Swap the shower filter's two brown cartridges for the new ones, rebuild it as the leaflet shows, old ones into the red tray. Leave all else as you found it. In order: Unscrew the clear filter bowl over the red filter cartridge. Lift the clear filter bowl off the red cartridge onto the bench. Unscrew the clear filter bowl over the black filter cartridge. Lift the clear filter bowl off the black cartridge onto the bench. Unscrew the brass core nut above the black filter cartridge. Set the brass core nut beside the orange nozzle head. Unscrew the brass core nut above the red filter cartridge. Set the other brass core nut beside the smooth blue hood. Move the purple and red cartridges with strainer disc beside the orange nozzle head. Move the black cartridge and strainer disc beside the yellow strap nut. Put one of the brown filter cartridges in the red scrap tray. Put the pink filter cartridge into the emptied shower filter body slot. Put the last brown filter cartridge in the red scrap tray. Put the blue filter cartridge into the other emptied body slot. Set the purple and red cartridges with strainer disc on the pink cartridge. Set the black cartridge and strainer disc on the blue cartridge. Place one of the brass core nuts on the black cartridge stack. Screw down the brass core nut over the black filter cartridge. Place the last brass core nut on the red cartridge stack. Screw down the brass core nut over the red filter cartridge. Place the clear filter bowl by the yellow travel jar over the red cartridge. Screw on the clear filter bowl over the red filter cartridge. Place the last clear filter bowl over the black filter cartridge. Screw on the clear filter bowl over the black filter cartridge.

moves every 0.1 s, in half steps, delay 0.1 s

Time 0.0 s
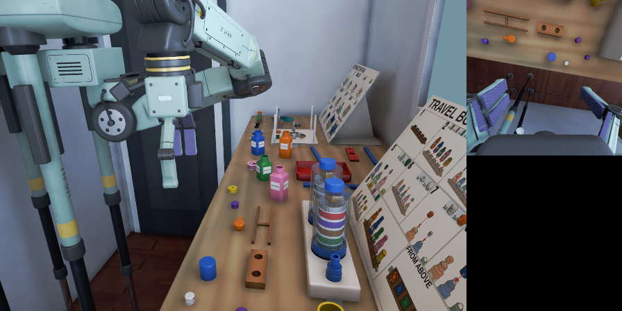C520 R475547365500600500501500400120e508518443

hold
R504500499
R513500498500500500492e498488511
R526500499e495478521
R539498500500500500485e492470527
R553498500e495480525
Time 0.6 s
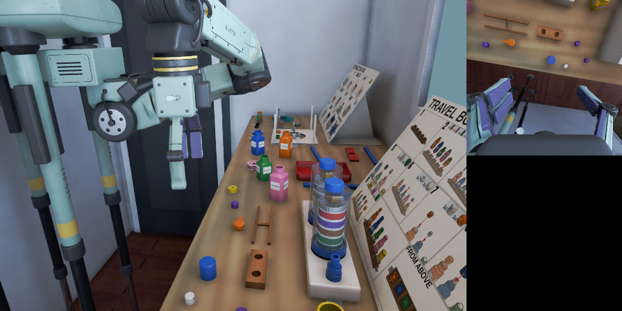C520 R479547365500600500501500400111e507516445

R569496498500500500483e501494519
R579496499
R582498499500500500485e501502512
R584498498e498494511
R587496496499500498483
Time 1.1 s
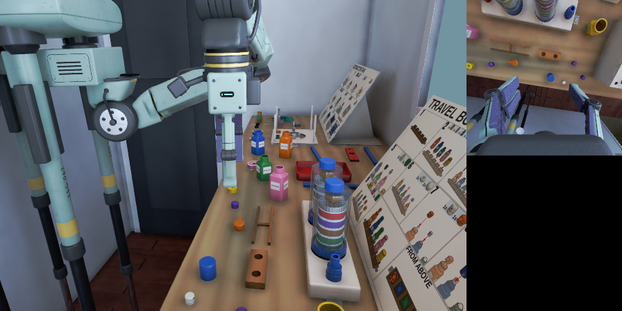C520 R498546365499600500501500400086e507514449

R585496497
R587498499499500498486
R588498500
R584498498501498497486
R577498498
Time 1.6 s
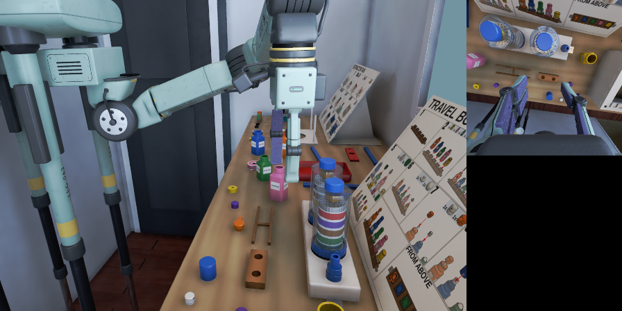C520 R521545365499600500501500400059e507515449

R568498497501500497494
R557498497
R542500498500500500497
R530500498
R522500500
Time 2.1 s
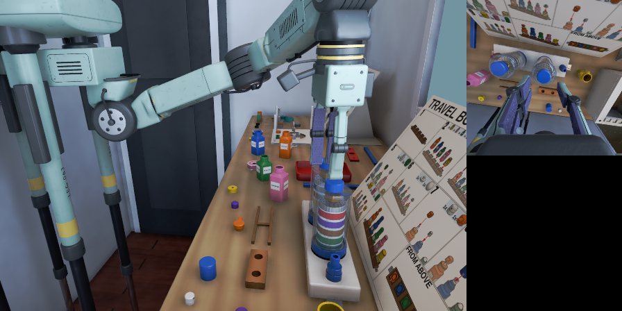C520 R536545364499600500501500400048e507515444

R512498499
hold
hold
R500502500499500498503
R500510500
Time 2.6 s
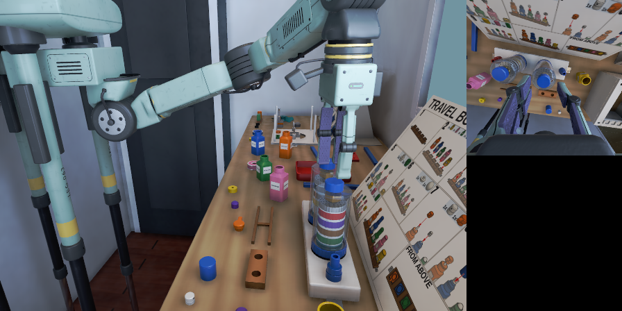C520 R538545364500600500501500400048e507515443

R498518501500500500497
R498528501500500500500
R498532501499500498494
R498526501
R498518501
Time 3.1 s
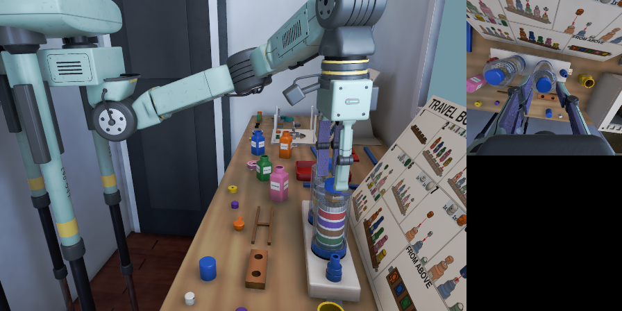C520 R538551365501600500501500400044e508517445

R499510498
hold
hold
hold
R500498500500500500479
hold
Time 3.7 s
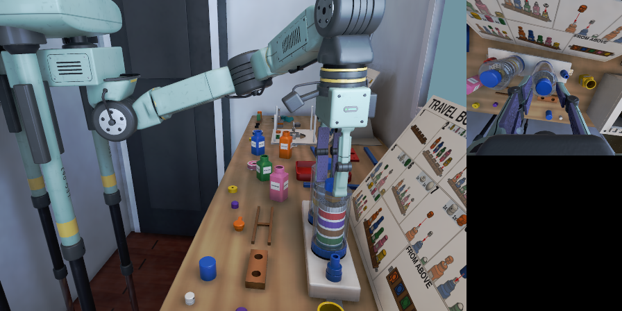C520 R538552365501600500501500400044e508518446

hold
hold
hold
hold
hold
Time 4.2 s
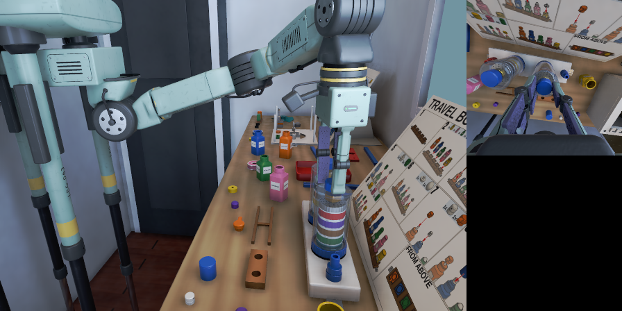C520 R538552365501600500501500400029e508518446

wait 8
R500498500
R500496500
R500494500501502502500
R500490500
R500488500
R498498501500500500500
R500498500
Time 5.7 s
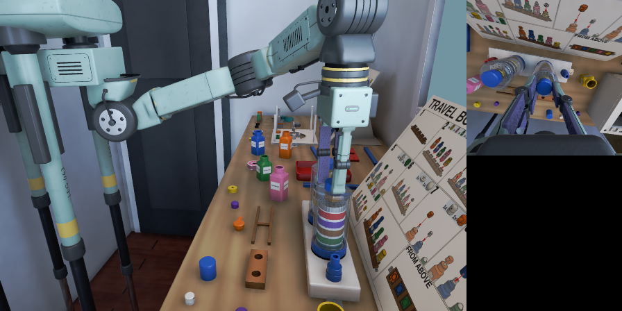C520 R538552365500600500501500400028e508518445

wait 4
R500498500499498498492
R500498500499490498500
R500498500500476500500
R500498500500454500500
R500498500500436500500
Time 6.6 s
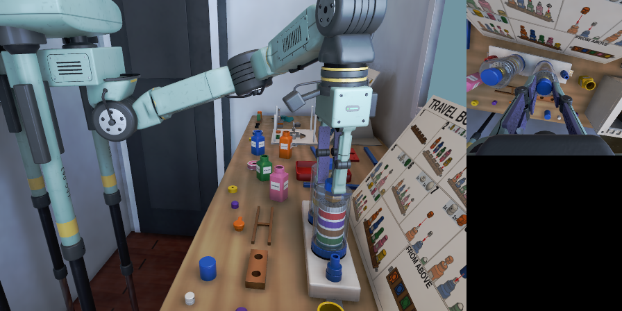C520 R538552365500600500512500401028e508518446

R500498500500432500500
R500498500500432500500
R500498500500432500500
R500498500500432500500
R498498501500432500500
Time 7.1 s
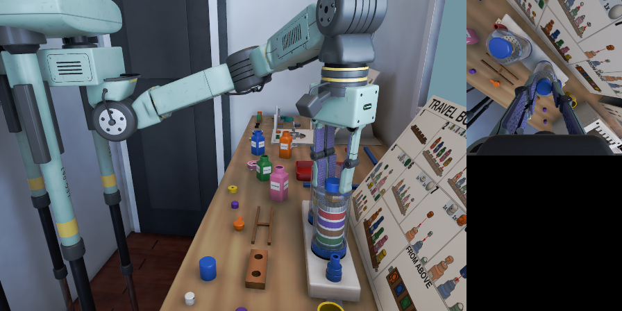C520 R538552365500600500563500422028e507516446

R498498501500434500500
R498498501500460500500
R498498501500486500500
hold
hold
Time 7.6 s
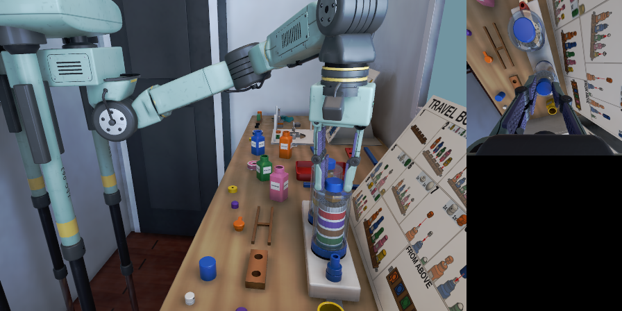C520 R538552365500600500589500455028e507514446

R498498501500456500500
R498498501500412500500
R498498501500390500500
R498498501500390500500
R498498501500388500500
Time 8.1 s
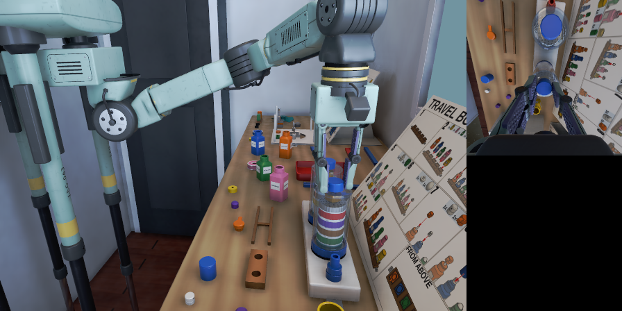C520 R538552365500600500600500504028e506512447

R498498501500390500500
R497500499500388500500
R497500499500390500500
R497500499500388500500
R497500499500390500500
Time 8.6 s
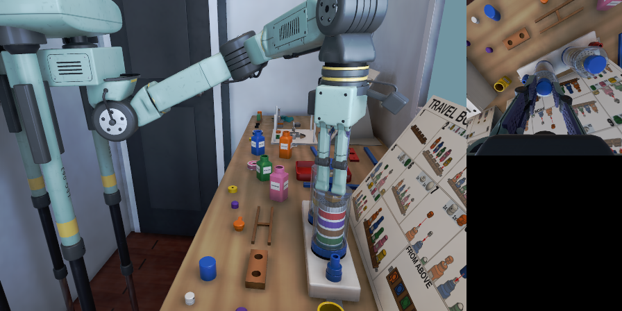C520 R538552365500600500542500591028e504507447

R497500499500390500500e500502500
R497500499500390500500e503508501
R497500499498388501500
R497500499498388501500e500500500
R499500498498390501500e503504501
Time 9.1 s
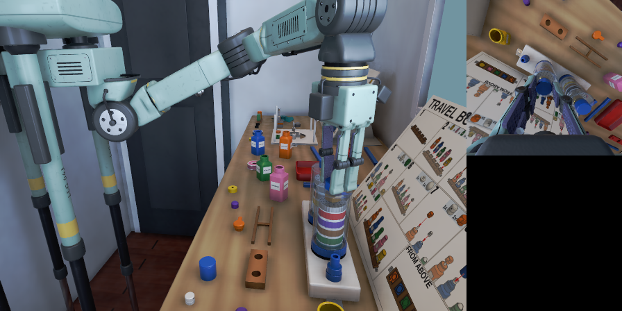C520 R538552365500600500454500589028e503506447

R499500498498392501500
R499500498498390501500
R499500498498398501500
R499500498500436500500
R499500498500472500500
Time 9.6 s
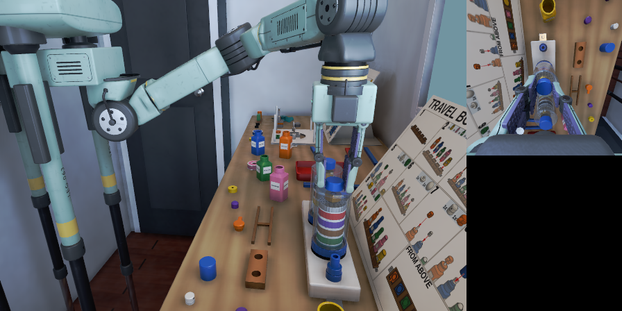C520 R538552365500600500401500512028e502504447

hold
hold
R499500498500502500490
hold
hold
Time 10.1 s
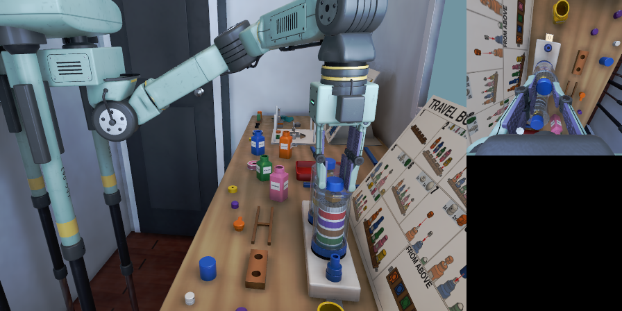C520 R538552365500600500400500500028e502503447

R500500500
hold
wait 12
R500500500500500500516
hold
hold
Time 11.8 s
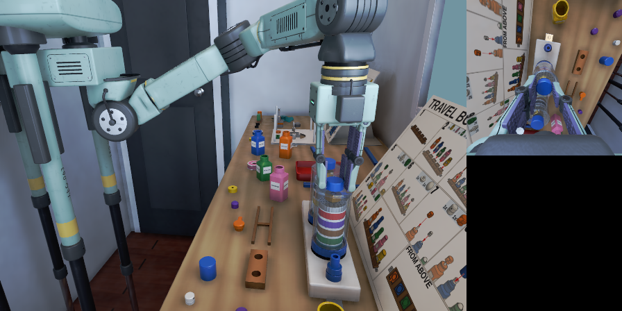C520 R538552365500600500400500501028e502503447

hold
hold
hold
hold
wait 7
R500500500500514500500
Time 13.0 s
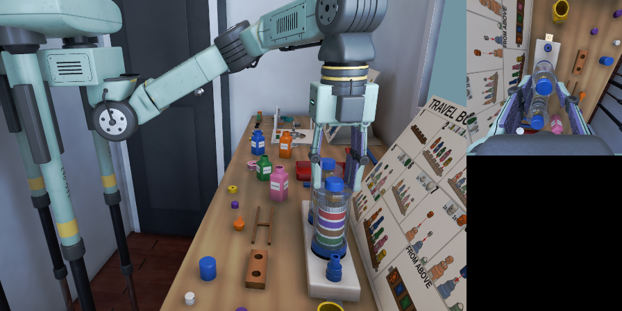C520 R538552365500600500400500501044e502503447

R500500500500538500500
R500500500500558500500
R500500500500562500500
R500500500500562500500
R500500500500564500500
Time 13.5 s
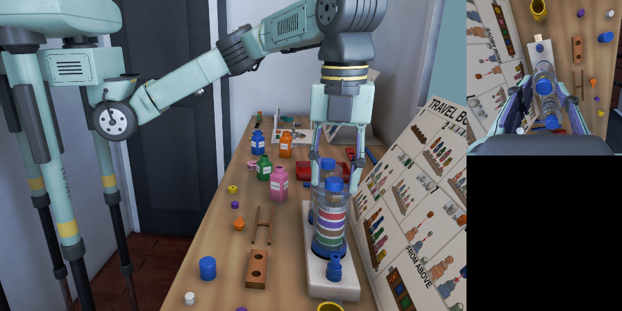C520 R538552365500600500409500541044e503505447

R501502502500564500500
R500500500500562500500
R500500500500562500500
R500500500500564500500
R500500500500566500500
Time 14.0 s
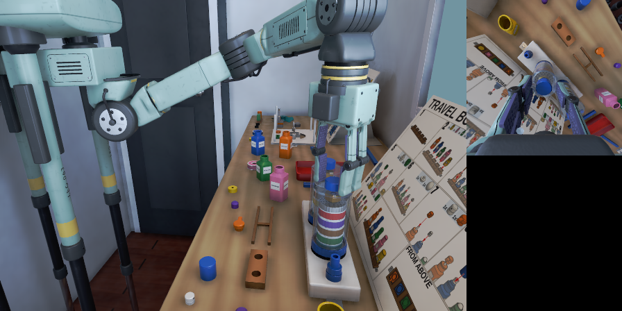C520 R538552365500600500446500584044e504508447

R500500500500564500500
R501500497499564498500
R499500498499564498500
R500500500502564499500
R501500502502562499500
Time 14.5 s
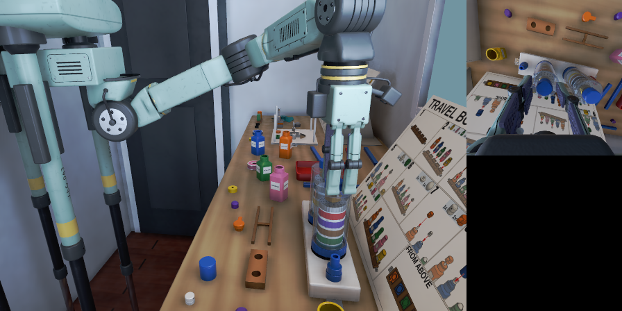C520 R538552365500600499501501600044e505510447

R500500500500564500500
R500502500500564500500
R500502500500564500500
R500500500500564500500
R500498500500564500500
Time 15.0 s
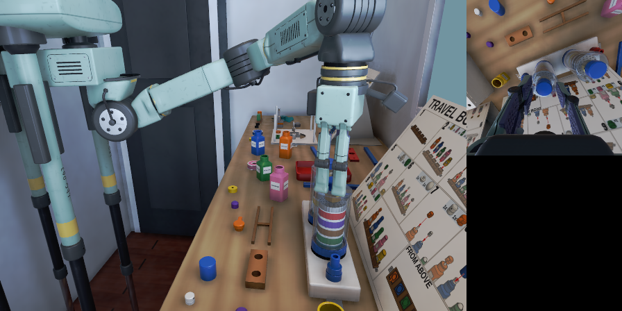C520 R538552365500600500556500583044e506513447

R500500500500562500500
R500502500500564500500
R500500500500566500500
R500498500500564500500
R500500500500564500500
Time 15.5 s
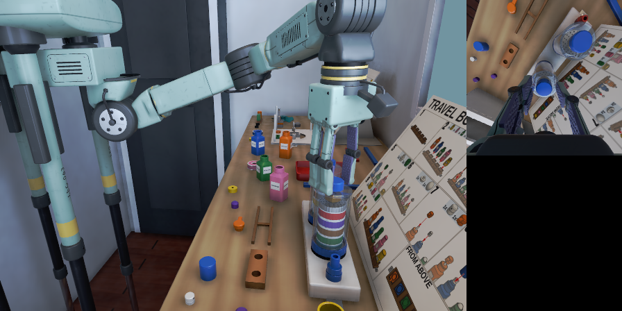C520 R538552365500600499592500539044e507515447

R500502500500564500500
R500502500500550500500
R500500500500526500500
hold
hold
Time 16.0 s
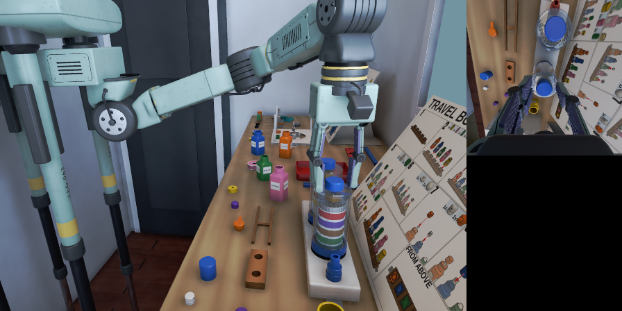C520 R538552365500600499600500499044e508516446

hold
hold
hold
R499500498
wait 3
R500500500500500500460
R500500500500500500460
R500500500500500500460
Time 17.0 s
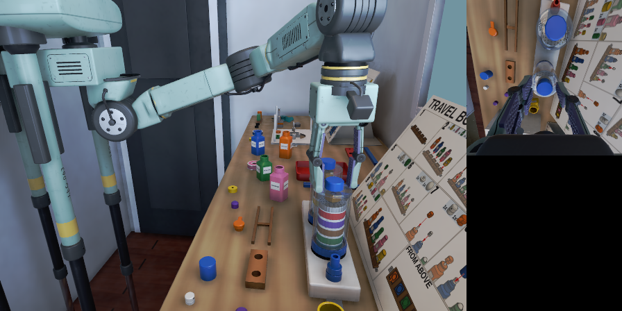C520 R538552365500600499600500499043e508516446

R500500500500500500462
hold
hold
hold
hold
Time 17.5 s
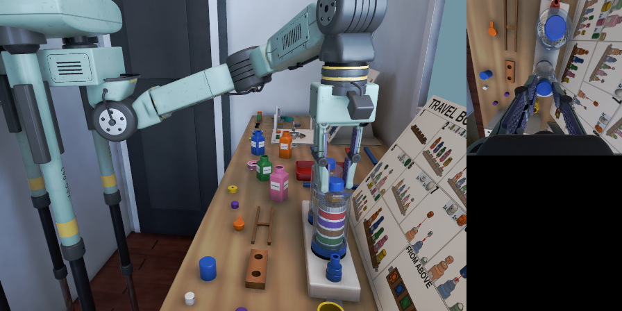C520 R538552365500600499600500500028e508516446

hold
hold
R500498500
hold
hold
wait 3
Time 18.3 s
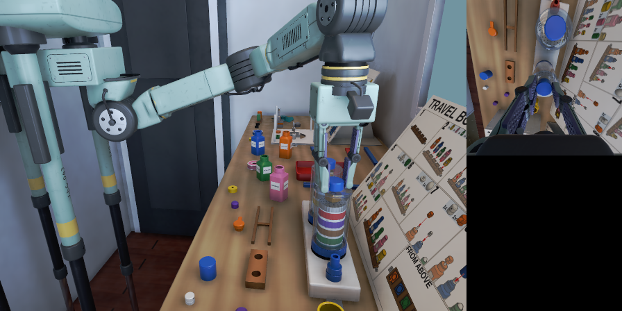C520 R538552365500600499600500499028e508516446

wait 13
R500498500500494500500
R500498500500480500500
R500498500500470500500
R500498500500468500500
R500498500500468500500
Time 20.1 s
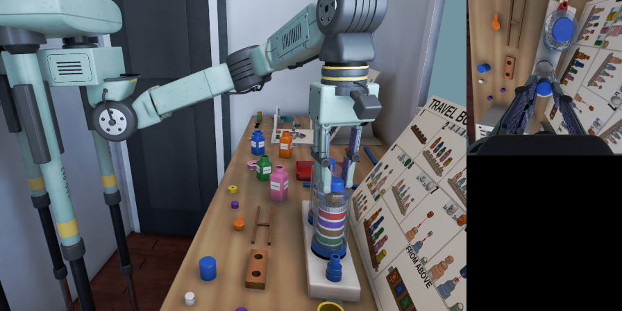C520 R538552365500600499599500514028e507516446

R500498500500468500500
R501498502500468500500
R501498502500468500500
R500498500500468500500
R500498500500468500500
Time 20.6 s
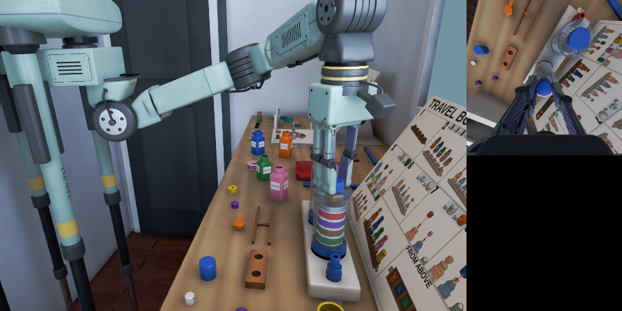C520 R538552365500600499591500542028e507515447

R500498500500468500500
R501498502500468500500
R501498502500468500500
R501498502500468500500
R500498500500468500500
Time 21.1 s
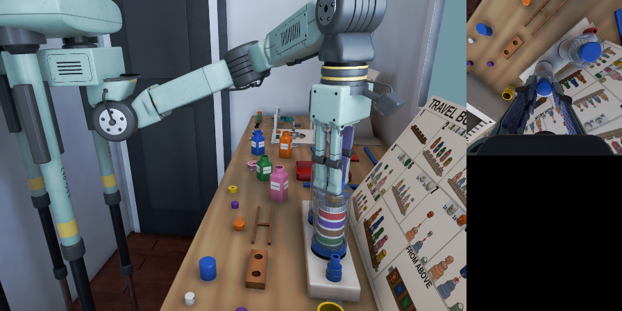C520 R538552365500600499575500566028e507514447

R500498500500468500500
R500498500500468500500
R500498500500468500500
R500498500500476500500
R500498500500486500500
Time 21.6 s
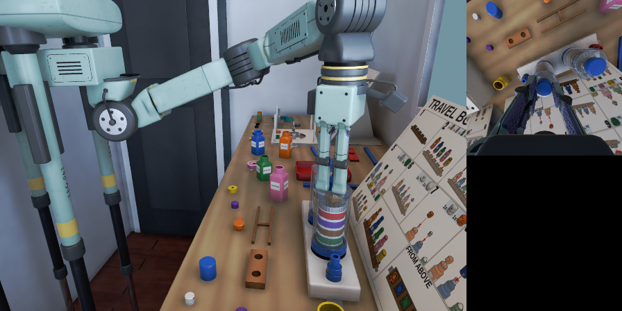C520 R538552365500600500553500585028e506512447

hold
hold
R500498500500496500500
R500498500500472500500
R500498500500446500500
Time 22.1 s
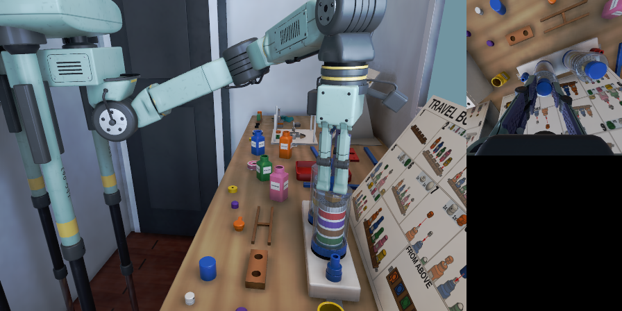C520 R538552365500600500548500588028e506512447

R500498500500432500500
R500498500500430500500
R500498500500430500500
R500498500500430500500
R500498500500430500500
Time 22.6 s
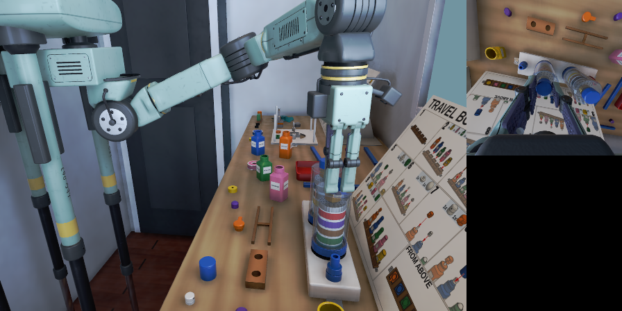C520 R538552365501600500489500599028e505509447

R500498500500430500500
R500498500500430500500
R500498500500428500500
R500498500500428500500
R500498500500430500500
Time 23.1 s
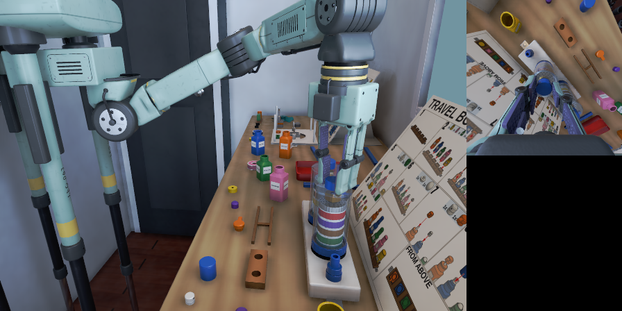C520 R538552365501600500431500573028e503506447

R500498500500430500500
R500498500500430500500
R500498500498436501500
R500498500498458501500
hold
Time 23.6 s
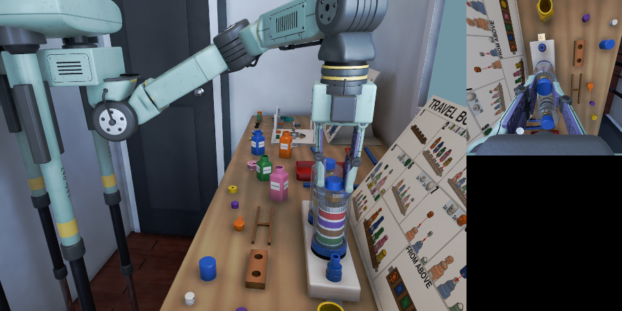C520 R538552365500600500402500521028e501502447

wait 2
R500500500500500500500
R500498500
Re506508501
hold
R500500500e497496499
hold
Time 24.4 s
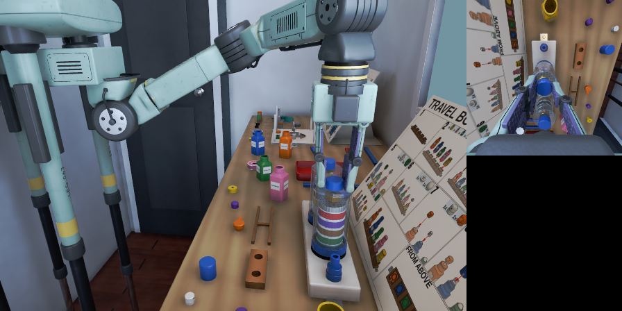C520 R538552365500600500402500518028e502503447

hold
hold
hold
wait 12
R500500500500500500516
hold
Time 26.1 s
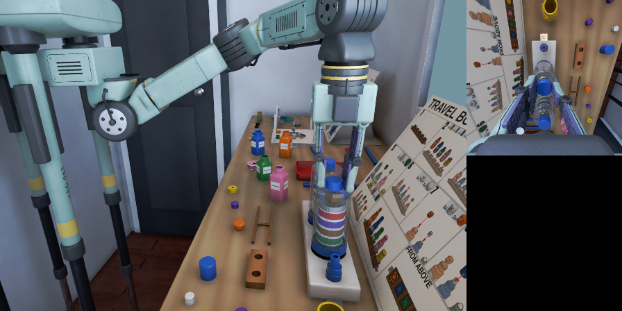C520 R538552365500600500402500518028e501502446

hold
hold
hold
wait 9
R500500500500508500500
R500500500500530500500
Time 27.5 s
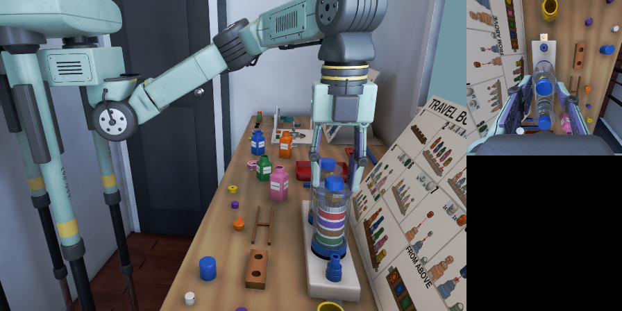C520 R538552365500600500402500518044e501502447

R500500500500552500500
R500500500500562500500
R500500500500564500500
R500500500500566500500
R500500500500564500500
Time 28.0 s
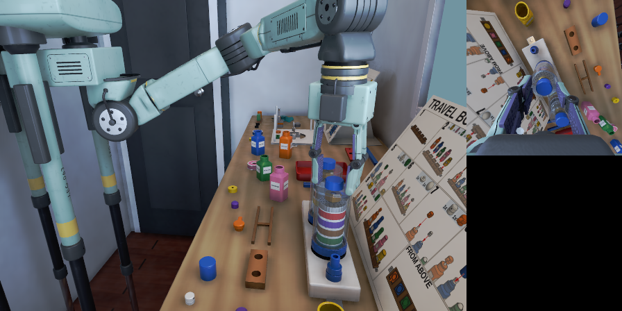C520 R538552365500600500422500562044e503504447

R500500500500562500500
R500500500500562500500
R502500499500564500500
R502500499500564500500
R500500500500564500500
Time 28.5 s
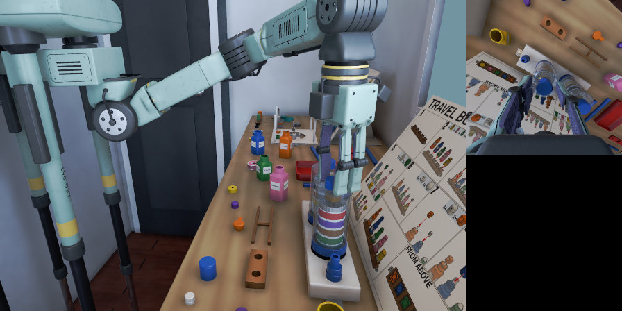C520 R538552365500600500469500595044e504507447

R498500501499564498500
R500502500499564498500
R500500500500562500500
R499500498500562500500
R500500500502564499500
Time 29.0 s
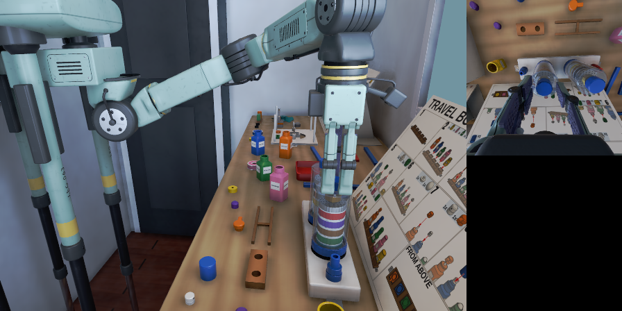C520 R538552365500600499526501597044e505510447

R500500500502564499500
R500500500500564500500
R500500500500564500500
R501500502500564500500
R500500500500564500500
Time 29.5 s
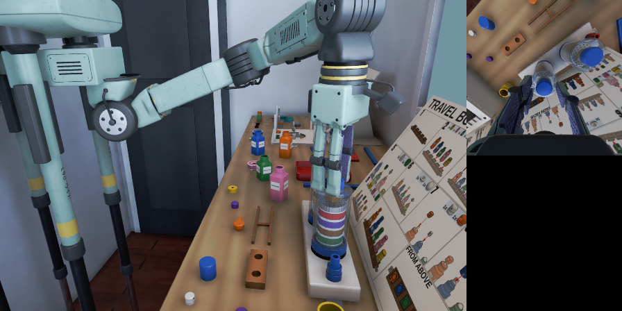C520 R538552365501600499575500566044e506512447

R500500500500562500500
R500500500500564500500
R502500499500564500500
R502500499500564500500
R500500500500564500500
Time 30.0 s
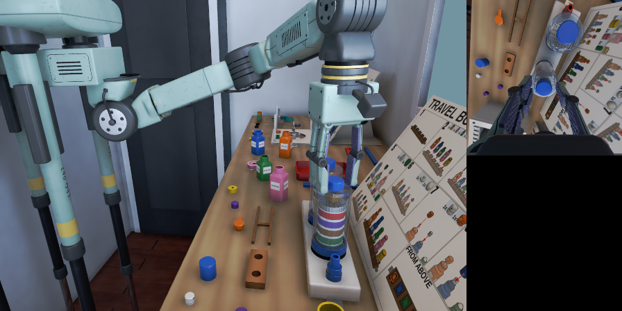C520 R538552365500600499599500514044e507515447

R498500501500556500500
R499500498500532500500
R499500498
hold
R500500500500500500500
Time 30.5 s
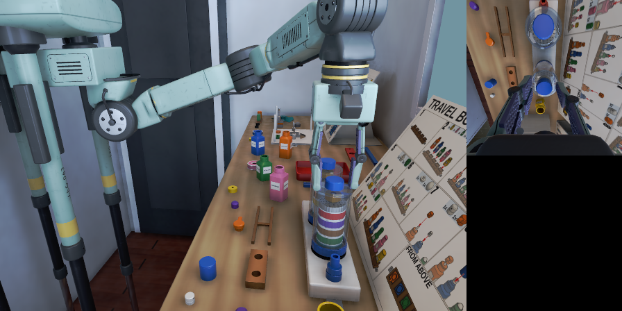C520 R538552365500600499598500482044e507516446

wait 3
R500500500500500500460
R500500500500500500460
R500500500500500500460
R500500500500500500460
hold
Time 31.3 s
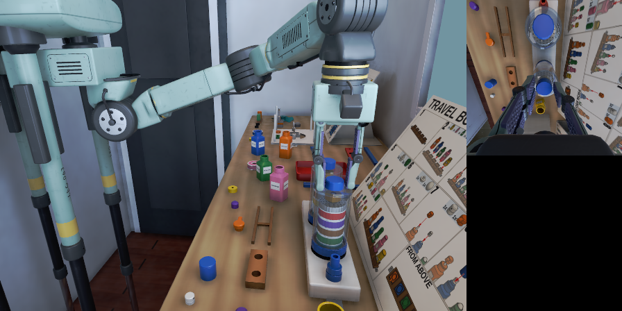C520 R538552365500600499598500482030e507516446

hold
hold
hold
hold
hold
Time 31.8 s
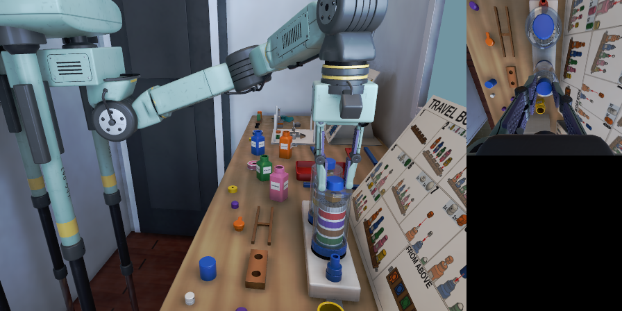C520 R538552365500600499598500482028e507516446

hold
hold
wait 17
R500500500500490500500
R501500502500460500500
R501500502500432500500
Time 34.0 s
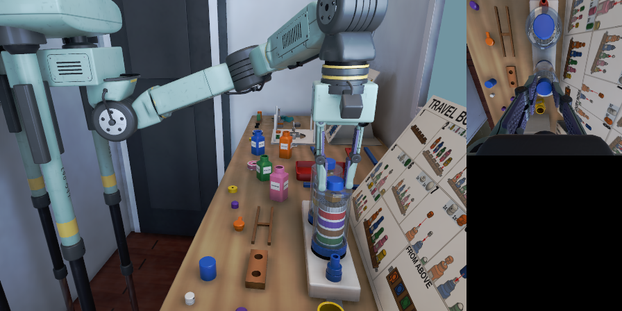C520 R538552365500600499599500485028e507516446

R501500502500418500500
R500500500500418500500
R500500500500418500500
R500500500500418500500
R501500502500416500500
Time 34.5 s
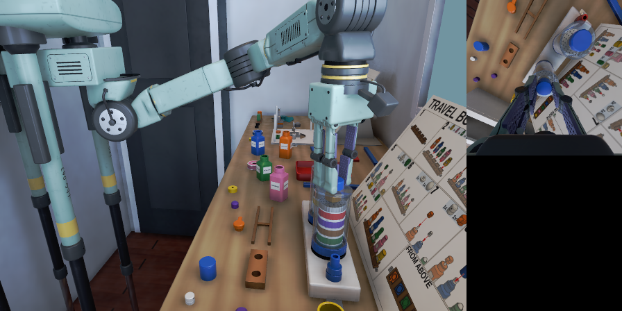C520 R538552365500600499586500550028e506513447

R501500502500418500500
R501500502500418500500
R500500500500418500500
R500500500500418500500
R500500500500420500500
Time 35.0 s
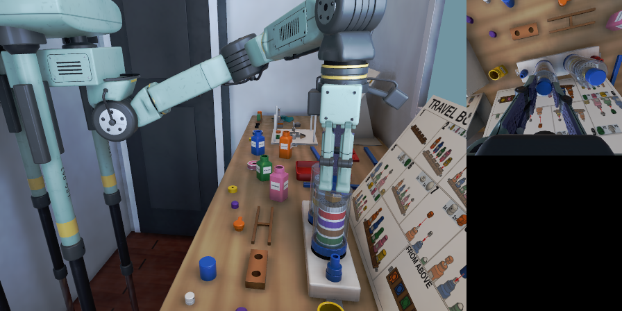C520 R538551365501600500528500596028e505509447

R500500500500418500500
R500500500500418500500
R500500500500416500500
R500500500498416501500
R500500500498418501500
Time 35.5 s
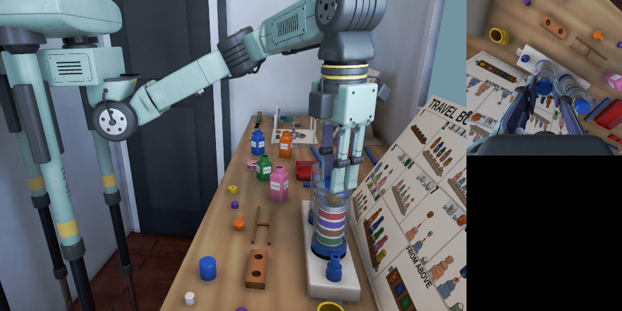C520 R538551365501600500456500590028e503506447

R500500500500418500500
R500500500500418500500
R500500500500418500500
R500500500500428500500
R500500500500458500500
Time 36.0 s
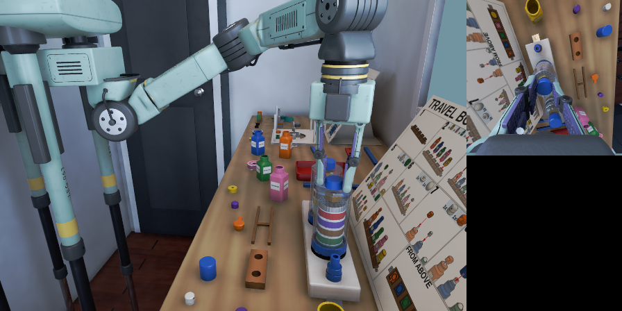C520 R538551365500600500404500529028e501501446

R500500500500486500500
hold
hold
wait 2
R500498500e504508499
Re506510501
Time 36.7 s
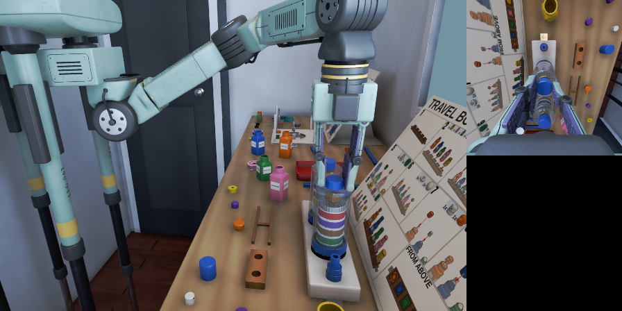C520 R538551365500600500402500518028e500500446

R500496500
R500500500
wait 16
R500500500500500500516
hold
hold
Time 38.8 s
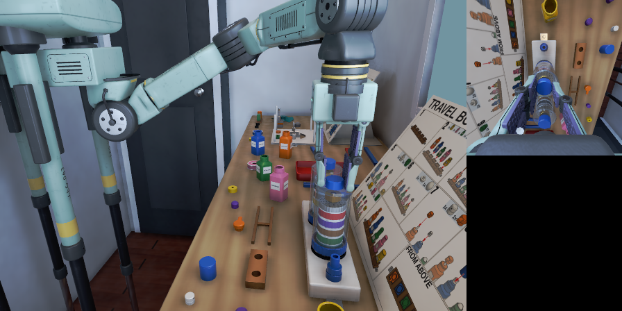C520 R538551365500600500402500518029e501502446

hold
hold
hold
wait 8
R500500500500508500500
R500500500500530500500
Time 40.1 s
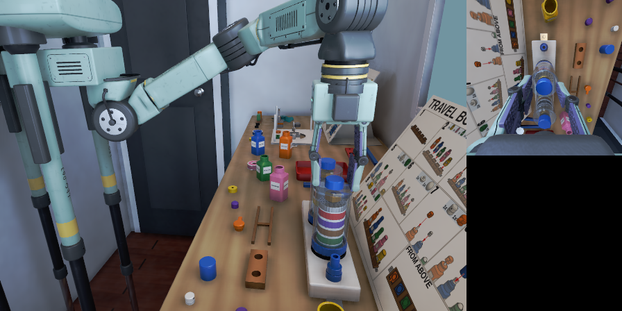C520 R538551365500600500402500518044e501502446

R500500500500552500500
R500500500500562500500
R500500500500564500500
R500500500500564500500
R499500498500564500500
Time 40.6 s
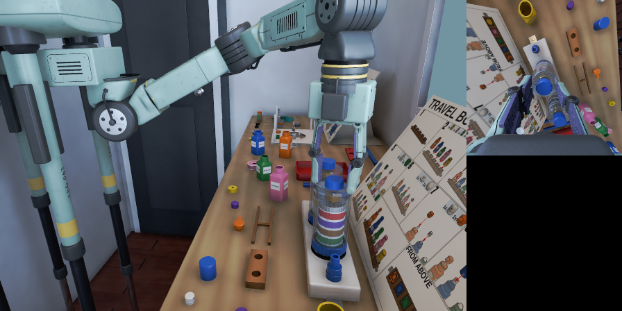C520 R538551365500600500418500557044e502504447

R500500500500562500500
R502500499500564500500
R502500499500564500500
R499500498500564500500
R497500499500564500500
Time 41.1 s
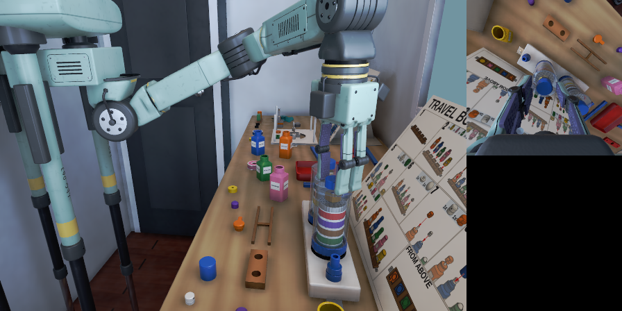C520 R538551365500600500463500593044e504507447

R498500501500564500500
R501502502499564498500
R502500499499564498500
R500500500500564500500
R500500500502562499500
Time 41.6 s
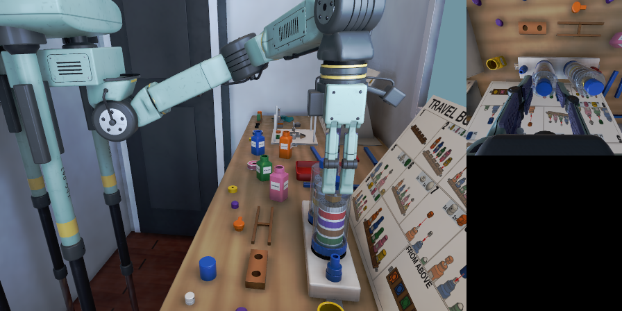C520 R538551365501600499521501598044e505510447

R500500500500564500500
R500500500500564500500
R500500500500564500500
R500500500500562500500
R500500500500564500500
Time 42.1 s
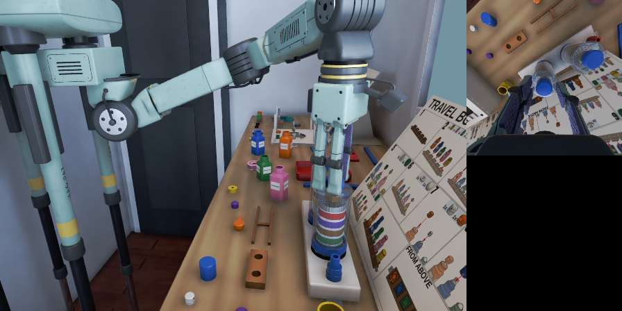C520 R538551365501600499571500571044e506512447

R502500499500564500500
R502500499500564500500
R500500500500564500500
R500500500500564500500
R500500500500564500500
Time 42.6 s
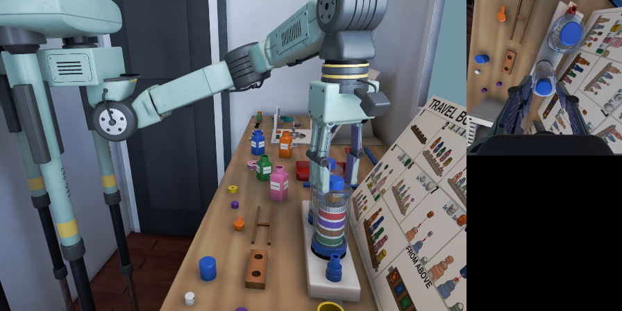C520 R538551365500600499599500514044e507515447

R500500500500556500500
R498500501500532500500
hold
hold
hold
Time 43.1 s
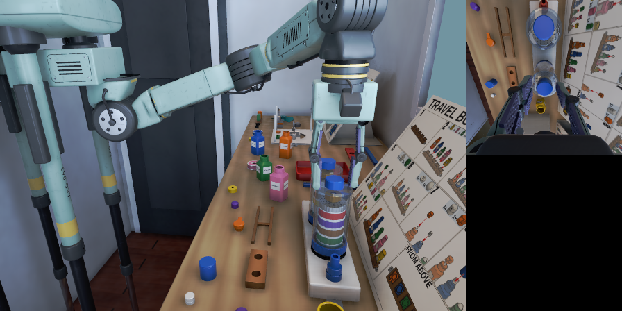C520 R538551365499600499598500482044e507516446

hold
R499500498
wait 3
R500500500500500500460
R500500500500500500460
R500500500500500500460
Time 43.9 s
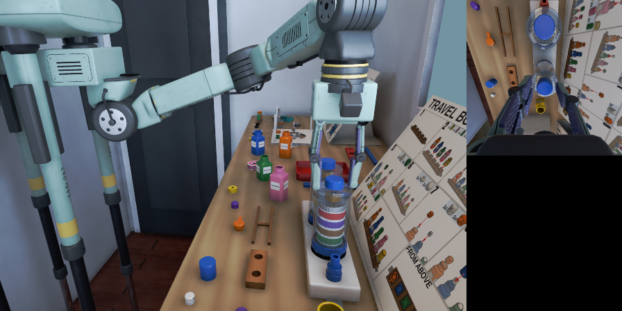C520 R538551365500600499598500483042e507516446

R500500500500500500462
hold
R500500500
hold
hold
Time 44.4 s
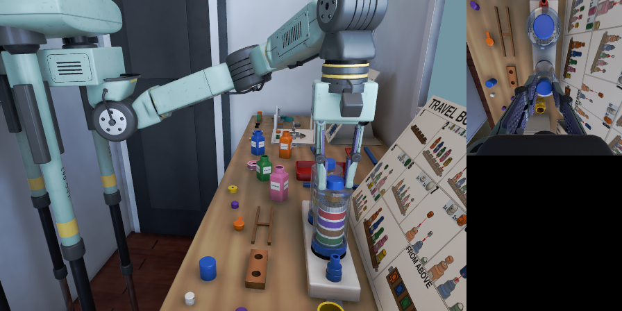C520 R538551365500600499598500483028e507516446

hold
hold
hold
hold
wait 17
R500500500500492500500
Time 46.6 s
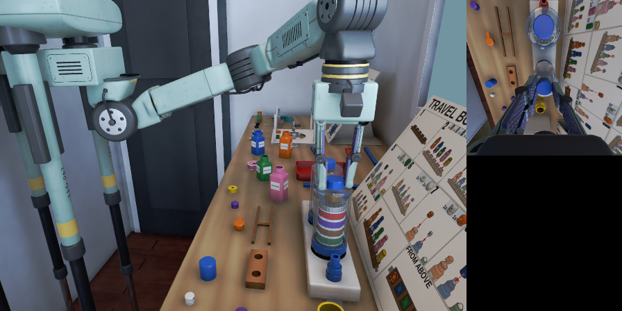C520 R538551365500600499598500483028e507516446

R500500500500462500500
R500500500500432500500
R500500500500420500500
R500500500500416500500
R500500500500418500500
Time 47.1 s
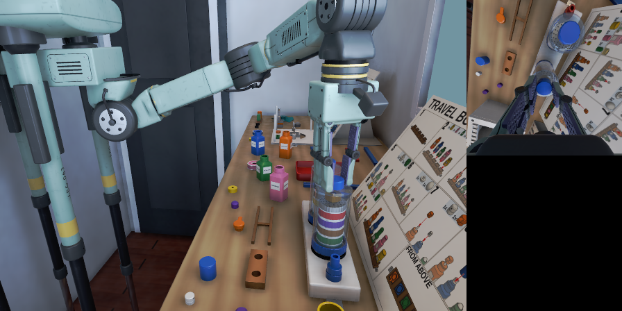C520 R538551365500600499595500530028e507514447

R500500500500418500500
R500500500500418500500
R500500500500418500500
R500500500500418500500
R498500501500418500500
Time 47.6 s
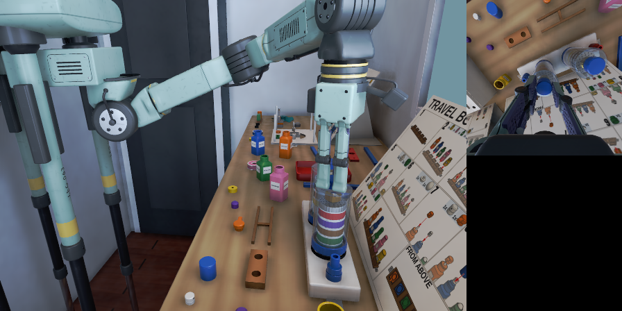C520 R538551365501600499549500587028e506511447

R498500501500420500500
R500500500501418502500
R500500500500416500500
R500500500500416500500
R500500500500418500500
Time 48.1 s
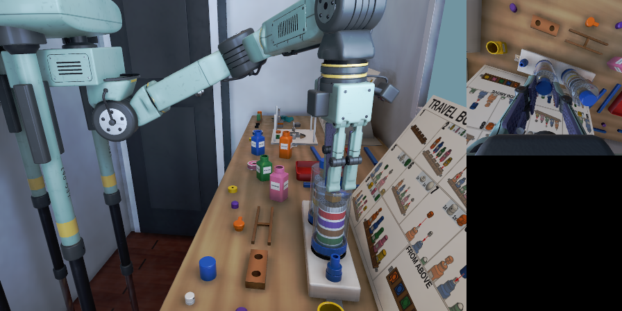C520 R538551365501600500477500597028e504507447

R500500500500418500500
R500500500500418500500
R500500500500418500500
R500500500500418500500
R500500500500416500500
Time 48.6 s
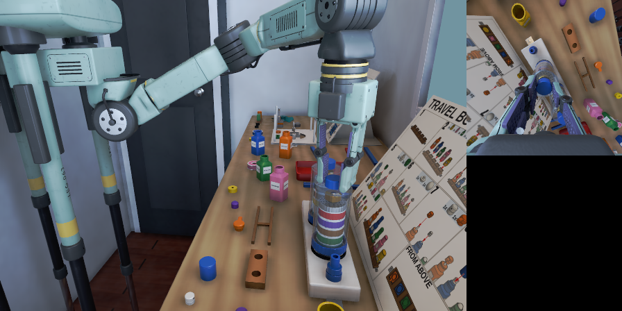C520 R538551365501600501417500556028e502503446

R500500500500428500500
R500500500500456500500
hold
hold
R500500500500500500500
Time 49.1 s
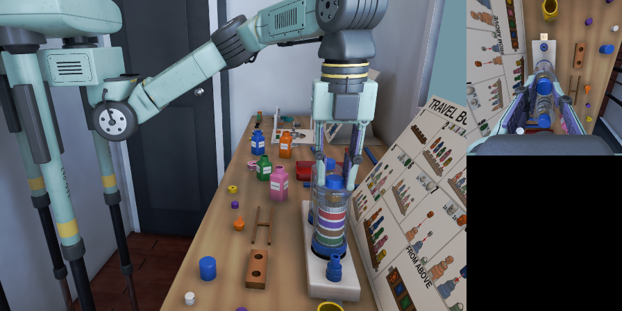C520 R538551365500600501402500518028e500500446

hold
R500498500
Re506510501
hold
R500500500e497494499
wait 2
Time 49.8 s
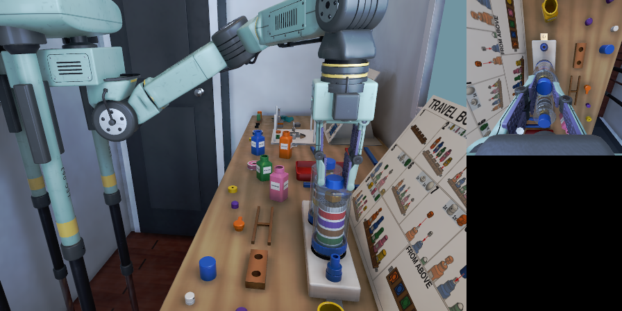C520 R538551365500600501402500518028e501501446

hold
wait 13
R500500500500500500516
hold
hold
hold
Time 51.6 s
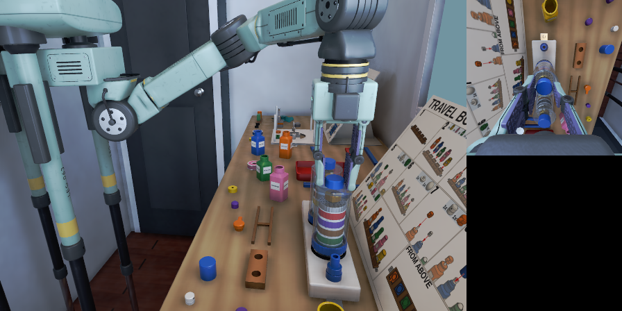C520 R538551365500600501402500518036e500500446

hold
hold
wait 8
R500500500500512500500
R500500500500536500500
R500500500500556500500
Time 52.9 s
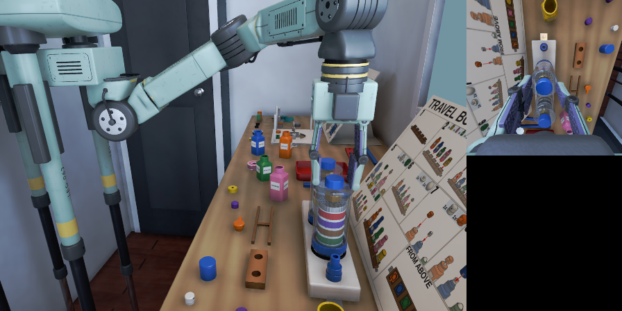C520 R538551365500600501402500520044e500500446

R500500500500562500500
R500500500500564500500
R500500500500564500500
R500500500500564500500
R500500500500564500500
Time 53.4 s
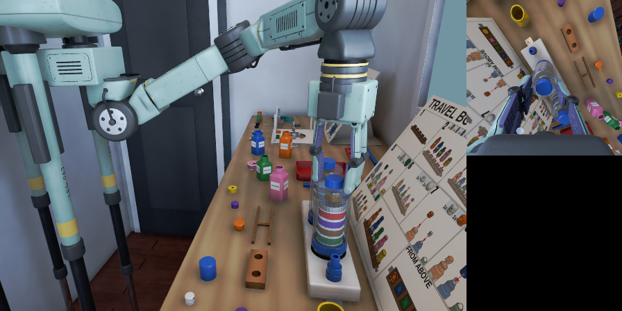C520 R538551365501600500431500573044e502504447

R500500500500564500500
R500500500500562500500
R500500500500562500500
R500500500500564500500
R502502499500566500500
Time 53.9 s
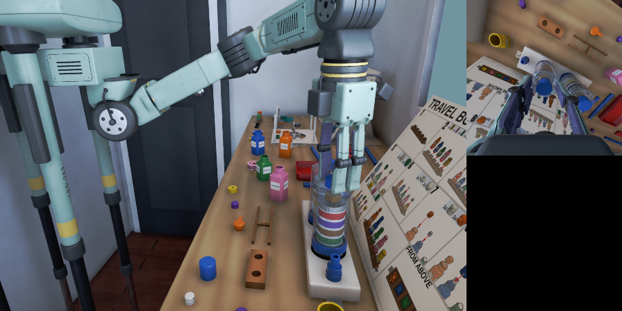C520 R538551365501600500476500597044e504506447

R502500499500564500500
R499500498499564498500
R500500500499564498500
R500500500500564500500
R500500500500562500500
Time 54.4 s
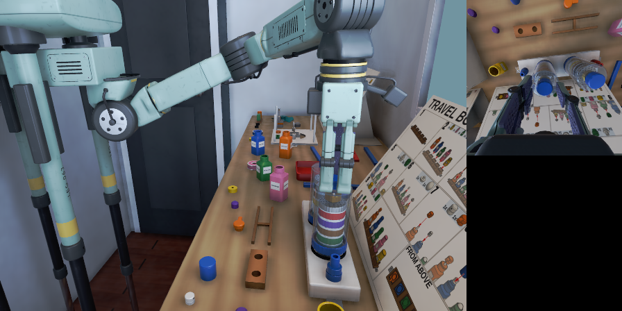C520 R538551365501600499534501594044e505509447

R500500500502564499500
R501500502502564499500
R500500500500564500500
R500502500500564500500
R500500500500562500500
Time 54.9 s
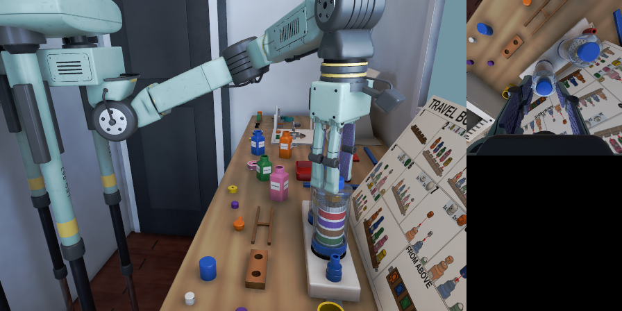C520 R538551365501600499580500560044e506512447

R499500498500562500500
R500500500500562500500
R500500500500564500500
R500500500500564500500
R500500500500554500500
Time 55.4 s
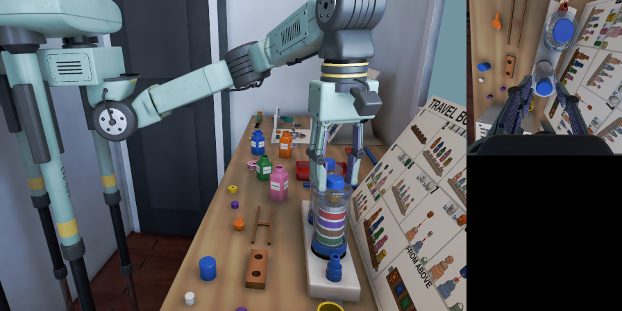C520 R538551365500600499600500507044e507514447

R500500500500528500500
hold
hold
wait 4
R500500500500500500460
R500500500500500500460
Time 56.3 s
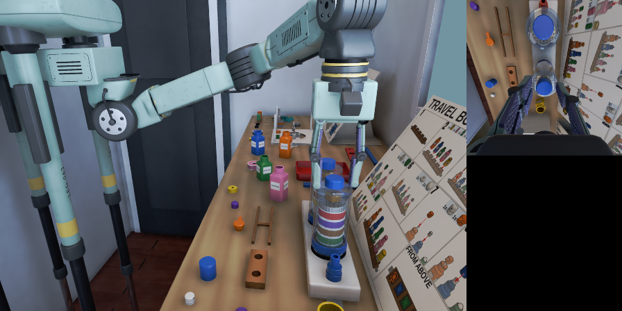C520 R538551365500600499598500482044e507515447

R500500500500500500460
R500500500500500500460
hold
hold
hold
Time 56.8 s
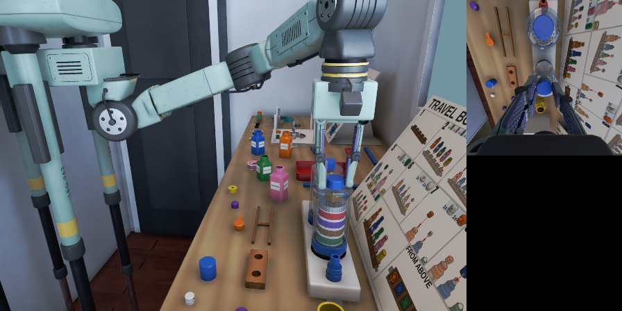C520 R538551365500600499598500482029e507515447

hold
hold
hold
hold
hold
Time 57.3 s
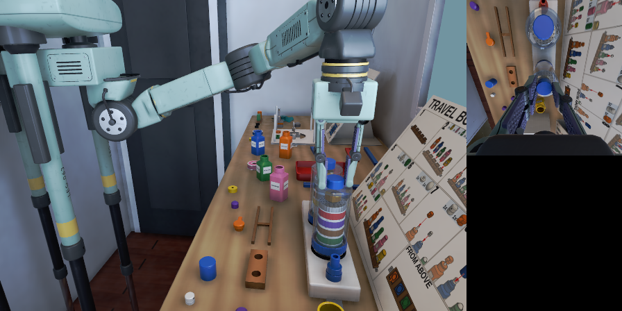C520 R538551365500600499598500482028e507515447

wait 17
R500500500500484500500
R500500500500454500500
R500500500500428500500
R500500500500420500500
R500500500500416500500
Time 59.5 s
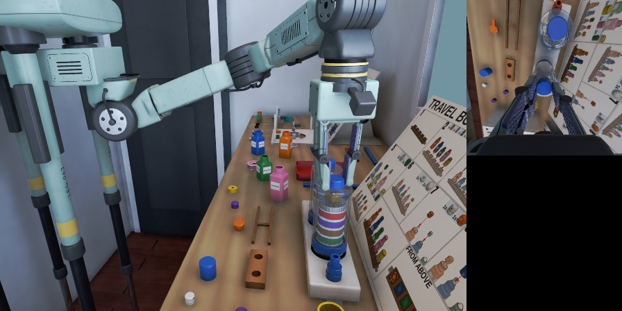C520 R538551365500600499599500511028e507514447

R500500500500418500500
R500500500500418500500
R500500500500418500500
R500500500500418500500
R500500500500418500500
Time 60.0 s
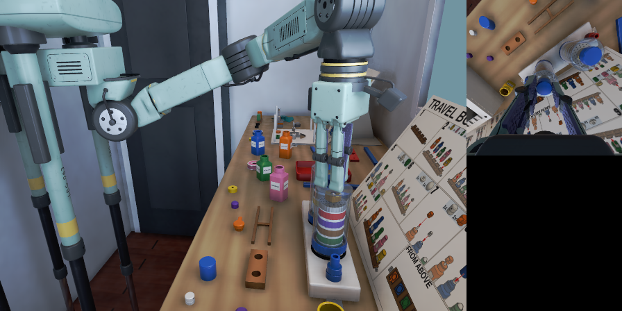C520 R538551365501600499559500581028e505509447

R500500500500420500500
R500500500498418501500
R500500500498418501500
R500500500498418501500
R500500500498418501500
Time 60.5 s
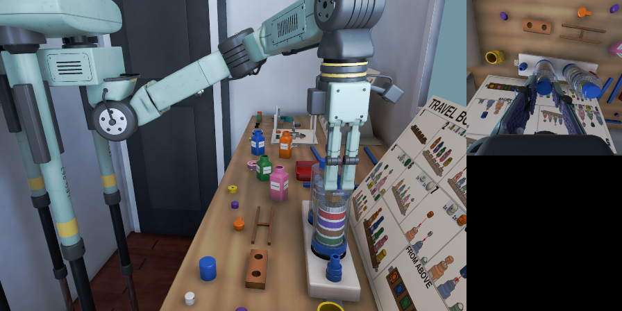C520 R538551365501600500496500600028e504506447

R500500500500418500500
R500500500500416500500
R500500500500418500500
R500500500500418500500
R500500500500418500500
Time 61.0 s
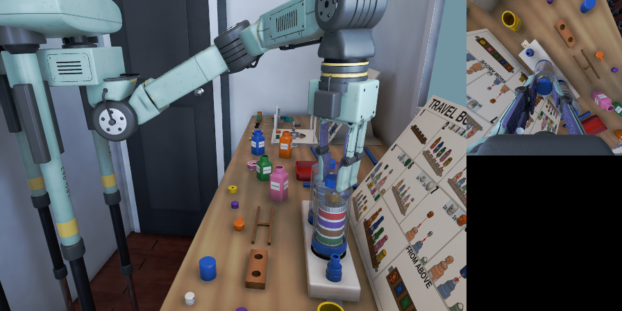C520 R538551365501600501429500571028e502502446

R500500500500418500500
R500500500500432500500
R500500500500462500500
hold
hold
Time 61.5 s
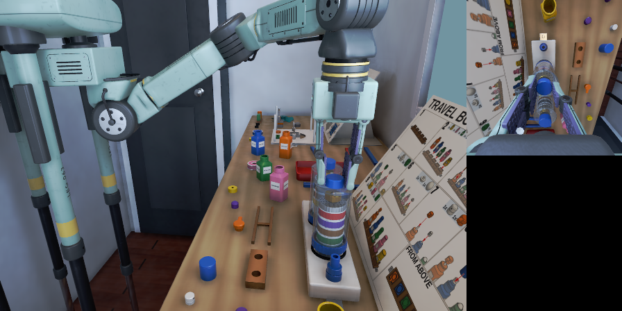C520 R538551365500600501402500518028e500499446

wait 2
R500498500
Re506510501
hold
R500500500e497494499
hold
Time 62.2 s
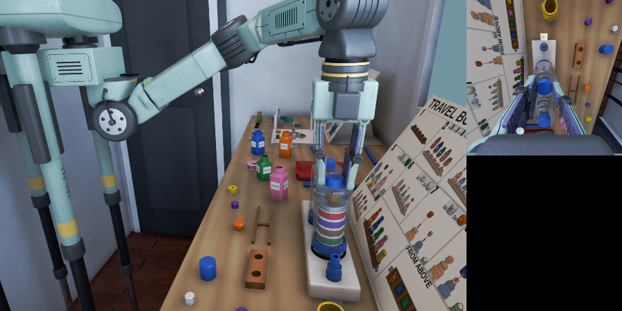C520 R538551365500600501402500518028e500500446

hold
hold
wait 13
R500500500500500500516
hold
hold
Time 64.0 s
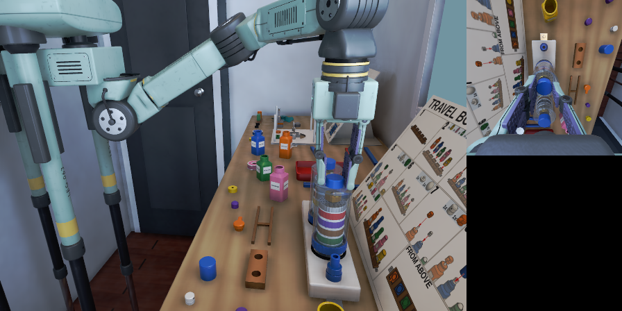C520 R538551365500600501402500518029e500499446

hold
hold
hold
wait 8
R500500500500512500500
R500500500500536500500
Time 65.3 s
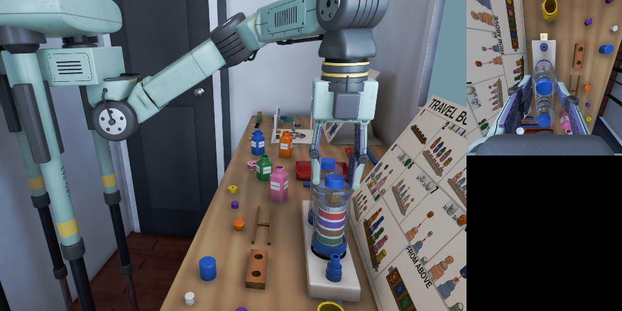C520 R538551365500600501402500518044e500499446

R500500500500556500500
R500500500500562500500
R500500500500562500500
R500500500500564500500
R500502500500564500500
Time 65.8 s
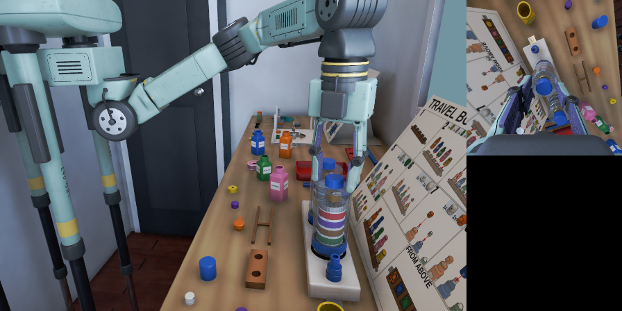C520 R538550365501600501420500560044e501501446

R500500500500564500500
R501500502500562500500
R500500500500562500500
R502500499500562500500
R502500499500564500500
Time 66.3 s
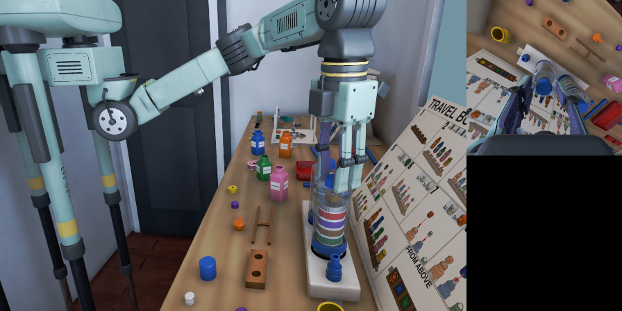C520 R538551365501600500466500594044e503505447

R500500500499564498500
R500502500499564498500
R500500500500564500500
R499500498502564499500
R500500500502564499500
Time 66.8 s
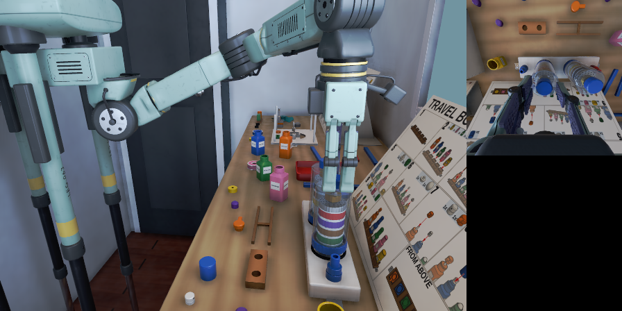C520 R538551365501600499528500596044e504508447

R500500500500564500500
R500500500500562500500
R500500500500562500500
R498500501500564500500
R500500500500564500500
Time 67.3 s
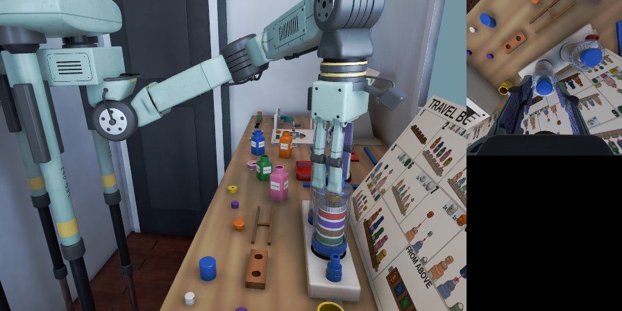C520 R538551365501600499572500569044e505510447

R500500500500564500500
R499500498500564500500
R500500500500562500500
R500500500500564500500
R502500499500564500500
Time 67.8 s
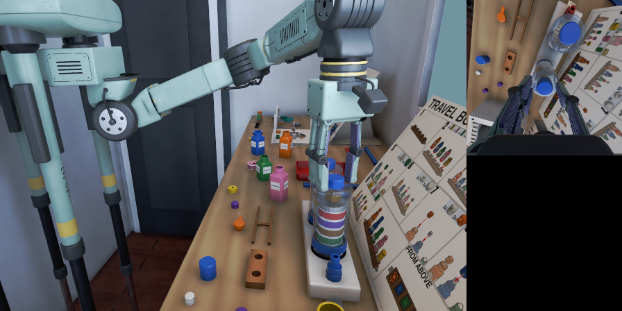C520 R538550365500600498598500518044e506513447

R502500499500554500500
R500500500500528500500
R498500501500508500500
hold
hold
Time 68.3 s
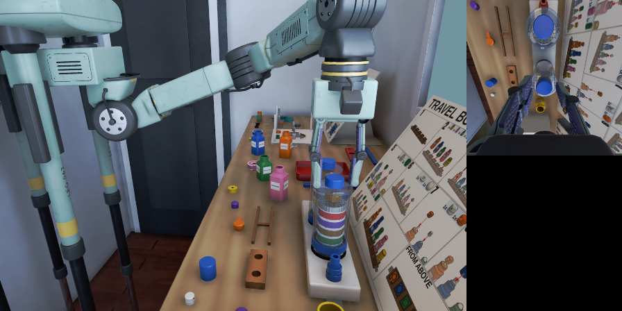C520 R538550365500600498598500482044e507514447

hold
hold
R501500502
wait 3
R500500500500500500460
R500500500500500500460
R500500500500500500460
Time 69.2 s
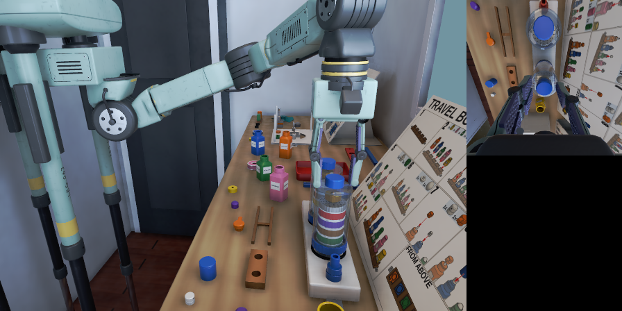C520 R538550365500600498598500483043e507514447

R500500500500500500463
hold
hold
hold
hold
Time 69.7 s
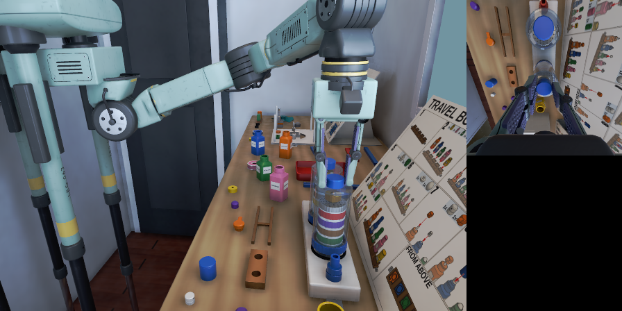C520 R538550365500600498598500482028e507514447

hold
hold
hold
hold
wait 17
R500500500500486500500
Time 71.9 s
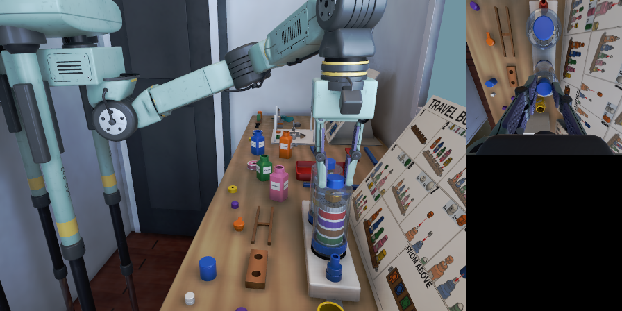C520 R538550365500600498598500482028e507514447

R499500498500454500500
R499500498500428500500
R500500500500420500500
R500500500500418500500
R500500500500416500500
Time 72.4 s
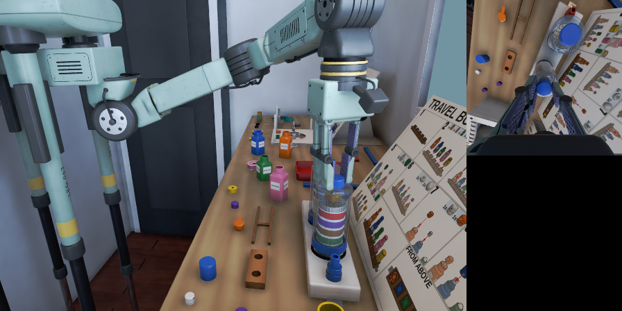C520 R538550365501600498595500532028e506512447

R499500498500416500500
R499500498500418500500
R499500498500418500500
R499500498500416500500
R500500500500418500500
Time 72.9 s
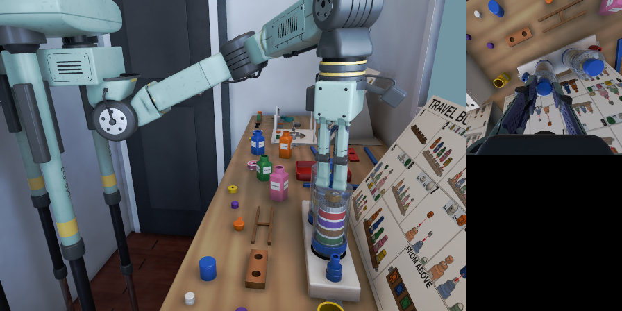C520 R538550365502600499547500588028e505508448

R500500500500416500500
R500500500500418500500
R500500500498416501500
R500500500498418501500
R500500500500416500500
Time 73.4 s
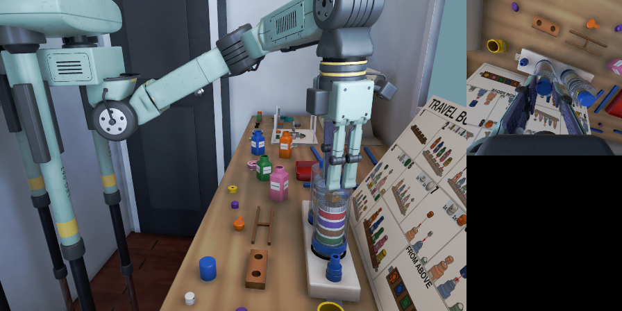C520 R538550365502600500474500596028e503505447

R499500498500418500500
R499500498500418500500
R502500499498418501500
R502500499498418501500
R500500500500418500500
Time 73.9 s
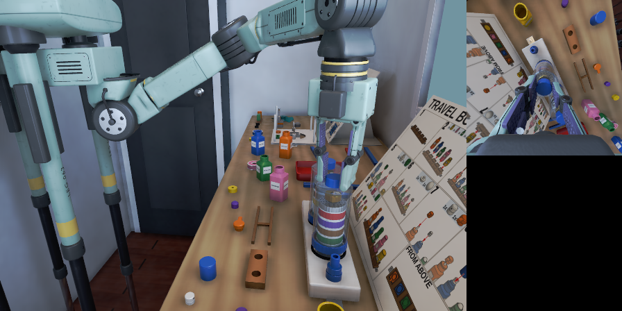C520 R538550365501600501415500553028e501501446

R499500498500432500500
R500500500500464500500
hold
hold
R500500500
hold
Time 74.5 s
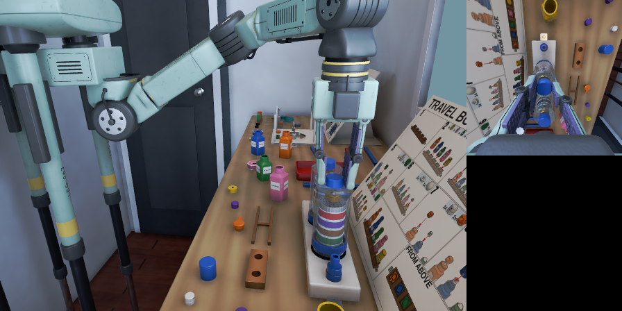C520 R538550365500600501402500518028e499498445

R500498500
Re506510501
hold
R500498500e506510501
Re506508501
R500498500
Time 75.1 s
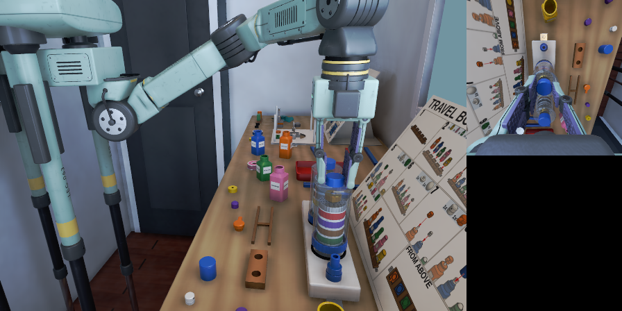C520 R538550365500600501402500518028e500500445

R500498500e504508499
R500496500e506510498
R500496500e506510498
Re504508499
hold
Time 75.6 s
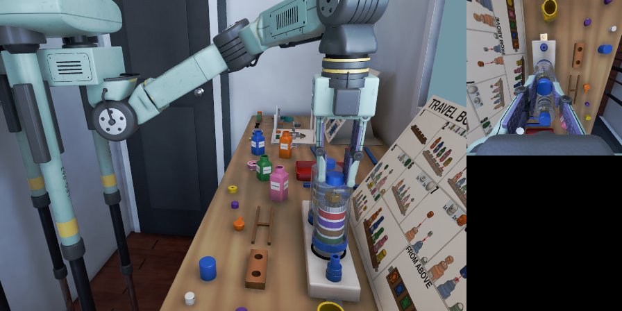C520 R538549365500600501402500518028e501502445

R500498500
hold
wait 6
R500502500
hold
R500504500
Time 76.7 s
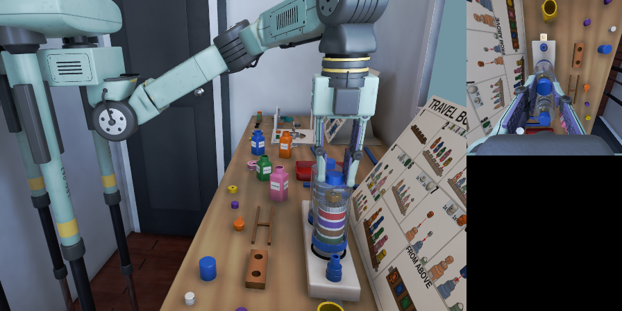C520 R538549365500600501402500518028e502503445

R500504500
R500504500
R500502500
hold
hold
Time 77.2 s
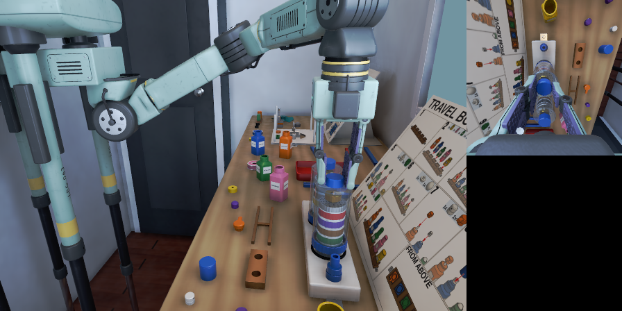C520 R538550365500600501402500518028e502503446

R500500500500500500516
hold
hold
hold
hold
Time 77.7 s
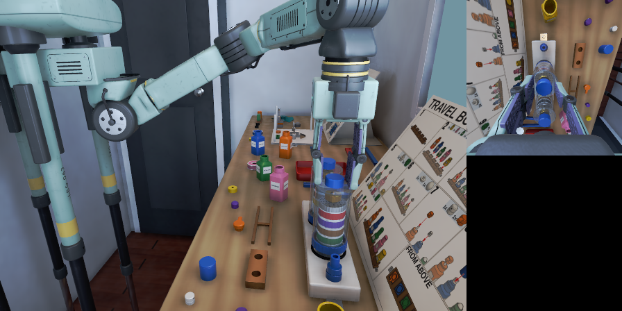C520 R538550365500600501402500518042e502503446

hold
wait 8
R499500498498500501496
R499500498497504499500
R500500500497530499500
R500500500500560500500
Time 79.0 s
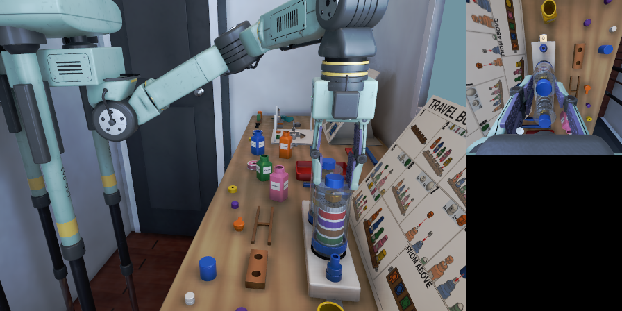C520 R538550364500600500402500521040e502503446

R500502500500586500500
R500502500500600500500
R500500500500608500500
R500500500500610500500
R500500500500608500500
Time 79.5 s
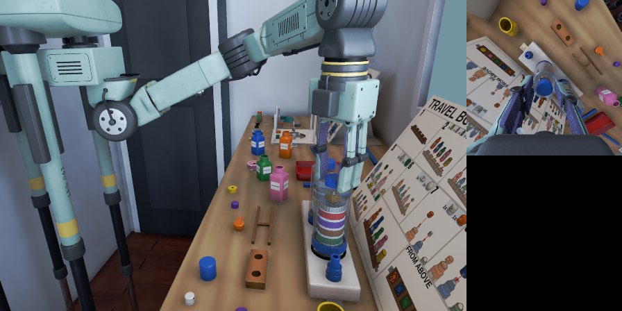C520 R538550364500600500450500587040e504507446

R500500500500610500500
R500500500500608500500
R500500500500608500500
R500500500500610500500
R500500500500610500500
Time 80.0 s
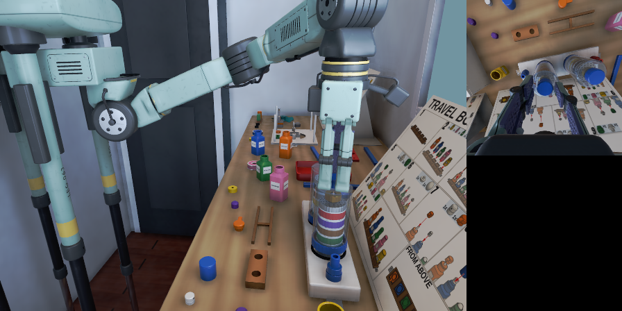C520 R538550365500600500545500589040e506511446

R499500498500608500500
R500502500500610500500
R500500500500608500500
R500500500500610500500
R500500500500610500500
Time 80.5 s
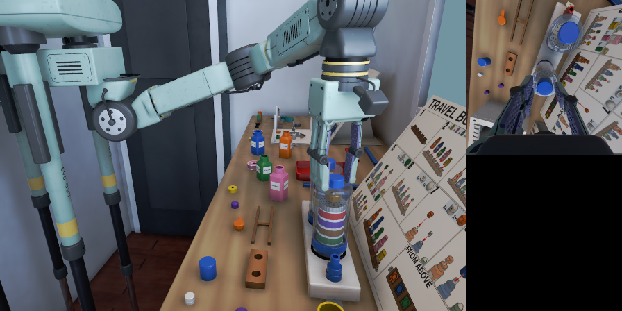C520 R538550364499600500599501511040e507515445

R500500500500608500500
R500500500500608500500e499494503
R500500500499610498500e498492504
R500500500499608498500
R500500500500610500500
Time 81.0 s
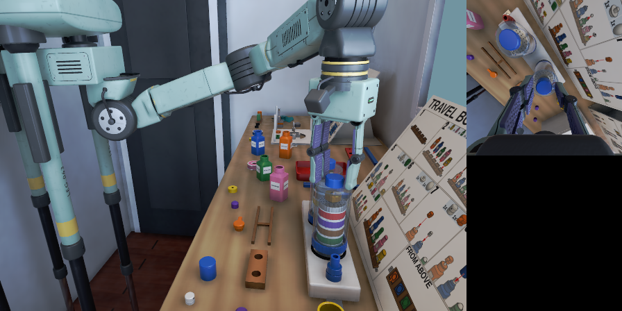C520 R538550364500600500564500423040e507516445

R502500499501608502500
R500500500500608500500e497490499
R500500500500594500500e496486505
R501498502500580500500
R500500500500546500500
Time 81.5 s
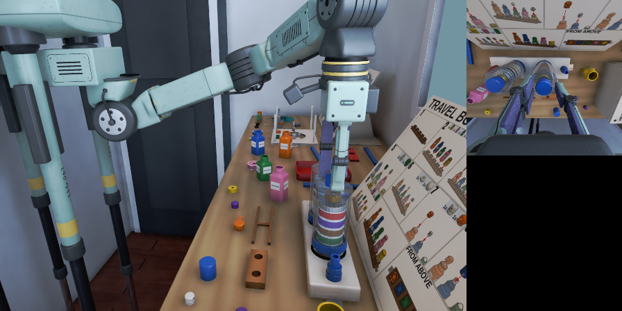C520 R538550364500600500478500403040e507516445

R500502500500518500500
hold
R500500500500500500482
hold
hold
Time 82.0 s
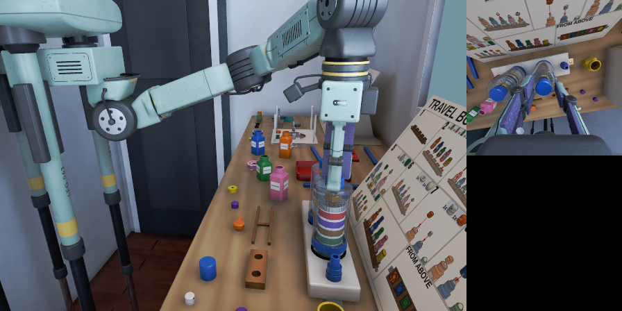C520 R538550364500600500464500407037e507516445

hold
hold
hold
hold
hold
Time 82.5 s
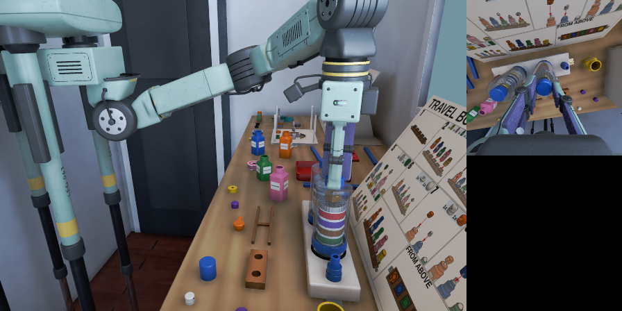C520 R538550365500600500464500407028e507516445

R499500498500494500500
R499500498500468500500
R499500498500438500500
R499500498500412500500
R499498498498398501504
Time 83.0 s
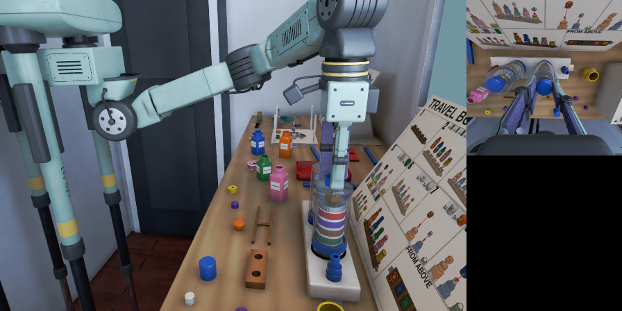C520 R538550365500600501491501400029e507515445

R499498498498386501500
R499498498500384500500
R499498498500388500500
R499498498500388500500
R499498498500386500500
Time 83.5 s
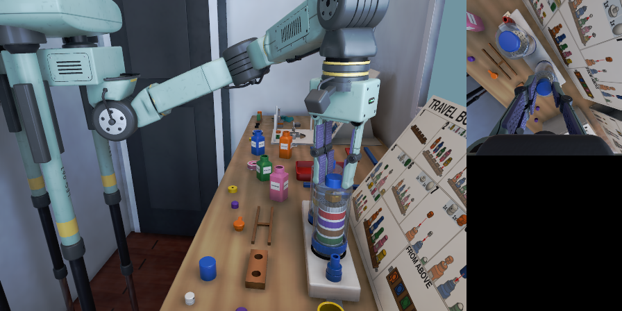C520 R538550365500600500578500437029e506512446

R499498498500388500500
R499498498500388500500
R499498498499388498490
R499498498500386500504
R499498498500390500490
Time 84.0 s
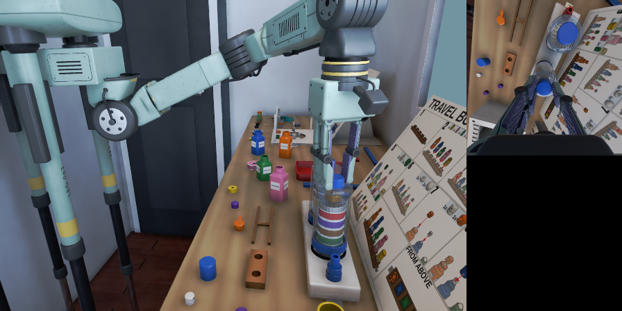C520 R538550365500600500595499530029e504507446

R498498497500388500493e497496499
R499498498499388498500e501500502
R499498498498388501500e497494502
R499498498498388501504e500502500
R499498498500386500500e502502499
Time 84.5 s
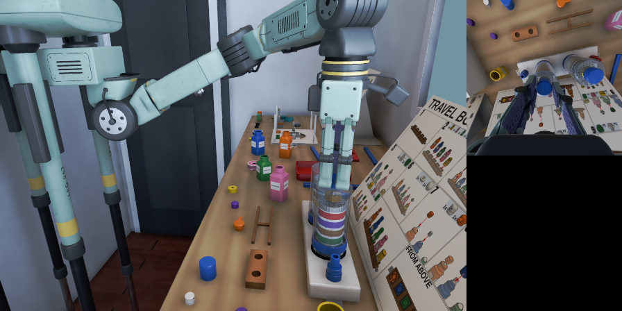C520 R538550365500600500527500596029e503505447

R498498497500388500500e496494498
R501498497498388501500e500502500
R499498498498386501500e502504499
R501498497498388501500e498494501
R499498498499390498500e501502502
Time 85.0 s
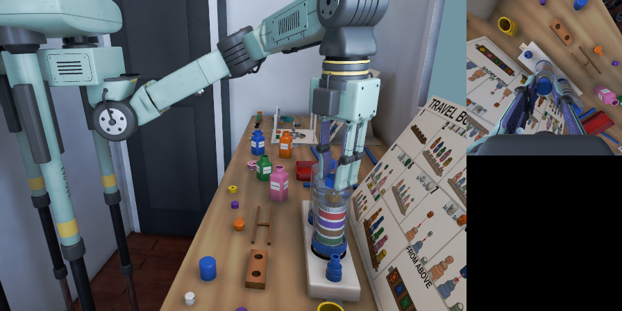C520 R538550365500600501435499576029e503506446

R501498497499400498500e503506501
R499498498500420500500
R500498500500448500500
hold
R500500500
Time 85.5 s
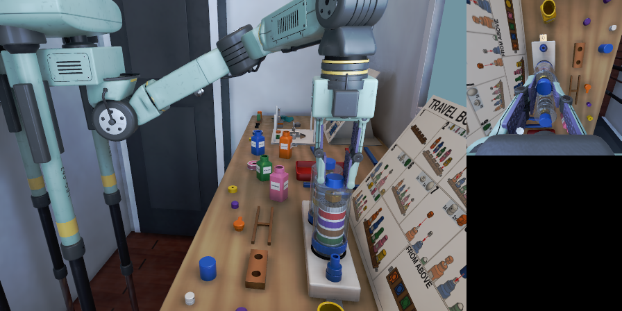C520 R538550364500600500402500519029e503505446

hold
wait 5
R500500500500498500492
R500498500500500500500
R500496500500504500500
R500494500
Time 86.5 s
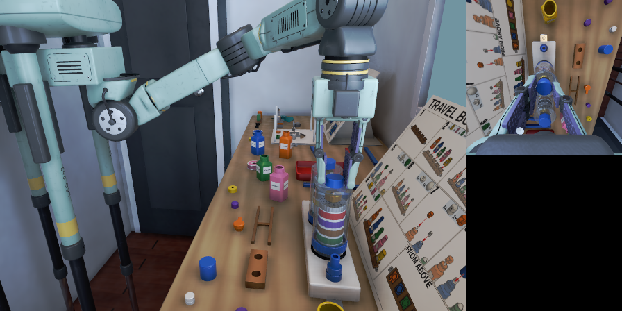C520 R538550364500600500402500519028e503505446

R500492500
R500490500
R500486500
R498492501
R500494500
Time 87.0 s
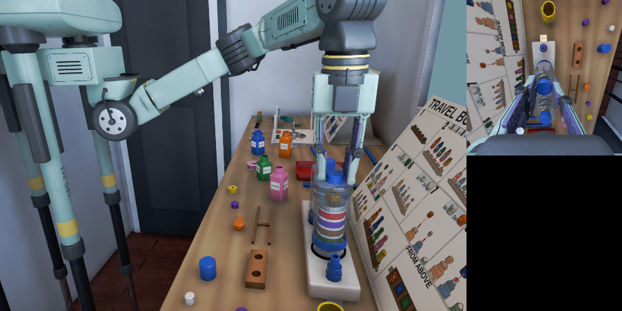C520 R538548364500600500402500520028e503504446

R500494500
R500494500
R500496500
hold
hold
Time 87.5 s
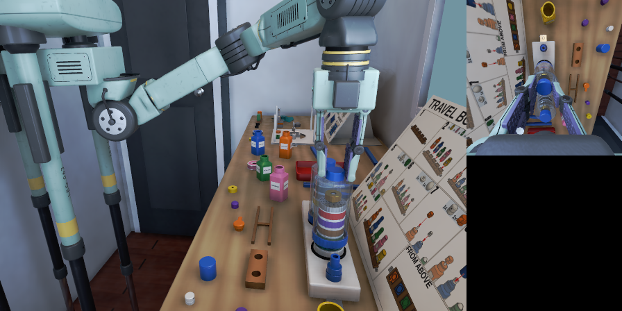C520 R538547365500600500402500520028e502504446

hold
R500492500
R499482498
R499468498
R500458500
R499444503
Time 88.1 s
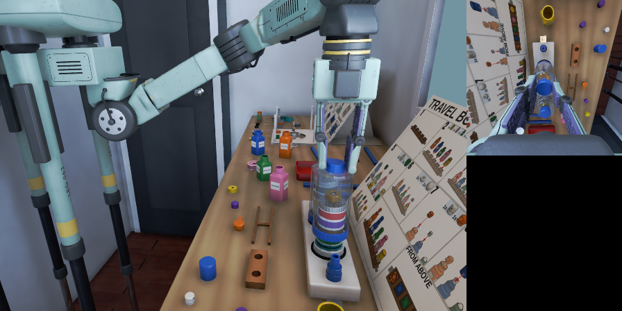C520 R538542364500600500402500520028e502503444

R500436500
R499430498
R499430498500502500500
R497434495500510500500
R489436488500518500500
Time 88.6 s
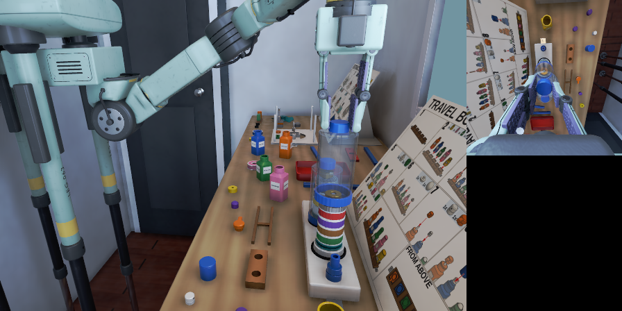C520 R538525364500600500402500521028e498497439

R476458473500528500500
R462480458500534500500
R455494449500538500500
R454498447500538500500
R452500448500538500500
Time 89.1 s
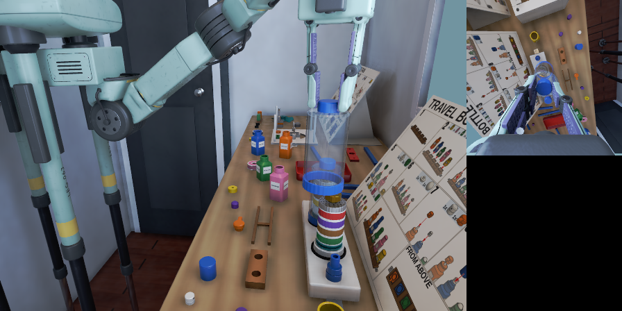C520 R530517355500600500412500548028e493494429

R453502450499536498500
R453506450499538498500
R456512450500538500500
R458526453500538500500
R466540461500538500500
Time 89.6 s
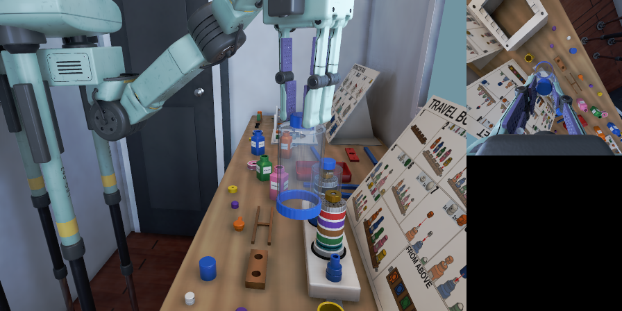C520 R518519341500600500434500575028e490495420

R477554474498538501500
R487562485498538501500
R495566493498536501500
R498568497500536500500
R499568498500538500500
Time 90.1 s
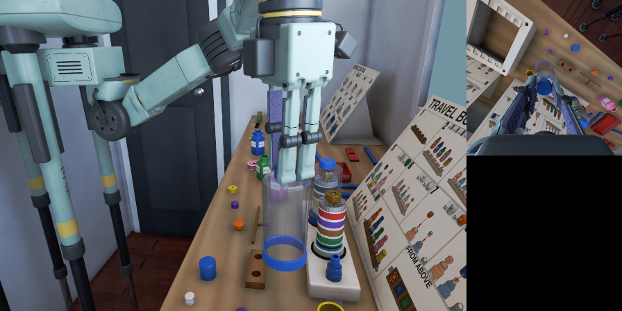C520 R513535336500600499463501593028e494502420

R500568500500538500500
R501562502500534500500
R501558502500530500500
R500546500500518500500
R499536498
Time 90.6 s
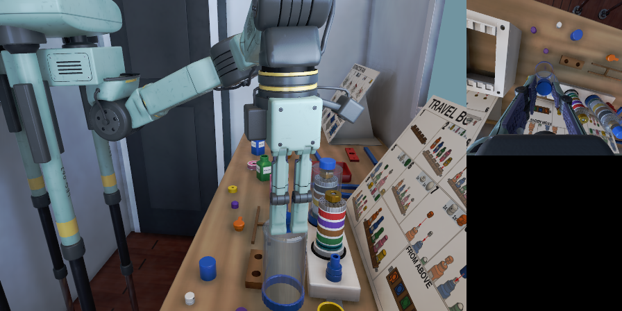C520 R513552336500600500492500600028e500510424

R498526501
R500516500
R500506500
hold
hold
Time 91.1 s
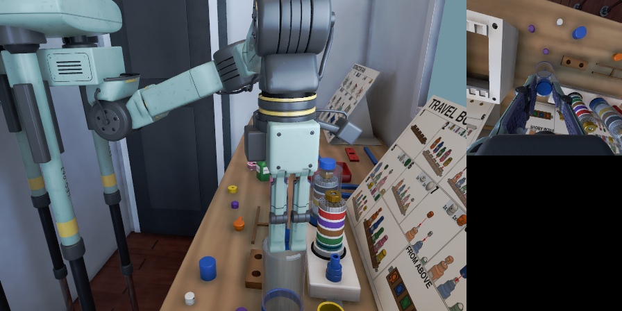C520 R513557336500600500493500600028e502512424

hold
R500502500
R500506500
R500508500
R501508502
R501508502
R500508500
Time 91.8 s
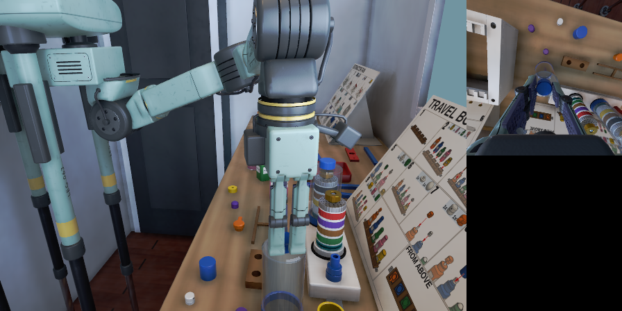C520 R513558336500600500493500600028e502513425

R500508500
R500506500
R500506500
R499506498
R500500500
hold
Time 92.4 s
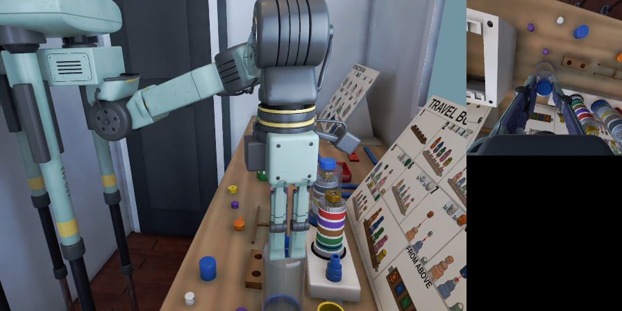C520 R513560336501600500493500600028e502514425

hold
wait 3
R499500498500500500516
hold
hold
hold
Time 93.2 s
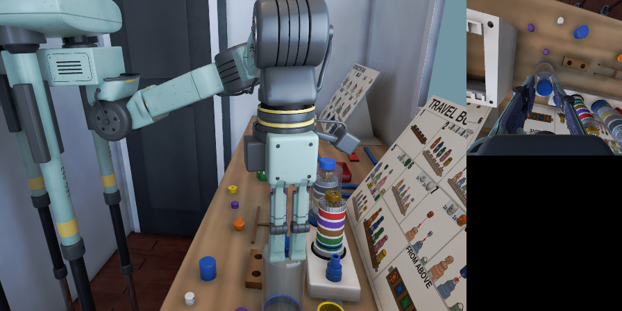C520 R513560336500600500493500600042e502514425

hold
hold
R500500500501502502500
hold
R500500500500500500500
hold
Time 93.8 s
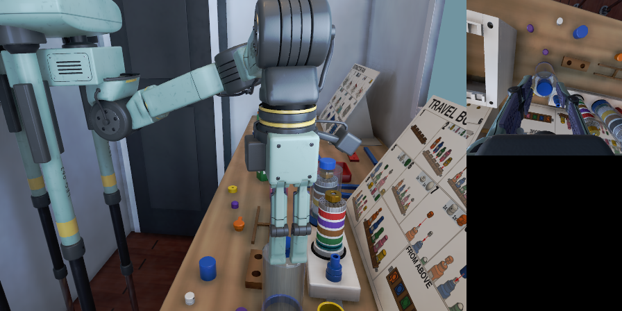C520 R513560336500600500494500600045e502514424

hold
R500494500
R500488500
R500482500
R500476500
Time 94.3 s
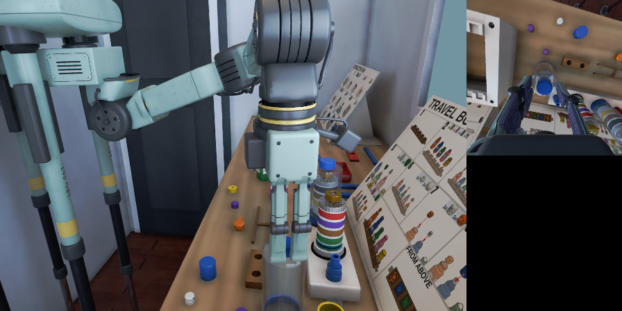C520 R513558336500600500494500600045e502513425

R500474500500506500500
R500472500500514500500
R500472500500524500500
R499472503500534500500
R501474504500540500500
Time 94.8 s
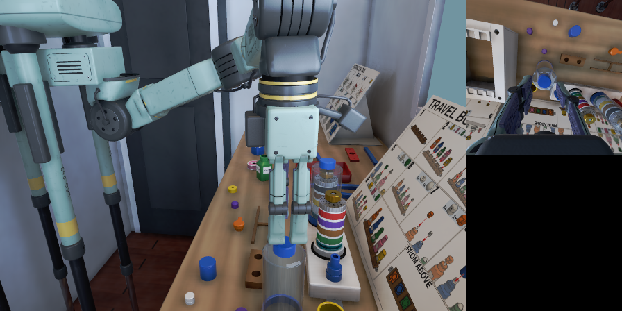C520 R513552336500600500503500600045e501511424

R503476505500540500500
R506476508500540500500
R507476510500540500500
R510480515500540500500
R510482518500540500500
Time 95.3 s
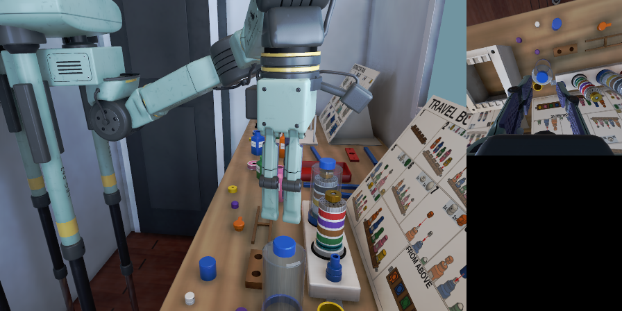C520 R514545338500600500538500592045e500509424

R512486521500540500500
R513490523502540499500
R513496523502540499500
R513498523500540500500
R513500523500540500500
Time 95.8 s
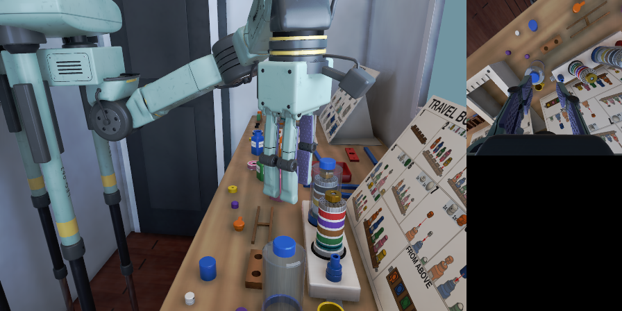C520 R517542343500600500569500572045e501509428

R514500524500538500500
R511500524500538500500
R513502523500540500500
R514502524501540502500
R514500524501540502500
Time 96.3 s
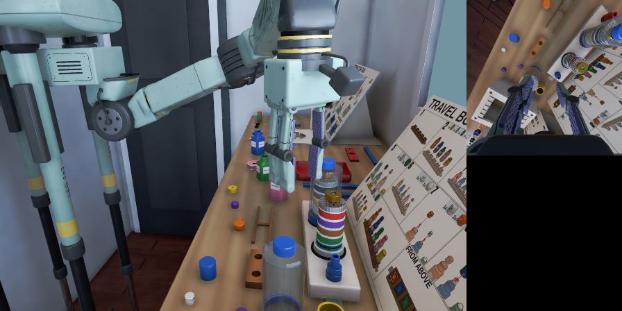C520 R520542350500600499590500543045e503510434

R514498524500540500500
R513500523500540500500
R514500524500540500500
R514500524500538500500
R511500524500540500500
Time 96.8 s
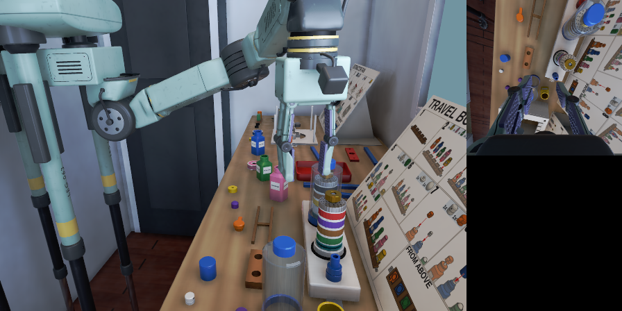C520 R524542357500600500600500504045e506512440

R511500524500540500500e502498520
R513500523502540499500e499488523
R514500524502538499500e499490520
R513500523500540500500
R513500523500540500500
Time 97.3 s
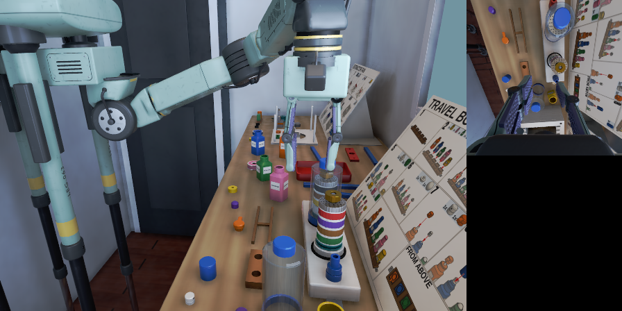C520 R527542362500600500596500471045e506511444

R514500524500540500500
R513500523500540500500
R516500523500538500500
R514500524500540500500e499494520
R514500524501540502500e496484522
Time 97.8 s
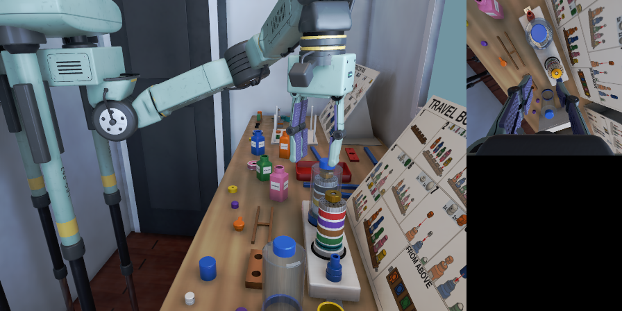C520 R531542368500600500579500439045e507513449

R514500524500540500500e498490521
R513500523500540500500
R511502524500540500500
R511500524500540500500
R513500523500538500500
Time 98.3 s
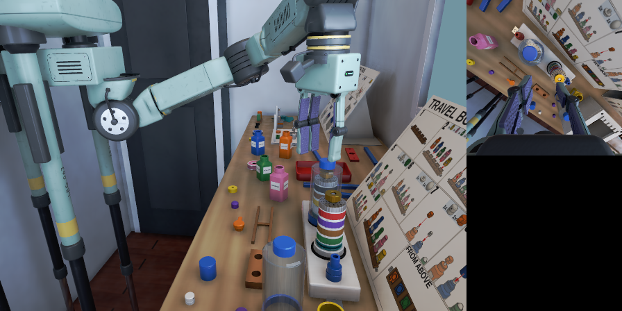C520 R534542375500600500552500415045e506512455

R514498524500538500500e499498516
R513500523500538500500e494484519
R514500524502540499500e494486519
R514500524500540500500
R513502523500540500500
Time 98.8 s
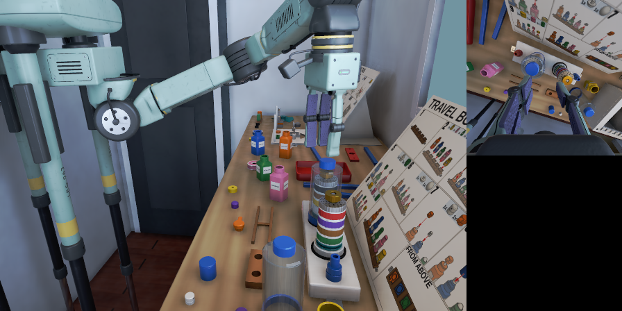C520 R538542381500600500518500402045e506511460

R513504523500540500500
R511510519500540500500
R509516516500538500500e500502517
R506522513500538500500e495492518
R505522507500536500500e496496512
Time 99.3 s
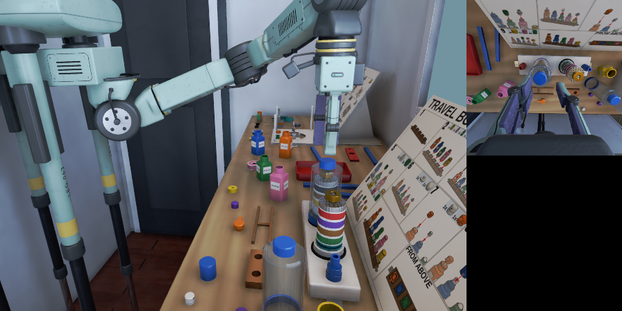C520 R541544386500600500482500402045e506514464

R502518503500528500500e501506504
R501512502500518500500
hold
hold
hold
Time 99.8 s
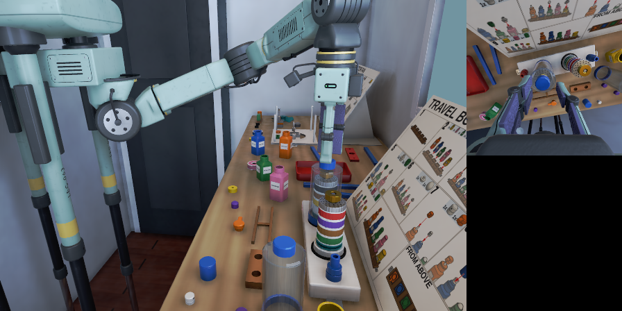C520 R541548387500600500461500408045e506514466

R500506500500500500503
R500510500
R500516500
R500520500500500500495
R501518502
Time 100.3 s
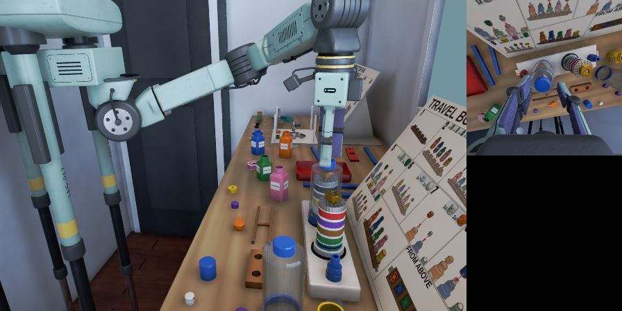C520 R541550387500600500461500408048e506515466

R501512502
hold
R499502498
hold
hold
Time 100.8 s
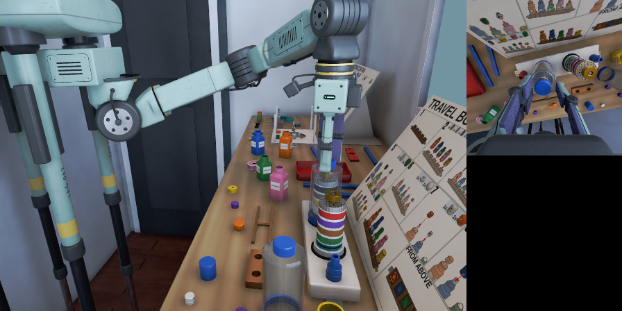C520 R541553387500600500461500408043e506516467

hold
hold
R500500500500500500477
hold
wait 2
R498500497500500500500
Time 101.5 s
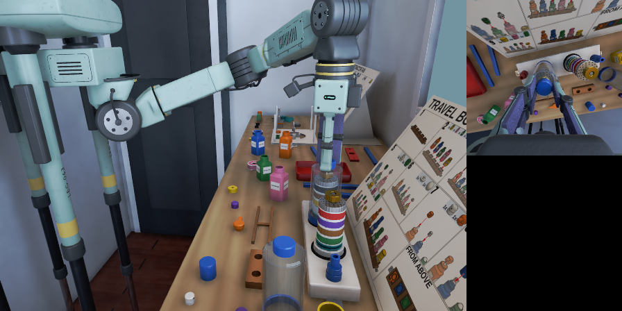C520 R542553388500600500462500408029e506516467

hold
hold
hold
hold
hold
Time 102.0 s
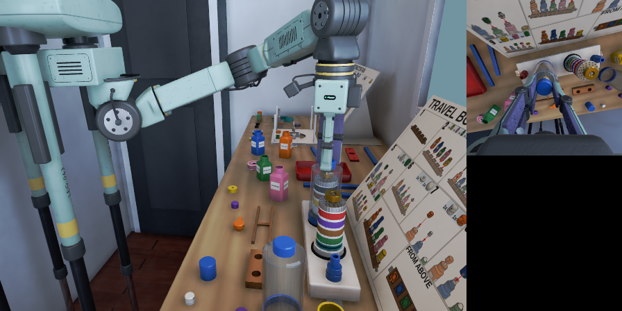C520 R542553388500600500462500407028e506516467

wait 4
R498500497500498500500
R498500497500492500500
R498500497500484500500
R498500497500478500500
R500500500500506500500
hold
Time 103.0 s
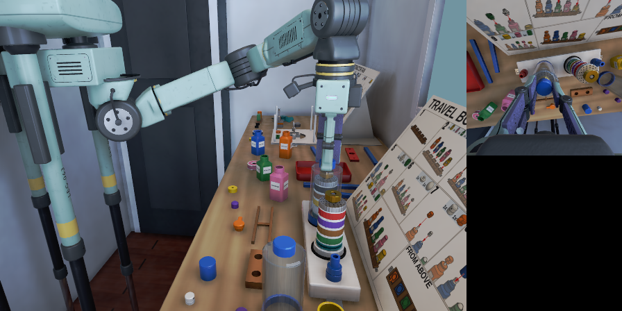C520 R542553388500600500470500405028e506516467

hold
hold
hold
R500500500500472500500
R500500500500438500500
R500500500500412500500
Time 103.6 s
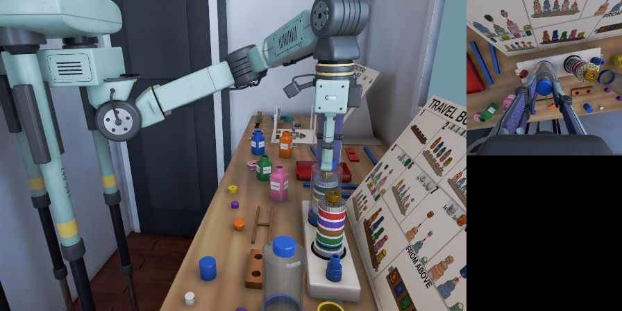C520 R542553388500600500471500404028e506516467

R500500500500398500500
R500500500500394500500
R500500500500388500500
R500500500500390500500
R498500501500390500500
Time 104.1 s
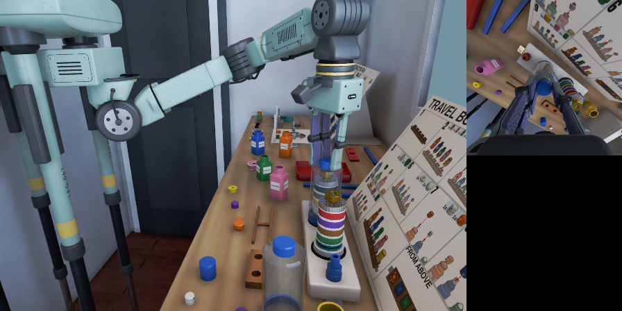C520 R542553388500600500556500417028e504511467

R498500501500390500500
R498500501500392500500e494486502
R498500501500390500500e497496502
R498500501500392500500e499498503
R498500501500390500500e502506503
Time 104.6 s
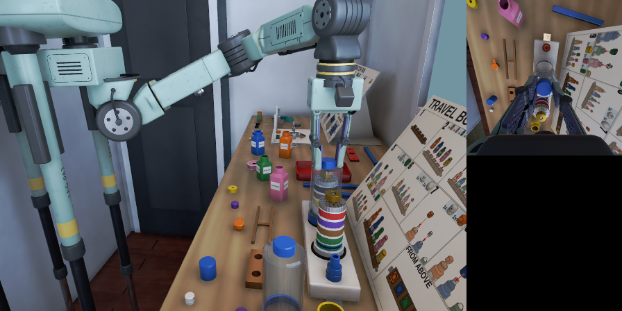C520 R542552388500600500600500502028e503507468

R498500501500392500500e499500503
R497500499500392500500e499502503
R496500501500392500500e501502502
R497500499500392500500e497494502
R497500499500392500500e501502502
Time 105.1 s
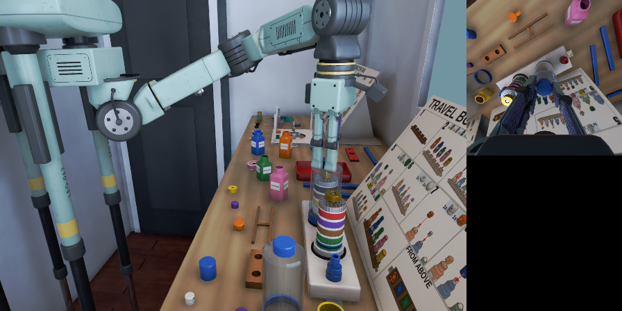C520 R542552388500600500553500585028e503507468

R497498499500390500500e501502502
R497498499500392500500e497496499
R497498499500392500500e500502500
R497498499500390500500e499498498
R497498499500392500500e500500500
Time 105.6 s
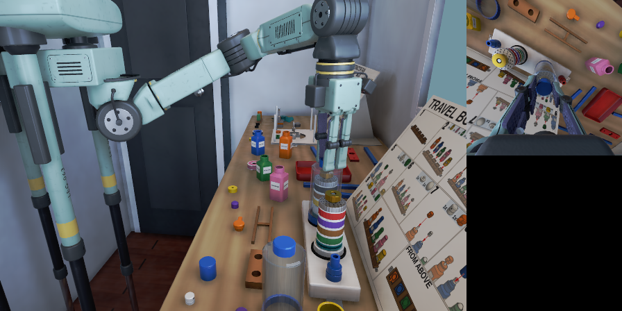C520 R542552388500600500458500591028e502507468

R497498499500392500500e502502499
R499498498500406500500
R499498498500422500500
R499498498500454500500
R499500498500482500500
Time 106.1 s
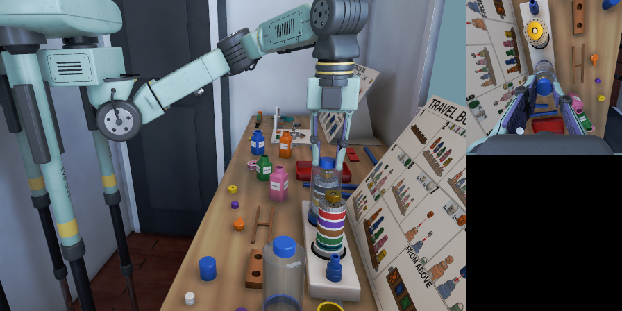C520 R542552388501600500403500526028e502505468

hold
hold
R499500498500500500515
R499500498500500500510
hold
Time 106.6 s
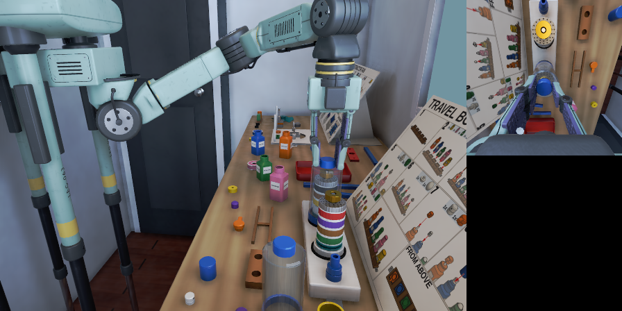C520 R542552388500600500402500518030e502505468

hold
hold
hold
R501498502498506501500
R501498502499530503500
R500500500501558502500
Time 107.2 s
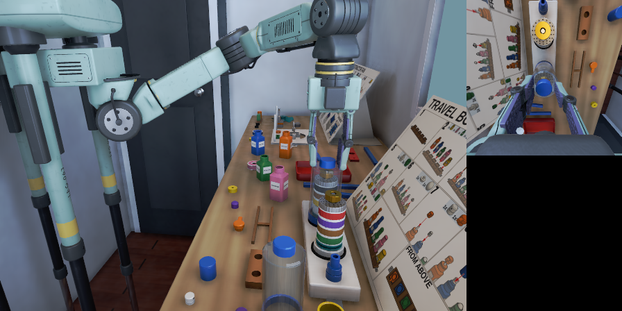C520 R542552388500600500402500519038e502505468

R499502498500584500500
R500502500500598500500
R501500502500604500500
R500500500500606500500
R500500500500604500500
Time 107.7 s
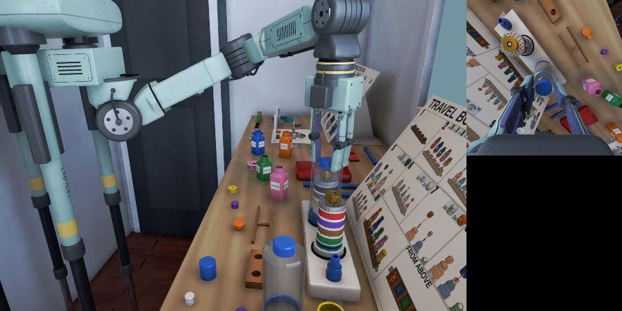C520 R542552388499600500440500580038e504510468

R498500501500606500500
R500500500500604500500
R500500500500606500500e511526498
R502500499500604500500
R500502500500604500500e502506499
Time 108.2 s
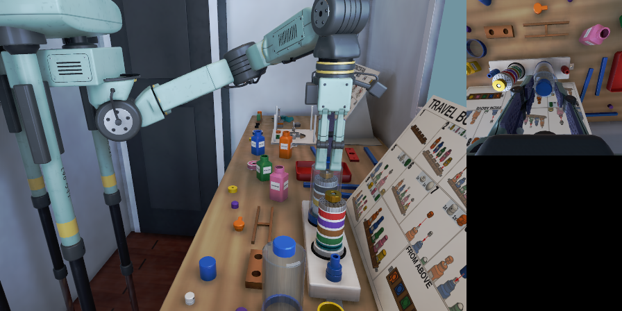C520 R542552388500600500531500595038e506515467

R499502498500606500500e496492501
R500500500500606500500
R500498500500606500500
R500500500500606500500e501502502
R499500498500604500500e497490502
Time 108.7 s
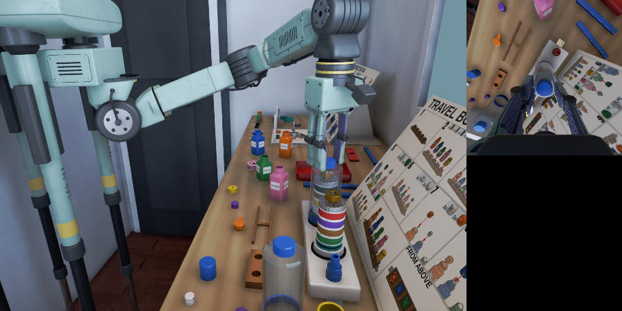C520 R542552388500600500598500521038e507517467

R500500500500606500500
R500500500500606500500
R502500499500604500500e498496501
R500500500500604500500e497490502
R500500500500602500500
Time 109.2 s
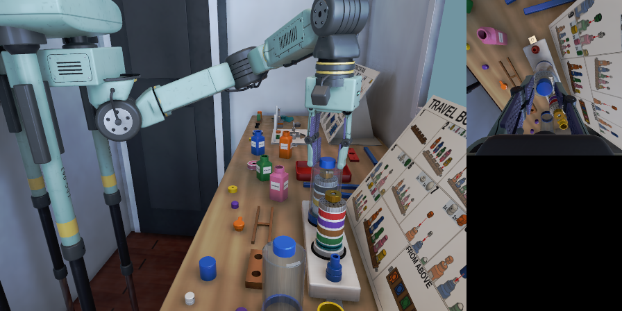C520 R542552388500600500579500439038e507516467

R500500500500604500500
R500500500500604500500e498496501
R500500500500604500500e497490502
R500500500500604500500
R500500500500594500500
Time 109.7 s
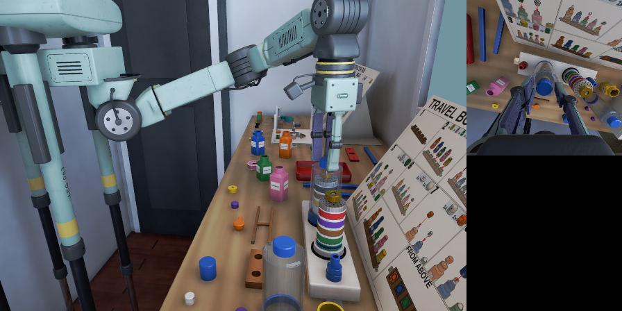C520 R542552388500600500498500400038e506516467

R500500500500574500500
R500500500500544500500
hold
hold
R498500501500500500482
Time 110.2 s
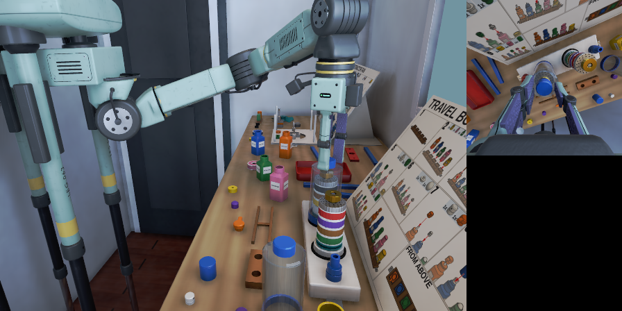C520 R542552388500600499446500416038e507518467

hold
R500500500
hold
hold
hold
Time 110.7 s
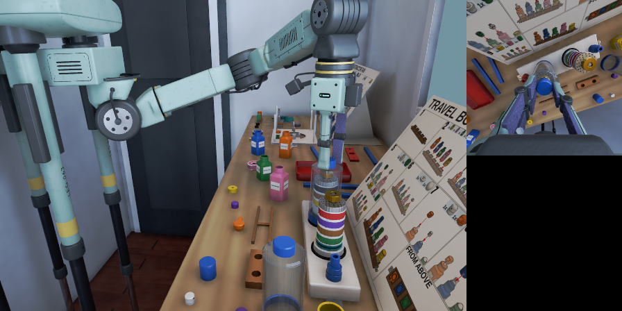C520 R542552388500600500446500416029e507518467

hold
hold
hold
hold
R502500499500470500500
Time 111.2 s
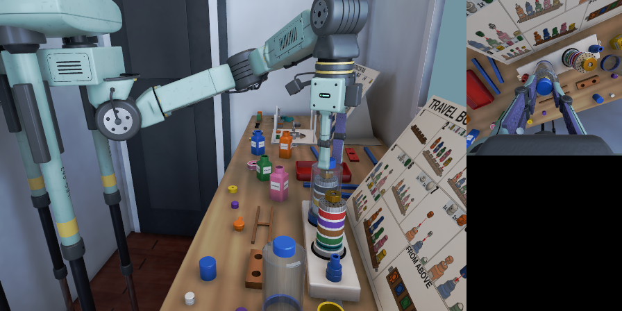C520 R542552388500600500446500416028e507518467

R502500499500438500500
R502500499500414500500
R502500499500400500500
R502500499500396500500
R502498499500394500500
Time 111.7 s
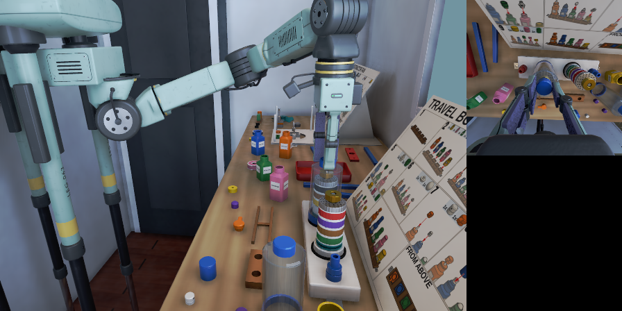C520 R542552388500600500498500400028e506516468

R501498502500394500500
R501500502500394500500
R501500502500396500500
R501500502500396500500
R501498502500394500500
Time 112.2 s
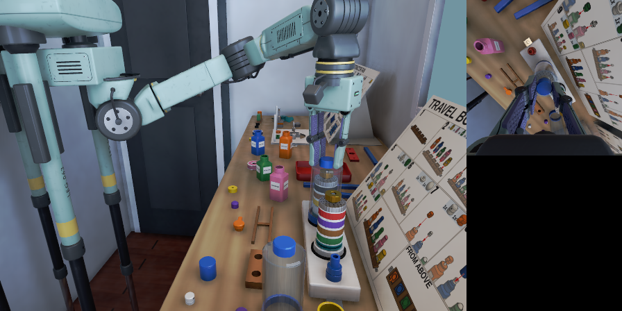C520 R542552388500600500580500441028e504510468

R499498503500396500500
R499498503500396500500e496492501
R499498503500394500500e497498499
R499498503500394500500e497496499
R498498501500396500500e500502500
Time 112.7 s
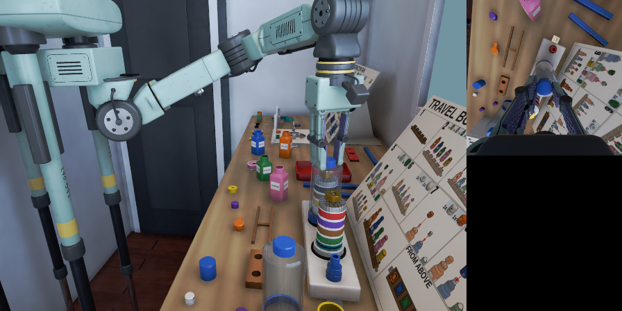C520 R542552388500600500592500540028e502506468

R497498502500396500500e500498500
R497498502500396500500e500502500
R497498502500394500500e503502501
R497498502501394502500e499494498
R496498501501394502500e502502499
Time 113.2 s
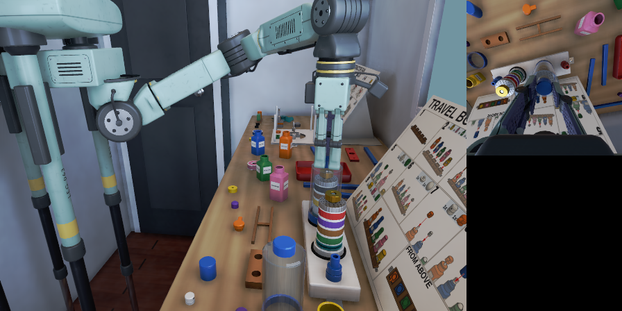C520 R542552388501600500530500595028e503507468

R497500499500396500500e502504499
R497500499500396500500e497492499
R497500499498394501500e500500500
R497498499498394501500e500502500
R497498499498398501500e497496499
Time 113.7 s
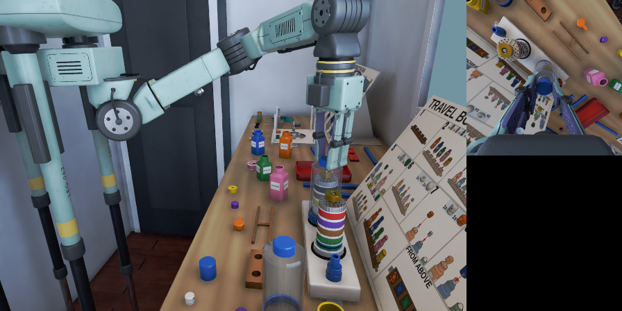C520 R542552388500600500432500573028e502506468

R497498499500410500500e503504501
R499498498500424500500e506508501
R499498498500454500500
hold
hold
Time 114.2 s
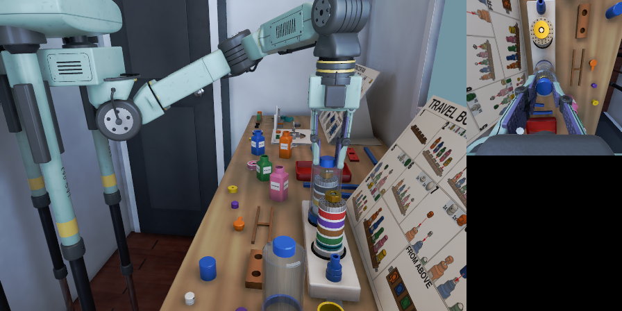C520 R542551388500600500402500519028e503507468

hold
R499498498498500501514
R499498498498500501510
hold
hold
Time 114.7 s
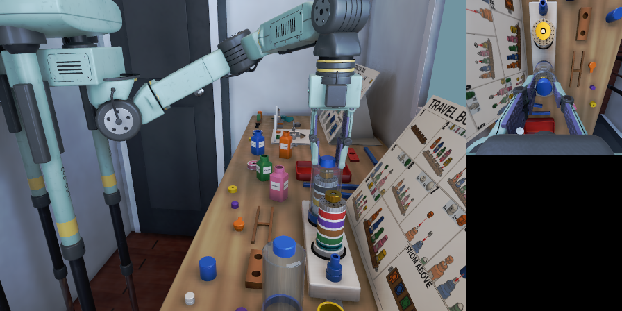C520 R542551388500600500402500518036e503507468

hold
hold
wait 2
R500502500500516500500
R500500500500544500500
R500500500500572500500
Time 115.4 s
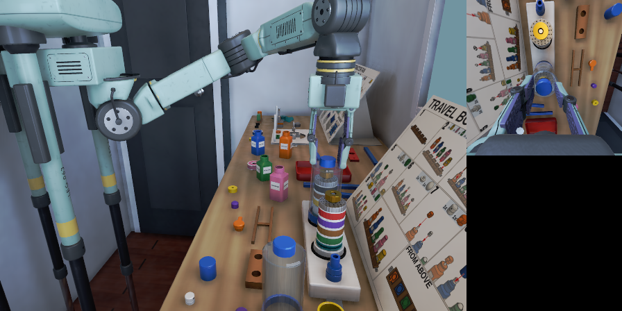C520 R542551388499600500403499526038e503507468

R500500500500592500500
R499502498500600500500
R500500500501604497500
R500500500500606500500
R500500500500604500500
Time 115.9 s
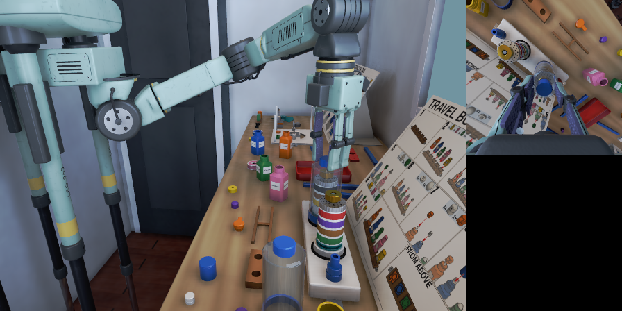C520 R542551388500600500457500590038e505512468

R500500500500604500500
R500500500500604500500
R500500500500604500500
R500502500500604500500e500502500
R500500500500604500500e498498501
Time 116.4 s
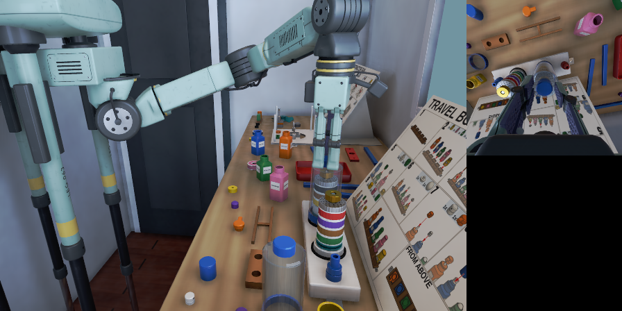C520 R542551388500600500548500588038e507516467

R500500500500604500500
R500500500500606500500e500504500
R500500500500606500500e497492502
R500498500500604500500e498496501
R500500500500604500500
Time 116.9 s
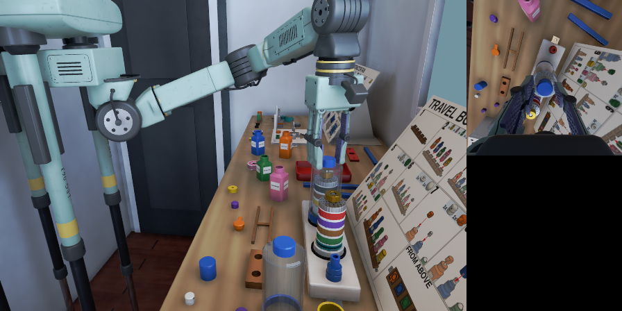C520 R542551388500600500599500512038e506516467

R500502500500606500500e498500501
R500500500500604500500e497490502
R500498500500604500500
R499500498500604500500
R500502500500604500500e498500501
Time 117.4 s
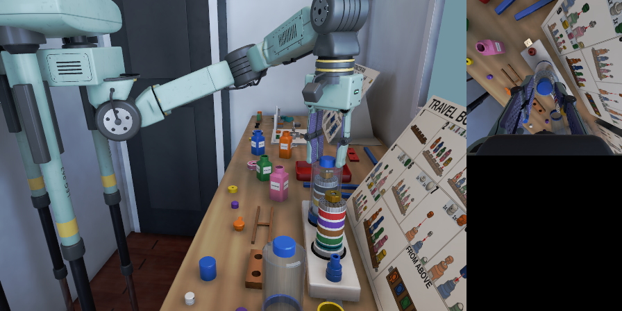C520 R542551388500600500567500426038e506516467

R500500500500604500500e497490502
R500498500500602500500
R499500498500606500500
R500502500500600500500e498496501
R500500500500586500500e494488502
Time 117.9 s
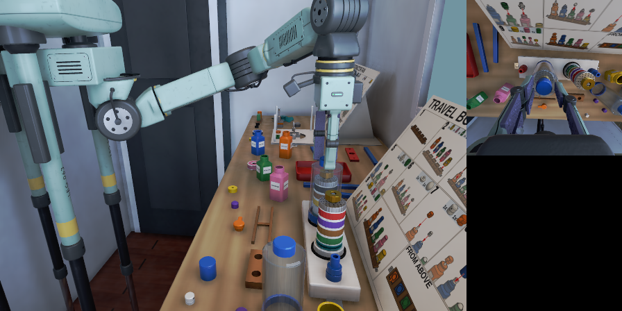C520 R542551388500600500479500402038e507517467

R501498502500560500500e497494499
R500500500500530500500
hold
hold
R500500500500500500482
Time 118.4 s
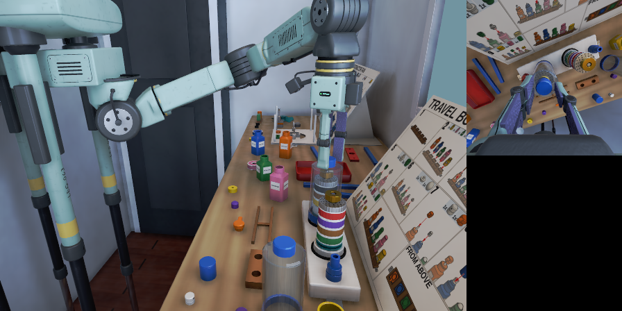C520 R542551388500600500446500416038e506516467

hold
hold
hold
hold
hold
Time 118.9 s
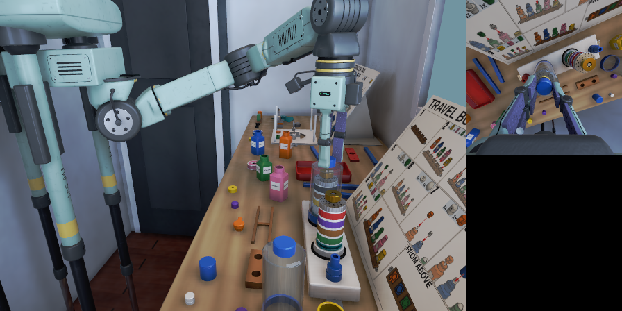C520 R542551388500600500446500416029e506516467

hold
hold
hold
hold
R500500500500470500500
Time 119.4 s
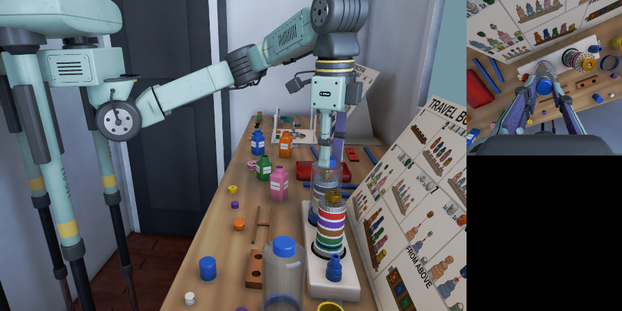C520 R542551388500600500446500416028e506516467

R500500500500438500500
R500500500500416500500
R500500500500404500500
R500500500500396500500
R500500500500394500500
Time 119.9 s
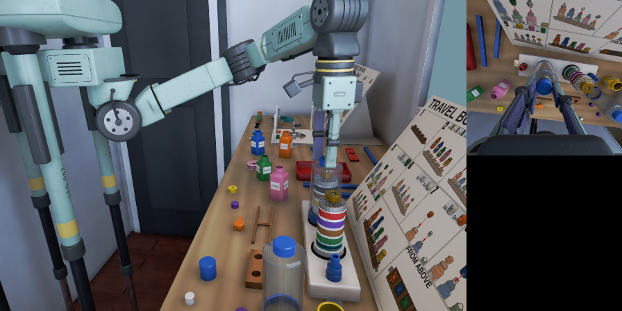C520 R542551388500600500508500400028e505513468

R500500500500394500500
R500500500500396500500
R500500500500396500500
R500500500500396500500e494488502
R499500503500394500500e498498501
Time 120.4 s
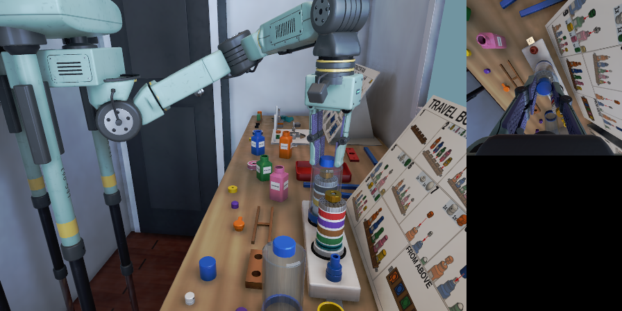C520 R542551388500600500586500449028e503507467

R498500501500396500500e497494502
R498500501500394500500e501504502
R498500501500394500500e501502502
R498500501500396500500e497492502
R498498501500396500500e499500503
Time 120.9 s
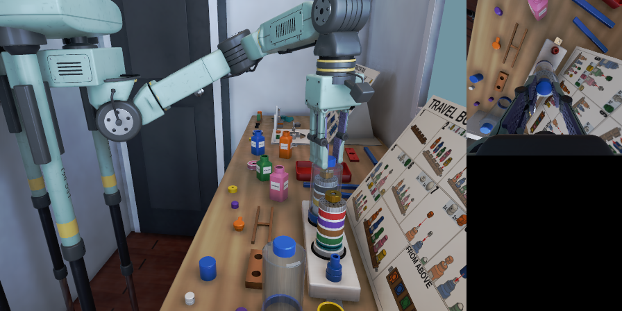C520 R542551388500600500592500540028e503507467

R498498501500394500500e501502502
R498498501500396500500e498498501
R498500501500396500500e501502502
R498500501500394500500e498500501
R497498499500394500500e500502500
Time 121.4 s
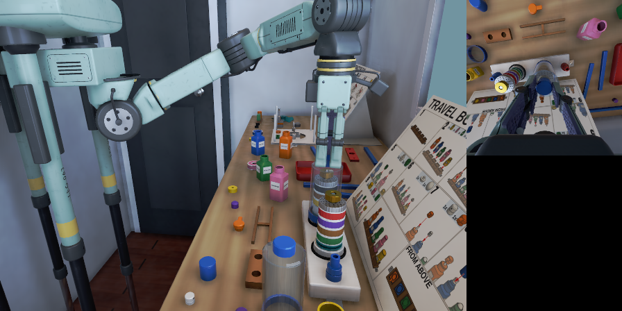C520 R542551388500600500521500598028e502506467

R497498499500394500500e503504501
R497498499500396500500e498496501
R497498499500396500500e502502499
R497498499500396500500e500502500
R497498499500396500500
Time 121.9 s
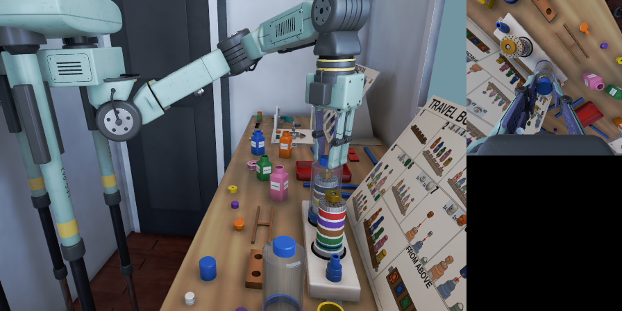C520 R542551388500600500432500573028e502506468

R497498499500408500500
R499500498500426500500e503506501
R499500498500456500500e510518500
hold
hold
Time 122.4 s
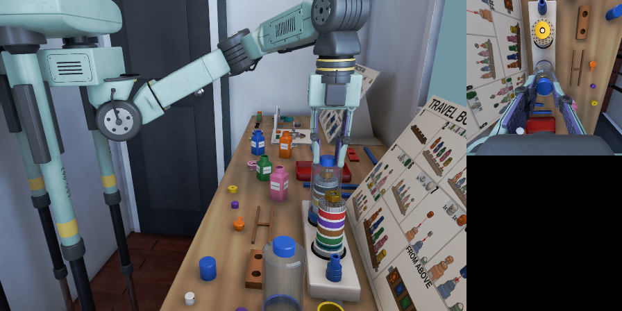C520 R542551388500600500402500518028e502506468

R499500498498500501500
R499500498498500501514
R499500498500500500510
hold
hold
hold
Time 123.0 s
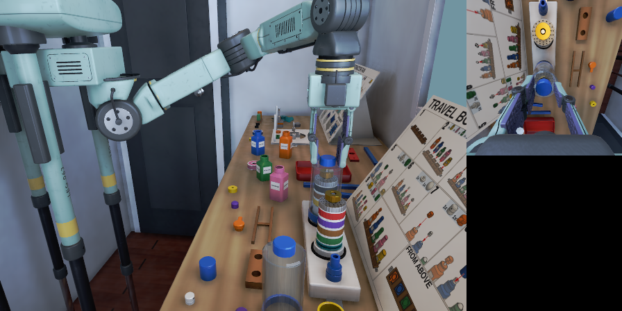C520 R542551388500600500402500518039e503506467

hold
R500500500498506501500
R500500500500530500500
R501500502500558500500
R500500500500584500500
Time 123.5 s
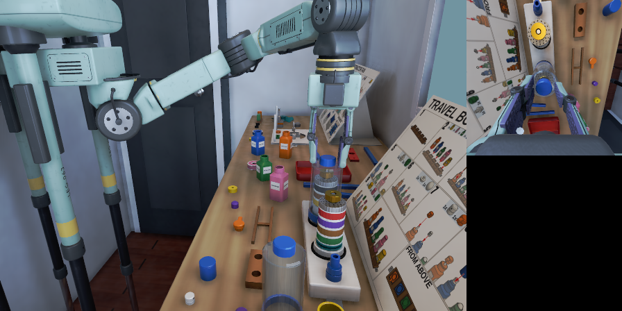C520 R542551388500600500405500532038e503507468

R500500500500598500500
R500500500500604500500
R499500498500604500500
R500500500500606500500
R500500500500604500500
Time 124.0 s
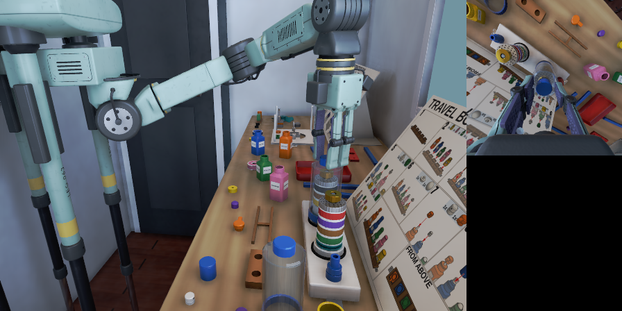C520 R542551388500600500465500594038e505512467

R500500500500606500500e509524496
R500500500500604500500
R500500500500604500500e499500498
R500500500500604500500e496490501
R500498500500604500500e500502500
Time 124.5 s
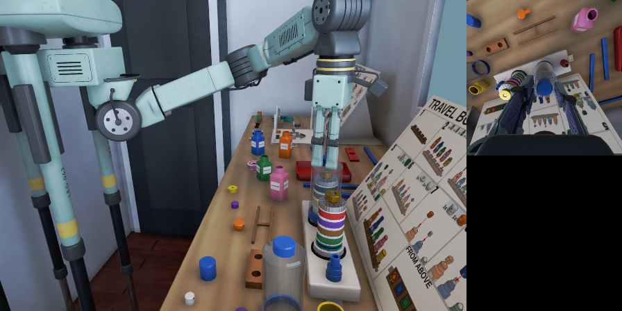C520 R542551388500600500556500583038e506516467

R500500500500606500500e504508499
R500502500500604500500e497494502
R500500500500606500500e497494502
R500500500499606498500
R502500499500606500500
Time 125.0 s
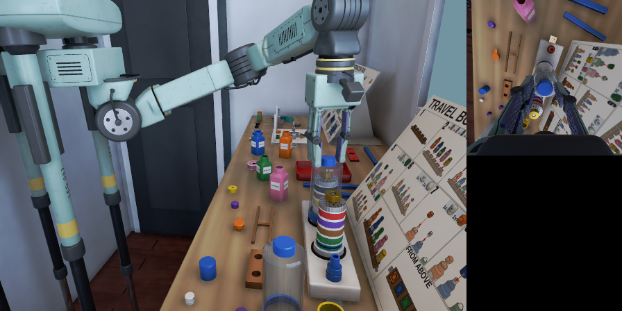C520 R542550388500600500600500503038e506515467

R500500500500606500500e498494501
R499500498500606500500e497490502
R498500501500604500500
R500502500500606500500e500502500
R500500500500606500500e497492502
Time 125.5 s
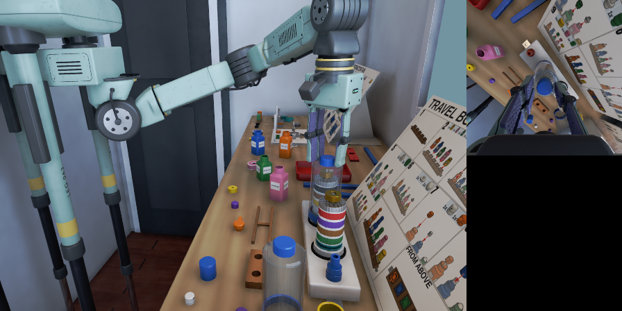C520 R542551388500600500560500420038e507516467

R500498500500606500500
R500500500500604500500
R500502500500604500500e498496501
R500500500500592500500e494488502
R500498500500576500500
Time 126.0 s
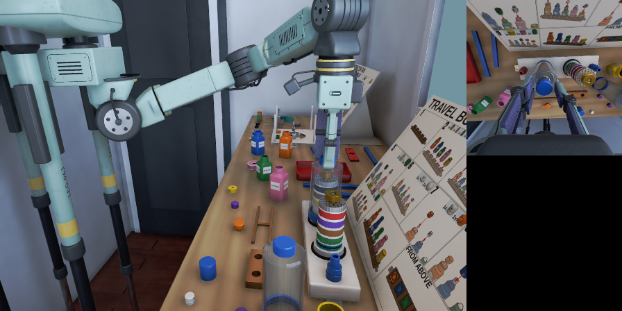C520 R542551388500600500471500404038e506516467

R500500500500546500500
R500500500500516500500
R500500500
R500500500500500500482
hold
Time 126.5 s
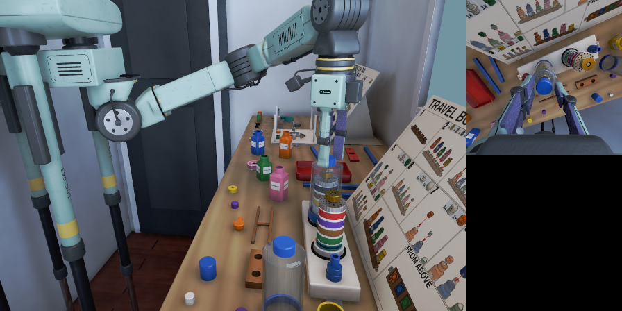C520 R542551388500600500446500416038e506516467

R500500500
hold
hold
hold
hold
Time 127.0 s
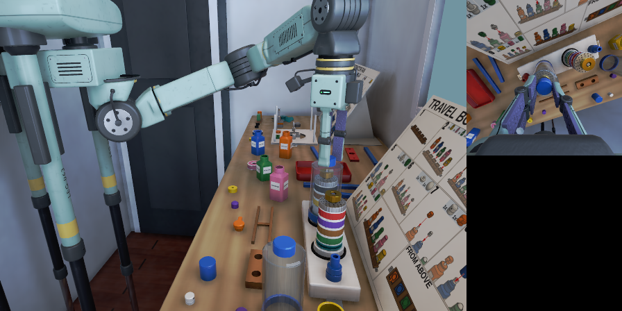C520 R542551388500600500446500416029e506516467

hold
hold
hold
R500500500500470500500
R500500500500438500500
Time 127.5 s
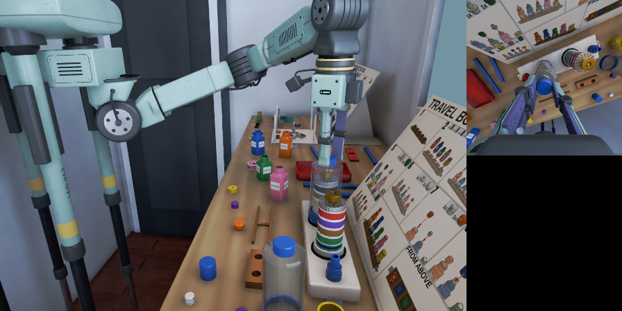C520 R542551388500600500448500415028e506516467

R500500500500416500500
R500500500500404500500
R500500500500396500500
R500500500500396500500
R500500500500394500500
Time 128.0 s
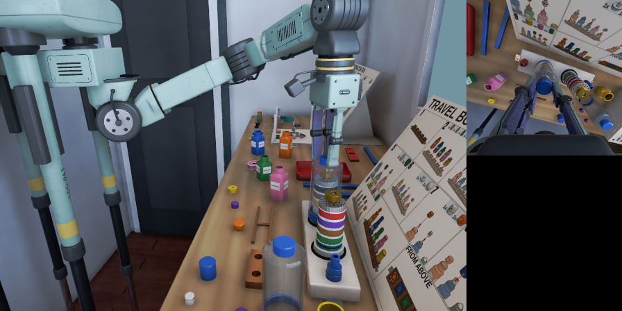C520 R542551388500600500527500404028e505512467

R501500502500396500500
R501500502500394500500
R499498503500392500500
R499498503500396500500e498494501
R498498501500396500500e500496500
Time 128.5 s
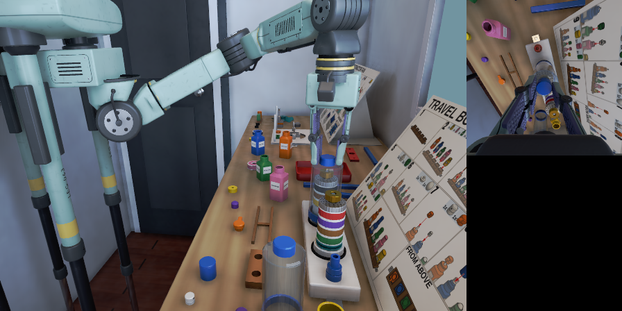C520 R542550388500600500594500466028e502506467

R498498501500396500500e502502499
R498498501500394500500e502502499
R498498501500396500500e498496501
R497498502500396500500e501502502
R497498502500394500500e501502502
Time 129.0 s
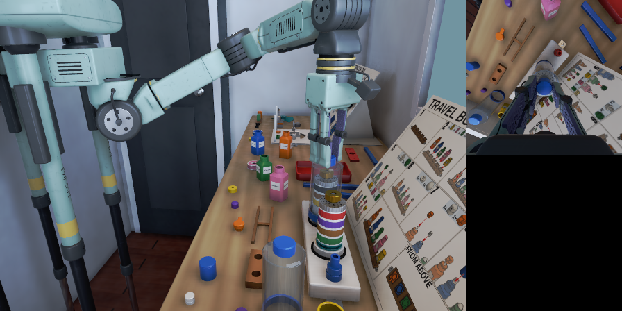C520 R542550388500600500583500556028e502506467

R497498502500394500500
R497498502500394500500e500500500
R498498501500394500500e500502500
R497498499501396502500e499498498
R497498499501394502500e502502499
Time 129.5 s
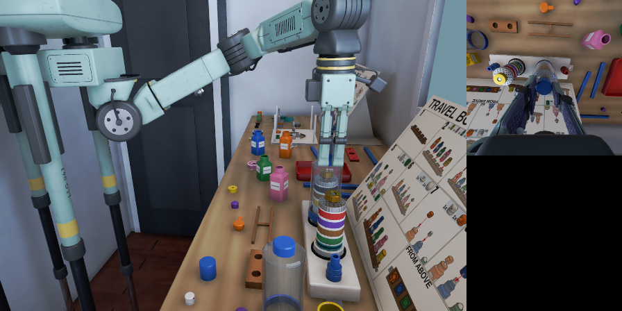C520 R542550388500600500501500600028e502506467

R497498499498396501500
R498500501498396501500e500502500
R498498501500396500500e503506501
R499500498500398500500e499498498
R499500498500408500500
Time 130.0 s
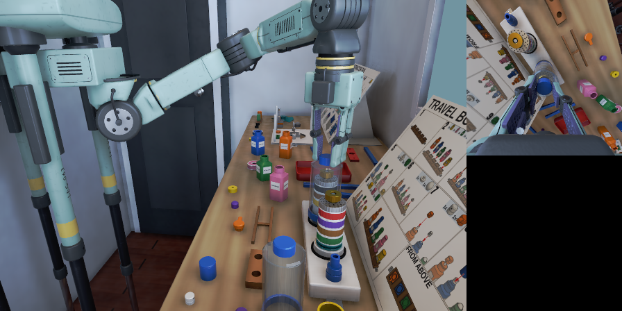C520 R542550388500600500419500559028e502506468

R500500500498424501500
R500498500498454501500
hold
R500498500500498500500
hold
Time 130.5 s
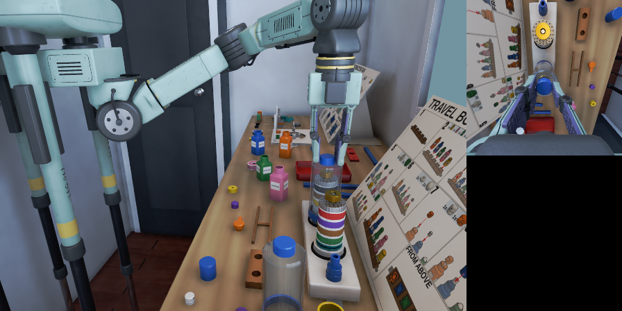C520 R542550388500600500402500518028e501503468

hold
R500498500
R500494500
R500492500
R500492500
R500492500
R500492500
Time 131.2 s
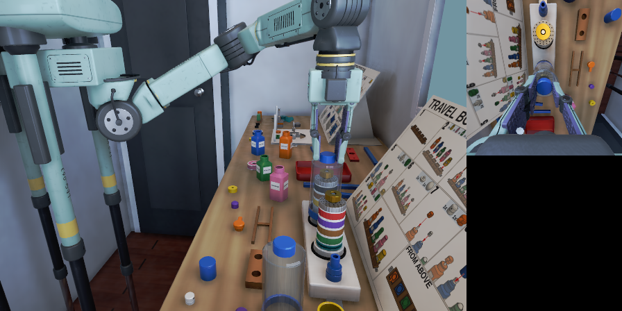C520 R542549388500600500402500518028e500503467

R500490500
R499492498
hold
R500498500
hold
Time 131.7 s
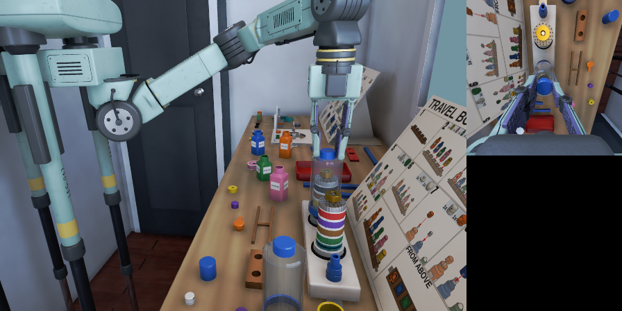C520 R542547388500600500402500518028e500502467

hold
R500494500
R500488500
R500480500
R500472500
R500462500
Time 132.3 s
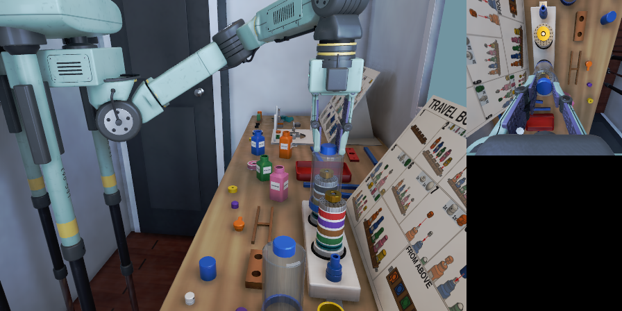C520 R542544388500600500402500518028e500501466

R500454500
R499448498
R499448498
R500448500
R500448500
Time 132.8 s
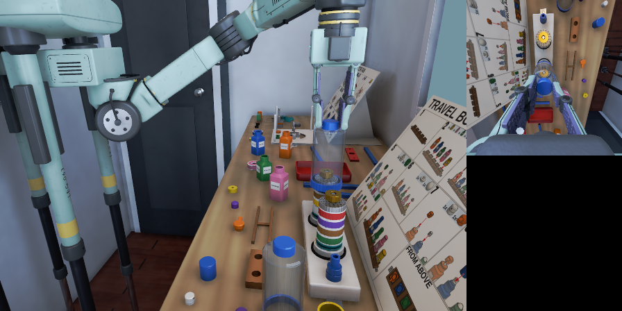C520 R542532388500600500402500518028e498497463

R498448501500504500500
R501448504500510500500e498492482
R501456519500522500500e499500496
R500468532502532499500e499500513
R499482544502538499500
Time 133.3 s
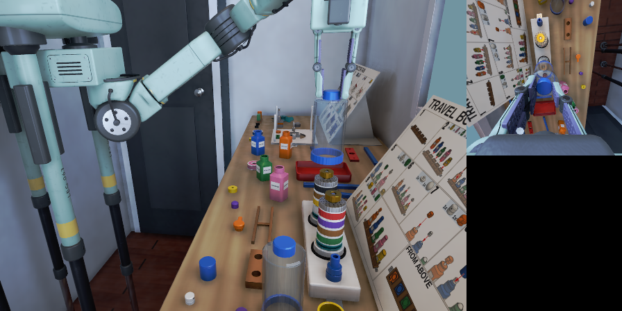C520 R542519390500600500404500529028e496494459

R498494550500540500500
R497502553501540502500
R497500553501540502500
R496500551501538502500
R496500554500540500500
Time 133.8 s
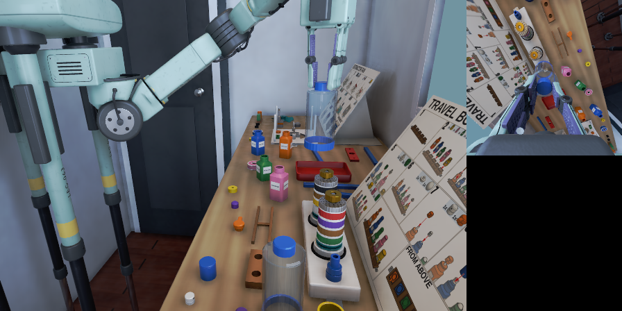C520 R541518403500600500421500561028e495495470

R496500554500540500500
R497500553500538500500
R498504550501538502500
R498510550501538502500
R497520546501538502500
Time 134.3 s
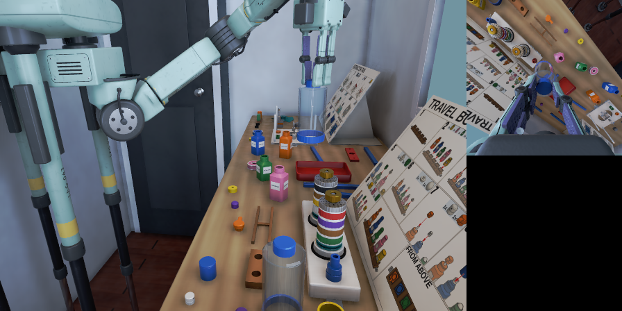C520 R540518417500600500447500585028e494498482

R497528541500538500500
R497536534500540500500
R499544527500540500500
R500548514501538502500e501528526
R500550507500538500500e494512523
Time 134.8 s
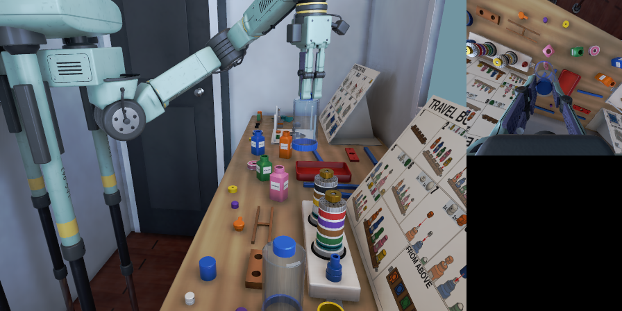C520 R539527426500600500480500598028e493505492

R499550503500540500500e496514519
R501548502500538500500
R502552499500540500500e505526514
R502552499500540500500e496512515
R498550501500538500500e496512515
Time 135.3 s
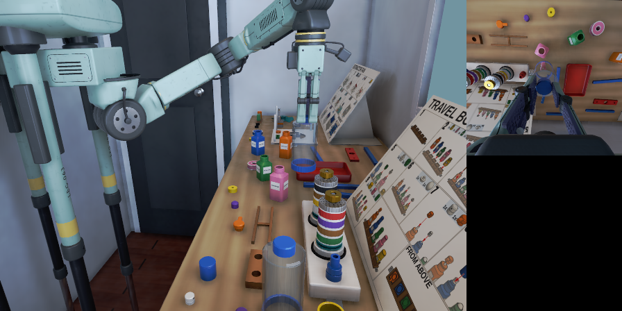C520 R539541427500600500516500599028e493511497

R498550501500538500500e502524513
R500548500498534501500
R500538500498530501500
R500530500500522500500e500514507
R499524498502512499500e496498505
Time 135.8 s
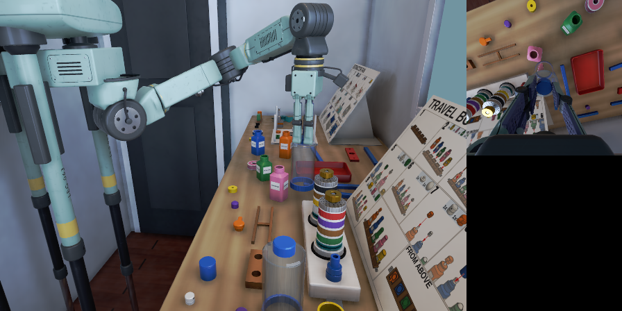C520 R539553427500600500546500589028e493517500

R497518499500506500500e493490505
R500510500e492486506
hold
hold
hold
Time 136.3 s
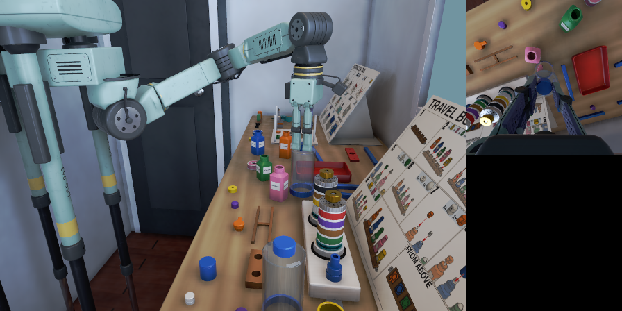C520 R539557427500600500549500587028e492515501

R500500500
R500504500
R500508500
R500510500
R500508500
R500506500
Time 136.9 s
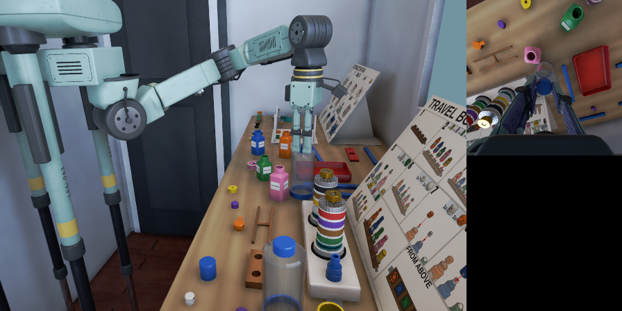C520 R539558427500600500549500587028e492516502

R500506500
R500506500
R500506500
R500506500
R500506500
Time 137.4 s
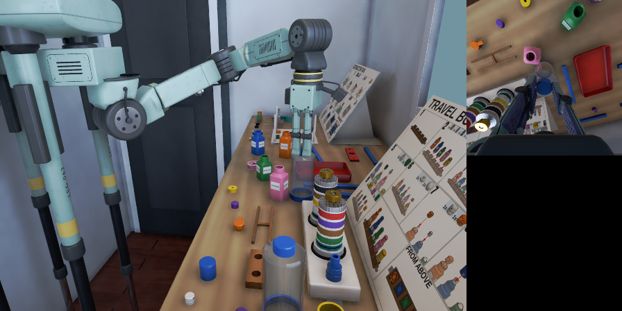C520 R539560427500600500549500587028e492517502

R498506501
R500500500
hold
hold
hold
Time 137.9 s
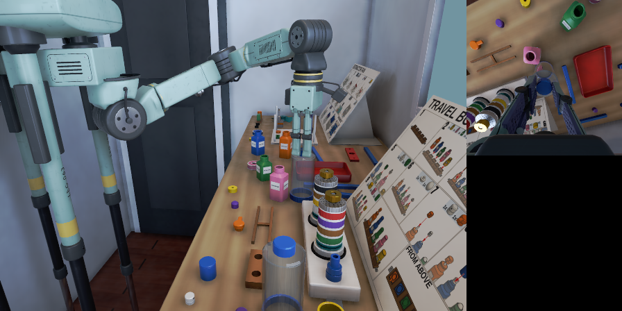C520 R539560427500600500549500587028e492517502

hold
hold
R500500500500500500514
hold
hold
hold
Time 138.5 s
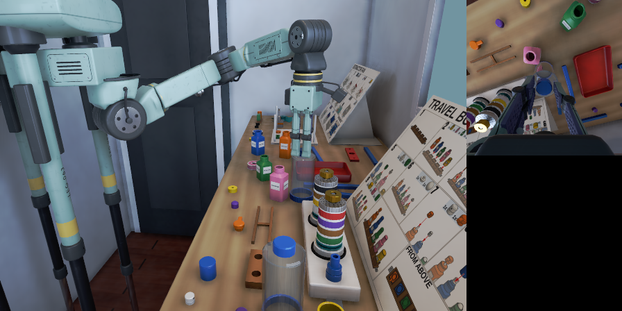C520 R539560427500600500549500587039e492517502

hold
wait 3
R500496500
R500490500
R498484501500506500500
R498480501500512500500
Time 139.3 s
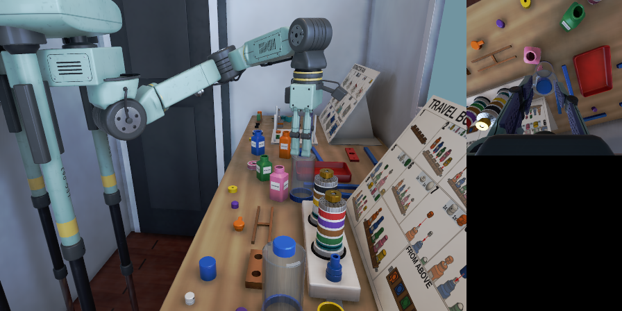C520 R539559427500600500550500587042e492516502

R500478500500524500500
R502478499500534500500
R501478497500540500500
R501480497500540500500
R501480494500540500500
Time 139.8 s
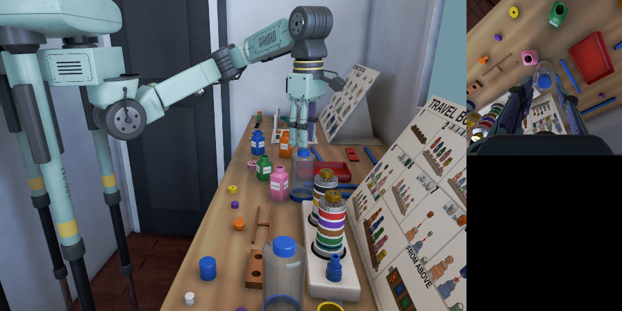C520 R539553426500600500571500570042e493515501

R502480492500538500500
R501482487502538499500
R501484484502538499503e506490484
R500488483500538500503e504488485
R499490481500540500503
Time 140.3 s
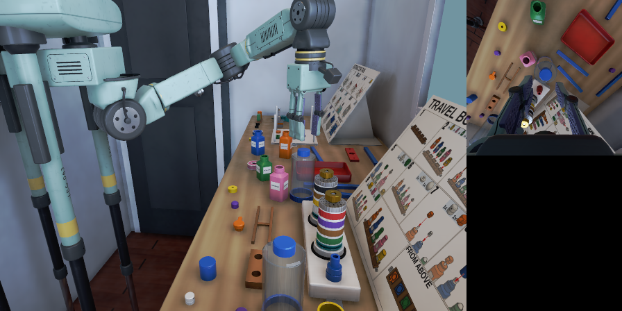C520 R540548423500600500592500538046e495514497

R501494480500540500496
R502496479500540500500
R502498479500538500500e509498482
R500498478500538500500e501482484
R500498478500538500500e501482484
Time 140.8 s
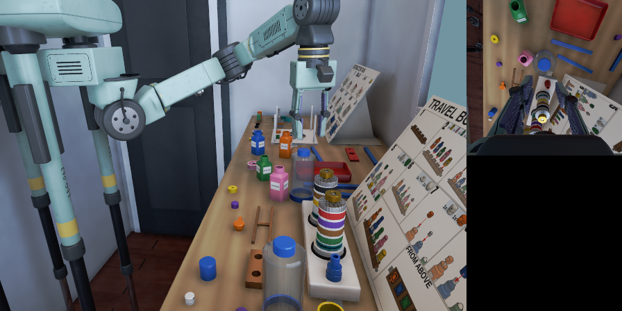C520 R540547418500600500600500507042e497514493

R501500477500540500500
R501502477500540500500
R501500477500538500500
R501498477500538500500
R501500477500538500500
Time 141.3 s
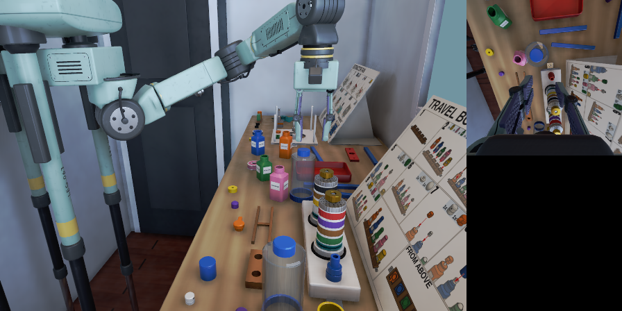C520 R540547412500600500596500471042e499513488

R501502477500540500500
R501502477500540500500
R500500476500540500500e506500481
R501500477500540500503e497482485
R500500478500538500500e497482485
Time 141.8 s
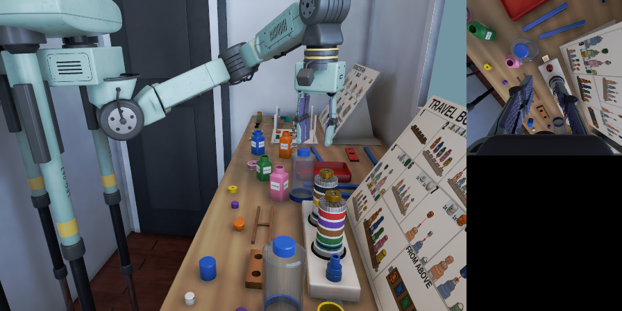C520 R540547406500600500580500439042e502515483

R500498478500538500500
R501500477500540500496
R502500479500540500500
R500500478498538501500
R500500478497538499500
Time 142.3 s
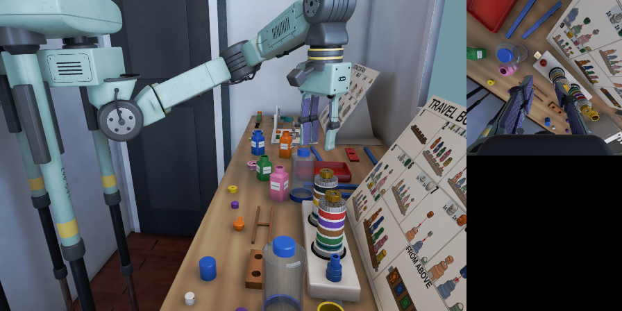C520 R541547401500600500553500415041e503513478

R501500477499538498500
R503500476500538500500
R501500477500538500500
R501502477500540500500
R501502477500540500500e499486484
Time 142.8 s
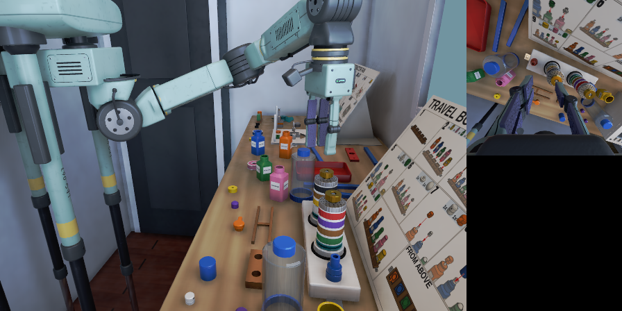C520 R541547395500600500520500402041e505515473

R501502477500538500500e497480485
R501504480499538498500e500492486
R500510483500540500500
R503514486500540500500
R502516489500538500500
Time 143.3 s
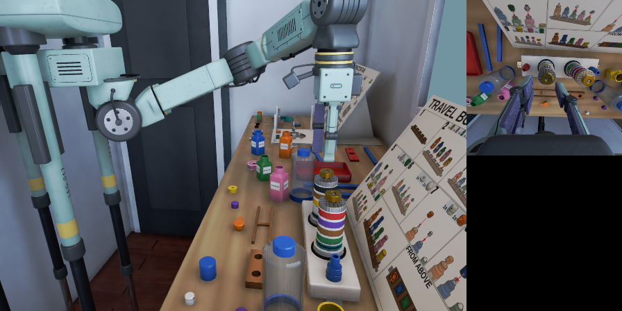C520 R542549389500600500484500401041e505514468

R500518493500536500500
R499520496500536500500
R501516497499526498500
R500510500499516498500
R500504500500508500500
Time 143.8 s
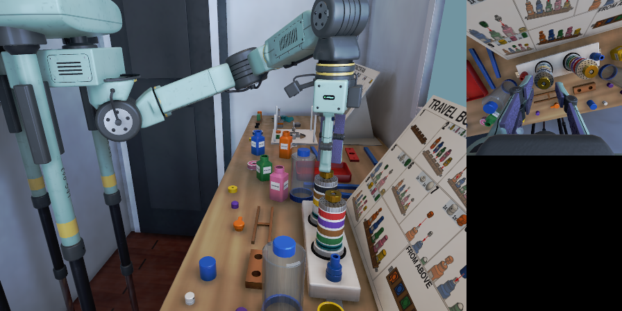C520 R542553388500600500456500410041e507518467

hold
hold
hold
R498506501500500500503
R498512501
R500518500
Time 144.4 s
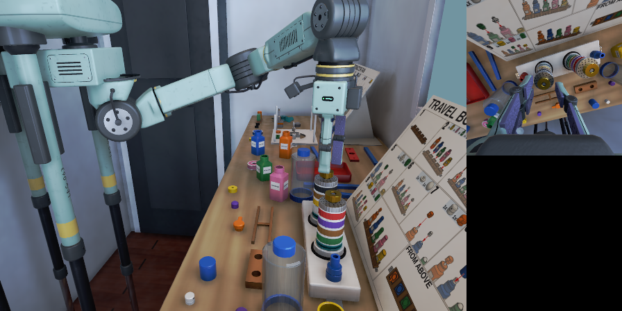C520 R542554388500600500454500411041e507518467

R500520500500500500495
R500518500
R500512500e497492507
R500506500
hold
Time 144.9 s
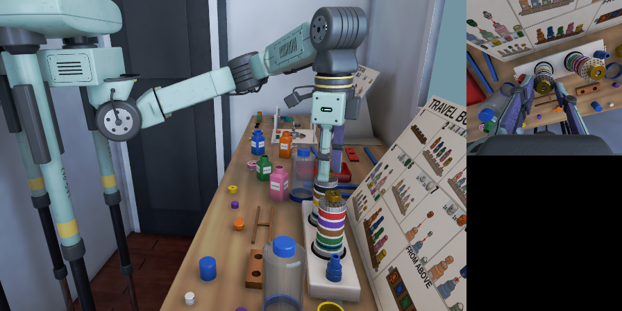C520 R542558388500600500454500411039e507520468

hold
R501500502
hold
hold
R500500500500500500478
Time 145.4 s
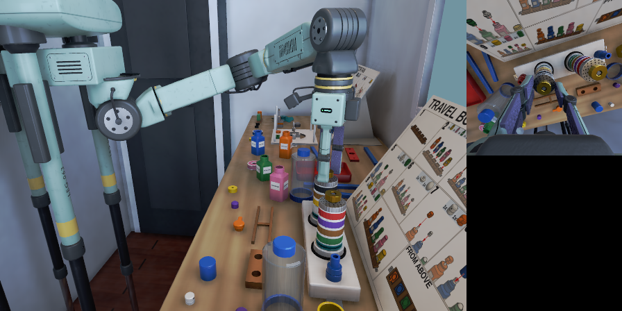C520 R542558388500600500454500411039e507519469

hold
hold
hold
hold
hold
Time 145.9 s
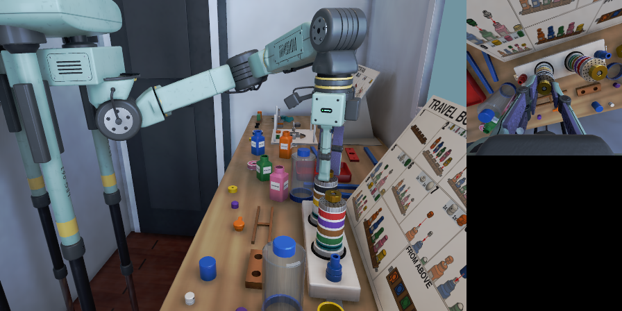C520 R542558388500600500454500411025e507519469

hold
hold
R500500500500500500504
hold
hold
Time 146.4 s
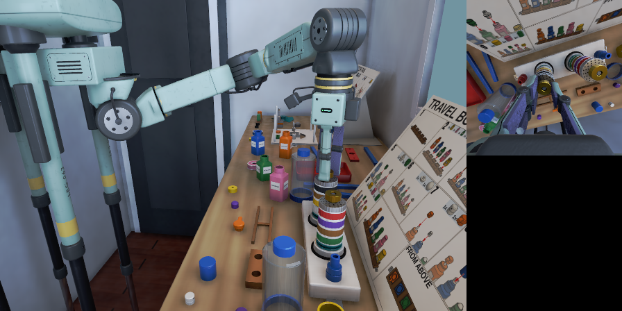C520 R542558388500600500454500411024e507519469

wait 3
R500500500500468500500
R500500500500434500500
R498500501500410500500
R498498501500394500500
R498498501500386500500
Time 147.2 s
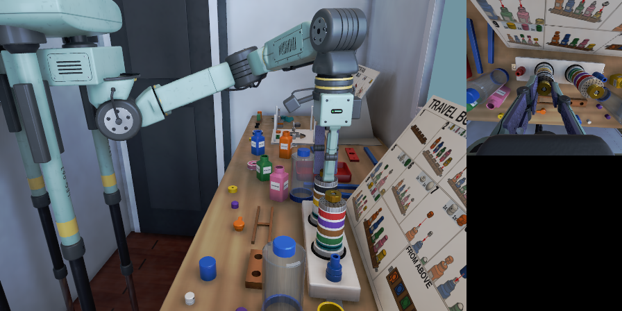C520 R542558388500600500501500400024e506517469

R498498501498388501500
R498498501498390501500
R498498501500388500500
R498498501500386500500
R498498501500388500500e493484500
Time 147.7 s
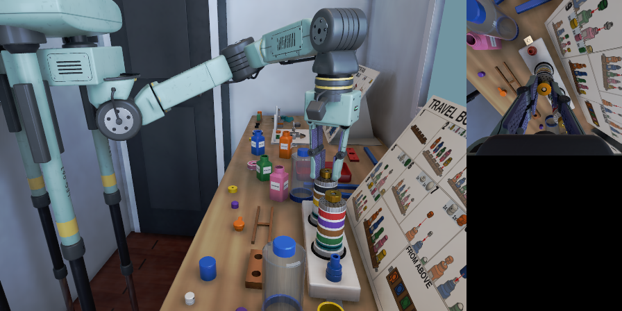C520 R542558388500600500585500447024e504511469

R498498501500386500500e497494499
R497498499500388500500e494492499
R497498499500390500500e500502500
R498498501500390500500e500502500
R498498501500388500500e498496501
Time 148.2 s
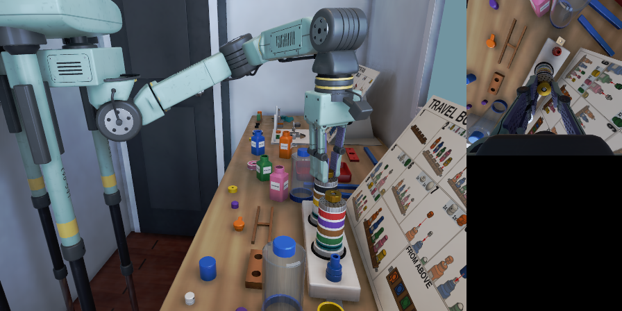C520 R542558388500600500590500544024e503509469

R498498501500388500500e503502501
R497498499500388500500e500498500
R497498499500388500500e500502500
R497498499500386500500e500504500
R498498501500390500500
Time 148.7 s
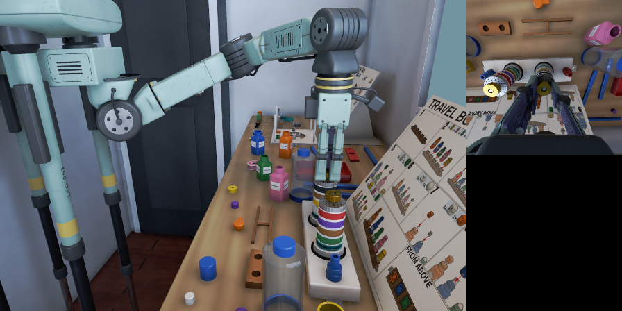C520 R542558388500600500509500600024e503509469

R497498499500390500500e498496501
R497498499500388500500e501502502
R497498499498388501500e497494499
R497498499498392501500e500502500
R498498501500402500500e503506501
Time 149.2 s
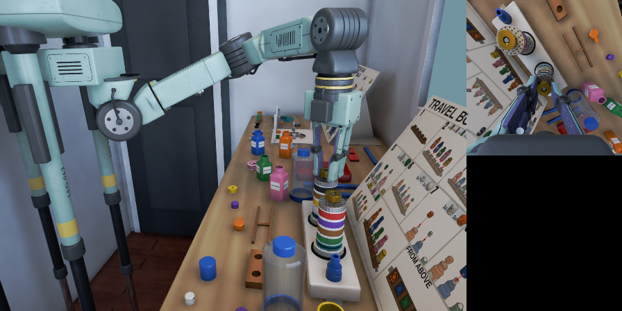C520 R542558388500600500421500562024e503508469

R498498501500418500500
R498498501500452500500
hold
R498498501500498500500
hold
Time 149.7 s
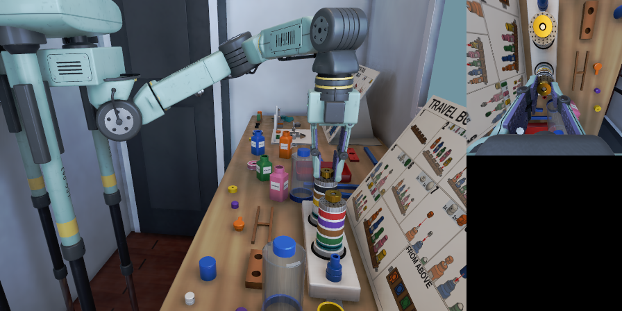C520 R542558388500600500402500518024e503508469

R498498501500500500514
R498498501500502500510
hold
hold
hold
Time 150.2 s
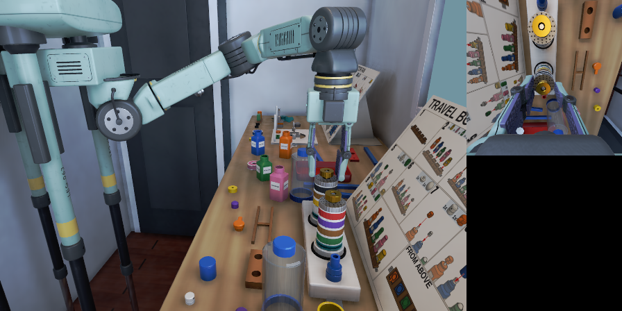C520 R541558388500600500402500519038e503508469

R502500499
R502500499500504500500
R502500499500528500500
R499500498500558500500
R499500498500584500500
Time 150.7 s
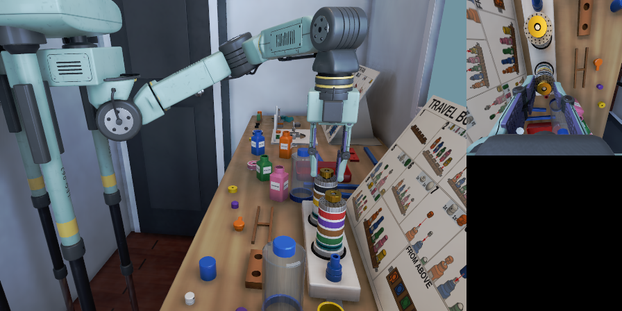C520 R542558388500600500405500532034e503508469

R500500500500598500500
R501500502500604500500
R500500500500604500500
R500500500500604500500
R500500500500604500500
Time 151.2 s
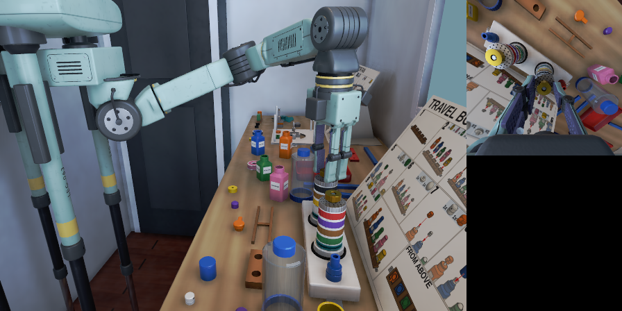C520 R542558388500600500466500594034e505514469

R500500500500606500500
R500502500502604499500e508524497
R500502500500602500500
R500500500500606500500e502504499
R500500500500604500500e497490502
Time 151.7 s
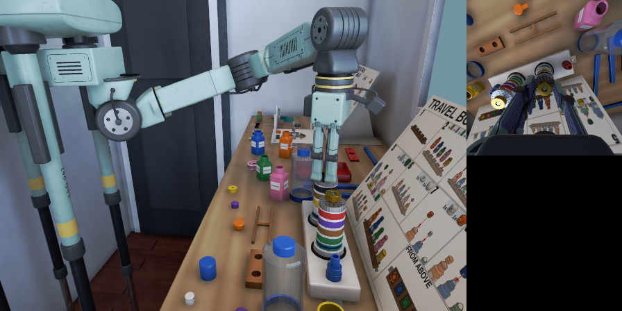C520 R542558388499600500556500583034e507519468

R500498500500606500500
R500500500500606500500
R500502500500606500500e498500501
R500500500500606500500e497490502
R500498500500606500500e498496501
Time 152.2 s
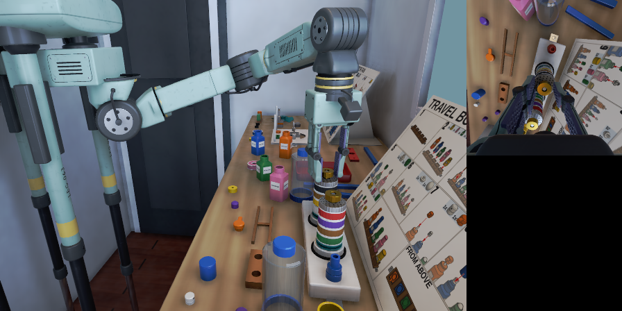C520 R542558388500600500600500501034e507519468

R500500500500604500500
R500502500500604500500e501502502
R500500500500606500500e497492502
R500498500500604500500e498498501
R500500500500604500500
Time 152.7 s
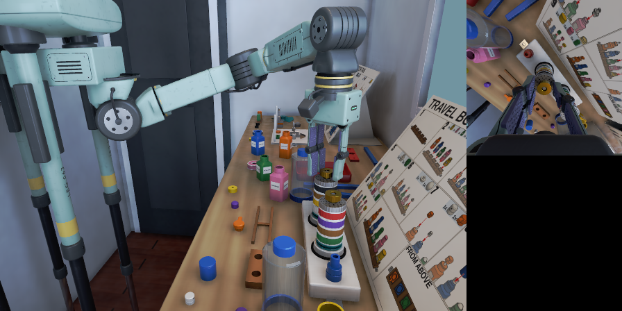C520 R542558388500600500551500414034e507518468

R500500500500604500500e501500502
R500502500500604500500e497490502
R500500500500604500500
R500500500500592500500
R500500500500576500500
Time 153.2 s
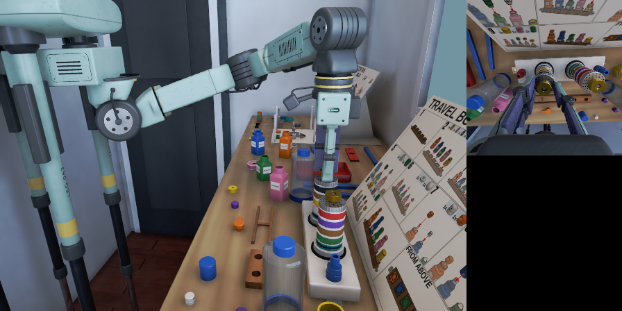C520 R542558388500600500470500405034e507518469

R500500500500544500500
hold
R500500500500502500500
R500500500500500500482
hold
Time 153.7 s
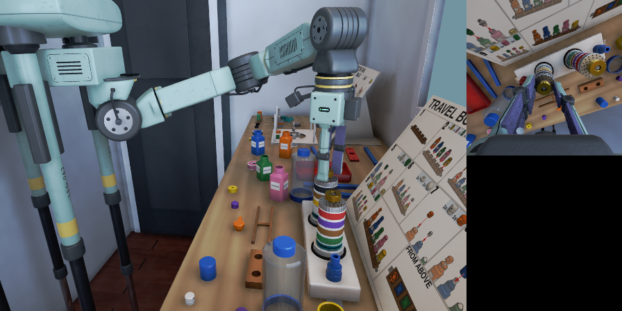C520 R542558388500600500446500416034e507520468

hold
hold
hold
hold
hold
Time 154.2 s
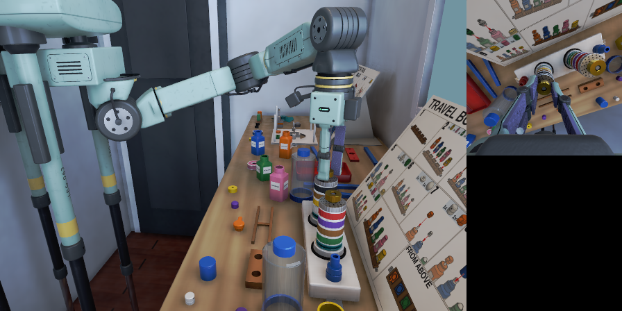C520 R542558388500600500446500416024e507520468

hold
hold
hold
R500500500500470500500
R500500500500440500500
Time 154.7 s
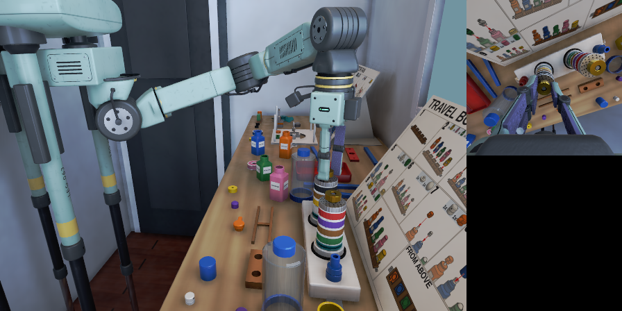C520 R542558388500600500447500415024e507520468

R500500500500416500500
R501500502500402500500
R501500502500396500500
R501500502500394500500
R501500502500394500500
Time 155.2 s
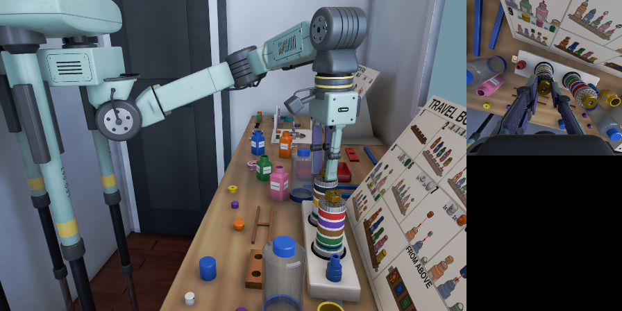C520 R542558388500600500526500403024e506517469

R499500503500394500500
R498500501500396500500
R498500501500396500500
R498500501500392500500
R498500501500394500500
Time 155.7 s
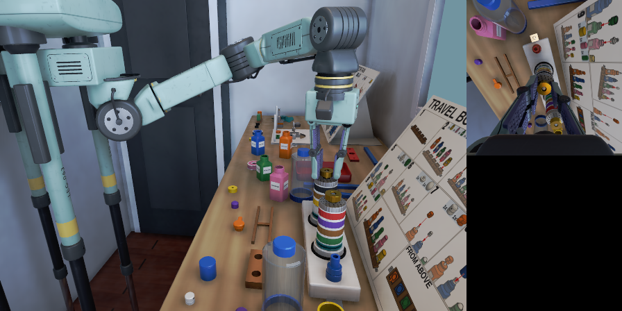C520 R542558388501600500594499466024e504511469

R498500501500396500500e498496501
R498498501500394500500
R498498501500396500500e500504500
R498498501500396500500e503508501
R498498501500394500500
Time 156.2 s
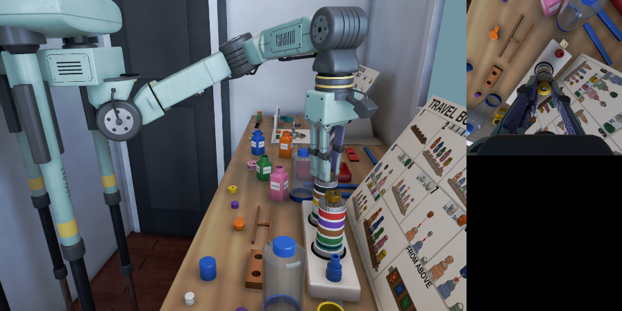C520 R542558388500600500582500557024e503509469

R498498501500396500500e500496500
R498498501500394500500e500502500
R497498499500396500500e497496499
R497498499500394500500e500498500
R497498499500396500500e503504501
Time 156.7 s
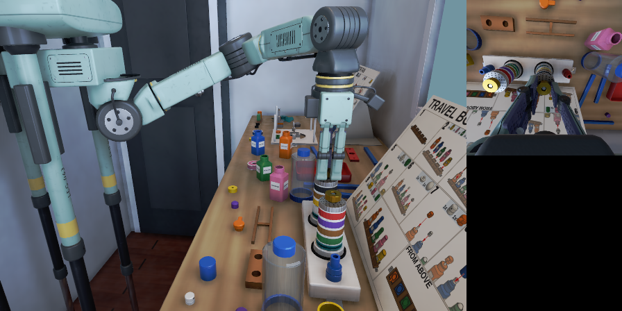C520 R542558388500600500502500600024e503509469

R497498499500394500500
R499498498500396500500e500504500
R499498498500396500500e501504502
R499498498500396500500e496494501
R500498500500408500500
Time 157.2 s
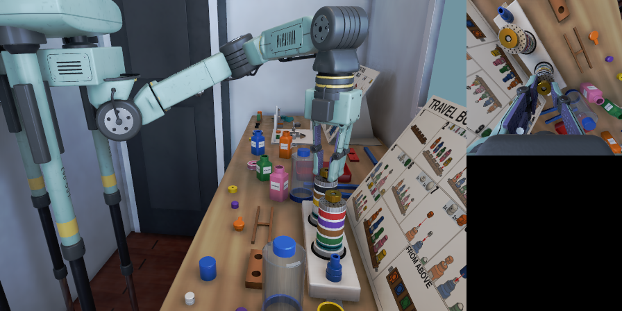C520 R542558388500600500420500560024e504509469

R500498500500422500500
R500498500500456500500
hold
hold
hold
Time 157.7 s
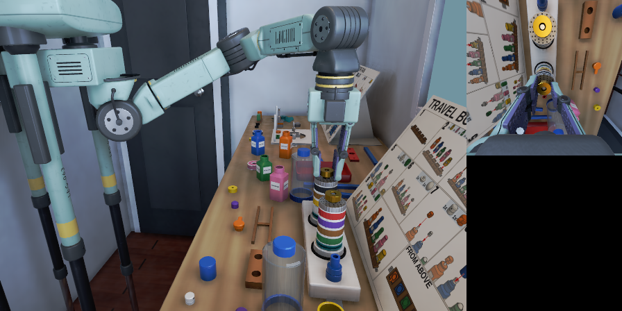C520 R542558388500600500402500519024e502506468

R500498500500500500515
R500498500500500500510
hold
hold
hold
hold
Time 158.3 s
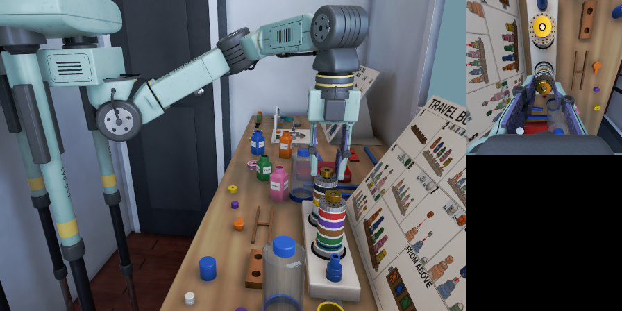C520 R542557388500600500402500519034e502506468

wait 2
R500500500500516500500
R500500500500544500500
R500500500500572500500
R499502498500590500500
R500502500500602500500
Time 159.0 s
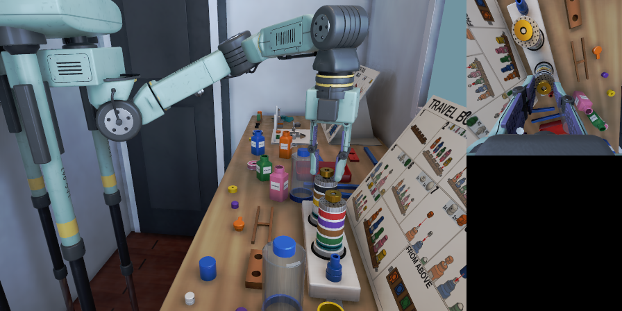C520 R542557388500600500415500553034e503507468

R500500500500606500500
R498500501500604500500
R499500498500602500500
R500500500500606500500
R500500500500604500500
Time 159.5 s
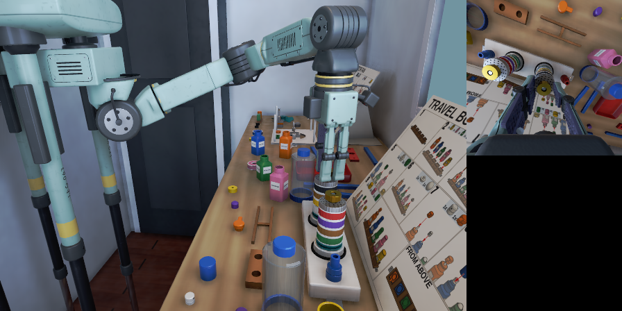C520 R542557388500600500493500600034e505513469

R500500500500606500500
R500500500500604500500
R500502500500604500500
R501500502500606500500e503504501
R500500500500606500500e500496500
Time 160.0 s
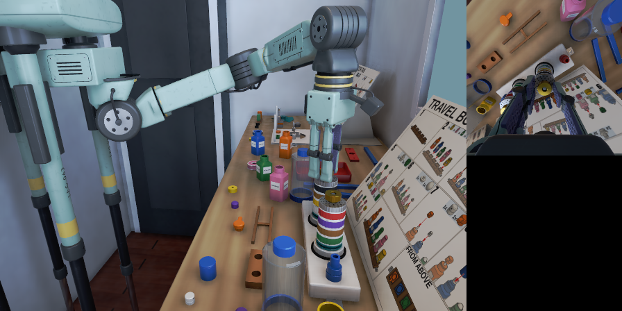C520 R542557388500600500577500563034e507518468

R500500500500604500500
R500502500500604500500
R500500500500604500500e498498501
R500500500500604500500e496490501
R500498500500604500500
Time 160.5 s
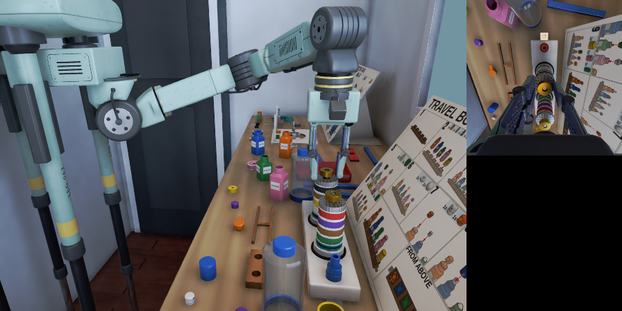C520 R542558388500600500596500474034e507519469

R500500500500606500500
R500500500500604500500e500496500
R500500500500606500500e497488502
R500498500500606500500
R500502500500606500500
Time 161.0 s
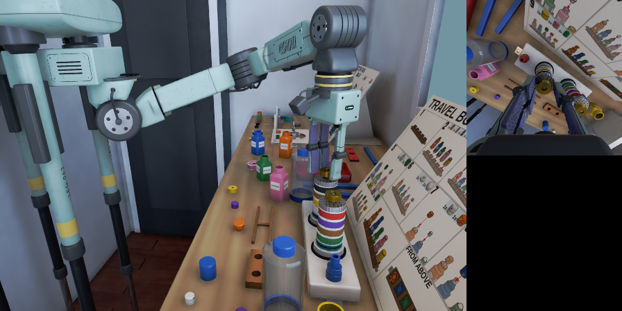C520 R542557388500600500534500406034e507518469

R502502499500604500500e500498500
R500500500500600500500e496488501
R500498500500588500500
R500500500500562500500
R500500500500530500500
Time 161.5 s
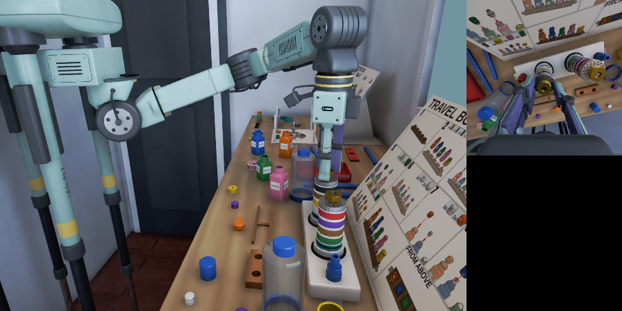C520 R542557388500600500452500412034e507518469

hold
R500500500
R502500499500500500482
hold
R500500500
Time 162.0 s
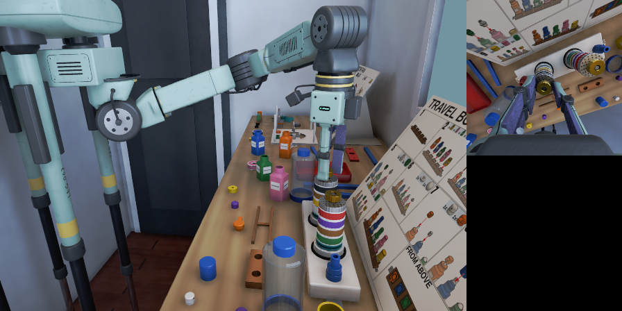C520 R542557388500600500445500416030e507519468

hold
hold
hold
hold
hold
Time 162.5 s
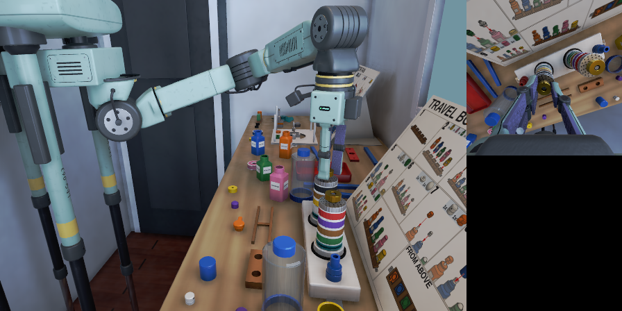C520 R542557388500600500445500416024e507519468

hold
hold
R500500500500470500500
R500500500500438500500
R500500500500414500500
R500500500500402500500
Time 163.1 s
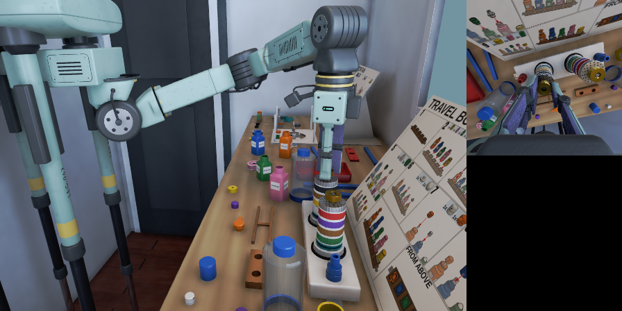C520 R542557388500600500464500407024e507518468

R498500501500396500500
R498500501500396500500
R498500501500398500500
R498500501500394500500
R498500501500394500500
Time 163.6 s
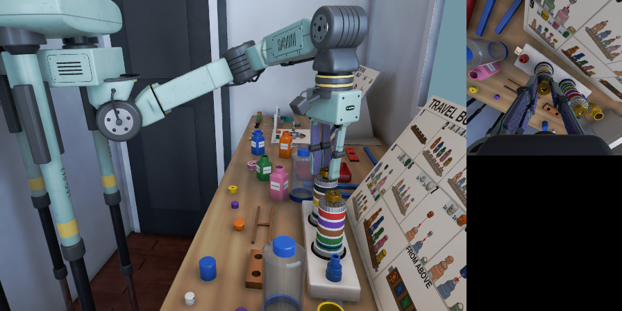C520 R542557388500600500552500415024e505513469

R498500501500396500500
R498500501500394500500e497492499
R498500501500396500500e500498500
R498500501500394500500e497492499
R498500501500396500500e502502499
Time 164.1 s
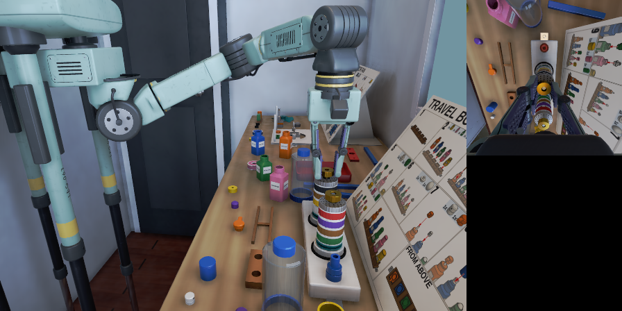C520 R542557388500600500600500494024e503509469

R498500501500394500500e502502499
R497500499500396500500e497492499
R497500499500394500500e500500500
R498500501500394500500e502504499
R500500500500394500500
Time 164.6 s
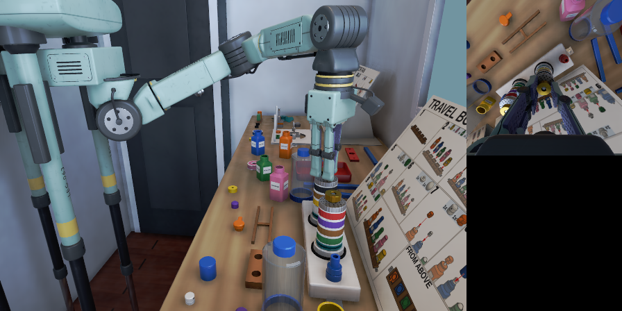C520 R542557388500600500564500577024e503508469

R500500500500396500500e503504501
R499500498500396500500e503504501
R500500500500394500500e500498500
R500500500500394500500e500502500
R500500500500394500500
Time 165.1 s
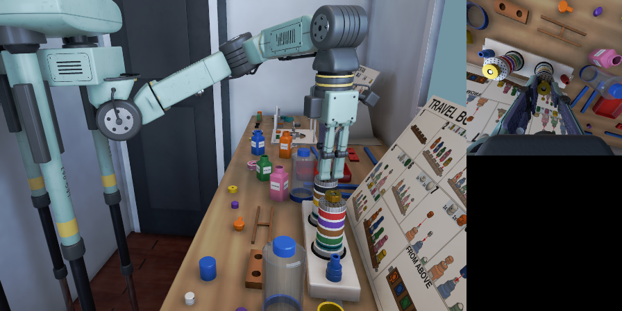C520 R542557388500600500474500597024e503508469

R500500500500394500500e500502500
R500500500500398500500e503508501
R500500500500410500500
R500500500500424500500
R500500500500454500500
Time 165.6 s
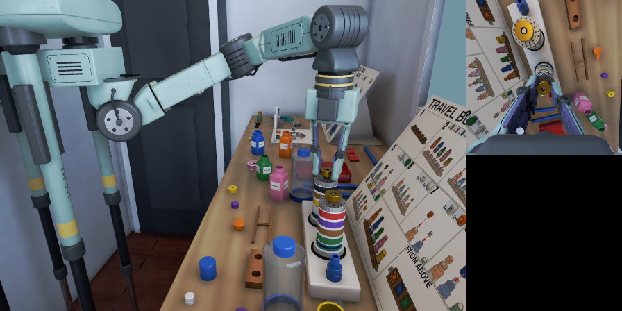C520 R542557388500600500408500538024e503509469

R500500500500482500500
hold
hold
R500500500500502500515
R500500500500502500510
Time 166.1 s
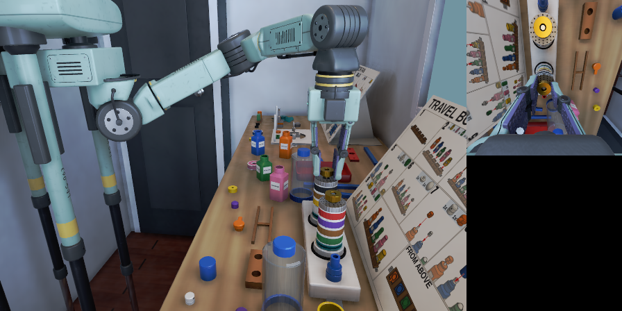C520 R542557388500600500402500518024e502507469

R500500500500500500500
hold
hold
R500502500
R500502500500506500500
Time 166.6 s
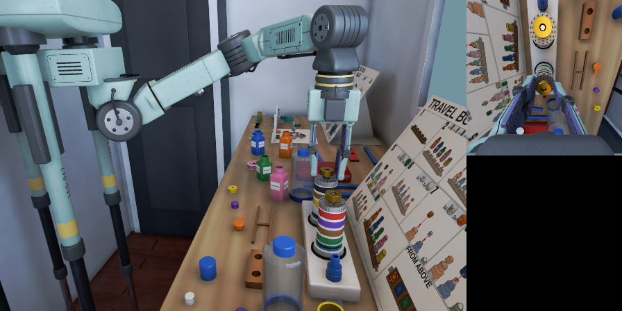C520 R542557388500600500402500518034e502507469

R500502500500530500500
R500502500500558500500
R500502500500582500500
R500500500500596500500
R500500500500602500500
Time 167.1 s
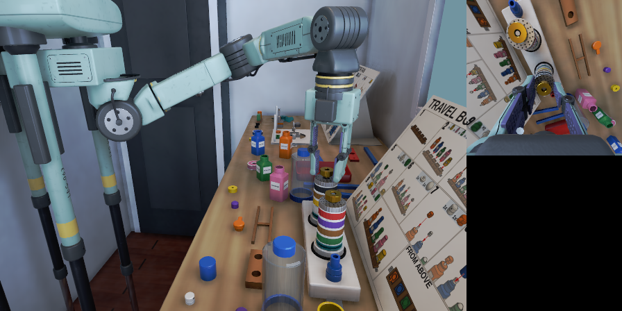C520 R542558388500600500420500560034e504510469

R500500500500606500500
R500500500500606500500e512528499
R500500500500604500500
R500500500500606500500
R500500500500606500500
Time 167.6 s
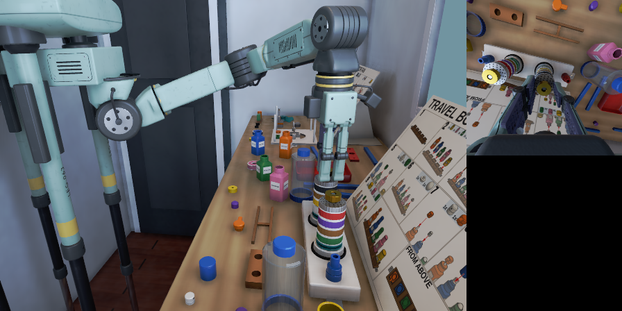C520 R542558388500600500513500599034e507517469

R500500500500604500500
R500500500500606500500
R500502500500606500500e498494501
R500500500500604500500e497492502
R500498500500604500500
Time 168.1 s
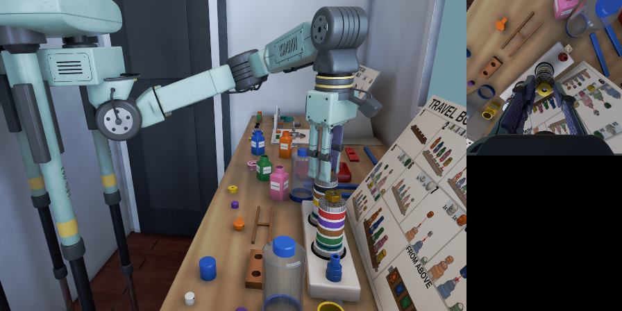C520 R542558388500600500583500556034e507519468

R500500500500604500500
R502502499500604500500e497492502
R500500500500604500500e497490502
R500498500500606500500
R500500500500606500500e503510501
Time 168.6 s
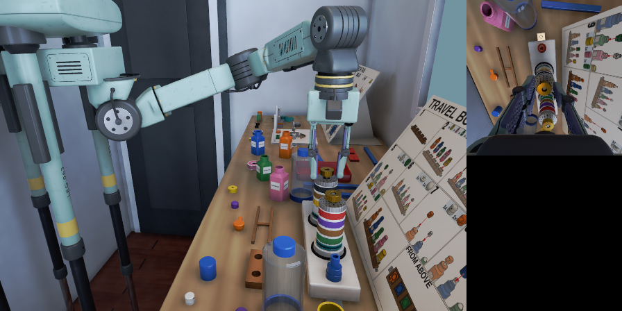C520 R542557388500600500593500464034e507518468

R500502500500604500500e497492502
R500500500500606500500e497492502
R500498500500604500500
R500500500500604500500
R500502500500604500500e497492502
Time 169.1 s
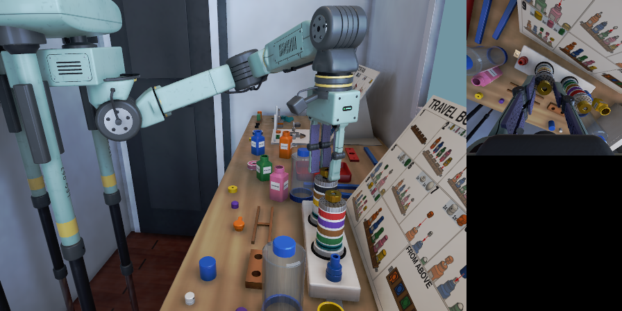C520 R542557388500600500525500403034e507519468

R500500500500604500500e497490502
R500498500500592500500
R500500500500574500500
R500502500500546500500
hold
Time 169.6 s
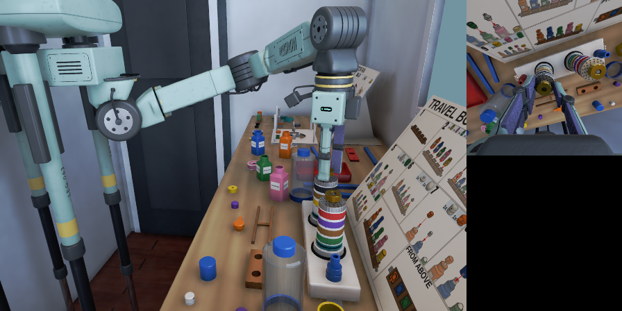C520 R542558388500600500448500414034e507519469

hold
R500500500500500500482
hold
hold
hold
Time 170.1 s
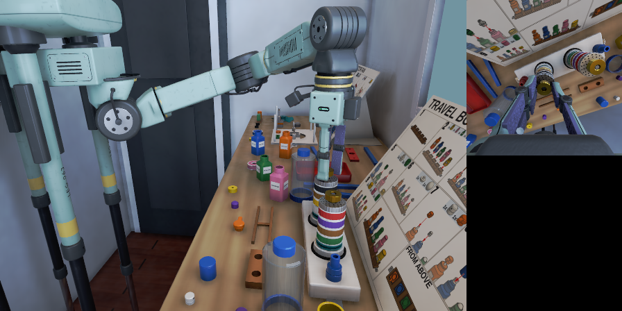C520 R542558388500600500445500416025e507520469

hold
hold
hold
hold
hold
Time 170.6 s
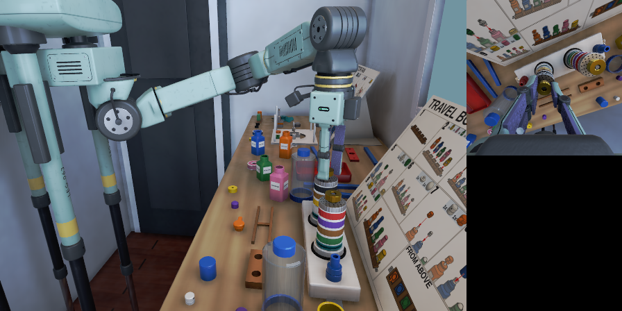C520 R542558388500600500445500416024e507520469

hold
R500500500500470500500
R500500500500438500500
R500498500500414500500
R500498500500404500500
R500498500500396500500
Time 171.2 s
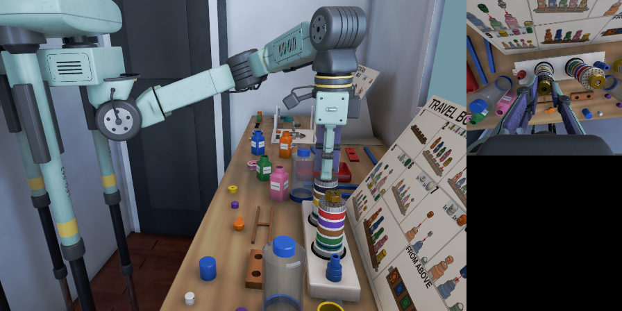C520 R542558388500600500480500402023e507518469

R500498500500394500500
R501498502500396500500
R501498502500396500500
R501498502500396500500
R499498503500394500500
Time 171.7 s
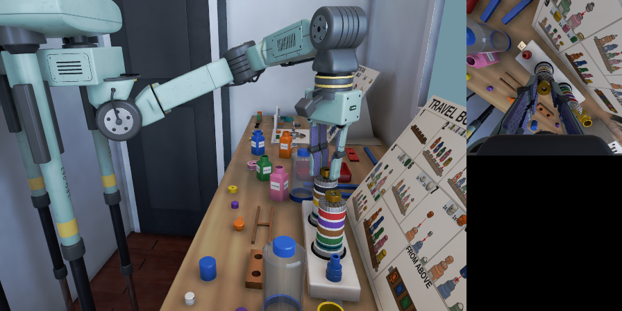C520 R542558388500600500568500426023e505513469

R499498503500396500500
R498498501500396500500e494486499
R498498501500396500500e499496498
R498498501500396500500e497494499
R498498501500394500500e502504499
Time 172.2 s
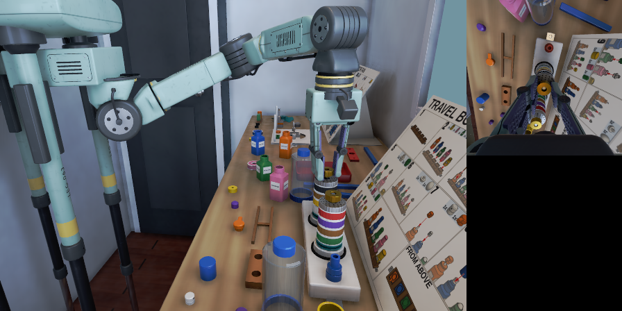C520 R542558388500600500599500512023e503509469

R498498501500394500500e502502499
R498498501501394502500e497492499
R498498501501396502500e502500499
R498498501500394500500e502502499
R498498501500396500500e494492499
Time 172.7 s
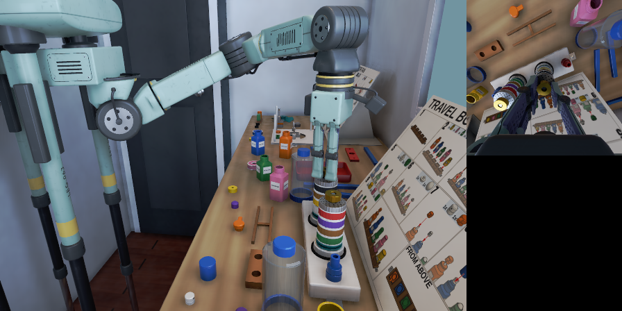C520 R542557388500600500547500588023e503509469

R497498499500394500500e499502498
R497498499500394500500e502504499
R497498499500394500500e500498500
R497498499500396500500e503502501
R497498499501394502500e502500499
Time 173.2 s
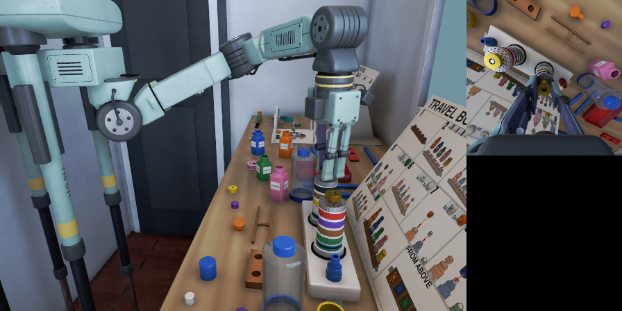C520 R542557388500600500456500590023e503508469

R497498499498398501500e496492498
R499498498500408500500e500504500
R500498500500424500500e503508498
R500496500500454500500
R500494500500482500500
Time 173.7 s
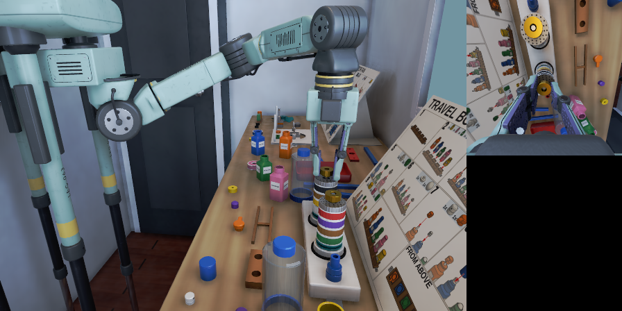C520 R542557388500600500404500526023e503509469

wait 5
R500500500
hold
hold
hold
R500500500500500500515
R500500500500500500510
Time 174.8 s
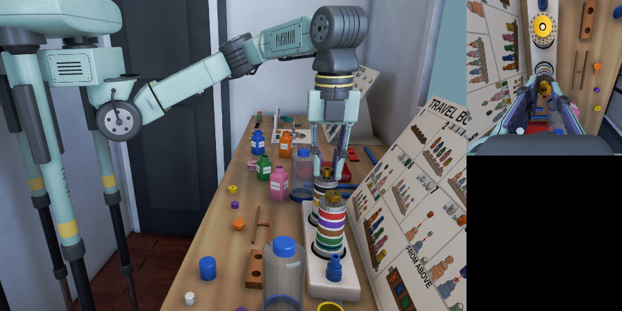C520 R542557388500600500402500518023e503509469

hold
hold
hold
hold
R500498500500512500500
R500498500500538500500
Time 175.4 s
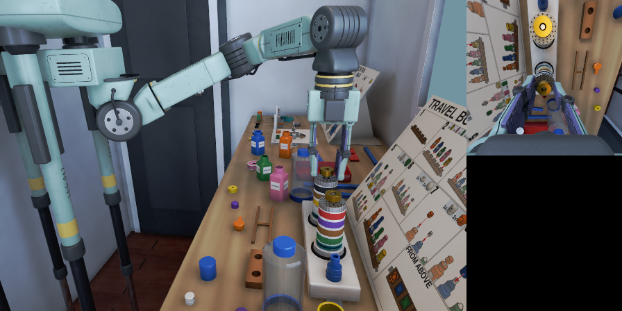C520 R542557388500600500402500518034e503509469

R500500500500566500500
R500500500500588500500
R500500500500602500500
R499500498500606500500
R500500500500604500500
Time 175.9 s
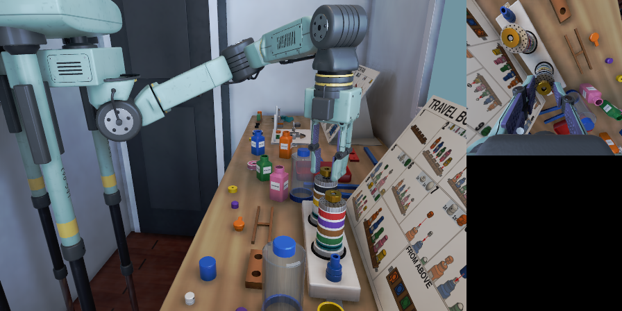C520 R542557388500600500430500572033e505512469

R500500500500606500500
R500500500500604500500
R500500500502604499500
R500500500502604499500e508524494
R500500500500604500500e503508498
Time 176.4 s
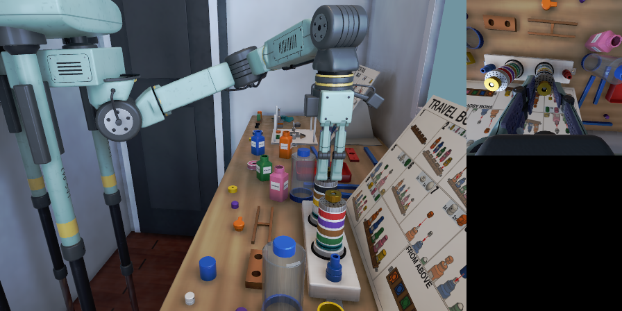C520 R542557388500600500519500598033e506517468

R500502500500604500500e498494501
R501498502500604500500e498496501
R500500500500606500500
R500500500500606500500e500500500
R500500500500606500500e497490502
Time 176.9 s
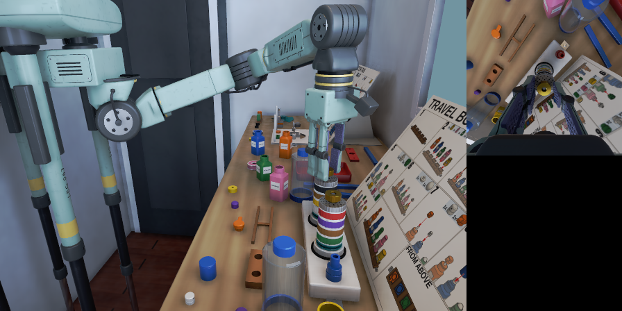C520 R542557388500600500591500543034e507519468

R500498500500604500500
R500502500500606500500
R500502500500606500500e500502500
R500500500500606500500e497490502
R500498500500606500500e500496500
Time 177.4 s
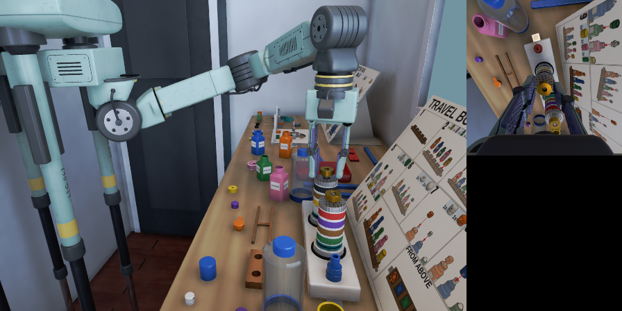C520 R542557388500600500587500451033e507519468

R500500500500606500500
R500502500500606500500e500502500
R500500500500606500500e496492501
R500498500500602500500e499498498
R500500500500600500500
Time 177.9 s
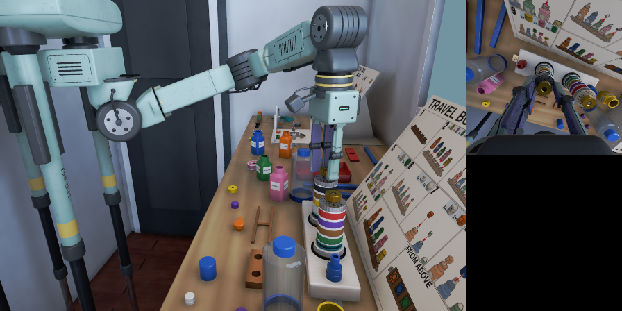C520 R542557388500600500510500401033e507518469

R500502500500590500500
R500500500500568500500
R500500500500536500500
hold
hold
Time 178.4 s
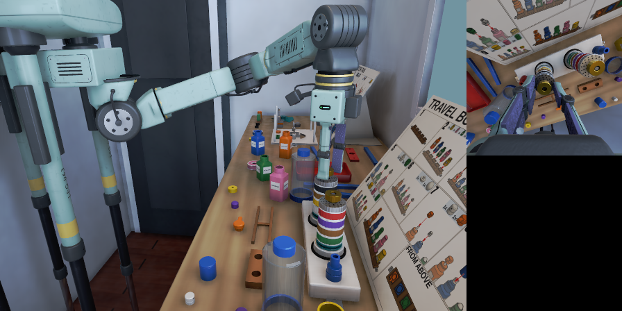C520 R542557388500600500446499416034e508521468

R500500500500500500482
hold
hold
hold
R500500500
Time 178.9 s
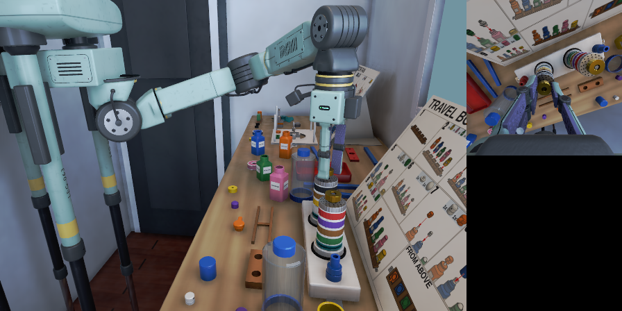C520 R542557388500600499445499416025e508521468

hold
hold
hold
hold
hold
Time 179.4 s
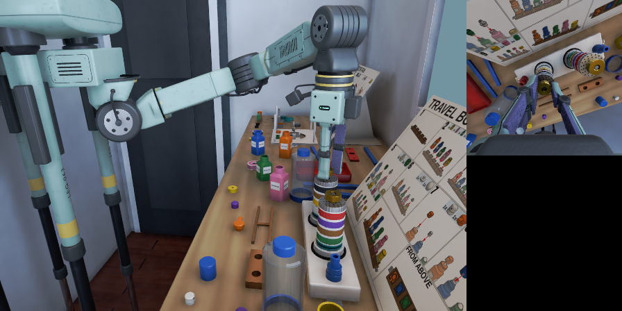C520 R542557388500600499445499416024e508521468

R500500500500470500500
R500500500500438500500
R500498500502414499500
R500498500500402500500
R500498500500396500500
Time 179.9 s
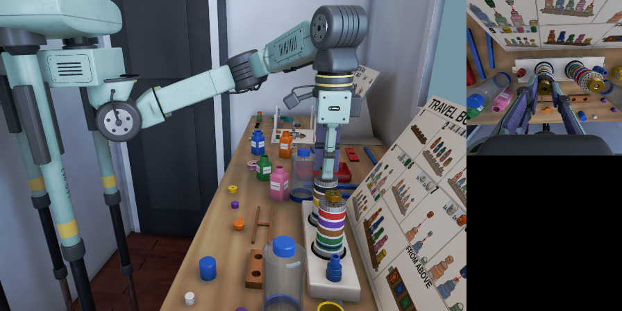C520 R542557388500600500489500401024e507519468

R500498500500394500500
R500498500500394500500
R500498500500396500500
R498498501500394500500
R498498501500396500500
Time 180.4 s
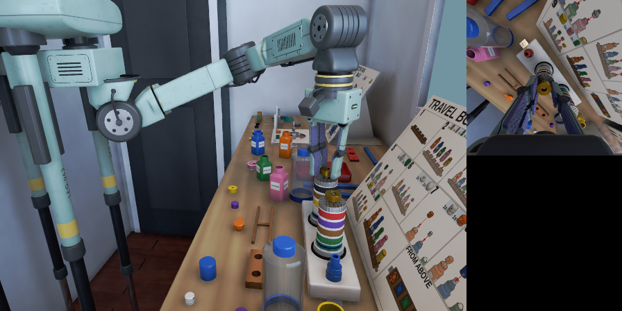C520 R542557388500600500580499440024e505513469

R498498501500394500500
R498498501500394500500
R498498501500394500500e496488498
R498498501501394502500e502500499
R498498501500396500500e499494498
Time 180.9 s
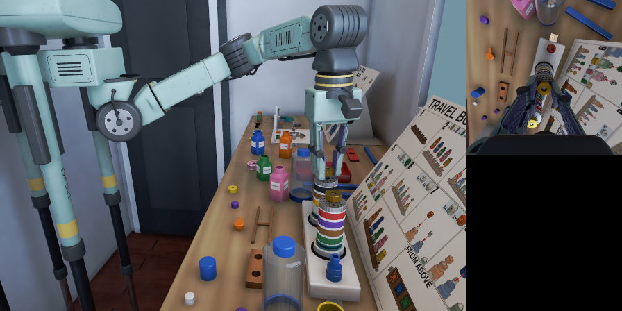C520 R542557388500600500595500531024e503509469

R498498501500394500500e502504499
R498498501500394500500e502504499
R498498501500394500500
R498498501500396500500e500500500
R498498501500394500500e502504499
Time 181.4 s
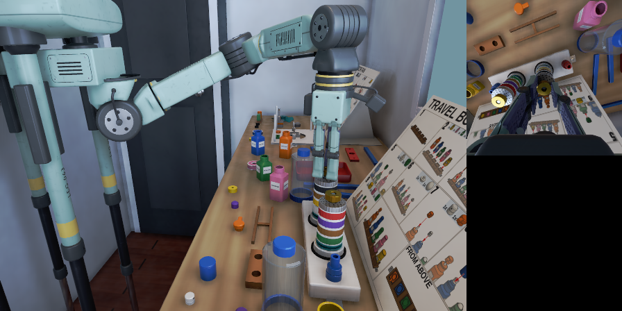C520 R542557388501600500539500592024e503508469

R498498501498396501500e500498500
R497498499498396501500e503504501
R497498499500394500500
R497498499500396500500e497494499
R497498499498396501500e503506501
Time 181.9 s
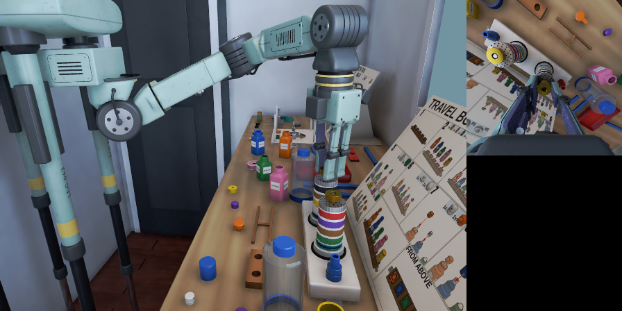C520 R542557388500600500440500580024e503508469

R498498501498396501500e500504500
R497498499498408501500e496490501
R499496498500424500500e494484499
R499496498500454500500e496488498
R500496500
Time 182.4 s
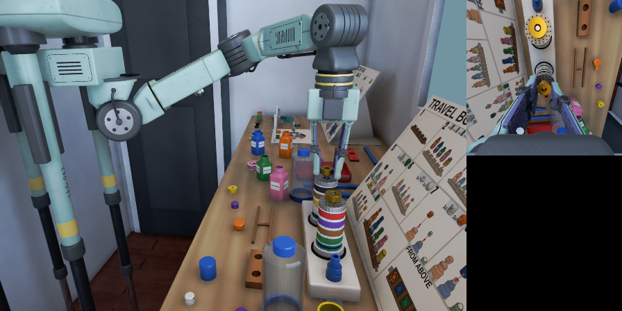C520 R542557388500600500402500521024e502507469

R500498500500498500500
hold
hold
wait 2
R500494500
R500490500
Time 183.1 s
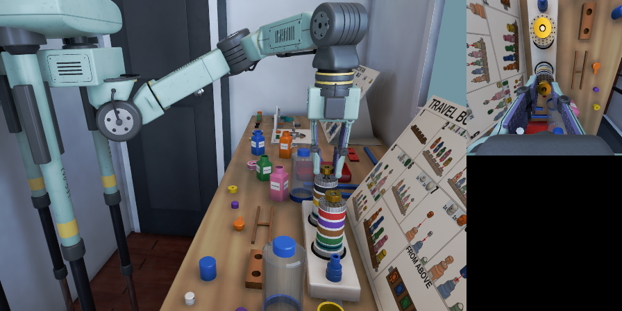C520 R542556388500600500402500519024e502506468

R500482500500506500500
R498476501500512500500
R493472500500524500500
R484472499500534500500
R476482497500538500500
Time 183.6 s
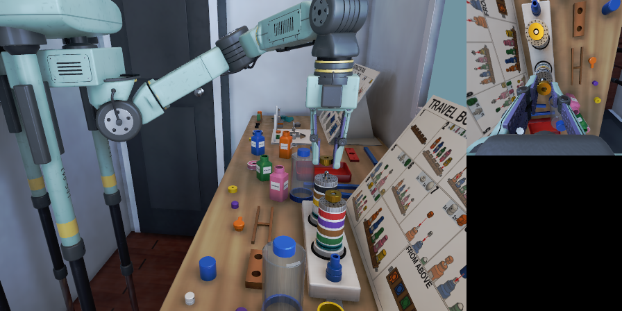C520 R541551388500600500405500531024e501505468

R470494499500538500500
R467502498500538500500
R466506497501538502500
R465506495501538502500
R465506495500540500500
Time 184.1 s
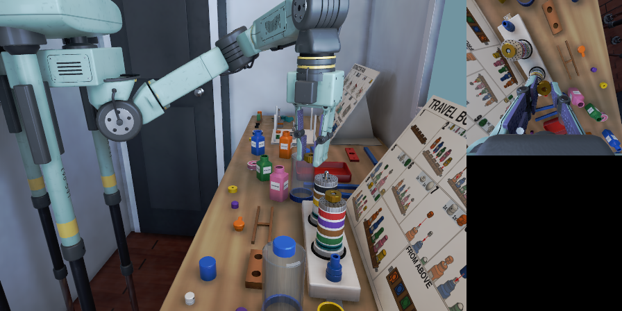C520 R533550387500600500421500562024e501505470

R466506497500538500500
R466506497500540500500
R466506497501538502500
R463506496501538502500
R463506496499538503500
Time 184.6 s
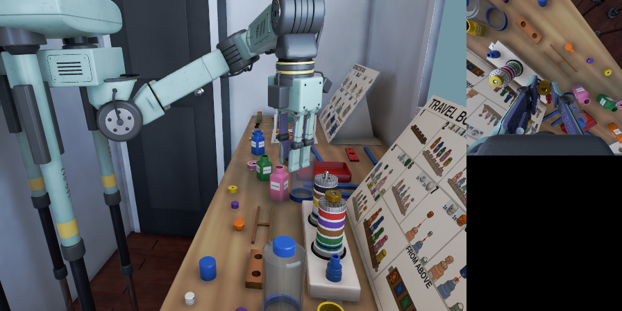C520 R523551386500600500448500585024e502507472

R466506497498540501500
R466506497500540500500e507518503
R466506497500538500500
R463506496501538502500
R464504498501538502500
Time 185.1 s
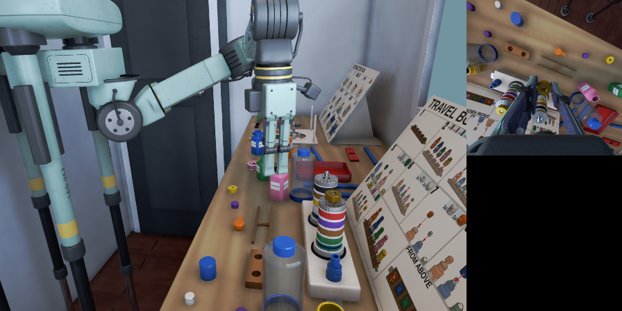C520 R514553385500600500481500598024e503510473

R463504496500540500500
R465506495500540500500
R466506497500538500500
R466506497501538502500
R466506497501538502500
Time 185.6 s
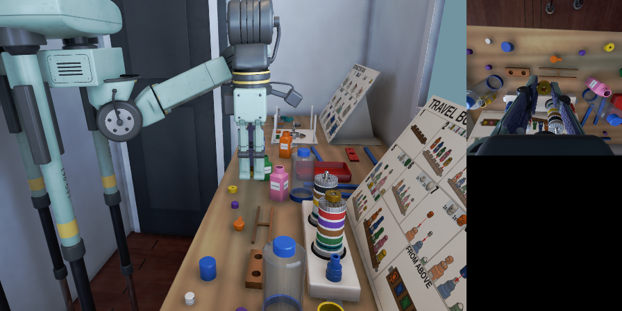C520 R505555384500600500516500599024e504513472

R463506496500538500500
R466506497498538501500
R466508497498538501500
R468512495501540502500e509522489
R468514495500538500500e509518489
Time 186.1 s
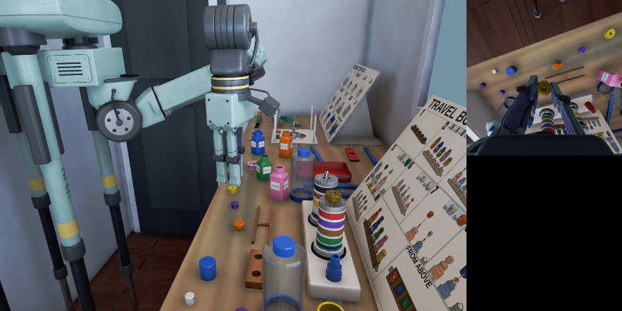C520 R496556383500600500549500587024e506516471

R471518496500538500500e501496497
R473520499500538500500e497486502
R474522498501538502500
R476524497498538501500
R479526498500540500500
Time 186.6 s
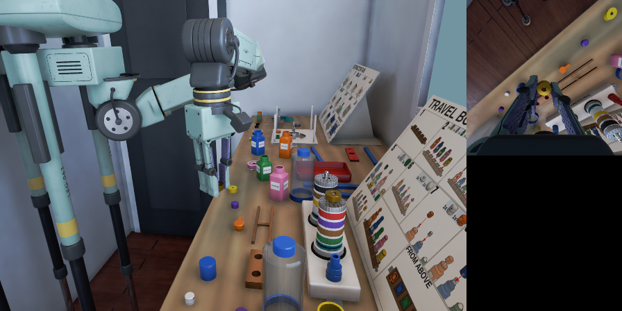C520 R488562382500600501577500564024e506517469

R480526499500538500500
R482528498500538500500
R483532497500538500500
R486532497500540500500
R487532499500538500500
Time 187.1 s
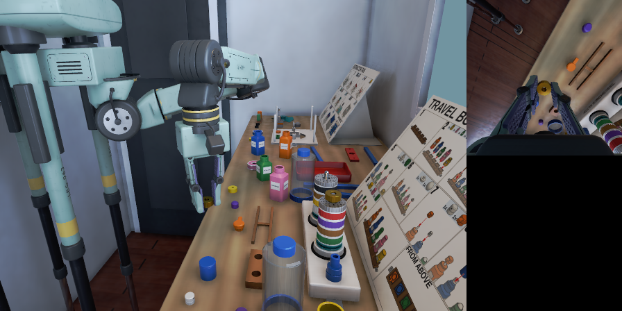C520 R484569381500600500594500534024e509523467

R490532500500538500500
R492534498500538500500
R494534499500540500500
R497534499500538500500
R498534501498530501500
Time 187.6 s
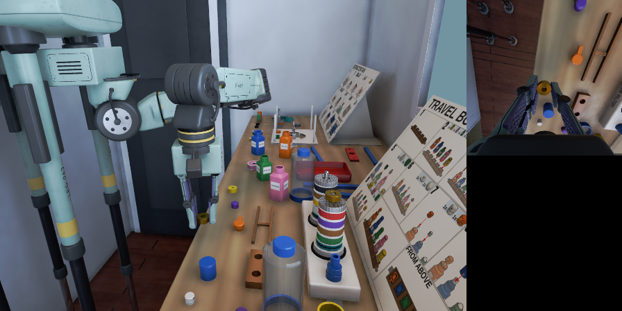C520 R482578381500600500600500498024e510530465

R500532500498522501500e502530503
R501526502500512500500e502524499
R500522500
R500514500
R500510500
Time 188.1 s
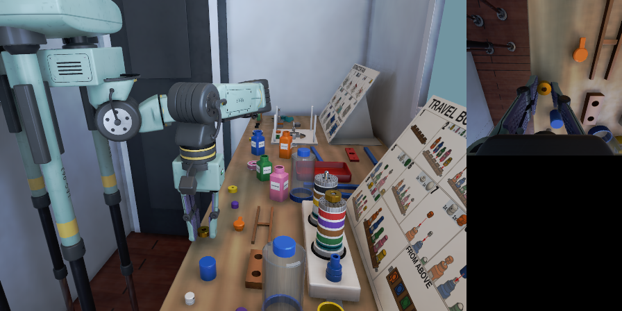C520 R481586381500600500599500485024e511537466

R500504500500500500500
hold
hold
hold
R500504500
R500508500
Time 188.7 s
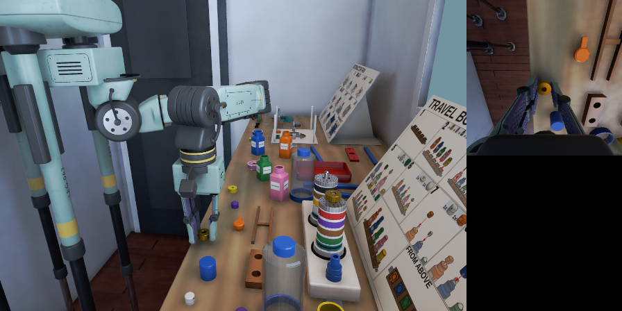C520 R481586381500600500599500485024e511537466

R500508500
R500506500
R500506500
R500506500
R500506500
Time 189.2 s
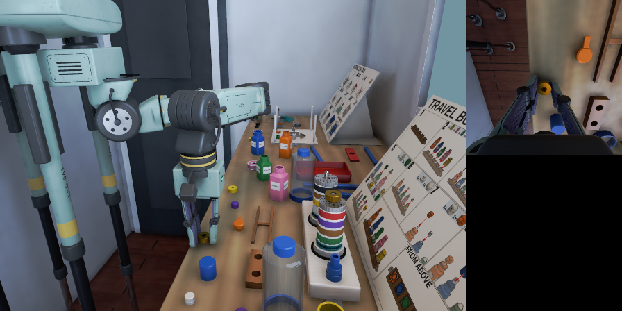C520 R481589381500600500599500485024e511538466

R500506500
R500506500
R500506500
R500506500
R500500500
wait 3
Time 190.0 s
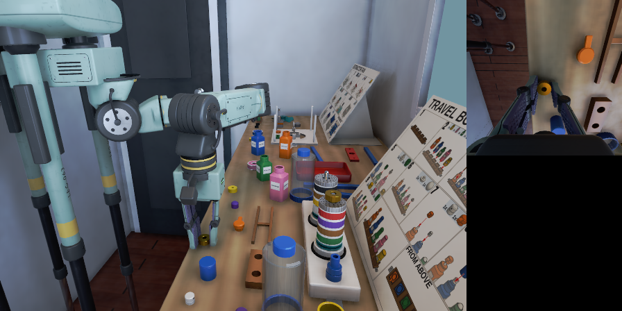C520 R481590381500600500599500485024e511539466

hold
hold
R500500500500500500514
hold
hold
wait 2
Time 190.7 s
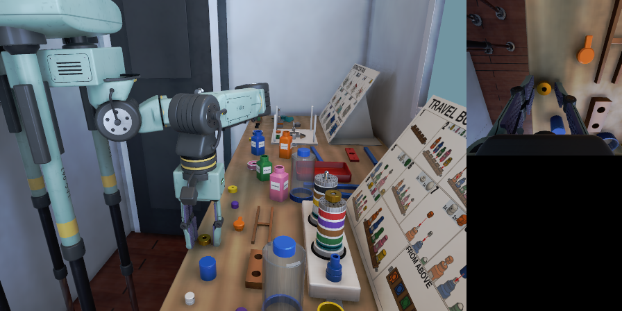C520 R481590381500600500599500485038e511539466

hold
R500492500
R501484502
R500472500
R500462500500502500500
R500454500500514500500
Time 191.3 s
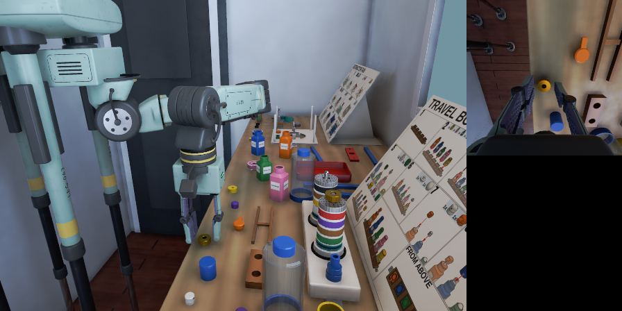C520 R482585381500600500599500484038e511537466

R502452499500528500500e494462499
R506452498500534500500e491450501
R511452498500536500500e493458500
R517454496500538500500e491454504
R523458494500540500500e489458502
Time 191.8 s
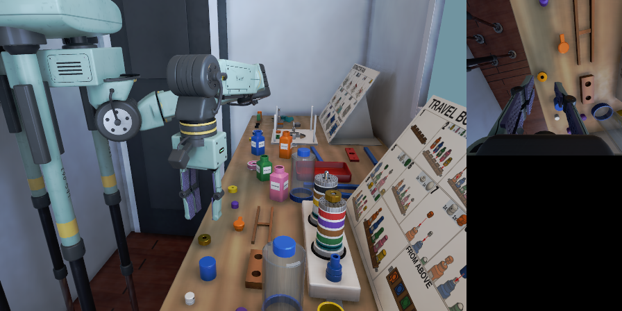C520 R483573381500600500591500459038e510528466

R529460492500538500500
R530462491500538500500
R530466491500538500500e493474497
R532466490500538500500e490464500
R533464492500538500500
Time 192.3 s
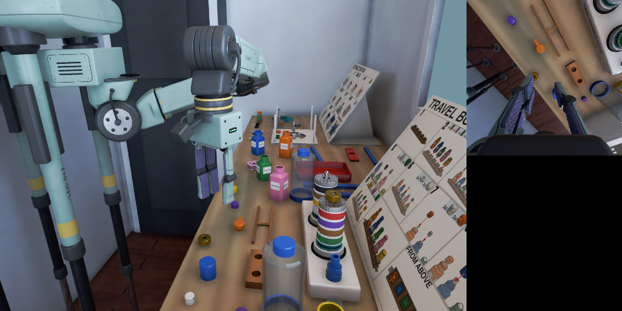C520 R491563379500600500572500430038e508521466

R535464491500540500500
R534466489500538500500
R534468489502538499500e496482488
R536468489501538497500e490468492
R538470488499538498500e493478490
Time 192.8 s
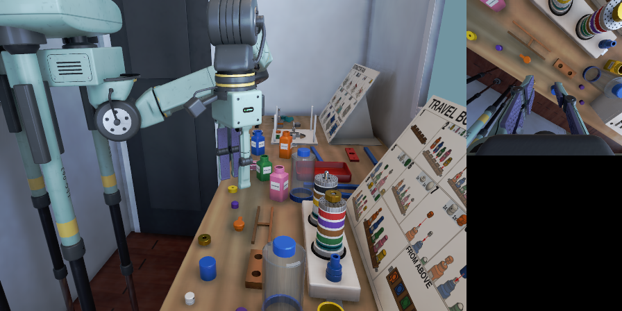C520 R500554376500600500543500410038e507517463

R541472489500538500500
R543478488500538500500
R544484487500540500500
R543488485499538498500e499492484
R545492484499538498500e493480486
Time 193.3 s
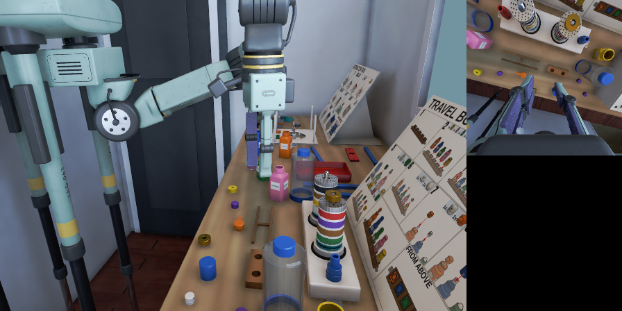C520 R511548373499600500509500400038e507515459

R546494485499538498500e496488483
R547498484500538500500
R549500483500538500500
R549502483501538497500
R547500484499540498500
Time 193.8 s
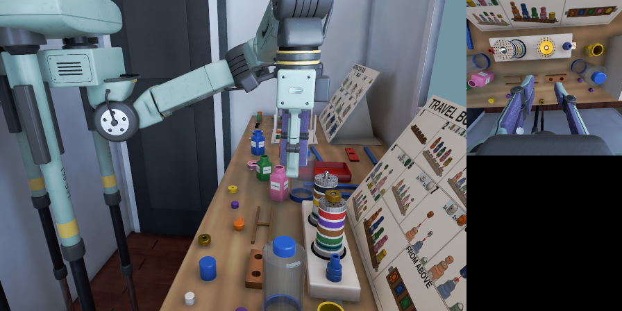C520 R523546369499600500474500403038e507514454

R547500487499540498500
R547502487499538498500
R544510487499538498500
R539518486499536498500
R525526490502528499500e500502490
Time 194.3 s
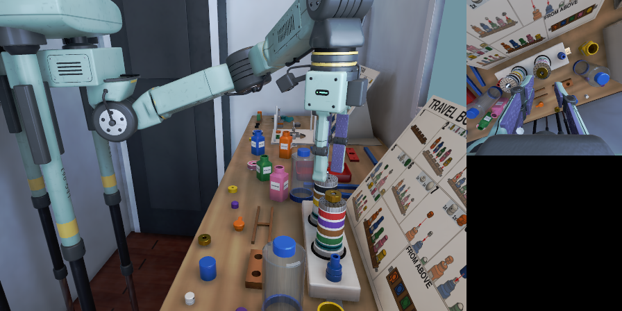C520 R535548366499600499442499418038e508517447

R514528495502520499500e498492501
R504524499499510498500e498494508
R501516502
R500506500
R500500500500500500500
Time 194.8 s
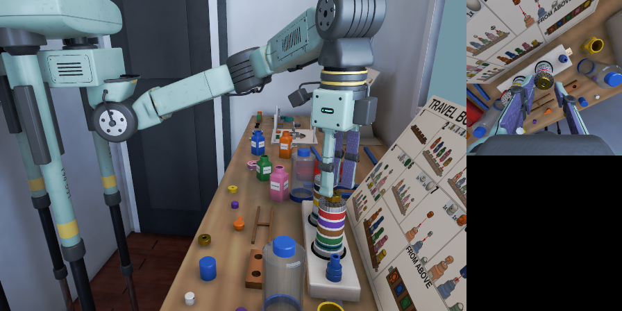C520 R538553365500600500433500426038e508517446

hold
hold
R500506500
R500512500
R501518502
R501522502
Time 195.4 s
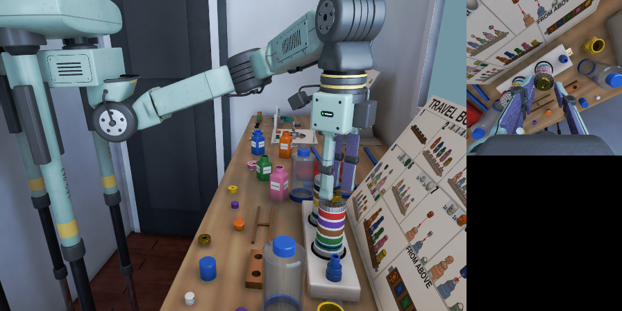C520 R538556365500600500433500426038e508518447

R500518500
R500512500
hold
R500502500
hold
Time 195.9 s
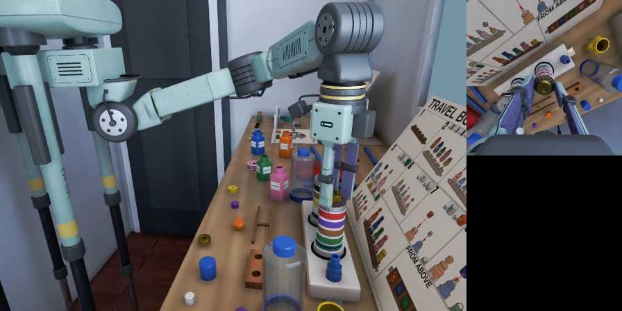C520 R538558365500600500433500426038e508519448

hold
R500500500500500500478
hold
hold
hold
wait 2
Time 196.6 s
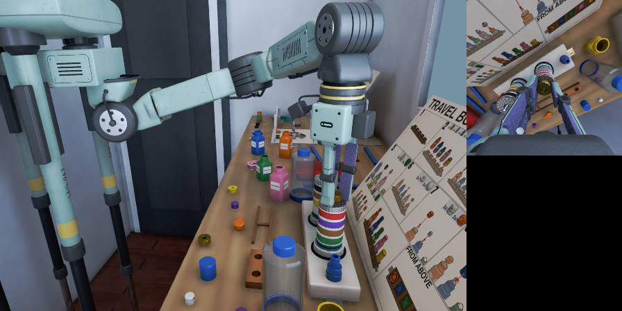C520 R538558365500600500433500426024e508519448

hold
hold
hold
hold
R500500500500470500500
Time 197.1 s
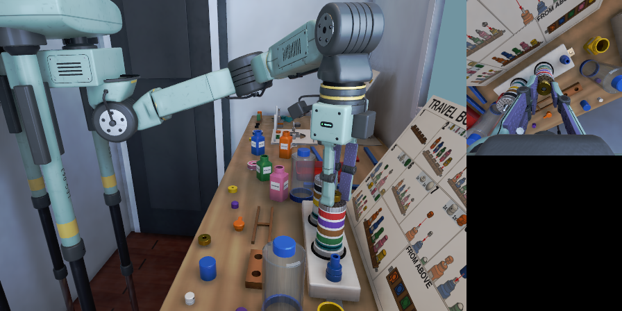C520 R538558365500600500433500426023e508519448

R500498500500438500500
R500498500500412500500
R498498501500400500500
R498498501500394500500
R498498501500392500500
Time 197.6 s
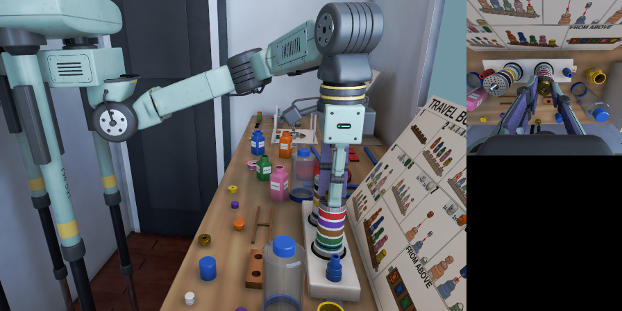C520 R538558365500600500492500400023e508517448

R498498501500394500500
R498498501500394500500
R498498501500394500500
R498498501500396500500
R498498501500394500500
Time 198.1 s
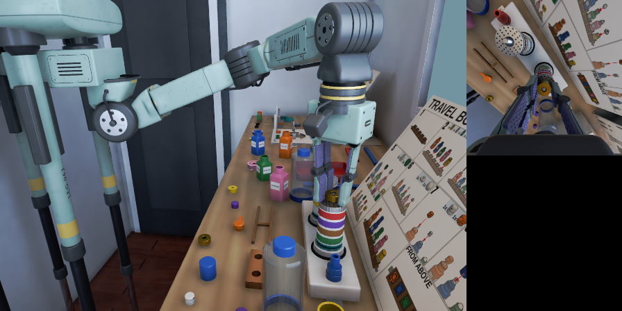C520 R538558365501600500577500437023e506513448

R498498501500394500500
R498498501500394500500
R498498501500396500500
R498498501500396500500e502500499
R497498499500394500500e503502501
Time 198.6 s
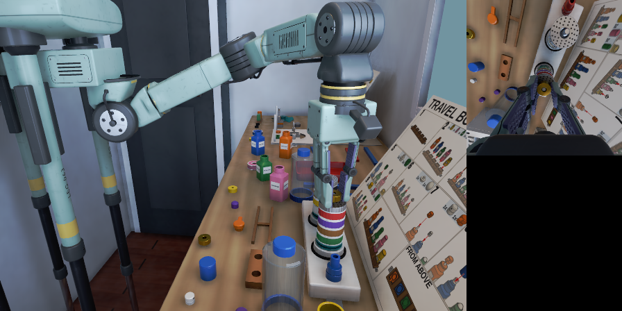C520 R538558365500600500597500526023e505509448

R497498499500392500500
R497498499500394500500e500500500
R497498499500394500500e500504500
R500498500500394500500e497496499
R499498498500392500500e500502500
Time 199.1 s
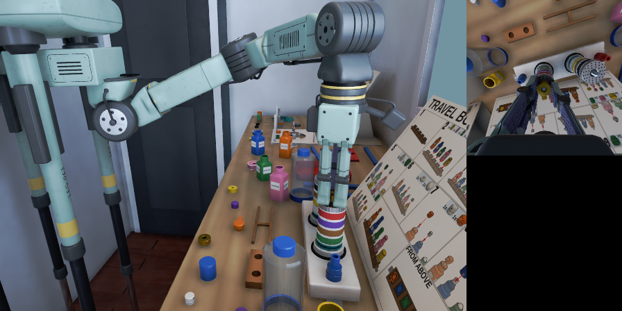C520 R538558365500600500533500594023e505509448

R499498498500394500500e503504501
R499498498500392500500e497494499
R499498498500392500500e498496501
R499498498500396500500e501504502
R499498498500398500500e498498501
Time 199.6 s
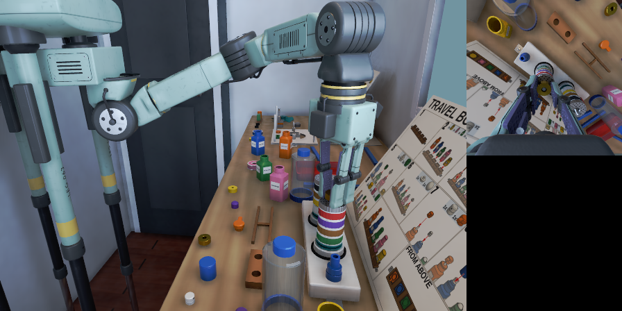C520 R538558365500600500442500581023e505508448

R499498498500406500500e493490500
R499498498500424500500
R499498498500454500500
hold
R500498500500498500500
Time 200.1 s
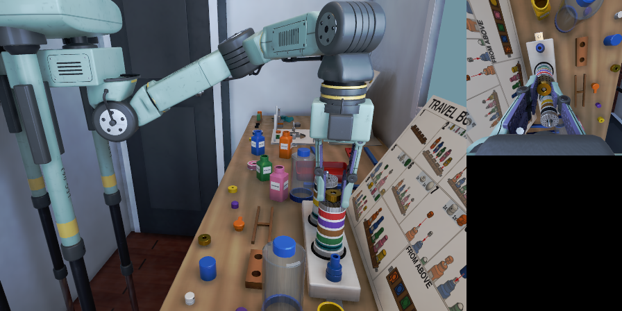C520 R538558365500600500404500530023e504507448

hold
R499498498500500500514
R499498498500500500510
hold
hold
hold
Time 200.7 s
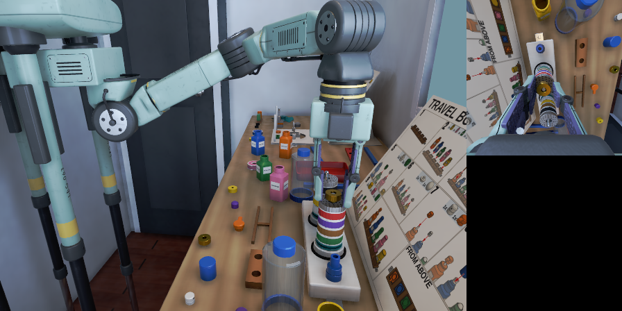C520 R538558364500600500404500529034e504507447

hold
R501500502500506500500
R501500502500530500500
R500500500500558500500
R500500500500584500500
R500500500500598500500
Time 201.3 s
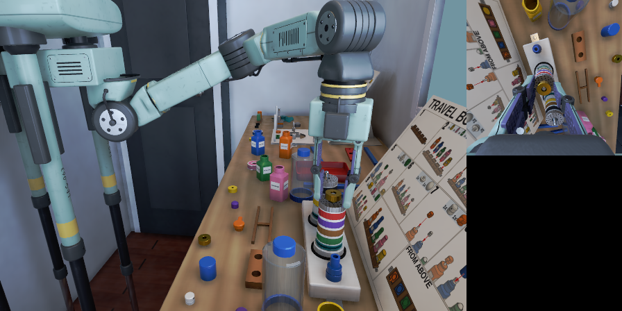C520 R538558365500600500413500549034e504508448

R500500500500606500500
R500502500500606500500
R500500500500606500500
R500500500500608500500
R500500500500606500500
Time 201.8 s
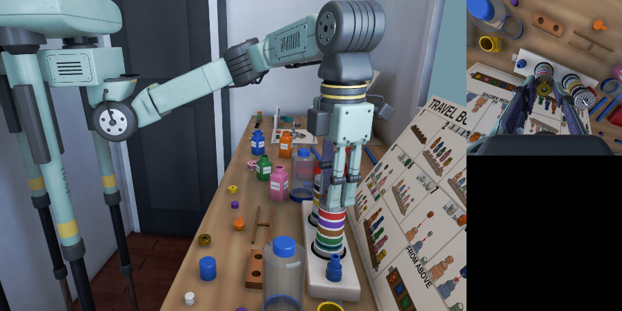C520 R538558365500600500487500599034e506512448

R500500500500608500500
R500500500500604500500
R500500500500604500500
R500500500500604500500
R500502500500606500500
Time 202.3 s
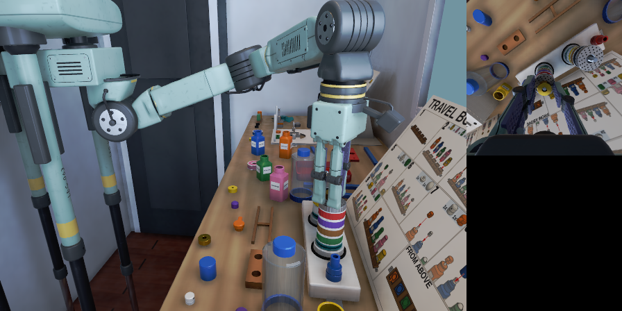C520 R538558365500600500574500567034e507516447

R500500500500606500500
R500500500500604500500
R500500500500604500500
R500500500500606500500
R500500500500606500500e498494501
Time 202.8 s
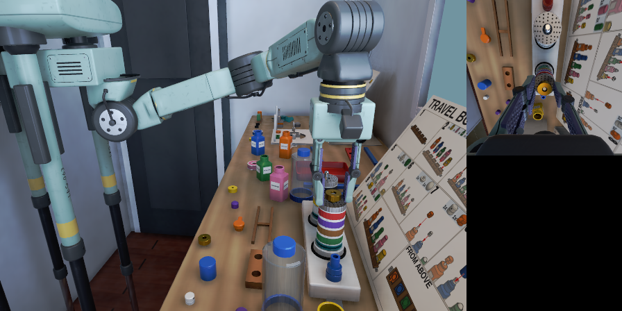C520 R538558365500600500598500478034e508519447

R500500500500606500500e498492501
R500500500500606500500
R500500500500606500500
R500500500500604500500
R500500500500608500500e498492501
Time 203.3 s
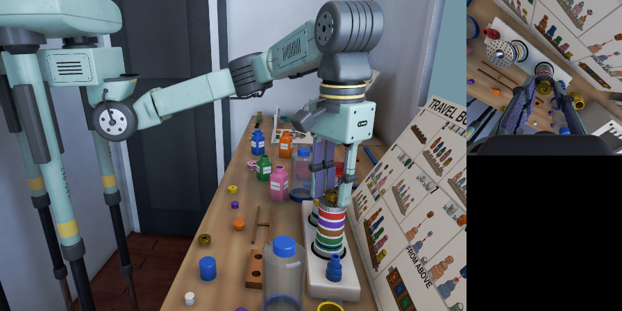C520 R538558365500600500539500408034e509520447

R500500500500608500500e497488502
R500500500500604500500
R500500500500592500500
R500500500500576500500
R500500500500546500500
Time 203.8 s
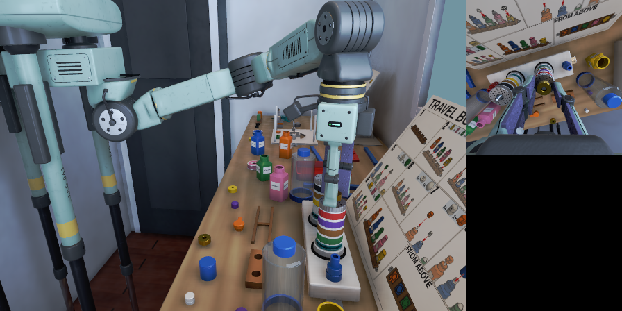C520 R538558365500600500449500414034e509520447

hold
R500500500500502500500
R500500500500500500482
hold
hold
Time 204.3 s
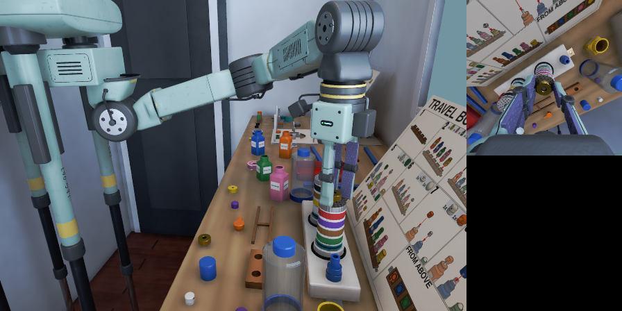C520 R538558365500600500433500426032e509521447

hold
hold
hold
hold
hold
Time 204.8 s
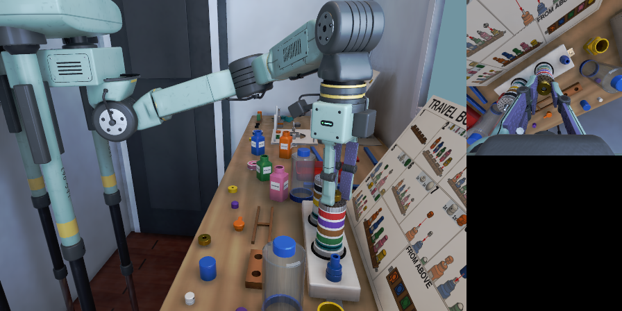C520 R538558365500600500433500426024e509521447

hold
hold
R500500500500470500500
R500500500500438500500
R500500500500414500500
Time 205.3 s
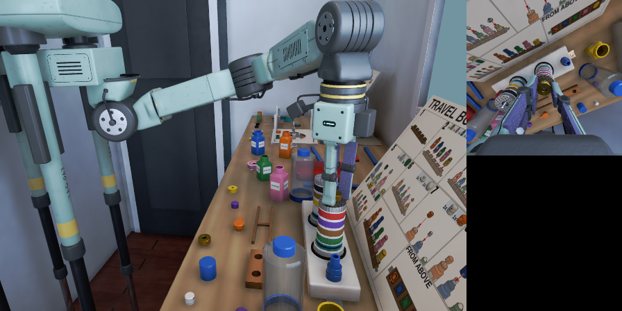C520 R538558365500600499444500417023e509520447

R500500500500402500500
R500500500500396500500
R500500500500396500500
R500500500500394500500
R500500500500392500500
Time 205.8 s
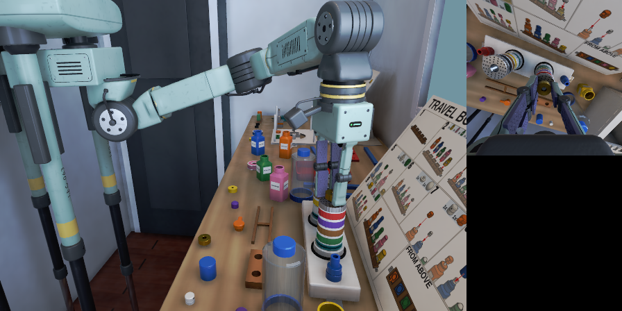C520 R538558365500600499530499405023e508517448

R500500500501394502500
R500500500501396502500
R498498501500394500500
R498498501500394500500
R498500501500396500500
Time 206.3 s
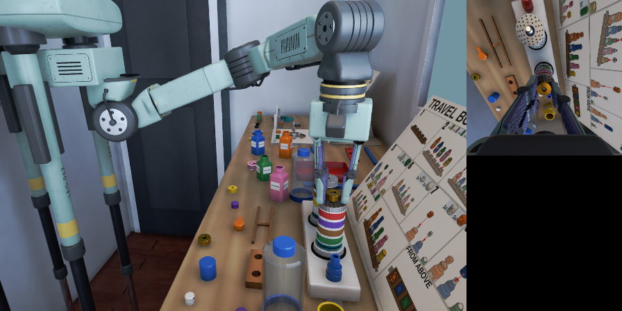C520 R538558365500600500596500471023e506513448

R498500501500396500500
R498500501500392500500
R498500501500392500500
R498500501501394502500e499498498
R498500501501396502500e501502497
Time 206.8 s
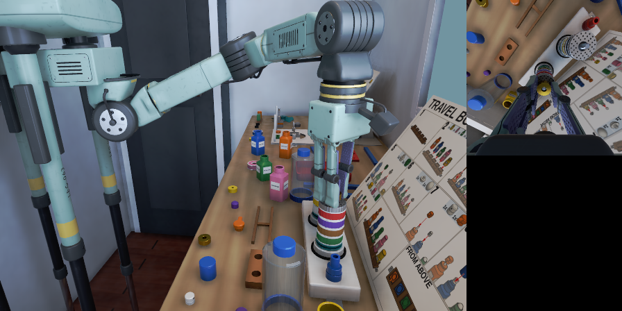C520 R538558365500600500579500562023e505509448

R497498499500396500500e497494499
R497498499500396500500e502504499
R497498499500394500500e502504499
R497498499500396500500
R497498499500394500500e500498500
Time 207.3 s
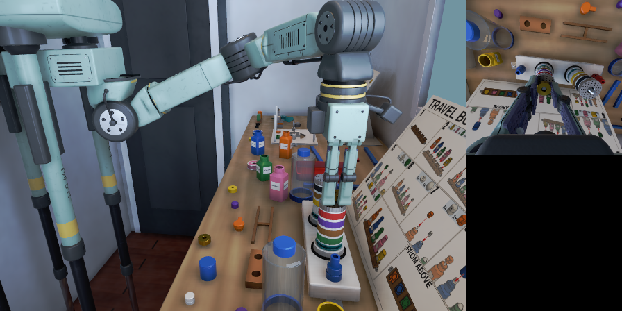C520 R538558365500600500486500599023e504508448

R497498499500394500500e503506501
R498498501500392500500
R498500501500398500500e500498500
R497498499500408500500e503506501
R499498498500422500500e503504501
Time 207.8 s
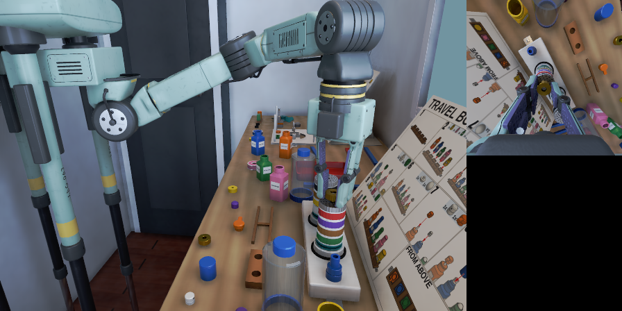C520 R538558365500600500417500555023e505508448

R499498498500454500500
R500498500500482500500
hold
hold
R498498501500500500515
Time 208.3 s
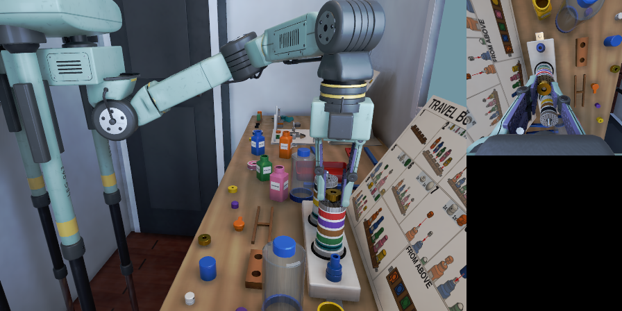C520 R538558365500600500404500529023e505509448

R500498500500500500510
hold
R500500500
hold
hold
R500500500500506500500
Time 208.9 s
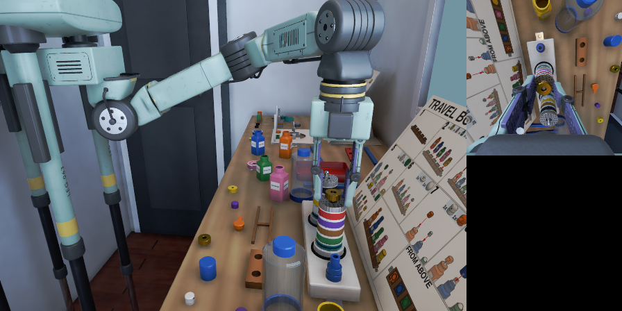C520 R538558365500600500404500529034e505509448

R500500500500530500500
R500500500500560500500
R500500500500584500500
R500500500500598500500
R499500498500604500500
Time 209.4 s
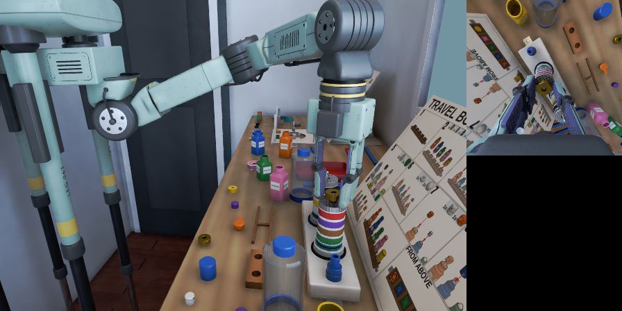C520 R538558365500600500428500570034e506510448

R500500500500606500500
R500500500500608500500
R500502500500606500500
R500502500500606500500
R500500500500606500500
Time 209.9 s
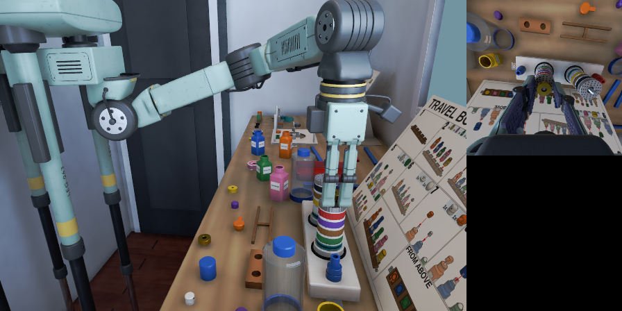C520 R538558365500600500515500599034e507515448

R500500500500606500500
R500500500500606500500
R500500500500606500500
R500500500500606500500
R500500500500608500500
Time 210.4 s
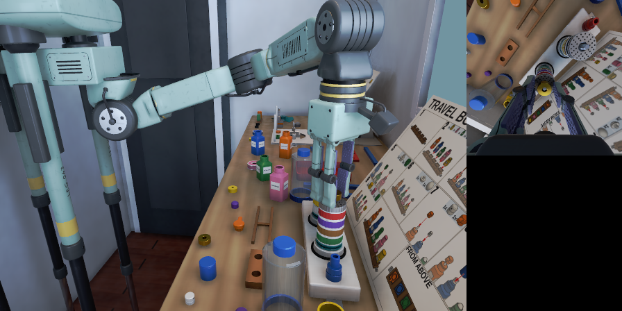C520 R538558365500600500590500544034e508518447

R500500500500606500500
R500500500500606500500e497494499
R500500500500604500500
R503500501499604498500
R502500499500606500500
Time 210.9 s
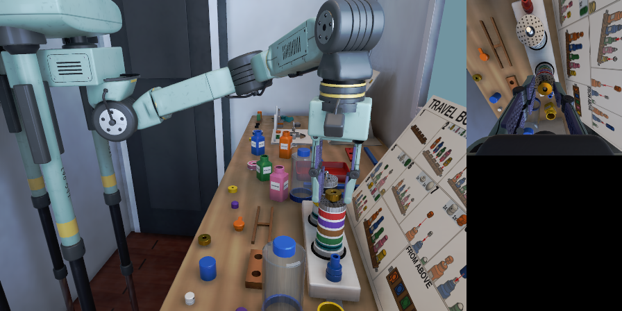C520 R538558365500600500587500451034e508519447

R500500500500606500500
R498500501500606500500e497488502
R500500500500606500500e495488503
R500498500500604500500
R499500498500604500500
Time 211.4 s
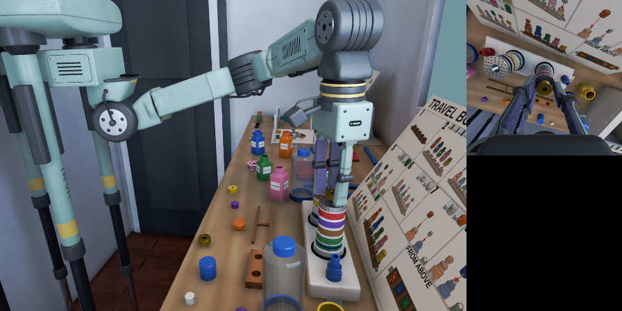C520 R538557365500600500510500400034e508519447

R500502500500604500500
R500500500500594500500
R500500500500578500500
R500500500500546500500
hold
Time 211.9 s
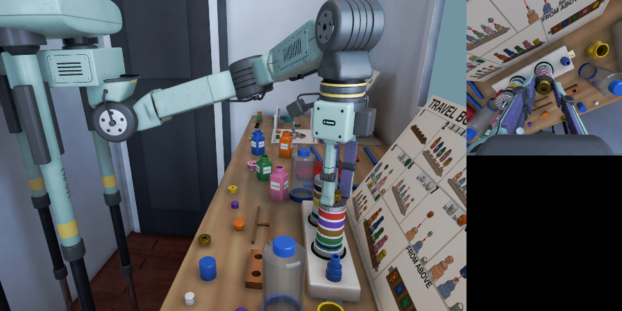C520 R538558365500600500435500424034e509521447

hold
R500500500500498500482
hold
hold
hold
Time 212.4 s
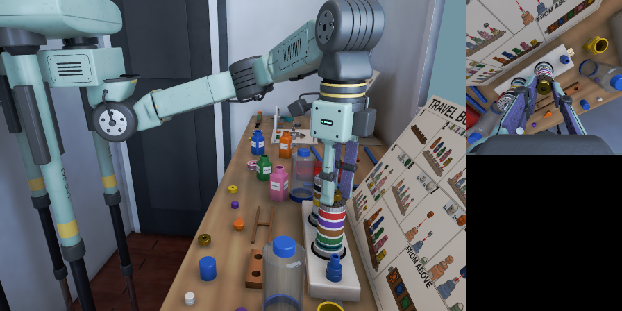C520 R538558365500600500433500426025e509522447

hold
hold
R500500500
hold
hold
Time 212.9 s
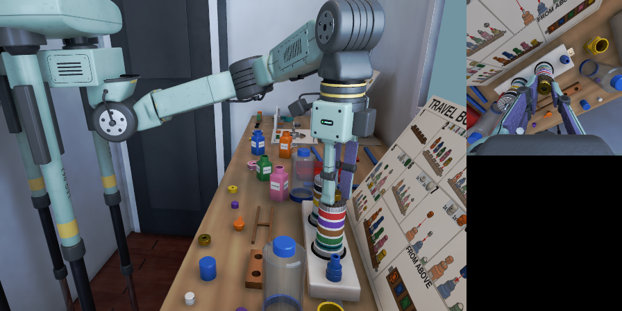C520 R538558365500600500433500426024e509522447

hold
R500500500500470500500e493474505
R500500500500438500500e492466506
R500500500502416499500
R500500500502402499500
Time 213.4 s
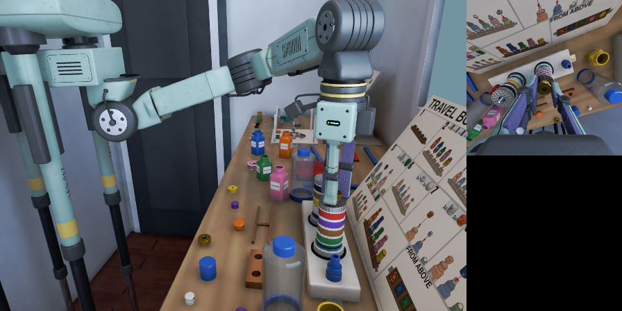C520 R538558365500600499457499410023e508518448

R500500500500396500500
R500500500500392500500
R500500500500392500500
R500500500500394500500e497494499
R500500500500396500500e497494499
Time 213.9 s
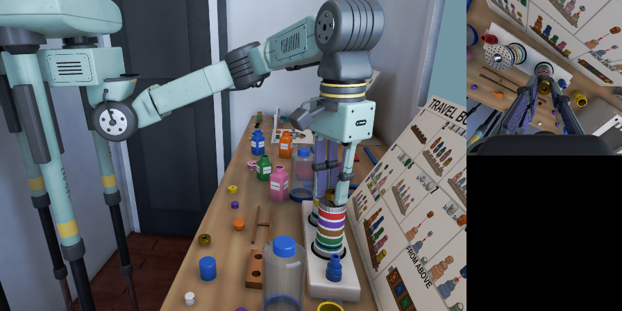C520 R538558365500600500547500412023e507514448

R498500501500392500500
R498500501500392500500
R498500501500394500500
R498500501500394500500
R498498501501394502500
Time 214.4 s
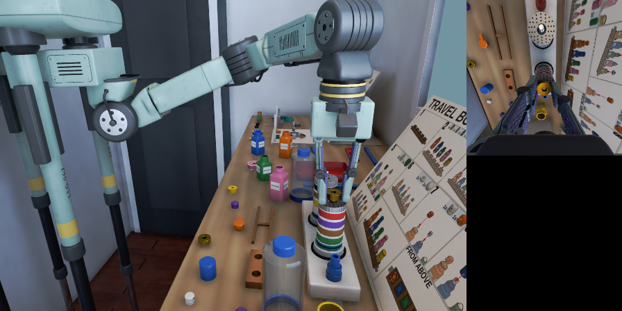C520 R538558365501600500600499499023e505510448

R498498501501396502500
R497498499500394500500e497492499
R497498499500394500500e506510501
R498498501500394500500e506510501
R498498501500392500500
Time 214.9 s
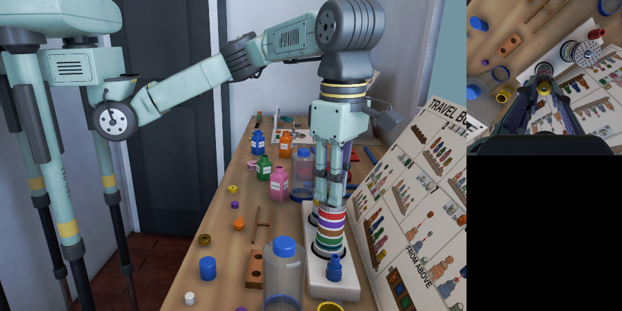C520 R538558365500600500566500575023e505509448

R497498499500394500500e497498499
R497498499500394500500e500504500
R497498499500396500500
R497498499500394500500e500498500
R497498499500392500500e503504501
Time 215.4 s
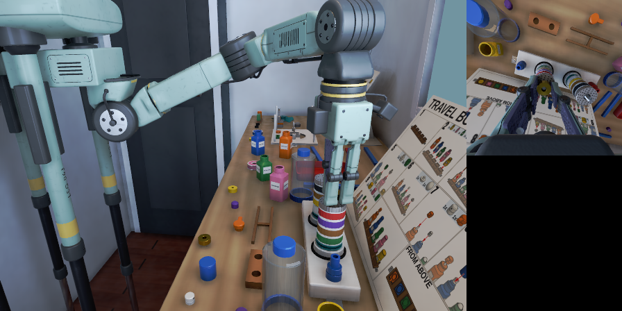C520 R538558365500600500467500594023e505508448

R497498499498396501500e500498500
R499498498498396501500e496492501
R499498498500406500500e502504499
R499498498500424500500e503508501
R499498498500454500500
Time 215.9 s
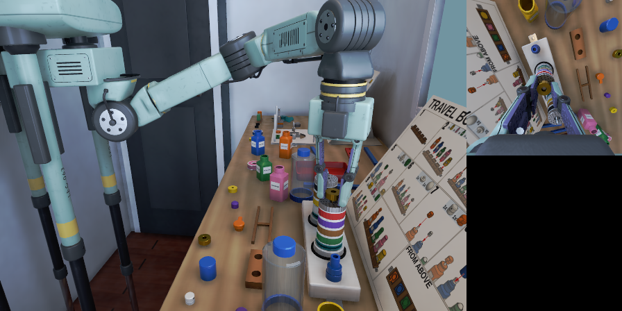C520 R538557365500600500409500542023e505508448

hold
hold
hold
R500498500500500500515
R500498500500500500511
hold
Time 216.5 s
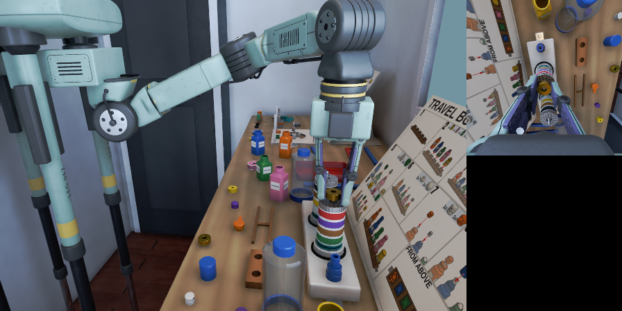C520 R538557365500600500404500529024e505509448

hold
hold
hold
hold
hold
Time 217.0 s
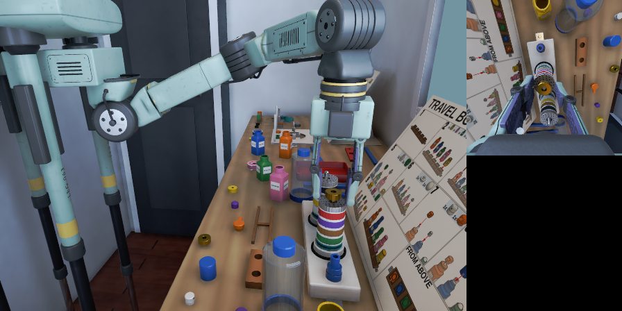C520 R538557365500600500404500529036e505509448

hold
hold
R500500500500516500500
R499500498500544500500
R499500498500572500500
R498500501500594500500
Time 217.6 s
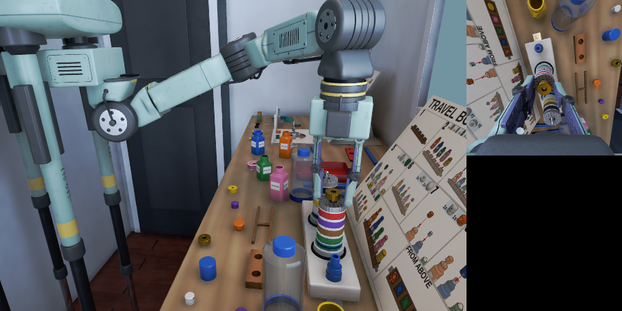C520 R538557365500600500409500542034e505509448

R501500502500602500500
R500500500500604500500
R500502500500606500500
R500500500500608500500
R500500500500606500500
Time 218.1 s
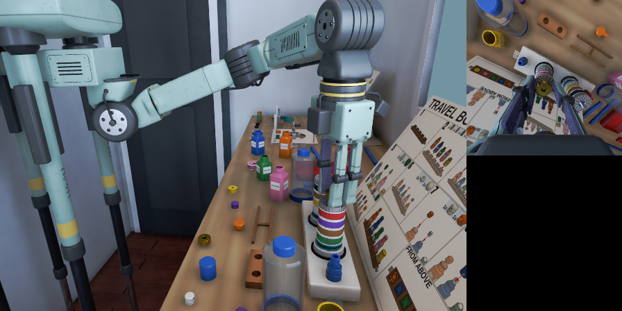C520 R538557365500600500477500597034e507513448

R500500500500606500500
R500500500500604500500
R500500500500604500500
R500500500500606500500
R500500500500606500500
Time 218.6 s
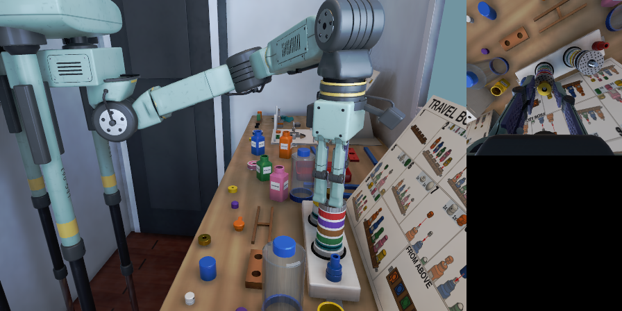C520 R538557365500600500567500574034e508517447

R500500500500606500500
R500502500500606500500
R500502500500606500500e498496501
R500500500500606500500e498492501
R501498502500606500500
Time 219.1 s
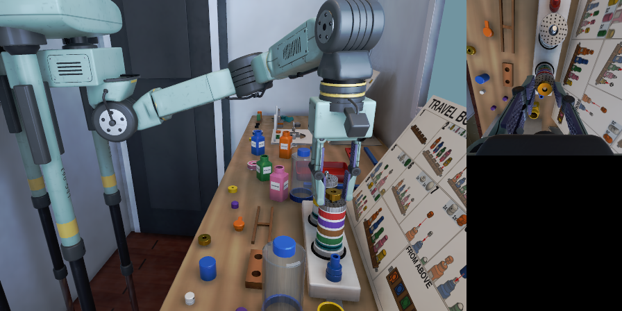C520 R538557365500600500598500478034e508519447

R500500500500606500500
R500502500500608500500
R500500500500606500500e497490502
R500500500500606500500e497488502
R500498500500606500500
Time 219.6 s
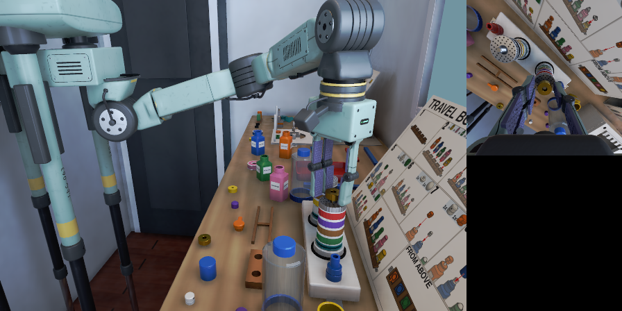C520 R538558365500600500547500412034e508519447

R500500500500606500500
R500500500500604500500
R500500500500598500500e498496501
R500500500500588500500e497486502
R500500500500564500500e497488502
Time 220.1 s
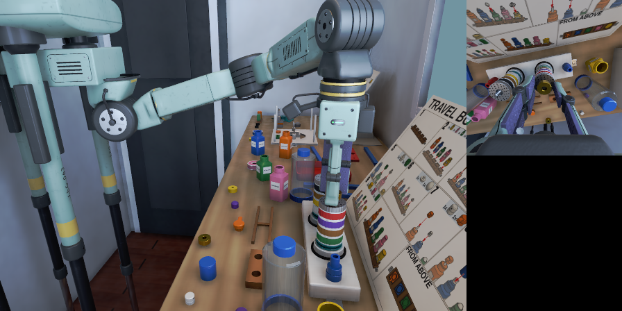C520 R538557365500600500457500410035e509520447

R500500500500530500500
hold
hold
R500500500500498500482
hold
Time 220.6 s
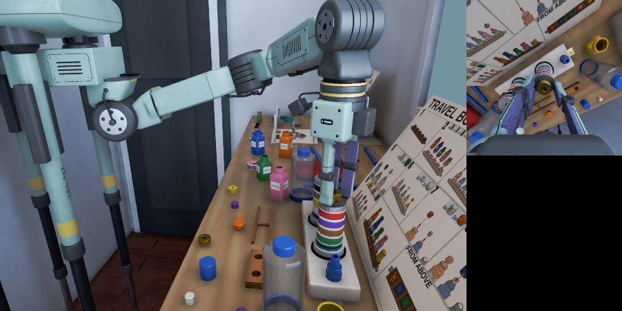C520 R538557365500600500433500426034e508518447

hold
hold
hold
hold
hold
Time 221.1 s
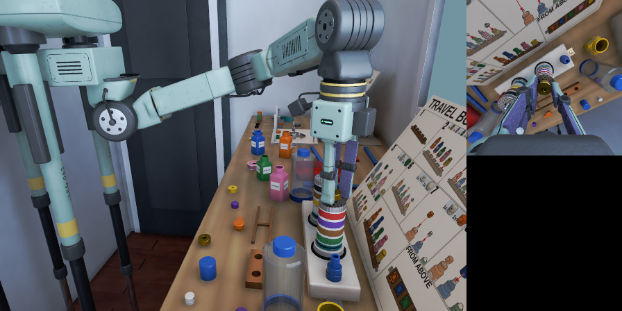C520 R538557365500600500433500426024e508518447

hold
hold
hold
R500498500500472500500
R500498500500440500500
R500498500500414500500
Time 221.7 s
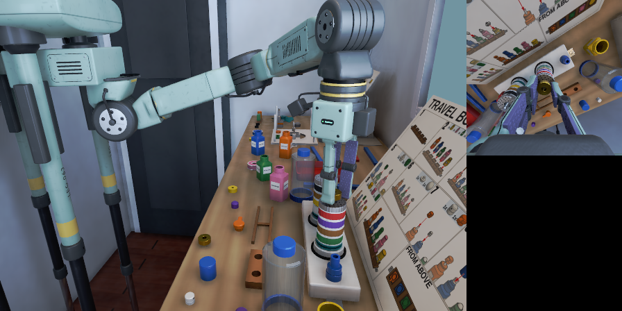C520 R538557365500600500439500421024e508518447

R500498500500400500500
R500498500500394500500
R500498500500392500500
R500498500500392500500
R501498502500392500500
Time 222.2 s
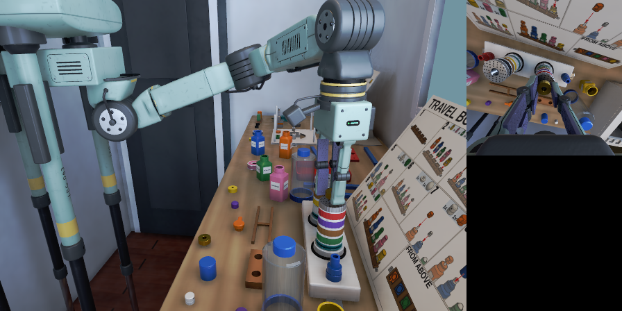C520 R538557365500600500520500402024e507515448

R499498503500394500500
R499498503500396500500
R498498501500394500500
R498498501500394500500
R498498501500394500500
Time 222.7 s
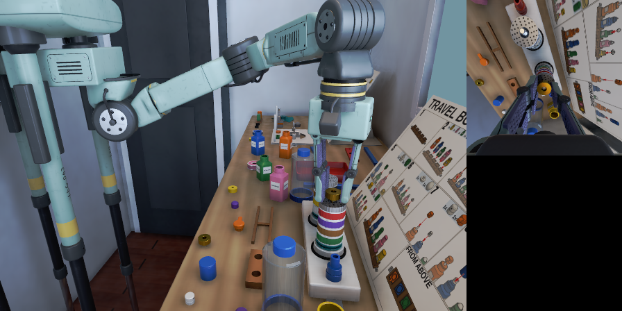C520 R538557365500600500592500461024e506511448

R498498501502396499500e497496499
R498498501500392500500e499500498
R498498501500394500500e496492498
R497498502501394502500e499496498
R497498502501396502500e502504499
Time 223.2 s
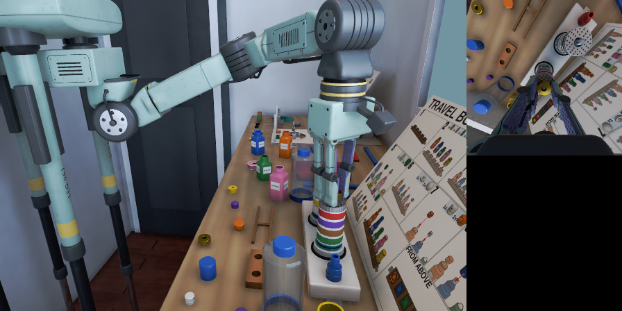C520 R538557365500600500584500554024e504508448

R497498502500394500500e499498498
R496498501500396500500e500500500
R497498499501394502500e502504499
R497498499501394502500e499498498
R497498499500394500500e500500500
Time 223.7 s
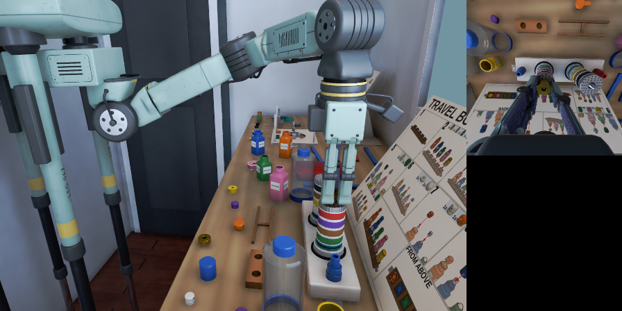C520 R538557365500600500505500600024e505509448

R497498499500392500500e503504501
R497498499500392500500e500498500
R497498499500398500500e494490499
R497498499498406501500e500504500
R497498499500424500500e503508501
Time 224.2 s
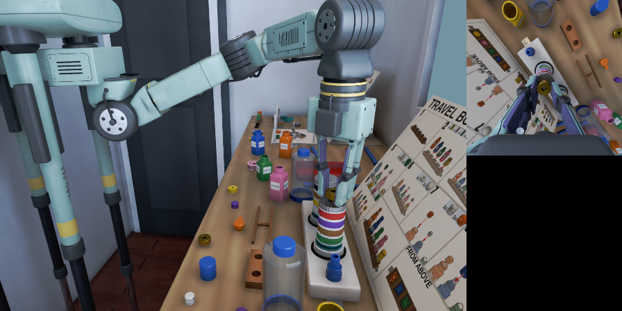C520 R538557365500600500421500562024e504508448

R497498499500454500500
hold
hold
hold
R499498498498500501514
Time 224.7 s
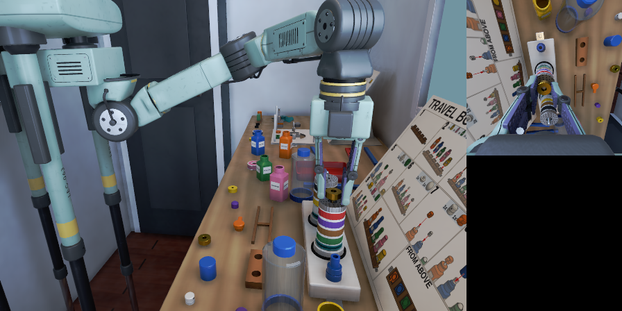C520 R538557365500600500404500529024e505509448

R499498498498500501510
hold
hold
hold
hold
R500500500500518500500
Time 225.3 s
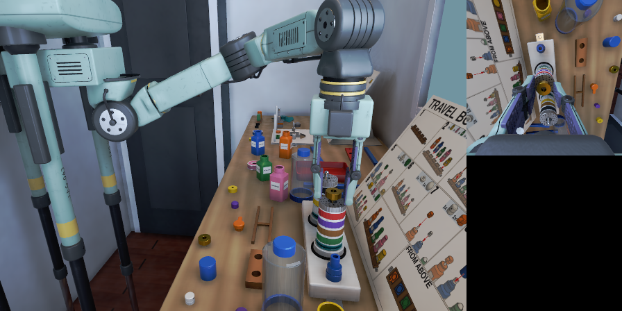C520 R538557365500600499404500529034e505509448

R500500500500546500500
R500500500500574500500
R500502500502592499500
R500500500502602499500
R500500500500604500500
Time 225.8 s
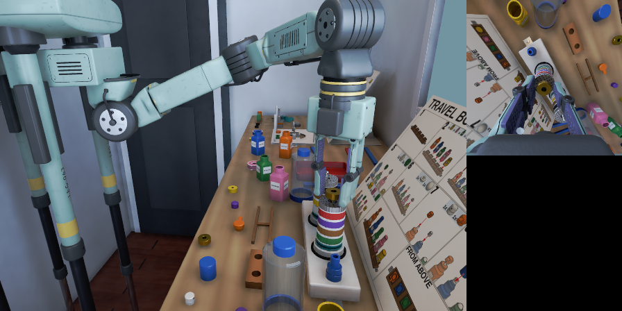C520 R538557365500600500428500570034e506511448

R501500502500604500500
R500500500500606500500
R499500498500608500500
R500500500500608500500
R501500502500606500500
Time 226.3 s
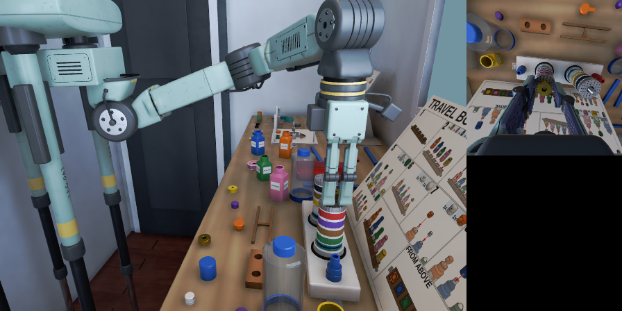C520 R538557365500600500516500599034e507515447

R500500500500606500500
R500500500500606500500
R500500500502606499500
R500500500500608500500
R499500498500606500500
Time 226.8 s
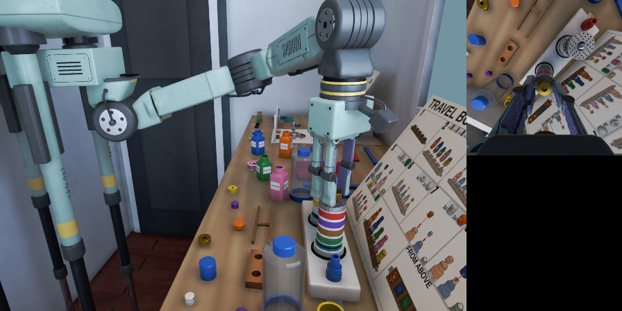C520 R538557365500600500590500544034e508518447

R501500502500604500500e499496503
R500500500500604500500e498492504
R500500500500604500500
R500502500500606500500
R500500500500608500500
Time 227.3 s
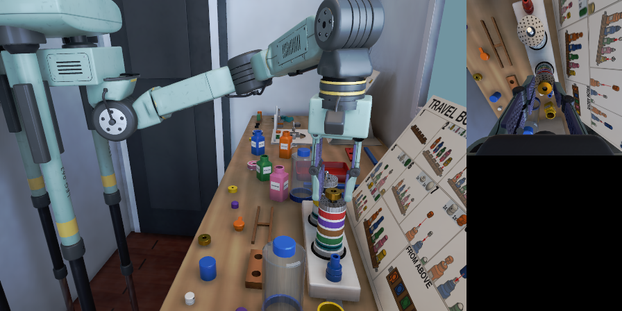C520 R538557365500600500588500452034e508519447

R500500500500604500500e497492502
R500500500500606500500e497488502
R501498502500606500500
R500500500500606500500
R500502500500604500500
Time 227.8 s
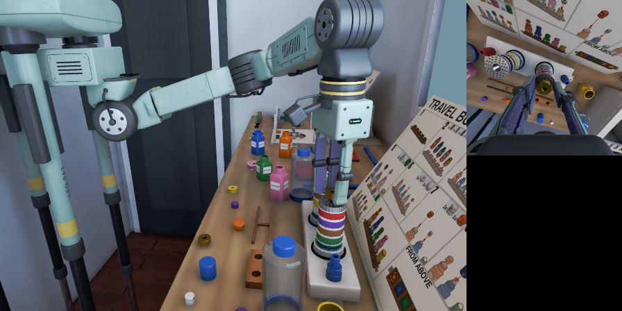C520 R538557365500600500510500400034e508519447

R499500498500600500500e499498498
R500500500500588500500e496486501
R500500500500562500500e497488502
R500500500500528500500
R500500500500508500500
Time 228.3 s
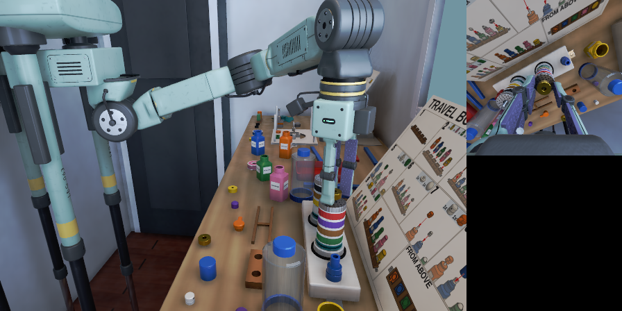C520 R538557365500600500436500424034e508518447

hold
R500500500500500500482
hold
hold
hold
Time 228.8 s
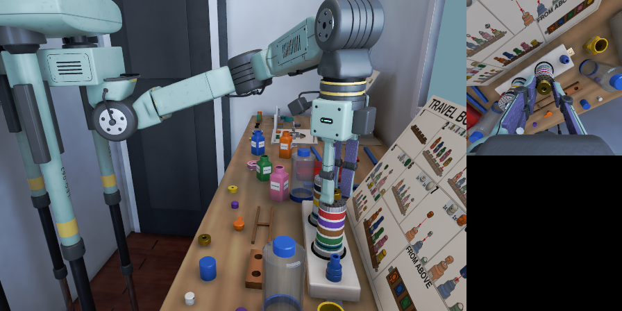C520 R538557365500600500433500426025e508518447

hold
hold
hold
hold
hold
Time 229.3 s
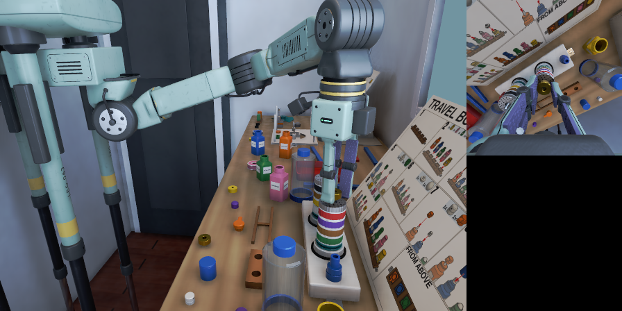C520 R538557365500600500433500426024e508518447

hold
R500500500500470500500
R500500500500438500500
R500500500500414500500
R500500500500400500500
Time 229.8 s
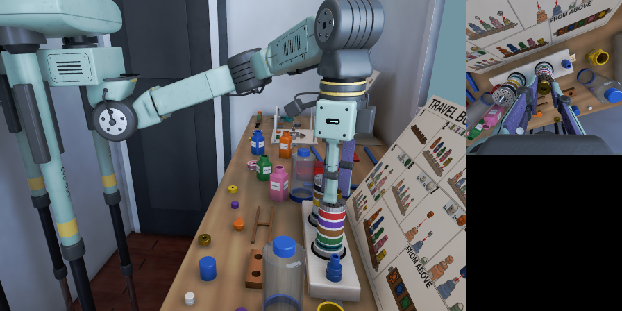C520 R538557365500600500465500406024e508517447

R500500500500396500500
R500500500500394500500
R500500500500394500500
R500500500500392500500
R498500501500394500500
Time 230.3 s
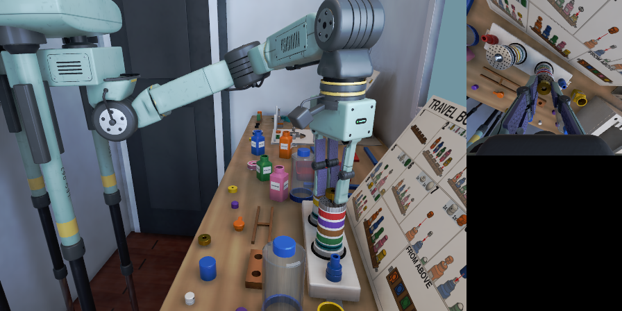C520 R538557365500600500548500412024e507514448

R498500501500394500500
R498500501500396500500
R498500501500394500500
R498500501500394500500
R498500501500396500500e497496499
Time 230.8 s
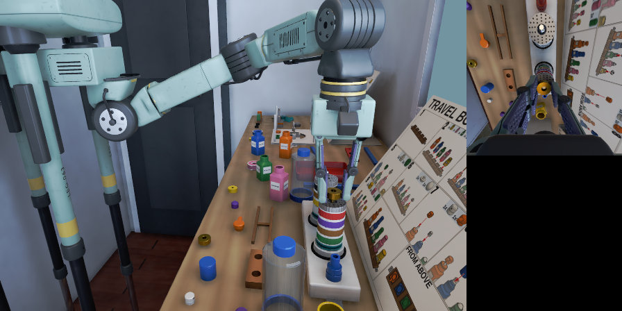C520 R538557365500600500599500489024e505509448

R498500501500394500500e500502500
R498498501500396500500
R497498499500394500500e498496501
R496498501500392500500e501504502
R497498499500396500500
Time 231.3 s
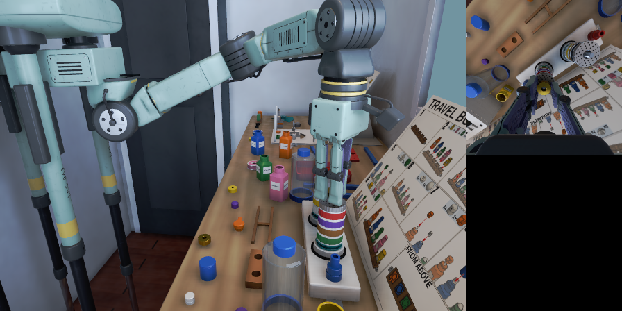C520 R538557365500600500566500575024e504508448

R497498499500396500500e500500500
R497498499500392500500e503504501
R497498499500394500500
R497498499500394500500e500500500
R497498499500394500500e503506501
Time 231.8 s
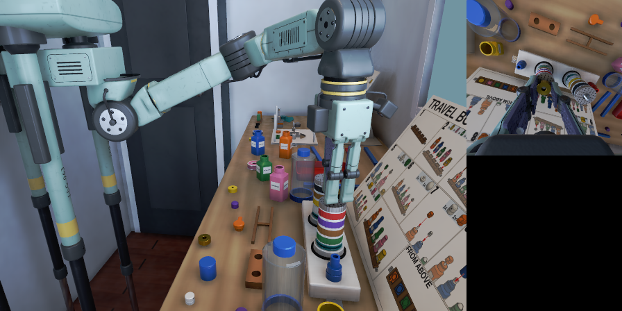C520 R538557365500600500476500597024e504508448

R497498499498394501500
R497498499498398501500
R499498498500408500500e502504499
R499498498500424500500e503510498
R499498498500454500500
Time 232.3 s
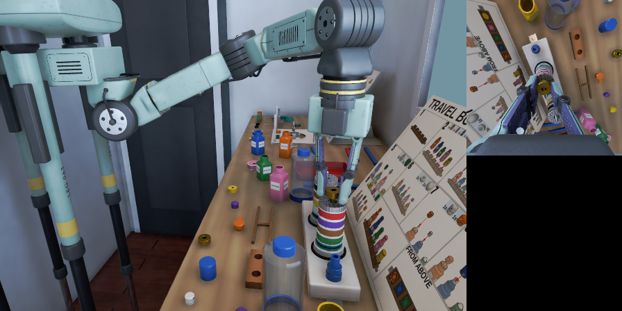C520 R538556365500600500409500542024e504508448

R500496500
R500496500500498500500
hold
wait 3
R500494500
R500490500
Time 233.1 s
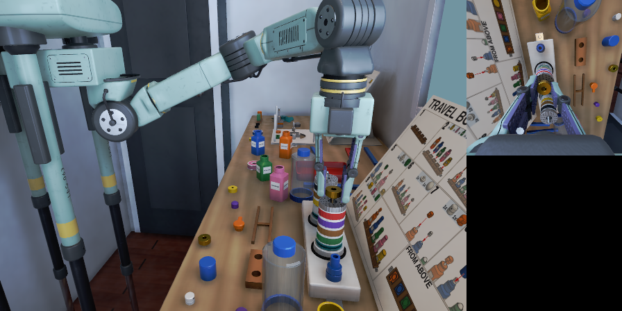C520 R538556365500600500404500530024e504508448

R500482500500506500500
R498476501500514500500
R493470500500526500500
R487470502500534500500
R478480503500538500500
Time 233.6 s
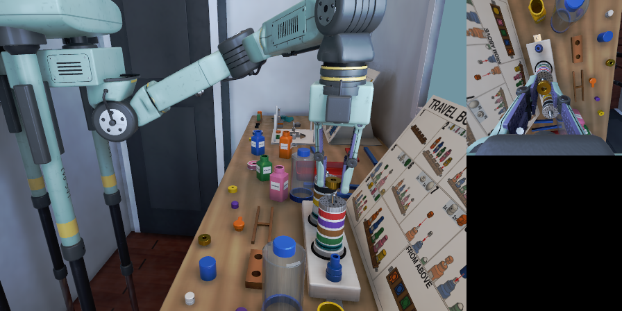C520 R537551365500600500408500539024e504507447

R469492504500540500500
R463502503500540500500
R463506503501540502500
R465506505501540502500
R463506503501540502500
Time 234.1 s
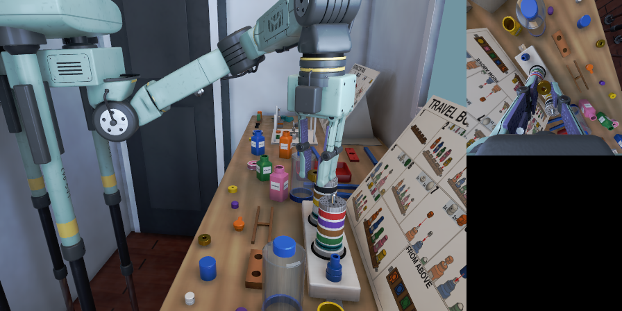C520 R529549366500600500427500569024e503506450

R465504502500540500500
R465506502500540500500
R466506504500540500500
R465506505501540502500
R463504503501540502500
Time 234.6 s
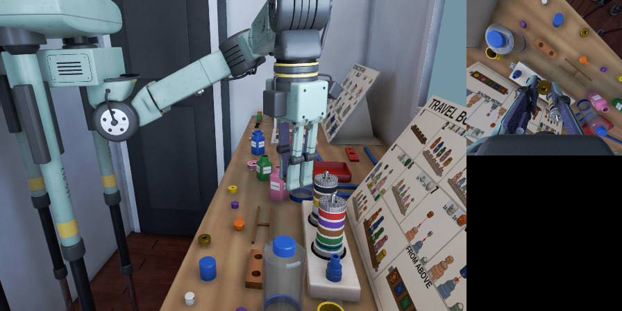C520 R520551366501600500457500590024e504507453

R463506503498538501500
R465506502500538500500e507516507
R465506502500540500500
R465506502501540502500
R466506504501540502500
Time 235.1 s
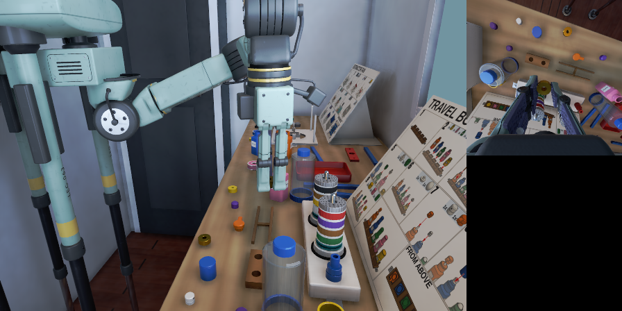C520 R511552367501600500492500600024e505510455

R465504505501540502500
R463504503500540500500
R463506503500540500500
R465506502500538500500
R465508502501540502500
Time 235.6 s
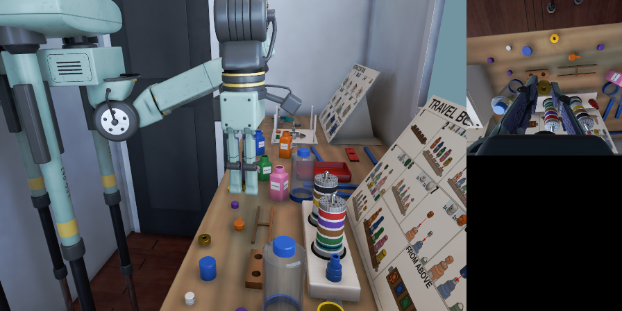C520 R501553368501600500528500596024e506512456

R466510504501540502500
R466512504500540500500
R466514504498538501500
R468516503499538503500
R471518503501540502500
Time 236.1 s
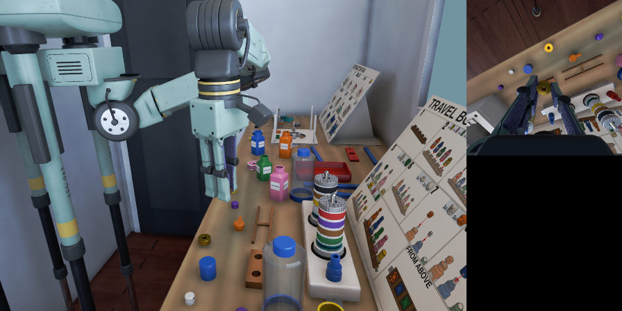C520 R491557369500600500563500578024e508517455

R472522502500542500500
R476526500500540500500e498498501
R478528500500538500500e498496501
R480528502500540500500e503508501
R481530501500540500500e508524497
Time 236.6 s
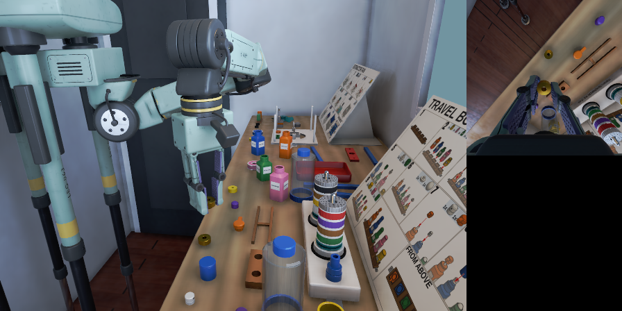C520 R485563369500600501585499553024e508518455

R482532502500540500500
R484534501500540500500
R487532502500538500500
R490534500500538500500
R493536500500540500500
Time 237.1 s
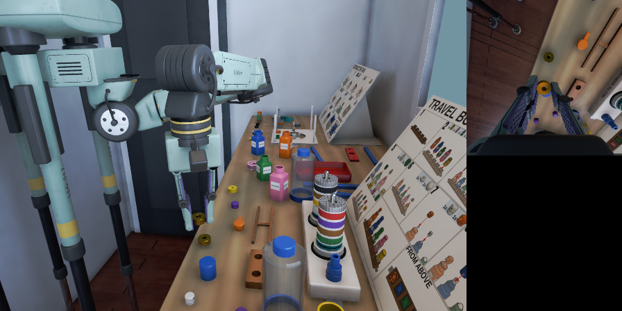C520 R481571369500600500598500519024e510524454

R496536501500540500500
R498536501500538500500
R500534500500526500500
R500532500500512500500
R500528500
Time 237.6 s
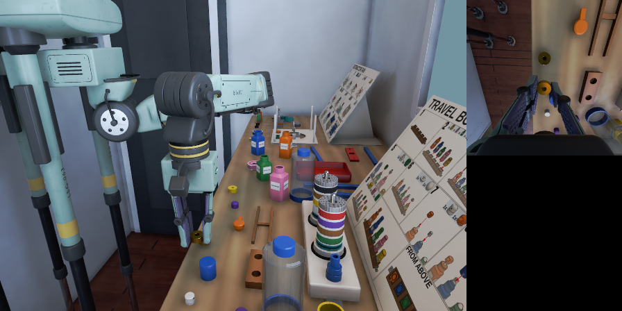C520 R480580369500600500599500486024e511531453

R498524501
R500514500
R500508500
R500504500
hold
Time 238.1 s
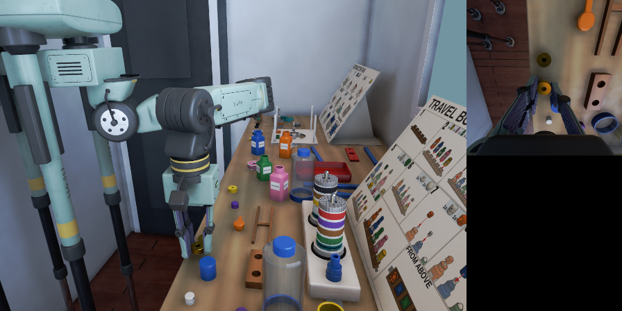C520 R480586369501600500599499485024e512534453

hold
hold
R500502500
R500504500
R500508500
R500508500
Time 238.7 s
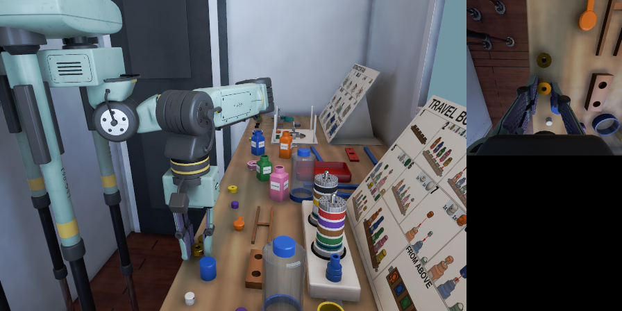C520 R480587369501600500599499485024e512534453

R500506500
R501506502
R501506502
R500506500
R500506500
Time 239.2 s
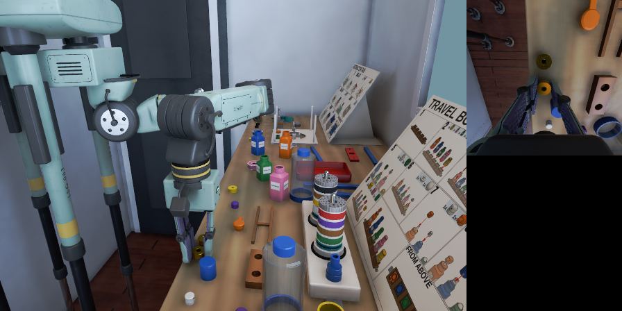C520 R480588370501600500599499485024e512535454

R500508500
R500506500
R500506500
R500500500
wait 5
R500500500500500500515
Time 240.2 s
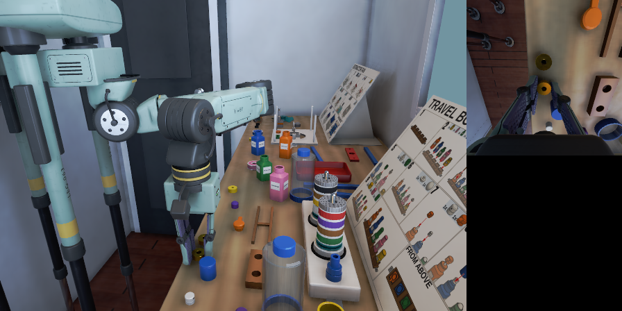C520 R480589370501600500599499485024e512536454

R499500498500500500514
hold
R500500500
hold
hold
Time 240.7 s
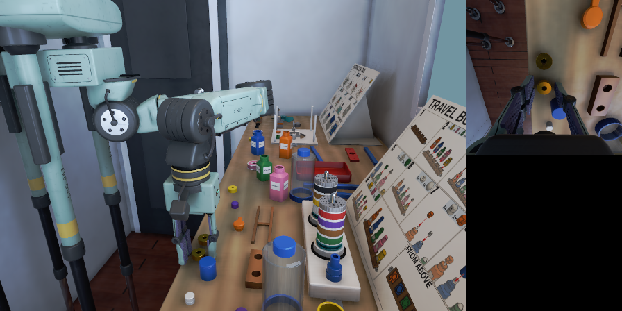C520 R480589370501600500599499485038e512536453

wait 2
R500494500
R500484500
R500472500
R500464500500502500500
R500452500500506500500
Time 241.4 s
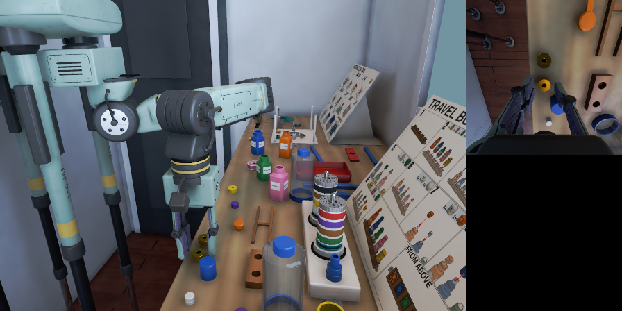C520 R480585370501600500599499485038e512534454

R503444501500514500505
R509440499501524502500
R516440499501534502500e491452504
R527444496500540500500e490454507
R534450496499540498503e492470506
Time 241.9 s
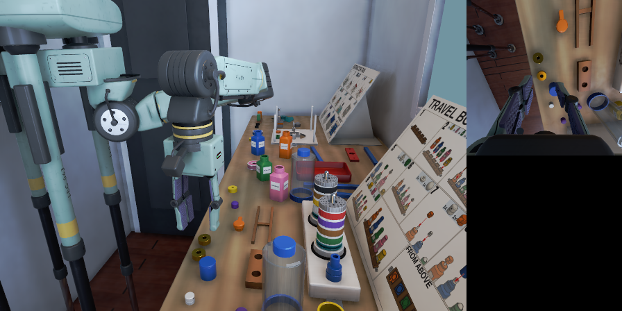C520 R482570369500600500594500465043e510526454

R541456496500540500500e491468508
R545458495500540500500e490466507
R547460494500540500500
R545462495500540500505
R548462496500540500500e498488497
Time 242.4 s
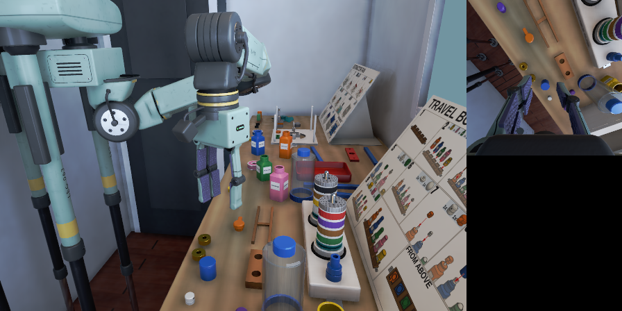C520 R493559368500600500575500434047e508518455

R550464495500540500505e490470500
R553468495501540497500e491474497
R554474494501540497503e497492492
R559478494499540498500
R560484495500540500500
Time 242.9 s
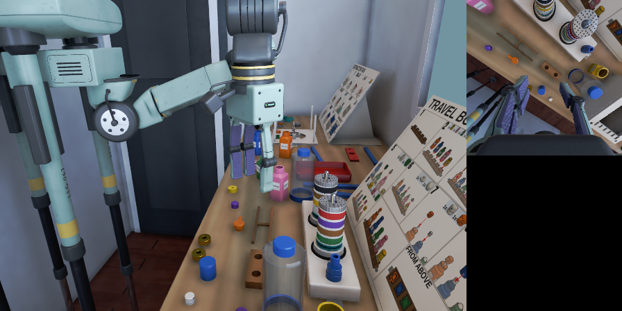C520 R507550367500600500547500411057e507515454

R561490494500540500500e499500488
R560494495500538500500e494484492
R561496494499540498500e495488489
R561498494499540498500
R563502493499540498500
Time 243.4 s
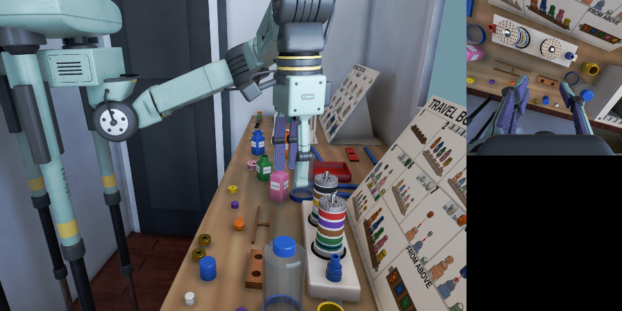C520 R523548366499600500512500401057e507514451

R560504495501538497500
R555516496501530497500
R545532495499520498500
R530548498499510498500
R513554498
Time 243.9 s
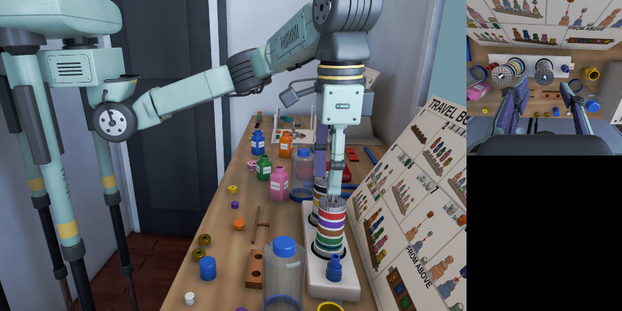C520 R538554365500600500485500401057e508519446

R503554501
R500550500500500500500
R498542501
R499534498
R500524500
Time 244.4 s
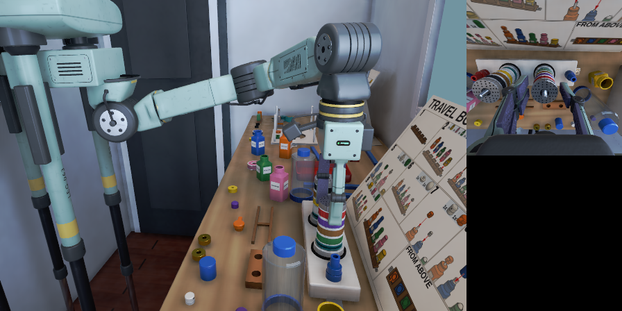C520 R538566365500600500485500401057e510524448

R500514500
R500506500
hold
hold
hold
R498500501500500500493
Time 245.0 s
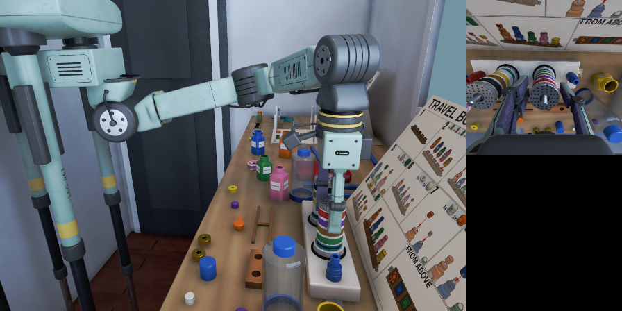C520 R538568365500600500485500401057e510526449

hold
hold
hold
R500500500500500500486
hold
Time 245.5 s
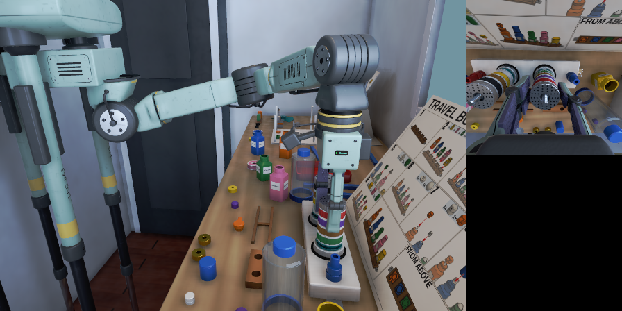C520 R538568365500600500485500401049e510526449

hold
R500500500
hold
hold
hold
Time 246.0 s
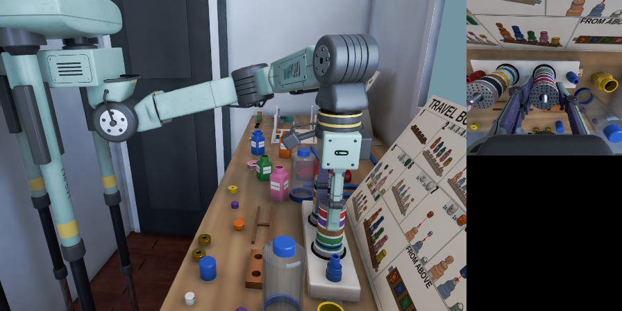C520 R538568365500600500485500401042e510526449

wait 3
R500498500
R500494500
R500490500
R500490500
R500490500
R500490500
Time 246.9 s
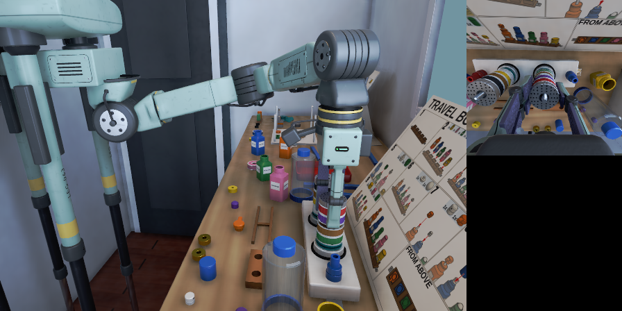C520 R538567365500600500485500401042e510525449

R500490500
R500490500
R500492500
hold
hold
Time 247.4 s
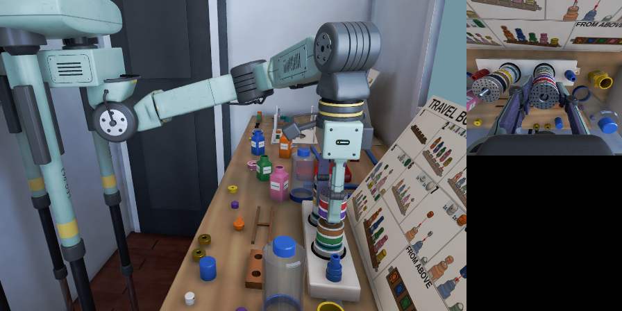C520 R538564365500600500485500401042e510524448

hold
R500492500
R500484500
R500470500
R500458500
R500444500
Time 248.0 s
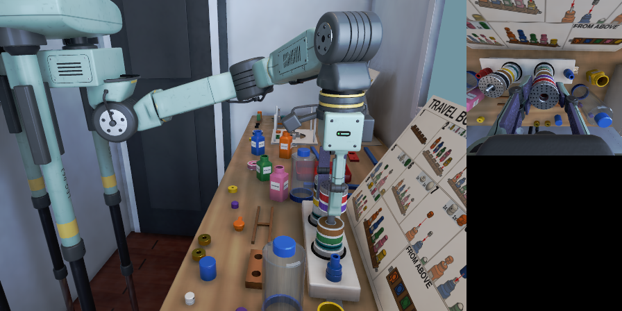C520 R538559365500600500485500401042e509521447

R497438502
R481444515
R460462530
R444482539
R434502545
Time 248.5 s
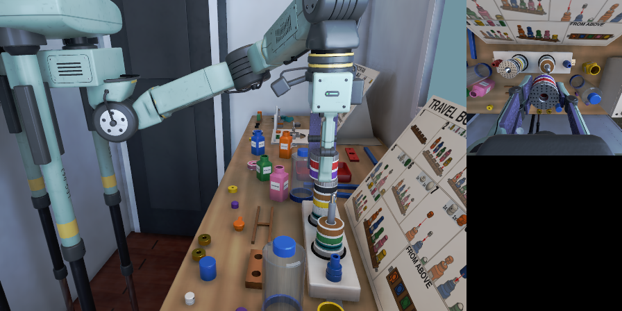C520 R532547369501600500485500401042e507515450

R432512546
R432514549
R432512549e493498561
R430512550e483478563
R430512550e480476560
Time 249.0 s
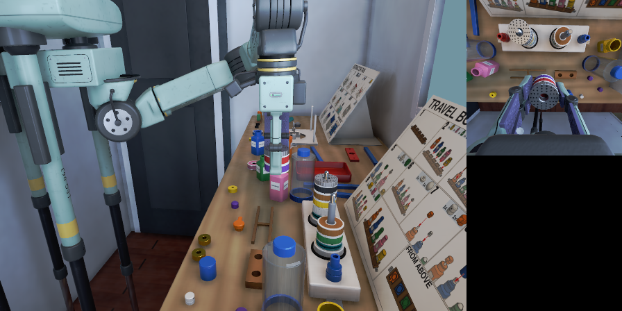C520 R515550381501600499485500401042e506515466

R429514552
R432520546
R434530545
R440542544
R447550539
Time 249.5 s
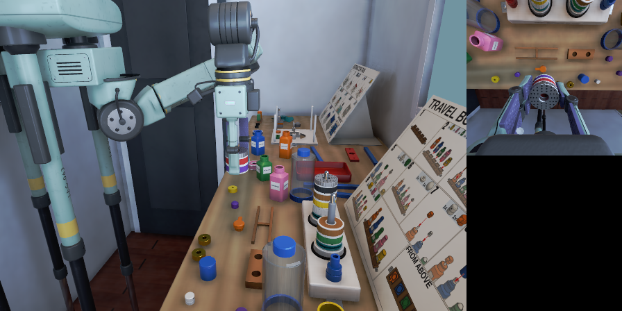C520 R497555393501600500485500401042e502513480

R452562533
R459568528
R472572519
R483570514
R492564506
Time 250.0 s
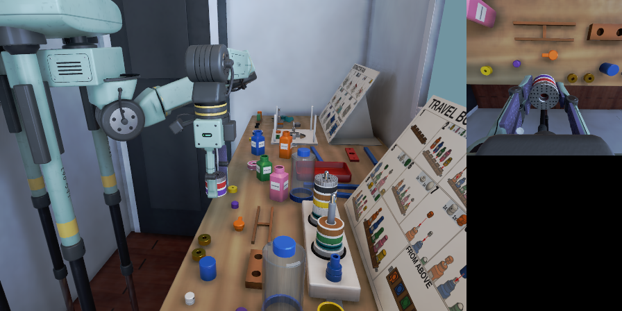C520 R487573400500600500485500401042e501521489

R497554502
R500546500
R500534500
R500524500
R500514500
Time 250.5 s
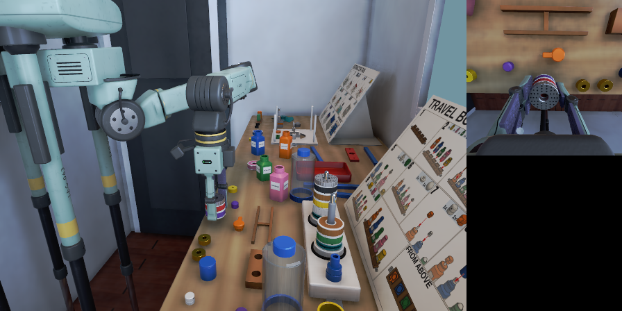C520 R486585401500600500485500401042e502527490

hold
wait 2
R500502500
R500508500
R500510500
R500508500
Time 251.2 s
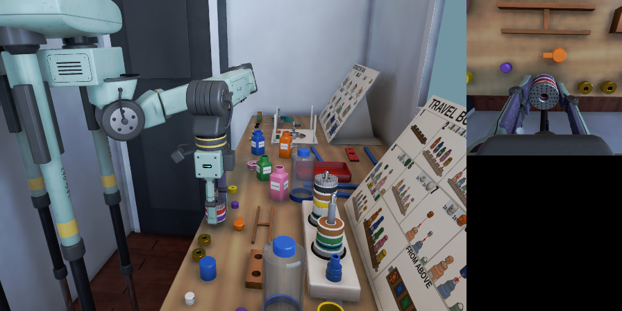C520 R486587401500600500485500401042e503528490

R500506500
R500506500
R500506500
R500506500
R500506500
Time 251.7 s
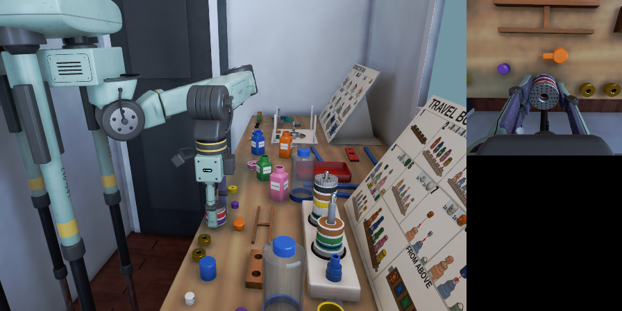C520 R486589401500600500485500401042e503529490

R500506500
R500500500
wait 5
R500500500500500500515
R500500500500500500514
hold
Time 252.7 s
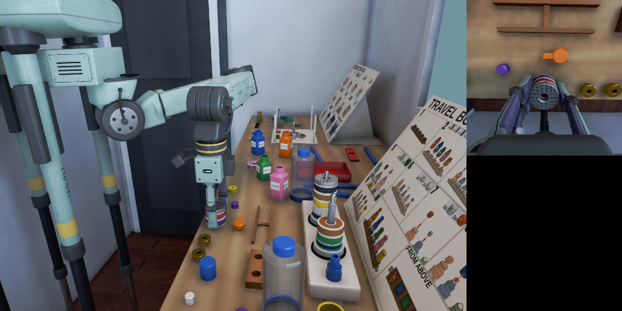C520 R486589401500600500485500401042e503529490

hold
hold
hold
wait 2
R500492500
R500480500
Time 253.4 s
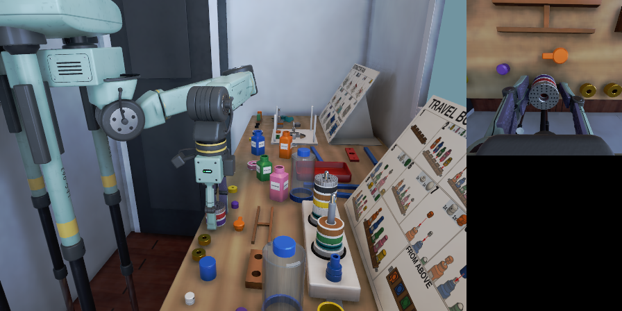C520 R486589401500600500485500401056e503529490

R500464500
R500452500
R502434499
R504424499
R515418497
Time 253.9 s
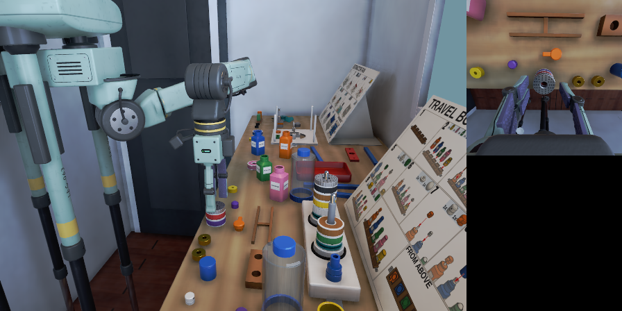C520 R486577401500600499485500401056e502524490

R529416492
R548426489
R565438485
R572446482
R574452481
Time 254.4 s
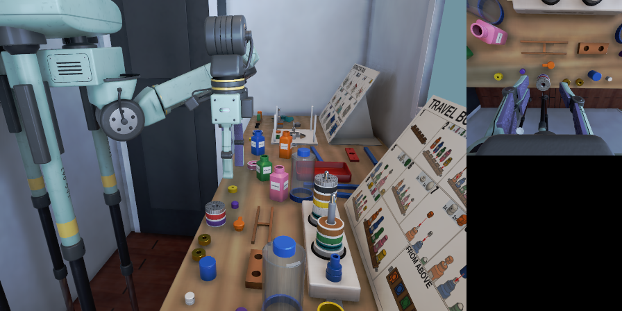C520 R497557398500600500485499401056e501517487

R580460479
R585468478
R589478478
R587488479
R592496478
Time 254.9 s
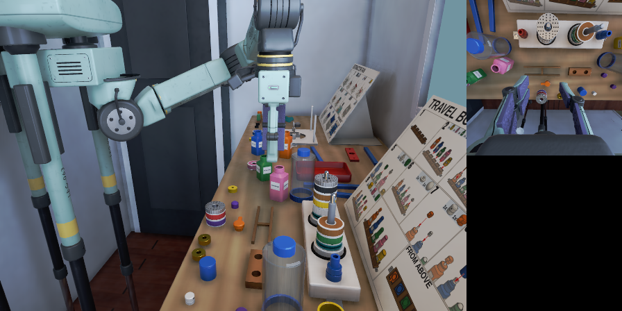C520 R519548393499600500485500401056e503514479

R590502479
R586514480
R574530481
R547546487
R521558495
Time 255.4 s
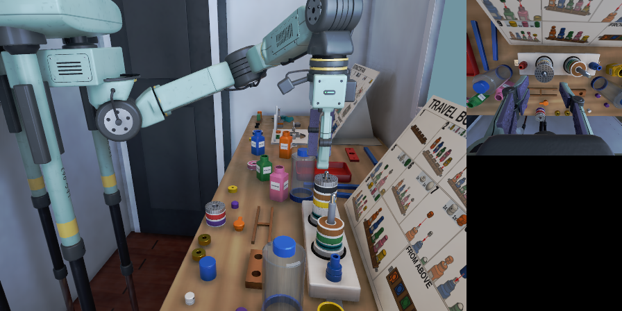C520 R540552388499600500485500401056e506517468

R504556499
R501544502
R500530500
R500520500
R500510500
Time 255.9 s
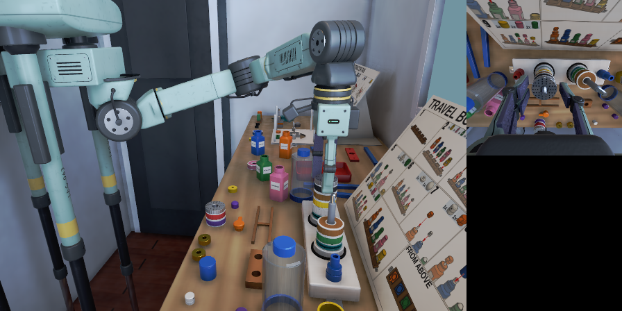C520 R541563388500600500485500401056e508522469

hold
hold
R500500500500500500480
hold
hold
hold
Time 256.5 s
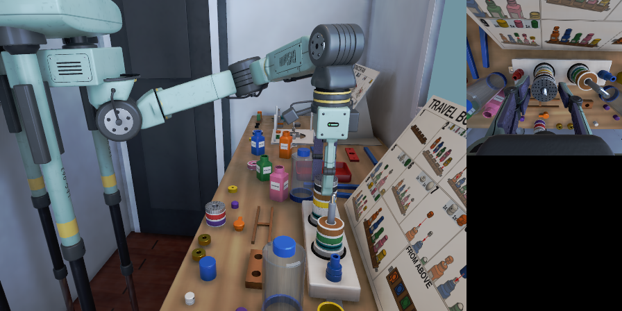C520 R541564388500600500485500401049e508523470

hold
hold
hold
hold
hold
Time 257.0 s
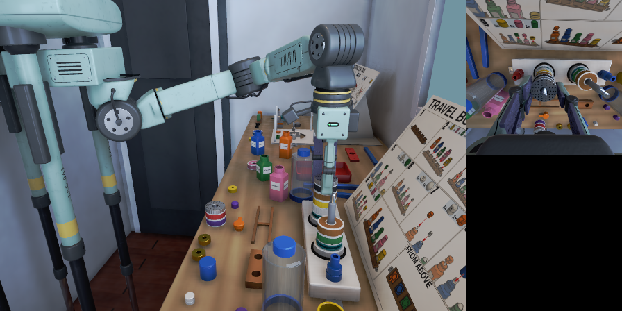C520 R541564388500600500485500401042e508523470

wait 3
R501498502
R501494502
R500488500
R500486500
R500490500
hold
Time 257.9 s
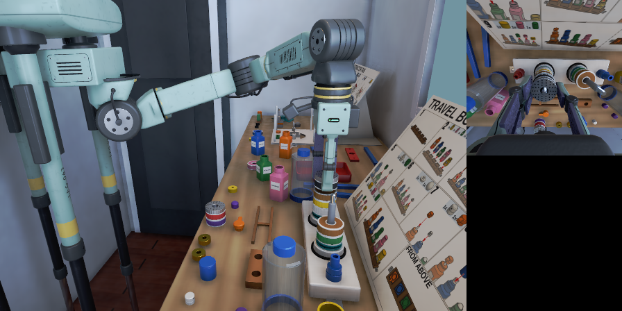C520 R541562388500600500485500401042e508522469

hold
hold
R500492500
R500484500
R500470500
R500460500
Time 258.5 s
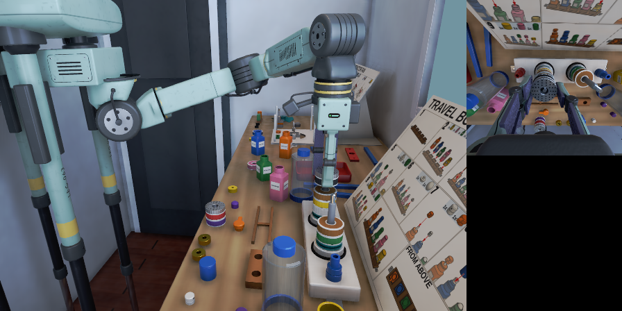C520 R541560388500600500485500401042e508521469

R498446501
R493440507
R475456527
R455476548
R446496559
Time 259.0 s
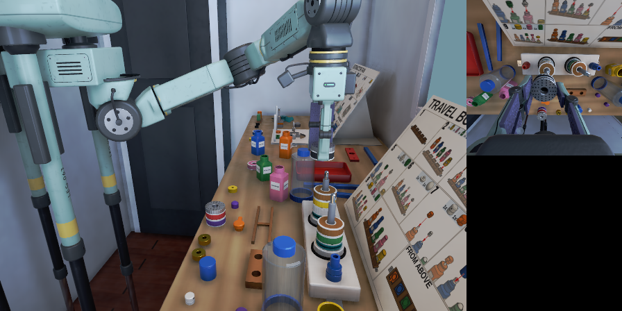C520 R538547392501600500485500401042e506515469

R443506561
R445510562e472498573
R444512563e460478576
R444510563e458480573
R445512562
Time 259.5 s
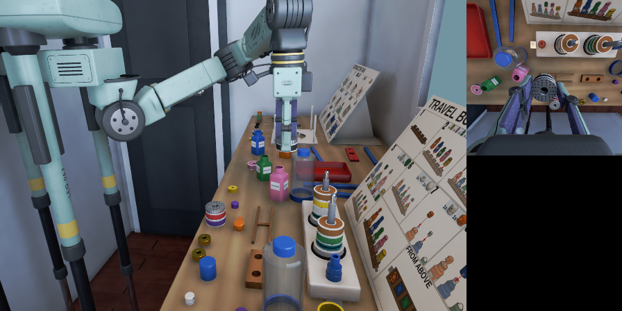C520 R522549409501600500485500401042e496512493

R447520561
R450530558
R456544552
R462558548
R472568536
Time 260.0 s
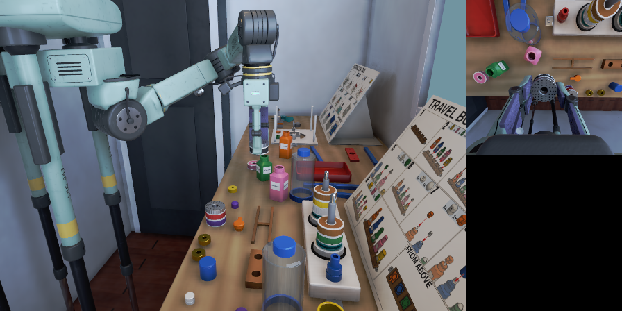C520 R510557422501600500485500401042e489517506

R478574528
R485576517
R494572509
R498566504
R500556500
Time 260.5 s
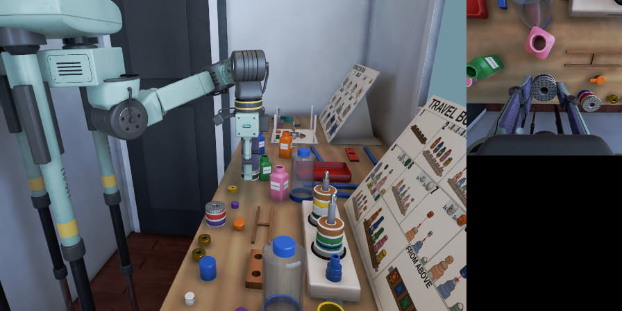C520 R506576428500600500485500401042e485527515

R500544500
R500536500
R500524500
R500514500
hold
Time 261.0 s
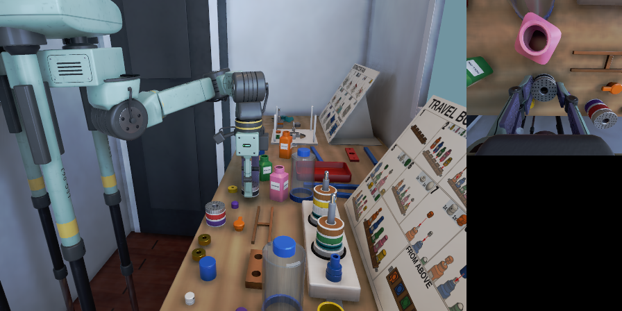C520 R506586428500600500485500401042e486533516

hold
hold
R500500500
R500504500
R500506500
R500506500
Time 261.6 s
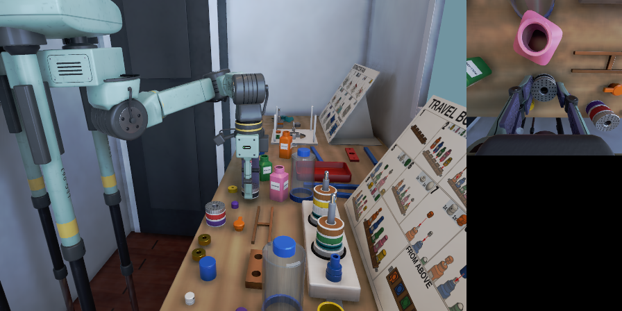C520 R506587428500600500485500401042e486534516

R500506500
R500506500
R500508500
R498508501
R498506501
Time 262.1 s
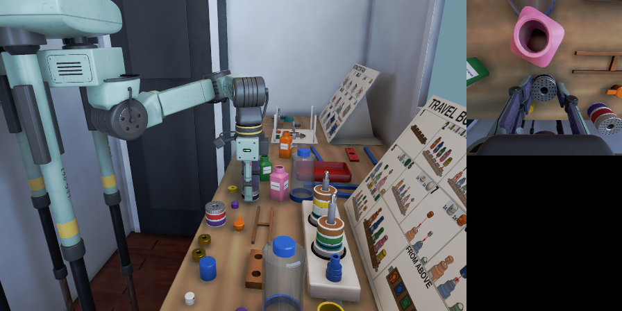C520 R506589428500600500485500401042e486535516

R500506500
R500508500
R500500500
hold
hold
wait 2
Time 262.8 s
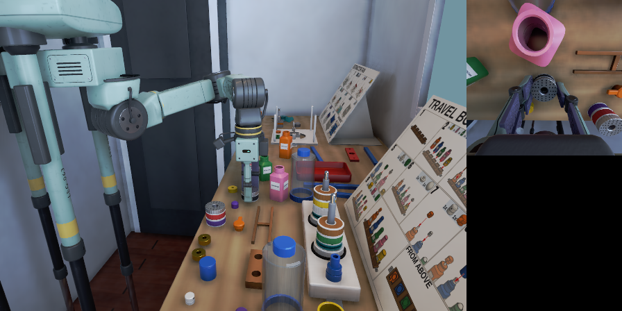C520 R506589428500600500485500401042e486535516

hold
R500500500500500500514
hold
hold
hold
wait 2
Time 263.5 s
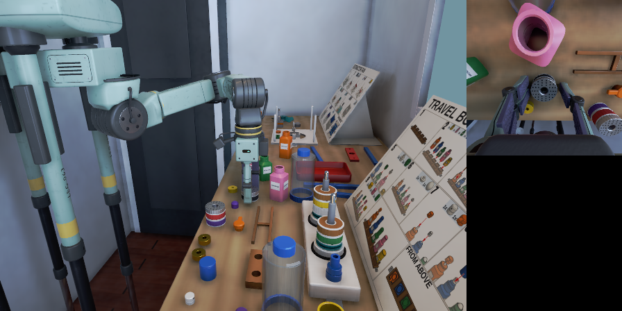C520 R506589428500600500485500401056e486535516

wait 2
R500492500
R500480500
R500464500
R500452500
R500436500
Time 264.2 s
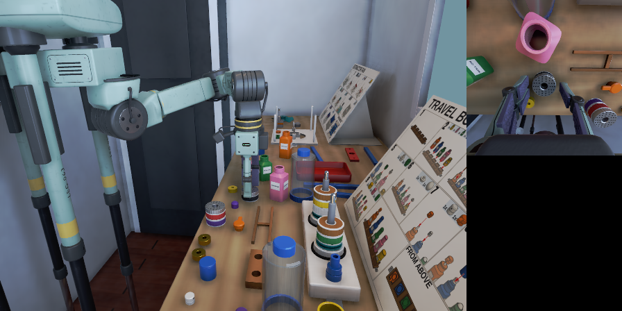C520 R506584428500600500485500401056e486533516

R499424496
R505418482
R512418468
R521428449
R526438436
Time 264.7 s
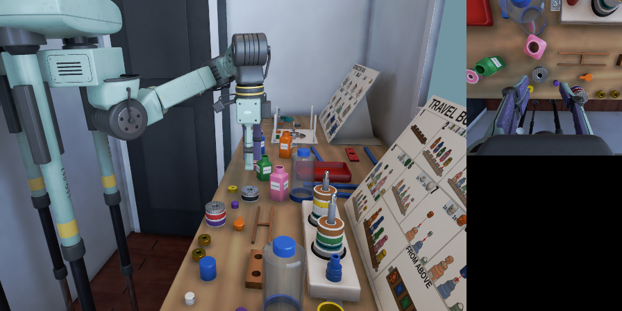C520 R508564423500600500485500401056e487523511

R531448428
R531454425
R533460421
R535470420
R538480421
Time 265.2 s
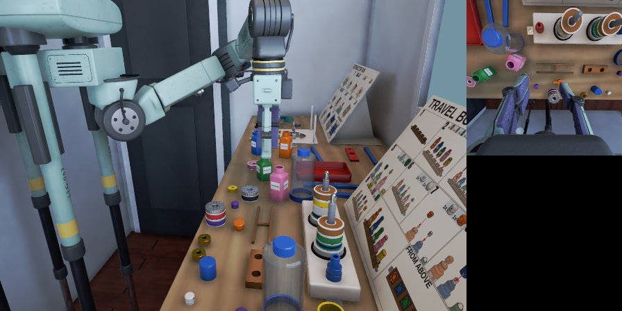C520 R516551404499600500485500401056e497513492

R544488419
R545498421
R545502418
R547502417
R547502419
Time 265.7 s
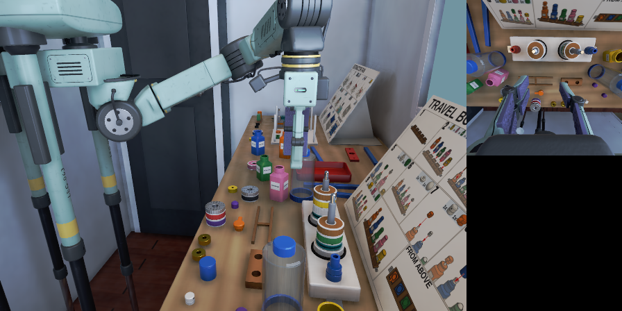C520 R529549381499600500485500401056e505511464

R546508422
R543520424
R530546445
R517572471
R509580492
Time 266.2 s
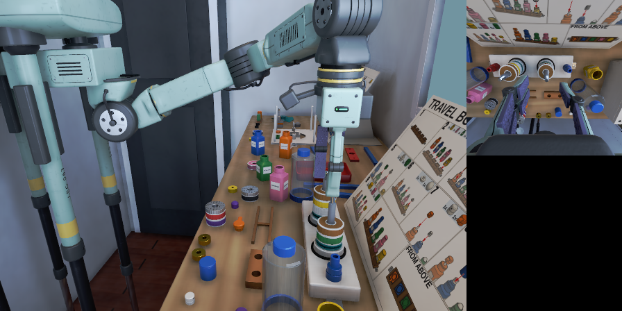C520 R537555366499600500485500401056e507513448

R503570498
R500556500
R500546500
R501532502
R500520500
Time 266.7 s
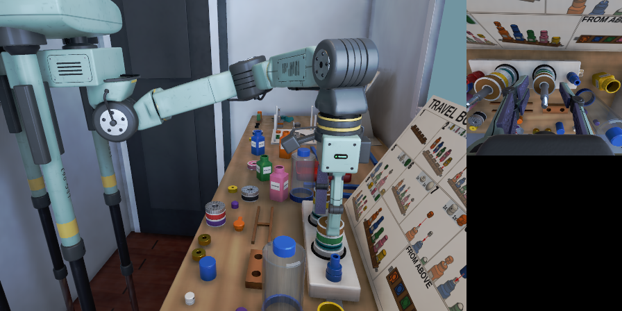C520 R538570365500600500485500401056e509521450

hold
hold
R500500500
hold
R500500500500500500481
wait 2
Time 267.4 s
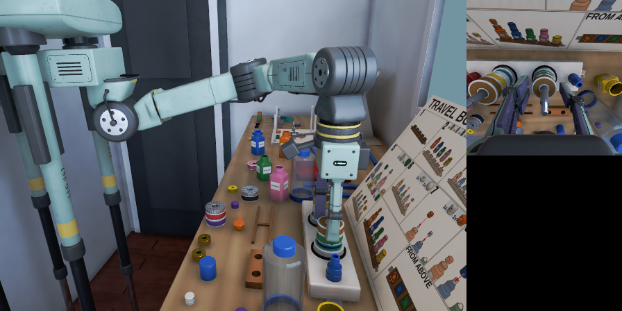C520 R538572365500600500485500401055e509523450

hold
hold
hold
hold
hold
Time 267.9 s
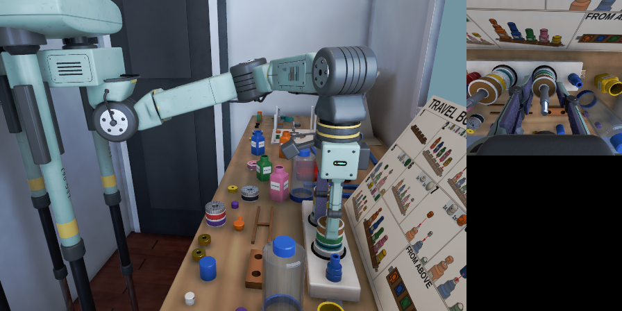C520 R538572365500600500485500401042e509523450

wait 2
R500498500
R500492500
R500488500
R500488500
R500492500
R500496500
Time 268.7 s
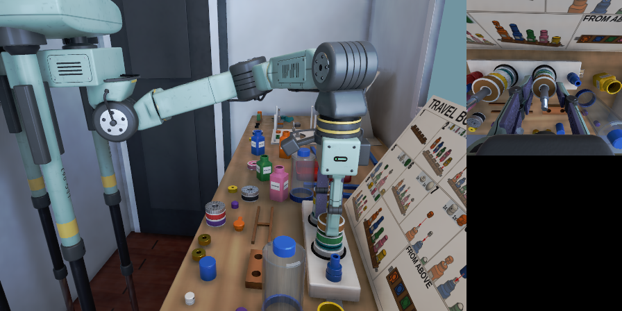C520 R538570365500600500485500401042e509522450

hold
hold
R500490500
R500480500
R500464500
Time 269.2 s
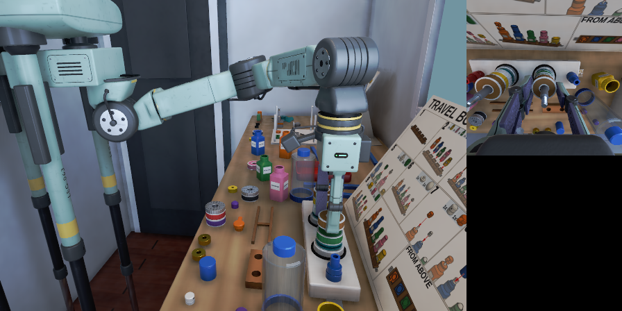C520 R538569365500600500485500401042e509521450

R501452502
R500436500
R499424503
R502420518
R504426538
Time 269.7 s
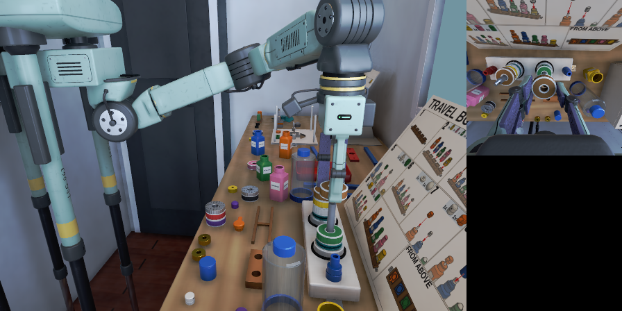C520 R538551366500600500485500401042e506513448

R510454568
R515482592
R515502604
R514502605
R514500605e482498587
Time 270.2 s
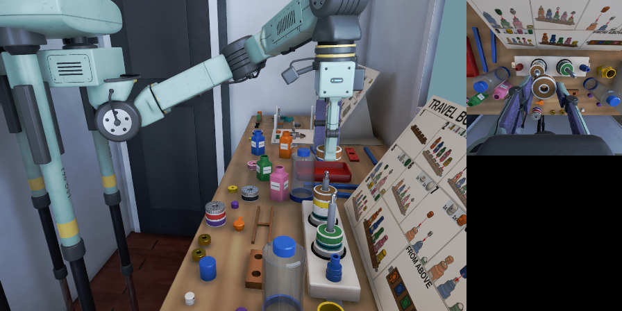C520 R540545386501600499485499401042e505511463

R516500601
R520502603
R524502602
R531504598
R536506599
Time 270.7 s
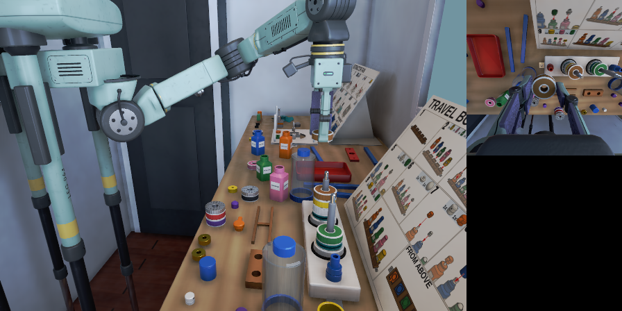C520 R545546413500600499485499401042e500512484

R542508597
R546510595
R548510591
R550512590
R550514587
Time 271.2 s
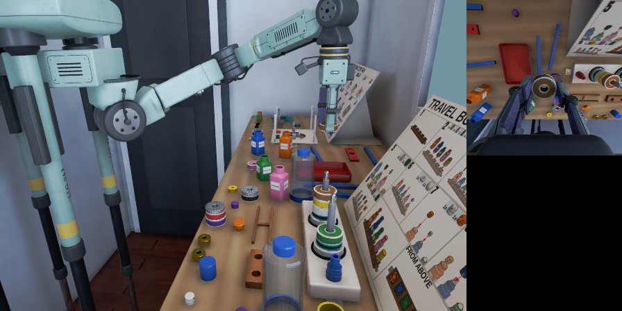C520 R558548440500600499485499401042e494516498

R552518586
R546536578
R536558563
R524576539
R512582518
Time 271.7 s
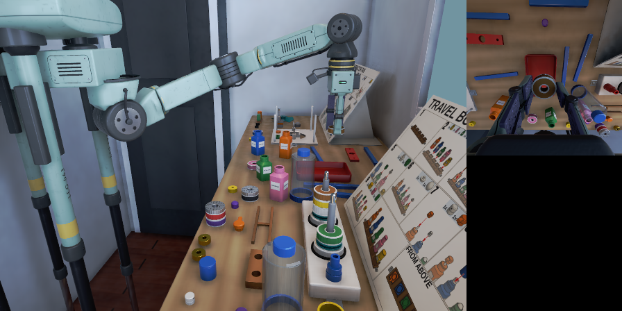C520 R568558458500600499485499401042e494521502

R503578505
R499568503
R498554501
R500544500
R502530499
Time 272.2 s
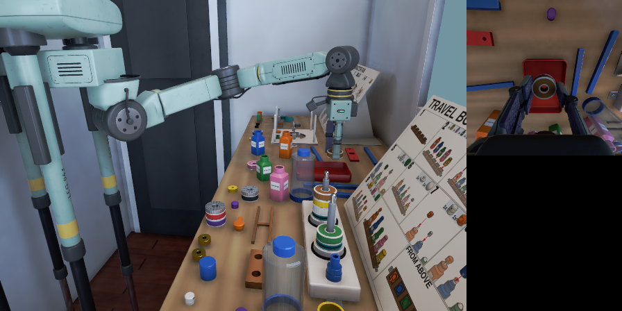C520 R569577459500600500485500401042e493531507

R502518499
R500508500
hold
hold
hold
R500508500
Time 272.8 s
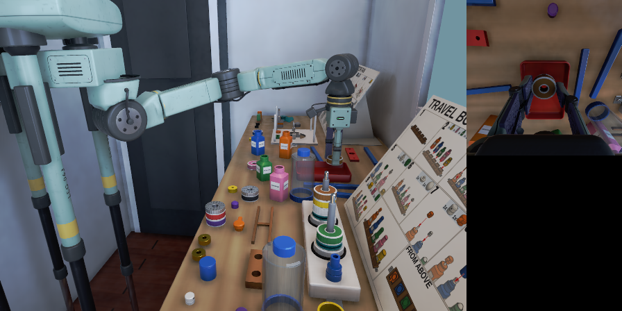C520 R569579459500600500485500401042e493532507

R500516500
R500528500
R500532500
R500528500
R500516500
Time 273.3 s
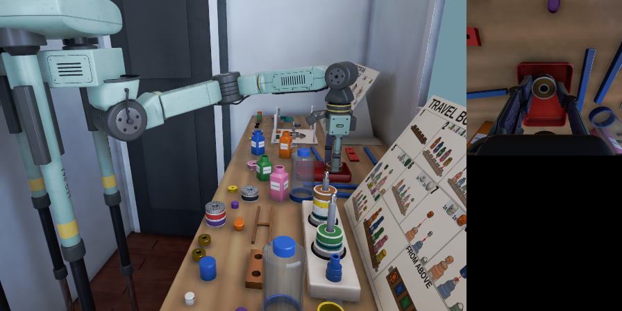C520 R569585459500600500485500401042e493535507

R500508500
hold
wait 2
R500500500
R500504500
R500506500
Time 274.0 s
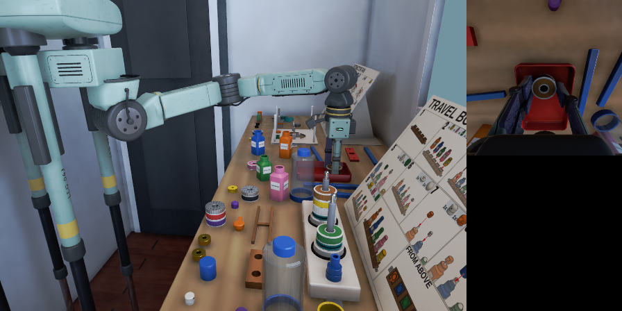C520 R569587459500600500485500401042e493536508

R500508500
R500506500
R500506500
R500506500
R500508500
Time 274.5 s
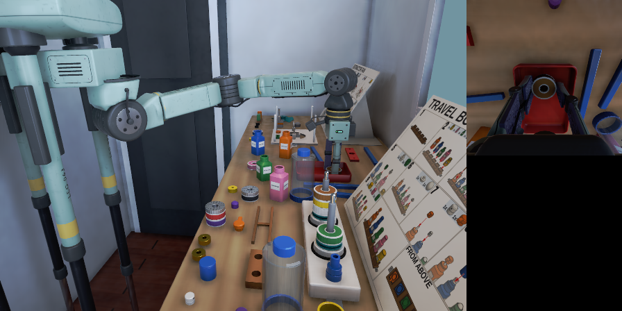C520 R569588459500600500485500401042e493537508

R500500500
hold
hold
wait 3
R500500500500500500515
R500500500500500500508
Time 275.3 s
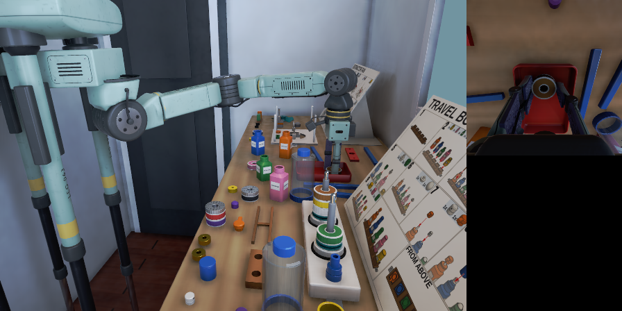C520 R569588459500600500485500401042e493537508

hold
hold
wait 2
R500490500
R500480500
R499466498
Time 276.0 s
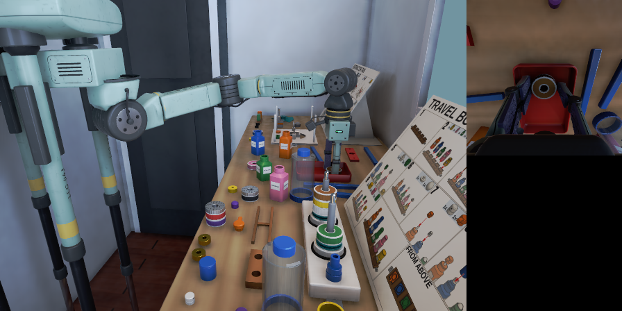C520 R569587459500600500485500401050e493536508

R500454500
R498434501
R497420502500500500505
R485416503
R470420509
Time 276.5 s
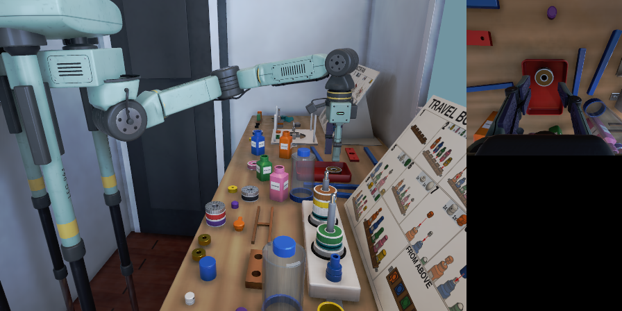C520 R568574459500600500485500401052e493530506

R446444517e462458533
R425468525e442458550
R416488529e435474557
R411496530499500503504
R412500527
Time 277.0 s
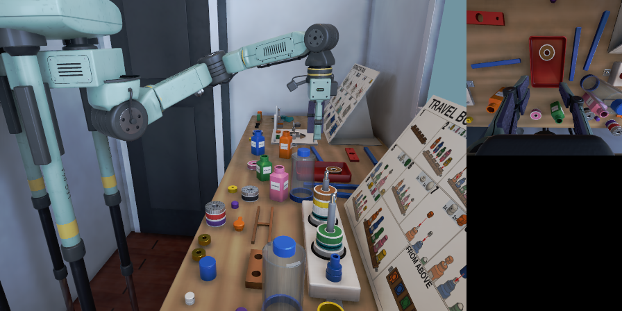C520 R551561465501600500485500401055e478519519

R412500527498500501504
R410502528
R410502528
R410504528
R416510529
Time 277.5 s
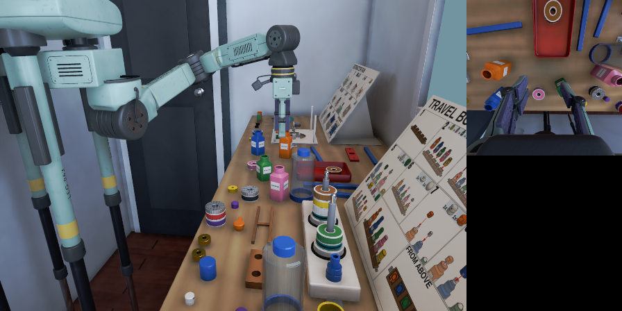C520 R530561471501600500485500401060e463520529

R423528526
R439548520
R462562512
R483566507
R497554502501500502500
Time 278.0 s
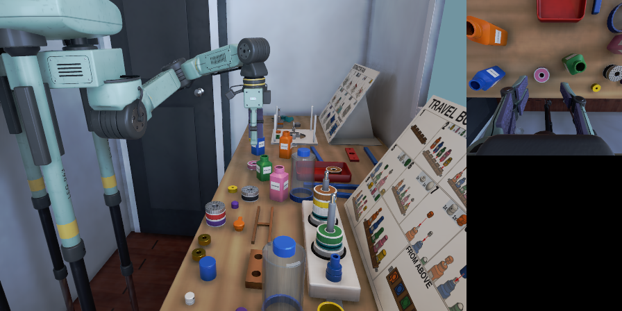C520 R512569476501600499485500401060e448527537

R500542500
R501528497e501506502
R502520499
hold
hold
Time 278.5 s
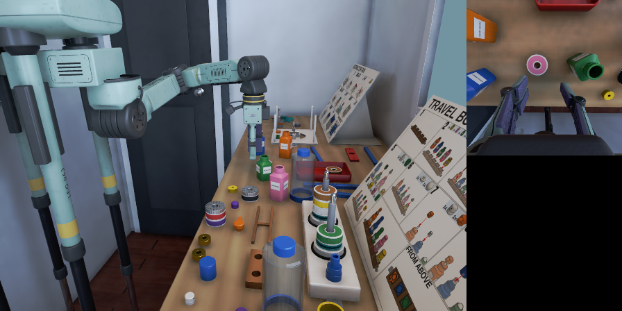C520 R512580476500600500485500401060e447531538

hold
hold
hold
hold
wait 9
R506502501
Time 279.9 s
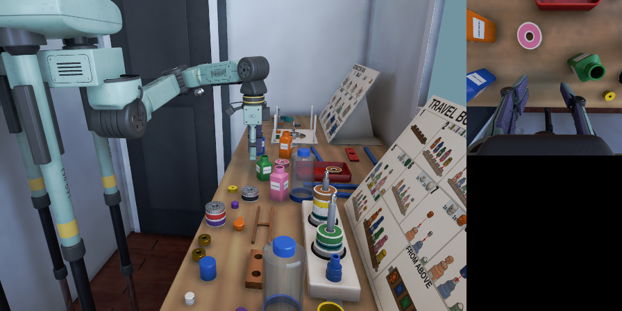C520 R512580477500600500485500401060e447531538

R514502503
R527502503
R539500504500500500503
R553500507500500500503
R561502507500500500496
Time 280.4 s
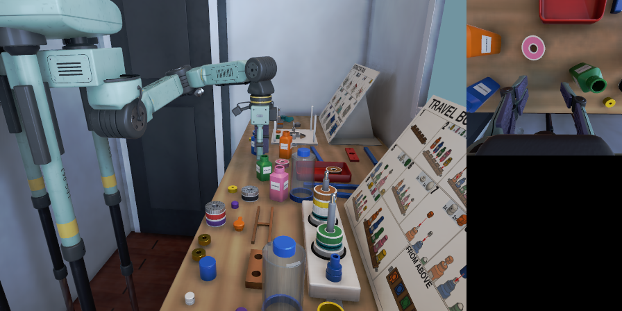C520 R519580477500600500485500401063e451532537

R559502508
R552502508
R543506507
R529512504
R516514501
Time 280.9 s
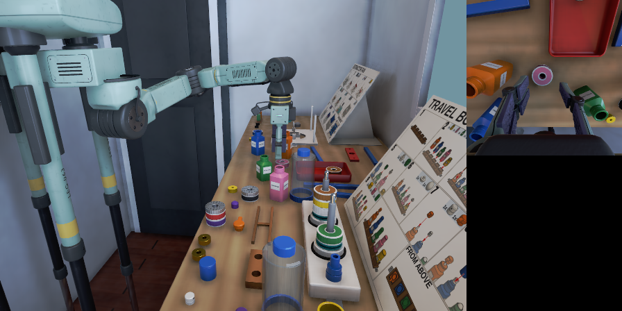C520 R532581479499600500485500401056e460532533

R506512501
hold
hold
hold
R500502500
R502508499
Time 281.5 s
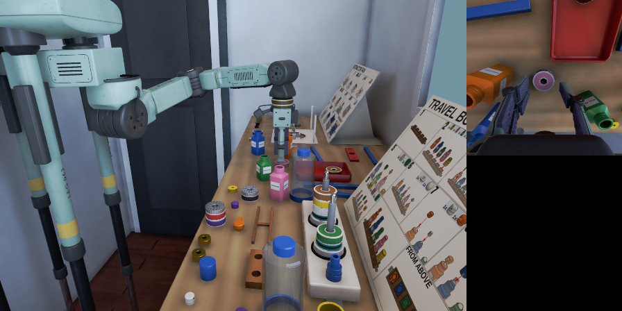C520 R534583480500600500485500401057e461533533

R502512499
R503512501
R501512502
R501512502
R500512500
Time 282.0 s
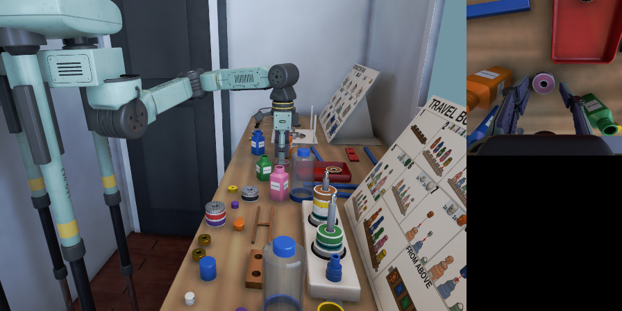C520 R534586480500600500485500401056e462534533

R500512500
R500512500
R501510502
R501506502
hold
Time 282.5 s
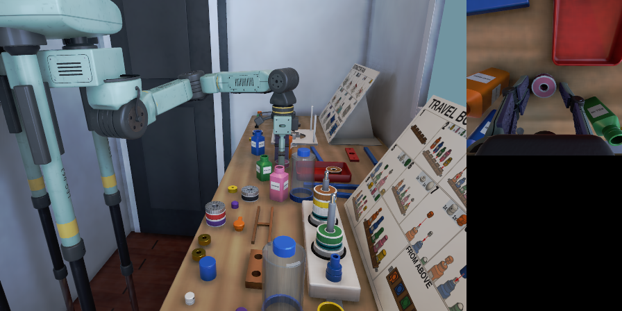C520 R534589480500600500485500401057e462536533

hold
R500500500500500500481
hold
hold
hold
hold
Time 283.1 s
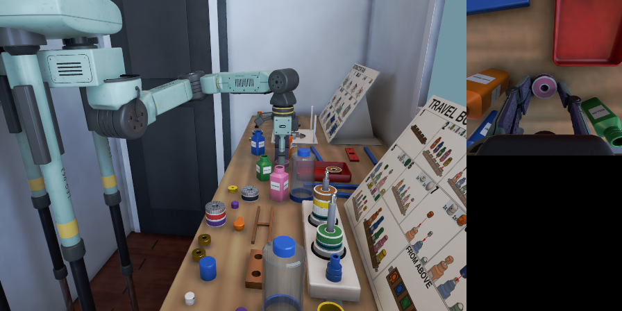C520 R534589480500600500485500401046e462536533

hold
hold
hold
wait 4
R499492498
R499480498
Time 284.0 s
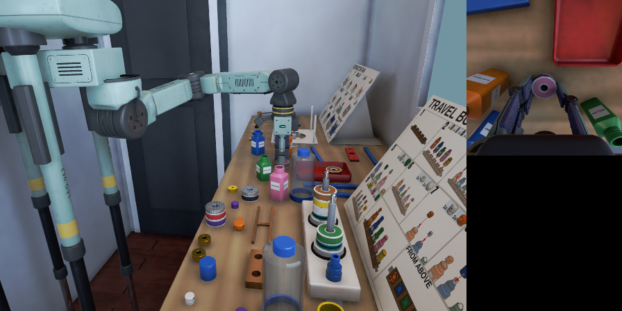C520 R534589480500600500485500401042e462536533

R500464500
R500450500
R502434499
R501420497
R500412500
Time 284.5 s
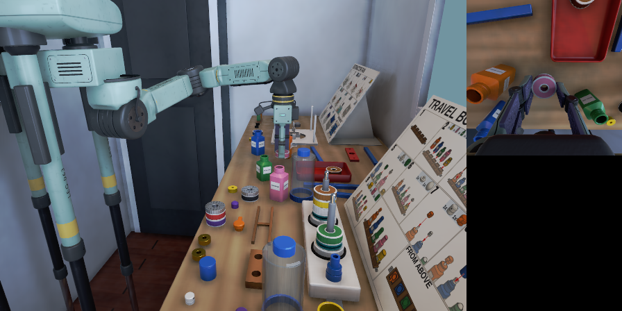C520 R534579480500600500485500401042e462531533

R501406497
R500404486
R501408470
R501424446
R502448426
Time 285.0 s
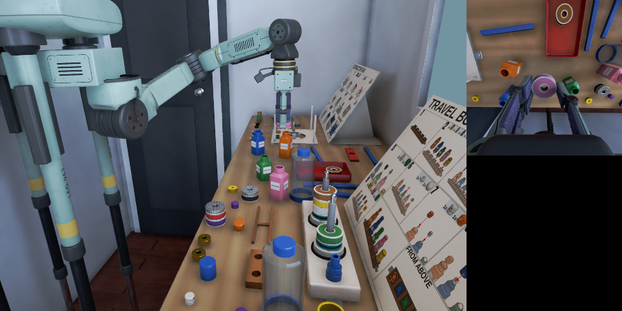C520 R534554477500600500485500401042e464518528

R503470408
R501488402
R502498404e541480454
R502500401e544480451
R503500398e546482447
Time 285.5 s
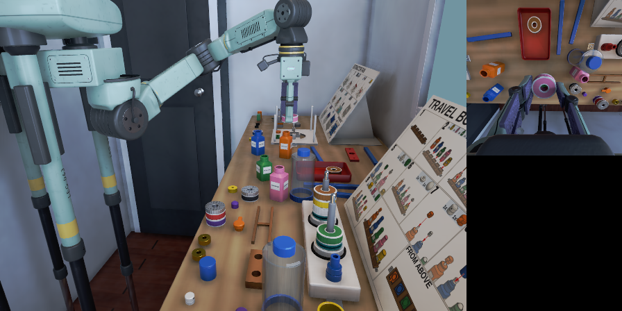C520 R535547454500600500485500401042e475511517

R501502400
R501502400
R501500400
R501500400
R503498398
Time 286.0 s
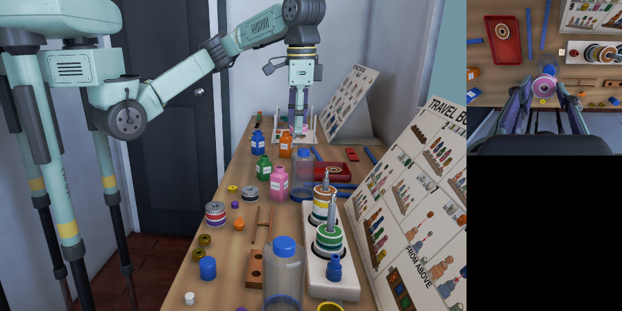C520 R536547428499600500485500401042e488507501

R501498400
R500498401
R500500398
R502500397e523490414
R503500398
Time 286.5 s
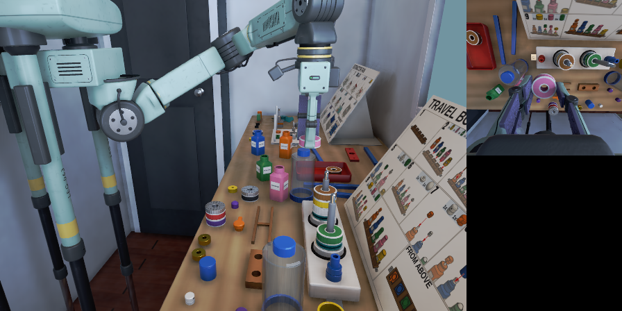C520 R536546401499600500485500401042e498505480

R504498400
R503500406
R503502408
R502506421
R501512434
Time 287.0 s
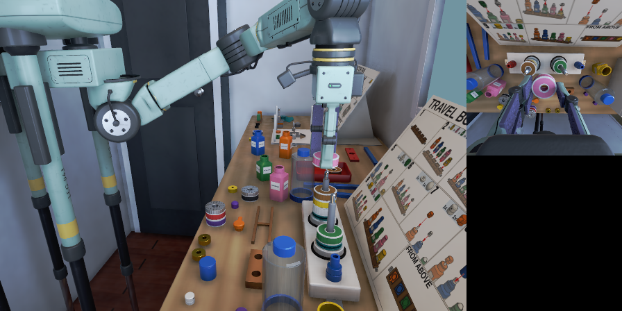C520 R537546375499600500485500401042e503505456

R502522457
R501530477
R502530492
R501520497
R500508500
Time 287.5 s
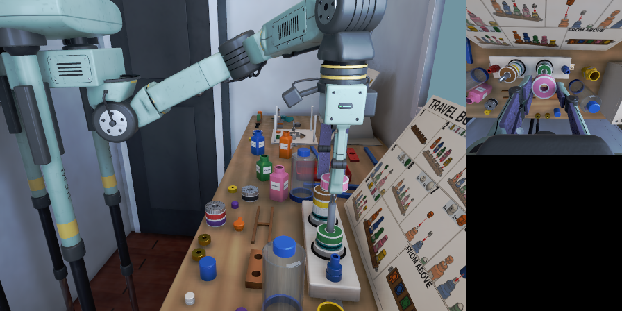C520 R538552365500600500485500401042e504508447

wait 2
R500500500
hold
R500504500
R502510499
R502512499
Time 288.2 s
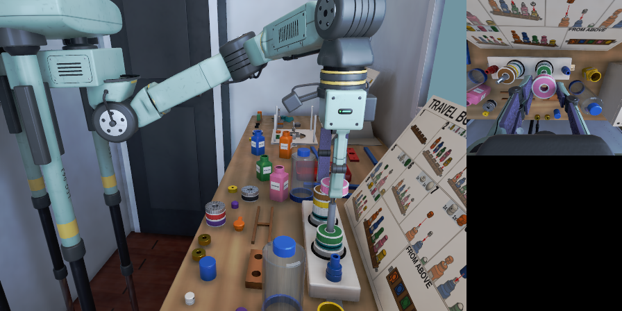C520 R538553365500600500485500401042e504509447

R500512500
R500510500
R500512500
R500512500
R500512500
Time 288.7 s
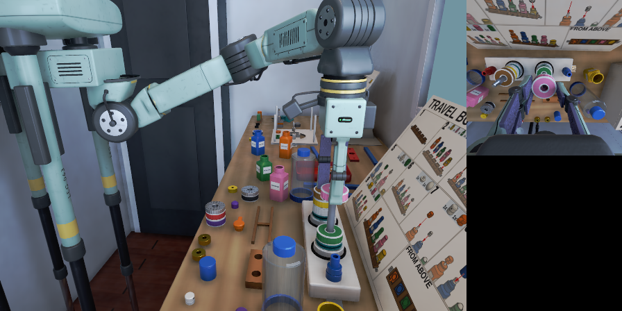C520 R538557365500600500485500401042e505510448

R500510500
R500512500
R500512500
R500512500
R500514500
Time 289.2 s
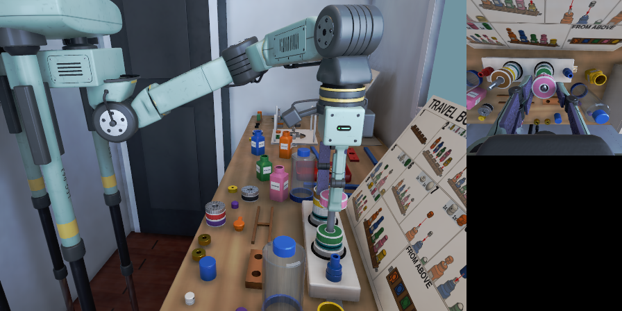C520 R538559365500600500485500401042e506511448

R500512500
R500510500
R500510500
R500512500
R500512500
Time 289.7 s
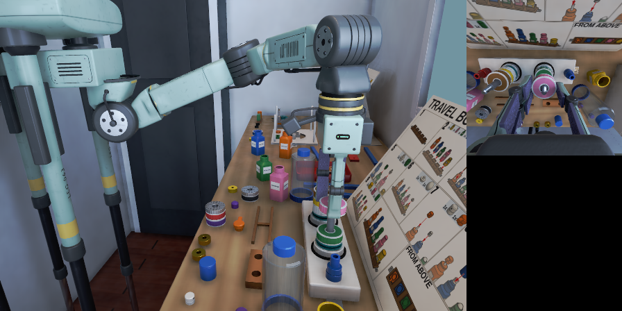C520 R538563365500600500485500401042e506513449

R500510500
R500510500
R500512500
R500512500
R500512500
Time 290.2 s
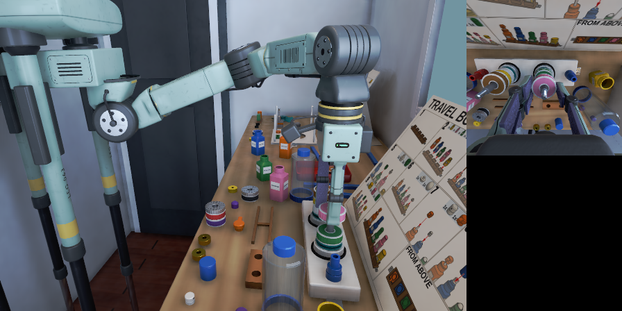C520 R538566365500600500485500401042e507514449

R501510502
R501510502
R500510500
R502512499
R502512499
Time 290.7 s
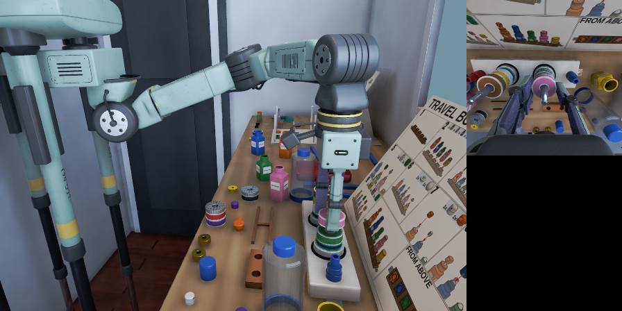C520 R538569365500600500485500401042e507516450

R500512500
R500512500
R500512500
R500512500
R500512500
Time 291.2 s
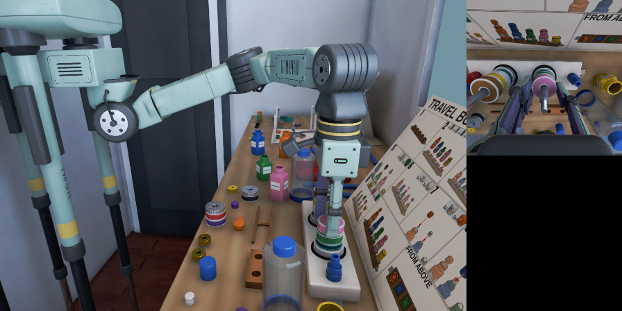C520 R538572365500600500485500401042e508517450

R500510500
R500500500
hold
hold
hold
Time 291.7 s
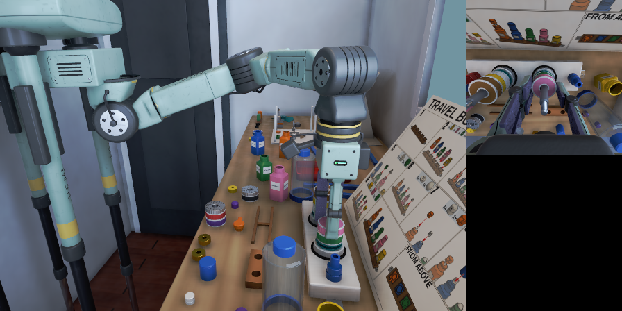C520 R538572365500600500485500401042e508517450

hold
hold
R500500500500500500515
R500500500500500500514
hold
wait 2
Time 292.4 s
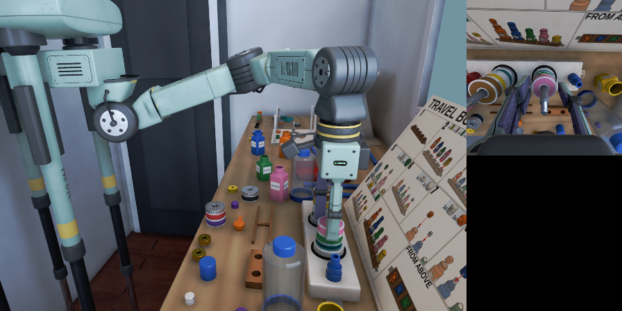C520 R538572365500600500485500401055e508517450

hold
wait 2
R500492500
R500482500
R500466500
R500454500
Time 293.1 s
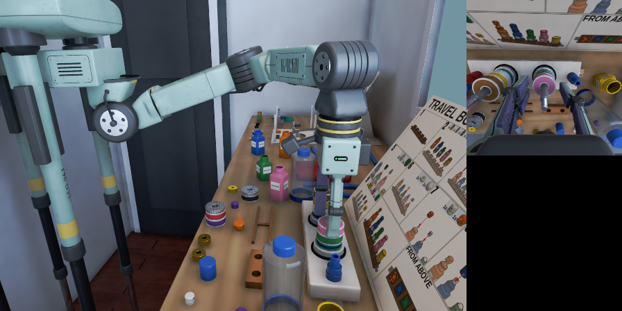C520 R538570365500600500485500401057e507516450

R500438500
R501428502
R502420511
R501426523
R508446550
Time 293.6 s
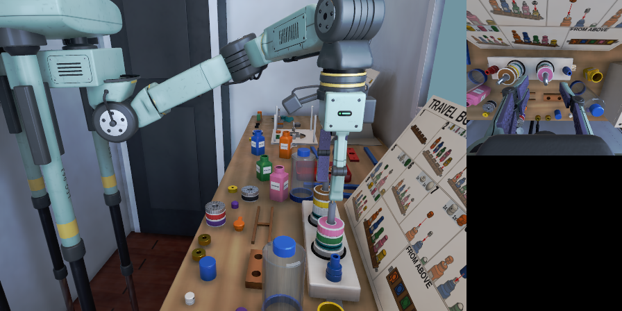C520 R538552366500600500485500401057e505510448

R514476573
R516498586
R513512583
R510538561
R506562537
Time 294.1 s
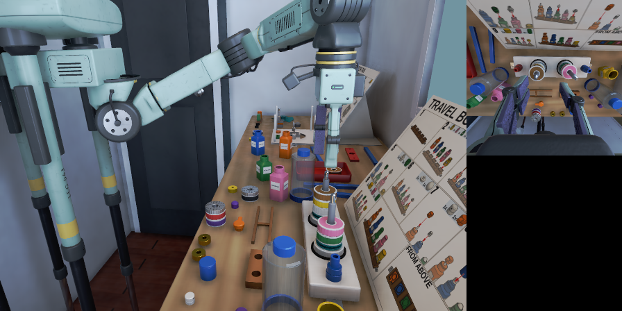C520 R541549385500600499485500401057e503507463

R503572515
R501564504e506520513
R500552500
R500540500
R500528500
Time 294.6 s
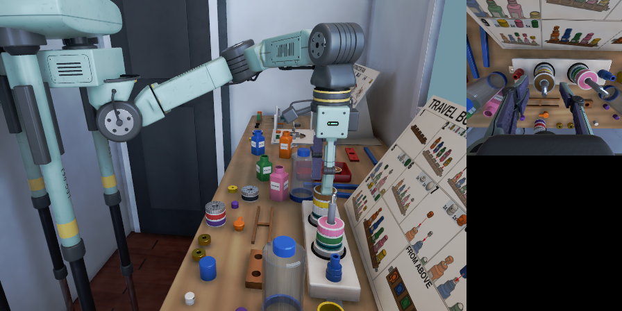C520 R541565388500600500485500401057e504513470

R500518500
hold
hold
hold
R500500500500500500480
hold
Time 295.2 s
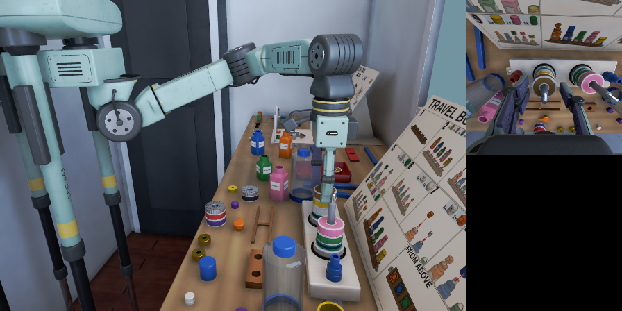C520 R541568388500600500485500401057e505515471

hold
hold
hold
hold
hold
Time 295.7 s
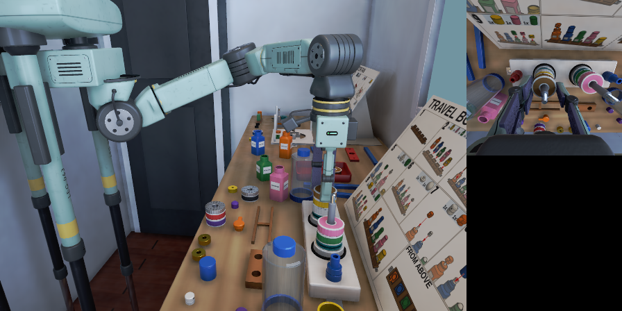C520 R541568388500600500485500401043e505515471

hold
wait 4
R500498500
R500494500
R500490500
R500488500
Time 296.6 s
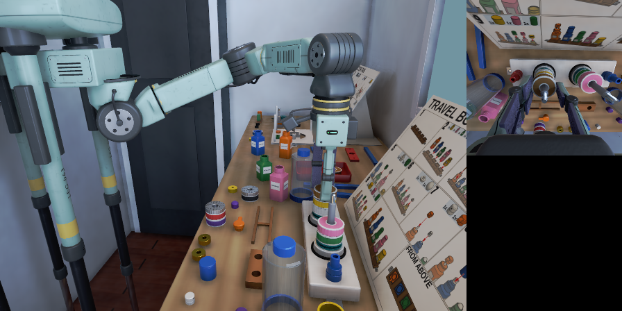C520 R541567388500600500485500401042e505514471

R500490500
hold
hold
hold
R500492500
R500480500
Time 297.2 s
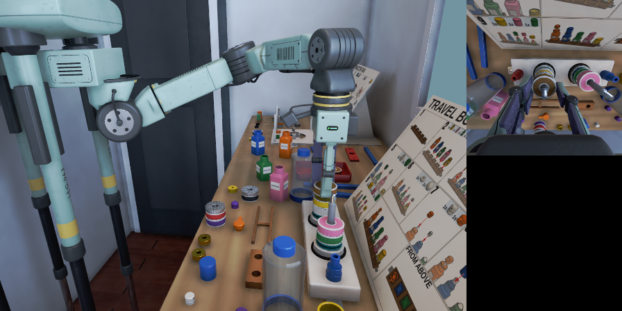C520 R541566388500600500485500401042e505514470

R501464502
R501452502
R501438502
R501428509
R505436535
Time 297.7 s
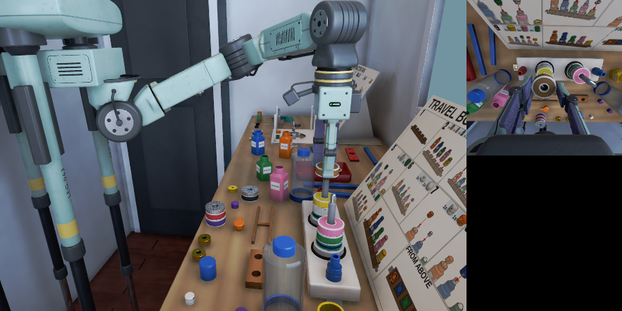C520 R541554389500600500485500401042e503509469

R513458569
R518482590
R518496597
R518502600
R517502602
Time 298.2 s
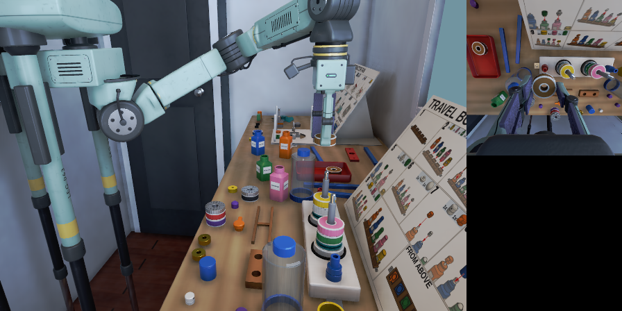C520 R545546411500600499485499401042e497507485

R519500601e469502565
R519502601
R519502601
R519504601
R520506603
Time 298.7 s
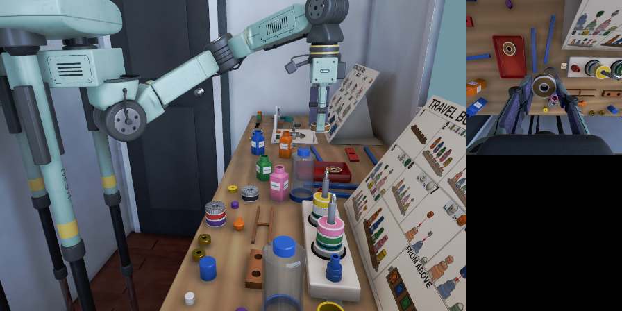C520 R549546435500600499485499401042e491508498

R519512598
R517530592
R515552582
R510574556
R507590534
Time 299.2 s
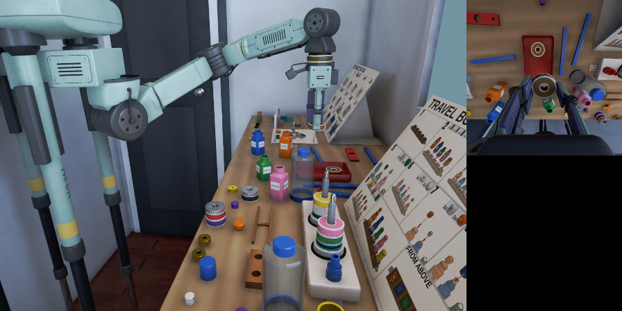C520 R553555458500600500485499401042e484514510

R502592513
R501590504
R500578500
R499566498
R499552498
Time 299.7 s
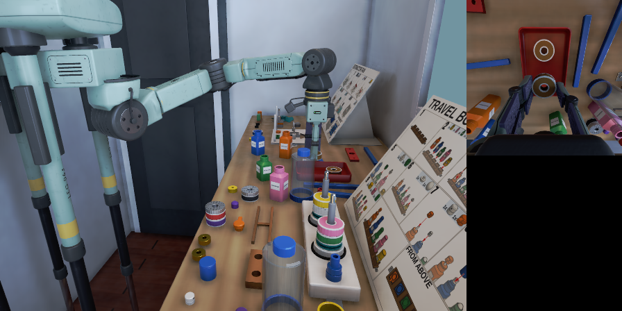C520 R554577461500600500485500401042e483526516

R500540500
R501528502
R500518500
hold
R500502500
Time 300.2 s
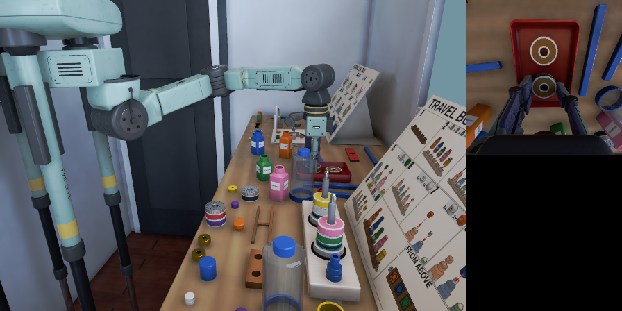C520 R554586461500600500485500401042e483530517

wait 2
R500502500
R500504500
R500506500
R500506500
R500506500
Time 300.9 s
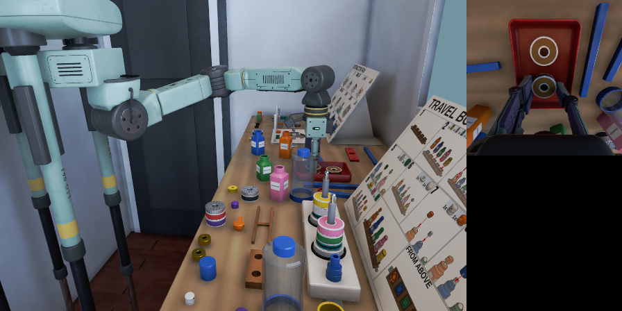C520 R554586461500600500485500401042e483531517

R500506500
R500506500
R500508500
R500508500
R500500500
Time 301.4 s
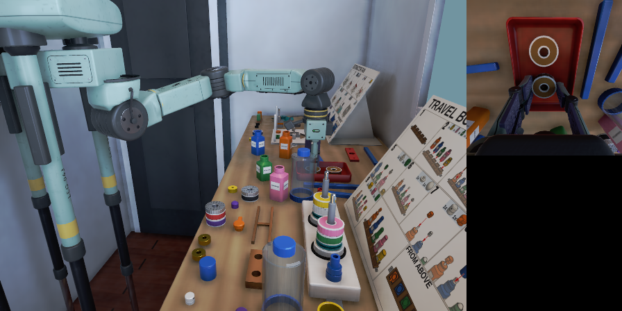C520 R554588461500600500485500401042e483532518

hold
hold
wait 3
R500500500500500500515
R500500500500500500508
hold
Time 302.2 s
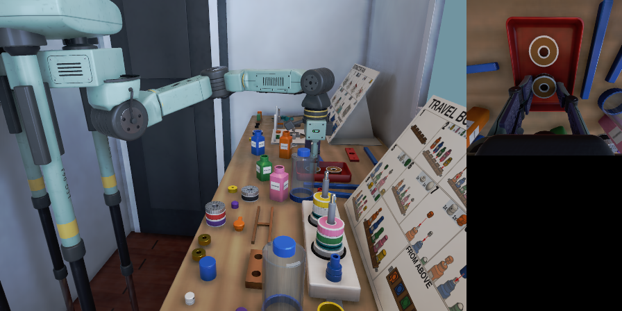C520 R554588461500600500485500401043e483532518

hold
hold
hold
R500492500
R500480500
R500464500
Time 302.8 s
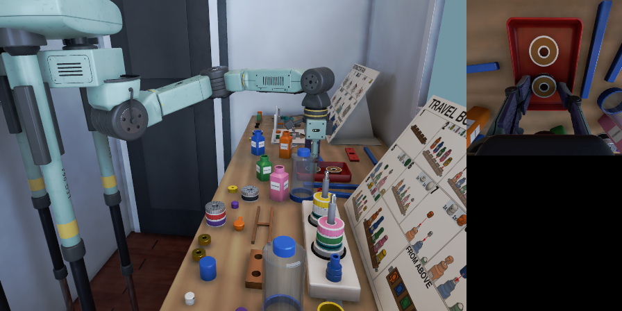C520 R554587461500600500485500401051e483531518

R500450500
R500434500
R500422500
R498410501500494500500
R497406507500490500505
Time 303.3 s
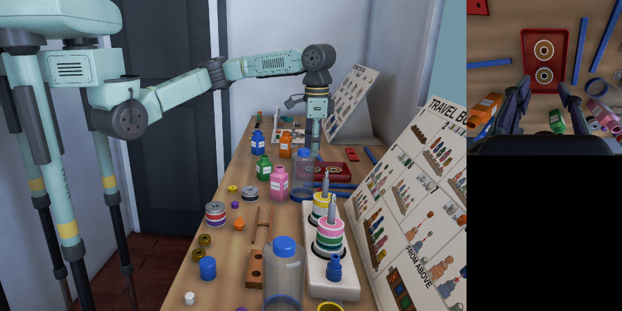C520 R554571461500600500485500401051e483524516

R488410525500486500500
R476424546500484500504
R464448568500482500500
R459476582500482500500
R456492591501480502500
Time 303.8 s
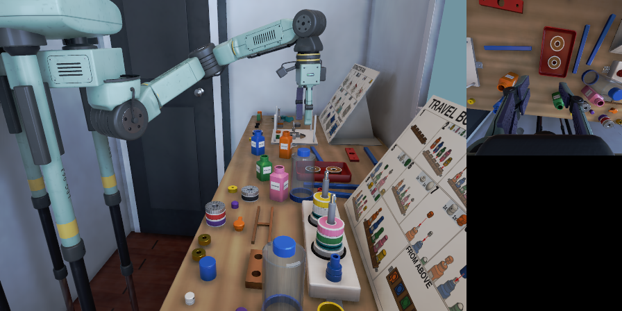C520 R548552472501600500499500400055e476514518

R455498589501482502503
R453500591501482502500
R451500592498482501505
R454500592498482501500
R456502591501482502500
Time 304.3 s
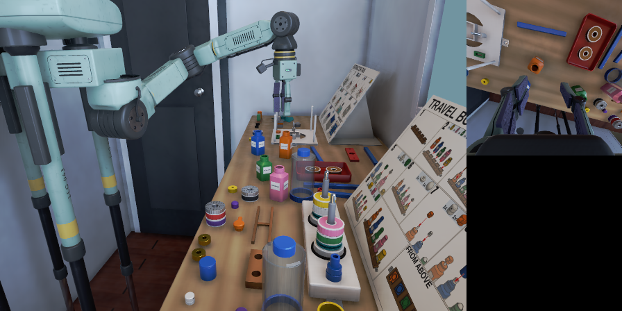C520 R536551496501600499516499401060e458516530

R460502593501482502500
R465500594500482500500e443502520
R470502598500482500500e450502515
R476504596501482502500
R483506602501482502500
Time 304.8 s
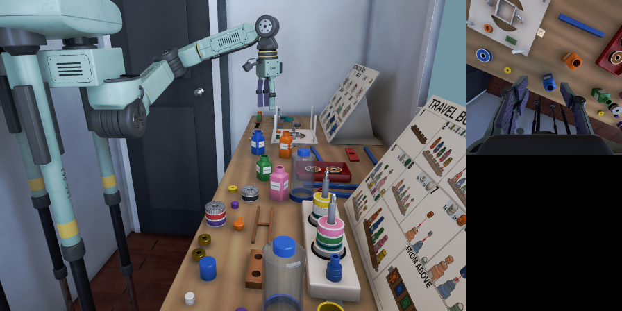C520 R526551521501600499532499405060e442517536

R487506601501482502500
R488504603502482499500
R493504602502482499500
R494506601502482499500
R496512600503484501500
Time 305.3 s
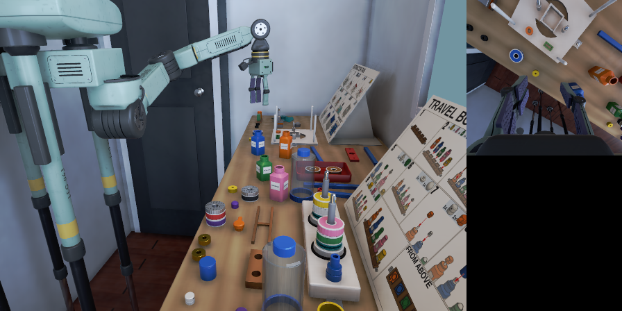C520 R523553547500600499547499412060e437519538

R496530590503490501500
R498552574
R497574553
R498582526
R500580507
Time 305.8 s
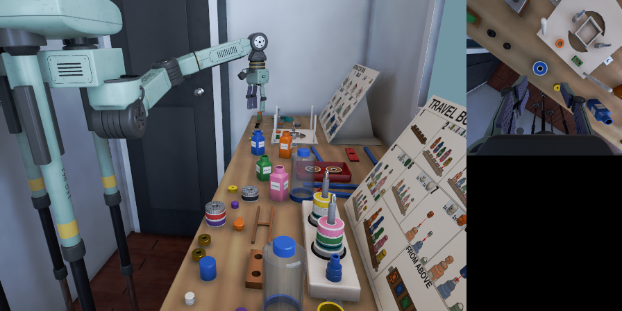C520 R521565567500600500552500415060e438525539

R500570500
R501556497
R500542500
R500530500
R500520500
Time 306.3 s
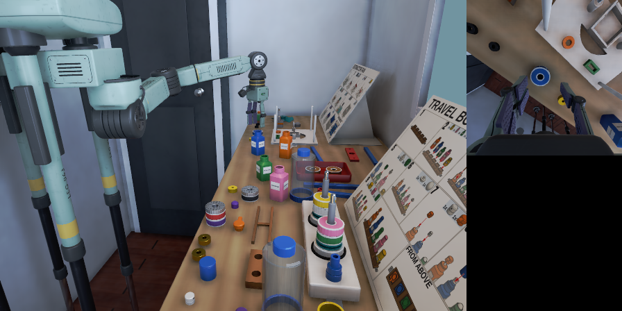C520 R521580567500600500552500415060e436533541

R500510500
hold
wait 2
R501502502
R502504506
R501506509
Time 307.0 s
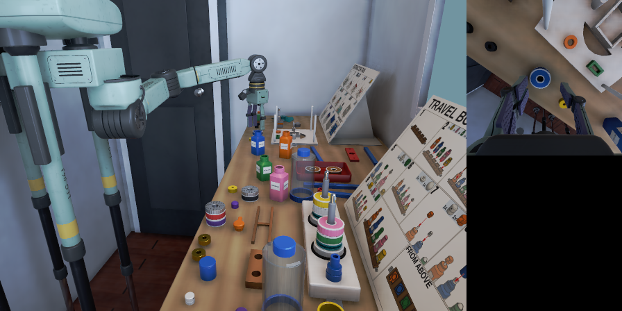C520 R521582567500600500552500415060e435535541

R501508509
R502510506
R501510504
R499510503
R499512503
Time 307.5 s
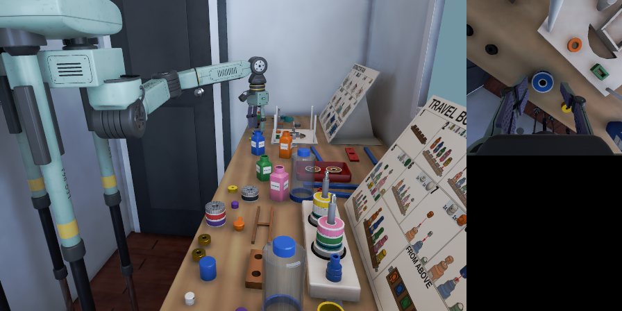C520 R521585569500600500552500415060e436536541

R501512504
R501512504
R501512502
R500512500
R500512500
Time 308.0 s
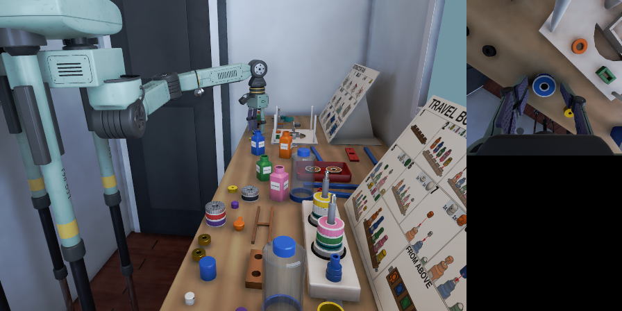C520 R521588570500600500552500415060e436537542

R500508500
hold
hold
R500500500500500500477
hold
hold
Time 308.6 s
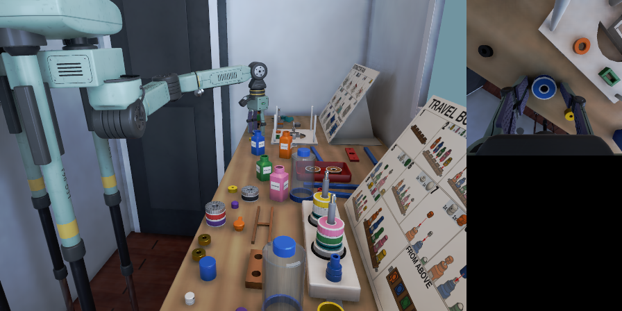C520 R522589570500600500552500415059e436538542

hold
hold
hold
hold
hold
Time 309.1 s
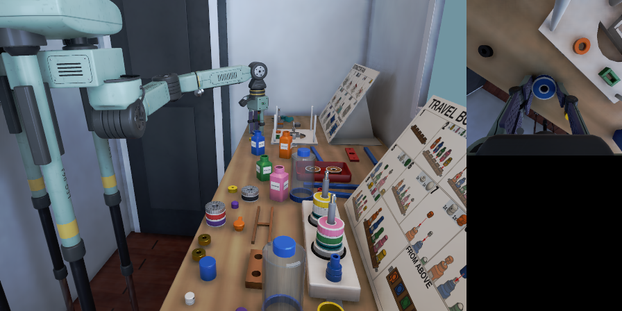C520 R522589570500600500552500415042e436538542

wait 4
R500490500
R500480500
R502462499
R501450497
R499432498
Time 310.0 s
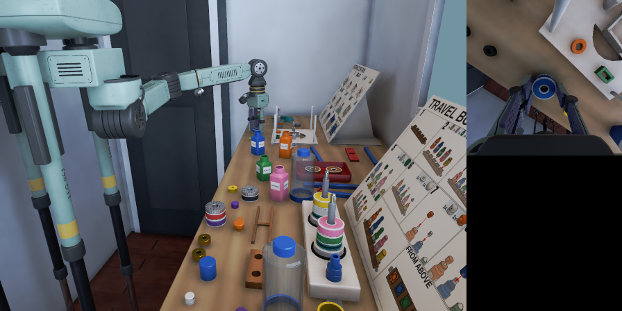C520 R522584569500600500552500415042e437534541

R500418500
R501404497
R500398493
R499402474
R500414451
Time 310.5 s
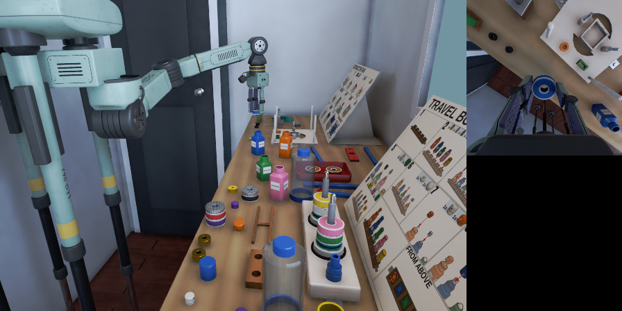C520 R522563569500600500552500415042e439525539

R503442423
R502468404498500501500
R501486395
R502492397
R502494394
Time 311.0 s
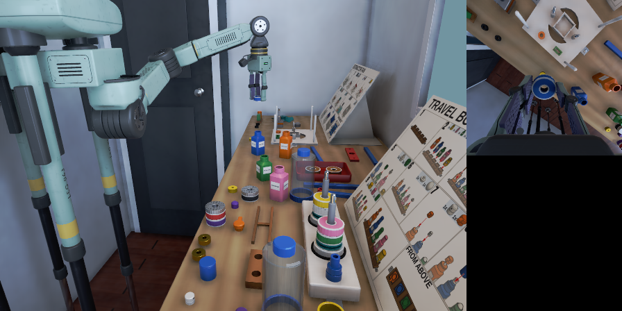C520 R522549549500600501552501415042e437517537

R502494394
R504494393
R504494390
R507496391
R507496391
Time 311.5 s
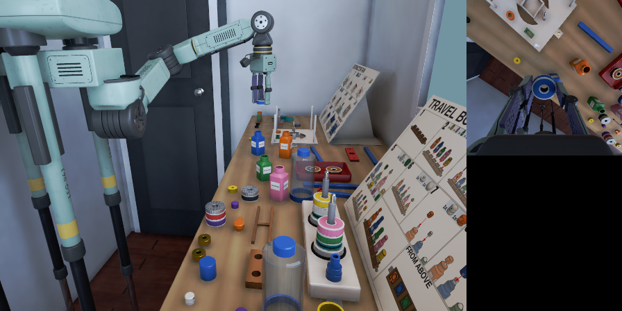C520 R523547518500600501552501415042e440514536

R508498392497506499500e533482485
R511498393497514499500
R511498393498518501500
R513498392500520500500
R513500396499522498500
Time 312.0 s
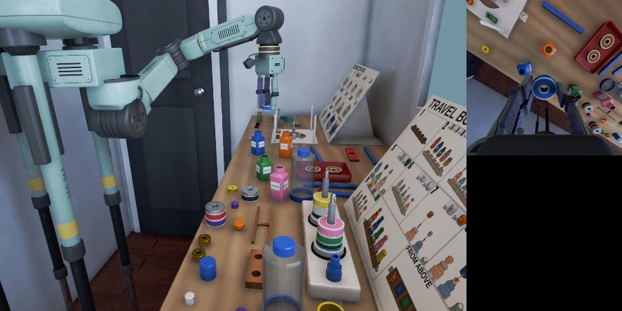C520 R526547492500600500545500411042e448510532

R516500392497522499500
R517500394498522501500
R515498395500522500500e561484458
R513498396499522498500e559484455
R514498393499522498500e561486448
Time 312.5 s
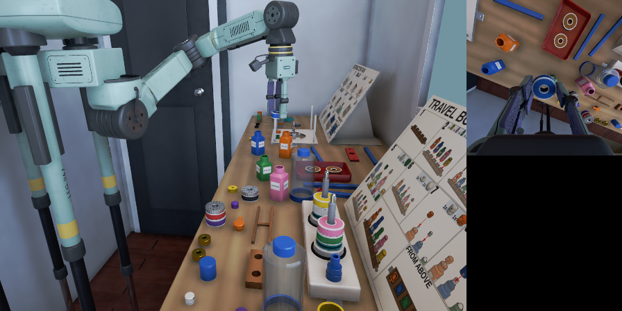C520 R530547465500600500527500404042e464508523

R517502394498522501500e564492444
R517500394498522501500
R514500393499522498500
R514500393499522498500
R514500393499522498500
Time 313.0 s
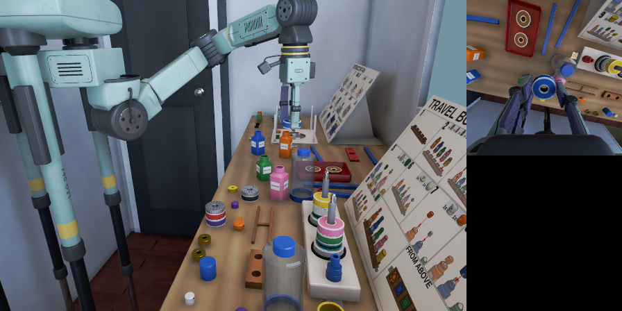C520 R534546437499600500507500400042e481505508

R515500395499522498500
R515500395499520498500
R515500395499520498500
R514502400499514498500
R513502409e527496419
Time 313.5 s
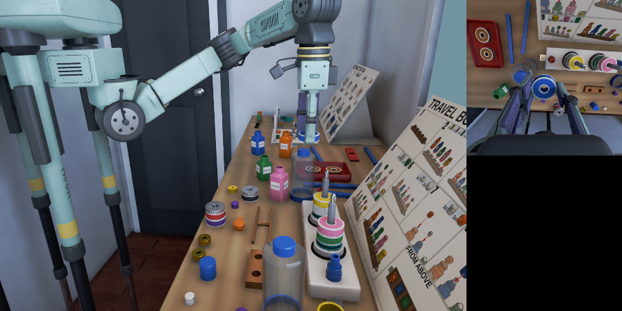C520 R538546409500600500487500401042e496505486

R511504417e519496426
R510510433
R507522457
R505530475
R503528491
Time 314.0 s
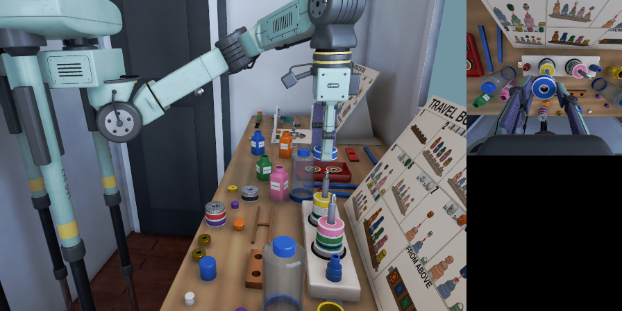C520 R541550389500600500485500401042e502506468

R501520497
R500510500
R500502500
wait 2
R502502499
R502506499
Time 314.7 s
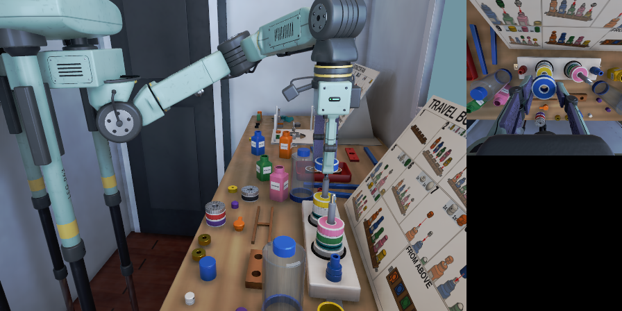C520 R541553388500600500485500401042e502508469

R502510499
R502512499
R500512500
R500512500
R500510500
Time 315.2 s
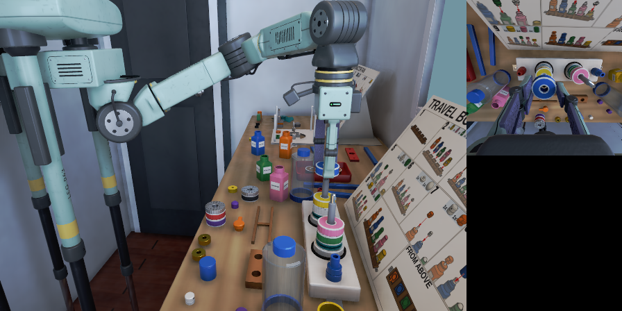C520 R542556388500600500485500401042e503509469

R500510500
R500512500
R500512500
R500512500
R500510500
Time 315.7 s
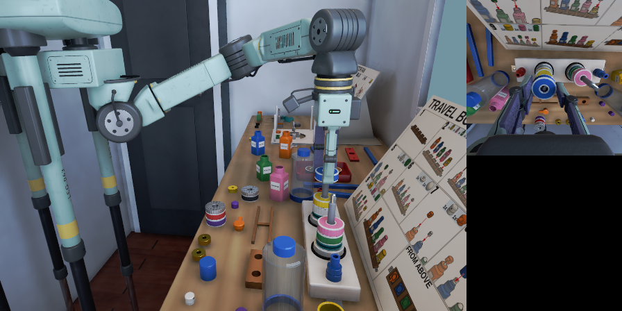C520 R542559388500600500485500401042e503510469

R500510500
R500510500
R498512501
R498512501
R500512500
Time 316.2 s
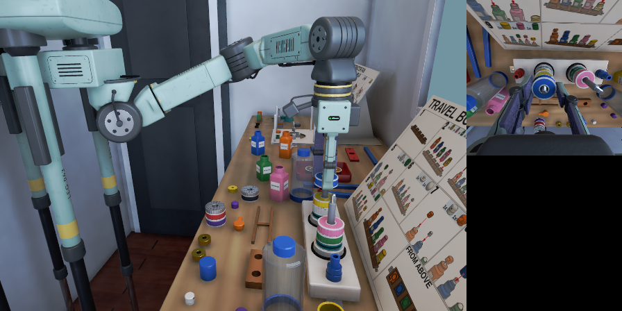C520 R541562388500600500485500401042e504511470

R500512500
R500510500
R500510500
R501510502
R501512502
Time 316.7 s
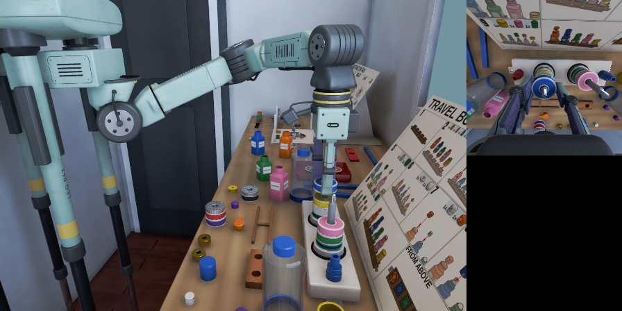C520 R541565388500600500485500401042e504513470

R501512502
R500512500
R500510500
R500510500
R500510500
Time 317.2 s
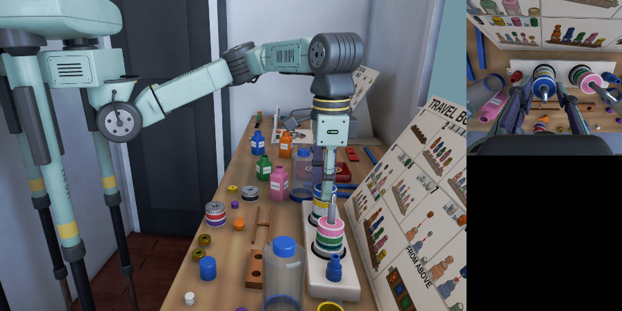C520 R542568388500600500485500401042e505514471

R500512500
R500512500
R500500500
hold
hold
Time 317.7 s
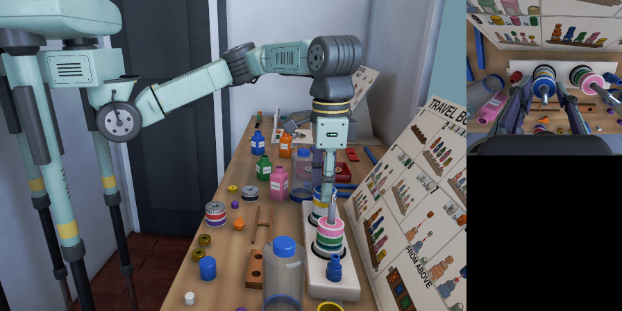C520 R542568388501600500485500401042e505514471

hold
hold
hold
R500500500500500500514
hold
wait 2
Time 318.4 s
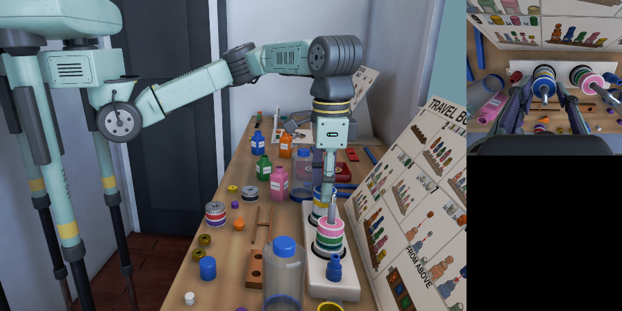C520 R542568388500600500485500401046e505514471

hold
hold
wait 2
R500492500
R500480500
R500464500
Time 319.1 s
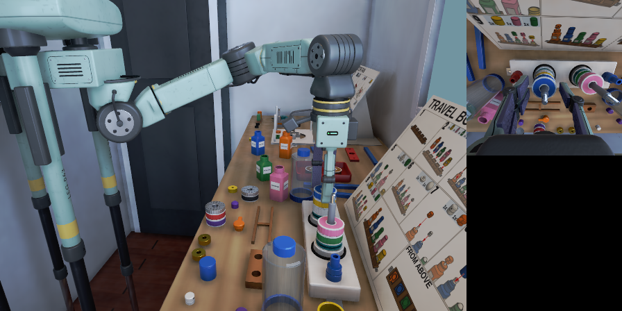C520 R542567388500600500485500401056e505514471

R500452500
R500436500
R491428501
R462444509
R433472515501500502504e485486532
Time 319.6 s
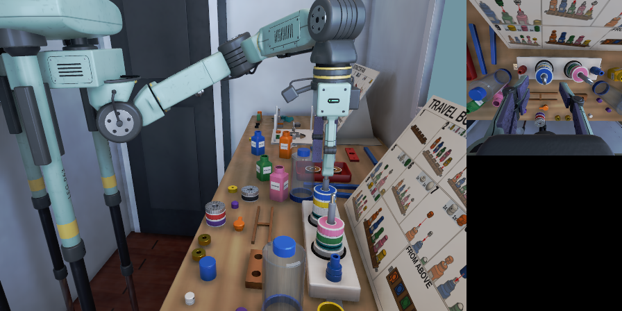C520 R540552388500600499485499401056e503508469

R414496520e487496545
R410510521
R408516522500500500497e493514543
R405516521e500528539
R408516522
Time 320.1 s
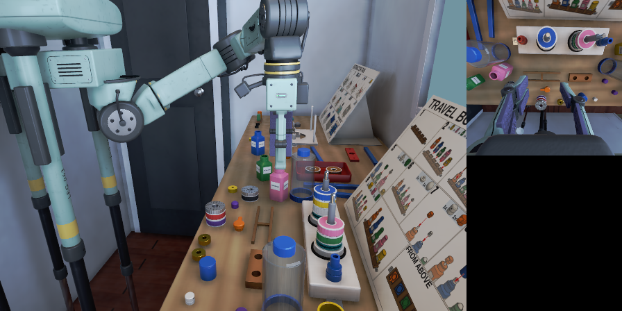C520 R518552393501600500485500401057e499507479

R408516522
R411522522
R414534520
R425548518
R438558516
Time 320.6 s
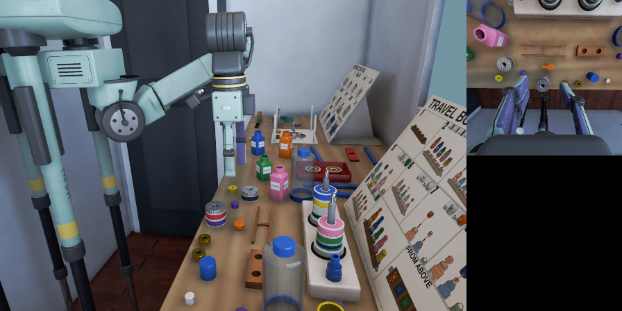C520 R495559398501600500485500401057e497509488

R455564512
R470562509
R483552504
R491542501
R498528501
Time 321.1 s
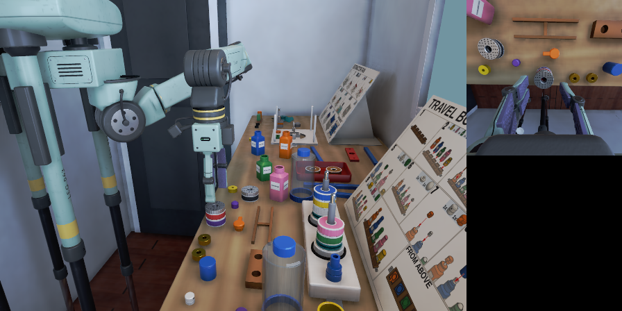C520 R486574401501600500485500401057e498514490

R500518500
R500510500
hold
R500500500
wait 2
R500508500
R500518500
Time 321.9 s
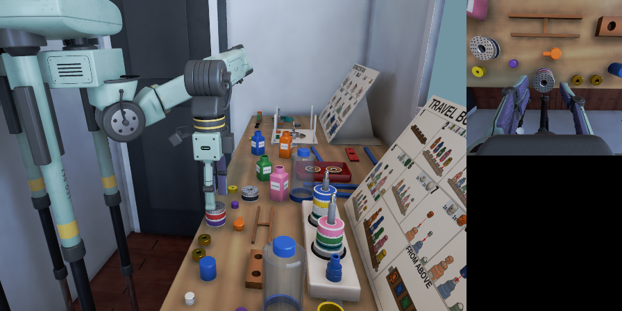C520 R486577401500600500485500401057e499516490

R500532500
R500542500
R500542500
R501536502
R500526500
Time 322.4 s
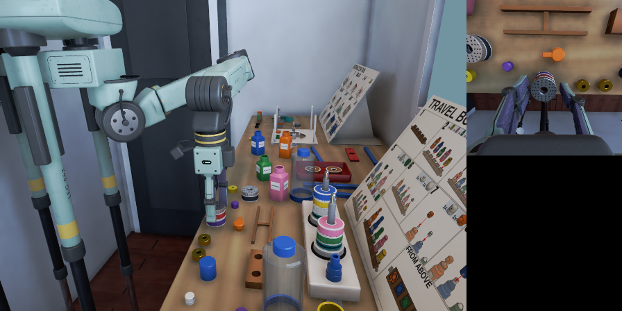C520 R486586401500600500485500401057e500520490

R498516501
hold
R500502500
hold
hold
R500500500500500500479
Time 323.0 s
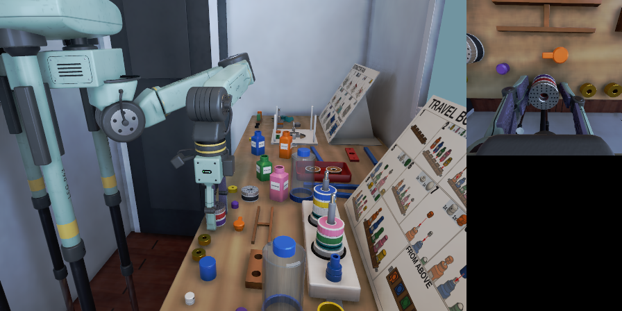C520 R486590401500600500485500401057e501521490

hold
hold
hold
hold
hold
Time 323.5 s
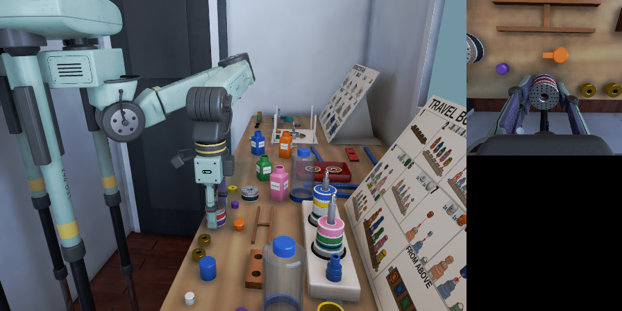C520 R486590401500600500485500401043e501521490

hold
hold
hold
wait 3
R500492500
R500482500
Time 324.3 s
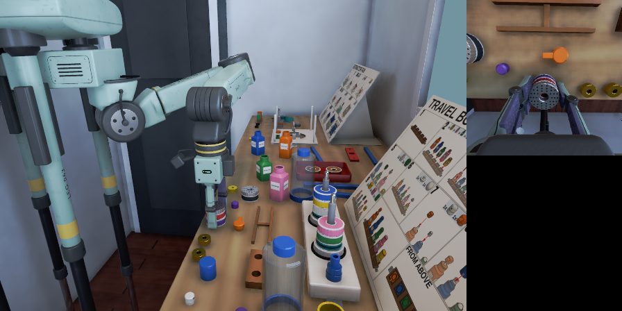C520 R486589401500600500485500401042e501521490

R500470500
R501460502
R500446500
R502434499e488468501
R508426494e488464496
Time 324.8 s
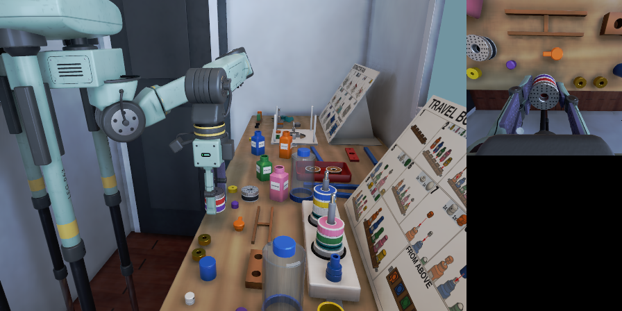C520 R486579401500600500485500401042e499518491

R515424490
R530426480
R541432472
R549442466
R553446461
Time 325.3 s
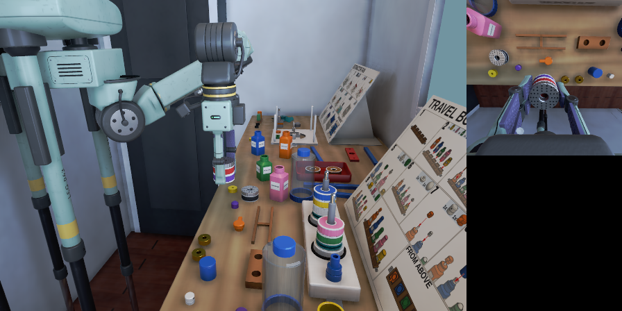C520 R493560396500600500485500401042e497510487

R557450459
R558456458
R563462454
R565472453
R566484452
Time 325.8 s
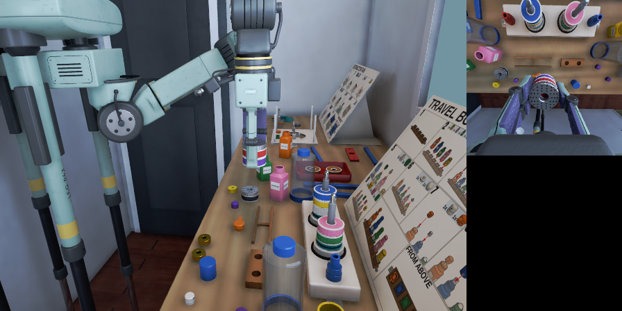C520 R508548385499600500485500401042e500506475

R568492451
R570498450
R570500450
R568502451
R564504456
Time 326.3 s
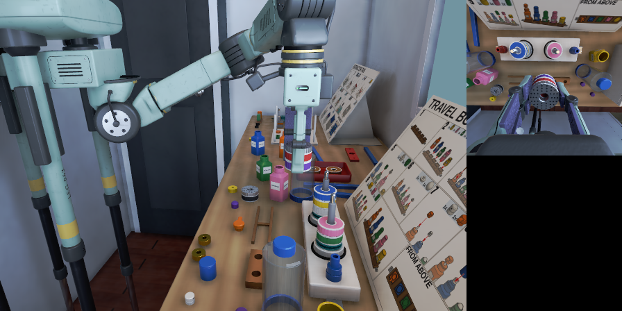C520 R526546373499600500485500401042e504507459

R554510463
R542518469
R525526480
R515528490
R506524498
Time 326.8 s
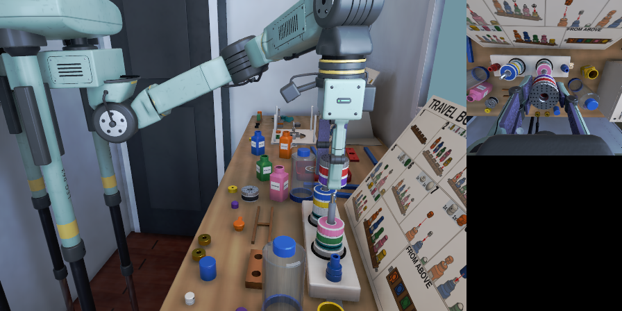C520 R537550365500600500485500401042e505511447

R503518501
R500508500
hold
hold
hold
R500500500
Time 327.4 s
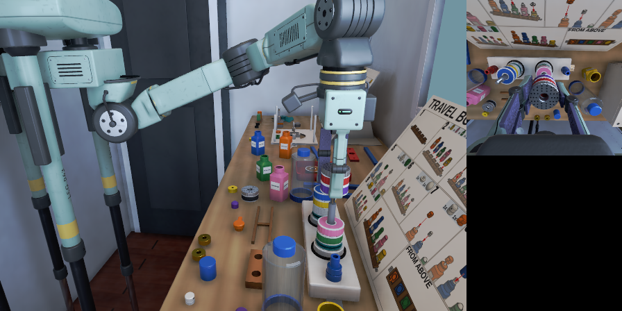C520 R538553365500600500485500401042e506512447

R500504500
R500510500
R500512500
R500510500
R500510500
R500510500
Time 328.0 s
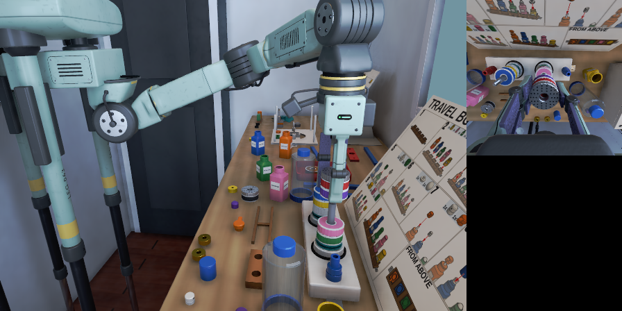C520 R538555365500600500485500401042e506513448

R500512500
R500512500
R501512502
R500510500
R500510500
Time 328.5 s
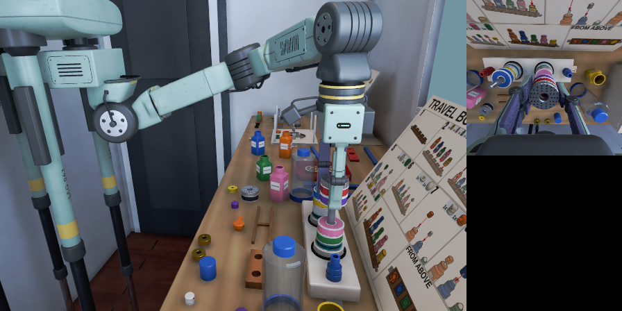C520 R538559365500600500485500401042e507515448

R500510500
R498512501
R498512501
R500510500
R500510500
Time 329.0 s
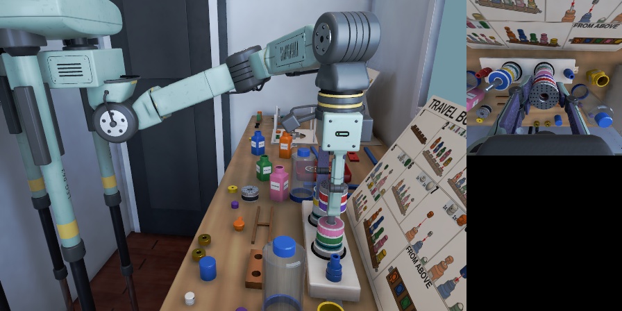C520 R538562365500600500485500401042e507516449

R500510500
R501510502
R500510500
R500512500
R500512500
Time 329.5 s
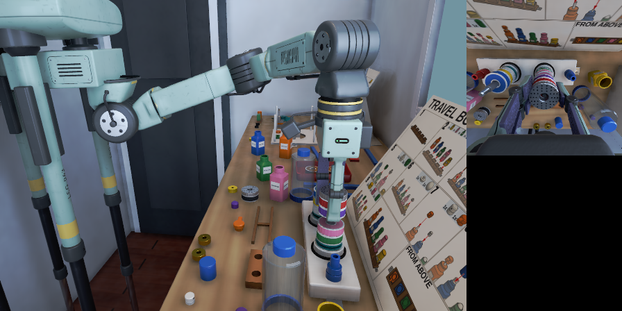C520 R538564365500600500485500401042e508517449

R500510500
R500510500
R500510500
R500510500
R500510500
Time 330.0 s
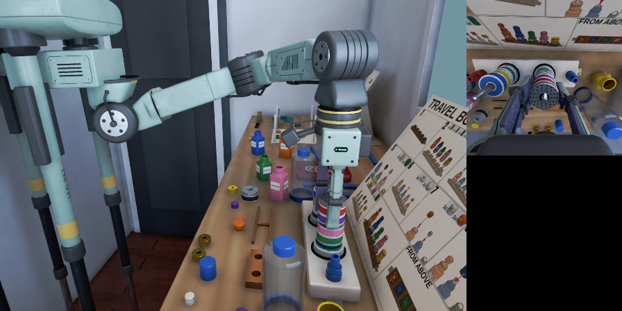C520 R538567365500600500485500401042e508519450

R500510500
R500510500
hold
R500500500
hold
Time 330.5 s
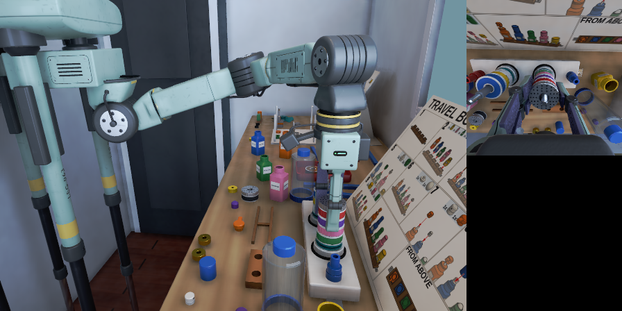C520 R538569365501600500485500401042e508519450

hold
hold
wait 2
R500500500500500500514
hold
hold
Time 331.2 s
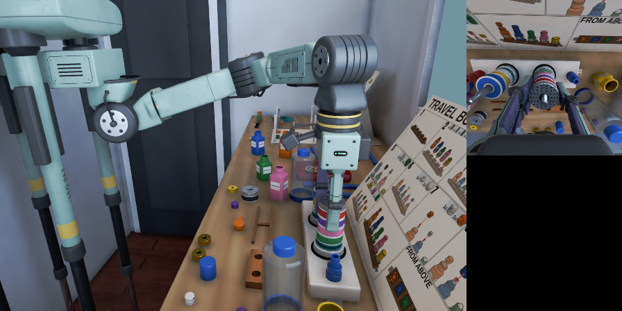C520 R538569365500600500485500401046e508519450

hold
hold
hold
R500492500
R500480500
R500464500
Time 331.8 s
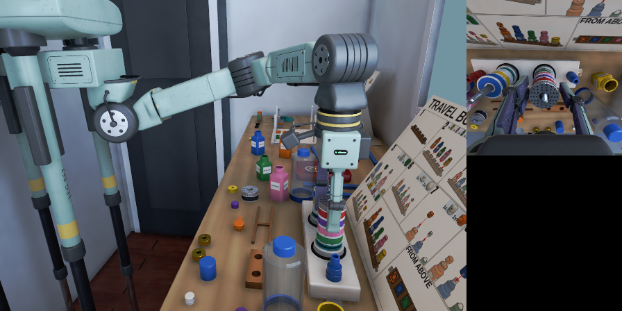C520 R538568365500600500485500401056e508519450

R500450500
R500434500
R497424507
R486434529
R474454557
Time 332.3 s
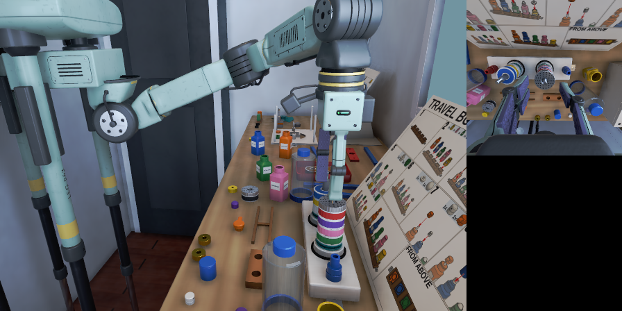C520 R536550367501600500485500401056e505511450

R463480577
R459496584
R457506586
R457508586
R455508587
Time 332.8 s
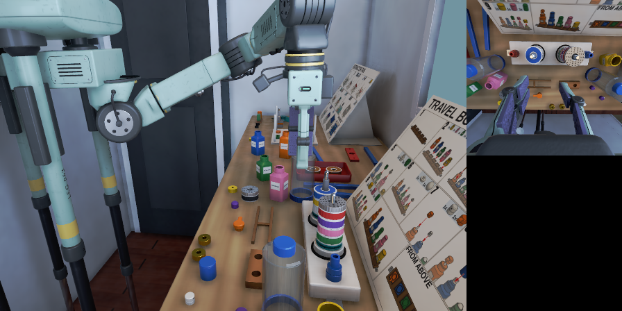C520 R526549388501600499485499401056e502509473

R456508588
R455508587
R455508589
R457510586
R460518586502500503504e459516582
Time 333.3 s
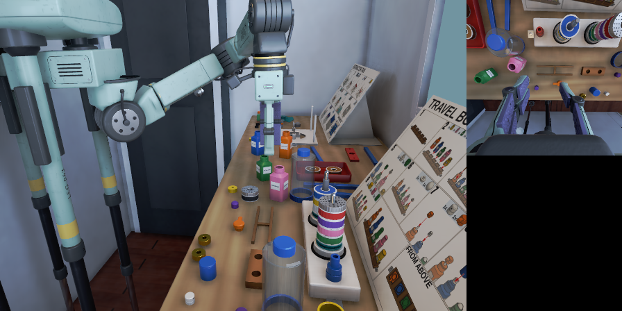C520 R515550408501600499485499401056e496511492

R464536578e460524576
R470556566
R476574553
R484578537501500502497
R490574521
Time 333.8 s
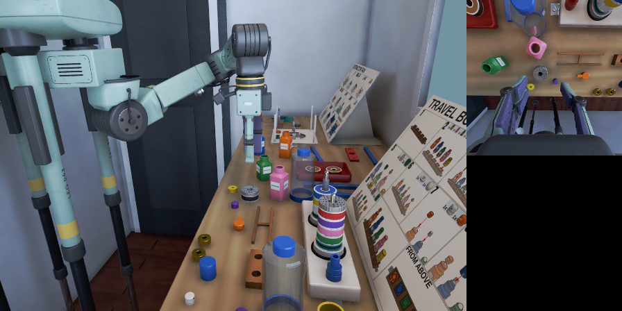C520 R507563426500600500485500401060e486519511

R495568511500500500500
R498558504
R499544503
R500530500
R500518500
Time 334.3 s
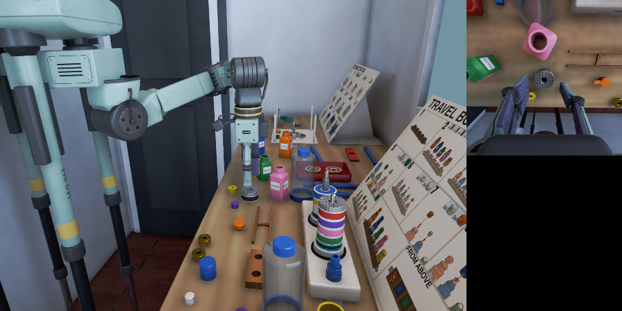C520 R506578428500600500485500401057e485528515

R498510501
hold
R500500500
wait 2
R500506500
R502512499
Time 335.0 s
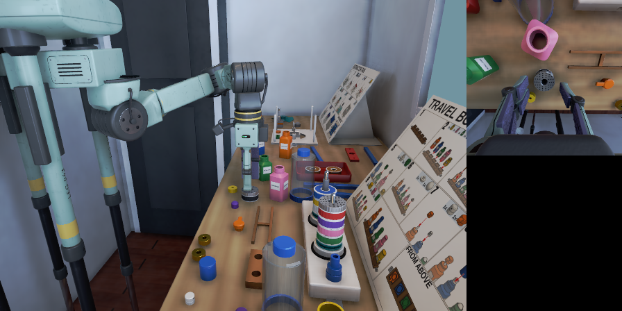C520 R506580428500600500485500401057e485529515

R502522499
R500530500
R499532498
R500526500
R500520500
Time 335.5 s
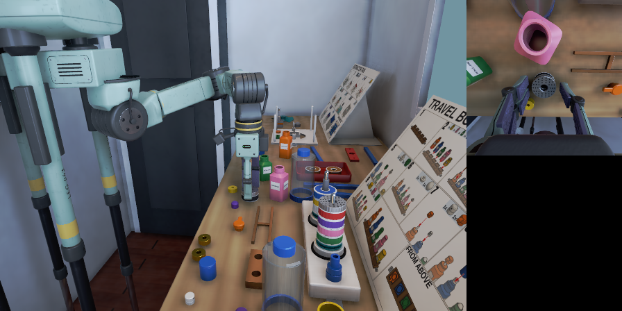C520 R506587428500600500485500401057e485532516

R500512500
R500506500
hold
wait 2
R500500500500500500479
hold
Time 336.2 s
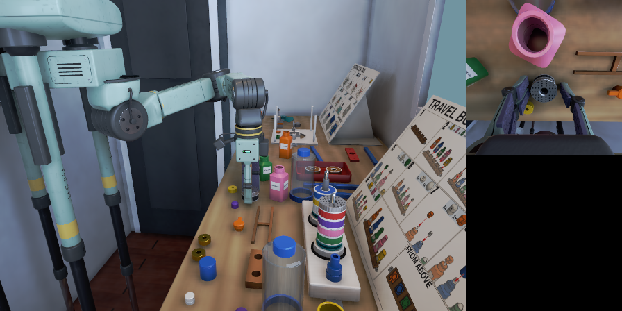C520 R506589428500600500485500401057e486533516

hold
hold
hold
hold
hold
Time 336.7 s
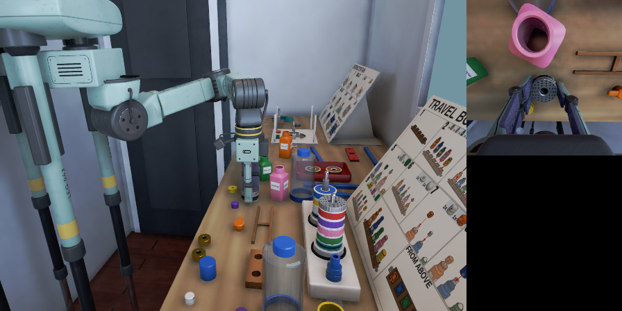C520 R506589428500600500485500401042e486533516

hold
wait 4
R500492500
R500484500
R500472500
R500462500
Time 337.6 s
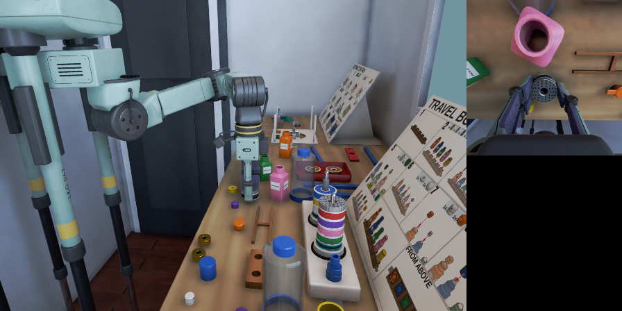C520 R506588428500600500485500401042e485533516

R500448500
R500438500
R502432499
R504428495
R508424487
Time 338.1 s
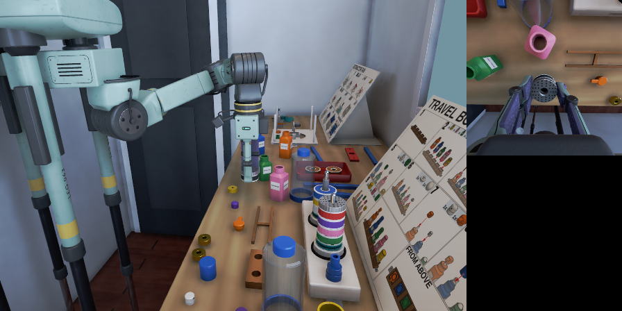C520 R506574428500600500485500401042e485526515

R513426477
R522432468
R528438459
R533446456
R539452451
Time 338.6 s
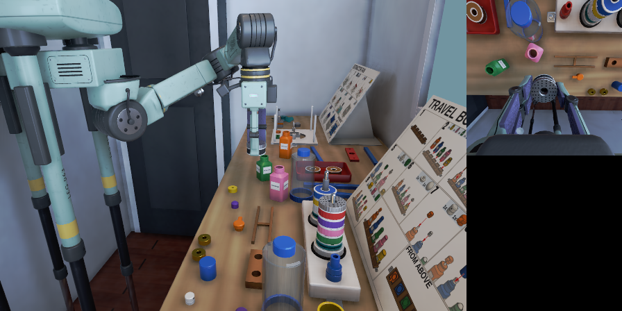C520 R511555421500600500485500401042e489516506

R544464448
R549478444
R554488441e526484436
R555496443
R554500444
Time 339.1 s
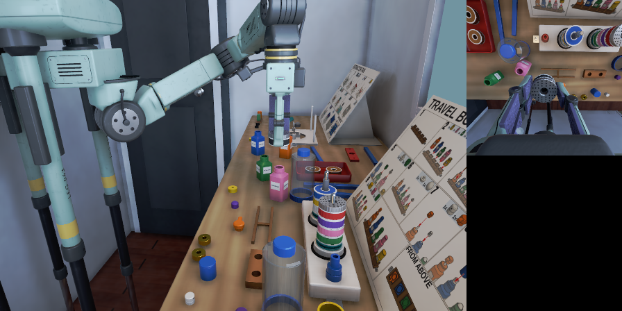C520 R523547407499600500485500401042e496510490

R554502444
R550504446
R548504450
R543510456
R533518467
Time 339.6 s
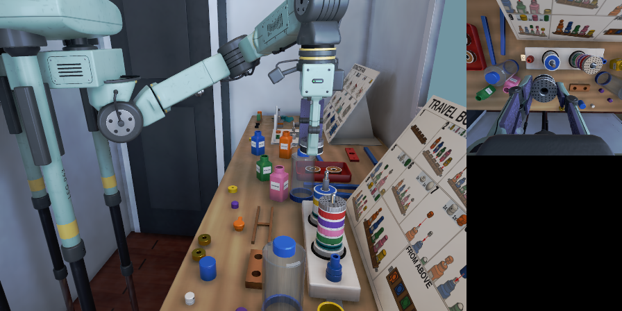C520 R536547393499600500485500401042e503510473

R521526481
R510530490
R505524497
R502514499
R500506500
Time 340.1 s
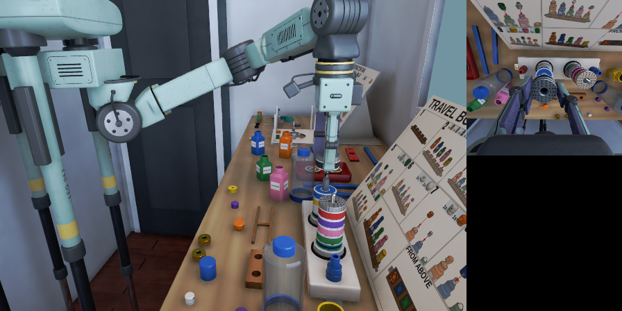C520 R542553388500600500485500401042e505513468

hold
hold
R498502501
R498504501
R500508500
R500510500
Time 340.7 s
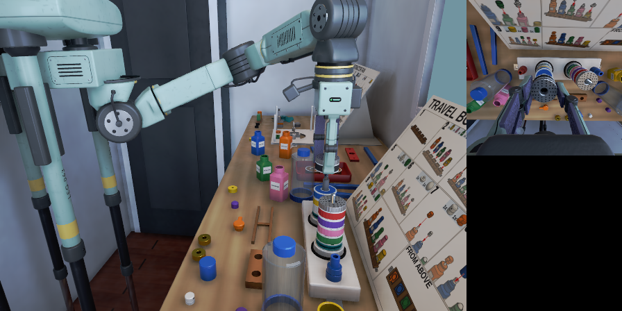C520 R541554388500600500485500401042e505514468

R500512500
R500512500
R500510500
R500510500
R500510500
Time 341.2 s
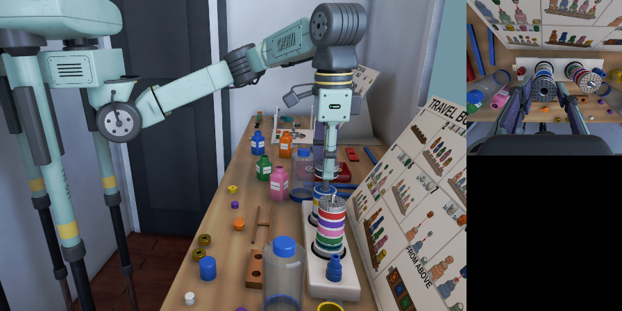C520 R541557388500600500485500401042e505515469

R500510500
R500510500
R500510500
R500510500
R500510500
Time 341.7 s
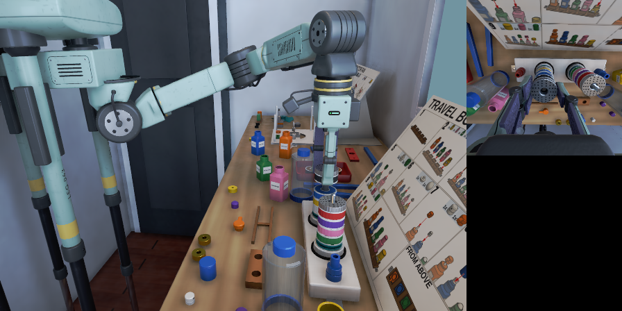C520 R541559388500600500485500401042e506516469

R500512500
R500512500
R500510500
R500510500
R498510501
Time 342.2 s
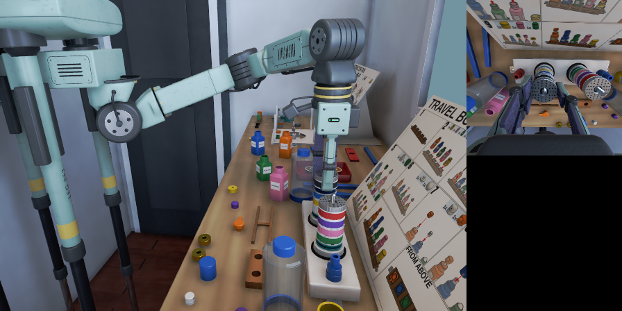C520 R542562388500600500485500401042e506518470

R500510500
R500510500
R500510500
R500512500
R500500500
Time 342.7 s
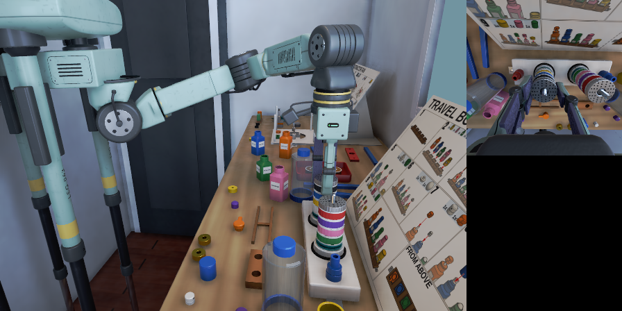C520 R541564388500600500485500401042e506519470

hold
hold
hold
hold
hold
R500500500500500500515
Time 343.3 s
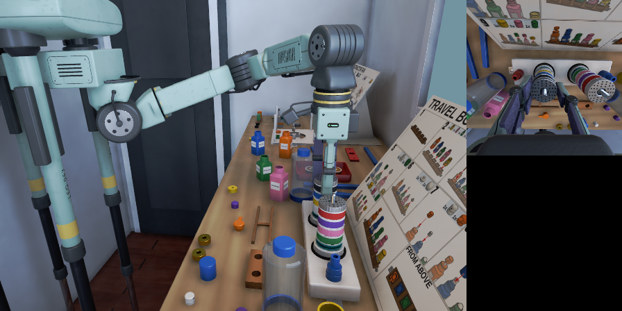C520 R541564388500600500485500401042e506519470

R500500500500500500512
hold
hold
hold
hold
R500494500
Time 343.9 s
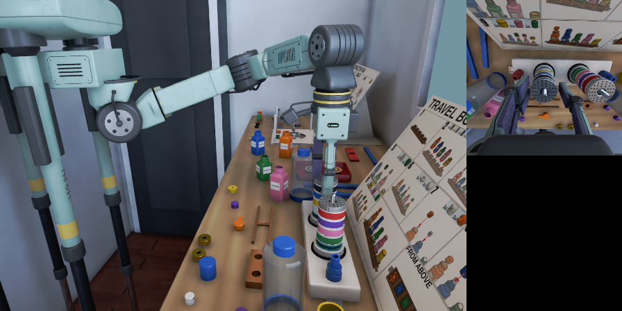C520 R541564388500600500485500401054e506519470

R500488500
R500476500
R500466500
R498454501
R496448501
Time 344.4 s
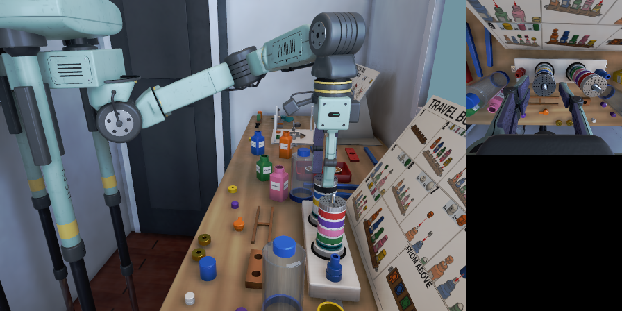C520 R541559388500600500485500401054e506517469

R487450499500492500500
R473456497500482500503
R459476497500470500500
R449496496500464500495
R445508494501460502500
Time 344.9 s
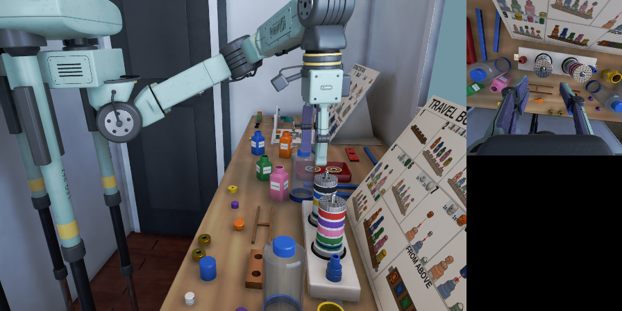C520 R533549387501600500504500400057e503510470

R442508494501460502490
R443508495500460500500
R443508495498460501500
R442508494498458501500e500502507
R442508494499460503495e505510504
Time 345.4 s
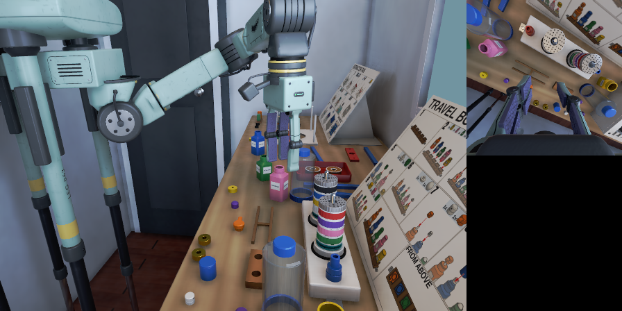C520 R518551386501600500540500408047e501506473

R444510493501460502500e503508501
R442510494500460500496e506514498
R442510494500460500500e504508499
R443510495498460501500e499496498
R444512493501460502500e503506493
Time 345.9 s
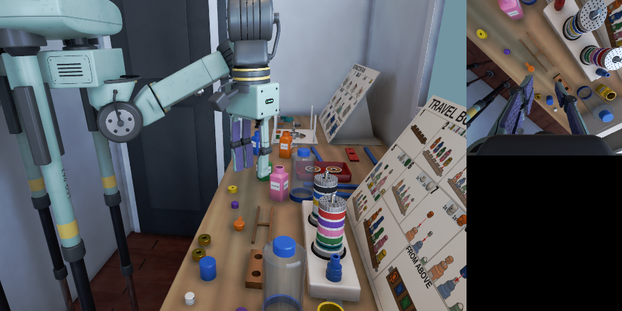C520 R505553384501600500567499426040e502508473

R444514493501460502500e506510491
R445520494501460502500e503500493
R449524496500460500503e505506494
R452534497500458500503e512522492
R461540496498460501503e510516493
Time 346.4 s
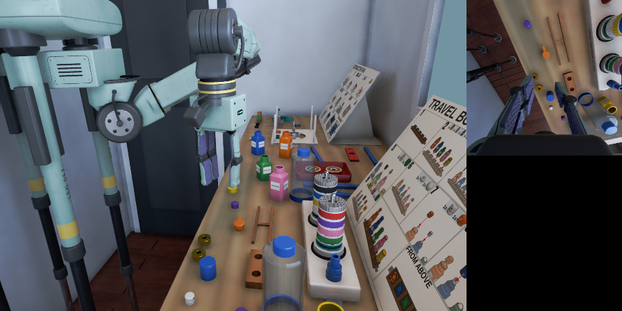C520 R490558382501600500590499455041e502509471

R466546497498460501496e508514494
R470548499500462500500e513532491
R476554500501474502500e515540490
R483554497498488501500e512530492
R491550497
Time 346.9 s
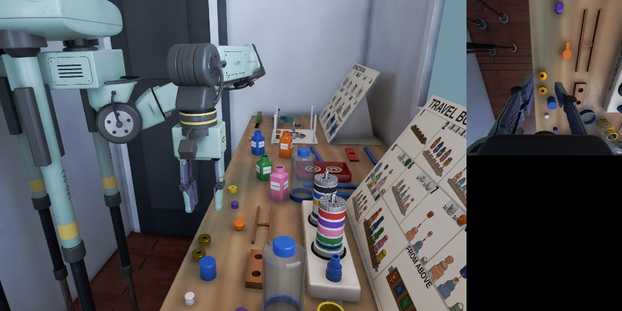C520 R482573382500600500599500484039e506517468

R494544499500500500500
R497538499
R500528500
R500518500
R500512500
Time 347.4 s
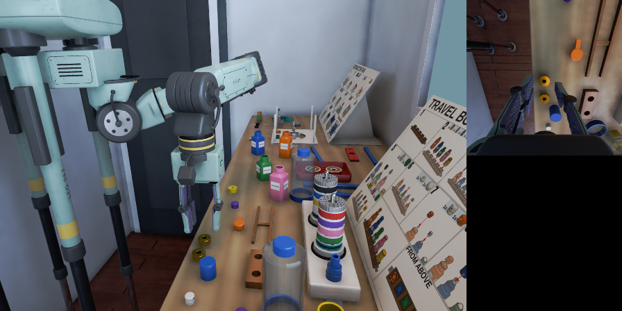C520 R481581381500600500599500485039e507520468

R500506500
hold
hold
R500506500
R500516500
R500526500
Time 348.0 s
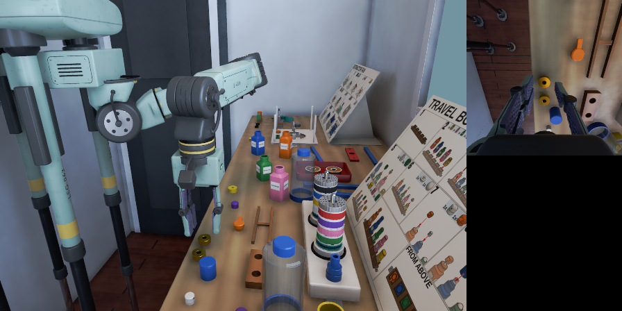C520 R481583381500600500599500484039e507521468

R500530500
R500526500
R500516500
R500508500
hold
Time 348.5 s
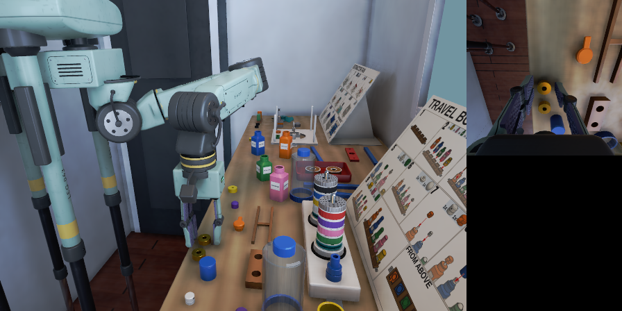C520 R482589381500600500599500484039e508523467

hold
hold
R500500500500500500478
hold
hold
hold
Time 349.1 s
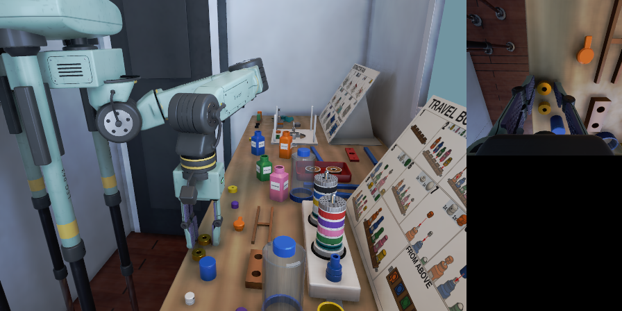C520 R481589381500600500599500484032e508524467

hold
hold
hold
R500498500500500500504
hold
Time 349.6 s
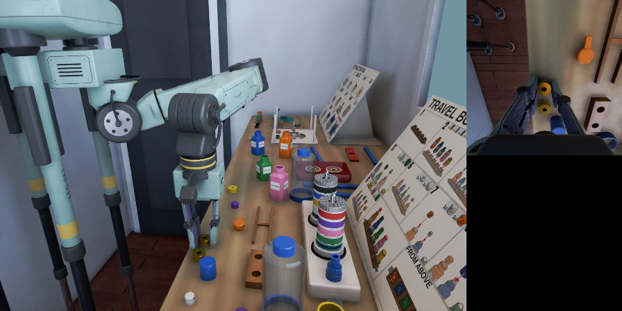C520 R481589381500600500599500484024e508524467

R500500500
hold
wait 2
R500494500
R500490500500498500500
R500482500500494500500
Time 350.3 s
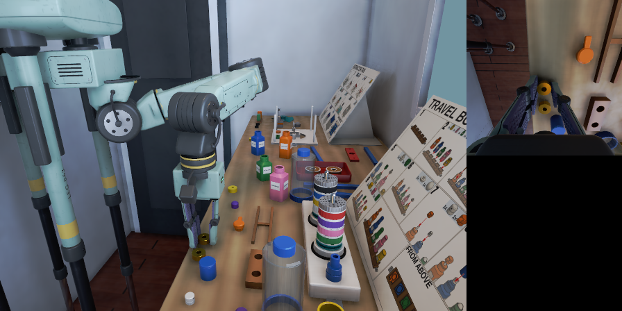C520 R481589381500600500599500485024e508523467

R500476500500488500500
R500468500500476500500
R500464500500466500500
R500462500500462500500
R500462500500460500500
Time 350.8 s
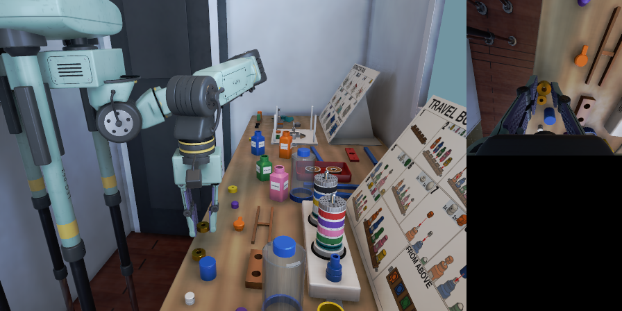C520 R481581381501600500600499504024e507519468

R503462501500462500500
R507462500501460502500e497494502
R512462499500460500500e506512501
R514466503500462500500e502504503
R517468503500462500500
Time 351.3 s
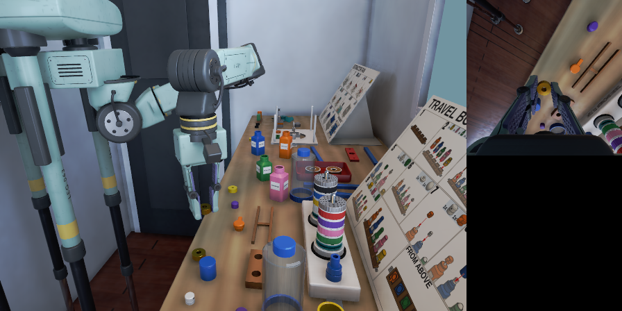C520 R483571381500600500592500539024e505515469

R521468502500460500500
R523470501500462500500e492486506
R526472502500462500500e501508502
R527474503500460500500e501508502
R528474502502460499500
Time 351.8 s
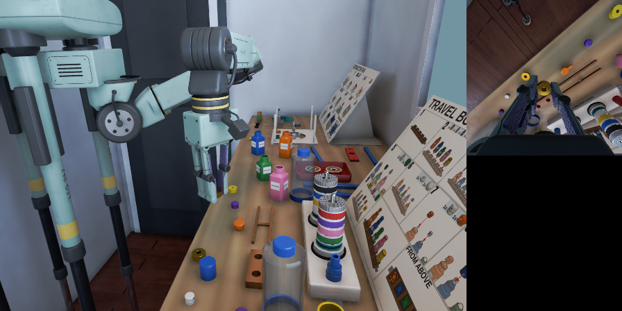C520 R489563382500600500572500569024e504513471

R527474503502462499500
R527474503500460500500
R528474502500462500500
R528474502500462500500e492484503
R528474502500460500500e503504501
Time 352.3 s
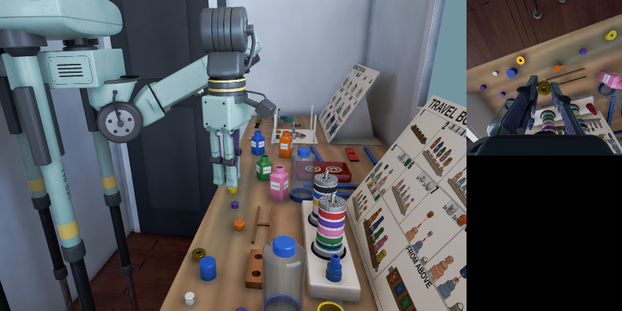C520 R496556383500600500544500590024e502508472

R529476504500460500500e506510498
R531478503500460500500e499498498
R530480501502462499500
R531482503502462499500
R534484503499462498500
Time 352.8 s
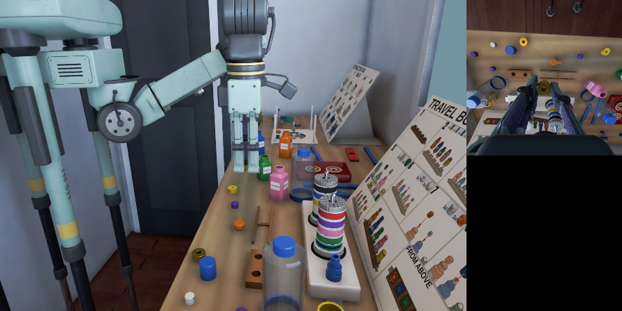C520 R504550384500600501509499600024e501507472

R537486504499460498500
R537488504500460500500e503504498
R537490504500460500500e511520495
R537494504500462500500e507512495
R537496504500462500500e501498497
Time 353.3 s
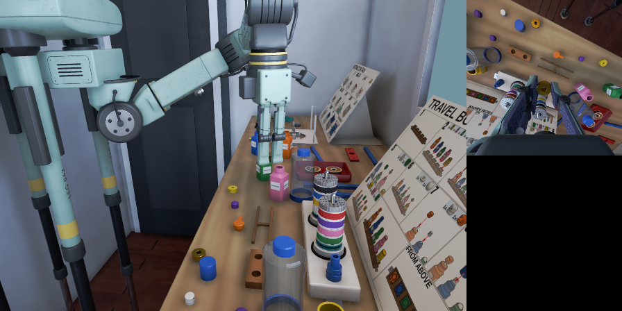C520 R514547385499600500473500596024e501506472

R537498504501462497500
R539500504501460497500
R539502504500460500500
R538500503500462500500
R538500503499462498500
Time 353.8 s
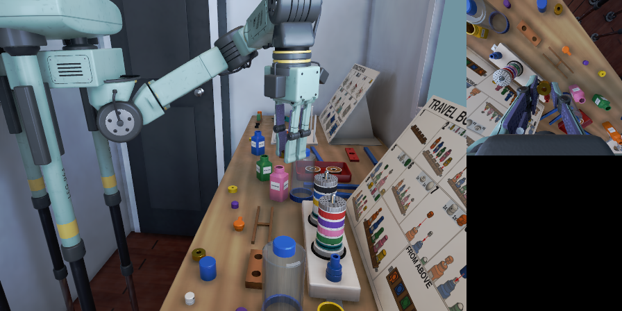C520 R524547386499600500441499580024e500505471

R537498504499460498500
R537498504500460500500e506510491
R538498503500460500500e514524488
R538502503500462500500e510518490
R538502506500462500500
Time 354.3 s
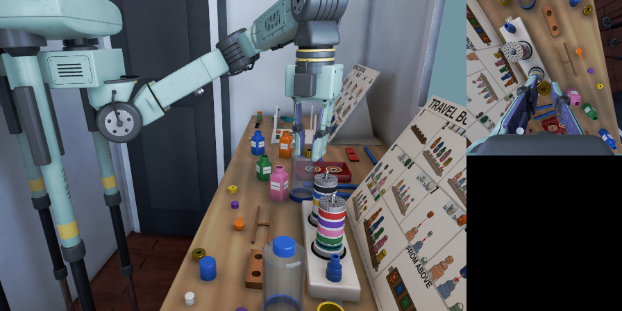C520 R534547387499600500416500555024e501506469

R537506504502462499500
R530514501501462497500
R523522501499466498500
R512524504500478500500
R506522501500490500500
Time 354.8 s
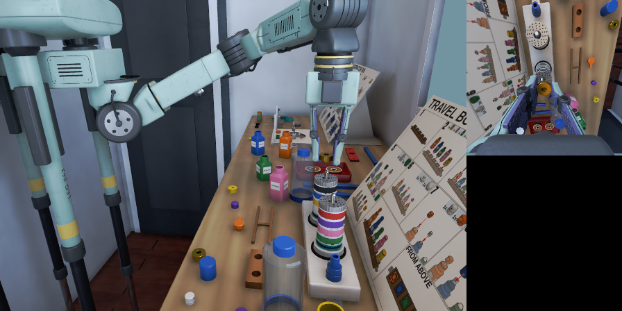C520 R541550388500600500403500525024e502507467

R500516500
R500508500
hold
R500502500
hold
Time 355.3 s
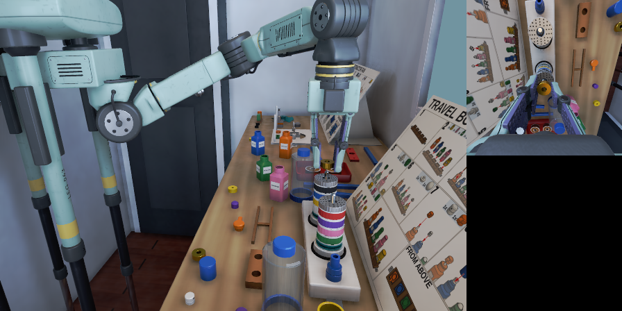C520 R542553388500600500403500523024e503508468

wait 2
R500500500
R502502499
R502504499
R500506500
R500506500
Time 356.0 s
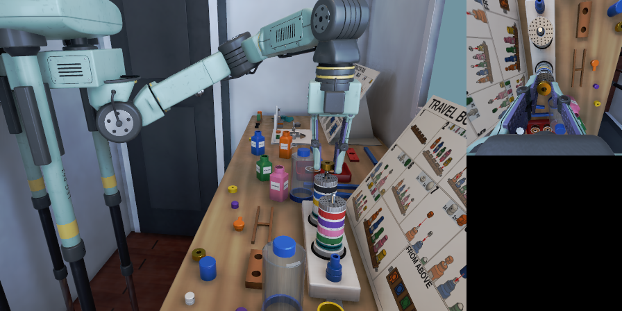C520 R542554388500600500403500523024e503508468

R500506500
R500506500
hold
R501504502
R500506500
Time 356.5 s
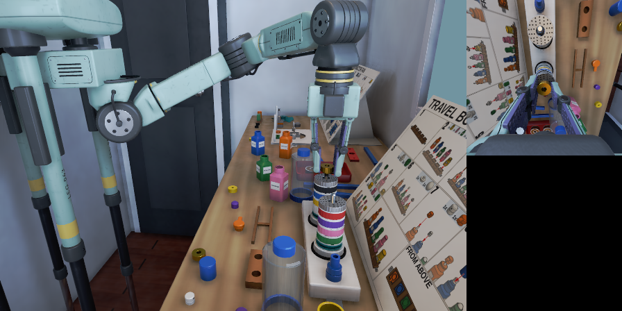C520 R542555388500600500403500523024e503509468

R500506500
R498506501
R498506501
hold
R500500500
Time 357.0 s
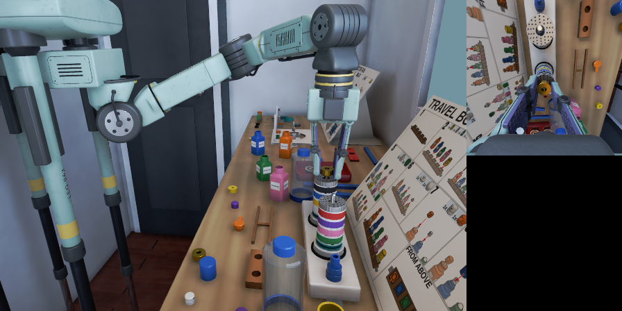C520 R542557388500600500403500523024e503509469

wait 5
R499500503500508500500
R499502503500520500500
R498502501500544500500
R498502501500568500500
R498502501500588500500
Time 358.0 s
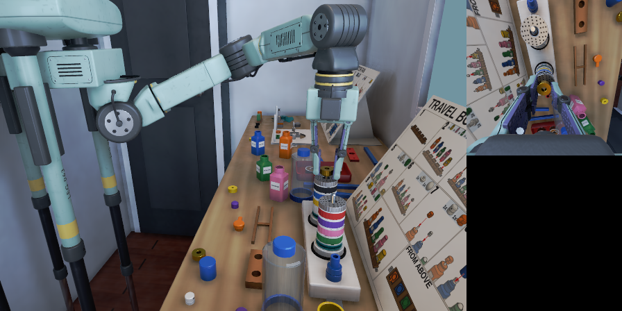C520 R542557388500600500408500538024e504510469

R498502501500604500500
R498502501500612500500
R498502501500614500500
R498502501500612500500
R498502501500612500500
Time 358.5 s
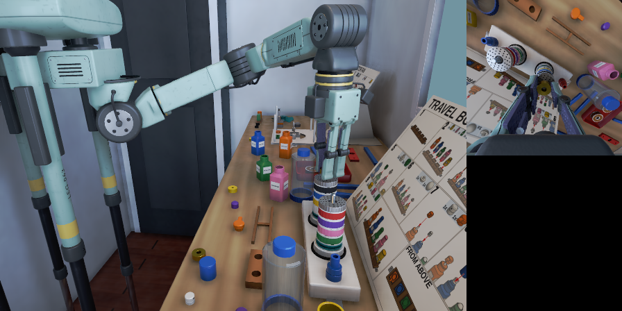C520 R542557388500600500473500596024e506515469

R498502501500610500500
R498502501500614500500e503510498
R498502501500612500500e500500500
R498502501500612500500e502504499
R498502501500612500500
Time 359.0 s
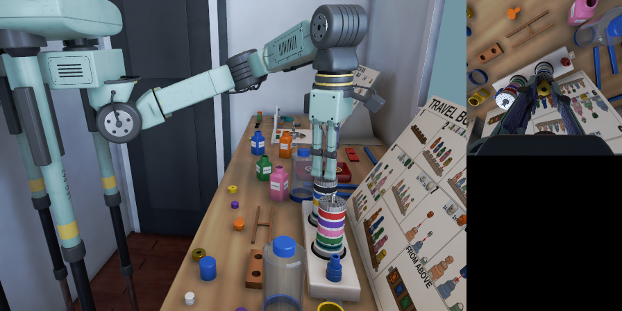C520 R542557388500600500567500574024e507518468

R498502501502612499500e500496500
R498502501502614499500e498492501
R498502501500612500500e500502500
R498502501501614502500e502508499
R498502501501612502500e498494501
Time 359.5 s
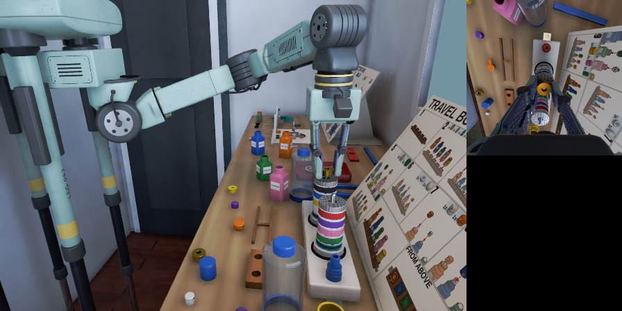C520 R542557388501600500599499483024e507519468

R497502502500612500500e499496503
R497502502500614500500
R497502502503612501500e500502500
R497502502502614499500e498492501
R497502502500612500500
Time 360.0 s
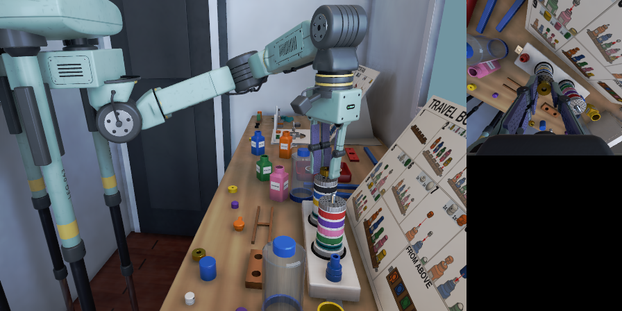C520 R542557388500600499538499408024e507519468

R497502502501610502500
R497502502501598502500e502504499
R497502502501582502500e496486501
R497502502503550501500e494484502
hold
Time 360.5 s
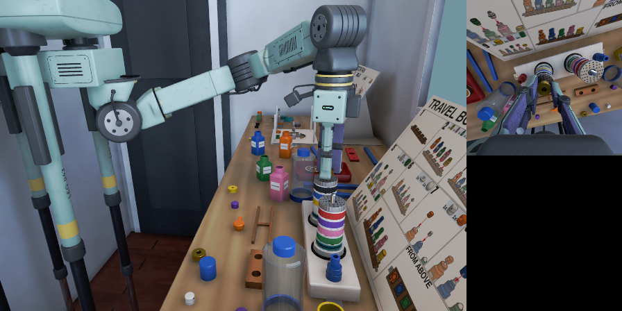C520 R542557388500600499452499412024e507519469

hold
hold
R500500500500500500500
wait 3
R500500500500500500515
R500500500500500500510
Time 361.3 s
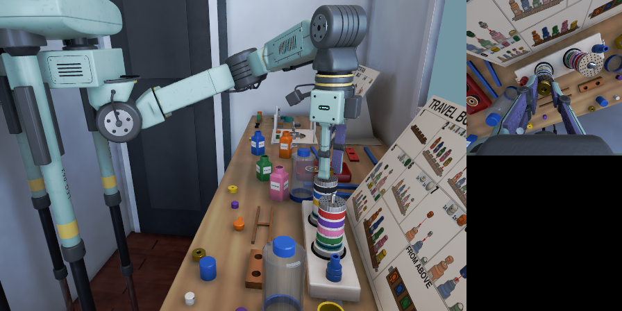C520 R542557388500600499444500417024e506518469

hold
hold
hold
R498500501
R497500502501490502500
R498500501501462502500
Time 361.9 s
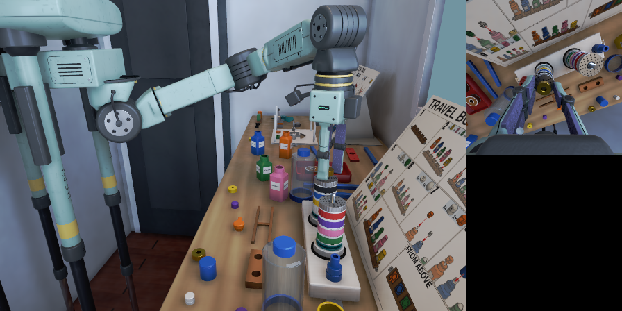C520 R542557388500600499445500417034e506518469

R500500500500434500500
R500500500500412500500
R500500500500400500500
R500500500500396500500
R500498500500396500500
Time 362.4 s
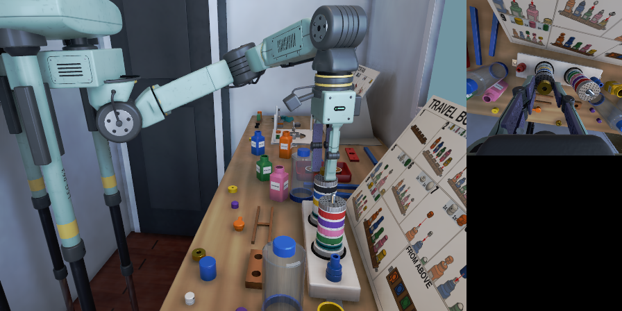C520 R542557388500600500512500401034e505515469

R500500500500394500500
R500500500500396500500
R500500500500394500500e496488501
R500500500500396500500e498498501
R500500500500396500500e497494499
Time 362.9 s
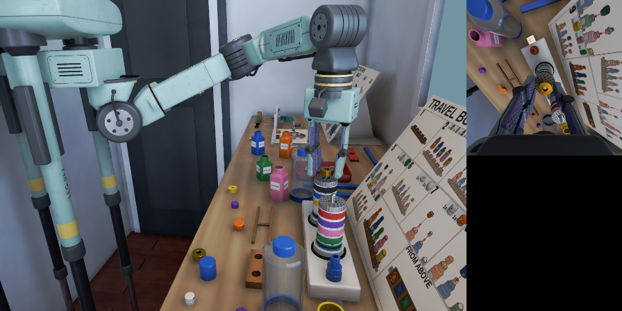C520 R542557388500600500588500453034e503510469

R500500500500398500500e498498501
R500500500500396500500e501502502
R500502500500394500500e498498501
R500500500500396500500e502504499
R500498500500394500500e502504499
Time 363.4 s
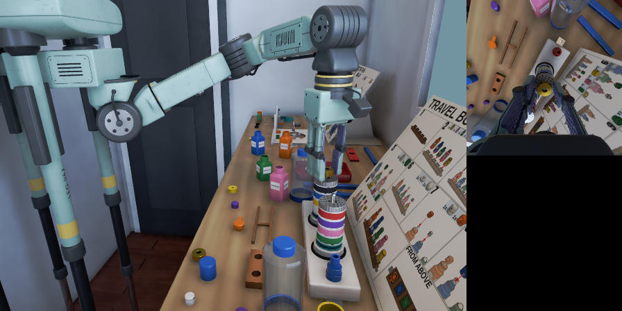C520 R542557388500600500590500544034e503509469

R500500500500396500500e497492499
R500500500500396500500e500500500
R500500500500396500500e502504499
R500502500500396500500e499498498
R500500500500394500500e502502499
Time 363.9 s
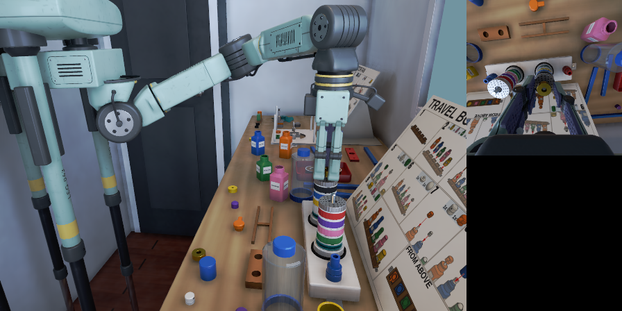C520 R542557388500600500517500598034e503510469

R500498500500394500500
R500500500500394500500e497494499
R500500500500396500500e503504501
R500500500500396500500e503502501
R500500500500402500500e500498500
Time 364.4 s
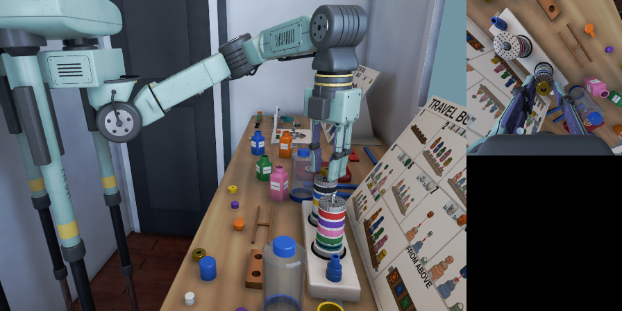C520 R542557388500600500429500571034e503509469

R498500501500412500500e503508501
R500500500500434500500e503508501
R500502500500466500500
hold
hold
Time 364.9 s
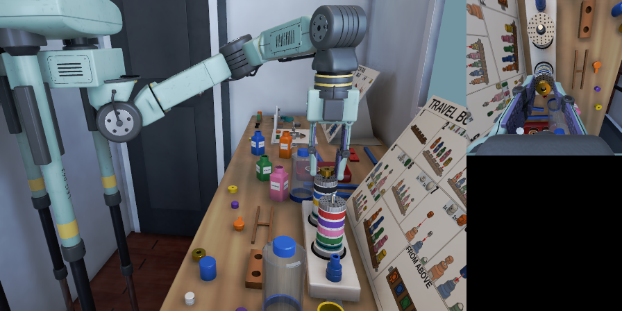C520 R541557388500600500402500520034e503510469

R500500500500500500482
hold
hold
hold
hold
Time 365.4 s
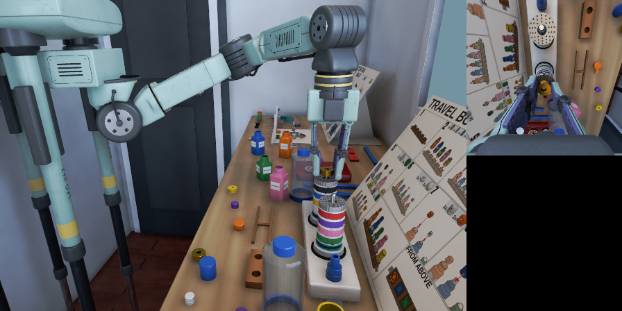C520 R542557388500600500402501520025e503510469

hold
hold
hold
hold
hold
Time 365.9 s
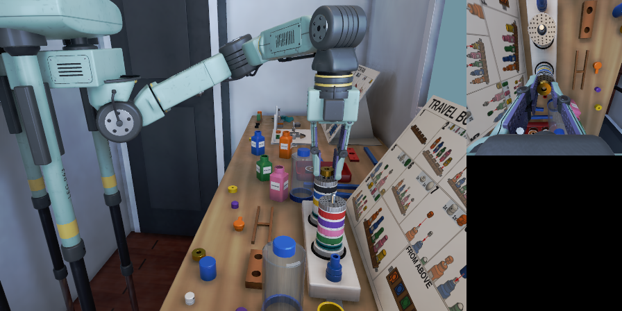C520 R542557388501600500402501520024e503510469

R498500501501530502500
R498500501501562502500
R498500501501588502500
R498500501501598502500
R498500501501606502500
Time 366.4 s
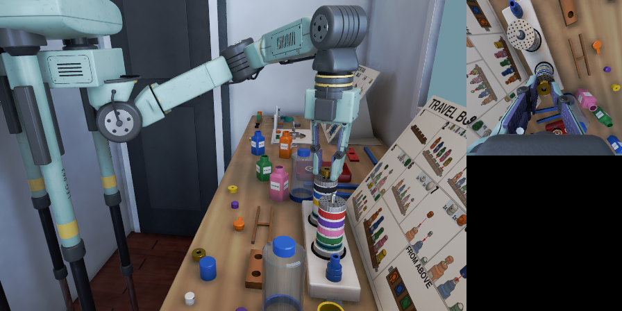C520 R542557388500600500421500562023e504512469

R498500501500606500500
R498500501500606500500
R498500501501604502500
R498500501501606502500
R497500499500606500500
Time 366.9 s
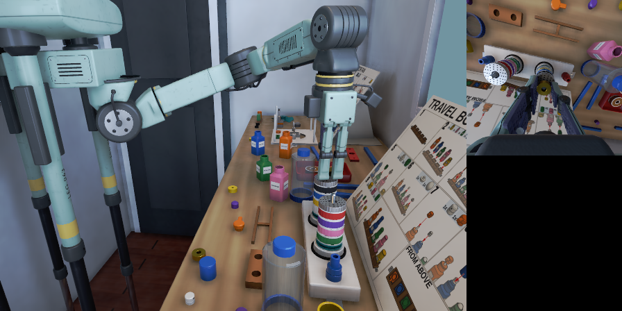C520 R542557388500600500504500600023e506517469

R497500499500606500500e500502500
R496500501500606500500e499496498
R497500502500608500500
R497500502503606501500
R497500502503606501500e499494498
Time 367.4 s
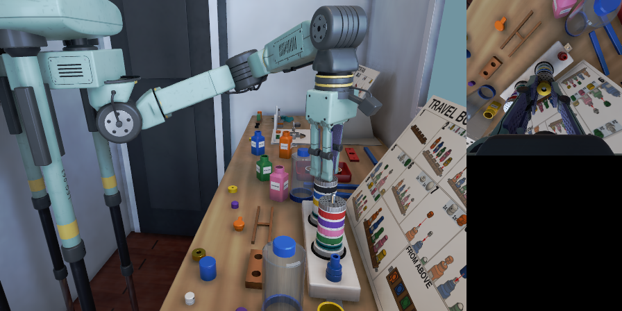C520 R542557388500600499584500554023e507519469

R497500502500606500500e497490502
R497500502500606500500
R497500502500604500500
R497500502503606501500e500496500
R497500502503606501500e498490501
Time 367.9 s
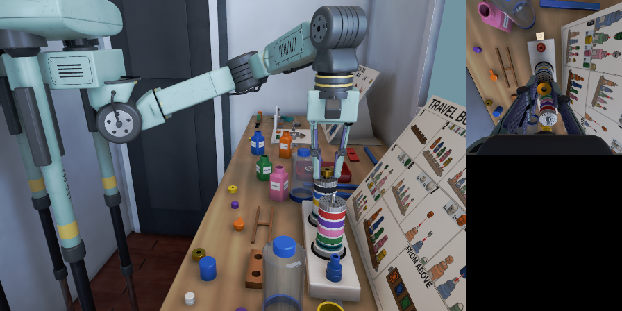C520 R542557388500600500589499455023e507519468

R497500502500606500500
R497500502500606500500
R498500504500608500500e497494499
R499500503501608502500e496490501
R499500503502606499500
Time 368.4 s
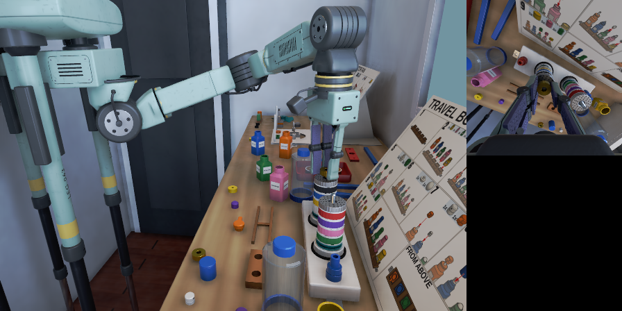C520 R542557388500600499524499403023e507519469

R498500501500604500500
R498500501500592500500e497490499
R498500501500578500500e494484502
R498500501500546500500
hold
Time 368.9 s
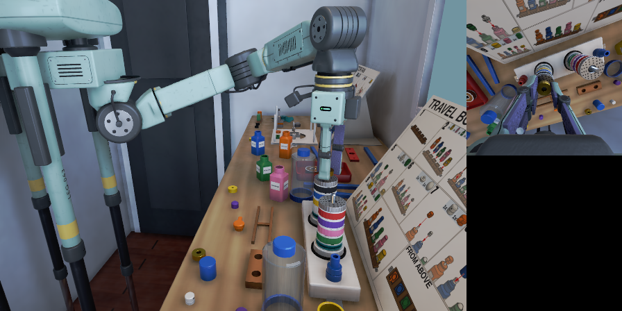C520 R542558388500600499447499415023e506518469

hold
hold
R498500501501500502514
R498500501501500502510
hold
hold
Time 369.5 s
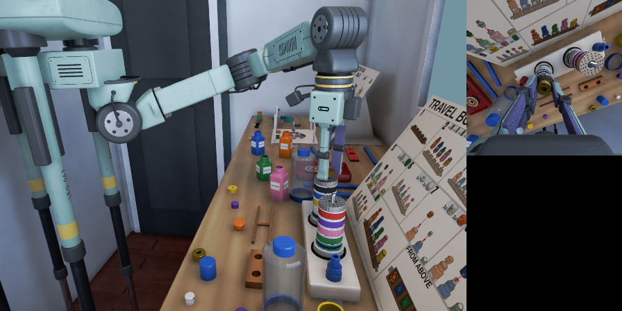C520 R541558388499600500444499417030e506518468

hold
hold
R500498500500484500500
R500498500500456500500
R500500500502428499500
R500500500502408499500
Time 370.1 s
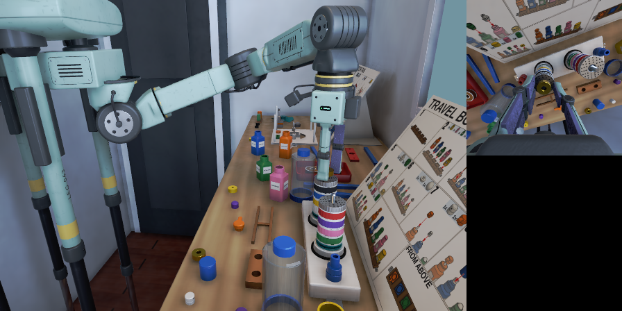C520 R542557388500600500456499410034e506518469

R500500500500398500500
R501500502499394498500
R500500500499394498500
R500500500500394500500
R500500500498396501500
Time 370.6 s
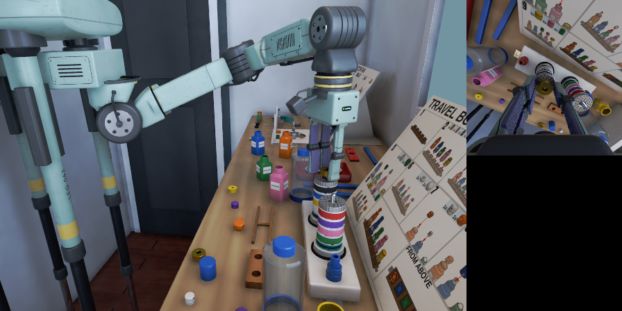C520 R542558388501600500543500410034e504512469

R500500500500396500500e496486501
R500500500500396500500e500498500
R499500498500396500500e499496498
R500500500500394500500e501504502
R500498500500396500500e503504501
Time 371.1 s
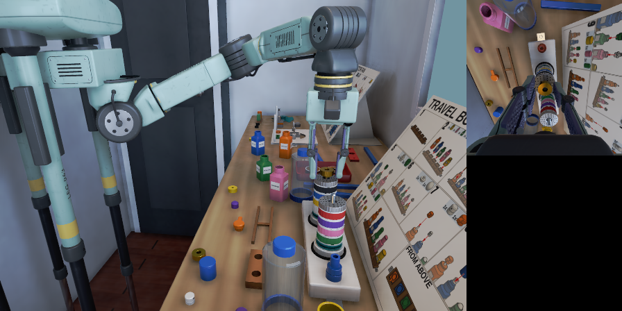C520 R542558388500600500598500482034e503509469

R500502500500396500500
R500502500500396500500e500500500
R500500500500394500500e500502500
R500500500500394500500e497498499
R500498500500394500500e500504500
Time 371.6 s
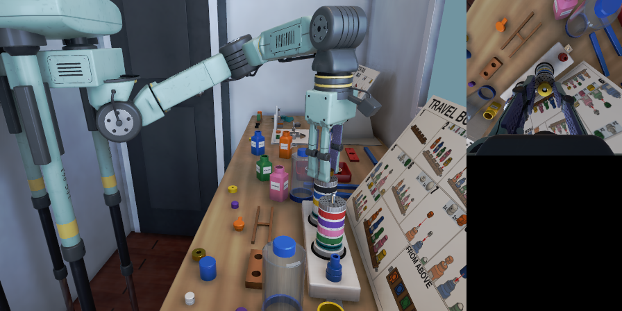C520 R542558388500600500572500570034e503510469

R500498500500394500500e501502502
R500500500500396500500e497492499
R500500500500398500500e500502500
R500500500500396500500e500502500
R502502499500394500500e502500499
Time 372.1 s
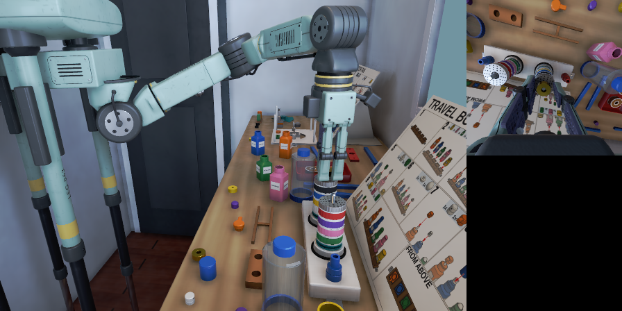C520 R541557388500600500485500599034e503509469

R500500500500396500500e503504501
R500500500500394500500e500498500
R499500503500402500500e493486500
R498500501500414500500
R500500500500440500500
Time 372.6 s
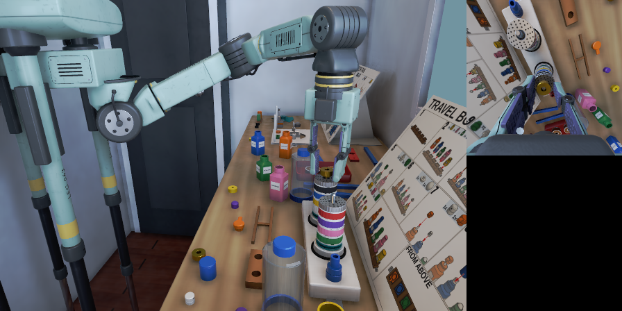C520 R542557388500600500411500546034e503508469

R500500500500470500500
hold
hold
R500500500500500500482
hold
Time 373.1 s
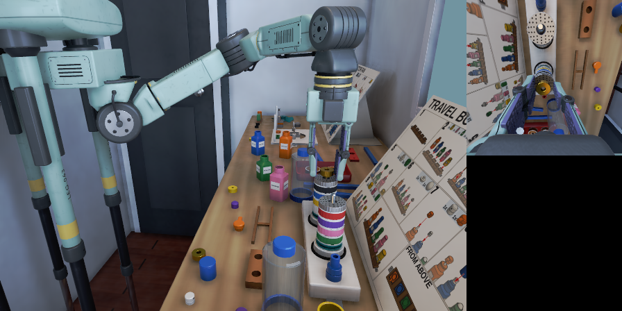C520 R541558388500600500402500520034e502506469

hold
hold
hold
hold
hold
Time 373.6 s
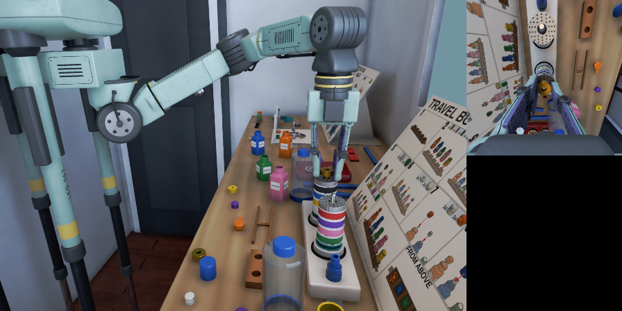C520 R542558388500600500402500520024e502506469

hold
hold
hold
R497498499500530500500
R497498499501562502500
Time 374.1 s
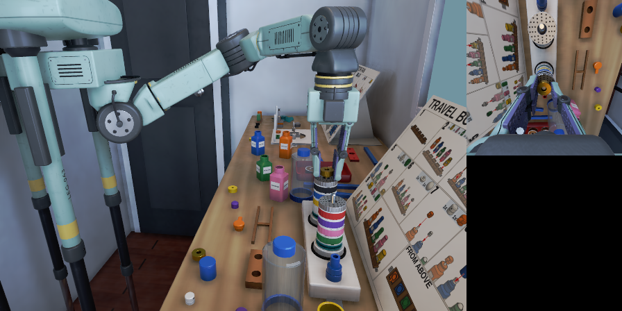C520 R542558388500600500402500521024e502506469

R497498499501588502500
R497498499500598500500
R497498499500606500500
R497498499501608502500
R497498499501608502500
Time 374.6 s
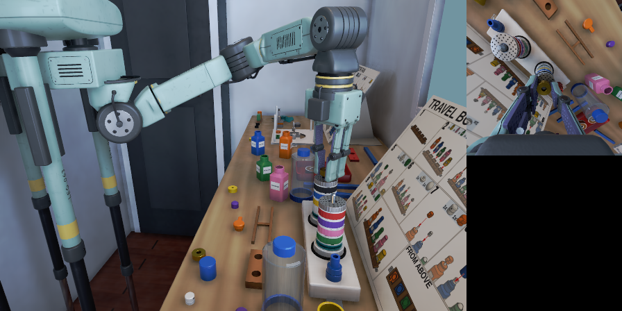C520 R542558388500600500449500586024e504511469

R496498501500610500500
R496498501500608500500
R496498501501608502500
R496498501501606502500
R496498501501610502500
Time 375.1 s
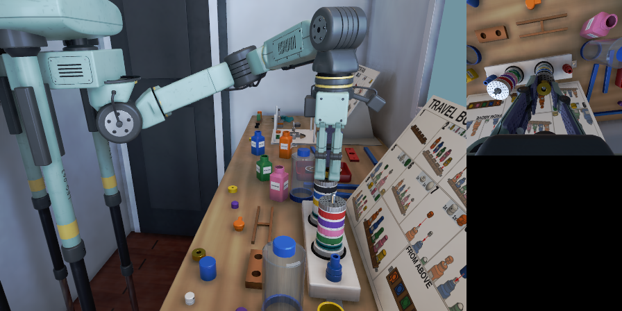C520 R542558388501600500540500591023e506516469

R496498501501608502500
R497498502501606502500e500498500
R497498502501606502500e500496500
R497498502503606501500
R497500502503608501500
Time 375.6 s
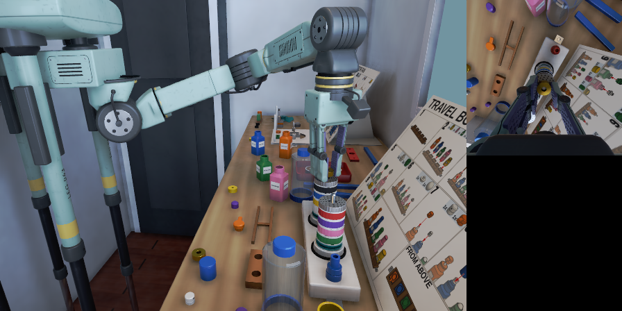C520 R542558388500600500599500511023e507519468

R497500502500608500500e497492502
R497500502500608500500
R498500504502608499500
R498500504502608499500e502508499
R499500503500608500500e497490502
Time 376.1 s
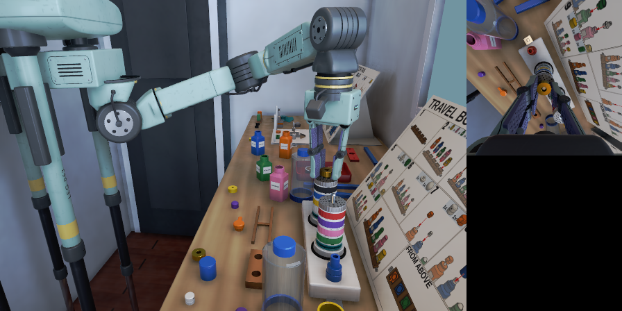C520 R542558388500600500573499432023e507520468

R499500503500608500500e498492501
R499500503502606499500
R499500503502604499500e500500500
R499500503500604500500e497490502
R499500503500594500500
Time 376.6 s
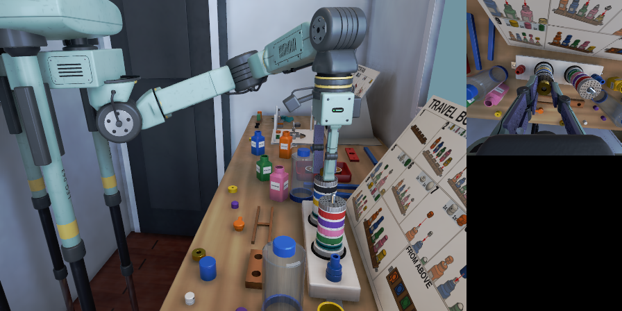C520 R542558388500600499477499403023e507519469

R501498502502576499500
R500498500500546500500
hold
hold
hold
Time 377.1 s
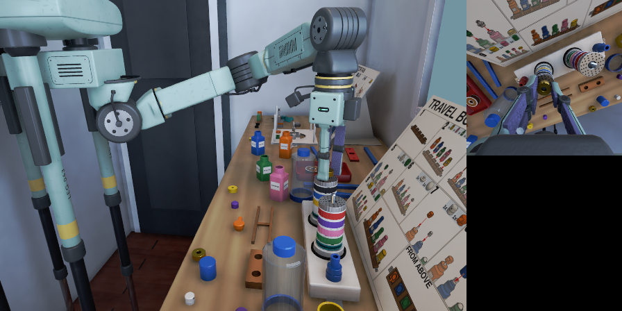C520 R542558388500600499444499417023e507520468

hold
hold
hold
R500496500
hold
hold
R500496500500500500514
R500496500500500500510
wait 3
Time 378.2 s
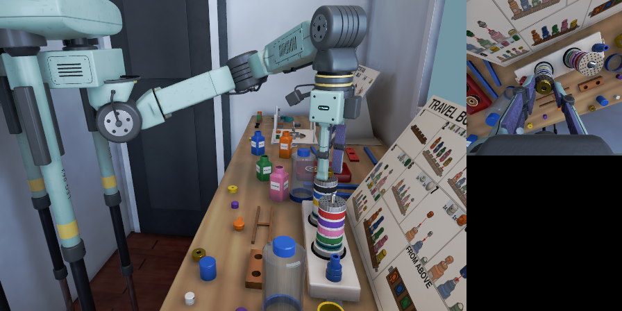C520 R542557388500600499444499417034e507519468

hold
R500502500500484500500
R500502500500456500500
R500500500500428500500
R500500500500408500500
R501500502500400500500
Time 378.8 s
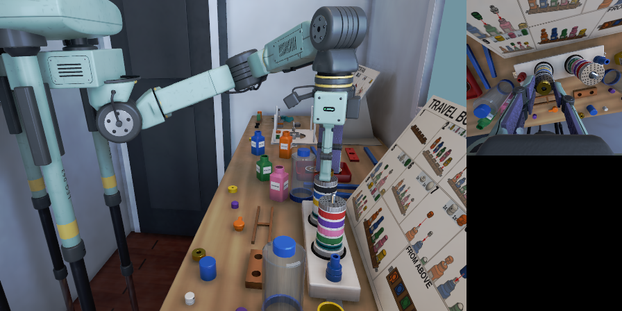C520 R542558388500600499470499405034e507518469

R500498500500394500500
R498500501500394500500
R500500500500394500500
R500500500500394500500
R500498500500394500500
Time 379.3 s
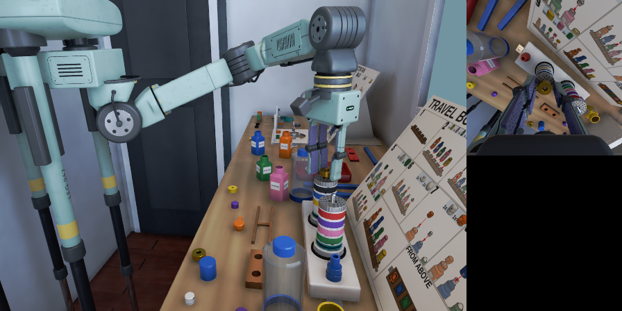C520 R542558388500600500566500425034e504512469

R500500500500394500500
R500500500500394500500e498496501
R500500500500394500500
R500500500498394501500e501500502
R500500500500394500500e501506502
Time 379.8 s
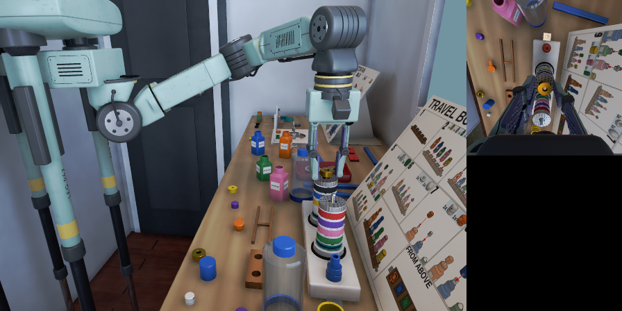C520 R542558388500600500600500500034e503509469

R500500500500394500500
R500500500500394500500e497496499
R500498500500394500500e501504502
R500500500500396500500
R500502500500396500500e503504501
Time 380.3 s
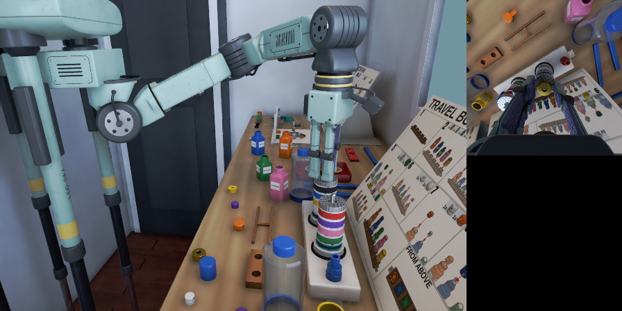C520 R542557388500600500557500582034e503510469

R500500500500394500500e503504501
R500500500500394500500e497496499
R500500500500394500500e499500498
R500500500500394500500e500502500
R500500500500396500500e500496500
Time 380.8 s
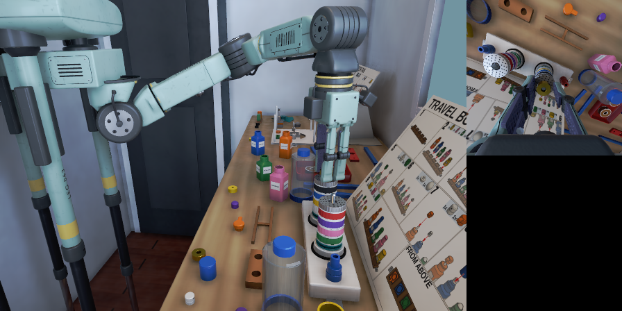C520 R542557388500600500466500594034e503509469

R500500500500394500500e503504501
R498500501500402500500e503504501
R500502500500412500500
R500498500500440500500
R499498498500472500500
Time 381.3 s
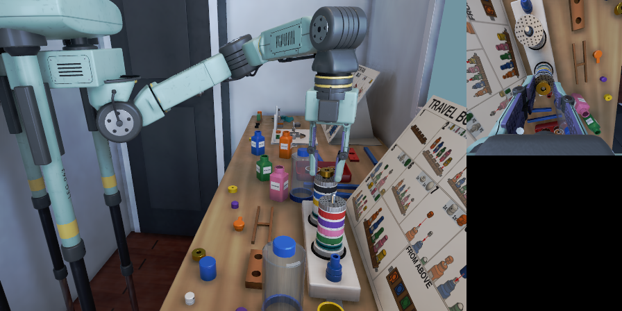C520 R542558388500600500405500533034e503509469

R500500500
hold
R500500500500500500482
hold
hold
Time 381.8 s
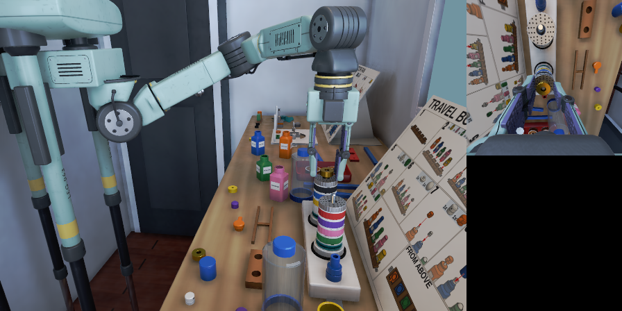C520 R541558388500600500402500520032e503508469

hold
hold
hold
hold
hold
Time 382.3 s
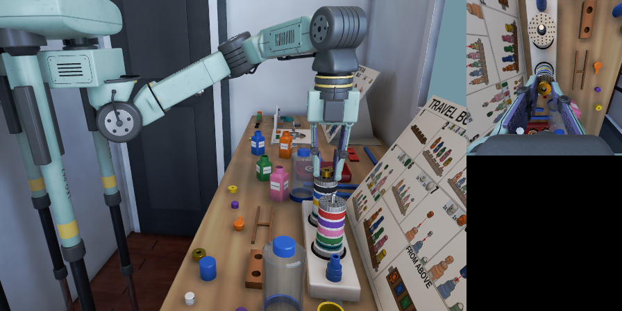C520 R542558388500600500402500520024e503508469

hold
hold
R498500501500530500500
R498500501500562500500
R498500501501586502500
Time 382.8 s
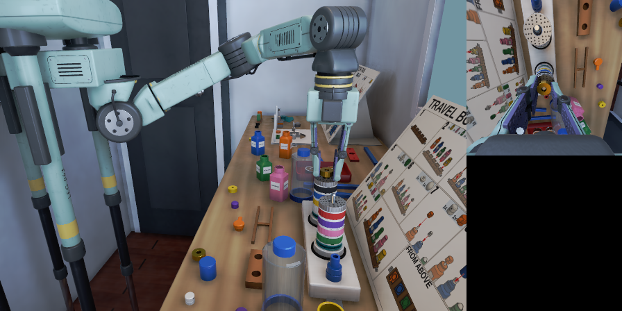C520 R542558388500600500406500533024e503508469

R498500501501598502500
R498500501500606500500
R498500501500606500500
R498500501500606500500
R498500501500606500500
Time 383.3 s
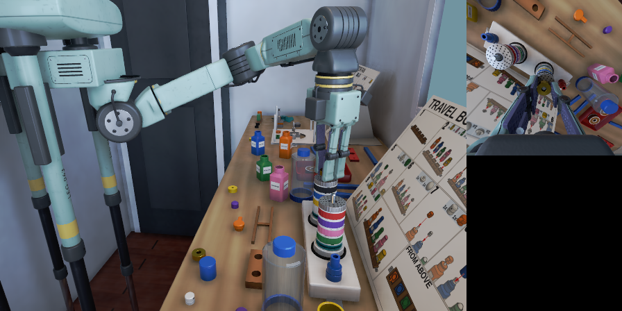C520 R542558388500600500466500594024e505514469

R497500499500608500500
R497500499500606500500e509526496
R497500499500606500500
R497500499500608500500e502506499
R498500501500604500500e497492499
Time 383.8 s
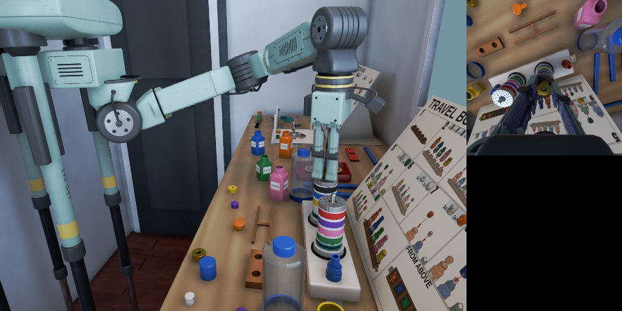C520 R542558388500600500558500581023e507519468

R498500501500604500500e500498500
R498500501500608500500e504510499
R497500499500608500500e500500500
R497500499502606499500e497490499
R497500499500606500500e500498500
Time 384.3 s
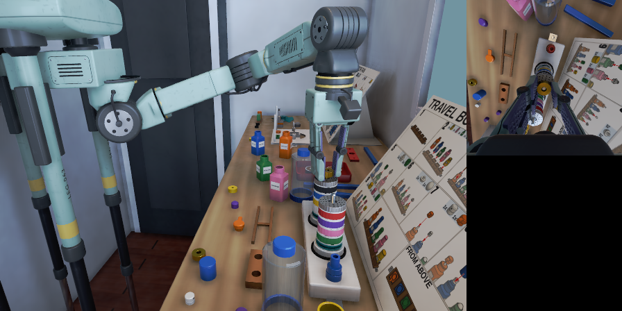C520 R542558388500600500600500501023e507519468

R498500501500608500500e504510499
R498500501500606500500e501502502
R497500502500604500500e497492502
R497500502500608500500e498498501
R497500502500606500500
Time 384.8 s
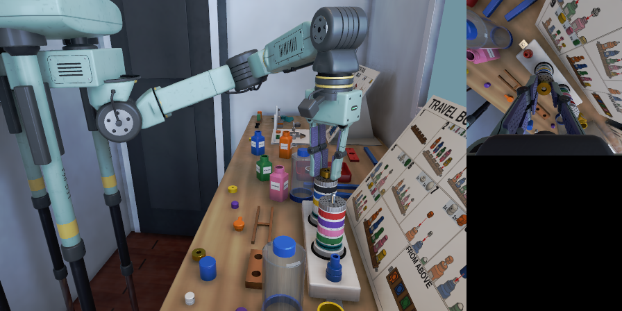C520 R542558388500600500558500419024e507519468

R498500501500604500500e501500502
R498500501500606500500e497490502
R498500501500606500500
R498500501500592500500
R498500501500576500500
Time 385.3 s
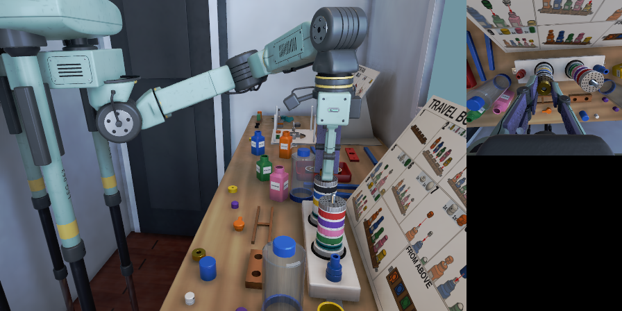C520 R542558388500600500469500405024e507519468

R498500501500546500500
R498500501500518500500
hold
hold
R498500501500500500515
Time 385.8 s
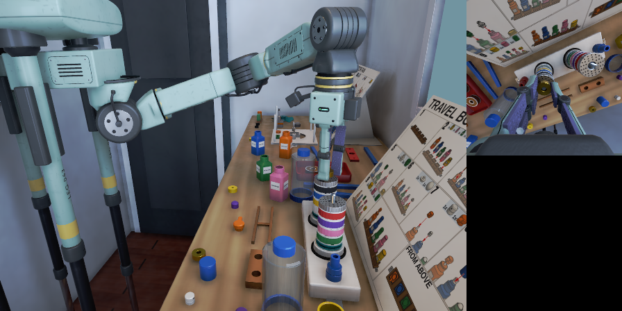C520 R542558388500600500444500417024e507521468

R498500501500500500510
hold
hold
hold
hold
R500500500500494500500
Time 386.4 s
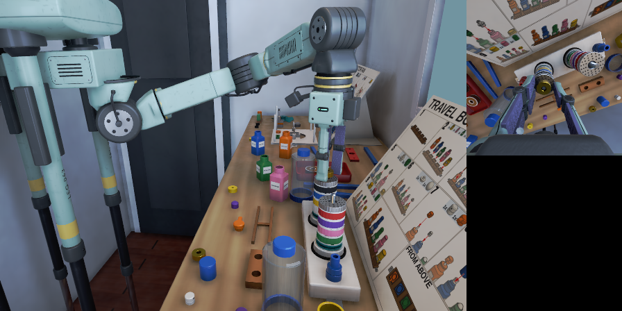C520 R542558388500600500444500417034e507521468

R500500500500470500500
R500500500500442500500
R500500500500416500500
R500498500500404500500
R500500500500398500500
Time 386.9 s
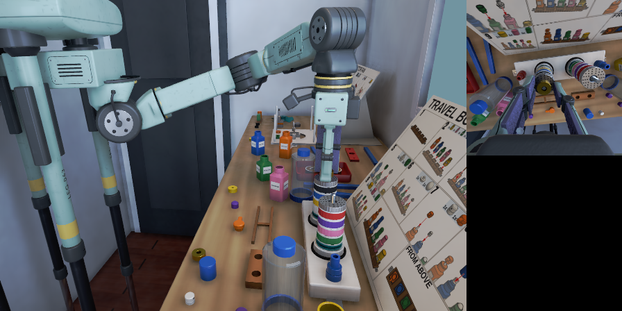C520 R542558388500600500479500402034e507519469

R501500502500394500500
R500500500500394500500
R500500500498396501500
R500500500500394500500
R500500500500396500500
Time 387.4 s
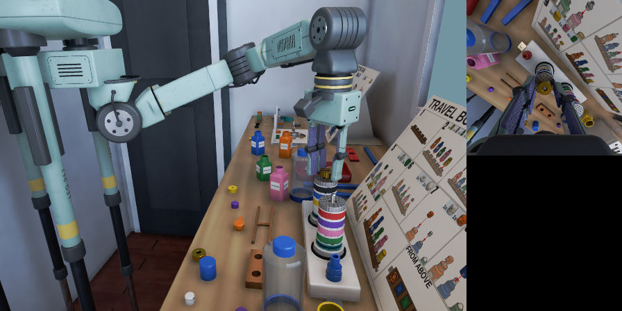C520 R542558388500600500566500425034e505514469

R500498500500396500500
R500500500500394500500
R500500500500394500500e498496501
R500500500500394500500e499500503
R500500500500396500500e502504503
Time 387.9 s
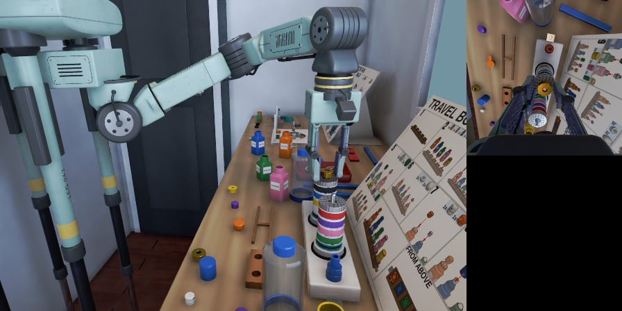C520 R542558388500600501599500511034e503509469

R500500500500396500500e501504502
R499500498500394500500e497496499
R500500500500394500500e498500501
R500500500500394500500e501502502
R500502500500396500500e498496501
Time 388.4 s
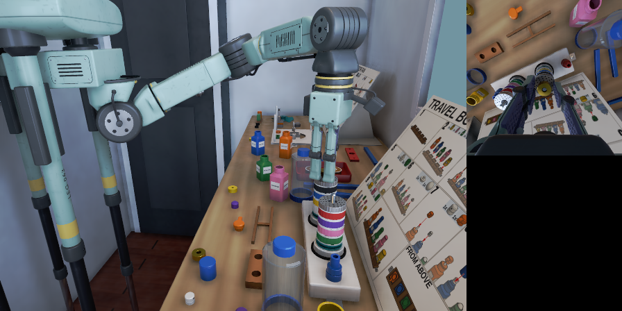C520 R541558388500600500548500587034e503509469

R500500500500394500500e502504499
R500498500500396500500e502504499
R500500500500396500500e497492499
R500500500500394500500e500500500
R500500500500394500500e502504499
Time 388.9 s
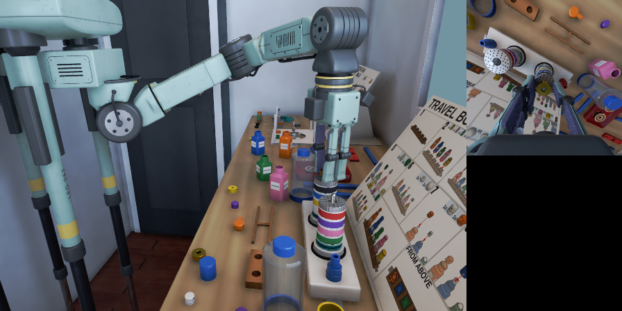C520 R542558388500600500458500591034e503509469

R500500500500398500500e497492499
R500500500500406500500e499496498
R498500501500424500500e504508499
R500500500500456500500e504510499
R500500500
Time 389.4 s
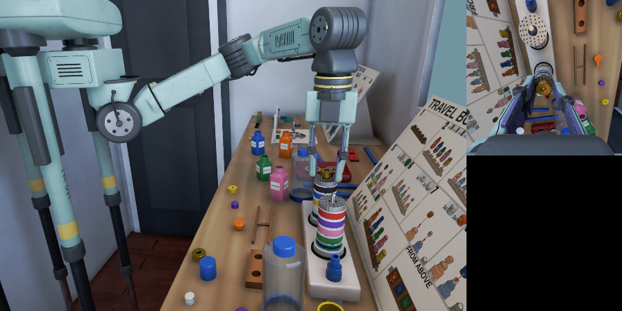C520 R541558388500600500404500528034e503510469

R500500500500498500500
R500500500500500500482
hold
hold
hold
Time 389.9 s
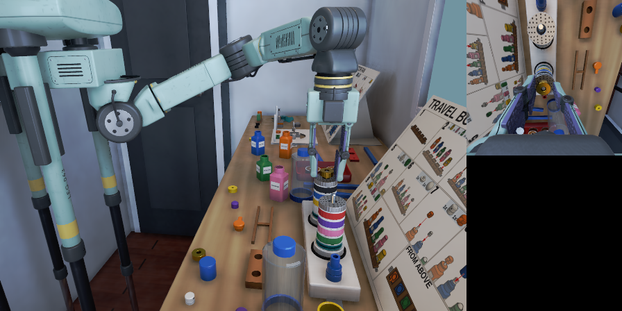C520 R542558388500600500402500520029e503510469

hold
hold
hold
hold
hold
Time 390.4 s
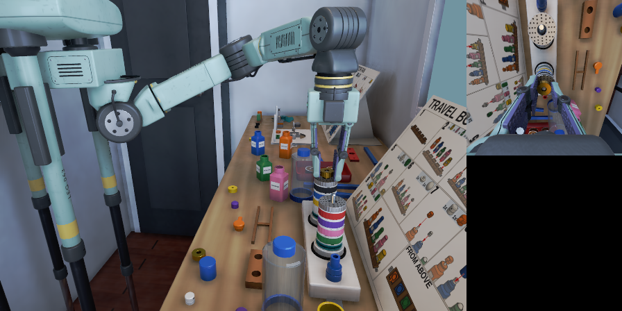C520 R542558388500600500402500520024e503510469

hold
R498500501501530502500
R498500501501562502500
R498500501501586502500
R498500501500600500500
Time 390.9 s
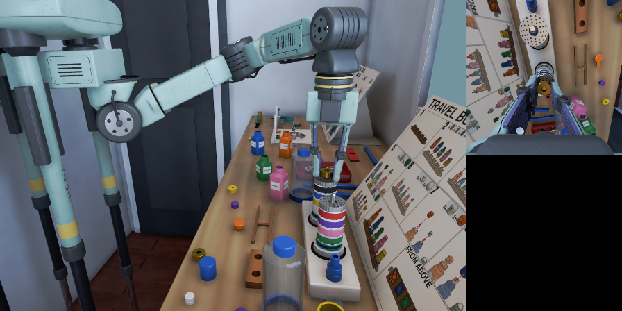C520 R542558388500600500408500540024e504511469

R498500501500606500500
R498500501501604502500
R498500501501606502500
R498500501500604500500
R498500501500604500500
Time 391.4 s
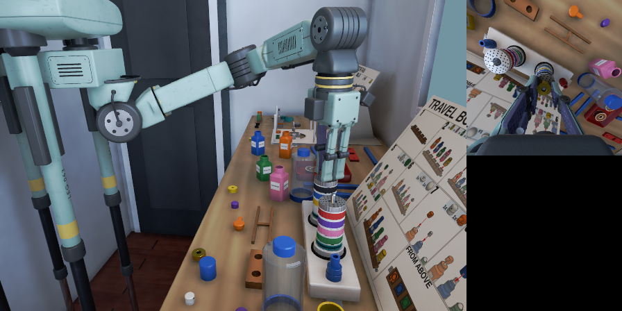C520 R542558388500600500477500597024e506516469

R498500501500606500500
R498500501500608500500e502502499
R498500501500606500500e499496498
R498500501500606500500
R498500501500606500500
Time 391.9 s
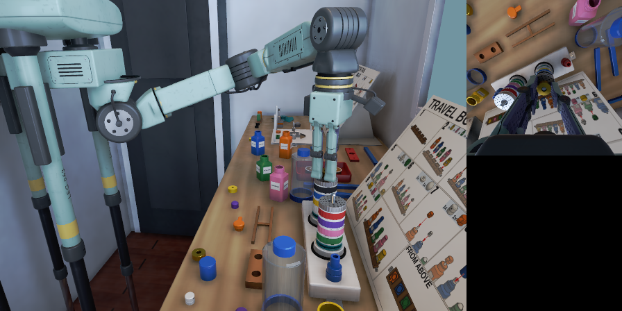C520 R542558388500600500565500576024e507519469

R498500501500606500500e500494500
R498500501502604499500e498488501
R498500501502606499500
R498500501500604500500
R498500501500606500500e498496501
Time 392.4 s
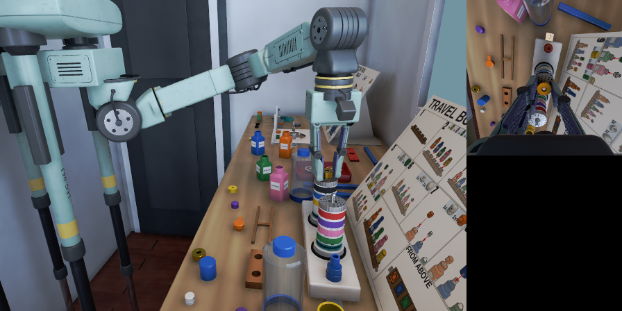C520 R542558388500600500600500491024e507519469

R498502501500606500500e496490501
R498502501500604500500
R498502501500606500500
R498502501500608500500e498496501
R498502501500606500500e497490502
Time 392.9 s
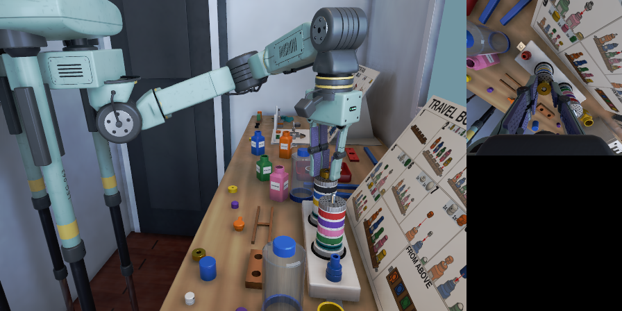C520 R542558388500600500551500414024e507520468

R498502501500606500500
R498502501500606500500
R498502501500592500500e501500502
R498502501500578500500e495486503
R500500500500500500500e500500500
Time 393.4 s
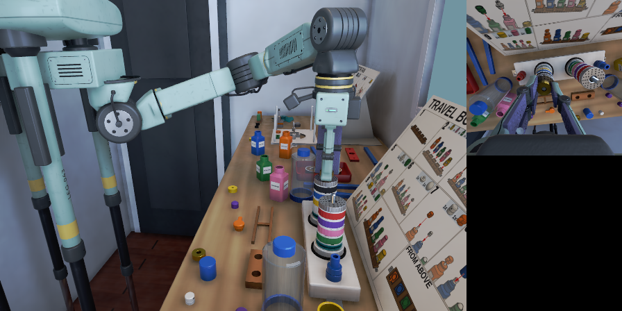C520 R542558388500600499463499407024e507520468

hold
hold
hold
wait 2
R500498500500502500500
R500498500500506500500
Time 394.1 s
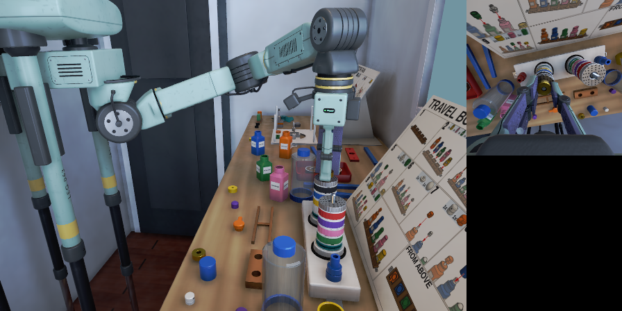C520 R542558388500600500463500407023e507520468

R500498500500508500500
R500498500500510500500
hold
R500498500500506500500
R500498500498506501500
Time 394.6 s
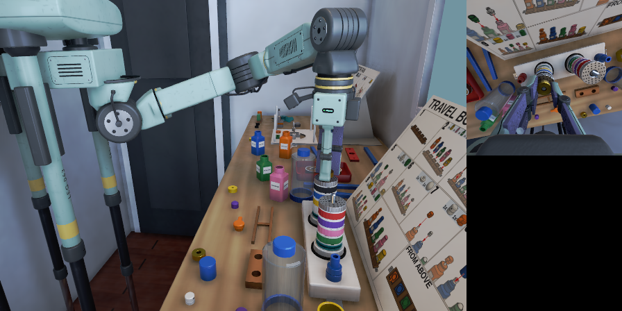C520 R542558388500600500459500409023e507520468

R500498500498506501500
R500498500500506500500
R500498500499506498500
R500498500499506498500
R502498499500506500500
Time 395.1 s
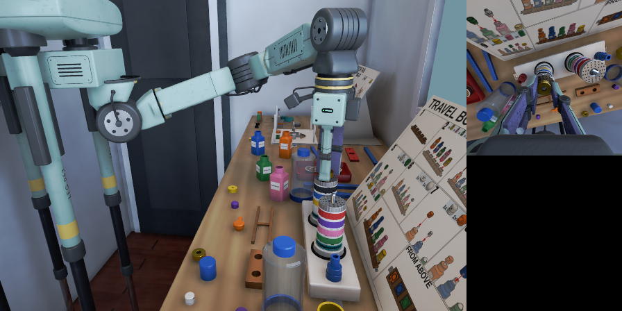C520 R542558388500600500456500410024e507520469

hold
R502498499500506500500
hold
R500500500500500500500
hold
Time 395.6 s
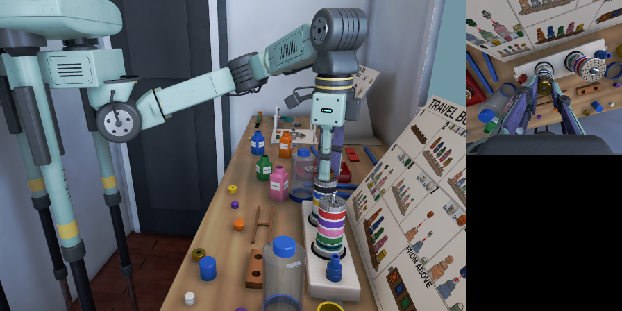C520 R542558388500600500454500411024e507520468

hold
hold
hold
R500500500500500500514
hold
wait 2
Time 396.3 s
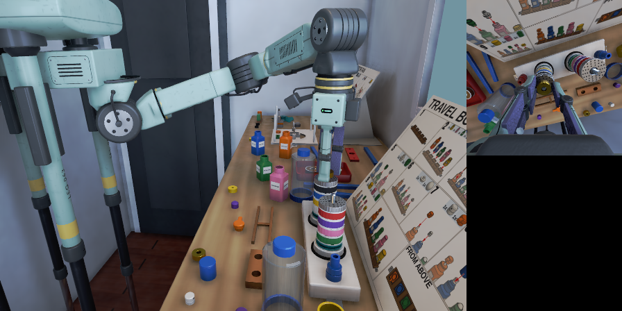C520 R542558388500600500454500411034e507520468

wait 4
R500502500
hold
hold
hold
R500494500
R500488500
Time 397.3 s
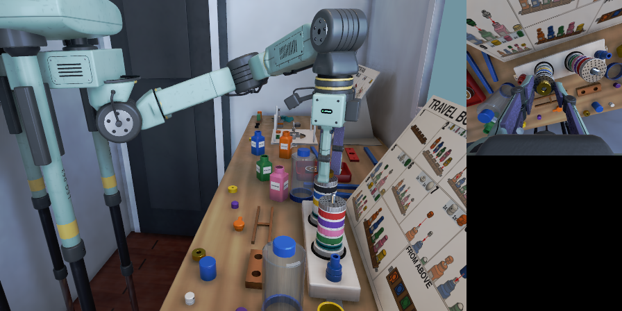C520 R542558388500600500454500411038e507521468

R500480500
R500472500500498500500
R494464499500492500500
R488462496500486500500
R473472492500476500500
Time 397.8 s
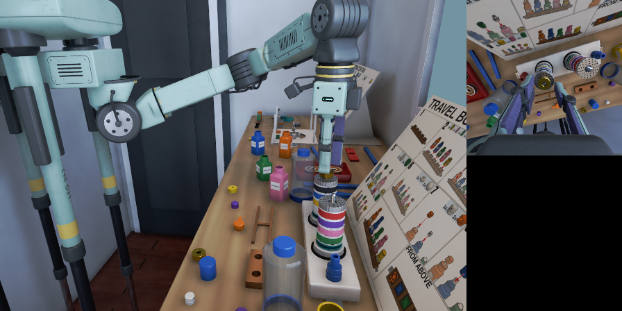C520 R541552388500600500457500410038e507517467

R460488488500466500500
R454500486500462500500
R454504486500462500500
R454508486500462500500
R454508486500462500500
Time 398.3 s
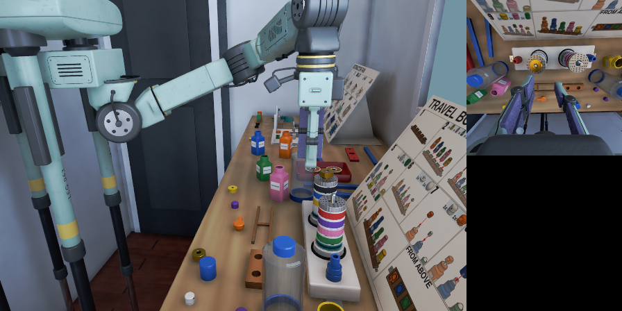C520 R530549384500600500487500401038e505513468

R454508486498462501500
R454506486498462501500
R452506487500462500500
R452506487501464502500
R451508485501462502500
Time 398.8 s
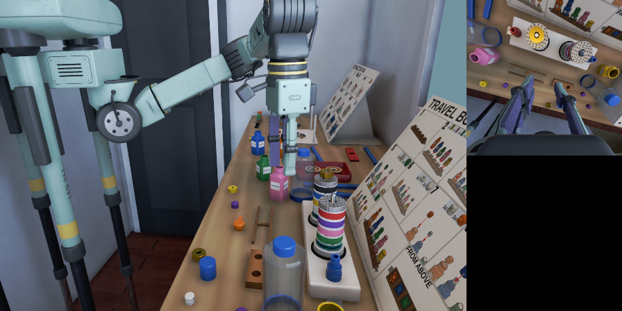C520 R519551381501600500518500402038e504510468

R451508485498462501500
R454508486498462501500e500498493
R452508487500460500500e506510488
R454508486500462500500
R451508485500462500500
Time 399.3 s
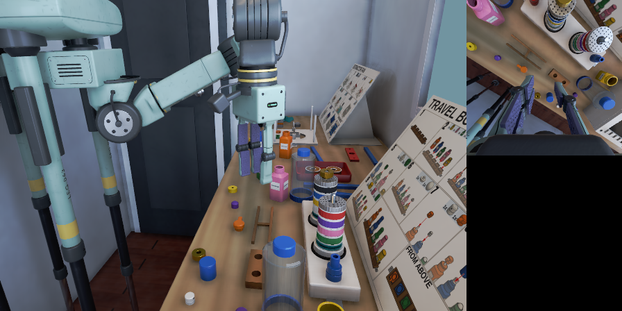C520 R507553377501600500551500414038e503508466

R452508487498462501500e503500486
R452510487498462501500e509514482
R454516486501462502500e506512481
R455520487501462502500e506512481
R460524488500462500500e510520483
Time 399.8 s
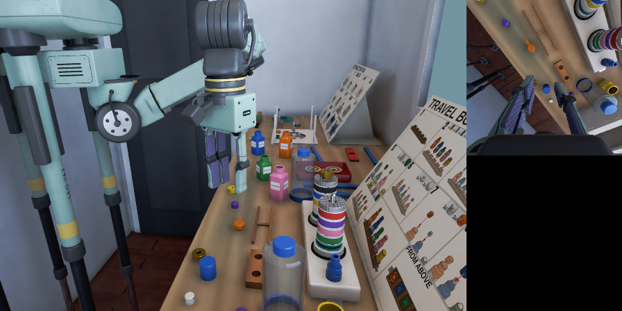C520 R494556373501600500577500437038e504509462

R463530489500462500500e507514485
R467536491500462500500e502506489
R469538494500462500500e508514490
R474542494498462501500e514530488
R478546493498464501500e512526489
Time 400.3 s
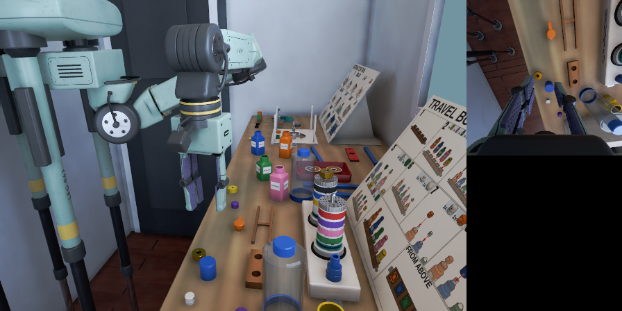C520 R485564371501600501594499467038e505512458

R483548497500476500500e506518491
R486546497500488500500
R492544498
R496538498
R498532501
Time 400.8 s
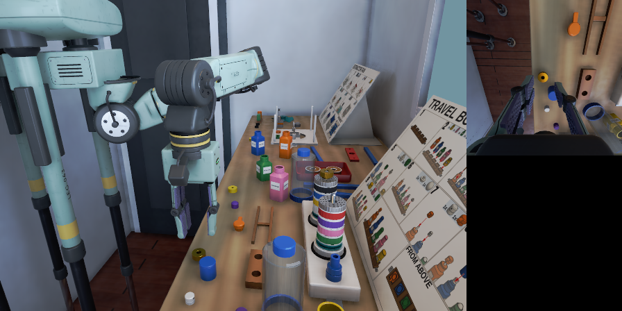C520 R480576370500600500599500485038e508517455

R500524500
R500516500
R500510500
R500506500
hold
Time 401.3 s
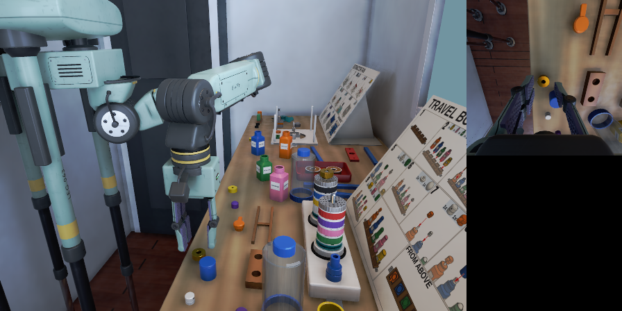C520 R480582370500600500599500485038e508520455

hold
hold
R498508501
R498516501
R500526500
R500530500
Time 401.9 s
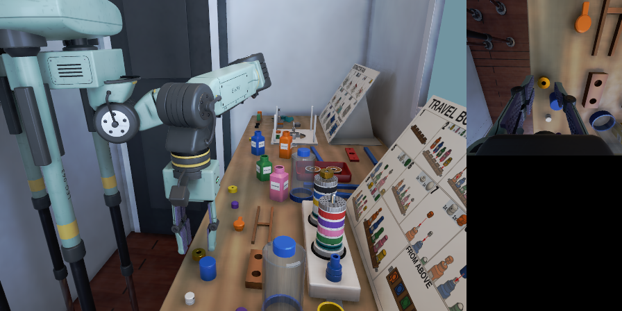C520 R480585370500600500599500485038e509521455

R500526500
R500518500
hold
R500502500
hold
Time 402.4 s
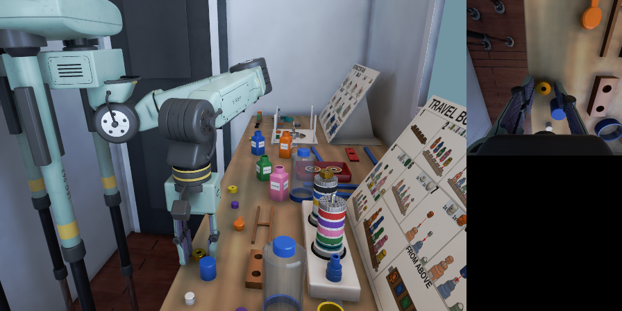C520 R480590370500600500599500485038e509523455

hold
R500500500500500500479
hold
hold
hold
hold
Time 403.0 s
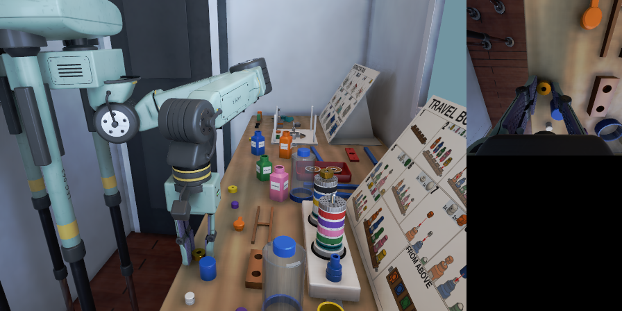C520 R480590370500600500599500485024e509523455

hold
hold
R500500500500500500504
hold
hold
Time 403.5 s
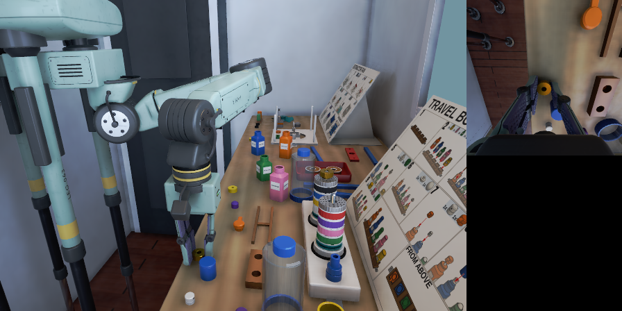C520 R480590370500600500599500485024e509523455

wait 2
R500494500
R500488500500498500500
R500482500500494500500
R502474499500486500500
R502468499500476500500
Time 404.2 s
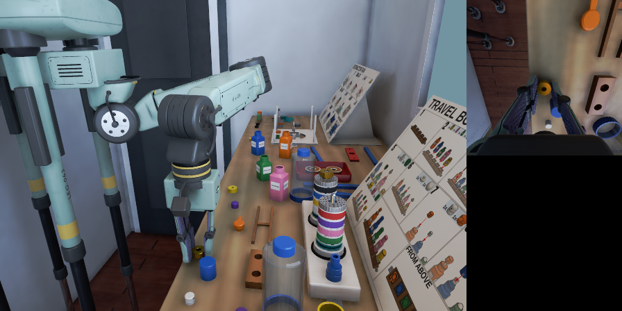C520 R480588370500600500599500487024e509522455

R500464500500466500500
R500462500500462500500
R500460500500460500500e492476503
R503462501500460500500e500500500
R507462500500460500500e502506499
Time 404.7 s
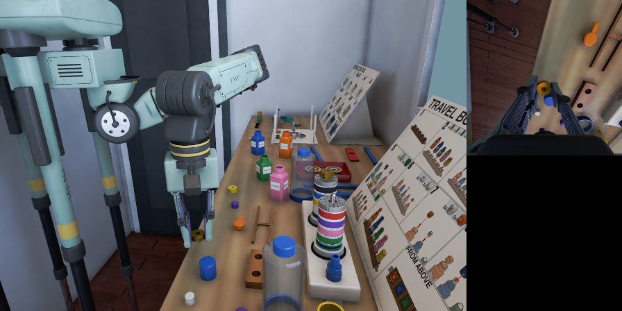C520 R480578370500600500599500516024e507515456

R512462499501458502500e497494499
R516464499501460502500
R519466496500460500500
R520468498502460499500e497492499
R523470499502460499500e503508498
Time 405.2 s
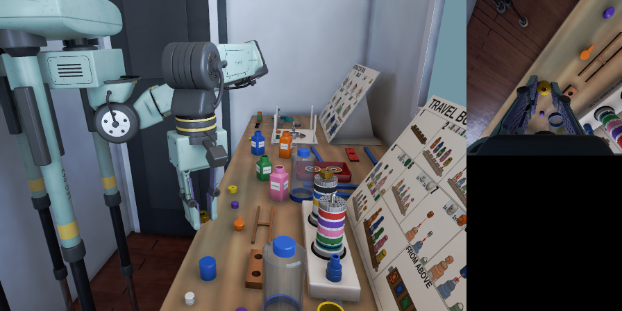C520 R484568369500600500584500554024e506513457

R525472497500462500500e501502502
R527472496500460500500e495486503
R528472498500460500500e492478503
R528472498499460498500e491478504
R528474498499462498500
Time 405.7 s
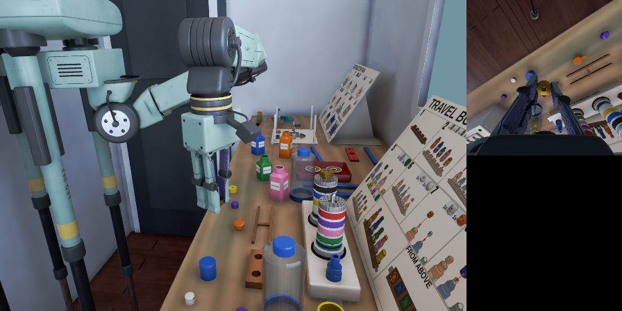C520 R490561369499600500562500579024e505511457

R529474497500460500500
R529472497500460500500e497494495
R529474497500460500500e504508492
R529476497502460499500e503502493
R531478496502460499500
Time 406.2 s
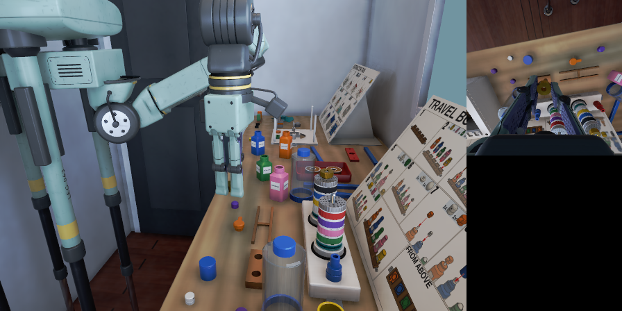C520 R498554368500600500530500596024e504509457

R532480497500460500500
R534484496500462500500
R537486497499460498500
R537488497499460498500
R537490497499460498500
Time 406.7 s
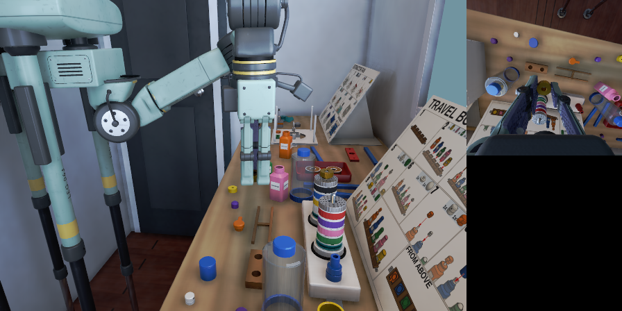C520 R507549367500600500494500600024e503505456

R539492497500460500500e506514488
R538494496500460500500e510524486
R539500497500460500500e506512488
R539500497502460499500
R538498496499462498500
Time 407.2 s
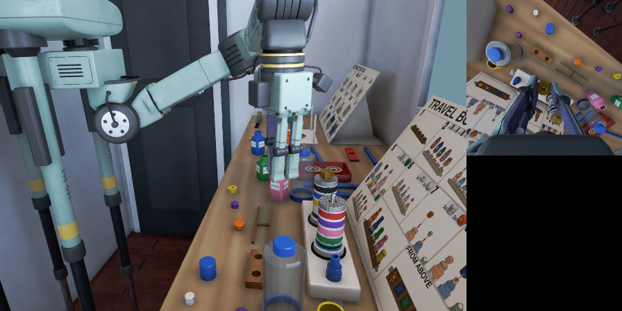C520 R518547367499600500455499589024e503506453

R538500496499462498500
R539500497500460500500
R539500497500458500500
R539500497499460498500
R539500497499460498500
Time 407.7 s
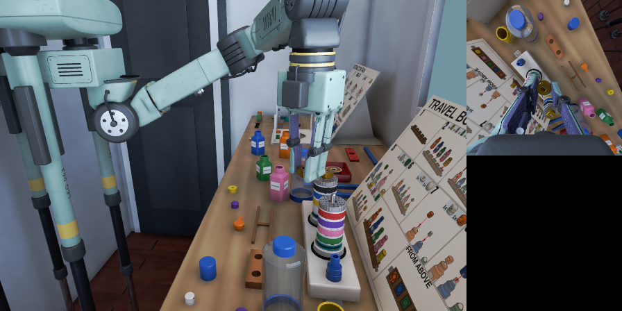C520 R527547366499600500428499570024e503506450

R538502496500460500500
R537506497502462499500
R529516497502462499500
R523522499499466498500
R513524498499478498500
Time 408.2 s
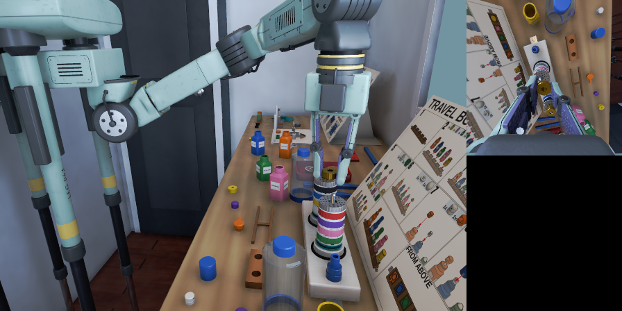C520 R537549365499600500407499537024e503506446

R506522501500488500500
R500516500
R500510500
hold
hold
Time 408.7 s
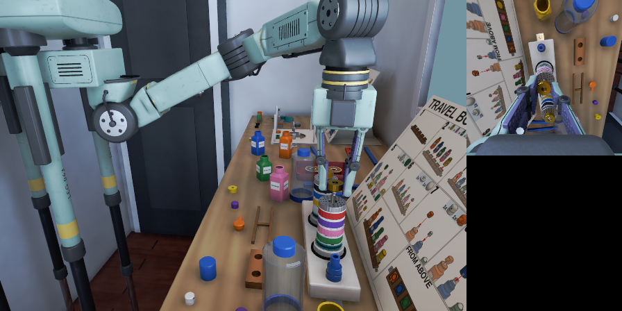C520 R538554365500600500404500529024e504507447

hold
R500500500
R500502500
R498504501
R499506503
hold
R500504500
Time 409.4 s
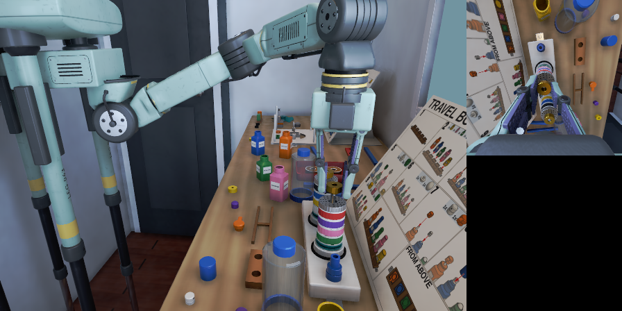C520 R538555365500600500404500530024e504508447

R499504498
R499506498
R500506500
R500506500
R500504500
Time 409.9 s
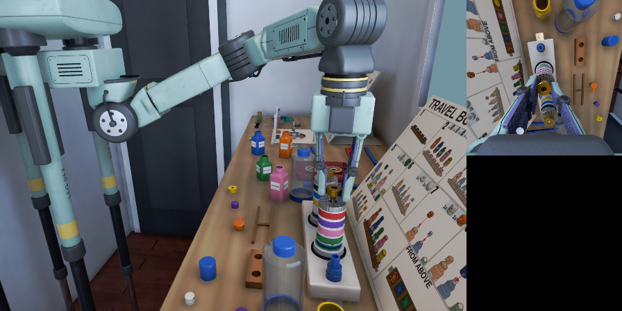C520 R538556365500600500404500530024e504508448

R500504500
R500504500
R503506501
R503504501
R503506501
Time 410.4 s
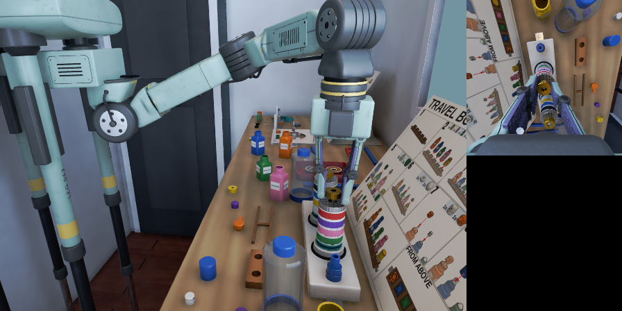C520 R538557365500600500404500530024e504509448

R503508501
R502500499
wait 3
R503500501
hold
R503502501500504500500
R503502501500512500500
R503504501500526500500
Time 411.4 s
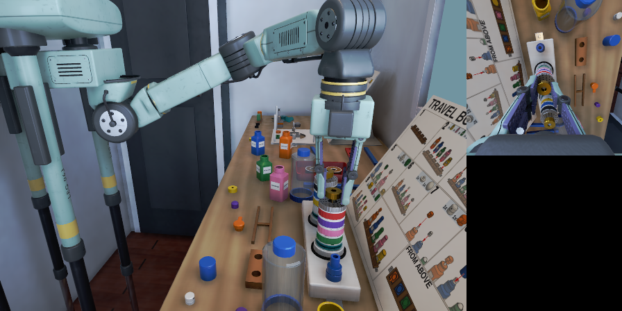C520 R538557365500600500405500531024e504509448

R503504501500550500500
R503504501500576500500
R503504501500598500500
R503504501500608500500
R503504501500614500500
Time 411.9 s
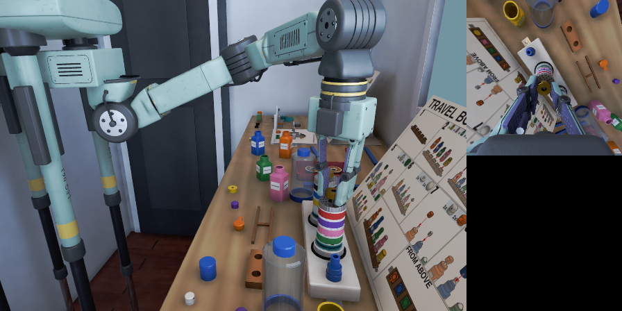C520 R538557365500600500432500574024e505511448

R503504501500614500500
R501504502500614500500
R501504502500612500500
R501504502500614500500
R501504502500616500500
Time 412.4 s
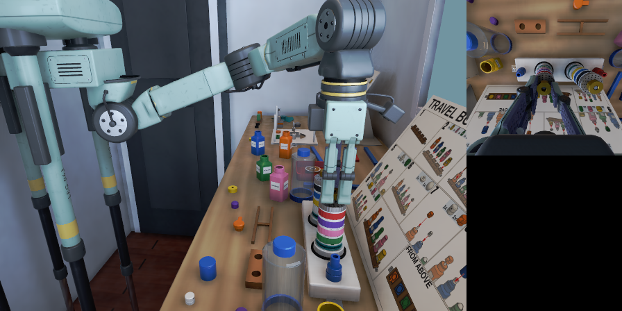C520 R538557365500600500526500596024e507515447

R501504502500614500500
R501504502500614500500
R501504502502612499500
R501504502502616499500
R501504502500614500500
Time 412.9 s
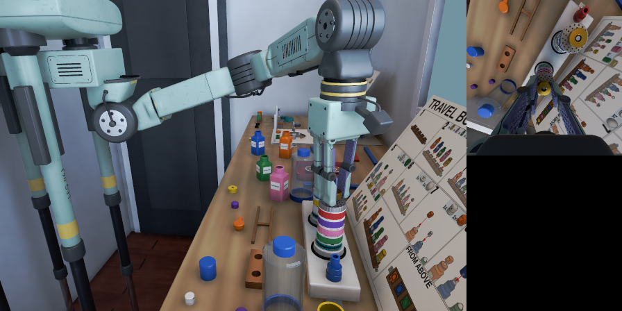C520 R538557365500600500596500528024e508519447

R502504503500612500500e499496503
R502504503502612499500e499494503
R502504503502614499500
R502504503502614499500
R502504503500614500500e498500501
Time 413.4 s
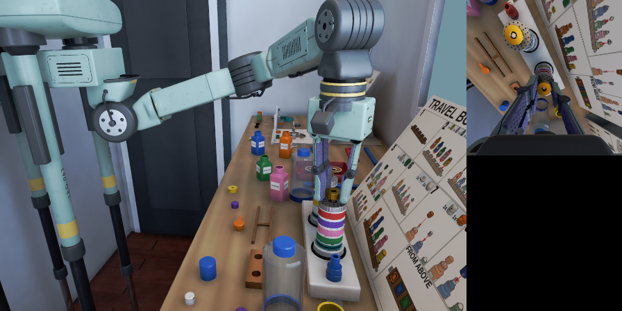C520 R538557365500600500567500426024e509520447

R504504502500614500500e497490502
R504504502502614499500
R504504502502612499500
R504504502500606500500
R504504502500596500500
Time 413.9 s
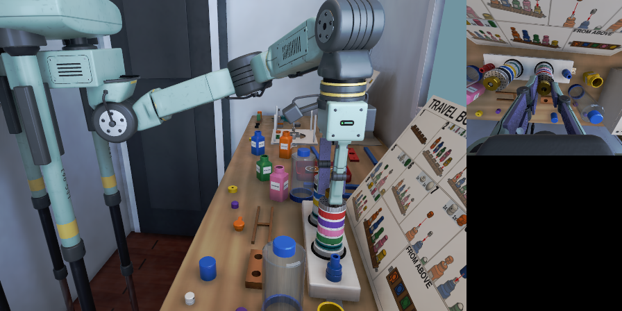C520 R538557365500600500481500402024e508520447

R504504502499574498500
R504504502499540498500
R504504502500514500500
hold
hold
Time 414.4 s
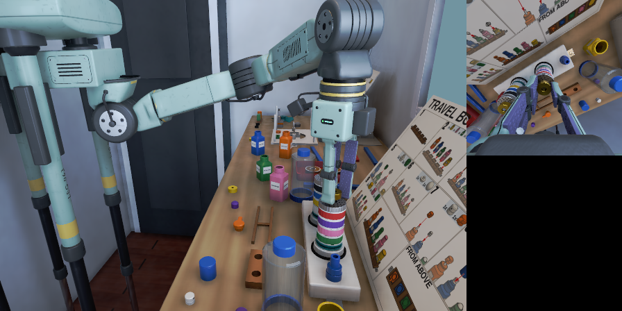C520 R538557365500600499434500425024e509521447

R500500500
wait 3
R500500500500500500514
R500500500500500500510
hold
hold
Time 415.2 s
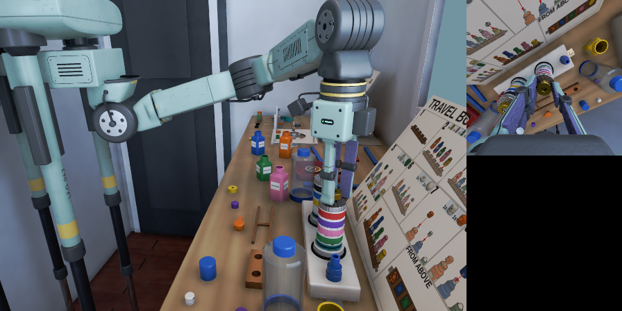C520 R538557365500600500434500425031e509521447

hold
R503500501
R503500501500494500500
R503500501500468500500
R502500499500438500500
R500500500500414500500
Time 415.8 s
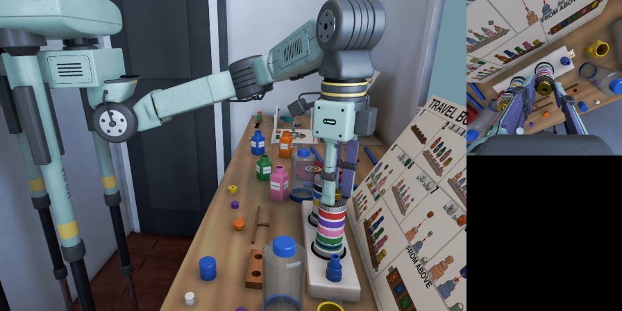C520 R538557365500600500441500419034e509521447

R500500500500402500500
R501500502500396500500
R501500502500396500500
R500500500500394500500
R499500498500394500500
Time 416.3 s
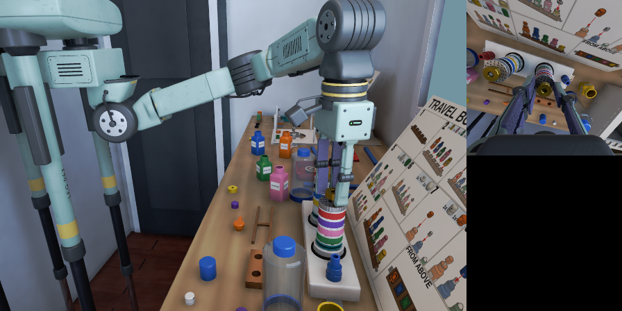C520 R539557365500600500524500403034e508518447

R500500500500394500500
R500500500500394500500
R500498500500394500500
R500498500500394500500
R498500501500394500500
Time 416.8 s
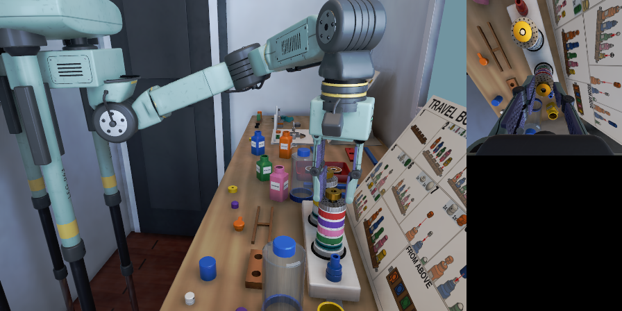C520 R538557365500600500593500463034e507514447

R500502500500394500500
R500500500500394500500
R500500500500394500500
R500498500500394500500
R500500500500394500500e496490501
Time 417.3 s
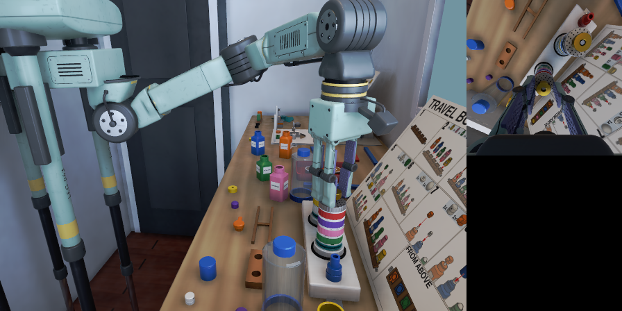C520 R538557365500600500584500555034e505510447

R500500500500394500500e501504502
R500502500500394500500e501502502
R500500500500396500500e498498501
R500500500500396500500e503504501
R500500500500396500500
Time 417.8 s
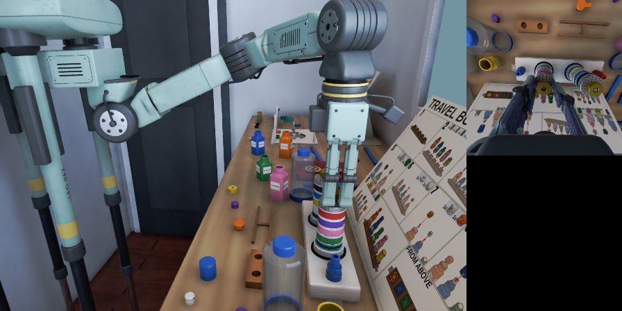C520 R538557365500600500503500600034e504509447

R500500500500396500500
R500500500500394500500e500504500
R500500500500396500500e503508501
R500502500500410500500e500498500
R500498500500426500500
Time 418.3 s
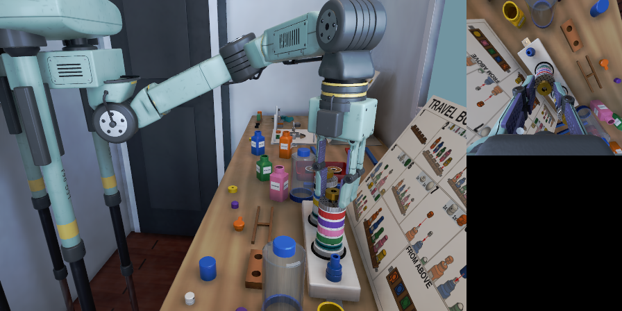C520 R538558365500600500421500561034e504509448

R500498500500458500500
R500500500
hold
R500500500500502500482
R500500500
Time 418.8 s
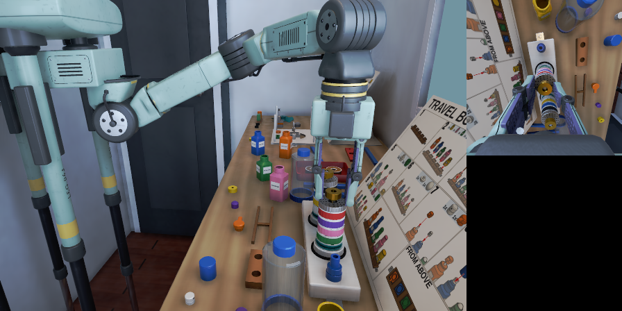C520 R538557365500600500405500530034e504508448

hold
hold
hold
hold
hold
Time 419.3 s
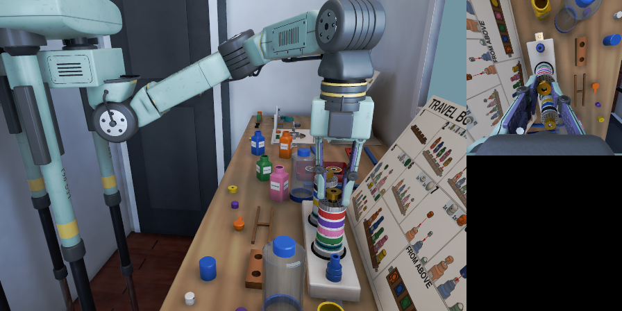C520 R538557365500600500405500531024e504508448

hold
hold
R503500501500500500500
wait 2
R502500499500530500500
R502500499500562500500
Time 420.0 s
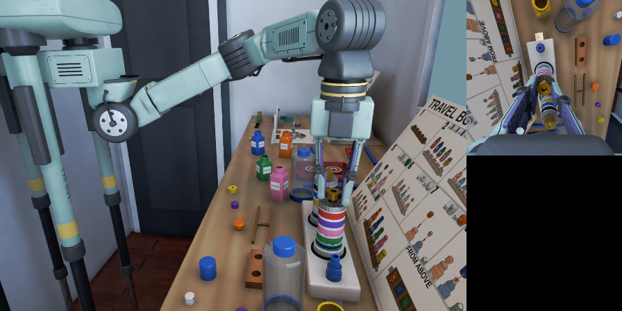C520 R538557365500600500405500531024e504508448

R502500499500586500500
R502500499500598500500
R503500501500606500500
R503500501500608500500
R502500499500606500500
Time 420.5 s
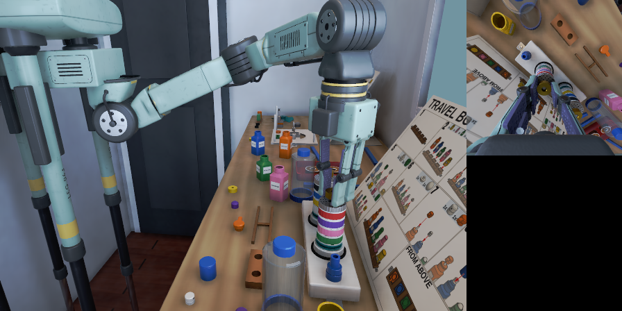C520 R538557365500600500451500587024e505511448

R500500500500606500500
R500500500500604500500
R501500502500606500500
R501500502500606500500
R501500502500604500500
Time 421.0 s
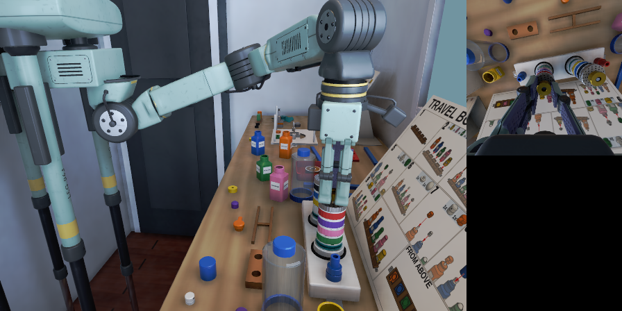C520 R538557365500600500543500590024e507515447

R501500502500606500500
R501500502500604500500
R501500502500604500500
R501500502500604500500
R501500502500604500500
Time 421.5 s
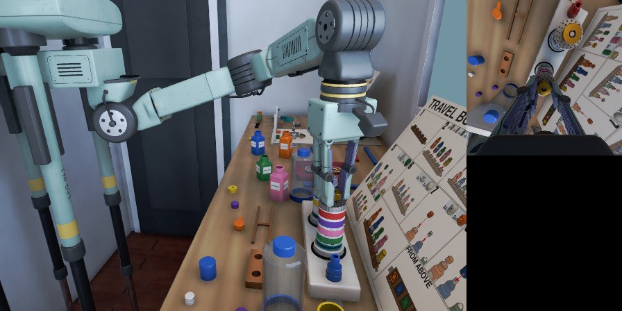C520 R538558365500600500599500517024e508519447

R501500502500606500500e501502502
R502500503500604500500e498494504
R502500503500606500500e499498503
R504500502500604500500
R503500501500606500500
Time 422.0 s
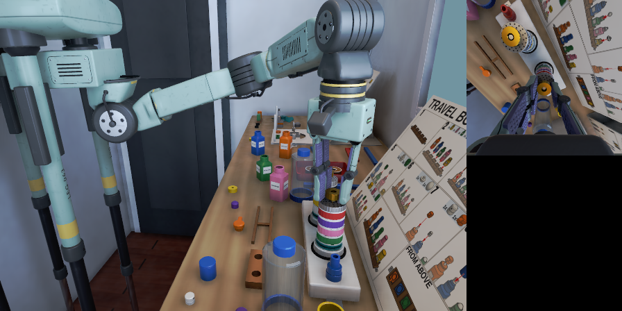C520 R538558365500600500571500429024e508520447

R503500501500606500500
R504500502500608500500e498488504
R504500502500604500500e496486505
R504502502499602498500
R504502502499592498500
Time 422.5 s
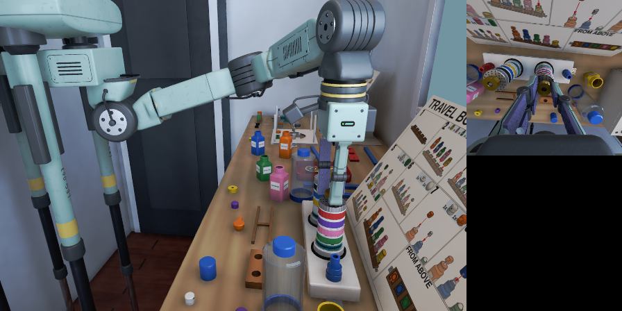C520 R538558365499600500483500401024e508519447

R503502501499576498500
R503502501500546500500
hold
hold
hold
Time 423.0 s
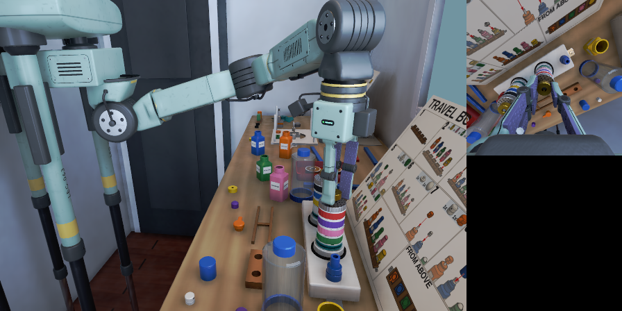C520 R538558365499600500434499425023e509521447

R503502501499498498515
R503502501499498498510
R503500501
hold
hold
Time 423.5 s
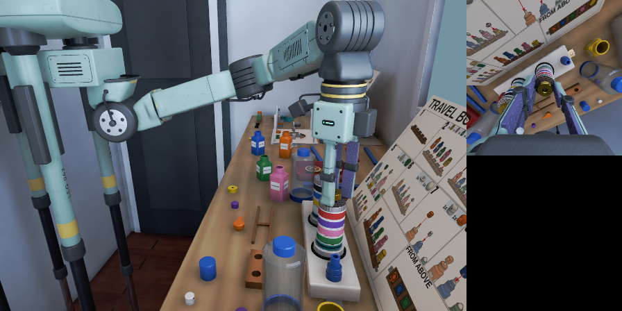C520 R538558365500600499434500425034e509521447

hold
R500500500500484500500
R500500500500456500500
R500500500500428500500
R500500500500408500500
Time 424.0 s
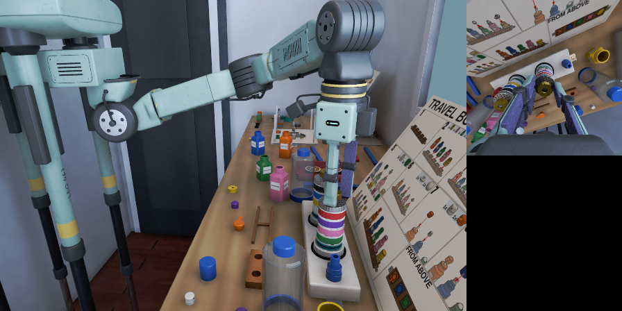C520 R538558365500600499451500413034e509521447

R500500500500396500500
R500500500500394500500
R500500500500396500500
R500498500500396500500
R500498500500396500500
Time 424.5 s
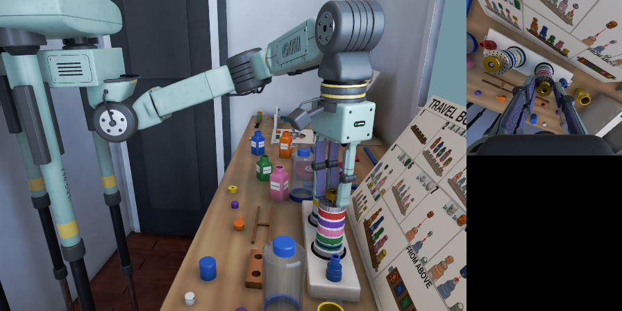C520 R538558365501600500540500408034e508517447

R500500500498392501500
R500500500498396501500
R500500500500394500500
R500500500500396500500
R500500500500396500500
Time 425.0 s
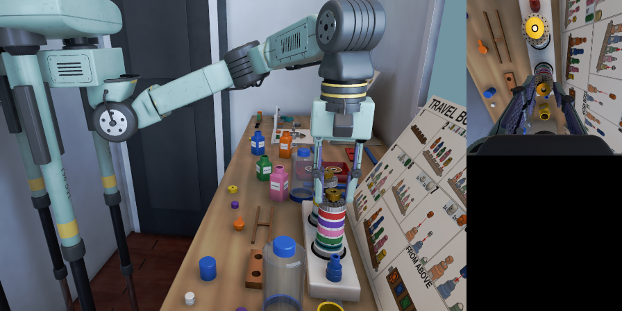C520 R538558365500600500598500481034e506513448

R499498503500396500500
R500500500500394500500
R500500500500394500500
R500500500500394500500e496496498
R500500500500394500500e500504500
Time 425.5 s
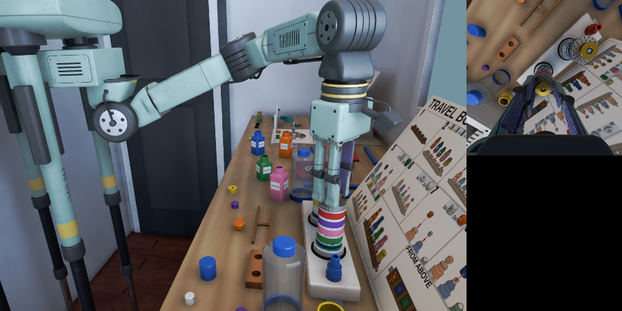C520 R538558365500600500572500569034e505509448

R500500500500396500500
R500500500500394500500e502500499
R500500500500396500500e503506501
R500502500500396500500
R500500500500394500500e497496499
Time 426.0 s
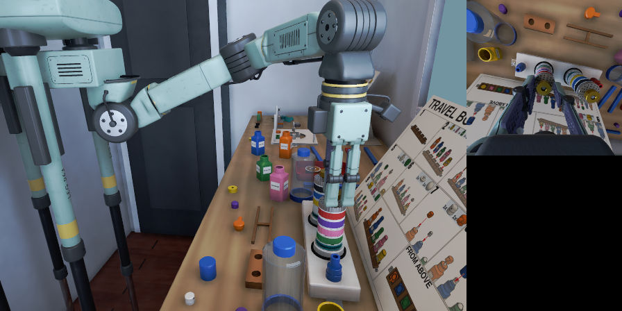C520 R538558365500600500487500599034e505510448

R500498500500392500500e502504499
R500500500500392500500
R500502500500404500500
R499500498500414500500
R500498500500438500500
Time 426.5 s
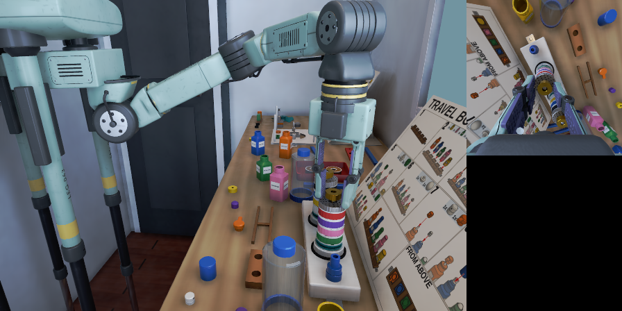C520 R538558365500600500413500550034e504508448

R500500500500468500500
hold
hold
R500500500500502500482
hold
hold
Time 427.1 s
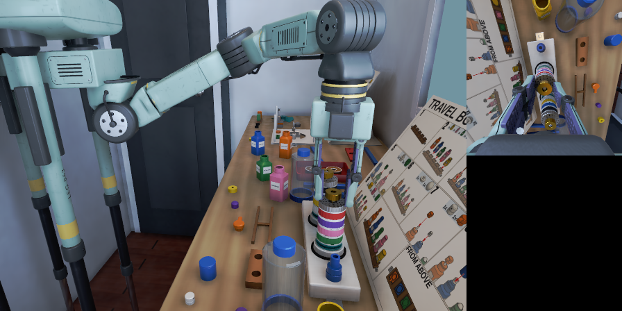C520 R538558365500600500405500530033e503506448

hold
hold
hold
hold
hold
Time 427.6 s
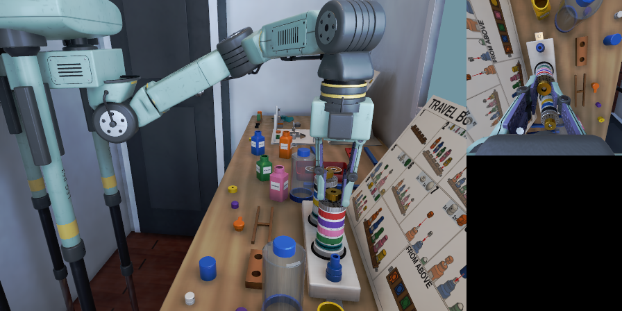C520 R538558365500600500405500531024e503506448

hold
hold
R502500499500530500500
R502500499500562500500
R502500499500586500500
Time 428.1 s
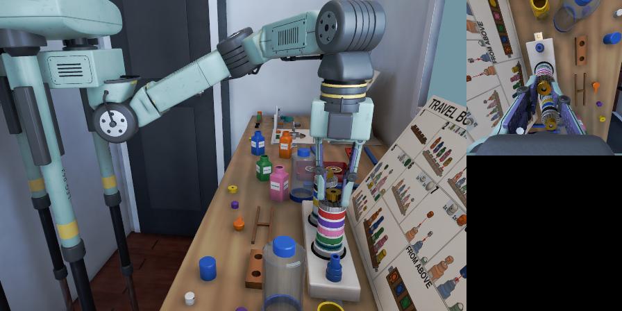C520 R538558365500600500407500537023e503507448

R502500499500598500500
R502500499500606500500
R502500499500604500500
R502500499500606500500
R502500499500604500500
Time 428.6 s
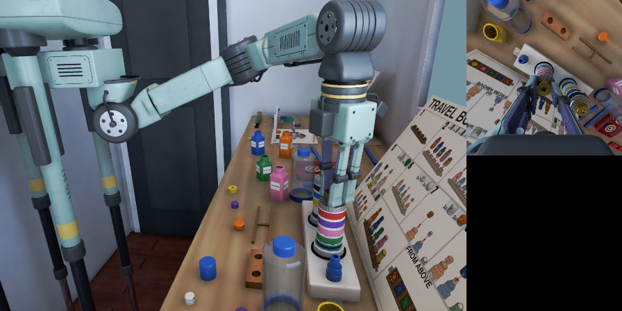C520 R538558365500600500469499595023e505511447

R500500500500606500500
R501500502500608500500
R501500502500608500500
R501500502500606500500
R501500502500604500500
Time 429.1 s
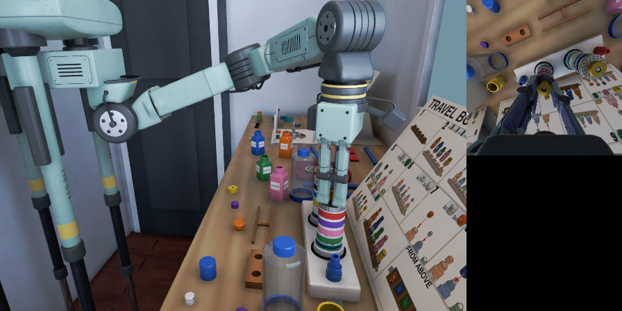C520 R538558365500600500560500580023e507515447

R501500502500604500500
R501500502500606500500
R501500502500606500500
R501500502500606500500
R502500503500604500500
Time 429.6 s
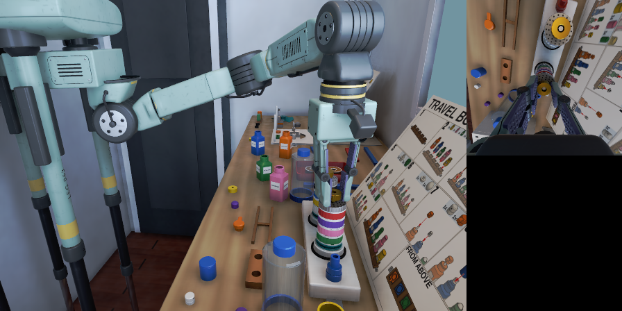C520 R538558365500600500599500488023e508520447

R503500501502606499500e502502499
R504500502502606499500e497492499
R504500502500604500500e498496501
R504500502500606500500
R504500502500606500500
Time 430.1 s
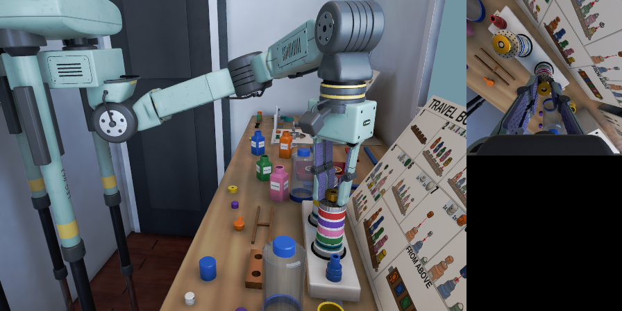C520 R538558365500600500556500417023e508520447

R504500502501604497500
R504500502499604498500e497488502
R504500502500604500500e497486502
R504500502500592500500
R503500501499576498500
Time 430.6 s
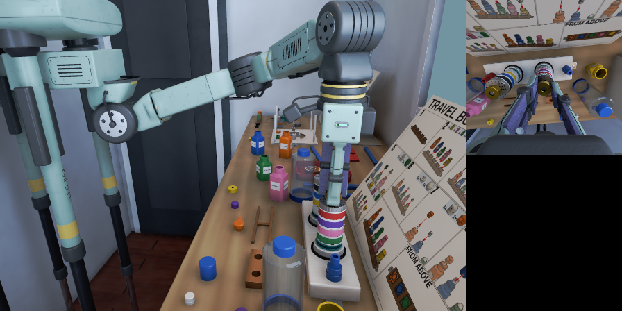C520 R538558365499600500465500406023e508520447

R503500501499544498500
hold
hold
hold
R503500501500500500515
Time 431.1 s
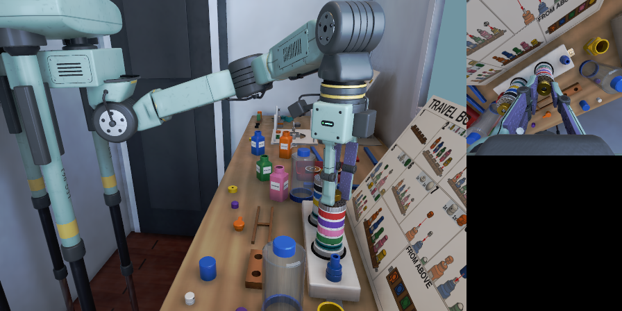C520 R538558365500600500434499425023e509521447

R503500501500500500511
R503500501
hold
hold
hold
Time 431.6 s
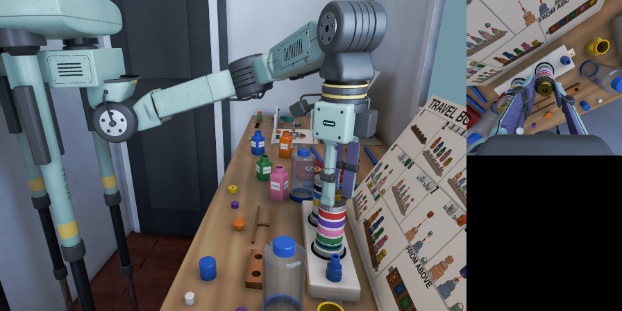C520 R538558365500600500434499425035e509521447

R500500500500482500500
R500500500500454500500
R500500500500428500500
R500500500500408500500
R500500500500396500500
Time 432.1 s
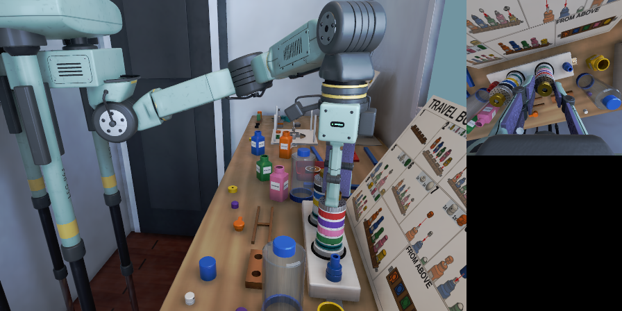C520 R538558365500600500466499406034e508520447

R500500500500394500500
R500500500500394500500
R500500500500396500500
R500500500500394500500
R500500500500396500500
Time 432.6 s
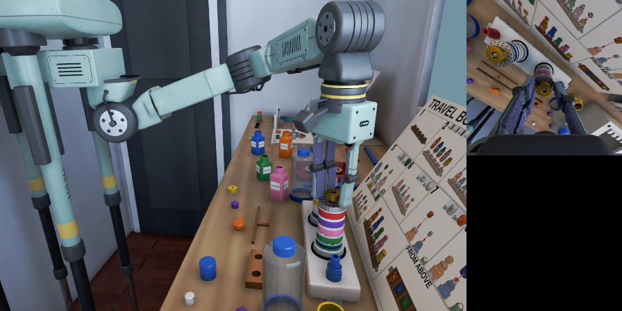C520 R538558365500600500557500418034e507516448

R500498500500396500500
R500500500500394500500
R500500500500394500500
R500500500500394500500
R500500500500394500500
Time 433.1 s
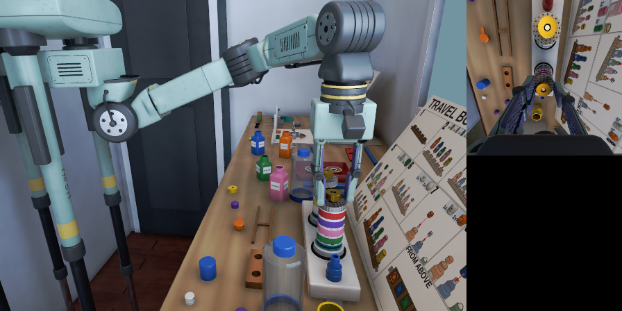C520 R538558365500600500600500498034e506512448

R500500500500394500500
R500498500500396500500e497496499
R500500500500394500500e500504500
R500500500500396500500
R500500500500396500500e501502502
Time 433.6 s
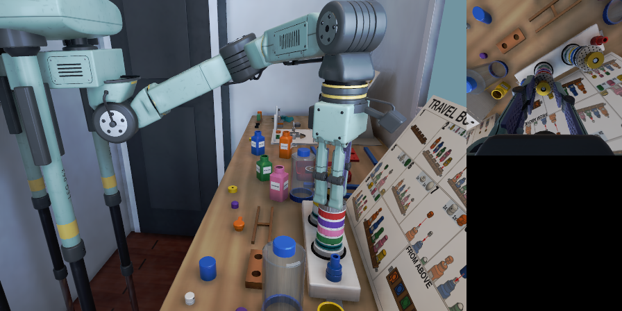C520 R538558365500600500558500581034e505510447

R500498500500394500500e503504501
R500502500500394500500e498496501
R500502500500394500500e498496501
R500500500500396500500e503504501
R500500500500394500500
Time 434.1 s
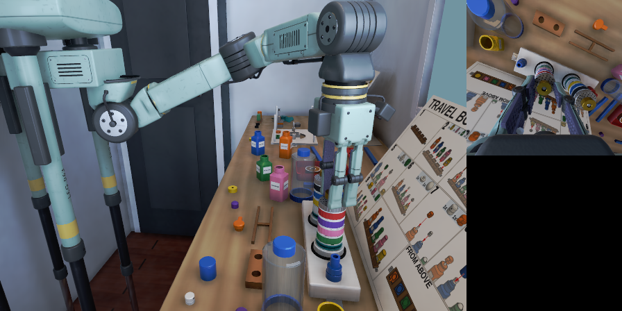C520 R538558365500600500467500595034e504509448

R500500500500396500500e500498500
R498498501500402500500e503508501
R500500500500414500500e503506501
R500502500500438500500
R499500498500472500500
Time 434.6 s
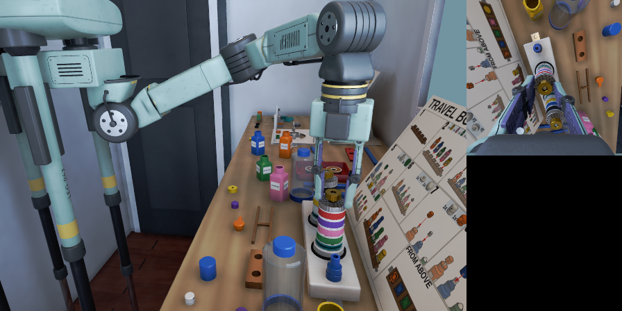C520 R538558365500600500407500537034e505510448

R500500500
hold
R500500500500500500482
hold
hold
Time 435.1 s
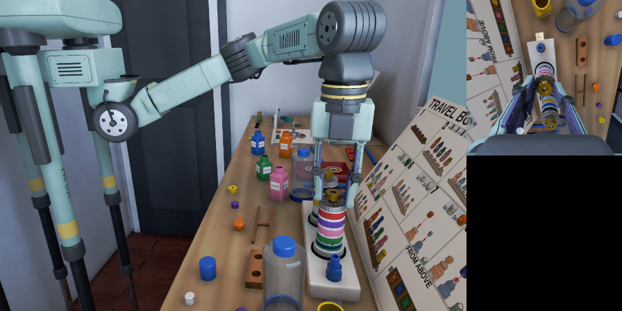C520 R538558365500600500405500530034e505509448

hold
hold
hold
hold
hold
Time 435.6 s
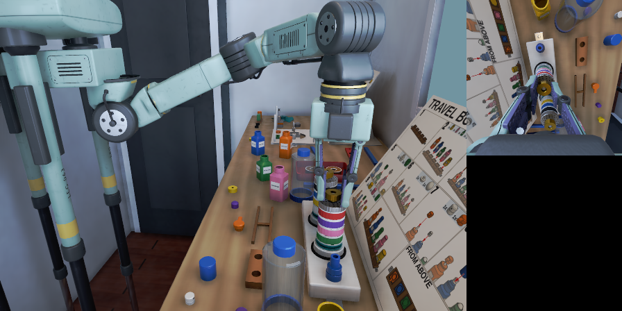C520 R538558365500600500405500531024e505509448

hold
hold
R503500501500530500500
R503500501500562500500
R503500501500586500500
R503500501500598500500
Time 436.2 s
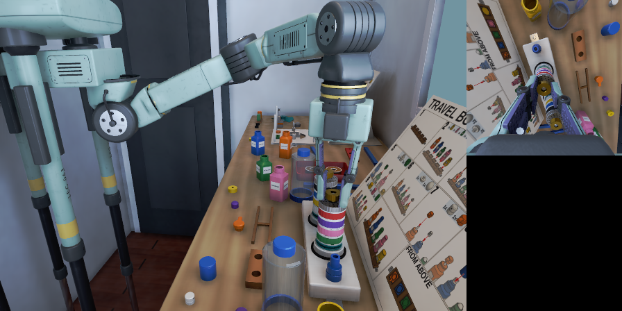C520 R538558365500600500413500550023e505510448

R502500499500606500500
R502500499500604500500
R502500499500606500500
R503500501500606500500
R503500501500606500500
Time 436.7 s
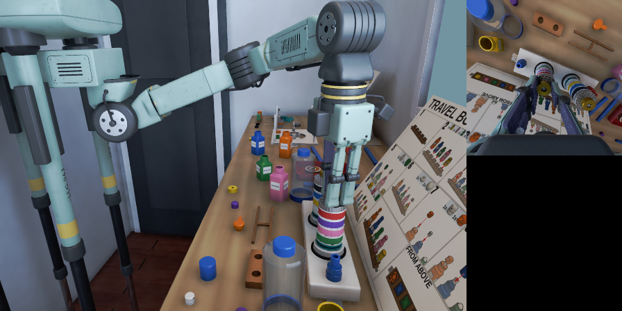C520 R538558365500600500487500599023e507514448

R503500501500606500500
R500500500500606500500
R501500502500608500500
R501500502500608500500
R501500502500606500500
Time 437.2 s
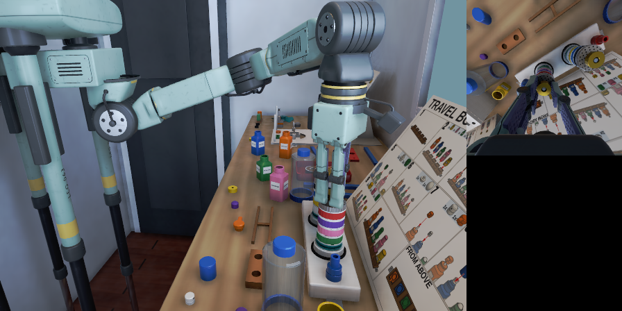C520 R538558365500600500573500568023e508518447

R501500502500604500500
R501500502500604500500
R501500502500604500500e500502500
R501500502500606500500e498494501
R502500503500604500500e498498501
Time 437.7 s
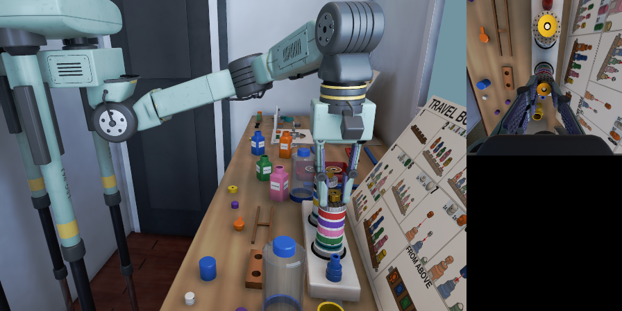C520 R538558365500600500595500470023e508520447

R504500502500604500500e503506501
R504500502500606500500
R504500502500608500500
R504500502500604500500e497488502
R504500502500604500500e495486503
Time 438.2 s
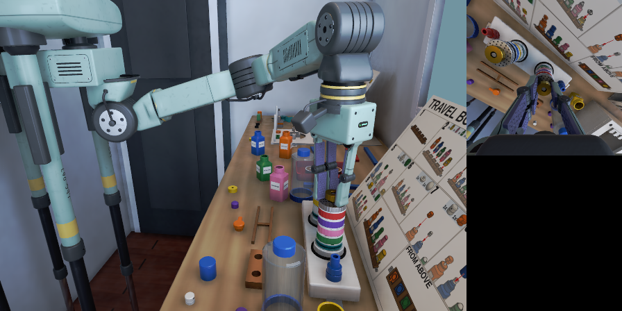C520 R538558365500600500539500408023e509521447

R504500502499606498500
R504500502499604498500
R504500502499592498500
R504500502499576498500
R504500502500544500500
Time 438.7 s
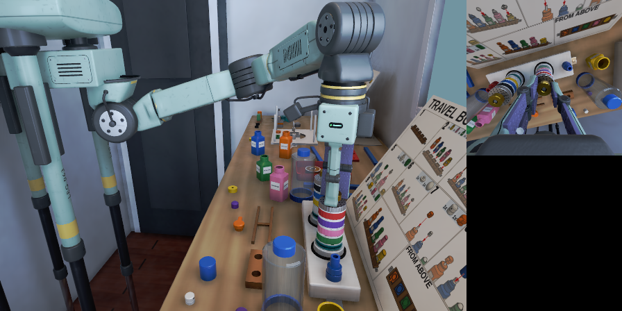C520 R538558365500600500450499413023e509521447

R504500502500516500500
hold
hold
R500500500500500500500
hold
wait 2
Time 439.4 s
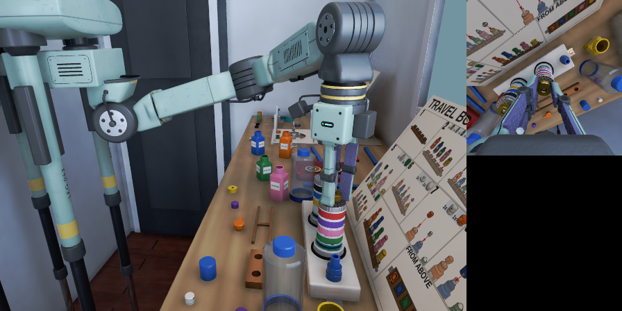C520 R538558365499600500433499425023e509522447

R501500502500500500515
R500500500500500500510
hold
hold
R500500500
R501500502500498500500
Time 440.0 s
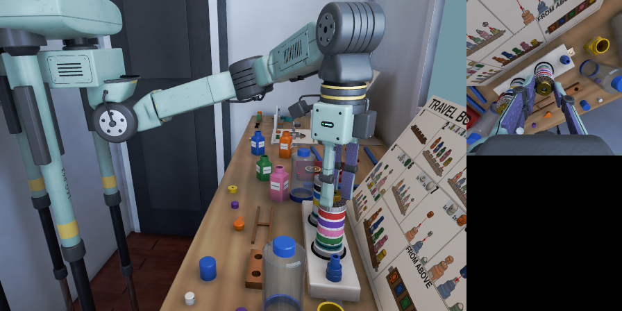C520 R538558365499600500433499425034e509522447

R501500502500496500500
R503500501499474498500
R502500499499446498500
R500500500500420500500
R498500501501404502500
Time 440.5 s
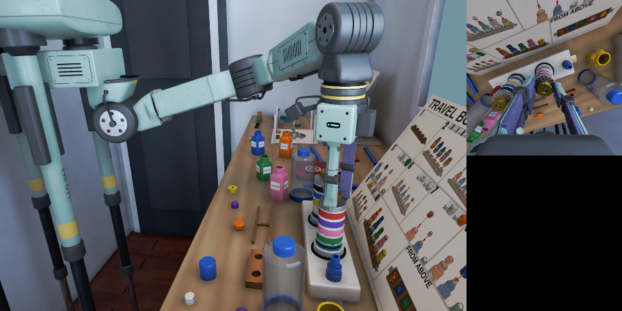C520 R538558365500600499455500411034e509521447

R500500500500396500500
R502500499500394500500
R500498500500394500500
R500498500500394500500
R500500500500392500500
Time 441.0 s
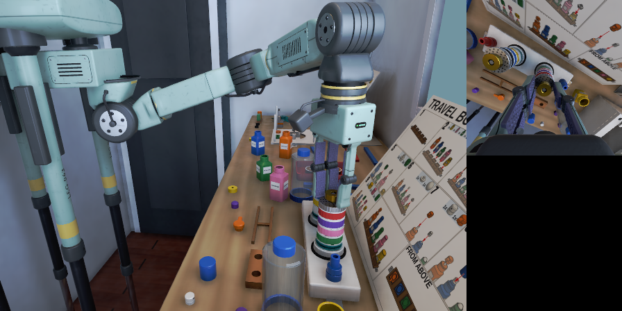C520 R538558365500600500545500411034e508518447

R500500500500394500500
R500500500500394500500
R500500500500396500500
R500500500500394500500
R500500500500396500500
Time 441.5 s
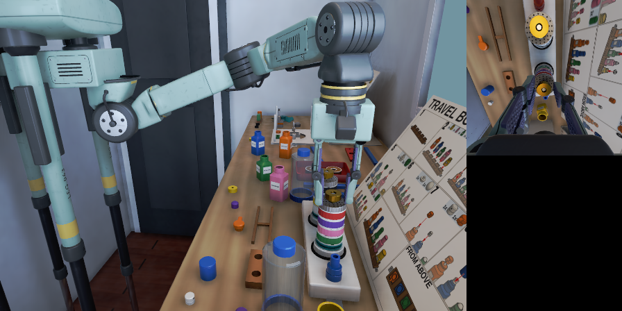C520 R538558365500600500599500486034e506514448

R498498501500396500500
R500500500500394500500
R500500500500394500500
R500500500500394500500e496490501
R500500500500394500500e501502502
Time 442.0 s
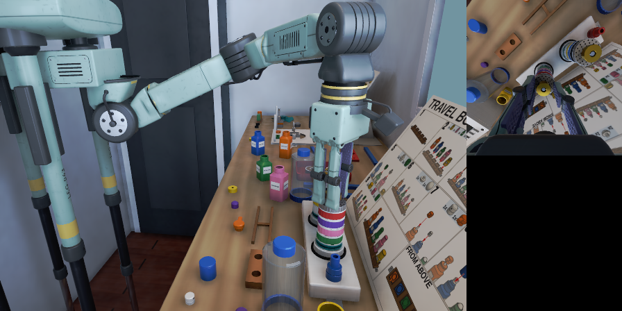C520 R538558365500600500569500572034e505509448

R500500500500394500500
R500500500500394500500e500500500
R500500500500394500500e503506501
R500500500500396500500e500502500
R500502500500396500500e497492499
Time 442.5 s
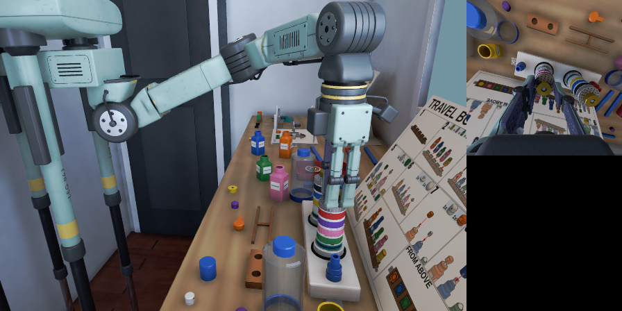C520 R538558365500600500481500598034e505510448

R500500500500392500500e500502500
R500498500500394500500e503502501
R500500500500404500500e498496501
R500500500500418500500
R498502501500448500500
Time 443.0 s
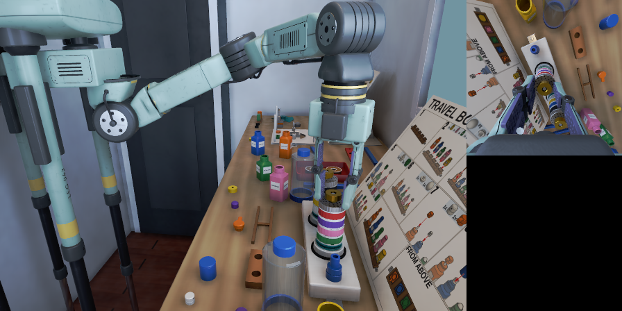C520 R538558365500600500411500545034e504509448

R500500500500480500500
R500500500
R500500500500500500482
R500500500
hold
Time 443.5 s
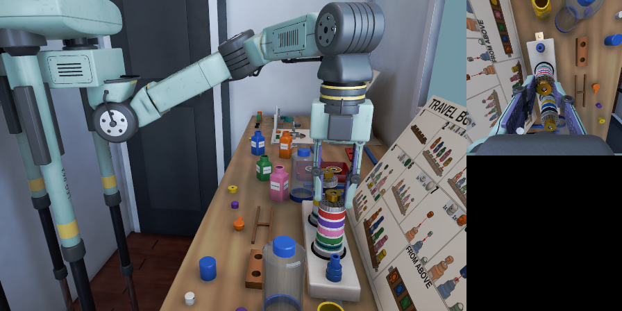C520 R538558365500600500405500530031e504508448

hold
hold
hold
hold
hold
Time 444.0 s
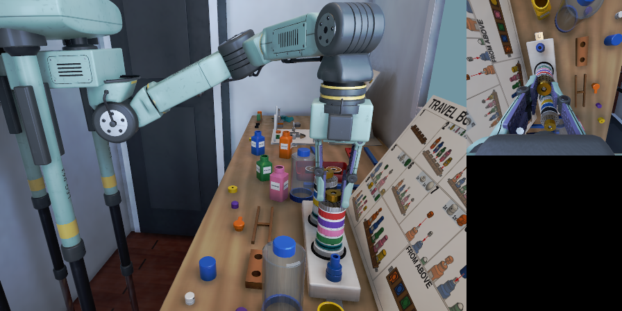C520 R538558365500600500405500530024e504508448

hold
hold
R502500499500532500500
R502500499500564500500
R502500499500590500500
R502500499500602500500
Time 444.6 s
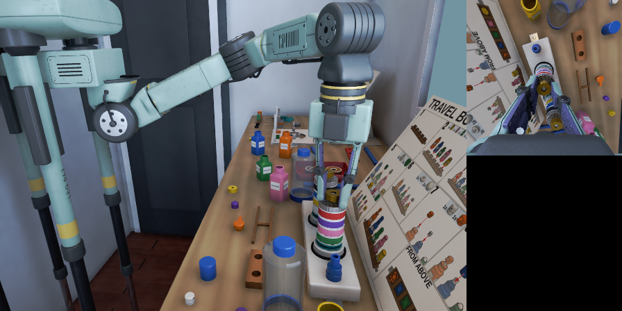C520 R538558365500600500414500551023e504509448

R500500500500610500500
R500500500500612500500
R500500500500612500500
R500500500500608500500
R500500500500610500500
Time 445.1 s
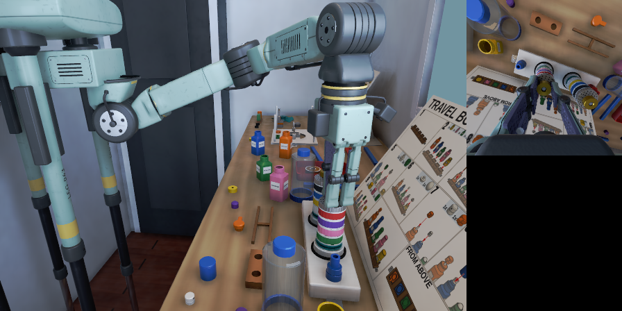C520 R538559365500600500492500600023e506513448

R498500501500610500500
R498500501500612500500
R498500501500612500500
R498500501500610500500
R499500503500608500500
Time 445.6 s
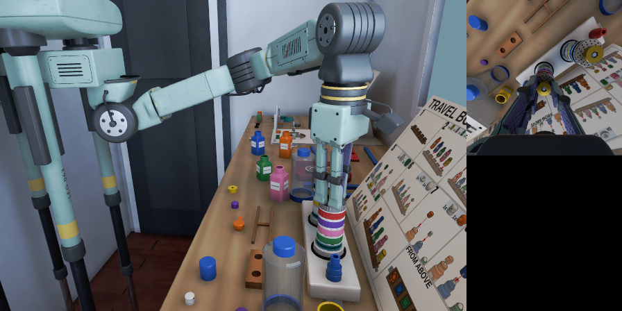C520 R538559365500600500580500560023e508517447

R499500503500608500500
R499500503502610499500
R499500503502610499500
R501500502500610500500e499494503
R502500503500612500500e498492504
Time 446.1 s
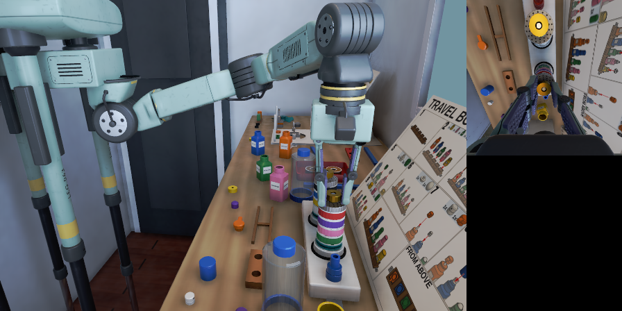C520 R538559364500600500594500467023e509521447

R502500503502612499500
R502500503502610499500
R502500503500608500500
R502500503500596500500e499498503
R502500503500582500500e496486505
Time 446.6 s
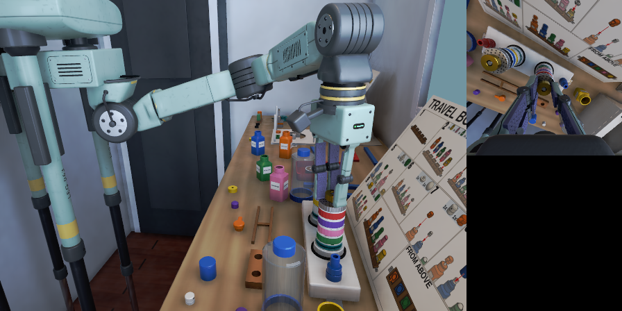C520 R538559365500600500523500403023e509521447

R504500502499560498500e498488504
R503500501500538500500
R503500501500524500500
R501500502500518500500
R501500502499512498500
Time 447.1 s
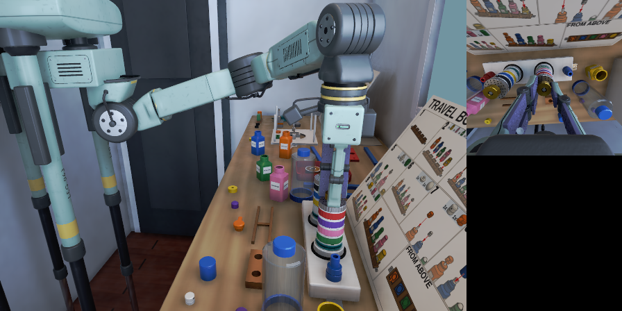C520 R538559365500600500474500404023e508520447

R501500502500508500500
R501500502500506500500
R501500502500506500500
R501500502500506500500
R501500502500506500500
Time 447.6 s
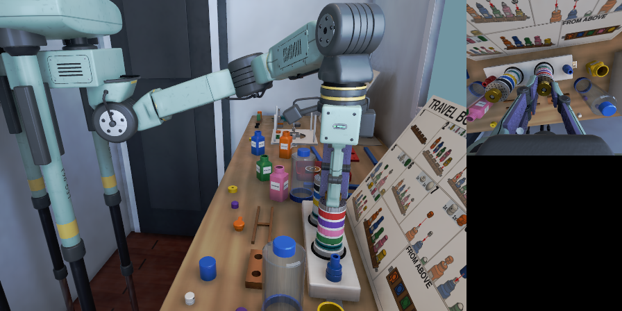C520 R538559365500600499468499405023e508520447

hold
R501500502500506500500
hold
R501500502502506499500
hold
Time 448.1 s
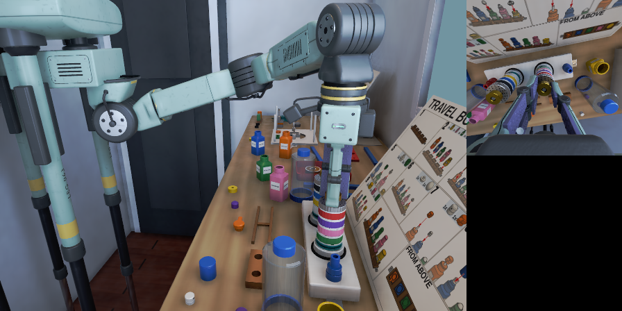C520 R538559365499600500464499407023e509520447

R501500502500506500500
R501500502500508500500
R501500502500512500500
R501500502500514500500
R501500502500514500500
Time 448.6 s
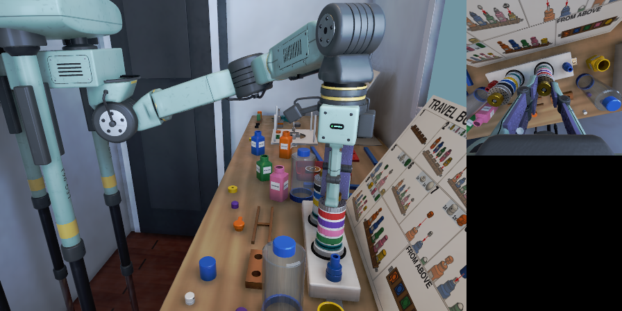C520 R538559365500600500458500409023e509520447

R501500502499512498500
R501500502499508498500
R501500502500506500500
R501500502500506500500
R501500502500506500500
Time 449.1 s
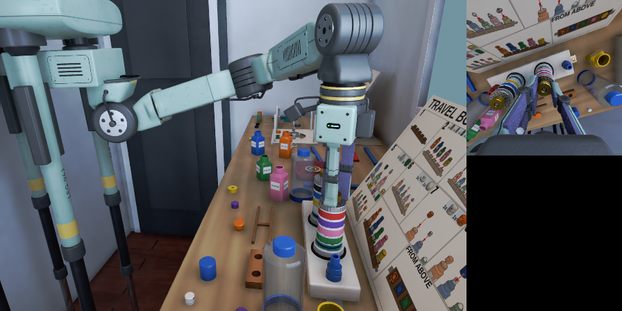C520 R538559365500600499451499413023e509521447

R501500502500506500500
R503500501500506500500
R503500501500506500500
R501500502500506500500
R501500502500506500500
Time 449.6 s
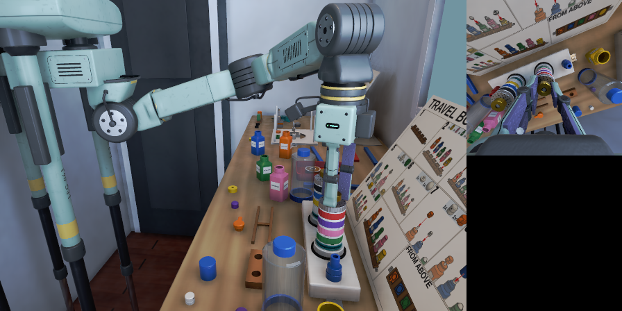C520 R538559365500600499447499415023e509521447

R501500502500506500500
R503500501500506500500
R500500500500498500500
hold
hold
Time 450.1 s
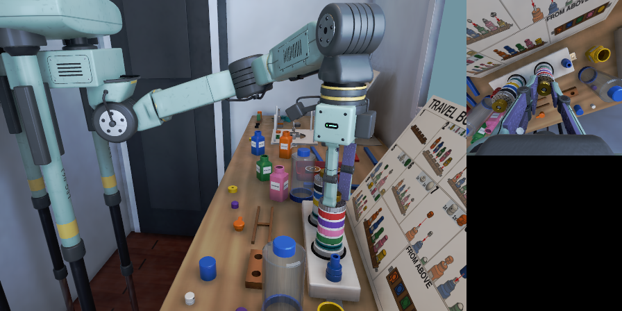C520 R538559365499600499445499416023e509521447

hold
hold
R500500500500500500517
hold
hold
hold
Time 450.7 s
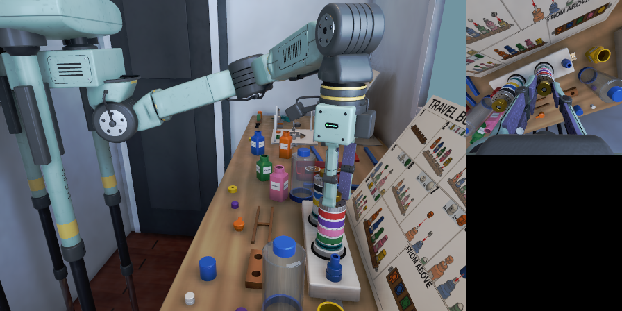C520 R538559365500600499446499416031e509521447

hold
hold
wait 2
R500494500
R500488500500498500500
R500480500500488500500
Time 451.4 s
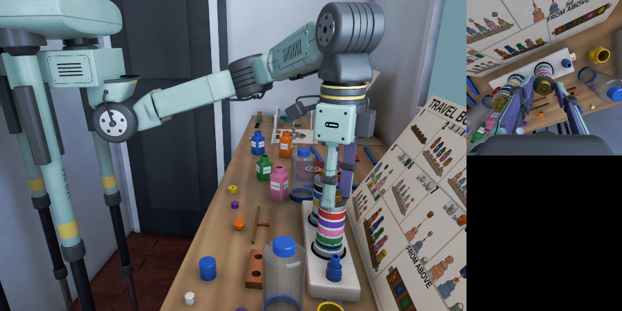C520 R538558365500600499446499416040e509521447

R500472500502476499500
R499466498502468499500
R494464495500462500500
R489470488500460500500
R482476481500462500500
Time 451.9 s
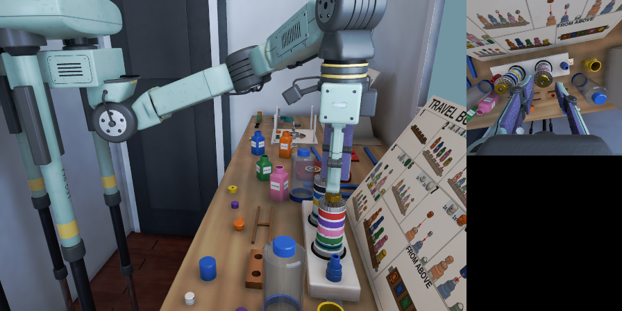C520 R537550364500600500469500405040e507516445

R479486476500462500500
R476492473500462500504
R475498471500462500500
R475500471500462500500
R475502471500460500497
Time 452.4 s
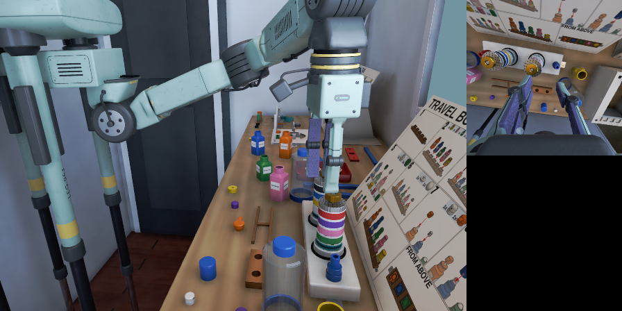C520 R531547357500600500504500400044e505513440

R476500473500462500500
R474500472500462500500
R474500472500462500500
R476500473500462500500
R476500473498462501500
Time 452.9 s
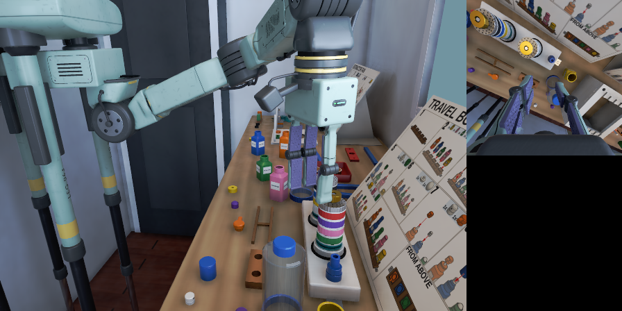C520 R525548350500600500538500408041e503511434

R475500471498462501500
R475500471500462500504
R475500471500460500500
R474502472499462498500
R475506474499462498500
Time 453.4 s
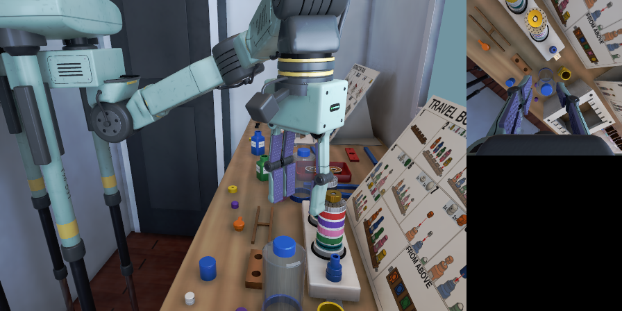C520 R518548342500600500568500427045e501509428

R476510473500462500500
R484518480500462500500
R487526485500462500500
R492530491500468500503
R496526498498474501500
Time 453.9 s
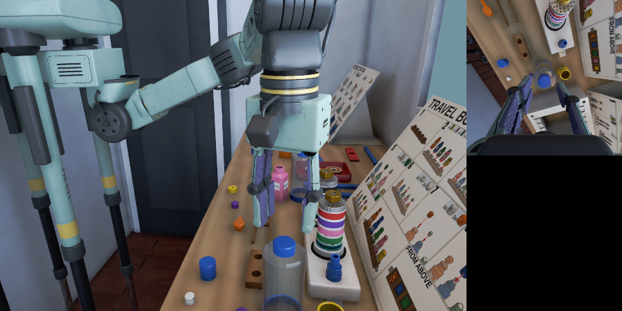C520 R514552337501600500589500454046e500509424

R500518500498482501500
R501510502500488500496
hold
R499502498
hold
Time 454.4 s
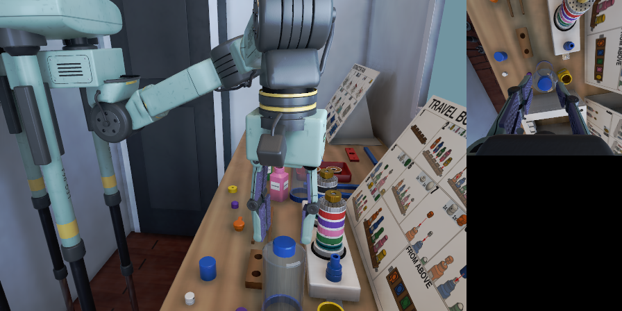C520 R513556337500600500594500465044e500510425

hold
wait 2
R501504502
R501510502
R502518499
R502522499
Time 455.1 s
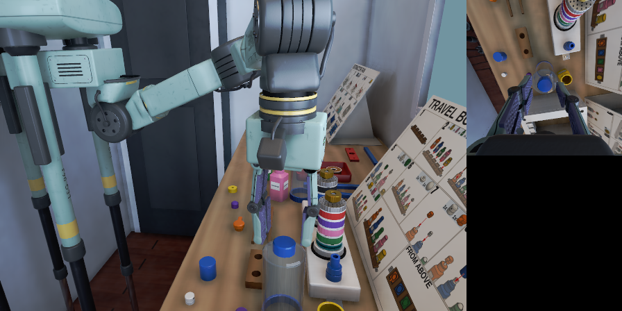C520 R514557337500600500594500465044e501511425

R502518499
R502510499
hold
R500502500
hold
hold
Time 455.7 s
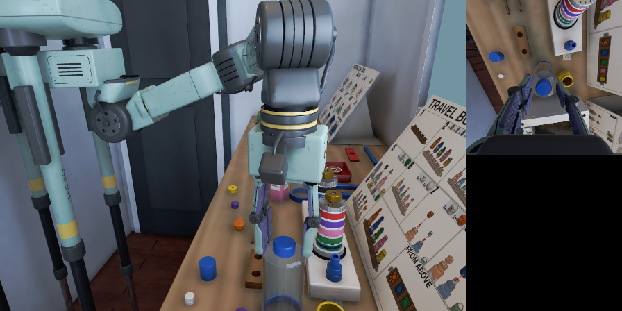C520 R514560336500600500594500465044e501512425

R500500500500500500476
hold
hold
hold
hold
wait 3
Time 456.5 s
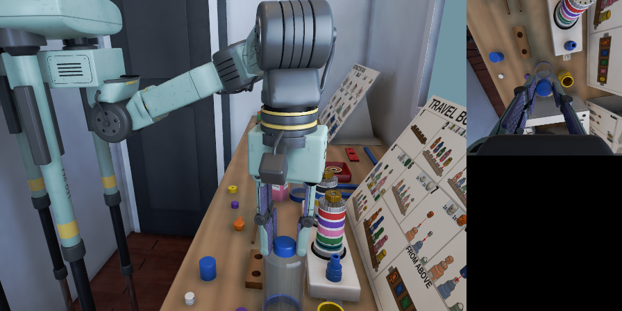C520 R514560336500600500594500465029e501513425

hold
hold
hold
hold
hold
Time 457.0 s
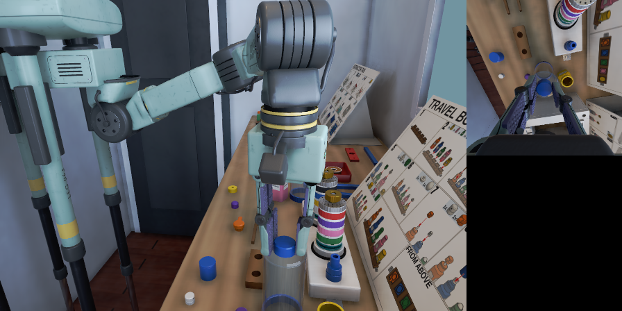C520 R514560336500600500594500465028e501513425

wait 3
R500496500
R500490500
R499484498500496500500
R499478498500488500500
R500472500500476500500
R500468500500466500500
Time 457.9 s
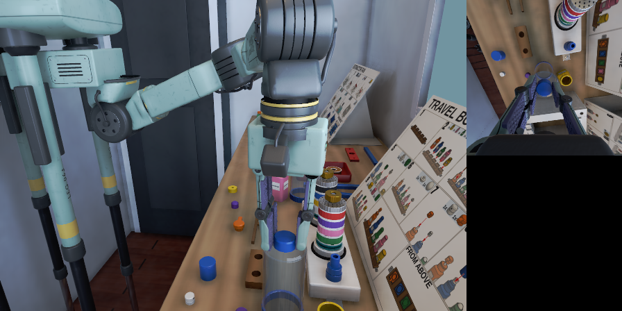C520 R514557336500600500595500468028e501511424

R500466500500462500500
R498468501500462500500
R500466500500460500500
R500466500500460500500
R500468500500460500500
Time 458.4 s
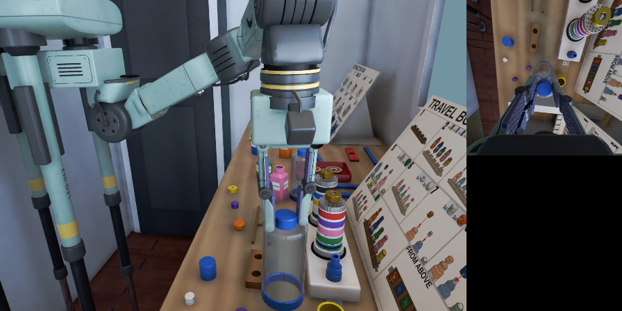C520 R514549336500600500600500501028e498506423

R498468501500462500500
R500468500500460500500
R500468500500460500500
R500470500500462500500
R500468500500462500500e493498490
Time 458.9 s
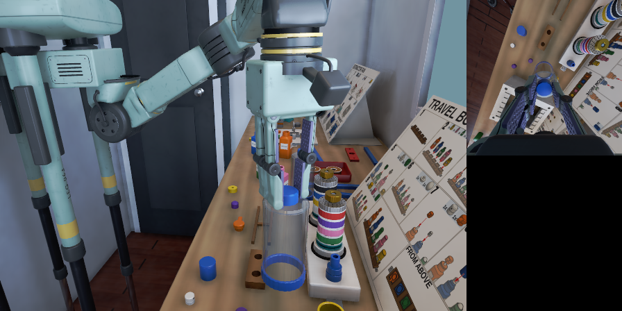C520 R514541336500600500593500537028e495502422

R500468500500462500500e495500489
R502470499500462500500
R500468500502460499500
R498468501502460499500
R499468503500460500500
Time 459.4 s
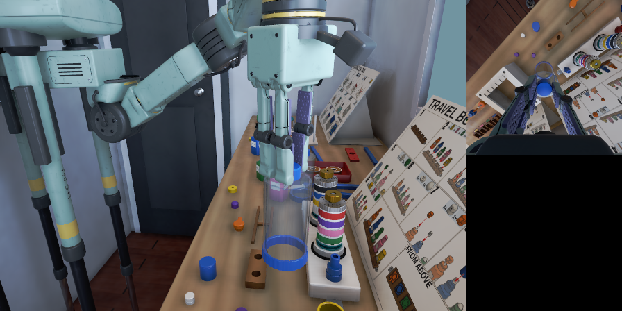C520 R514532336500600500574500567028e492500419

R504468502499462498500
R506468505500462500500
R506470508500460500500
R510472510500460500500
R512472514500460500500e497496499
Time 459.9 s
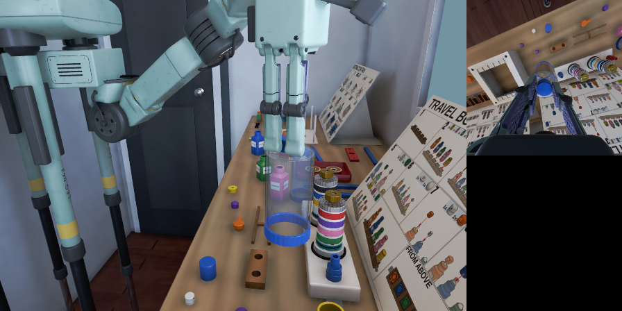C520 R515524337500600500546500589028e489496417

R514476517500462500500e501502502
R518482519500462500500e505500507
R520486522500460500500e504500509
R518488522500462500500e506498513
R519492524502462499500e506500513
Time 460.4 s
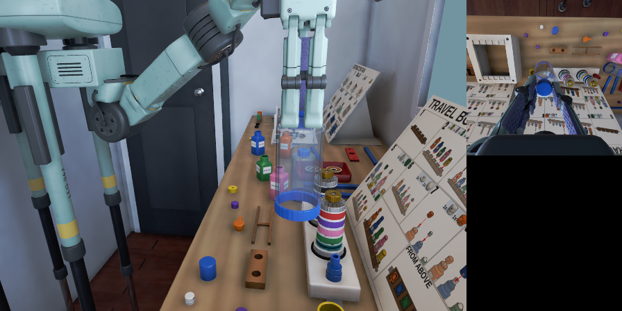C520 R519519342500600500512500599028e489495419

R521494524502460499500
R521500524500460500500
R520500525500462500500
R520500525500460500500
R520498522500462500500
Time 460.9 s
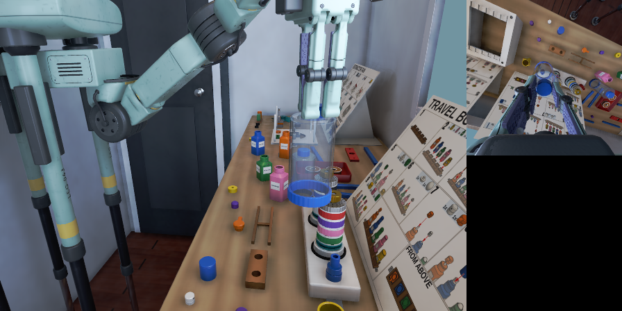C520 R524518348500600500476500597028e491495423

R520498522500462500500e507504514
R520500522500462500500e510506515
R521500524500460500500e509504516
R521500524500460500500
R521500524500460500500
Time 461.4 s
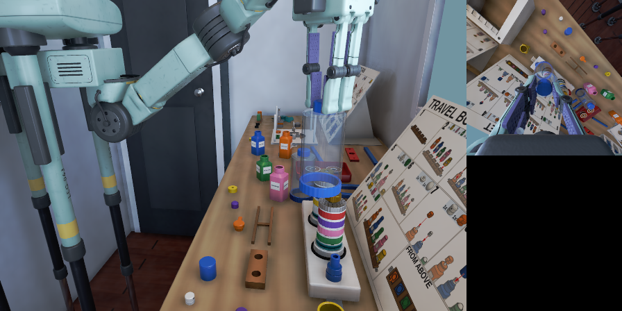C520 R529518354500600500444500583028e493495428

R523500526500462500500
R520498525500462500500
R520500525500460500500
R520504522500460500500
R519510521500462500500
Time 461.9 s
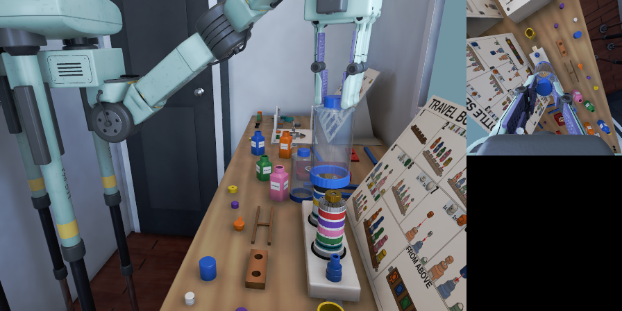C520 R534518361500600500418500557028e494494432

R516516516500462500500
R510522510500466500500
R505522507500478500500
R502520503e510512510
R500512500e508512504
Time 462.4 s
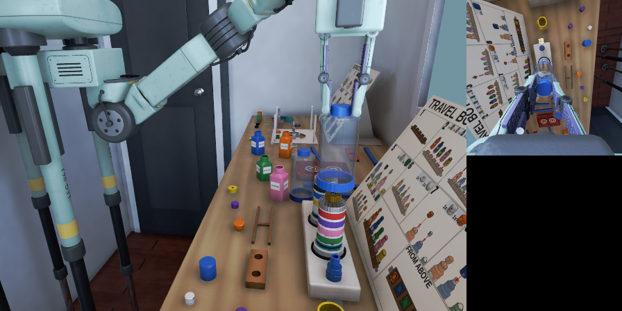C520 R538522365500600500405500530028e495495437

R500508500e504506502
Re501500502
hold
hold
hold
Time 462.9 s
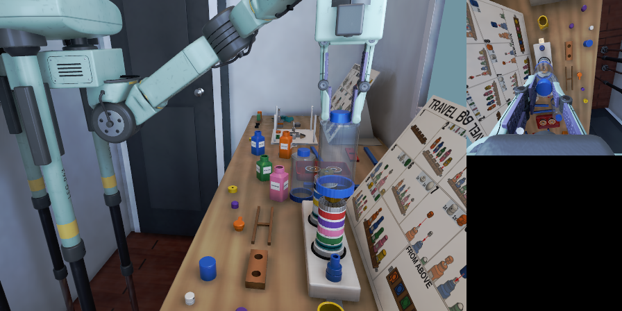C520 R538524365500600500405500530028e496496438

R497502499
R497506499
R499510498
R500512500
R500512500
R500510500
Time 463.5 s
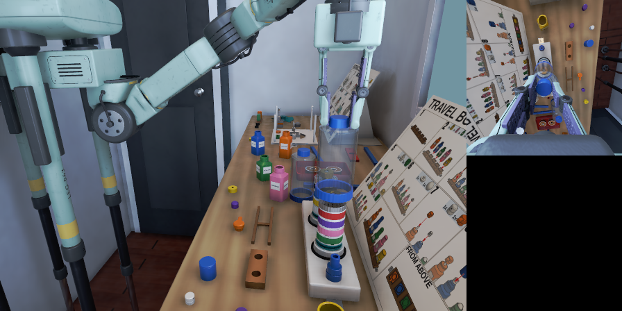C520 R538526365500600500405500530028e497497439

R500510500
R501510502
R501510502
R500510500
R497512499
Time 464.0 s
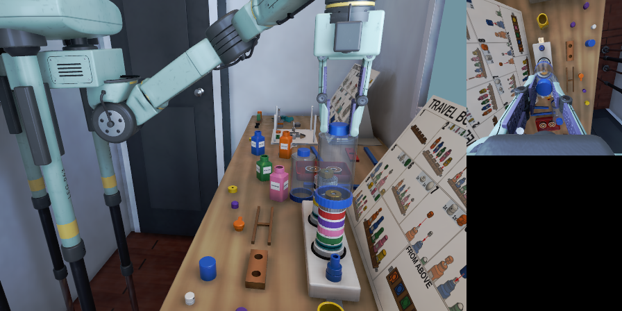C520 R538529365500600500405500530028e498498440

R498512501
R500510500
R500510500
R500512500
R500510500
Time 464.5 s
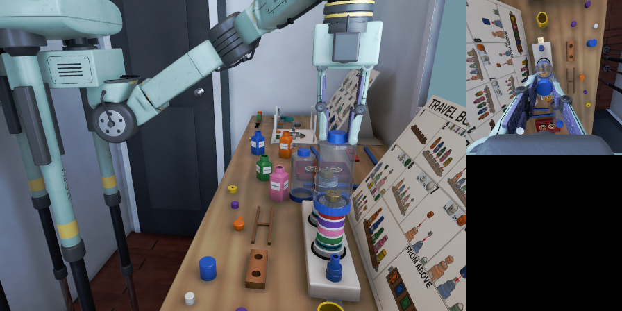C520 R538532365500600500405500530028e499499441

R500510500
R500510500
R500512500
R500512500
R500510500
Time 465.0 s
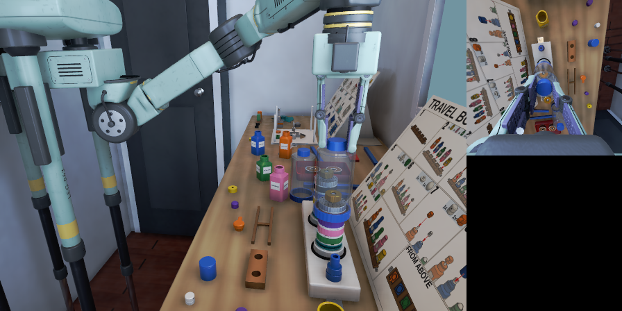C520 R538535365500600500405500530028e499500442

R500508500
R500510500
R500512500
R500512500
R500510500
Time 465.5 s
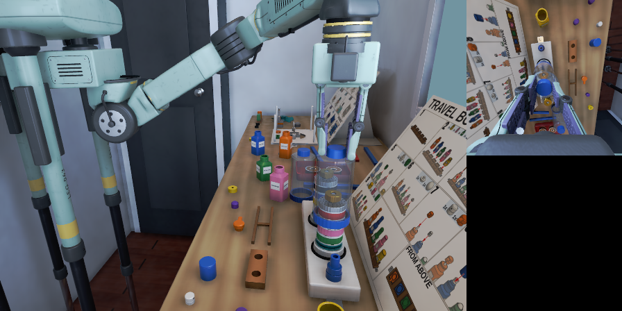C520 R538538365500600500405500530028e500501443

R500510500
R498510501
R498510501
R500510500
R500512500
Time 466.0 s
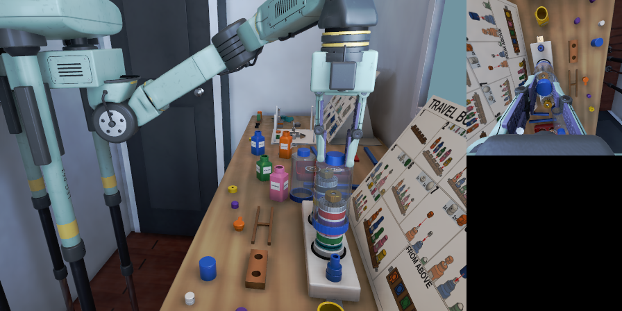C520 R537541365500600500405500530028e501502445

R500512500
R500510500
R500510500
R500512500
R500512500
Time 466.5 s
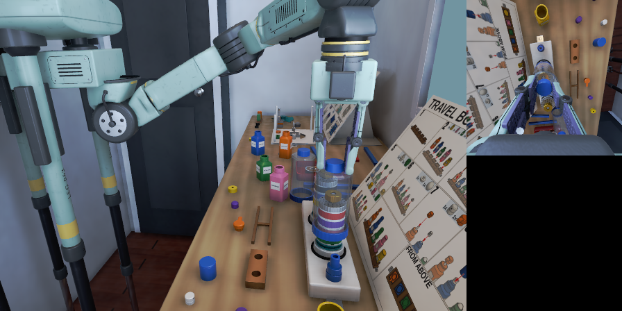C520 R538544365500600500405500530028e501503445

R500510500
R500510500
R500510500
R502510499
R500510500
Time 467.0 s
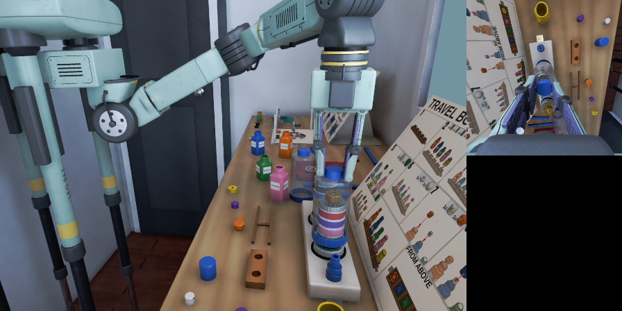C520 R538547365500600500405500530028e502504446

R500512500
R500512500
R500510500
R500510500
R500510500
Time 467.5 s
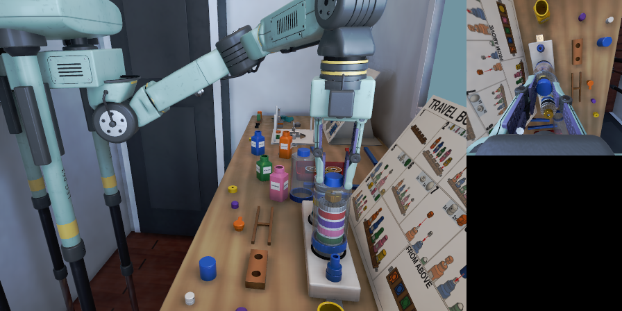C520 R538550365500600500405500530028e503505447

R500500500
R498500501
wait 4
R498500501501508502500
R498500501501520502500
R498502501500544500500
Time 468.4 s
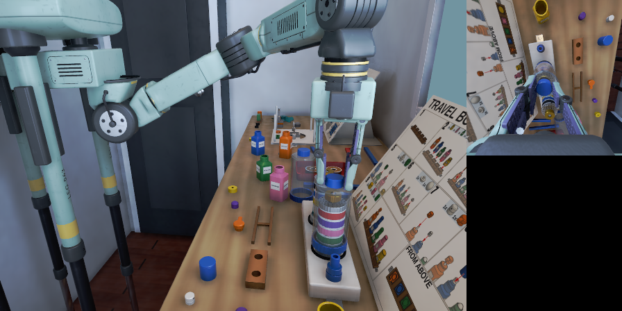C520 R538550365500600500406500533028e503506447

R498502501500568500500
R498502501500590500500
R500502500500608500500
R500502500500612500500
R500502500500616500500
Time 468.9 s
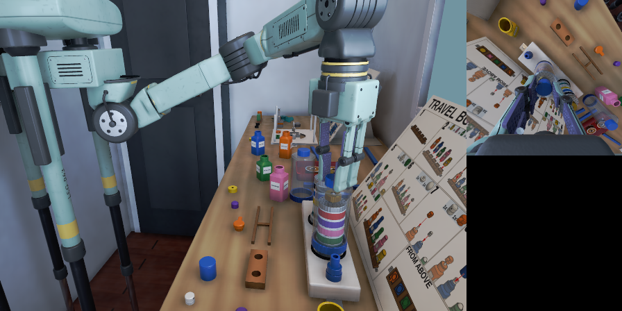C520 R538551365500600500452500588028e504509446

R500502500500614500500
R500502500500610500500
R500502500500614500500
R500502500500614500500
R500502500500614500500
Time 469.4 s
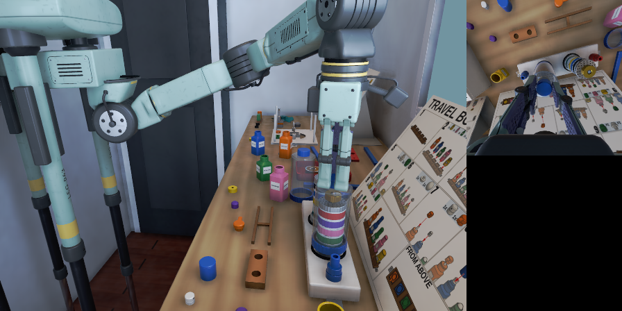C520 R538551365500600500550500587028e506513446

R499502498500614500500
R499502498500612500500
R499502498500612500500
R499502498500610500500
R499502498500612500500e500498500
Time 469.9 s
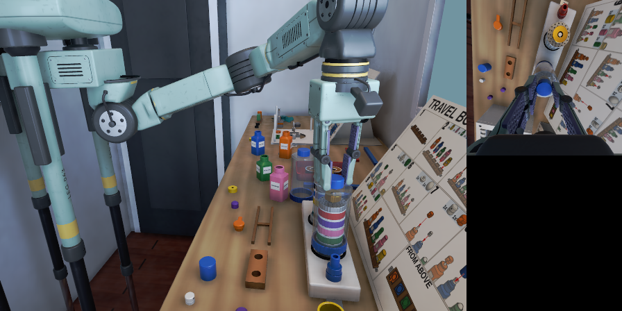C520 R538551365500600500600500503028e507517445

R499502498500612500500e499494503
R497502499500612500500e501502502
R497502499500614500500
R497502499500614500500
R497502499500612500500e498492504
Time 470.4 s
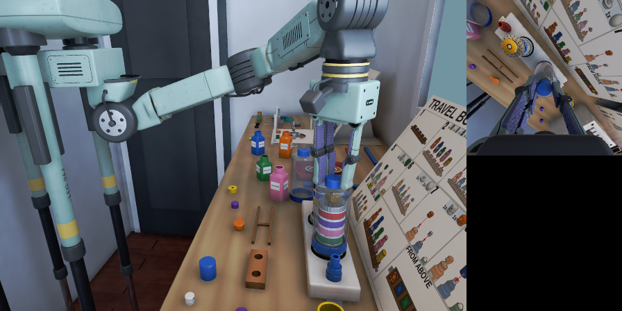C520 R538551365500600500555500416028e508517445

R497502499500612500500e496492505
R497502499500612500500e499502503
R497502499500612500500
R497502499500600500500
R498502501500584500500
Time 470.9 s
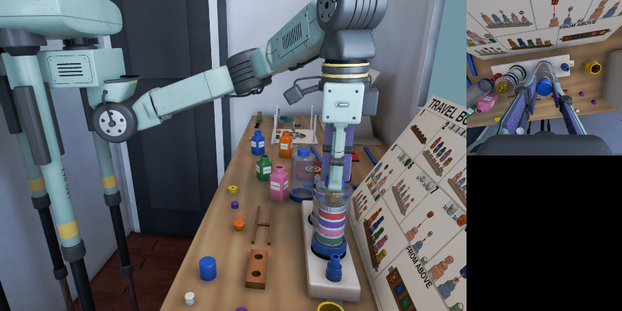C520 R538551365500600500459500409028e508518445

R498502501500550500500
hold
hold
hold
R500500500500500500500
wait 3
R500500500500500500515
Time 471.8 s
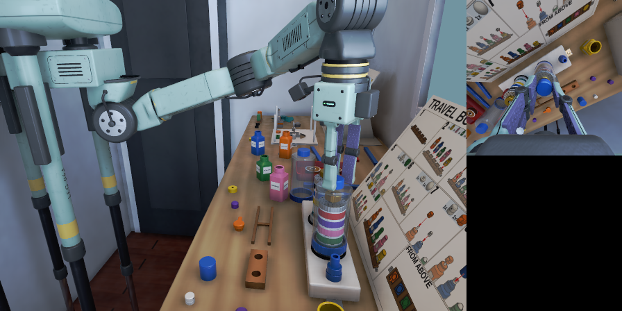C520 R538551365500600500434500425028e508519445

R500500500500500500510
hold
hold
hold
R498500501500498500500
R498500501500488500500
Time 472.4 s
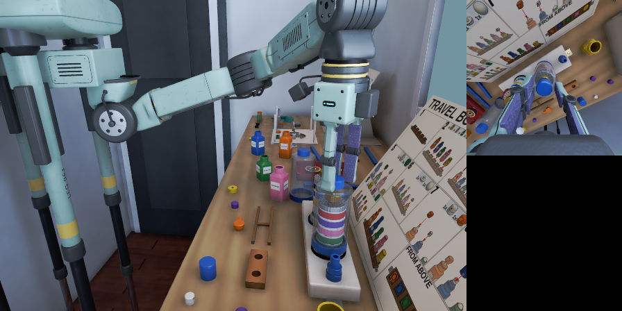C520 R538551365500600500434500425039e508519445

R498500501500460500500
R500500500500432500500
R500500500500412500500
R500500500498400501500
R500498500498396501500
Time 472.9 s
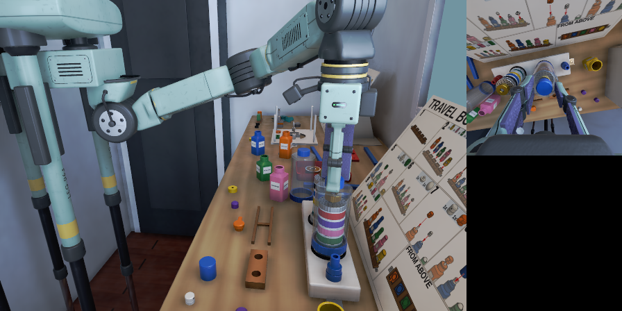C520 R538551365500600500472500404038e508517445

R500500500500394500500
R500500500500394500500
R500500500500394500500
R500498500500394500500
R500498500500394500500
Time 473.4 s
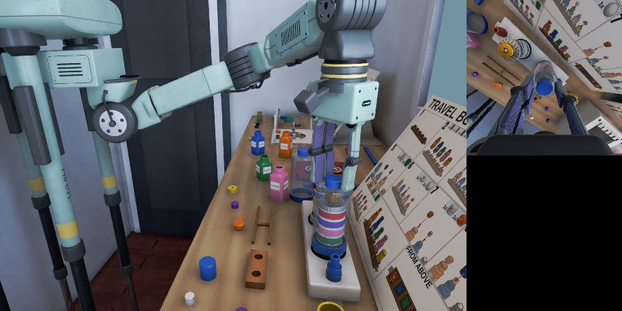C520 R538551365500600500562500421038e506514446

R500500500500394500500
R500500500500396500500
R500500500500396500500
R500500500500394500500
R501500502500394500500
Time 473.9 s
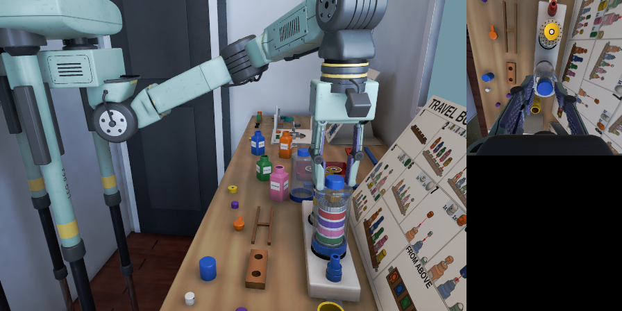C520 R538551365500600500599500514038e504509446

R501500502500396500500
R500500500500396500500
R500500500499394498500e497494502
R500500500500394500500e501504502
R500500500500394500500e498498501
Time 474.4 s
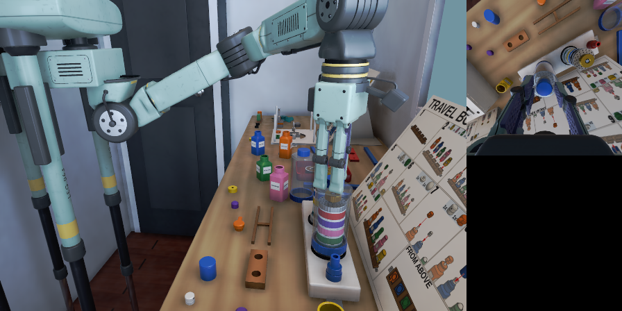C520 R538551365500600500554500584038e503506446

R500500500500394500500e500498500
R498500501500396500500e503504501
R500500500500394500500e500498500
R500502500500396500500e500500500
R500500500500394500500e503504501
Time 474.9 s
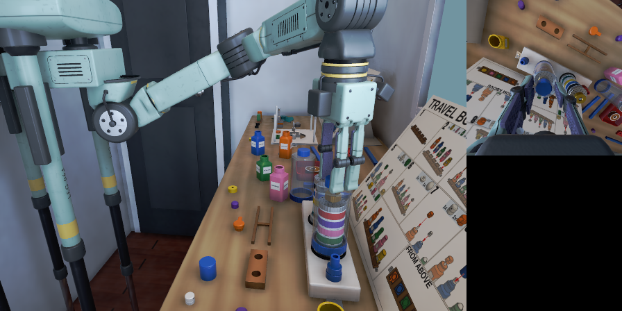C520 R538551365500600500463500593038e503506447

R500500500500400500500
R500500500500408500500
R500500500500430500500
R500500500500464500500
hold
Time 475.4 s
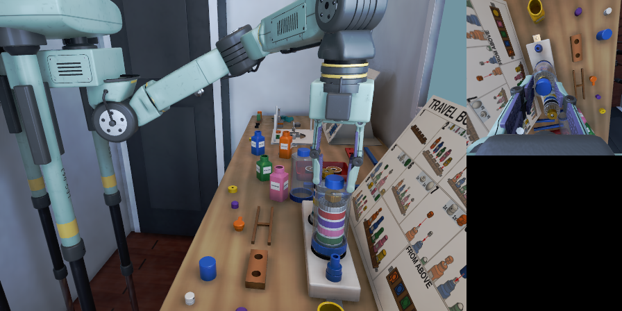C520 R538551365500600500406500534038e503505447

hold
R500498500500500500482
hold
R500500500
hold
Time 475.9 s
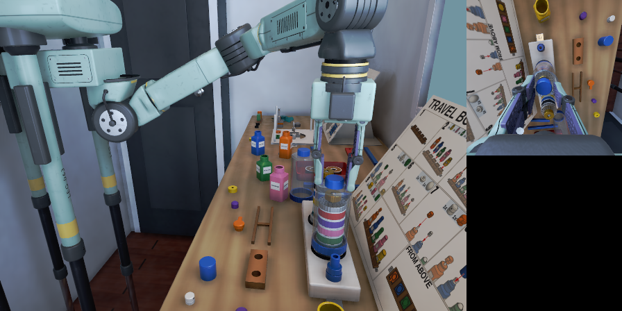C520 R538551365500600500405500530031e502504447

hold
hold
hold
hold
hold
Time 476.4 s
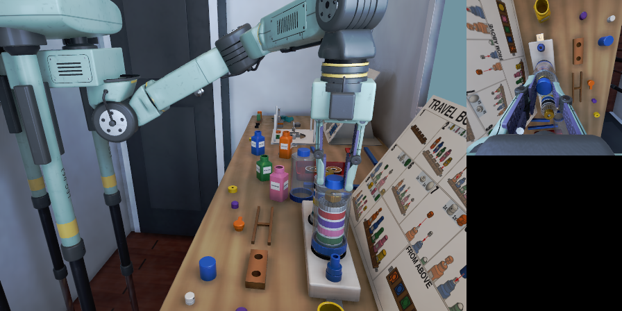C520 R538551365500600500405500530028e502504447

hold
R500500500500530500500
R500500500500562500500
R500500500500586500500
R500500500500598500500
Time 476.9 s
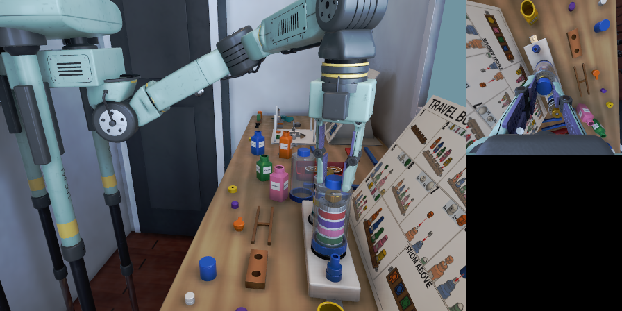C520 R538551365500600500417500556028e503506447

R499500498500606500500
R497502499500606500500
R497502499500604500500
R498502501501606502500
R498502501501606502500
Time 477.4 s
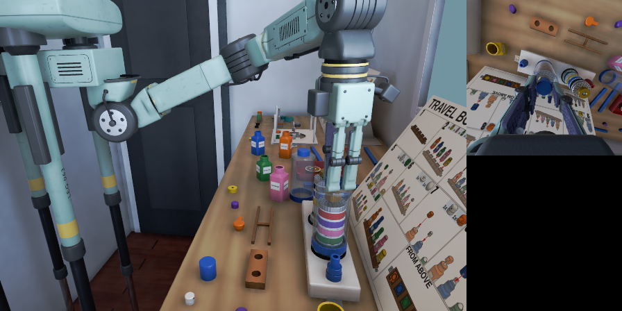C520 R538551365501600500496500600028e505510447

R498502501501608502500
R498502501501606502500
R498502501501608502500
R498502501501604502500
R498502501500606500500
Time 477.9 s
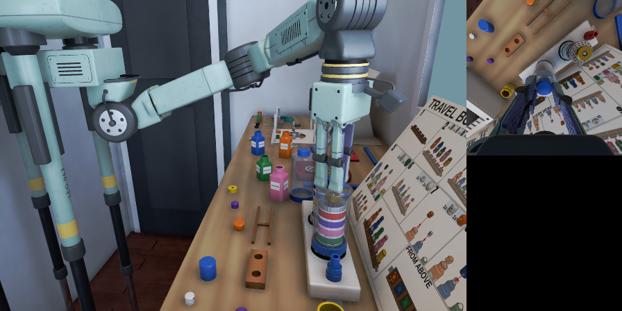C520 R538551365500600500580500560028e506514446

R498502501502606499500
R498502501502606499500
R498502501502604499500
R499502503502606499500e500500500
R499502503502606499500e498496501
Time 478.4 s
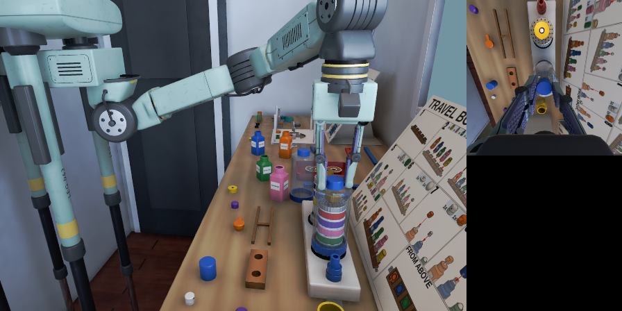C520 R538551365500600499595500470028e508517446

R499502503502606499500
R499502503502606499500
R501502502500606500500
R501502502500606500500e498492504
R501502502500606500500e496488505
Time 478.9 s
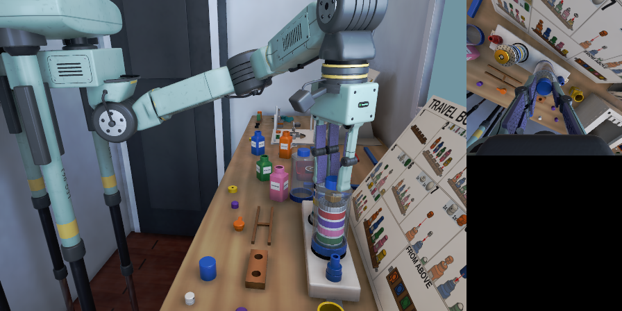C520 R538551365500600500522500402028e508517445

R501502502500606500500
R501502502500604500500
R501502502500592500500
R500502500500576500500
R500502500500544500500
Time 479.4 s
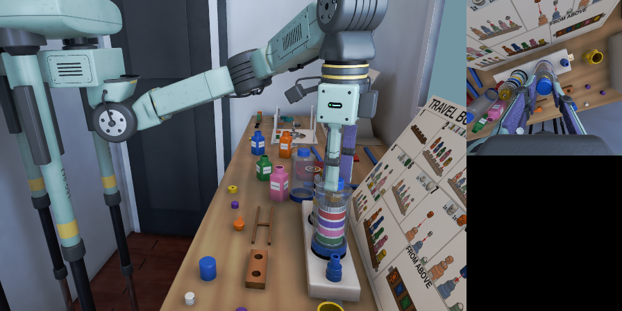C520 R538551365500600500445500417028e508518445

R500502500500516500500
hold
hold
R500502500500500500514
R500502500500500500510
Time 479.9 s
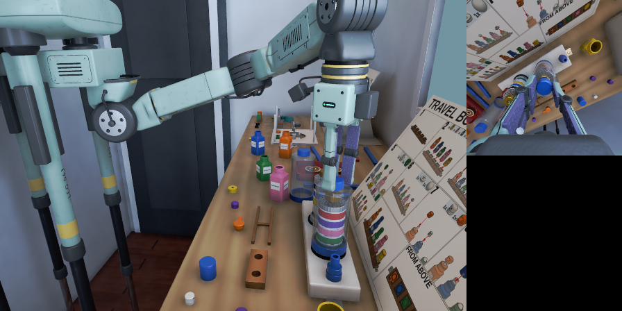C520 R538551365500600500434500424028e508519445

hold
hold
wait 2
R500498500500496500500
R500500500500470500500
R500500500500440500500
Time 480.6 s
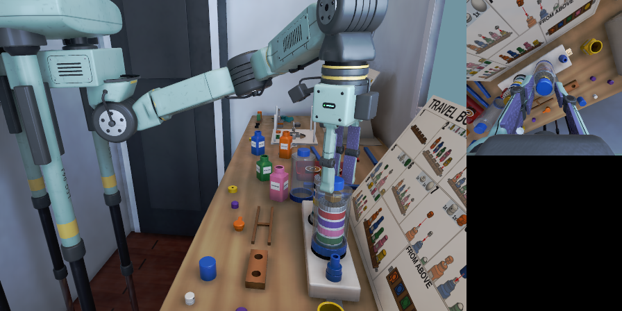C520 R538551365500600500437500423038e508518445

R500500500500416500500
R500500500499402498500
R500500500500396500500
R500500500500396500500
R500500500500394500500
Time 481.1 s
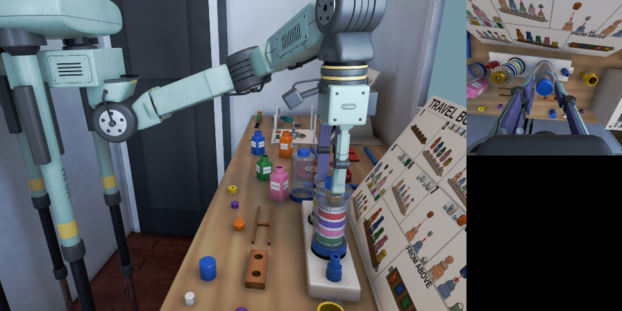C520 R538552365500600500503500400038e507516446

R500500500500394500500
R500498500500392500500
R500498500500394500500
R500500500500394500500
R500500500500396500500
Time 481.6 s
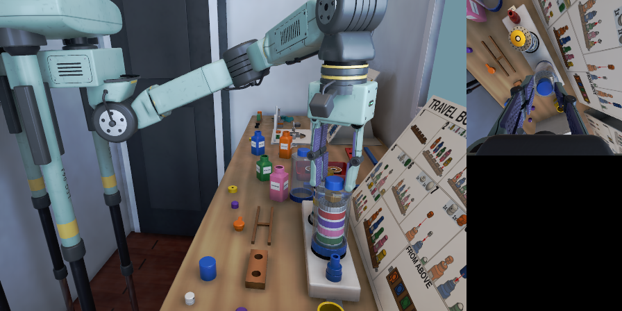C520 R538552365500600500584500446038e506512446

R500500500500394500500
R500500500500396500500
R500500500500396500500
R500500500500396500500
R500500500500392500500
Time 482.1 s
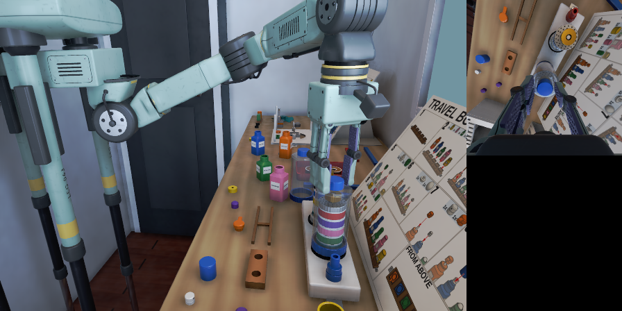C520 R538552365500600500593500536038e504508446

R501498502500394500500e498498501
R501500502500394500500e501502502
R500500500500396500500e498496501
R500500500500394500500e500502500
R500500500500392500500e500504500
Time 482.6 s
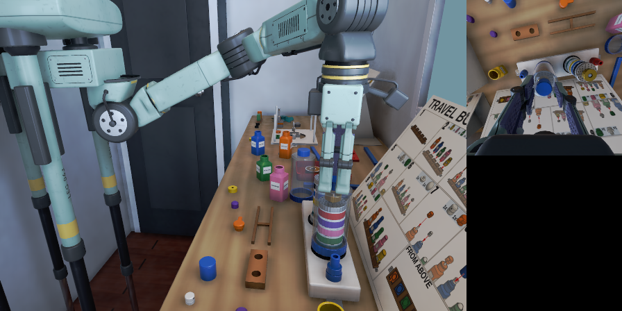C520 R538551365500600500525500597038e503506447

R500502500500394500500e497496499
R500500500500394500500e503502501
R500498500500394500500e503504501
R500500500500398500500
R500502500500408500500
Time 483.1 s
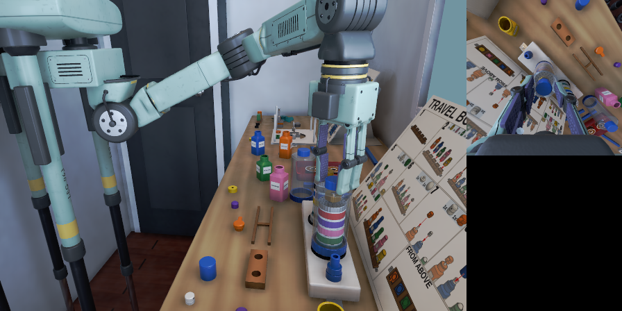C520 R538551365500600500434500575038e503507447

R499500498500422500500
R500500500500454500500
hold
R501500502500498500500
R500498500500500500482
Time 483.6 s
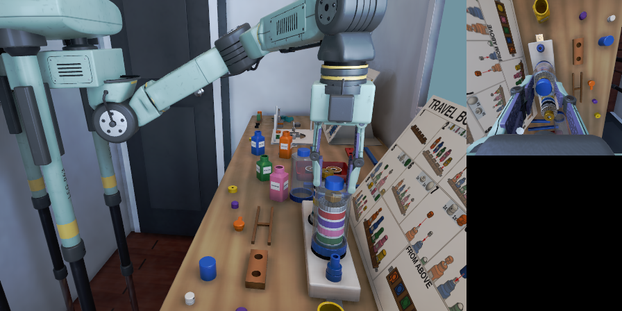C520 R538552365500600500405500531038e502504447

hold
R500500500
hold
hold
hold
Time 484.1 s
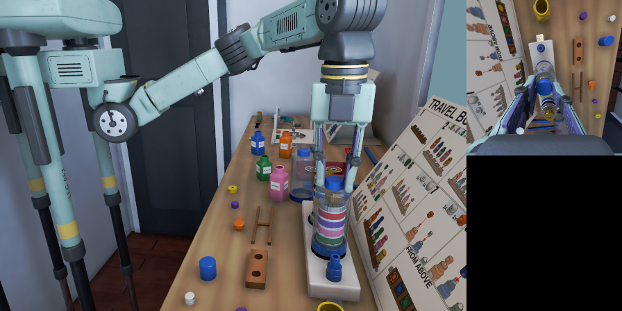C520 R538551365500600500405500531029e502504447

hold
hold
hold
hold
R500500500500530500500
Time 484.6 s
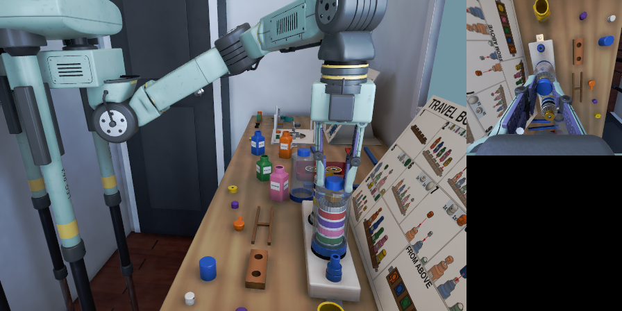C520 R538551365500600500405500531028e502504447

R500502500500562500500
R500502500500586500500
R500502500500596500500
R500502500500604500500
R498502501500606500500
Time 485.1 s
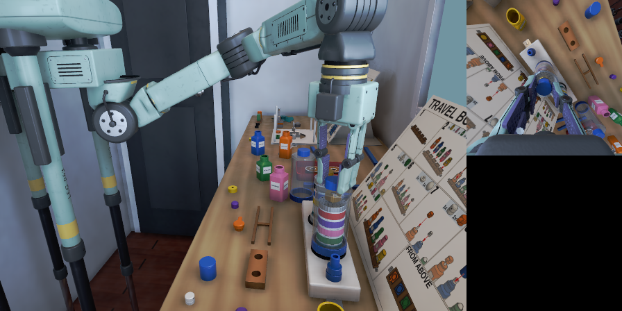C520 R538551365500600500435500576028e503507447

R500502500500604500500
R500502500500604500500
R500502500500606500500
R500502500500604500500
R500502500500608500500
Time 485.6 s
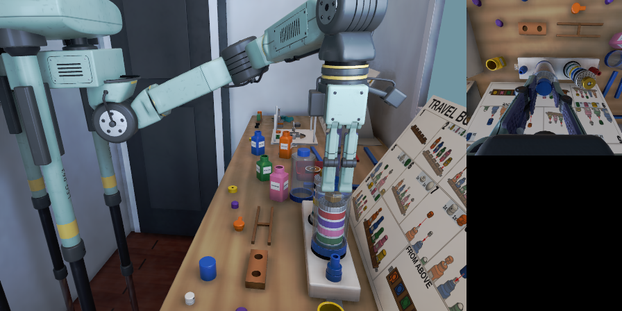C520 R538552365500600500534500594028e506512446

R500502500500606500500
R500502500500604500500
R500502500500606500500
R498502501500606500500
R498502501500606500500
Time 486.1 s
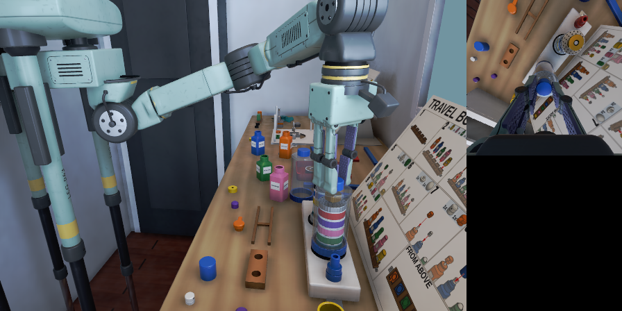C520 R538552365500600500594500535028e507515446

R498502501500606500500
R498502501500604500500
R498502501500604500500e499498503
R498502501500606500500e498494504
R498502501500606500500
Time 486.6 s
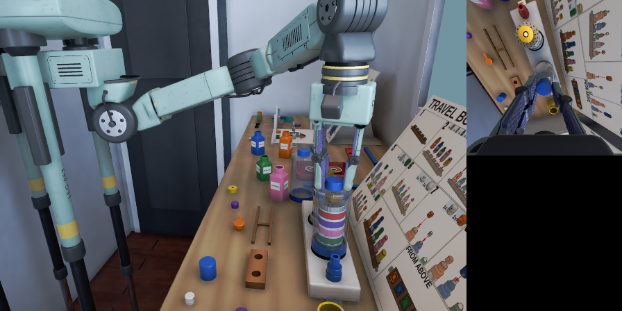C520 R538552365500600500583500444028e507517445

R498502501500604500500
R498502501500604500500
R498502501500604500500e499492506
R498502501500604500500e497488507
R498502501500604500500
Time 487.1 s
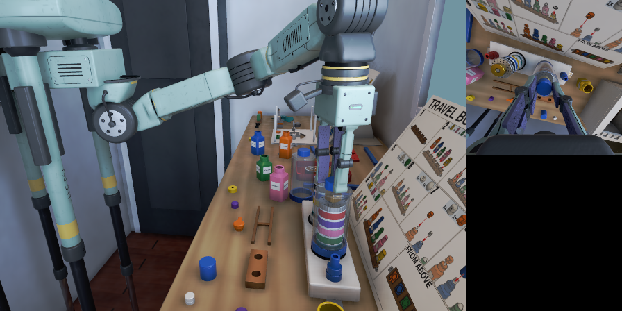C520 R538552365500600500503500400028e508518445

R498502501500592500500
R498502501500578500500
R498502501500548500500
hold
hold
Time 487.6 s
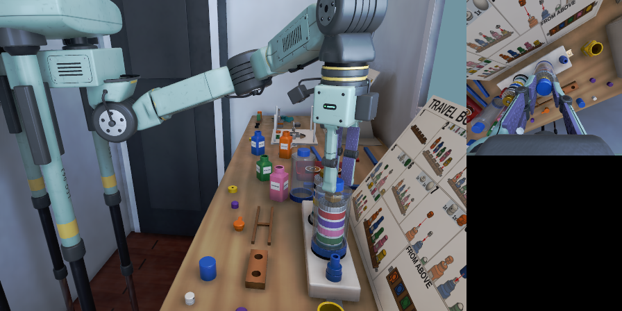C520 R538552365500600500435500424028e508518445

hold
R500500500500500500500
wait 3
R500500500500500500514
R500500500500500500510
hold
hold
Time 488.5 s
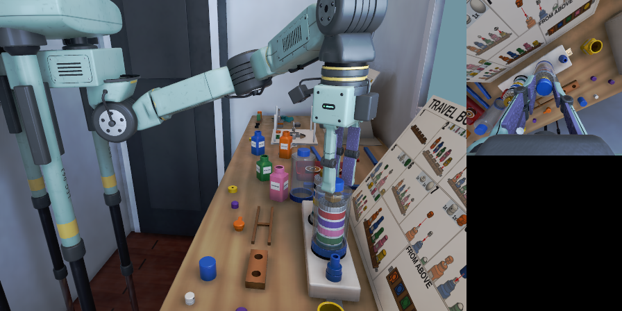C520 R538552365500600500434500425034e508518445

hold
R500502500500498500500
R500502500500486500500
R500502500500460500500
R500500500500434500500
R501500502500412500500
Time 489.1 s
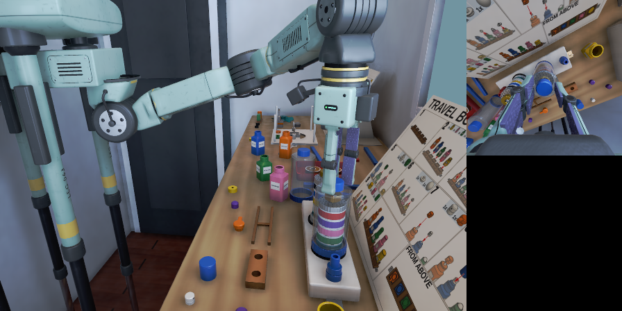C520 R538552365500600500444500417038e508518445

R501500502500398500500
R500500500500392500500
R499500498500392500500
R500500500500392500500
R500498500500392500500
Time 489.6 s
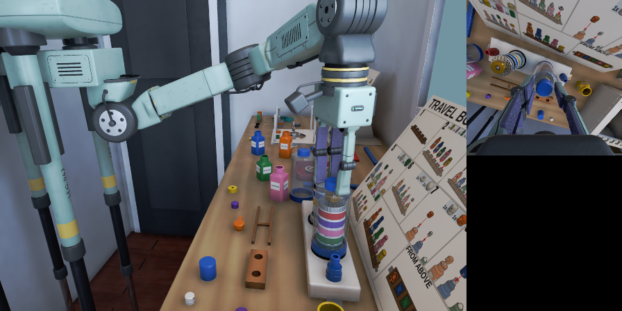C520 R538552365500600500528500404038e507515446

R500498500500394500500
R500500500500394500500
R500500500499396498500
R500500500499392498500
R500500500500394500500
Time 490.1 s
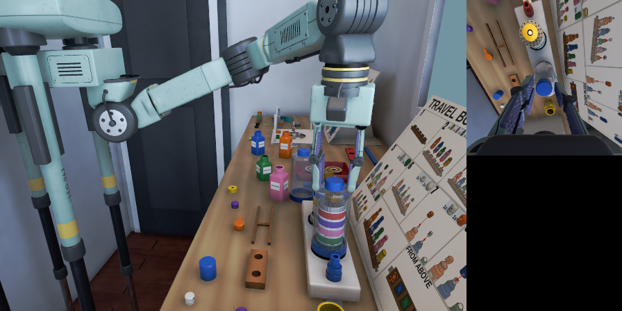C520 R538552365500600500597500478038e505510447

R501500502500392500500
R500500500500394500500
R500500500500392500500
R500500500500394500500e498498501
R500500500500394500500e501504502
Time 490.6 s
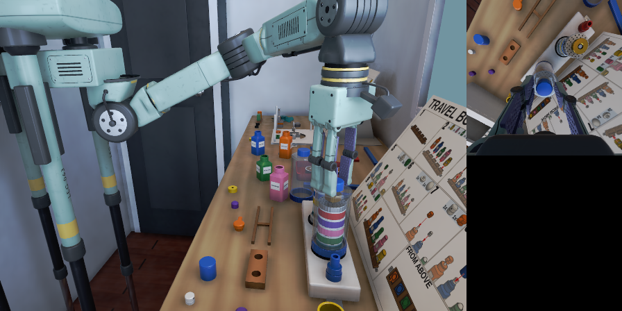C520 R538552365500600501579500561038e503507446

R500500500500392500500
R500500500500392500500e501502502
R499500498499396498500e502504503
R500500500500400500500
R501500502500408500500e497496499
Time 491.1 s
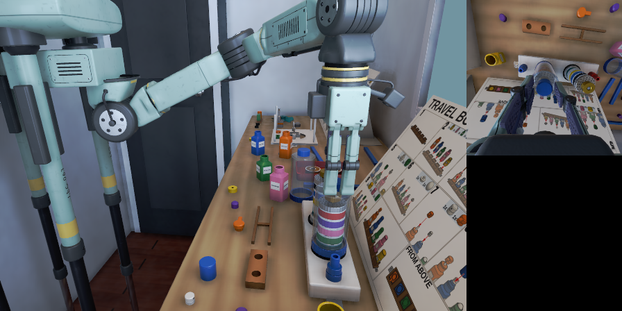C520 R538552365500600500496500600038e504507447

R500500500500432500500e506510501
R500500500500466500500e506514501
R500500500
hold
R500498500500500500481
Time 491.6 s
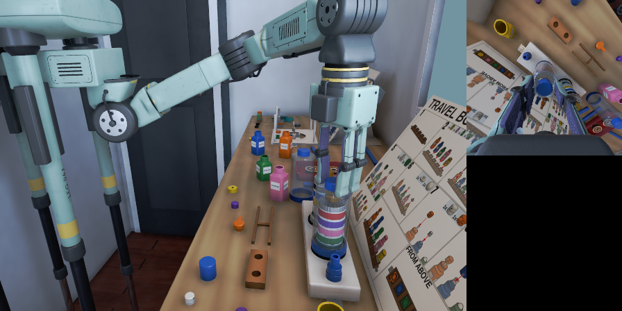C520 R538552365500600500448500586038e504508447

hold
hold
hold
hold
hold
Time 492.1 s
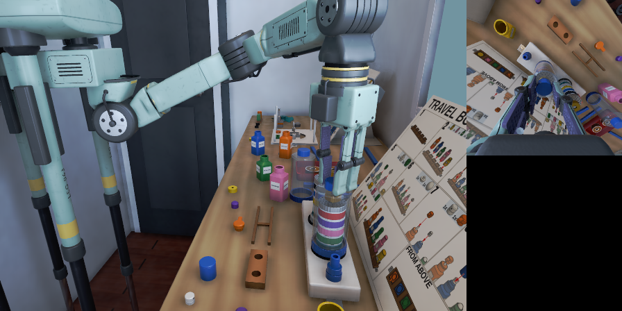C520 R538552365500600500448500586029e504508447

hold
hold
hold
hold
R500500500500530500500
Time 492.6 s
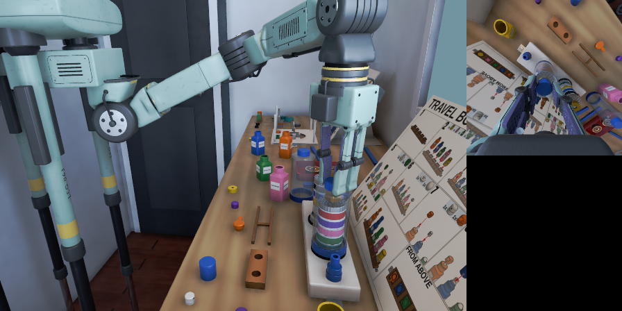C520 R538552365500600500448500586028e504508447

R500502500500560500500
R500502500500582500500
R500502500500596500500
R500502500500604500500
R500502500500602500500
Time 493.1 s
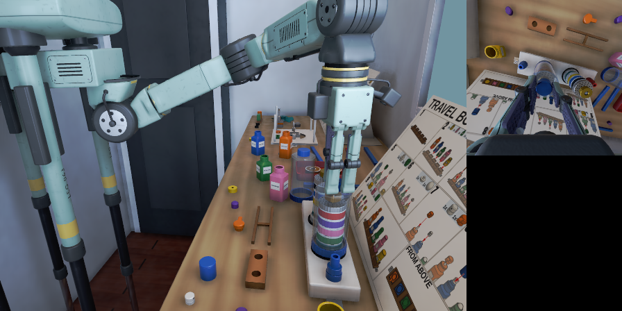C520 R538552365500600500510500600028e505511447

R500502500500604500500
R500502500500606500500
R500502500500604500500
R500502500500604500500
R500500500500606500500
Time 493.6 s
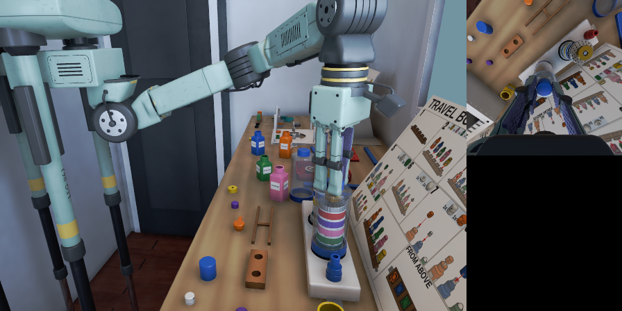C520 R538552365500600500581500559028e507514446

R500500500500604500500
R500502500500602500500
R500502500500602500500
R500502500500602500500
R498502501500600500500e498496501
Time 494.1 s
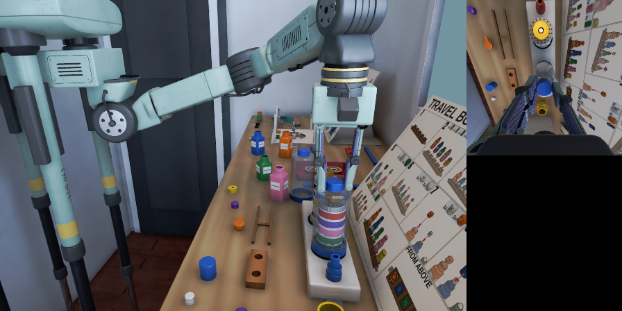C520 R538552365500600500595500469028e508518446

R498502501500590500500e497490502
R498502501500578500500e499496503
R498500501500560500500
R500500500500540500500
R500500500500528500500
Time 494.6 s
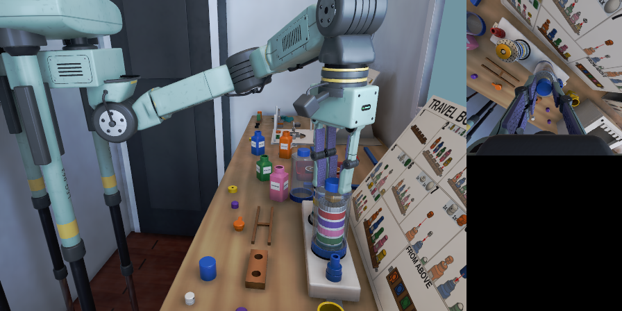C520 R538552365500600500548500412028e508517446

R498500501500520500500
R498500501500516500500
R498500501500516500500
R500500500500516500500
R498500501500516500500
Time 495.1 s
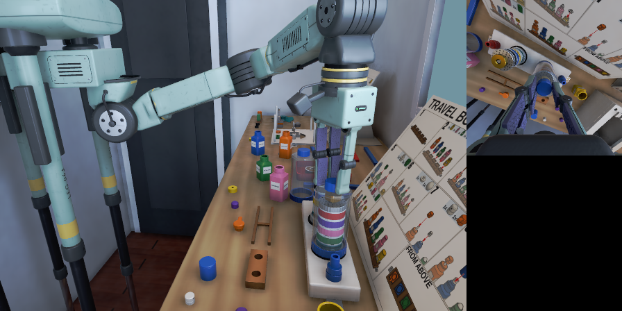C520 R538552365500600500530500405028e508518446

R500500500500516500500
R500500500500516500500
R500500500500516500500
R500500500500518500500
R498500501500518500500
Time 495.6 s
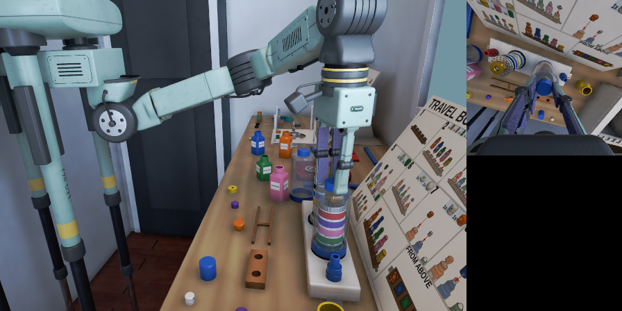C520 R538552365500600500516500401028e508518446

R498500501500518500500
R498500501500518500500
R500500500500518500500
R500500500500496500500
hold
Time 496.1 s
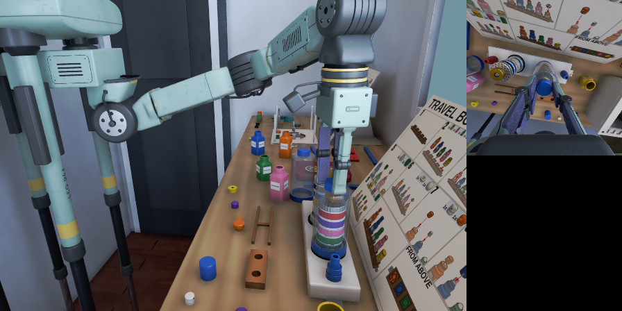C520 R538553365500600500502500400028e508519446

hold
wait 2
R500500500500500500500
R500500500500502500500
R500500500500506500500
R500500500500508500500
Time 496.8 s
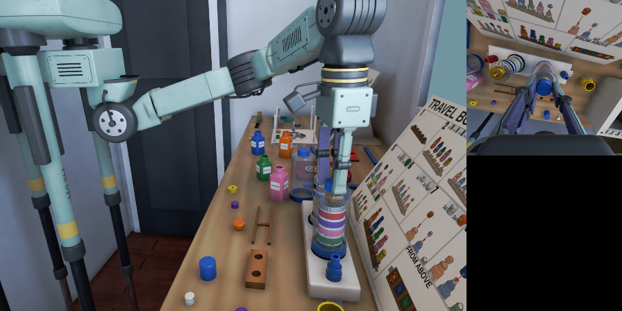C520 R538553365500600500505500400028e508518446

R500500500500510500500
R500500500500510500500
R500500500500508500500
hold
hold
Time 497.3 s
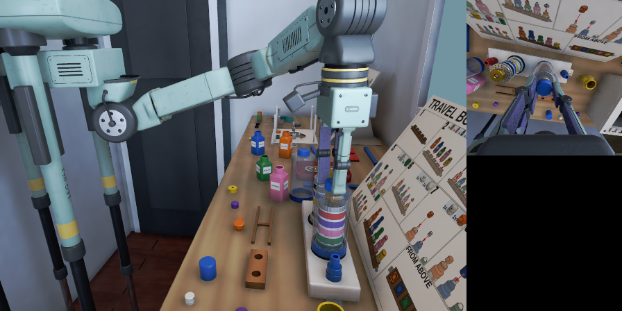C520 R538553365500600500501500400028e508519446

R500500500500504500516
hold
hold
hold
hold
hold
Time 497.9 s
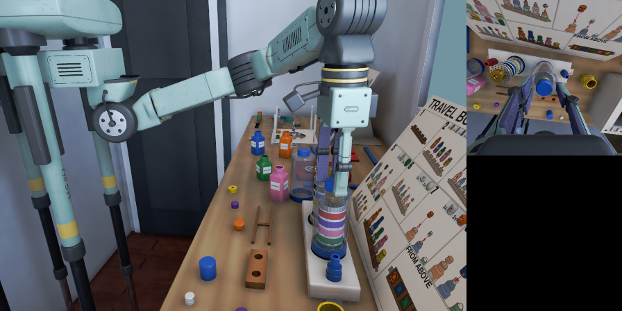C520 R538552365500600500500500400044e508519446

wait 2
R500492500
R498482501
R498466501500492500500
R500458507500484500500
R502462528500472500500
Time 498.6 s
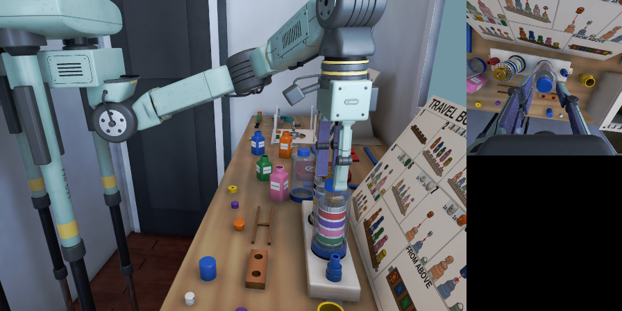C520 R538549365500600500501500400044e507517445

R502476552501464502500
R503488564500460500500
R502496567500460500500
R502502569500460500500
R503504568501462502500
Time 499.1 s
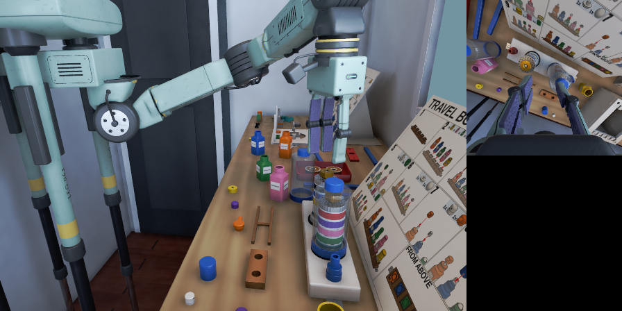C520 R538543377500600500532499405044e506513456

R502504567501462502500
R502504567501460502500
R502502567500460500500
R503502568501460502500
R500502568501462502500
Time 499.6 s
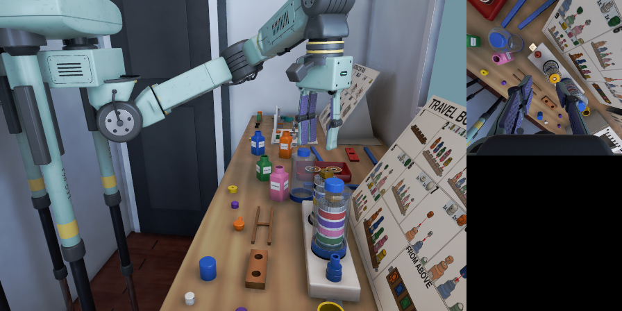C520 R539544395500600500564499423044e504513473

R500504568501462502500
R502504567500462500500
R503504568500460500500
R502504567500460500500
R502508567501460502500
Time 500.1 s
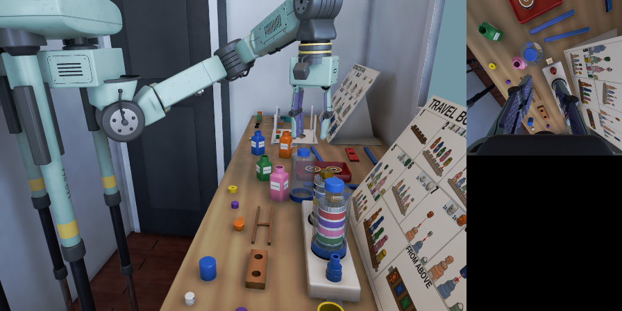C520 R539545413500600500587499450044e498512489

R503520557501464502500
R502532545501466502500
R502538528500472500500
R501536512500480500500
R499528503500490500500
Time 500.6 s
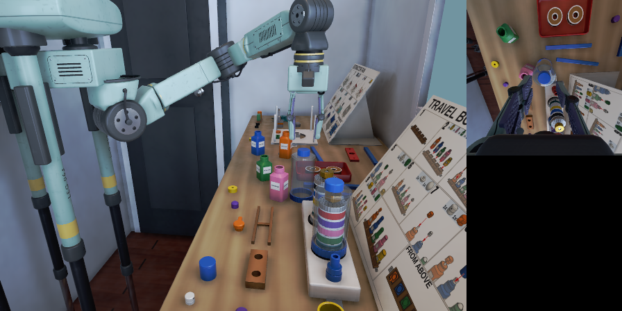C520 R539551426500600500598500480044e492514500

R500518500500496500500
R500510500
R500504500
hold
hold
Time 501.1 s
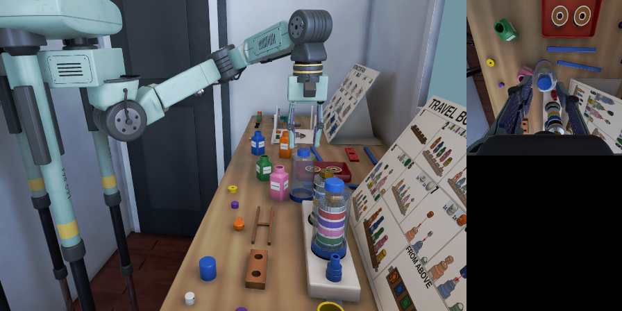C520 R539555427500600500599500485044e492516501

R500504500
R500510500
R502518499
R502520499
R502516499
R500510500
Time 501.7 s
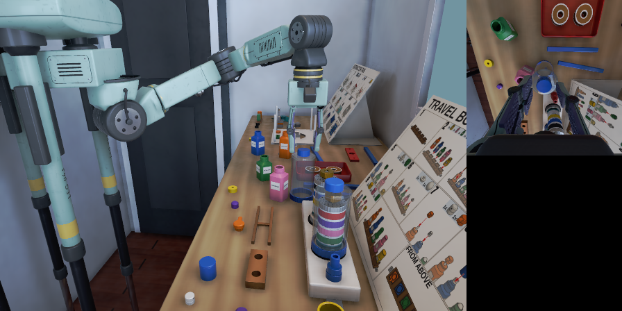C520 R539559427500600500599500485044e493517501

hold
R500502500
hold
hold
R500500500500500500476
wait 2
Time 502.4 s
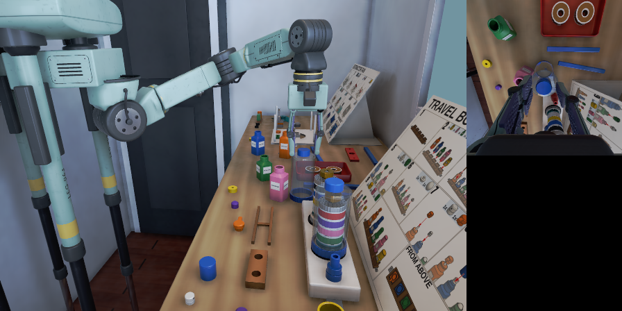C520 R539560427500600500599500485044e493518502

hold
hold
hold
hold
hold
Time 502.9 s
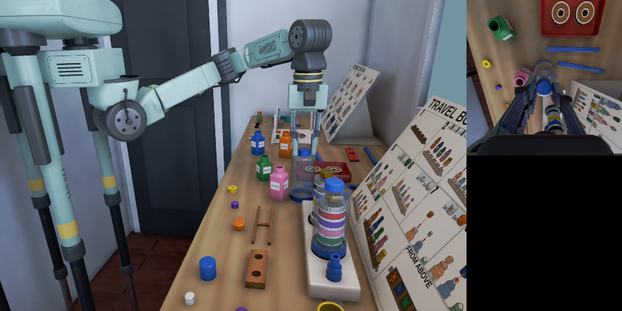C520 R539560427500600500599500485028e493518502

hold
hold
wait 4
R500494500
R500490500
R500480500500492500500
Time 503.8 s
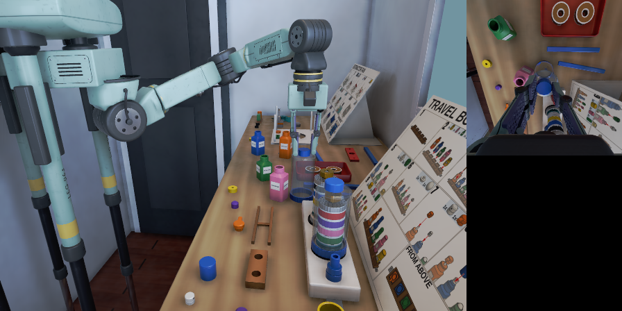C520 R539560427500600500599500485028e493518502

R500474500500484500500
R500466500500474500500
R500462500500466500500
R500460500500462500500
R500460500500460500500
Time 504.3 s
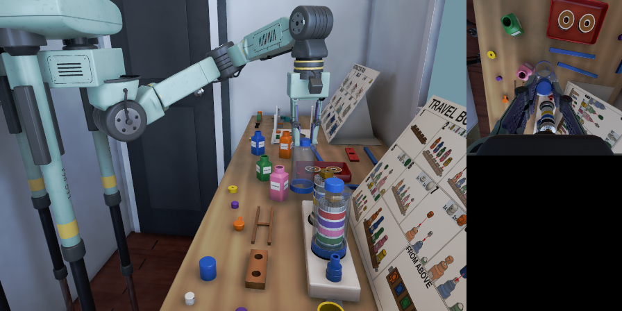C520 R539552427500600500600500503028e491513500

R500462500500460500500
R500460500500460500500
R500460500500460500500
R500460500500460500500
R500460500500460500500
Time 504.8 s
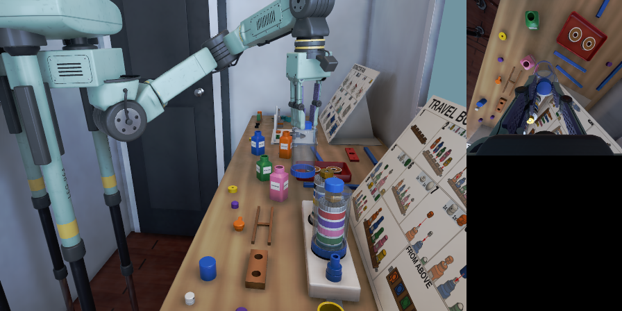C520 R539542427500600499592500538028e489505498

R500460500500460500500
R500462500500462500500e496482488
R500462500500462500500e506498488
R500460500500460500500e505494487
R501460497501460502500
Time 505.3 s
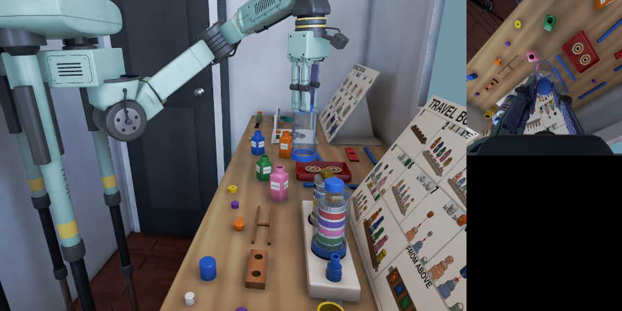C520 R539532427500600499573500568028e487500495

R500462493500460500500
R499464488502460499500e500484478
R500466483502460499500e509496474
R500470476500462500500e510492472
R502476472500460500500
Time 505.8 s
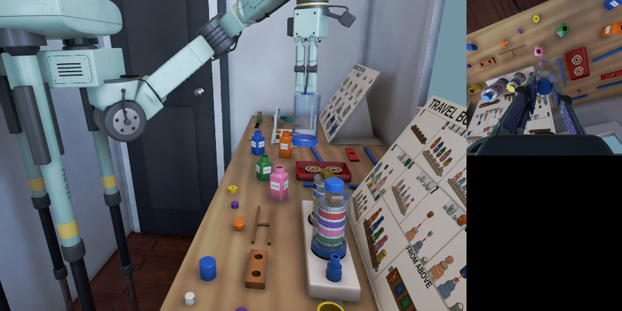C520 R539522424500600500543500590028e488496490

R502480467500460500500
R501486463500460500500e509494467
R501490463499460498500e515502468
R503496462500460500500e515504468
R503498462500460500500e513500467
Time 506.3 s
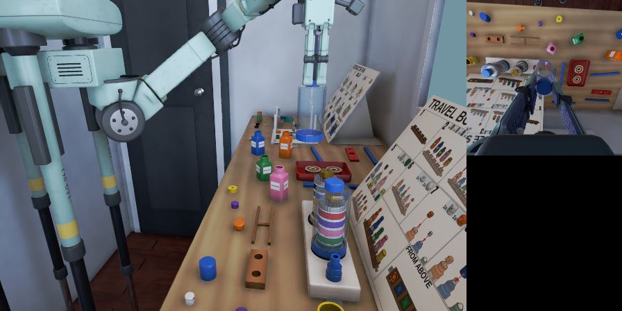C520 R540517416500600500508500600028e490493481

R502500460500460500500e512500468
R502500460499462498500e511502470
R501498463499460498500e510502469
R500498461500460500500e511502466
R502500460500460500500e509500464
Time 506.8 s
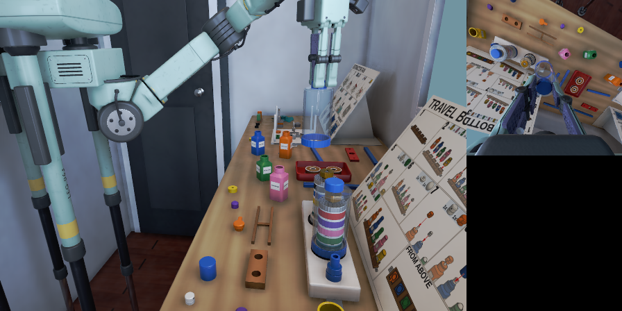C520 R541517405500600500472500596028e493494473

R502500460500460500500e508500465
R502500460500460500500e507500464
R503500462500462500500e505502465
R503502462499462498500e506502467
R501506463499460498500e504502471
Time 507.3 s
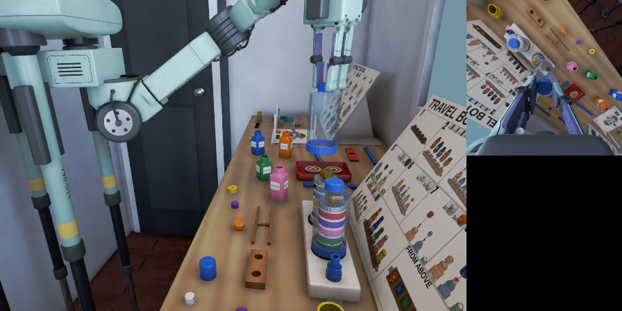C520 R541517395500600500440500580028e495494463

R501514470500462500500
R501522477500466500500
R501524487500476500500
R499522496500488500500
R500514500
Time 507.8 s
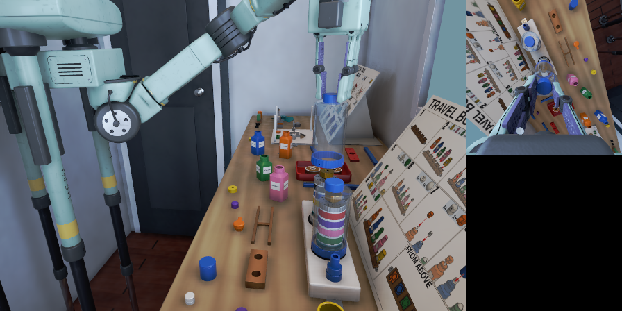C520 R541521388500600500418500557028e496495458

R501510502500498500500
hold
hold
hold
R500502500
R500506500
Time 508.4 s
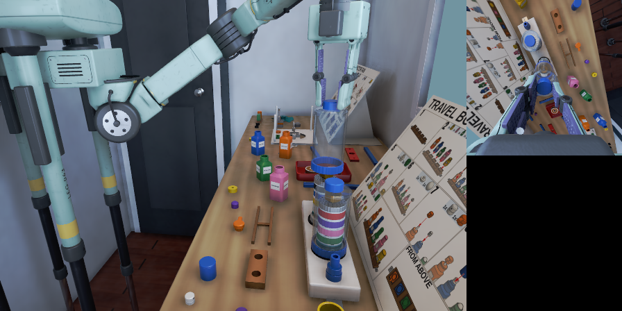C520 R542524388500600500417500556028e497495459

R500510500
R498510501
R498510501
R500512500
R500512500
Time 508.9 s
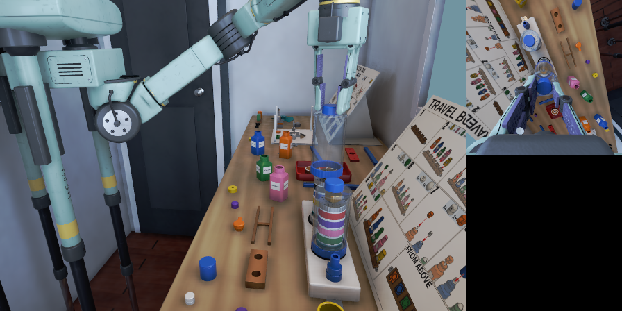C520 R541526388500600500417500556028e497496460

R500510500
R500510500
R500510500
R500512500
R500510500
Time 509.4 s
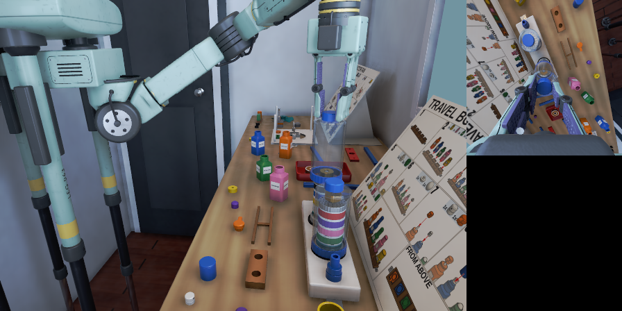C520 R541529388500600500417500556028e498497461

R500510500
R500510500
R500510500
R500510500
R500510500
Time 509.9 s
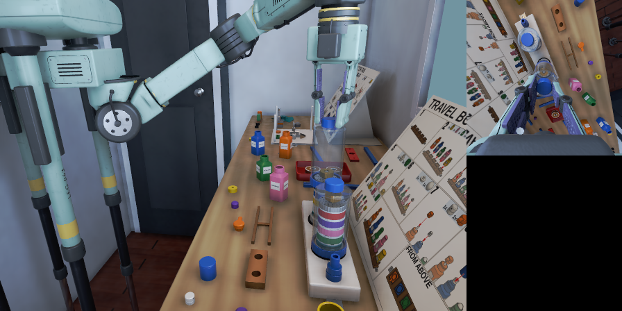C520 R542532388500600500417500556028e498498462

R500512500
R500512500
R500510500
R498510501
R498510501
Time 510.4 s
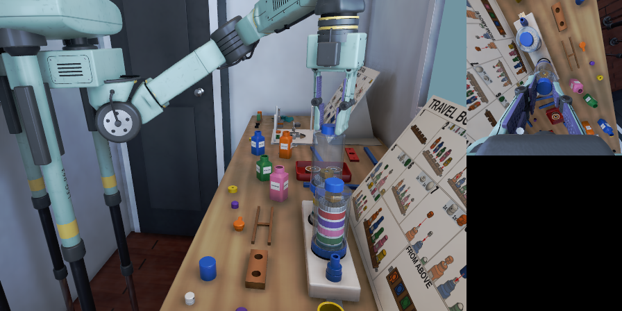C520 R542535388500600500417500556028e499499463

R500510500
R502510499
R500510500
R500510500
R500512500
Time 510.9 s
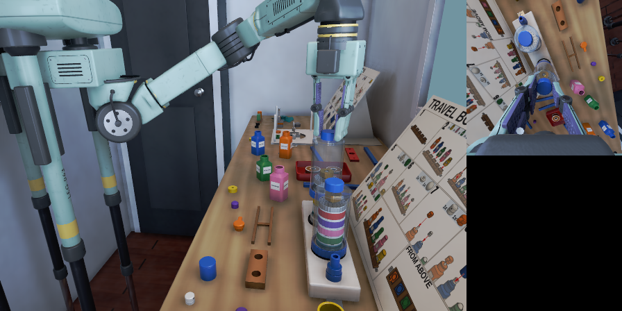C520 R541538388500600500417500556028e499501464

R500512500
R500512500
R500510500
R500510500
R500512500
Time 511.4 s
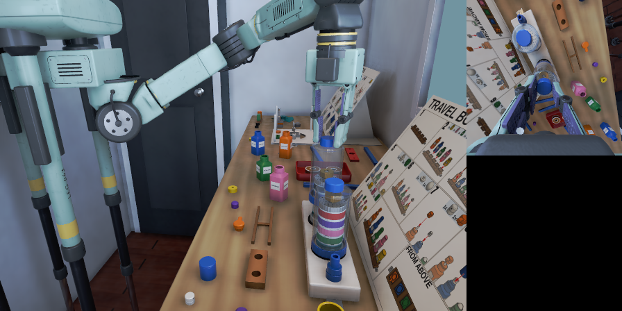C520 R541541388500600500417500556028e500502465

R500512500
R500510500
R500510500
R500510500
R500510500
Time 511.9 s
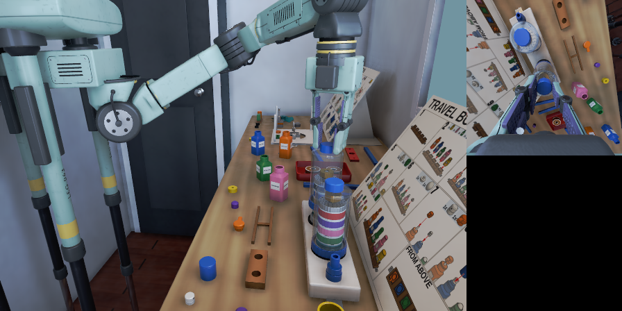C520 R542544388500600500417500556028e500503466

R500510500
R500510500
R500510500
R500510500
R500510500
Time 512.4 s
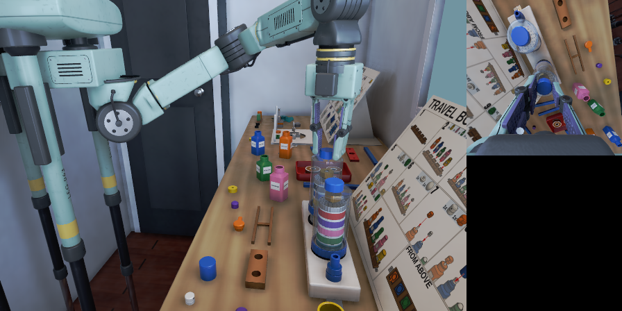C520 R542547388500600500417500556028e501504466

R500512500
R500512500
R498512501
R498510501
R500500500
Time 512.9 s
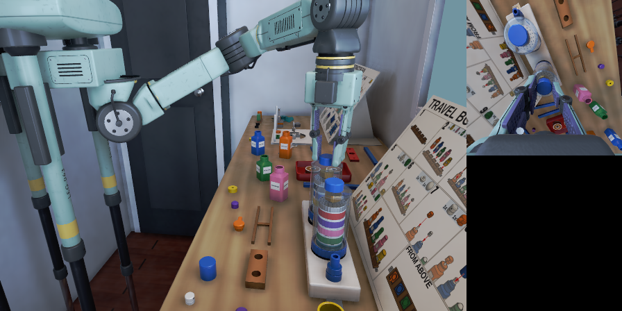C520 R542550388500600500417500555028e501505467

hold
hold
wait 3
R497500499500510500500
R497502499500522500500
R497502499500544500500
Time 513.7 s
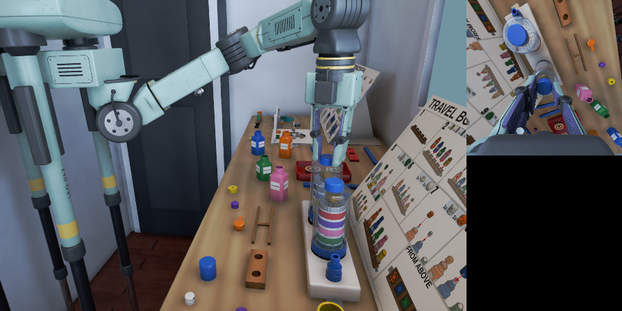C520 R542550388500600500421500561028e502505467

R497502499500568500500
R497502499500590500500
R497502499500606500500
R497502499500614500500
R497502499501614502500
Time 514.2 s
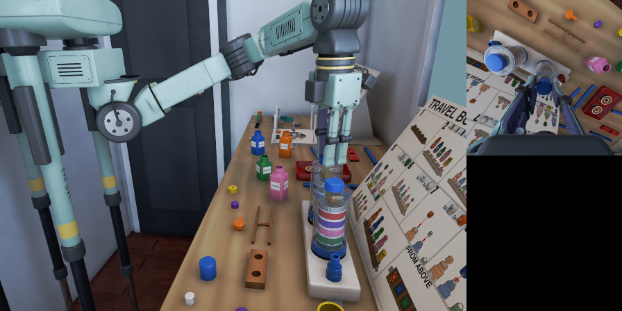C520 R542550388501600500478500598028e503509467

R497502499501614502500
R497502499501614502500
R497502499501614502500
R497502499501612502500
R496502501501612502500e502504499
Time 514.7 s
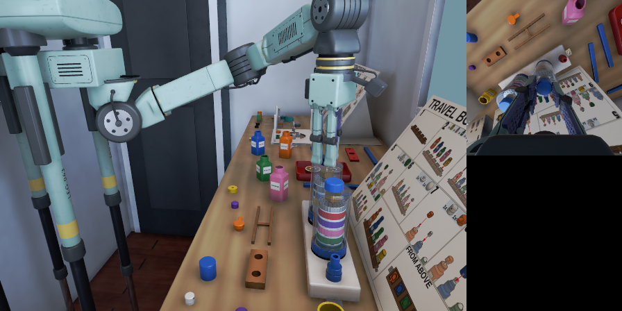C520 R542550388500600499572500570028e506515467

R496502501501614502500
R496502501501614502500
R496502501500614500500e503508498
R496502501502614499500e496490501
R496502501502614499500e498494501
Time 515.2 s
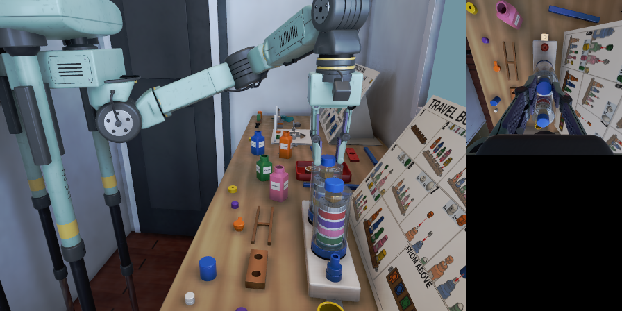C520 R542550388500600499597500476028e507517467

R497502499500616500500e504508499
R497502499500612500500e498496501
R498502501500612500500e497494502
R498502501500612500500
R497502502500616500500e504510499
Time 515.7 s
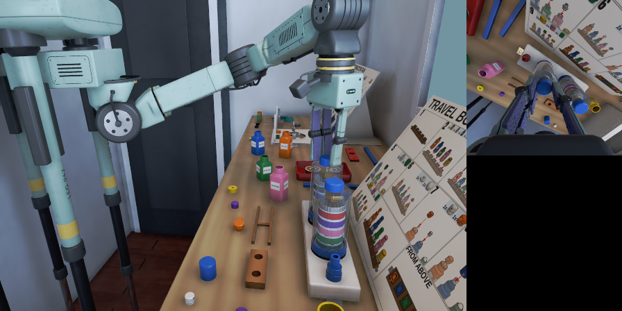C520 R542550388500600500531500405028e506516467

R498502501500610500500e497494502
R498502501500600500500e497494502
R498504501500582500500
R498502501500550500500
hold
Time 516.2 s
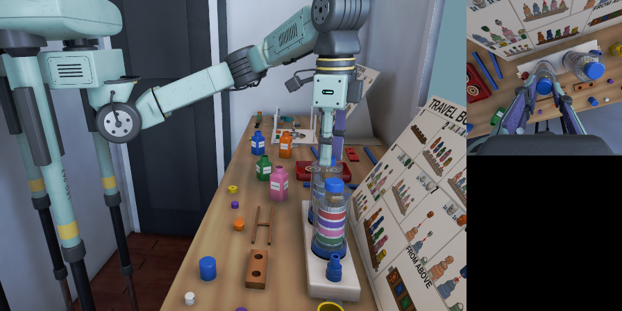C520 R542551388500600500449500414028e506516467

hold
hold
R500500500
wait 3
R500500500500500500514
R500500500500500500510
hold
hold
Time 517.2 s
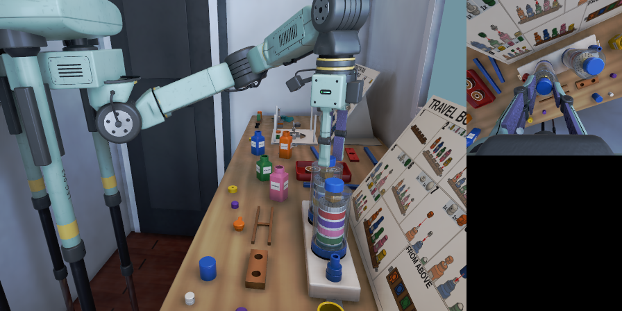C520 R542551388500600500446500416034e506517466

hold
R498502501
R498502501500490500500
R500502500500462500500
R499500498500434500500
R500500500500412500500
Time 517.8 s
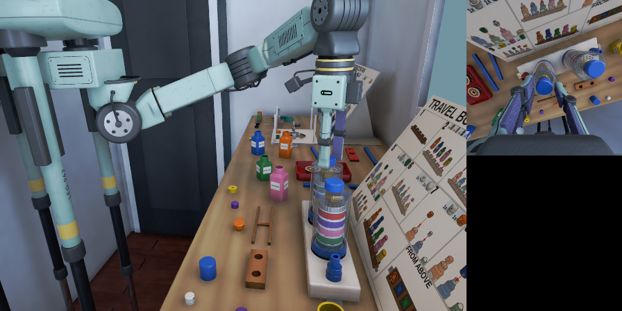C520 R542551388500600500456500410038e506516467

R500500500500400500500
R500500500500394500500
R500500500500396500500
R500500500500396500500
R501500502500394500500
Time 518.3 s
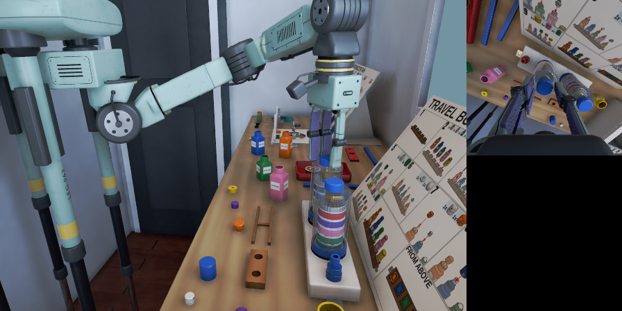C520 R541551388500600500540500408038e504512467

R500500500500394500500
R500498500500396500500
R500498500500396500500e497492502
R500500500500394500500e499498503
R500502500500396500500e501504502
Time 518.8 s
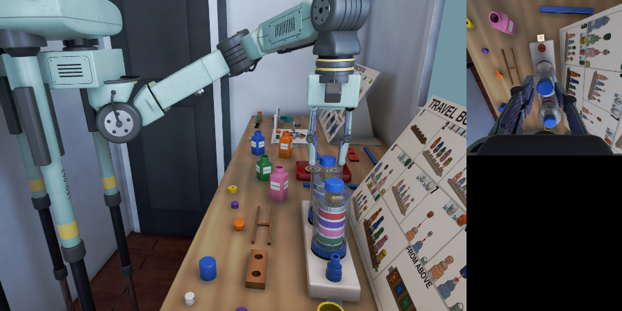C520 R542551388500600500598500480038e502507467

R500500500500396500500e501504502
R500498500500396500500e497496502
R500500500500396500500e501504502
R500500500500396500500e499504503
R500500500500396500500e494492502
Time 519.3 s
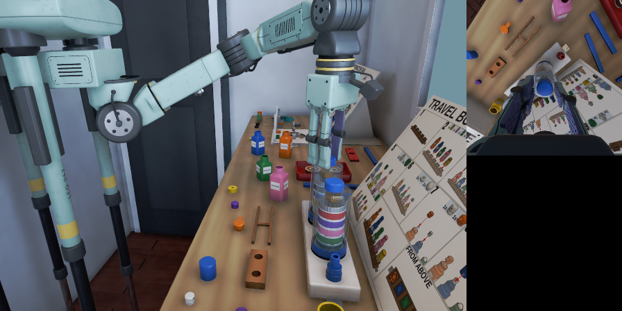C520 R541551388500600500573500569038e502507467

R500500500500396500500e498498501
R500500500500394500500e500502500
R500500500500394500500e500498500
R500500500500396500500e502502499
R498500501500394500500e500498500
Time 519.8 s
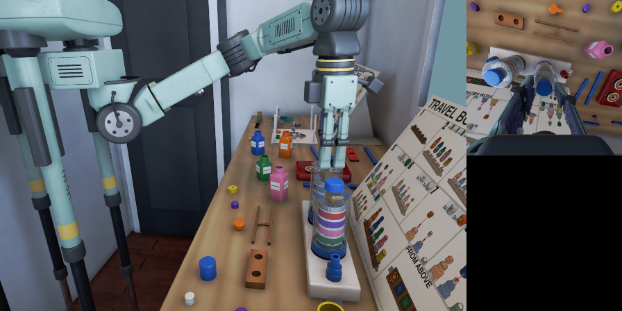C520 R542551388500600500487500599038e502507468

R500502500500396500500e500502500
R500500500500396500500e502502499
R500500500500398500500e499496498
R500500500500410500500
R500500500500432500500
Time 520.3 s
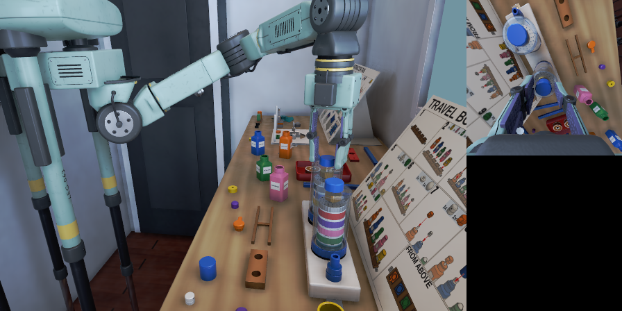C520 R541551388500600500412500548038e502507468

R500498500500464500500
hold
R500500500500500500500
R500500500500500500482
hold
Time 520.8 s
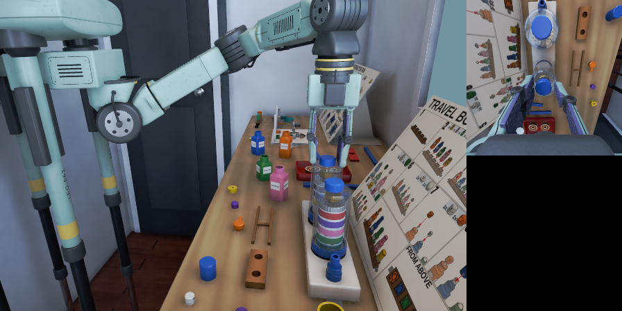C520 R541551388500600500402500519038e501504467

hold
hold
hold
hold
hold
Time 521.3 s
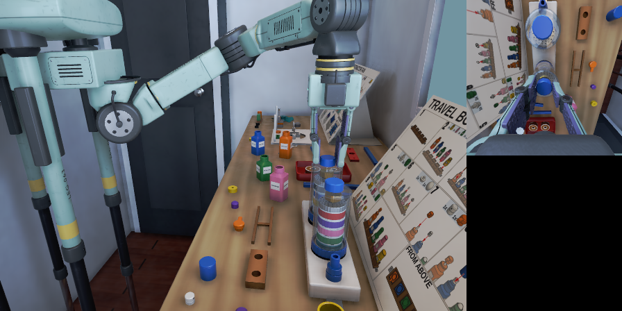C520 R542551388501600500402501519028e501504467

hold
hold
hold
R497500499500530500500
R497500499500562500500
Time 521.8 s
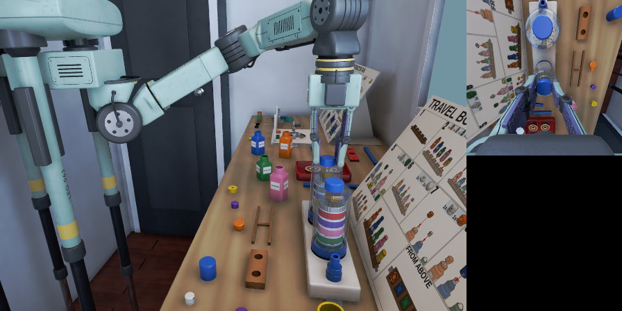C520 R542551388501600500402501521028e501504467

R497500499501586502500
R497500499501600502500
R497500499500606500500
R497500499501606502500
R497500499501606502500
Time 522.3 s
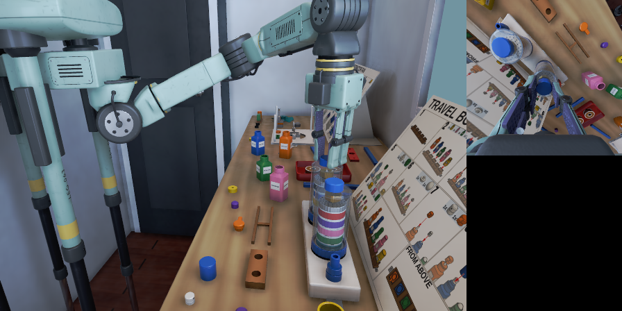C520 R542551388501600500448500585028e503509468

R497500499501608502500
R497500499501608502500
R497500499501608502500
R497500499501608502500
R497500499500608500500
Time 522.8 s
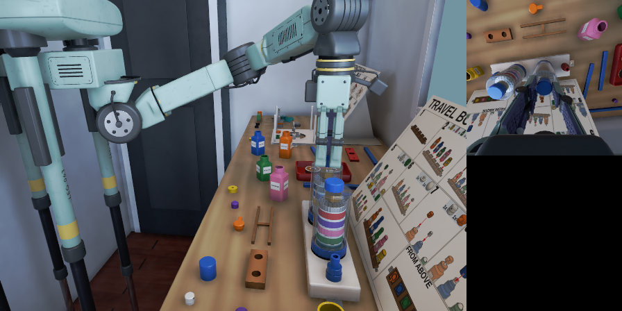C520 R542551388500600499539500592028e505514467

R497500499500606500500e502504499
R496502501500606500500e500498500
R496502501500608500500
R497502499502608499500
R497502499502606499500e497494499
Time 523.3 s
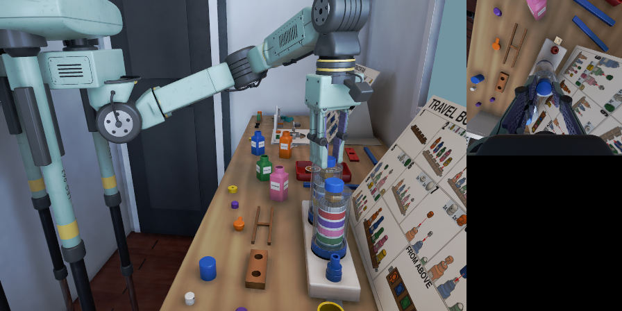C520 R542551388500600499598500521028e506517467

R497502499502608499500e497492502
R498502501500606500500
R498502501500608500500e501500502
R498502501500606500500e497492502
R498502501500610500500
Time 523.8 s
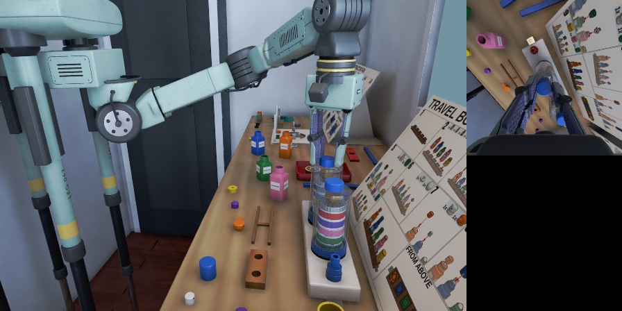C520 R542551388500600500574500433028e506517467

R498502501500608500500
R498502501500606500500e498496504
R498502501500606500500e496492505
R498502501500606500500
R498502501500594500500
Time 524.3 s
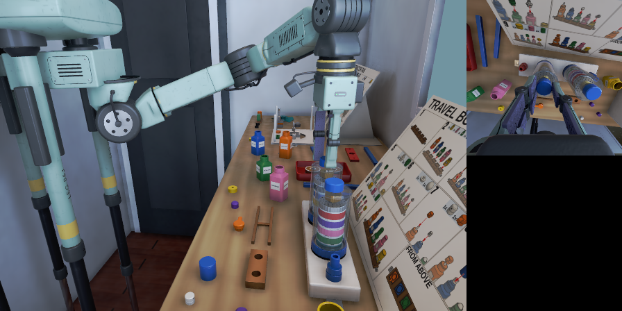C520 R542551388500600500488500401028e506516467

R498502501500578500500
R498502501500548500500
hold
hold
hold
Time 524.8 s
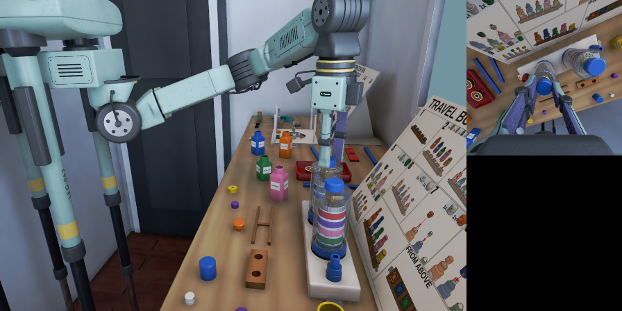C520 R542551388500600500446500416028e507518466

R500500500
hold
hold
hold
R500500500500500500515
R500500500500500500510
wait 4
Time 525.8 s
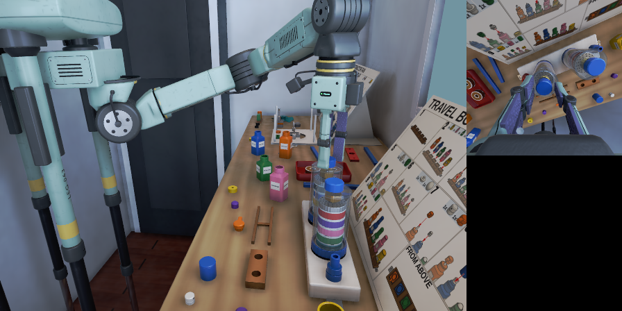C520 R542551388500600500446500416038e507518466

hold
R498500501
R498500501500490500500
R498500501500462500500
R500500500500434500500
R500500500500412500500
R499500498500400500500
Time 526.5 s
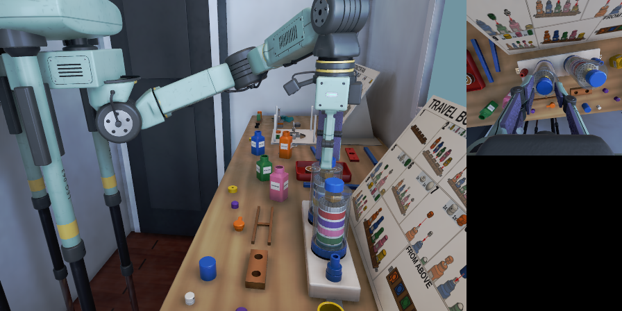C520 R542551388500600500476500403038e507517467

R500500500500396500500
R500500500499394498500
R500500500499394498500
R500500500500396500500
R500500500500394500500
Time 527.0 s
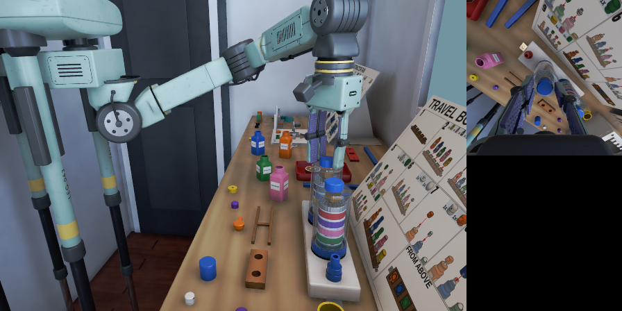C520 R541552388500600500565500424038e505513468

R500500500500396500500
R500500500500394500500
R500498500498396501500
R500500500500394500500e498496504
R501500502500394500500e499498503
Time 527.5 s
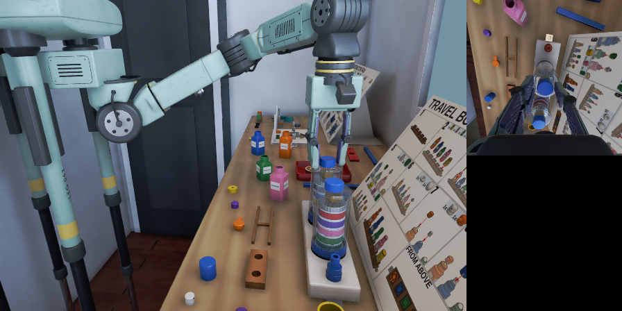C520 R541551388500600500600500508038e502507467

R500502500500394500500e501504502
R500500500500394500500e500504500
R500498500500396500500e497496499
R500498500500396500500e500502500
R500500500500394500500e501502502
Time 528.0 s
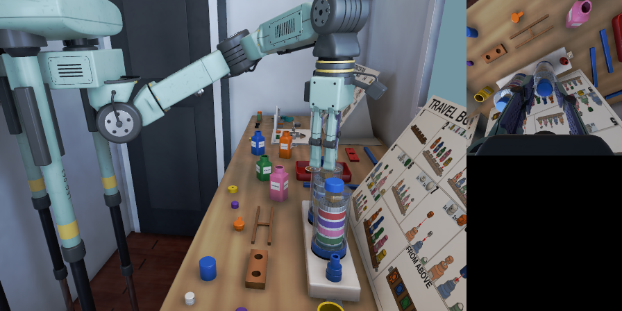C520 R542551388500600500551500586038e502507468

R500502500500396500500e500498500
R500500500500396500500e502502499
R500500500500396500500e499500498
R500500500500394500500e502500499
R500500500500392500500e502500499
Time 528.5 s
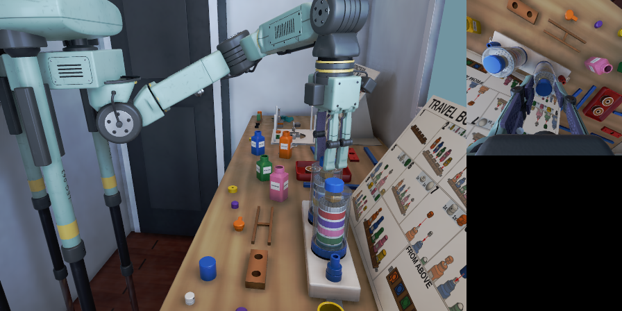C520 R542552388500600500460500592038e502507468

R499500498500394500500e499496498
R500502500500398500500e502504499
R500498500500412500500e503506501
R500500500500434500500
R500500500500466500500
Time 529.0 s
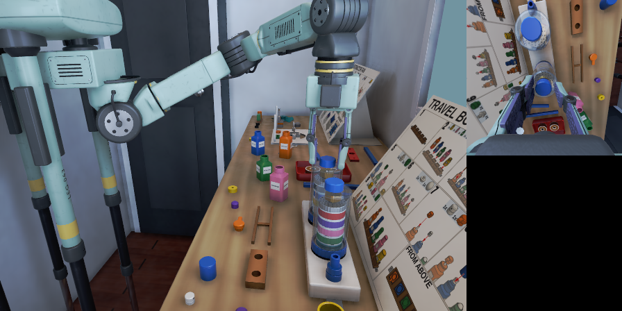C520 R541551388500600500404500528038e502508468

hold
R500500500500498500500
R501500502500500500482
R500500500
hold
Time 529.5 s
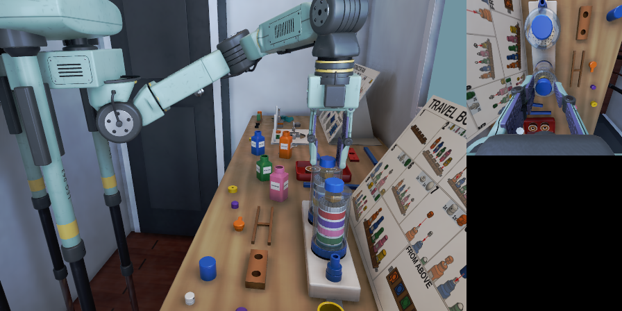C520 R542551388500600500402500519034e502507468

hold
hold
hold
hold
hold
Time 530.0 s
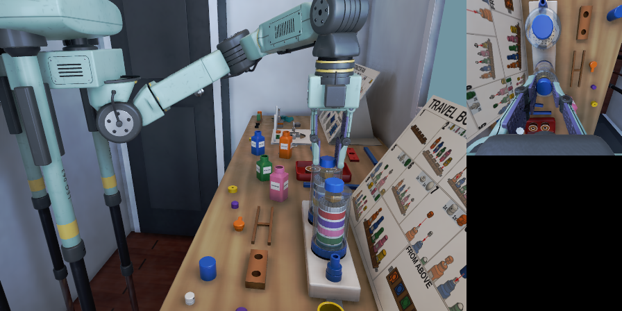C520 R542551388501600500402501519028e502507468

hold
hold
R497500499500530500500
R497500499500562500500
R497500499501586502500
R497500499501598502500
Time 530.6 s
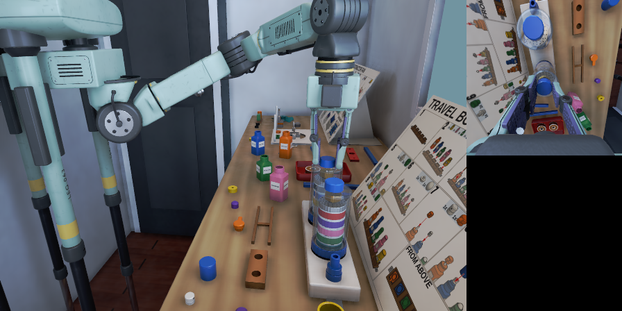C520 R542551388501600500408501539028e503508468

R497500499500606500500
R497500499500608500500
R497500499501608502500
R497502499501608502500
R497502499501604502500e511526495
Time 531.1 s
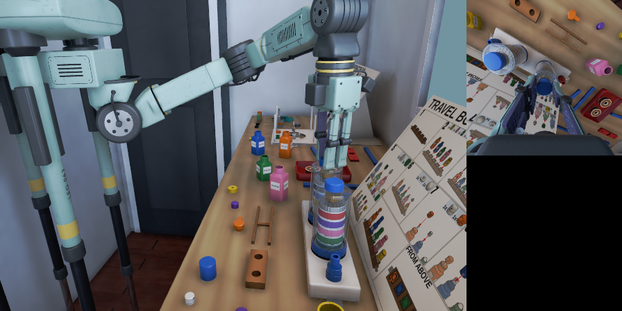C520 R542552388501600500475500597028e505513468

R497502499501608502500e511526495
R497502499501608502500e503506498
R497502499500606500500e497494499
R496502501500606500500
R496502501502608499500
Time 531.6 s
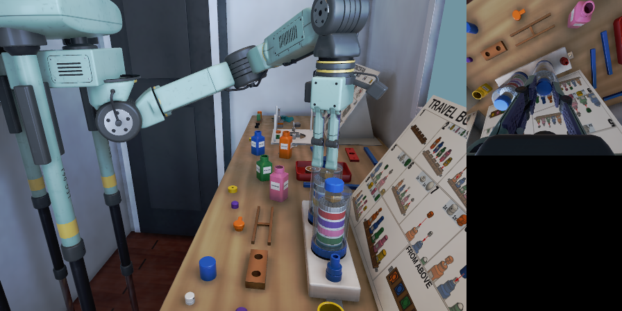C520 R542552388500600499563500577028e506516467

R496502501502608499500e499496498
R496502501502606499500e497490499
R496502501502606499500
R497502499502606499500
R497502499502606499500e497492499
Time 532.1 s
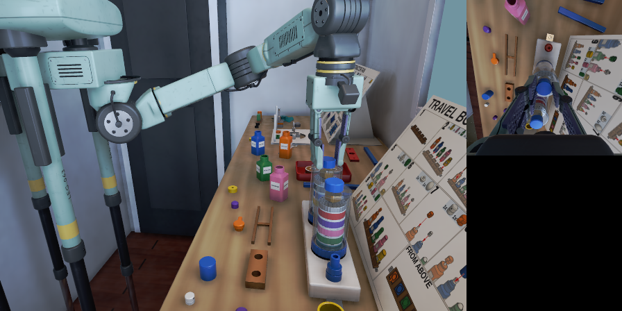C520 R542552388500600499600500492028e506517467

R498502501500608500500e497490502
R498502501500608500500e501504502
R497502499500608500500e500502500
R497502499500606500500e497494502
R498502501500608500500e501500502
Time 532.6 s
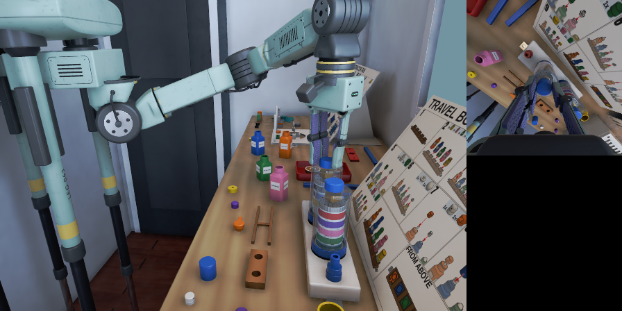C520 R542552388500600500552500415028e506517467

R498502501500606500500
R498502501500606500500e498496501
R498502501500594500500e495490503
R498502501500580500500
R498502501500548500500
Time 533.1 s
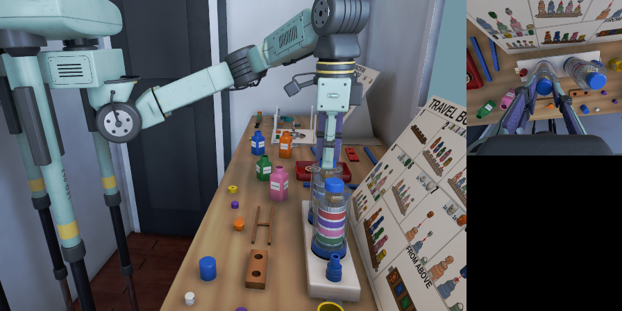C520 R542552388500600500464500407028e506516467

hold
hold
hold
R500500500
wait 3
R500500500500500500514
R500500500500500500510
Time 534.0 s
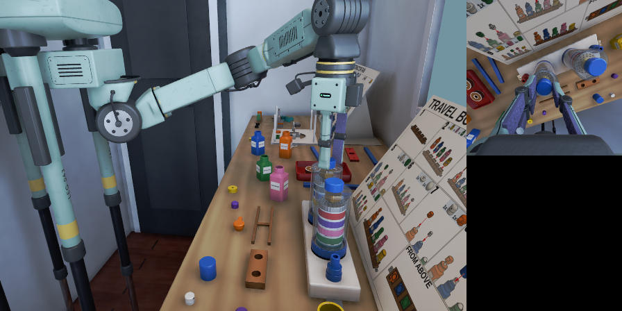C520 R542552388500600500446500416028e506517467

hold
hold
hold
hold
R500502500500490500500
R500502500500462500500
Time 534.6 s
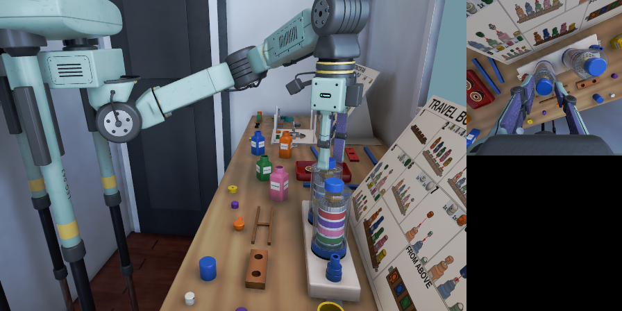C520 R542552388500600500446500416038e506517467

R500500500500434500500
R500500500500412500500
R500500500500400500500
R500500500500396500500
R499500498500394500500
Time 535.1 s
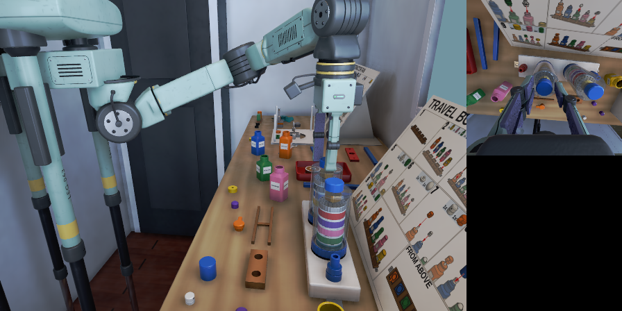C520 R542552388500600500503500400038e505514467

R498500501500394500500
R500498500500396500500
R501500502500396500500
R500500500500396500500e494488502
R500500500500396500500e499498503
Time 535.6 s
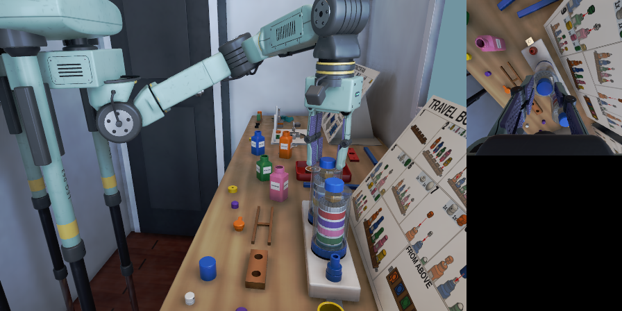C520 R542552388500600500583500445038e503508467

R500498500500396500500e497494502
R500500500500394500500e501504502
R500500500500396500500e501504502
R500500500500394500500e496492501
R500500500500396500500e498498501
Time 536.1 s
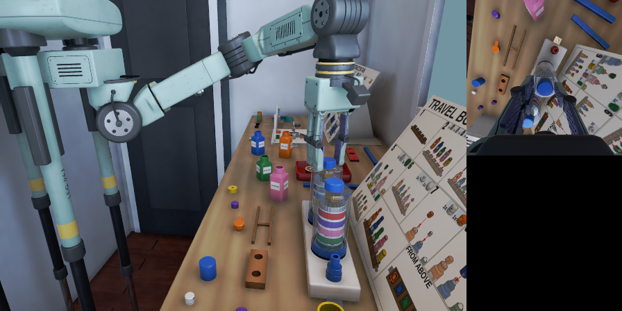C520 R542552388500600500594501535038e503508468

R500500500500394500500e500502500
R500502500500396500500e498498501
R500500500500396500500e502502499
R499498498500396500500
R500500500500394500500e502502499
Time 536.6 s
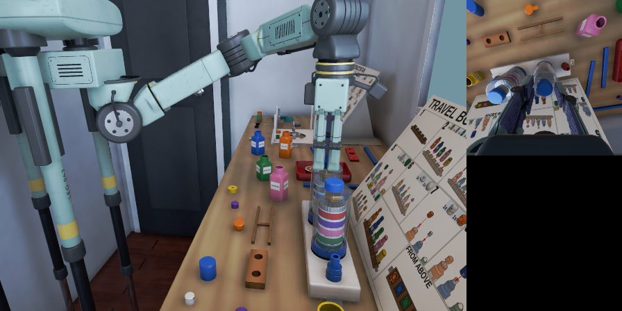C520 R542552388500600500527500596038e502507468

R500498500500394500500e503504501
R500500500500394500500e500498500
R501500502500400500500e502502499
R500500500500412500500e502506499
R500502500500434500500e500502500
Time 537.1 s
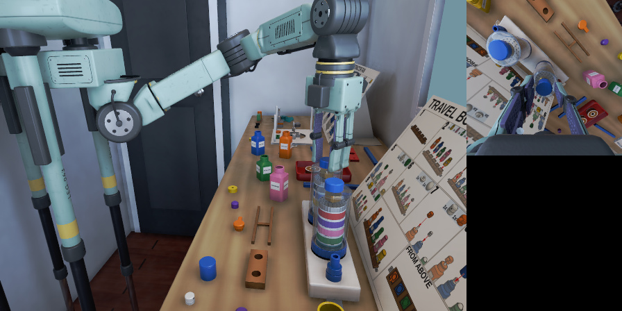C520 R542552388500600500438500578038e502507468

R500500500500464500500
hold
hold
R500500500500500500481
hold
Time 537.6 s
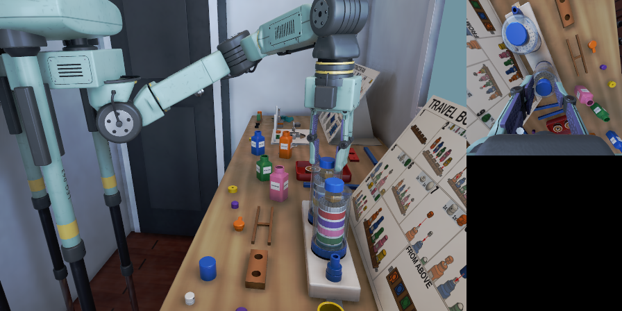C520 R542552388500600500417500556038e502507468

hold
hold
hold
hold
hold
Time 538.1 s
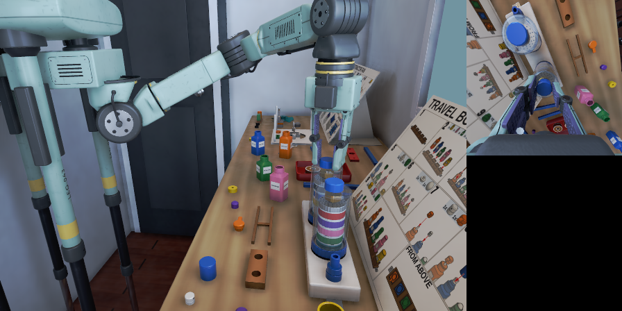C520 R542552388500600500417501555029e502507468

hold
hold
hold
R498502501500532500500
R498502501500564500500
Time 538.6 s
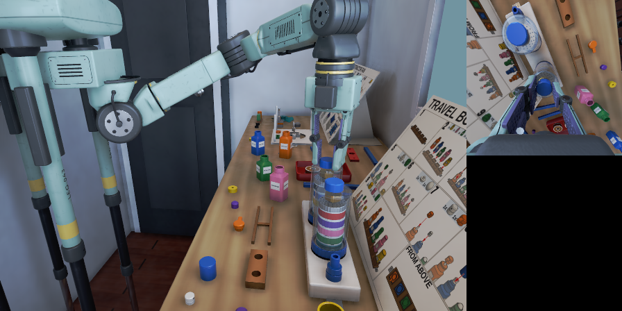C520 R542552388500600500417501555028e502507468

R500502500500588500500
R500502500500602500500
R500502500500608500500
R500502500500608500500
R500502500500608500500
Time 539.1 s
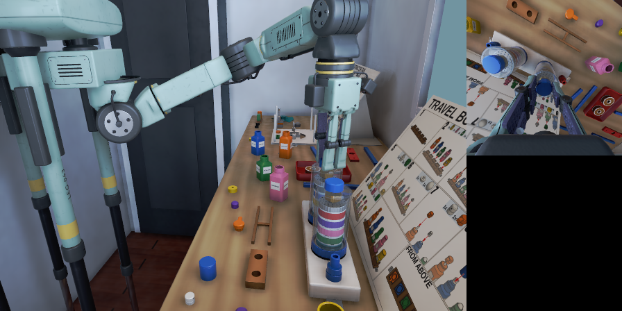C520 R542552388500600499479501598028e504512468

R500502500500608500500
R499502498500608500500
R499502498500610500500
R499502498500612500500e502502499
R499502498500610500500e500498500
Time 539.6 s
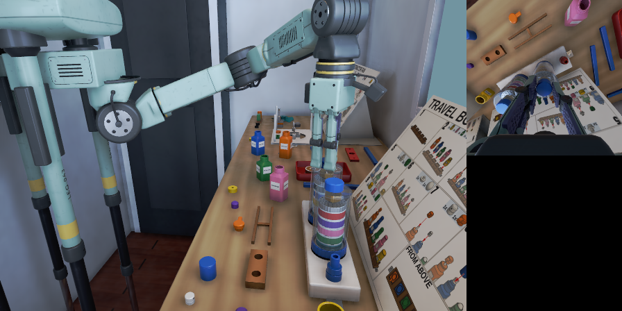C520 R542552388500600499570501572028e506517467

R499502498500608500500
R499502498500608500500
R499502498500610500500e497494502
R497502499500608500500e497492502
R497502499500610500500
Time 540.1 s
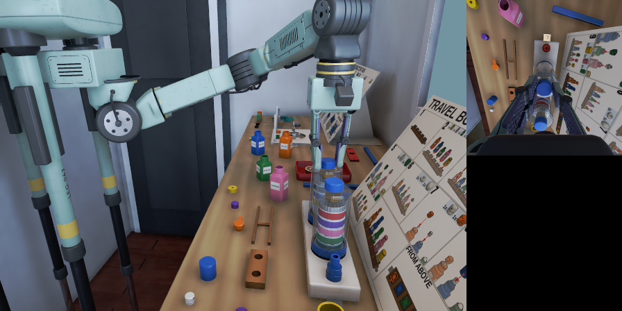C520 R542552388499600500598501482028e507517467

R497502499500608500500e500502500
R497502499500596500500e495490503
R497502499500582500500e498494504
R497502499500560500500e501504502
R497502499500542500500
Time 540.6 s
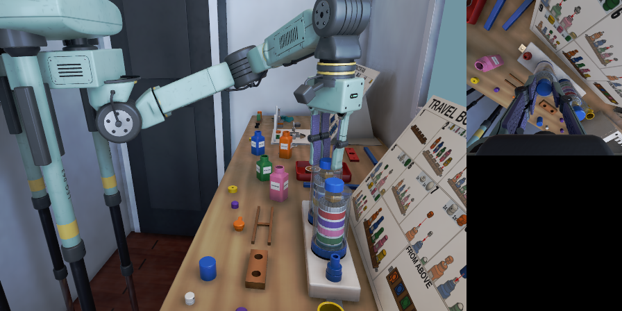C520 R542552388500600500548500412028e506517467

R497502499500526500500
R497502499500516500500
R497502499500512500500
R497502499500512500500
R497502499500512500500
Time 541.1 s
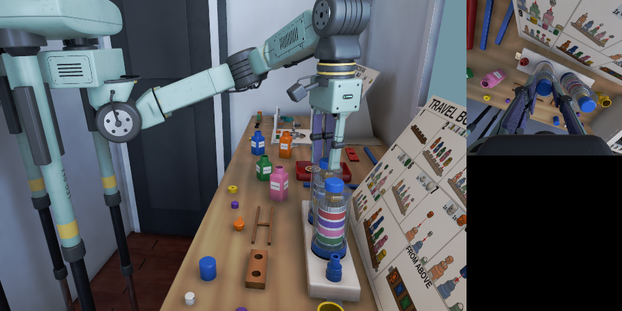C520 R542552388500600500523501403028e507518466

R497502499500512500500
R497502499500512500500
R497502499500512500500
R497502499500512500500
R497502499500512500500
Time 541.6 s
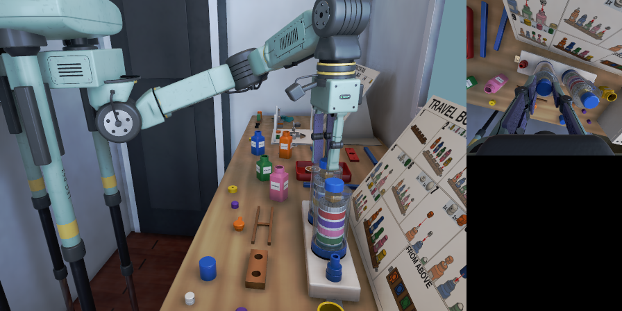C520 R542552388500600500513501401028e507518466

R497500499500512500500
R497500499500514500500e496490505
R497500499500514500500e493484505
R497500499500514500500e493484505
R500500500500498500500e502502499
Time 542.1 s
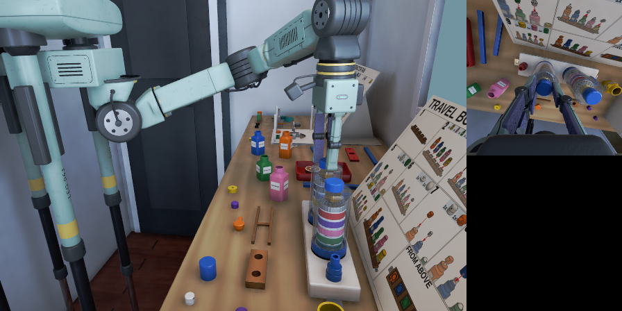C520 R542552388500600500503500400028e506517467

hold
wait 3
R500500500500500500500
R500500500500502500500
R500500500500506500500
R500500500500508500500
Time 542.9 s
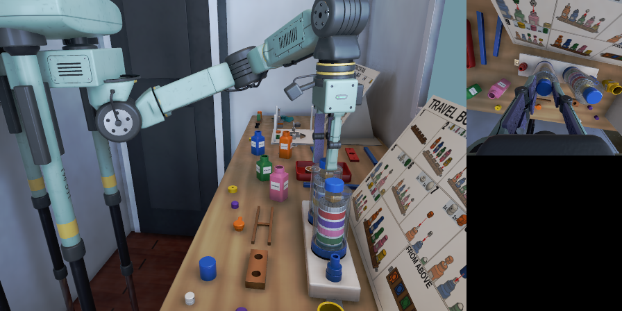C520 R542552388500600500502500400028e507517467

R500500500500510500500
R500500500500510500500
hold
hold
hold
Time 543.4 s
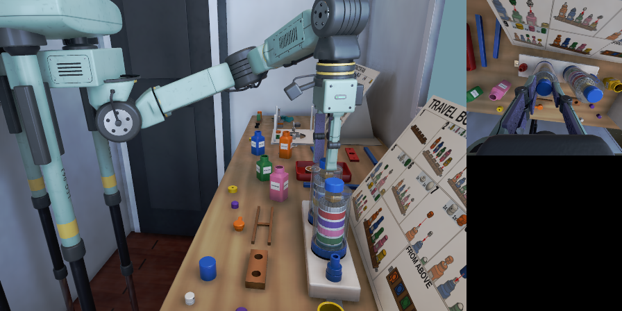C520 R542552388500600500499500400028e507517467

R500500500500504500518
hold
hold
hold
hold
hold
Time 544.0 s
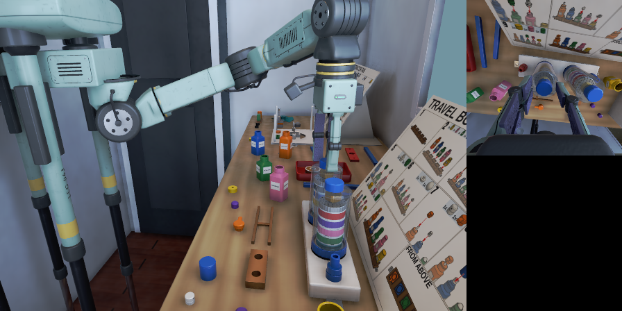C520 R542552388500600500497500400046e507517467

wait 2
R500492500
R500482500
R500466500
R498452501498500501509
R492440498
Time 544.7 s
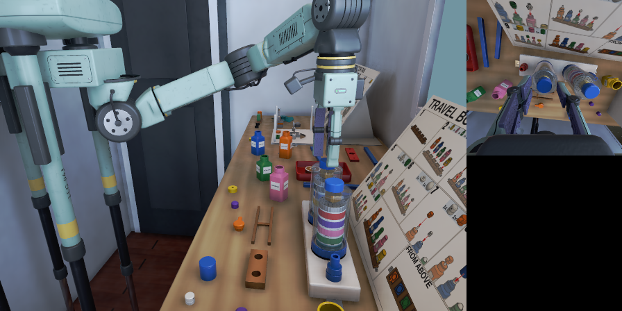C520 R542549388500600500497500400046e506515466

R481436496500500500526
R453446491
R432462489500500500531
R418478486
R413488487501500502531
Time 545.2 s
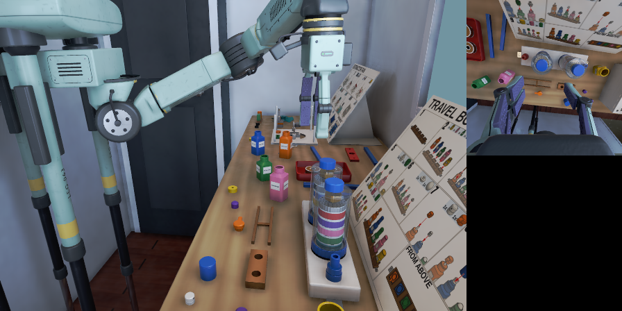C520 R531534386500600499497499400082e503507465

R410494486
R416496487501500502525
R423496487
R433496488
R447498490
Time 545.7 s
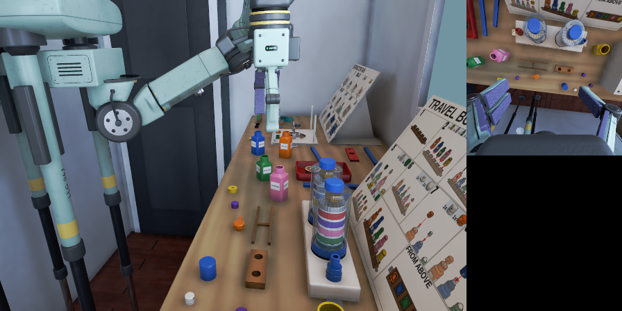C520 R511532383500600500497500400120e502505466

R459498494
R472498495
R483500497
R492500498
hold
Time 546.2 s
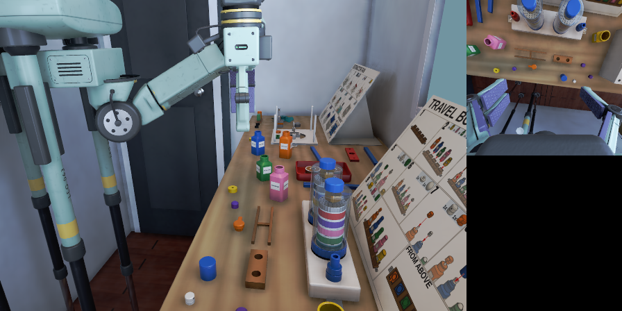C520 R502532381500600500497500400120e501503465

hold
hold
hold
hold
hold
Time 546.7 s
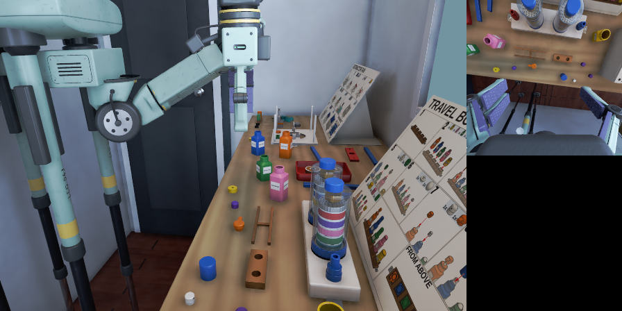C520 R501532381500600500497500400120e501503465

hold
hold
hold
hold
hold
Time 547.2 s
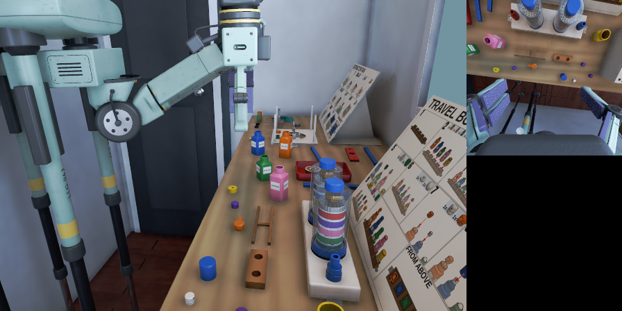C520 R501532381500600500497500400120e501503465

done
